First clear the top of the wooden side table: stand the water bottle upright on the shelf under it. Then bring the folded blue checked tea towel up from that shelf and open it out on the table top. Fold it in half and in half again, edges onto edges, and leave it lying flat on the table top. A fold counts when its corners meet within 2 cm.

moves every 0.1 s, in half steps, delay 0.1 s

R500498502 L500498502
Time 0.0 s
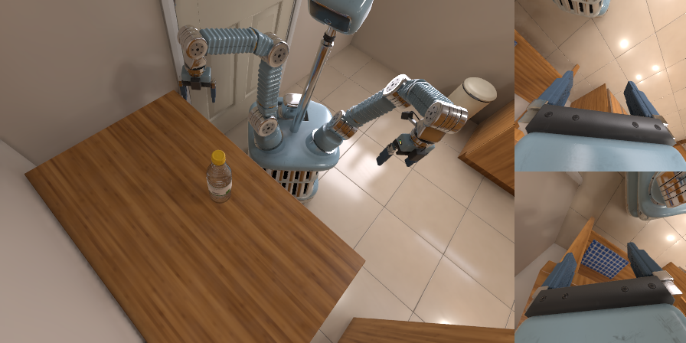C561 R464681425500600500600500502094e529648463 L634671360500600500600500502094e651652427

R500490502498502500500
R500476500492506499500
R498454496484516500500
R495434491478524500500
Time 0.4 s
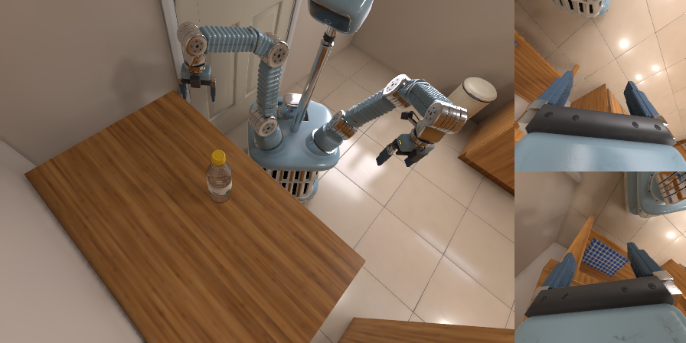C561 R464678425500600497600500499094e529648463 L634671360500600500600500502094e651652427

R484422482474534500500
R471420471470546499500
R456432458472556499500
R443446446474562498500
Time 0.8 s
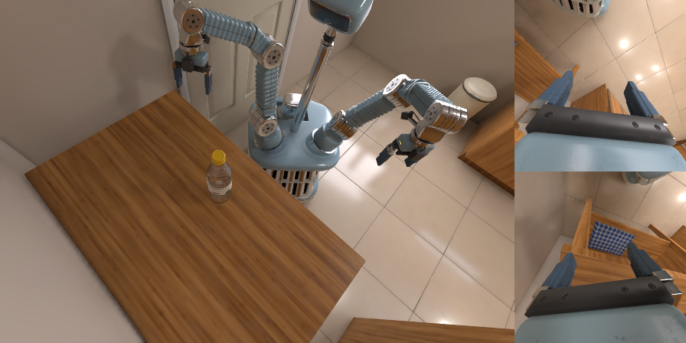C561 R460663421497598479596497473094e525648460 L634671360500600500600500502094e651652427

R431460439476566496500
R426466435476568494500
R426468435476568494500 L502496502
R428468433474568496500
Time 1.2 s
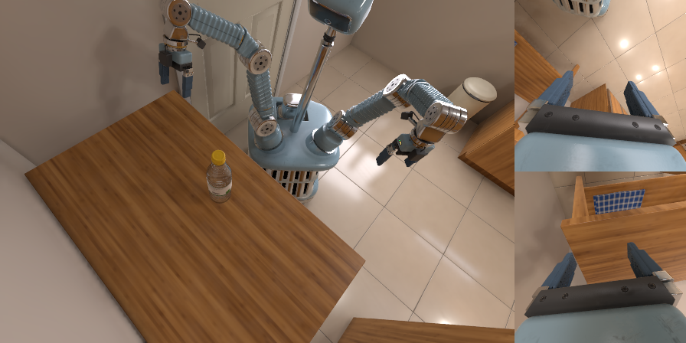C561 R446655408487594468574487434094e513649452 L634671360500600500600500502094e651652427

R434468435474568496500
R440468436474568496500
R457470442473568491500
R481470448471566489500
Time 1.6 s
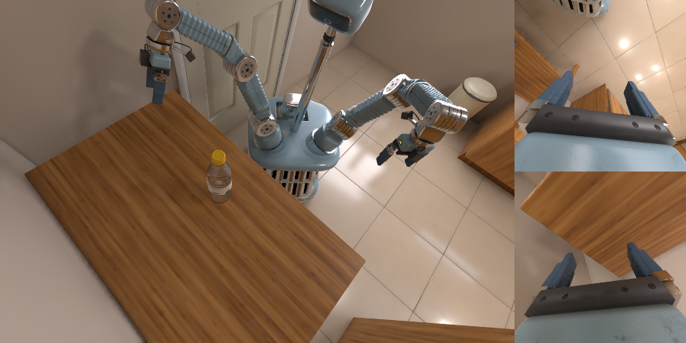C561 R433650396474589462536472411094e500653445 L634671360500600500600500502094e651652427

R508470455469564485500
R532470461468560481500
R550472463468558479500
R562472460466558477500
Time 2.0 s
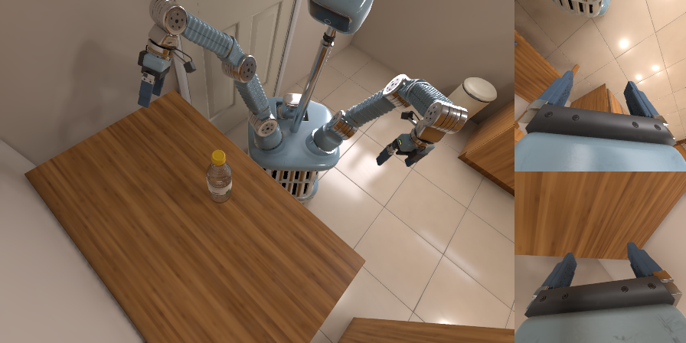C561 R435645387466584457491452413094e500653443 L634671360500600500600500502094e651652427

R571474454464558475500e553482515
R573474451464556473500e549486509
R573472447462554472500e540490504
R571472447462552472500e532492501
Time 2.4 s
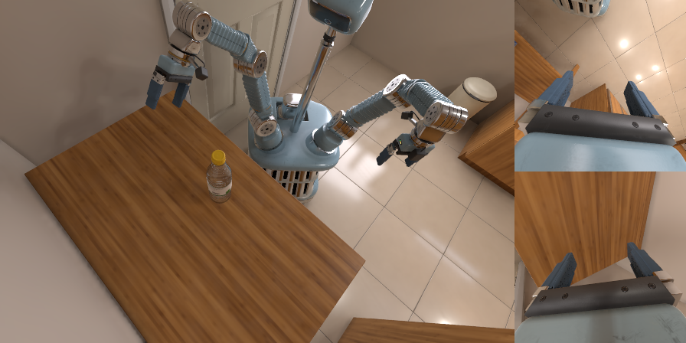C561 R449640377462579452451439438094e510650446 L634671360500600500600500502094e651652427

R572476445459548470500
R567484448455542470500
R567496448449532467500
R571506449443522466500
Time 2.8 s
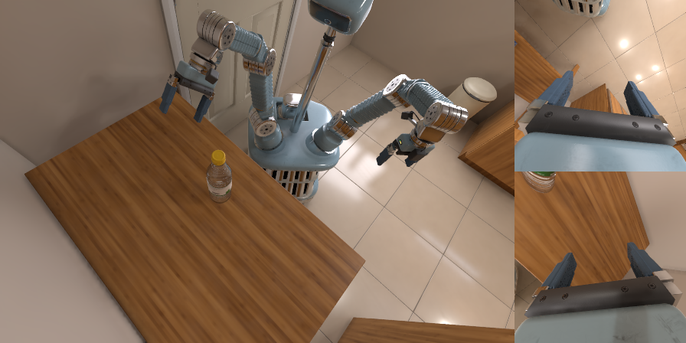C561 R463637365460572443424439477094e518648447 L634671360500600500600500502094e651652427

R571514451439514464500
R571518452440510460500
R567522454442504456500
R564522456446500453500
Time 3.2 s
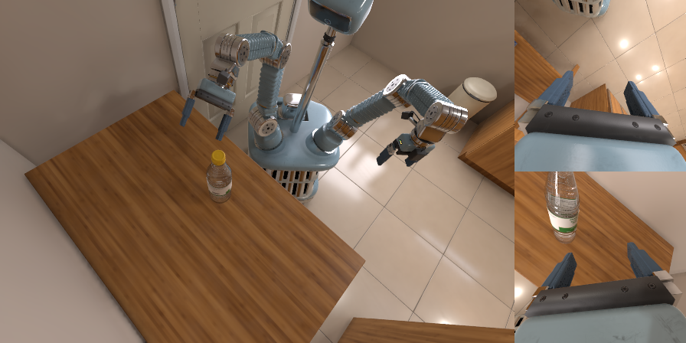C561 R477640354469553421410457507094e532647458 L635671360500600500600500502094e651652427

R558520461450498453500
R551516467458496456500
R538512476467494465500
R526508482478494476500
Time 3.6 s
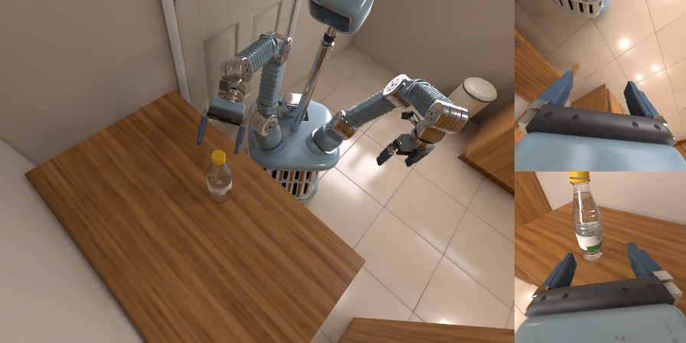C561 R488645346484532407401490514094e534649468 L635671360500600500600500502094e651652427

R515504491487498487500
hold
hold
hold
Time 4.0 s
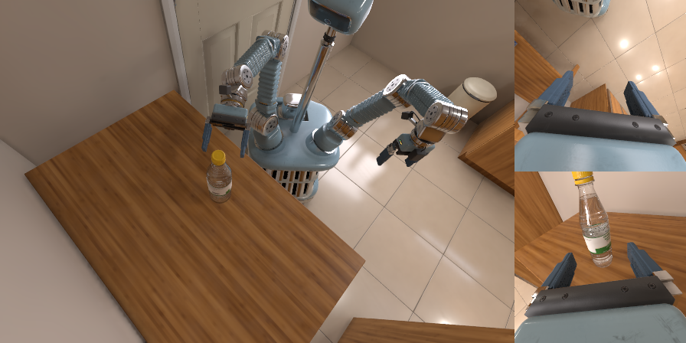C561 R491646344487526404401500513094e531650471 L635671360500600500600500502094e651652427

hold
hold
R500494502
R500494504
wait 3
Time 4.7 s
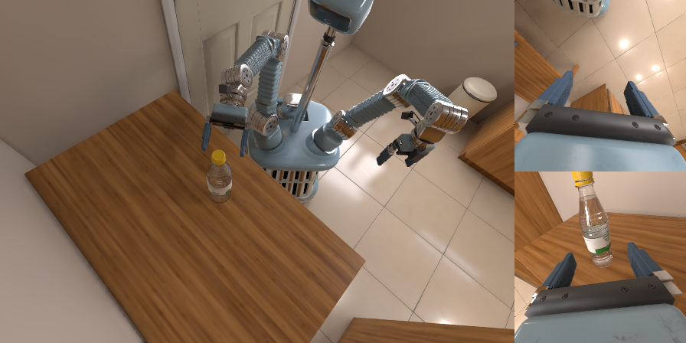C561 R491646345488526404401499513094e531650471 L635671360500600500600500502094e651652427

R499498494
R500500484
R499502470500498498500
R500502458
R499504446
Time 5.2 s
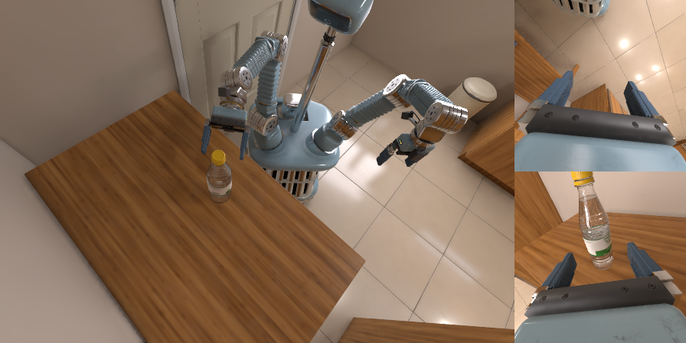C561 R491646341488526404401500512094e530649468 L635671360500600500600500502094e651652427

R500504440
R498502442
R497500445498500500500
R499498452
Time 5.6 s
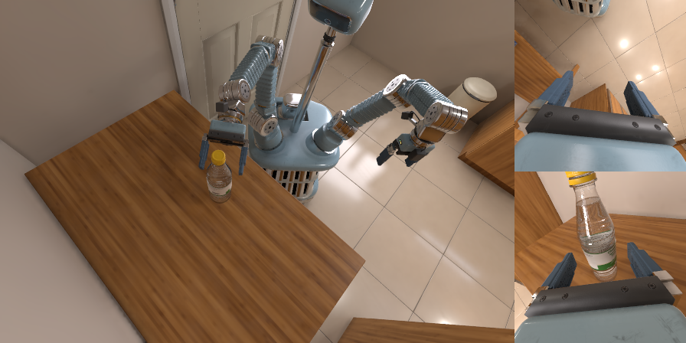C561 R490647329489526404401500512094e525648459 L635671360500600500600500502094e651652427

R496498455
R495498463
R497496470
R498496480
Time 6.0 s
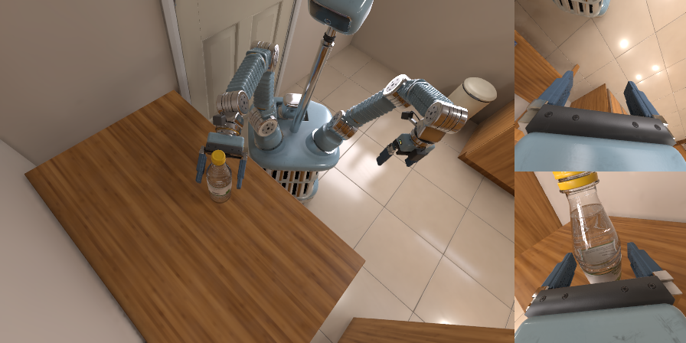C561 R490648320489526404401500512094e521648451 L634671360500600500600500502094e651652427

R499496488
R501496494
hold
R500496502
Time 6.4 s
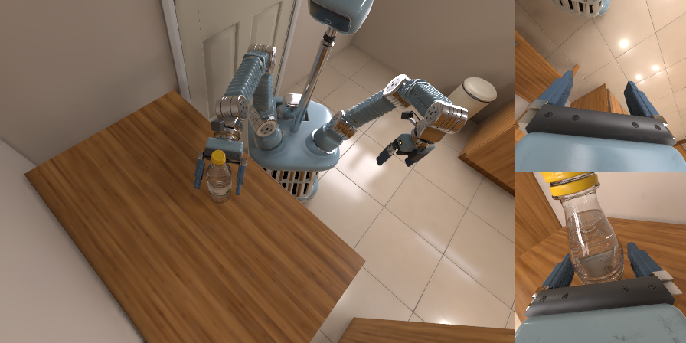C561 R489648316489526404401500512094e519648448 L634671360500600500600500502094e651652427

R500496504500500500460
R500498502500500500460
R500496502500500500460
R500498502500500500460
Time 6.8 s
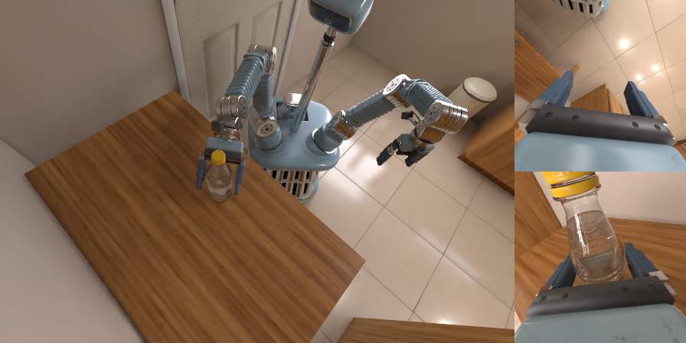C561 R489648316489526404401500512079e519648448 L635671360500600500600500502094e651652427

R502496502500500500460
R502496502500500500490
R502494502500500500490
R502488504500500500490
R502478504
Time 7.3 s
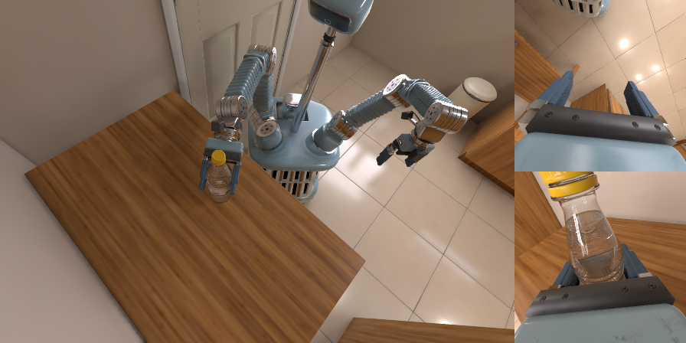C561 R489648316489526404401501512068e519648447 L634671360500600500600500502094e651652427

R501464506
R501456506
R499458506
R501466506
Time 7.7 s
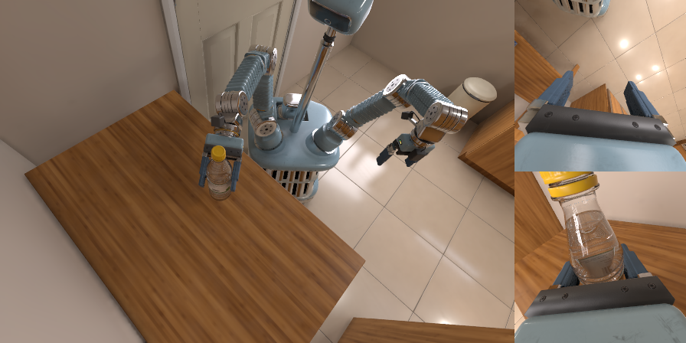C561 R489643317489526404401501512068e520648446 L634671360500600500600500502094e651652427

R502480504
hold
hold
hold
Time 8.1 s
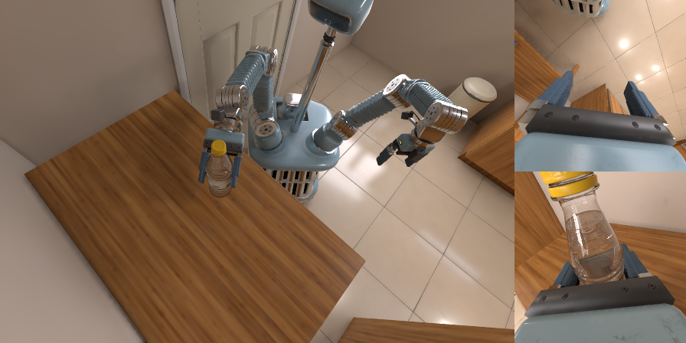C561 R489639317489526404401501512068e520648446 L634671360500600500600500502094e651652427

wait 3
R502494504
hold
hold
R516494505500496500500
R533494509500492500500
R559492514500486500500
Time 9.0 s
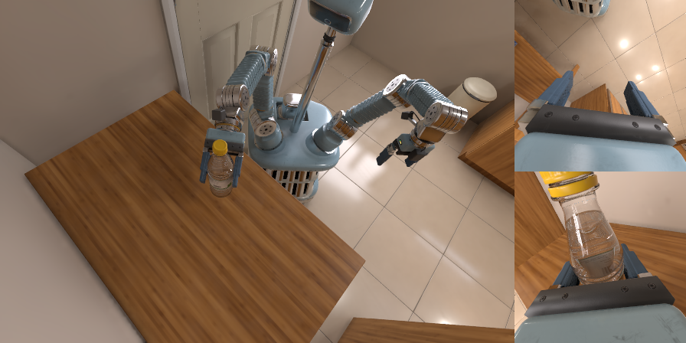C561 R491639317490526404401501510068e520648446 L634671360500600500600500502094e651652427

R581492518500482500500
R606490522500476500500
R620488523500472502500
R626488526500470502500
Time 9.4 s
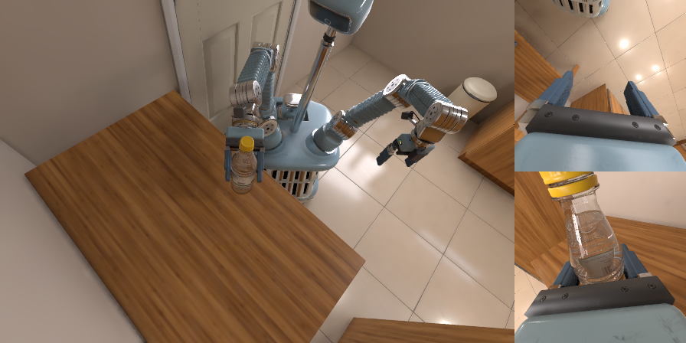C561 R509638320503526403400501497068e523647451 L634671360500600500600500502094e651652427

R628490526500468500500
R628490526500468500500
R628490526500470500500
R628490526500470500500
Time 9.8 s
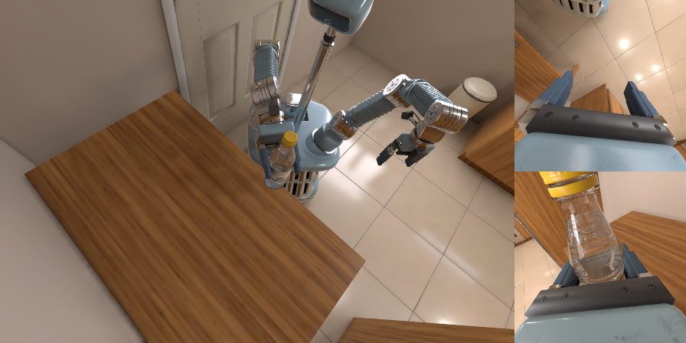C561 R534637325523526406403500476068e524648455 L635671360500600500600500502094e651652427

R622494526500470500500
R602512524500474500500
R582532520500480500500
R553562517
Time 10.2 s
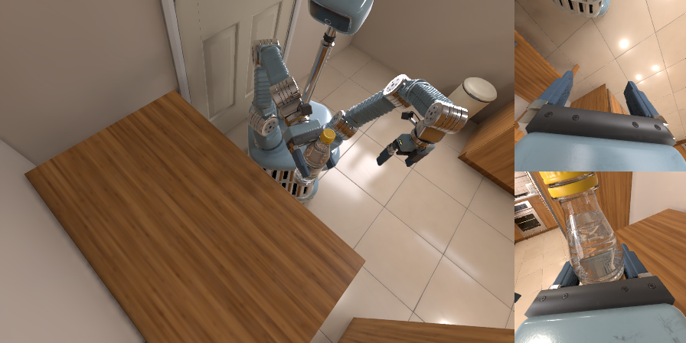C561 R557638329540526412409500458068e523648456 L635671360500600500600500502094e651652427

R527586515
R507606513500502500500
R497614512502504500500
R491618509502506500500
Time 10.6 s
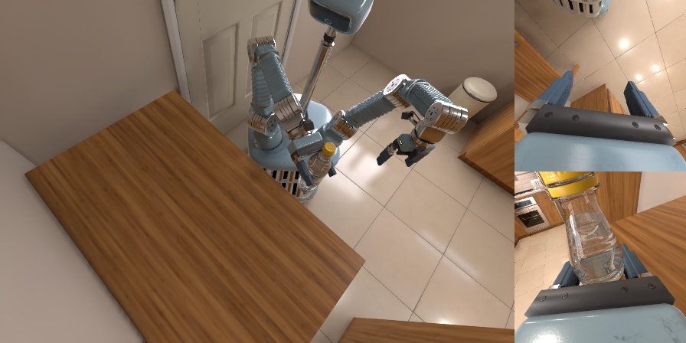C561 R562657331542525413410500457068e520648460 L635671360500600500600500502094e651652427

R491616511502506500500
R493608509502506500500
R495598510502504502500
R497598506502504502500e458510460
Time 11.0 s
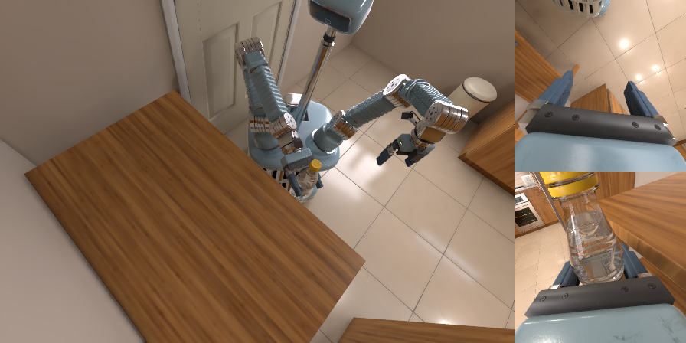C561 R561680332538525411408500461068e509650458 L635671360500600500600500502094e651652427

R500606500e478504452
R503612494500502500500
R509616489500502500500
R512616483
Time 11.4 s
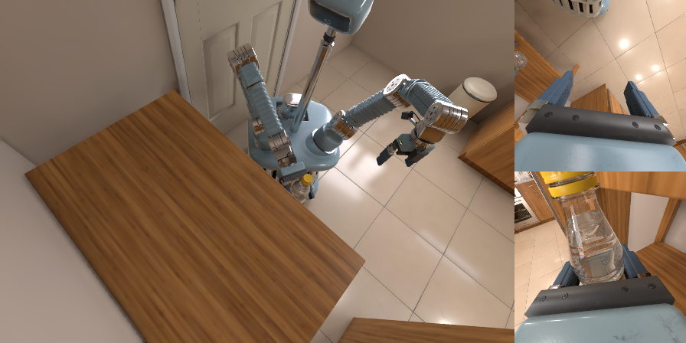C561 R561702332536526410407500463068e503652448 L635671360500600500600500502094e651652427

R514614477
R514614475
R514612475
R509606471500502500500
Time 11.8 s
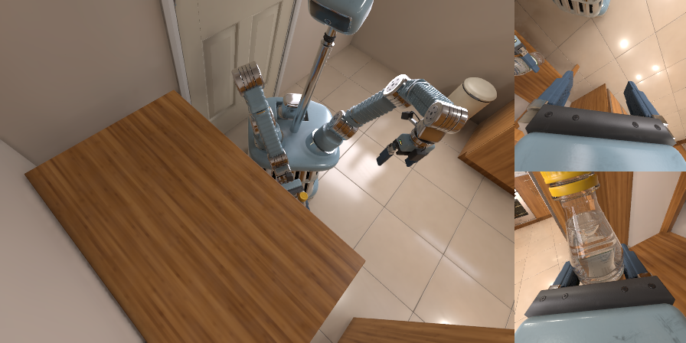C561 R564726327536526410407500463068e508653427 L635671360500600500600500502094e651652427

R500596462500506500500
R483578450500510500500
R462560434502516500500
R445540420502522500500
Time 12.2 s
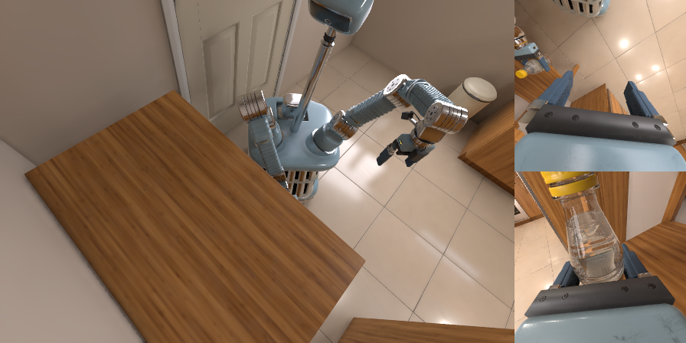C561 R563745318532525409406500467068e513662404 L635671360500600500600500502094e651652427

R432526409500526500500
R426518409500528500500e494538455
R424516408500528500500e494540457
R436516418500524500500
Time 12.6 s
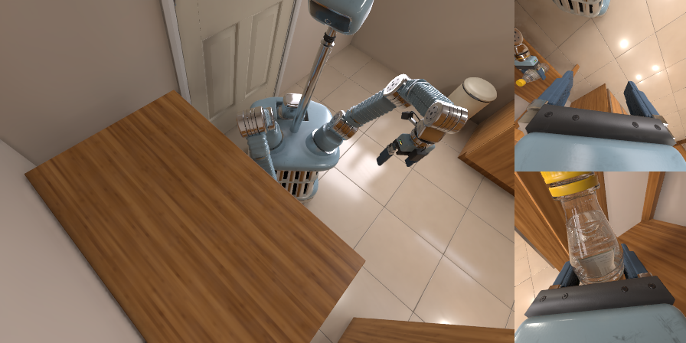C561 R549752300515526405401500484068e514670393 L635671360500600500600500502094e651652427

R451518429500518500500e493542463
R463518442500512500500e485542466
R478518458
R489514471
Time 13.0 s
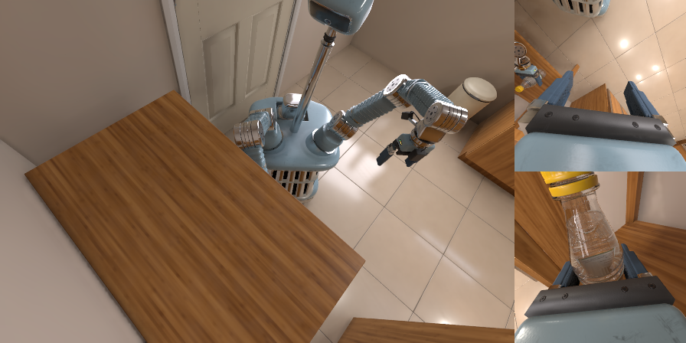C561 R540758286505526404400500495068e512678386 L635671360500600500600500502094e651652427

R494506481
R497500490
hold
hold
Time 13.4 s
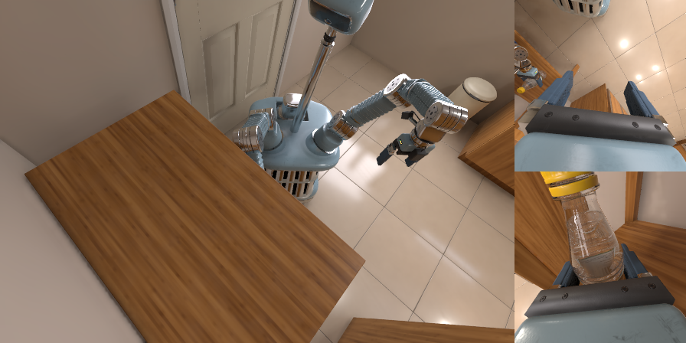C561 R539760283505526403400500495068e511682383 L635671360500600500600500502094e651652427

hold
R498496500
R498500500
R498504500
R500506502
R500506502
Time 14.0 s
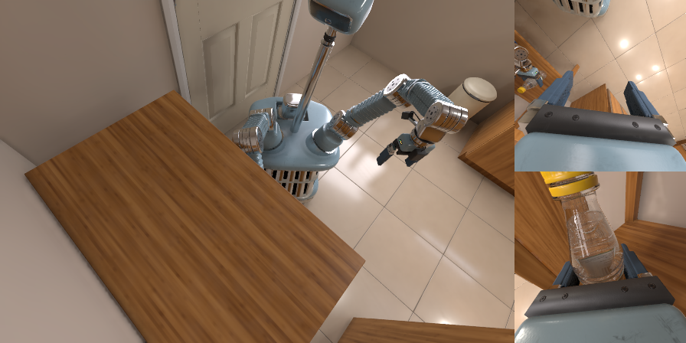C561 R539761282505526403400500495068e511683382 L635671360500600500600500502094e651652427

R500506502
R498504500
R500494502
hold
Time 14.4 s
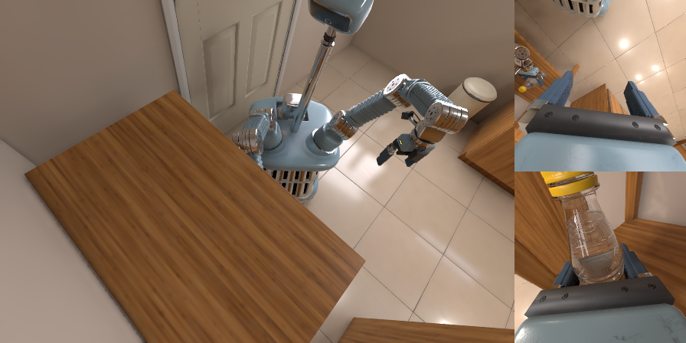C561 R539763282505526403400500495068e511684381 L635671360500600500600500502094e651652427

hold
hold
hold
hold
hold
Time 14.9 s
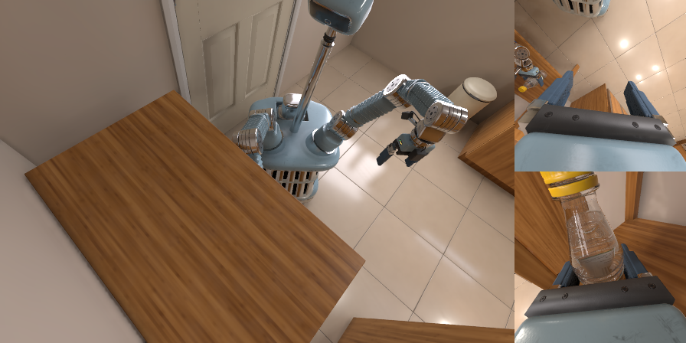C561 R539763283505526404400500495068e511684381 L634670360500600500600500502094e651652427

Re516498498
Re530492497
hold
R500494500
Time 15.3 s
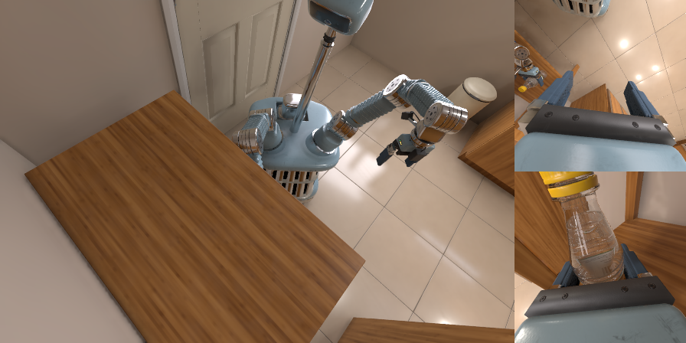C561 R539763283505526404400500495068e511684382 L634671360500600500600500502094e651652427

hold
hold
hold
R500494500500500500500
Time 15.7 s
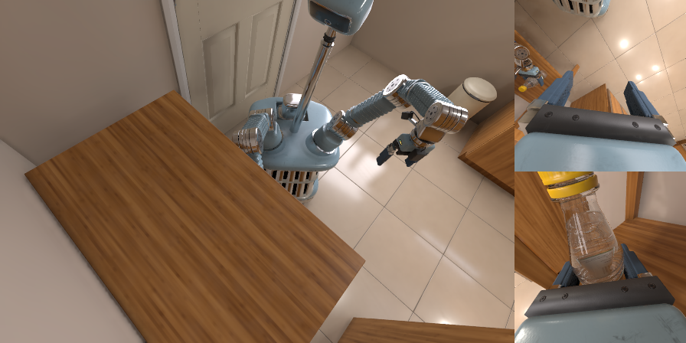C561 R540763283505527404400500495068e511683382 L634670360500600500600500502094e651652427

R500494500
hold
hold
hold
R500494500498500500526
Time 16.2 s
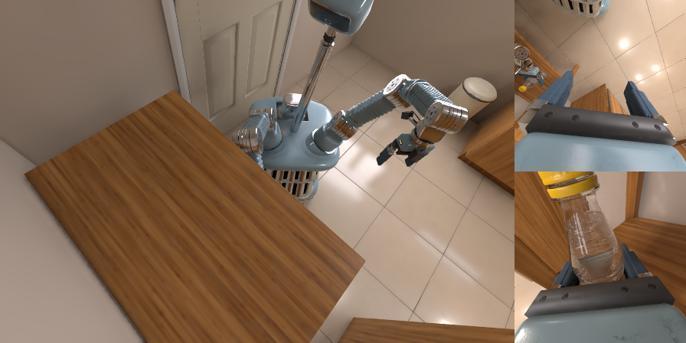C561 R540763283505527404400500495068e511683382 L634670360500600500600500502094e651652427

L500496502
hold
hold
hold
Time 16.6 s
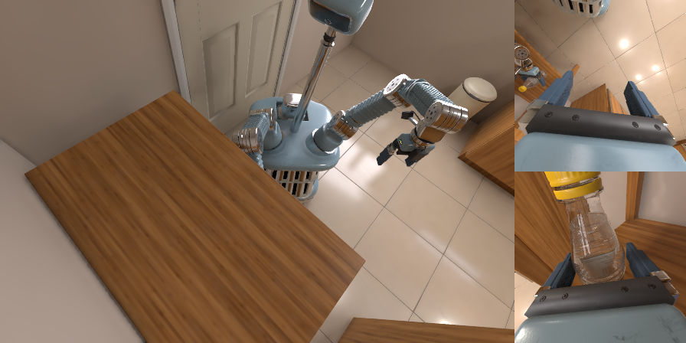C561 R540762283505526404400500495094e511684382 L635670360500600500600500502094e651652427

hold
hold
hold
hold
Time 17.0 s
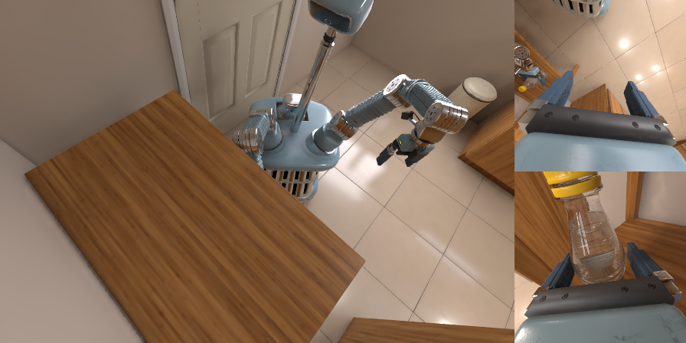C561 R540763283505526404400500495094e511684382 L634671360500600500600500502094e651652427

R498494500
hold
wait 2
R500498502 L500500502
R500510502e502516500 L500512502e498516498
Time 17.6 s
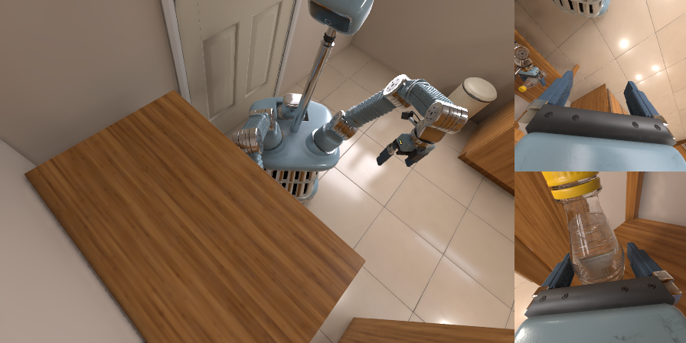C561 R539762283505526404400500495094e511684382 L635671360500600500600500502094e651652427

R500528502e502534500 L500528502e498534496
R500542500e500546500 L500540500e498546496
R500540500e500544500 L500540502e498546496
R500530500e500536500 L500532502e498538496
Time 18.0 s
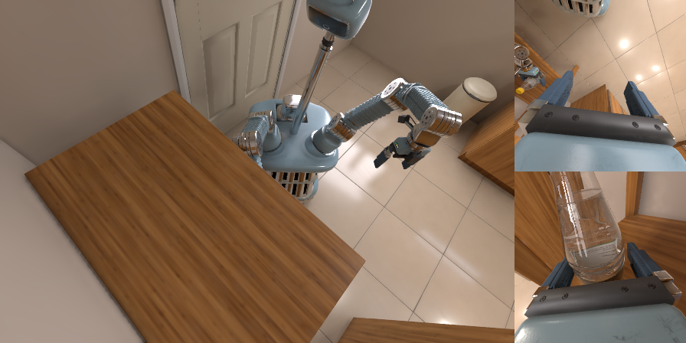C561 R539768283505526404400500495094e511689382 L634676360500600500600500502094e651658427

R500512502e500520502 L500514502e498522496
hold
hold
R500498500
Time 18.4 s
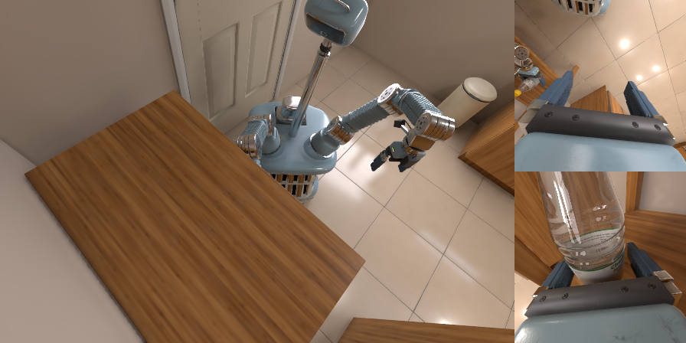C561 R539772283505526404400500495094e511693382 L634680360500600500600500502094e651663427

hold
hold
R499496510500500502500
R500496522499498506500
R500496540499498510500
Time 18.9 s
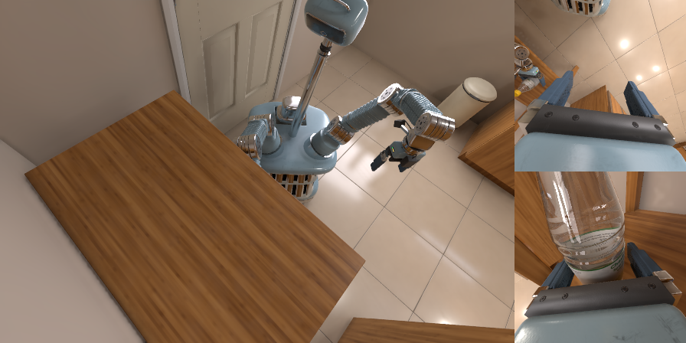C561 R539772283505526404400499495094e511693382 L634680360500600500600500502094e651663427

R499498554501498512500
R495496570501498514500
R490492579503498514500
R482488589511506513500
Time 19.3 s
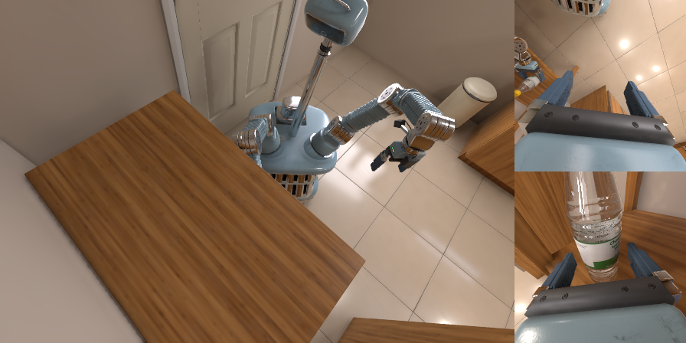C561 R539772294504527404401491493094e510689385 L634680360500600500600500502094e651663427

R467484591521516508500
R451478598532526503500
R438472601538536500491
R432470606545542494500
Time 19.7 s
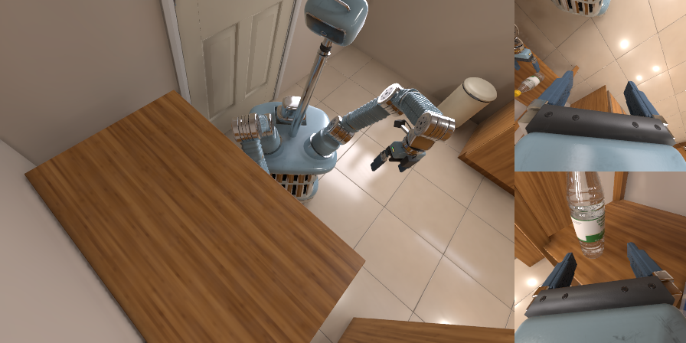C561 R533770312494539408401486501094e509678397 L634680360500600500600500502094e651663427

R427470608547544490475
R425470607546544486500
R426470605544544482475
R424478601538540482500
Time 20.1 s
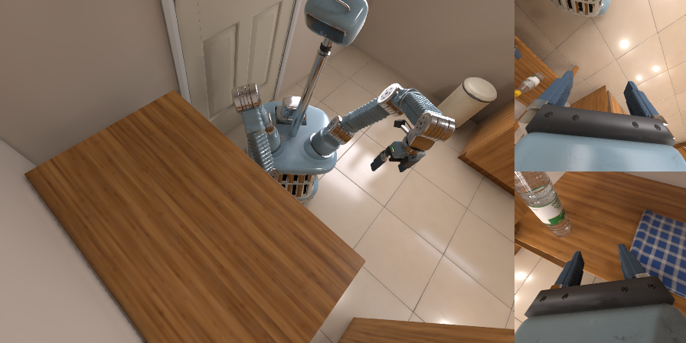C561 R518764333473565429404487525062e508666420 L634680360500600500600500502094e651663426

R419486595530538481500
R409498586519536486500
R402506579513532489500
R397514573507530491500
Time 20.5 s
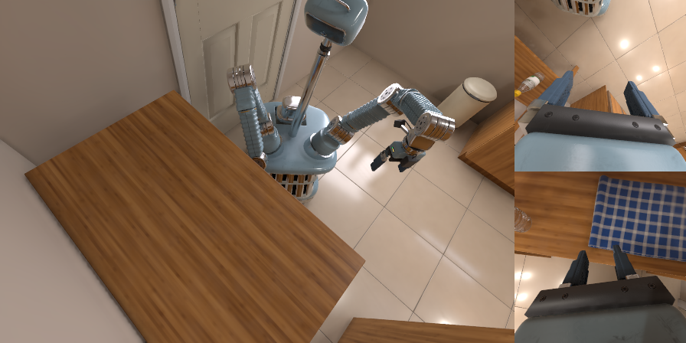C561 R502762352466581452412492547046e502663439 L634680360500600500600500502094e651663426

R393516570503530490500
R395518566501528492500
R395518568501526494500
R395516568501526494500
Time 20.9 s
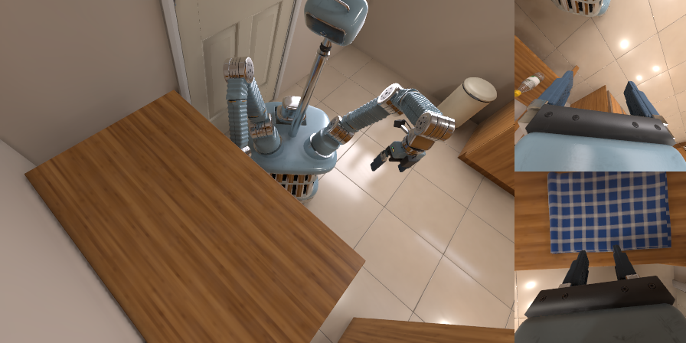C561 R481765366463585461423495563046e500663450 L634680360500600500600500502094e651663426

R397516567501528494500
R406514559501526494500
R421512551501522494500
R440506538500516496500
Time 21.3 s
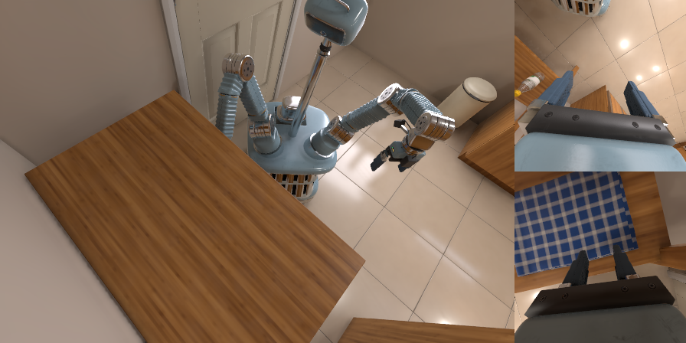C561 R461769379461587468435499576046e499664454 L634680360500600500600500502094e651663426

R461504526502510498500
R481500514 L502498502
hold
hold
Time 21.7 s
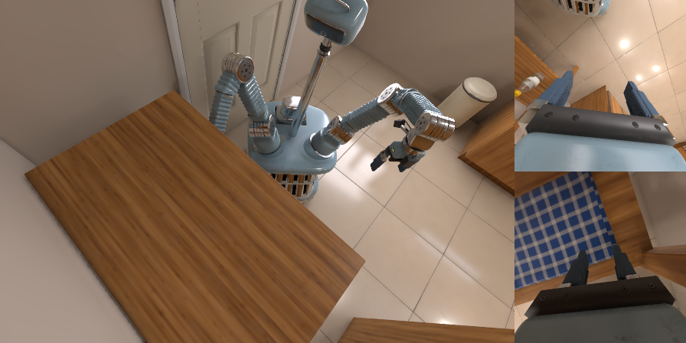C561 R452771385461588472442499581046e499664454 L634680360500600500600500502094e651663426

hold
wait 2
R502498500
hold
R502498500
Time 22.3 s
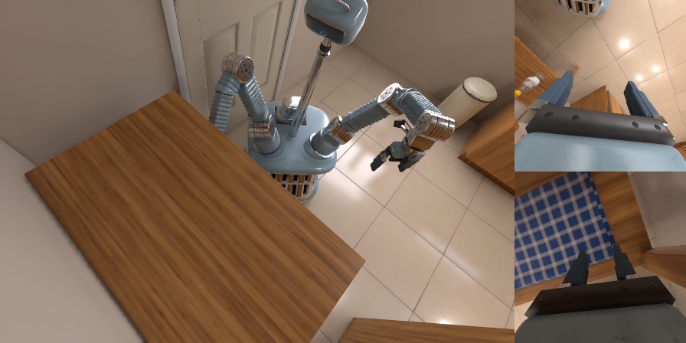C561 R452771385460588472442499581046e499664454 L634680360500600500600500502094e651663426

hold
hold
R498506498
R497518494
R495532489
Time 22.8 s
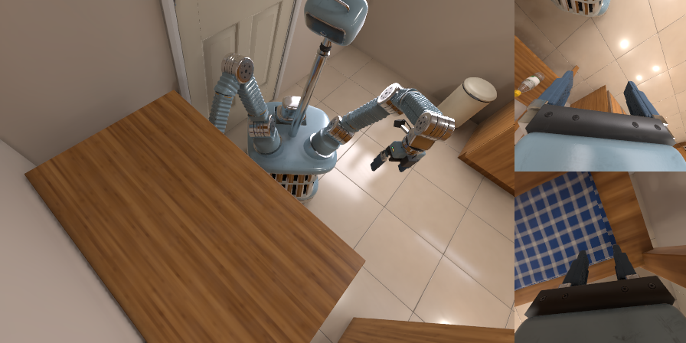C561 R452772385460588472442499581046e498664453 L634680360500600500600500502094e651663427

R493540489
R493536491
R495526493
R498512498
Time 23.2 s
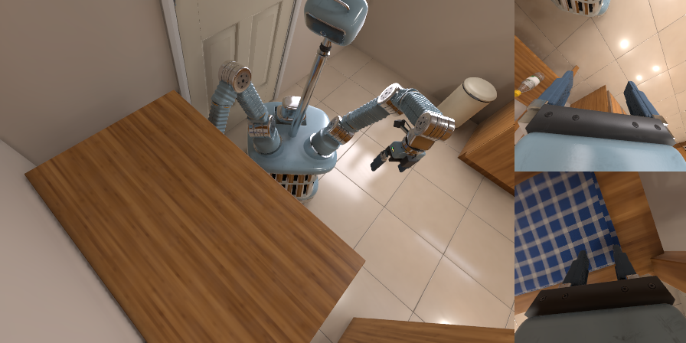C561 R451780383460588473442499581046e496665443 L634680360500600500600500502094e651663427

hold
hold
hold
R502498500
R502504500
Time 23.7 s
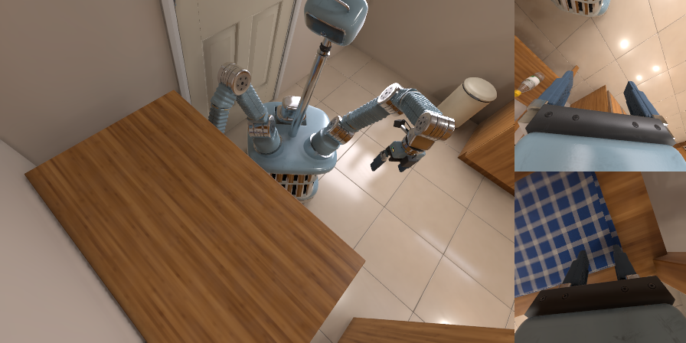C561 R450782382460588472442499581046e496665441 L634680360500600500600500502094e651663427

R500508500
R500510502
R500508502
R502508500
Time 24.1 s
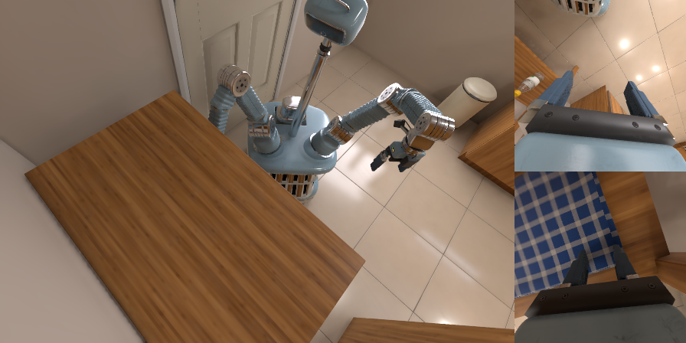C561 R450783382460588472442499581046e495666438 L634680360500600500600500502094e651663427

R502508500
R500496500
R500496500
hold
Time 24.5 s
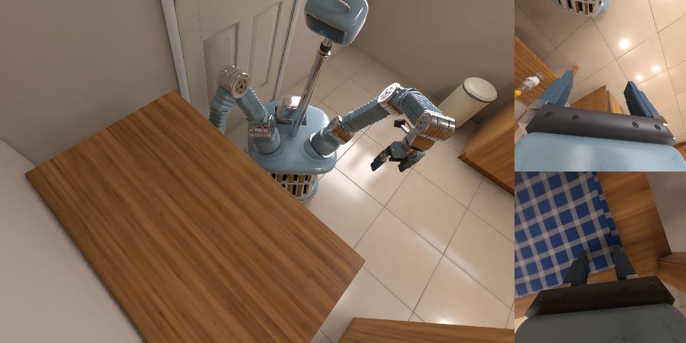C561 R451784383460587472442499581046e495666437 L635680360500600500600500502094e651663427

hold
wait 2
R500500500
R500502500500500500490
R502502500500500500490
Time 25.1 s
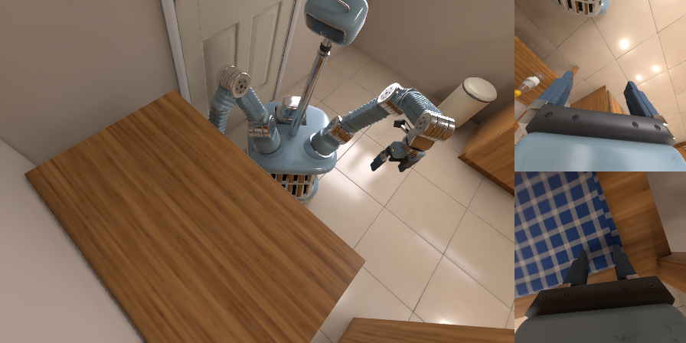C561 R450784382460588472442499581046e495666437 L634680360500600500600500502094e651663427

R500500500500500500490
R500500502500500500490
R500500502500500500490
R500500502500500500490
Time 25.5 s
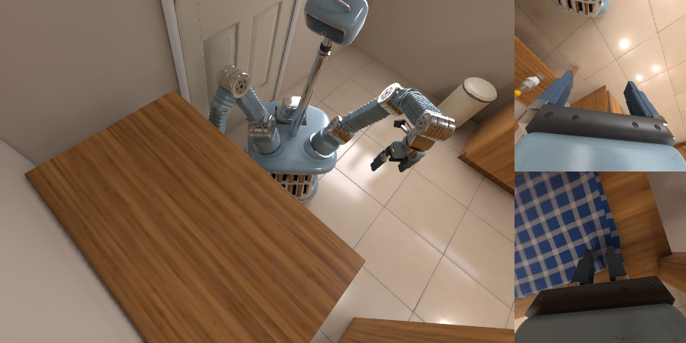C561 R451784382460587472441499581028e495666437 L635681360500600500600500502094e651663427

R500500500500500500490
R500500500500500500491
R500500500500500500493
R500500500500500500495
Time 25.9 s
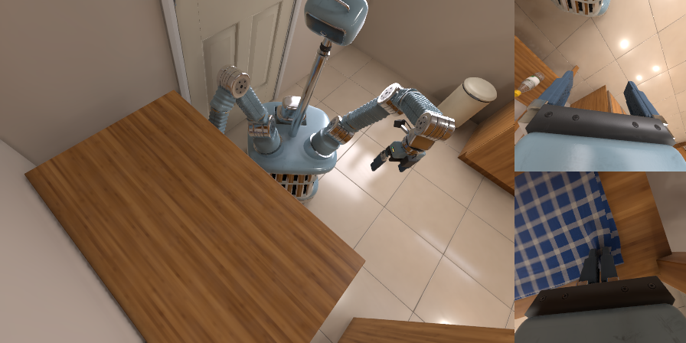C561 R451784382460587472442499581010e495666437 L635680360500600500600500502094e651663427

hold
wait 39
R500498502
R500488502
R500476500
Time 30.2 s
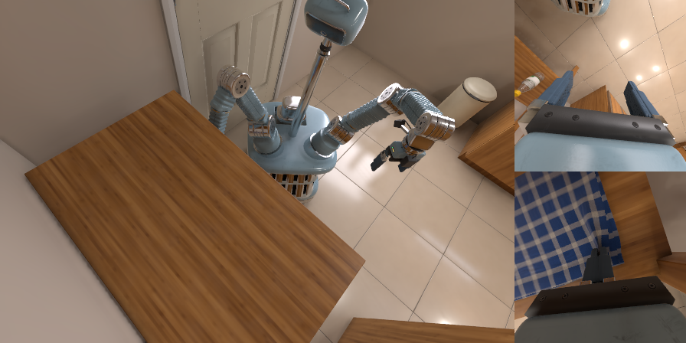C561 R451784382460587472442499581003e495666437 L635680360500600500600500502094e651663426

R500468500
R500468500
R500478502
hold
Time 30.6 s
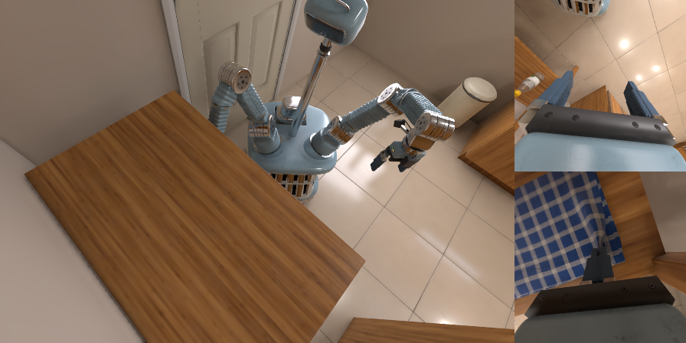C561 R451780382460587472442499581003e496665442 L634680360500600500600500502094e651663426

hold
hold
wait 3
R513490495500496500500 L500506500496498502500
R527482491500488498500 L498516498490494503500
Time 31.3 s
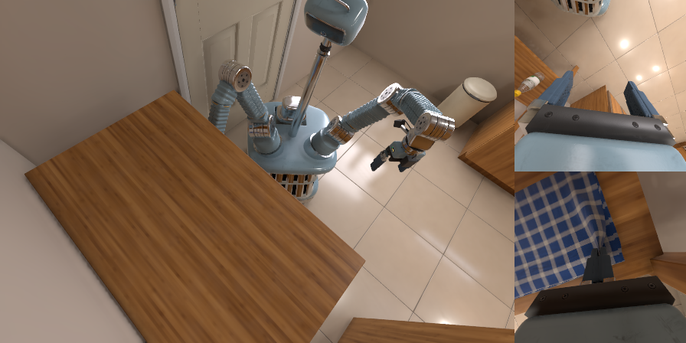C561 R450779382460587472442499581003e496665444 L634680360500600500600500502094e651663426

R550470483502478496500 L498530496485488507500
R569462476502470496500 L496538496481486508500
R588452466504462496500 L494550495477484512500
R600444461504456496500 L490558495472480515500
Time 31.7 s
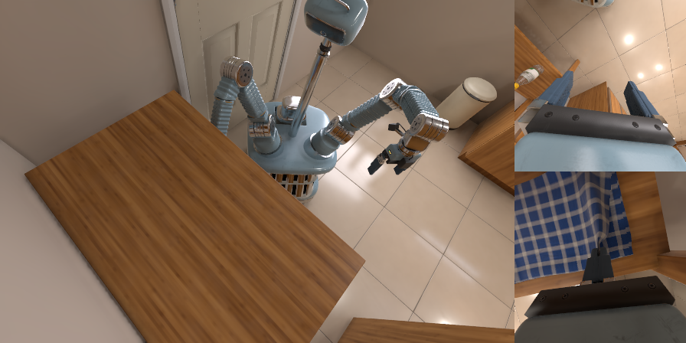C561 R459774379466588468431499573003e498664450 L634686359497600491600504509094e655662434

R606442460505454494500 L490566495472478521500
R608440460505454494500 L490572497469476525500
R608438464502454496500 L492574499473476532500
R608434468496456498500 L490574501476478538500
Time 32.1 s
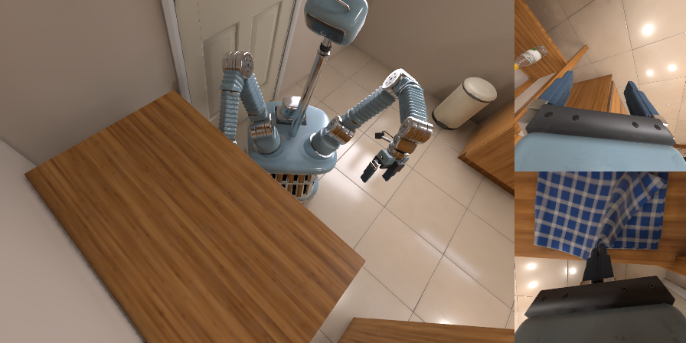C561 R479763371478590463413499549003e498664458 L632700357487595472596520521094e662662449

R603428474490460501500 L489572505482482542500
R598422479482464502500 L489570507486484543500
R600418483476466504500 L487570509492486545500
R598416487472468501500 L485568509496488546500
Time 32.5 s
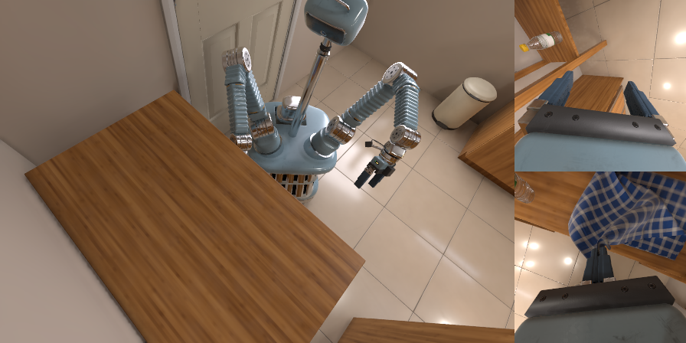C561 R500749365489588453403500522003e497666466 L630715358467584457583547529094e666664461

R598412487470468501500 L483566510499490548500
R597412489470468499500 L483564514501490548500
R597410489470468499500 L481560512508490547500
R594410487468468497500 L481556508512490543500
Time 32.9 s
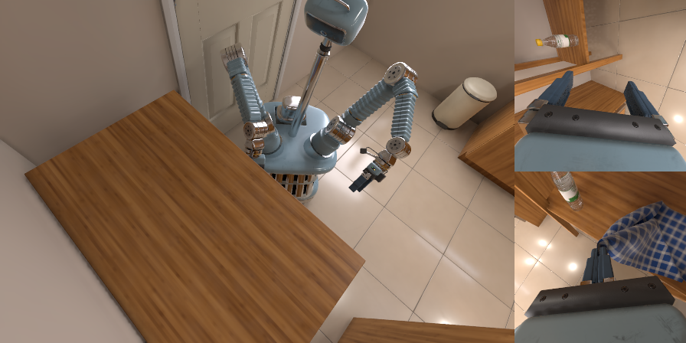C561 R520733363500576436400501500003e494670474 L626729360446570453561571535094e670666463

R588404484468472495500 L482554502516488542500
R578398483470478495500 L484552498520486542500
R568390480471484493500 L487548491522486540500
R558388479473488493500 L487544487525484536500
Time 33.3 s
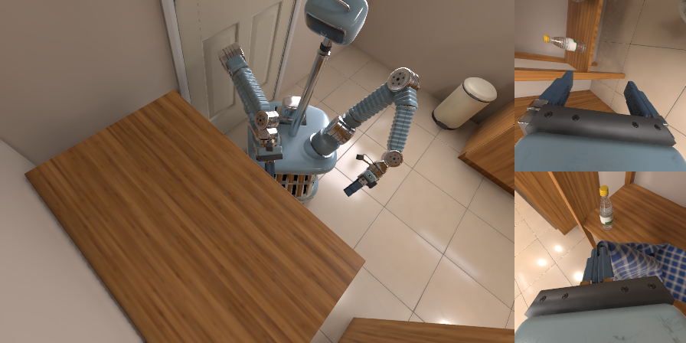C561 R538714359515561422402500481003e492671476 L623741360430556455534581548094e670666454

R552384477473492493500 L490542483527484535500
R552378477471494493500 L492542479531484535500
R550378477471494491500 L494542477531484535500
R548378476473494491500 L494542477533486535500e453518385
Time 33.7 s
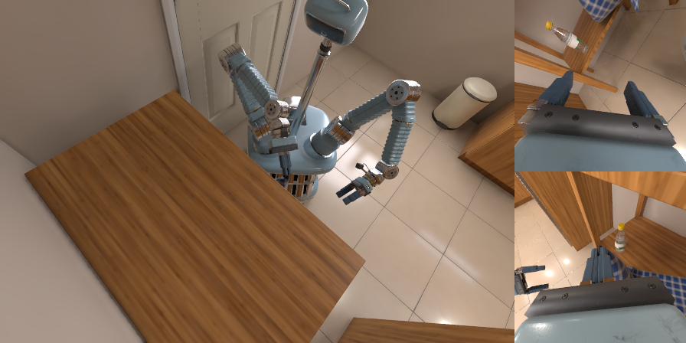C561 R549691355522545413403500475003e493670473 L621751357422546457508575565094e661663435

R546380476473494491500 L494542477533488533500e458528388
R547378474473494491500 L494544477533488533500
R545378474473496491500 L494542477533490533500
R541378474475496492500 L494544477535490533493
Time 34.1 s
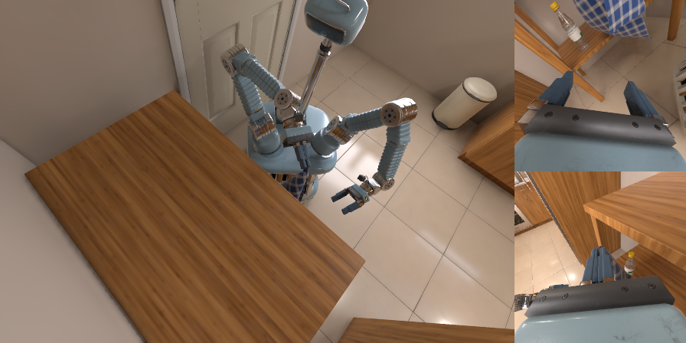C561 R558667349528527408404500471003e497667467 L619760352417537459486558580094e653669413

R535376473475496492500 L494544475537492534500
R531374473477496492500 L496544478537494532485
R529374473477498492500 L496540480533496529500
R527376474479498492500 L496536482530496525493
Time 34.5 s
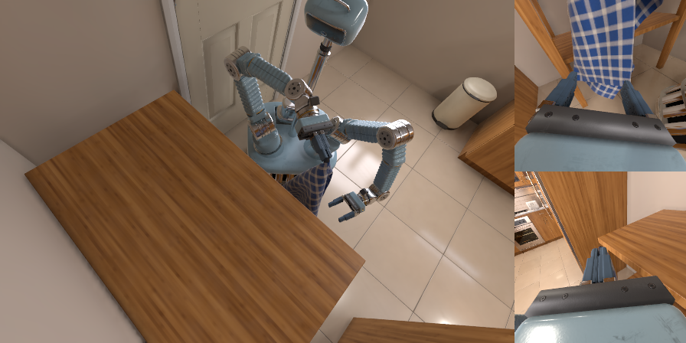C561 R566643344531511406405500469003e501663458 L618769347411527462471530591077e652680396

R524388476480498494500 L498530484526496523500
R520404480482498494500 L497524486522496518500
R513428485486498495500 L499518490517498514500
R507452491490498497500 L499512492511498509500
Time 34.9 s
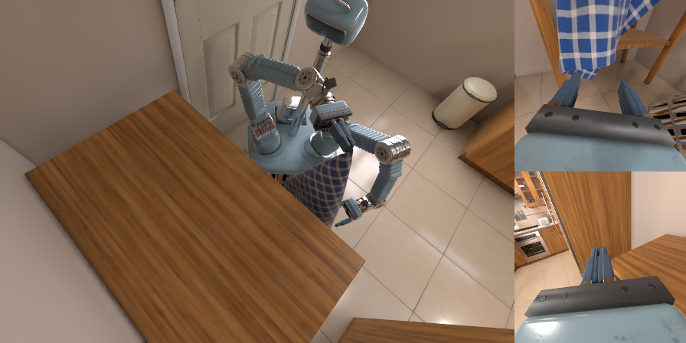C561 R571621338533498406406500467003e506661447 L618776344409519465465507594070e653690386

R504474496 L500506496507500507500
R500488500496500500500 L498500500502500502500
L500496502
hold
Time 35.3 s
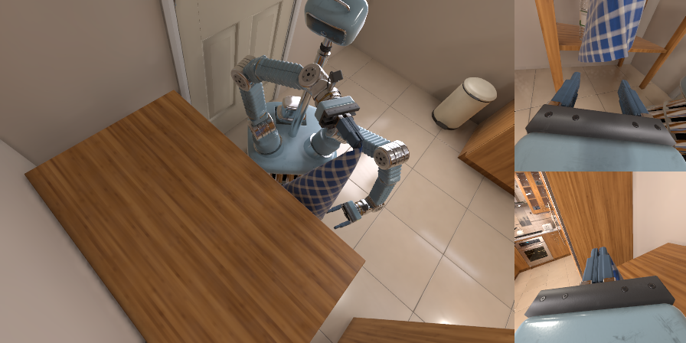C561 R572615337533494406406500466003e508661444 L618778343408517465465500594070e653693384

hold
hold
hold
L500494500
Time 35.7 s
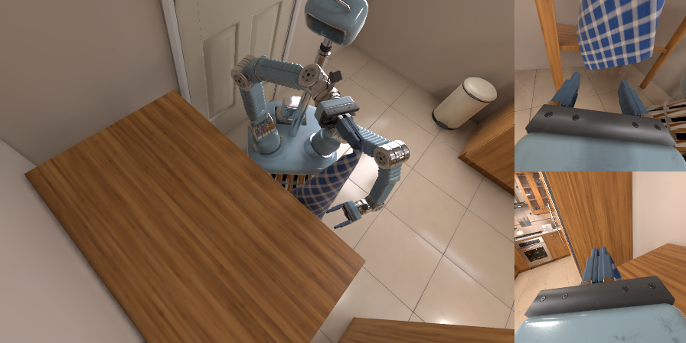C561 R572615337533493406406500467003e508661444 L618778343408517465465500594070e653693384

R498496504
hold
hold
R500498502
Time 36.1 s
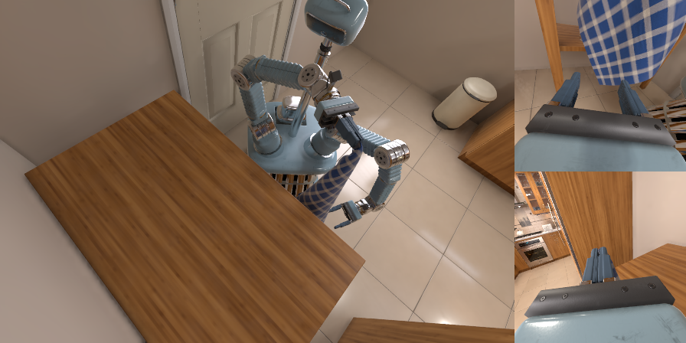C561 R572615337533493406406500467003e508661444 L618778343408517465465500594070e653693384

hold
hold
hold
hold
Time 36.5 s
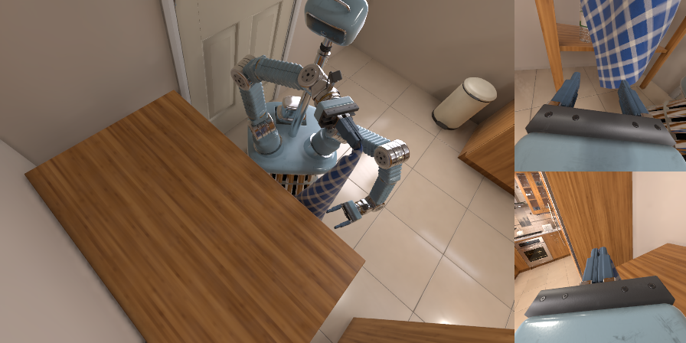C561 R572616337533493406406500467003e508661444 L618778343408517465465500594070e653693384

R500494502 L498496502e492500497
R500486502e500490498 L498486502e492492497
R500472502e500476500 L500472502e496476498
R500458502e500460500 L502456500e500462500
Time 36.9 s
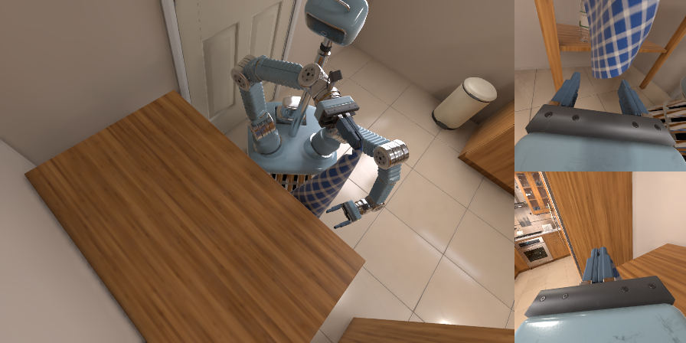C561 R572615337533493406406500467003e508660444 L617777343408517465465500594070e652692384

R498446502e502454496 L500446500e500452502
R500440502e505454492 L498440500e499446506
R500444502e503454494 L500444502e500450504
R498452502e500456498 L500452502e500456500
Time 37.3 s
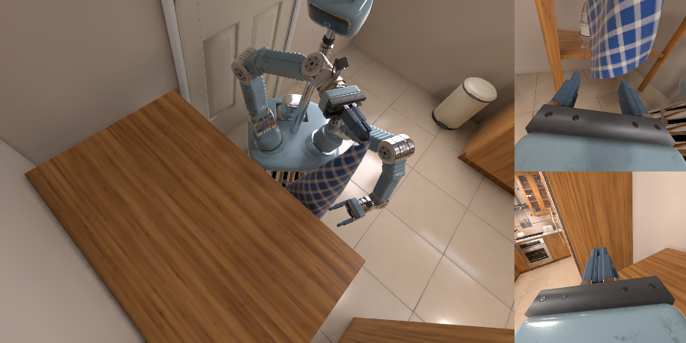C561 R572605337533493406406500466003e508652443 L617767343408517465465500594070e652682385

R498456502e498456502 L500456500e500460498
R500454504e500456500 L500454500e500458498
R500452502e500454500 L500452500e500456498
R498450502e500454500 L500452502e500456498
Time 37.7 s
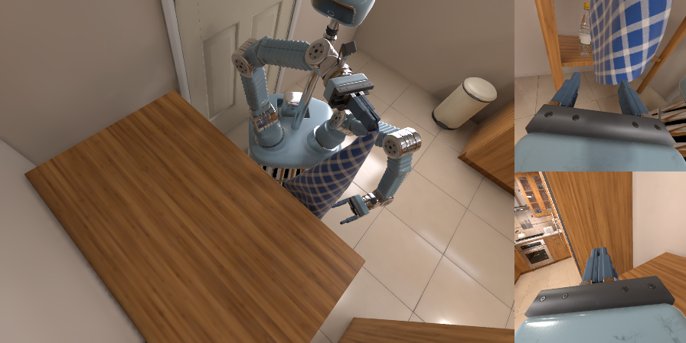C561 R572596337533493406406500467003e508643443 L618758343408517465465500594070e652673385

R498454502e500454500 L500454502e500458498
R500460504e498456504 L500460502e499464494
R500476502e495468506 L500476502e499478492
L500490500
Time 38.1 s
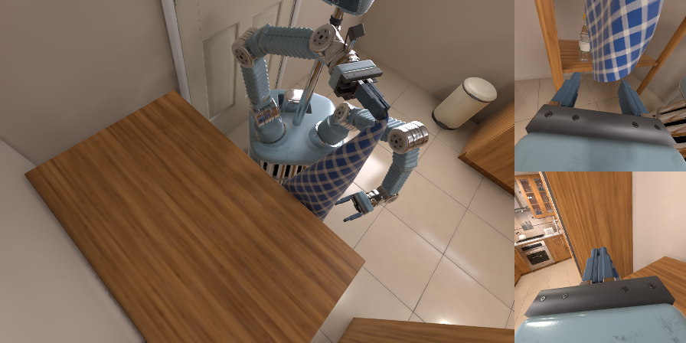C561 R572588337533493406406500467003e508634444 L618750343408517465465500594070e652665385

hold
hold
hold
hold
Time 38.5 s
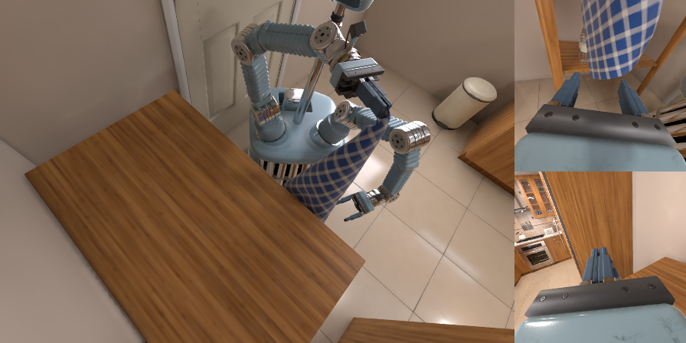C561 R572587337533493406406500467003e508632444 L618749343408517465465500594070e652664384

hold
hold
hold
hold
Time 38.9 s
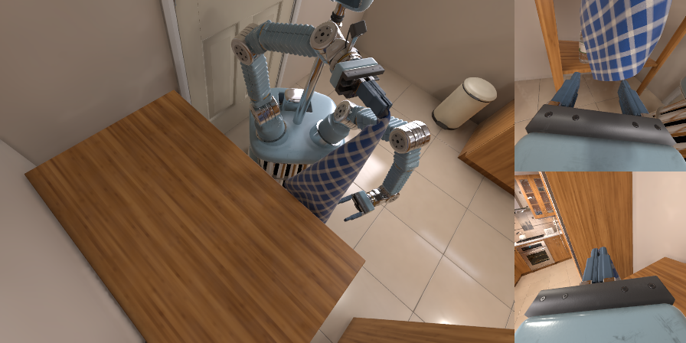C561 R572587337533493406406500467003e508632444 L618749343408517465465500594070e652664384

hold
hold
hold
hold
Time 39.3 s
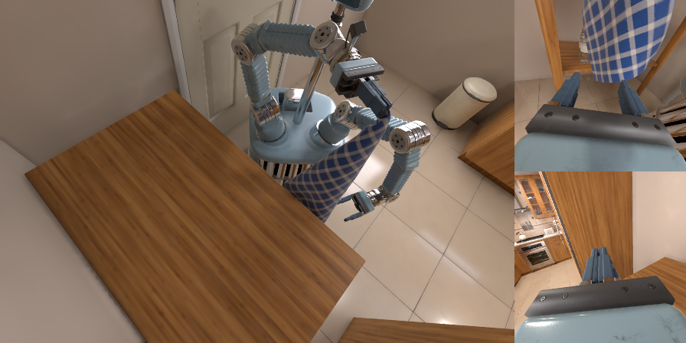C561 R572587337533493406406500467003e508632444 L618749343408517465465500594070e652664384

hold
hold
hold
hold
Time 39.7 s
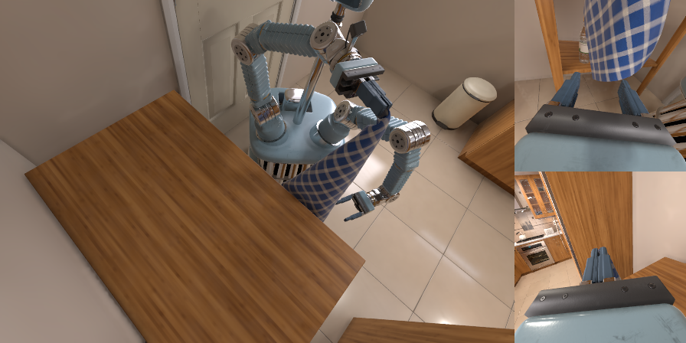C561 R572587337533493406406500467003e508632444 L618749343408517465465500594070e652664384

hold
hold
hold
hold
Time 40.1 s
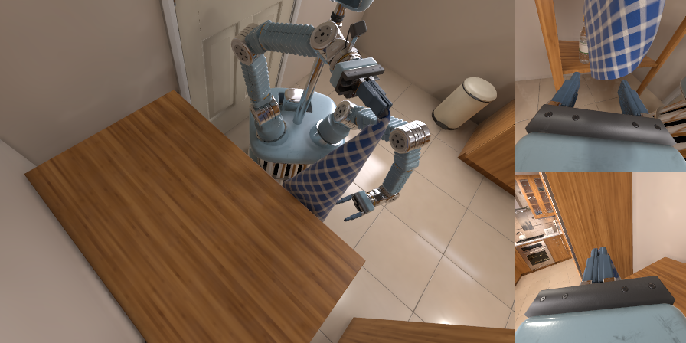C561 R572587337533493406406500467003e508632444 L618749343408517465465500594070e652664384

hold
hold
hold
hold
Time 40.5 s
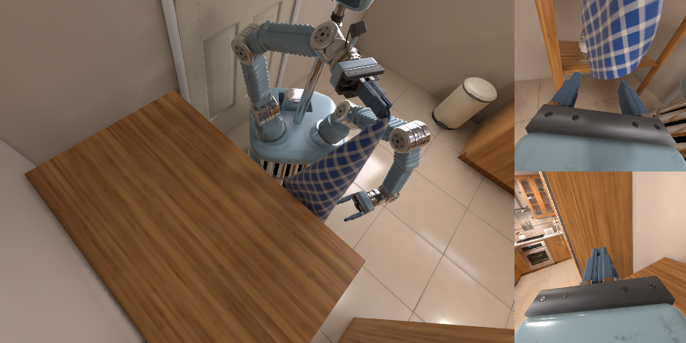C561 R572587337533493406406500467003e508632444 L618749343408517465465500594070e652664384

hold
hold
hold
hold
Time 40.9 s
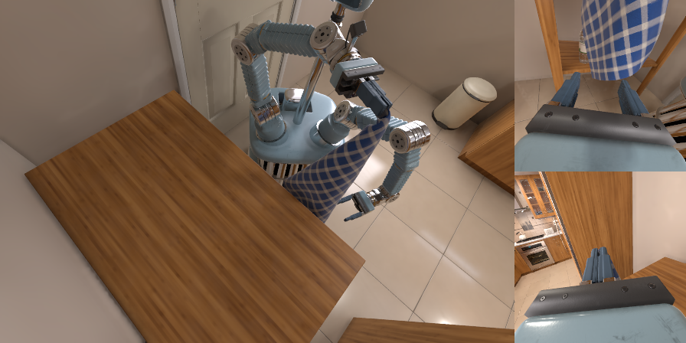C561 R572587337533493406406500467003e508632444 L618749343408517465465500594070e652664384

hold
hold
hold
hold
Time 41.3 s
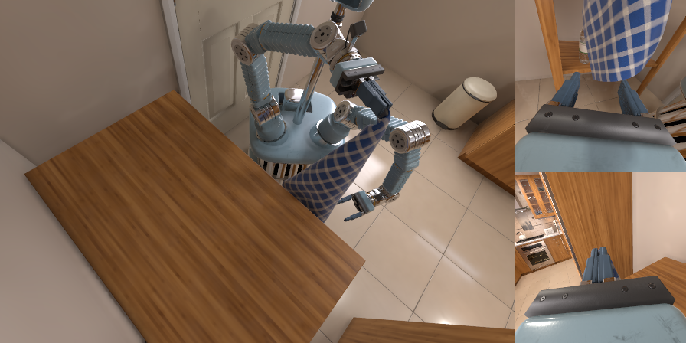C561 R572587337533493406406500467003e508632444 L618749343408517465465500594070e652664384

hold
hold
hold
hold
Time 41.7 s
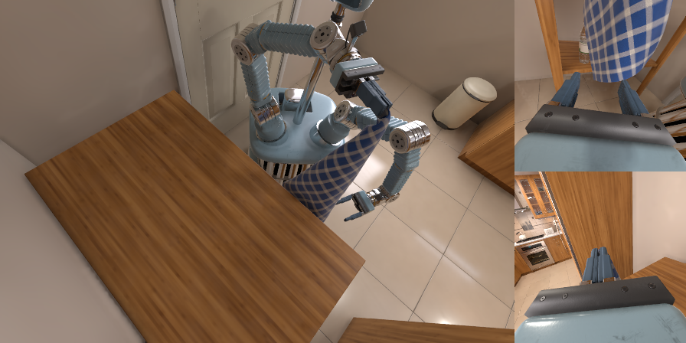C561 R572587337533493406406500467003e508632444 L618749343408517465465500594070e652664384

hold
hold
hold
hold
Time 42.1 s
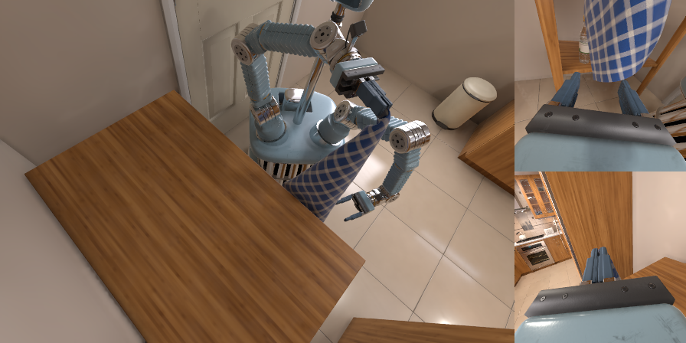C561 R572587337533493406406500467003e508632444 L618749343408517465465500594070e652664384

hold
hold
hold
hold
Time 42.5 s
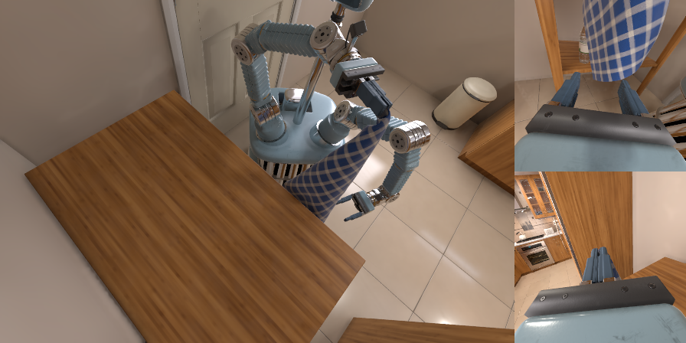C561 R572587337533493406406500467003e508632444 L618749343408517465465500594070e652664384

hold
hold
hold
hold
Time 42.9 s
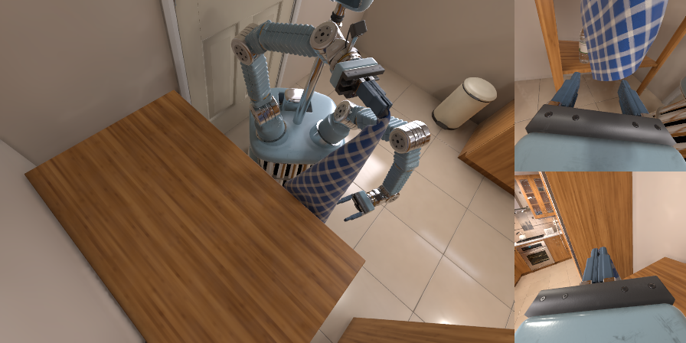C561 R572587337533493406406500467003e508632444 L618749343408517465465500594070e652664384

hold
hold
hold
hold
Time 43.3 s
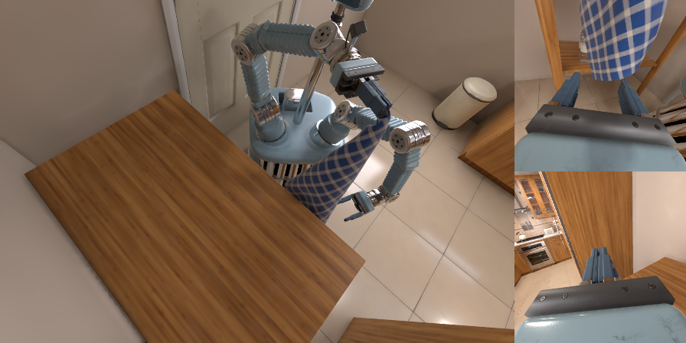C561 R572587337533493406406500467003e508632444 L618749343408517465465500594070e652664384

hold
hold
hold
hold
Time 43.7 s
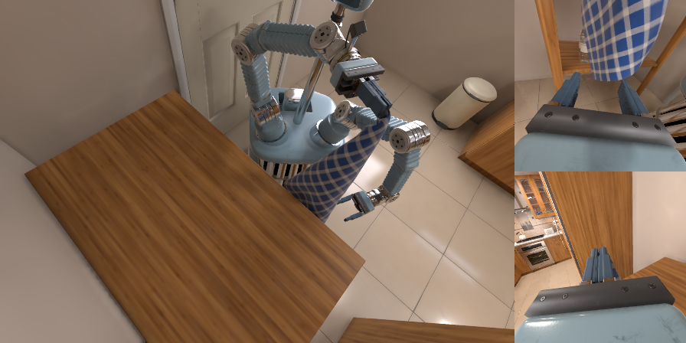C561 R572587337533493406406500467003e508632444 L618749343408517465465500594070e652664384

hold
hold
hold
hold
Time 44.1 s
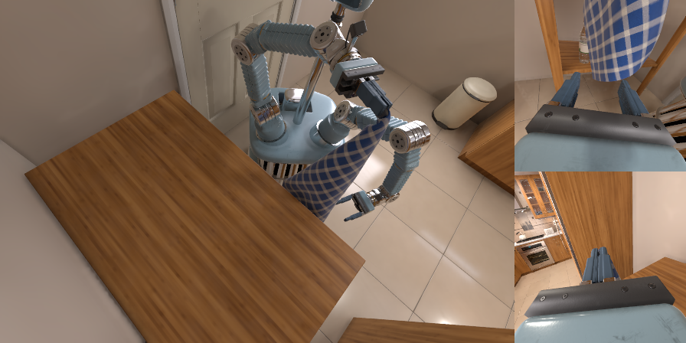C561 R572587337533493406406500467003e508632444 L618749343408517465465500594070e652664384

hold
hold
hold
hold
hold
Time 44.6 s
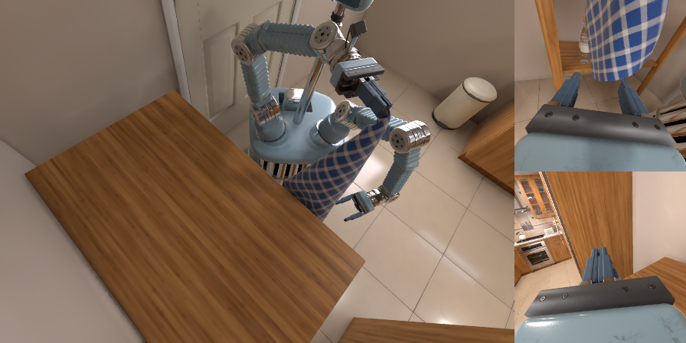C561 R572587337533493406406500467003e508632444 L618749343408517465465500594070e652664384

hold
hold
hold
hold
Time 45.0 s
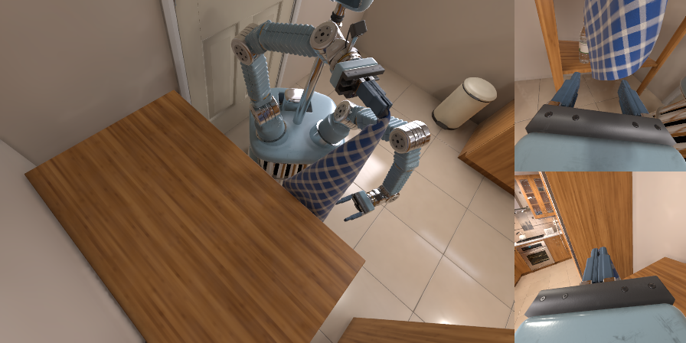C561 R572587337533493406406500467003e508632444 L618749343408517465465500594070e652664384

hold
hold
hold
hold
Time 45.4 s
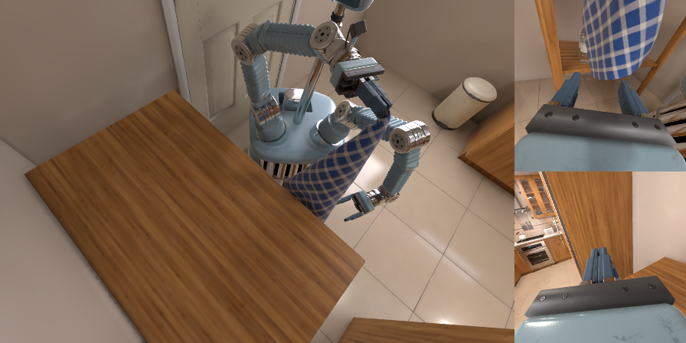C561 R572587337533493406406500467003e508632444 L618749343408517465465500594070e652664384

hold
hold
hold
hold
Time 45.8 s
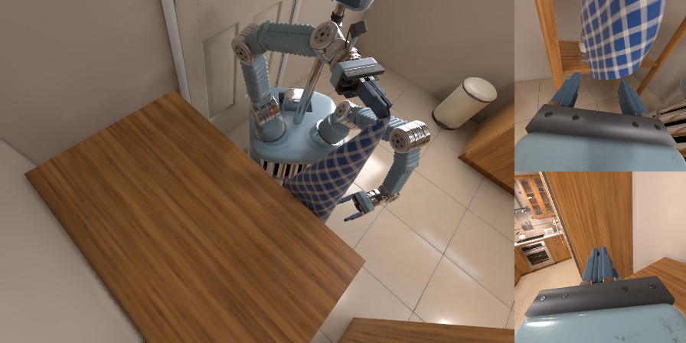C561 R572587337533493406406500467003e508632444 L618749343408517465465500594070e652664384

hold
hold
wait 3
L492506497500498502500
L485516493500496504508
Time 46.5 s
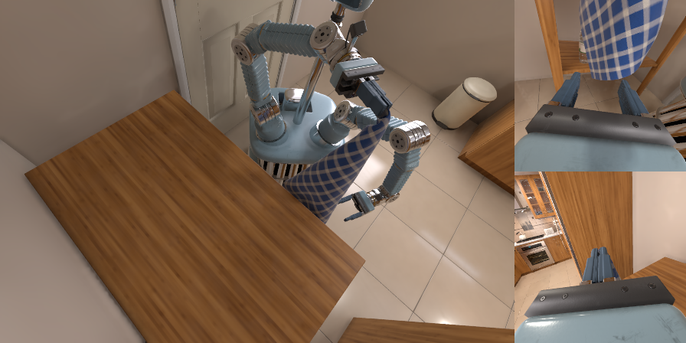C561 R572587337533493406406500467003e508632444 L618749342408517465465500594070e652664384

L471530485497492508500
L460542480495488510516
L450558473493486511500
L443566468493484513507
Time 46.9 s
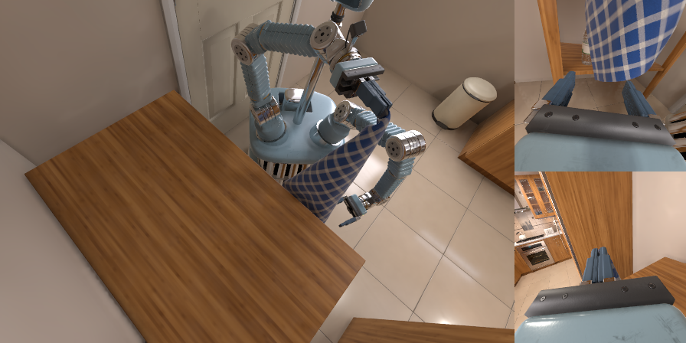C561 R572587337533493406406500467003e508632444 L611756339409511459459500591087e651670379

L439562466493484513500e476586456
L437548466495486512500e469574465
L435532464495490510500
L435516464495494510500
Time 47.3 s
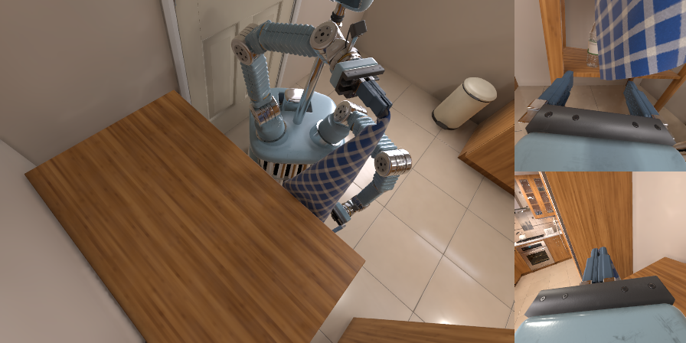C561 R572587337533493406406500467003e508632444 L599768332413501451451500587094e647686371

L437502464
L439492466498498504500
L449484471498498504500
L460484476
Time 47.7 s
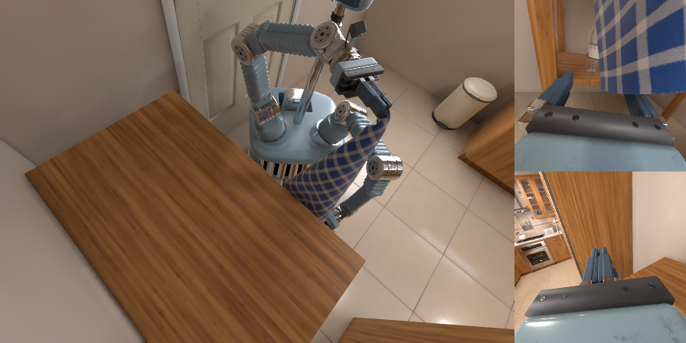C561 R572587337533493406406500467003e508632444 L586769325414496449449500586094e641692368

L473484483e478496500
L485488491
L492492497
hold
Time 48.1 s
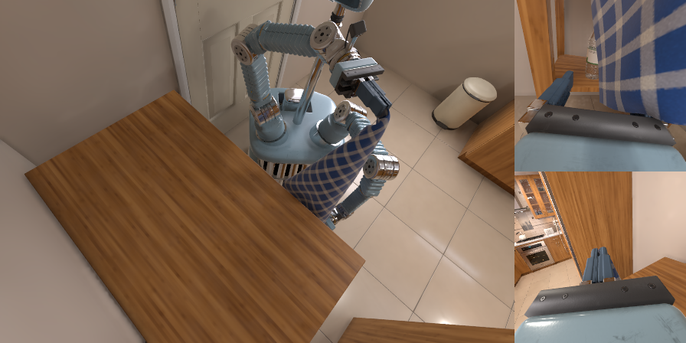C561 R572587337533493406406500467003e508632444 L581767322414495449449499586094e638691368

L500496500
L502496500500500500460
L502496500498500500460
L500496502498500500460
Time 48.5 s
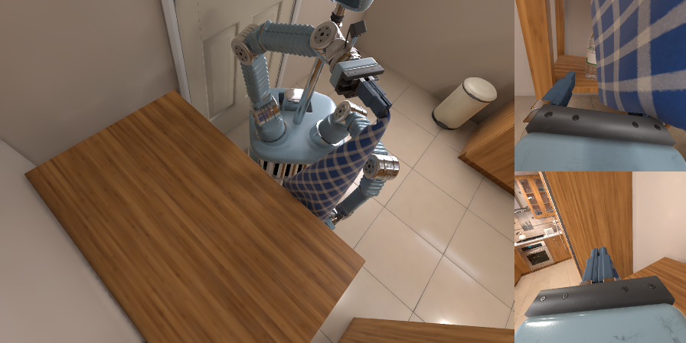C561 R572587337533493406406500467003e508632444 L581767322414495449449499586080e637691368

L500498502500500500460
L500498502500500500460
L500498500500500500460
L500496500500500500470
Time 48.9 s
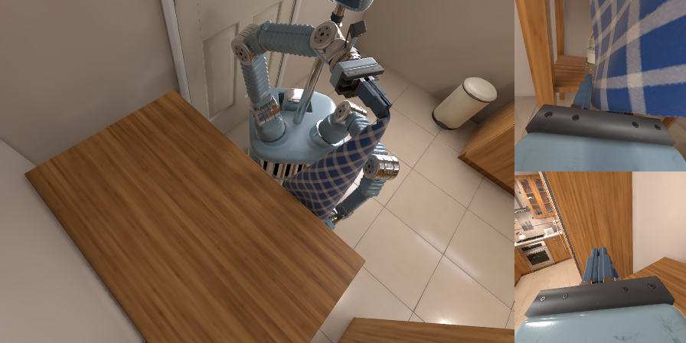C561 R572587337533493406406500467003e508632444 L581767322414495449449500586022e637691368

hold
hold
hold
hold
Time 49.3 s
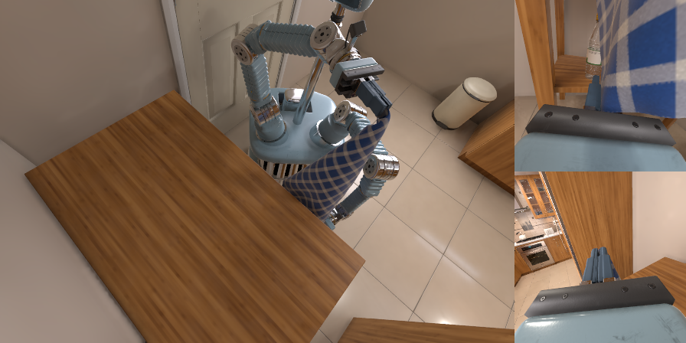C561 R572587337533493406406500467003e508632444 L581767322414495449449500586006e637691368

hold
hold
hold
hold
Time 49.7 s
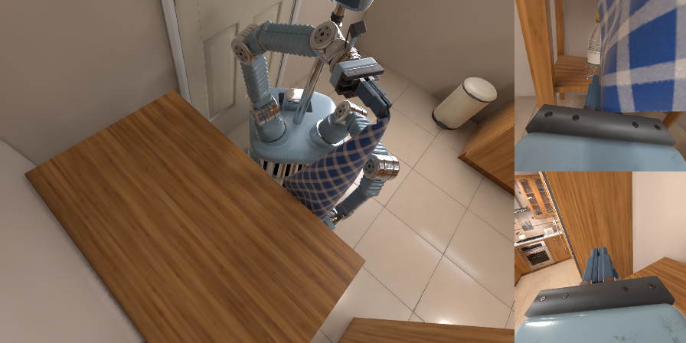C561 R572587337533493406406500467003e508632444 L581767322414495449449500586006e637691368

hold
hold
hold
hold
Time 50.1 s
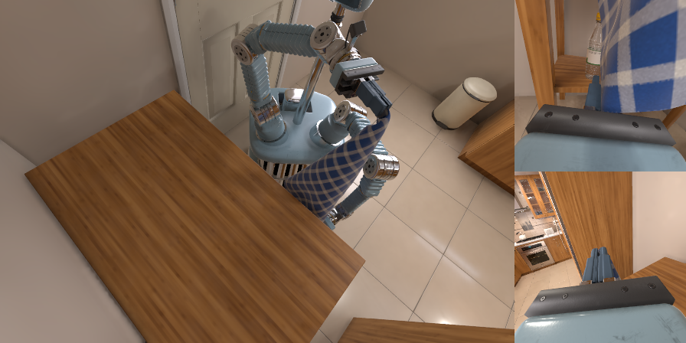C561 R572587337533493406406500467003e508632444 L581767322414495449449500586006e637691368

hold
hold
hold
hold
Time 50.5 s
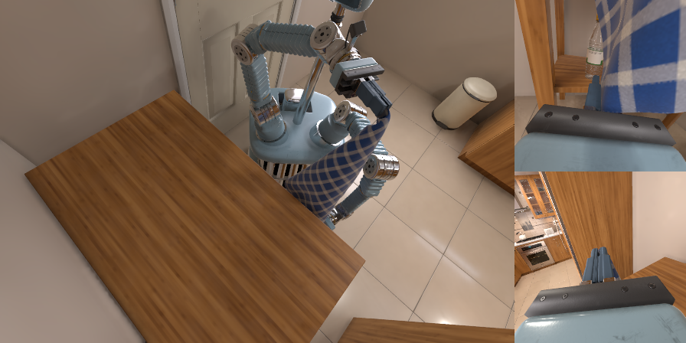C561 R572587337533493406406500467003e508632444 L581767322414495449449500586006e637691368

hold
hold
hold
hold
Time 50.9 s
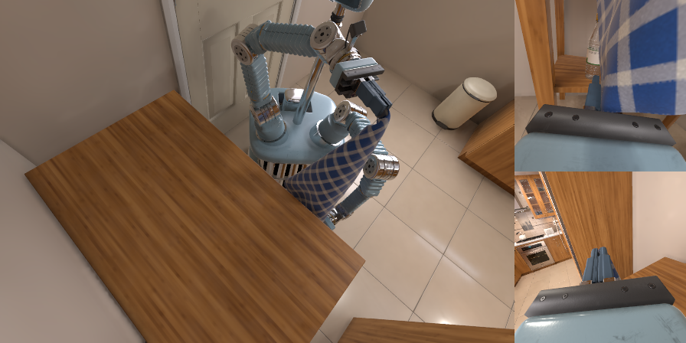C561 R572587337533493406406500467003e508632444 L581767322414495449449500586006e637691368

hold
hold
hold
hold
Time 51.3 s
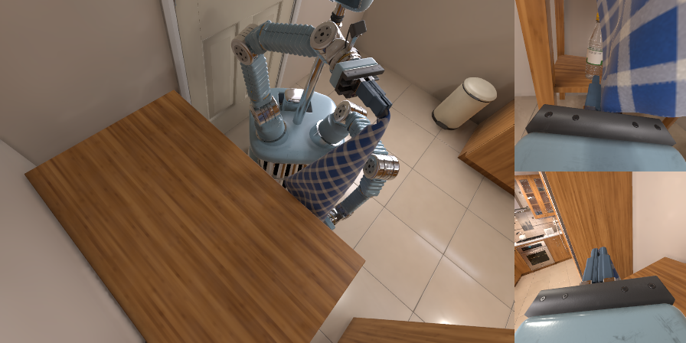C561 R572587337533493406406500467003e508632444 L581767322414495449449500586006e637691368

hold
hold
hold
hold
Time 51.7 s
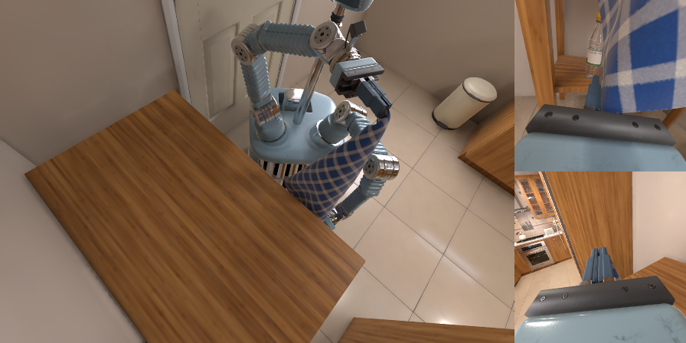C561 R572587337533493406406500467003e508632444 L581767322414495449449500586006e637691368

hold
hold
hold
hold
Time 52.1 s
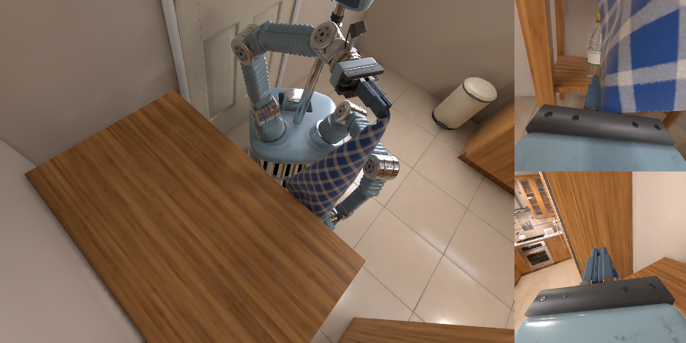C561 R572587337533493406406500467003e508632444 L581767322414495449449500586006e637691368

hold
hold
hold
hold
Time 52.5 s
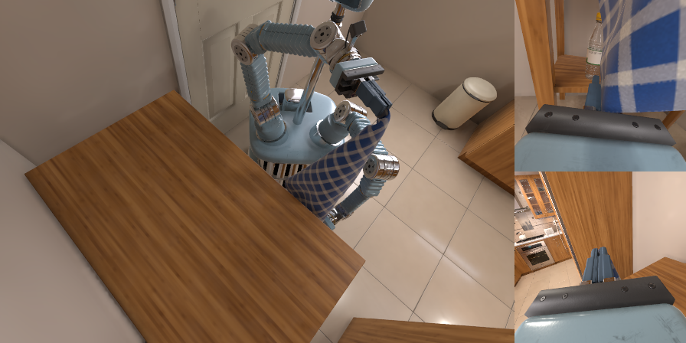C561 R572587337533493406406500467003e508632444 L581767322414495449449500586006e637691368

hold
hold
hold
hold
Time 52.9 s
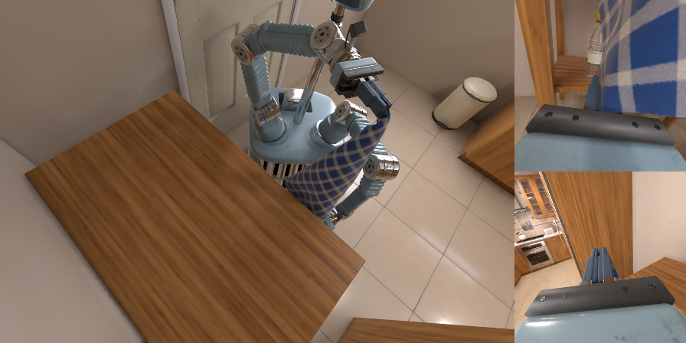C561 R572587337533493406406500467003e508632444 L581767322414495449449500586006e637691368

hold
hold
hold
hold
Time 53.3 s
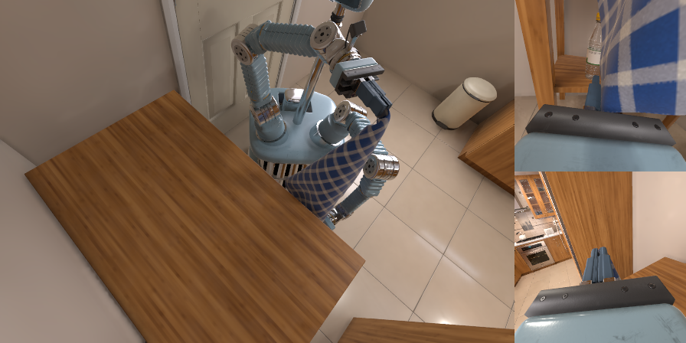C561 R572587337533493406406500467003e508632444 L581767322414495449449500586006e637691368

hold
hold
hold
hold
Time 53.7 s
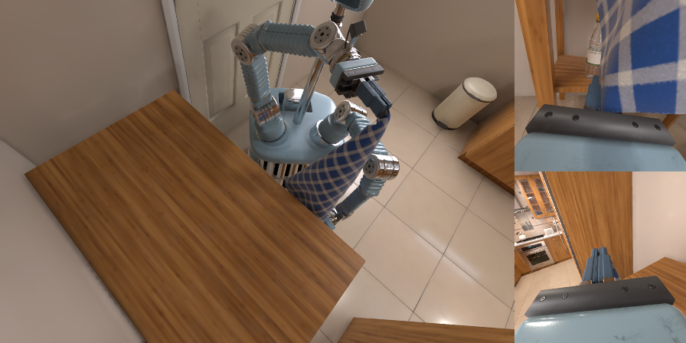C561 R572587337533493406406500467003e508632444 L581767322414495449449500586006e637691368

hold
hold
hold
hold
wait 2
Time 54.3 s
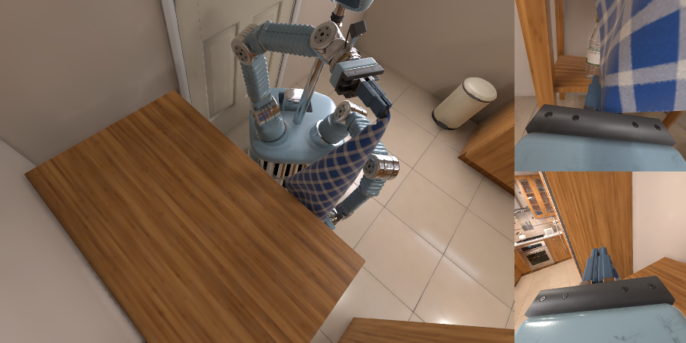C561 R572587337533493406406500467003e508632444 L581767322414495449449500586006e637691368

hold
hold
R493498509 L497486506500502498500
R482500516502502500500 L495470514502502496500
R465502529504502500500 L488446523505504490500
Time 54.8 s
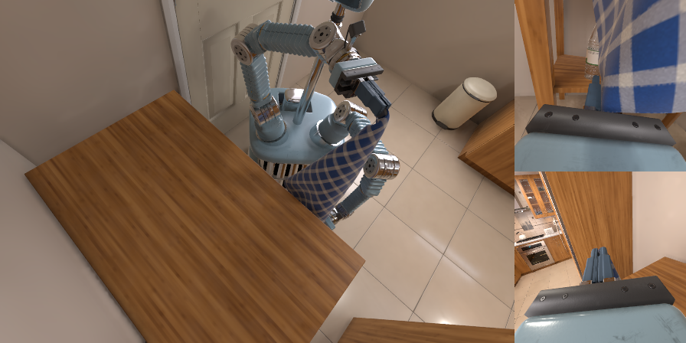C561 R571587338533493406406500467003e507632444 L581765322414496449449500586006e637690368

R452506536506502503500 L483428531507506487500
R439508546508504503500 L478408536508508483500
R431510552510506503500 L476398542510508481500e489374573
R426512555512506503500 L474390546510510481500e491370590
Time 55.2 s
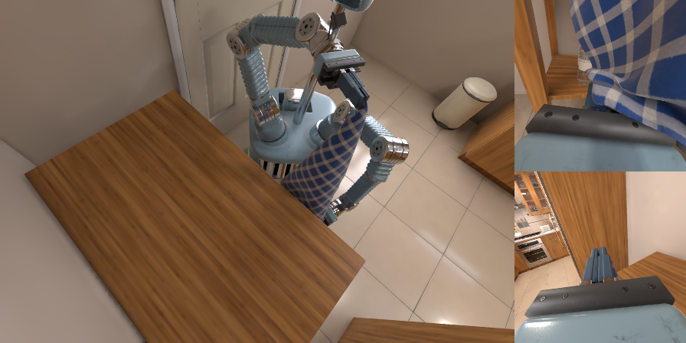C561 R561589345531498405405500469003e503633453 L577751328412507452452500588006e637673376

R426512555512504503500 L473388548510510479500e500378604
R426512555512504505500 L474390546510510479500
R428512555512506505500 L474390546510508479500
R427512553512506503500 L476390546510508479500
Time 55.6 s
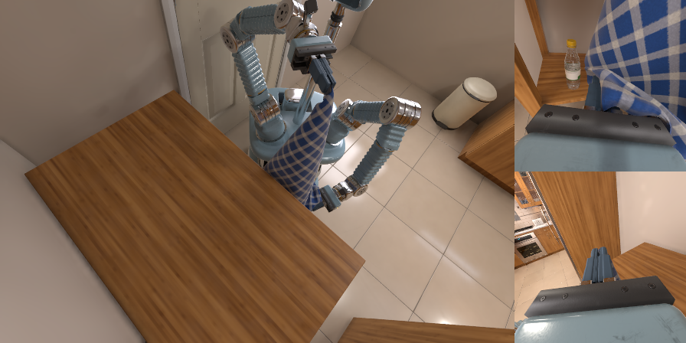C561 R546592356528506404404500472003e497637464 L572729337412523459458500591006e637648396

R429512553512506503500 L476390546510508479500
R424512557512508503500 L478392542508508481500
R424514561510512503500 L478396538508506483500
R420518565510520503500 L483404527505502486500
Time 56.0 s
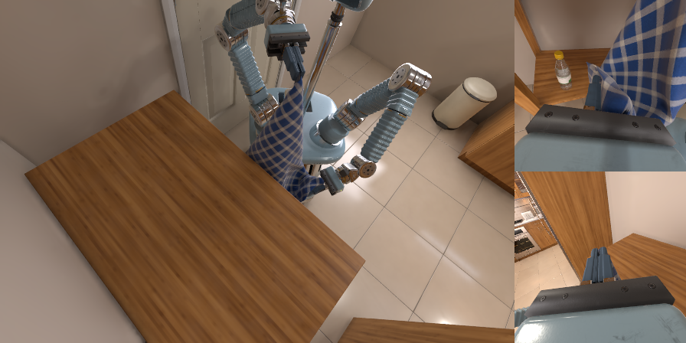C561 R531595367523514404403501477003e491642473 L567708346414537465462500593006e644635419

R413524570508528503500 L488412519505500490500
R408528576508536501500 L493422509503496494500
R406532579506542499500 L496426502500494498500
R404532583506546499500 L498428498500492500500
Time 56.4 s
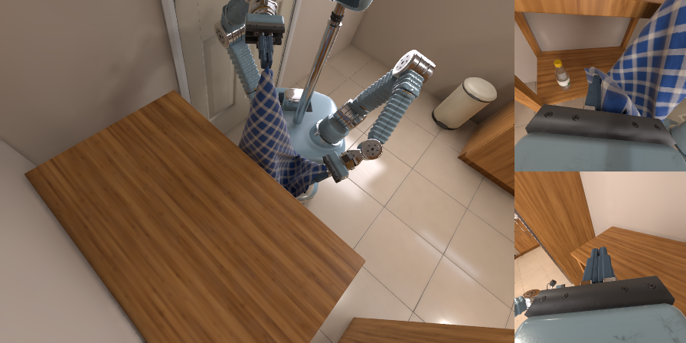C561 R513601381503519402400501497003e490648485 L565691349417544465461500592006e650632432

R402532583506548499500 L498430496500492502500
R402532585506548499500 L498430496500492502500
R404532583506548499500e546528565 L498432496500492502500
R402534585506548499500e551526559 L498432496500492500500
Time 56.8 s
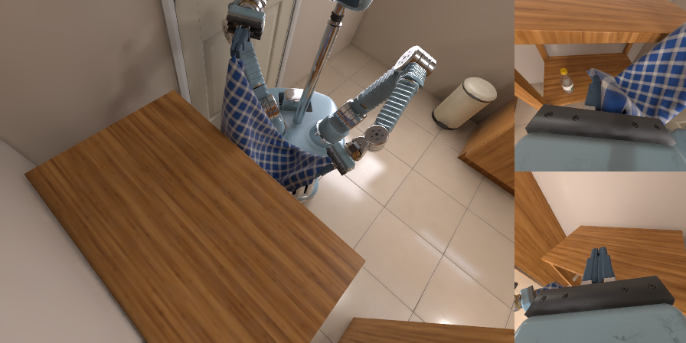C561 R493608398473522406404502529003e495655500 L564677348419543461456500590006e652631437

R402532585504548496500 L498430496500492500500
R400534585504548496500 L498430496500490500500
R402532583504548496500 L498430496500490502500
R402534583504548496500 L498432496500492502500
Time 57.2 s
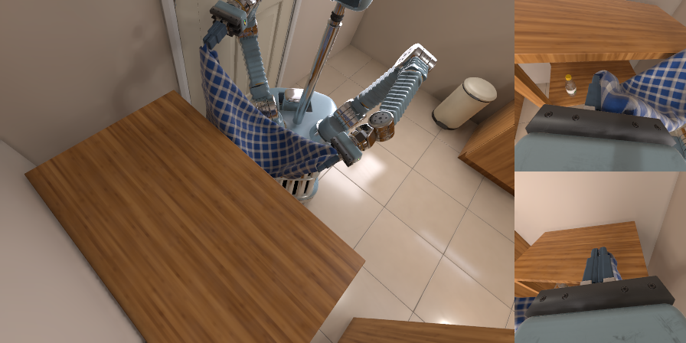C561 R474615415445526421418502558003e505661511 L564664347421543456451500587006e654631440

R402532585504548496500 L498432496500492502500
R400534585505548494500 L498430496500492500500
R402532581503546494500 L499432494498490500500
R405534569503544494500 L497438494498490500500
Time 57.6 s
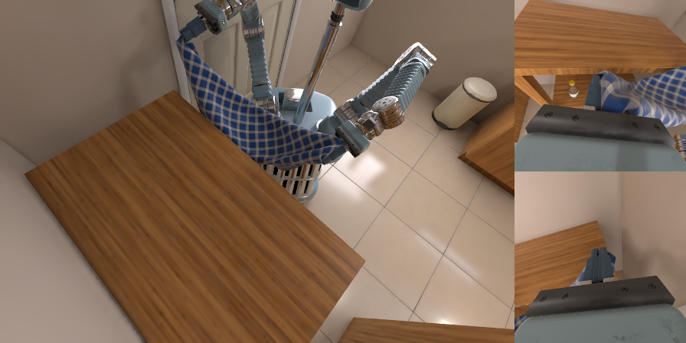C561 R454622432424530443441503581003e513664516 L563650346424543451446500584006e653631441

R411536552505540494500 L495448491500490502500
R418540514505530492500 L489466489500492502500
R426544479505520490500 L485486485500492502500
R433548441505510488500 L480506480500492500500
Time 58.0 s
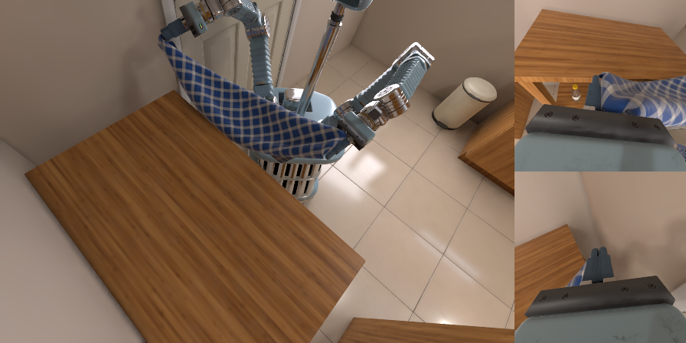C561 R437631440414535463462503592003e518661516 L562642344427542447441500581006e651631440

R440548418507504487500 L478518478500492500500
R445550404507498485500 L478524476500492500500
R445550398505498484500 L478526476500492500500
R445548398505498486500 L478526478500492500500
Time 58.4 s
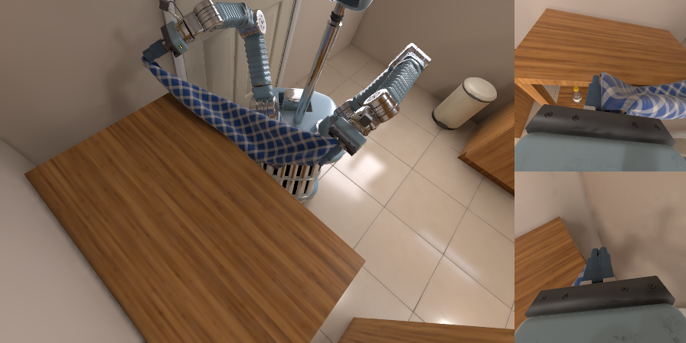C561 R424641424417546467464503593003e511652505 L557646340430542443437500578006e647630437

R446546396505496488500 L478524478500492500500
R446540396 L478522478500492500500
R444534396500494498500 L478520480500494500500
R440526394497492506500 L480518480500496498500e465500489
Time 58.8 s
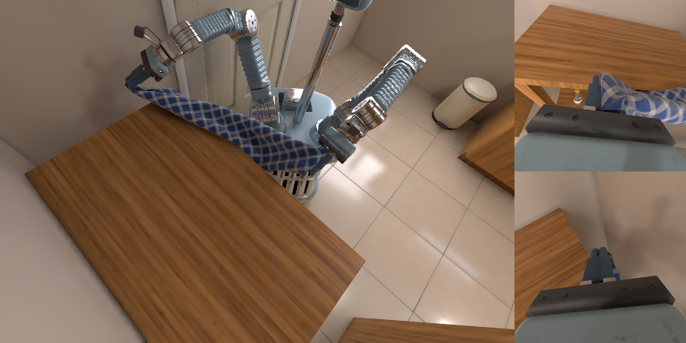C561 R412651404421553468463502593003e501644489 L552651335433542439433500574006e641630434

R438520394495492510500 L482518480500496498500
R436518391495492514500 L482514482502496498500
R436516391493492515500 L482514480
R438514392493492515500 L482514480502498498500
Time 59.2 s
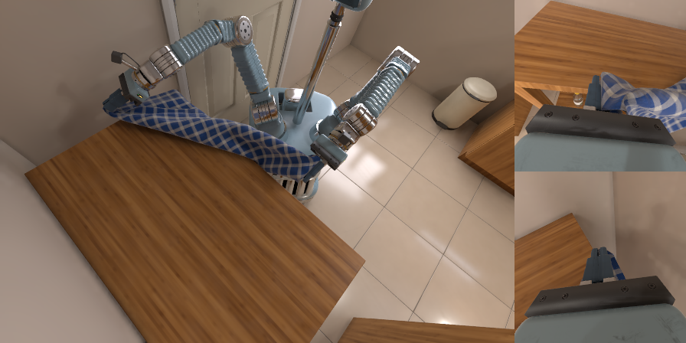C561 R399656383420548463459502591003e495639470 L548655331435544438431500572006e635630432

R436514389493490515500 L482516480500496498500
R438510390492490517500 L480516482502496498500
R440504396492492519500e505516340 L482514482
R443504406494494518500e480534374 L486512483502498498500
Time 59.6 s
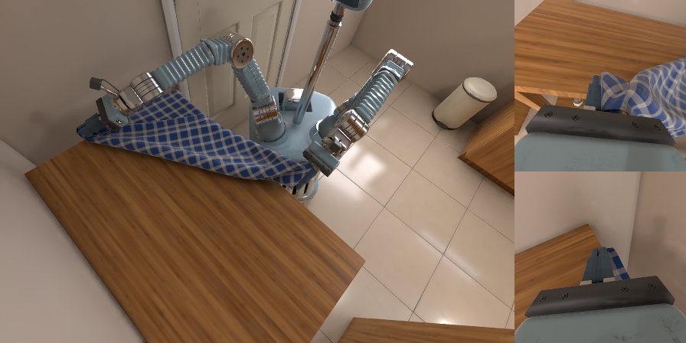C561 R386660362419538456453502588003e496636442 L543659326437546437430500571006e629631429

R445512418495494514500e460544410 L485510487500498498500
R462510440495494510500e461538444 L489504493
R476504460495496508500e471528467 L494504495500498500500
R490496479
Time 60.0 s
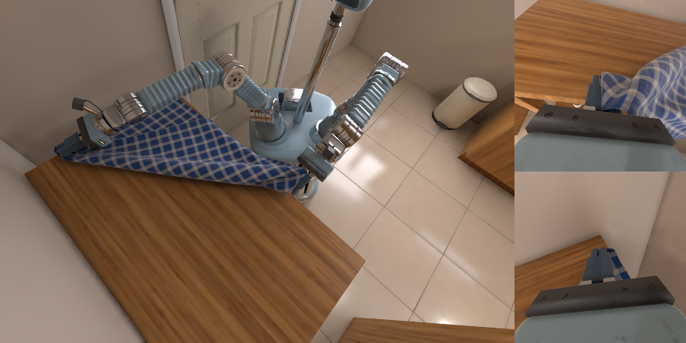C561 R376663348418531453450501587003e490643423 L540662324438547437429500570006e624632426

hold
R502496498 L502496502
hold
hold
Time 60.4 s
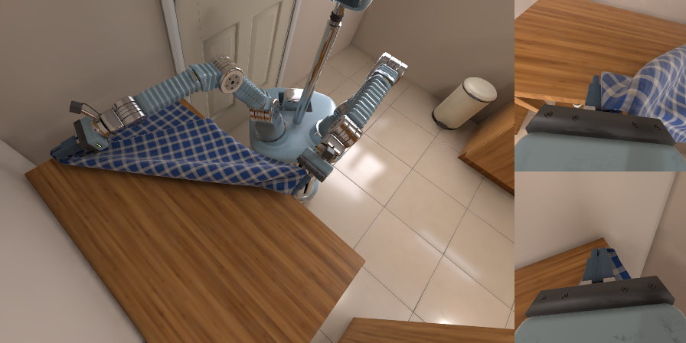C561 R375663346417529452450501587003e489645422 L540662323438547437429500570006e624632426

hold
hold
R504494502 L504496502
hold
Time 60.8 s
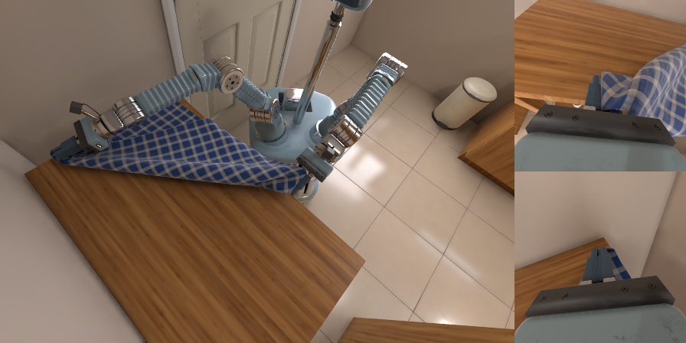C561 R375663346417529452450501586003e489645421 L540662323438547437429500570006e624632426

hold
hold
hold
hold
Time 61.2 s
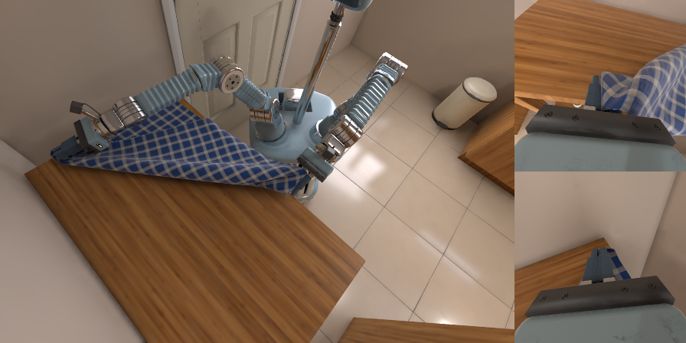C561 R375662346417529452450501586003e489645422 L540662323438547437429500570006e624632426

hold
hold
hold
hold
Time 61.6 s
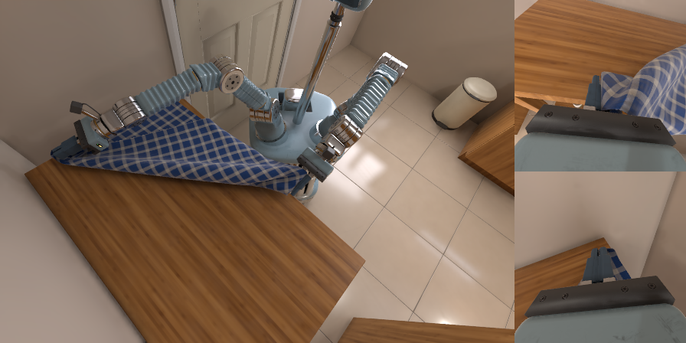C561 R375662346417529452450501586003e489645422 L540662323438547437429500570006e624632426

hold
hold
hold
hold
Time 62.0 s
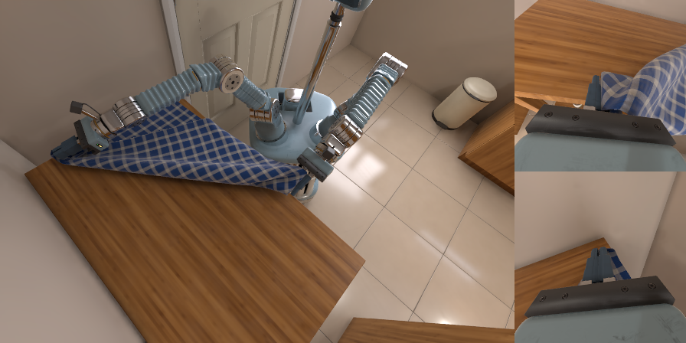C561 R375662346417529452450501586003e489645422 L540662323438547437429500570006e624632426

hold
hold
hold
hold
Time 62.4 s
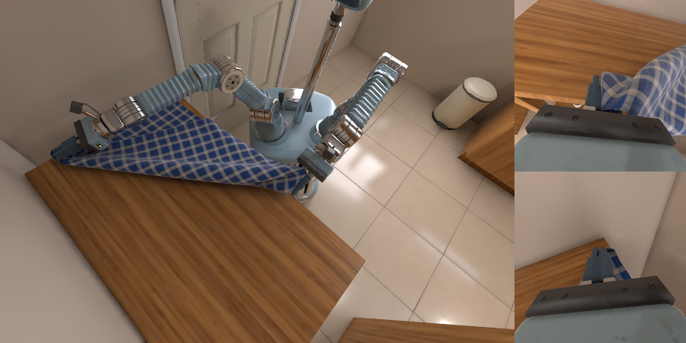C561 R375662346417529452450501586003e489645422 L540662323438547437429500570006e624632426

hold
hold
hold
hold
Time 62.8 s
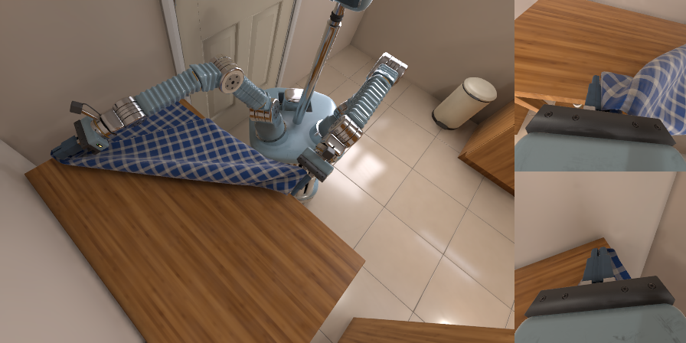C561 R375662346417529452450501586003e489645422 L540662323438547437429500570006e624632426

hold
hold
hold
hold
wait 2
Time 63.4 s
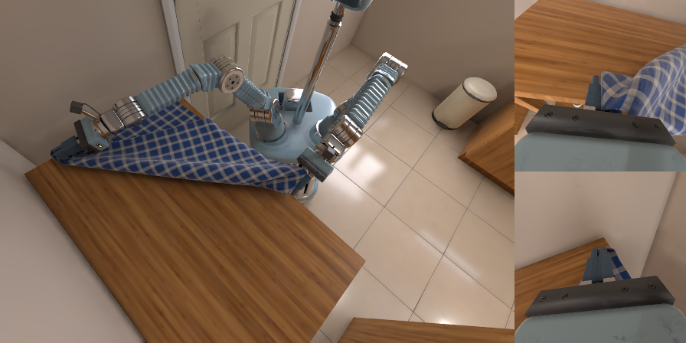C561 R375662346417529452450501586003e489645422 L540662323438547437429500570006e624632426

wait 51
L502496502500500500540
L502496502500500500540
L502496502500500500540
L502496502500500500537
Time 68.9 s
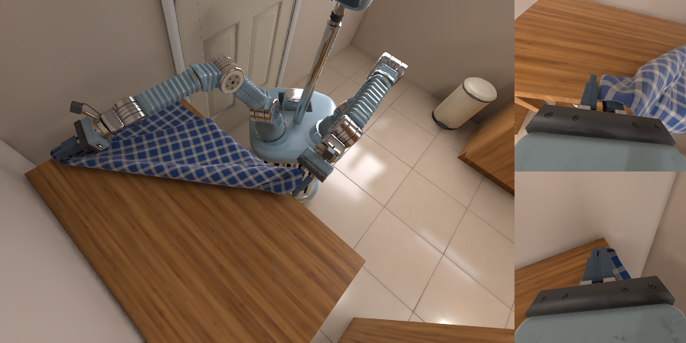C561 R375662346417529452450501586003e489645422 L540662323438547437429500570023e624632426

hold
hold
L504498504
L511496509498500502500
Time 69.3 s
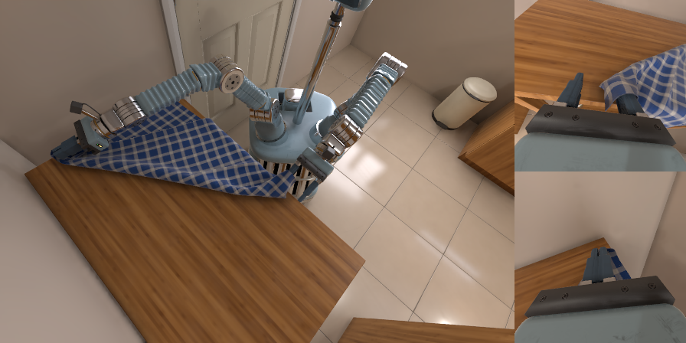C561 R375662346417529452450501586003e489645422 L540662323438547437429500570060e624632426

L522492518498500504500
L537490534495502506500
L548490549493502507500
L546496567491504507500
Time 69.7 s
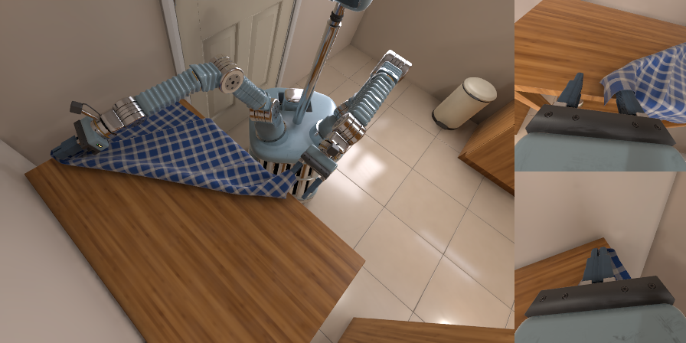C561 R375662346417529452450501586003e489645422 L544661327437544436429500570060e629631429

L532502581491508507500
L509514595493514507500
L489522597495516508500
L478524584495514506500
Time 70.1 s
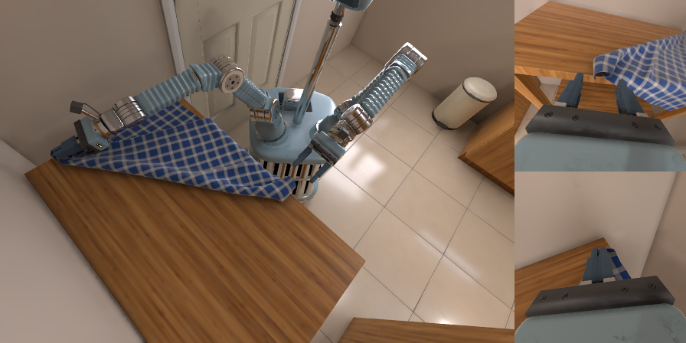C561 R375662346417529452450501586003e489645422 L551662342431537437433500574060e644630438

L477520568498512504500
L479516554498510504500
L481512550498510504500
L481514550498510504500e519506492
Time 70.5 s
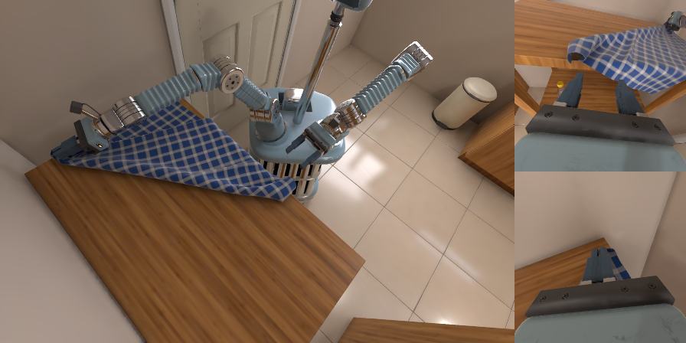C561 R375662346417529452450501586003e489645421 L546667356425533442439500579060e650630441

L481516548498510504500e517506488
L479518548498510504500e513506487
L477516550498510504500e509504489
L475518550497510506508e503502488
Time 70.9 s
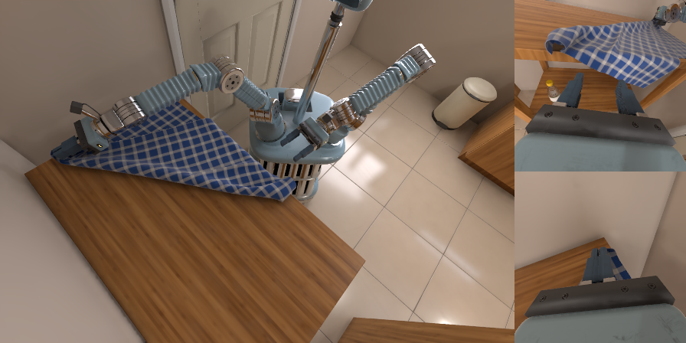C561 R375662346417529452450501586003e489645421 L543671365421531446444500583060e654631439

L466532559495510510500
L453550572493512513510
L445562575491512515500
L443568571490512517509
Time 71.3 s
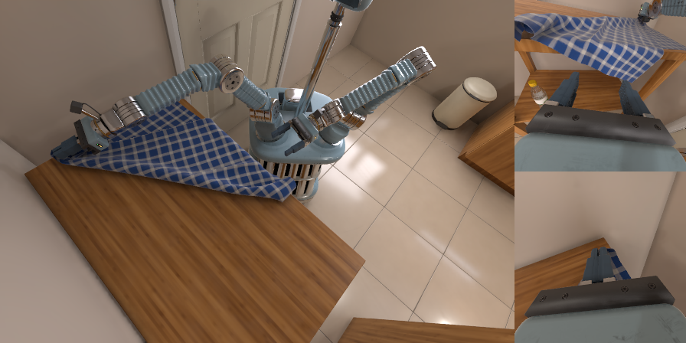C561 R375662346417529452450501586003e489645421 L536678377416524451449500586076e653632435

L441570569490512519500
L441572567490510521508
L448564561490508519500
L457554552493508515500
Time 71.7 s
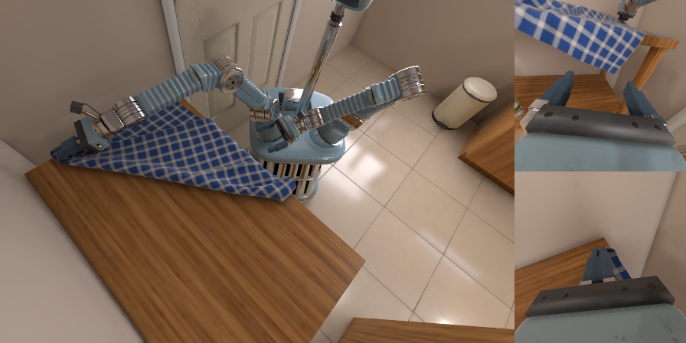C561 R375662346417529452450501586003e489645421 L524692391411510456456499590094e639637414

L468538537495506512500
L480524524495504508500
L491510513
hold
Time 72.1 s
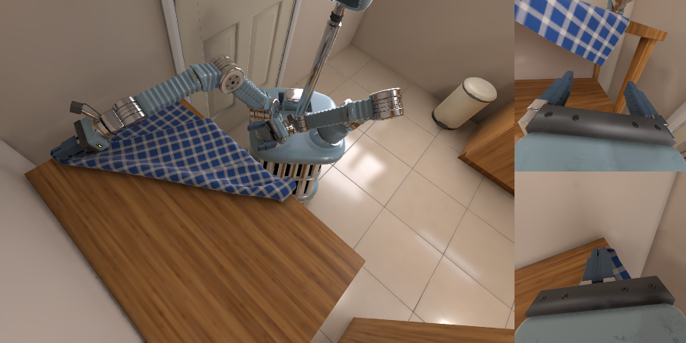C561 R375662346417529452450501586003e489645422 L516701398408501460460500592094e624645400

hold
hold
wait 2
L500496500
hold
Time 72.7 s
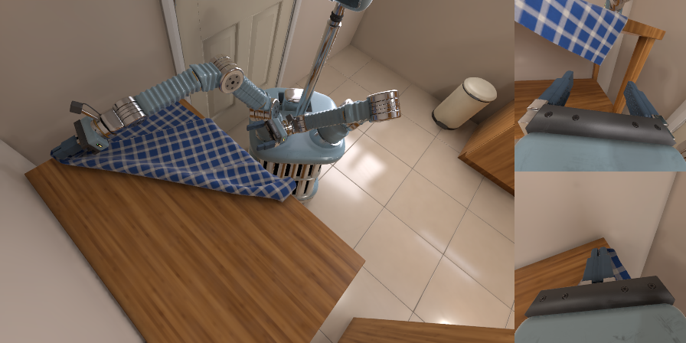C561 R375662346417529452450501586003e489645422 L516702399408500460460500592094e622646400

hold
hold
L492500497
L479504490500498500500
L460510482500496500500
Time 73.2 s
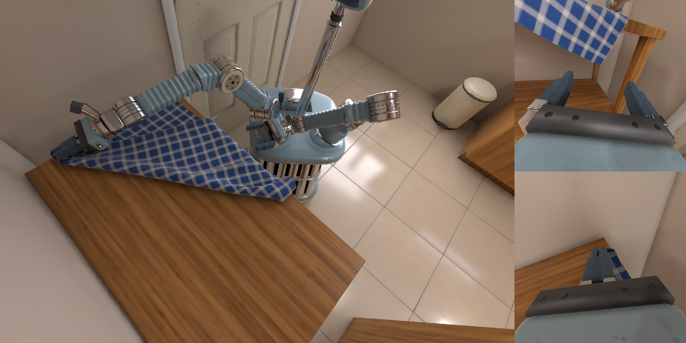C561 R375662346417529452450501586003e489645422 L515702398408500460460500592094e622646399

L444512475500494500500
L429514467500492500500
L421514464500492500500e433536486
L423508465500494502500e439532490
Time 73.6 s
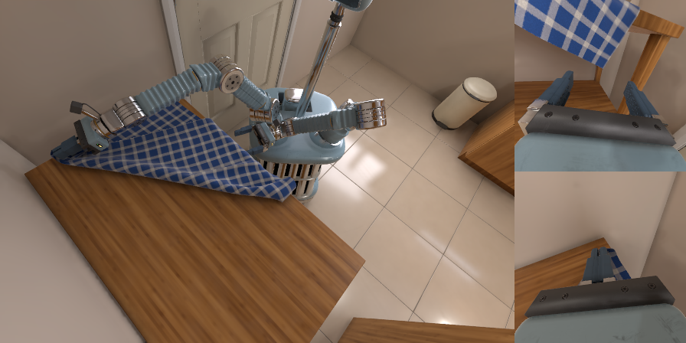C561 R375662346417529452450501586003e489645422 L502705392410500456456500590094e612652395

L429500465
L443488470500498500500
L454480476
L467472483
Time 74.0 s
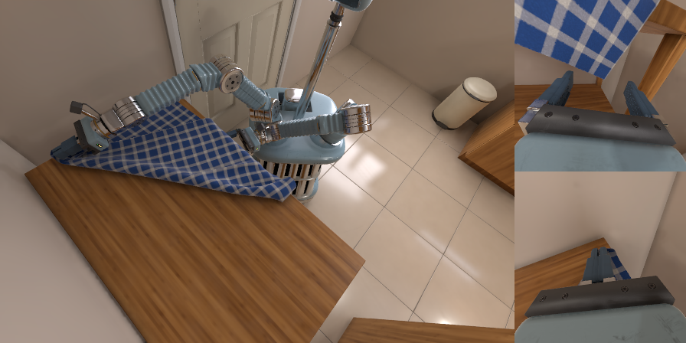C561 R375662346417529452450501586003e489644422 L488706386411500453453500589094e602657394

L479468490
L488472495
L494478497
hold
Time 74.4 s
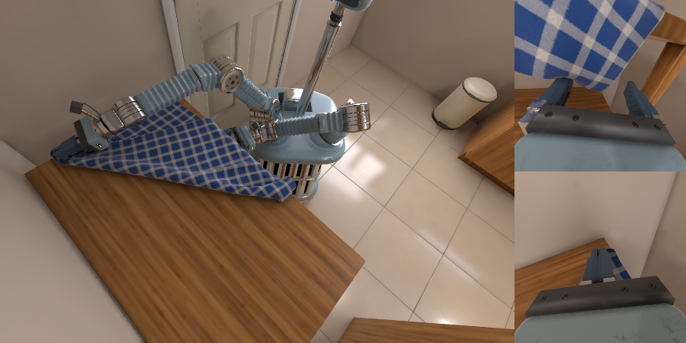C561 R375662346417529452450501586003e489644422 L484701383411500453453500589094e601657395

hold
hold
L502496502500500500460
L502496502500500500460
L502496502500500500460
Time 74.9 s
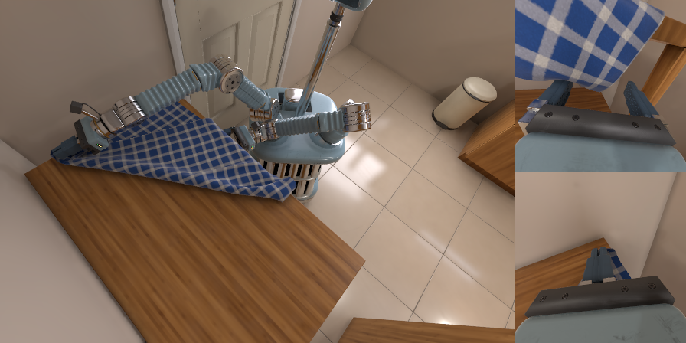C561 R375662346417529452450501586003e489644422 L484700383411500454454500589094e602656395

L502496502500500500460
L502496500500500500460
L502496500498500502490
L502496500498500502490
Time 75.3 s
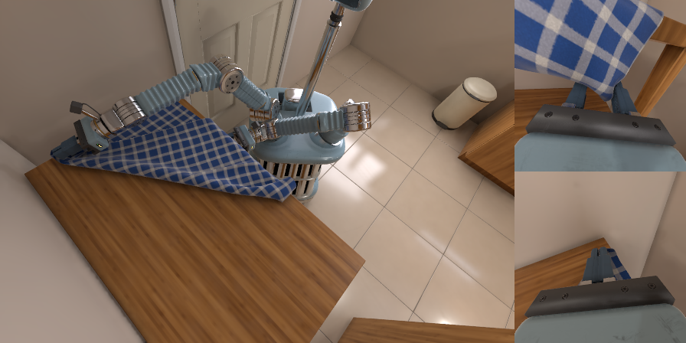C561 R375662346417529452450501586003e489644422 L484700383411501454454500589037e602656395

L502498502500500500490
L502498502500500500490
L502496502500500500490
hold
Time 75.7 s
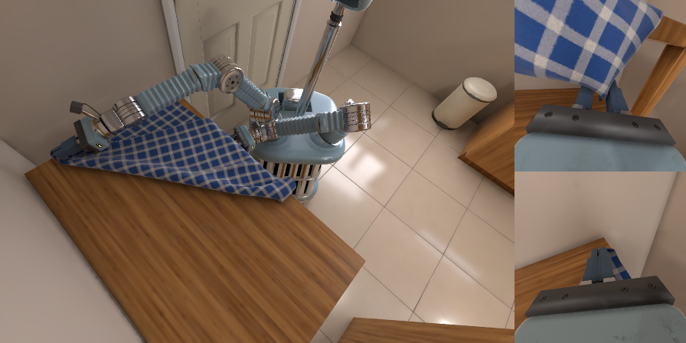C561 R375662346417529452450501586003e489644422 L484700383411500454454500589026e602656395

L502496502500500500492
L502498502500500500492
L502498502500500500494
hold
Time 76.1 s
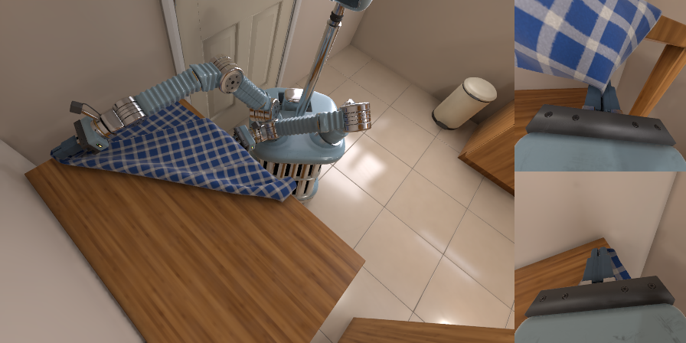C561 R375662346417529452450501586003e489644422 L484700383411500454454500589007e602656395

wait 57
R511488509 L510486503498500498500
R522476518500498500500 L522476504495502493500
R539458532500496500500 L542456504489502489500
R552444543502494500500 L556442505488504483500
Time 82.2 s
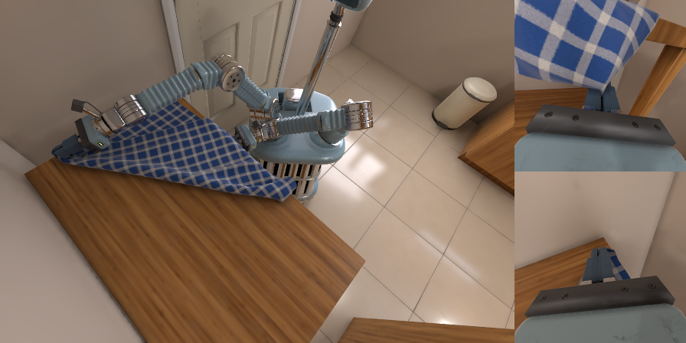C561 R377661347418529451449501586003e490643424 L486698384411501454454502589007e604654396

R567430555502494500500 L572424507484504478500e592424569
R578422564500492500500 L584414508480506474500
R582420568500492498500 L588410508479506472500
R582420568500492498500 L588412506479506472500
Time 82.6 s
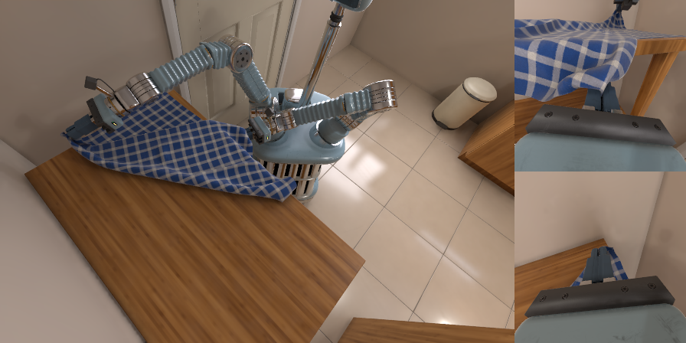C561 R389649357420529448446500584003e496636441 L499685384411509456458518589007e622640409

R584420568502492498500 L590412505478508474500
R582420568502492500500e519502594 L588414506480508474500
R584420570500494500500 L589412498478506476500
R582426570500494500500 L583412490476504478500
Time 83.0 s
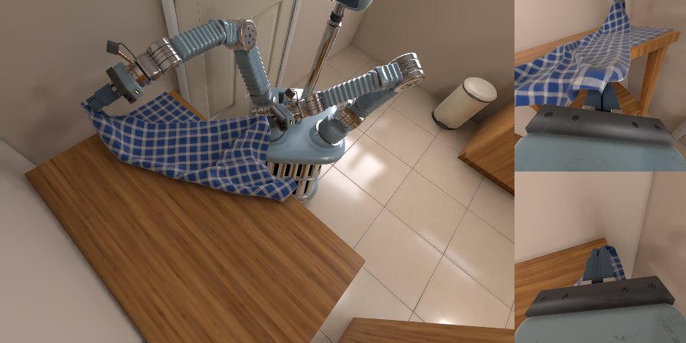C561 R405633370423530444441500581003e500636463 L517668385411519459468538587007e643631430

R580434568 L579414473475502484500
R574444563498498502500 L569418466477500488500
R574446563498500504500 L571420452475496490500
R580446570498500504500 L574414445471494491500
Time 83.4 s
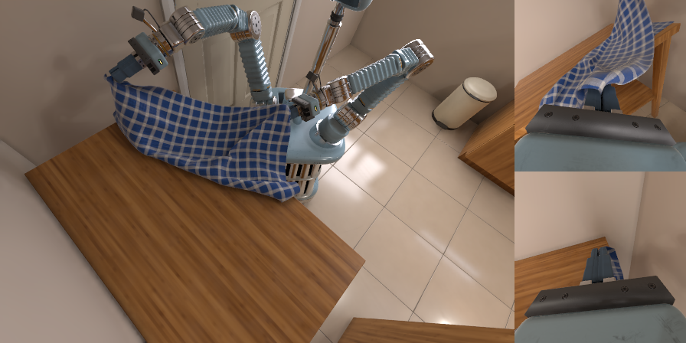C561 R421621384424529442439500580003e504638479 L532651381412522457475556579007e654631445

R583444574498500504500 L576410437469494493500
R587444575495500506500 L577408435469494493500e522506506
R587444575495502506500 L577408435469492493500
R585446574498502504500 L576406437467492493500
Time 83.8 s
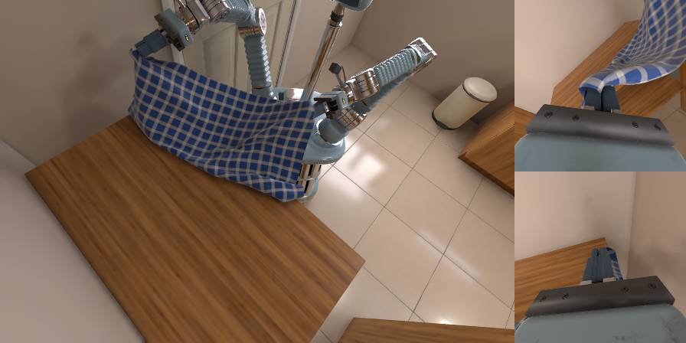C561 R437610398423525442440500580003e511642491 L547634369415518450476572565007e658632449

R587444575498502504500e541516536 L581404429467490491500
R585446574498500504500e541514532 L577408435469492491500
R587444575495500506500e539514530 L575408435469490489500
R585444574 L577408435469490489500
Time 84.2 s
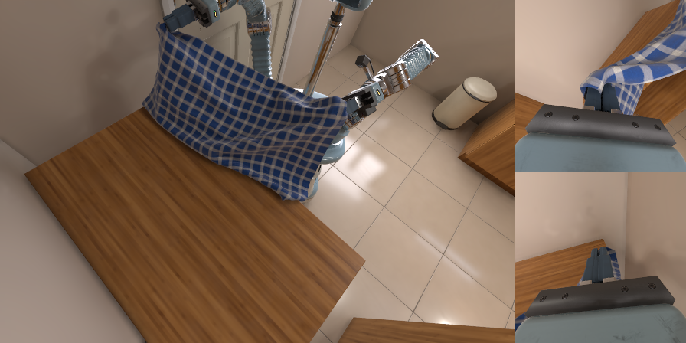C561 R454600413421521442441500580003e518645499 L562615356419511442478586547007e659632448

R586448572498502504500 L575412435469490489500
R584450572498502504500 L575412435471490489500
R574468563500500502500 L564434440475490488500
R562492550502498496500 L551464449481490486500
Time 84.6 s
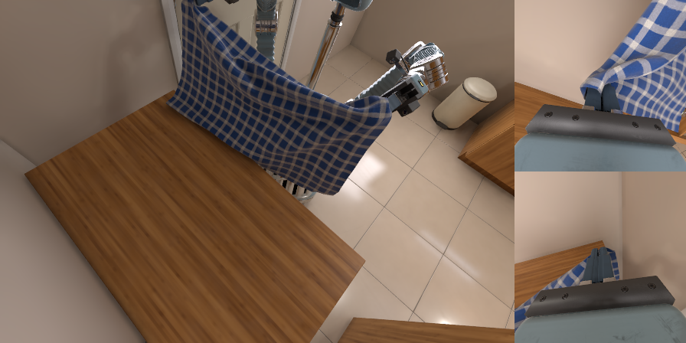C561 R470590428420517442442500581003e525648503 L577598343424505435484595526007e656632443

R539532530509498489500 L532512459491492485500
R519570510516498481500 L513556469501492486500
R501602494521496474500 L498596476509494485500
R493622485523494470500e490522523 L490618481514494483500
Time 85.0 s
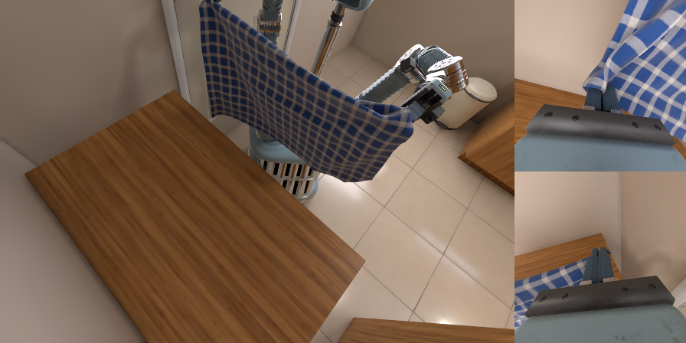C561 R479596434422525442440499580003e528650507 L584599334428508431492598519007e654632439

R490632483525494468500e488522521 L487630485518494482500
R488634483525494468500 L485632487518494482500
R484628476523494470500 L482626482518494484500
R479620470521496474500 L476618476515496485500
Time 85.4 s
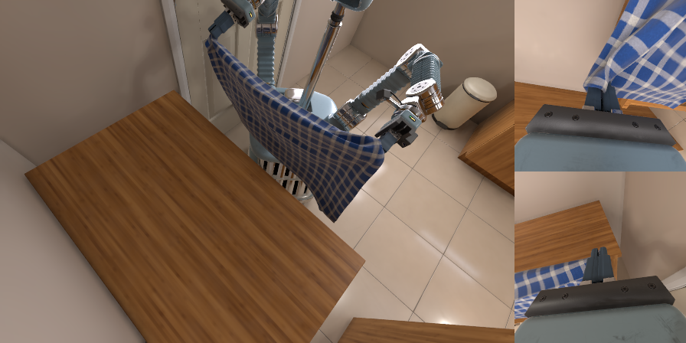C561 R477622431432549446437499578003e525655512 L582624330433523430503596529007e655632440

R470606457516498481500 L465604463513496489500
R459590444511498489500 L452588451507498493500
R445572428 L438570438
R434556417498500502500 L429556427
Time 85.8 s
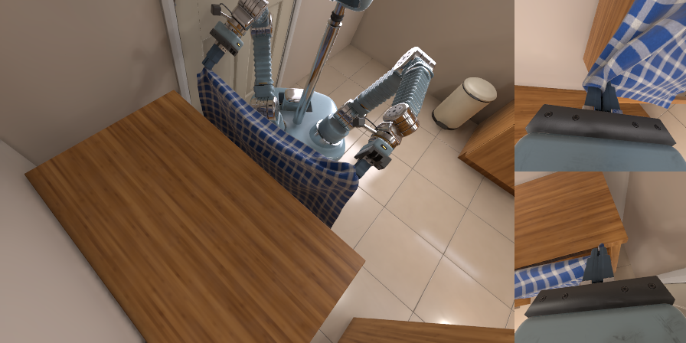C561 R471644423441564451436500577003e520657512 L575646323437534430509593537007e650632434

R426544409493502505500 L423542420498498502500
R423534406493502507500 L423530420498494504500
R419524404493500507500 L425520423496490504500
R415516405493500507500 L427512425498488502500
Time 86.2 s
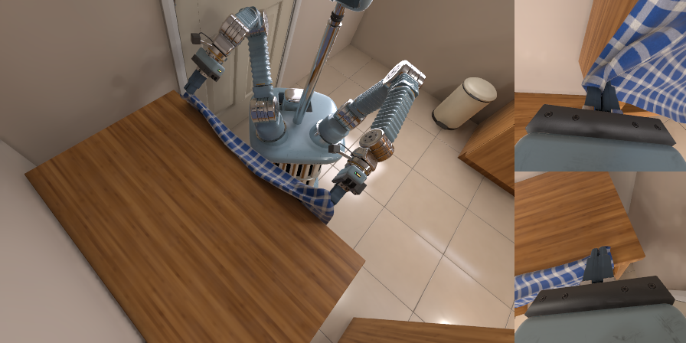C561 R457655405439562450436500577003e514650504 L560656308438534429509593537007e637635418

R413510405493500507500 L427506425498488502500
R413510405493500507500 L427504425498486502500
R414508407493500507500 L431504427498486502500
R414506407493498509500 L432502433496486502500
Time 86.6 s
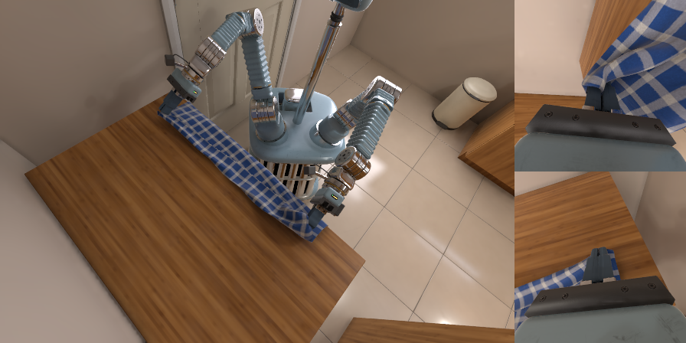C561 R439659386437558448436500577003e506642488 L545660292444533424505593537007e616642406

R413506403493496509500 L440502438496488502500
R415504402491492509500 L447500447498490502500
R425500406491490509500 L460498458
R436498416491488511500 L470498473498496500500
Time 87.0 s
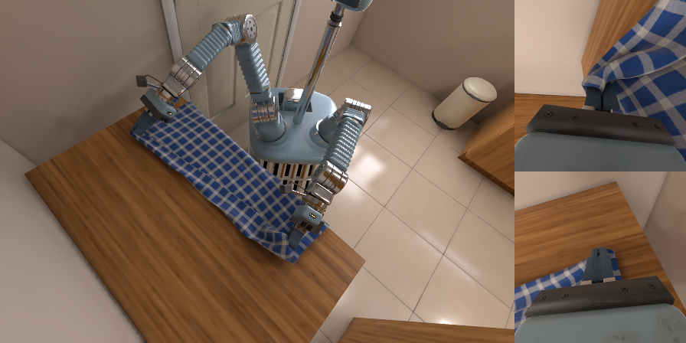C561 R422662367437554444434500575003e499637468 L532661279450532420502593537007e598658396

R450494433493490509500 L486496483
R464492454493492507500 L491498493e491582451
R480490474 Le497562464
R491490491
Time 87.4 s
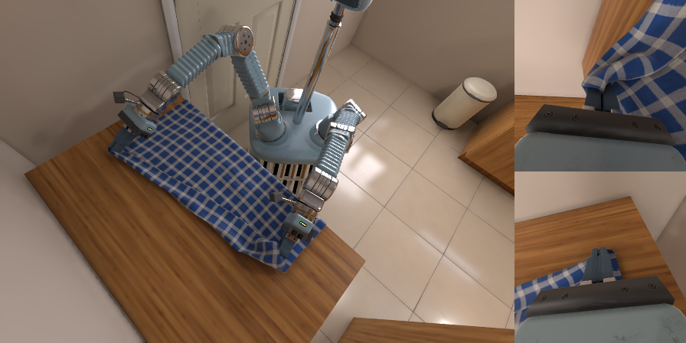C561 R411664352438549438429500571003e496636453 L527662274451532419502593536007e593676385

hold
hold
hold
hold
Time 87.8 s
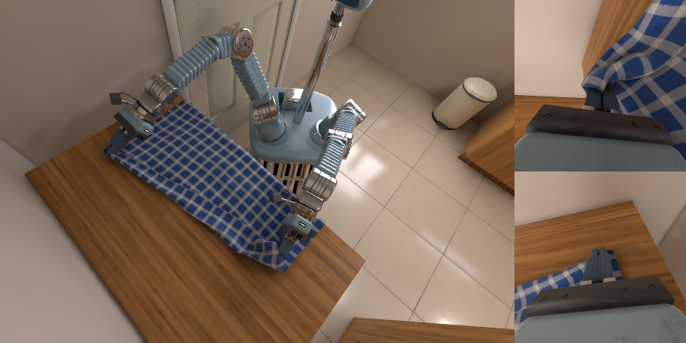C561 R409663351438548437429500570003e496636451 L527662275451532419502593536007e593679383

hold
hold
hold
hold
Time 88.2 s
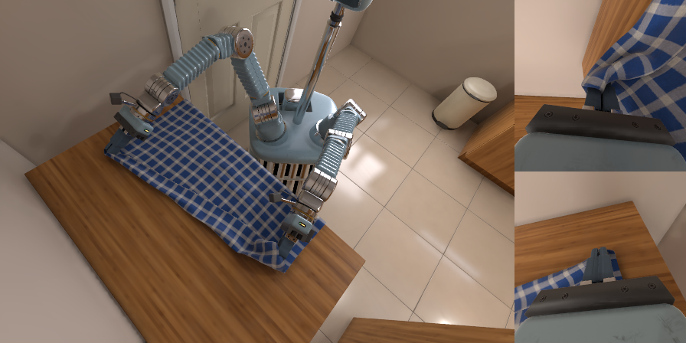C561 R409663351438547437429500570003e496636451 L527662274451532419502593536007e593679383

hold
hold
hold
hold
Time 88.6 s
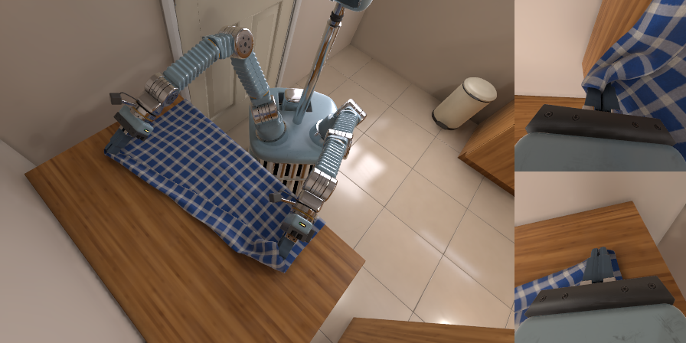C561 R409663351438547437429500570003e496636451 L527662274451532419502593536007e593679383

hold
hold
hold
hold
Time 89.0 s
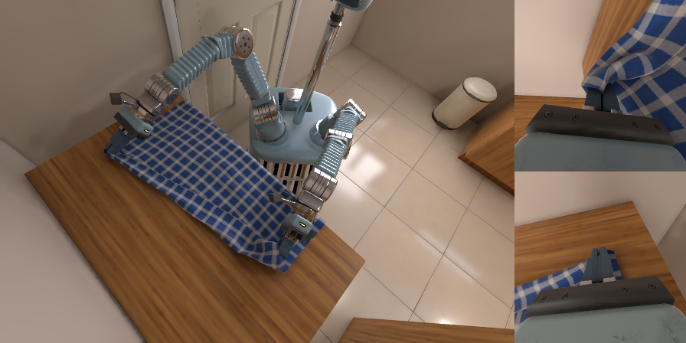C561 R409663351438547437429500570003e496636451 L527662274451532419502593536007e593679383

hold
hold
hold
hold
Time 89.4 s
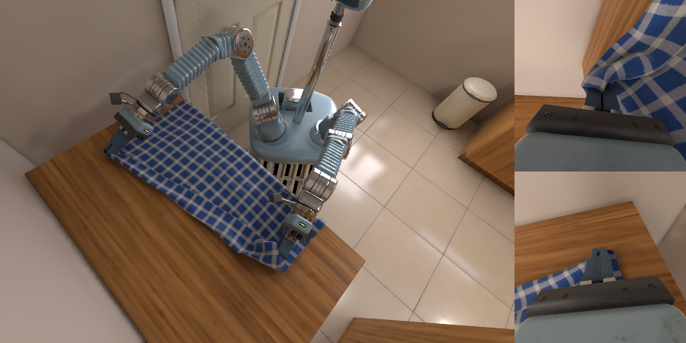C561 R409663351438547437429500570003e496636451 L527662274451532419502593536007e593679383

hold
hold
hold
hold
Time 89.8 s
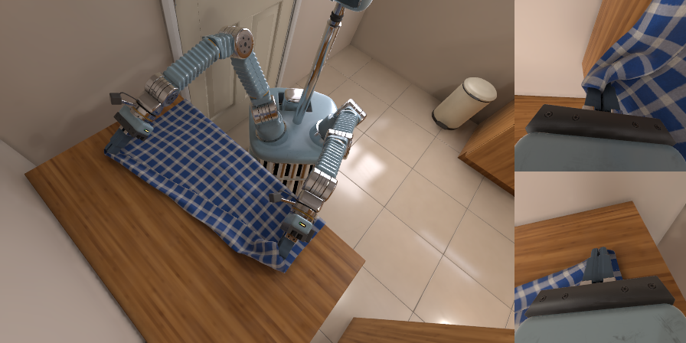C561 R409663351438547437429500570003e496636451 L527662274451532419502593536007e593679383

hold
hold
hold
hold
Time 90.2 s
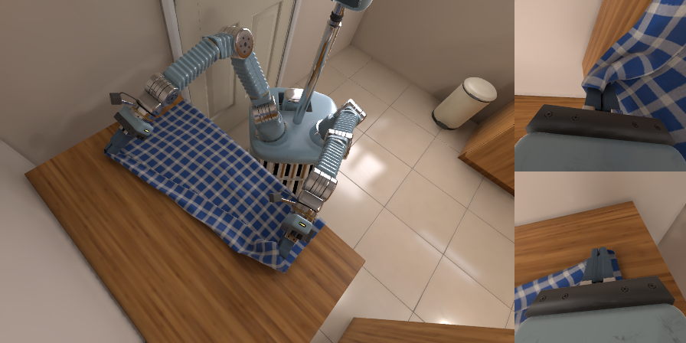C561 R409663351438547437429500570003e496636451 L527662274451532419502593536007e593679383

hold
hold
hold
hold
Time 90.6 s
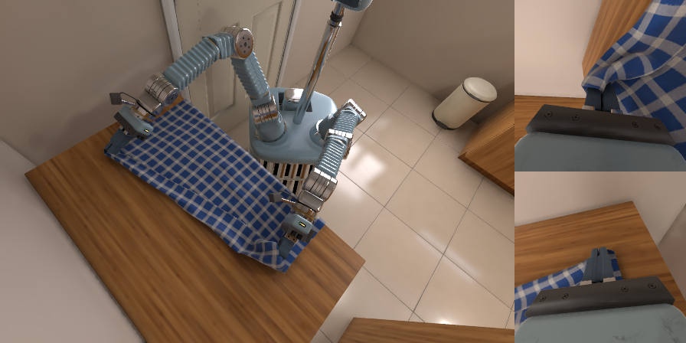C561 R409663351438547437429500570003e496636451 L527662274451532419502593536007e593679383

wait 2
R496488496500502502500 L504490504e500472518
R491480491500508502500 L507486507498500502500e501442532
R481470484500514500500 L511480511e504434539
R476464480498516500500 L513482513498502502500e509448531
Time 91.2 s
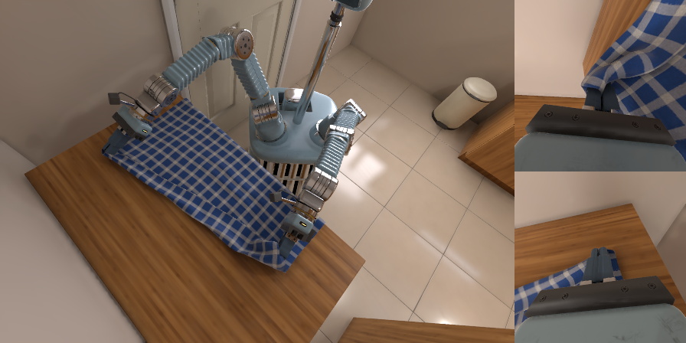C561 R408661350437547439430499572003e496636449 L527660275451531419501594535007e593674386

R478466480498516502500 L511482513498502502500e508464521
R483474486500512502540 L507486511498500502540e507480513
R490484495500508500540 L505490507498500500540e502494504
R498490500500502500540 L504494502500500500540
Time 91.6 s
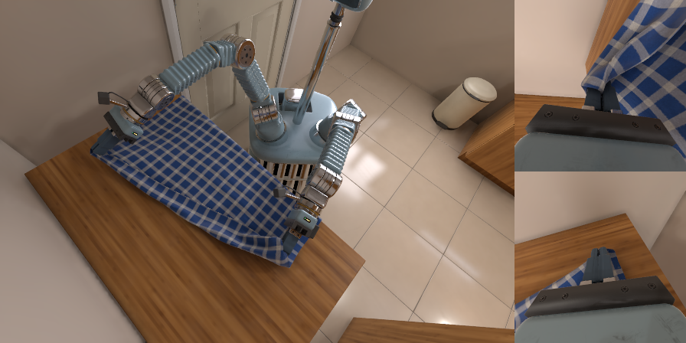C561 R404656346431547445438500578005e497636439 L529658276450529419500594534013e595665391

R502494500500500502540 L502498502500500500540
R502496502500500502536 L502498502500500500538
hold
R502496502
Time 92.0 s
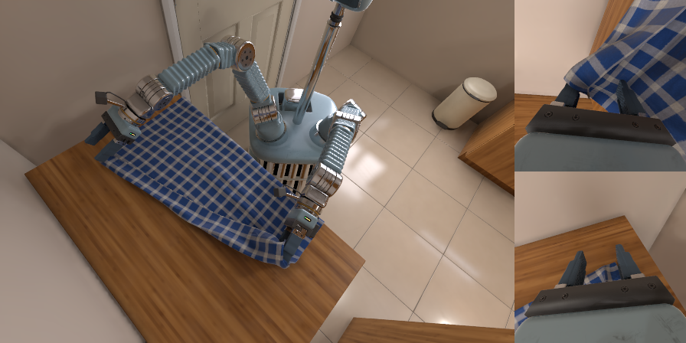C561 R403655346430547446439499579063e497636437 L529657276450529419500594534071e595665391

hold
R504494502 L504496504
R506486505 L509492511502500504500
R514476505500498500500 L516486524505500507500
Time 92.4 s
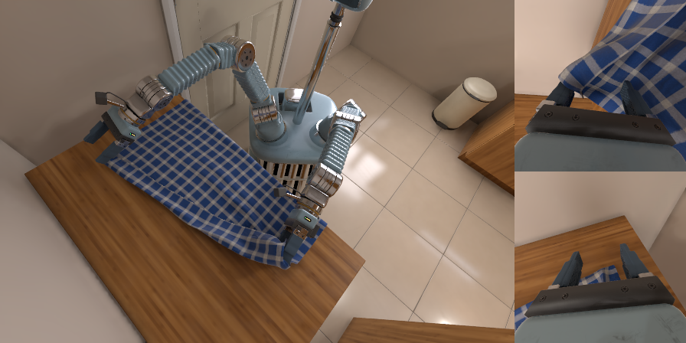C561 R403655346430547446439499579070e497636437 L529658276450530419501594534080e595665391

R529468507500492498500 L526478541511500511500
R549470511502486496500 L533474555516502518500
R577480513505480494500 L534474564524502526500
R599492513509474495500 L528478563531500533500
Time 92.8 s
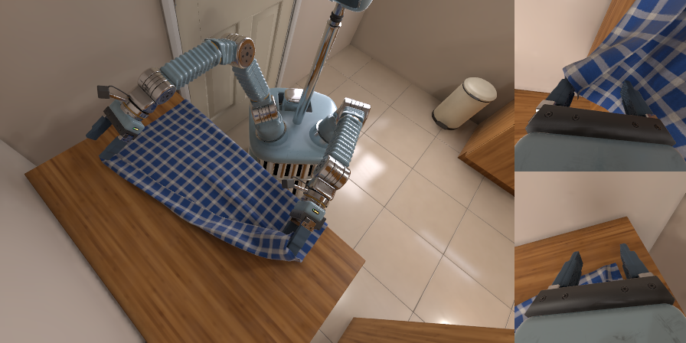C561 R408651347433548443435500576070e497636442 L533655283447531421494591540080e601653399

R615506515511468493500 L515486554541498538500
R621514516511464491500 L502494542548496543500
R613518515509466491500 L493502531552494547500
R597516511507472493500 L488506525554492547500
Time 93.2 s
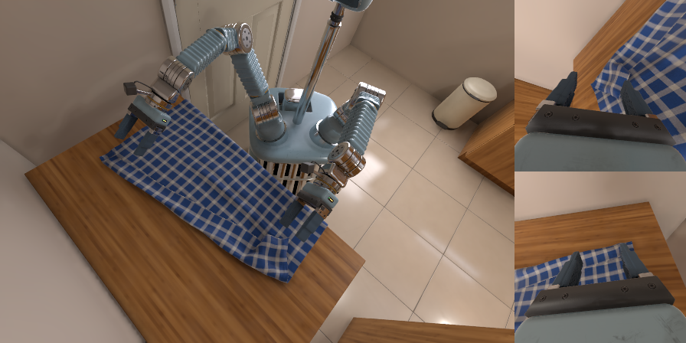C561 R429652349448554434421499561070e495637458 L537652294439536429471573562080e608645405

R573512509507478495500 L486510523556490546500
R550506507504486496500 L486510521556490542500
R526502504502492496500 L488510519553490537500
L490508517545490530500
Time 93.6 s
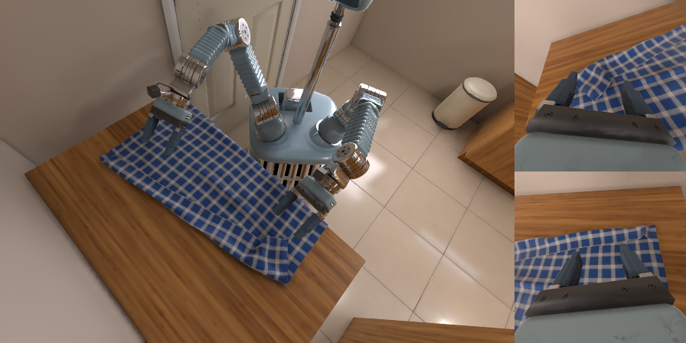C561 R444654351460559429413499549070e494639466 L534654298431541440449532580080e609646404

L493502515534494523500
L495500512523496514500
L499500506511498507500
hold
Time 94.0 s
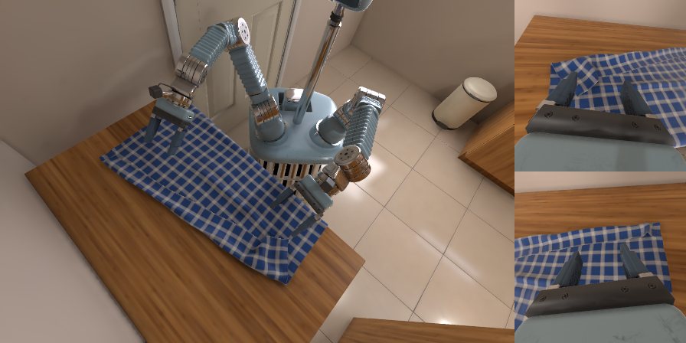C561 R445655351462559429412500547070e493639466 L532656301427544447442502582080e608648402

hold
hold
R513494493 L514496501
R526494484498498502500 L530496503500502500500
R547492468496498504500 L556494503500504500500
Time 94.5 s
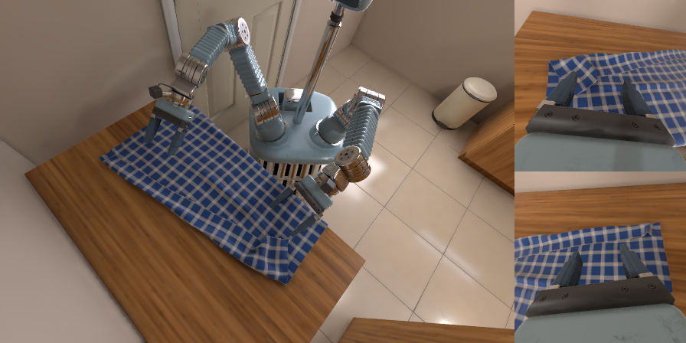C561 R446655350462559429412500547070e493639466 L532656301427544448442500581080e609647402

R564490458494496503500 L576492505500506500500
R584486442491496505500 L596492505500506500500
R593486434489494505500 L610492504500506498500
R597486431489494505500 L616492505500508498500
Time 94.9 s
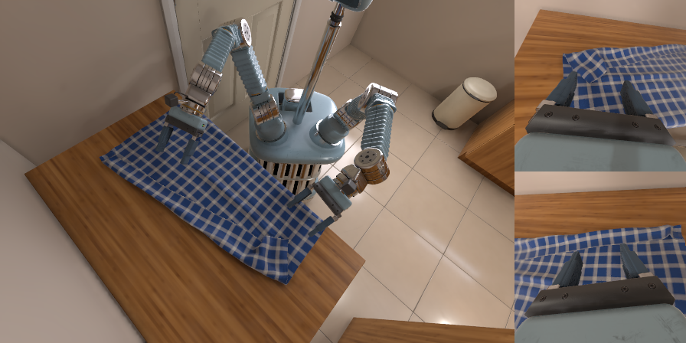C561 R458653342462556426411500545070e496637462 L546656301425544450444500583080e619643404

R601486429489494505500 L614492505500508498500
R601486429489494505500 L606494504502506500500
R601486429489492505500 L590494505502506500500
R599490429490490503500 L566494504
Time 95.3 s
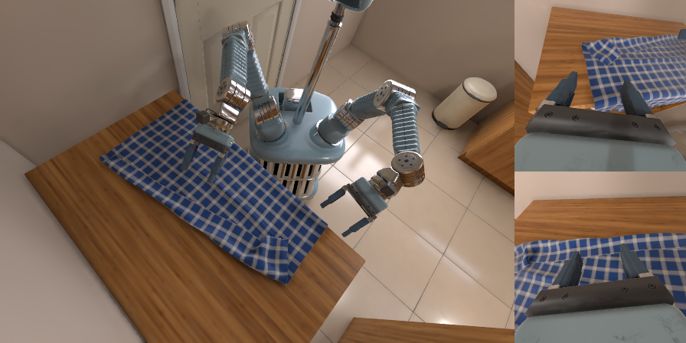C561 R477651327463549421409499542070e499635453 L568655301423545454448500586080e631641406

R601496429492488503492 L542494504500504498500
R599504431496486502500 L520496504
R601510429498482500484
R599518429500478500500
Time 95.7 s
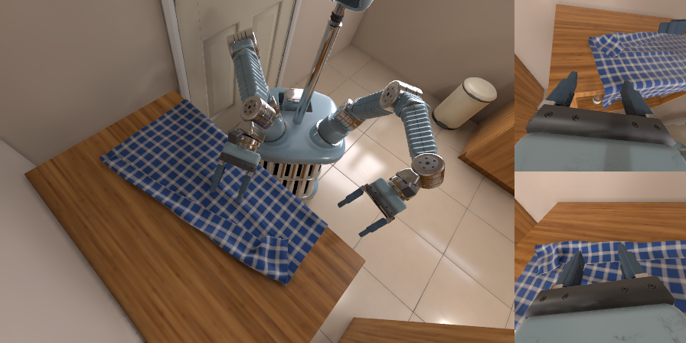C561 R497651312469544416406499535062e503633440 L578654302422545456451500587080e636641406

R599520429502476500492
R595522433502476500500 L502496502
R593524434502476498495
R578526445502480498500
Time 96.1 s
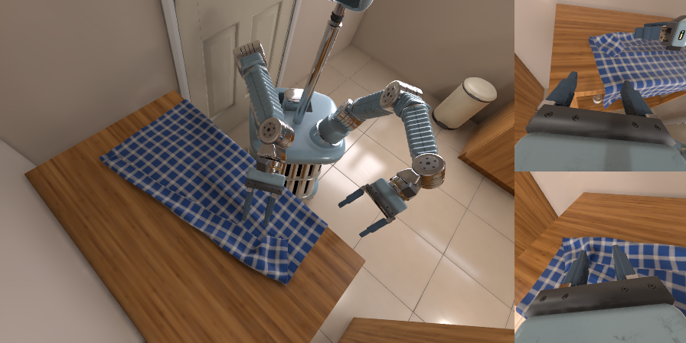C561 R516656297482546413402499520045e509634426 L578654302423545456451500587080e636641406

R560528456502484498500
R537532471500490500500
R520534484500494500500
R507532493
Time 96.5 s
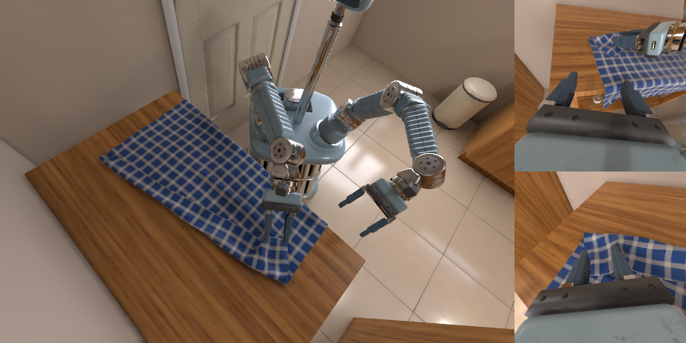C561 R529662287492548412400500509040e513637417 L578654302423545456451500587080e636641406

R500530496
R500522498
R500512500
R500504502
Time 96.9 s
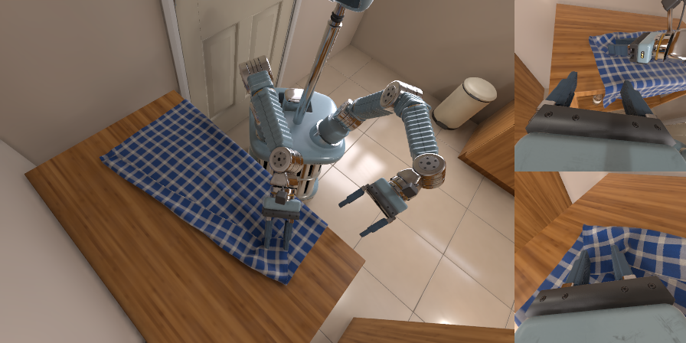C561 R530669286493547412400500508040e514637415 L578654302423545456451500587080e636641406

hold
hold
R500504502502500500490
R500504502502500500490
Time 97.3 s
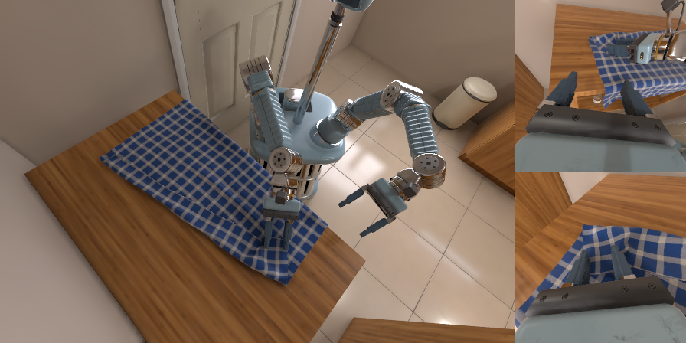C561 R530669286493547412400500508040e514637415 L578654302422545456451500587080e636641406

R500504500502500500490
R500504500502500500490
R500504500502500500490
R498504502502500500490
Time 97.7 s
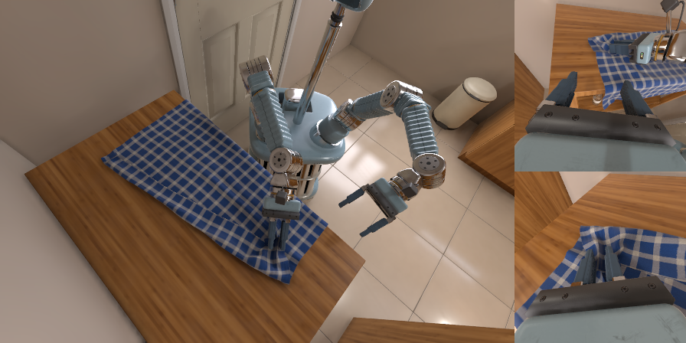C561 R530669286493547412400500508020e514637415 L578654302422545456451500587080e636641406

R498504502502500500490
R498504502502500500494
R500504502502500500495
hold
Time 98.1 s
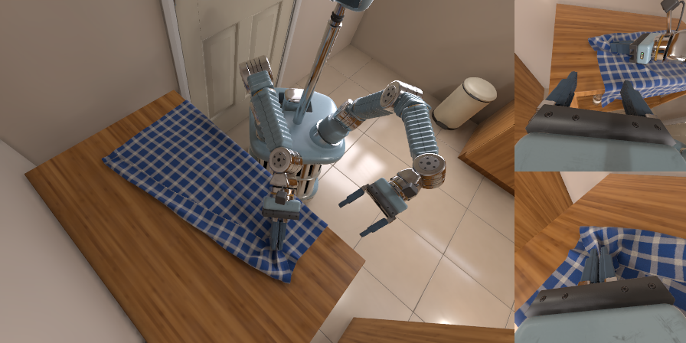C561 R530669286494547412400500507007e514637415 L578654302422545456451500587080e636641406

R498502500
R498494498500502500500
R496480496
R497462490498504500500
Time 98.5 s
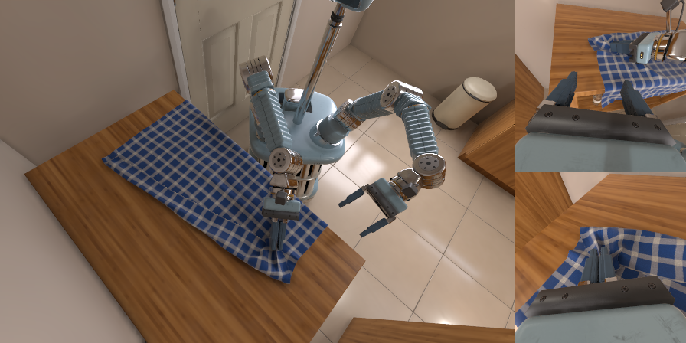C561 R530668285493547412400500508007e514637415 L578654302422545456451500587080e636641406

R497448490496506502500
R501452490
R501462492496502500500
R498480496498502500500
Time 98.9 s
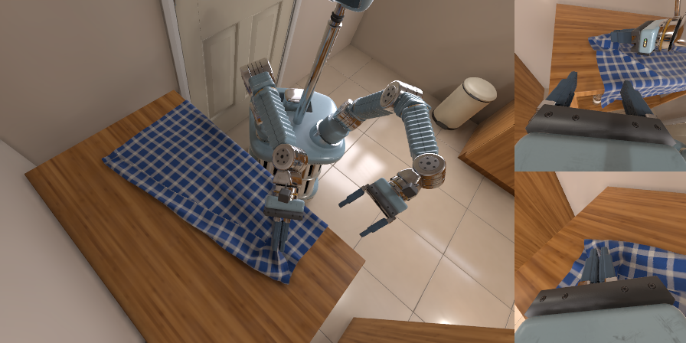C561 R529660283490545411401500510007e515638413 L578654302423545456451500587080e636641406

R500490500
hold
hold
hold
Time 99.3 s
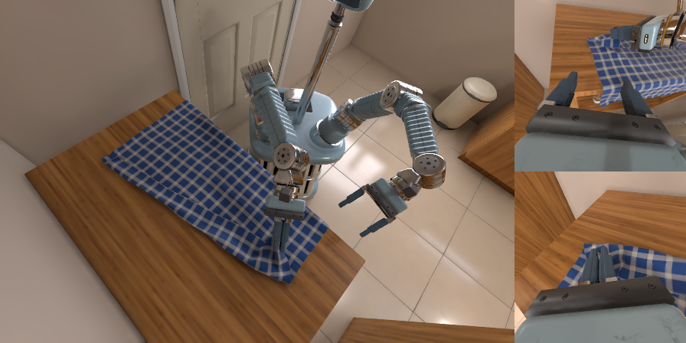C561 R529658282490544411401500511007e515638412 L578654302423545456451500587080e636641406

R500496502
L500498502
R498496502
L498500502
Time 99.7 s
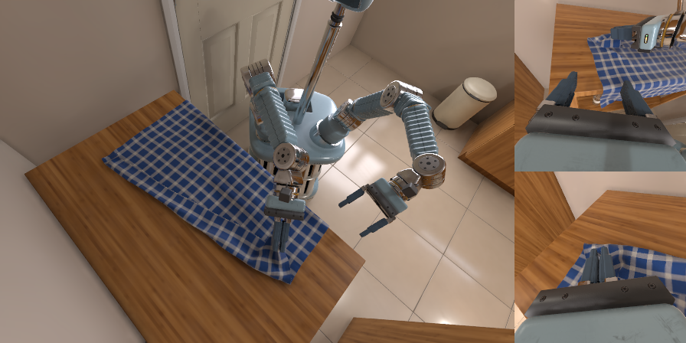C561 R529658282490544411401500511007e515638412 L578654302423545456451500587080e636641406

hold
L500498502
hold
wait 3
R496490496496502500500
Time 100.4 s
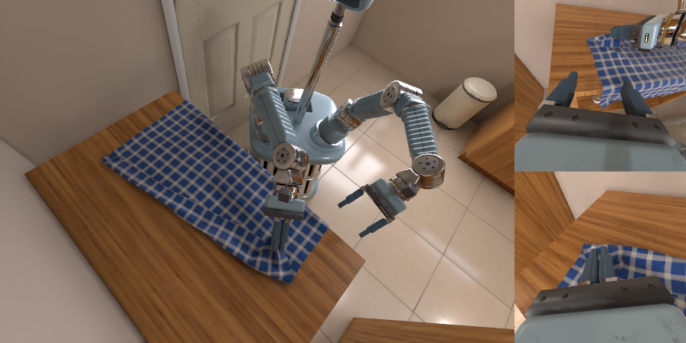C561 R529658282490544411401500511007e515638412 L578655302422545456451500587080e636641406

R493480487492504501500
R487468473486508503500
R482456462482510502500
R475446449478512504500
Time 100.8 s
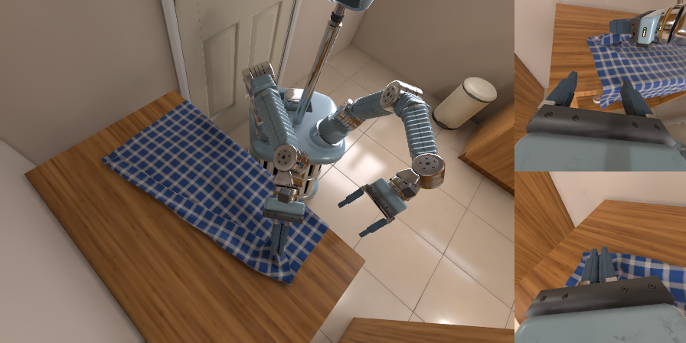C561 R527654278486538409401499515007e516639411 L578655302423545456451500587080e636641406

R469444443478514504500
R464454438480516504500
R460468438486516503500
R456488440492514501500
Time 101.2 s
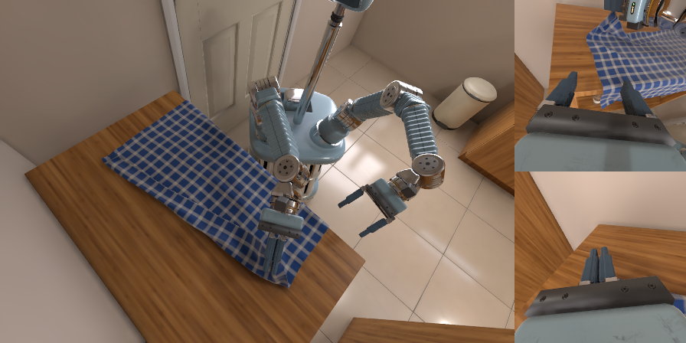C561 R520645267476526406403500524007e521643401 L578655302423545456451500587080e636641406

R453508443498512500500
R460524452504510498500
R467532463506508497500
R478536478506504497500
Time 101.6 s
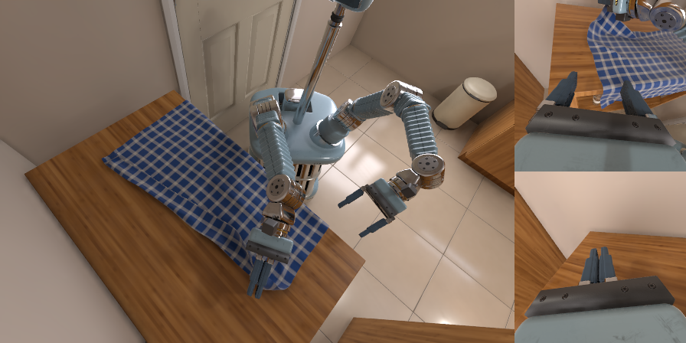C561 R512648256469526409405500532007e524655387 L578655302423545456451500587080e636641406

R487534489506502499500
R496524498
R500516500
R500506502500500500500
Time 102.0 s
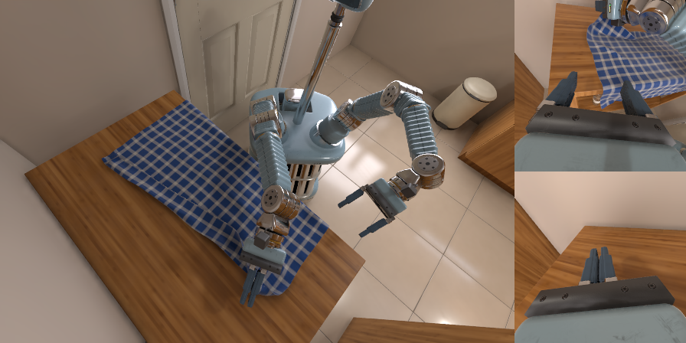C561 R509655253468530410406500533007e524660382 L578655302423545456451500587080e636641406

hold
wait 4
R502498504
hold
hold
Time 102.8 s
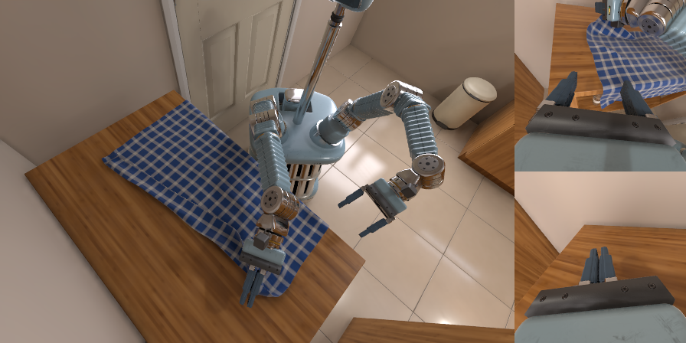C561 R509655253468530410406500533007e524660383 L578655302423545456451500587080e636641406

hold
hold
R506492501500498500500
R510488499498496500500
R517484494496494502500
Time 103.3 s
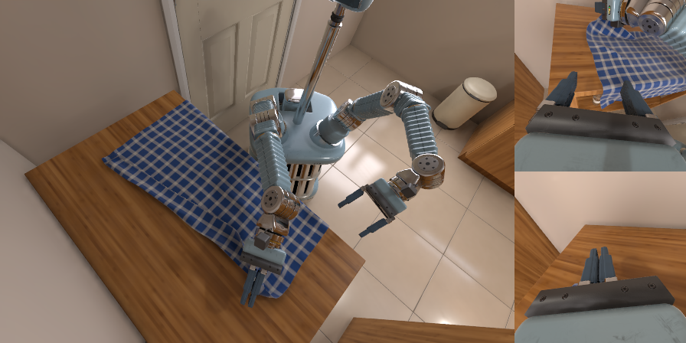C561 R510655253469530410405500532007e524660383 L578655302423545456451500587080e636641406

R523480490494492501500
R527478489494490501500
R525476490492490501500
R519480494494492501500
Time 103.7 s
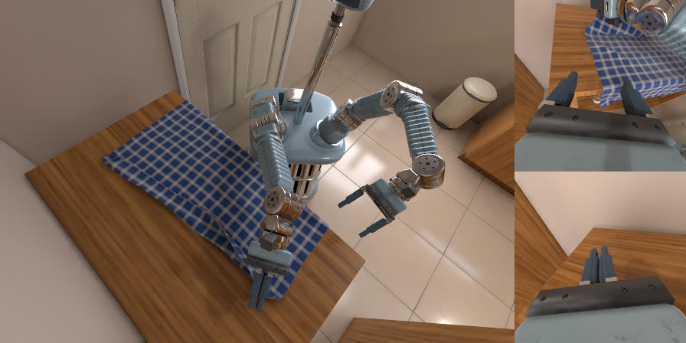C561 R514651250474527407404500527007e525662381 L578655302423545456451500587080e636641406

R515486495496494502500
hold
hold
hold
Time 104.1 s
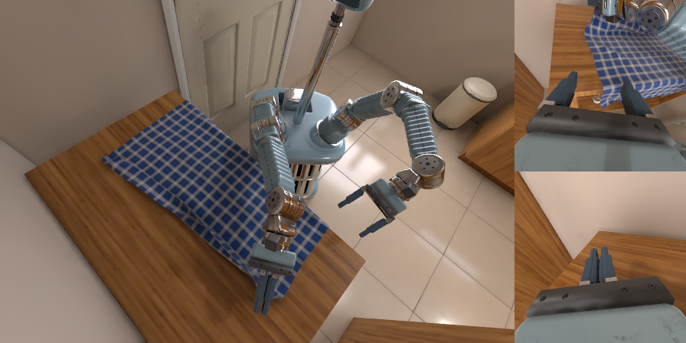C561 R517649249477524406403500524007e526664379 L578655302423545456451500587080e636641406

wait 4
R502496504
hold
hold
L486500503
L466506501500498500500
L438514500
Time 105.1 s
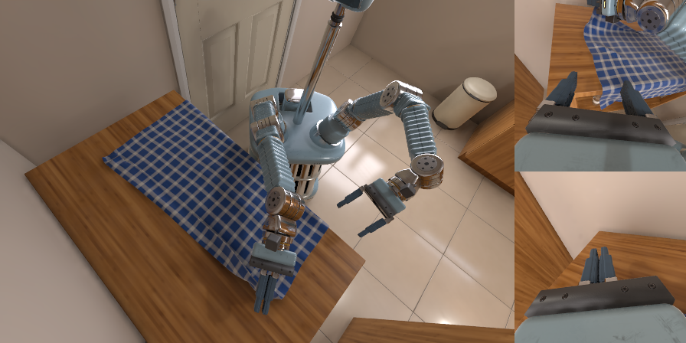C561 R517649249477524406403500524007e526664379 L576655302422545456451500587080e636641406

L420520500498496502500
L408524499
L408524499
L420524498500498500500
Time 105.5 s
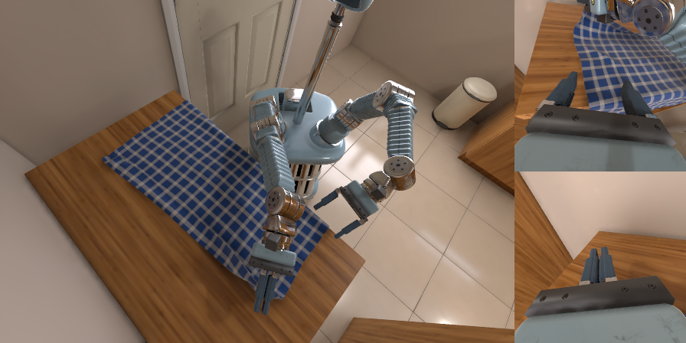C561 R517649249477524406403500524007e526664379 L560660301423545454449500586080e630641405

L440526498500496500500
L464528499
L484528498
L496522500
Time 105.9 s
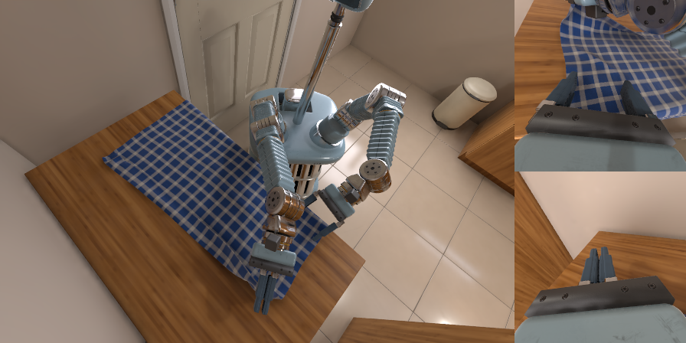C561 R517649249477524406403500524007e526664379 L549666301424545453447500585080e623643403

L500516502
R502498504 L507506509
R502502504500498500500 L514502517
R503504506 L526502527
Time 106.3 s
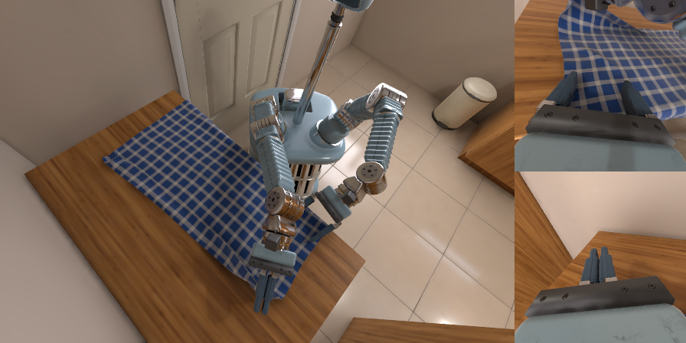C561 R517650249477524406403500523007e526664379 L549668301424544453447500585080e624643403

R503506508502500500500 L531502531
R503504508 L531502529
R501504506502500500540 L524502524
R502500504502498500540
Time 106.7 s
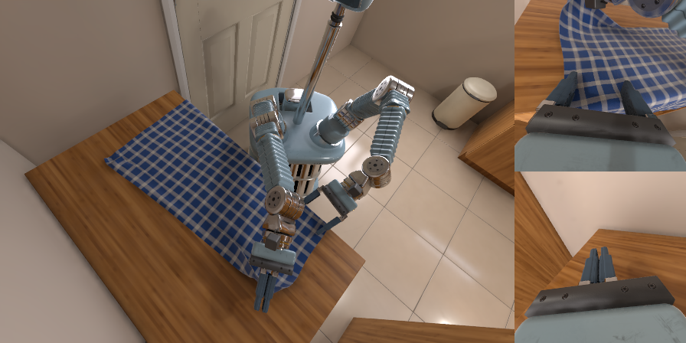C561 R517651250478525406403500523008e525662381 L554668306424544452447500585080e629640408

R502498504500500500540 L507502507
R502498504500500500540
R502496504500500500533
hold
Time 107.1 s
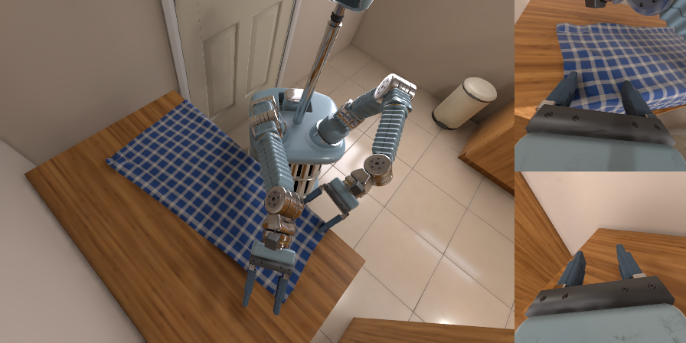C561 R517651250478525406403500523065e524661382 L555668307424544453447500585080e630639410

hold
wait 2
R499490512
R494484524500504500500
R484480545502508498500
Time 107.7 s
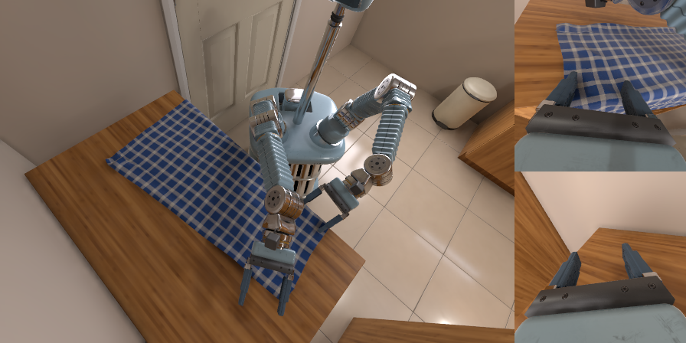C561 R517651251478526406403500523076e524660382 L555668307424544453447500585080e630639410

R472486564506510497500
R456496584513516495500
R449510598517520494500
R442520607521522492500e476444580
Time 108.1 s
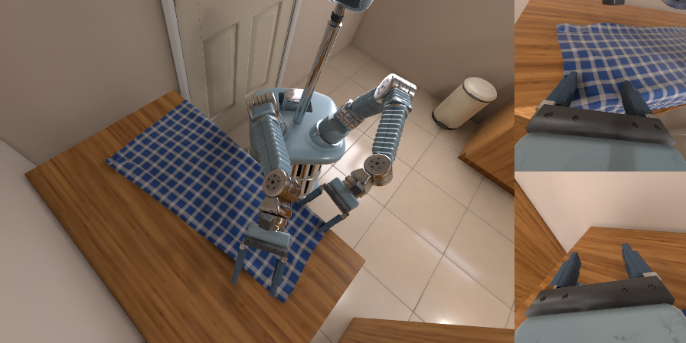C561 R511649262472530409404501530076e520649394 L555668307424544453447500585080e630639410

R439526609521522492500
R445526597521522492500
R452522584519520494500
R466516561515514495500
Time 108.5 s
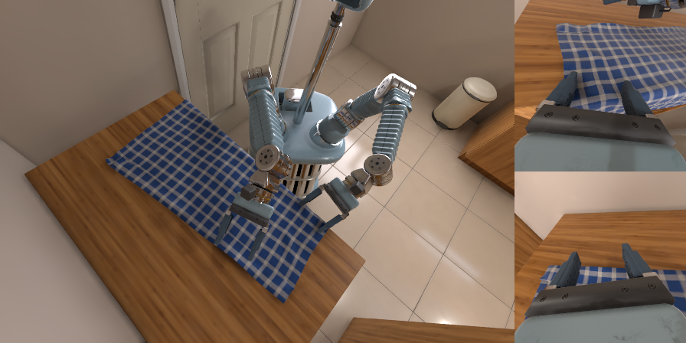C561 R500654283461542418410501544076e515639410 L555668307424544453447500585080e630639410

R478508542511508495500
R490504521506504497500
hold
R502498502
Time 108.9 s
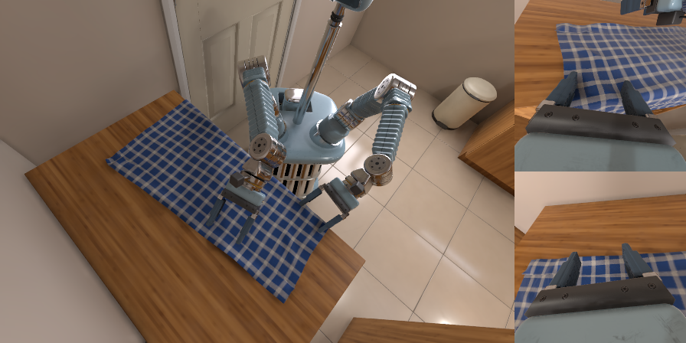C561 R494657292457549424413501550076e512637416 L555668307424544453447500585080e630639410

hold
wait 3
R502496500
hold
hold
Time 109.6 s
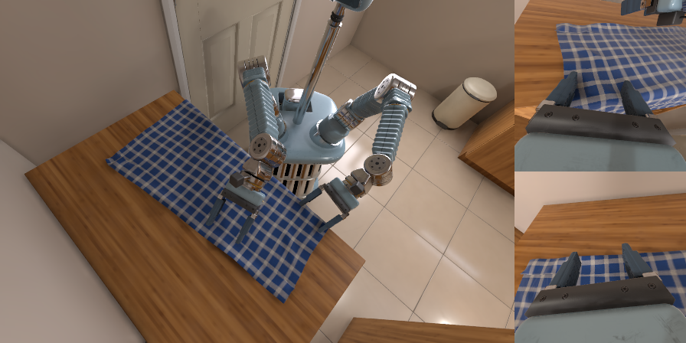C561 R494657292457550425413501550076e512637416 L555668307424544453447500585080e630639410

hold
R493496509500502500500 L498494496
R480496520 L495486487500498500493
R462494539502504500500 L485478468500492500500
R445492555502508500500 L476474452500486502488
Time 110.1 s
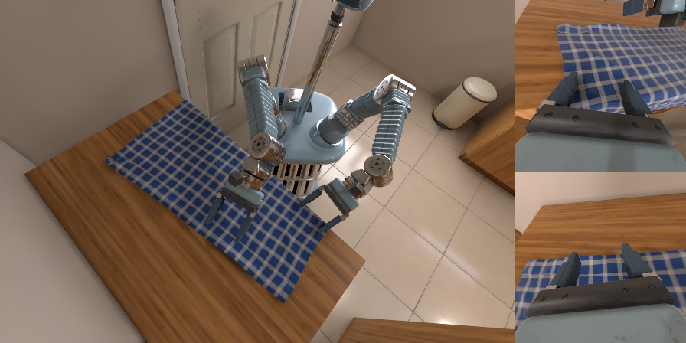C561 R493657293456550425414501551076e511637417 L555668306424544453447500585073e629639409

R429494568502510500500 L465478428500478502500
R418494577502510500500 L458484414498472502487
R416494580502510498500 L454490409498472500500
R414492582502512498500 L458496414498472500496
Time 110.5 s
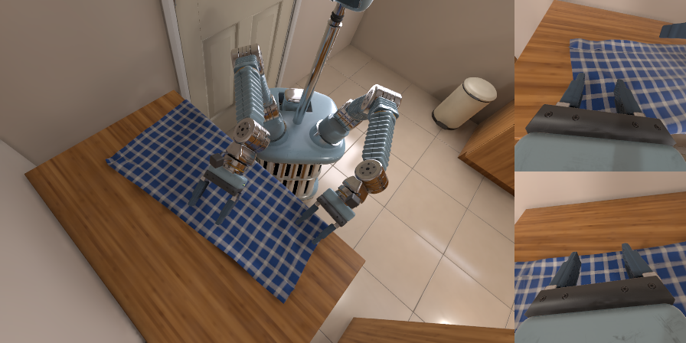C561 R480656306452551428417500555076e506635428 L548664293431544443436499577048e617646401

R416494580502512498500 L467506429498476502500
R414494582502510498495 L473514445498482502500
R416498582502510500500 L483518466498490502500
R418502583502510500488 L492522481
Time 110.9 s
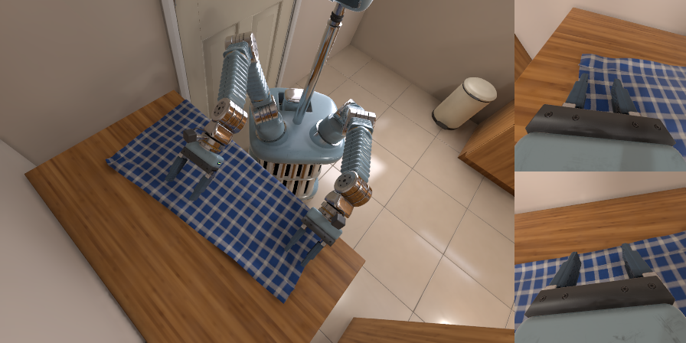C561 R462656322448552432421500561075e501634441 L540666278440544433425500566044e604661390

R418506583502508500500 L497516492498498502500
R416510584502508498492 L500510498
R418514581502506498500 L500508500
R420514579502506498492
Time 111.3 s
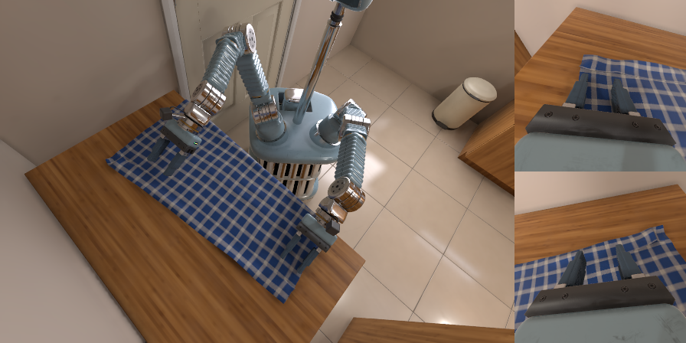C561 R445658339444553436425500566054e499634453 L539668276442543431424500565044e602664388

R423514575502506500500
R429516570502506500500
R443522555
R458524538500504500500
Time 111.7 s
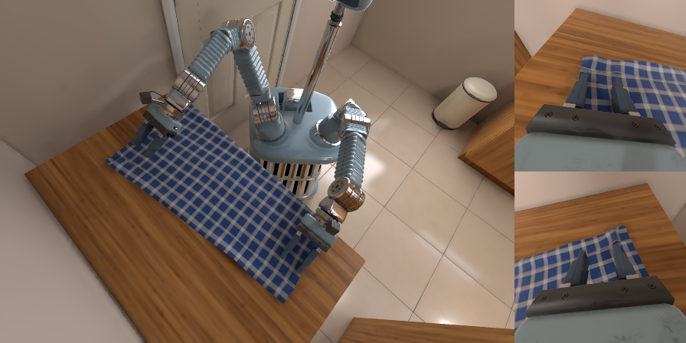C561 R430662354442554439427500569046e498636462 L539668276442542431424500565044e602664388

R474526520
R487524507500502500497
R496518500
R500510498
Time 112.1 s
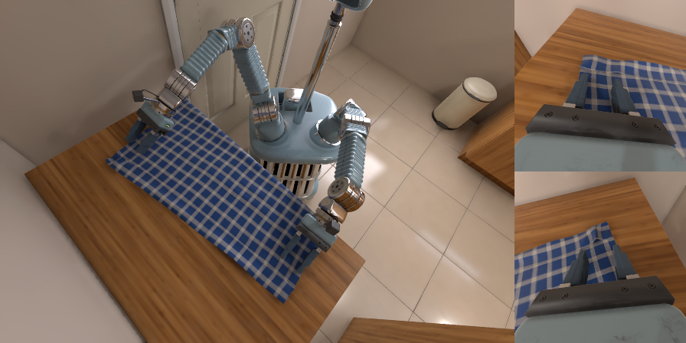C561 R423667359441554440428500570045e497636464 L539668276442542431424500565044e602664388

R500504500
hold
hold
R502498502500500500490 L500510500502500498490
R502498502500500500490 L500510500502500498490
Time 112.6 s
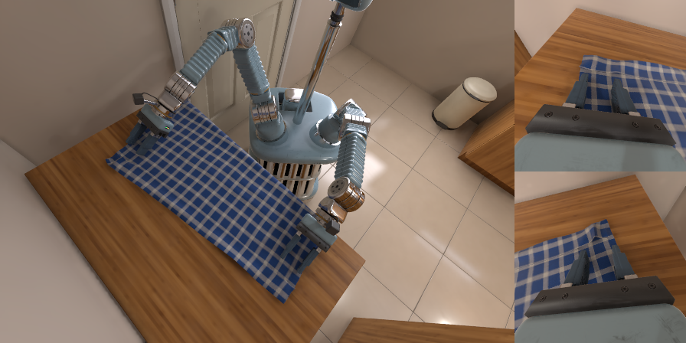C561 R423669359441554440429500570043e497636463 L539668276442542431424500565044e602664388

R502498500500500500490 L500508500502500500490
R502498500500500498490 L500508502502500500490
R502498500500500498490 L500510502502500498490
R502498500500500500490 L500510502504502498490
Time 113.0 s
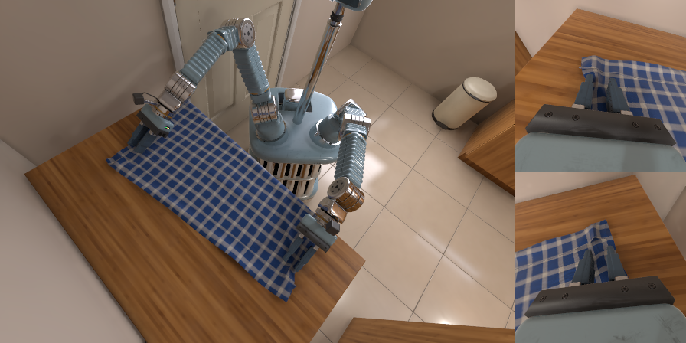C561 R423669359441554440429500570024e497636463 L539668275442542430423500564025e602664388

R502498500500500500490 L500510502504502498490
R502498500500500500493 L502510500502500498492
R502498500500500500494 L502510502502500498493
R502498500500500500495
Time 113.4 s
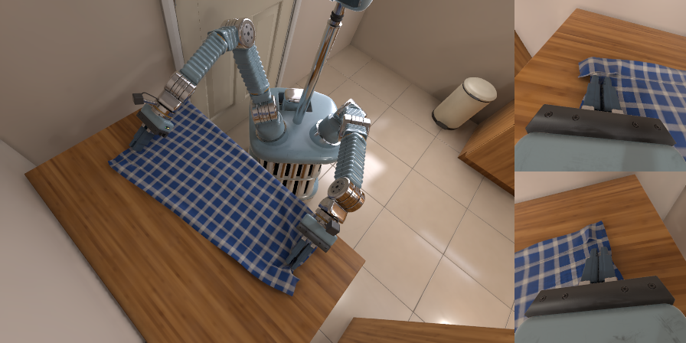C561 R423669359441554440429500570004e497636463 L539668275442542431424500565007e602664388

hold
hold
hold
L500510502
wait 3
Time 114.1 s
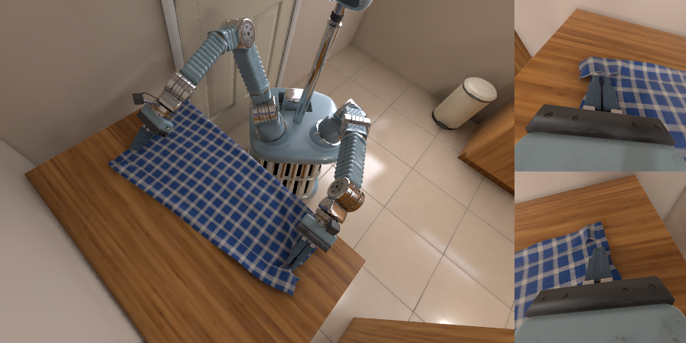C561 R423669359441554440429500570000e497636463 L539668275442542431424500564007e602664388

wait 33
R502494502 L500504504502502500500
R502484504 L499494506500502500500
R503464508498500502500 L501474512498504504500
R503444514 L500450518493506507495
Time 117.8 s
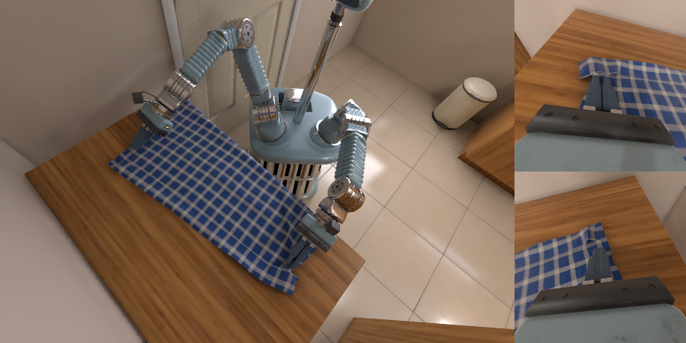C561 R423668359441554440429500570000e497636464 L539668276441542431424500565006e602664388

R502424520496500504500 L502424522489508511500
R502412522496500504500 L500414526487508511500
R502406522495500506500 L502406526485506513500
R502404524495500506500 L499402528485504515500
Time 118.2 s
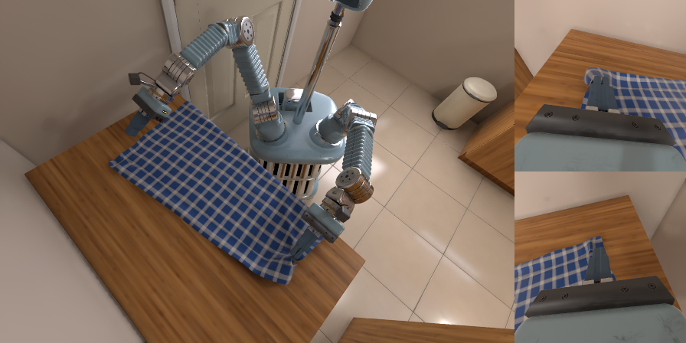C561 R423653362440551439429500570000e497637467 L539654280435532431427500569002e605659391

R500408524496500504500 L500408526485502515500
R500418522496500504500 L500418524487500513500
R501436514 L502436518489500511500
R501454510498500504500 L501452512493500507500
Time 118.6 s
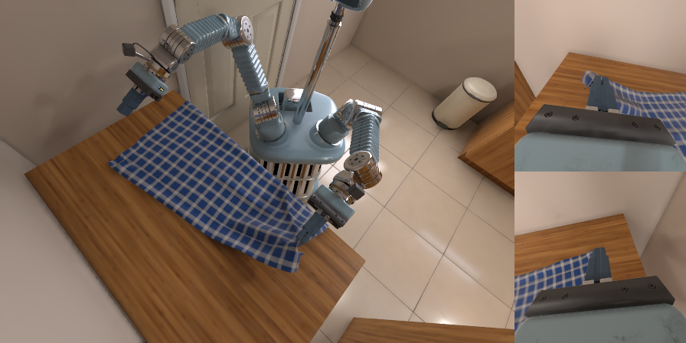C561 R423636367439548437428500570000e496638468 L538637284432519429428500569002e607654394

R501472506 L501470508496500504500
R501486506 L502486504498500502500
L502494504498500502500
hold
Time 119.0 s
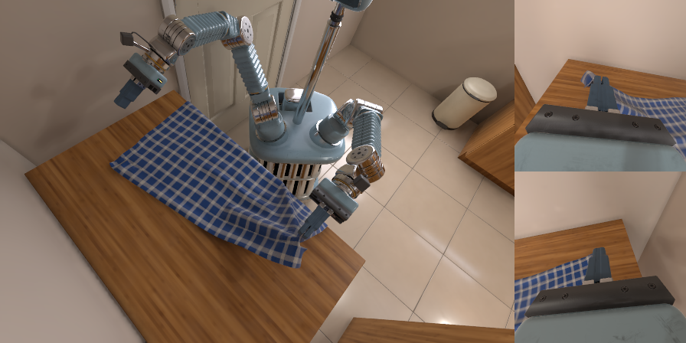C561 R422632368438547437428499570000e496638467 L538632285431516429428500570002e608654395

L502496502
hold
hold
hold
hold
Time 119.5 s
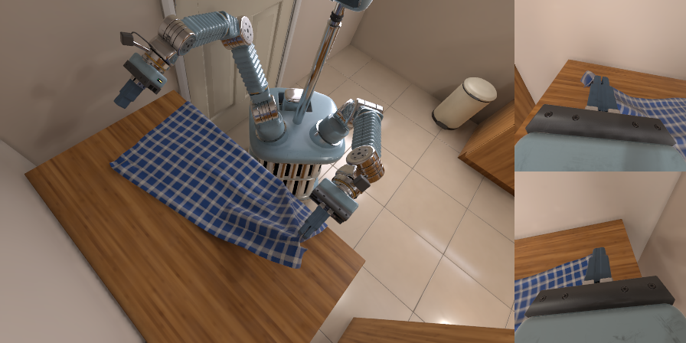C561 R422632368438547437429499570000e496638467 L538632285431515429428500569002e608653395

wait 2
R504506496 L500504504502500498500
R507520491500500498515 L495514506502500496500
R512542483502498496500 L487530507505500494500
R516560475504498496531 L483542506507500493500
R521578468504498496500 L479550508509500491500
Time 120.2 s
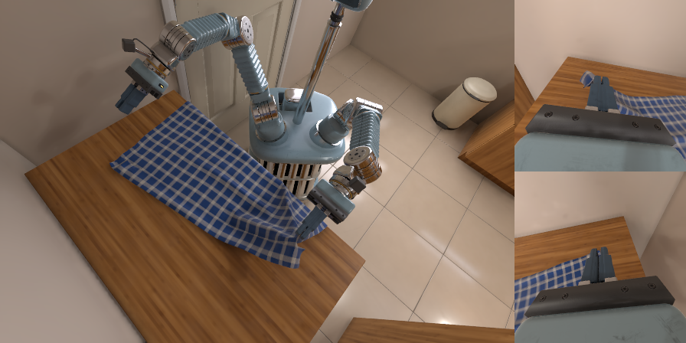C561 R423636366439548437428500570013e496638467 L537635286432518429428500570002e607653396

R524588462505496494519 L481548506509502491500
R522590464505496494500 L485536507509502493500
R519582470505498494500 L491524505
R514570477504498496500 L495510506502500498500
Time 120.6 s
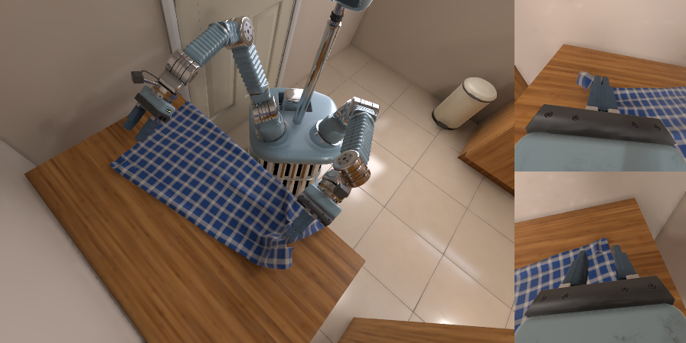C561 R427654358442552437427500568047e497637466 L533645287432526431429500570002e605654397

R507556485
R503542492
R500530496
R500518500
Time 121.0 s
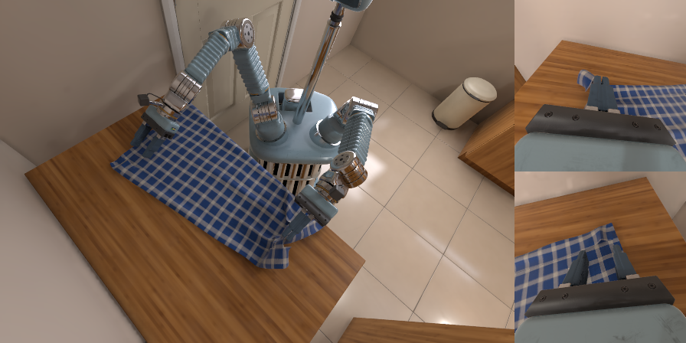C561 R428666354443554438426500568047e497636463 L532647287433528431429500570002e604653397

R500508500
R502502502
hold
hold
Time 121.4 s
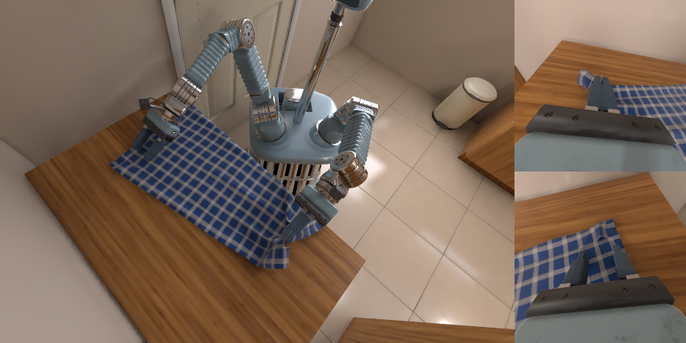C561 R428669354443554438426500567047e497636462 L532647287433528431429500570002e604653397

R502502502500500498490
R502502502500500498490
R502502500502500498490
R502502500502500498490
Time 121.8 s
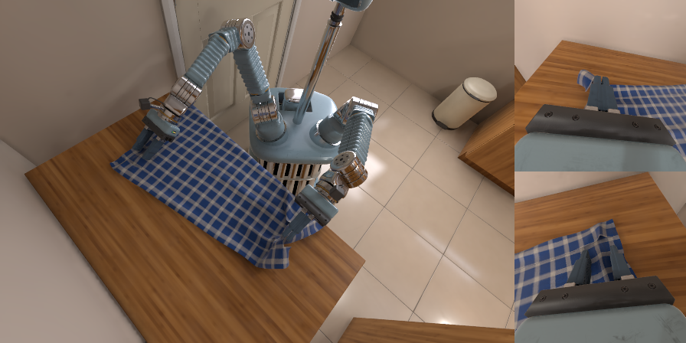C561 R428669354443554438426500567037e497636462 L532647287433528431429500570002e604653397

R502502500500500498490
R502502502500500500490
R502502502500500500490
R502502502502500498491
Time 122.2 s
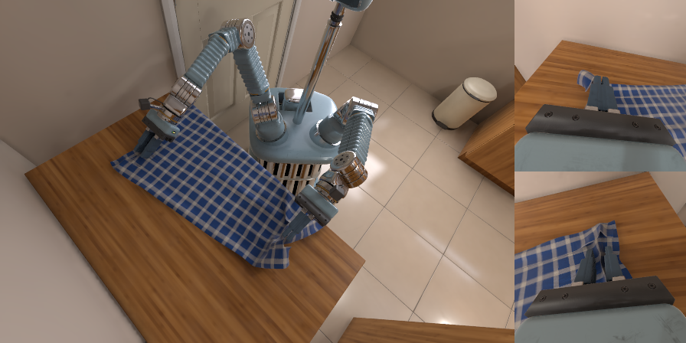C561 R428669354443554438426500567018e497636462 L532647287433528431429500570002e604654397

R502502502502500498491
hold
R502502500500500500495
hold
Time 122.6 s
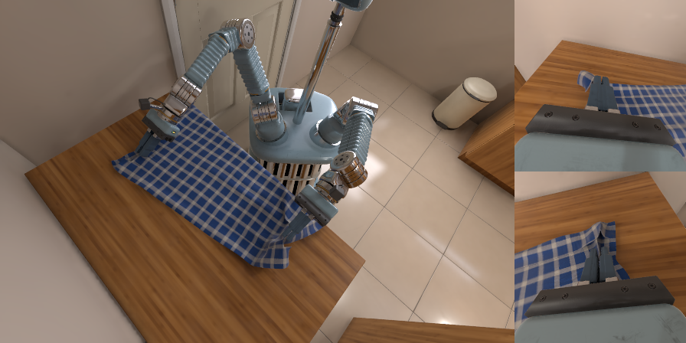C561 R428669354443554438426500567008e497636462 L532647287433528431429500570002e604654397

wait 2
R502500502
R500492504 L502494502
R499482506 L502490502498500502500
R499464510 L501484506
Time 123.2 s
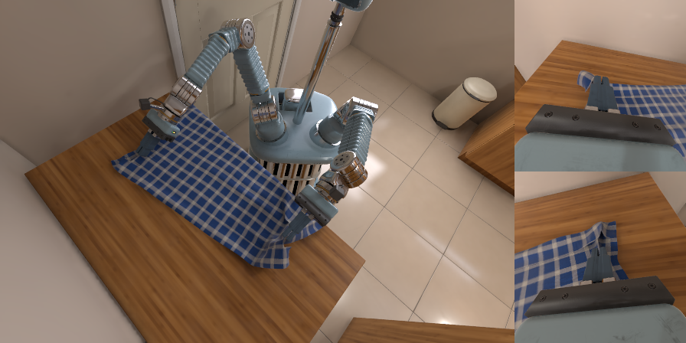C561 R428669354443554438426500567002e497636462 L532647287433528431429500570002e604654397

R499446514498502500500 L501480508498500504500
R496432518498502502500 L499476508496500504500
R494424520498502502500 L499474508495500506500
R494420522498502504500 L499468510495500506500
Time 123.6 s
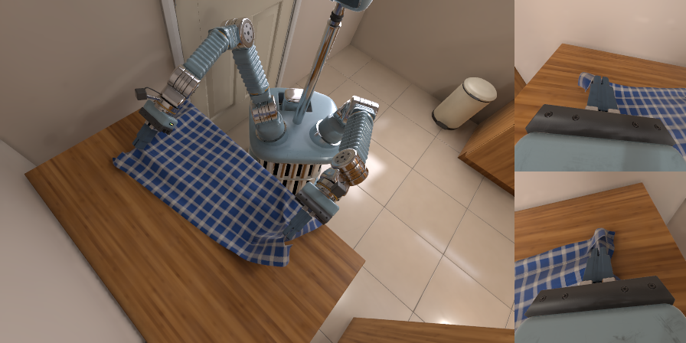C561 R427660356443554438427501568002e497637464 L532644288432525431429500570002e605653398

R494418524498502504500 L501464512493500505500
R496420526496502504500 L501462512493500505500
R496422526496502504500 L501462512493500505500
R496428526496502504500 L499464512495500506500
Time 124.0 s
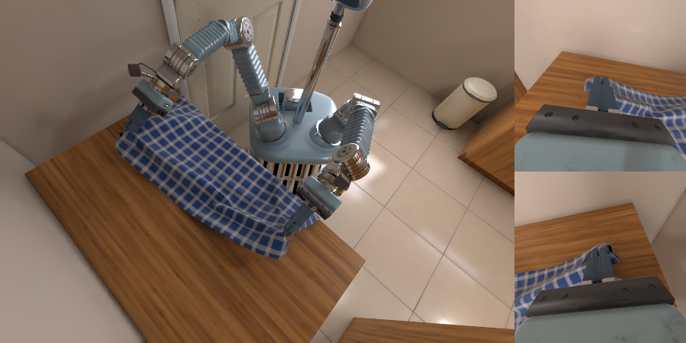C561 R426645361441551438427500569002e496637465 L531638290431520430429500570002e605651399

R496438522498502504500 L501468510496500504500
R496454518498502504500 L501476506
R499470510498502502500 L504484504498500502500
R501482506 L502492504
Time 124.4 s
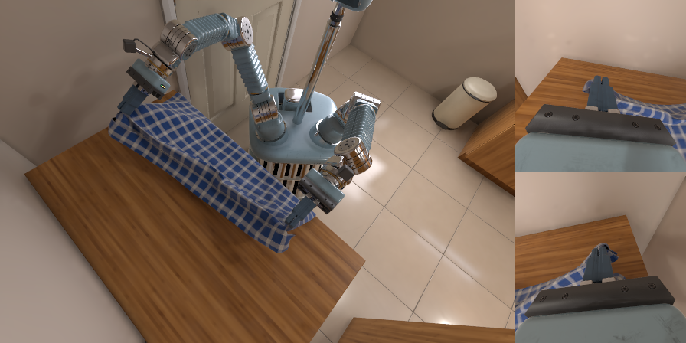C561 R425633365439549437428500570002e496637465 L531632291431517430429500570002e605651400

hold
L502496502
hold
hold
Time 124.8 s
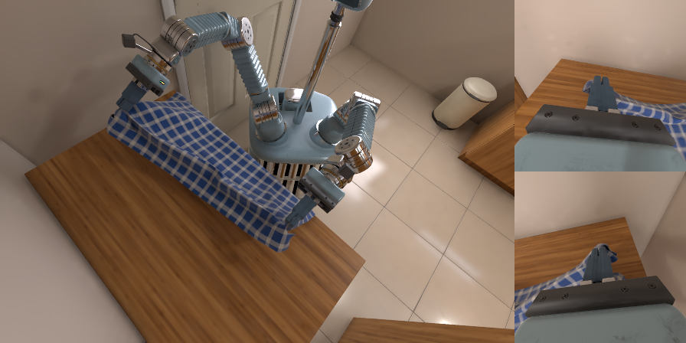C561 R425631365439549438429500570002e496637465 L531631292431516430429500570002e605651400

hold
hold
hold
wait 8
R498494504 L506494501
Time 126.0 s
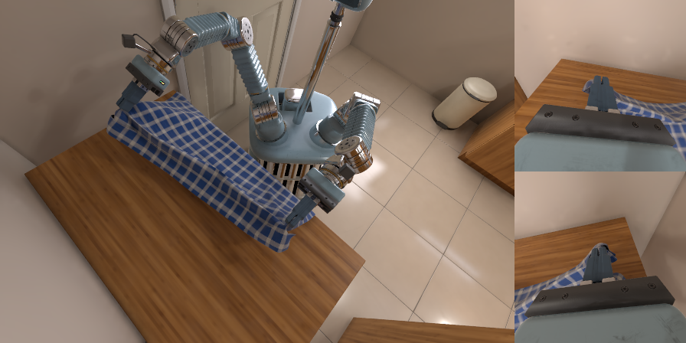C561 R425631365439549437429500570002e496637465 L531631291431516430429500570002e605651400

R495490508 L508490501498500502500
R491488511 L512486497
R489486513502500500500 L516484498498500502500
R489488513 L516486496498500502500
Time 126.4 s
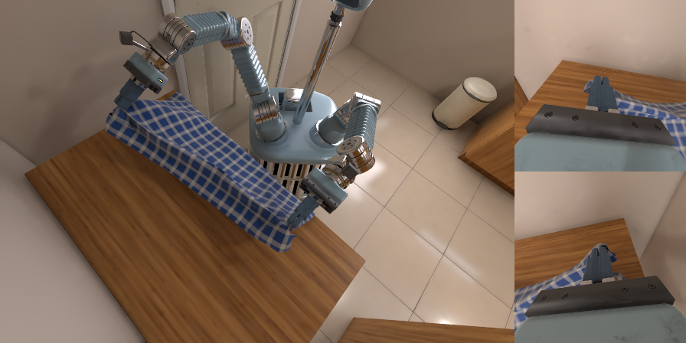C561 R423630366439549437429501570002e496637465 L532630291431515429429500570002e606651399

R493488509 L512488497
R497492508500500500500
R500494504
hold
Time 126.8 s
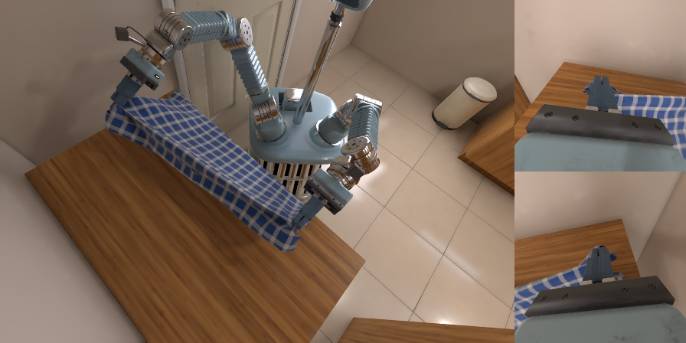C561 R422629368439550438428500570002e496637464 L534629290431514429429500570002e607651398

hold
hold
hold
hold
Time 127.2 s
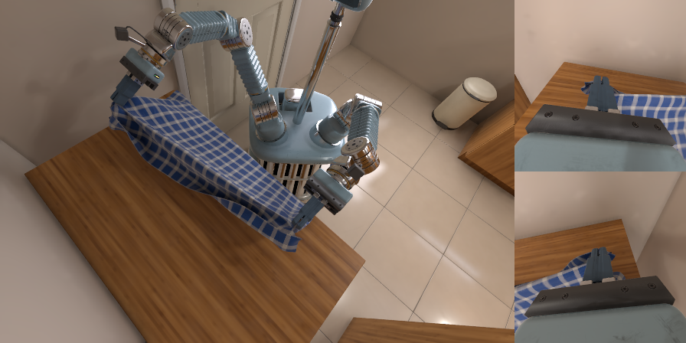C561 R422629368439550438428500570002e495637464 L534629290431514429429500570002e607651398

L504496502
R502496504
hold
hold
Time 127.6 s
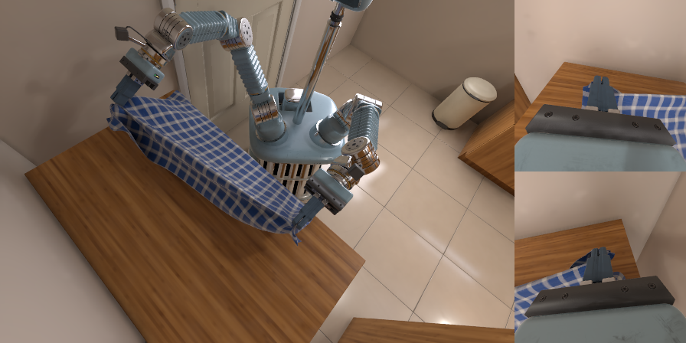C561 R422629368439550438428500570002e495637464 L534629290431514429429500570002e607651398

hold
hold
hold
hold
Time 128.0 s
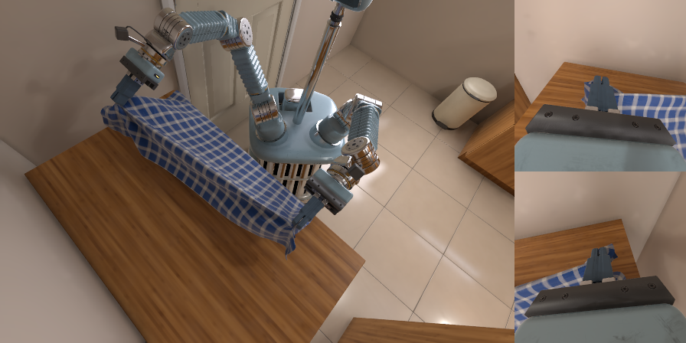C561 R422629368439550438428500570002e495637464 L534629290431514429429500570002e607651398

hold
hold
hold
hold
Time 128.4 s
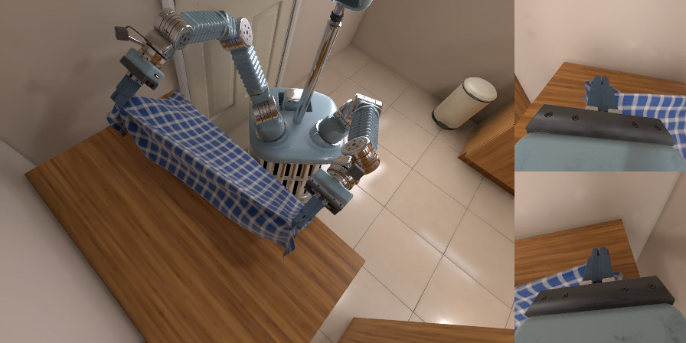C561 R422629368439550438428500570002e495637464 L534629290431514429429500570002e607651398

hold
hold
hold
hold
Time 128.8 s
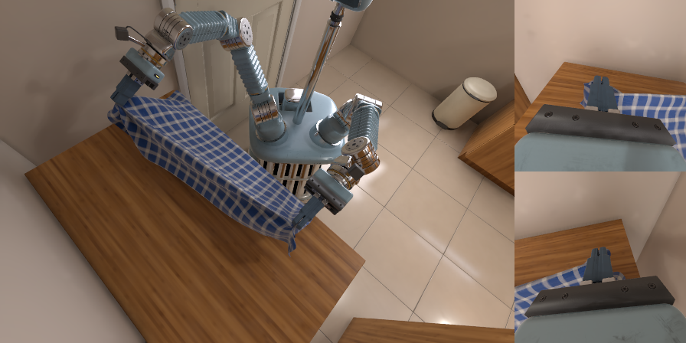C561 R422629368439550438428500570002e495637464 L534629290431514429429500570002e607651398

hold
hold
hold
hold
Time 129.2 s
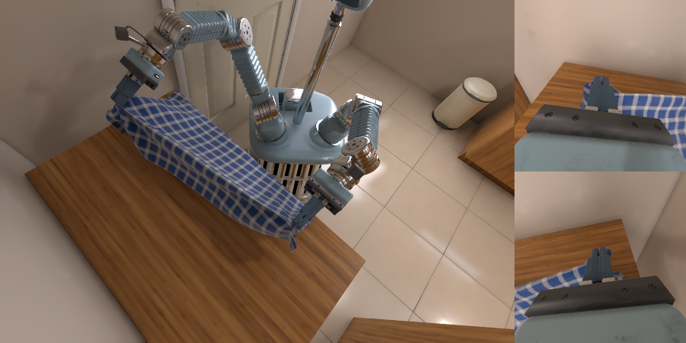C561 R422629368439550438428500570002e495637464 L534629290431514429429500570002e607651398

hold
hold
hold
hold
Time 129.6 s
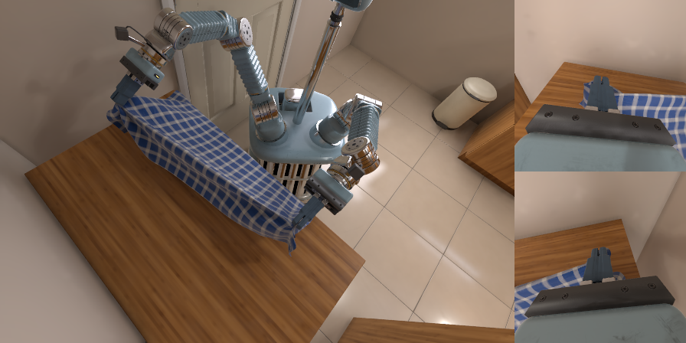C561 R422629368439550438428500570002e495637464 L534629290431514429429500570002e607651398

hold
hold
hold
hold
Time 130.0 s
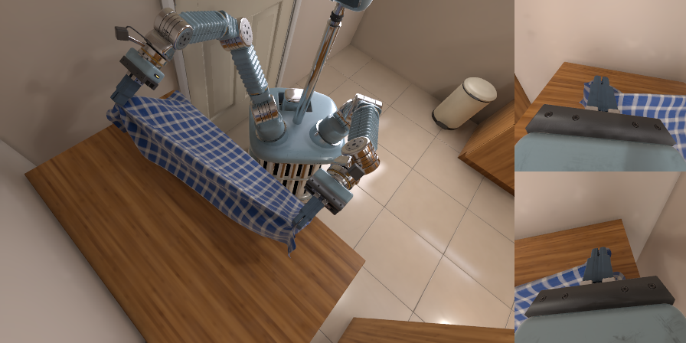C561 R422629368439550438428500570002e495637464 L534629290431514429429500570002e607651398

hold
hold
hold
hold
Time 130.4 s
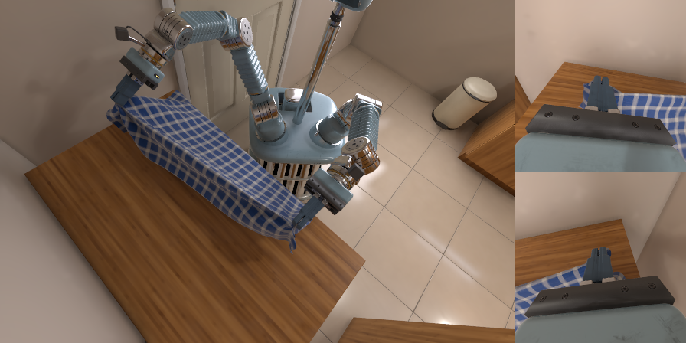C561 R422629368439550438428500570002e495637464 L534629290431514429429500570002e607651398

hold
hold
hold
hold
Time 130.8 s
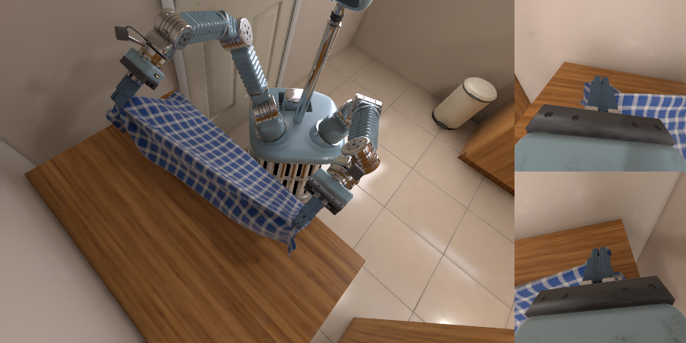C561 R422629368439550438428500570002e495637464 L534629290431514429429500570002e607651398

hold
hold
hold
hold
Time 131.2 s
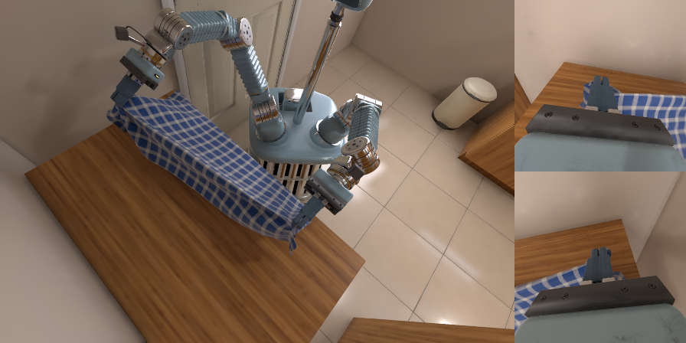C561 R422629368439550438428500570002e495637464 L534629290431514429429500570002e607651398

hold
hold
hold
hold
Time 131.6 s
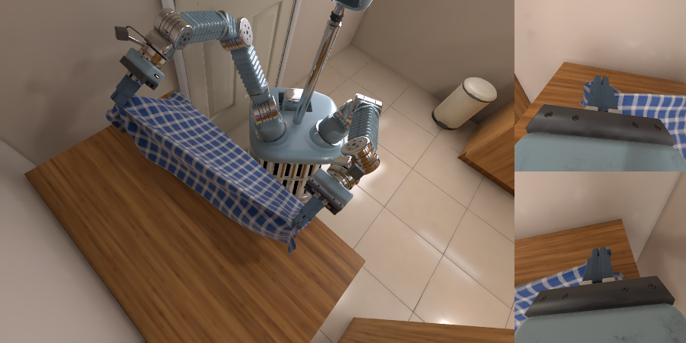C561 R422629368439550438428500570002e495637464 L534629290431514429429500570002e607651398

hold
hold
hold
hold
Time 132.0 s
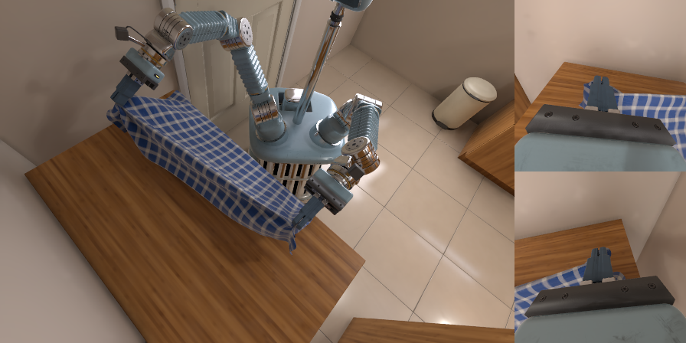C561 R422629368439550438428500570002e495637464 L534629290431514429429500570002e607651398

hold
hold
hold
hold
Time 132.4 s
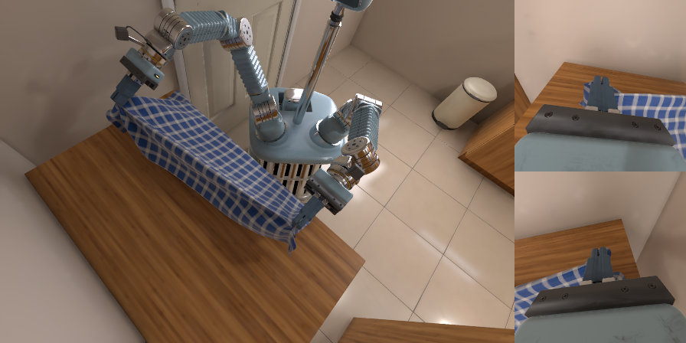C561 R422629368439550438428500570002e495637464 L534629290431514429429500570002e607651398

hold
R498506498 L500506500502498498500
R494518495502500498500 L496518500504498496500
R493536491 L492536497507498493500
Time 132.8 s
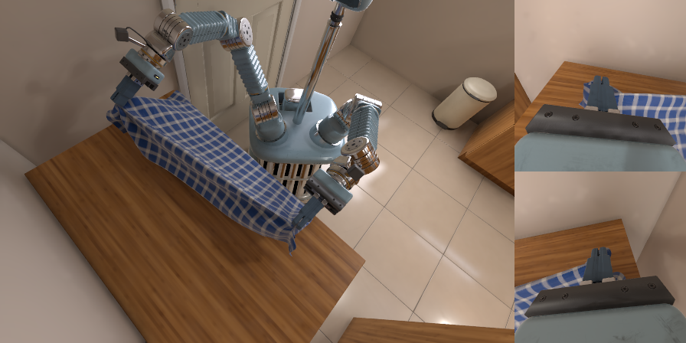C561 R421630368439550438429500570002e495637464 L534630290431515429428500570002e606651398

R497548494502500498500 L494550499511498489500
R506558505502500496500 L503562506513500487500
R517560516504500496500 L514562517513504487500e506480523
R528562527504500496500 L525560529513506487500e517472528
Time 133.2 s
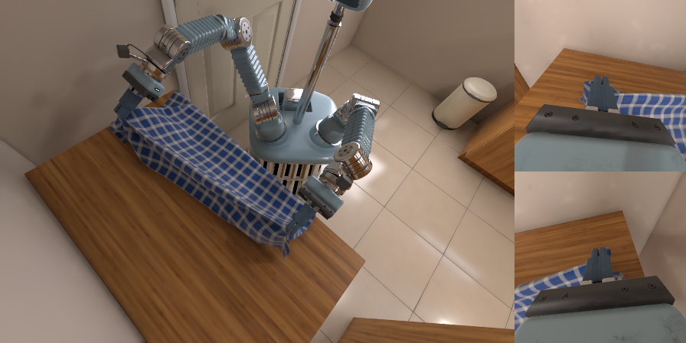C561 R421641367440552439428500570002e495638466 L533641290433525430428500569002e605651399

R531560533504500496500 L531560533513508487500e525470529
R535556537504500496500 L534558539511508487500e533468529
R538552540504500496500 L536556540511508489500
R540552542504500496500 L538552542509506489500
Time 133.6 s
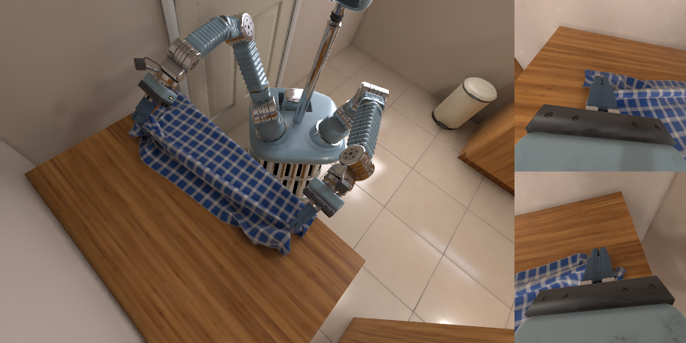C561 R427653373441555440429500570002e497640476 L539653296432536436431500573002e610645405

R540550542504500496500 L540550542509506491500
R540546540502500496500 L540546544507506493500
R538542540502500496500 L538544540507506495500
R531532533502500496500 L529532533504506496500
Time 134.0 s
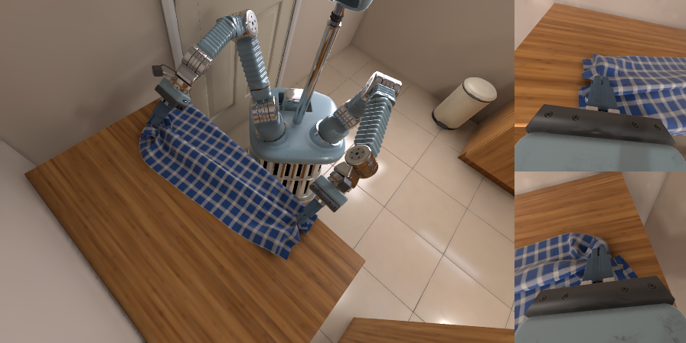C561 R435664381442557441429500570002e501643486 L547664304432543441434500575002e619639411

R520520522 L520520520
R504510504502500498500 L506510505
R491504489 L491506489500498498500
R474500473 L474506473500496498500
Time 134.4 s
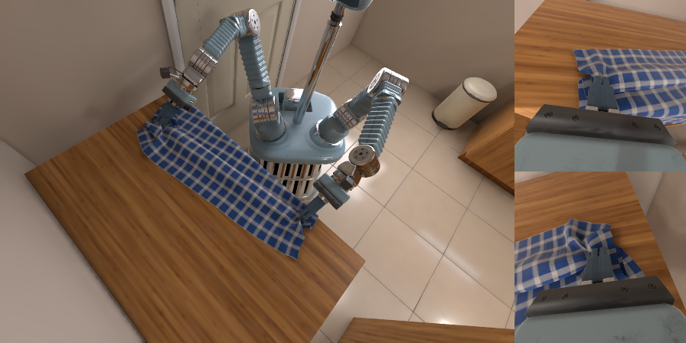C561 R438668384443559442429500570002e503644491 L550667307431544442436500577002e624637414

R463498462 L463508462500494500500
R456498454498500502500 L456506454500494500500
R454498453498500504500 L453506449500492500500
R454496453 L451506449500492500500
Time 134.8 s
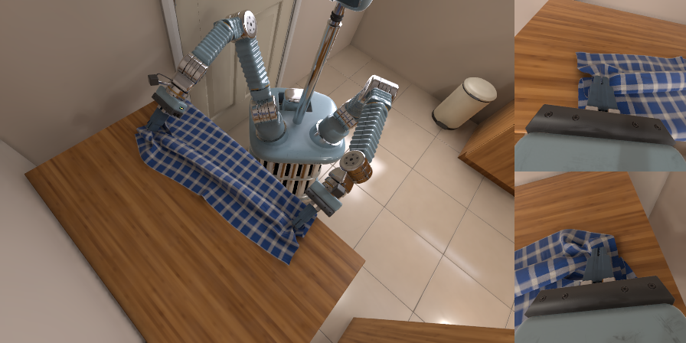C561 R430669376443559442429500570002e499642483 L543667300433544440433500574002e617641409

R454494453498500504500 L451506449498492502500
R454494451496500504500 L453506447498492502500
R454496453496500504500 L453506447500492500500
R456496454 L452506451500492500500
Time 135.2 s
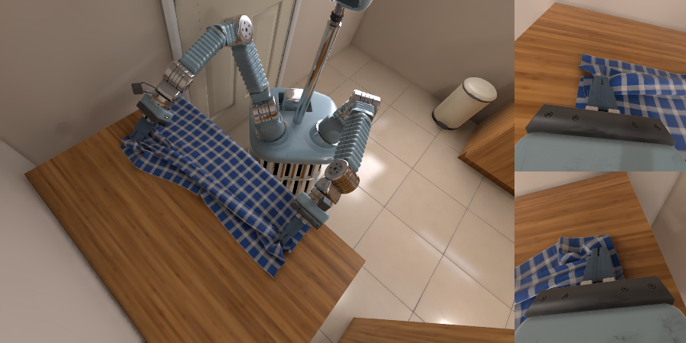C561 R420669366443557441428500570002e496639471 L533667290436543436429500571002e605650401

R458496458498500504500 L456504456498492500500
R469496469 L467504465498494502500
R480494480 L476506478500496500500
R491494491498500502500 L487506491
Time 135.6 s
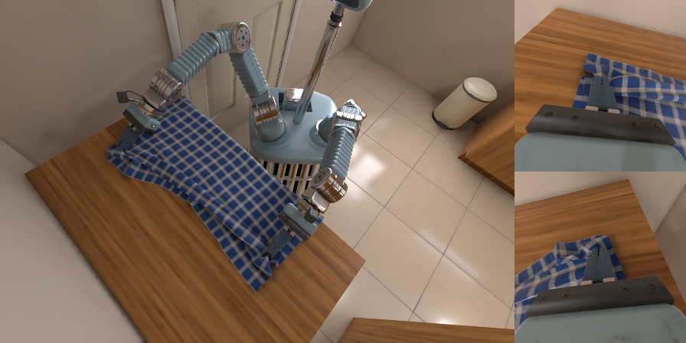C561 R413669359442555440428500570002e494638460 L525667282439542433426500568002e596665391

hold
hold
R502496502
hold
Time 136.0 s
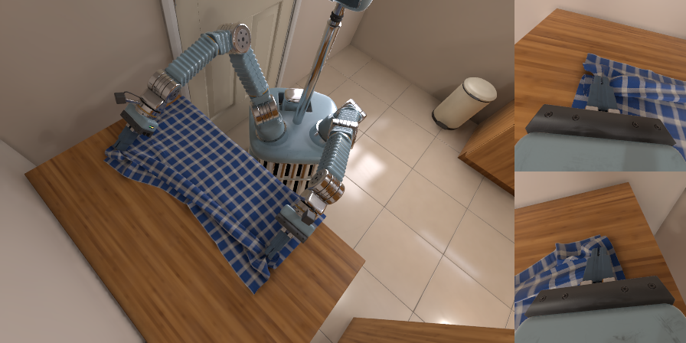C561 R412669358442555440428500570002e494637458 L524667281439542433426500567002e595670388

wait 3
L502496502500500500500
hold
L502498502
hold
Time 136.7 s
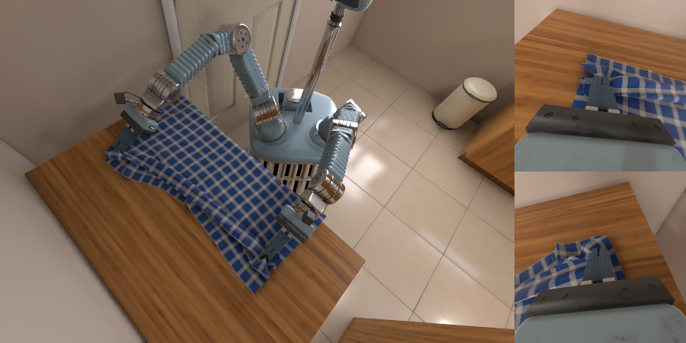C561 R412669358442555440428500570002e494637458 L524667281439542433426500567002e595670387

hold
L502496502
hold
hold
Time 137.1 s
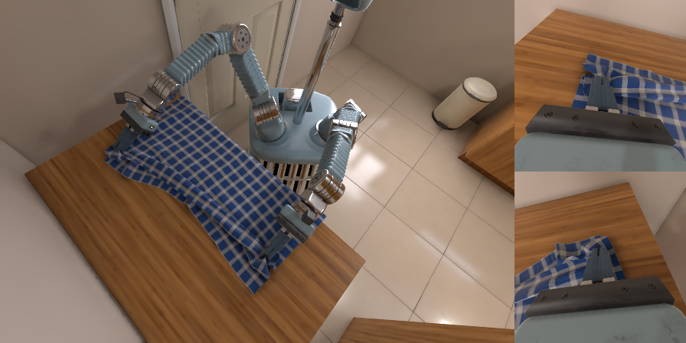C561 R412669358442555440428500570002e494637458 L524667281439542433426500567002e595670387

hold
R502496502500500500528 L504498504500500500528
hold
hold
L502496502
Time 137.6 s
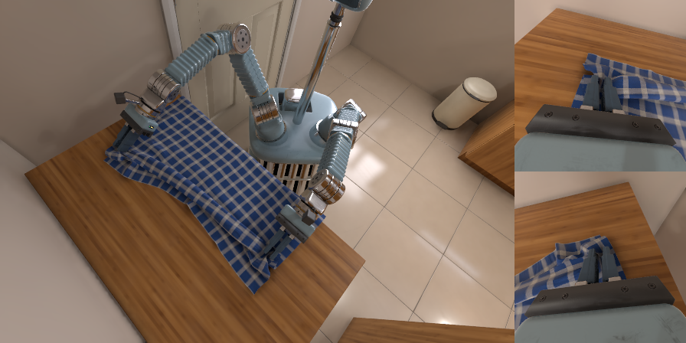C561 R412669358442555440428500570020e494637458 L525667281439542433426500567018e595670388

hold
R502488502 L504494504
R504478502 L505488507
R506466503500502500500 L515474515
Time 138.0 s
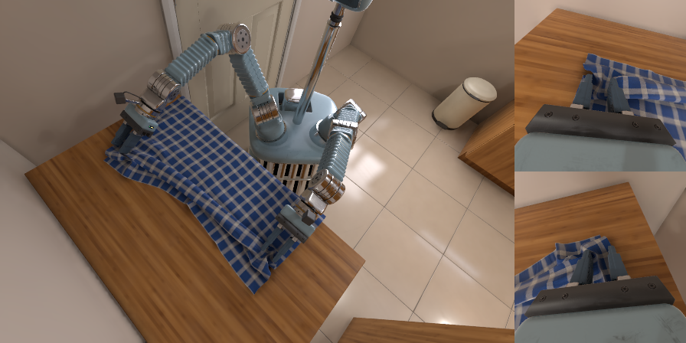C561 R412668358442555440428500570030e494637458 L525667281439542433426500567030e595670388

R506458501498504500500 L526462523
R506452499498508502500 L537448534502502500500
R504452496498510502500 L545446538504504498500
R505458494500510502500 L549452539504504498500
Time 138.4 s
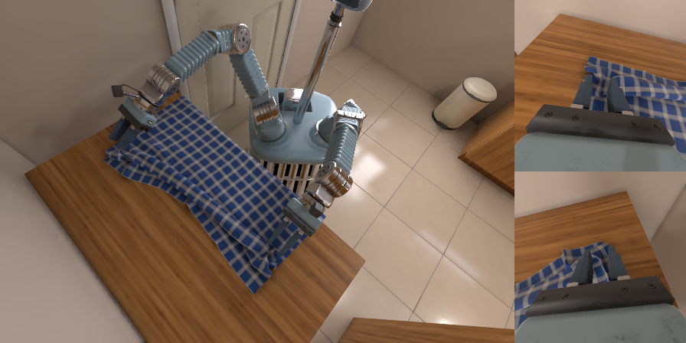C561 R412661358440554441430500572030e494637457 L529661285439542433426500568030e597662393

R504466496498510502500 L545460536504504496500
R504476496498510502500 L533470529
R504482496 L524480520502502498500
R502490500 L513488511
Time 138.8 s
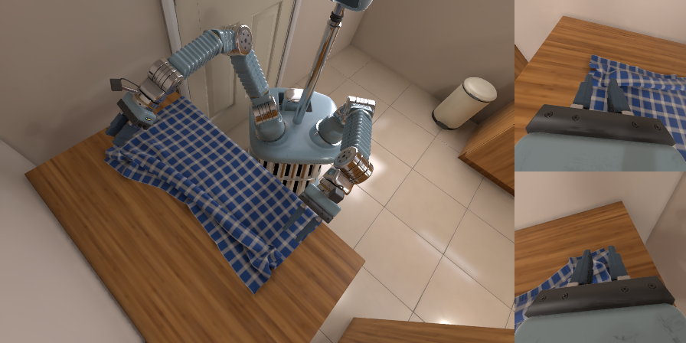C561 R413655356435553445435500576030e495636454 L537653291438545436428500569030e603652399

R500494502500502500500
L502496502
R502496502
hold
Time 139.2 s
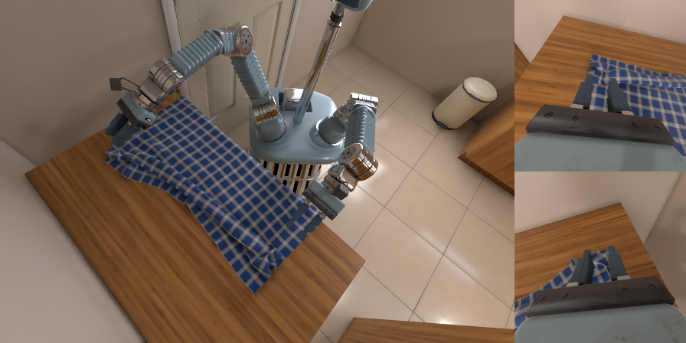C561 R413654356435553446437500577030e496636453 L539652292438545436428499570030e604651400

R502500496502502500492
R502510480502506496500
R500522460507512493482
R500532442509518489500
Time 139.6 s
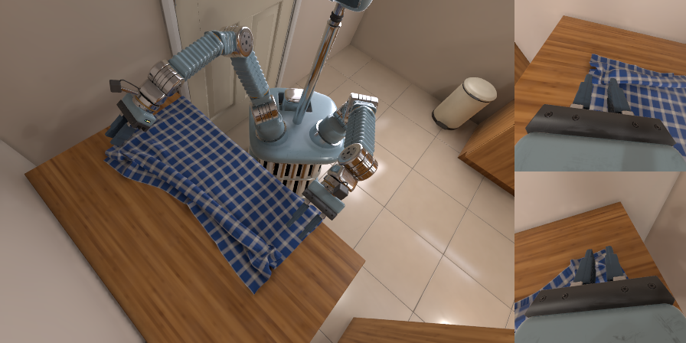C561 R413655354434554448438500578022e496636450 L538652293438545436428499570030e604651400

R500536438509518489500
R498538454507514491500
R496534474503508494500
R497530488500504498500
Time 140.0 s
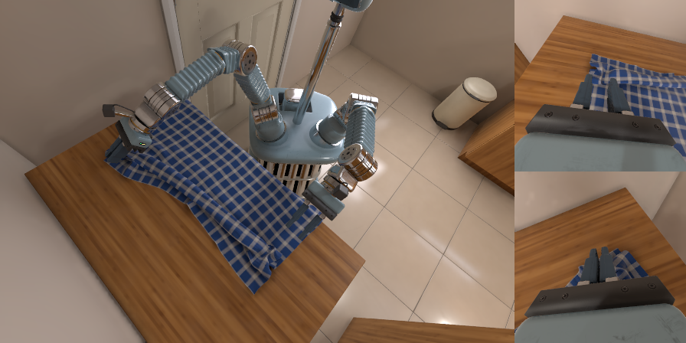C561 R412663343433562459447500585008e499637431 L538652292438545436428499570030e604651400

R499526494500502500503
R498520498500500500503
R494512497500500502496
R484504495
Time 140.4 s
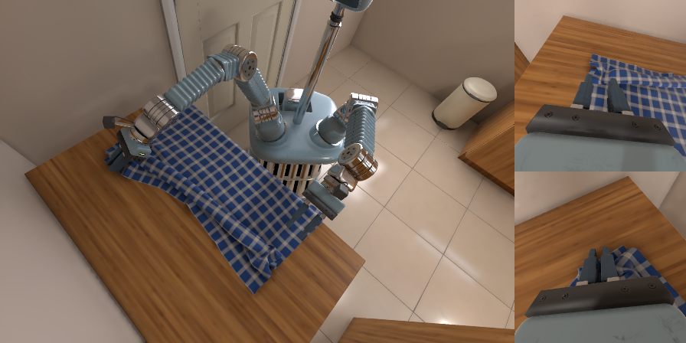C561 R411669341433563460449500586011e499637428 L539652292438545436428499570030e604651400

R469502489497502506496
R451502483495504508500
R442500480495506508500e478528452
R436500478497506508500e469536451
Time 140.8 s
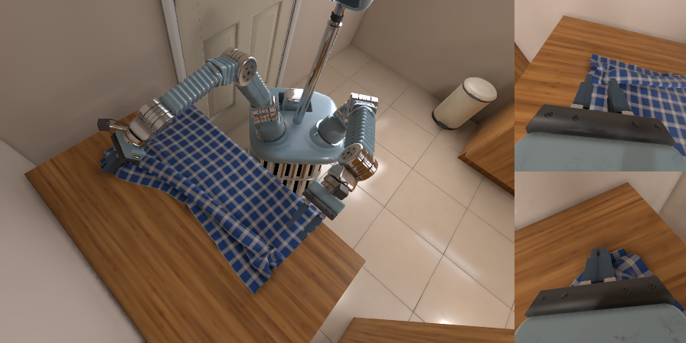C561 R405669339431560460450500587004e498639423 L539652293438545436428499570030e604651400

R436502478495506508500e462540456
R436502478495506510500e458544460
R436500480495506510500e456548460
R438498480495504510500e456552460
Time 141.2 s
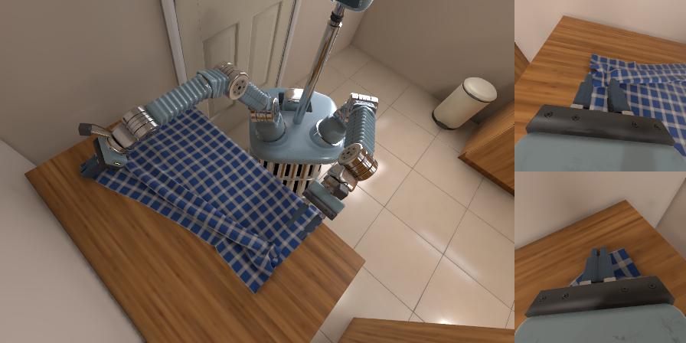C561 R393669334426555461454500589004e491646414 L539652293438545436428499570030e604651400

R453488484495504508500e463548466
R479470492498502504497e474532479
R513452495e490508497
R547448488500494502507e509484513
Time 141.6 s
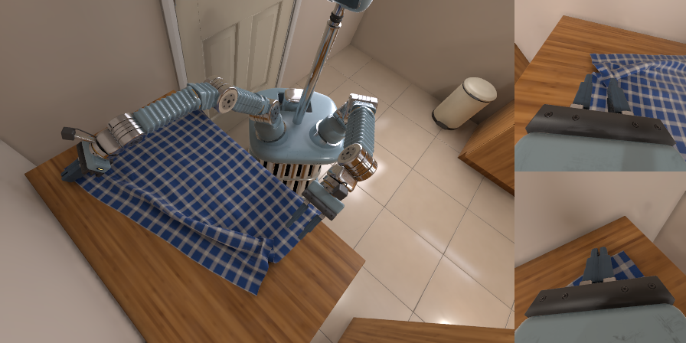C561 R383667331423551462456500590000e484655408 L538652292438545436428499570030e604651400

R577458475500486500500
R600470463502482500500
R608476458502480498500
R615480455502478498500
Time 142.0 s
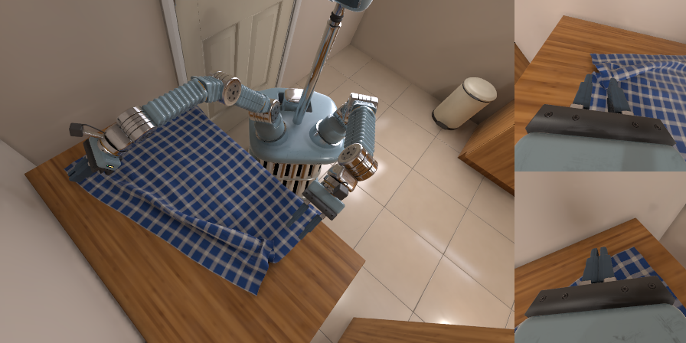C561 R396659326426551457449499586004e488649413 L538652292438545436428499570030e604651400

R611480456500480496500
R613480456500480496500
R615480457502478496500
R615480457502478498500
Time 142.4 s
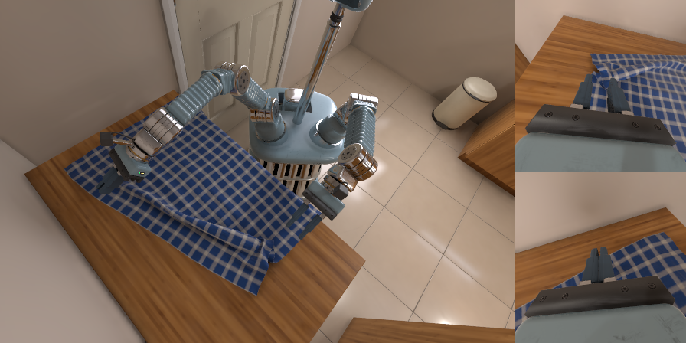C561 R419656317433552447438500578004e495643417 L538652292438545436428499570030e604651400

R615480457502478498500
R613482454502480498500
R613490456502482498513
R615498455500482498500
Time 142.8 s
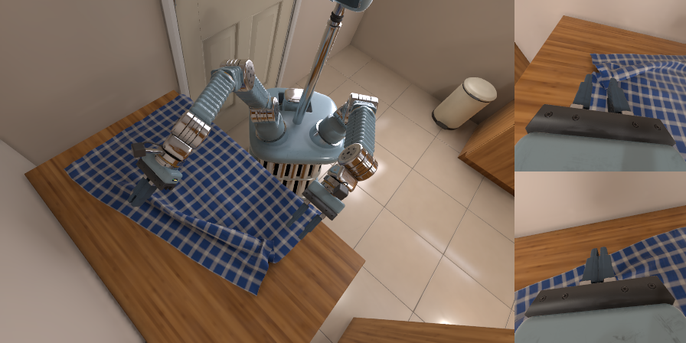C561 R441653307442554439427499568004e499641417 L538652292438545436428499570030e604651400

R613502456500484498519
R611506454502484498500
R613508452502484498512
R613508452502484498500
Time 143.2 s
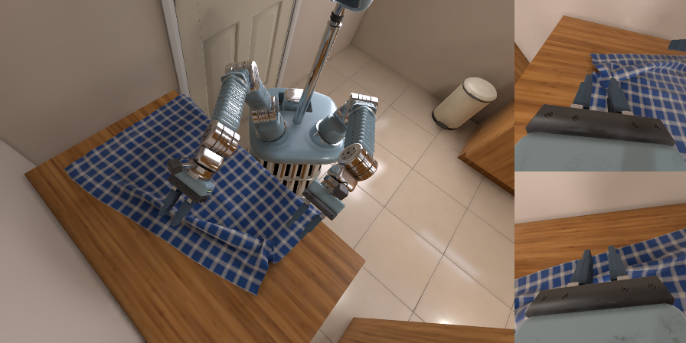C561 R463654298450555433420499560030e504641414 L538652292438545436428499570030e604651400

R611508456502486498512
R611508456502486498500e538510461
R604506460500486498506e538512463
R583504468500488500500e531512469
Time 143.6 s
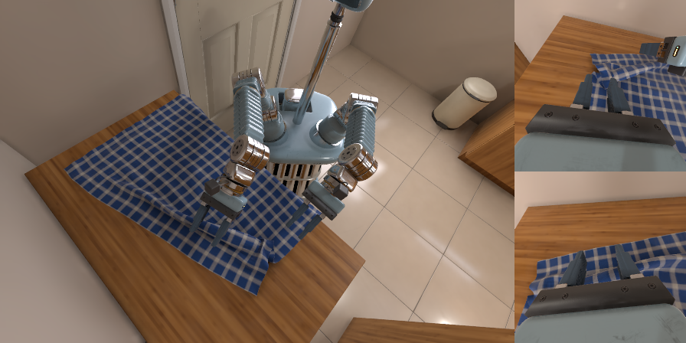C561 R486656288458557430414499551054e510642407 L538652292438545436428499570030e604651400

R554502479500492500500
R527498491
R508496499
hold
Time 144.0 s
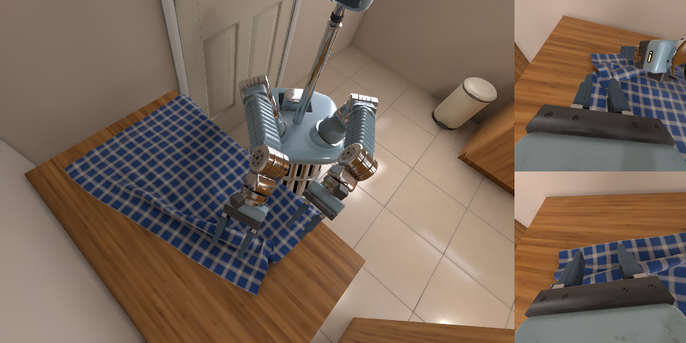C561 R498657283462558428411500546060e514644403 L538652292438545436428499570030e604651400

hold
R492508495500490500500
R483520486500480500500
R476532482498474500500
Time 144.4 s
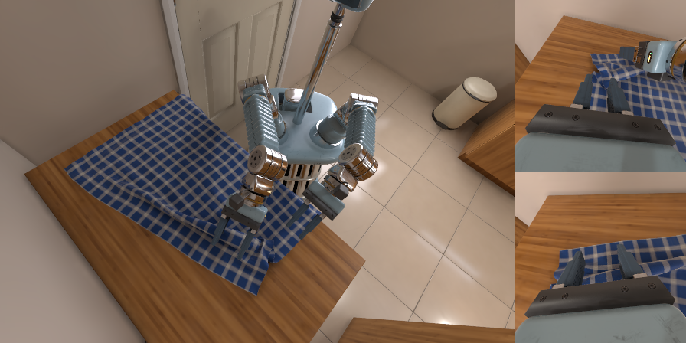C561 R497659282465558426409500542060e514644403 L539652292438545436428499570030e604651400

R478536480498476500500
R485534487
R493530493500494500500
R500522500
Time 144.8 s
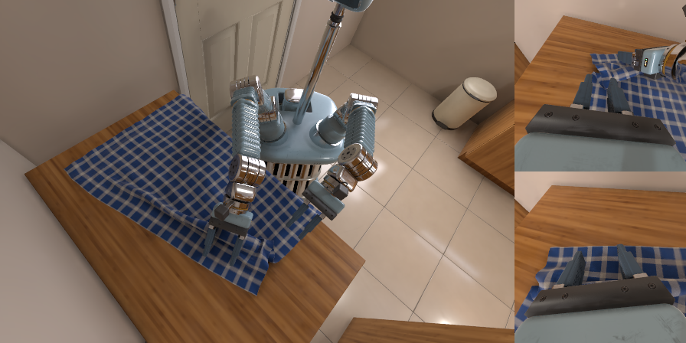C561 R493666278475557422405500530060e508646403 L538652292438545436428499570030e604651400

R498516500
R493506493498504500500
R485502485496506502500
R475502471494510503500
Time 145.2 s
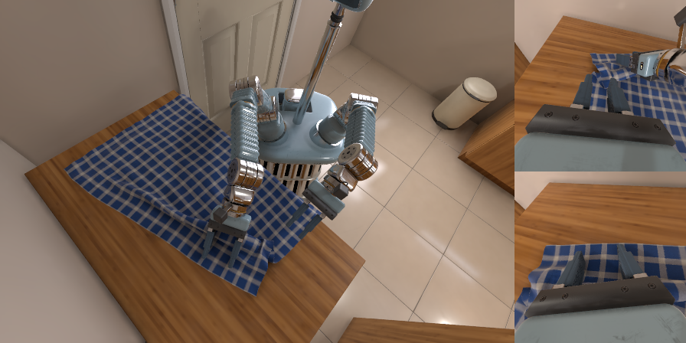C561 R491669277475556421405500531060e507646403 L538651293438545436428499570030e604651400

R468502461492514503500
R464502456490516503500
R464502456489518505500
R464502456489518505500
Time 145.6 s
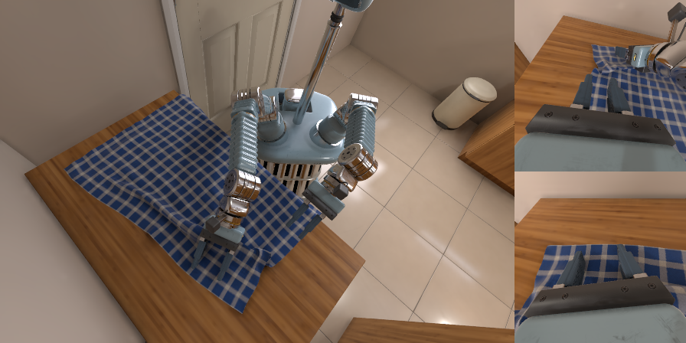C561 R485669269466551421408500539060e509650396 L538652292438545436428499570030e604651400

R466500459491516505500
R471492469492514503500
R480480482494510503500
R497458506498504502500
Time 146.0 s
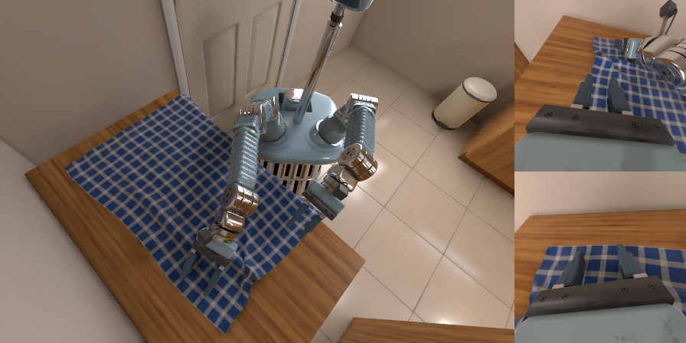C561 R478668262457545422413500549060e512659387 L538652292438545436428499570030e604651400

R515444530502498498500
R526446543504494496500
R526462541506492497500
R518480526
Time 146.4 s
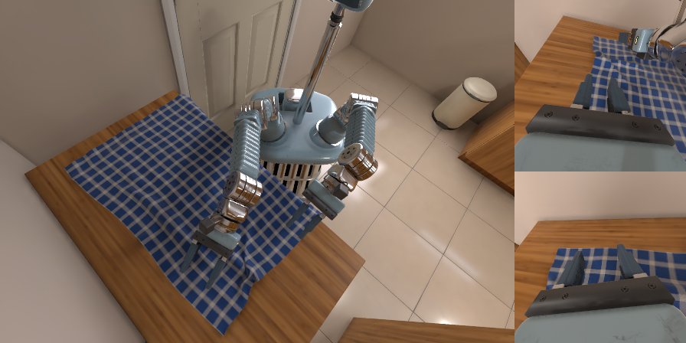C561 R481659267459547422412500547060e512656388 L538651293438545436428499570030e604651400

hold
R504496502
hold
hold
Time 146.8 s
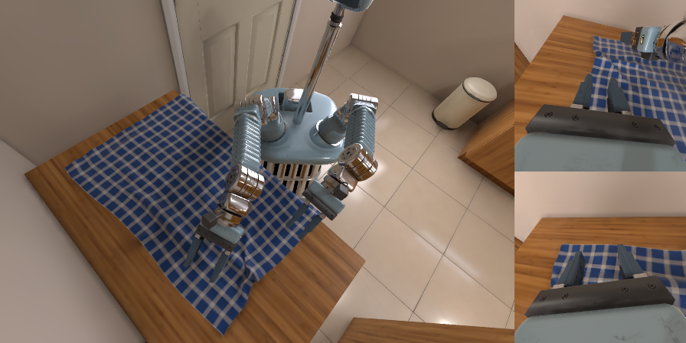C561 R482658269460548422411500546060e512654391 L538652292438545436428499570030e604651400

R492504517500502500500
R481514532500506500500
R471524548500508500500
R471532549500508500500
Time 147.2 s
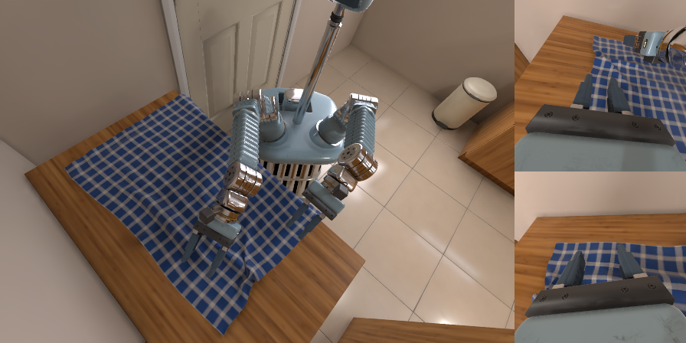C561 R480660273458548423412500548060e510651395 L538652292438545436428499570030e604651400

R480534536
R490530519
R497524508
R498516504
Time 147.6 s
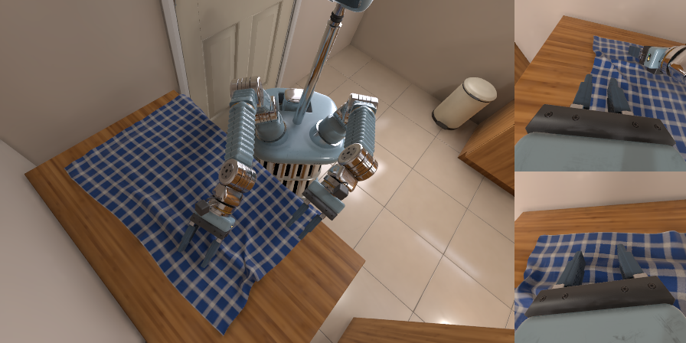C561 R476667279456548424414500550060e508646403 L538652292438545436428499570030e604651400

R494506495
R487502489500502500500
R478502476498504500500
R471502467498504502500
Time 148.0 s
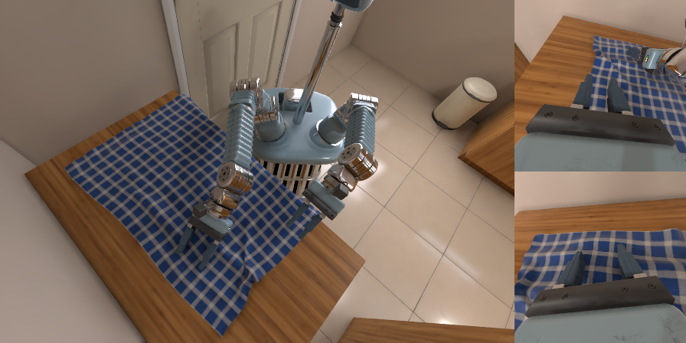C561 R474669277455548424414500551060e507646402 L538652293438545436428499570030e604651400

R467500463498504502500
R469498467498504502500
R476482482
R480466500498504500500
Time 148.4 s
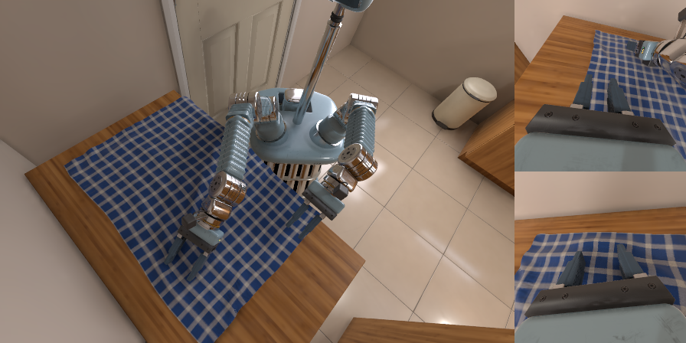C561 R468669271453546425415500553060e507653394 L538652292438545436428499570030e604651400

R476454524498506500500
R464456541500510500500
R440468559500514500500
R423482569502518498500
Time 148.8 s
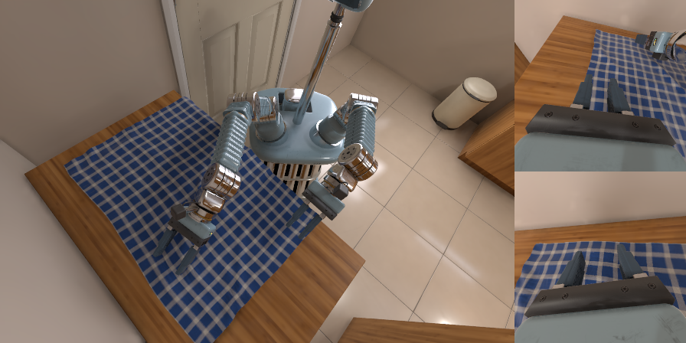C561 R461661276449546427418500558060e506653394 L538652292438545436428499570030e604651400

R412488576502520498500e482476540
R412490576502518498500
R412490576502518498500
R410490578502520498500
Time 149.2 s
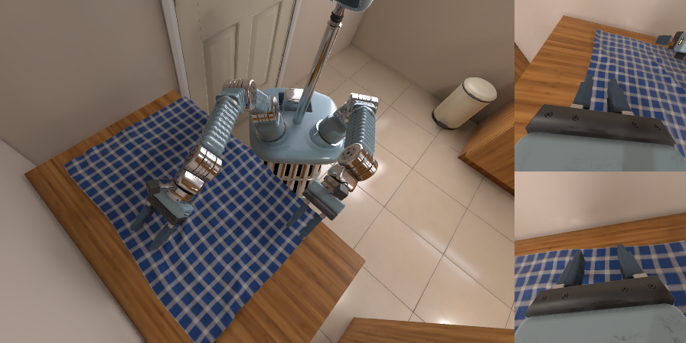C561 R444660290441548435426501567060e502648403 L539652292438545436428499570030e604651400

R412490576502520498500
R417490574502520498500
R432490564502516498500
R449492547502512498500
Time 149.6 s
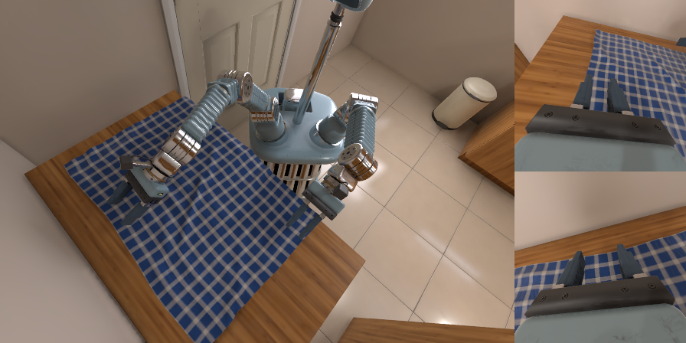C561 R427659305434549444436501577060e497646410 L538652292438545436428499570030e604651400

R473494528
hold
hold
hold
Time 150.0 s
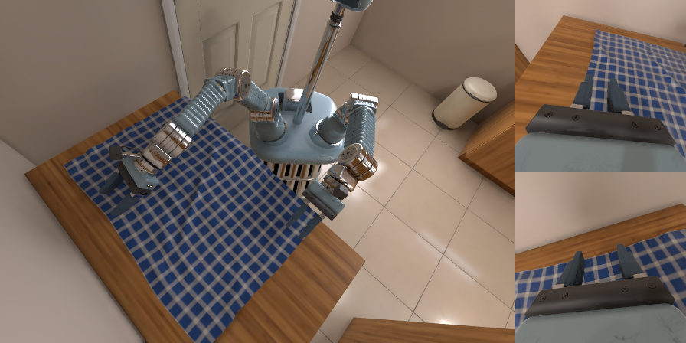C561 R421658310432550447439500579060e496645412 L538652292438545436428499570030e604651400

hold
R489510509500502502500
R478526518500504502500
R474542522
R480542520500502500500
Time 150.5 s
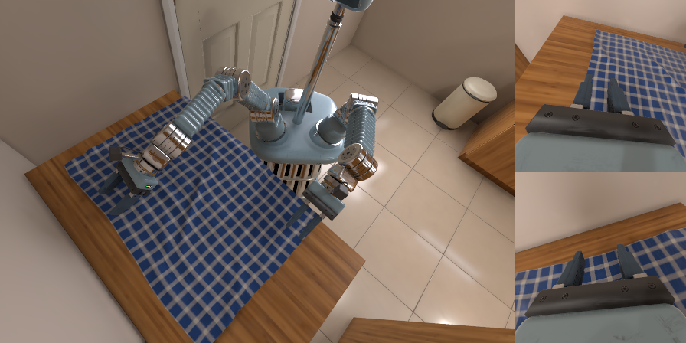C561 R419661311431550448440500580060e495645413 L538652292438545436428499570030e604651400

R487534513500502500500
R491522507
R492510499
R486502495500500502500
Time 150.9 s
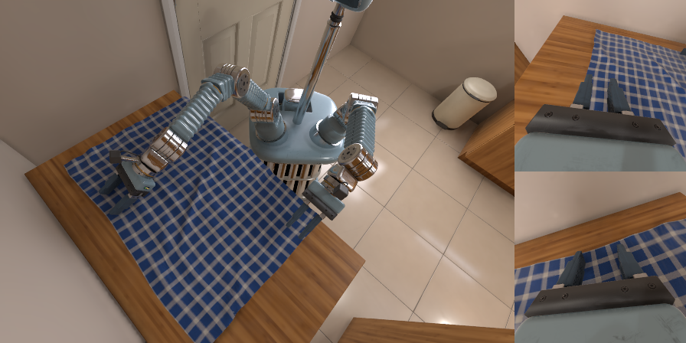C561 R416669314430550449441500581060e494645415 L538652292438545436428499570030e604651400

R477500488500500502500
R471498485
R475484492
R484468504500500500497
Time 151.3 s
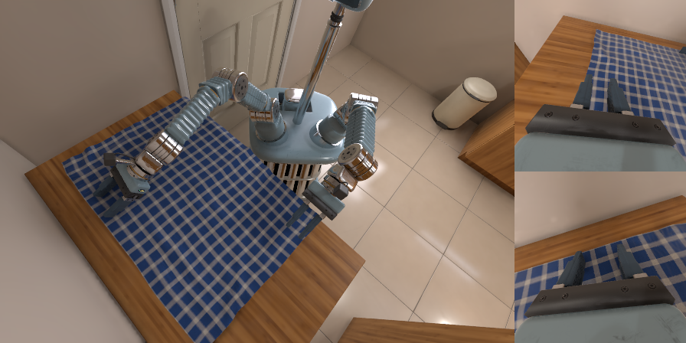C561 R412669312430549448441500580060e493647411 L538652292438545436428499570030e604651400

R497452528500500500500
R505452551502498498496
R513460578502498496500
R515476598505498494497
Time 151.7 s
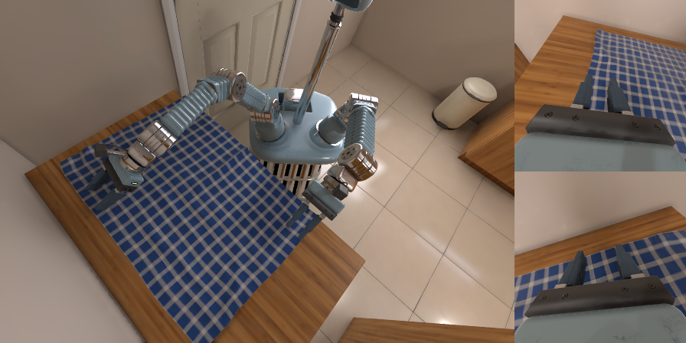C561 R410662316430550448440500580056e492646414 L538652292438545436428499570030e604651400

R517482612505498494500
R519486614505496494497
R519486616505496494500
R517486616505498494496
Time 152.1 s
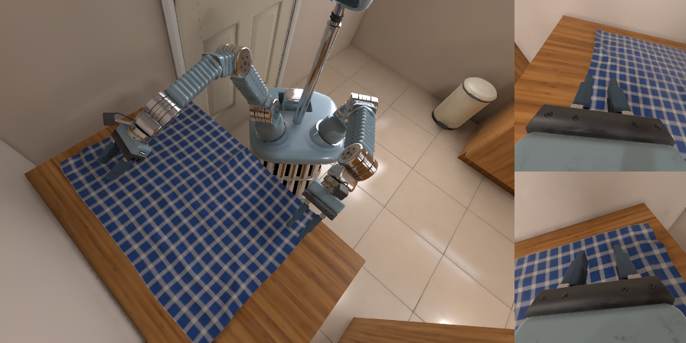C561 R413658336433553448439500579050e496637434 L538652292438545436428499570030e604651400

R517486616505498494500
R517486612505498494500
R515488594505498494500
R511492569
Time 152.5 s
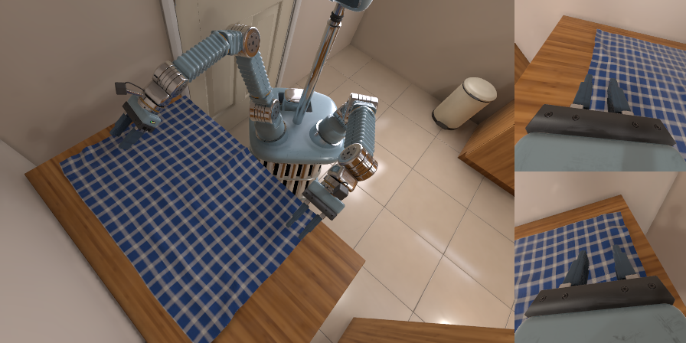C561 R416656359435556448437500578046e502633453 L538652292438545436428499570030e604651400

R506496539502498496500
hold
hold
R502496500
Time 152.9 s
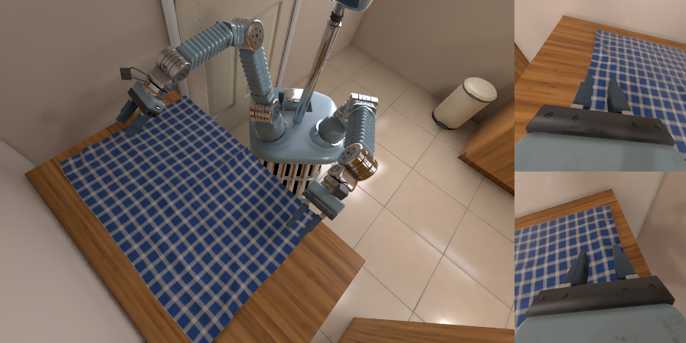C561 R418656368437559448436500577046e505633460 L538652292438545436428499570030e604651400

hold
hold
R515500487
R529506469500498502500
R547514448500496502500
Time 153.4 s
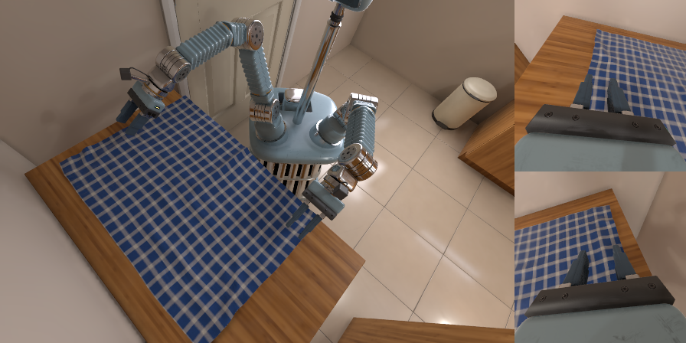C561 R418656367438559449436500577046e505633459 L538652293438545436428499570030e604651400

R559516433498496502500
R566518424498496502500
R566520424498494502500
R556524435
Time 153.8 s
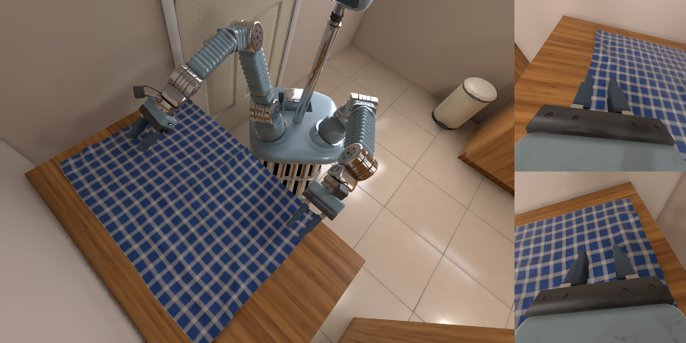C561 R429660354438558447435500576046e504633455 L538652292438545436428499570030e604651400

R545524448498496500500
R527526464
R514528477500498500500
R507522489
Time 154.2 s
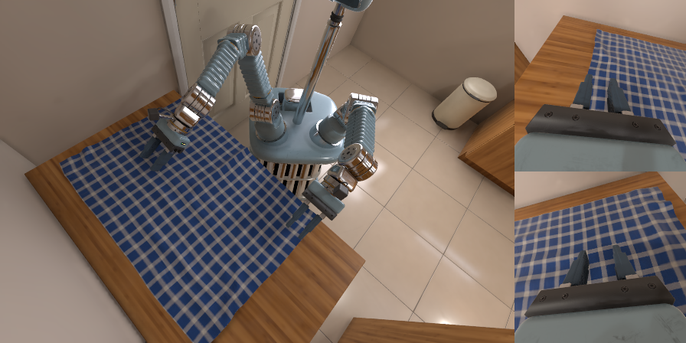C561 R438665343439557445433500574046e503633450 L538652292438545436428499570030e604651400

R503516494
R496506496
R490502497500500500497
R480500494
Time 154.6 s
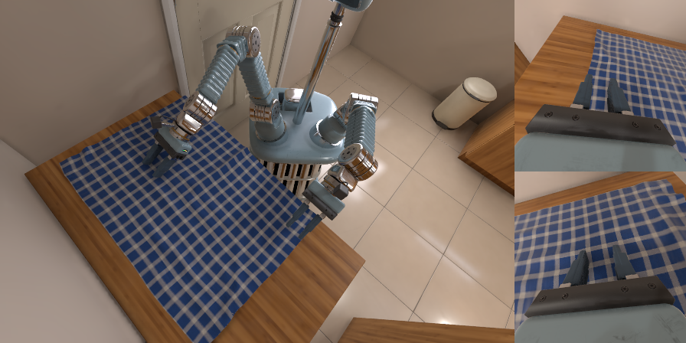C561 R438669341439557444432500574046e502633448 L539651293438545436428499570030e604651400

R476496496
R476482504
R480466516
R480456536
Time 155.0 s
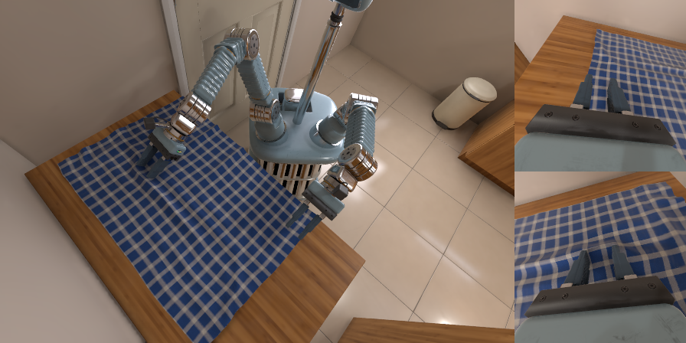C561 R434668340440557445432500574043e501634446 L538652292438545436428499570030e604651400

R477458554500500500500
R465468575
R457480590502500498500
R453486598502500496500
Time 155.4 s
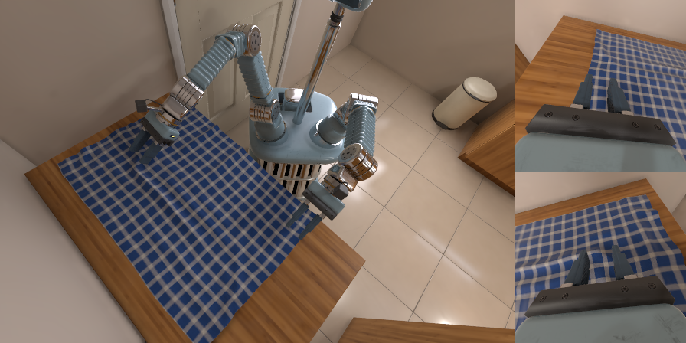C561 R429661350440557445432500574043e503633452 L538652292438545436428499570030e604651400

R455486594
R462488579502500498500
R472490558
R485492531
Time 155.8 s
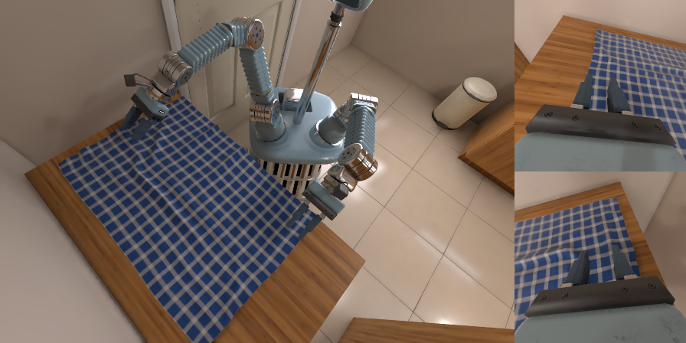C561 R420659368441559445432500573043e505633462 L538652293438545436428499570030e604651400

R495494514
hold
hold
R498514502498496502500 L515512515502500496506
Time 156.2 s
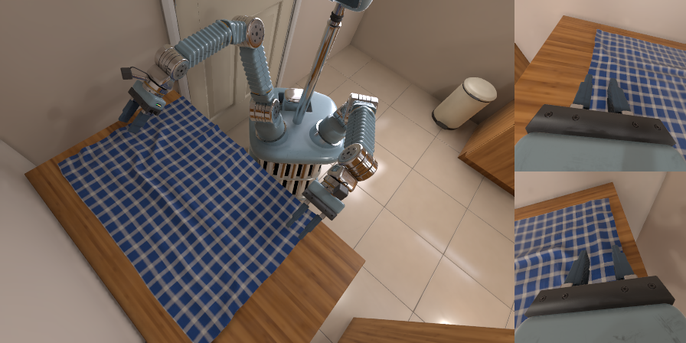C561 R418659372441560446432500574043e505633463 L538652292438545436428499570030e604651400

R494530501498492502500e487508515 L527532531505500492514
R494540503498492502500e480510518 L538550546509502491500
R496540502498494502500e483510514 L540560548509502491500
R498532502e491504507 L533556535507500493500
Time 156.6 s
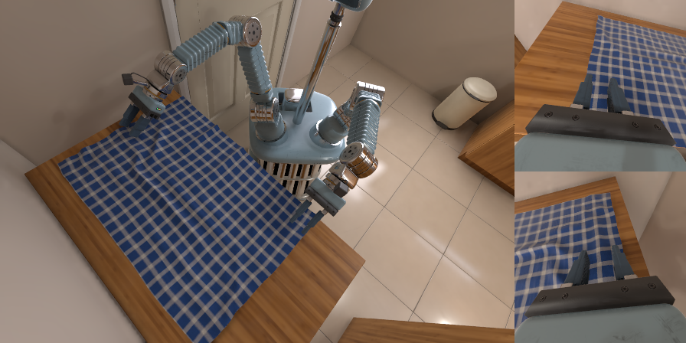C561 R416666372443558442429500570043e503635466 L544659298439551438429500570030e608645406

R500520500500500502487e496502500 L518546522505500494500
R502508500 L507532509504500496500
R502502502500500500500 L506520505
L502510502
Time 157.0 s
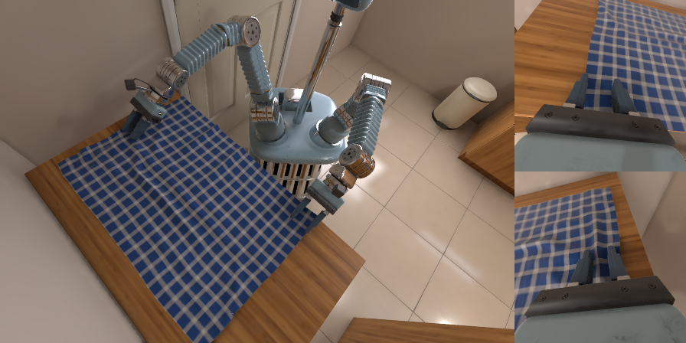C561 R416669371442557442429499570030e502635467 L547668302441554440429500570044e612641412

hold
hold
R502502502502500498490
R502502502502500498490
R502502502500500498490
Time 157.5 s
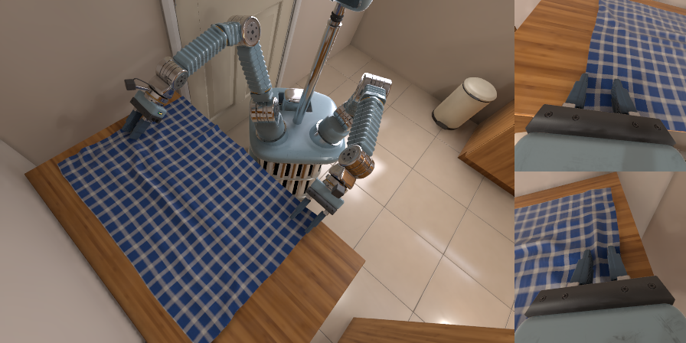C561 R416669372443557441428500570027e502635467 L547669302441554440429500570044e612641412

hold
R502502500500502498495
hold
R502502500502500500500
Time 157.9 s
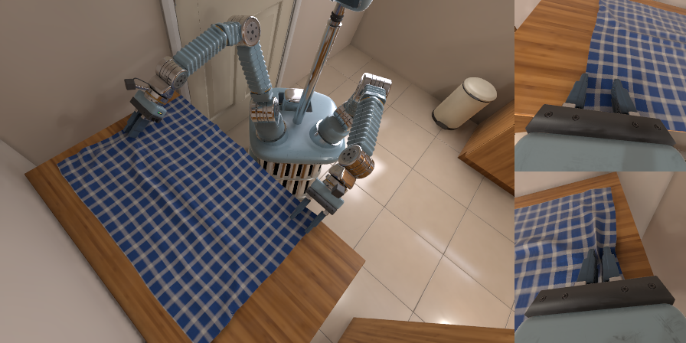C561 R416669372443557441429500570015e502635467 L547669302441554440429500570044e612641412

hold
hold
hold
R502502502500500498493
R502502502500500498493
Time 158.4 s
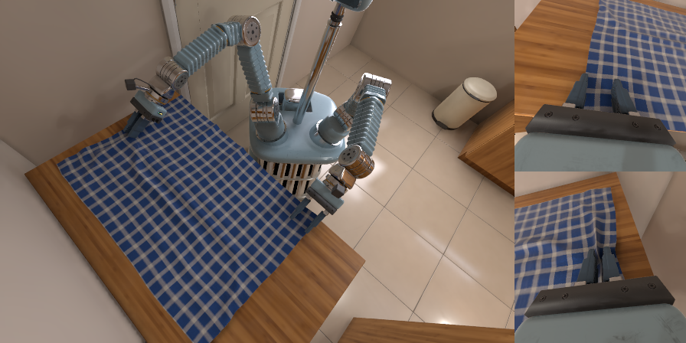C561 R416669372442557441429499570015e502635467 L547669302441554440429500570044e612641412

R502502500502500498495
R500502502
hold
L502502502
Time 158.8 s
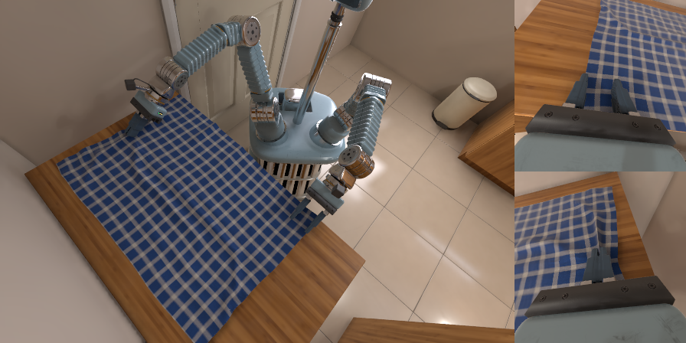C561 R416669371443557441428500570003e502635467 L547669302441554440429500570044e612641412

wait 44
L504502504
L509502511
L518502520
L526502527
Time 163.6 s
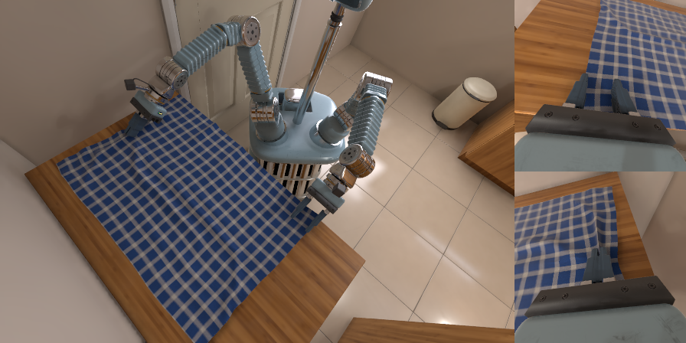C561 R416669371443557441428500570003e502635467 L548669303441554440429500570044e613640412

L531502531
L531500531
L526490525500500500500
L513472513498500502500
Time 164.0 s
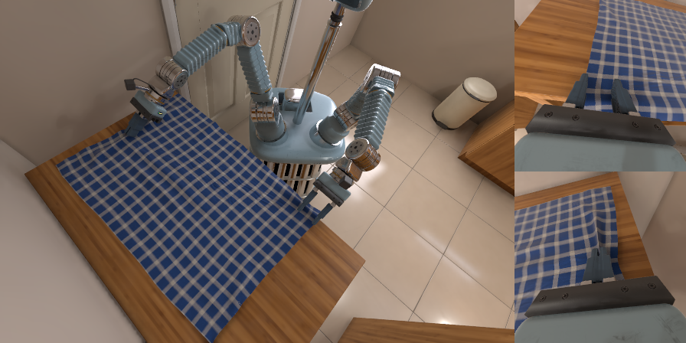C561 R416669371443557441428500570003e502635467 L553669309441554440429500570044e618636418

L493458493498500504500
L469460471495498506500
L449472449493498505500
L434480435493498507500
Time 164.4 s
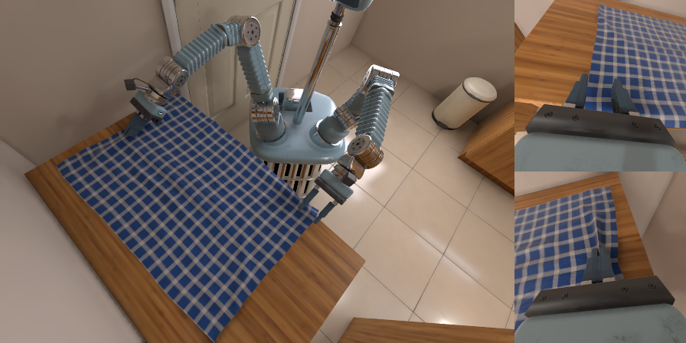C561 R416669371443557441428500570003e502635467 L550662306440551438428500570044e617637417

L425486427493496507500
L423488424491496507500
L430488433491496507500
L445488445493498507500
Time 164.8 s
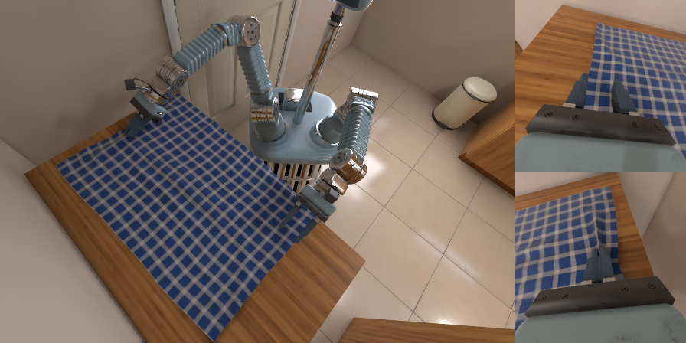C561 R416669371443557441428500570003e502635467 L535660291440546435427500568044e604649403

L465492467
L485494485
L496494498496500502500
hold
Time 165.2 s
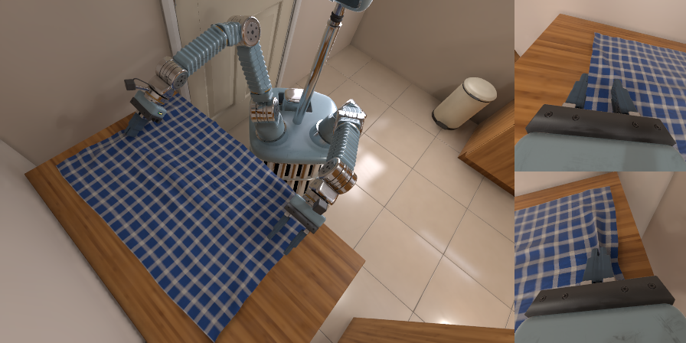C561 R416669371443557441428500570003e502635467 L529659285439543434426500568044e597663391

L502496502
hold
L500498500
L492506495500496502500
L483518490500494502500
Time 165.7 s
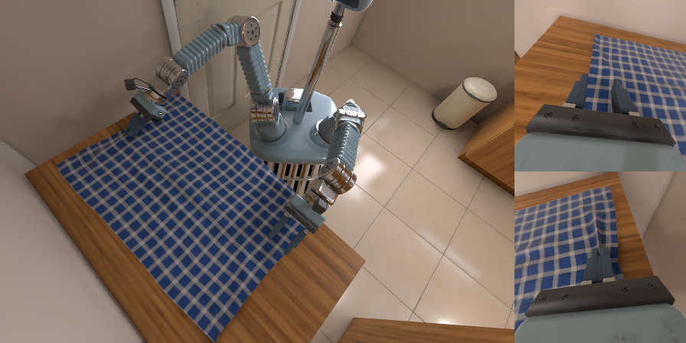C561 R416669372443557441428500570003e502635467 L529659285439542433426500568044e597663392

L475526488498494502500
L473530485498496502500
L479528488498498502500
L489524491
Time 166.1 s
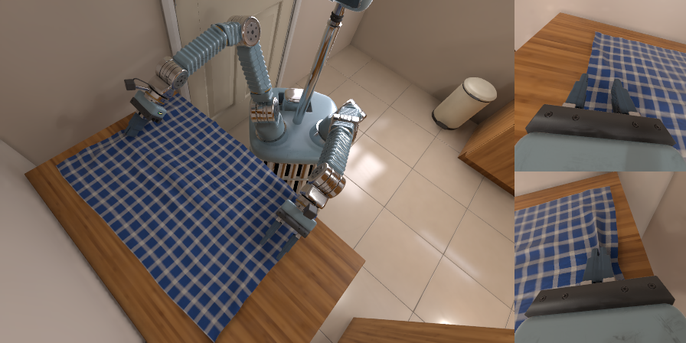C561 R416669372443557441428500570003e502635467 L524664283441541431424500565044e594668390

L494514497
L498510498
L500504500
hold
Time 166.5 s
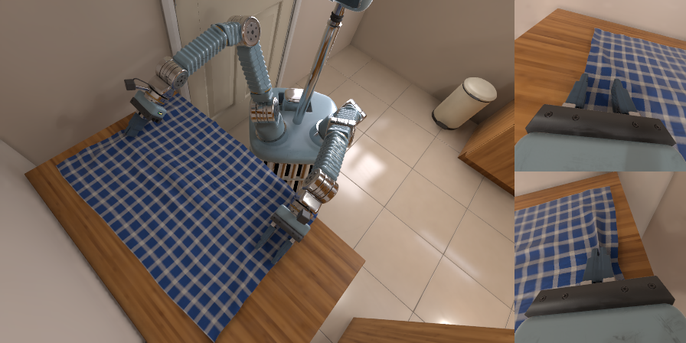C561 R416669372443557441428500570003e502635467 L522668281441541430424500565044e593670389

hold
L502502502500500500490
L502502502500500500490
L500502502502500500490
L500502500502500500495
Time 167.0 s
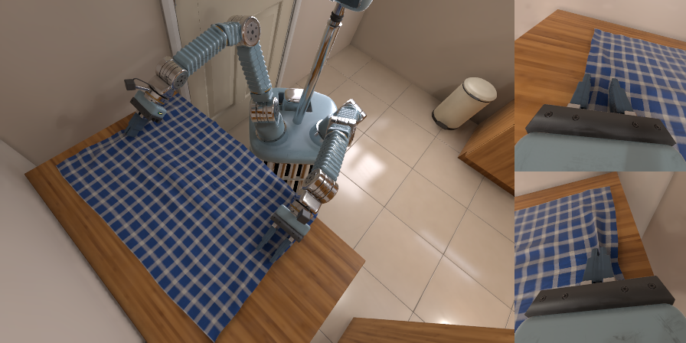C561 R416669372443557441428500570003e502635467 L522668281441540430424500565034e593669390

L502502500
hold
hold
hold
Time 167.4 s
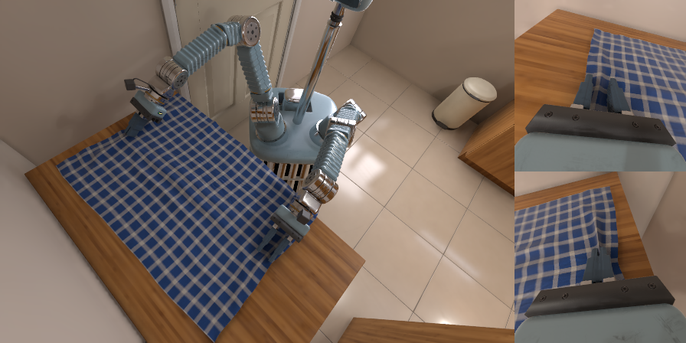C561 R416669371443557441428500570003e502635467 L522668281440540430424500565029e593670389

L502502502500498498490
L502502502500498498490
L502502502502500500495
hold
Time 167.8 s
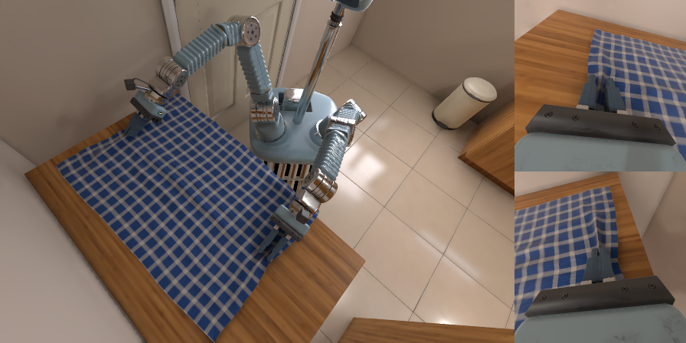C561 R416669371443557441428500570003e502635467 L522668281441540430423500564019e593669389

hold
hold
L502502502500500498492
L502502502500500498492
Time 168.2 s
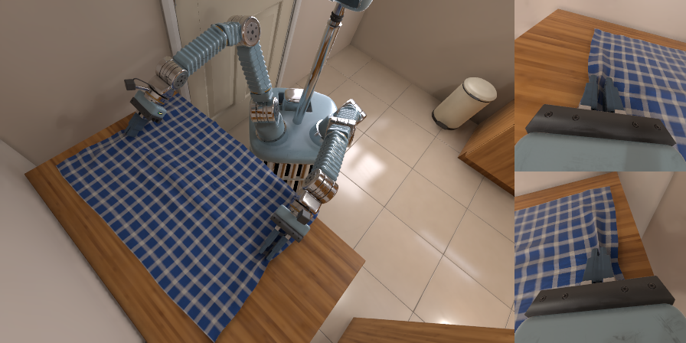C561 R416669371443557441428500570003e502635467 L522668281441540430424500565009e593670389

hold
hold
hold
hold
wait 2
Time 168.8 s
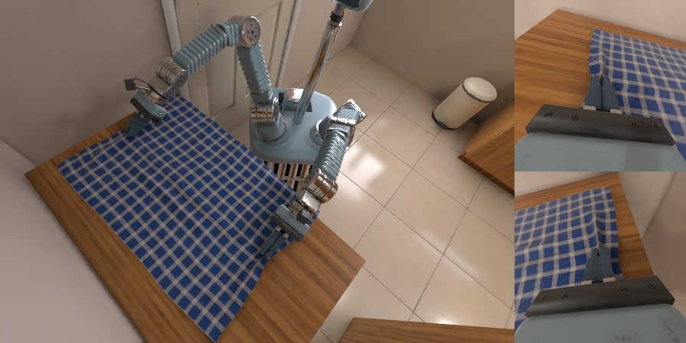C561 R416669371443557441428500570003e502635467 L522668281441540430424500565006e593669389

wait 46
R505492507500502500500 L508492505500500500500
R513480511498502502500 L513482511500502502500
R524458522496504504500 L522460522498502504500
R533438531495504506500 L531438531494504503500
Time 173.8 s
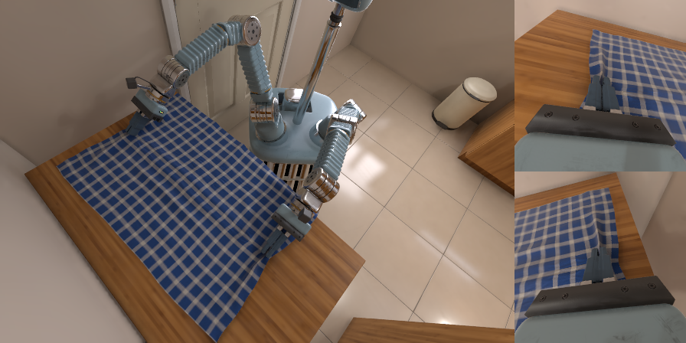C561 R417667372442556441429500570003e503635468 L523667282440540431424499565006e594667391

R544424540495504506500 L540424540494504503500
R550418543495504506500 L548420545494504503500
R556414549493504505500 L551416551495504506500
R557416554495504506500e540506546 L553418553496504504500
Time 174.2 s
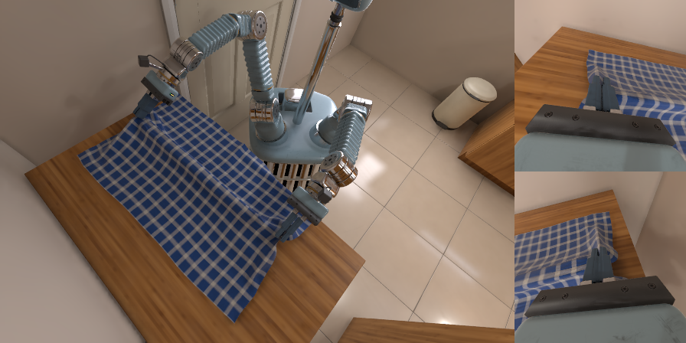C561 R426653380438552441431500572003e509636477 L531652290437535431426500567006e600653399

R559420556496504504500e540508542 L555420553496504504500
R559422556498504504500 L557422554496504504500
R559422556498502504500 L557424554
R559420558498502504500 L557422556498502502500
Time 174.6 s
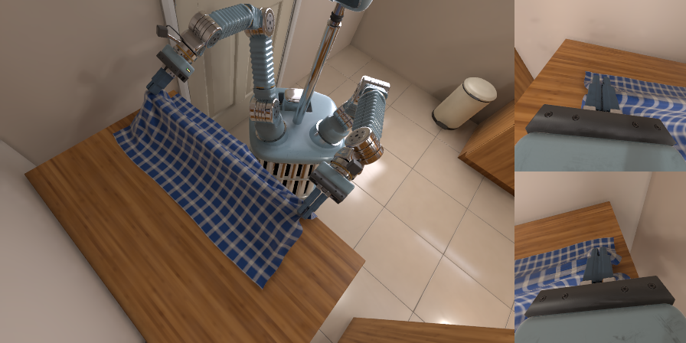C561 R438637391435548442433500574003e517638486 L542637300434530431428500569006e611642410

R559422558496502504500 L557424556496502504500
R559424558496504504500 L557426554496504504500
R563428560 L559428556
R564434562498502504500e534510521 L561432558498502502500
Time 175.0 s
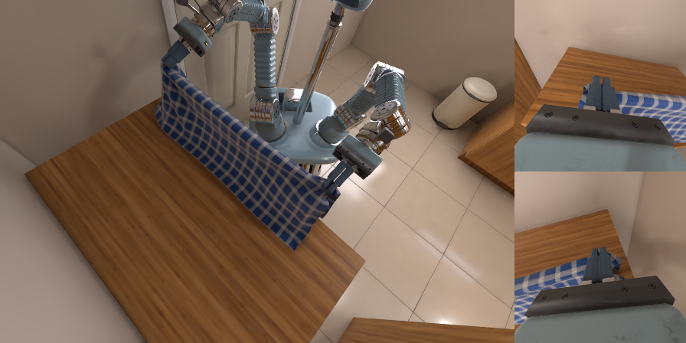C561 R450622402432545442435500576003e522641493 L553622311432527432429500571006e621635419

R568440565496502504500 L565440560498500504500
R572446567495502506500 L566448563498500504500
R574452569496502504500 L568454565498500502500
R574456571496502504500 L566458565498502502500
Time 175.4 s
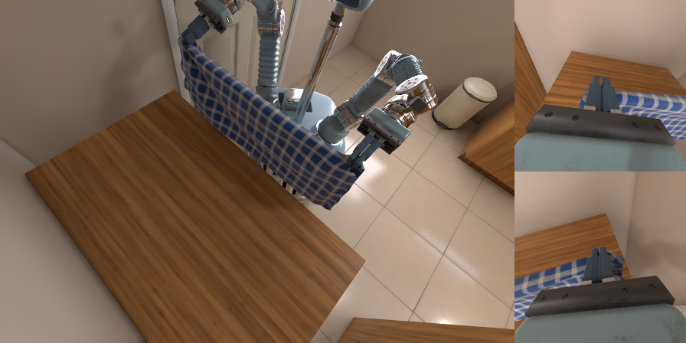C561 R463611415430541441436500577003e529643498 L566611323431525432429500571006e631631429

R570462565498500504500 L563462558498500502500
R559468554498500504500 L552468547
R541478538 L537476536500500500500
R526484527e520504504 L524484524
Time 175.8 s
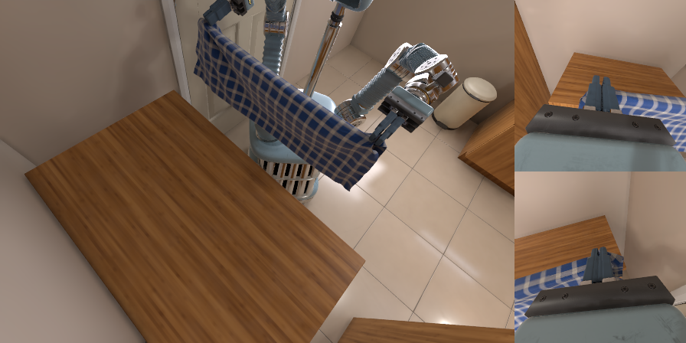C561 R476604427429538441436500577003e535647503 L578604334431523431429500571006e643630438

R513492513500500500500e514500501 L511492511
Re506500501
hold
hold
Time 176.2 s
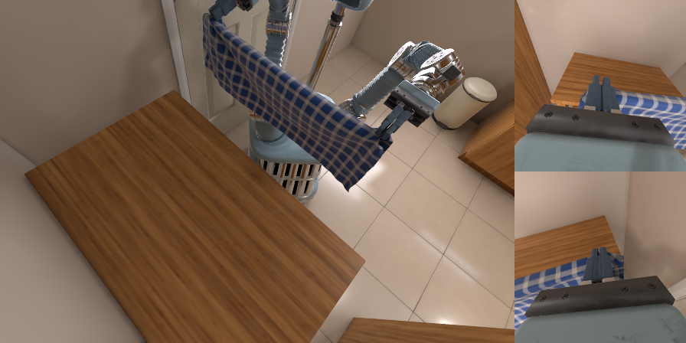C561 R479603429429538441436500577003e537648504 L580603336431523432430500571006e647630439

hold
hold
hold
R498498500 L498498502
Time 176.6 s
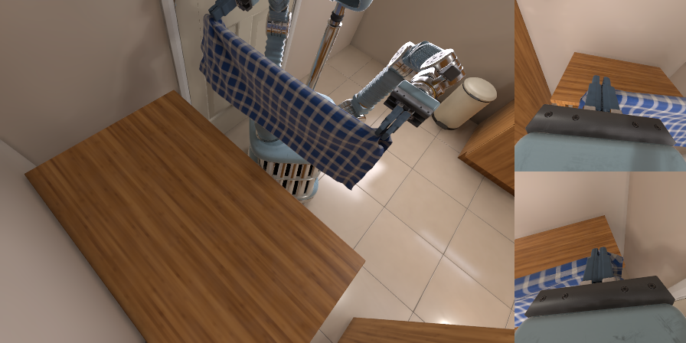C561 R479603429429538441436500577003e537648504 L580603336431523432430500571006e646630439

hold
hold
hold
hold
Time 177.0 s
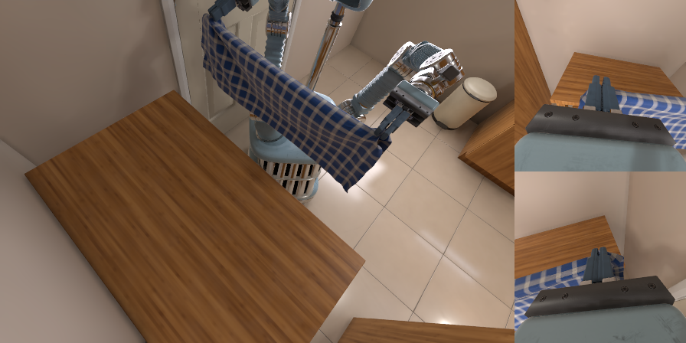C561 R479603429429538441436500577003e537648504 L580603336431523432430500571006e646630439

hold
hold
hold
hold
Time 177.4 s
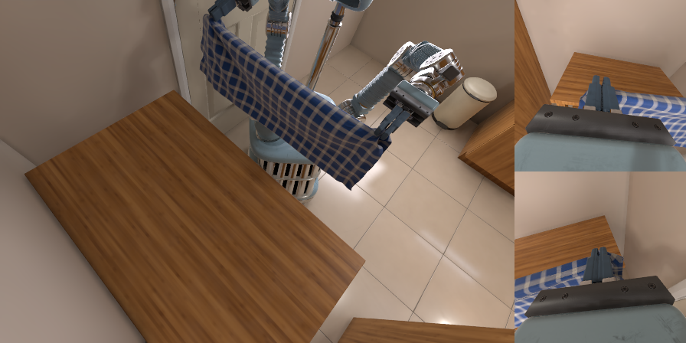C561 R479603429429538441436500577003e537648504 L580603336431523432430500571006e646630439

hold
hold
hold
hold
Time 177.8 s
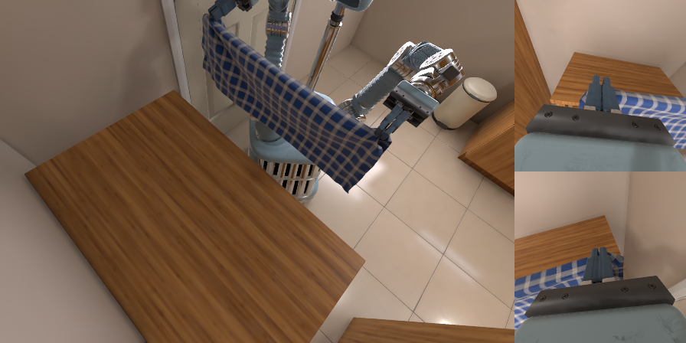C561 R479603429429538441436500577003e537648504 L580603336431523432430500571006e646630439

hold
hold
hold
hold
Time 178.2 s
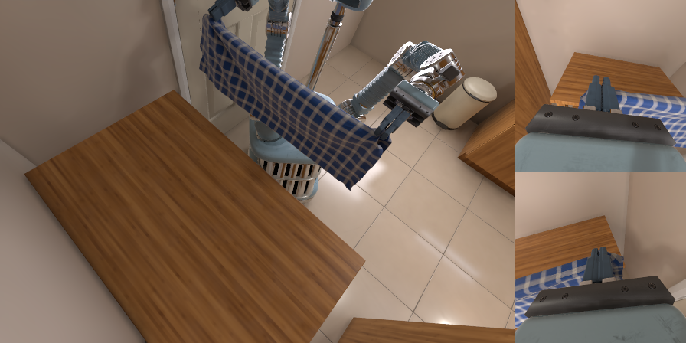C561 R479603429429538441436500577003e537648504 L580603336431523432430500571006e646630439

hold
hold
hold
hold
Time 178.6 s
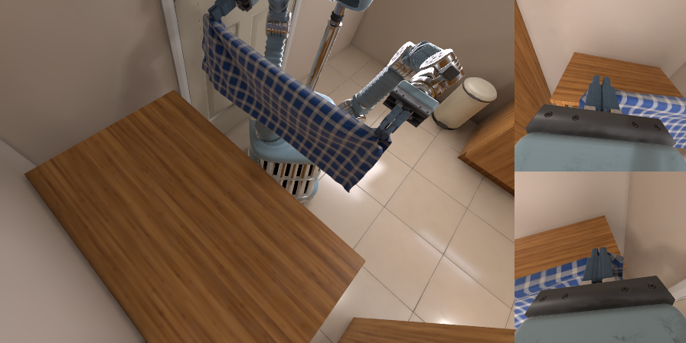C561 R479603429429538441436500577003e537648504 L580603336431523432430500571006e646630439

hold
hold
hold
hold
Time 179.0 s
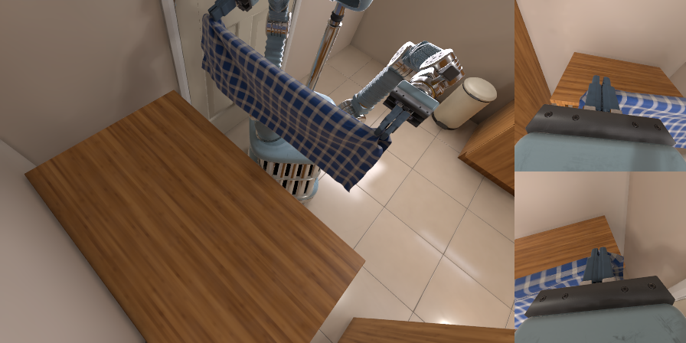C561 R479603429429538441436500577003e537648504 L580603336431523432430500571006e646630439

hold
hold
hold
hold
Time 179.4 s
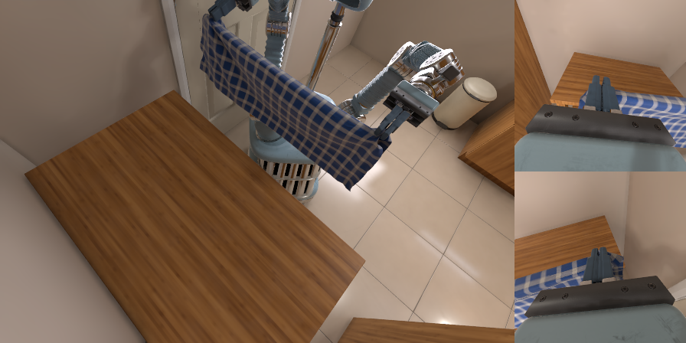C561 R479603429429538441436500577003e537648504 L580603336431523432430500571006e646630439

hold
hold
hold
hold
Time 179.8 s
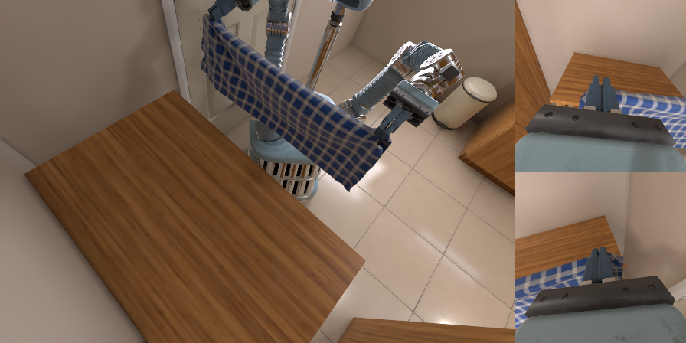C561 R479603429429538441436500577003e537648504 L580603336431523432430500571006e646630439

hold
hold
hold
hold
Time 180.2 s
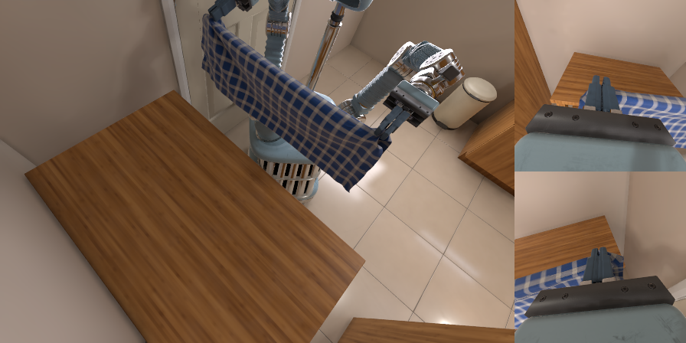C561 R479603429429538441436500577003e537648504 L580603336431523432430500571006e646630439

hold
hold
hold
hold
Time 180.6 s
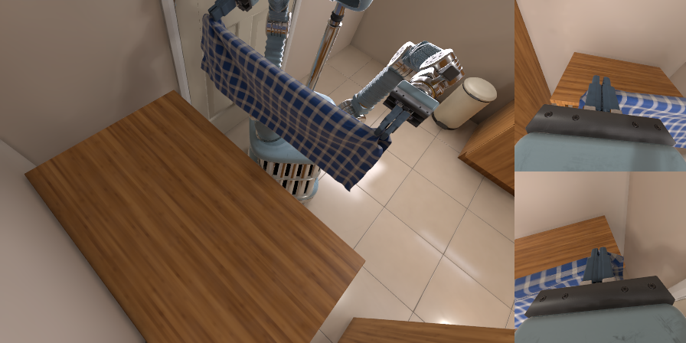C561 R479603429429538441436500577003e537648504 L580603336431523432430500571006e646630439

hold
hold
R498508500 L498508500
R496522500 L494522497
R492544499502502498500 L489542493500500498500
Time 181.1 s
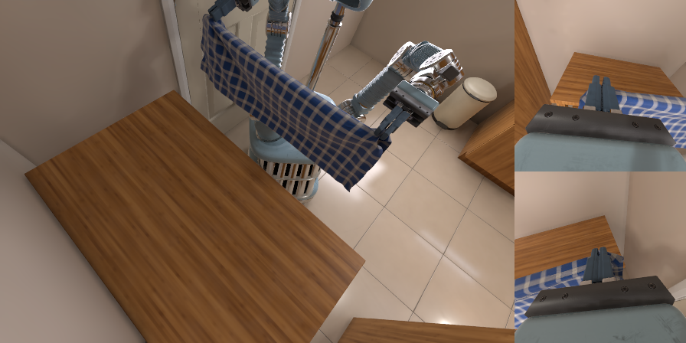C561 R478604429429538441436500577003e537648504 L580604336431523432430500571006e647630440

R488562497504500496500 L483560490502500496500
R484580495505500494500 L479580488505500494500
R480592494505500494500 L475594486505500494500
R480600494505500494500e509534531 L473600483507500495500
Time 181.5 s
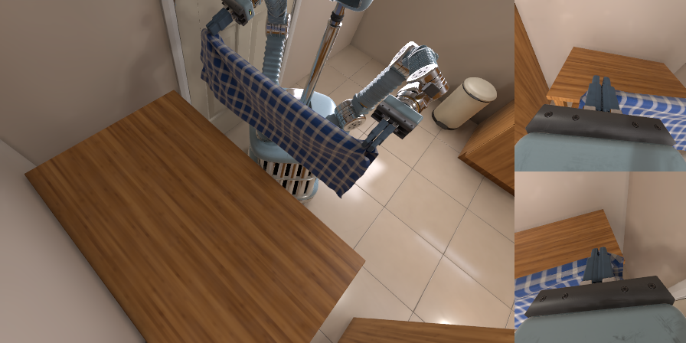C561 R476616428430541442436500577003e538653509 L576616334431526432430500571006e648630440

R481600492507500493500 L471598483507500495500
R479596490507500493500 L472594481505500494500
R473590485505500494500 L470590479505500494500
R464578475504498496500 L462580472e460498476
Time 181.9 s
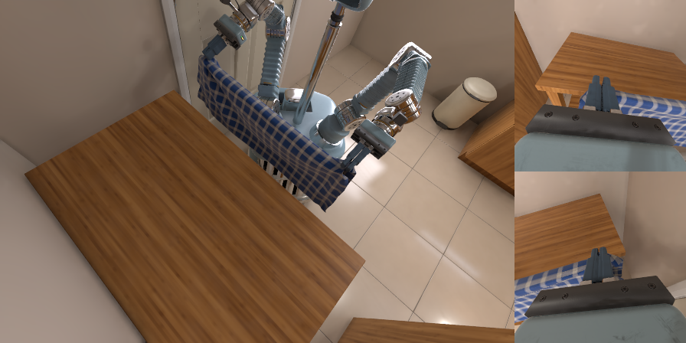C561 R472636426431546444436500577003e539659515 L570636330432531433430500571006e647630439

R455566464504496496500 L457568464504500496500
R445554449502496496500 L450554455
R437544440500496496500 L447542449502498498500
R432534433502494498500 L443534444500496498500
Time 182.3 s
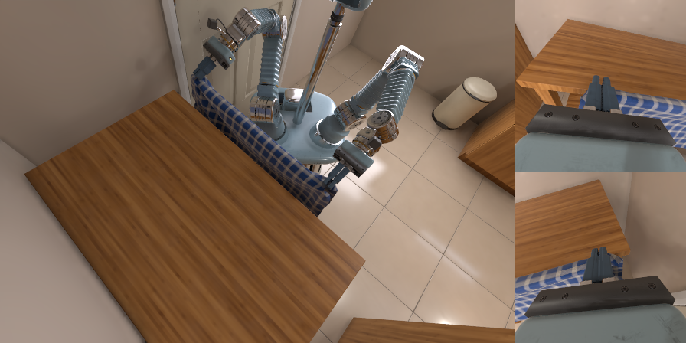C561 R463651419434549443435500576003e535659515 L562651323433535434430500571006e638630433

R430526433502494498500 L441528444500496498500
R428520431502494498500e447454445 L441520444500496498500
R428516431502494498500e446454439 L443514442502496500500
R428512429502494498500 L443510442502496500500
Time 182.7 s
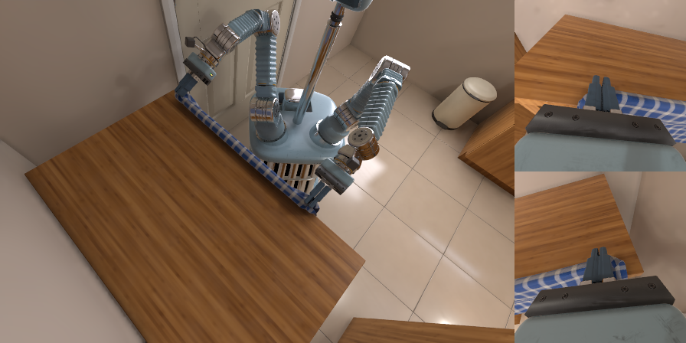C561 R449658405437551442432500573003e524650506 L550657311435536433428500569006e624634422

R429510427502494498500 L441510442502496498500
R428508429502494498500 L439508444500496498500
R428506431502494498500 L441506442500494498500
R430508431502494498500 L443508444
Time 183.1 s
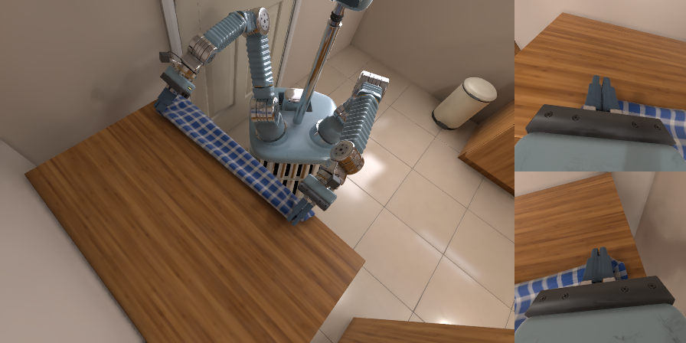C561 R434661390441554440428500570003e511643492 L537660299438539432426500568006e608642412

R432508433502494498500 L445508447500496500500
R439508440502496500500 L452510451500496500500
R449510449502498500500 L458512458
R459510462 L467512469500498500500
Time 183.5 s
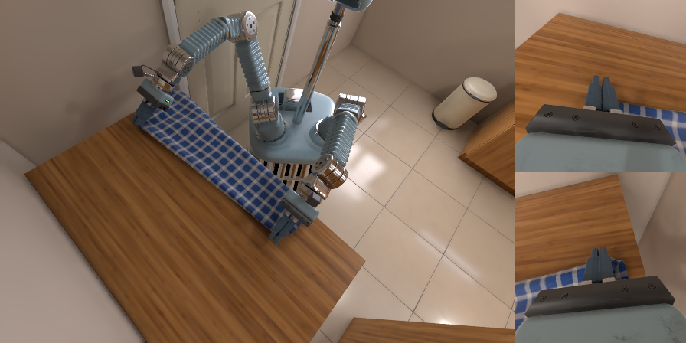C561 R420664377445557439426500567003e499639477 L526663288440540431424500565006e595656400

R470508473 L476510478
R481504484 L485506487
R489504491 L491504491
hold
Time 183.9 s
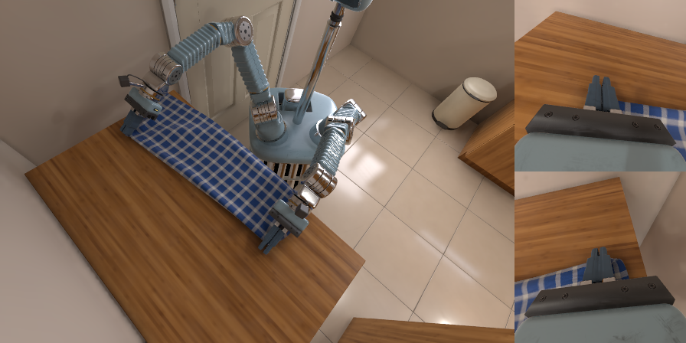C561 R413666371445557439425500567003e496638469 L520666283441541430424500565006e591670390

L500498500
hold
hold
hold
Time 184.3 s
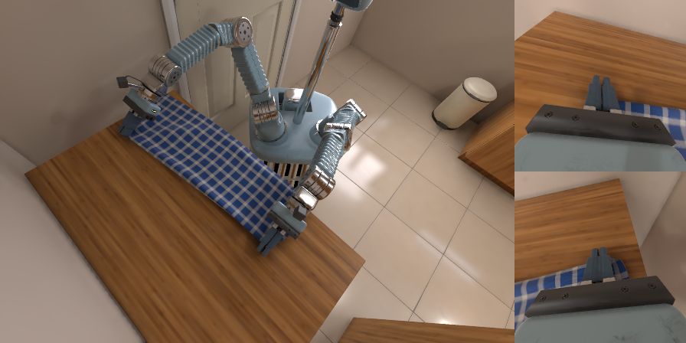C561 R413667370445557439425500567003e495638468 L519666283441540430424500565006e592674387

hold
hold
L504496502
hold
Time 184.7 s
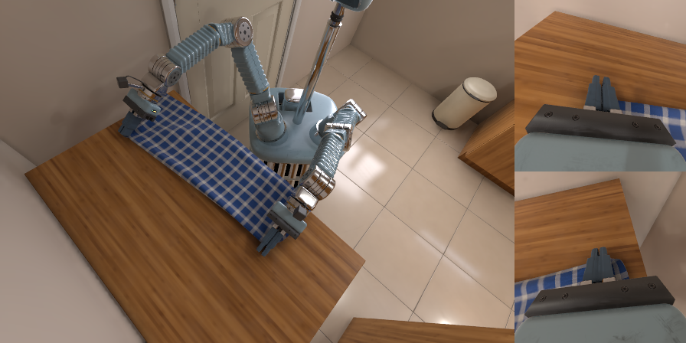C561 R413667370445557439426500567003e495638468 L519666282441540430424500565006e592674387

hold
hold
hold
hold
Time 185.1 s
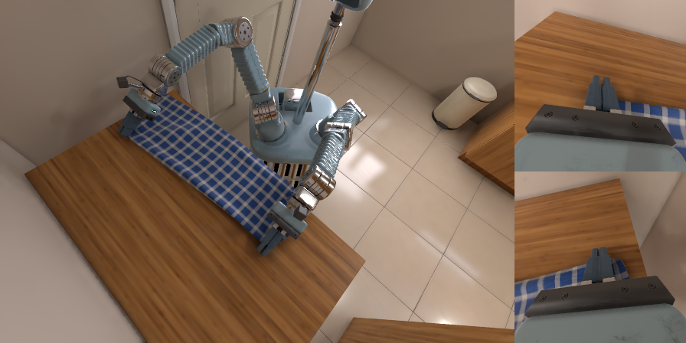C561 R413667370445557439426500567003e495638468 L520666282441540430424500565006e592673387

hold
hold
R500502500507500495500 L505494507
R500504500511500491500 L507492509
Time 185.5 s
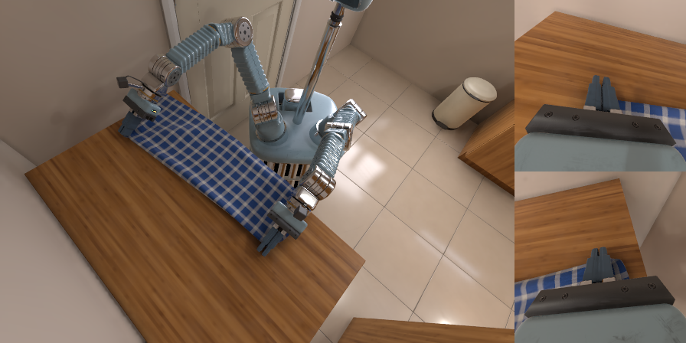C561 R413667370445557439426500567003e495638468 L520666282441540430424500565006e592673387

R500506498515500485500 L511486515502500498500
R502508498522500482500e486500453 L514488517
R502508498524502478500e486500440 L518486518502500498500
R504506500524504480500e492496435 L516490520502500498500
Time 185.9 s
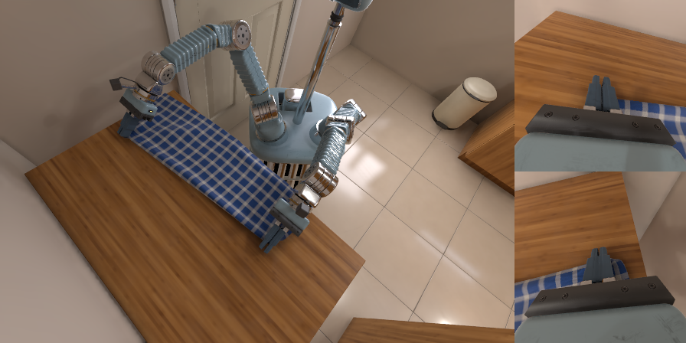C561 R412667369450567445425500567003e493638462 L521665284441541431424500565006e592667392

R502502500518504484500 L515490515
R504502502513502489500 L511492513
R502500502509502491500e504498460 L511494509502500498500
R502502502509502491500e497502466 L509494509
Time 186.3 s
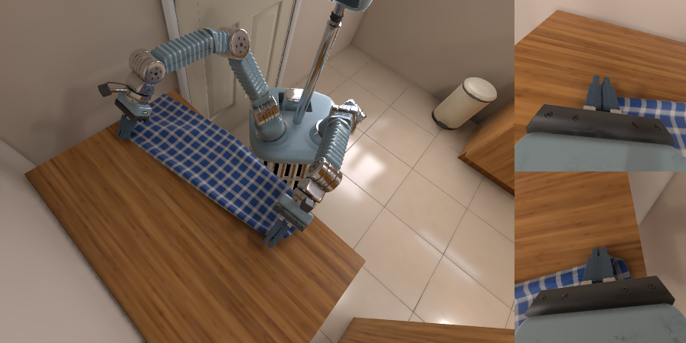C561 R412669369458578455427500568003e493637451 L524664287441542431424500565006e593661396

R502500500509502493500e497502466 L509496509
R506494503509500493500 L507494509
R506492505509500493500 L509492511
R502498504509502493500 L509494509500500498500
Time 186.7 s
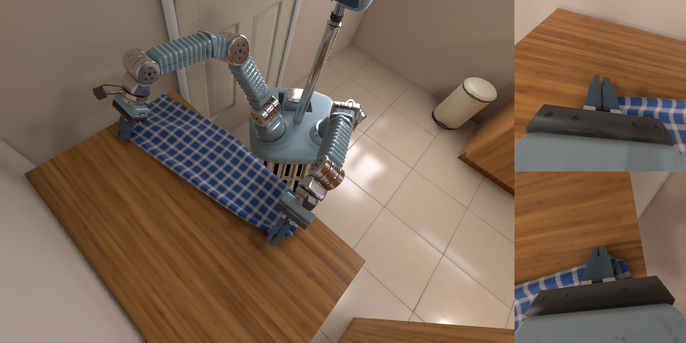C561 R412669368462583460427500569003e492638446 L525663288441543432424500565006e594659398

L507496507
R502500502502502498500
hold
hold
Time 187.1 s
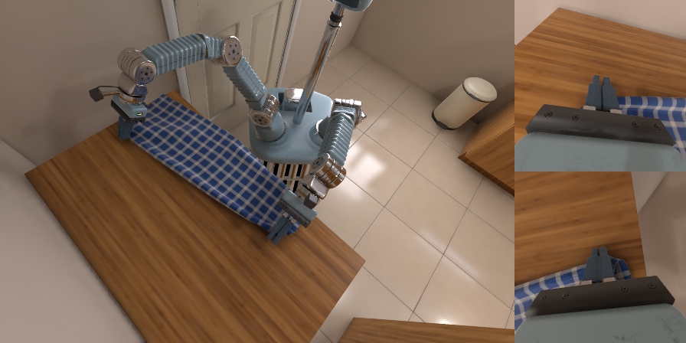C561 R412669369464586463428500570003e486641446 L526663289442544432424500565006e594657399

hold
hold
R504496502
R504496504
R504496504
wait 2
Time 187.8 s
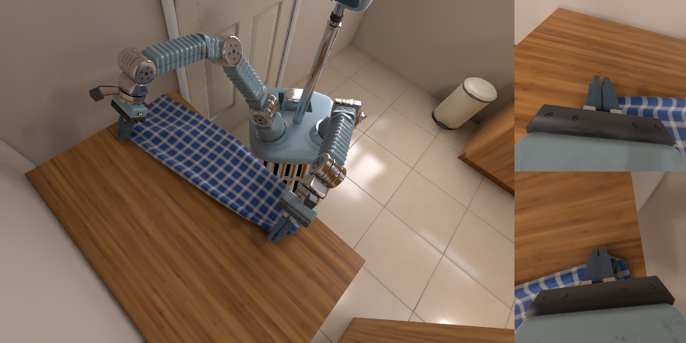C561 R412669369464586463428500570003e487641446 L526663289442544432424500565006e594657399

R504496502500500500528 L502496502500500502530
hold
L502496502500500500500
hold
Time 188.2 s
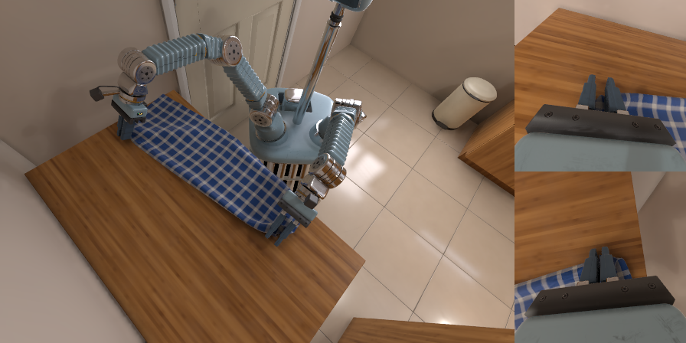C561 R412669369464586463428500570016e487641446 L526663289442544432424500565027e594657400

hold
hold
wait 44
R502492502e495506506 L504494502
R502482502496500504500e497502508 L506486505
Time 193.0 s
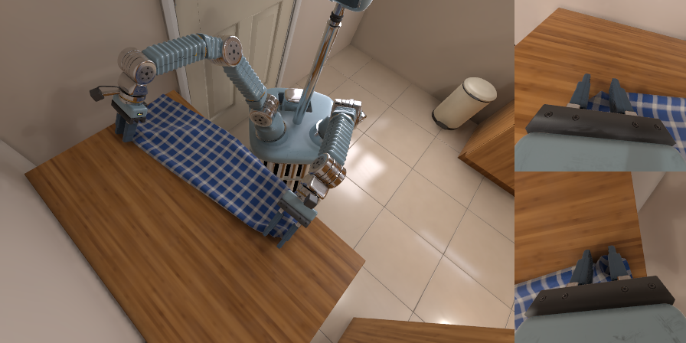C561 R412669369464586463428500570031e487641446 L526663289442544432424500565036e594657399

R504470500493500507500e507496509 L507476507
R513458495489500511500e517490512 L511468511
R525452486489498511500e514490517 L515466515
R538452478487496511500e501498528 L518470524502498500500
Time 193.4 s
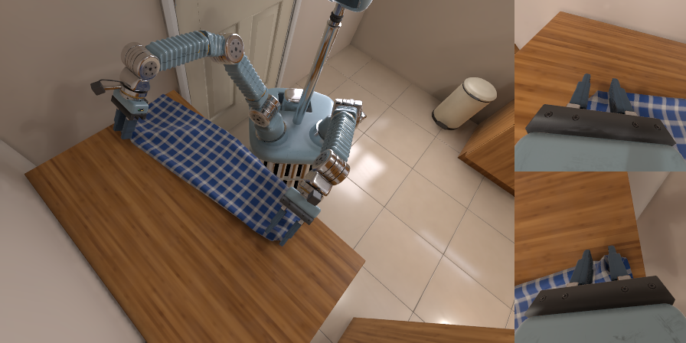C561 R413663368460582459428500570031e488640447 L528658290442544432424500565036e595657399

R553458469487496511500e495504532 L521480530504498498500
R564468462489496509500e498504526 L525490536504500496500
R575476455491494509500e505498515 L527498537504500496500
R577480451491492507500 L526500539504500496500
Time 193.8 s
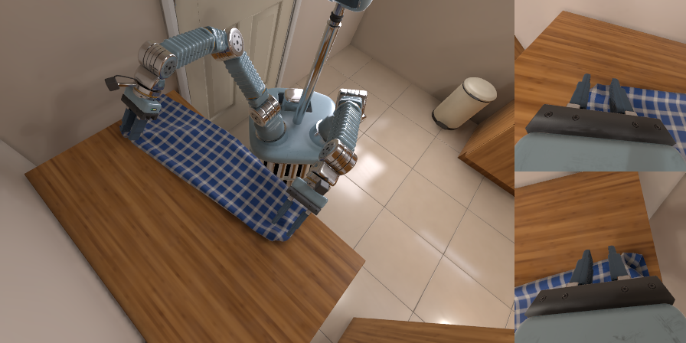C561 R424656361456576452426500568031e488640453 L532655296443546432423500564036e597651405

R577484453491492507500 L524502540504498496500
R577482451491494505500 L526502541507498495500
R572484457493494505500 L525502536
R566484460493494505500 L523500530504500496500
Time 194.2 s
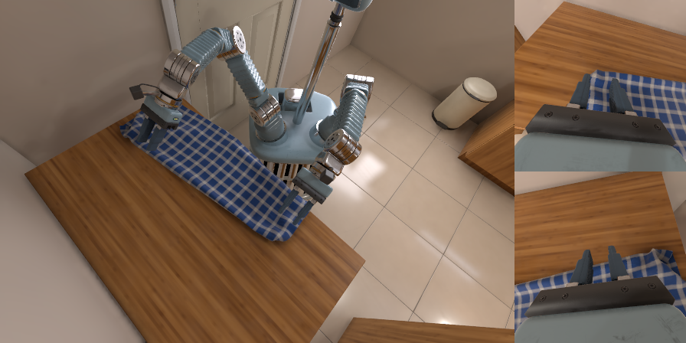C561 R439653350454571446424500564031e490639454 L537656304445550433423500564036e601644414

R553486469493494505500 L517500528504500496500
R538490478 L512498521
R523492488498498502500 L509498513
hold
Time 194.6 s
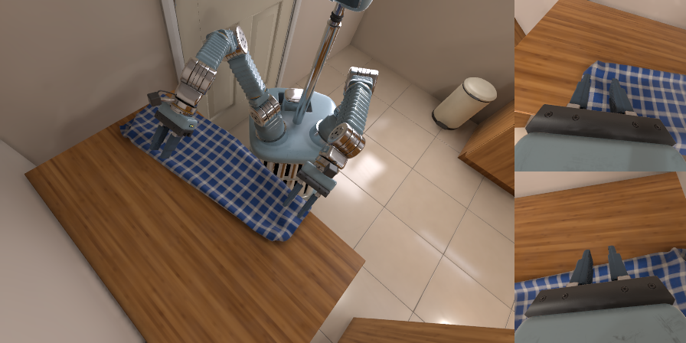C561 R448651344454567442422500562031e492638452 L539657308446552434423499564036e603640419

R504496500
hold
L502496502
L502498502
L505510509500498500500
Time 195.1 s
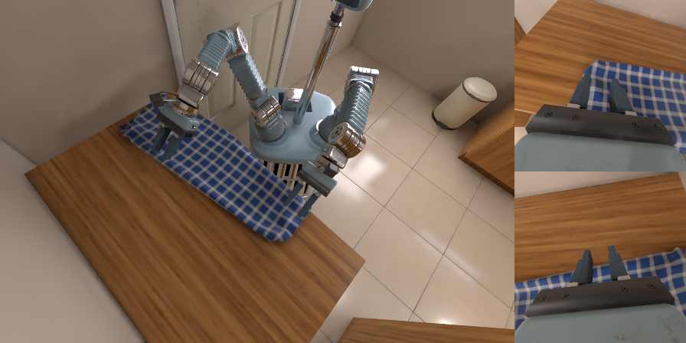C561 R449651344454567442421500562031e492638452 L540657308446553434423500564036e603640419

L511524515
L512534517500496498500
L513538515
L507532511
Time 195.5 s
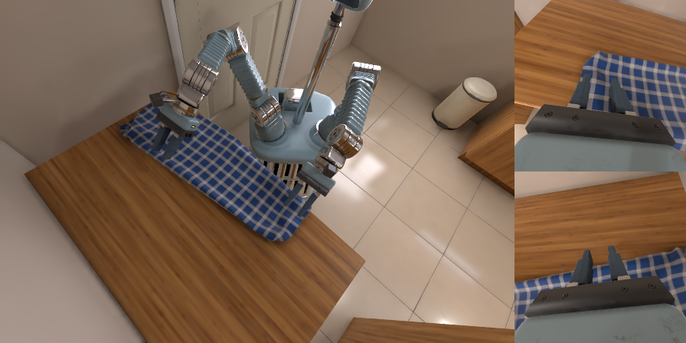C561 R449651344454567442421500562031e492638452 L541663311447553434422500562036e605638422

L506524505
L502516502
L502510502
L502504502
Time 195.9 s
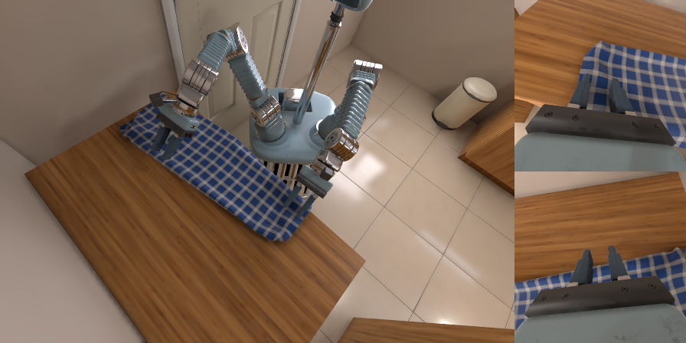C561 R449651344454567442421500562031e492638452 L542668311448553433421500562036e606637424

hold
hold
L500498502500500500490
L500498502500500500490
L502498502500500500490
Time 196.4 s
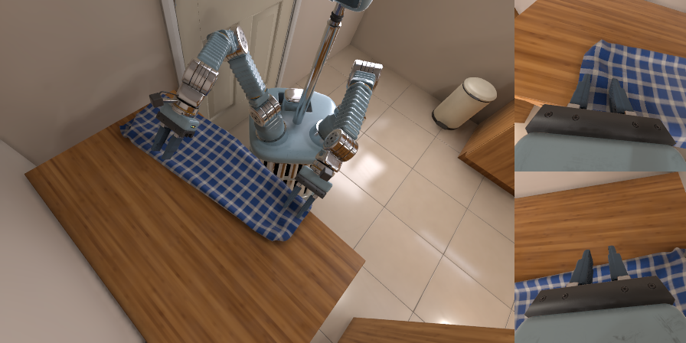C561 R449651344454567442421500562031e492638452 L542668311448553433421500562029e606637424

L502498502500500500497
hold
hold
L502498502500500500490
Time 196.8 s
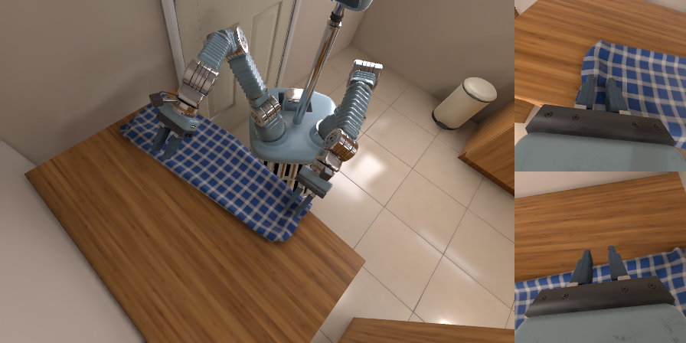C561 R449651344454567442421500562031e492638452 L542668311448553433421501562024e606637424

L502498502500500500490
L502498502502500500497
hold
hold
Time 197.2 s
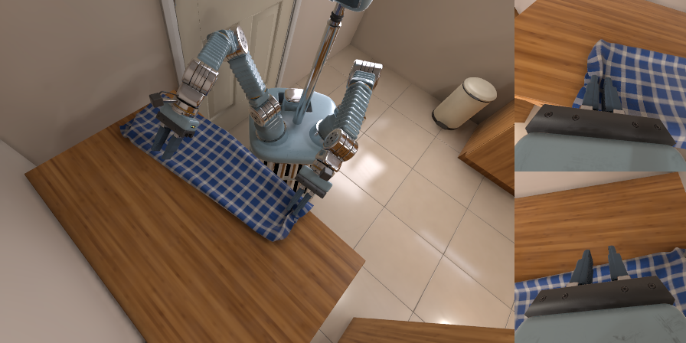C561 R449651344454567442421500562031e492638452 L542668311448553433421500562012e606637424

hold
L500498500500500500494
L500498500500500500494
L502498502500500500495
L502498502
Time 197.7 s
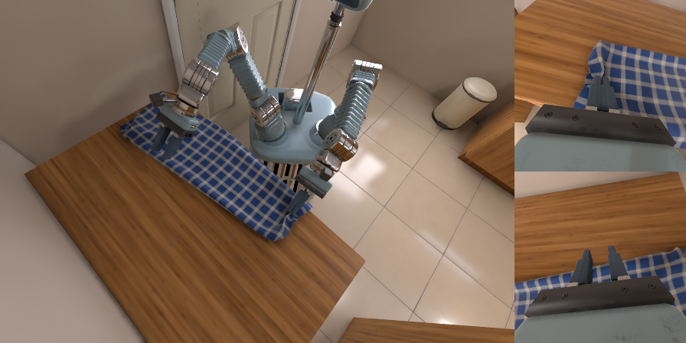C561 R449651344454567442421500562031e492638452 L542668311448553433421500562003e606637424

hold
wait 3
L502496502
L502492502
L502488502
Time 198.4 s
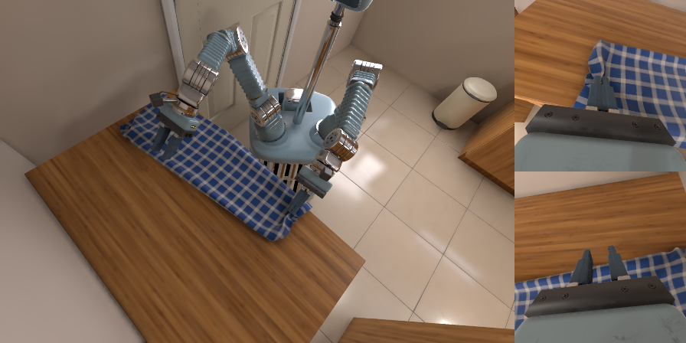C561 R449651344454567442421500562031e492638452 L542668311448554433421500562002e606637424

L504482502
L504478502
L504480502
L502486502
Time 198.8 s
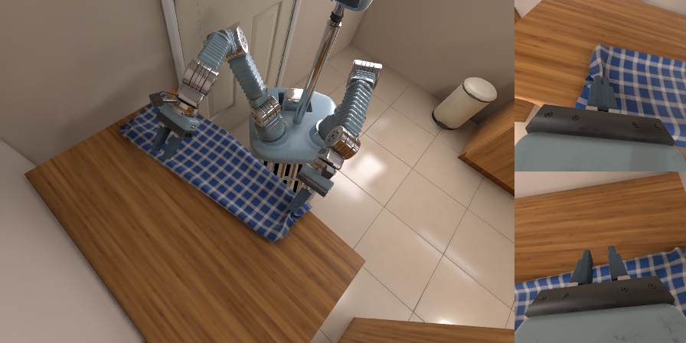C561 R449651344454567442421500562031e492638452 L542665312448554434421500562002e606637424

L502492502
hold
hold
L505498507
L509498511
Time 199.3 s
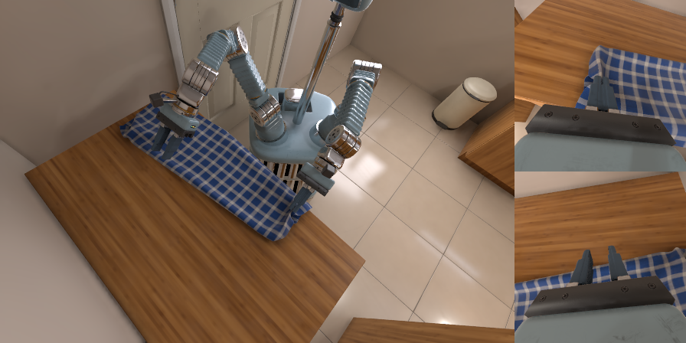C561 R449651344454567442421500562031e492638452 L542665312448554434421500562002e606637424

L515498515498500502500
L519502516
L521504516
L517508516
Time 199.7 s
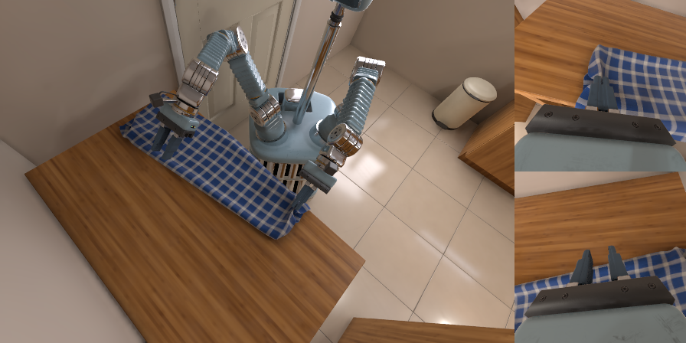C561 R449651344454567442421500562031e492638452 L545665314448553433421500562002e608635426

L513508511
L509508507
L506504505
hold
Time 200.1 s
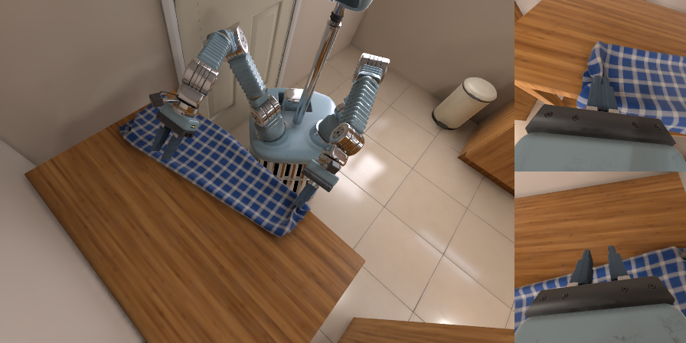C561 R449651344454567442421500562031e492638452 L547667316448553433421500562002e611634428

hold
hold
hold
hold
hold
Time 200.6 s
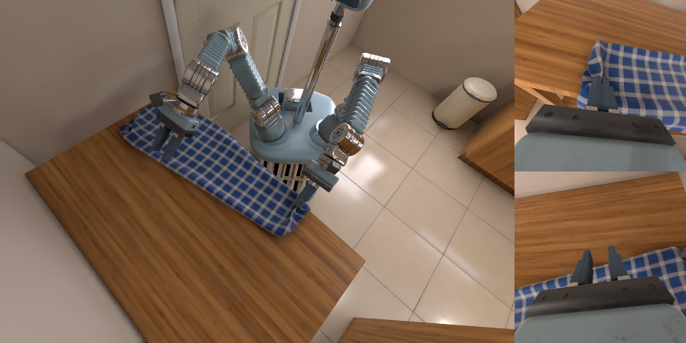C561 R449651344454567442421500562031e492638452 L547668316448553433421500562002e611634428

hold
hold
hold
hold
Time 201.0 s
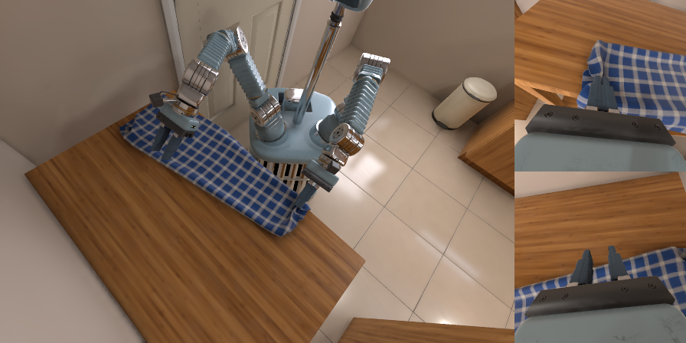C561 R449651344454567442421500562031e492638452 L547668316448553433421500562002e611634428

R523496492500498500504
R546498482498496500511
R577500467498492502500
R594502459498490502508
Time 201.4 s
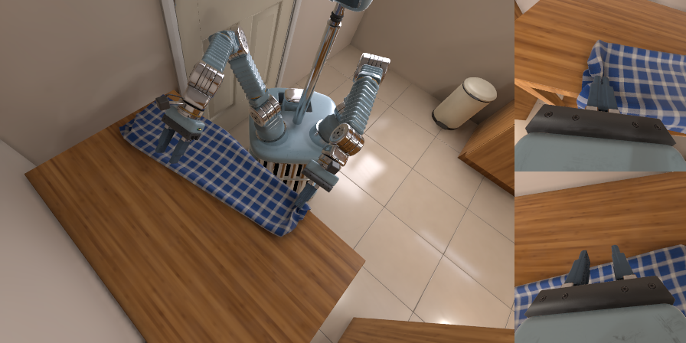C561 R454651341455567441420500560042e493637451 L547668316448553433421500562002e611634428

R607502454500488500500
R609502454500488500508
R609502454498488500500
R609504452498488500508
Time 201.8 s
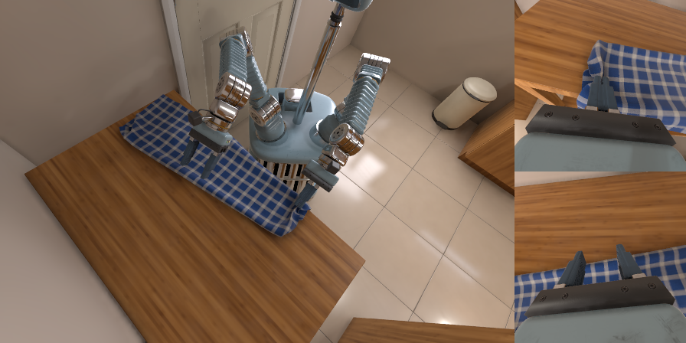C561 R475653331459566437416500554058e497635446 L547668316448553433421500562002e611634428

R609502454498488500500
R607504454500488502504
R604512458498488500500
R600526463498490500500
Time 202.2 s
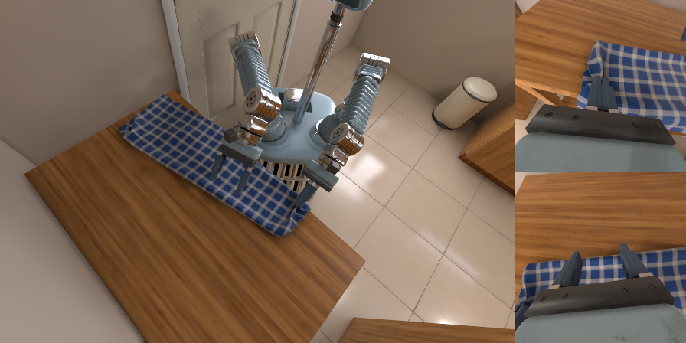C561 R496654321464566434412500547070e505633439 L547668316448553433421500562002e611634428

R585540474500492500500 L502500500500502500500
R570550483500492500500 L502502500
R541548492
R518540500 L502498502500500500518
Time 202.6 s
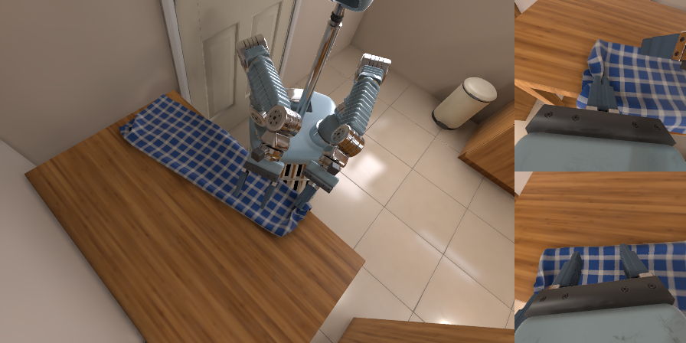C561 R512663316468565431409500542070e511632434 L547668316447553434422500562002e612634428

R506528503
R502518502 L502498502500500500530
R502508502
hold
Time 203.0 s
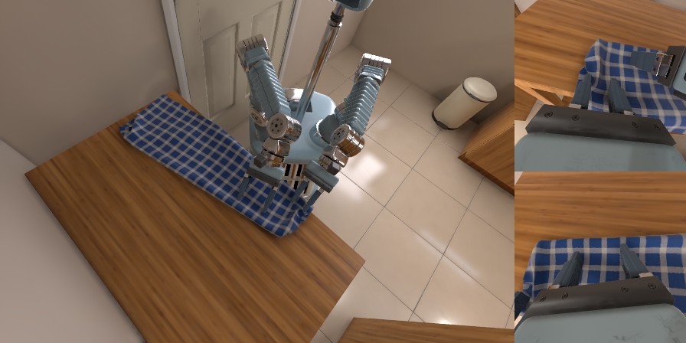C561 R513669316469565431409500542070e511632434 L547668316447553434422500562039e612634428

hold
L502496500
L508480501
R500498500 L512460497
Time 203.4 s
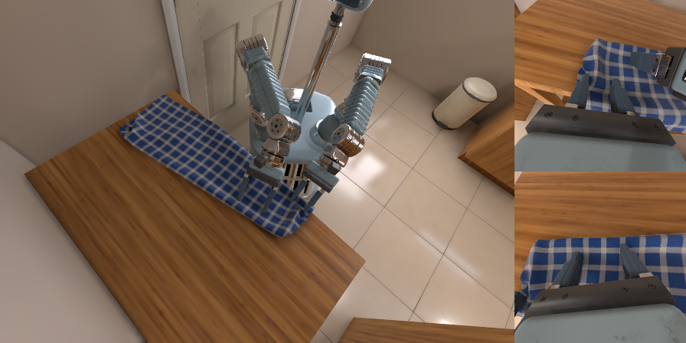C561 R513669316469565431409500542070e511632434 L547668316447553434422500562040e612634428

R495498493 L512442479498504502500
R488498483498504502500 L508438461498506502500
R479498470498506502500 L503448452498508502500
R473496463498508502500 L498462460
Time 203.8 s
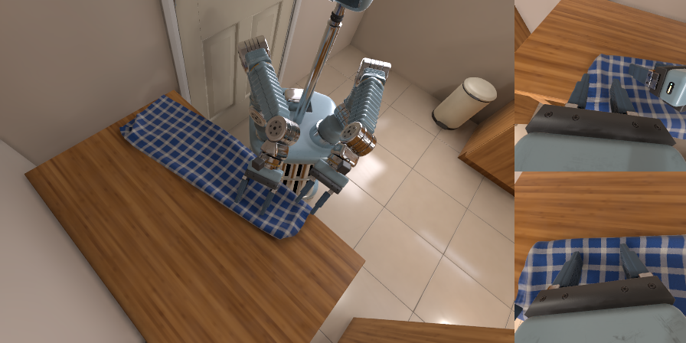C561 R511669313467565431410500543070e511632432 L549658310445552435423500564040e612635424

R468496459496510502500e534502463 L496478474500504502500
R470496459496510502500
R472496457496508502500
R468496459496508502500
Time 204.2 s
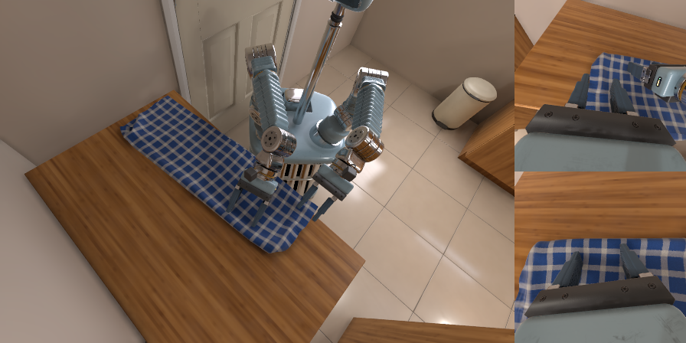C561 R505669305463563432413500548070e517633426 L548654306443552436425499566040e610639417

R469492463496508502500
R475484471496508502500
R483466488
R487450509
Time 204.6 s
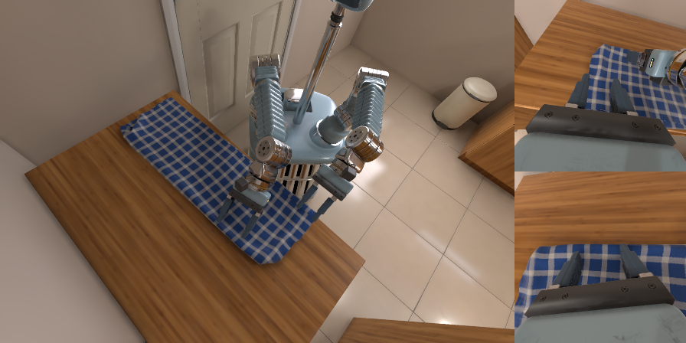C561 R499668298458562433415500553070e521635418 L548655306443552436425499566040e610638417

R479444530500504500500
R466450545
R446458559502506500500
R431466572502510498500
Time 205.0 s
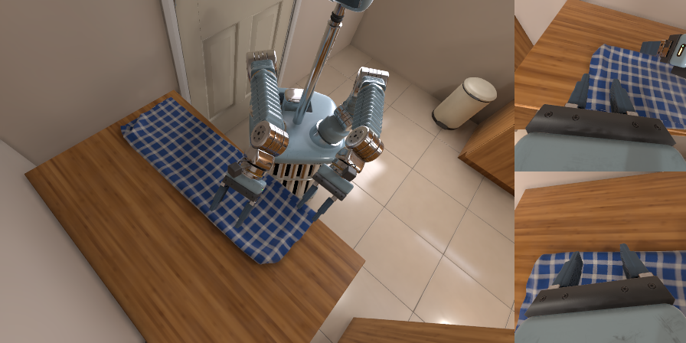C561 R493658304457562434416500555070e518634421 L548654306443552436425499566040e610638417

R426468577502512498500
R426470577502510498500
R440476565502508498500
R455482548502506500500
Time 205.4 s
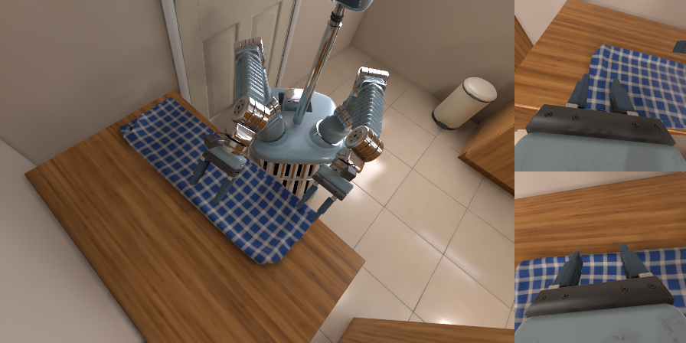C561 R479652319454563438420501560070e509633432 L548654306443552436425499566040e610638417

R477488526502504500500
hold
hold
hold
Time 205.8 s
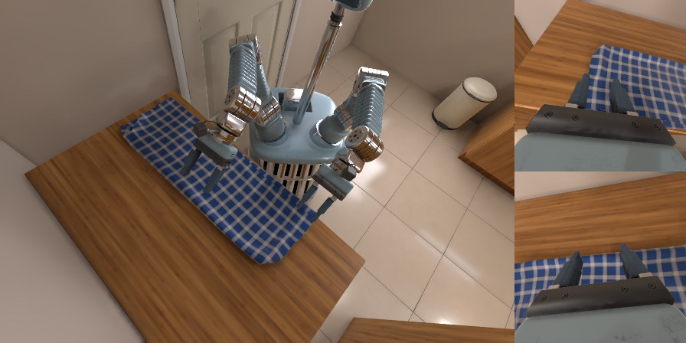C561 R474651324452564440422500562070e505633437 L548655306443552436425499566040e610638417

hold
R495496514500502500500 L499514494500500498497
R487496529500504500500 L495532487500502498496
R475498552500506500500 L492548483500502498500
R465498573500510502500 L494548483500502498500
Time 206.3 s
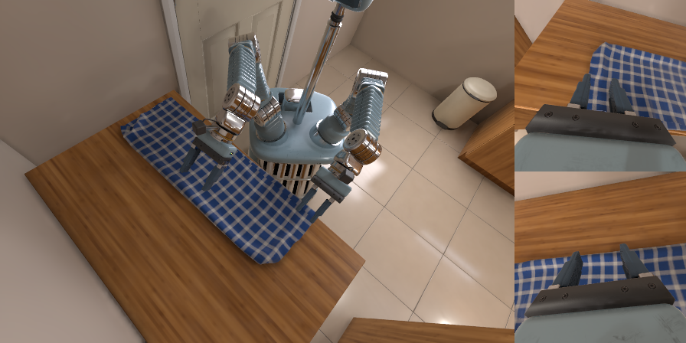C561 R473651326452564440423500563070e504633439 L548658304443552436425500567036e609639416

R455498594500514502500 L495540489
R448498606500516502500 L498528496
R443498611500516500500e440534579 L500516502
R443500613500516500500 L502510500500500500488
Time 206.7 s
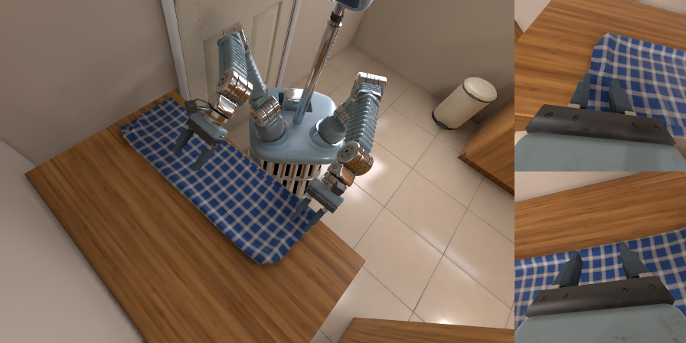C561 R464651343446563444428500569070e493637452 L546667302443553437426501567036e609641413

R443502615500516500500 L502504500
R445504615500516502488 L502500502500500500477
R447506615500514502500 L502498502
R449508616500514500478 L502498502500500502494
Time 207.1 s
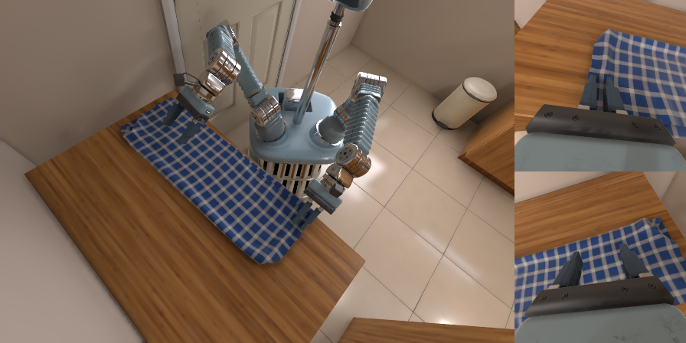C561 R453652365440562449435500576069e484645469 L546668302443553437426501567012e609641413

R449510616500514500500e483550577 L502498502500500502494
R451512612502514500489e487550573 L502498502500500500495
R456512604502512502500
R461508591500510500500
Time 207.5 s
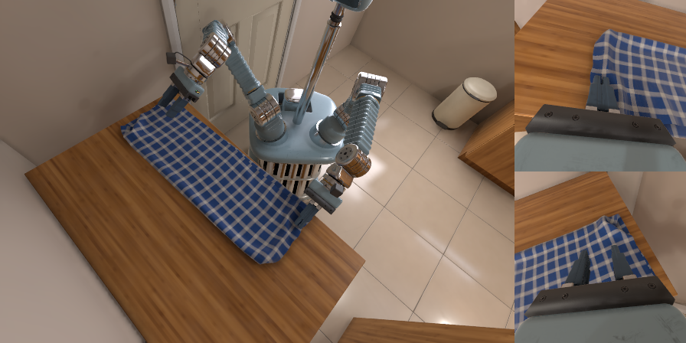C561 R443655388436562455443500582036e480655485 L546668302443553437426500567001e609641413

R474504566500508500500
R482502544500506500500
R492500523
hold
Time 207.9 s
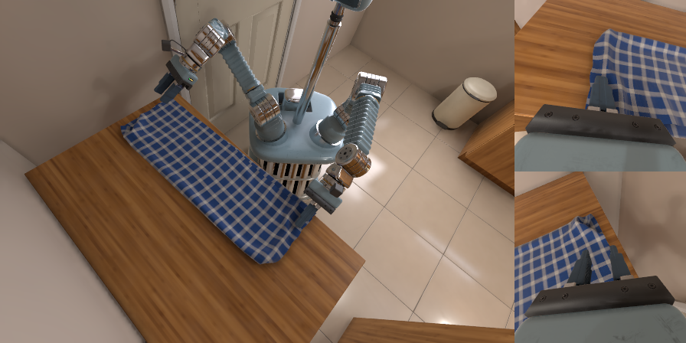C561 R437657402433561458447500585036e481661495 L546668302443553437426500567000e609641413

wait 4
R502496500
hold
hold
hold
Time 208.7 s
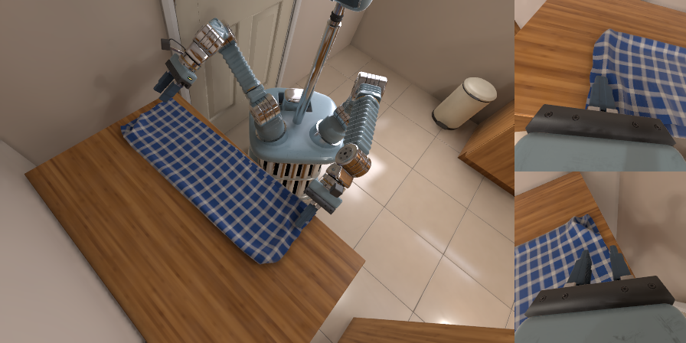C561 R436657403433562459448500585036e481662495 L546668302443553437426500567000e609641413

L502488502
L499478506500500500522
L489472515
R502498500500500500503 L480474524500500500540
R506504497500498500500 L473486528500500500530
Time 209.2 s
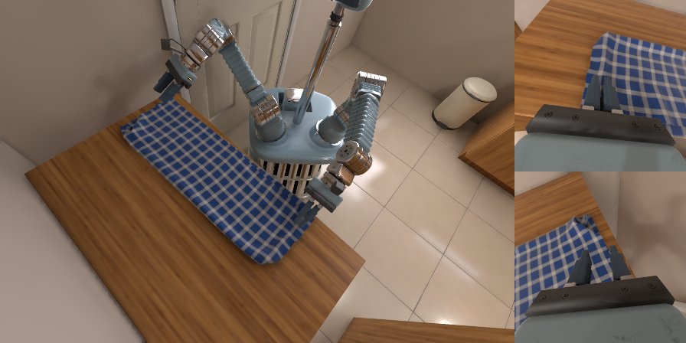C561 R436657403433561459448500585036e481662495 L545666303443553437426500567016e608641414

R513510491500494500503 L475498526
R522520484500490500500 L482510518
R524526478500488500500 L493516511
R524528478500488500500e486516501 L498518504
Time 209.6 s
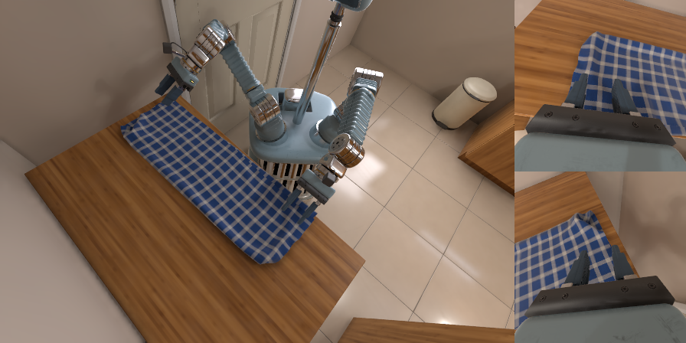C561 R438659401434562456445500583042e480663496 L540665307443553437426500567046e606640417

R520526484500490500500e486516503 L500514502500500500485
R511526493e489516505
R504524496500498500503 L502500502500500500479
R502518500
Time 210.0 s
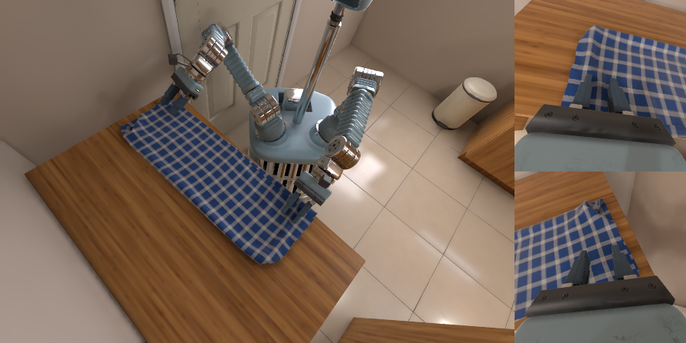C561 R442666397437562452439500580042e478665496 L540668307443553437426500567031e606639417

R502510500
R502504502
hold
R502496502500500500497
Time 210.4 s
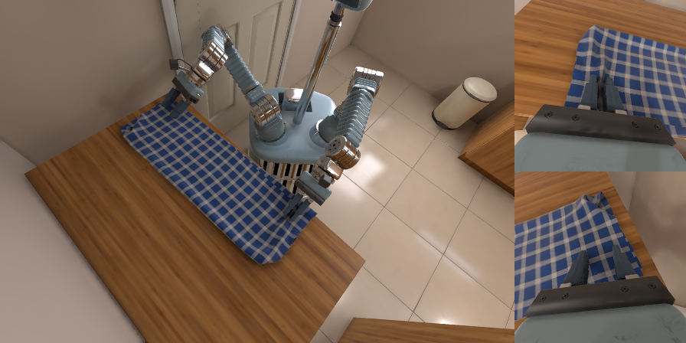C561 R442669397437562452439500579045e478666497 L540668308443553437426500567016e606639417

R502496502500500500490 L502498502500500500492
R502496502500500500490 L502498502500500500492
R502496502500500500494 L502498502500500500495
hold
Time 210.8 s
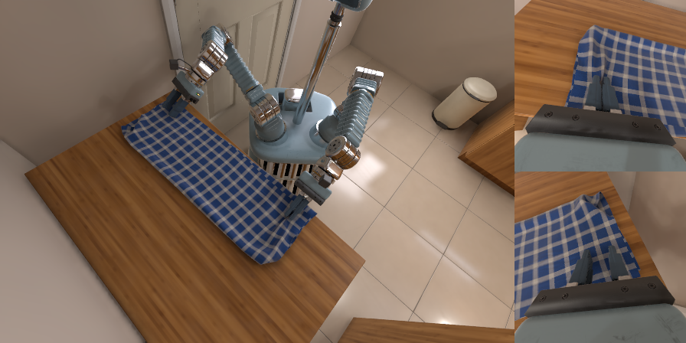C561 R442669397437562452439500579032e478666497 L540668308443553437426500567006e606639418

hold
hold
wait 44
R502498502500500500490
R502498502500500500490
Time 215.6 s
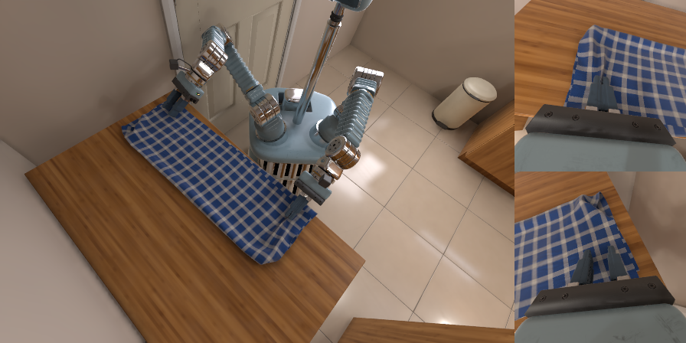C561 R442669397437562452439500579029e478666497 L540668308443553437426500567002e606639418

R502496502500500500490
hold
hold
hold
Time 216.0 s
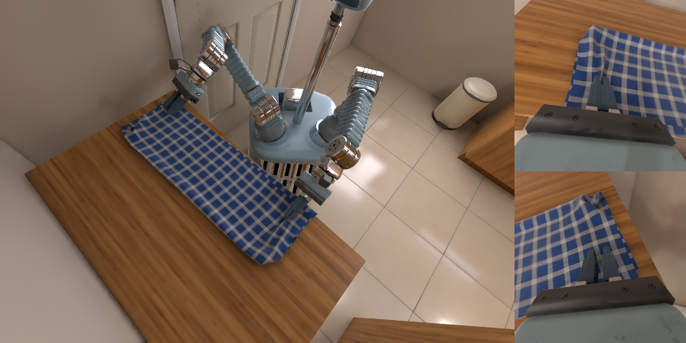C561 R442669397438562453439500579014e478666497 L540668308443553437426500567002e606639418

R502496500500500500493
R502496500500500500493
R502498502500500500495
hold
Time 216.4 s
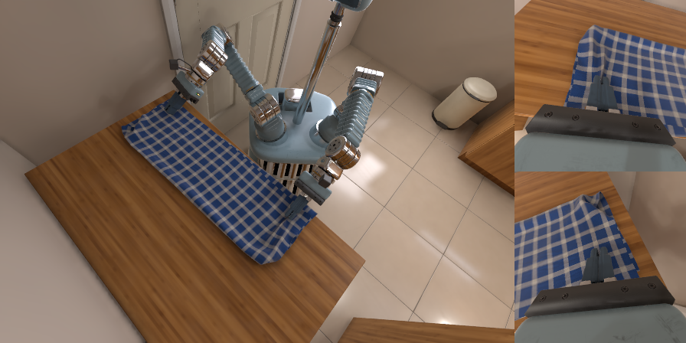C561 R442669397438562453439500579000e478666497 L540668308443553437426500567002e606639418

hold
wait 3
R500486500498500502500 L502496502
R500478500498498502522 L500494504
R502480502 L497492506
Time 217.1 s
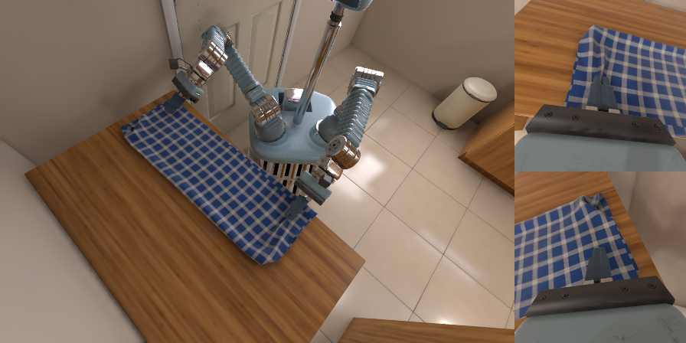C561 R442668397437561452439500579000e478666497 L540668308443553437426500567002e606639418

R502488502498500500540 L495490508
R502494502498500500528 L495490508
R502498502500500500500 L497492506
R502500502
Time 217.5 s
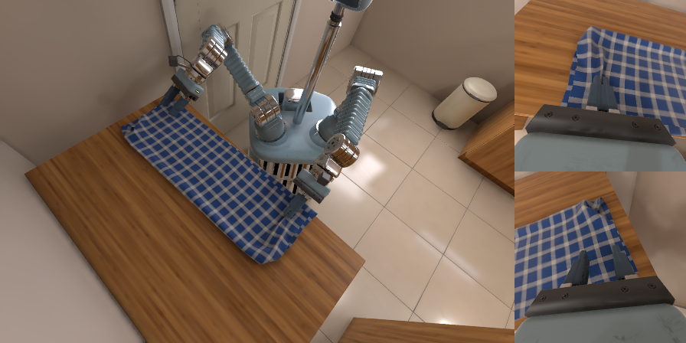C561 R442666397438561451439500579044e478666497 L539667309443553437426500567002e606639418

R502502502 L500494502
R502506500
R502510502
R502508502
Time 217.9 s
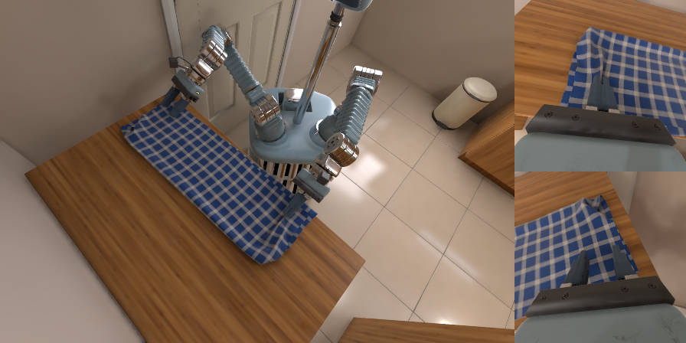C561 R442668397438561452439500579044e478666497 L538667309443553437426500567002e606639418

R502506502
hold
hold
R502498500500500500490
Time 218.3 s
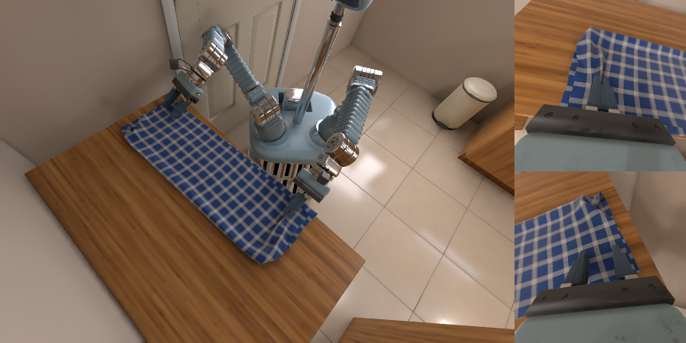C561 R442669397437561451439500579044e478667498 L538667309443553437426500567002e606639418

R502498500500500500490
R502498502500500500493
hold
hold
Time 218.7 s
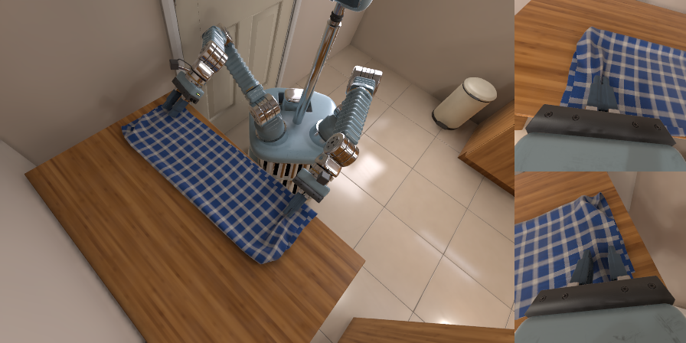C561 R442669397437561451439500579030e478667498 L538667309443553437426500567002e606639418

hold
R502498500500500500490
R502498500500500500490
R502498502500500498495
R502498502
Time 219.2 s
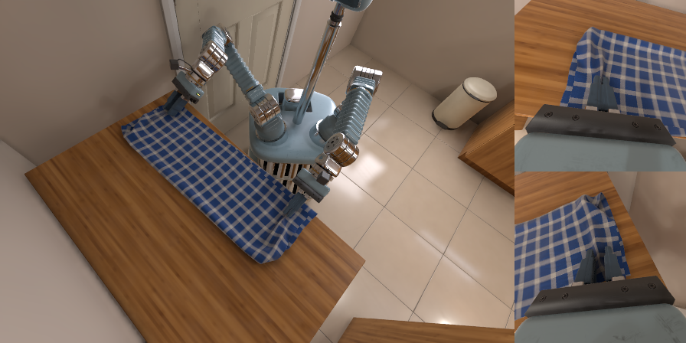C561 R442669397437561451439500579020e478667498 L538667309443553437426500567002e606639418

hold
hold
R502498502500500500493
R502498502500500500493
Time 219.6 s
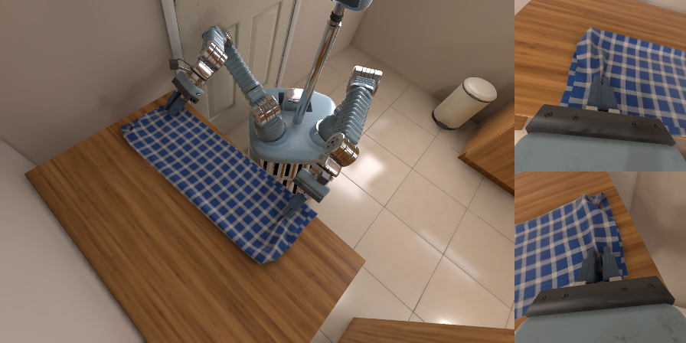C561 R442669397438561451439500579010e478667498 L538667309443553437426500567002e606639418

hold
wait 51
R496492500 L504490500
R492482499 L504480498502500500500
R488470497 L506468497
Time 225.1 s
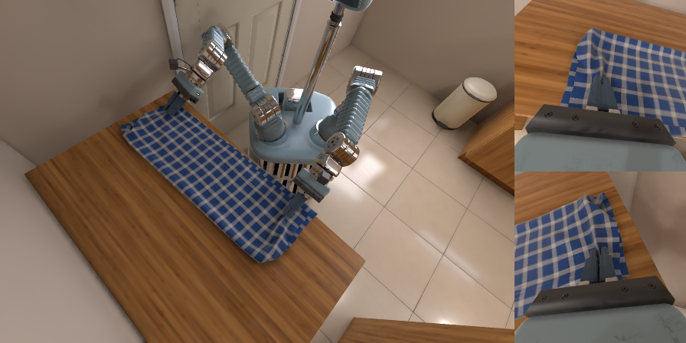C561 R441668396438561451438500579007e478667497 L538666309443553437426500567002e606639418

R486462495502502500500 L509462495502500498500
R485458493e496480474 L511458493
R485458493502502498500e494482473 L511458491502500498500
R486464497 L509464493502500498500
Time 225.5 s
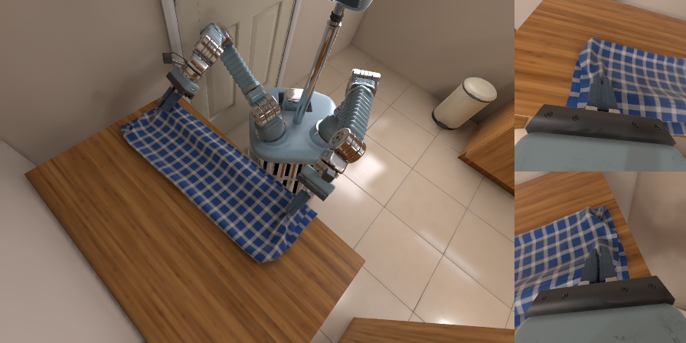C561 R439662395438562452439500579008e478663494 L539659308443555439426499568003e605641417

R490472499 L509472495
R492484501
R496492504
hold
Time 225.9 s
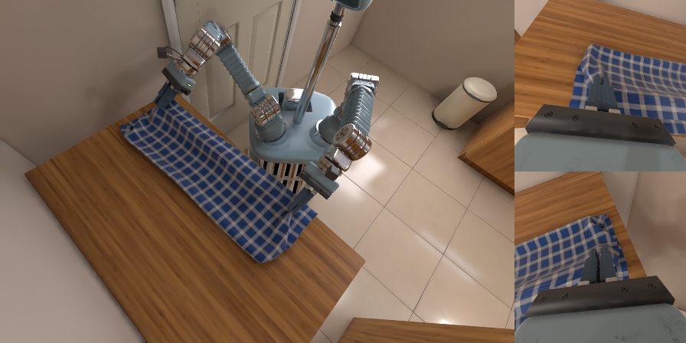C561 R437657394439563452439501579008e478661490 L539655307443556440427499568003e604642414

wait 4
R497502506 L506500503498498498500
R499506508 L503504508
R499512508502502504500 L498508518496498498500
R503516506 L496512524494498499500
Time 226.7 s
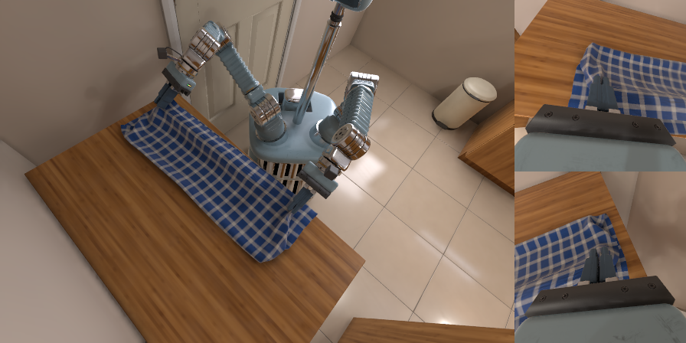C561 R437658394439563452439501579008e478661491 L539656308443556439426499568003e604642415

R510518503500500504500 L494516526
R516518498 L492520525
R523516490500500502500 L491522527498500500500
R523516488 L493522527498500502500
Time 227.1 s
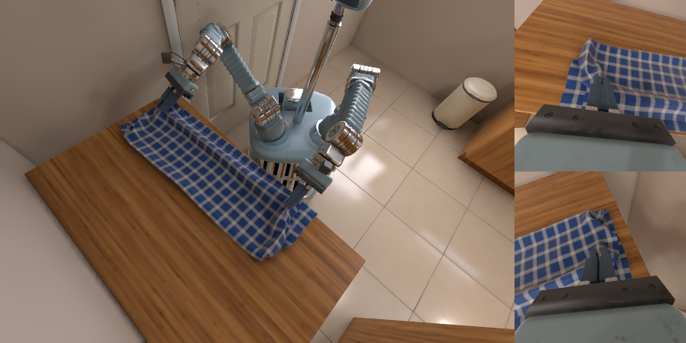C561 R439662394437562452439499579007e478663493 L537659312444554437426501567002e604639421

R521514494 L500520520
R512512501 L509518509
R503510508 L518516500
R497508514 L527512491
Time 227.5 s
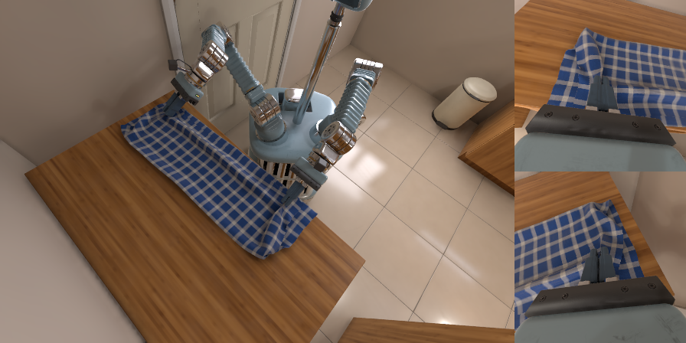C561 R442666392437561453439499579007e478662493 L537664316444553437426501567002e606637425

R492506519 L530508485
R490504521 L530504481
R490502517 L526502484
R493500513 L519500488
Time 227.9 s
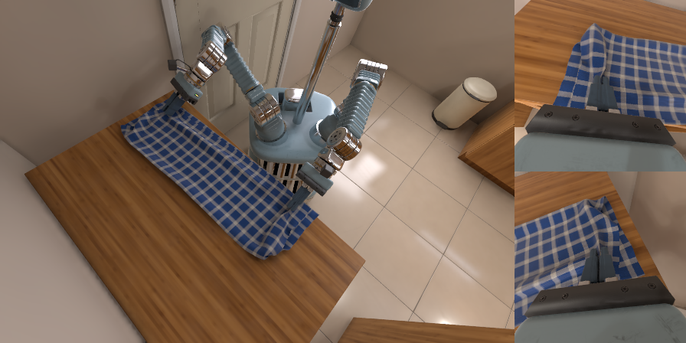C561 R441668395437561452439499579007e478665496 L542667313444553437426501567002e609636423

hold
L511496495
hold
hold
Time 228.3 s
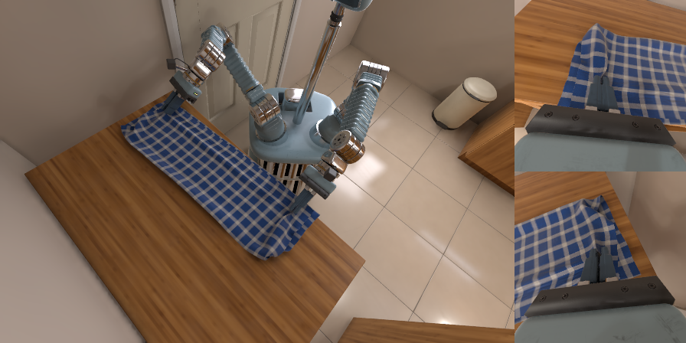C561 R440668396437562452439499579008e478666497 L543667312443553438426500568003e610637421

hold
R498494504 L508492499
R497490506e496502496 L508486501e491500505
R499486506 L508480503
R499484508 L506478503
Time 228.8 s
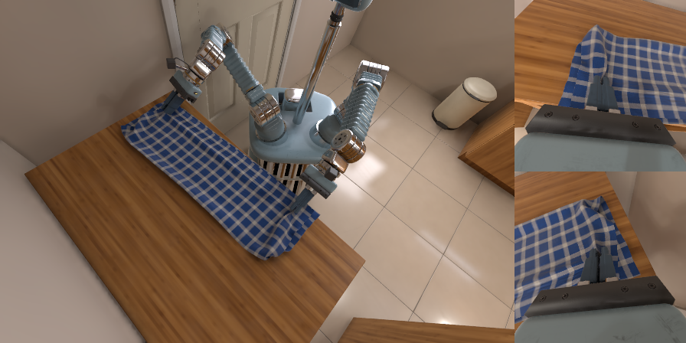C561 R440667396438562452439500579008e478666496 L544666312443553438426500567003e610636422

R499484508500502500500 L506478505498498500500
R497486510 L505482507
R497492514 L503492510
R496498518 L503504512
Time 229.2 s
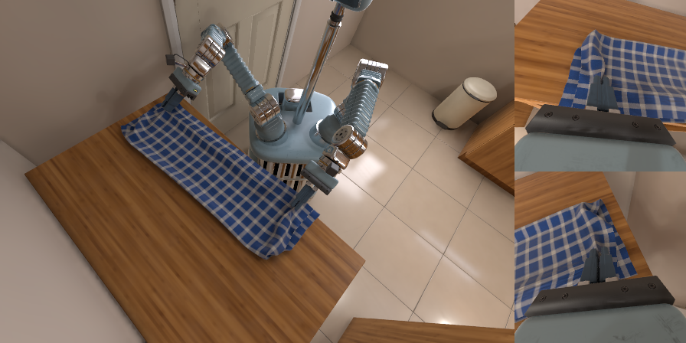C561 R440665397438562452439500579008e478666496 L543663313443553437426500567003e610636423

R496506516 L503512510
R497510510 L506514505
R497508506 L506514501
R498504504 L506510499
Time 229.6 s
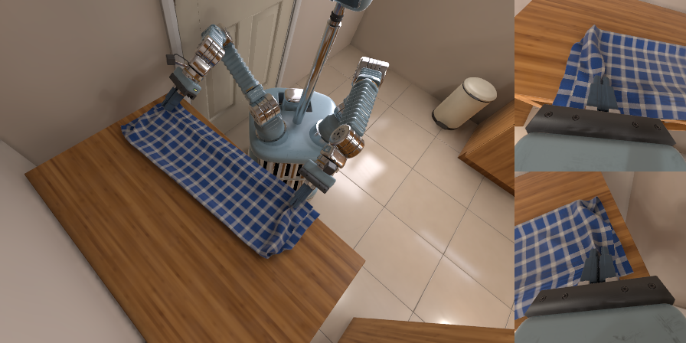C561 R440667399438562452439500579008e478667498 L543666315443553437426500567003e610635425

R500500504
hold
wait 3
R498500504 L506498499
R498502504 L506502497
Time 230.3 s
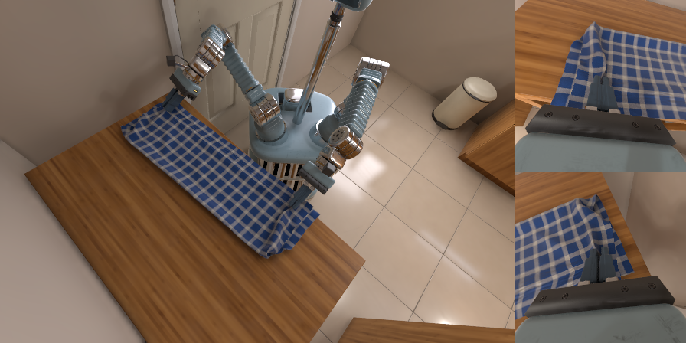C561 R440668399438562452439500579008e478668499 L543667315443553437426500567003e611635425

R500502504 L506502497498500500500
R500500504500500504505 L506502497498500500506
R497500506 L510500497
R495498508500502502508 L508498497498500500507
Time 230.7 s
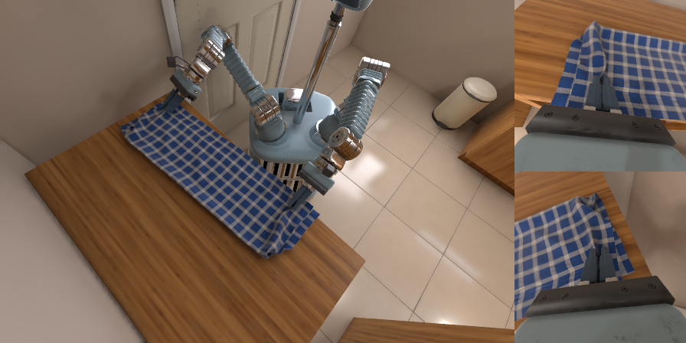C561 R440669399437561452439500579010e478668499 L543668315443553437426500567008e611635424

R493498509502502500500 L511498495
R493498507502500500508 L509498495500500498508
R495498510 L511498495
R495498508500500500508 L509498495500498500508
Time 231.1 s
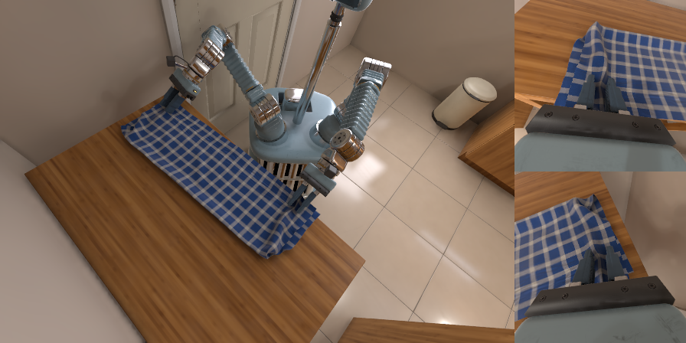C561 R438669400437561452439499579026e478669500 L544668314443552437426501568024e612635424

R495498510500502500500 L511498493
R495498508 L507498495500500500497
hold
L504496500
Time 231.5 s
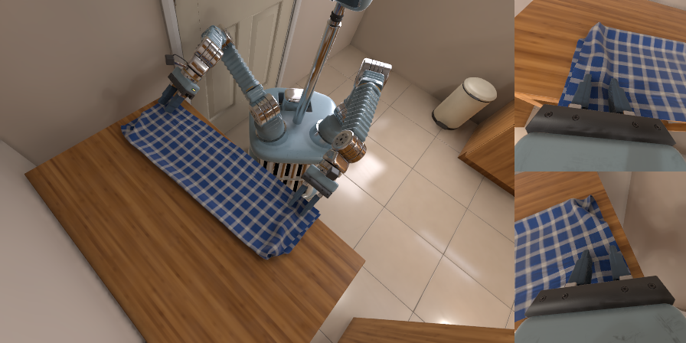C561 R437669402437561452439499579034e479670501 L546668313443552437426500567033e612636423

R502490502 L504490502
R504480502 L504480504498500500500
R506466503e497492488 L503466506496500502500
R510454501500498500500 L503454510496500504500
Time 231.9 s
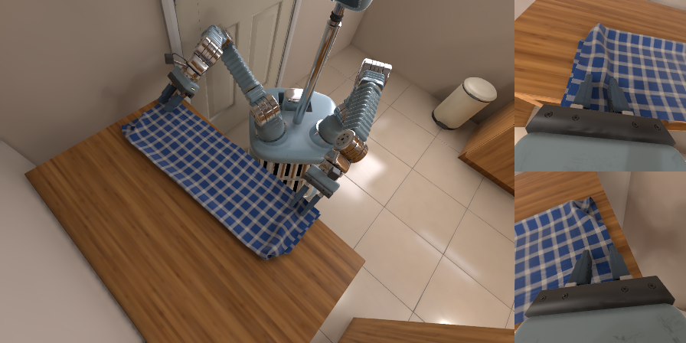C561 R437668402437561452439499580034e479669500 L546667313443552437426501567030e612635423

R512446499 L505448515495500506503
R512444499500498500500 L505446515493500505500
R510452499 L503456514
R508466499 L503466510496500504500
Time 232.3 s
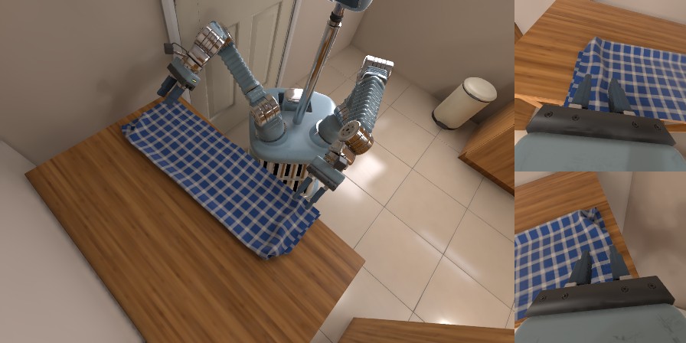C561 R439658402438561452439499579034e479665497 L546658315441549435426501567033e614634426

R506480501 L501480506
L502490504
hold
hold
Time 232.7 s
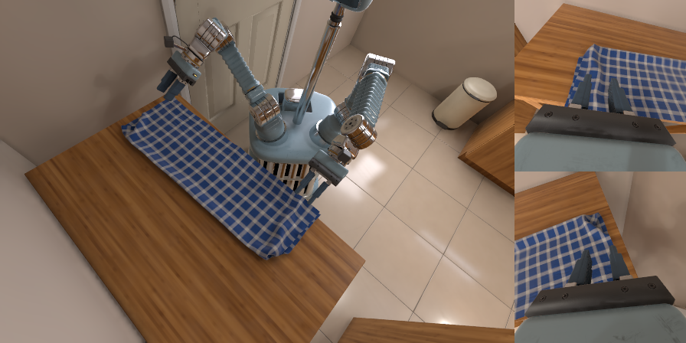C561 R440654401438561452438499579034e480663495 L547654316441546434426501567033e615634427

R502496500
L500496502
L487496505498502502500
L463492511493506507500
R502496502500498500500 L436488518489510513500
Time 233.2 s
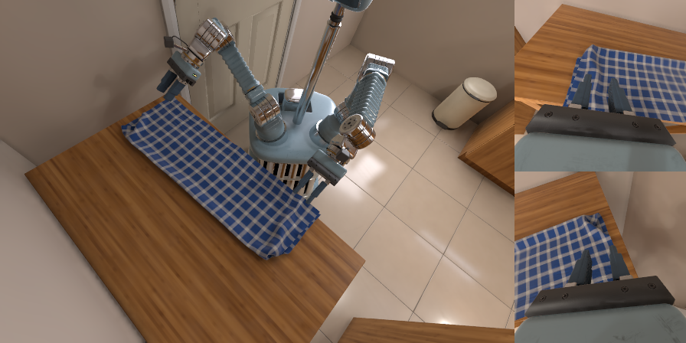C561 R440654401438561452438499579034e480663495 L545654317440545434427501568033e615634427

L415484528484514517500
L402482539482514520500
L395478548482510522500
L394478560482506524500
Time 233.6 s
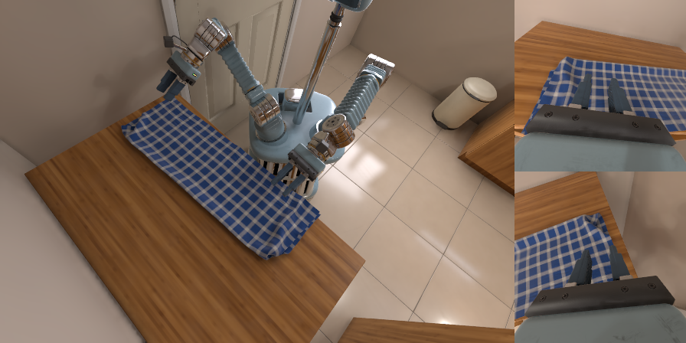C561 R440654401438561451438499578034e480663495 L527651322429531436433500574033e614634426

L403482569484502521500
L419488575488496517500e503500494
L430496580495494512500e501500494
L448508579499490506500e505500492
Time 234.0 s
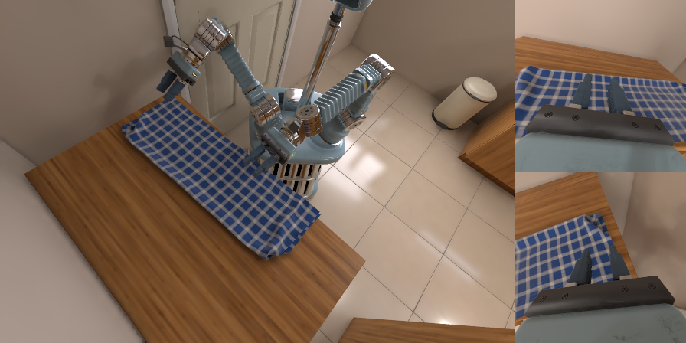C561 R440654401438561451438499578034e480663495 L508649336427515434433498574033e614635425

L462514581502490498500e505502494
L474518580505490492500e502502496
L483520573507492491500e502500496
L490520563505496488500e502500496
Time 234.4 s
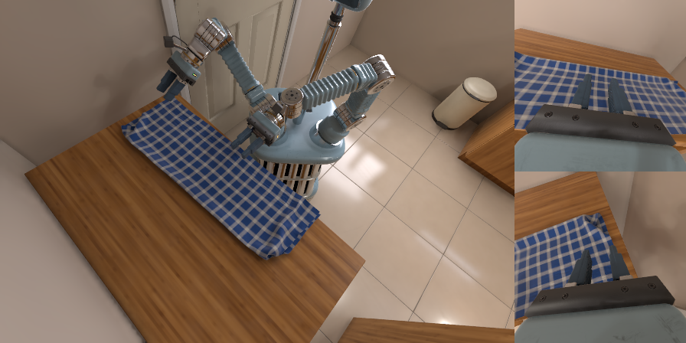C561 R440654401438562451438499578034e480663495 L501653352432518429428498569033e615635424

L498516546505498490500e502500498
L499510530503498494500e500502500
hold
L502498504
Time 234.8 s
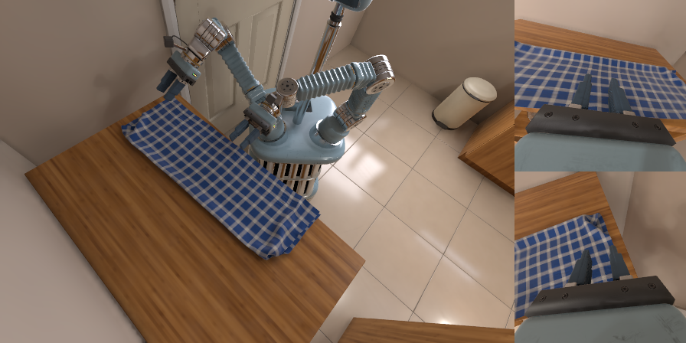C561 R440654401438561451438499578034e480663495 L500656360435524428426500567033e615635424

hold
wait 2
R505496490
R508494475500498500513 L502498500500500500508
R515492449502496498500
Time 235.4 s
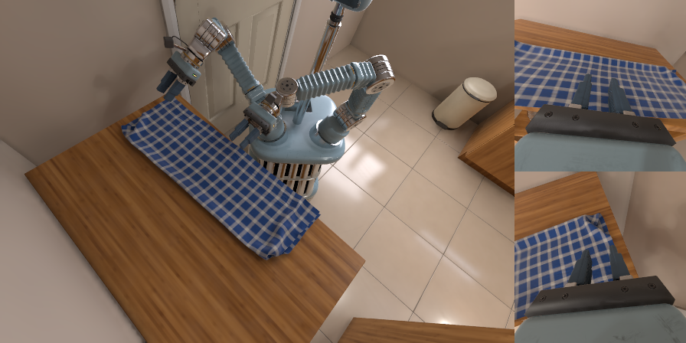C561 R440654400438561451438499578034e480663495 L500656360435524428426500567033e615635424

R521490432502492496524e491468447 L500500500500500500517
R527486410502490496500e492460433 L500500500
R530486396502490496513e499454422 L500500500500500500508
R534486391502490496500 L500500498
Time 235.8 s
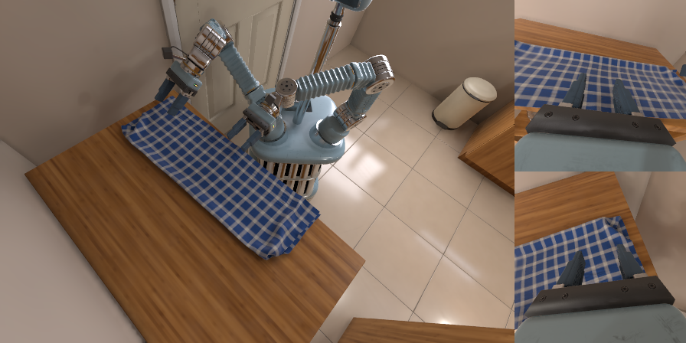C561 R444652385442564449433499575067e479657485 L500656360435524428426500567056e615635424

R538488393502490496503 L500502498498500500509
R542492396502490496500
R548496398502490496500 L500502500500500502509
R554500399502490498500 L500500500500500502500
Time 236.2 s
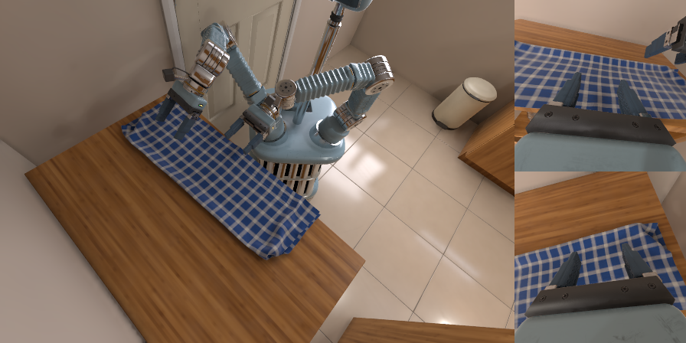C561 R451651363448567447429500570076e482646468 L499657359435523428426500567073e615635423

R556504401502490498500
R557506403500490498500 L502498502
R557506403500492498500
R555504413500492498500 L502498502
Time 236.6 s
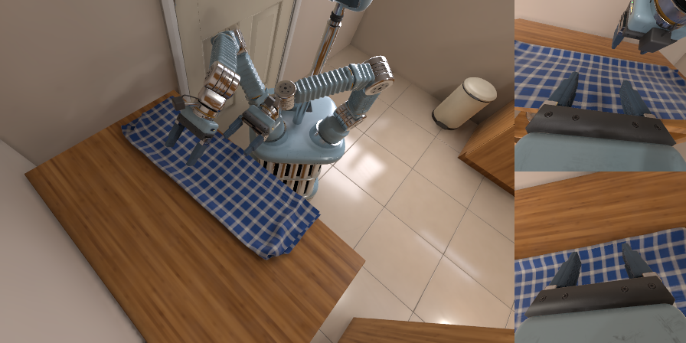C561 R462653342453569446425500566076e491638452 L499658359435523428426500567076e614635423

R547504426502494498500
R533502447500494498500
R524500464
R509498485
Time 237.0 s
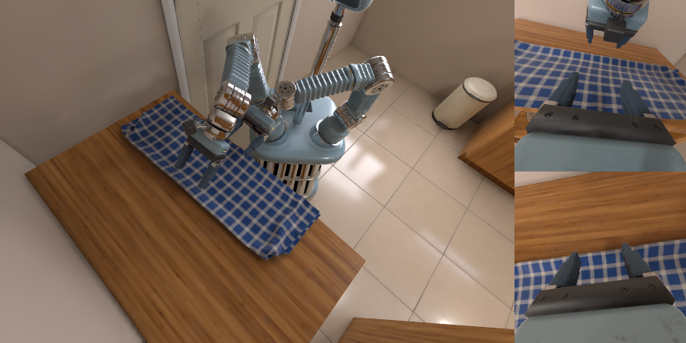C561 R470654328456571445422500563076e503634438 L499658359435523428426500567076e614635423

hold
R502496502
hold
hold
R502504502 L500502500
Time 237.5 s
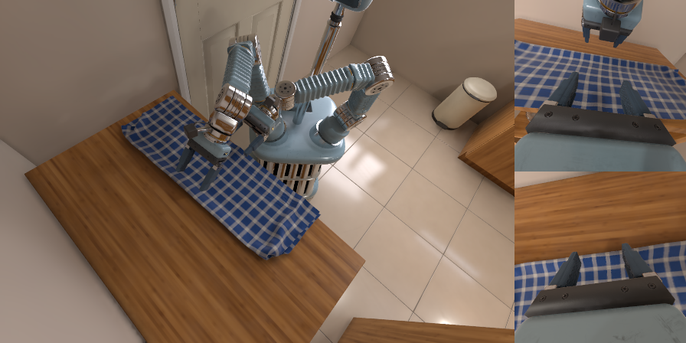C561 R471654327456570444422500562076e505633437 L499658359435523428426500567076e614635423

R500514500 L498510500
R498528500502502500500 L496520498
R498538500 L496526498498498500500
R498540500502502500500 L496528496
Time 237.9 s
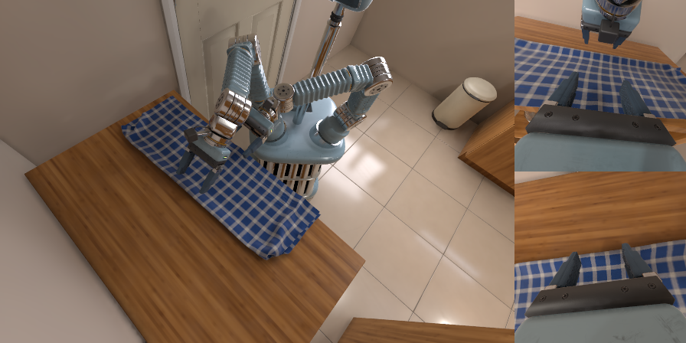C561 R470659327455571445422500563076e504633437 L498661358435523428426500567076e614635423

R498536502500502500500 L496524498500498502500
R500528502 L498518498
R502520502 L500512502
R502516502 L500510502
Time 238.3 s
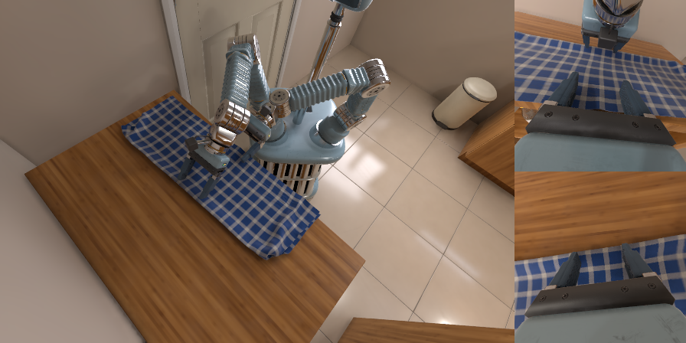C561 R470666326455571446423500564076e504634437 L498666357435522427425500566076e611636421

R500514500 L500508502
R500510500 L500506500
R502506502 L502502502
L502500502
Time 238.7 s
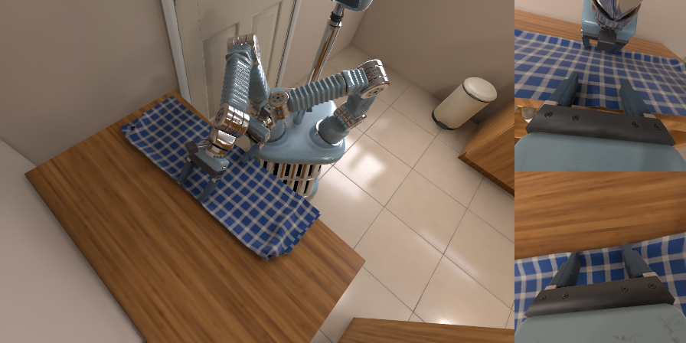C561 R470669326455571446423500564076e503634437 L497668357435522427425500566076e611637421

R502502502
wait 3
L502502500
L502504500
hold
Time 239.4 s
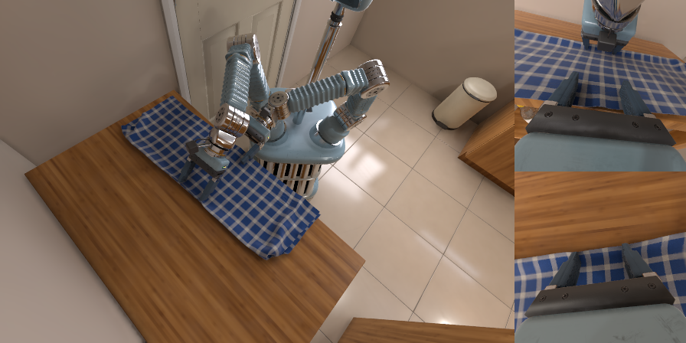C561 R470669326455570445423500564076e503634438 L497668357435522427425500566076e611637421

L500506500
R502502502502502500490 L502506500500500498490
R502502502502502500490 L502504500500500498490
R502502502502500500490 L500504500502500498490
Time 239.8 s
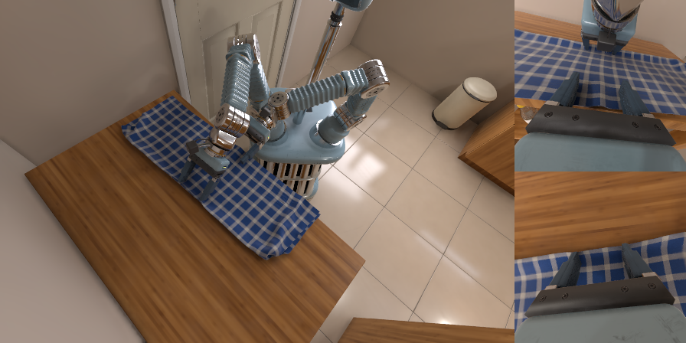C561 R470669326454570446423500564069e503634438 L497668358435521427425500566067e611637421

R500502502502500500494 L500504500502500498494
hold
hold
R500502502500500500490 L502504502500500498490
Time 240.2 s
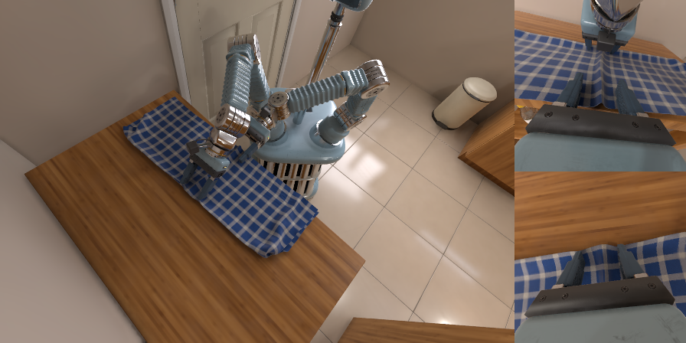C561 R470669326454570446423500564061e504634437 L497668357435521427425500566061e611637420

R500502502500500500490 L502504502500500498490
R500502502502500500494 L502506502502500498494
hold
hold
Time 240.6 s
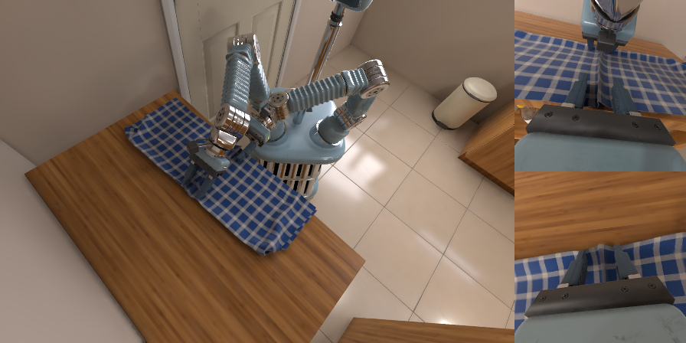C561 R470669326454570445423500564046e503634438 L497668357435521427425500566046e611637421

L502504502
R500502502500500500490 L502504502500500498490
R500502502500500500490 L502504502500500498490
R500502502502500500494 L500504500502500498494
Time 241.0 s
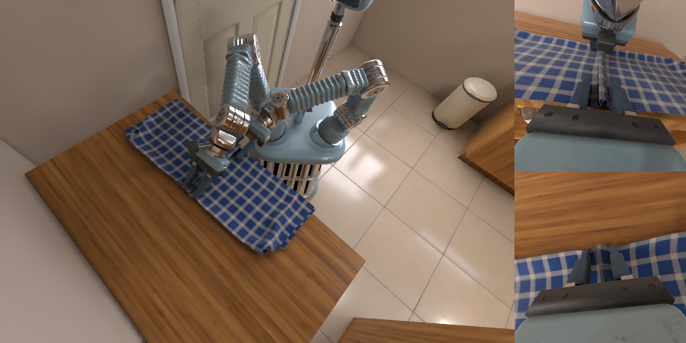C561 R470669326455570445423500564037e503634438 L497668358435521427425500566036e611637421

hold
hold
hold
R502502502500502498490 L502506500500500498490
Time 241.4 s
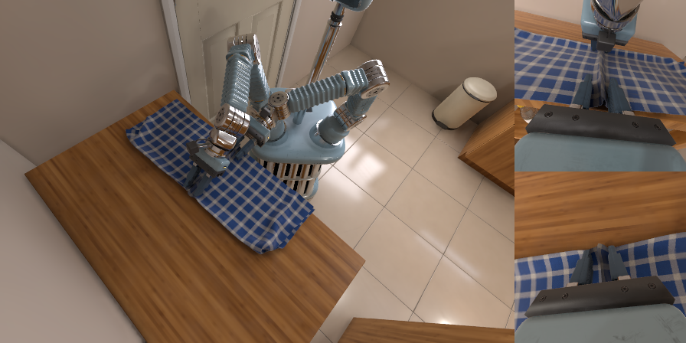C561 R470669326455570445423499564031e503634437 L497668357435522427425500566031e611637420

R502504502500502498490 L502504502500500498490
R500502502502500500494 L502504502502500498493
hold
L502506500
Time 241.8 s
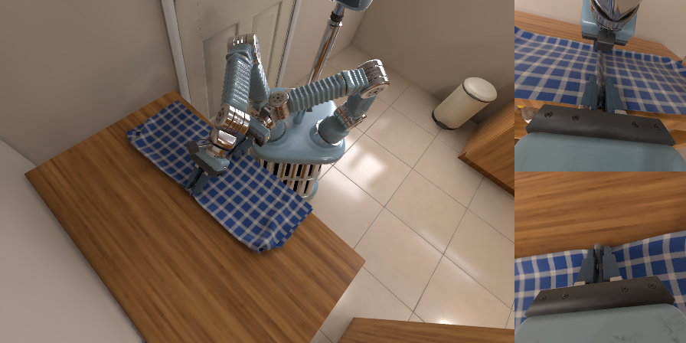C561 R470669326454571446423499564016e503634437 L497668358435522427425500566015e611637421

hold
R500504502500500500492 L502504500500498498492
R500502502500500500492 L502504500500498498492
hold
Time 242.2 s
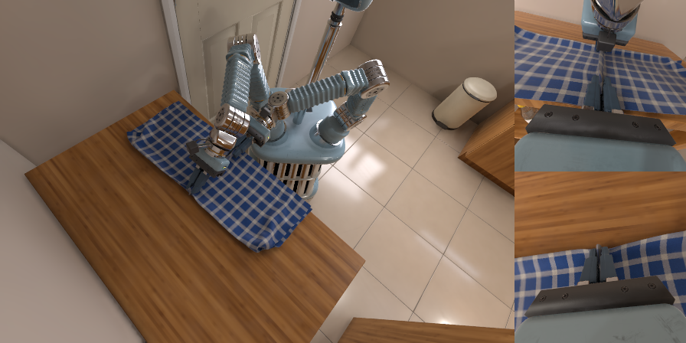C561 R470669326454570445423500564009e503634437 L497668357436522427425500566009e611637421

R502504502
hold
R502502502 L500506500
hold
hold
L502504502
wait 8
L500506500
hold
L502504502
hold
hold
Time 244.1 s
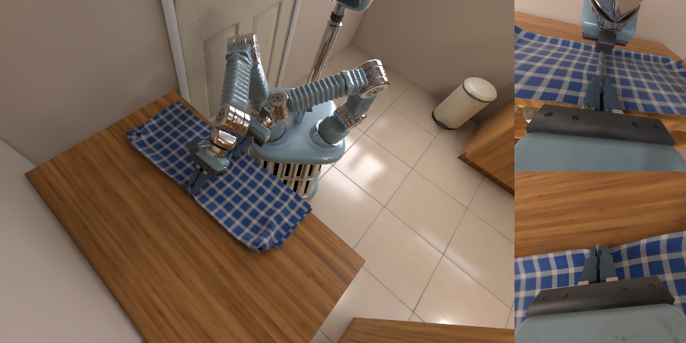C561 R470669326454570445423500564009e503634438 L497668357436521426425500566009e610637421

L502506500
hold
hold
L502504502
hold
hold
L502506500
hold
L502504502
hold
hold
hold
L502506500
hold
L502504502
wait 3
L502506500
hold
L502504502
hold
hold
L502506500
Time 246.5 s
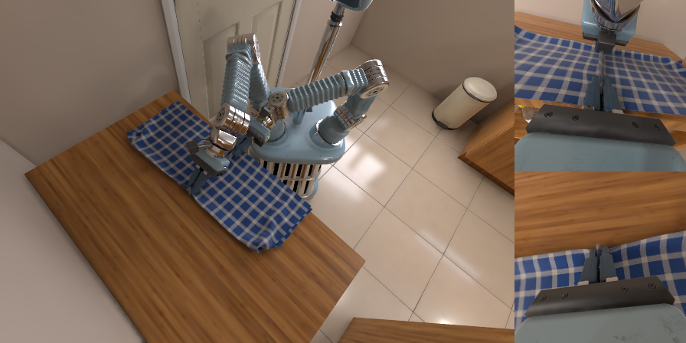C561 R470669326454570445423500564009e503634438 L497668357436521426425500566009e610637421

hold
L502504502
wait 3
L502506500
hold
hold
R500496502 L500500502502502500500
R500490504 L500494502
R500480504500500500500 L500484504
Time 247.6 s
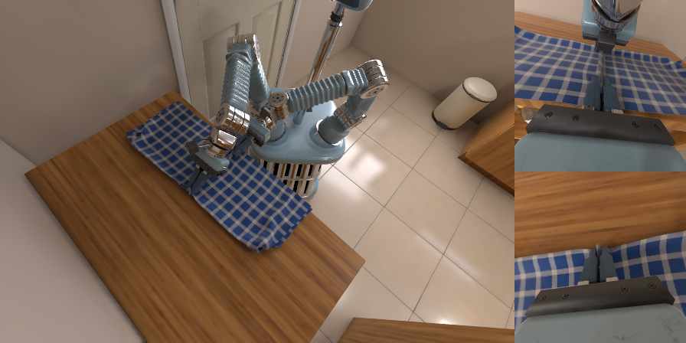C561 R470669326454570446423499564008e503634438 L497668357435521427425500566008e611637421

R499468506498498502500 L499472506498502502500
R499458506496498502500 L499458506
R499450508496498502500 L497452506498502504500
R497446508496498504500 L497446506496502504500
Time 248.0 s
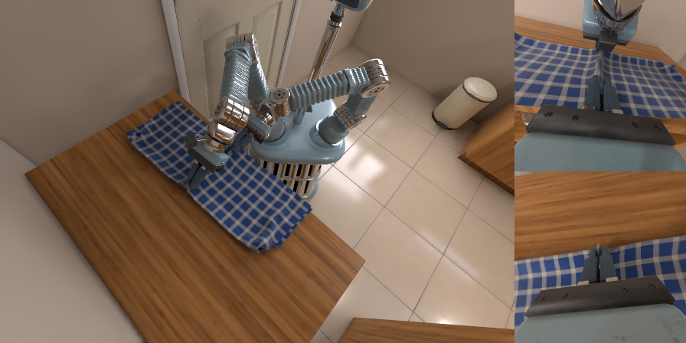C561 R469663327455569444422500563008e503634439 L497663358434520427426500567008e611636421

R497442508496496504500 L497442506496504504500
R495438510493496505500 L495438508495504506500
R493434511491496505500 L493436511493506507500
R491428515491494507500 L491430515493506507500
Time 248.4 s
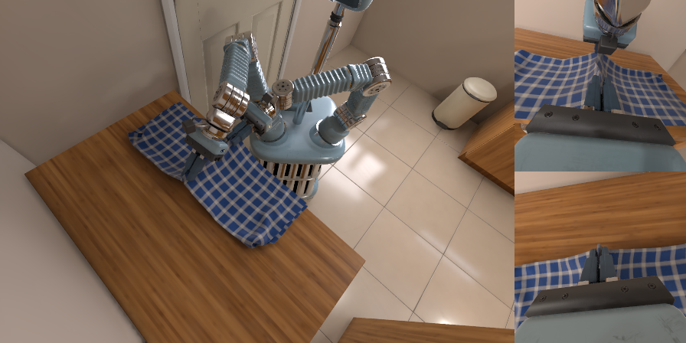C561 R468652328454566440421500561008e502634440 L495652359432516429428499569008e613636423

R488424517489494507500 L491424515491508509500
R486418519489494507500 L488418517491508509500
R484414521487492507500 L486414519491508511500
R486412521487490509500 L486412521491508511500
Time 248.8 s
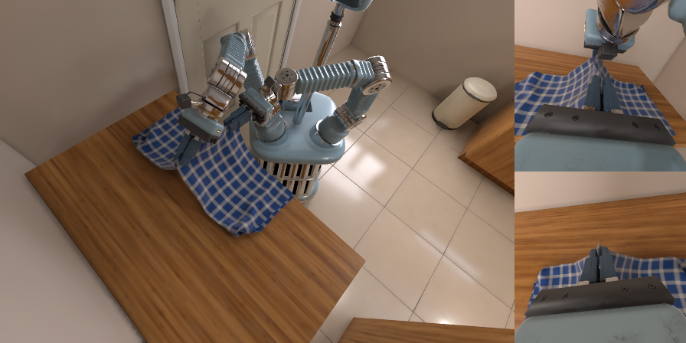C561 R465637332454560434418500557008e500634443 L493637362428508432431499573008e613635424

R486414521487492509500 L486416521489510511500
R486416521487492509500 L488416519489510511500
R486420521487492509500 L488420517491510511500
R486426521487494507500 L488426519491508511500
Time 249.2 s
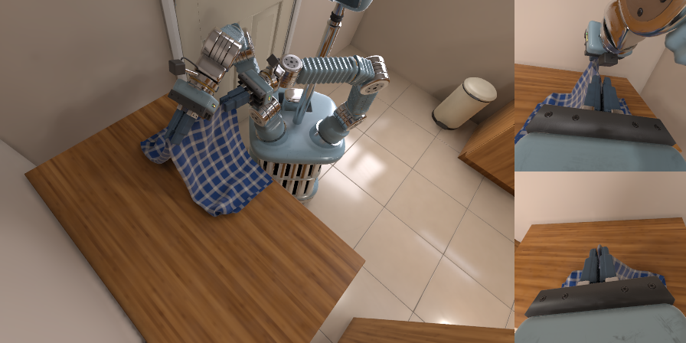C561 R462620335456551426415500552008e499635444 L490620365423499436436499577008e611635424

R488430519487494507500 L488430517491508511500
R488436517489494507500 L490436517491508509500
R488438517489494507500 L491440515493506509500
R488440517489494505500 L491442515493506509500
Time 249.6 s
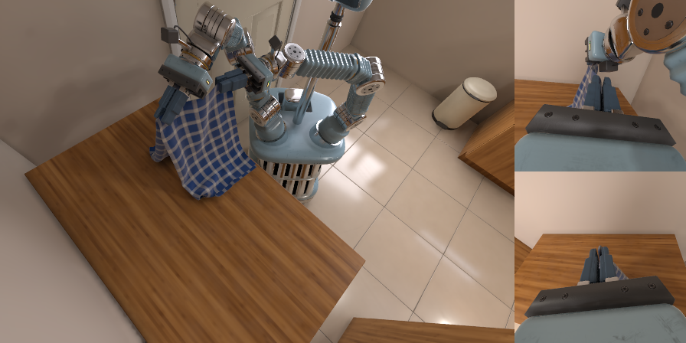C561 R459607339457543421412500548008e499635444 L487608368420490441440499580008e609636423

R488442517489494505500 L490442517493506509500
R489444515491494505500 L493444515493508509500
R491448515491494505500 L493448515495506510500
R493454513491496505500 L495454512495506508500
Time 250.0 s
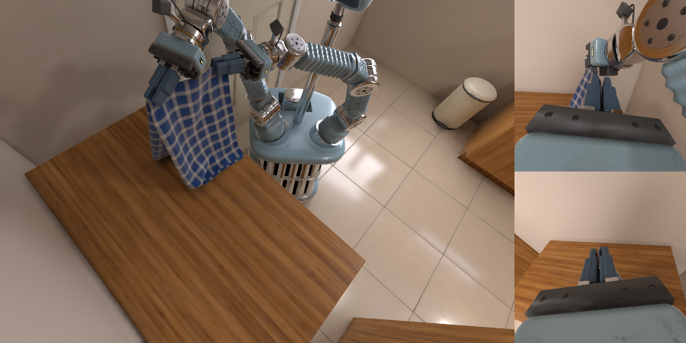C561 R456597342459537417410500544008e501634441 L485597371418483445444499583008e605638423

R493462513492496503500 L493462511495504506500
R497470508 L497470508495504506500
R499478506496498502500 L499478508
hold
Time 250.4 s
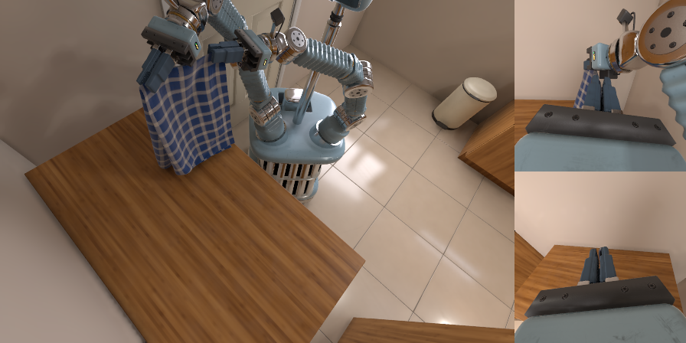C561 R455590344460533414409501542008e504634436 L484591373418479447446499584008e601640422

R502494504
hold
hold
hold
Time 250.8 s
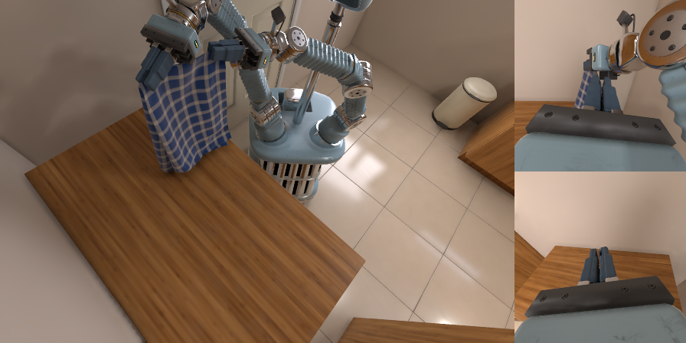C561 R455589344461532414409501542008e504634436 L484590373418478448447499584008e600640422

hold
hold
R502496504
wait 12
L502496502
R506494501 L504494500
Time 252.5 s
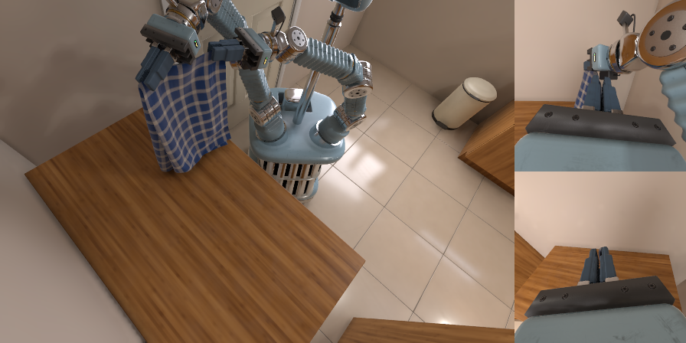C561 R455589344461532414409500542008e504634436 L484590373418478448447499584008e600640422

R508494499498500502500 L506492499
R513492493 L513488493
R517488492496500504500 L515484491500500498500
R522486484496502504500 L519482486
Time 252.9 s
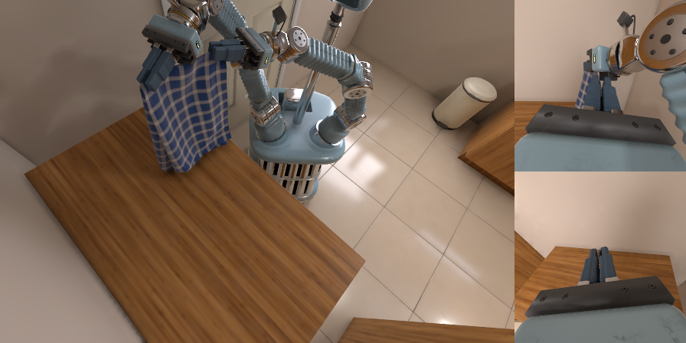C561 R456589343461531413409500542008e504634436 L484589372418479448447499584008e601640421

R524488484494502503500 L522482484500498496500
R526494478496504502500 L526488478502498496500
R528500479500504500500 L528496479503498494500
R533510473504506498500 L533506471505498494500
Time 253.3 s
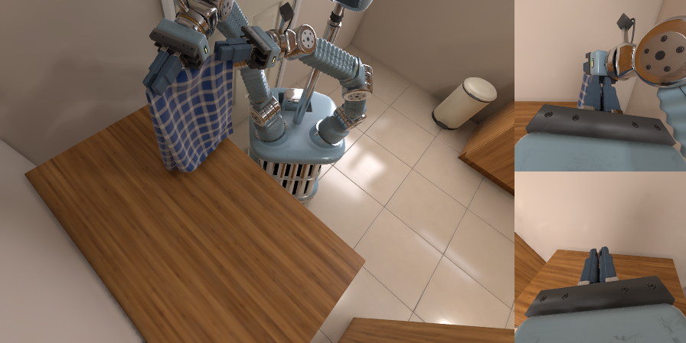C561 R460588339458527413410500543008e505633436 L488586368417481447446500584008e601641419

R535520471506508497500 L535514469505498492500
R537528467509508495500 L539524466505498492500
R537532465509508495500 L541532466505498490500
R542540462511506495500 L544540460507496491500
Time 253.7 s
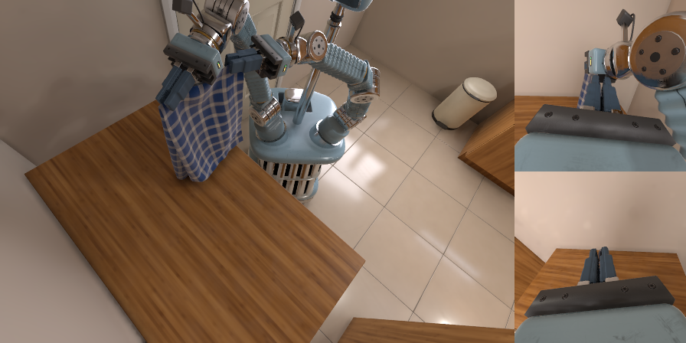C561 R466592333455532417412500547008e509633432 L495589362417487445445500583008e607640416

R544546460511506495500e530498477 L544546458507496491500
R544550458511506495500 L544550456507496491500
R548550456511506493500 L547554454509496489500
R546552456511506493500 L547556454509496489500
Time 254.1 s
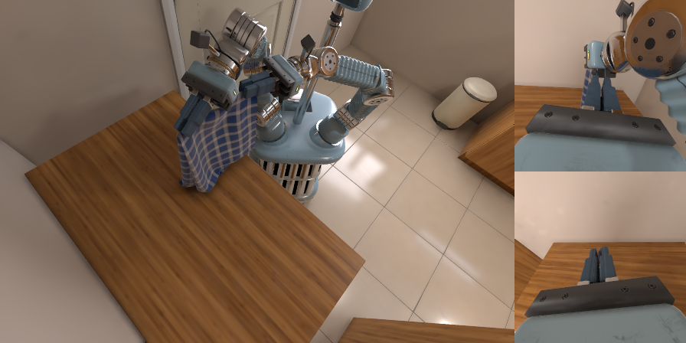C561 R474601324453539421414500551008e515633427 L503599353418494443443500582008e617638413

R547554454511506493500 L549556454509496489500
R548554456511504493500 L549556454507496489500
R546554458511504495500e520512462 L546556456507496491500
R544556458509504495500e516512463 L544558456507494491500
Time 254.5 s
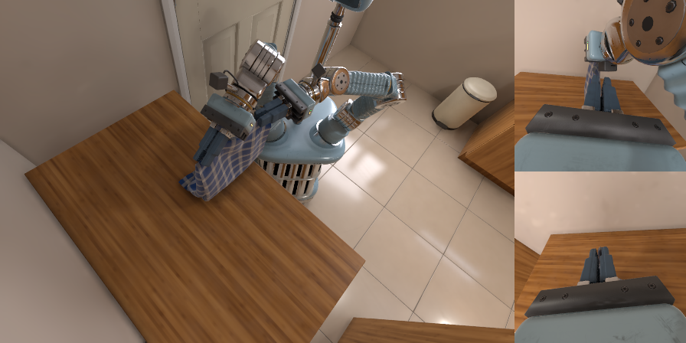C561 R483613314452548426416500555008e521634420 L512611343420504440440500580008e626639410

R544558458509504495500e518514463 L544560456505494492500
R544558458509504495500e521512466 L542560458505496492500
R544560460509504495500e519514466 L544562458505496494500
R542562460507504495500e517516465 L542564460505496494500
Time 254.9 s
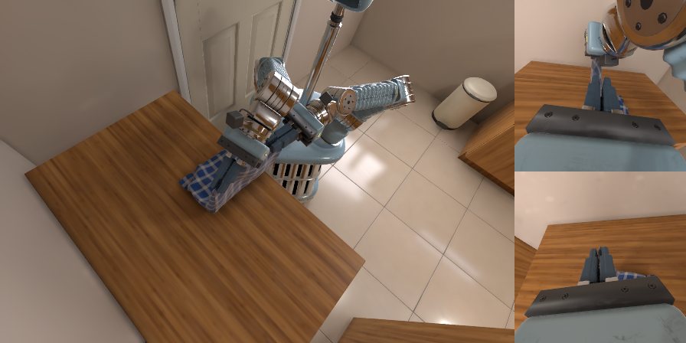C561 R492625306451554431418500557008e525636413 L521623334422510438438500578008e633639409

R542562460507502495500e518520463 L542564460505496494500
R542560460507502495500 L542562460505496494500
R542560460507502495500 L542562460505496494500
R540560462507502495500 L540562462505496494500
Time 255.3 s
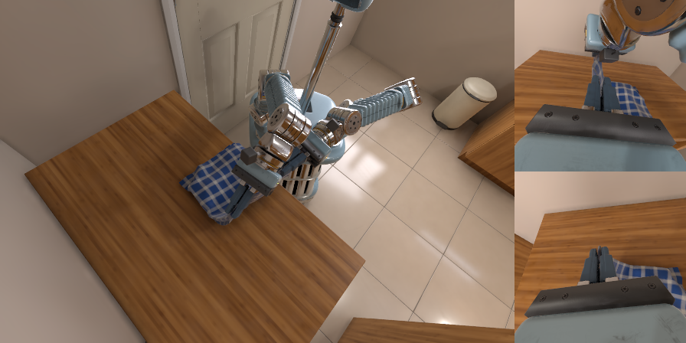C561 R500638297452559435419500559008e528640406 L529637325424515436435500576008e639640408

R538558463504502496500 L538560461504496496500
R538554463504502498500 L538558463504496496500
R535552465502502498500 L535554465505496494500
R535550467502500498500e509524467 L533550467505498494500
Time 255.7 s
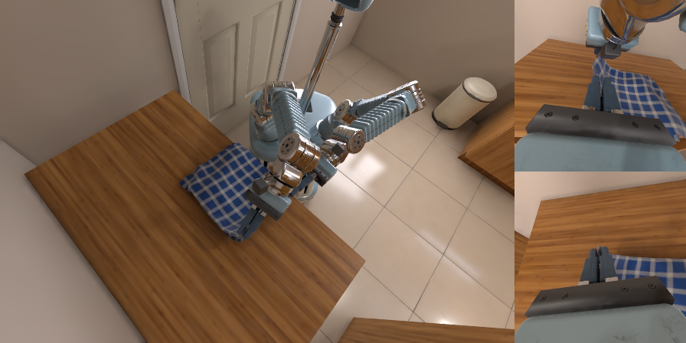C561 R507650289452563438420500561008e532644399 L537649317427519435433500575008e642642406

R533546471e503522470 L531546469505498494500
R531540471 L531542471
R531532471 L529534473
R531524473500498500500 L529524473502500498500
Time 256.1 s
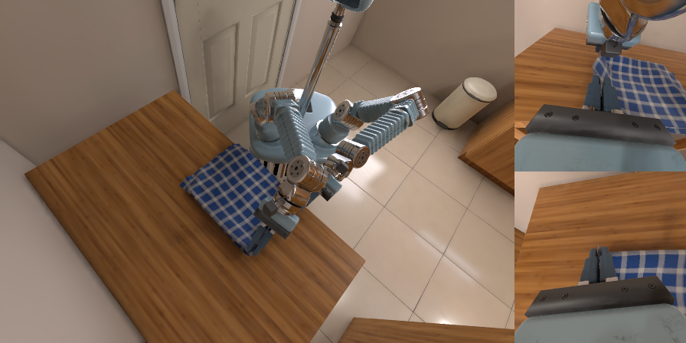C561 R514660282453564439421499561008e534649393 L543659310429524434432500574008e645645402

R529518475 L529516473
R524512478498498500500 L526510476502500498500
R520508482 L520510482500500498500
R515504487498498502500 L515504487
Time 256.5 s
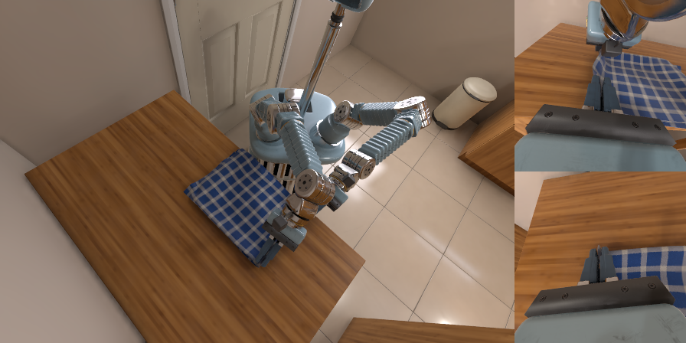C561 R520665276453564438420500560008e538655387 L549664304429525435432500574008e650650397

R511502491 L511502491
hold
hold
hold
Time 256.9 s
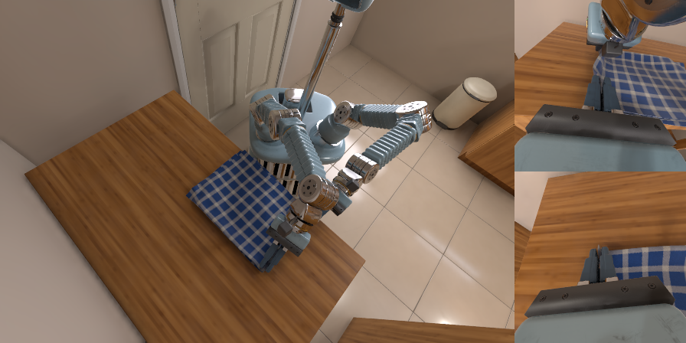C561 R522666274453563438419499559008e539658384 L551665302429526434432500573008e652652395

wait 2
L498498502
hold
R498498502
L500498502
hold
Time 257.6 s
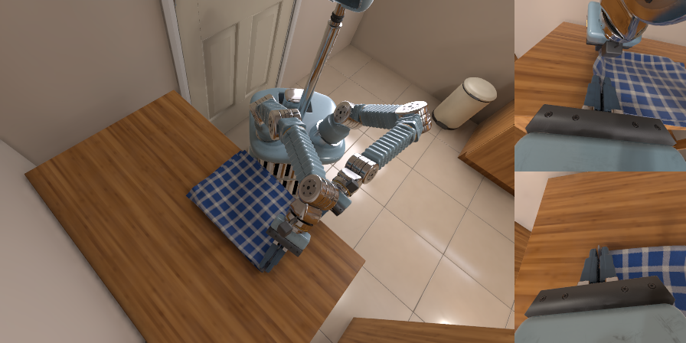C561 R522666274453563438420499559008e539658384 L551665302429526434432500574008e651652395

hold
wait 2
R500498504500500500503
R500498504500500498515
hold
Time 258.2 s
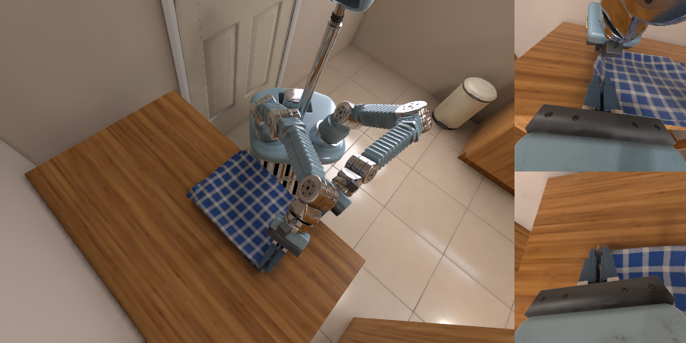C561 R521666274454563438420499559018e539658384 L551665302429526434432500573008e651652395

R500500502498500500511
hold
hold
hold
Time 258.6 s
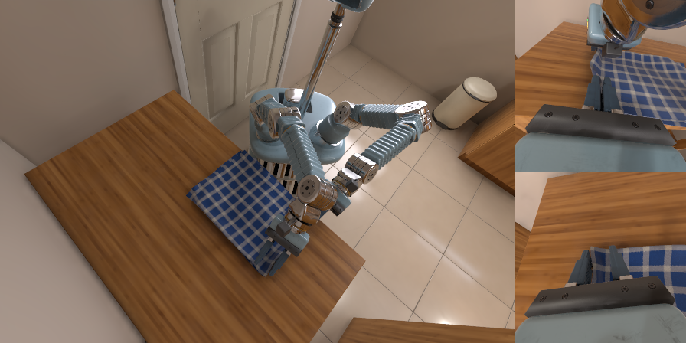C561 R521667274454563437420500559035e539657385 L551665302429526434432500573008e651652395

hold
R502492504
R499484506
R499472508
R497464510
R496456516
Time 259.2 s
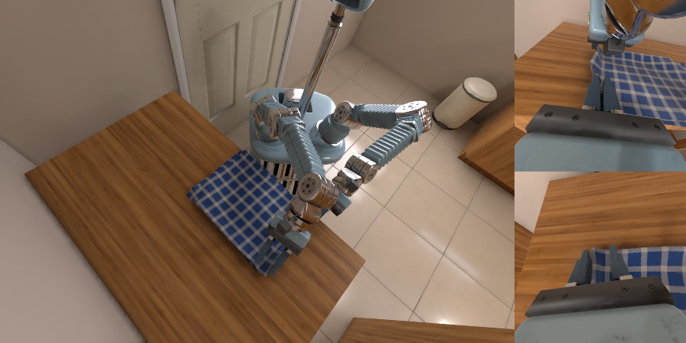C561 R521664274454563437419500559035e539658385 L551665302429526434432500573008e651652395

R492452523e508544463
R491456533500502498500e498494504 Le496498500
R488466539e486446543
R483466549500502500500e480422566
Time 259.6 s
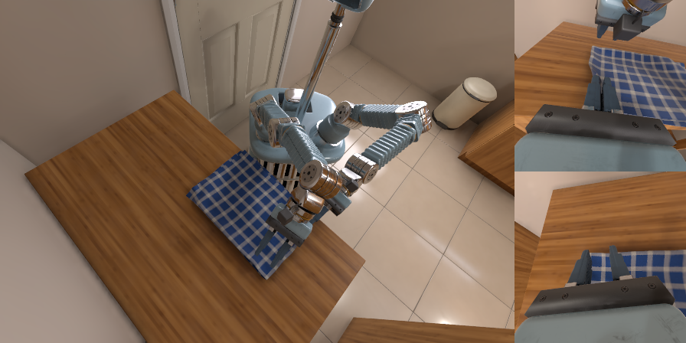C561 R520656278454563438420500560035e539662381 L551666302429526435432500573008e651651395

R478468564502502500500e472422580
R470464586502504500500
R464462605500506498500
R464466609500506498500
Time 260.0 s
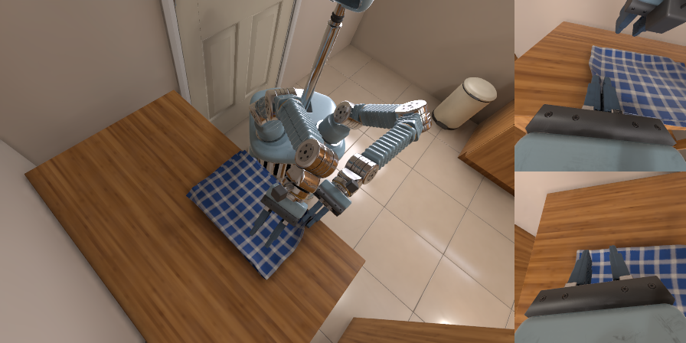C561 R516649290453563439421500561035e534644399 L551665302429526435432500574008e651651395

R466472609502506498500
R469478610502506500503
R477490612502506500500
R483500615502506500504
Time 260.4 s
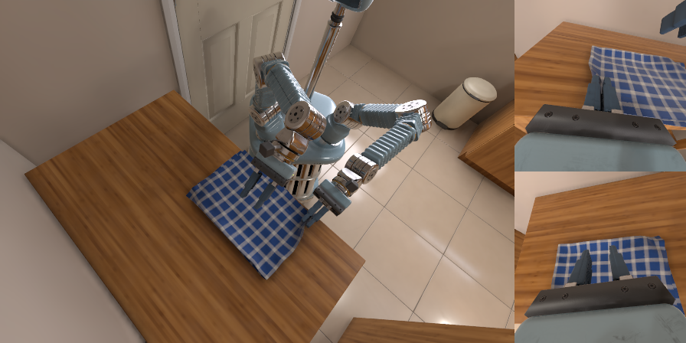C561 R509644311451563440423501564036e523633421 L551665302429526435432500574008e651651395

R489508617500506500500
R491512618500506502503
R493514618500506502500
R493514618502506502503
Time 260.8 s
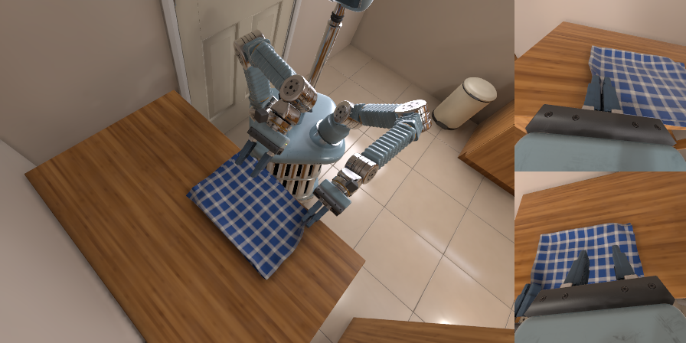C561 R506646334449563441425501566043e507632440 L551665302429526435432500574008e651651395

R494514608502506500500
R495512596502506500500
R497506572500506500500e459520526
R499504550
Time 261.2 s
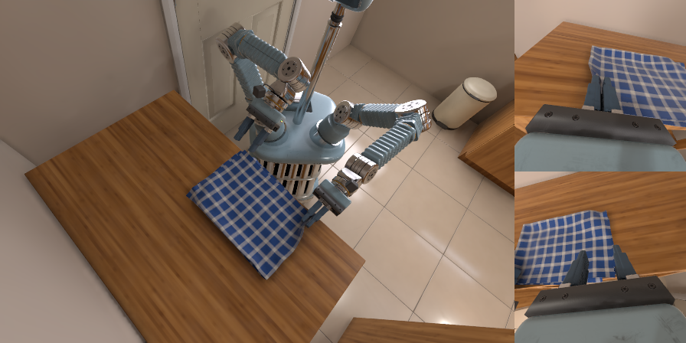C561 R505649356447562442427501568046e493637452 L551665302429526435432500574008e651651395

R500500526
hold
hold
hold
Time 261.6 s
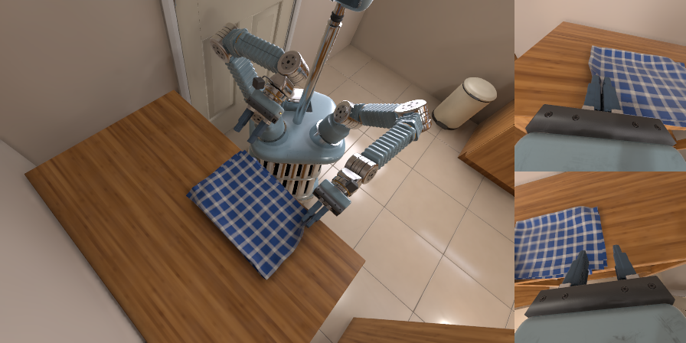C561 R505650362446562443428501570046e489639454 L551665302429526434432500573008e651651395

hold
hold
R504498500
hold
hold
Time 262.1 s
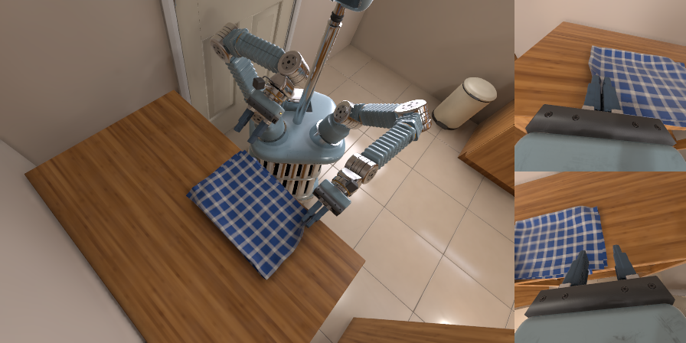C561 R505650362446562443428501570046e489639454 L551665302429526434432500573008e651651395

R502496502
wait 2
R508498499498498504500 L500494502
R516502496495498506486 L500490502502500498500
R531508489491494509500 L498484502504500496500
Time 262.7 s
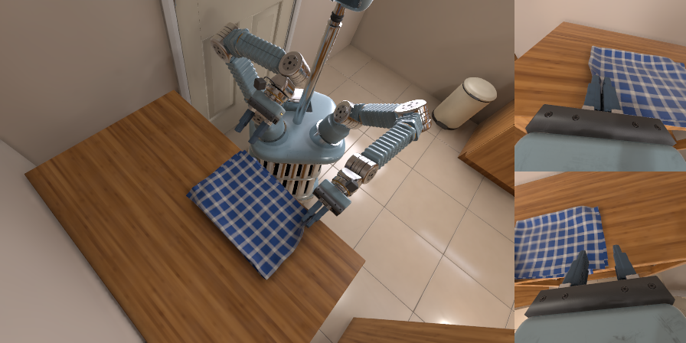C561 R506650361445561443428500569046e490639454 L550665302429526434432500573008e651651395

R542512484487492511473 L496480502505500494500
R552514479483490514500 L494476501505500494500
R559518473480490516488 L494472501507500493500
R563520472480488516500 L494470501507500493500
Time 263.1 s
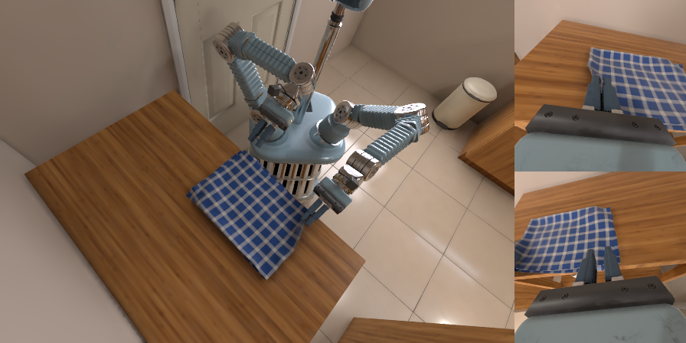C561 R514653357444550434424501565012e492638453 L549662302430531436432500574008e650652393

R563518472480488516495 L494470501507500493500
R563518470480488516500 L494468501507500493500
R562520464483490514500 L492470503507500493500
R558520461483490510500 L490470503507500493500
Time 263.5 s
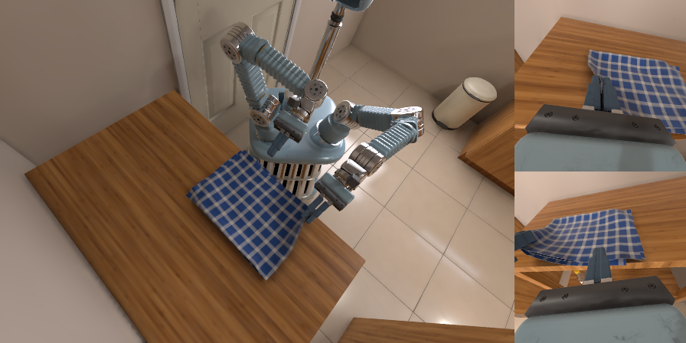C561 R527657351444534424420500559000e498635449 L548656302432538438432500574008e646654391

R558520459485490511500 L487470505507500493500
R556520459485490511500 L486470503507500493500
R554520459485492509500 L486470503505498494500
R550518463487492507500 L486470503505498492500
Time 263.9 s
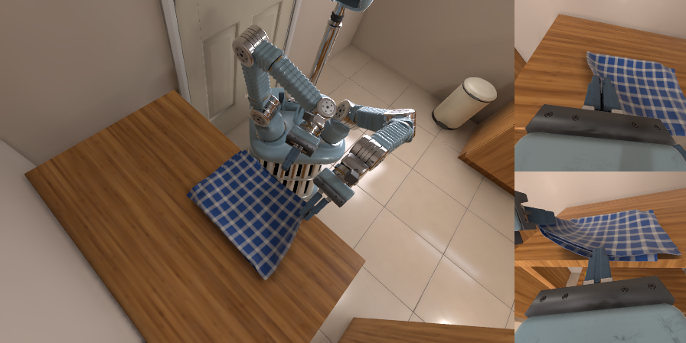C561 R538662342447521418416500554000e509631442 L545651302434545440433500574008e638654389

R543514468489492507500 L488470503505498492500
R530510477491494505500 L488472503505500494500
R521506486494496503500 L490478503504500496500
R511500495 L492484503502500496500
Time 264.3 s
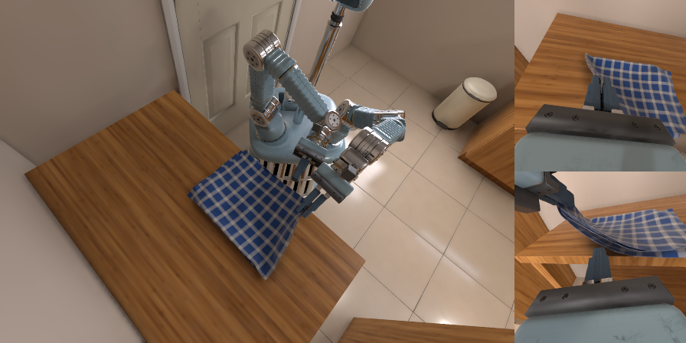C561 R546665336450513415414500551000e518630436 L542646302436550441432500574008e629655389

L496488504502500496500
hold
hold
hold
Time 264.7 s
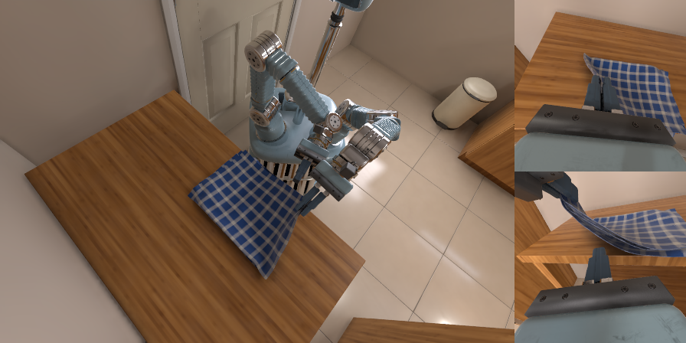C561 R546666335450513414414500550000e519630435 L541644303437552442433500574008e623655389

hold
hold
hold
L502496500
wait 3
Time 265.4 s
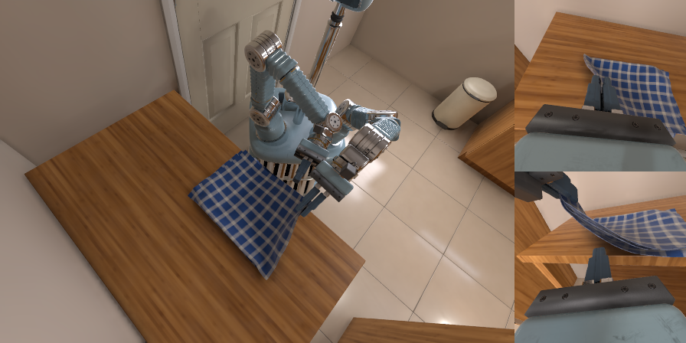C561 R546666335450513414414500550000e519630435 L542644302437552442432500574008e622656389

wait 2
R501498492
R502500482
R501502466
R500504456 L500496504
R495504449498502500500
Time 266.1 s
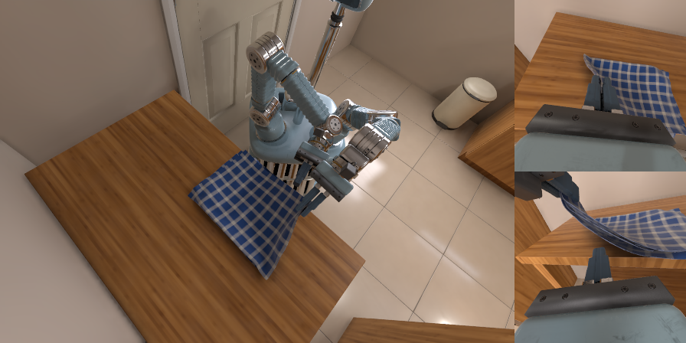C561 R546666332450513414414500550000e521630433 L542644302437552442432500574008e622656389

R489504451
R478502454
R470500457e511504485
R467498465500502500500e507504489
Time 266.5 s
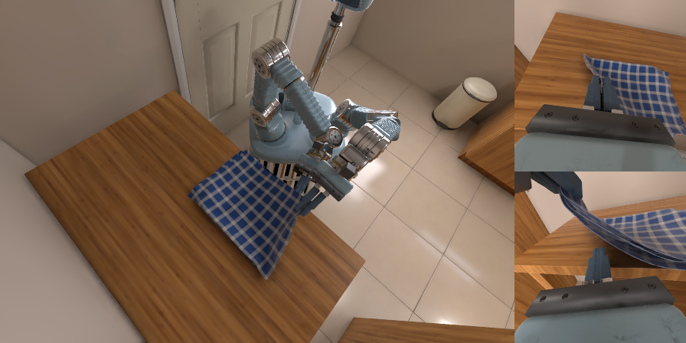C561 R544667321449512415414500552000e525631427 L541644303437552442432500574008e622655389

R466498473500504500500 L502498502500500502500
R461498490500508500500
R461496508500510500500 L504500502498500502500
R462496522500514500500 L504500504
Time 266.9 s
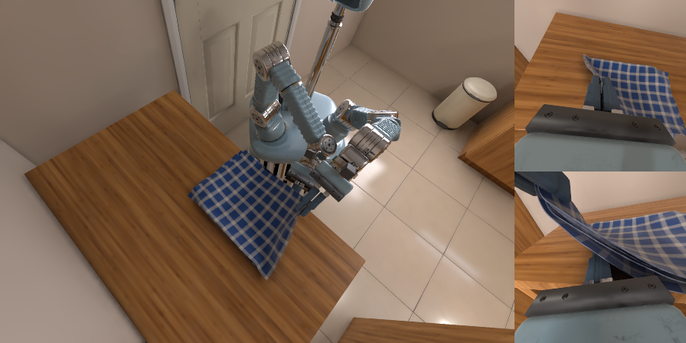C561 R537668315446512417416500554000e525632426 L541644302437551442432500574008e623656389

R463498529500516500500 L506502503498500502500
R463498531498516500500 L506506501498500504500
R463496533498516502500 L508512499496500504500
R463496535500516502500 L510516501495500506500
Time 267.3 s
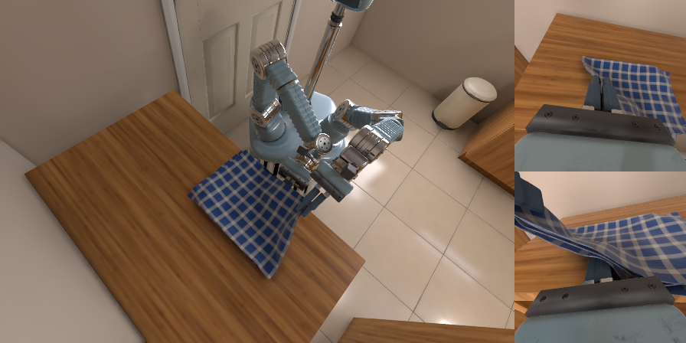C561 R529668320438512422422500562000e523631427 L542646303436549441432500574008e627655389

R465498535500516500500 L512520501495500506500
R465496535500516500500 L514520501495500506500
R467496531500516500500 L512520499495500506500
R473496526500514500500 L510514501495500506500
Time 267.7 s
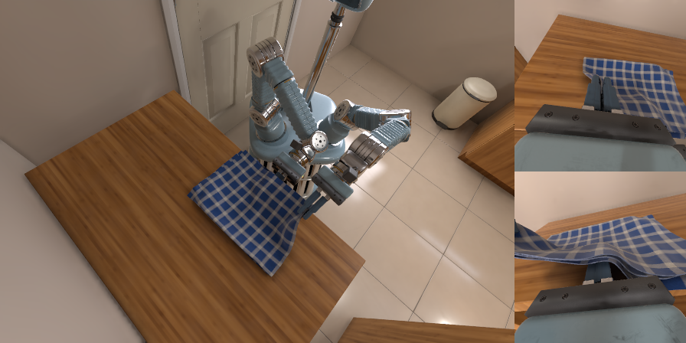C561 R522668327431512429429500570000e520631430 L544650302434545439432500573008e635654389

R482498518500510500500 L506510503
R491498511 L504504502
R495496506
hold
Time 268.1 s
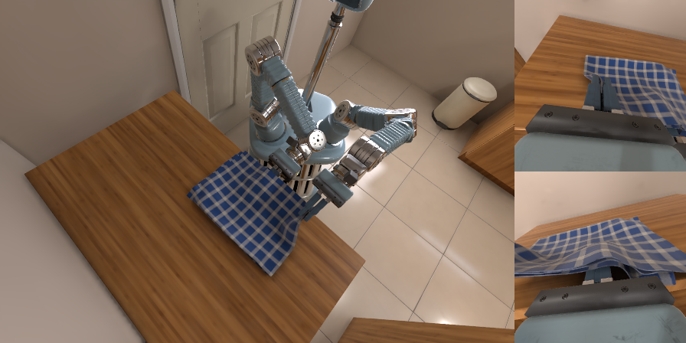C561 R518668331426512434433500575000e519631431 L545653302433542439432500573008e640654390

hold
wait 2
R498498504500502500500 L502500502498500502500
R495498508 L506506501496500504500
R491496513500502500500 L512516499493500505500
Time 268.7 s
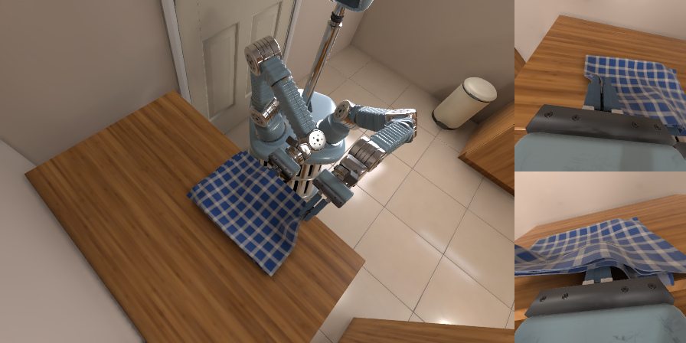C561 R517668331426512434434500575000e519631431 L546653302433542438432500573008e640654390

R486496517500504500500 L516522500491500507500
R482498520 L516526500491502509500
R480498522500504500500 L516526500491502509500
R473496526 L512524499493500507500
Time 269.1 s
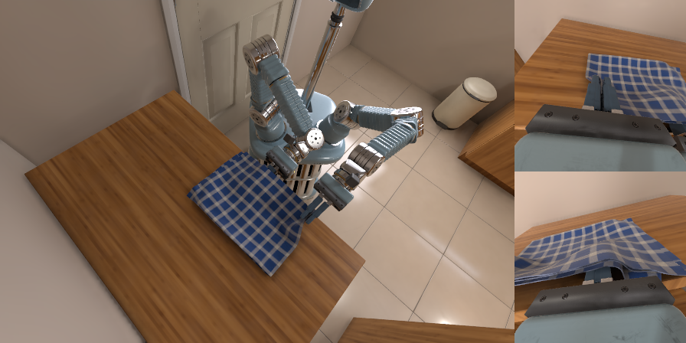C561 R515668334424512436435500576000e516631432 L548657301431535437432500574008e647654391

R471496527500504500500 L510520501493500505500
R467498531 L506518503493500505500
R469498533 L508518503493500505500
R467496533500502500500 L504514504495500506500
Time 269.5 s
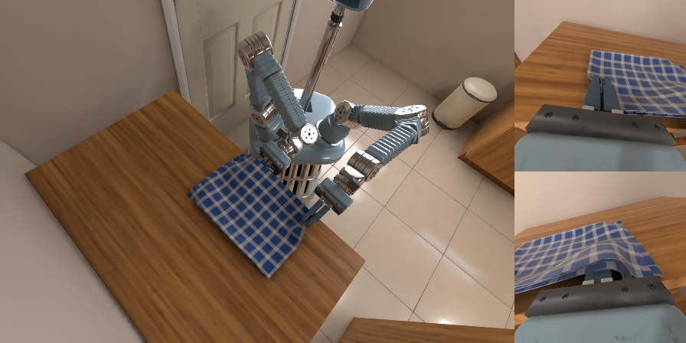C561 R509668339423512437437500578000e511632436 L550662301430529435432501574008e651653393

R467496533 L504510502
R467498533500504500500
R467498535
R469496533
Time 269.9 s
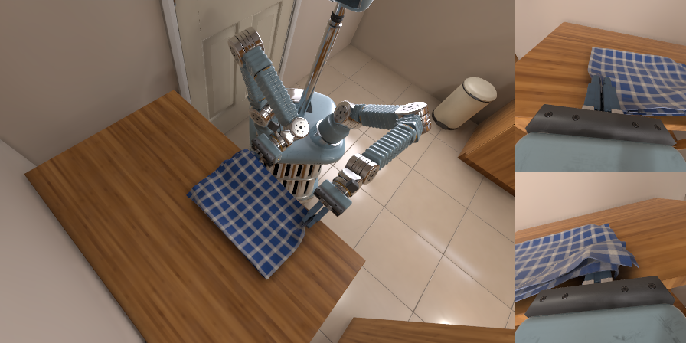C561 R502668345422512438438500578000e504633442 L551665301429526434432500574008e651652394

R467496533500502500500
R467496533
R467496535
R468494537
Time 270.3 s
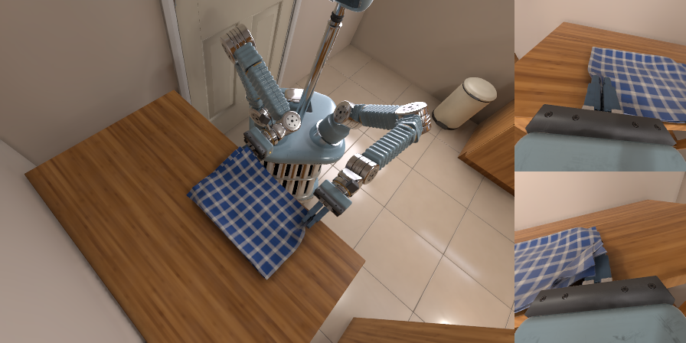C561 R496668352421512439439500579000e497635449 L551665301429526435432500574008e651652394

R467494535
R467496535
R469496533e463524531
R477496528
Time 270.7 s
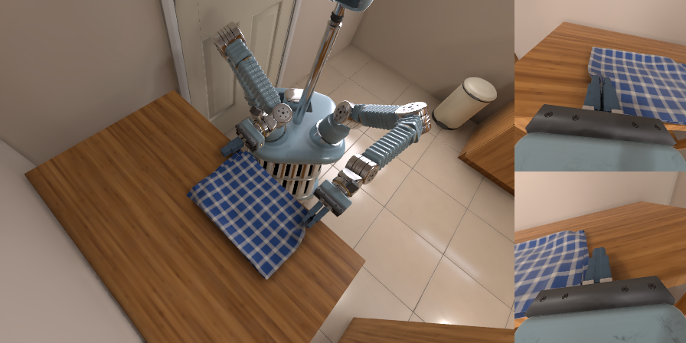C561 R489668359421512439439500579000e489640457 L551665301429526435432500574008e651652394

R484496521
R493496511
hold
hold
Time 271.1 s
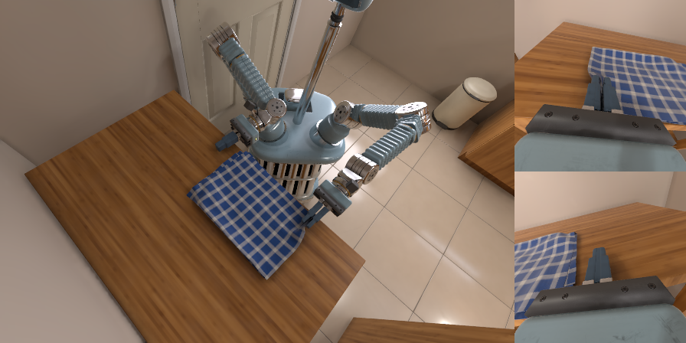C561 R485668363421512439439500579000e484643461 L551665301429526435432501574008e651652394

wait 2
R502492504500498498500 L504498500500500502503
R503488508502494496500 L504498500500500502514
R505482515505490494500 L504498500
R506476521505486494510 L502498500500500500511
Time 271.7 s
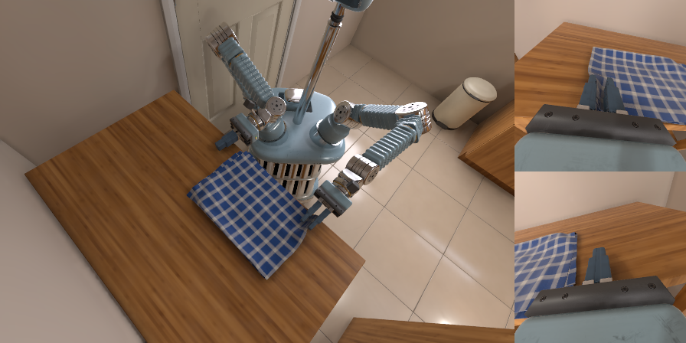C561 R485667363423514438438500578000e483644462 L551665301429526434432500574023e652652394

R512470525507482493507 L504498498
R515466528511480489520
R521466528513478487500
R524468526515478487532
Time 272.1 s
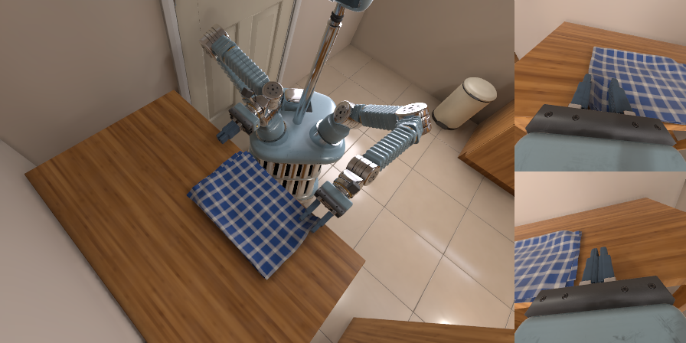C561 R487662368431521431429500571011e476651469 L551666301429526435432500574034e652653394

R526472525513480487500 L504492502
R524476520513482489500 L506486505
R519482516509488493500 L509478507
R511486511507492495500 L511470509
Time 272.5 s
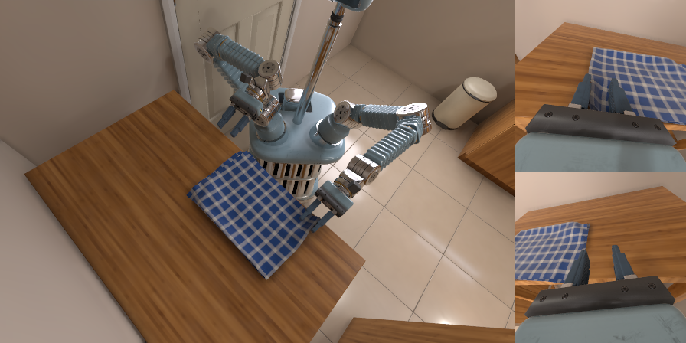C561 R492657372444534425420500560043e472657472 L552665301429526435432500574034e652653394

R507490507 L509464515
L502464524500502500503
L488470541
L473476556500502500505
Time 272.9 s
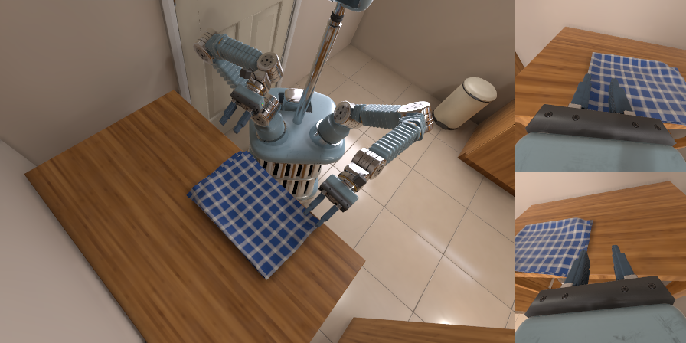C561 R493655373447537424418500557043e471658473 L553659304429526435432500574034e654652395

L457482570500502500500
L446490579500504498503
L440496585
L438498584502502498500
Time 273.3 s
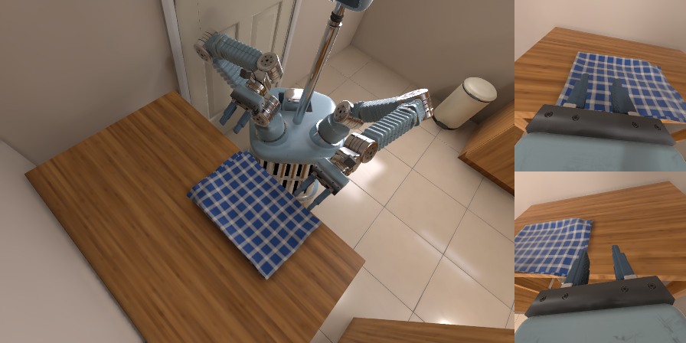C561 R493655373447537424418500557043e471657473 L545656316428526436434500575042e650644404

L436500580502502500500
L434504576
L429506576
L429506574
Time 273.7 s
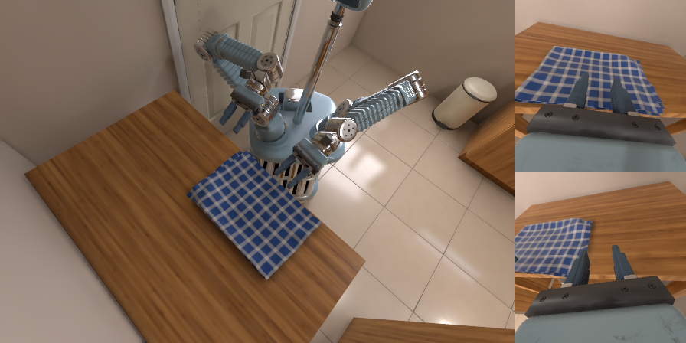C561 R493655373447537424418500557043e471657472 L532656332427527437435500576042e641637414

L436506564e456490520
L447506555
L460504540
L473502528
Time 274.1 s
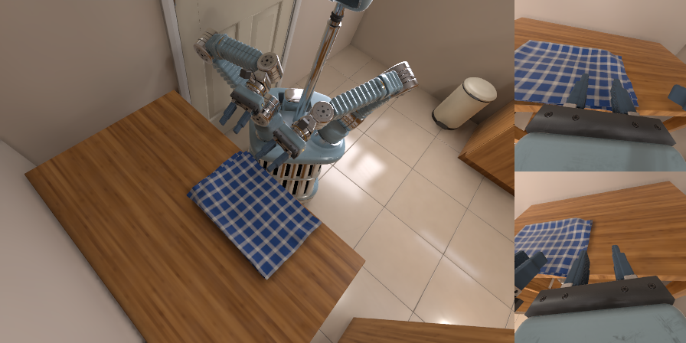C561 R493655373447537424418500557043e471657472 L519658345427527437435500576042e633634419

L489498515
hold
hold
L502498502
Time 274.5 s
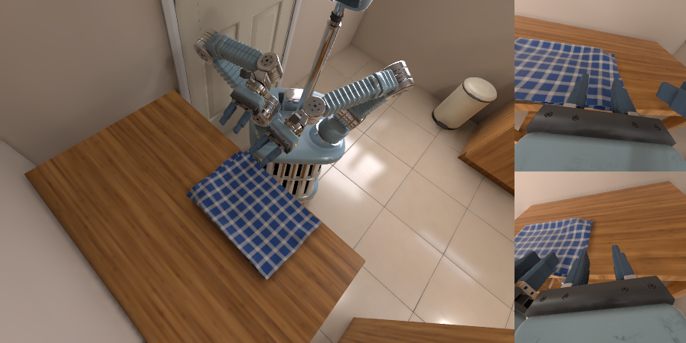C561 R493655373447537424418500557043e471657472 L515658349427527437435500576042e631634419

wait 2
L500502502
L498508502500500498500
L494518501
L494522501500498500500
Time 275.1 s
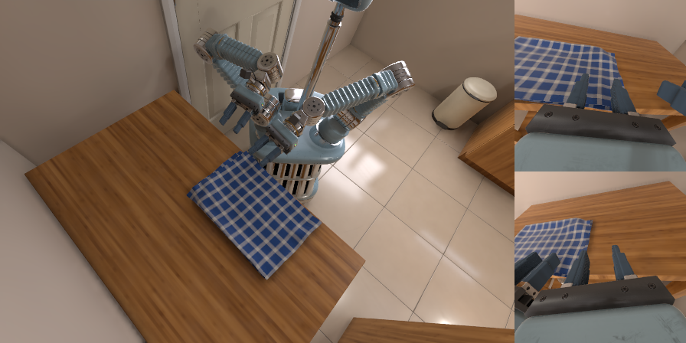C561 R493655373447537424418500557043e471657472 L515660349427527437435500576042e630635419

L494526501
L494524501500498500500
L498522502
L500514502
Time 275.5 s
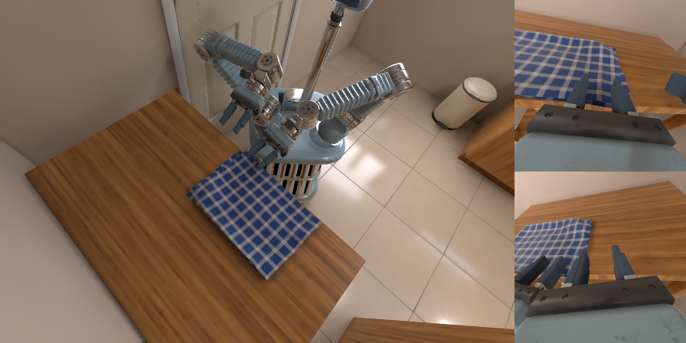C561 R493655373447537424418500557043e471657472 L513665348428527436434500575042e628635417

L502506502
L502502502
L502500502
hold
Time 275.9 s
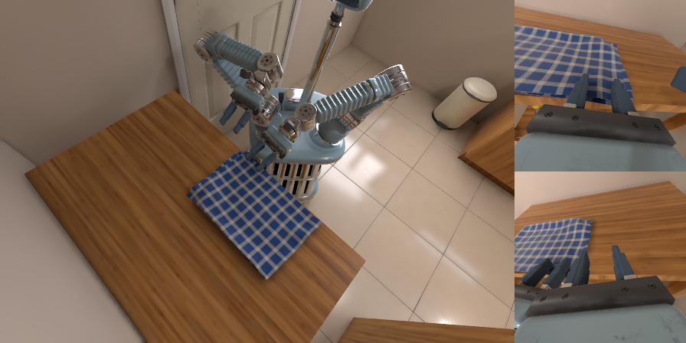C561 R493655373447537424418500557043e471657472 L513667349428527436434500575042e628636416

hold
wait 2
L502498500502500500493
L504498496502500500490
L509498495500500500490
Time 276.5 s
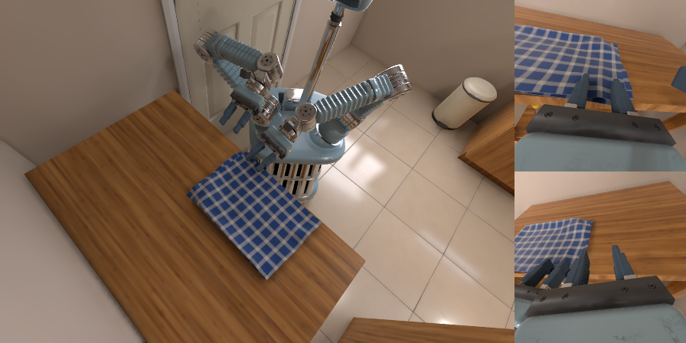C561 R493655373447537424418500557043e471657472 L513668348428528436434500575034e628636416

L511498493500500500490
L511498493500498500490
L511498493500498500490
L509500493500500500490
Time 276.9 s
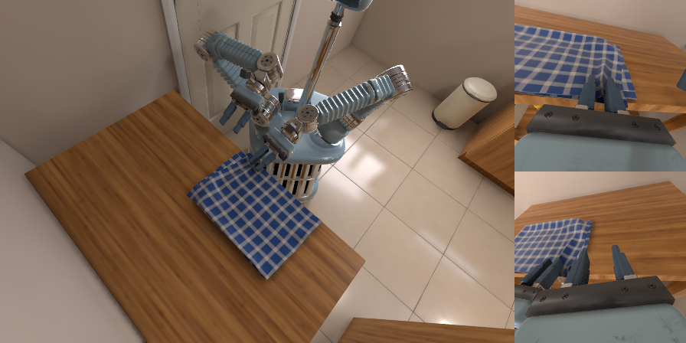C561 R493655373447537424418500557043e471657472 L515668347428528436433500574015e629636416

L507498495502500500494
L506498497502500500495
hold
hold
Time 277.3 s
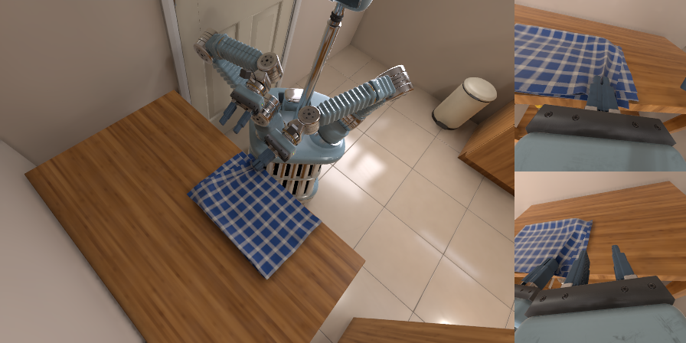C561 R493655373447537424418501557043e471657472 L516668346428528436433499575003e629636416

hold
L502494500
L502490498
L502480496500500498500
L501472494
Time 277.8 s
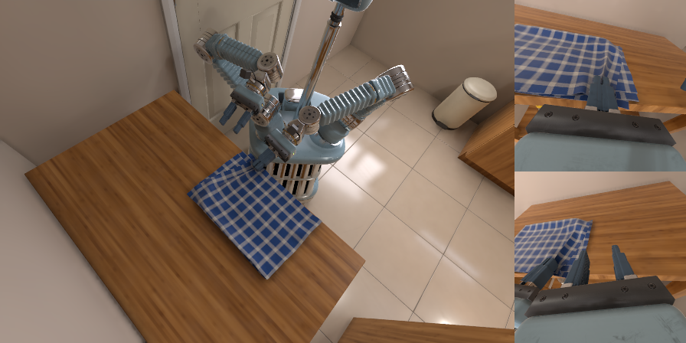C561 R493655373447537424418500557043e471657472 L516667345428528436433499575003e629636416

L499462494
L501460492
L503462492
L501466494
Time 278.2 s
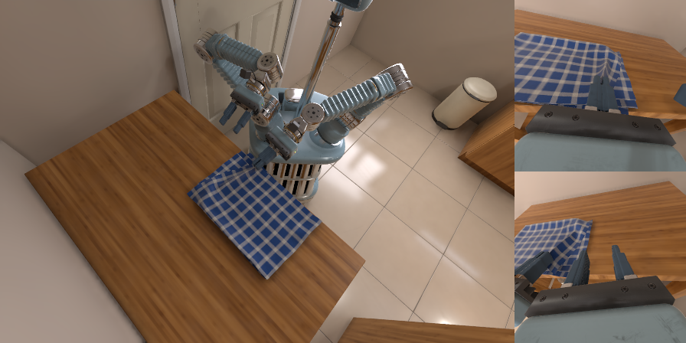C561 R493655373447537424418500557043e471657472 L515661344428529436433499575003e629635417

L500476496
L500482498500500498500
hold
hold
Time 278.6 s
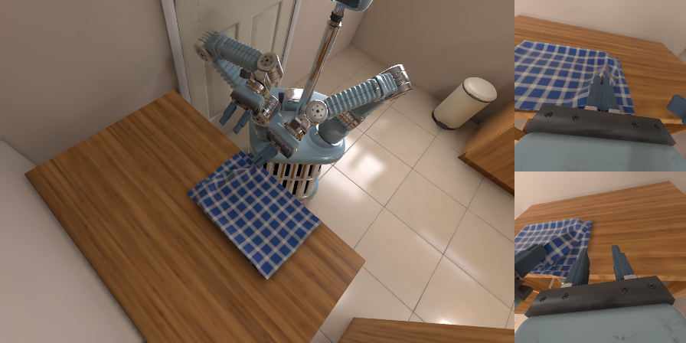C561 R493655373447537424418500557043e471657472 L515657342429529437433500575003e629636416

L502496502500500502500
hold
hold
hold
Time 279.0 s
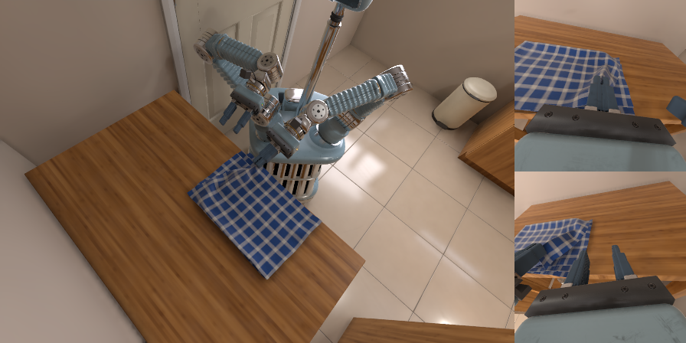C561 R493655373447537424418500557043e471657472 L515656342429530437433499575003e629636416

R502498500 L502490498
R504498498e497500494 L503482492
R506498499498500502500 L504470482500502500500
R508498497 L502462474500504500500
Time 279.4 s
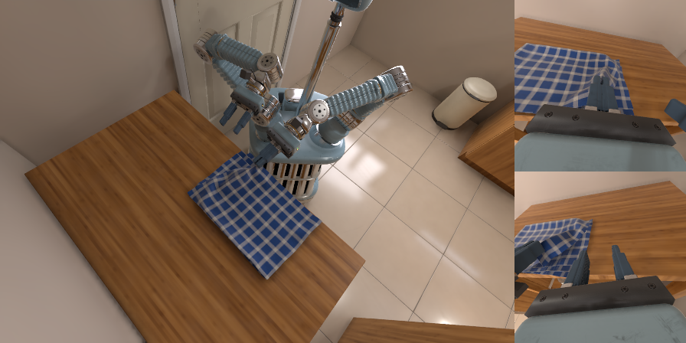C561 R493655373447537424418500557043e471657472 L515654341429530437434499575003e629636415

R513498493496502504500 L503450464500504500500
R517500488496504504500 L502446458500504500500
R526502480494504503500 L503446452500504500500
R533502473493504505500 L503452450500504500500
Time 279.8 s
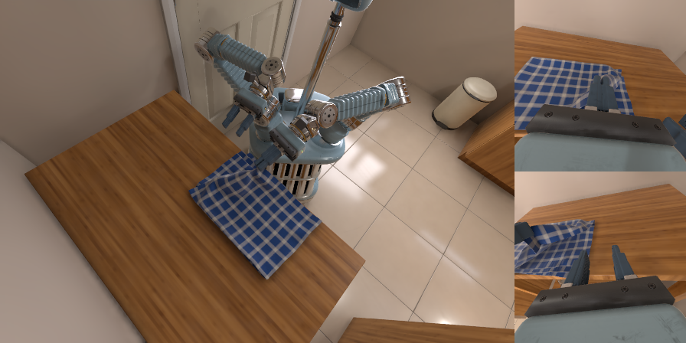C561 R496656371445534424419500558043e472655470 L515646333427530439436499577003e628640408

R540504464493506505500 L503456448500504500500
R542508458493506505500 L503464452500504500500
R547510454493506505500 L501472464
R546512456494506503500 L502480476498502500500
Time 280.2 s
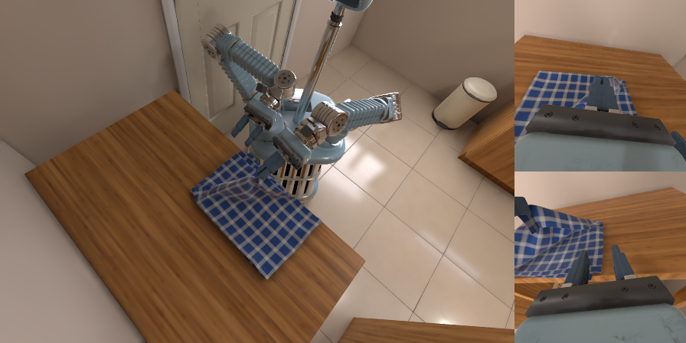C561 R503658363441529424421500561043e480647464 L515638323425531441438499578003e624647398

R542510460496506504500 L501488488
R535510465496504504500 L502492496
R527508474
R520504484498500502500
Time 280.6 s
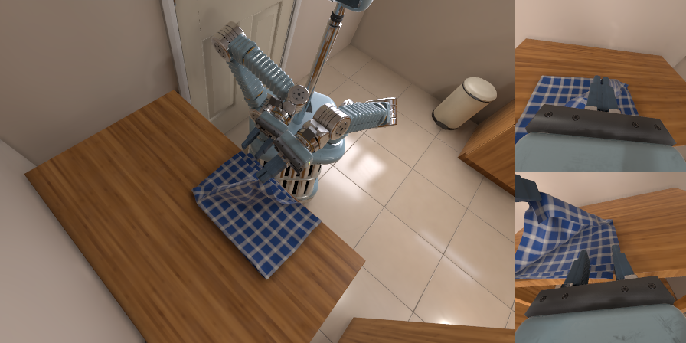C561 R511661355438525426424500564043e491639455 L515637320425531442438500579003e621649396

R511500493
hold
hold
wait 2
R502500500500502500500
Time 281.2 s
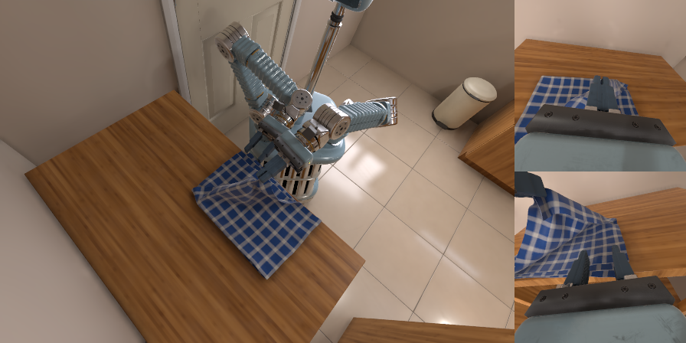C561 R513661353438524426423500564043e493637453 L515636321425531441438500579003e621649396

R500506498
R500514496498504502500
R501518494498504502500
R501520494498504502500
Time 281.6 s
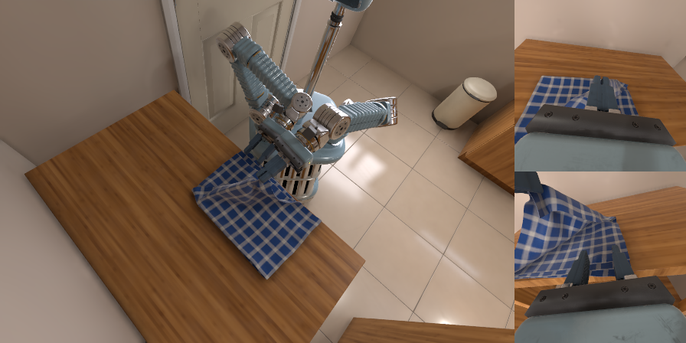C561 R512664352436523427425500566043e495636452 L515636321425531441438500579003e621649396

R500518496
R500514498500502500500
R500510500500502500500
R500506500
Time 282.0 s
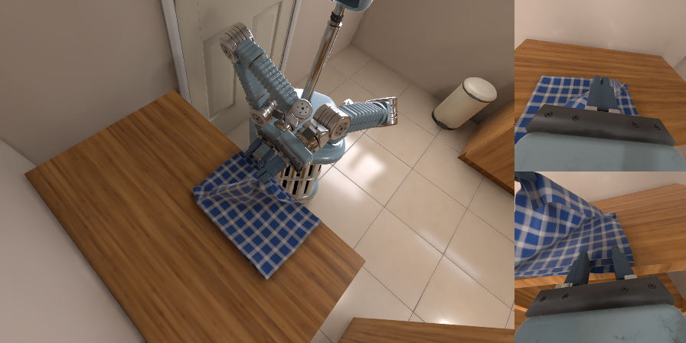C561 R512667351435523428426500567043e497635450 L515636321425531441438500579003e621649396

hold
R502500502
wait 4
R502498502
hold
R504498504
hold
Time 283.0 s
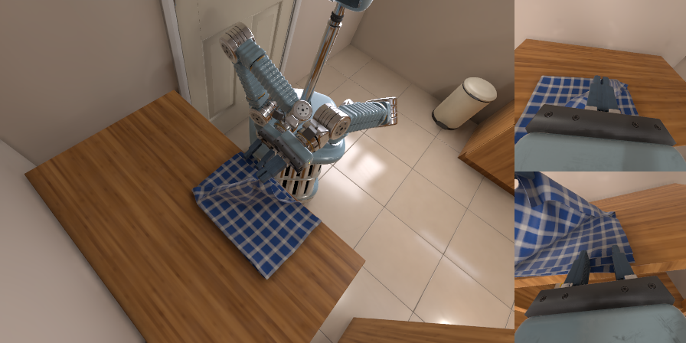C561 R512668351434522428426500568043e497635449 L516636321425531441438500579003e621649396

R502498502
hold
hold
R502498502
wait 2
R504498500500500500494
R506498499500500500490
R509498495500500500490
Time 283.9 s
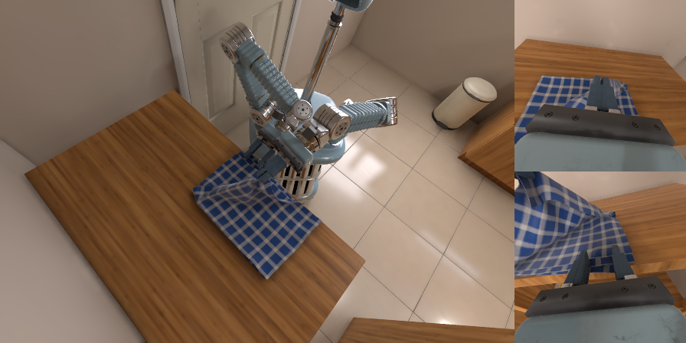C561 R512668351434522428426500568042e498635449 L515636321425531441438500579003e621649396

R511498493500500500490
R513498491500500500490
R513498491500500500490
R511498493500500500490
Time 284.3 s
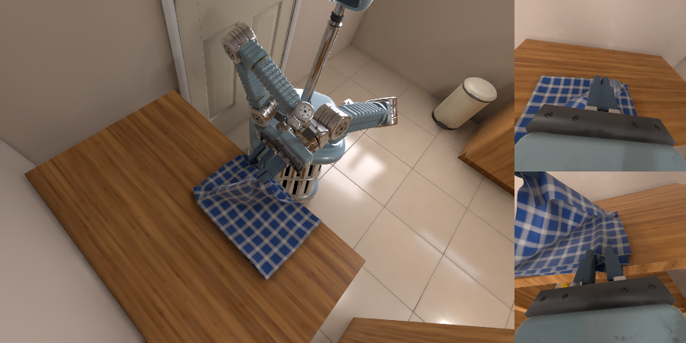C561 R514668350434522428426500568023e500634448 L515636321425531441438500579003e621649396

R509498495500500500493
R504498498500498500494
R502498500500498498495
hold
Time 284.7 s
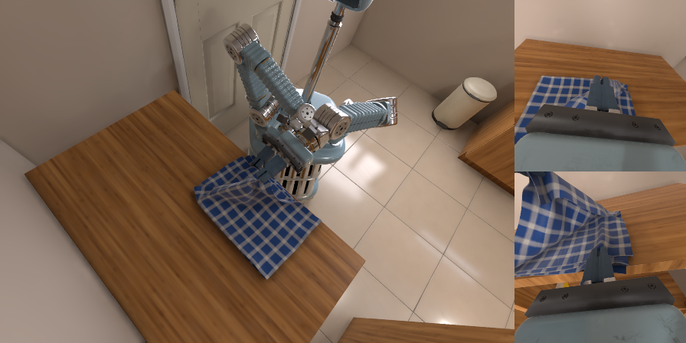C561 R515668348434522428426500568004e501634446 L516636321425531441438500579003e621649396

R502496502
R502492502
R502486500
R504476498
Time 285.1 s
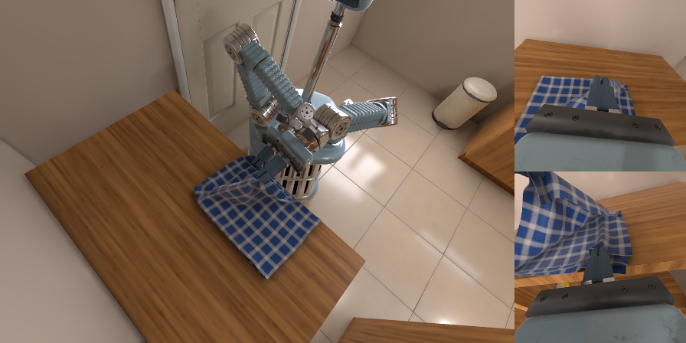C561 R515668348435523428426501567002e501634447 L516636321425531441438500579003e621649396

R504468496
R504462496500500502500
R504462496
R504470498
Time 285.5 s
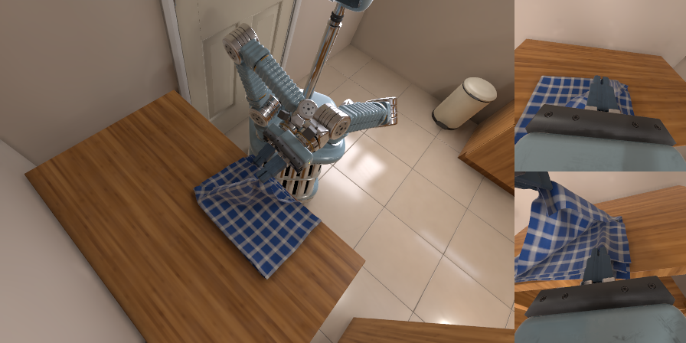C561 R516663347435523428426501567002e501634447 L515636321425531441438500579003e621649396

R502478498
R502488500
hold
hold
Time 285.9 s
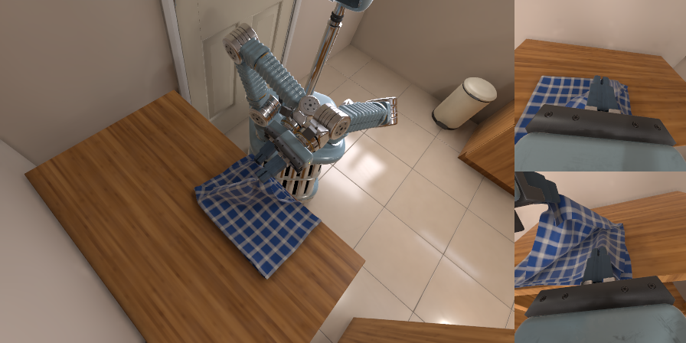C561 R516659346435522428426500567002e501634447 L515636321425531441438500579003e621649396

R502494502
R502490502
R502482500
R502478498
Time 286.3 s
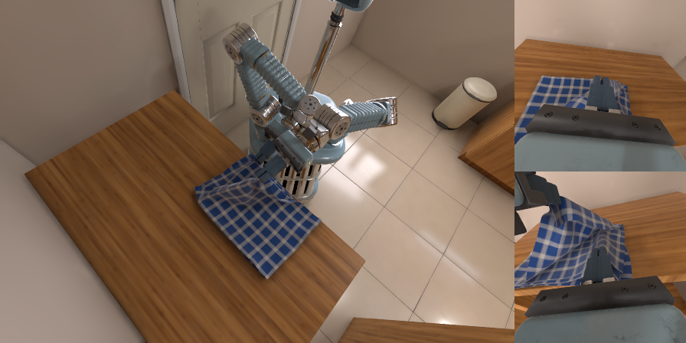C561 R516658346435522428426500567002e501634447 L515636321425531441438500579003e621649396

R502474498
R504472498
R508474499
R514478501500502500500
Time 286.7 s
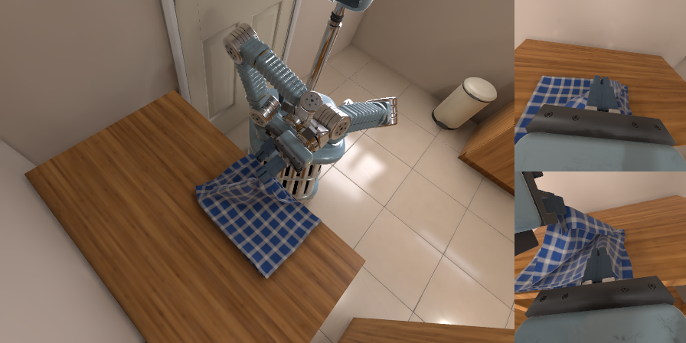C561 R516653346435522428426500567002e501634447 L515636321425531441438500579003e621649396

R518486502
R520490504
R518494504
R514496503
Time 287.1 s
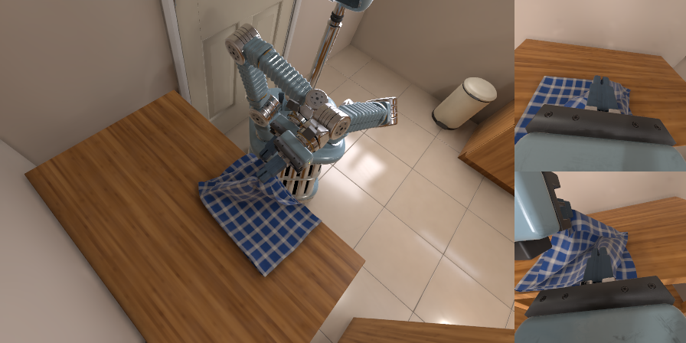C561 R519651346434523428427500568002e503633446 L516636321425531441438500579003e621649396

hold
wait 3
R502500502
R502506504
R503516506500502500500
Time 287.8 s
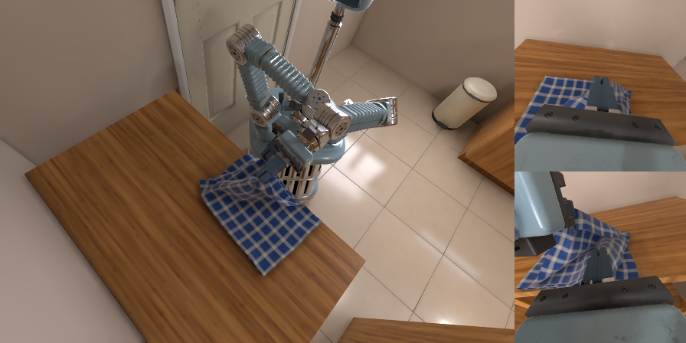C561 R520651346434523428427500568002e504633445 L516636321425531441438500579003e621649396

R503524508500504500500
R503530508500506500500
R501534508502506500500
R501534508502506500500
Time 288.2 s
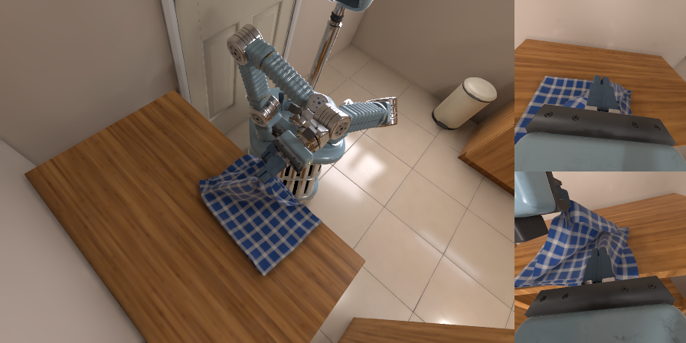C561 R521656347432522430428500569002e504633444 L516636321425531441438500579003e621649396

R501532510500506500500
R501526508
R501524508500504500500
R501520508
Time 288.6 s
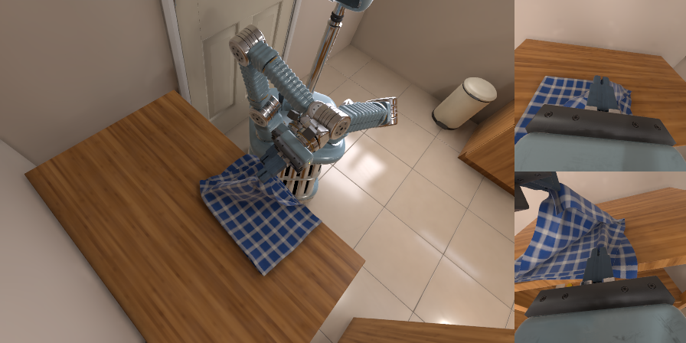C561 R521663348430523432430500572002e506632443 L516636321425531441438500579003e621649396

R501518506
R502512504500502500500
R502506504500502500510
R499502506500502500506
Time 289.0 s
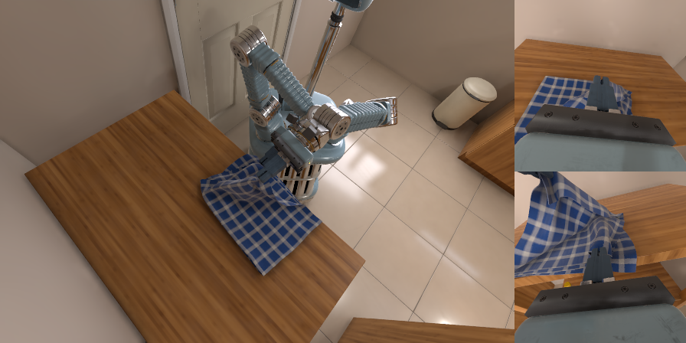C561 R521667349429523433431500573002e507632442 L516636321425531441438500579003e621649396

R497498508500500500516
R495498510
R493498511500500500527
R491498511
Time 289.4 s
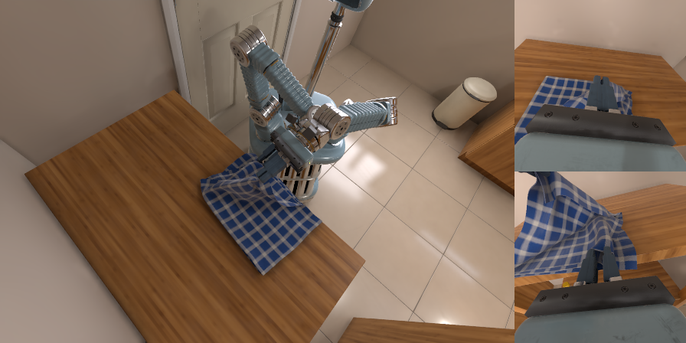C561 R520668350429522434432500573021e507632442 L516636321425531441438500579003e621649396

R491496511500500500508
R491496511
hold
R497498506
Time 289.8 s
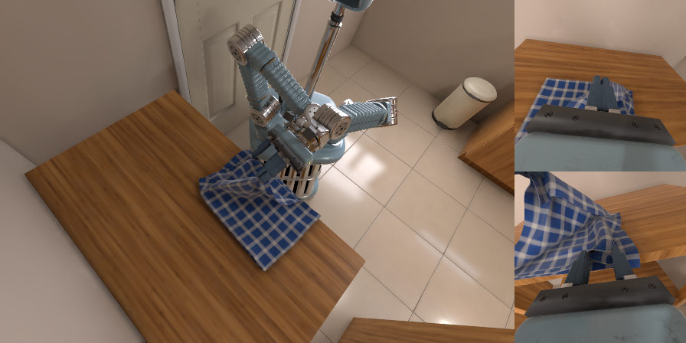C561 R518668352429522434432500573042e504633444 L516636321425531441438500579003e621649396

R500496504
R502490504
R502484502500498498500
R500474504502496498500
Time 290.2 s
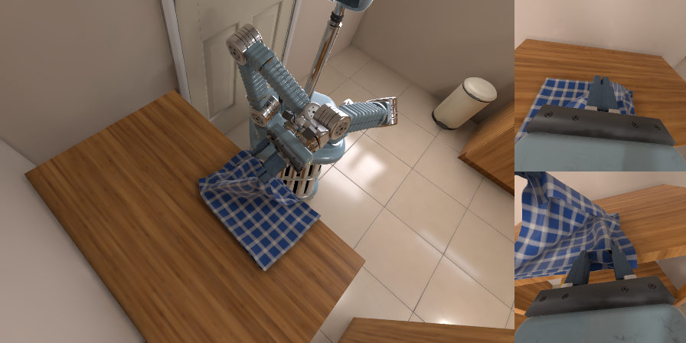C561 R518667353429522434432500573042e504633445 L515636321425531441438500579003e621649396

R499466506502496498500
R499460508502496498500
R499460506502496498500
R499468506502496498500
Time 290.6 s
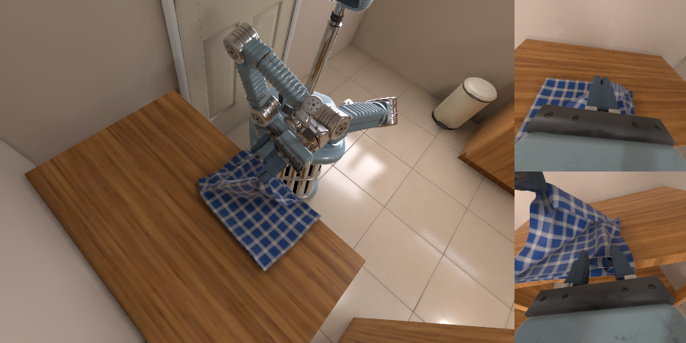C561 R517662354431525432430500571042e501634448 L516636321425531441438500579003e621649396

R502478504
R502488504500498500500
hold
R502496502
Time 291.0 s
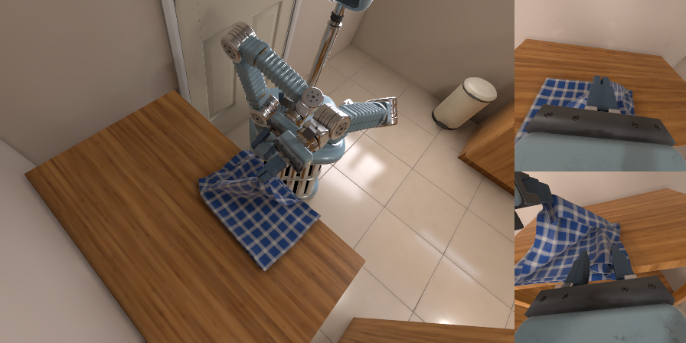C561 R517658354432526431428500570042e499635449 L516636321425531441438500579003e621649396

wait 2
R500496498
R498496496498500500506
R493496491498502502500
R491496487498504502512
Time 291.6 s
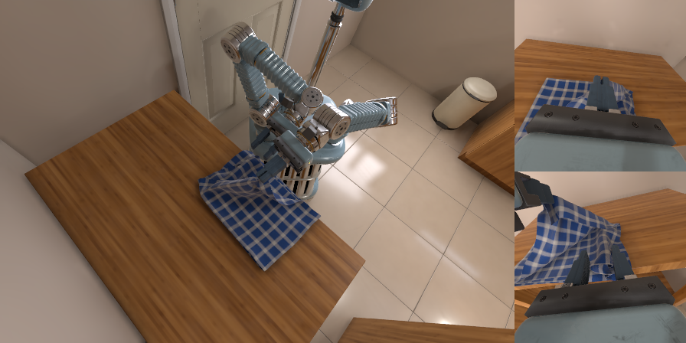C561 R517657354433526431428500570043e499635449 L515636321425531441438500579003e621649396

R488498483498504502500
R488500481498504504503
R488504483498504504500
R489510485
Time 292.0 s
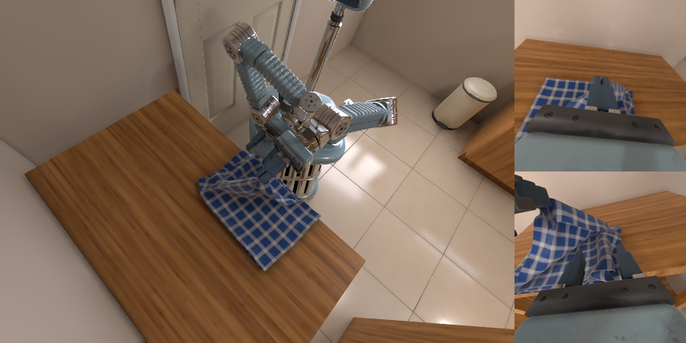C561 R514658350430524432430500572058e500634448 L515636321425531441438500579003e621649396

R491516491498502500500
R494520495498502500500
R496522496
R496522496
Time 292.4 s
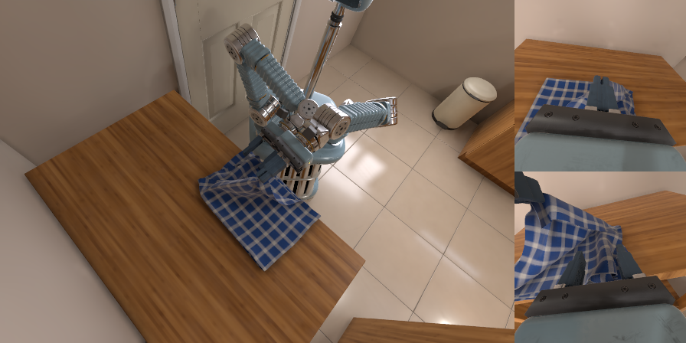C561 R512661348429523433432500573058e502633446 L515636321425531441438500579003e621649396

R498516498500502500500
R500508500
hold
R502498502
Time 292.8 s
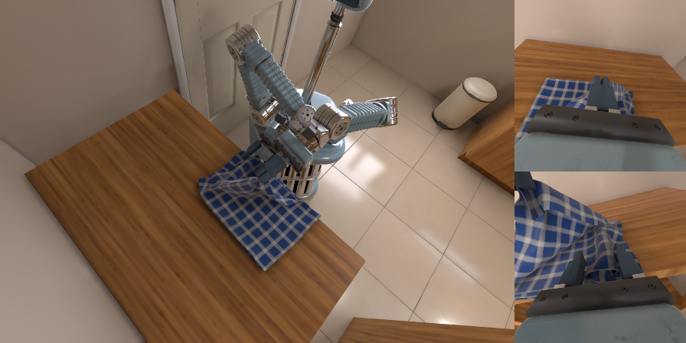C561 R511665347428523434432500574058e503633445 L516636321425531441438500579003e621649396

R502496502500500500471
hold
R502496502
hold
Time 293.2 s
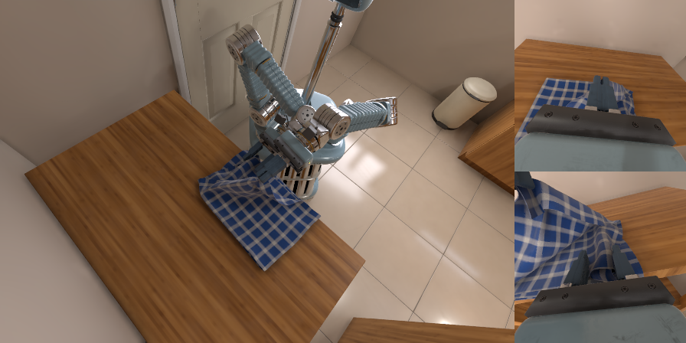C561 R511665347428523434432500574037e503633445 L516636321425531441438500579003e621649396

hold
hold
R502496502500500502490
R502496502500500502490
R502498502500500500490
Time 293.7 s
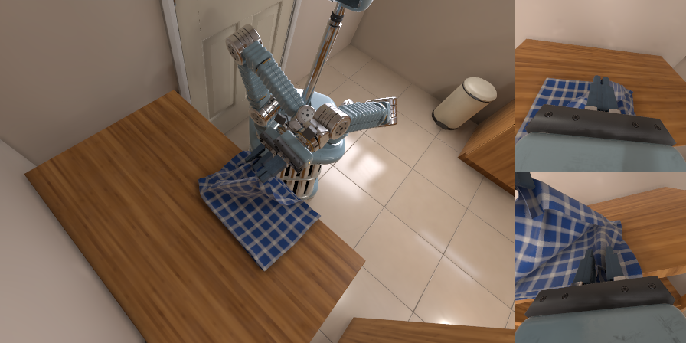C561 R511665347428522434432500574019e503633445 L515636321425531441438500579003e621649396

R502498502500500500491
R502496502500500500494
R502496502500500500495
hold
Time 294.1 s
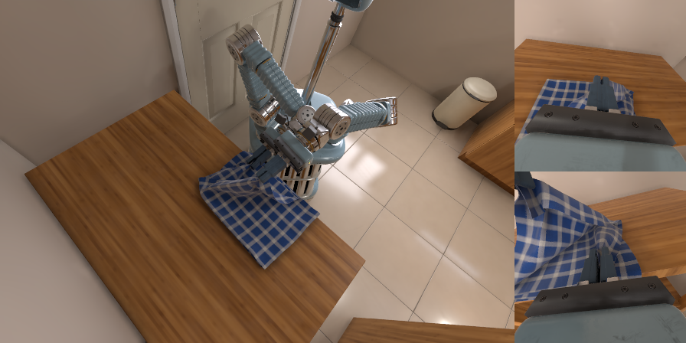C561 R511665347428522434432500574009e503633445 L516636321425531441438500579003e621649396

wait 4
R502494500
R502490500
R502482500
R502474502
R502470502
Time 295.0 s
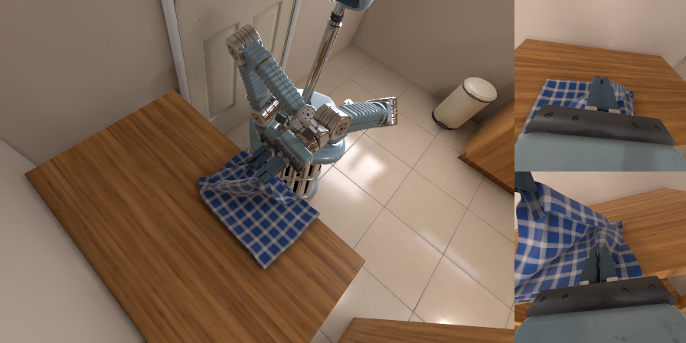C561 R511664346428523434432500574009e503633445 L516636321425531441438500579003e621649396

R502466502
R502468500
R504470500
R504478500
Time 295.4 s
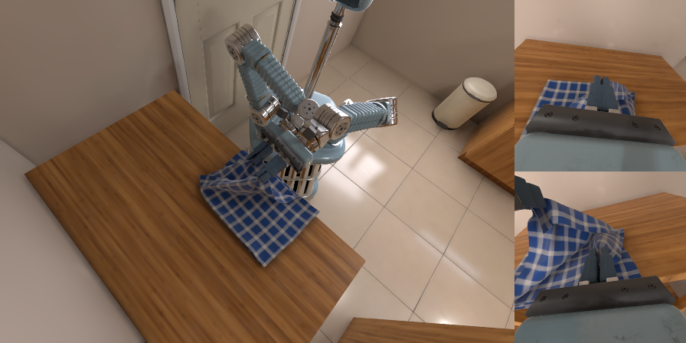C561 R511658346428523434432500574009e502633445 L515636321425531441438500579003e621649396

R504484502
R502490502
hold
hold
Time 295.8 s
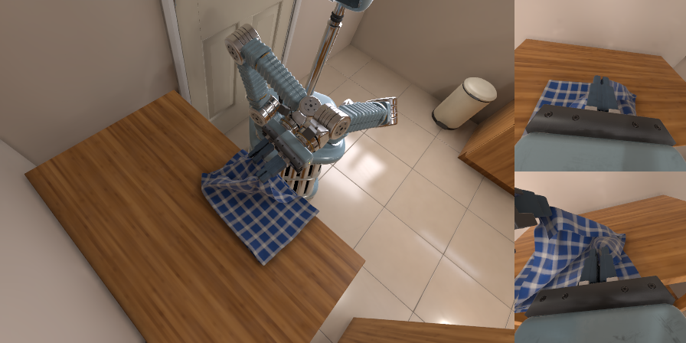C561 R512655346428523434432500574009e502633446 L515636321425531441438500579003e621649396

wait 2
R504500504502498504500
R503504506507498509500
R505508511515496513500
R509512513520496518500
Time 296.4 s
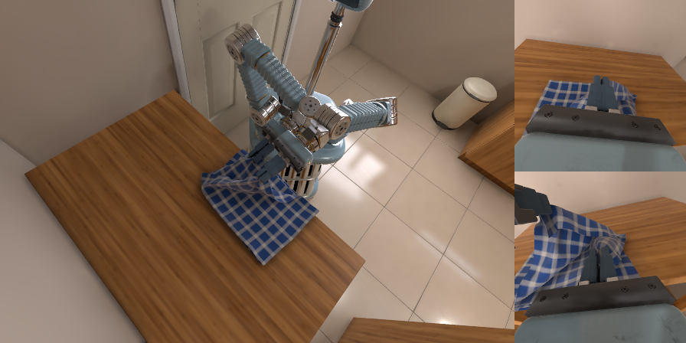C561 R512656347428522434432497573009e502633446 L515636321425531441438500579003e621649396

R511516515520496520500
R511518513518496518500
R511518509509498509500
R511520507500500500500
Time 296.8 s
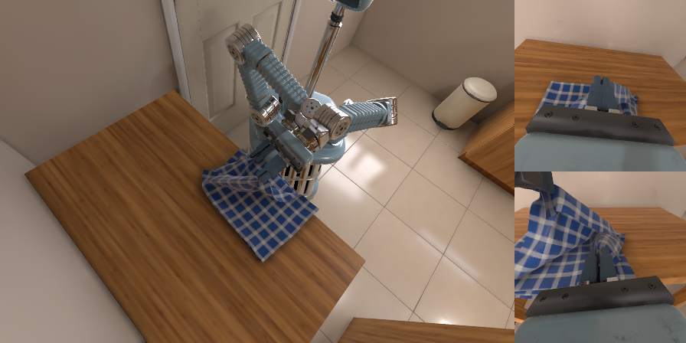C561 R513660349427522435431479569009e503633445 L516636321425531441438500579003e621649396

R512520503493504493500
R512520501487504487500
R512516497482506482500
R510514497480506482500
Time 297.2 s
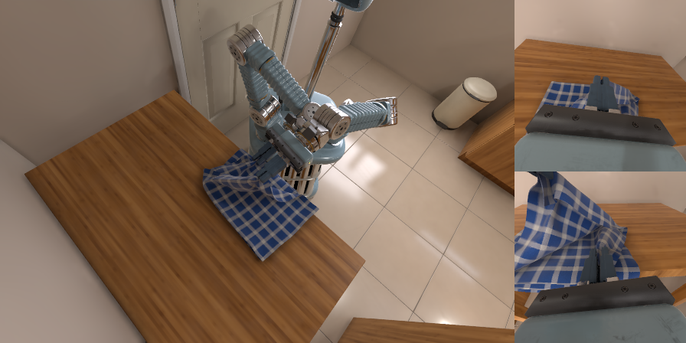C561 R515664349427522435432483571009e505633444 L516636321425531441438500579003e621649396

R508510497483506484500
R506508499489504489500
R504506498
hold
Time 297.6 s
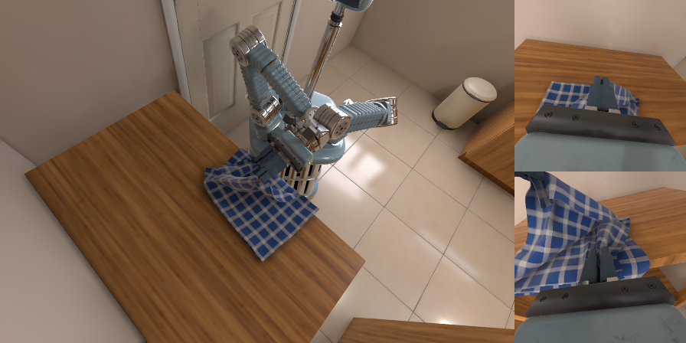C561 R517667349427522435433499575009e506632442 L516636321425531441438500579003e621649396

R502504500
hold
hold
hold
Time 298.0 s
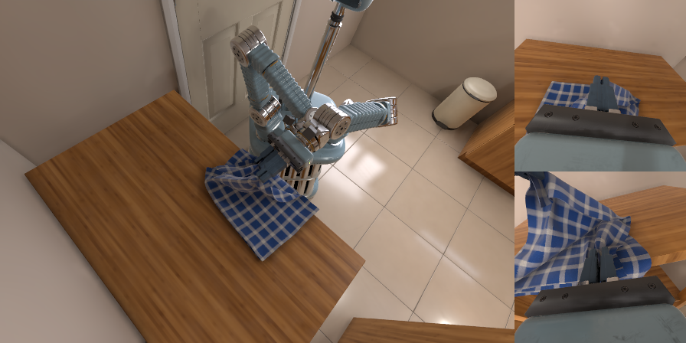C561 R517667348427522435434500575009e507632442 L516636321425531441438500579003e621649396

hold
R500500502500500498508
R500498502500500498510
R498498504500500500504
R495496506500500500507
R493496509
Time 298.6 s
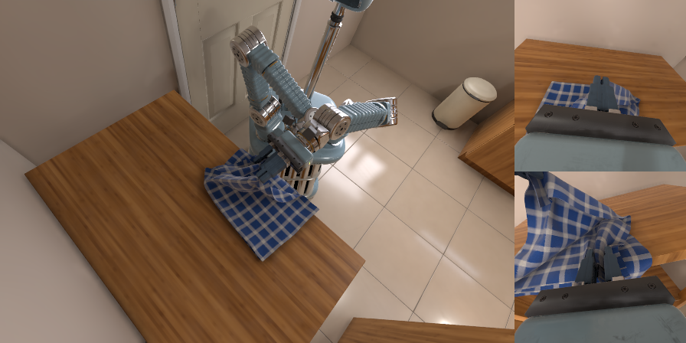C561 R517668348427522435434500575019e507632442 L516637320425531441438500579003e621649396

R493496511500500500525
R493496513
R493496513500500500512
R491496513
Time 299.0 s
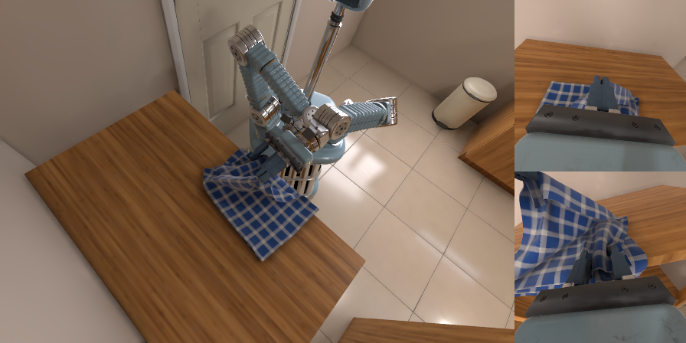C561 R515667350427522435434500575039e505633444 L516636321425531441438500579003e621649396

R491498513500500500513
R491498511
R493496511500500500506
R495496510
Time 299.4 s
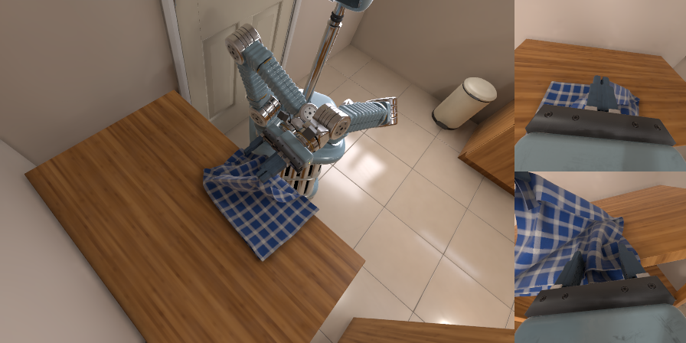C561 R513668352427522435434500575064e502633446 L516636321425531441438500579003e621649396

R497496510
R497496506
hold
R502492502
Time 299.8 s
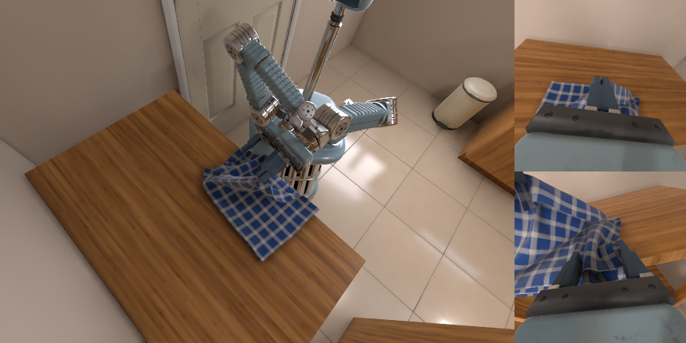C561 R512667354427522435434500575070e501634447 L515636321425531441438500579003e621649396

R502488502e492504497
R502478504500498500500e486506501
R501470506502496498500
R499462508
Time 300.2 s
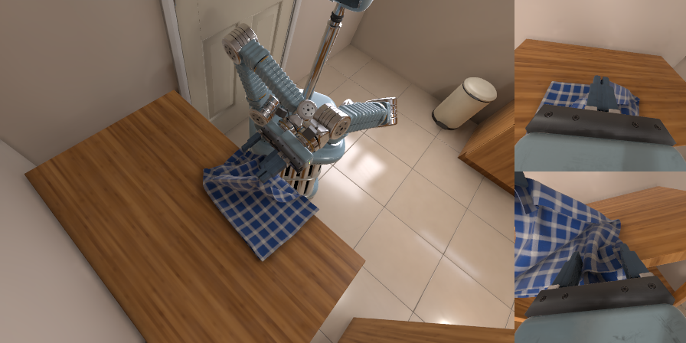C561 R512666354428523435433500574070e500634447 L516637321425531441438500579003e621649396

R499460506502498496500
R501460506
R501466506502496498500
R502474504
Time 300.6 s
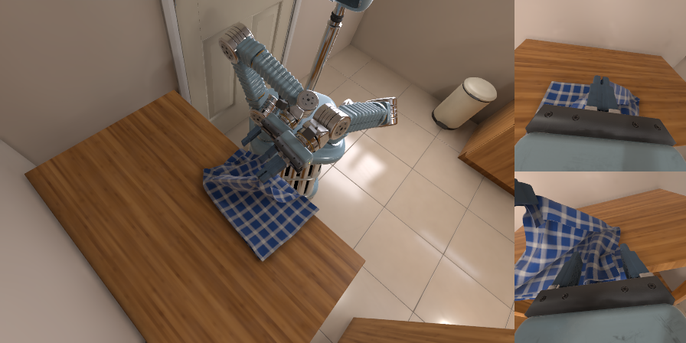C561 R512659355429525434432500573070e497636449 L515636321425531441438500579003e621649396

R502482502
R502488502
hold
hold
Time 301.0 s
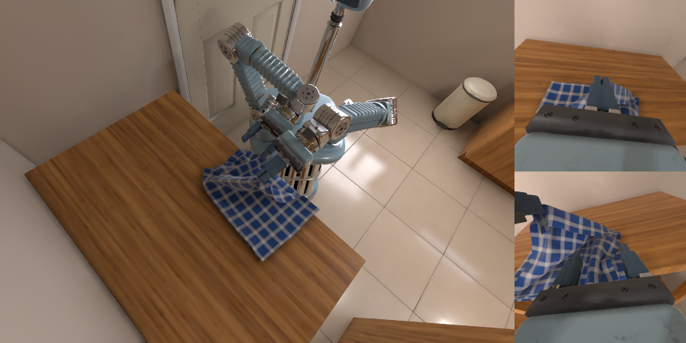C561 R512655355430526433431500572070e496636450 L516636321425531441438500579003e621649396

hold
R496496504500496498500
R485494505502494498500
R471490507504488496500
R461488508506482497500
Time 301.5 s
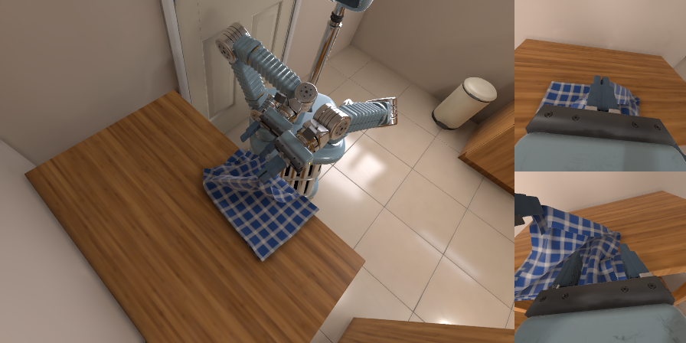C561 R510655356432527432429500571070e494637452 L516636321425531441438500579003e621649396

R447486513507476495500
R441486512509474493500
R437488510509472493500
R437492508509472495496
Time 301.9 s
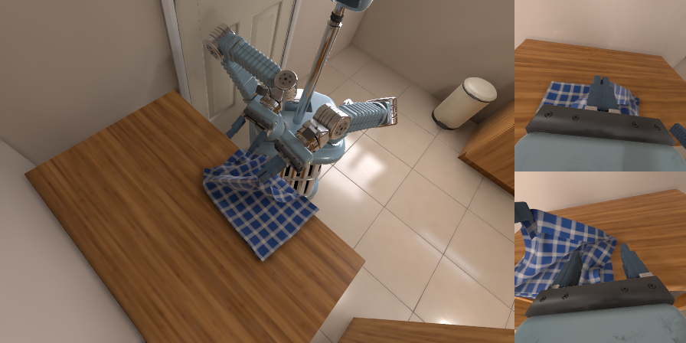C561 R500653357444533424420500559070e481645461 L515636321425531441438500579003e621649396

R435500504509472495500e438564534
R436506500511472495493e443564525
R438510496511472495500e450562517
R438512496508472497497e454562514
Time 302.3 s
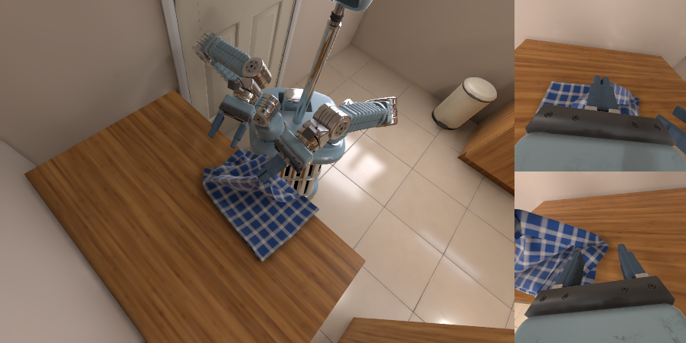C561 R487653358461541417410500543063e469658469 L515636321425531441438500579003e621649396

R444512495508474497500
R452512495506478497500
R466508497506484499500
R478502500504490500500
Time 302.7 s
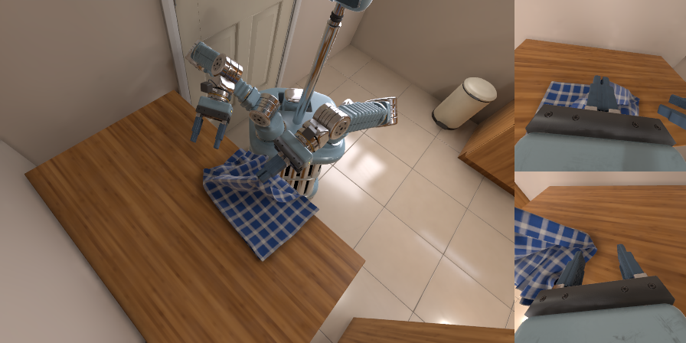C561 R476657357478547415403500526060e462668470 L515636321425531441438500579003e621649396

R490498501
hold
hold
hold
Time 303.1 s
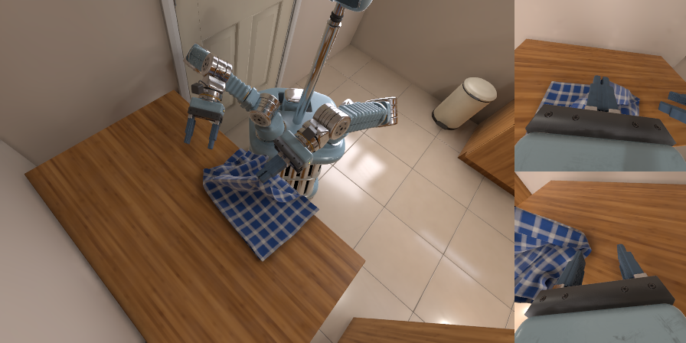C561 R472658356481548415402500521060e460671470 L516636321425531441438500579003e621649396

R504496504 L501498508502500502500
R503494506 L498500516504500502500
R505492511 L497502530504498504500
R505490515 L494504540505496507500
R506488519500498500500 L493506554507496509500
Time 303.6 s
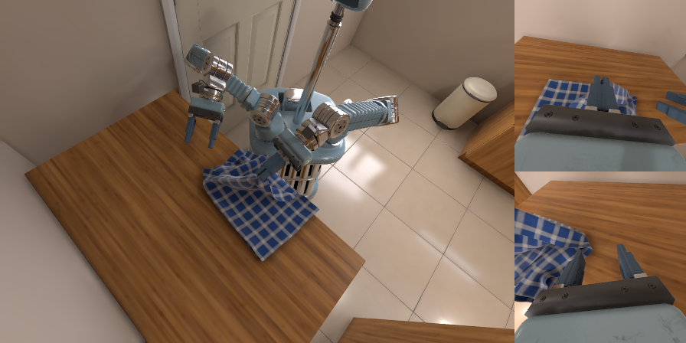C561 R472657357481548415402500521060e460671471 L515637323425531442438497578003e622648397

R508488521 L490508559509496509500
R508488521 L490512561511494511500
R510488519500498500512 L492516560513494511500
R510492517 L493520558515494513500
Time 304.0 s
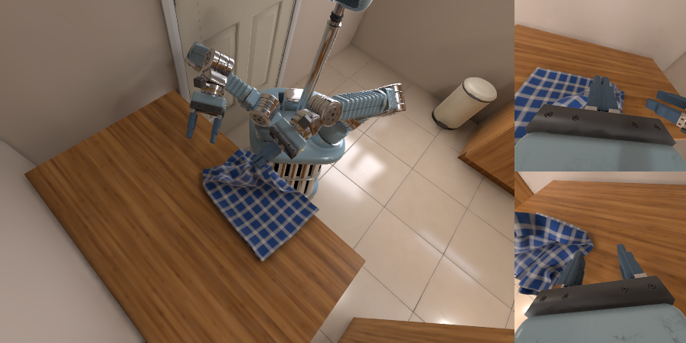C561 R474655361482548414402500520060e460672472 L513639334425529441436488576003e626642405

R512492517500496500523 L495524558517492514500
R514494519 L495526556517492516500
R514494517500496500525e494512501 L495528554517492516500e499476554
R513496513 L500528546517492514500e497480548
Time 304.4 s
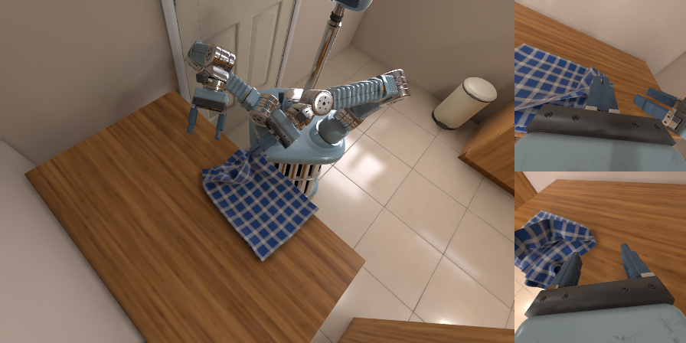C561 R476655364484549414402500518080e460673474 L511645345425528440434474570003e628637414

R511496511500498500500 L500528542515492513500e498484540
R509496509 L505528531513494511500
R505496507 L506528525511496511500
R504496504 L506526517509496509500
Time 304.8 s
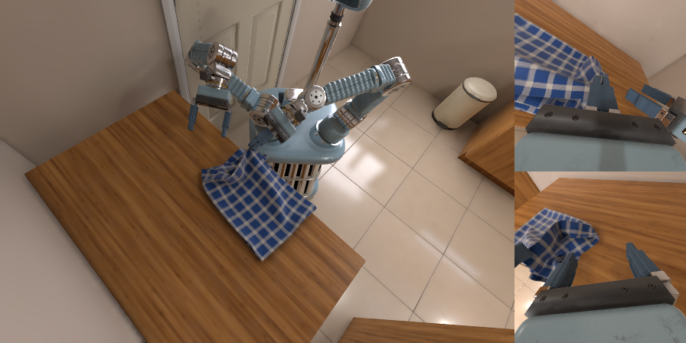C561 R478654366485549414401500517090e460674474 L511651353426527439434461564003e628633422

L505522515505498507500
L505514509504498504500
L505508507504498504500
R502496502
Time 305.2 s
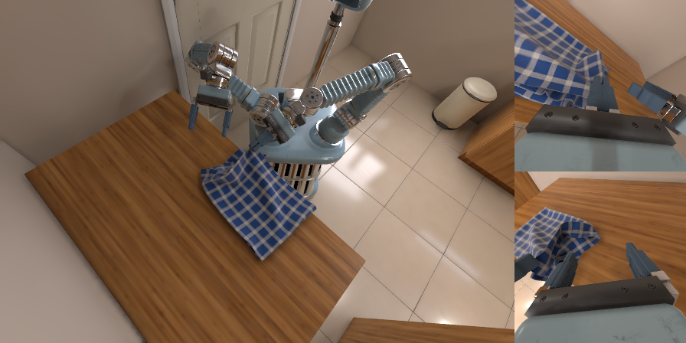C561 R478654366485549414401500517090e460674474 L512656356425526439435455561003e628632425

hold
hold
hold
L502498502502500502500
L502498500507498507500
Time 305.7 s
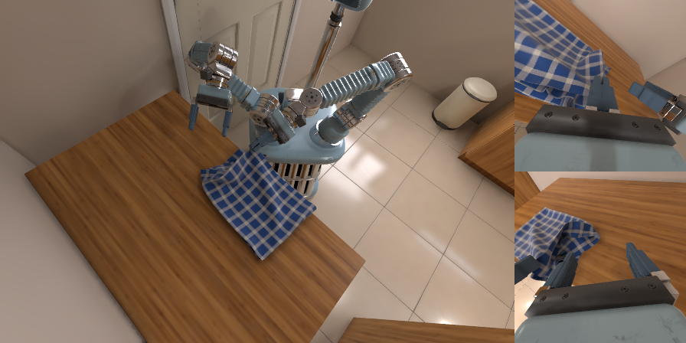C561 R478654367485549414401500517090e460674474 L512656356425526439435453560003e628632426

L504500500513494513500
L506502499518492520500
L506504499524490524500
L506504499529490529500
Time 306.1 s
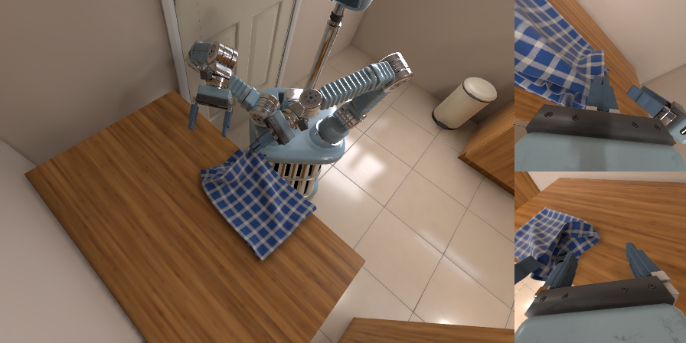C561 R478654367485549414401500517090e460674474 L513657355425525438438441552003e629632426

L506504499529490529500
L508506499529490529500
L506506499527490529500
L506504501524492524500
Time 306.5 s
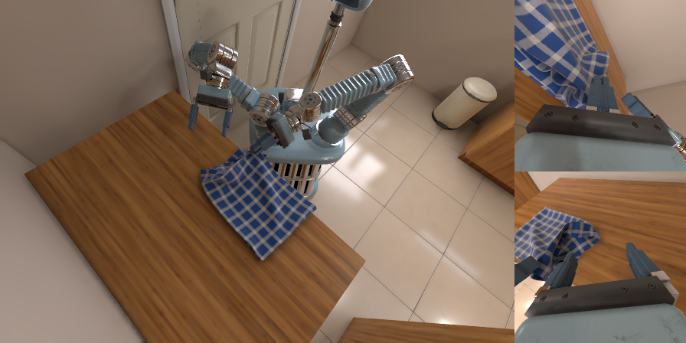C561 R478654367485549414401500517090e460674474 L514659355425523438449421533003e630633424

L504502500516496518500
L504500502511498511500
L502500500505498507500
hold
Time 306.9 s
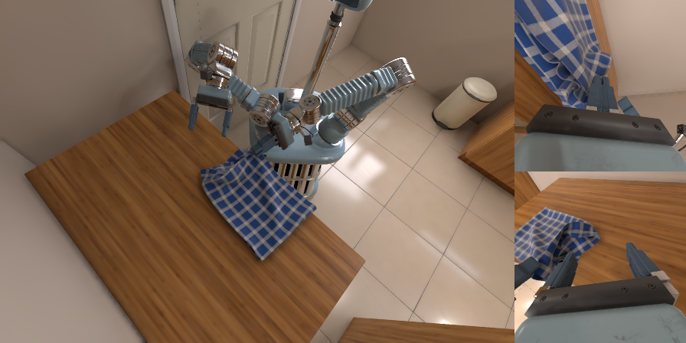C561 R478654366485549414401500517090e460674474 L514660355424521438457412522003e631633422

hold
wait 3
R502500496500498500500
R503502488
R502506476502500498500
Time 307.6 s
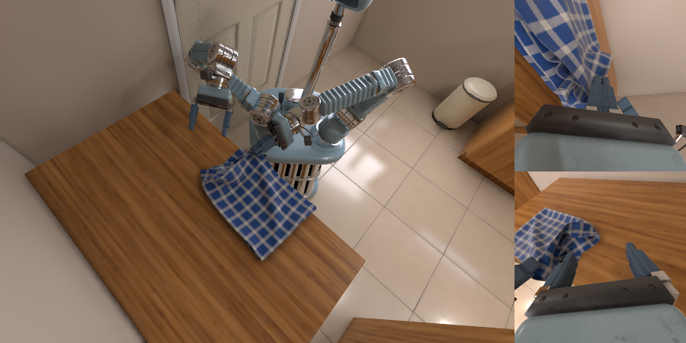C561 R478654366485549414401500517090e460674474 L514660355425521438458412522003e631634421

R501508466506500499500
R500514456506500499500
R501518452506498501500
R501522452506500501500e501484466
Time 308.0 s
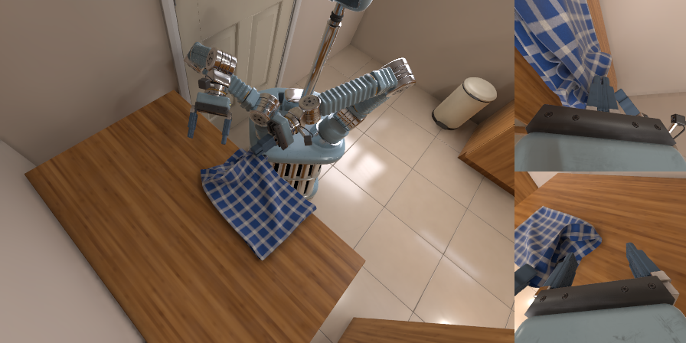C561 R478657359486552415401501516090e460671470 L514660354425521438458412522003e631634421

R503526452506500499500
R504526458506500499500
R501524468504500500500
R502518478504500500500
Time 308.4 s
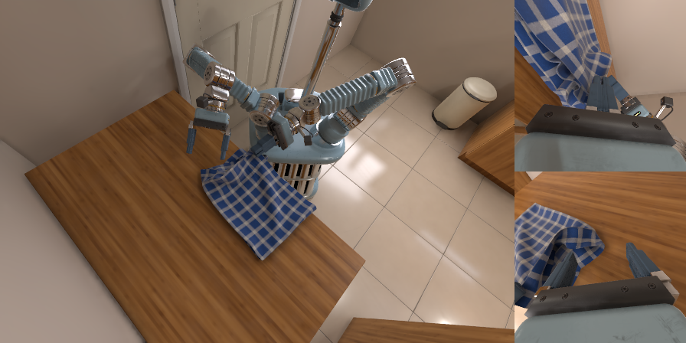C561 R478663350487556418401501516090e461667464 L514660354425521438458412522003e631633421

R501512486
hold
hold
hold
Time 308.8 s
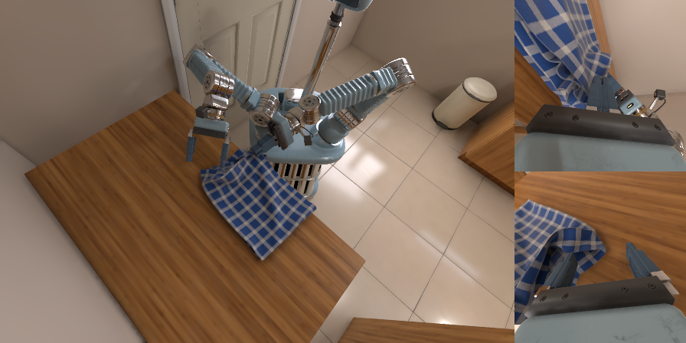C561 R478666346487557419401500516090e461666462 L514660354425521438458412522003e631633421

hold
R502500502
R502504502
R502506502
R502506502
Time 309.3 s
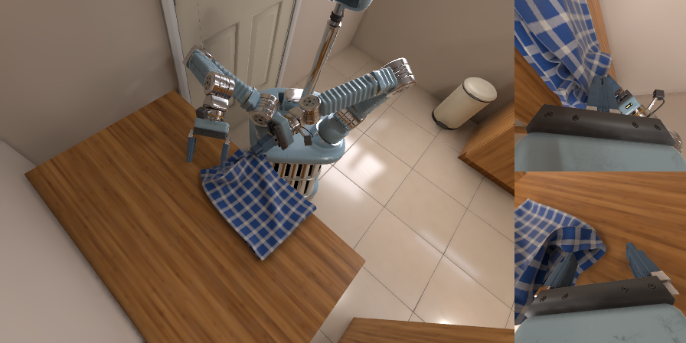C561 R478667346487557419401500516090e461666462 L514660354425521438458412522003e631633421

R502504502
R502504502
R502502502
hold
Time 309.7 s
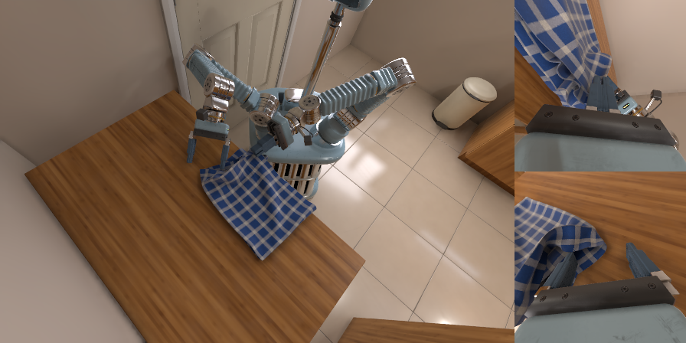C561 R478668346487557419401500516090e461666463 L514660355425521438458412522003e631633421

R502496502
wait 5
L500496502
L498496504
L495498506e499504488
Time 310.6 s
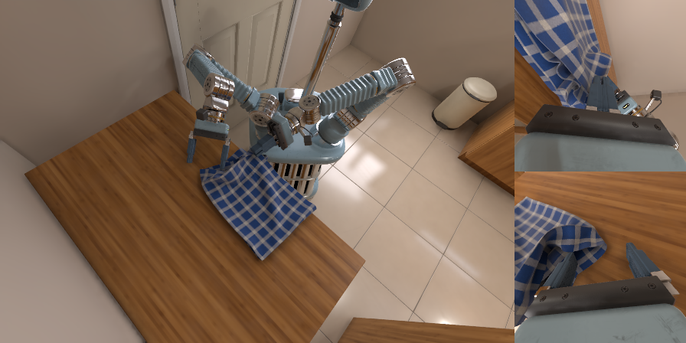C561 R478668346487557419401500516090e461667463 L514660355425521438458412522003e631633421

L493498507e499506486
L491498507
L491498509
L493498507
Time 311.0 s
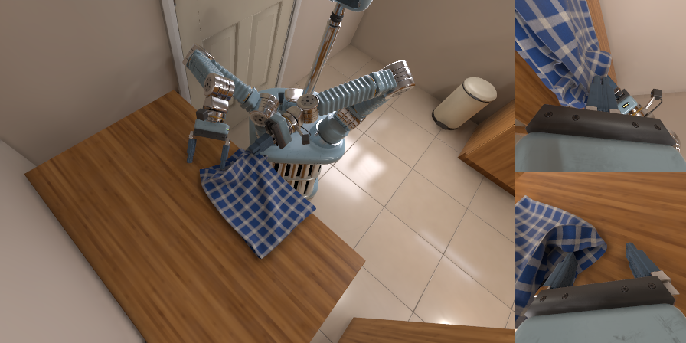C561 R478668346487557419401500516090e461667463 L512660356425521438458412522003e631634419

hold
L500496502
L500496502
hold
hold
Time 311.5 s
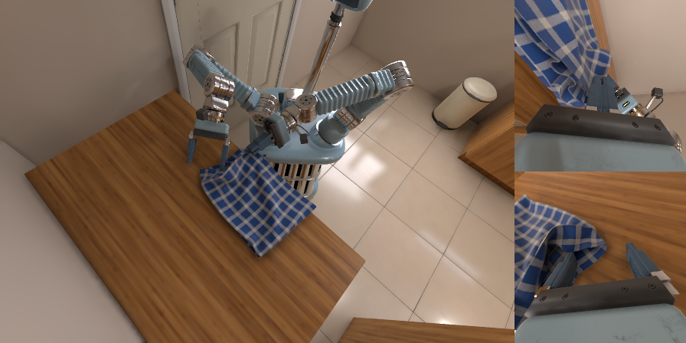C561 R478668346487557419401500516090e461667463 L511660356425521438458412522003e630634419

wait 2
L502498502
L504500502498500498500
L504502500498500496500
L504504500497502494500
L502506500497502492500
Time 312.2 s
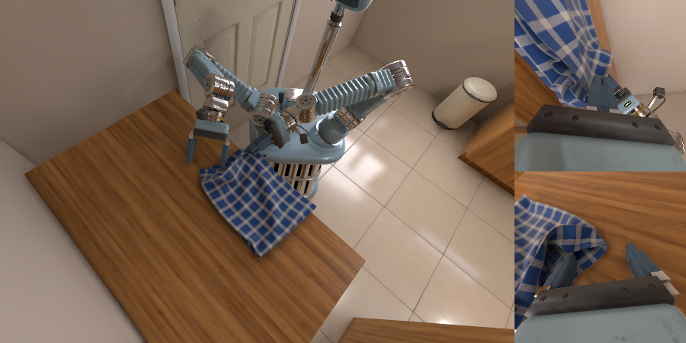C561 R478668346487557419401500516090e461667463 L511661356425522438456413523003e630634419

L504504500495502491500
L504500500489504487500
L504498498482506480500
L502496498476510474500
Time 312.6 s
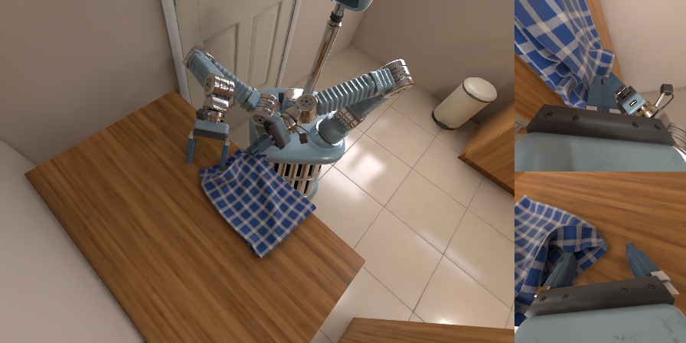C561 R478668346487557419401500516090e461667463 L512662355425524438450419529003e630634420

L502496500473512469500
L504494498471512469500
L504494500469512469500
L504494498469512469500
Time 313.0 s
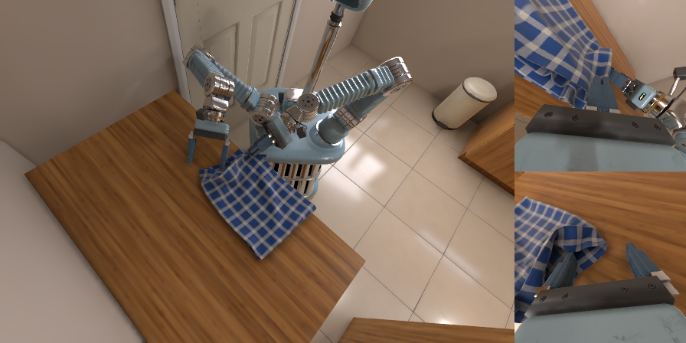C561 R478668346487557419401500516090e461667463 L512662355426528439438438547003e629633422

L502494500471512471500
L502496500476510476500
L502496500482508480500
hold
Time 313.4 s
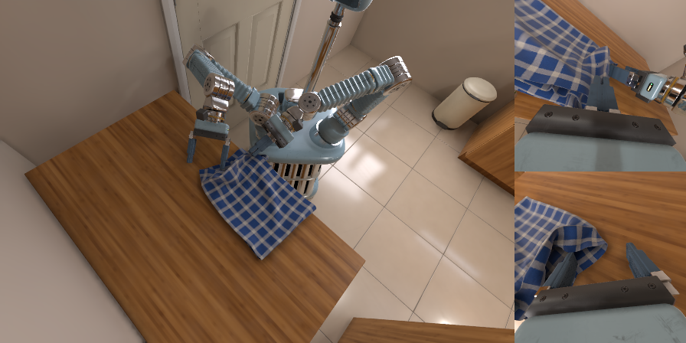C561 R478668346487557419401500516090e461667463 L512661355427530439432460562003e628633423

L502496500496502498500
L502498502
hold
hold
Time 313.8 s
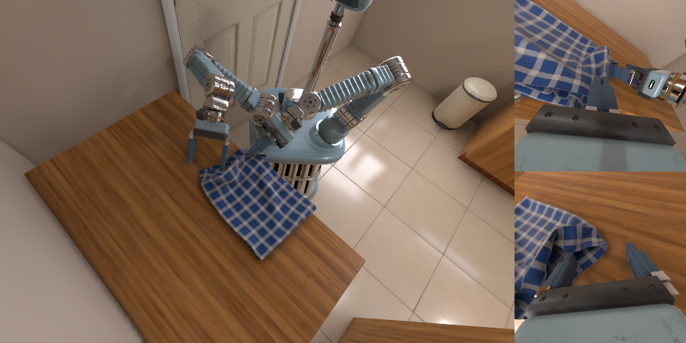C561 R478668346487557419401500516090e461667463 L512661355427531439432464564003e628633422

hold
L502492502496500496500
L502488502495502493521
L502488502
hold
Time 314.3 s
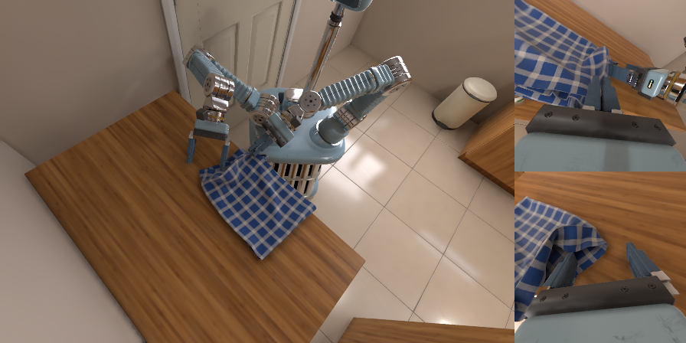C561 R478668346487557419401500516090e461667463 L512660355427531439432467565015e628633422

hold
L502496502498500500500
L507490507492502497500
L515484513487504493500
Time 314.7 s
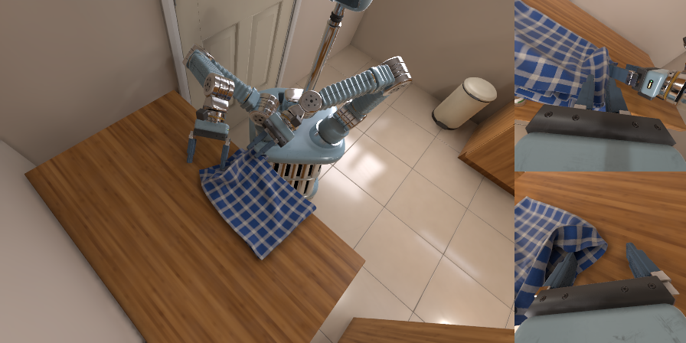C561 R478668346487557419401500516090e461667463 L512660355427531439432468566024e628633422

L526476521475508484500
L536474525466512477500
L542478526455516470500
L542484522449516467500
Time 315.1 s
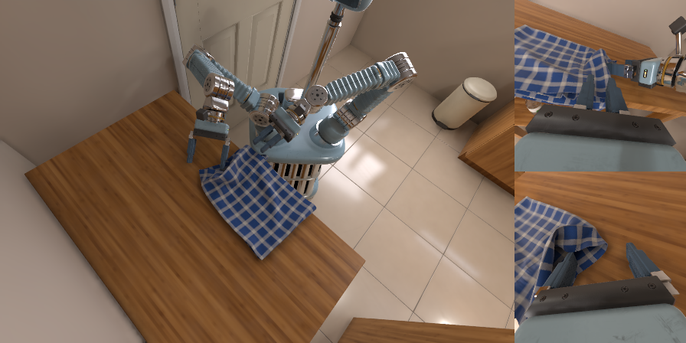C561 R478668346487557419401500516090e461667463 L518656358427529438434490574024e633632426

L541494516445516463500
L539502512445516463500
L537508508445514461500
L536510505445512461500
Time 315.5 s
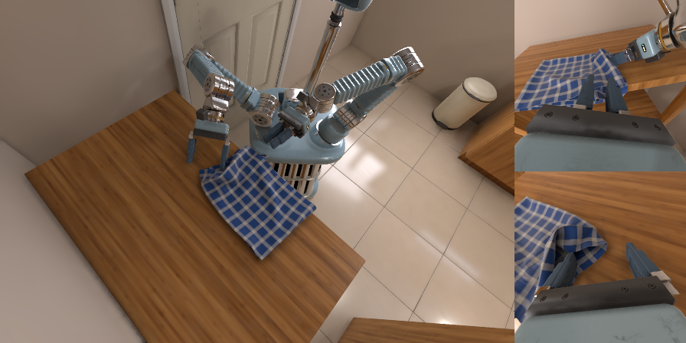C561 R478668346487557419401500516090e461667463 L526655361426523437446535576024e640631432

L536512503445512461500
L536514501445512461500
L533518495445510461500
L529522489445510461504
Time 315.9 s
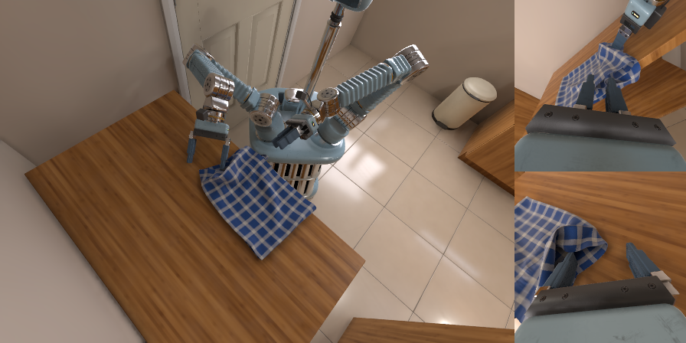C561 R478668346487557419401500516090e461667463 L532658362427518435467574558024e645631435

L528526479445510461500
L529528471445508463512
L527528466451506467500
L525524468456506472500
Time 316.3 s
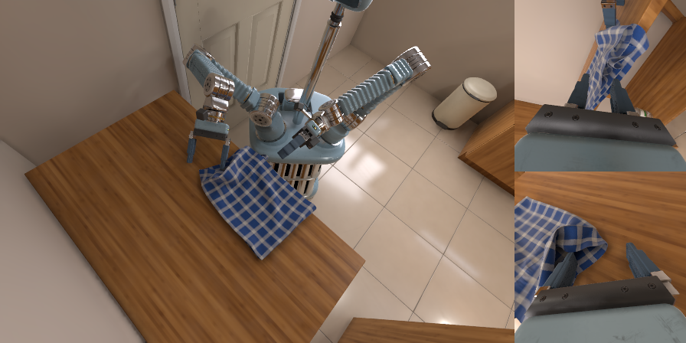C561 R478668346487557419401500516090e461667463 L538664356427513433492596526040e647631434

L521518474468504479500
L516510483479502486500
L509504493491500493500
hold
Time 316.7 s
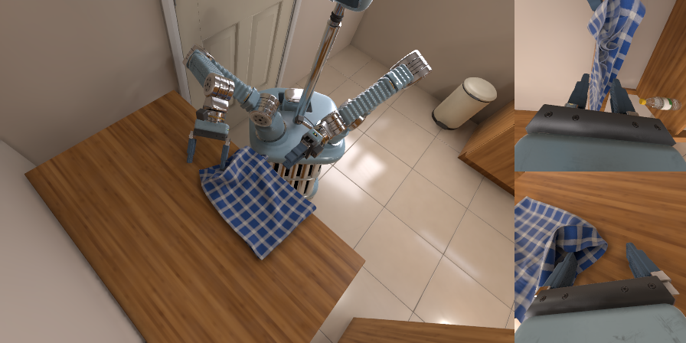C561 R478668346487557419401500516090e461667463 L541668352427509433506600507040e647632431

hold
L502496502500500500500
hold
L496498502
L490502499498500502500
L480506498496500504500
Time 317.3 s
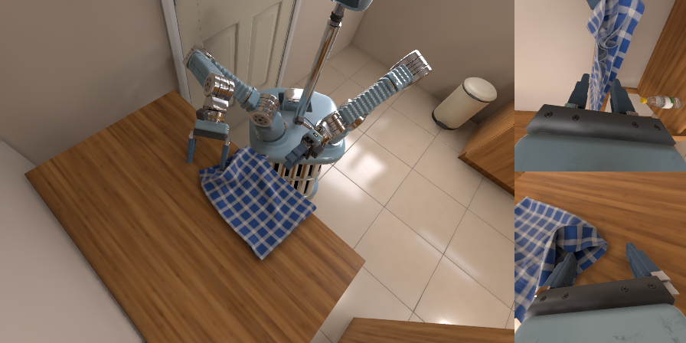C561 R478668346487557419401500516090e461667463 L541668351427509432507600506040e647632431

L470508497495500506500
L466508497495500506500
L470506495
L477502492498500502500
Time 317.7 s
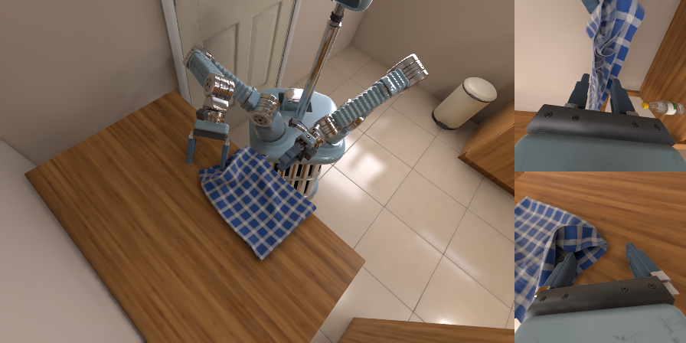C561 R478668346487557419401500516090e461667463 L535670350427505432504600503040e642633425

L483498488
L485496487
L485496485
L487496487
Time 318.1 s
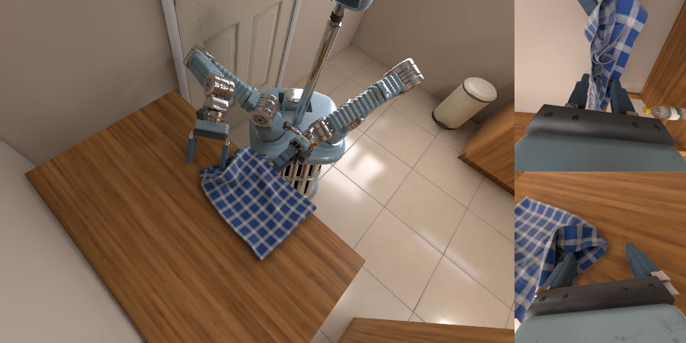C561 R478668346487557419401500516090e461667463 L531671348427504432503600503040e638634421

L491496491
L496496496
hold
hold
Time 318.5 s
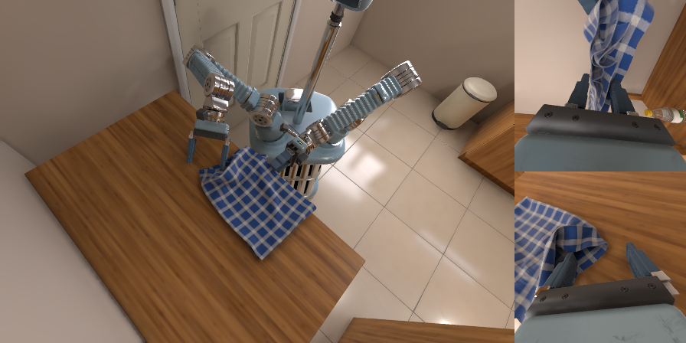C561 R478668346487557419401500516090e461667463 L529671346427504432503600502040e636634419

hold
L502494502500500502500
L502488504
L502482504
L502478504
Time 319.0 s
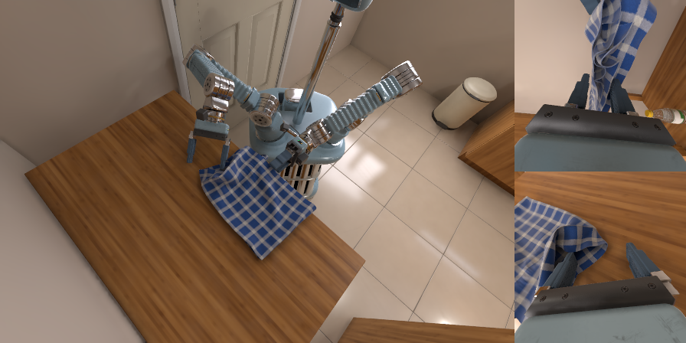C561 R478668346487557419401500516090e461667463 L529670346427504432502600503040e637634419

L502478502
L500478500
L500478498
L500478498
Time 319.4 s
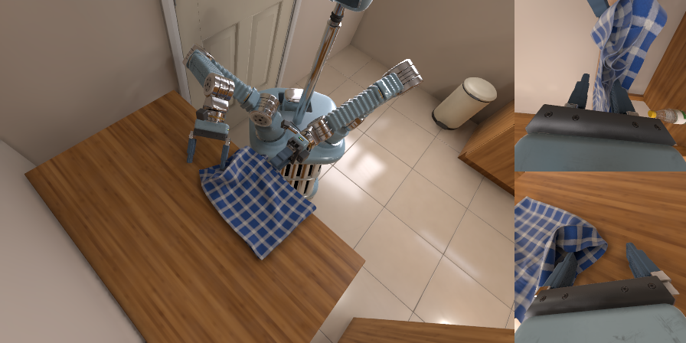C561 R478668346487557419401500516090e461667463 L529666346427504432502600503040e637634421

L500482498
L500486500
L500490500
hold
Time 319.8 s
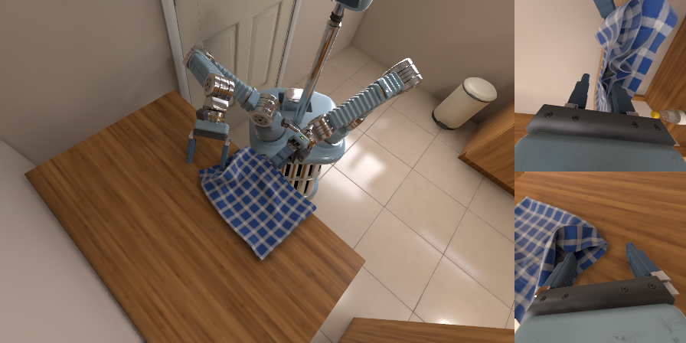C561 R478668346487557419401500516090e461667463 L528663345427504432503600503040e637634422

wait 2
L502498498
L501498494
L501498488
L502496482
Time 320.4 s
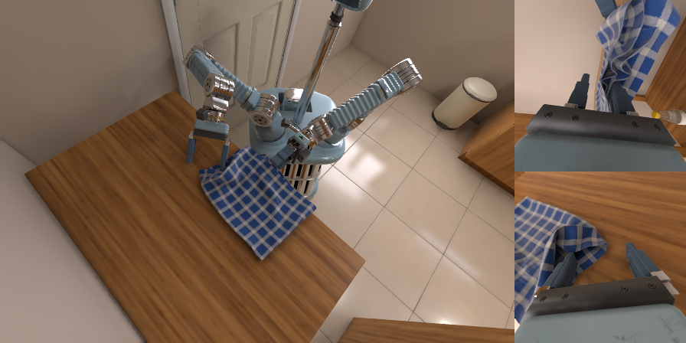C561 R478668346487557419401500516090e461667463 L528663344427504432503600502040e637634421

L506496476
L515496473498502502500
L525498470
L535498467
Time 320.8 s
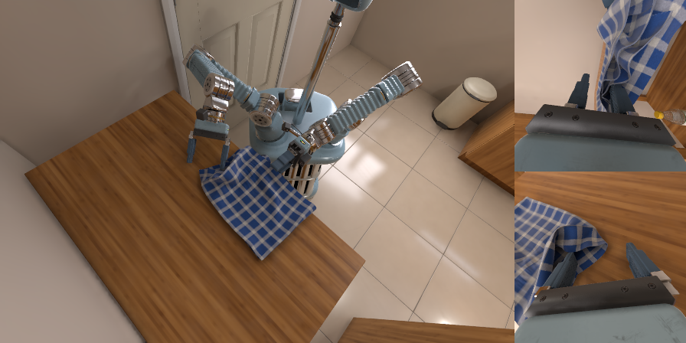C561 R478668346487557419401500516090e461667463 L529663340426503432502600502040e637635419

L540496464
L540496464
L540496464
L540496464
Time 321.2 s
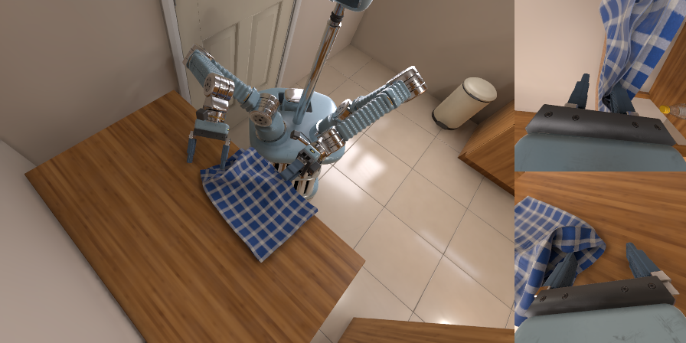C561 R478668346487557419401500516090e461667463 L536663332426503433502600502040e642636416

L542496464
L540498464
L539496466
L537498469
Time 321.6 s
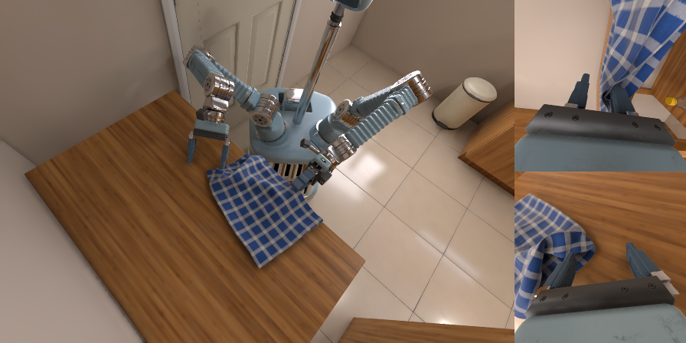C561 R478668346487557419401500516090e461667463 L544663325426502433502600502040e647638413

L528496477
L520496484
L511496493
hold
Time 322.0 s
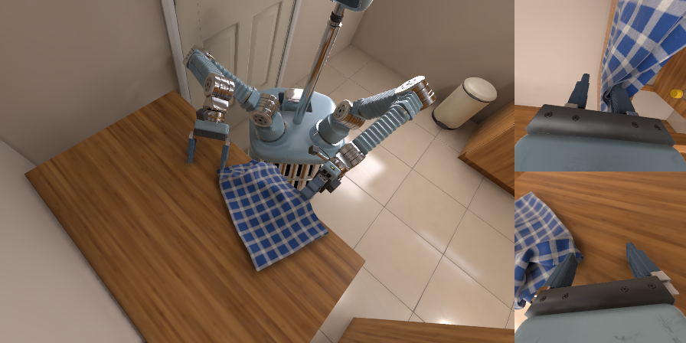C561 R478668346487557419401500516090e461667463 L549663319426502433502600502040e651640410

hold
hold
R502496500
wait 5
R502486504
R502476504502500500500
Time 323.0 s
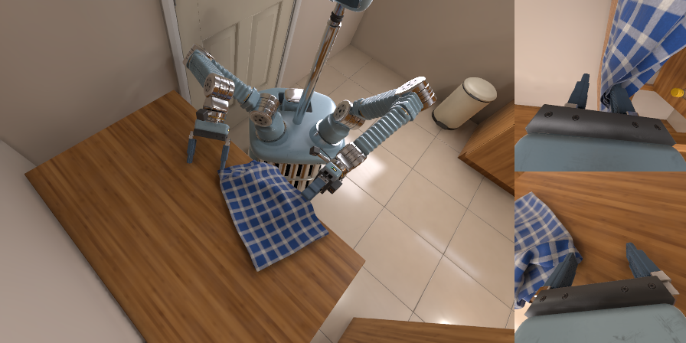C561 R478668346487557419401500516090e461667462 L550663319426502433502600502040e651641410

R502462504
R500454504502500500500
R499456506502500500500
R502466504
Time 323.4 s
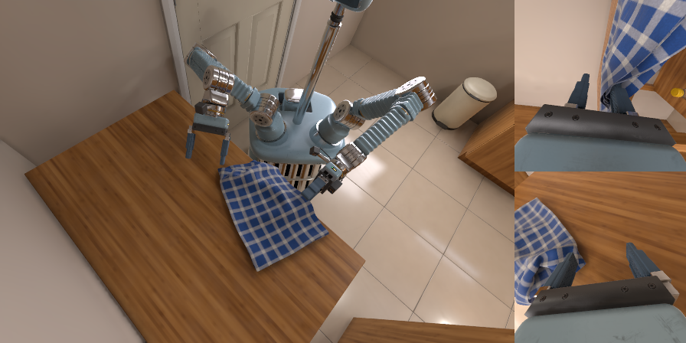C561 R478661347487558420401500516090e463664461 L550663319426502433502600502040e651641410

R504480502
hold
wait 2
R502490502500502502500
R501476506500502504500
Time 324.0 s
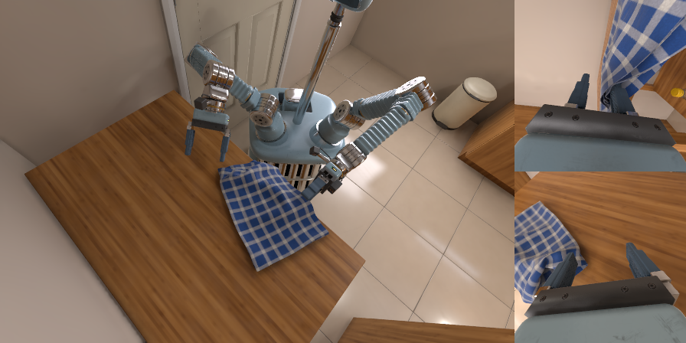C561 R478658347487559420401500516090e464662460 L550663319426502433502600502040e651641410

R505456509497502506500e522474504
R511436511497502510500e537458508
R523418510497502514500e554442507
R540406506496502516500e566434500
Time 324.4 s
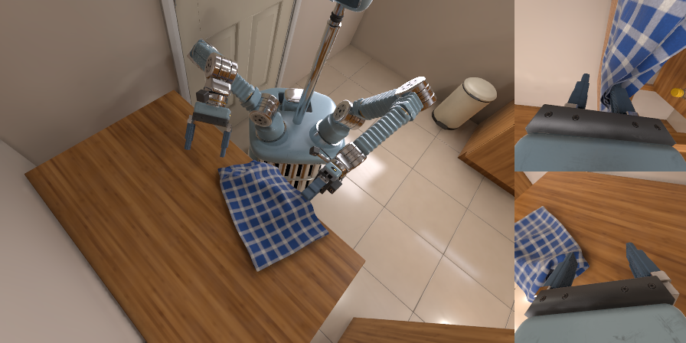C561 R478651348484557420402496517090e468657461 L550663319426502433502600502040e651641410

R557400497498498520500e581428492
R578404485500494522500e592428479
R597416469502490520500e598432461
R615436449506486519500e602438443
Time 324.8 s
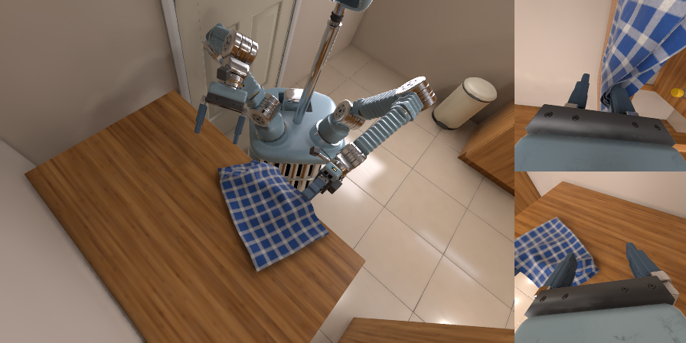C561 R489633347478554419403484516090e483644459 L550663319426502433502600502040e651641410

R629460430508482517500e602448423
R633490412513478513500e595462407
R628518400518476506500e583480391
R617544391520474500500e569496382
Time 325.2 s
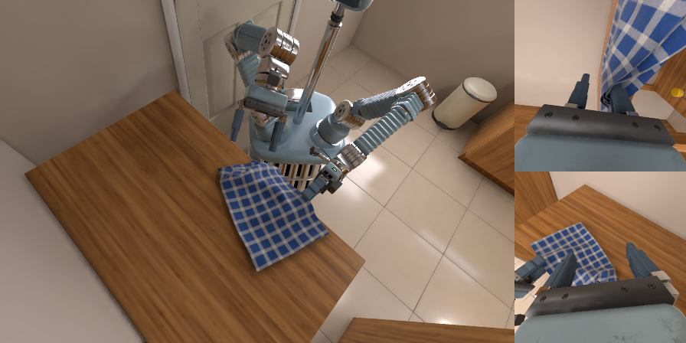C561 R513624334481557420404472503090e503633445 L550663319426502433502600502040e651641410

R601566389521472494500e554514381
R584578394519474490500e537528383
R564586400518476484500e521538387
R545584412516478479500e510544398
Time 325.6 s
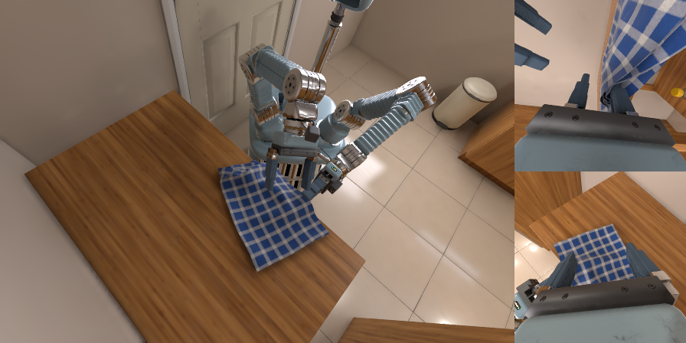C561 R534637311496569428405476482090e515635420 L550663319426502433502600502040e651641410

R529580424514482479500e498546411
R516568439512486481500
R507554452510490483500 L500496502
R503538466505494484500
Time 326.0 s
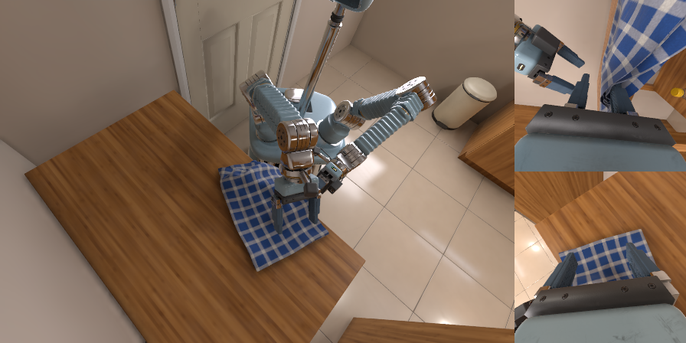C561 R540653295515576437406492468090e516644402 L550663319426502433502600502040e651640410

R502522480503496490500
hold
R500500500
hold
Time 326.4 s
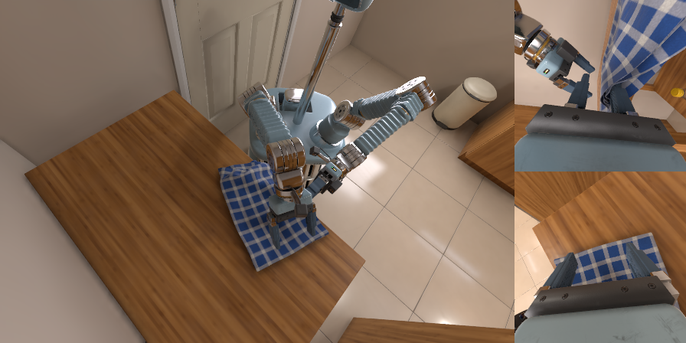C561 R540659290523577440406500465090e515648397 L550663319426502433502600502040e651641410

hold
hold
R502506502
R502516502e484502502
R502526502e476504504
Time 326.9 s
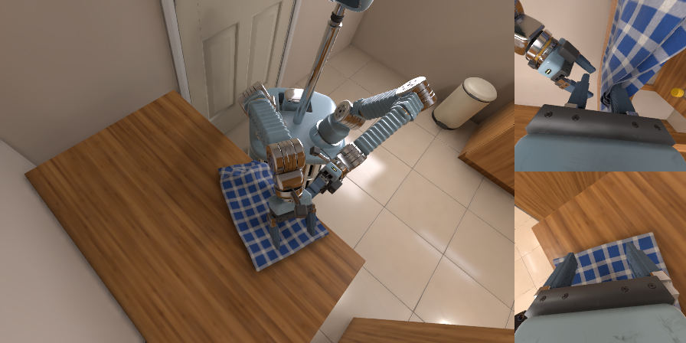C561 R541661290523577440406500465090e514648397 L550663319426502433502600502040e651641410

R500530500e474504504
R502528502e480504504
R500520502e484504502
R500512502
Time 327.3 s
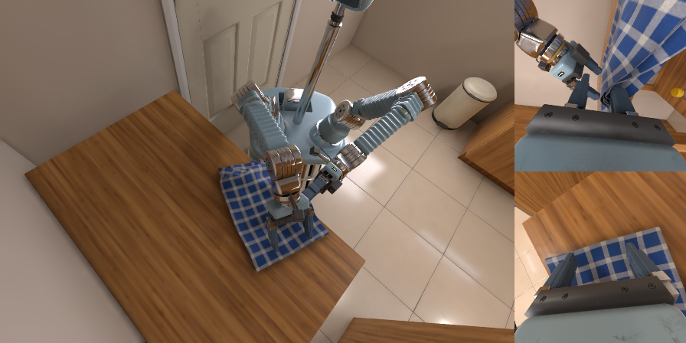C561 R541667290523577440406500465090e510648398 L550663319426502433502600502040e651640410

R500506502 L502496502
R502502502 L504498504
L507498509500498498500
L513498515
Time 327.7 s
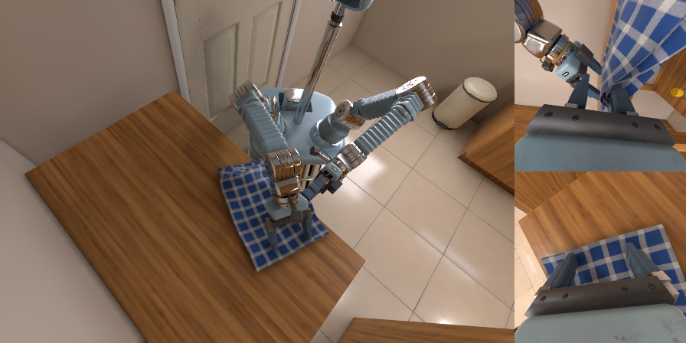C561 R541669290523577440406500465090e508648399 L550663319426502433502600502040e651640410

L518498520
L528502525502500500500
L536502527e517490536
L547504533e522488542
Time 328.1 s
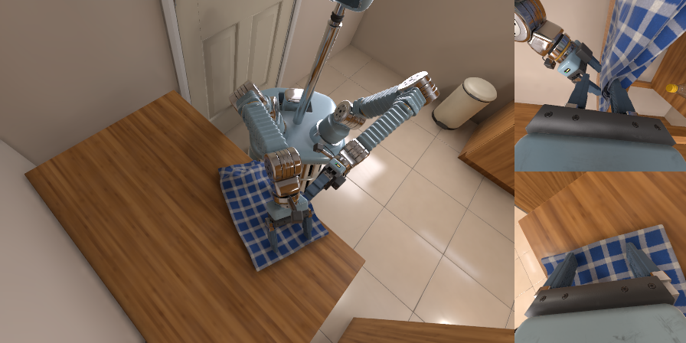C561 R541669290523577440406500465090e508648399 L554664323426504432503600503040e653639415

L557506536e530490547
L571506537
L577506535
L581506536
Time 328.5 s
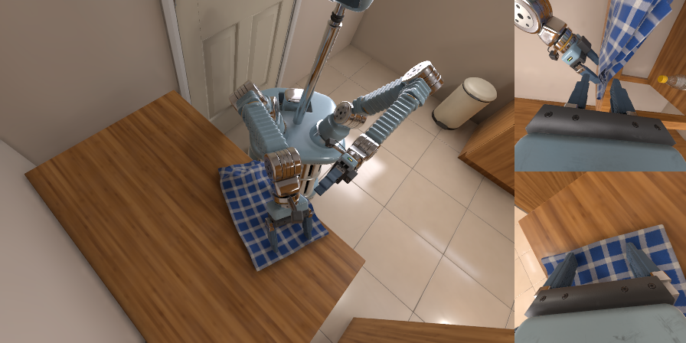C561 R541669290523577440406500465090e508648399 L567665330427503432502600503040e659636425

L577506533
L562504528
L542502518
L521500510
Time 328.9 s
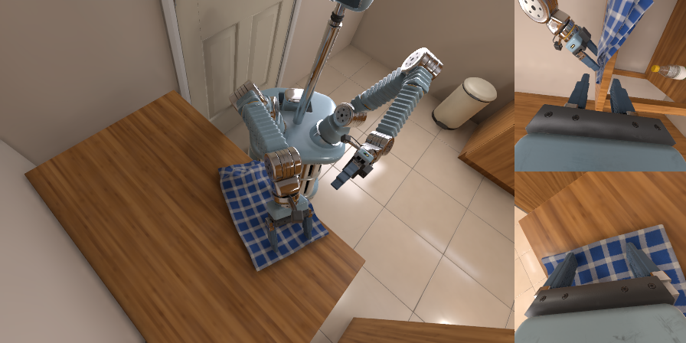C561 R541669290523577440406500465090e508648399 L581667336426504432503600503040e661634439

hold
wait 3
R500498502
R500500502 L500498502500498500500
R500504502
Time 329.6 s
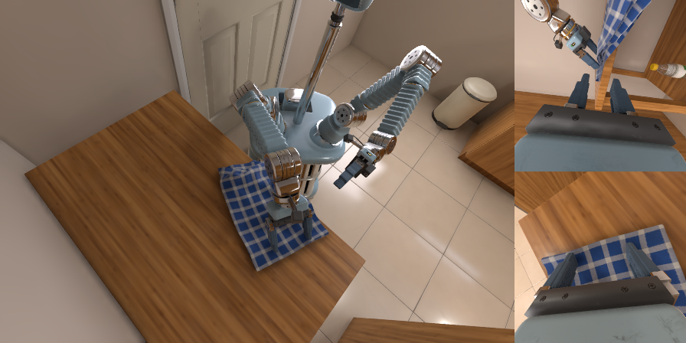C561 R541669290523577440406500465090e508648399 L582667336426504432503600503040e660633441

R500504502 L500496502
R500506502
hold
hold
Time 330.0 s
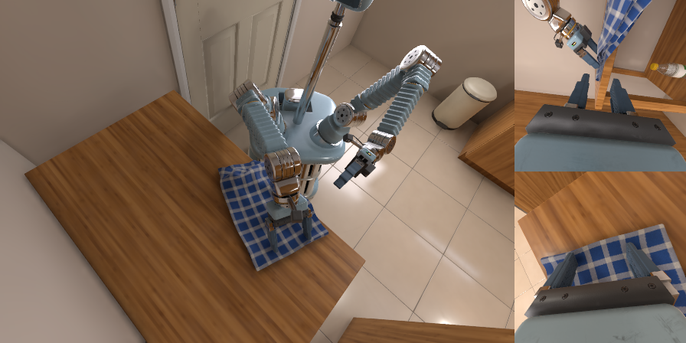C561 R541669290523576439406500465090e508648399 L582667336427504432503600503040e660633442

hold
R502506502502502500500
R502506504502506500500
R503504508502510500500
R505504513502516500500
R504504520502522500500
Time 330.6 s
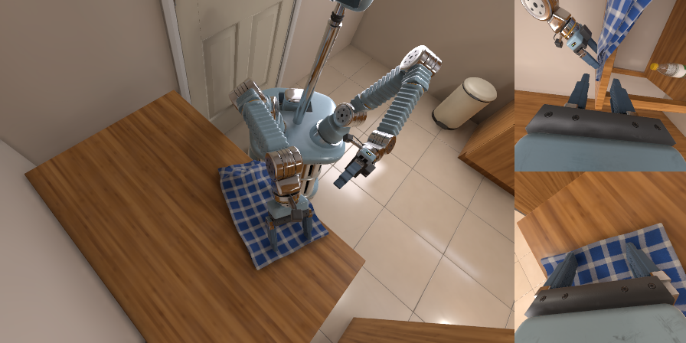C561 R541669290520576438405500468090e508647400 L582667336427504432503600503040e660633441

R502504526502528500500
R499504530502532500500
R495504534502532500500
R490504539502532498500
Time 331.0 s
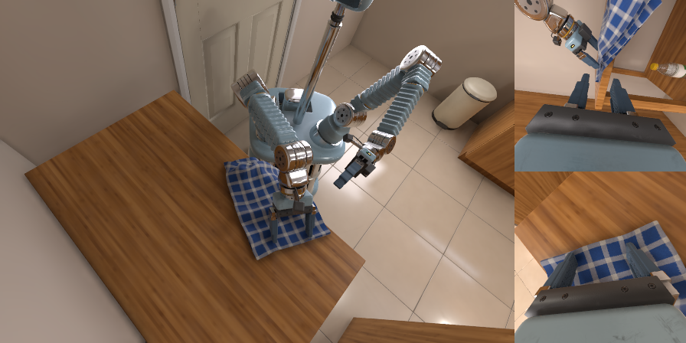C561 R541669294509576436401500485090e510643406 L582667336427504432503600503040e660633441

R484504545502532498500
R479504548502532500500
R475506552504532500500
R473504556504532500500
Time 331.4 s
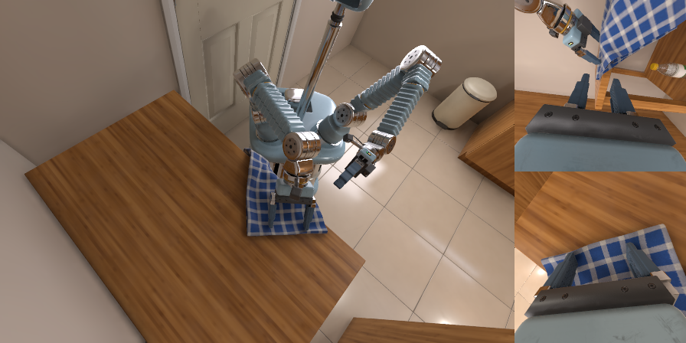C561 R538669302496576435400500507090e510639413 L582667336427504432503600503040e660633441

R466504557502532498500
R467504555502528498500
R467506549502526498500
R474506540504520500500
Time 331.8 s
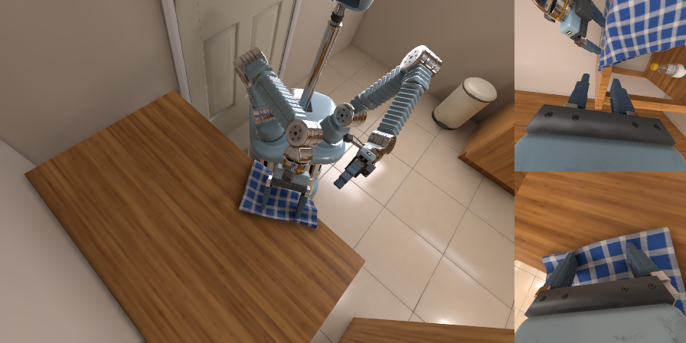C561 R533669313483576437404501527090e510636422 L582667336427504432503600503040e660633441

R481504528504514500500
R488504517502508498500
R493504509
hold
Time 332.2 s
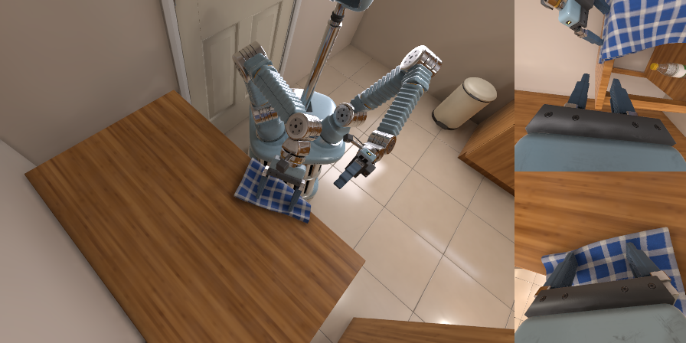C561 R529669318477576439407500536090e509634426 L582667336427504432503600503040e660633441

hold
hold
hold
hold
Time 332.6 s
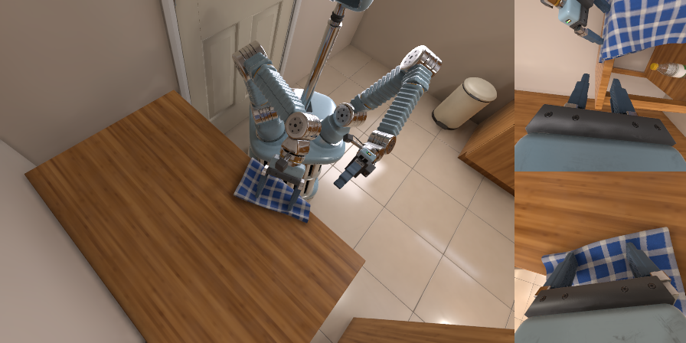C561 R529669319476576439407500537090e509634426 L582667336427504432503600503040e660633441

hold
hold
hold
hold
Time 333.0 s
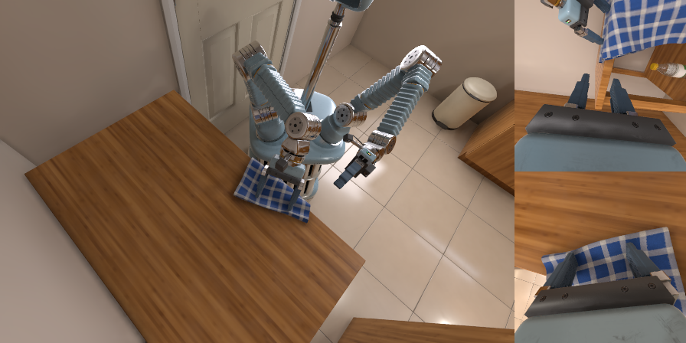C561 R529669319476576439407500537090e509634426 L582667336427504432503600503040e660633441

hold
hold
hold
hold
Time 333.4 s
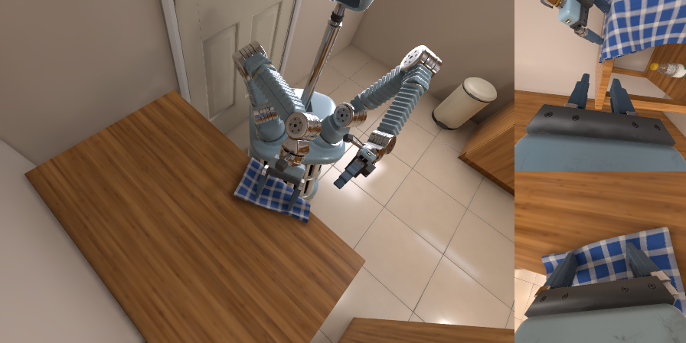C561 R529669319476576439407500537090e509634426 L582667336427504432503600503040e660633441

hold
R498504504502502500500
R493504509502504500500
R488504517502510498500
R479504528502516498500
R472504540502520500500
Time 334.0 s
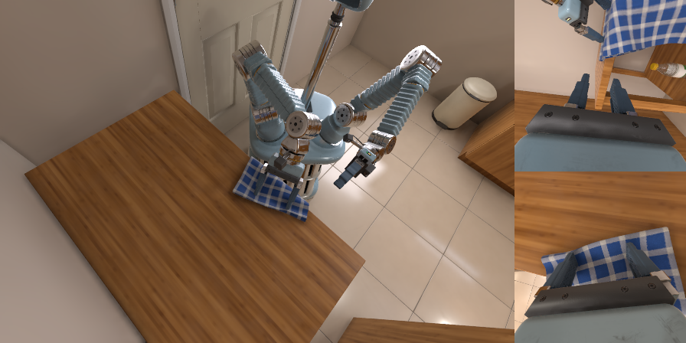C561 R528669321474576441409500541090e509634427 L582667336427504432503600503040e660633441

R465504549500524500500
R460504557500528500500
R456504558502528498500
R454504558502526498500
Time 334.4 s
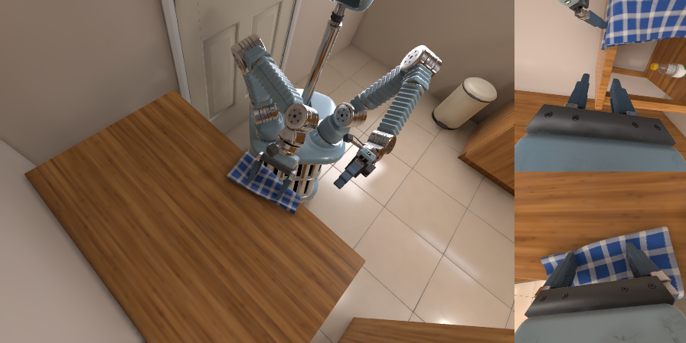C561 R521669330464576445417500555090e507633433 L582667336427504432503600503040e660633441

R454504558502524500500
R452504558502522500500
R452504558502520500500
R450504558502518498500
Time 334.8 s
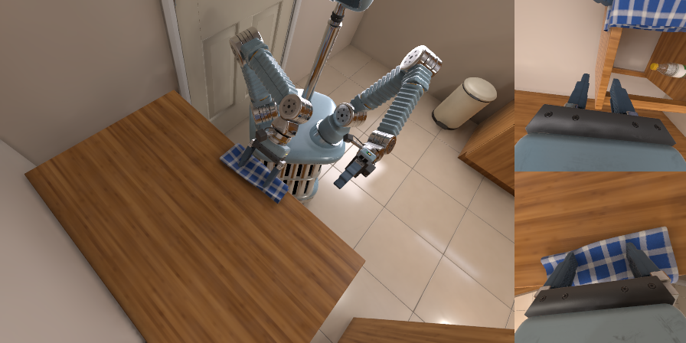C561 R513669341456576452426500567090e506632441 L582667336427504432503600503040e660633441

R453504556502514498500
R453504552502510498500
R457504546502508500500
R462504539
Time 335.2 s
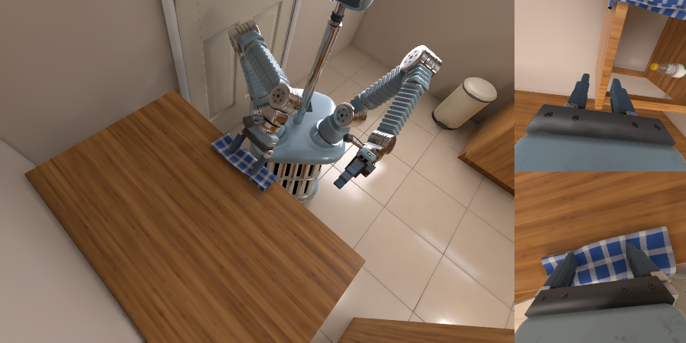C561 R504669352453576455432500573090e504633451 L582667336427504432503600503040e660633441

R471504529
R482504520
R491504511
hold
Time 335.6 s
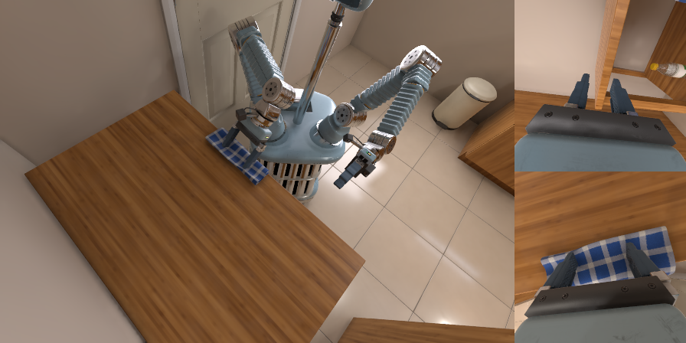C561 R499669357452576456433500574090e503633458 L582667336427504432503600503040e660633441

hold
hold
hold
hold
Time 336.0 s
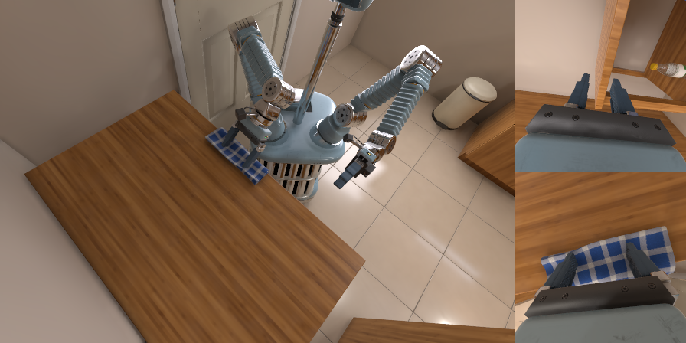C561 R499669357452576456433500574090e503633458 L582667336427504432503600503040e660633441

hold
hold
hold
hold
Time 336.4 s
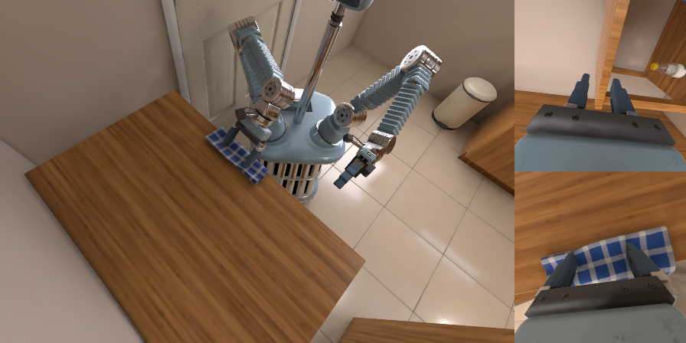C561 R499669357452576456433500574090e503633458 L582667336427504432503600503040e660633441

hold
hold
hold
hold
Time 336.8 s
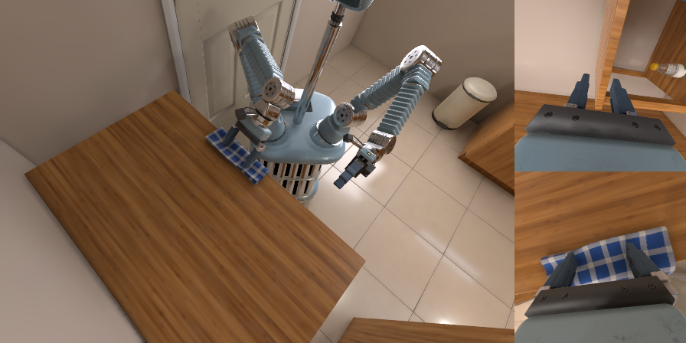C561 R499669357452576456433500574090e503633458 L582667336427504432503600503040e660633441

hold
hold
hold
R496504500
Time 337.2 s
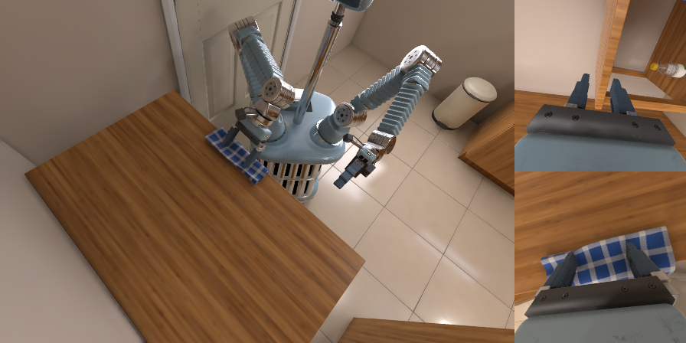C561 R499669357452576456433500574090e503633458 L582667336427504432503600503040e660633441

R492504497
R487504491
R481504484
R474504475
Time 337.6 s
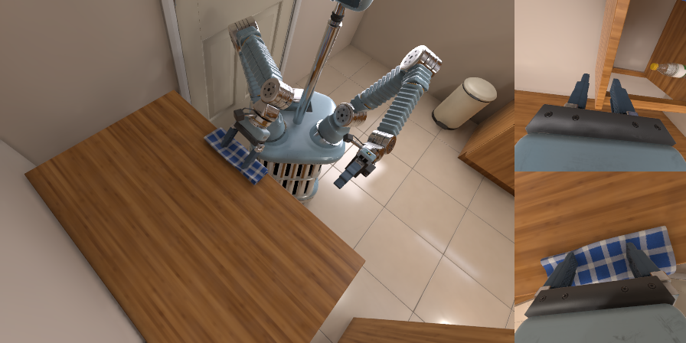C561 R498669356452576457433500574090e503633457 L582667336427504432503600503040e660633441

R467504469
R461504464
R456506458
R452504453
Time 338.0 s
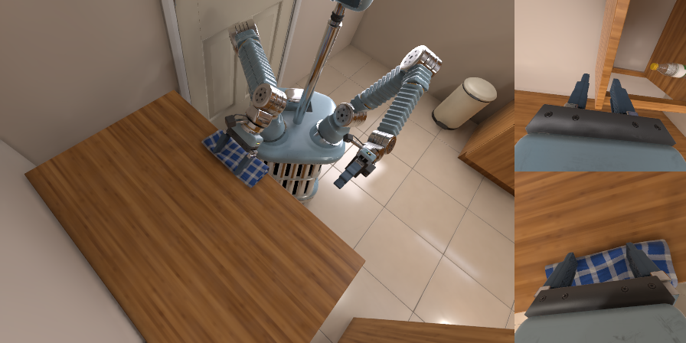C561 R492669350452577457433499574090e503633453 L582667336427504432503600503040e660633441

R452504453
R452504453
R452504453
R452504453
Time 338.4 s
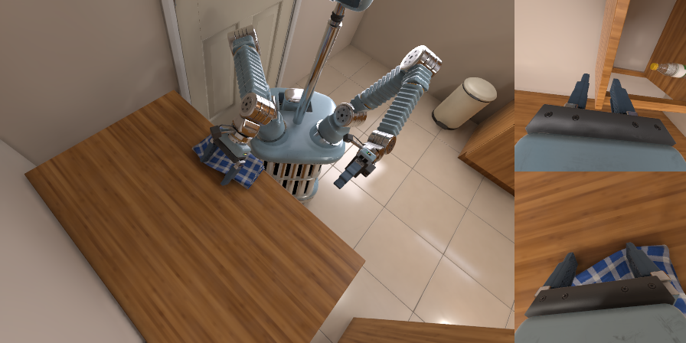C561 R483670340451577458433499574090e503633445 L582667336427504432503600503040e660633441

R452504453
R452504453
R452504451
R452504453
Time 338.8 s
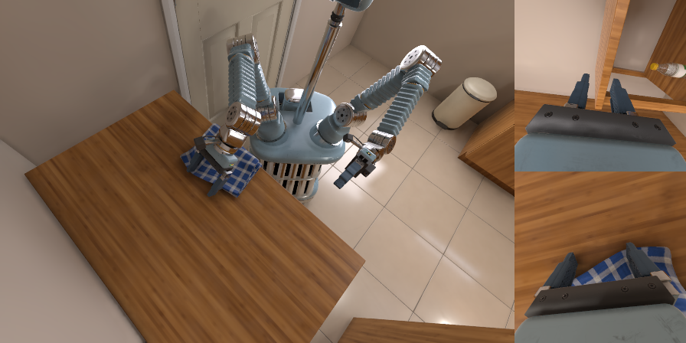C561 R474670332451577458433498574090e503634437 L582667336427504432503600503040e660633441

R452504451
R454506455
R456506458
R463506462
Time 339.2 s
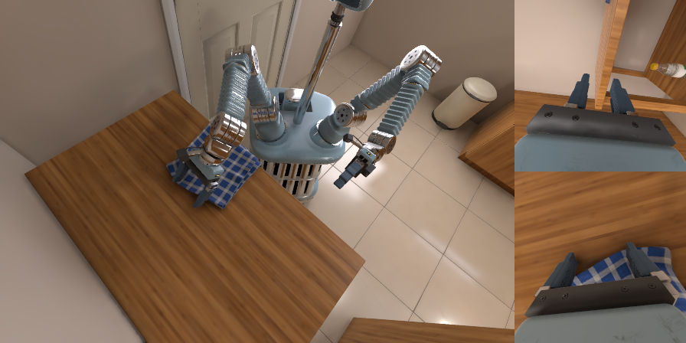C561 R465670323451576458433498574090e502636427 L582667336427504432503600503040e660633441

R469506469
R476506476
R482506482
R489504487
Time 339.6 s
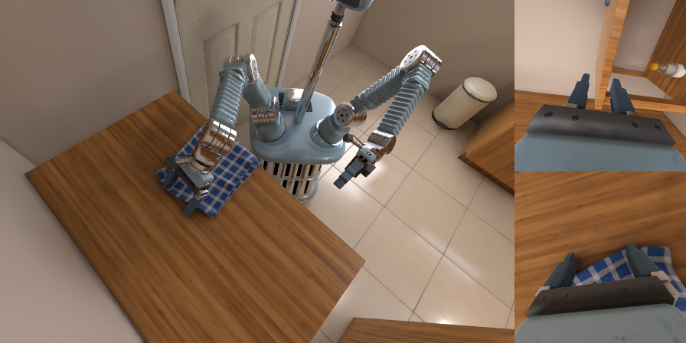C561 R460670317451576458433498574090e501639420 L582667336427504432503600503040e660633441

hold
hold
hold
hold
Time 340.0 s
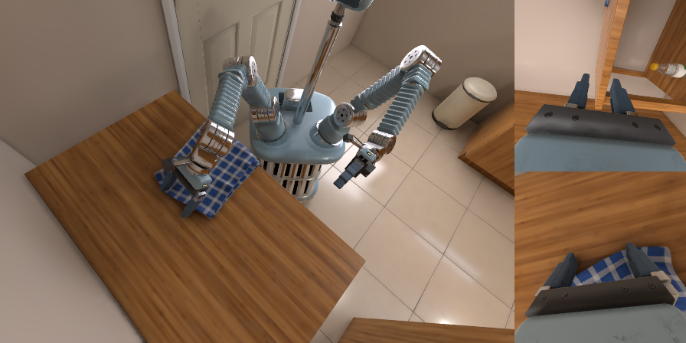C561 R459670316451576458433498574090e501640418 L582667336427504432503600503040e660633441

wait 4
L491500507
L482502516
L465506533
L449510545
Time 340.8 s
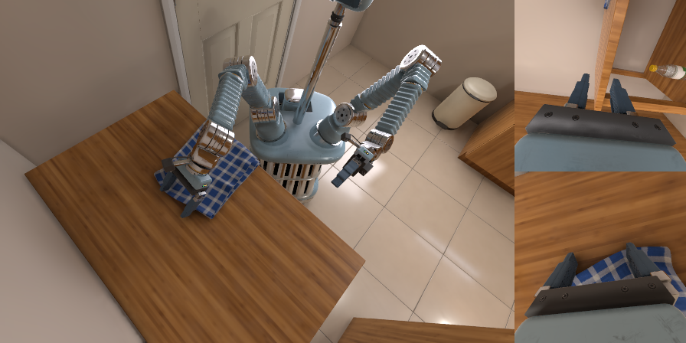C561 R459670316451576458433498574090e501640419 L580668338427504432502600503040e660633442

L436514556500498500500
L426516563
L421516569498498500500
L421516569
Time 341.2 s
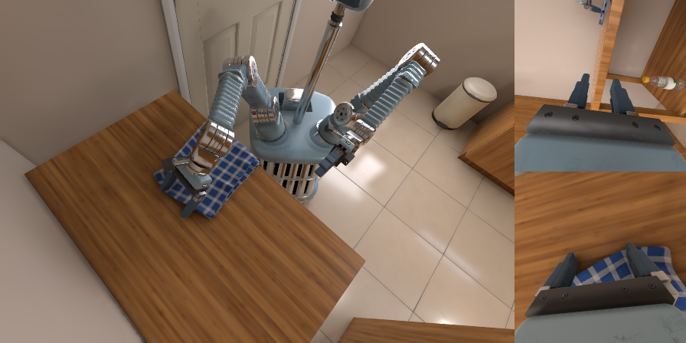C561 R459670316451576458433498574090e501640419 L567671350428503431502600503040e658632443

R498506500498500498500 L421516569500498500500
L421516569
L423518569500498500500
R498506498 L425518567
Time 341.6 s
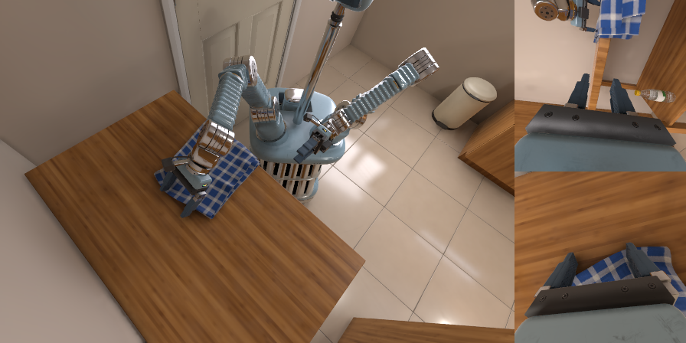C561 R459670316451576457433499575090e501640419 L551674364428503430502600502040e656633436

L432516560500498498500
L441512551500498498500
L456508538500498500500
L471504527
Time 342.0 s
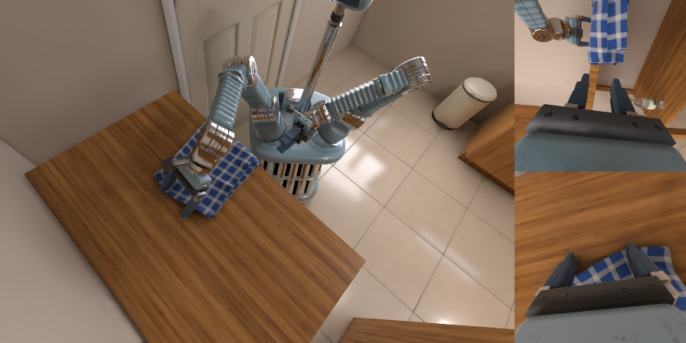C561 R458670316451576458433499575090e501640419 L538678375430504429503600503040e648633425

L487500515
L495498506
hold
hold
hold
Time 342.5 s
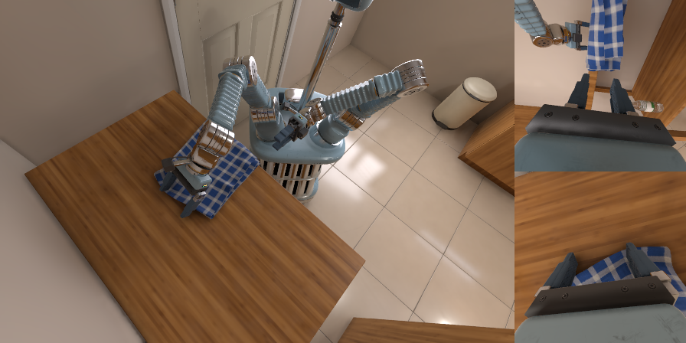C561 R458670316451576458433498575090e501640418 L535679377430504429503600503040e644634422

R500492502
R500484502498500496500
R501468510
R506458525498498496479
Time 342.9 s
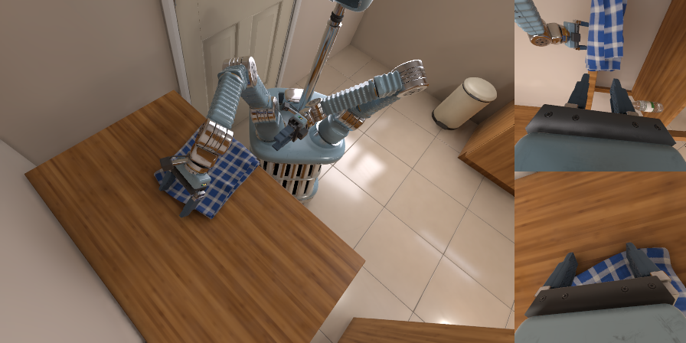C561 R458668316452577458433500575090e501640418 L535679377430504429503600503040e644634422

R507456549498494498500
R507466571498490498465
R508476589498486500500
R509482597500484500473
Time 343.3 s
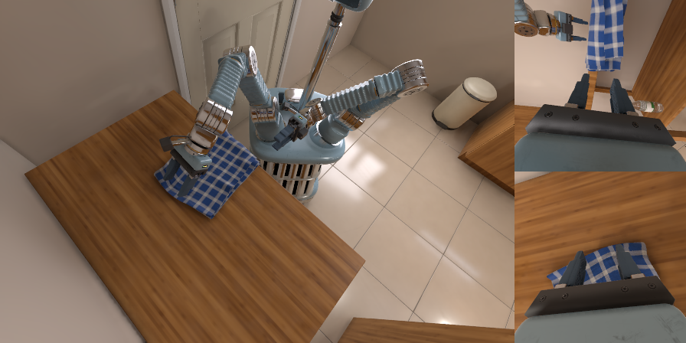C561 R459661327455577454430502571049e501637427 L535679377430504429503600503040e644634422

R511488599500484500500
R513494600502484500476
R517504598502484500500
R520514590502486498485
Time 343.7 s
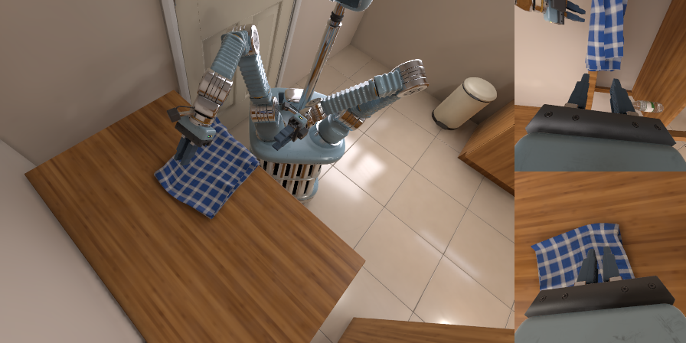C561 R461660346460576449422501563011e502633449 L535679377430504429503600503040e644634422

R521522578500488498500
R518526562500490498500
R513526537
R506524517
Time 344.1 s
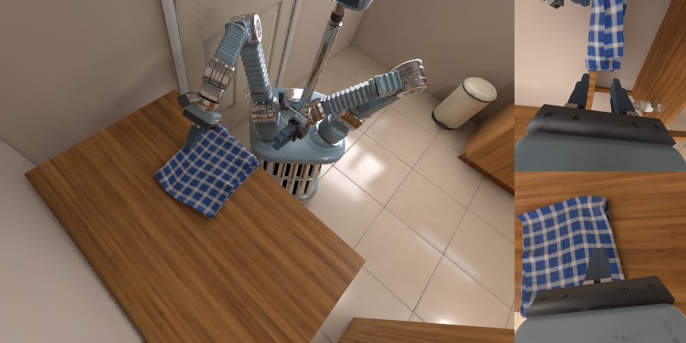C561 R465665361465576446417502556000e505635467 L535679377430504429503600503040e644634422

R503518506
R502512502
hold
hold
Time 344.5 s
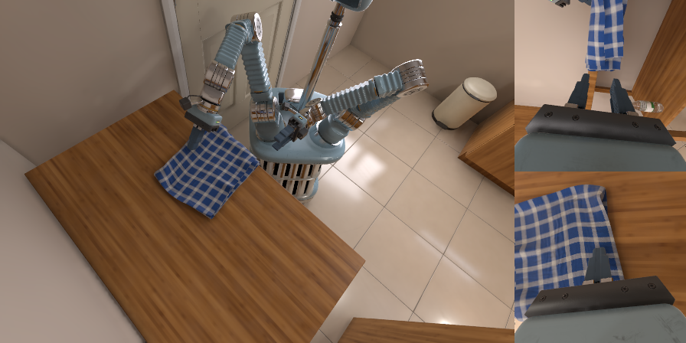C561 R465669362465577446417502556000e505635470 L535679377430504429503600503040e644634422

hold
R502498502
R502500502
R502502502
R502502502
hold
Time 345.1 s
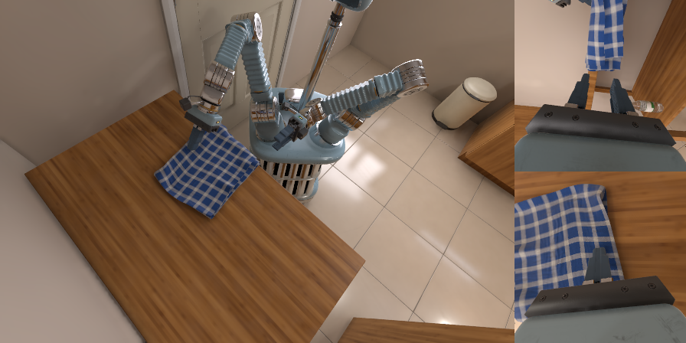C561 R465669362465577446417502556000e505635470 L535679377430504429503600503040e644634422

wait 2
R502502502
R504502504
R506502505
R506502505
R506502505
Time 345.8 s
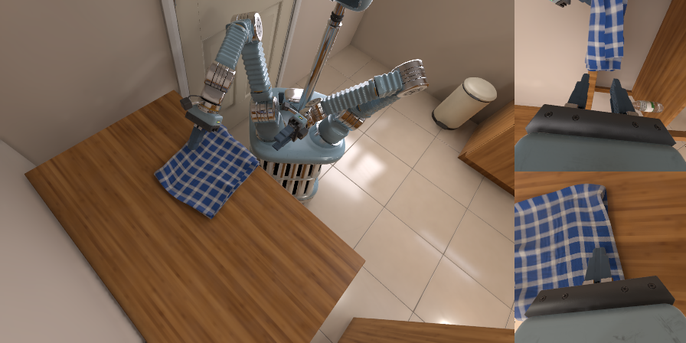C561 R466669362465576446417502556000e505635471 L535679377430504429503600503040e644634422

R508502505
R508502505
R508502505
R505502507
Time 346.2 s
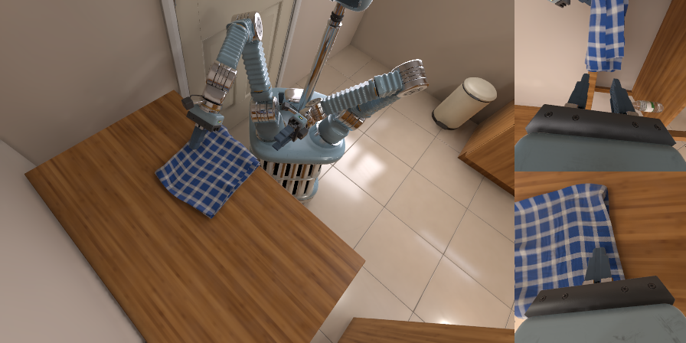C561 R467669362465576446417502556000e505635471 L535679377430504429503600503040e644634422

R505502507
R506502505
R506502505
R508502505
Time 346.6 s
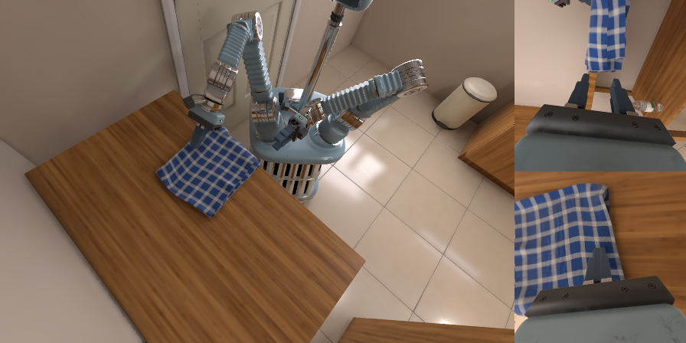C561 R467669363465576446417502556000e505635472 L535679377430504429503600503040e644634422

R507502507
hold
R506502505
R508502505
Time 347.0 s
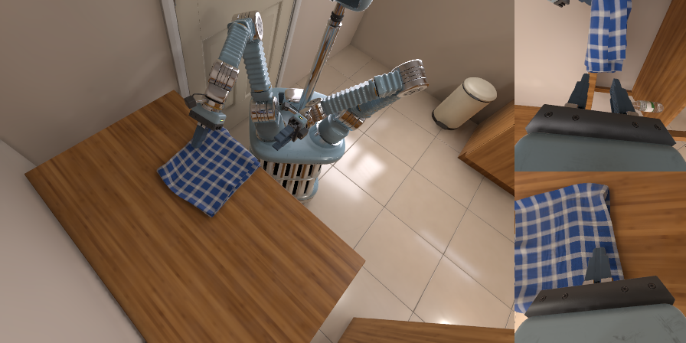C561 R468669364465576446417502556000e506636473 L535679377430504429503600503040e644634422

R507502507
R508502505
R506502505
hold
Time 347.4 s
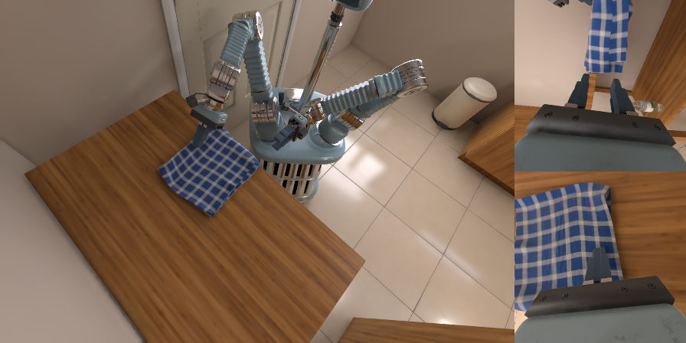C561 R469669364465576446417502556000e506636474 L535679377430504429503600503040e644634422

R504502502
hold
hold
R502502502
hold
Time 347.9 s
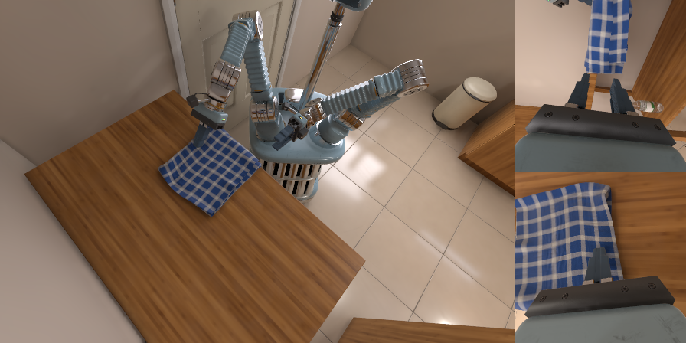C561 R469669365465576446417502556000e506636474 L535679377430504429503600503040e644634422

hold
hold
hold
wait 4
R502490500
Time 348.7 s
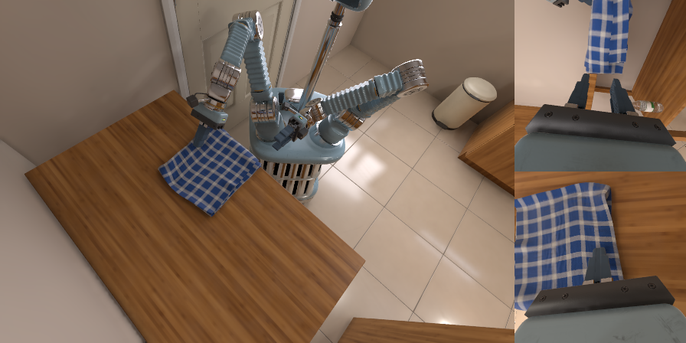C561 R469669365465576446417502556000e506636474 L535679377430504429503600503040e644634422

R502482498502498500510
R505470488502496502507
R510462477502496502537
R514464457
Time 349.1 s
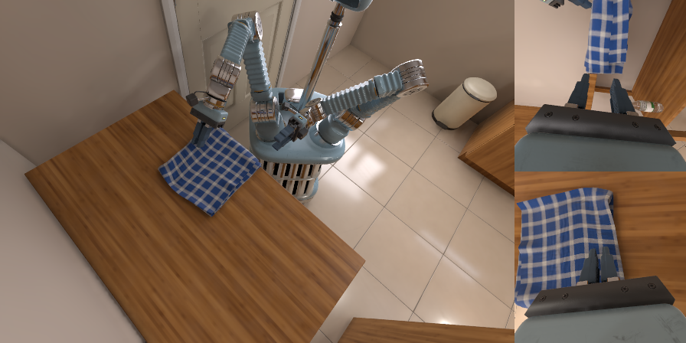C561 R470666363465577446416501555010e506636472 L535679377430504429503600503040e644634422

R518470439502498502540
R521480428500498502540
R521486424500498500540
R517498423498498500540
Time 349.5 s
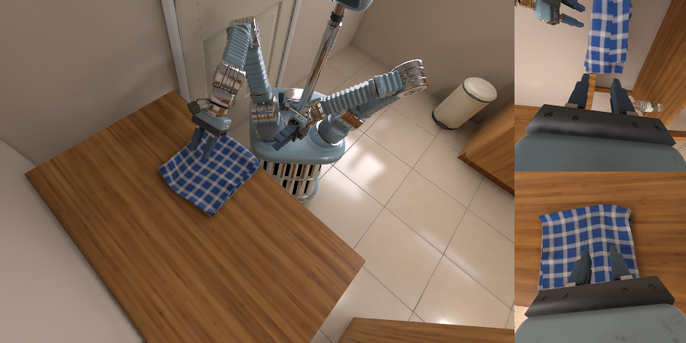C561 R473661350466577447416500554043e504634461 L535679377430504429503600503040e644634422

R513508427498500500540
R509518443
R506524458
R502524480
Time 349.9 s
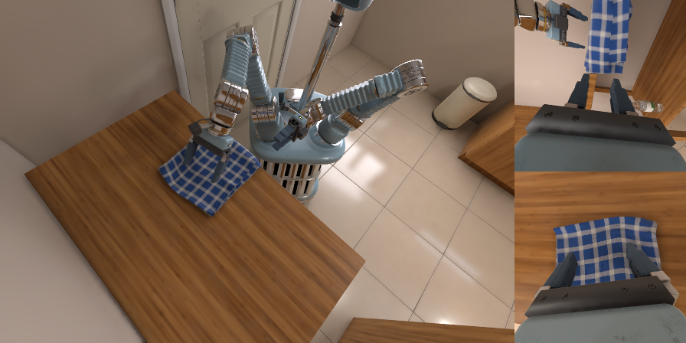C561 R475664337466577446416500554090e502633447 L535679377430504429503600503040e644634422

R501522494
R502516500
R502510502
hold
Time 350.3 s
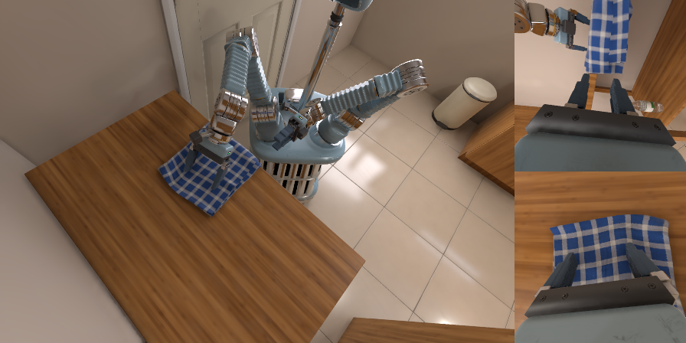C561 R475668335466577446416500554090e502633445 L535679377430504429503600503040e644634422

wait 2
R502498502
R502500502
R502504502
R502506502
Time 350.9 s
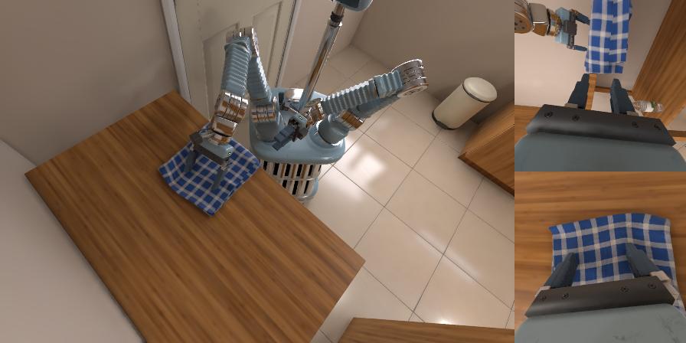C561 R475669335466577446416500554090e502633446 L535679377430504429503600503040e644634422

R502508502
hold
R502506502
R502506498
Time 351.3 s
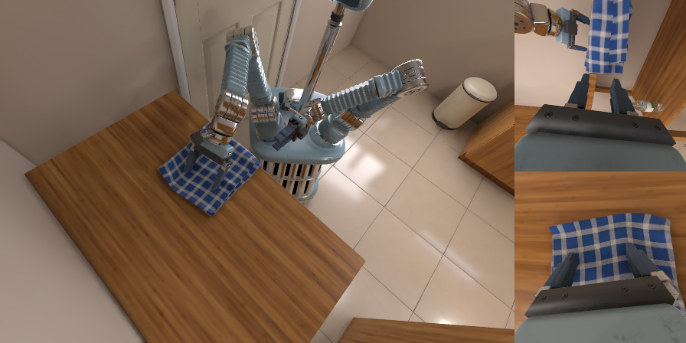C561 R475669335465576445415500553090e502633446 L535679377430504429503600503040e644634422

R505504494
R511504487
R516506481
R519504474502502500500
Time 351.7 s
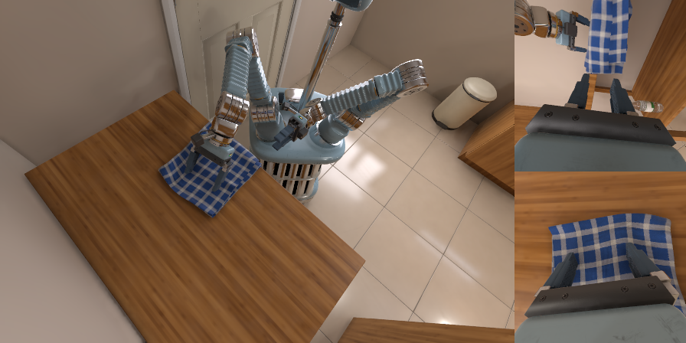C561 R476669333465577446416500554090e502633445 L535679377430504429503600503040e644634422

R523504468
R525506464500502498500
R525506464500502498500
R525504464500502500500
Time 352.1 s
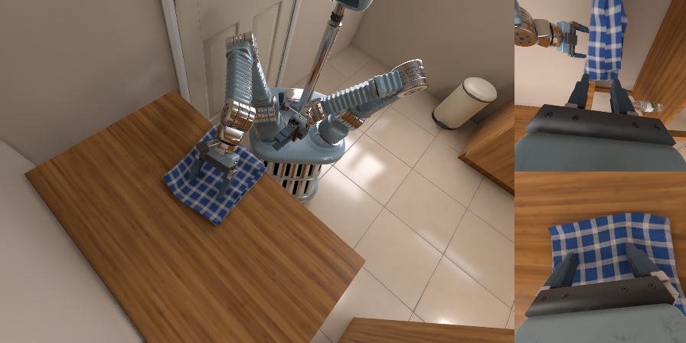C561 R480669328465577447416500555090e502634439 L535679377430504429503600503040e644634422

R528504462500502500500
R528506462500502500500
R528506462500502500500
R526504462500502500500
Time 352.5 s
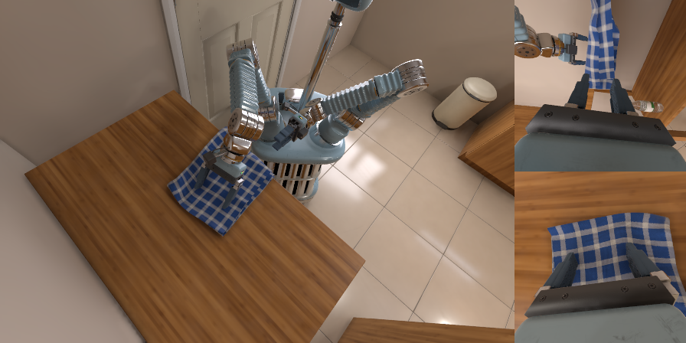C561 R485669320464577447417500556090e503635431 L535679377430504429503600503040e644634422

R526506462500504498500
R526506462
R528506462500502500500
R525506464500502500500
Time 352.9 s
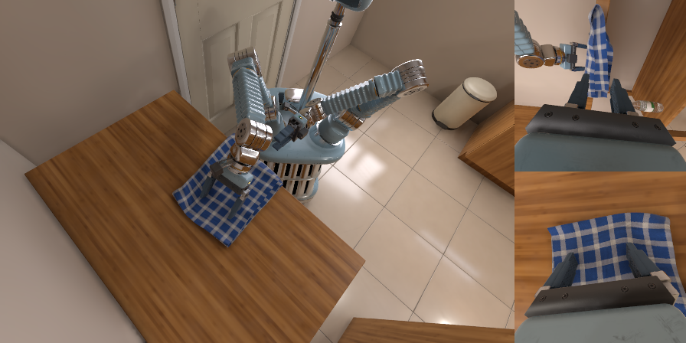C561 R489669313463577448419500558090e504637423 L535679377430504429503600503040e644634422

R525504466
R521506470500502500500
R519506474
R514506481
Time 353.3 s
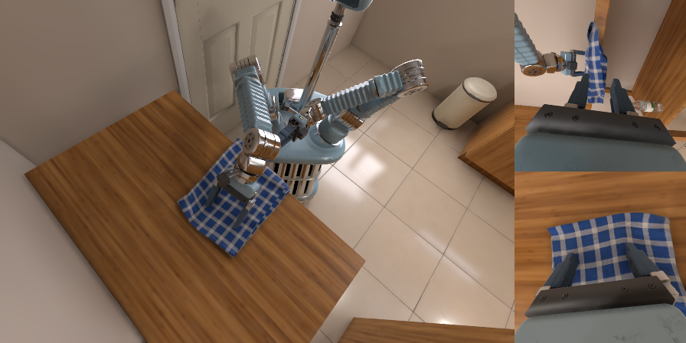C561 R493669307461577448420500559090e507639416 L535679377430504429503600503040e644634422

R511506487
hold
hold
R504506498502500498500
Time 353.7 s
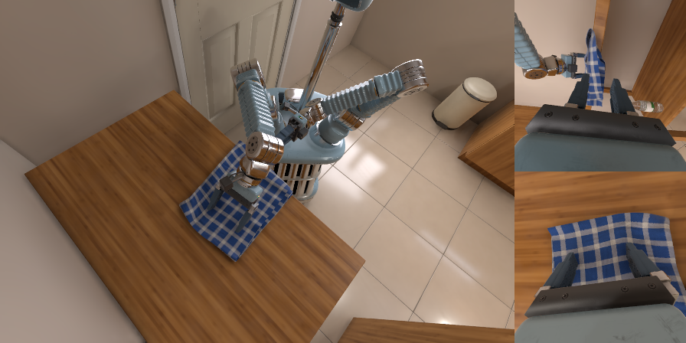C561 R494669305461576448420500560090e508640413 L535679377430504429503600503040e644634422

hold
hold
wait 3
R502492500500500500500
R500484500
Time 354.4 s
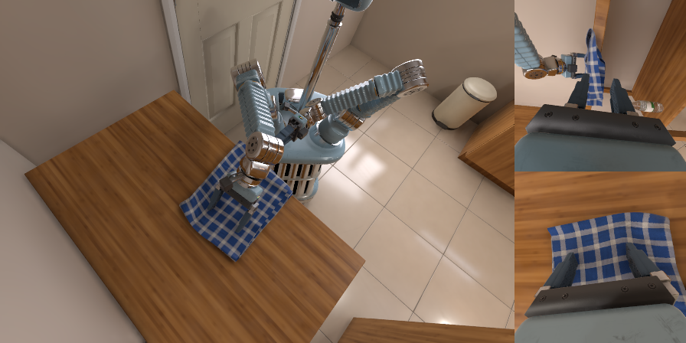C561 R494669305462577449420500560090e508640413 L535679377430504429503600503040e644634422

R495470506496498502500
R487460513494494501478
R470456523492488503500
R455464530491480505464
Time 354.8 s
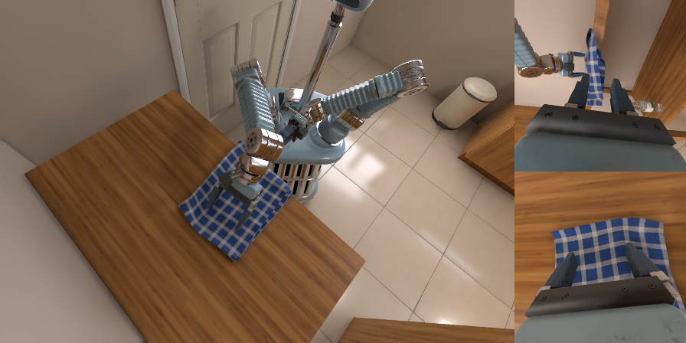C561 R493665306462576447419500558082e507639415 L535679377430504429503600503040e644634422

R444470539489474505500
R440474542489472505471
R438482544489474505500
R438492542491478505475
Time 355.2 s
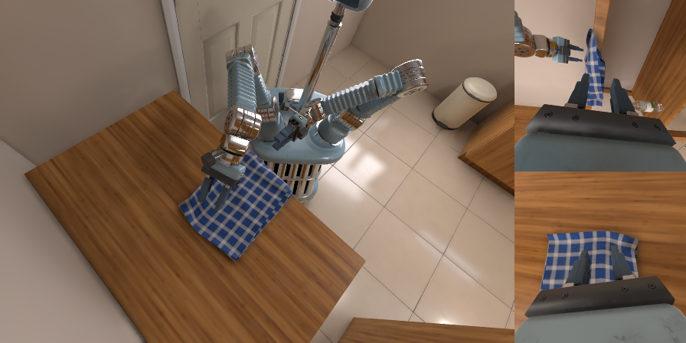C561 R483659313469571436410501544032e503636428 L535679377430504429503600503040e644634422

R440506540494486503500
R442514537498492502489
R455514528500496500500
R470508519
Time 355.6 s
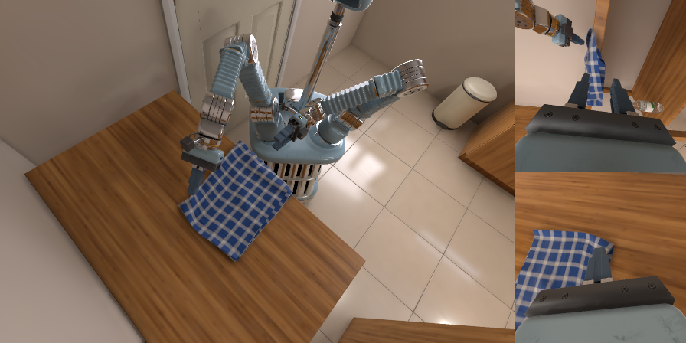C561 R470660321475567430406500534000e501634439 L535679377430504429503600503040e644634422

R487504511
hold
hold
R502496502
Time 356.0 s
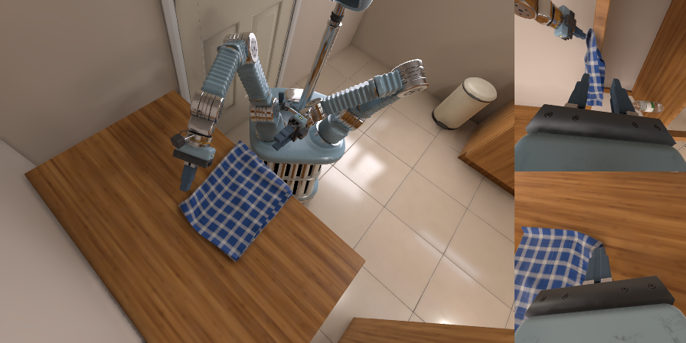C561 R466662323475567430406500533000e501634441 L535679377430504429503600503040e644634422

hold
R502498500 L498496502
R504504498 L492494501
R505512494 L480492502
R507518493498502500500 L468488503
R509518493 L456482502
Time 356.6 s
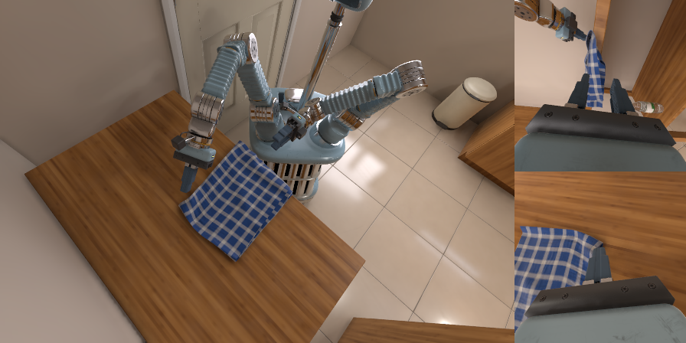C561 R466663322475567430406500533000e501634440 L533678377430504429503600503040e643634421

R511512493 L448480501
R511506493 L442480500
R511506493 L440480500
R509506495 L443480503
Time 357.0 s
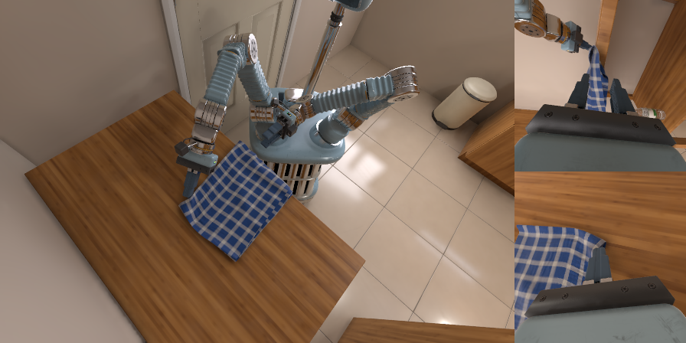C561 R468667320475567430406500534000e501634439 L523675377430504429503600503040e635636415

R506506497 L451482503498500502500
R504504500 L462484502
R504504500 L474488502
R502500502 L486492503500500500500
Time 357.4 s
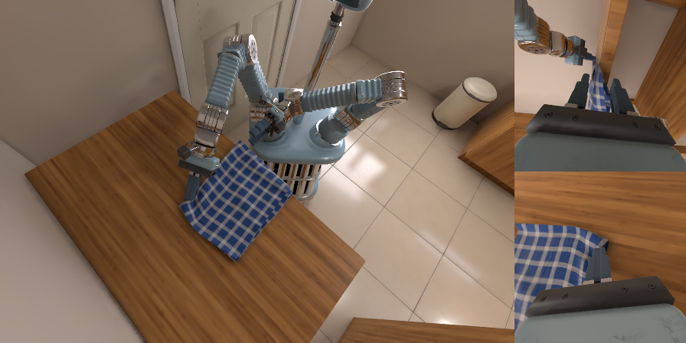C561 R469669319475567430406500534000e500635439 L512672377430503428503600502040e626638412

hold
L500496502
hold
hold
R502498502 L496496496
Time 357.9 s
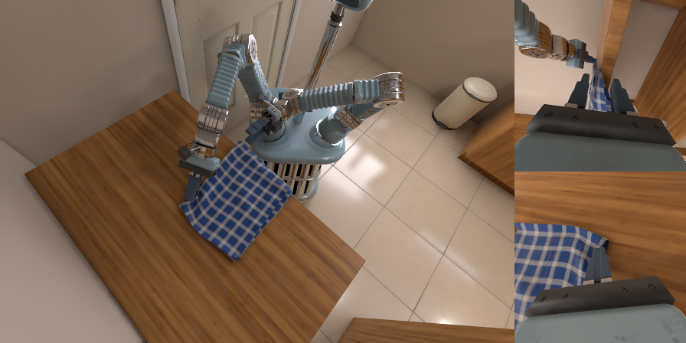C561 R469669319475567430406500534000e500635439 L510672377430503428503600502040e624638411

R502500502 L491496491
L485496485
R502502502 L482496480
L480496476
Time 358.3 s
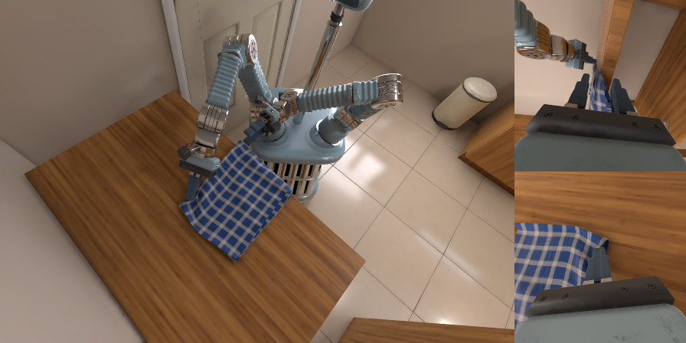C561 R469669319475566430406500534000e500635439 L508672375430504428503600502040e623639410

L480496478
L486494483
L489494487
L493496491
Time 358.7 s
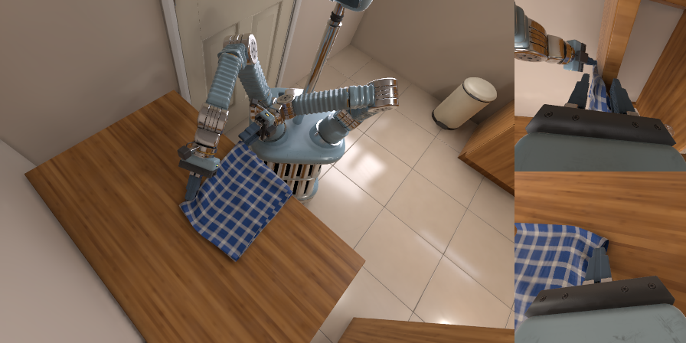C561 R469669319475566429406501534000e500635439 L504671371430504428503600502040e620641407

L494496495
L498496498
hold
hold
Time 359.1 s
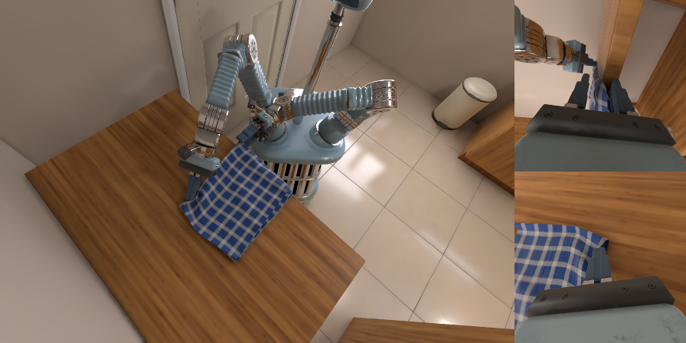C561 R469669319475566429406501534000e501635439 L503671369430503428503600502040e619642406

L502496502500500502460
hold
hold
L502498502
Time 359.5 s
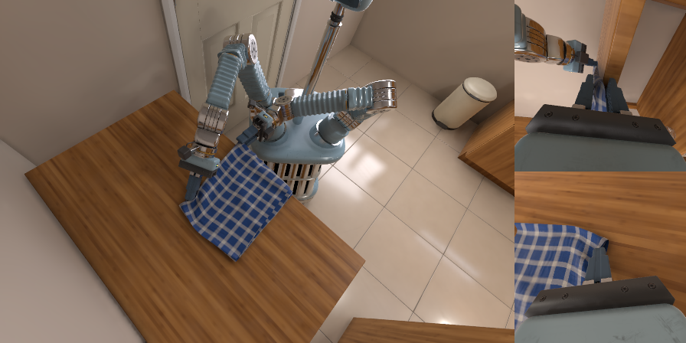C561 R469669319475566429406501534000e501635439 L503671369430503428502600502019e619642406

hold
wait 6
L502494502
L502492502
L504488502
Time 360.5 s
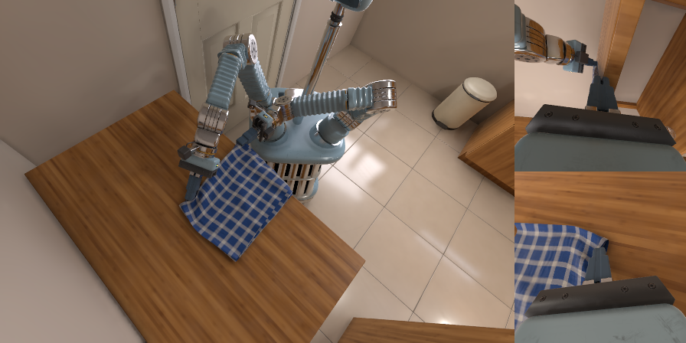C561 R469669319475566429406501534000e500635439 L503671369430503428502600502003e619642406

L506484503500500498500
L506482503
L508482505
L510484505
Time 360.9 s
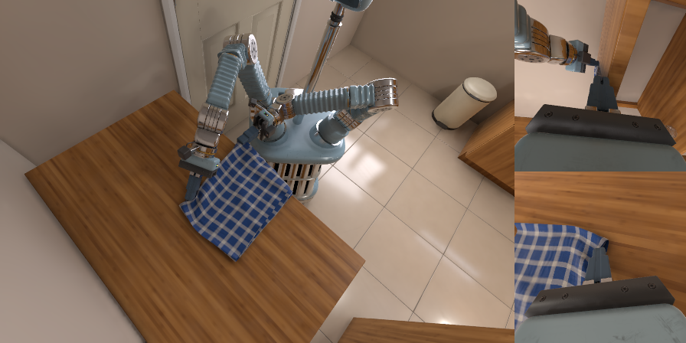C561 R469669319475566429406501534000e501635439 L503669369430504428503600502003e620641408

L514486503
L516490504
L516492504
L516492505
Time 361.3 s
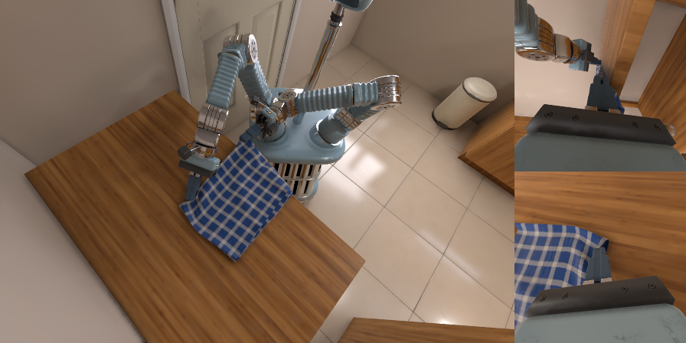C561 R469669319475566429406501534000e500635439 L506667370430504428503600502003e623640409

L516492505
L512494503
L508496503
hold
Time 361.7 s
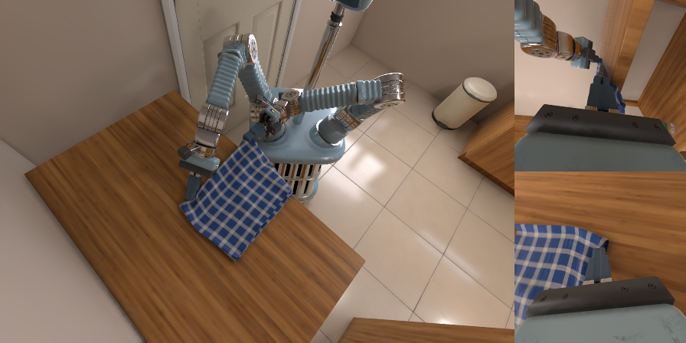C561 R469669319475566429406501534000e500635439 L508666370430504428503600502003e625639411

L504496502
hold
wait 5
L504496502
L508496503
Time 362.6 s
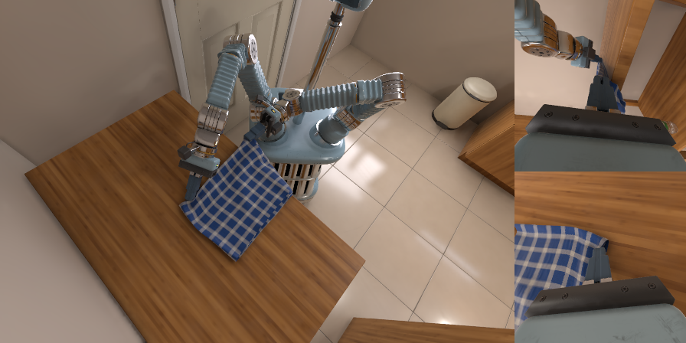C561 R469669319475566429406501534000e500635439 L509666370430504428503600502003e626638411

L510498503
L512498503
L512498503
L514498505
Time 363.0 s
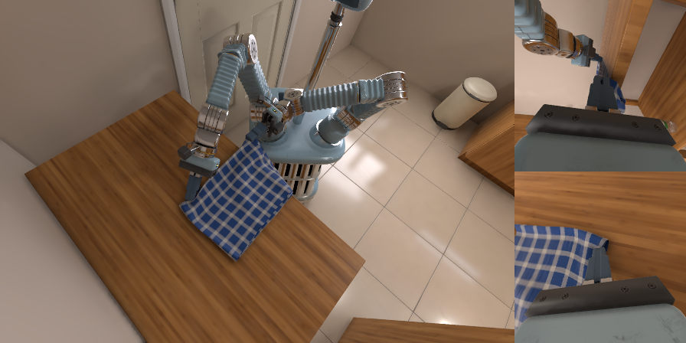C561 R469669319475566429406501534000e500635439 L510666371430504428503600502003e627638411

L514498505
L514498505
L514498503502500500500
L512498503
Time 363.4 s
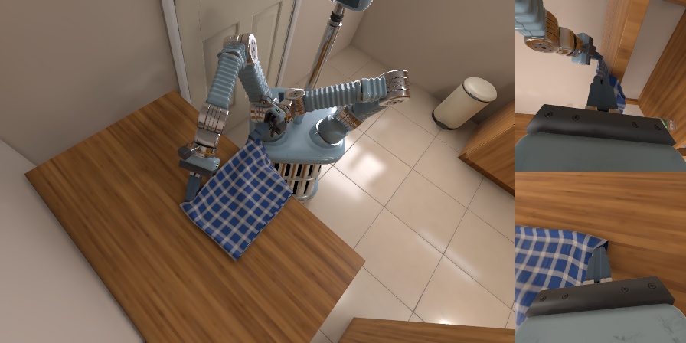C561 R469669319475566429406501534000e500635439 L513666371430504429503600502003e629637413

hold
L504496502
hold
hold
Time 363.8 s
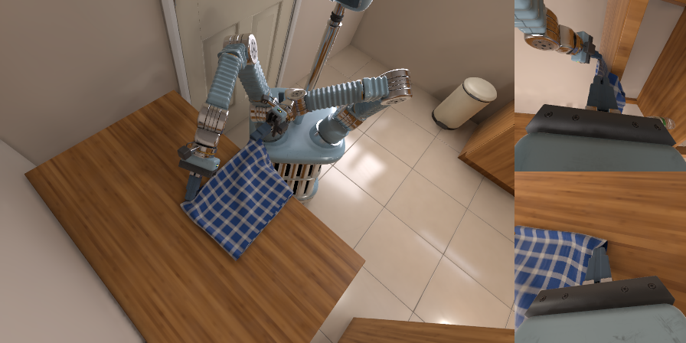C561 R469669319475566429406501534000e500635439 L514666371430504429503600503003e630637413

L502498502
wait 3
L502500502
L500506502
L500512502498500502500
L498516502
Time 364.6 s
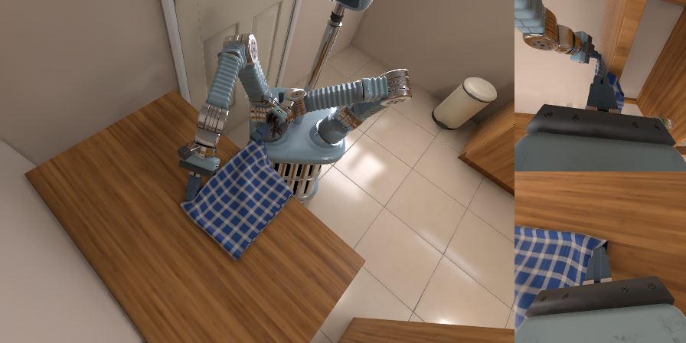C561 R469669319475566429406501534000e500635439 L514667372430504429503600503003e630637413

L500516502
L500512502500500500521e495508485
hold
hold
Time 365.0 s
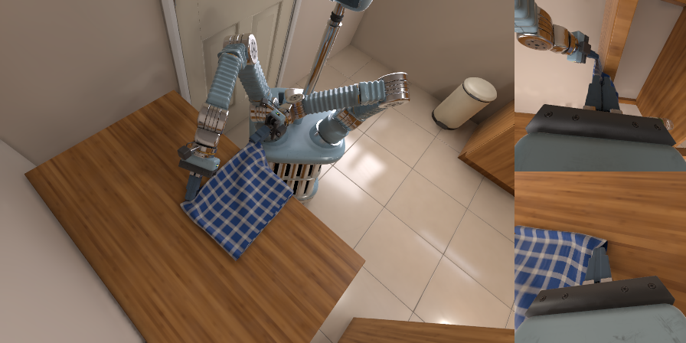C561 R469669319475566429406501534000e500635439 L513671372430503429502600502013e629638411

hold
hold
L504498504
L507500507498500500500
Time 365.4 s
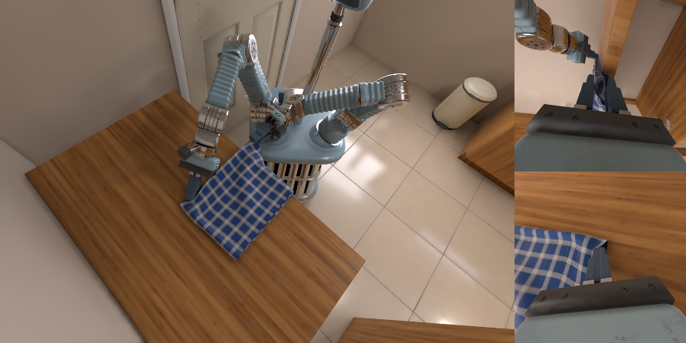C561 R469669319475566429406501534000e500635439 L513671372430503429502600502024e629639410

L515504513498500502500
L521508516496500504500
L529514513493500507500
L536520505489500509500
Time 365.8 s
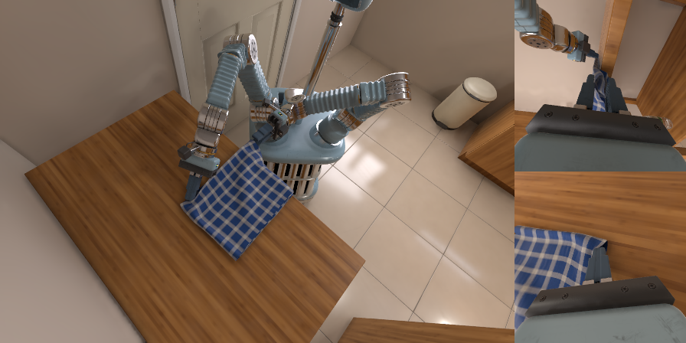C561 R469669319475566429406501534000e501635439 L516672374430501429501600500024e630638411

L543526496487500513500
L546530484482500518500
L548534476478500522500
L551538471478500522500
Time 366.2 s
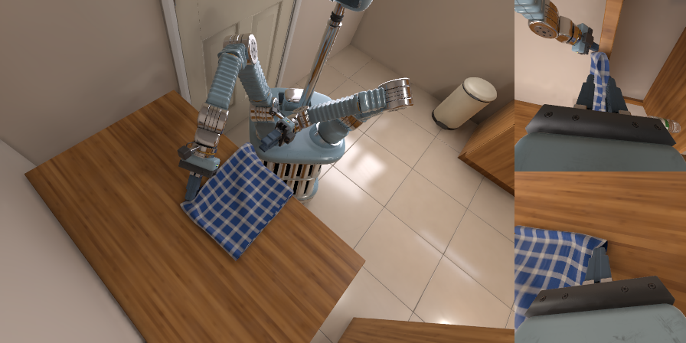C561 R469669319475566429406501534000e500635439 L525678372431486429490599490024e631640407

L551538469476500524500
L550538465475500526500
L546538460473500526500
L542538458473500528500
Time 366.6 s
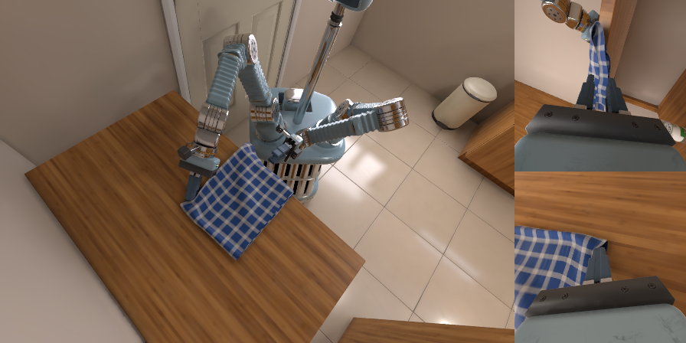C561 R469669319475566429406501534000e500635439 L534686366434464434475593475024e629649395

L539538453471500527500
L535536451471498529500
L531532453473498526500e488588441
L526528462478500522500e501584450
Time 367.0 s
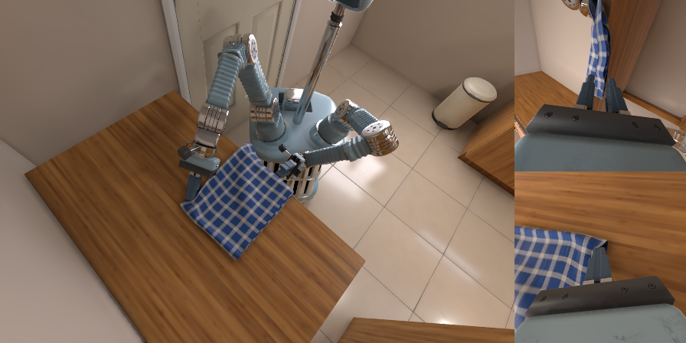C561 R469669319475566429406500534000e500635439 L542694356444441443458580458024e625665381

L523522472482500516500e508568463
L514514483487500511500e506548476
L507504491e505526486
hold
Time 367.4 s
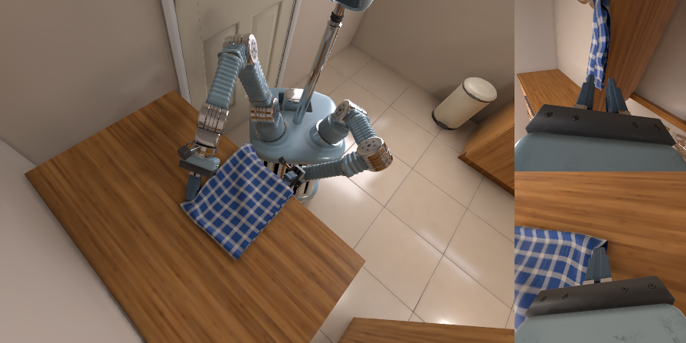C561 R469669319475566429406500534000e501635439 L545698351450429450451571450024e626678373

hold
L502498502
hold
L504496500498500498500
L506494499497500494500e518494502
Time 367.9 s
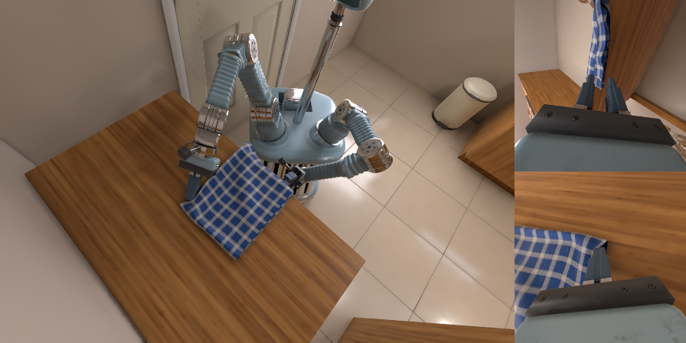C561 R469669319475566429406501534000e501634439 L545698351450429450451571449024e626679372

L509490493494502483500e535484507
L513488489491502473500e555466515
L517486486485502462500
L519484486482504456500
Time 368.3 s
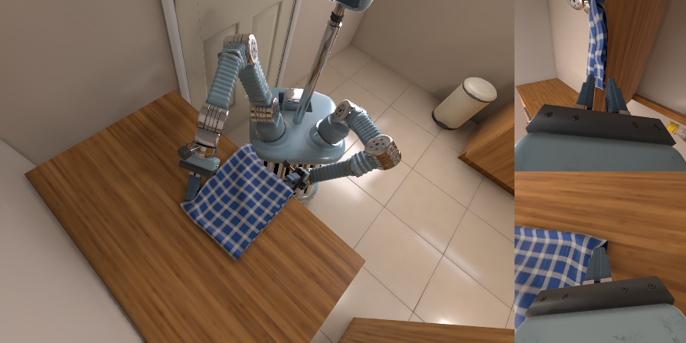C561 R469669319475566429406500534000e501635439 L547697349441434454460574446024e632676374

L521482486476506454500
L519484488474506453500
L513484489470508457500
L509482491468512459500
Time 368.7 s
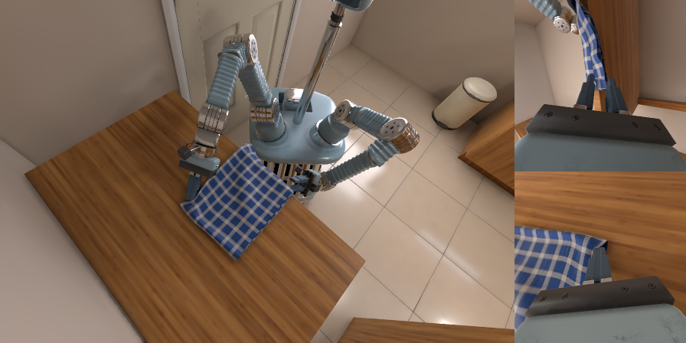C561 R469669319475566429406500534000e500635439 L551694346421450466481573435024e642662383

L505484490463514462500
L503484492461514464500
L497484494459516468500
L495484493459518470500
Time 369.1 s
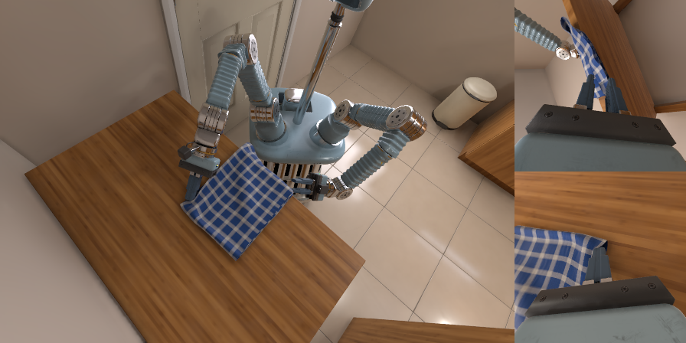C561 R469669319475566430406500534000e501635439 L551692344407466485492558419024e645654391

L493486493458520474503
L495484493456520478500
L494484495456522482503
L494486495455524484500
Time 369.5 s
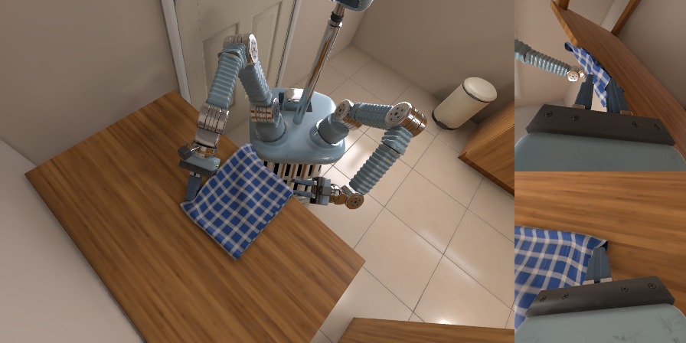C561 R469669319475566430406500534000e501634439 L550689342402481507487532406030e644652392

L494488495457524486504
L494490495461520488500
L496490498469516491500
L498494500478512494500
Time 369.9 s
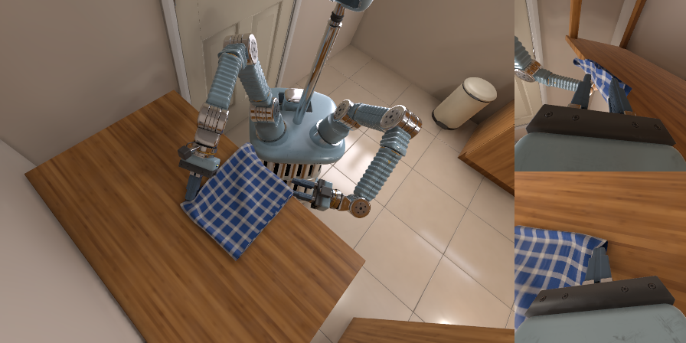C561 R469669319475566430406500534000e501634439 L549687341403495525474507404034e640654390

L498494500488508497500
L496496498
L493496493
L489498491
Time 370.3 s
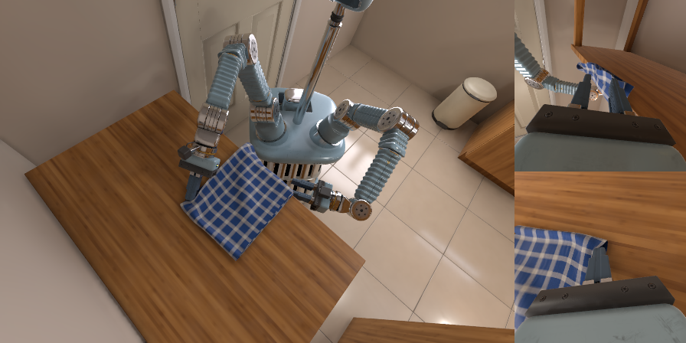C561 R469669319475566429406500534000e501634439 L548687341405499530470500405034e638655389

L487496491
L487496491
L485496489
L485498489
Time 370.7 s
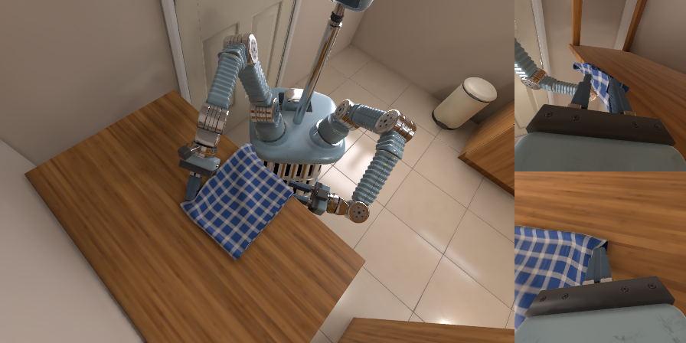C561 R469669319475566429406500534000e501634439 L545687339405499530470500405034e636657387

L487498491
L491496493
L494496495
hold
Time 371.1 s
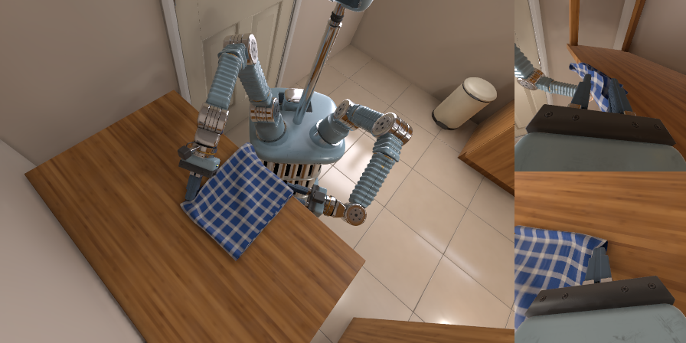C561 R469669319475566429406500534000e501634439 L542687336405499530470500405034e633659385

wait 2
L500498504
L495498508
L489496513
L487496515
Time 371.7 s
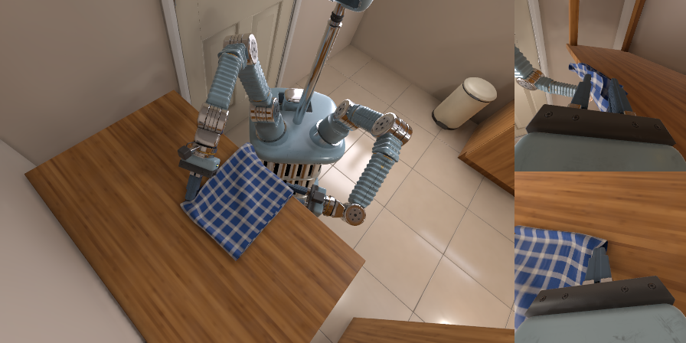C561 R469669319475566429406500534000e501634439 L542687337405499530470500405034e633659385

L487498515
L487498515
L487496513
L491496511
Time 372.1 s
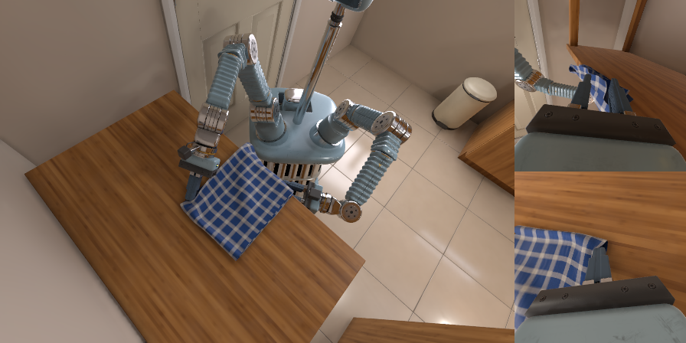C561 R469669319475566429406500534000e501634439 L539687339405499530470500405034e632657386

hold
hold
hold
L500498502498498500466
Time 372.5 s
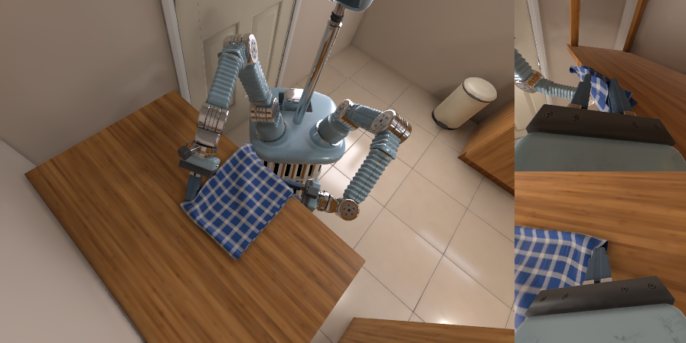C561 R469669319475566429406500534000e501634439 L537687341405499530470500405034e632657387

hold
L502496502500500500500
L502496500
hold
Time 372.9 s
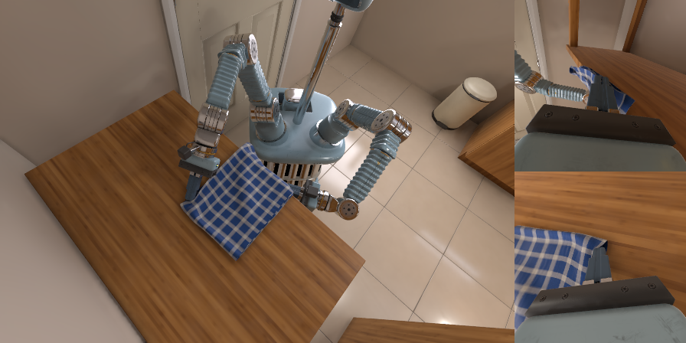C561 R469669319475566429406500534000e501634439 L537687341404499530470500404002e632657387

hold
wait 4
L504496502
L506494505
L509490507
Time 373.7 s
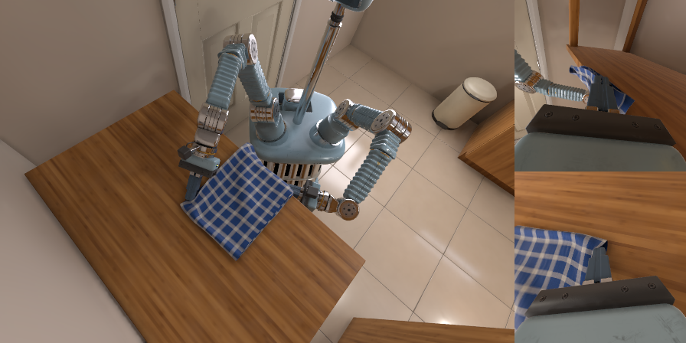C561 R469669319475566429406500534000e501634439 L537687340405499530470500405002e632657387

L511488507
L513488507
L513488507
L513486507
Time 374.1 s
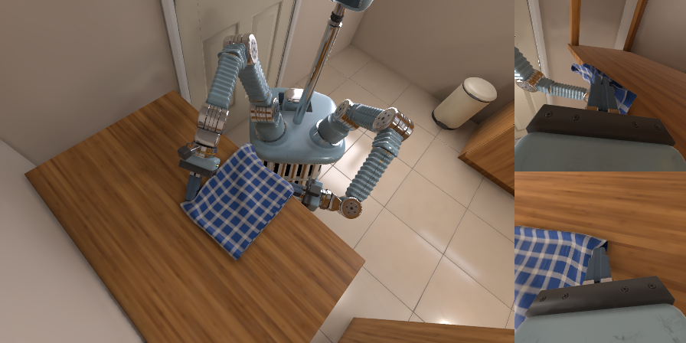C561 R469669319475566429406500534000e501634439 L539685342404499530470500404002e633655388

L513486507
L514486505
L514486503
L514486501
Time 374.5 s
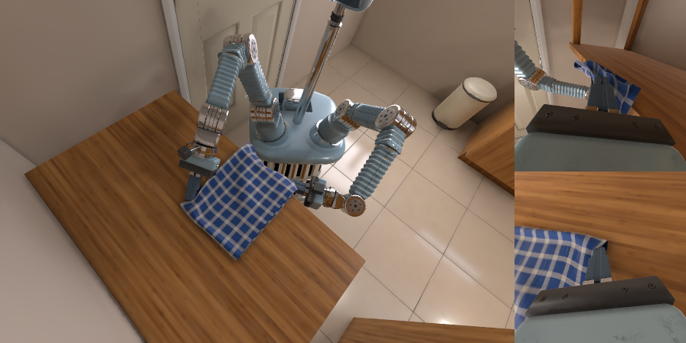C561 R469669319475566429406500534000e501634439 L542683343404499530470500404002e635654390

L516486500
L516486498
L515488495
L513494493
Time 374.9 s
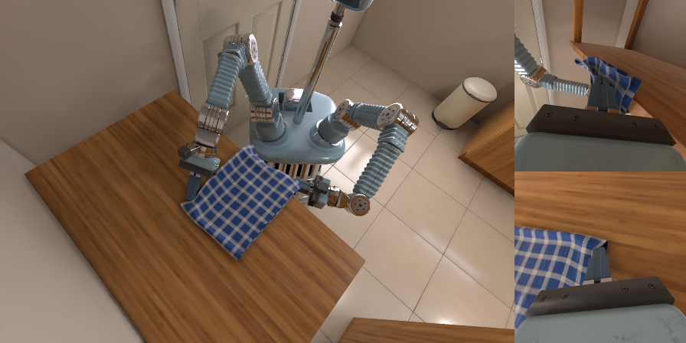C561 R469669319475566429406500534000e501634439 L545681342405500530470500405002e636653391

L515496489
L515496489
L513496491
L509498493
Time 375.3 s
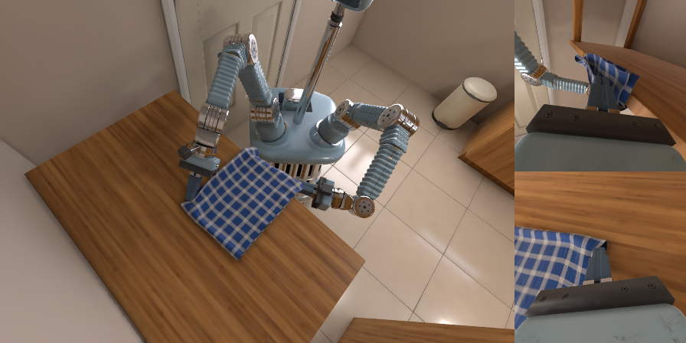C561 R469669319475566430406500534000e501634439 L547680340405500530470500405002e637653390

L507498495
hold
hold
hold
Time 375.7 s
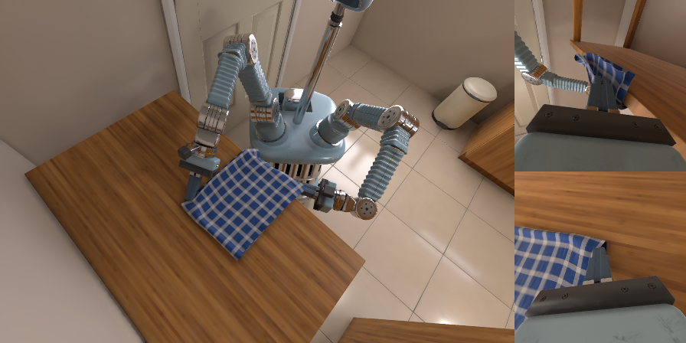C561 R469669319475566429406500534000e501634439 L548680339405500530470500405002e637654390

hold
R503494506
R507486515502502500500
R519476528504504500500
R536470540504504500500
R555472551502504498500
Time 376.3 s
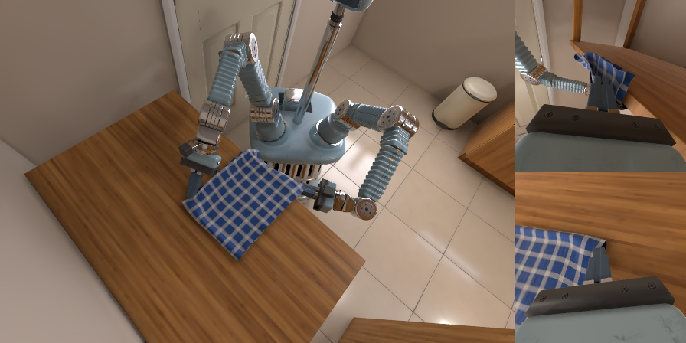C561 R470668322474567431406500535000e501634441 L548681339405500530470500405002e637654390

R569478561502506498500
R580484566504508498500
R586490568506508499500
R590494569506508499500
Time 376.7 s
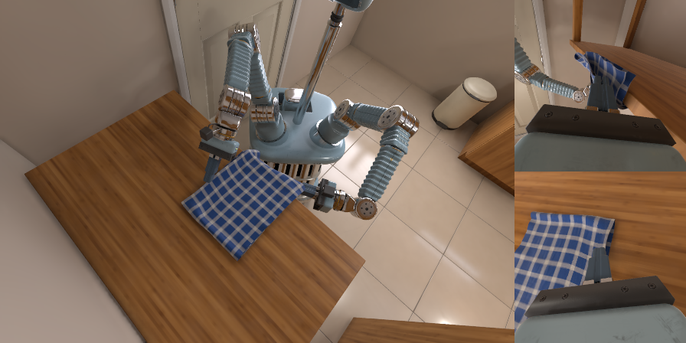C561 R483664333472569433408500539000e504633452 L548680339405500530470500405002e637654390

R588496565504508498500
R583504556504508498500
R578514550504508498500
R563522536504506498500
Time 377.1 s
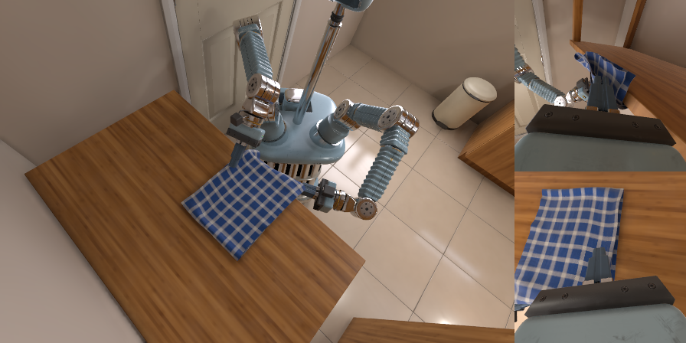C561 R500663345468571436410500544000e507633461 L548680339405499530470500405002e637654390

R546522524504504498500
R529518513
R516512505502502498500
hold
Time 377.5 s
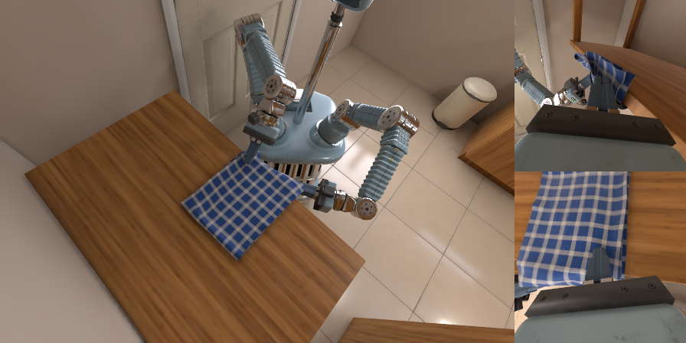C561 R510668351467572439412499547000e507633463 L548680339405499530470500405002e637654390

hold
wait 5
R502498502
R502500502
hold
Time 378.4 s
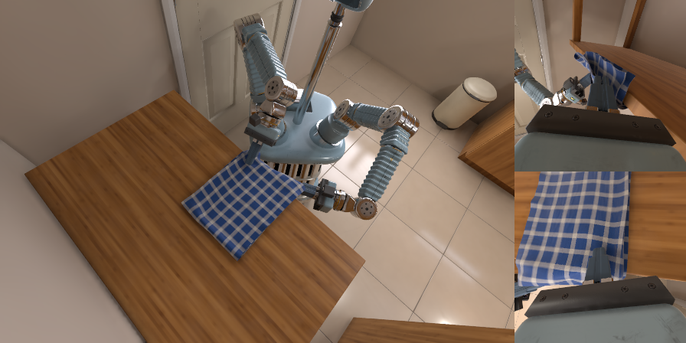C561 R511669351467573440412500548000e507633463 L548680339405499530470500405002e637654390

R500502502
R498500504
R495500508
R493500511
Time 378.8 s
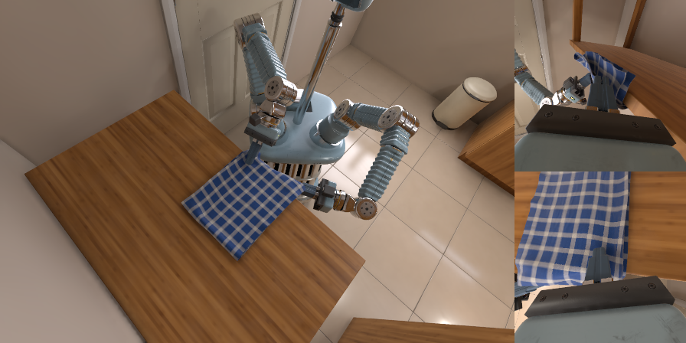C561 R510669351467572439412500548000e508633463 L548680339405499530470500405002e637654390

R491500513
R491500513
R491500513
R491500513
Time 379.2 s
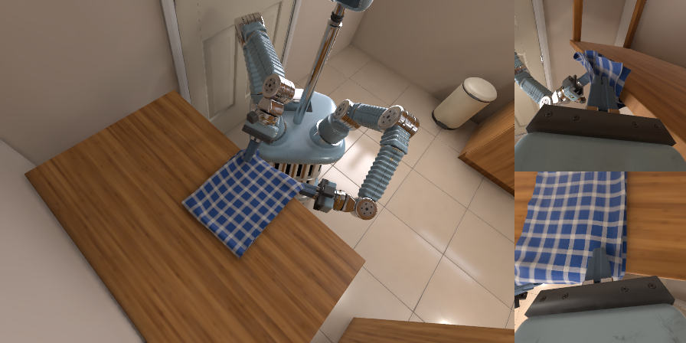C561 R509669353467572439412500548000e508633465 L548680339405499530470500405002e637654390

R493500509
R495500506
hold
hold
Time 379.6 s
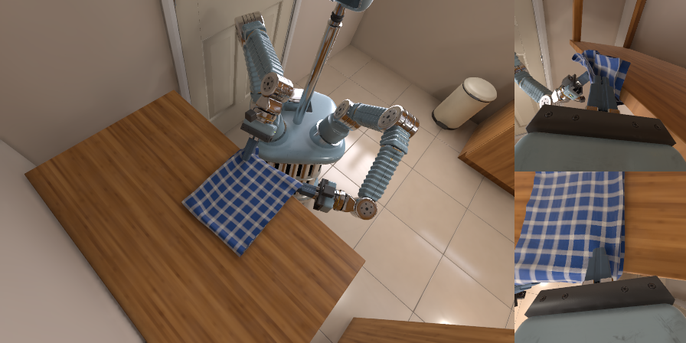C561 R508669354467572439412500548000e508633467 L548680339405500530470500405002e637654390

hold
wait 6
R496500504 L504496500
R493500505
R491500507 L506496499
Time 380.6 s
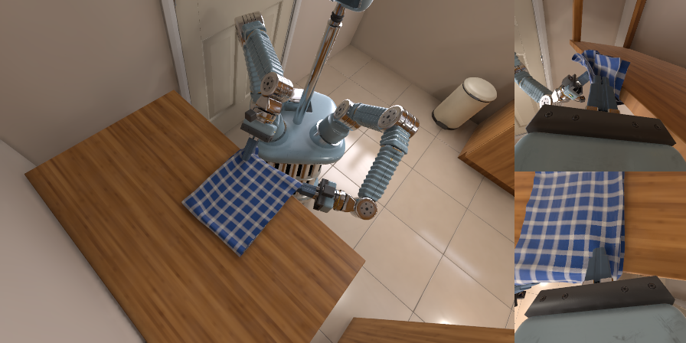C561 R508669354467572439412500548000e508633467 L548680339405500530470500405002e637654390

R491500507500502500500 L508494499
R491500507 L510494499
R491500505 L510494499
L508496499
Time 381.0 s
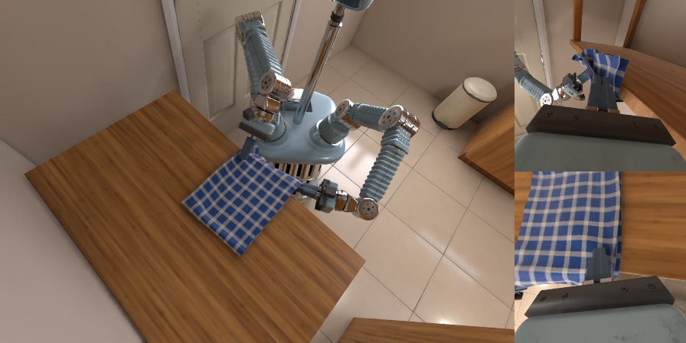C561 R506669355467572439412500548000e508634469 L550680338405500530470500405002e638654390

L506496499
hold
hold
hold
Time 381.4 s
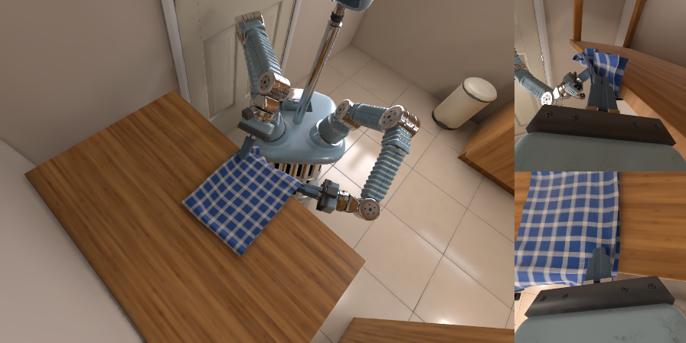C561 R506669355467572439412500548000e508634469 L550680338405500530470500405002e638654390

L498498504
L493498505
R498492502 L491498507
R498484500500500502510 L491498505500500500522
R497474490500500502506
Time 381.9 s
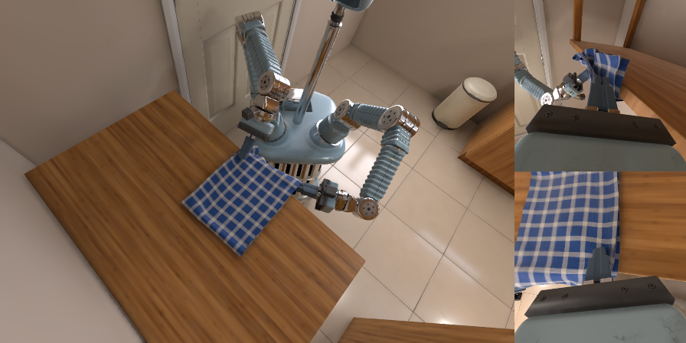C561 R505669355467572440412500548000e508634469 L549680339405500530470500405002e638654390

R498466480500500500518
R495468463502500498500 L510498501
R493472449502502498533 L522498496500498500500
R488480435502504500500 L539500492498494500500
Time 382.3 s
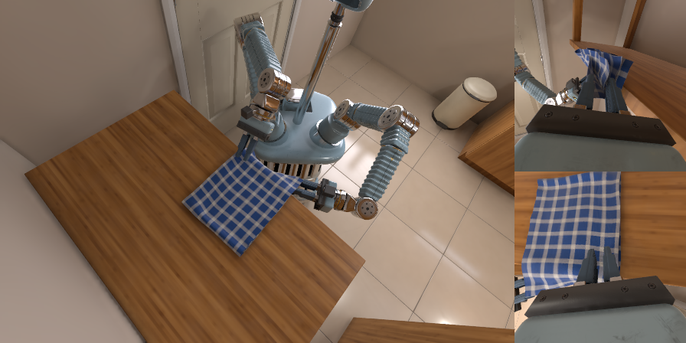C561 R505663351467573440412500548022e507633464 L549680339405500530470500405024e638654390

R487486428502504500526 L549498491494490501500
R489490427502504498500 L549496495488484503500
R489490425502504498526 L544492498480480502500
R487492426502504498500 L531490507472476503500
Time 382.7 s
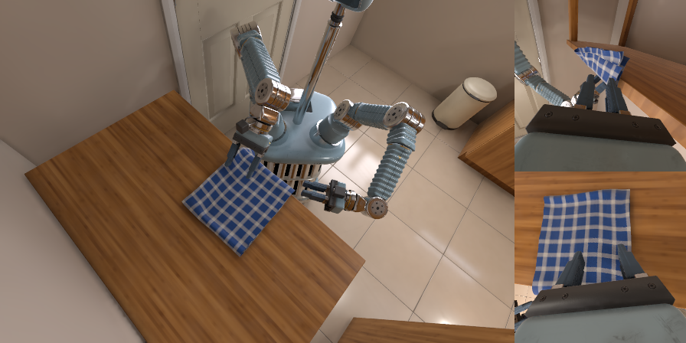C561 R502661337466575443414500550062e505632448 L557680337403500523477496403024e643651393

R487496426502504498515 L519486514466474503500
R487504430502506498500 L512484519462472502500
R488512435500506500500 L510484519462472500500
R489520449500506502500 L508484519462472498500
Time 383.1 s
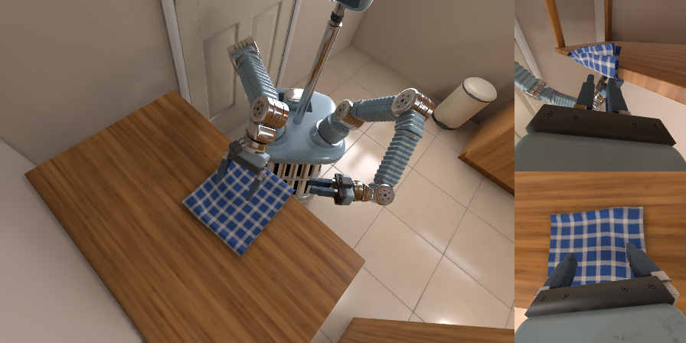C561 R499661322466577446415500553091e504635430 L562678339400501505495474404024e649644403

R491526463 L506484519460472496500
R496526480498502500500 L506484519460472494500
R499522490498502500500 L506484519461472492500
R500512498 L502486516461474492500
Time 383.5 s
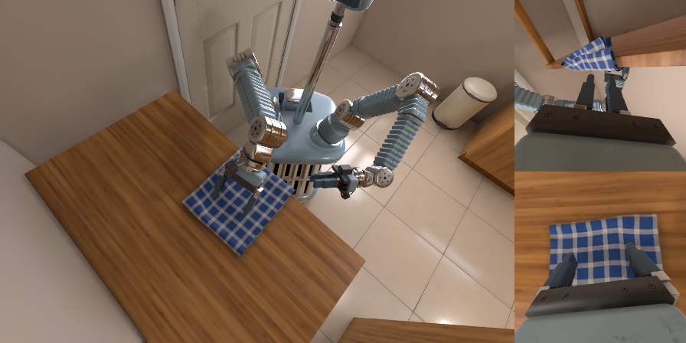C561 R497666313464577447417499556091e504637422 L564676342401501485513449415024e653638415

R500508500 L499488514459476490500
L493490511459478486500
L489488511459480484500
L487488509459482484500
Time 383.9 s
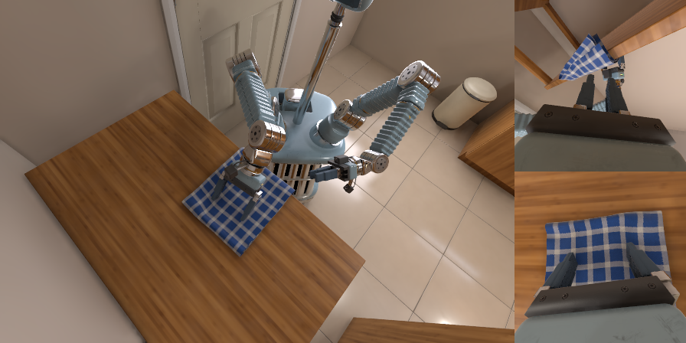C561 R497669313463577447417499556091e504638421 L563674344405501468521426436024e654635425

L489490507460482482500
L489492505460480480500
L490492503460480480500
L492490499462480478500
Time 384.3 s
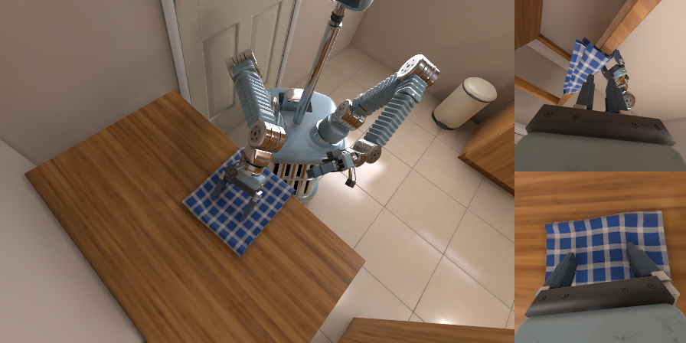C561 R497669313463577447417499556091e504638421 L561672346411501455518409462024e654633430

L494490497462482476500
L496490500466484479500
L496494498470484481500
L498494500479488486500
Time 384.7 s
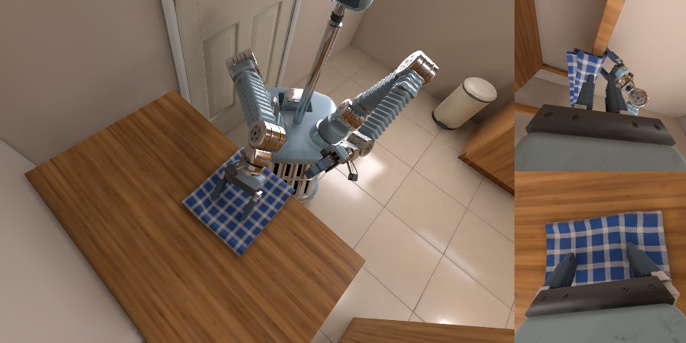C561 R497669313463577447417499556091e504638421 L559671345417501444507401488024e653633433

L498494500485492491500
hold
hold
hold
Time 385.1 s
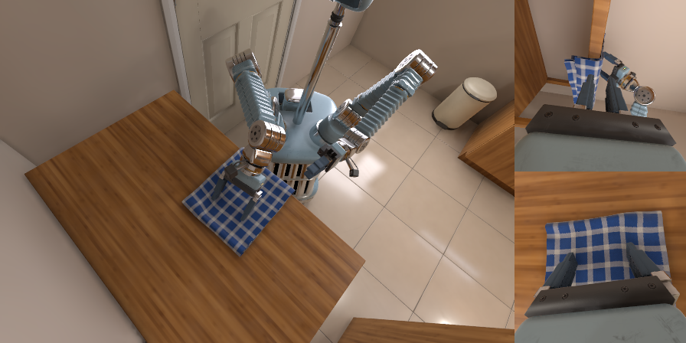C561 R497669313463577447417499556091e504638421 L559670345421500439500400500024e652632433

hold
R502500502
R502504502
R500506502
R500508502
hold
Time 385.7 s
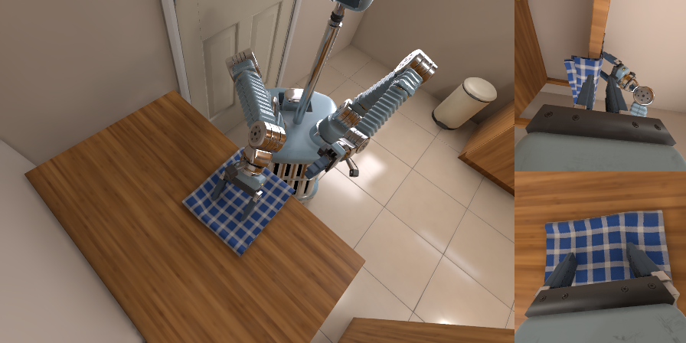C561 R497669313463576447417500556091e504637422 L559670345421500439500400500024e652632433

hold
R498506498
R493506491
R487506485
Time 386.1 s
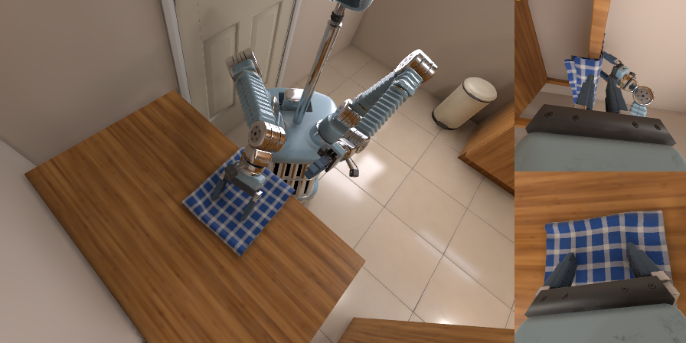C561 R497669313463576447417500556091e504637422 L559670345421500439500400500024e652632433

R480506478
R478506476
R478506476
R482506480500502500500
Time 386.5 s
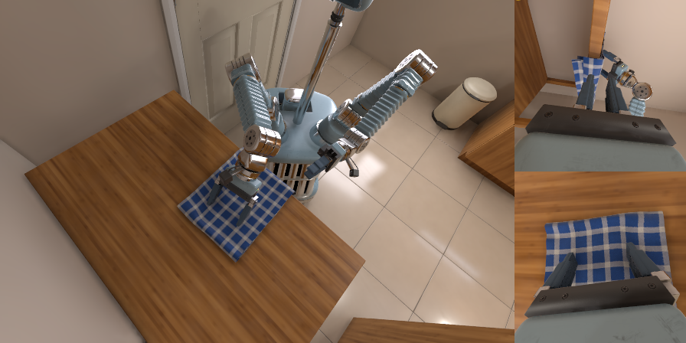C561 R494669309464577447417500556091e503639418 L559670345421500439500400500024e652632433

R485508485
hold
hold
hold
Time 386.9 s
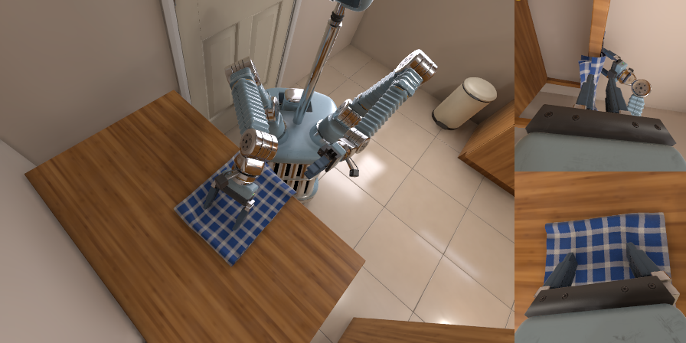C561 R492669306463576447418500557091e503640415 L559670345421500439500400500024e652632433

hold
hold
hold
hold
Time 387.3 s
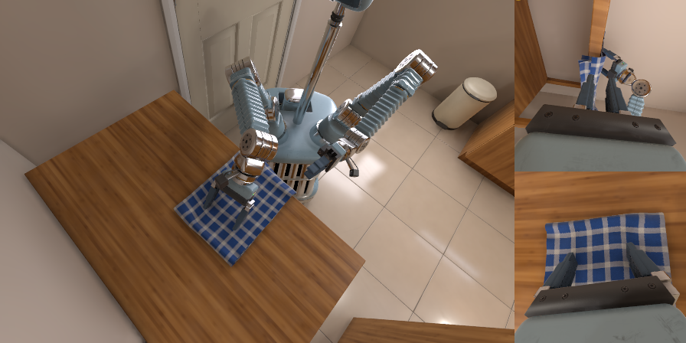C561 R492669306463576447418500557091e503640415 L559670345421500439500400500024e652632433

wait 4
L494500497495498506500
L487506489489496511500
L478514478482494520500
L473518469475492528500
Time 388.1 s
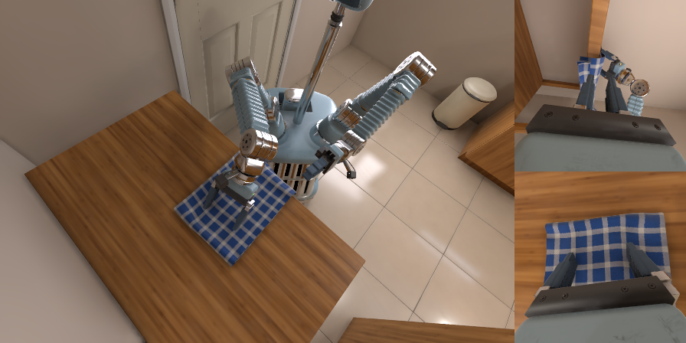C561 R492669306463576447418500557091e503640415 L557671343422493438505400505024e651633430

R496508498 L471520467475490530500
L471518467477490526500
L473510471484494519500
L476500476491496511500
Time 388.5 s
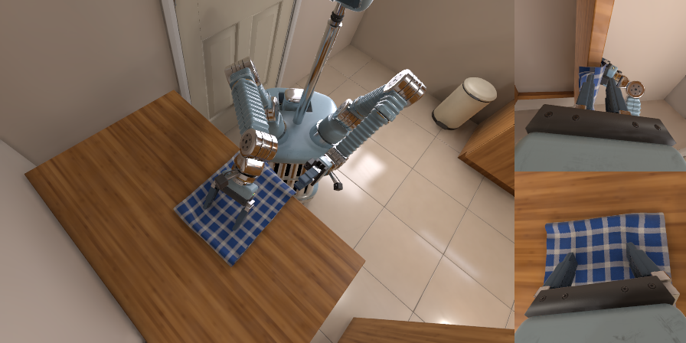C561 R492669306463576447418500557091e503640415 L551676337429470436522405520024e639637413

L480494480e472510479
L482492482
L485492485
L489492489
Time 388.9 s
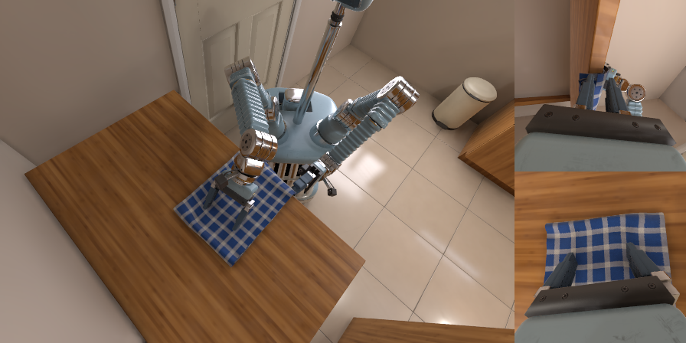C561 R492669306463576447418500557091e503640415 L547675332431466436525406523024e633640407

L491492493
L494494495
hold
hold
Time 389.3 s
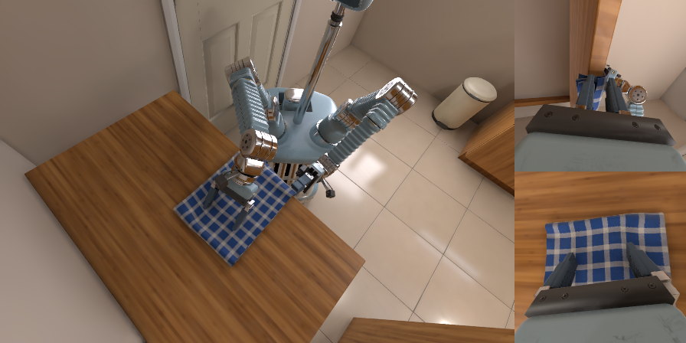C561 R492669306463576447418500557091e503640415 L546674331431466436525406523024e632640406

hold
L500496500498500500500
hold
hold
L500498502
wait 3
R496506500
R498504500 L502494502
R498498500 L502492502
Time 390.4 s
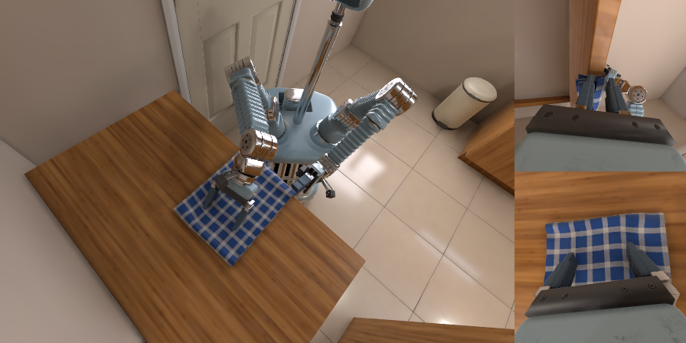C561 R492669306463576447418500557091e503640415 L546674331431465436525406524024e632641406

R500488502 L502488502
R502480504 L504486504502500498500
R504472504 L505484507
R504470504 L505484507502500496500
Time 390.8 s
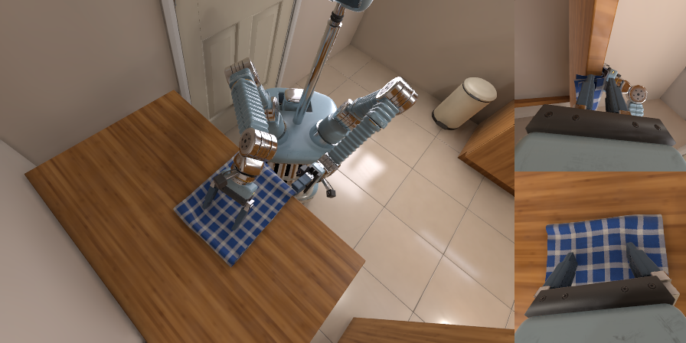C561 R491668306463577447418500557091e503640415 L546673331431466436525406523024e633640407

R504476502 L504488504
R504482502 L506490505502500498500
R502490502
hold
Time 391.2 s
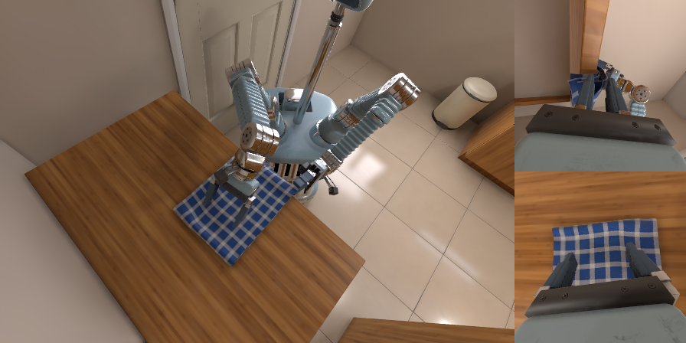C561 R492663307463577447418500557091e504640414 L546671331430468436523405522024e634638410

hold
L502496502500500500488
hold
hold
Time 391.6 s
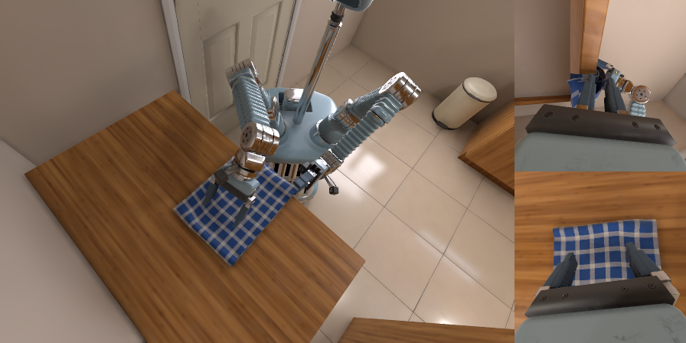C561 R492663307463577447418500557091e504640414 L547671332430469436523405521013e635638410

hold
R502496502 L500496500500500500494
L500496500500500500494
L502498502500500500495
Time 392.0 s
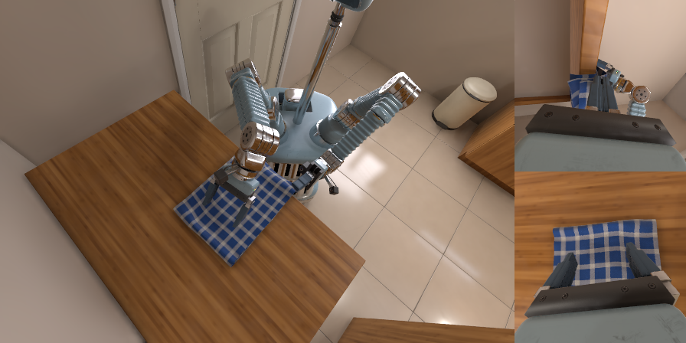C561 R492663307463577447418500557091e504640414 L546670331430469436523405521002e635638410

hold
hold
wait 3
L504496504502500498500
L505494507505500494500
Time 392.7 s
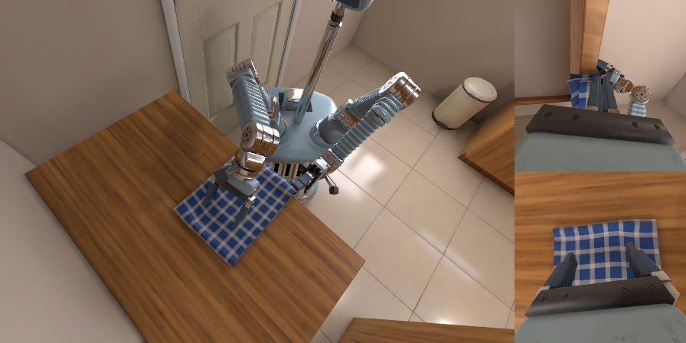C561 R492663307463577447418500557091e504640414 L547671332430469436522405521002e635638410

L509490511509500489500
L509486511513500485500
L509480511516500483500
L505476511516500483500
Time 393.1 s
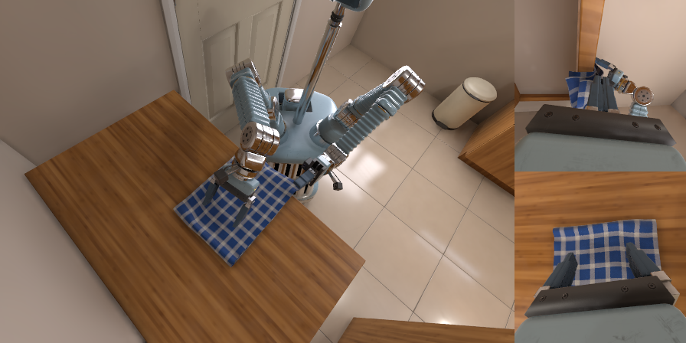C561 R492663307463577447418500557091e504640414 L548669333428479434515402514002e638636416

L505474509516500481500
L505474509516500481500
L507478509513500485500
L505488511511500491500
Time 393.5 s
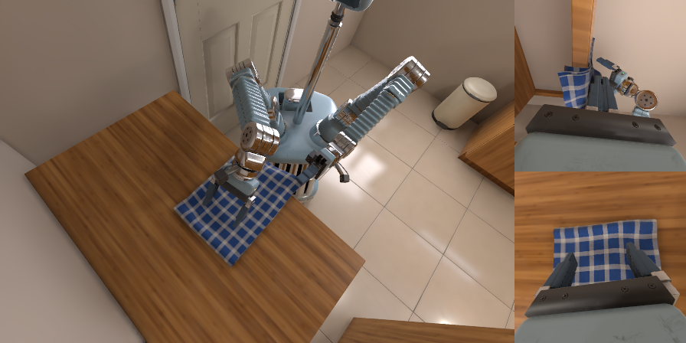C561 R492663307463577447418500557091e504640414 L549665334426495432503400504002e643633424

L505502509504500496500
L505512507498500502500
L505518507493500505500
L505520507493500507500
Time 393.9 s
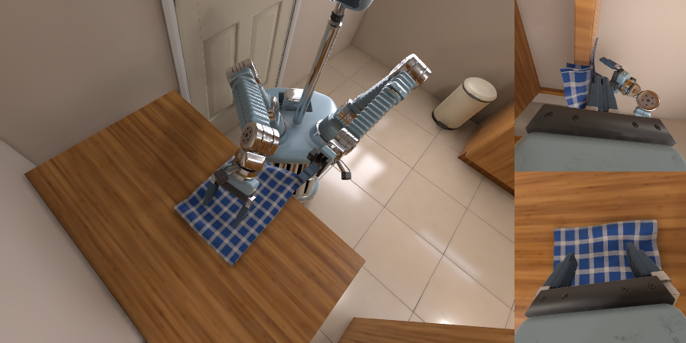C561 R492663307463577447418500557091e504640414 L550666336426498432501400502002e645632427

L503516506495500508500
L504510504495500506500
hold
hold
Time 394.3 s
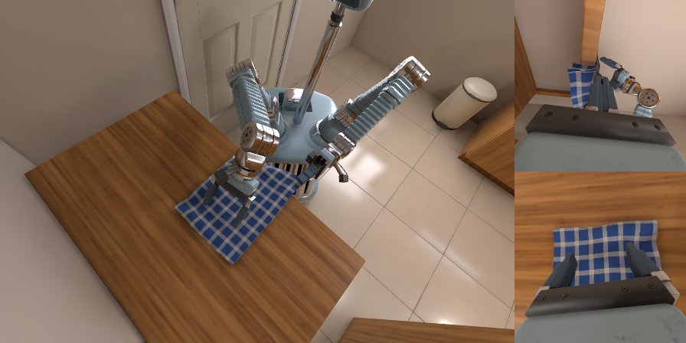C561 R492663307463577447418500557091e504640414 L550669336427493432505400505002e644633424

hold
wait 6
R502498502498498500500 L502498502500500500520
R500502502494498501500
R500508502492498503500 L505500507
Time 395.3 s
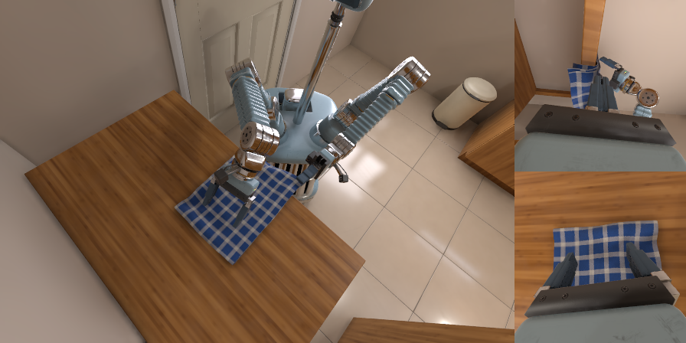C561 R492663307464576446417500556091e504640414 L550669336427492432505400505002e643633424

R500512500491498505500 L511502513
R500512500 L518508522498500504500
R502512502496498504500 L525516531495500506500
R502510502498498502500 L531526535493500507500
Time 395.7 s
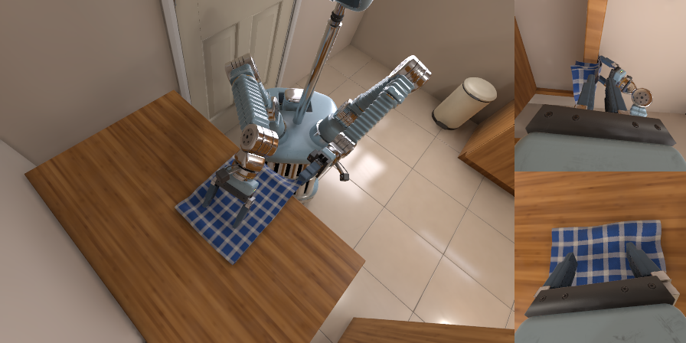C561 R492666306462573443417501556091e503639418 L553671339427491433507400506022e645633425

R502504502 L532532539491500509500
L532536539489500511500
L530538539491502511500
L527534535491500509500
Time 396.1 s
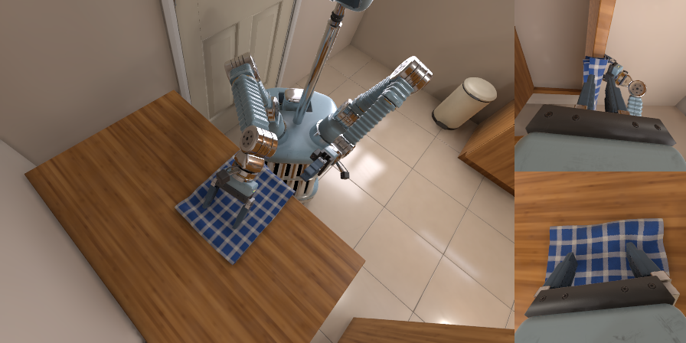C561 R492668306462572442416501555091e503639419 L559678347428482433513402512022e646633425

L523530532491500509500
L516522524493500507500
L513514515
L505504507498500502500
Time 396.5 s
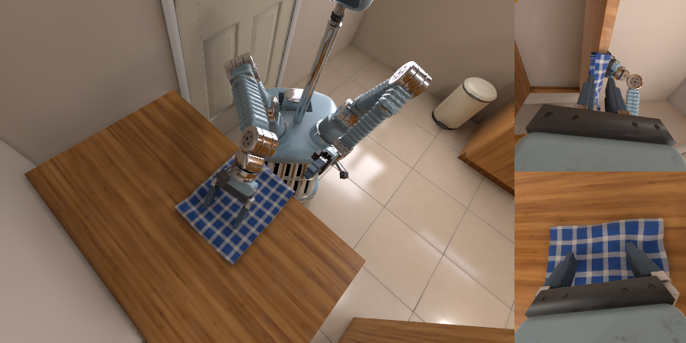C561 R492668306462572442416501555091e503639419 L563684352429475434518403517022e644634420

L504500504
hold
hold
hold
R502500502
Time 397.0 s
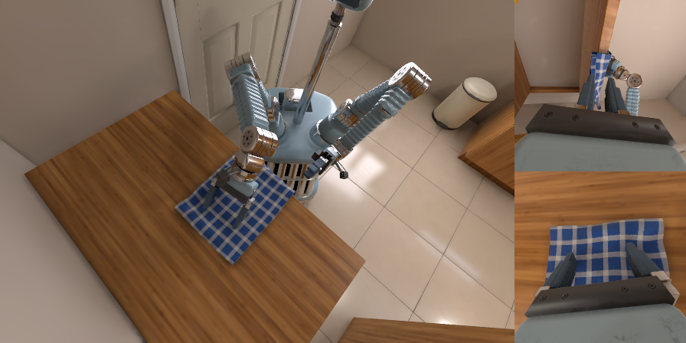C561 R492668306462572442416501555091e503639419 L564685353429475434519403517022e644635419

R502502502
R500504502
R500506502
R500506502
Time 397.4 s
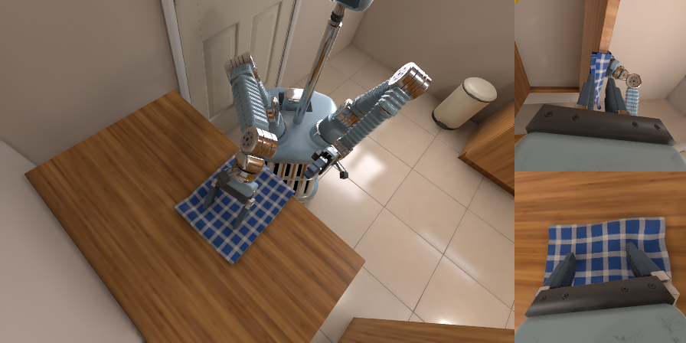C561 R492669306462572442416501555091e503639419 L564685353429475434519403517022e644635419

R500508502
R498508498
R495508493
R487506487
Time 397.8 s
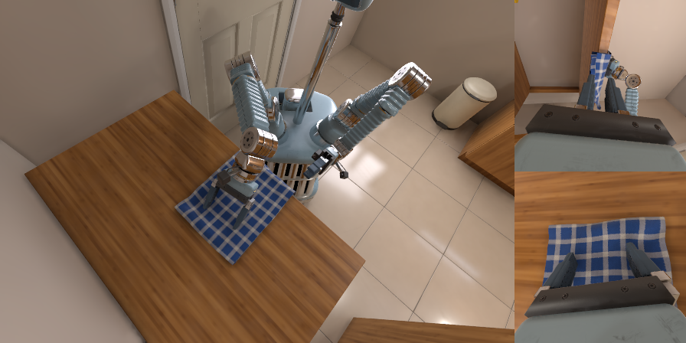C561 R492669306462571441416500555091e503639419 L564685353429474434519403517022e644635419

R480506480
R476506476
R474506475
R474506473
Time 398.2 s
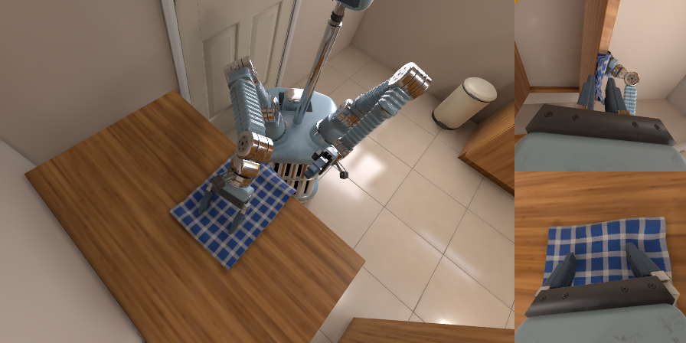C561 R488669303462572442416500555091e502640416 L564685353429475434519403517022e644635419

R474508473
R474508473
R474506475
R472506473
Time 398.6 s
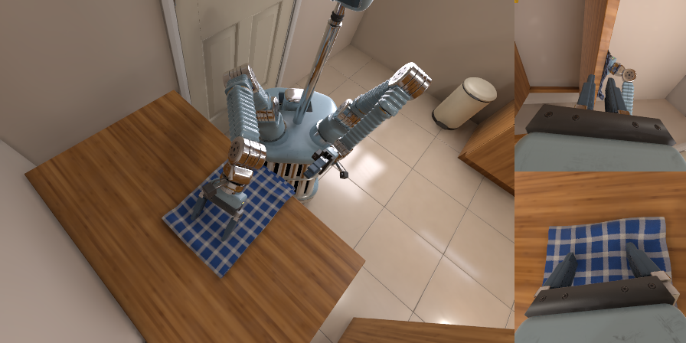C561 R484669298462572442416500555091e502643411 L564685353429474434519403517022e644635419

R474508473
R476508476
R482506480
R487506487
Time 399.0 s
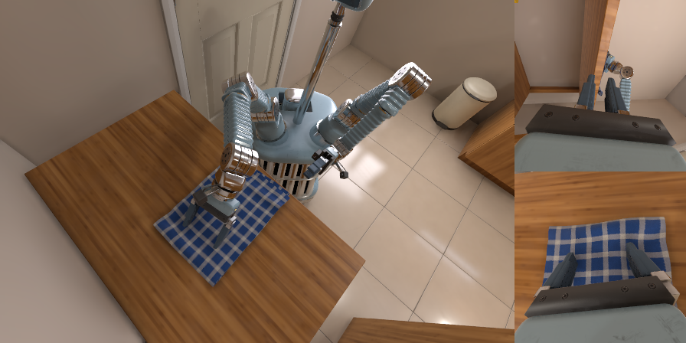C561 R479669293462572442416500555091e501646405 L564685353429475434519403517022e644635419

hold
hold
hold
R500492502
R502486504
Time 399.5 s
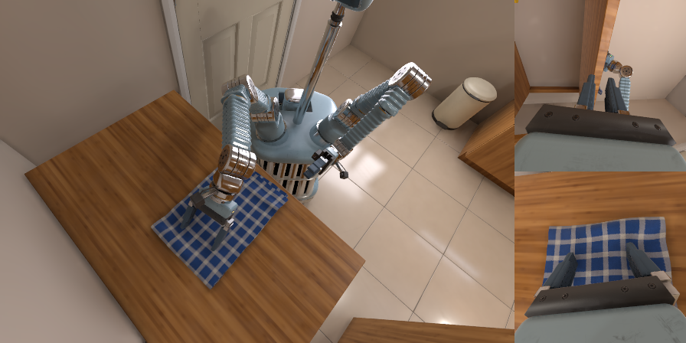C561 R478669292462572442416500555091e501647404 L564685353429474434519403517022e644635419

R507474515500498500500
R513464529
R520458548500496502500
R524460561500496500500
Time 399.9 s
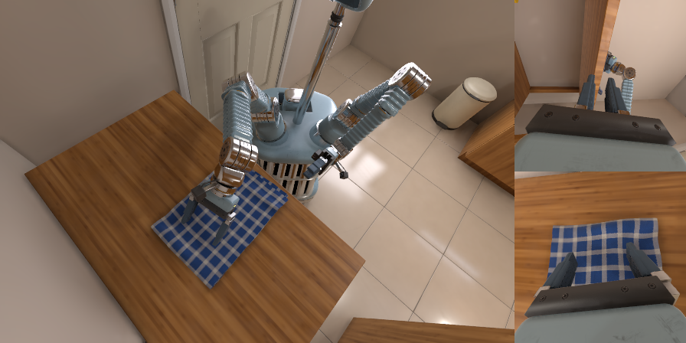C561 R480664296462572441416500554091e502646406 L564685353429475434519403517022e644635419

R525466573500494500500
R526474581500494500500
R526480585500494500500
R528480585500494500500
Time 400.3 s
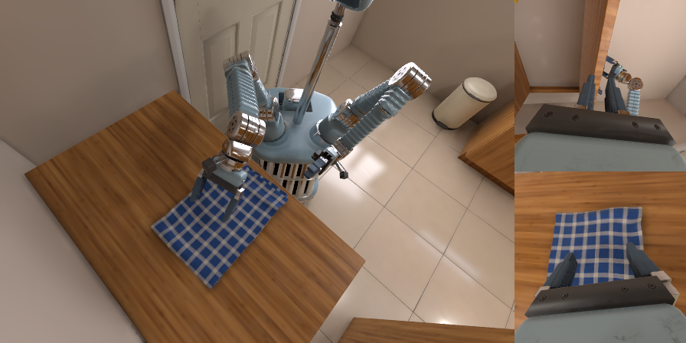C561 R485659310464571439414500551091e502639420 L564685353429475435519403517022e644635419

R528480583500494500500
R528480585502494500500
R526480585502494500500
R526482585500494500487
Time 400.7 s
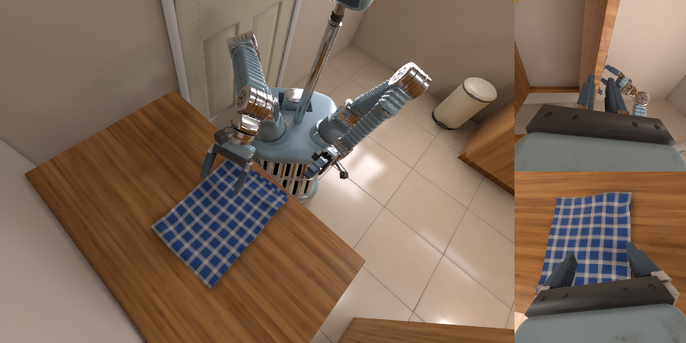C561 R490655327467571438412500547091e503633439 L564685353429474435519403517022e644635419

R526488585500494500500
R526496583500494498460
R523504575502494498467
R518510564
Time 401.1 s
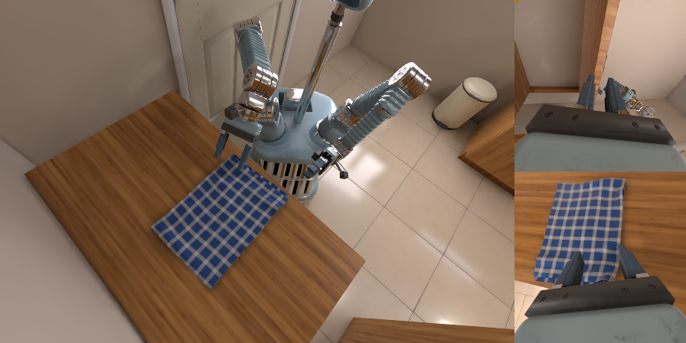C561 R496654343469570436410500543057e507632456 L564685353429474435519403517022e644635419

R514510546502496500500
R509508531
hold
hold
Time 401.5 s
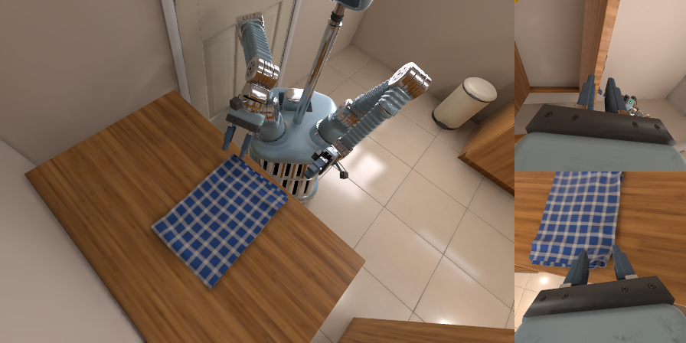C561 R498656351471571436409500541044e509633466 L564685353429475435519403517022e644635419

R502498502
hold
hold
R502502500
R502510498
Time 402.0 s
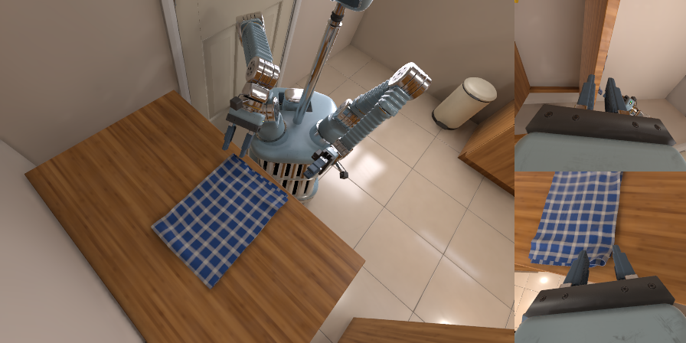C561 R498657352471571436409500541044e509633467 L564685353429475434519403517022e644635419

R502520496
R502524496498500500500
R504522496
R504516498
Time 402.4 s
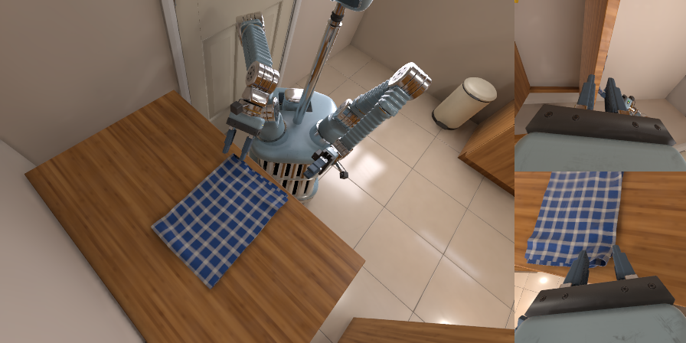C561 R498660351471571436409500541044e509633467 L564685353429475434519403517022e644635419

R502508500
hold
hold
R502496502500500500460
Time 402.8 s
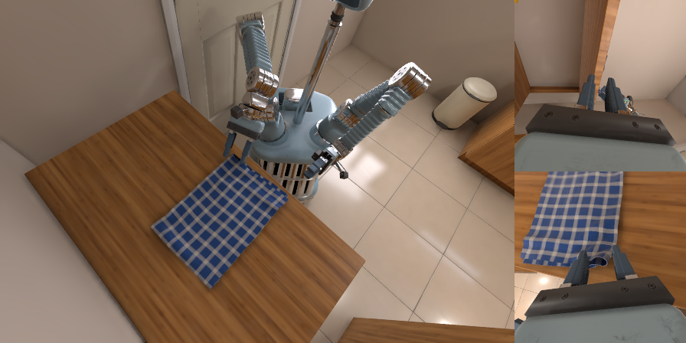C561 R499663350471571435409500541044e509633467 L564685353429475434519403517022e644635419

R502496502500500500460
R502496500500500500460
R502496500500500500490
R502498502500500500493
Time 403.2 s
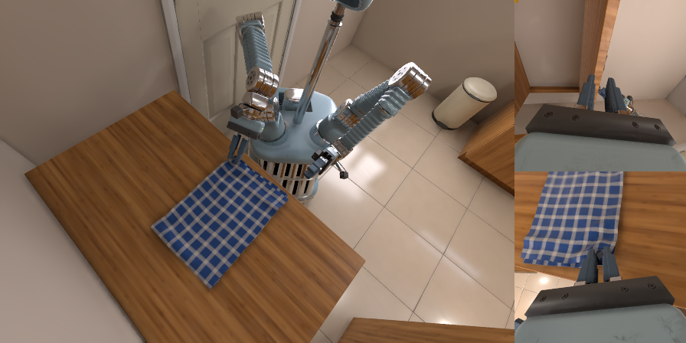C561 R499663350471571436409500541008e509633467 L564685353429475434519403517022e644635419

R500498502500500500495
R500496502
hold
hold
R502492500498500502500
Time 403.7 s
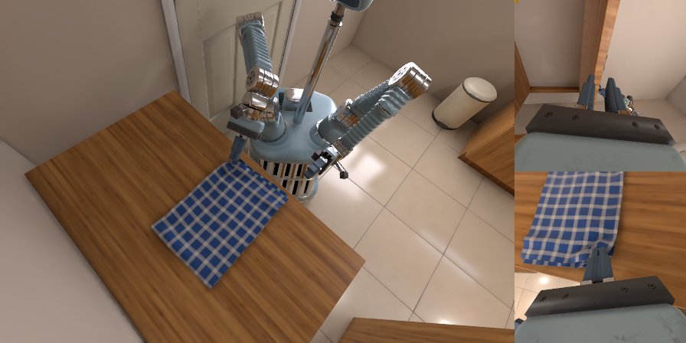C561 R499663350471571436409500541002e509633467 L564685353429475434519403517022e644635419

R502488496496498502500
R501480492494496503500
R501472488492496503500
R502468484492496503500
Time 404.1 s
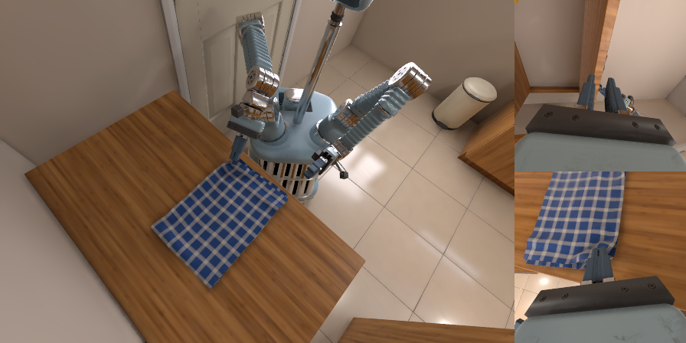C561 R499661349471569434408500540002e509633467 L564685353429475434519403517022e644635419

R502466482492494503500
R502466482490494503500
R501468486490494503500
R503476490492496503500
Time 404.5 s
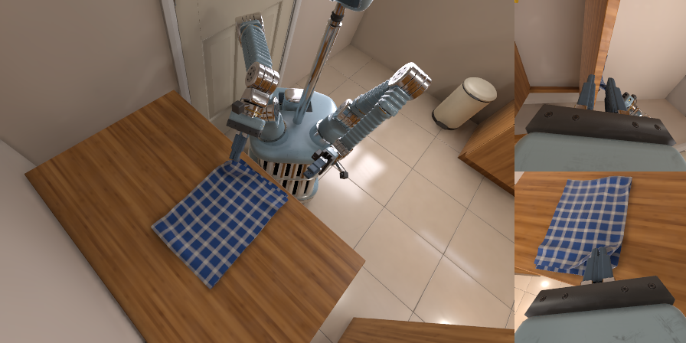C561 R499655345472565429407500537002e508633465 L564685353429475434519403517022e644635419

R501484494
R502490496
hold
hold
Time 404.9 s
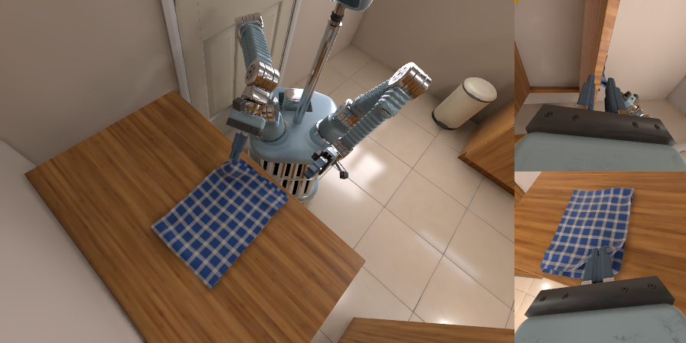C561 R499652344473562426406500535002e508633465 L564685353429475434519403517022e644635419

hold
L494492503
L484486504502498498500
L469478507505496494500
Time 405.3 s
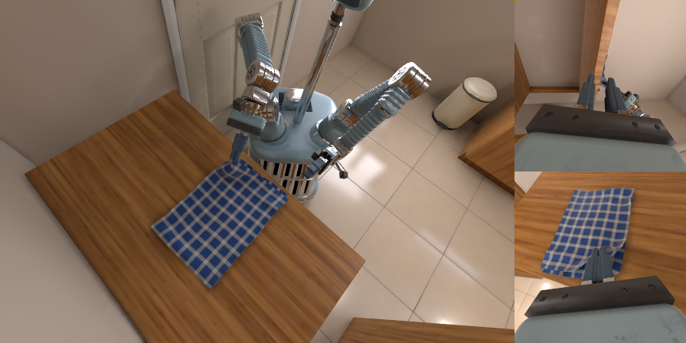C561 R499652343473562426406500535002e508633465 L563684353429475434519403517022e644635419

L457470508509492493500
L445462511509490491500
L438458514511490489500
L432456516511490487500
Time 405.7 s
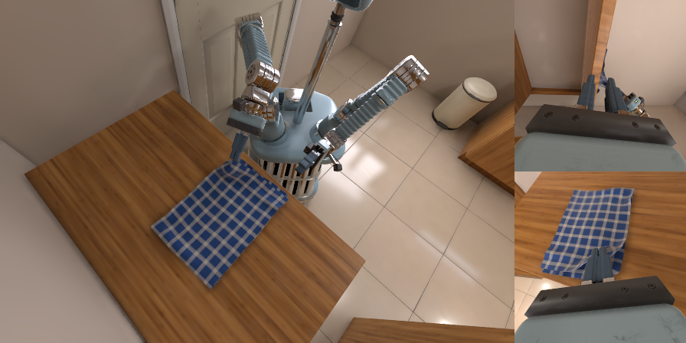C561 R499652343472562426406500535002e508633465 L553678354432482429513402513022e642633425

L432458516513488489506
L430464513513488489500
L426468513511488491514
L424472513511486491500
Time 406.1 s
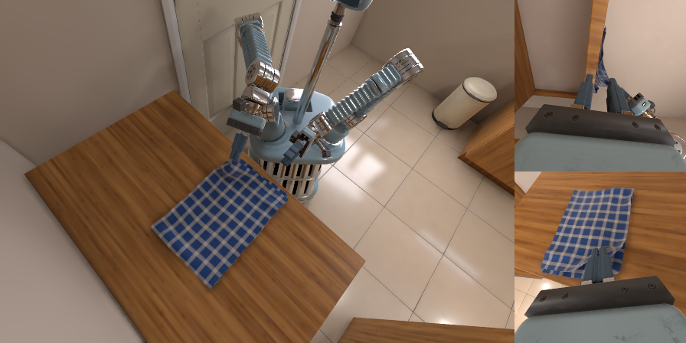C561 R499652344472562426406500535002e508633465 L539671357436494423504400505034e638631430

L424474513511486493507
L432480514509488493500
L445484511507490495500
L461486508504492496500
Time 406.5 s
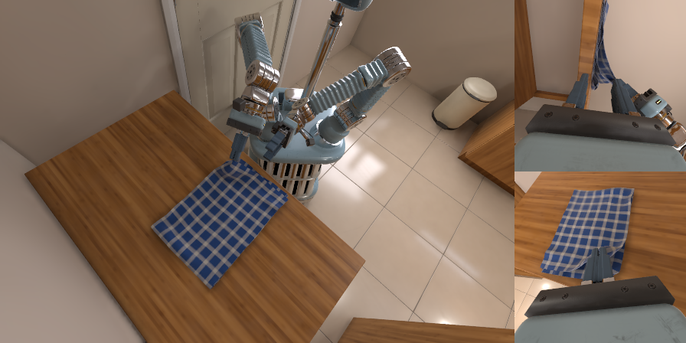C561 R499652343473562426406500535002e508633465 L525667359443502418499400498043e628631430

R502496502 L473490506504494498500
L488494503
hold
L502496502
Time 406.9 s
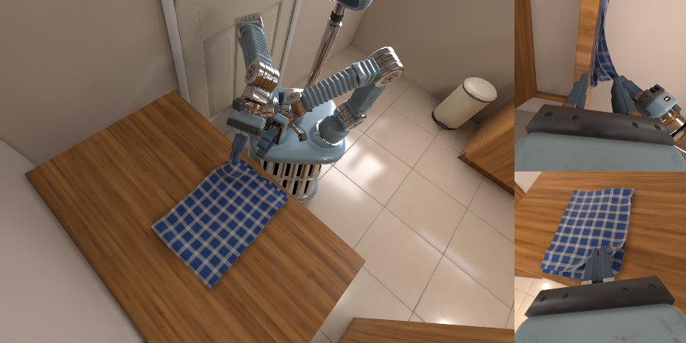C561 R499652344473562426406500535002e508633465 L519666360446505416497400496043e622631430

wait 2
L502500502500504500500
L504502502498508500506
L506506501498514502500
L506510503498520502505
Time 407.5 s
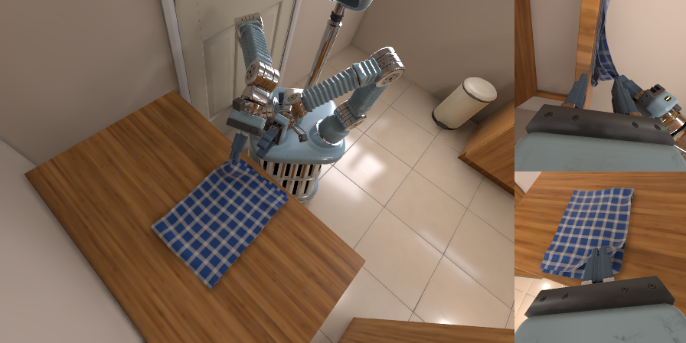C561 R499652344473562426406500535002e508633465 L520666360444505417497400496050e623631430

L506514503498524504500
L506518503496528504505
L506520503496532504500
L504520502498532502500
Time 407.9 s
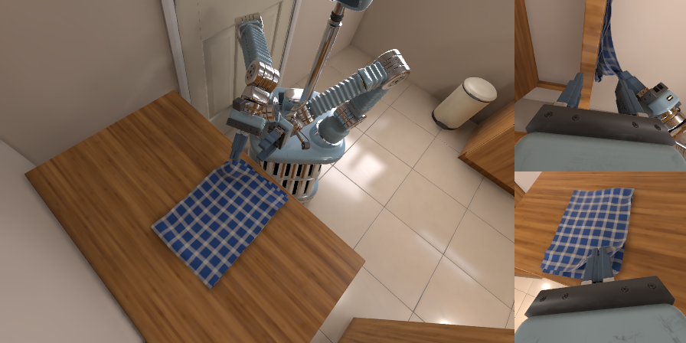C561 R499652344473562426406500535002e508633465 L520669360432502427499400498060e627631427

L502518502498532502500
L498516500498532500500
L496518500500532500500
L492516497500532500500
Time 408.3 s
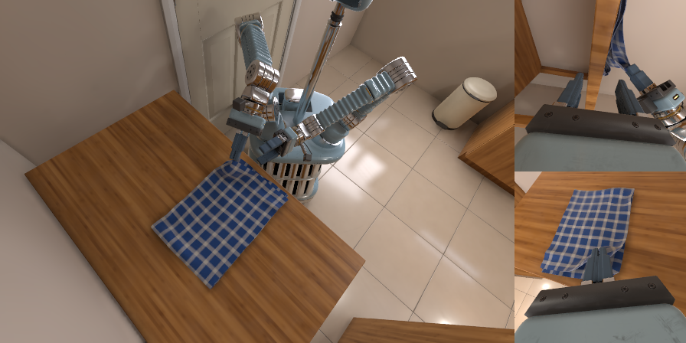C561 R499652344473562426406500535002e508633465 L520674360418500443500400500060e632633421

L488514495500528500500
L483510488500524500500
L477506484500516500500
L472504479500512502500
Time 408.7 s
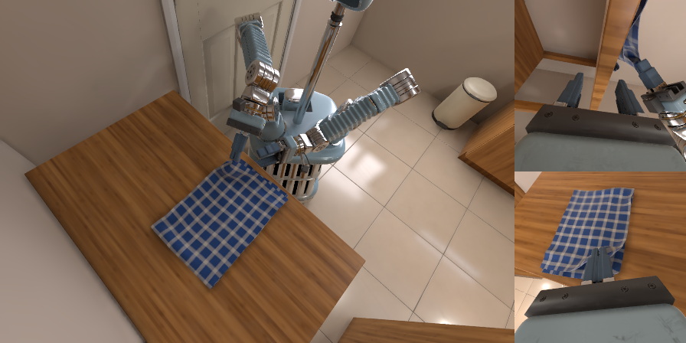C561 R499652344473562426406500535002e508633465 L518677359408501460499400500060e635637412

L470500481
L474498481500504500500
L481496488
L489498491500502500500
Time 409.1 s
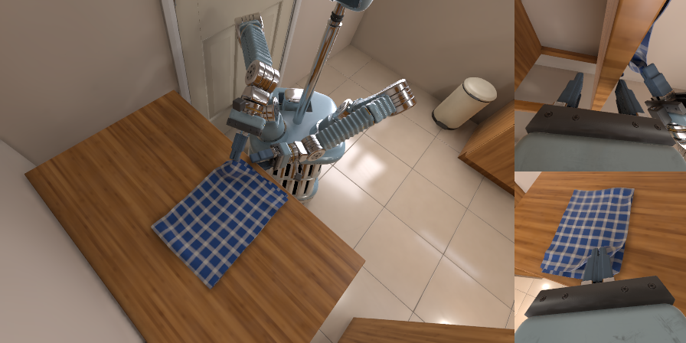C561 R499652343473562426406500535002e508633465 L512678354406500465500400500060e632641405

L492498495
L494496495
L494496497
L494496497
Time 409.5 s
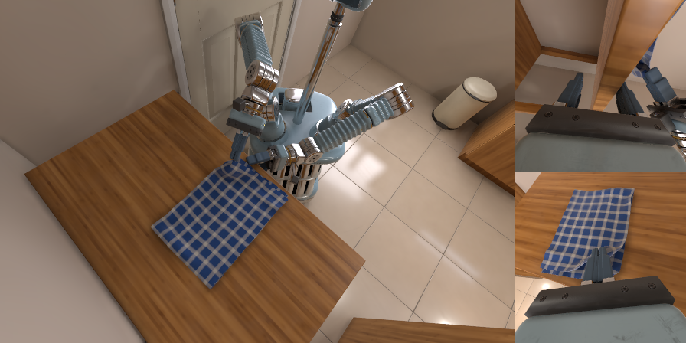C561 R499652343473562426406500535002e508633465 L510678353406500466500400500060e630643403

L494496495
L492496495
L493496493
L495494493
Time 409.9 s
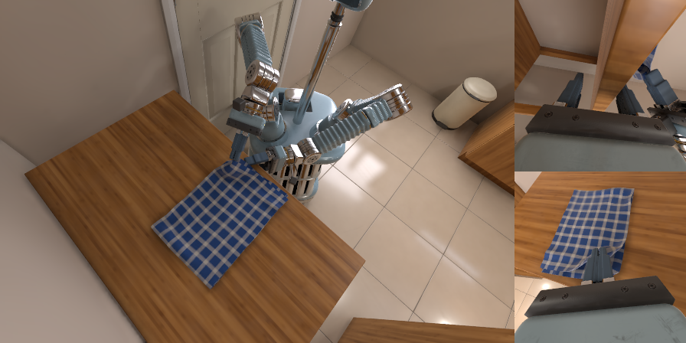C561 R499652344473562426406500535002e508633465 L508678352406500466500400500060e629643402

L499492494
L501490494500498500500
L503490494500494500500
L503488494500492500500
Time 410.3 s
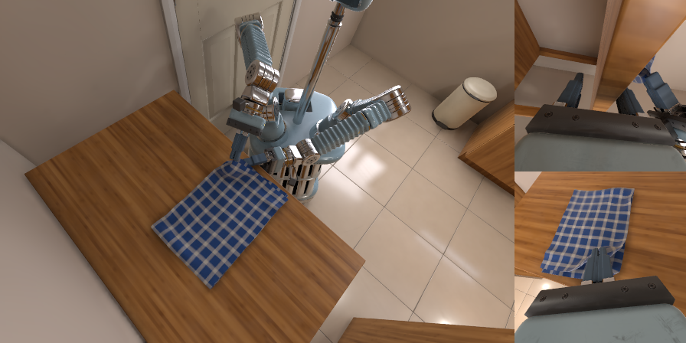C561 R499652343473562426406500535002e508633465 L507678350406501466500400500060e628644401

L505490494
L504492496500496502500
L504494498
L502494500498498500500
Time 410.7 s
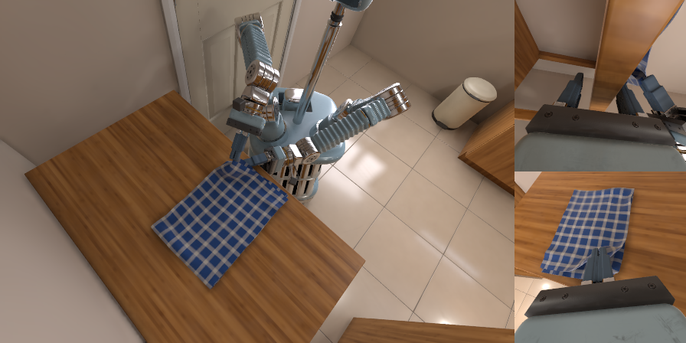C561 R499652343473562426406500535002e508633465 L507676348407500462500400500060e627643403

L502496500
hold
hold
L502498500500496500500
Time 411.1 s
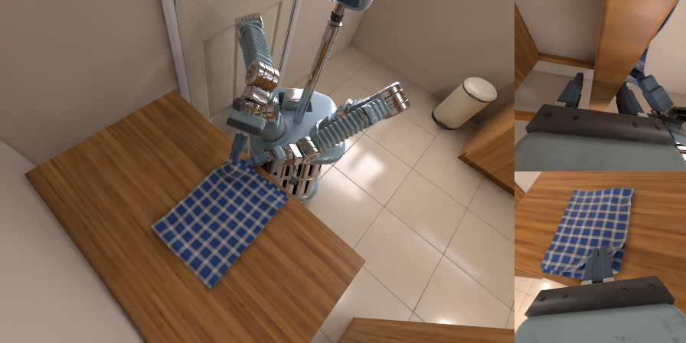C561 R499652344473562426406500535002e508633465 L507676348408500461500400500060e627642404

L502500498502490500500
L502502498502482502500
L503504494500478502500
L501502492500476500500
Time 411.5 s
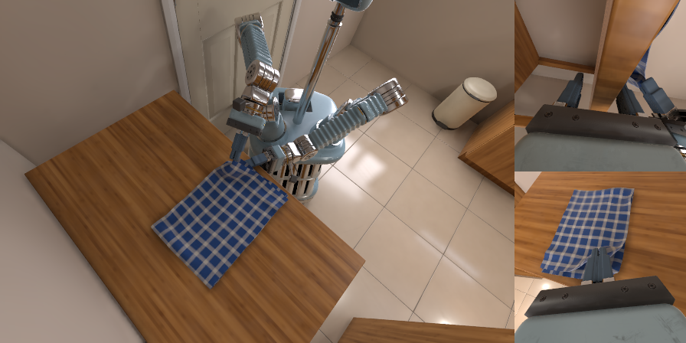C561 R499652344473562426406500535002e508633465 L508677348411500454500400499060e625641406

L499500492500474500500
L497498494500474500500
L495498493500474500500
L493496491500474500500
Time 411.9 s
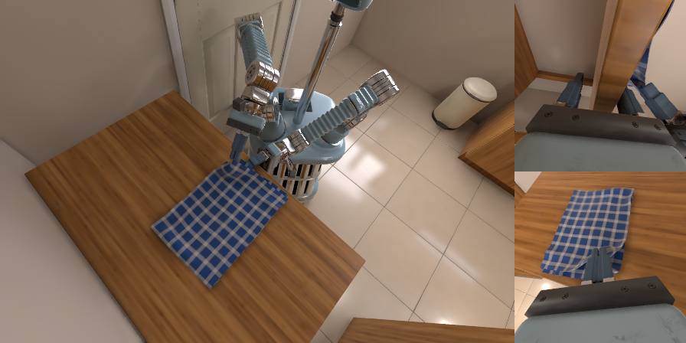C561 R499652344473562426406500535002e508633465 L507678346420500440500400500060e617639412

L491496493500474500500
L490496495500476500500
L490494499500480500500
L491496505500486500500
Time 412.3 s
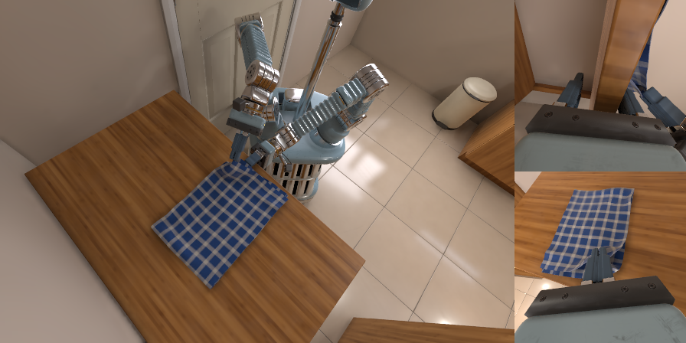C561 R499652344473562426406500535002e508633465 L505678344431500427500400499060e609638417

L493494511500490500500
L495496516500492500500
L494494518
L496496518498496500500e496500504
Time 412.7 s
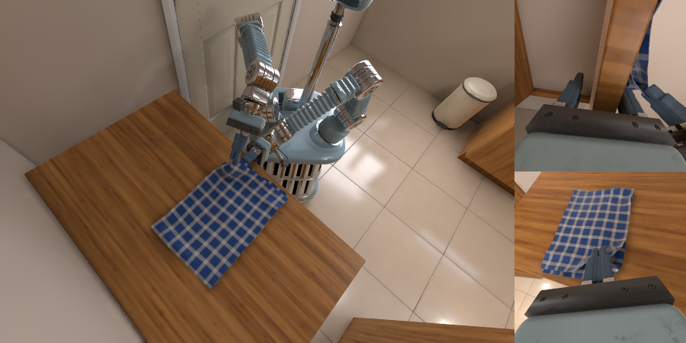C561 R499652344473562426406500535002e508633465 L503677346436500423500400499060e605638421

L498496516
L498498518500498500500
L496496518
L496498518
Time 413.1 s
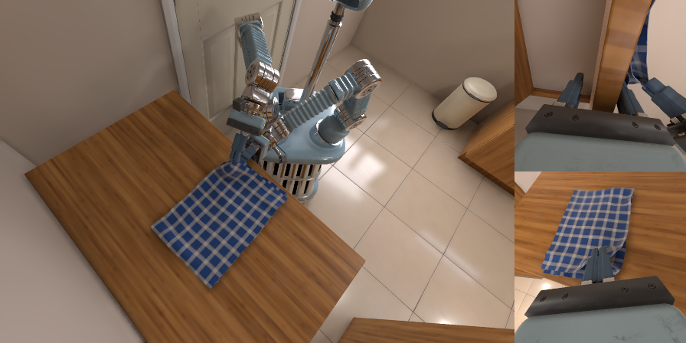C561 R499652344473562426406500535002e508633465 L502677349438500422500400500060e604638422

L496498518
L496498516
L499496512
hold
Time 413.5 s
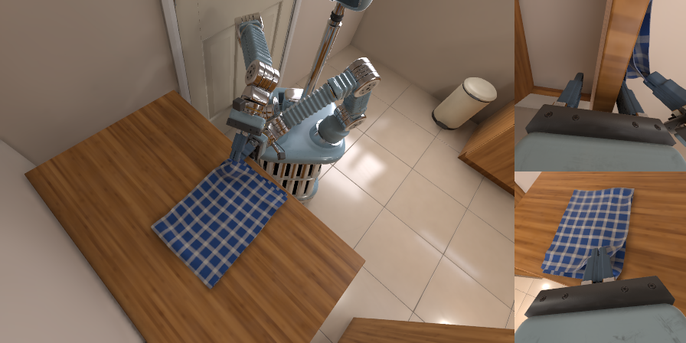C561 R499652344473562426406500535002e508633465 L501677352438500422500400500060e603638423

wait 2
L500496500
L498496498
L496496496
L495496493498498500500
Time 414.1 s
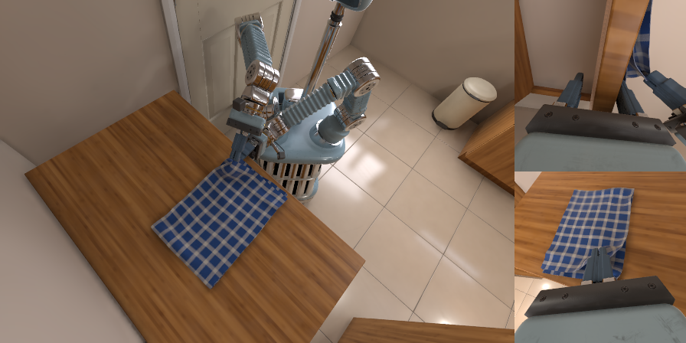C561 R499652344473562426406500535002e508633465 L501677352438500422500400500060e603638424

L494496497
L494498501
L493498505
L493502507
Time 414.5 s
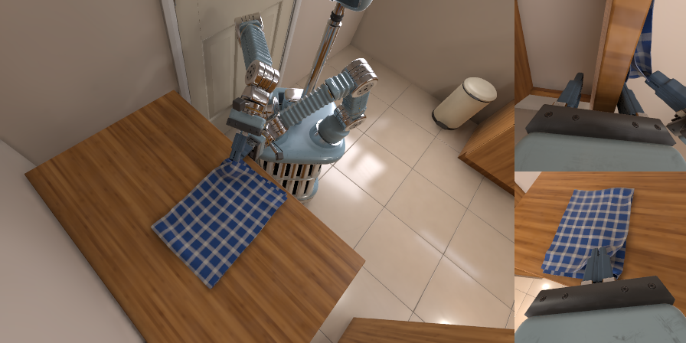C561 R499652344473562426406500535002e508633465 L500677352438500421500400500060e601639423

L495500510
L497500512
L499498512
L499498510
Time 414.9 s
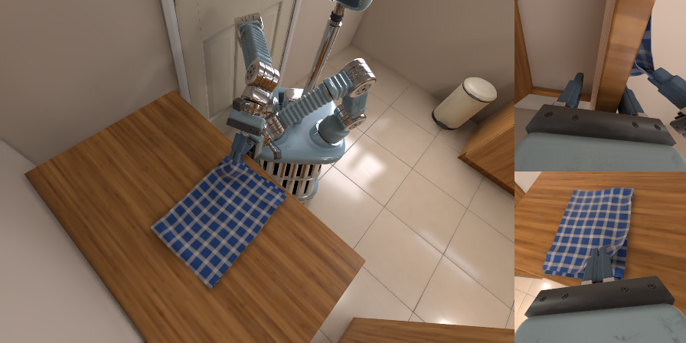C561 R499652344473562426406500535002e508633465 L498678353438500421500400500060e600639424

L503496506
L507496507
L515496511500502500500
L520496518
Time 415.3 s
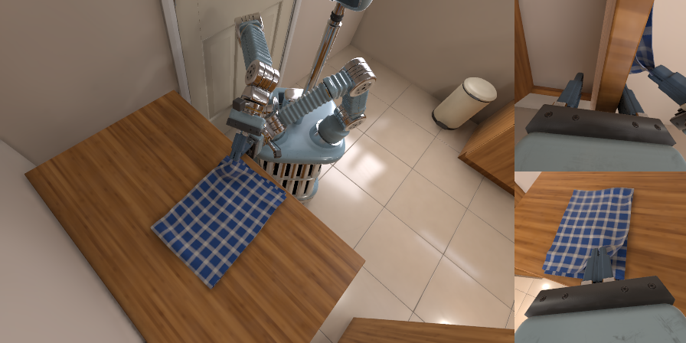C561 R499652343473562426406500535002e508633465 L498678354438500421500400500060e601639424

L526494521500502500500
L528494521500502500500
L536494522500504502500
L544494524500504500500
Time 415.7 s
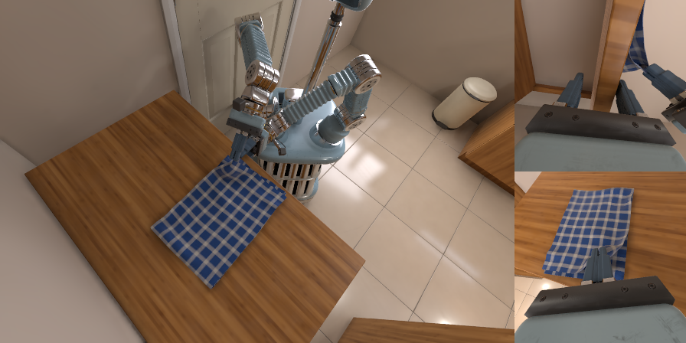C561 R499652344473562426406500535002e508633465 L503678358437500422500400500060e605636426

L548490523500504500500
L548482521502504500500
L545474512502504498500
L540462506502502496500
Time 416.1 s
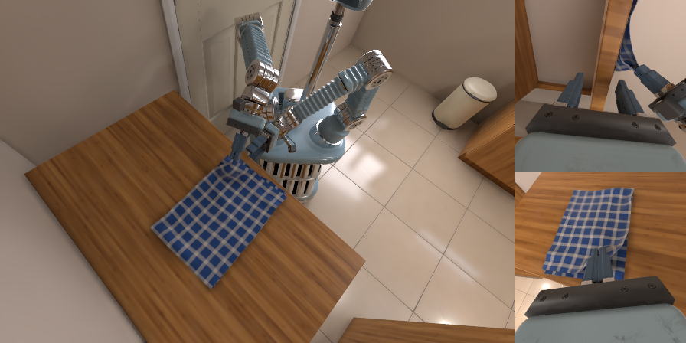C561 R499652344473562426406500535002e508633465 L512676362435500424500400500060e614633429

L534456497504500496500
L531456495504500496500
L525464494
L516476498502500498500
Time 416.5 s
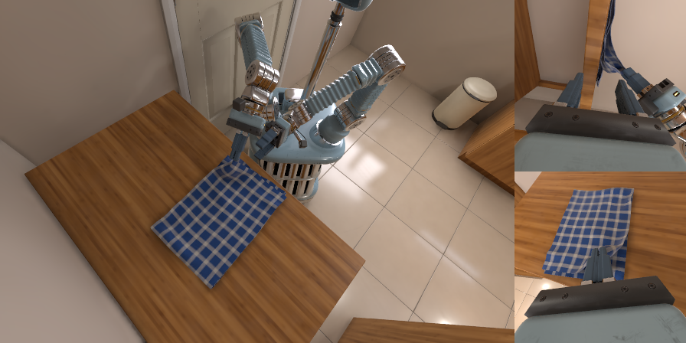C561 R499652344473562426406500535002e508633465 L519669362434504425498400497060e624630433

L510486499
hold
hold
hold
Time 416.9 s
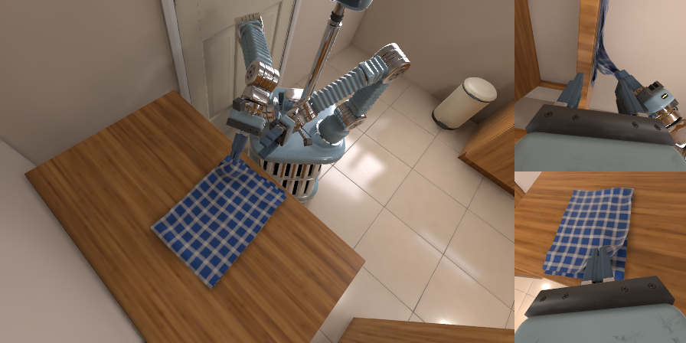C561 R499652343473562426406500535002e508633465 L521666361434505425497400496060e627630434

R499500506498500502500 L506496497
R499504510 L515498491
R496512518496504502500 L528498481500502500500
R496516522494506501500 L539498472
R496522526494508503500 L550498463500502500500
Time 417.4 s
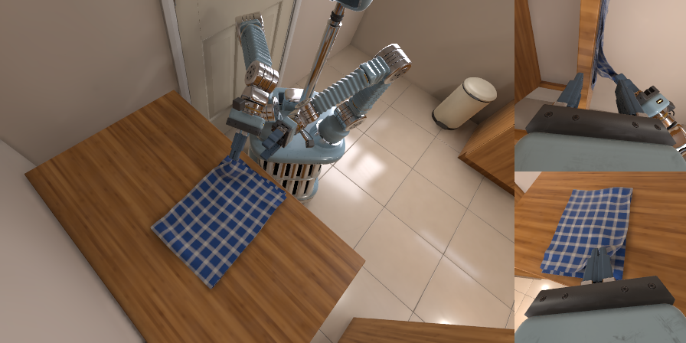C561 R498654345471560426407500536002e508633467 L524666359434505425497400496060e629630433

R495522528494508503500 L556500457500504500500
R493524527494508503500 L558500455500504500500
R493524527491508505500e529504535 L558500455500504500500
R494524526491508505500 L552498461500504500500
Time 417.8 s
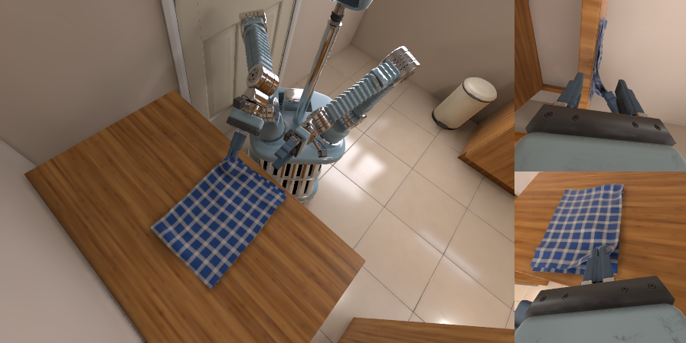C561 R497659350466556424409500541002e511634474 L534667350432505427496400496060e636630432

R494524526492510503500 L548498464
R494520522494508501500 L535498475
R494516520496506502500 L523496486
R495510516500504502500 L511498493
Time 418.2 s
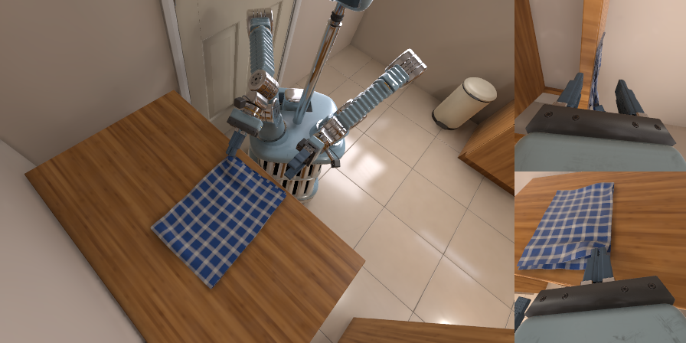C561 R495664354460551423411500546002e517635479 L543667343431505428496400496060e641631430

R495506512500504502500 L504498498
R495504510
hold
hold
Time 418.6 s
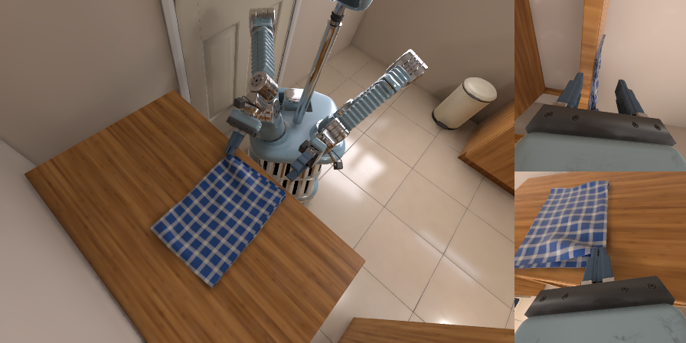C561 R494666357458550424412500548002e519635481 L544667342431505428496400496060e642631430

R500498502
hold
hold
L500496502500502500500
hold
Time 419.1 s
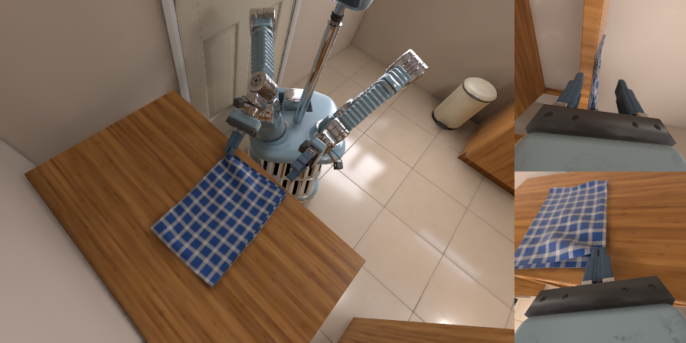C561 R494667357458550424412500548002e519635481 L544667342431505428496400496060e642631430

hold
hold
R502496502500500500514 L506500505
R502496504 L509504507498500502500
R503496506 L517510510496500504500
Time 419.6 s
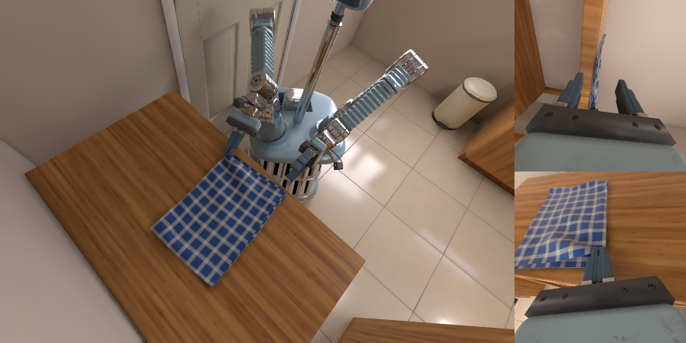C561 R494667357458550424412500548006e519635481 L544667342430505429496400496060e642631430

R505494511 L525516512493500505500
R510492517498502500500 L533522515493500505500
R516490526 L537526516493500507500
R517484532500502498500 L537528518493500507500
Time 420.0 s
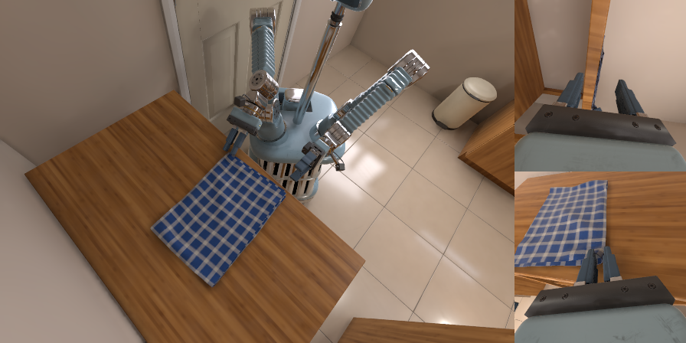C561 R495666359458550424413500549016e520636483 L549671344430501428499400500060e644631430

R513478535504500498500 L537528518493500507500
R506466541506500497500 L533524517493500505500
R504456547509500495500 L529520515493500505500
R501448548509500495500 L521514510496500504500
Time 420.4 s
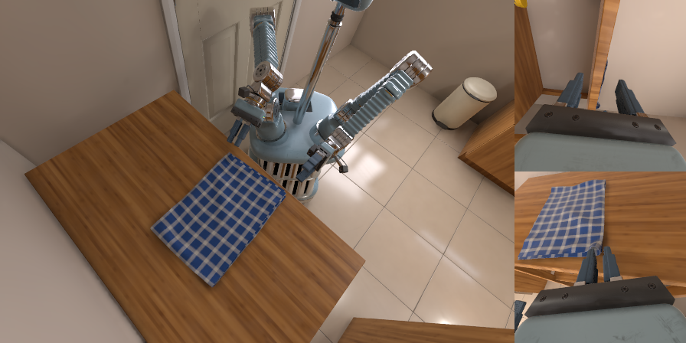C561 R497662365458552425413500549016e519639489 L556677347430494429504400504060e646632430

R500450544511500495500 L514510505
R499460536508500497500 L508502503498500502500
R498474524506500497500 L504500502
R499486512
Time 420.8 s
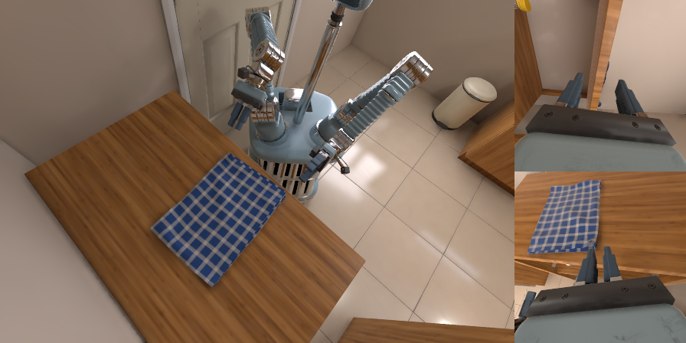C561 R497654374460557429413500549016e516641492 L559679348430491429506400506060e647632429

R500492504
hold
hold
hold
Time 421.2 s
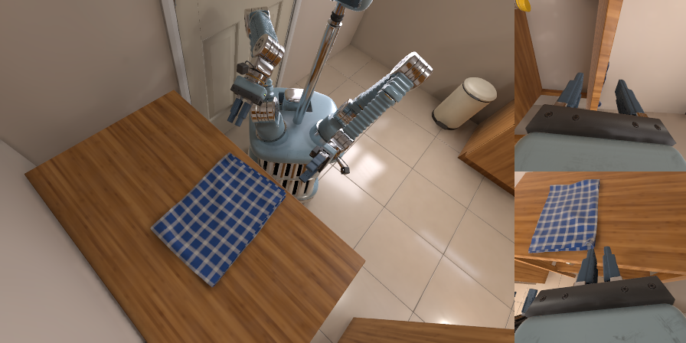C561 R497652375460559429413500549016e515642493 L559680348430491429506400507060e647632429

R501498494500502500500
R502502484502502498494
R501506470504502498500
R500508460506504497492
R499508452506504497500
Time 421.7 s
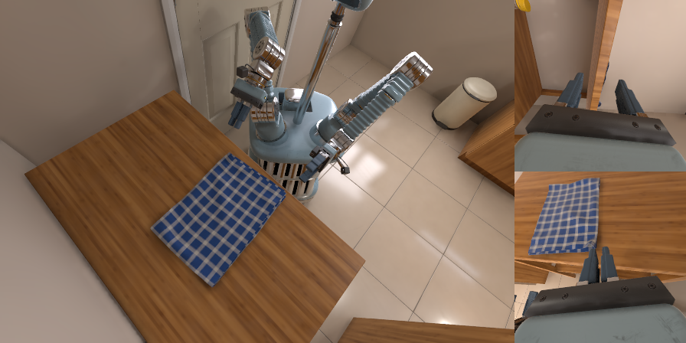C561 R497653372460560431413500550010e515640489 L559680348430491429506400507060e647632429

R499510448506504497494
R499512450506504497500
R499516452506504497500
R496520461504506496500
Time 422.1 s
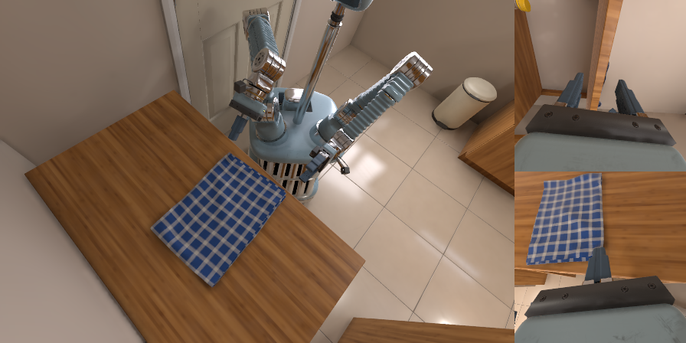C561 R497656362460565435415500553000e513635477 L559680348431491429506400507060e647632429

R493526471502506498500
R496524484500506500500
R497520492
R498512500
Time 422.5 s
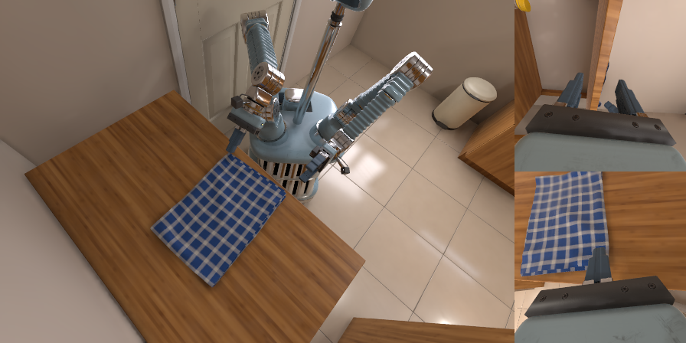C561 R495661355458567439417500556000e512633470 L559680348430491429506400507060e647632429

R496508504e508498503
R495508506
R497510506
R495512508
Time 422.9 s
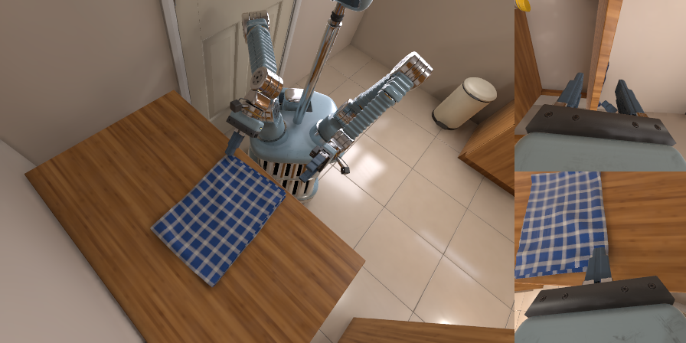C561 R494664355458567439418500557000e513632470 L559680348430491429506400507060e646632429

R495512508
R495512508
R495514508
R495510506
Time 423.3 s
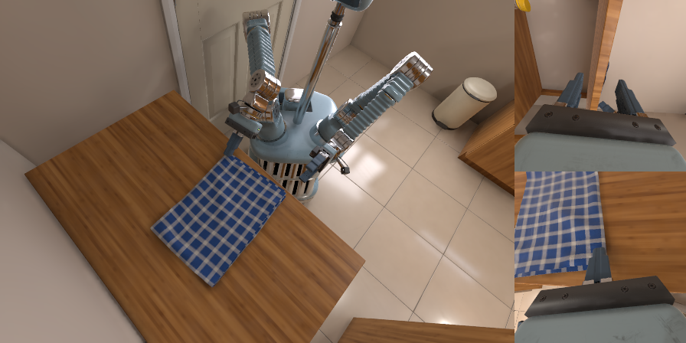C561 R493667356458567439417500556000e513633472 L559680348430491429506400507060e646632429

R498508504
hold
hold
R502496502
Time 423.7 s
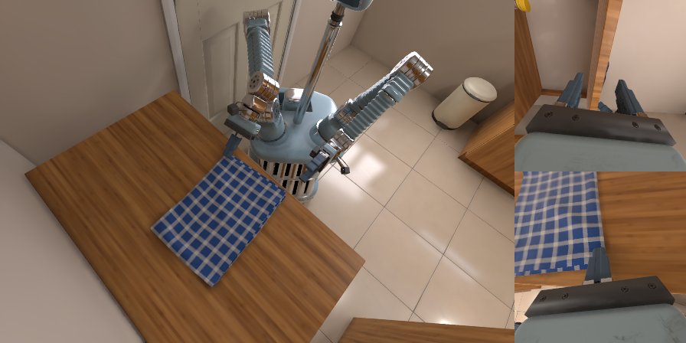C561 R493669356458566438417500556000e514633472 L559680348430491429506400507060e646632429

R502490504
R501480506
R501470508500500500510 L500496502
R502462518498500500508
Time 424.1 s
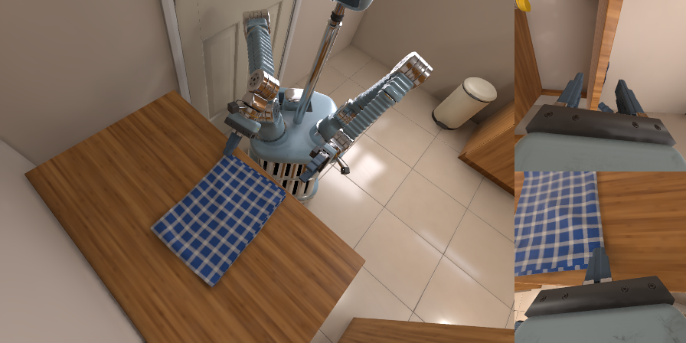C561 R493667357458567439417500556000e514633473 L559680348430491429506400507060e646632429

R503458532498498502518
R505456551498496502500
R506456563496494502536
R505456573496494504500
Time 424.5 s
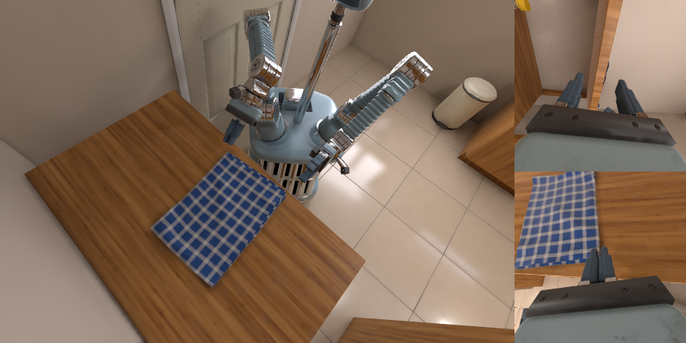C561 R494659364459565437416500555006e514635478 L559680348430491429506400507060e646632429

R505456577496494504540
R505460573496494504540
R506466563496494502529
R504476547498496502500e505522535
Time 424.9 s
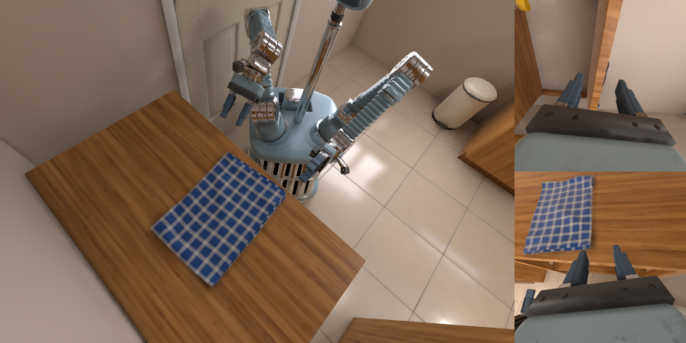C561 R495651379460562433414500551053e515641492 L559680348430491429506400507060e646632429

R503482530
R501490514
R501494506500498500500
hold
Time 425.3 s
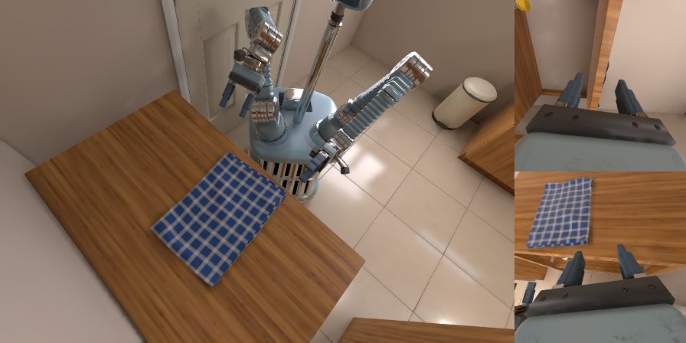C561 R495648384461561432413500550060e515644497 L559680349430491429506400507060e646632429

R500498502500500500500
hold
hold
hold
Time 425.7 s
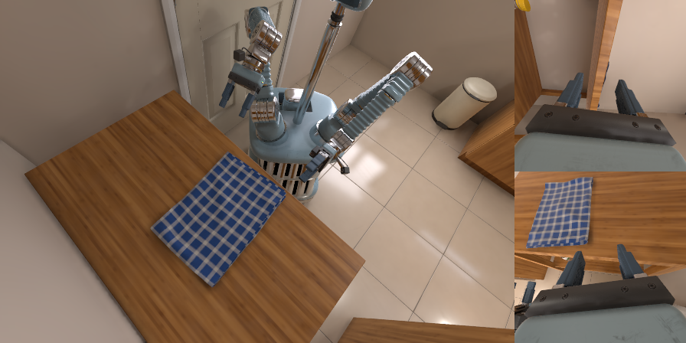C561 R495648384461561431413500549060e515644497 L559680349430491429506400507060e646632429

hold
hold
hold
hold
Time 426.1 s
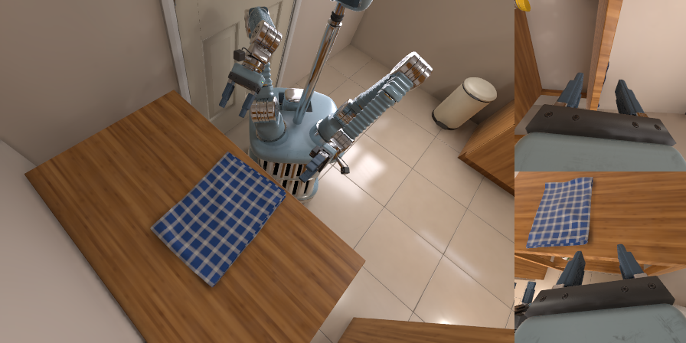C561 R495648384461562432413500550060e515644497 L559680349430491429506400507060e646632429

done
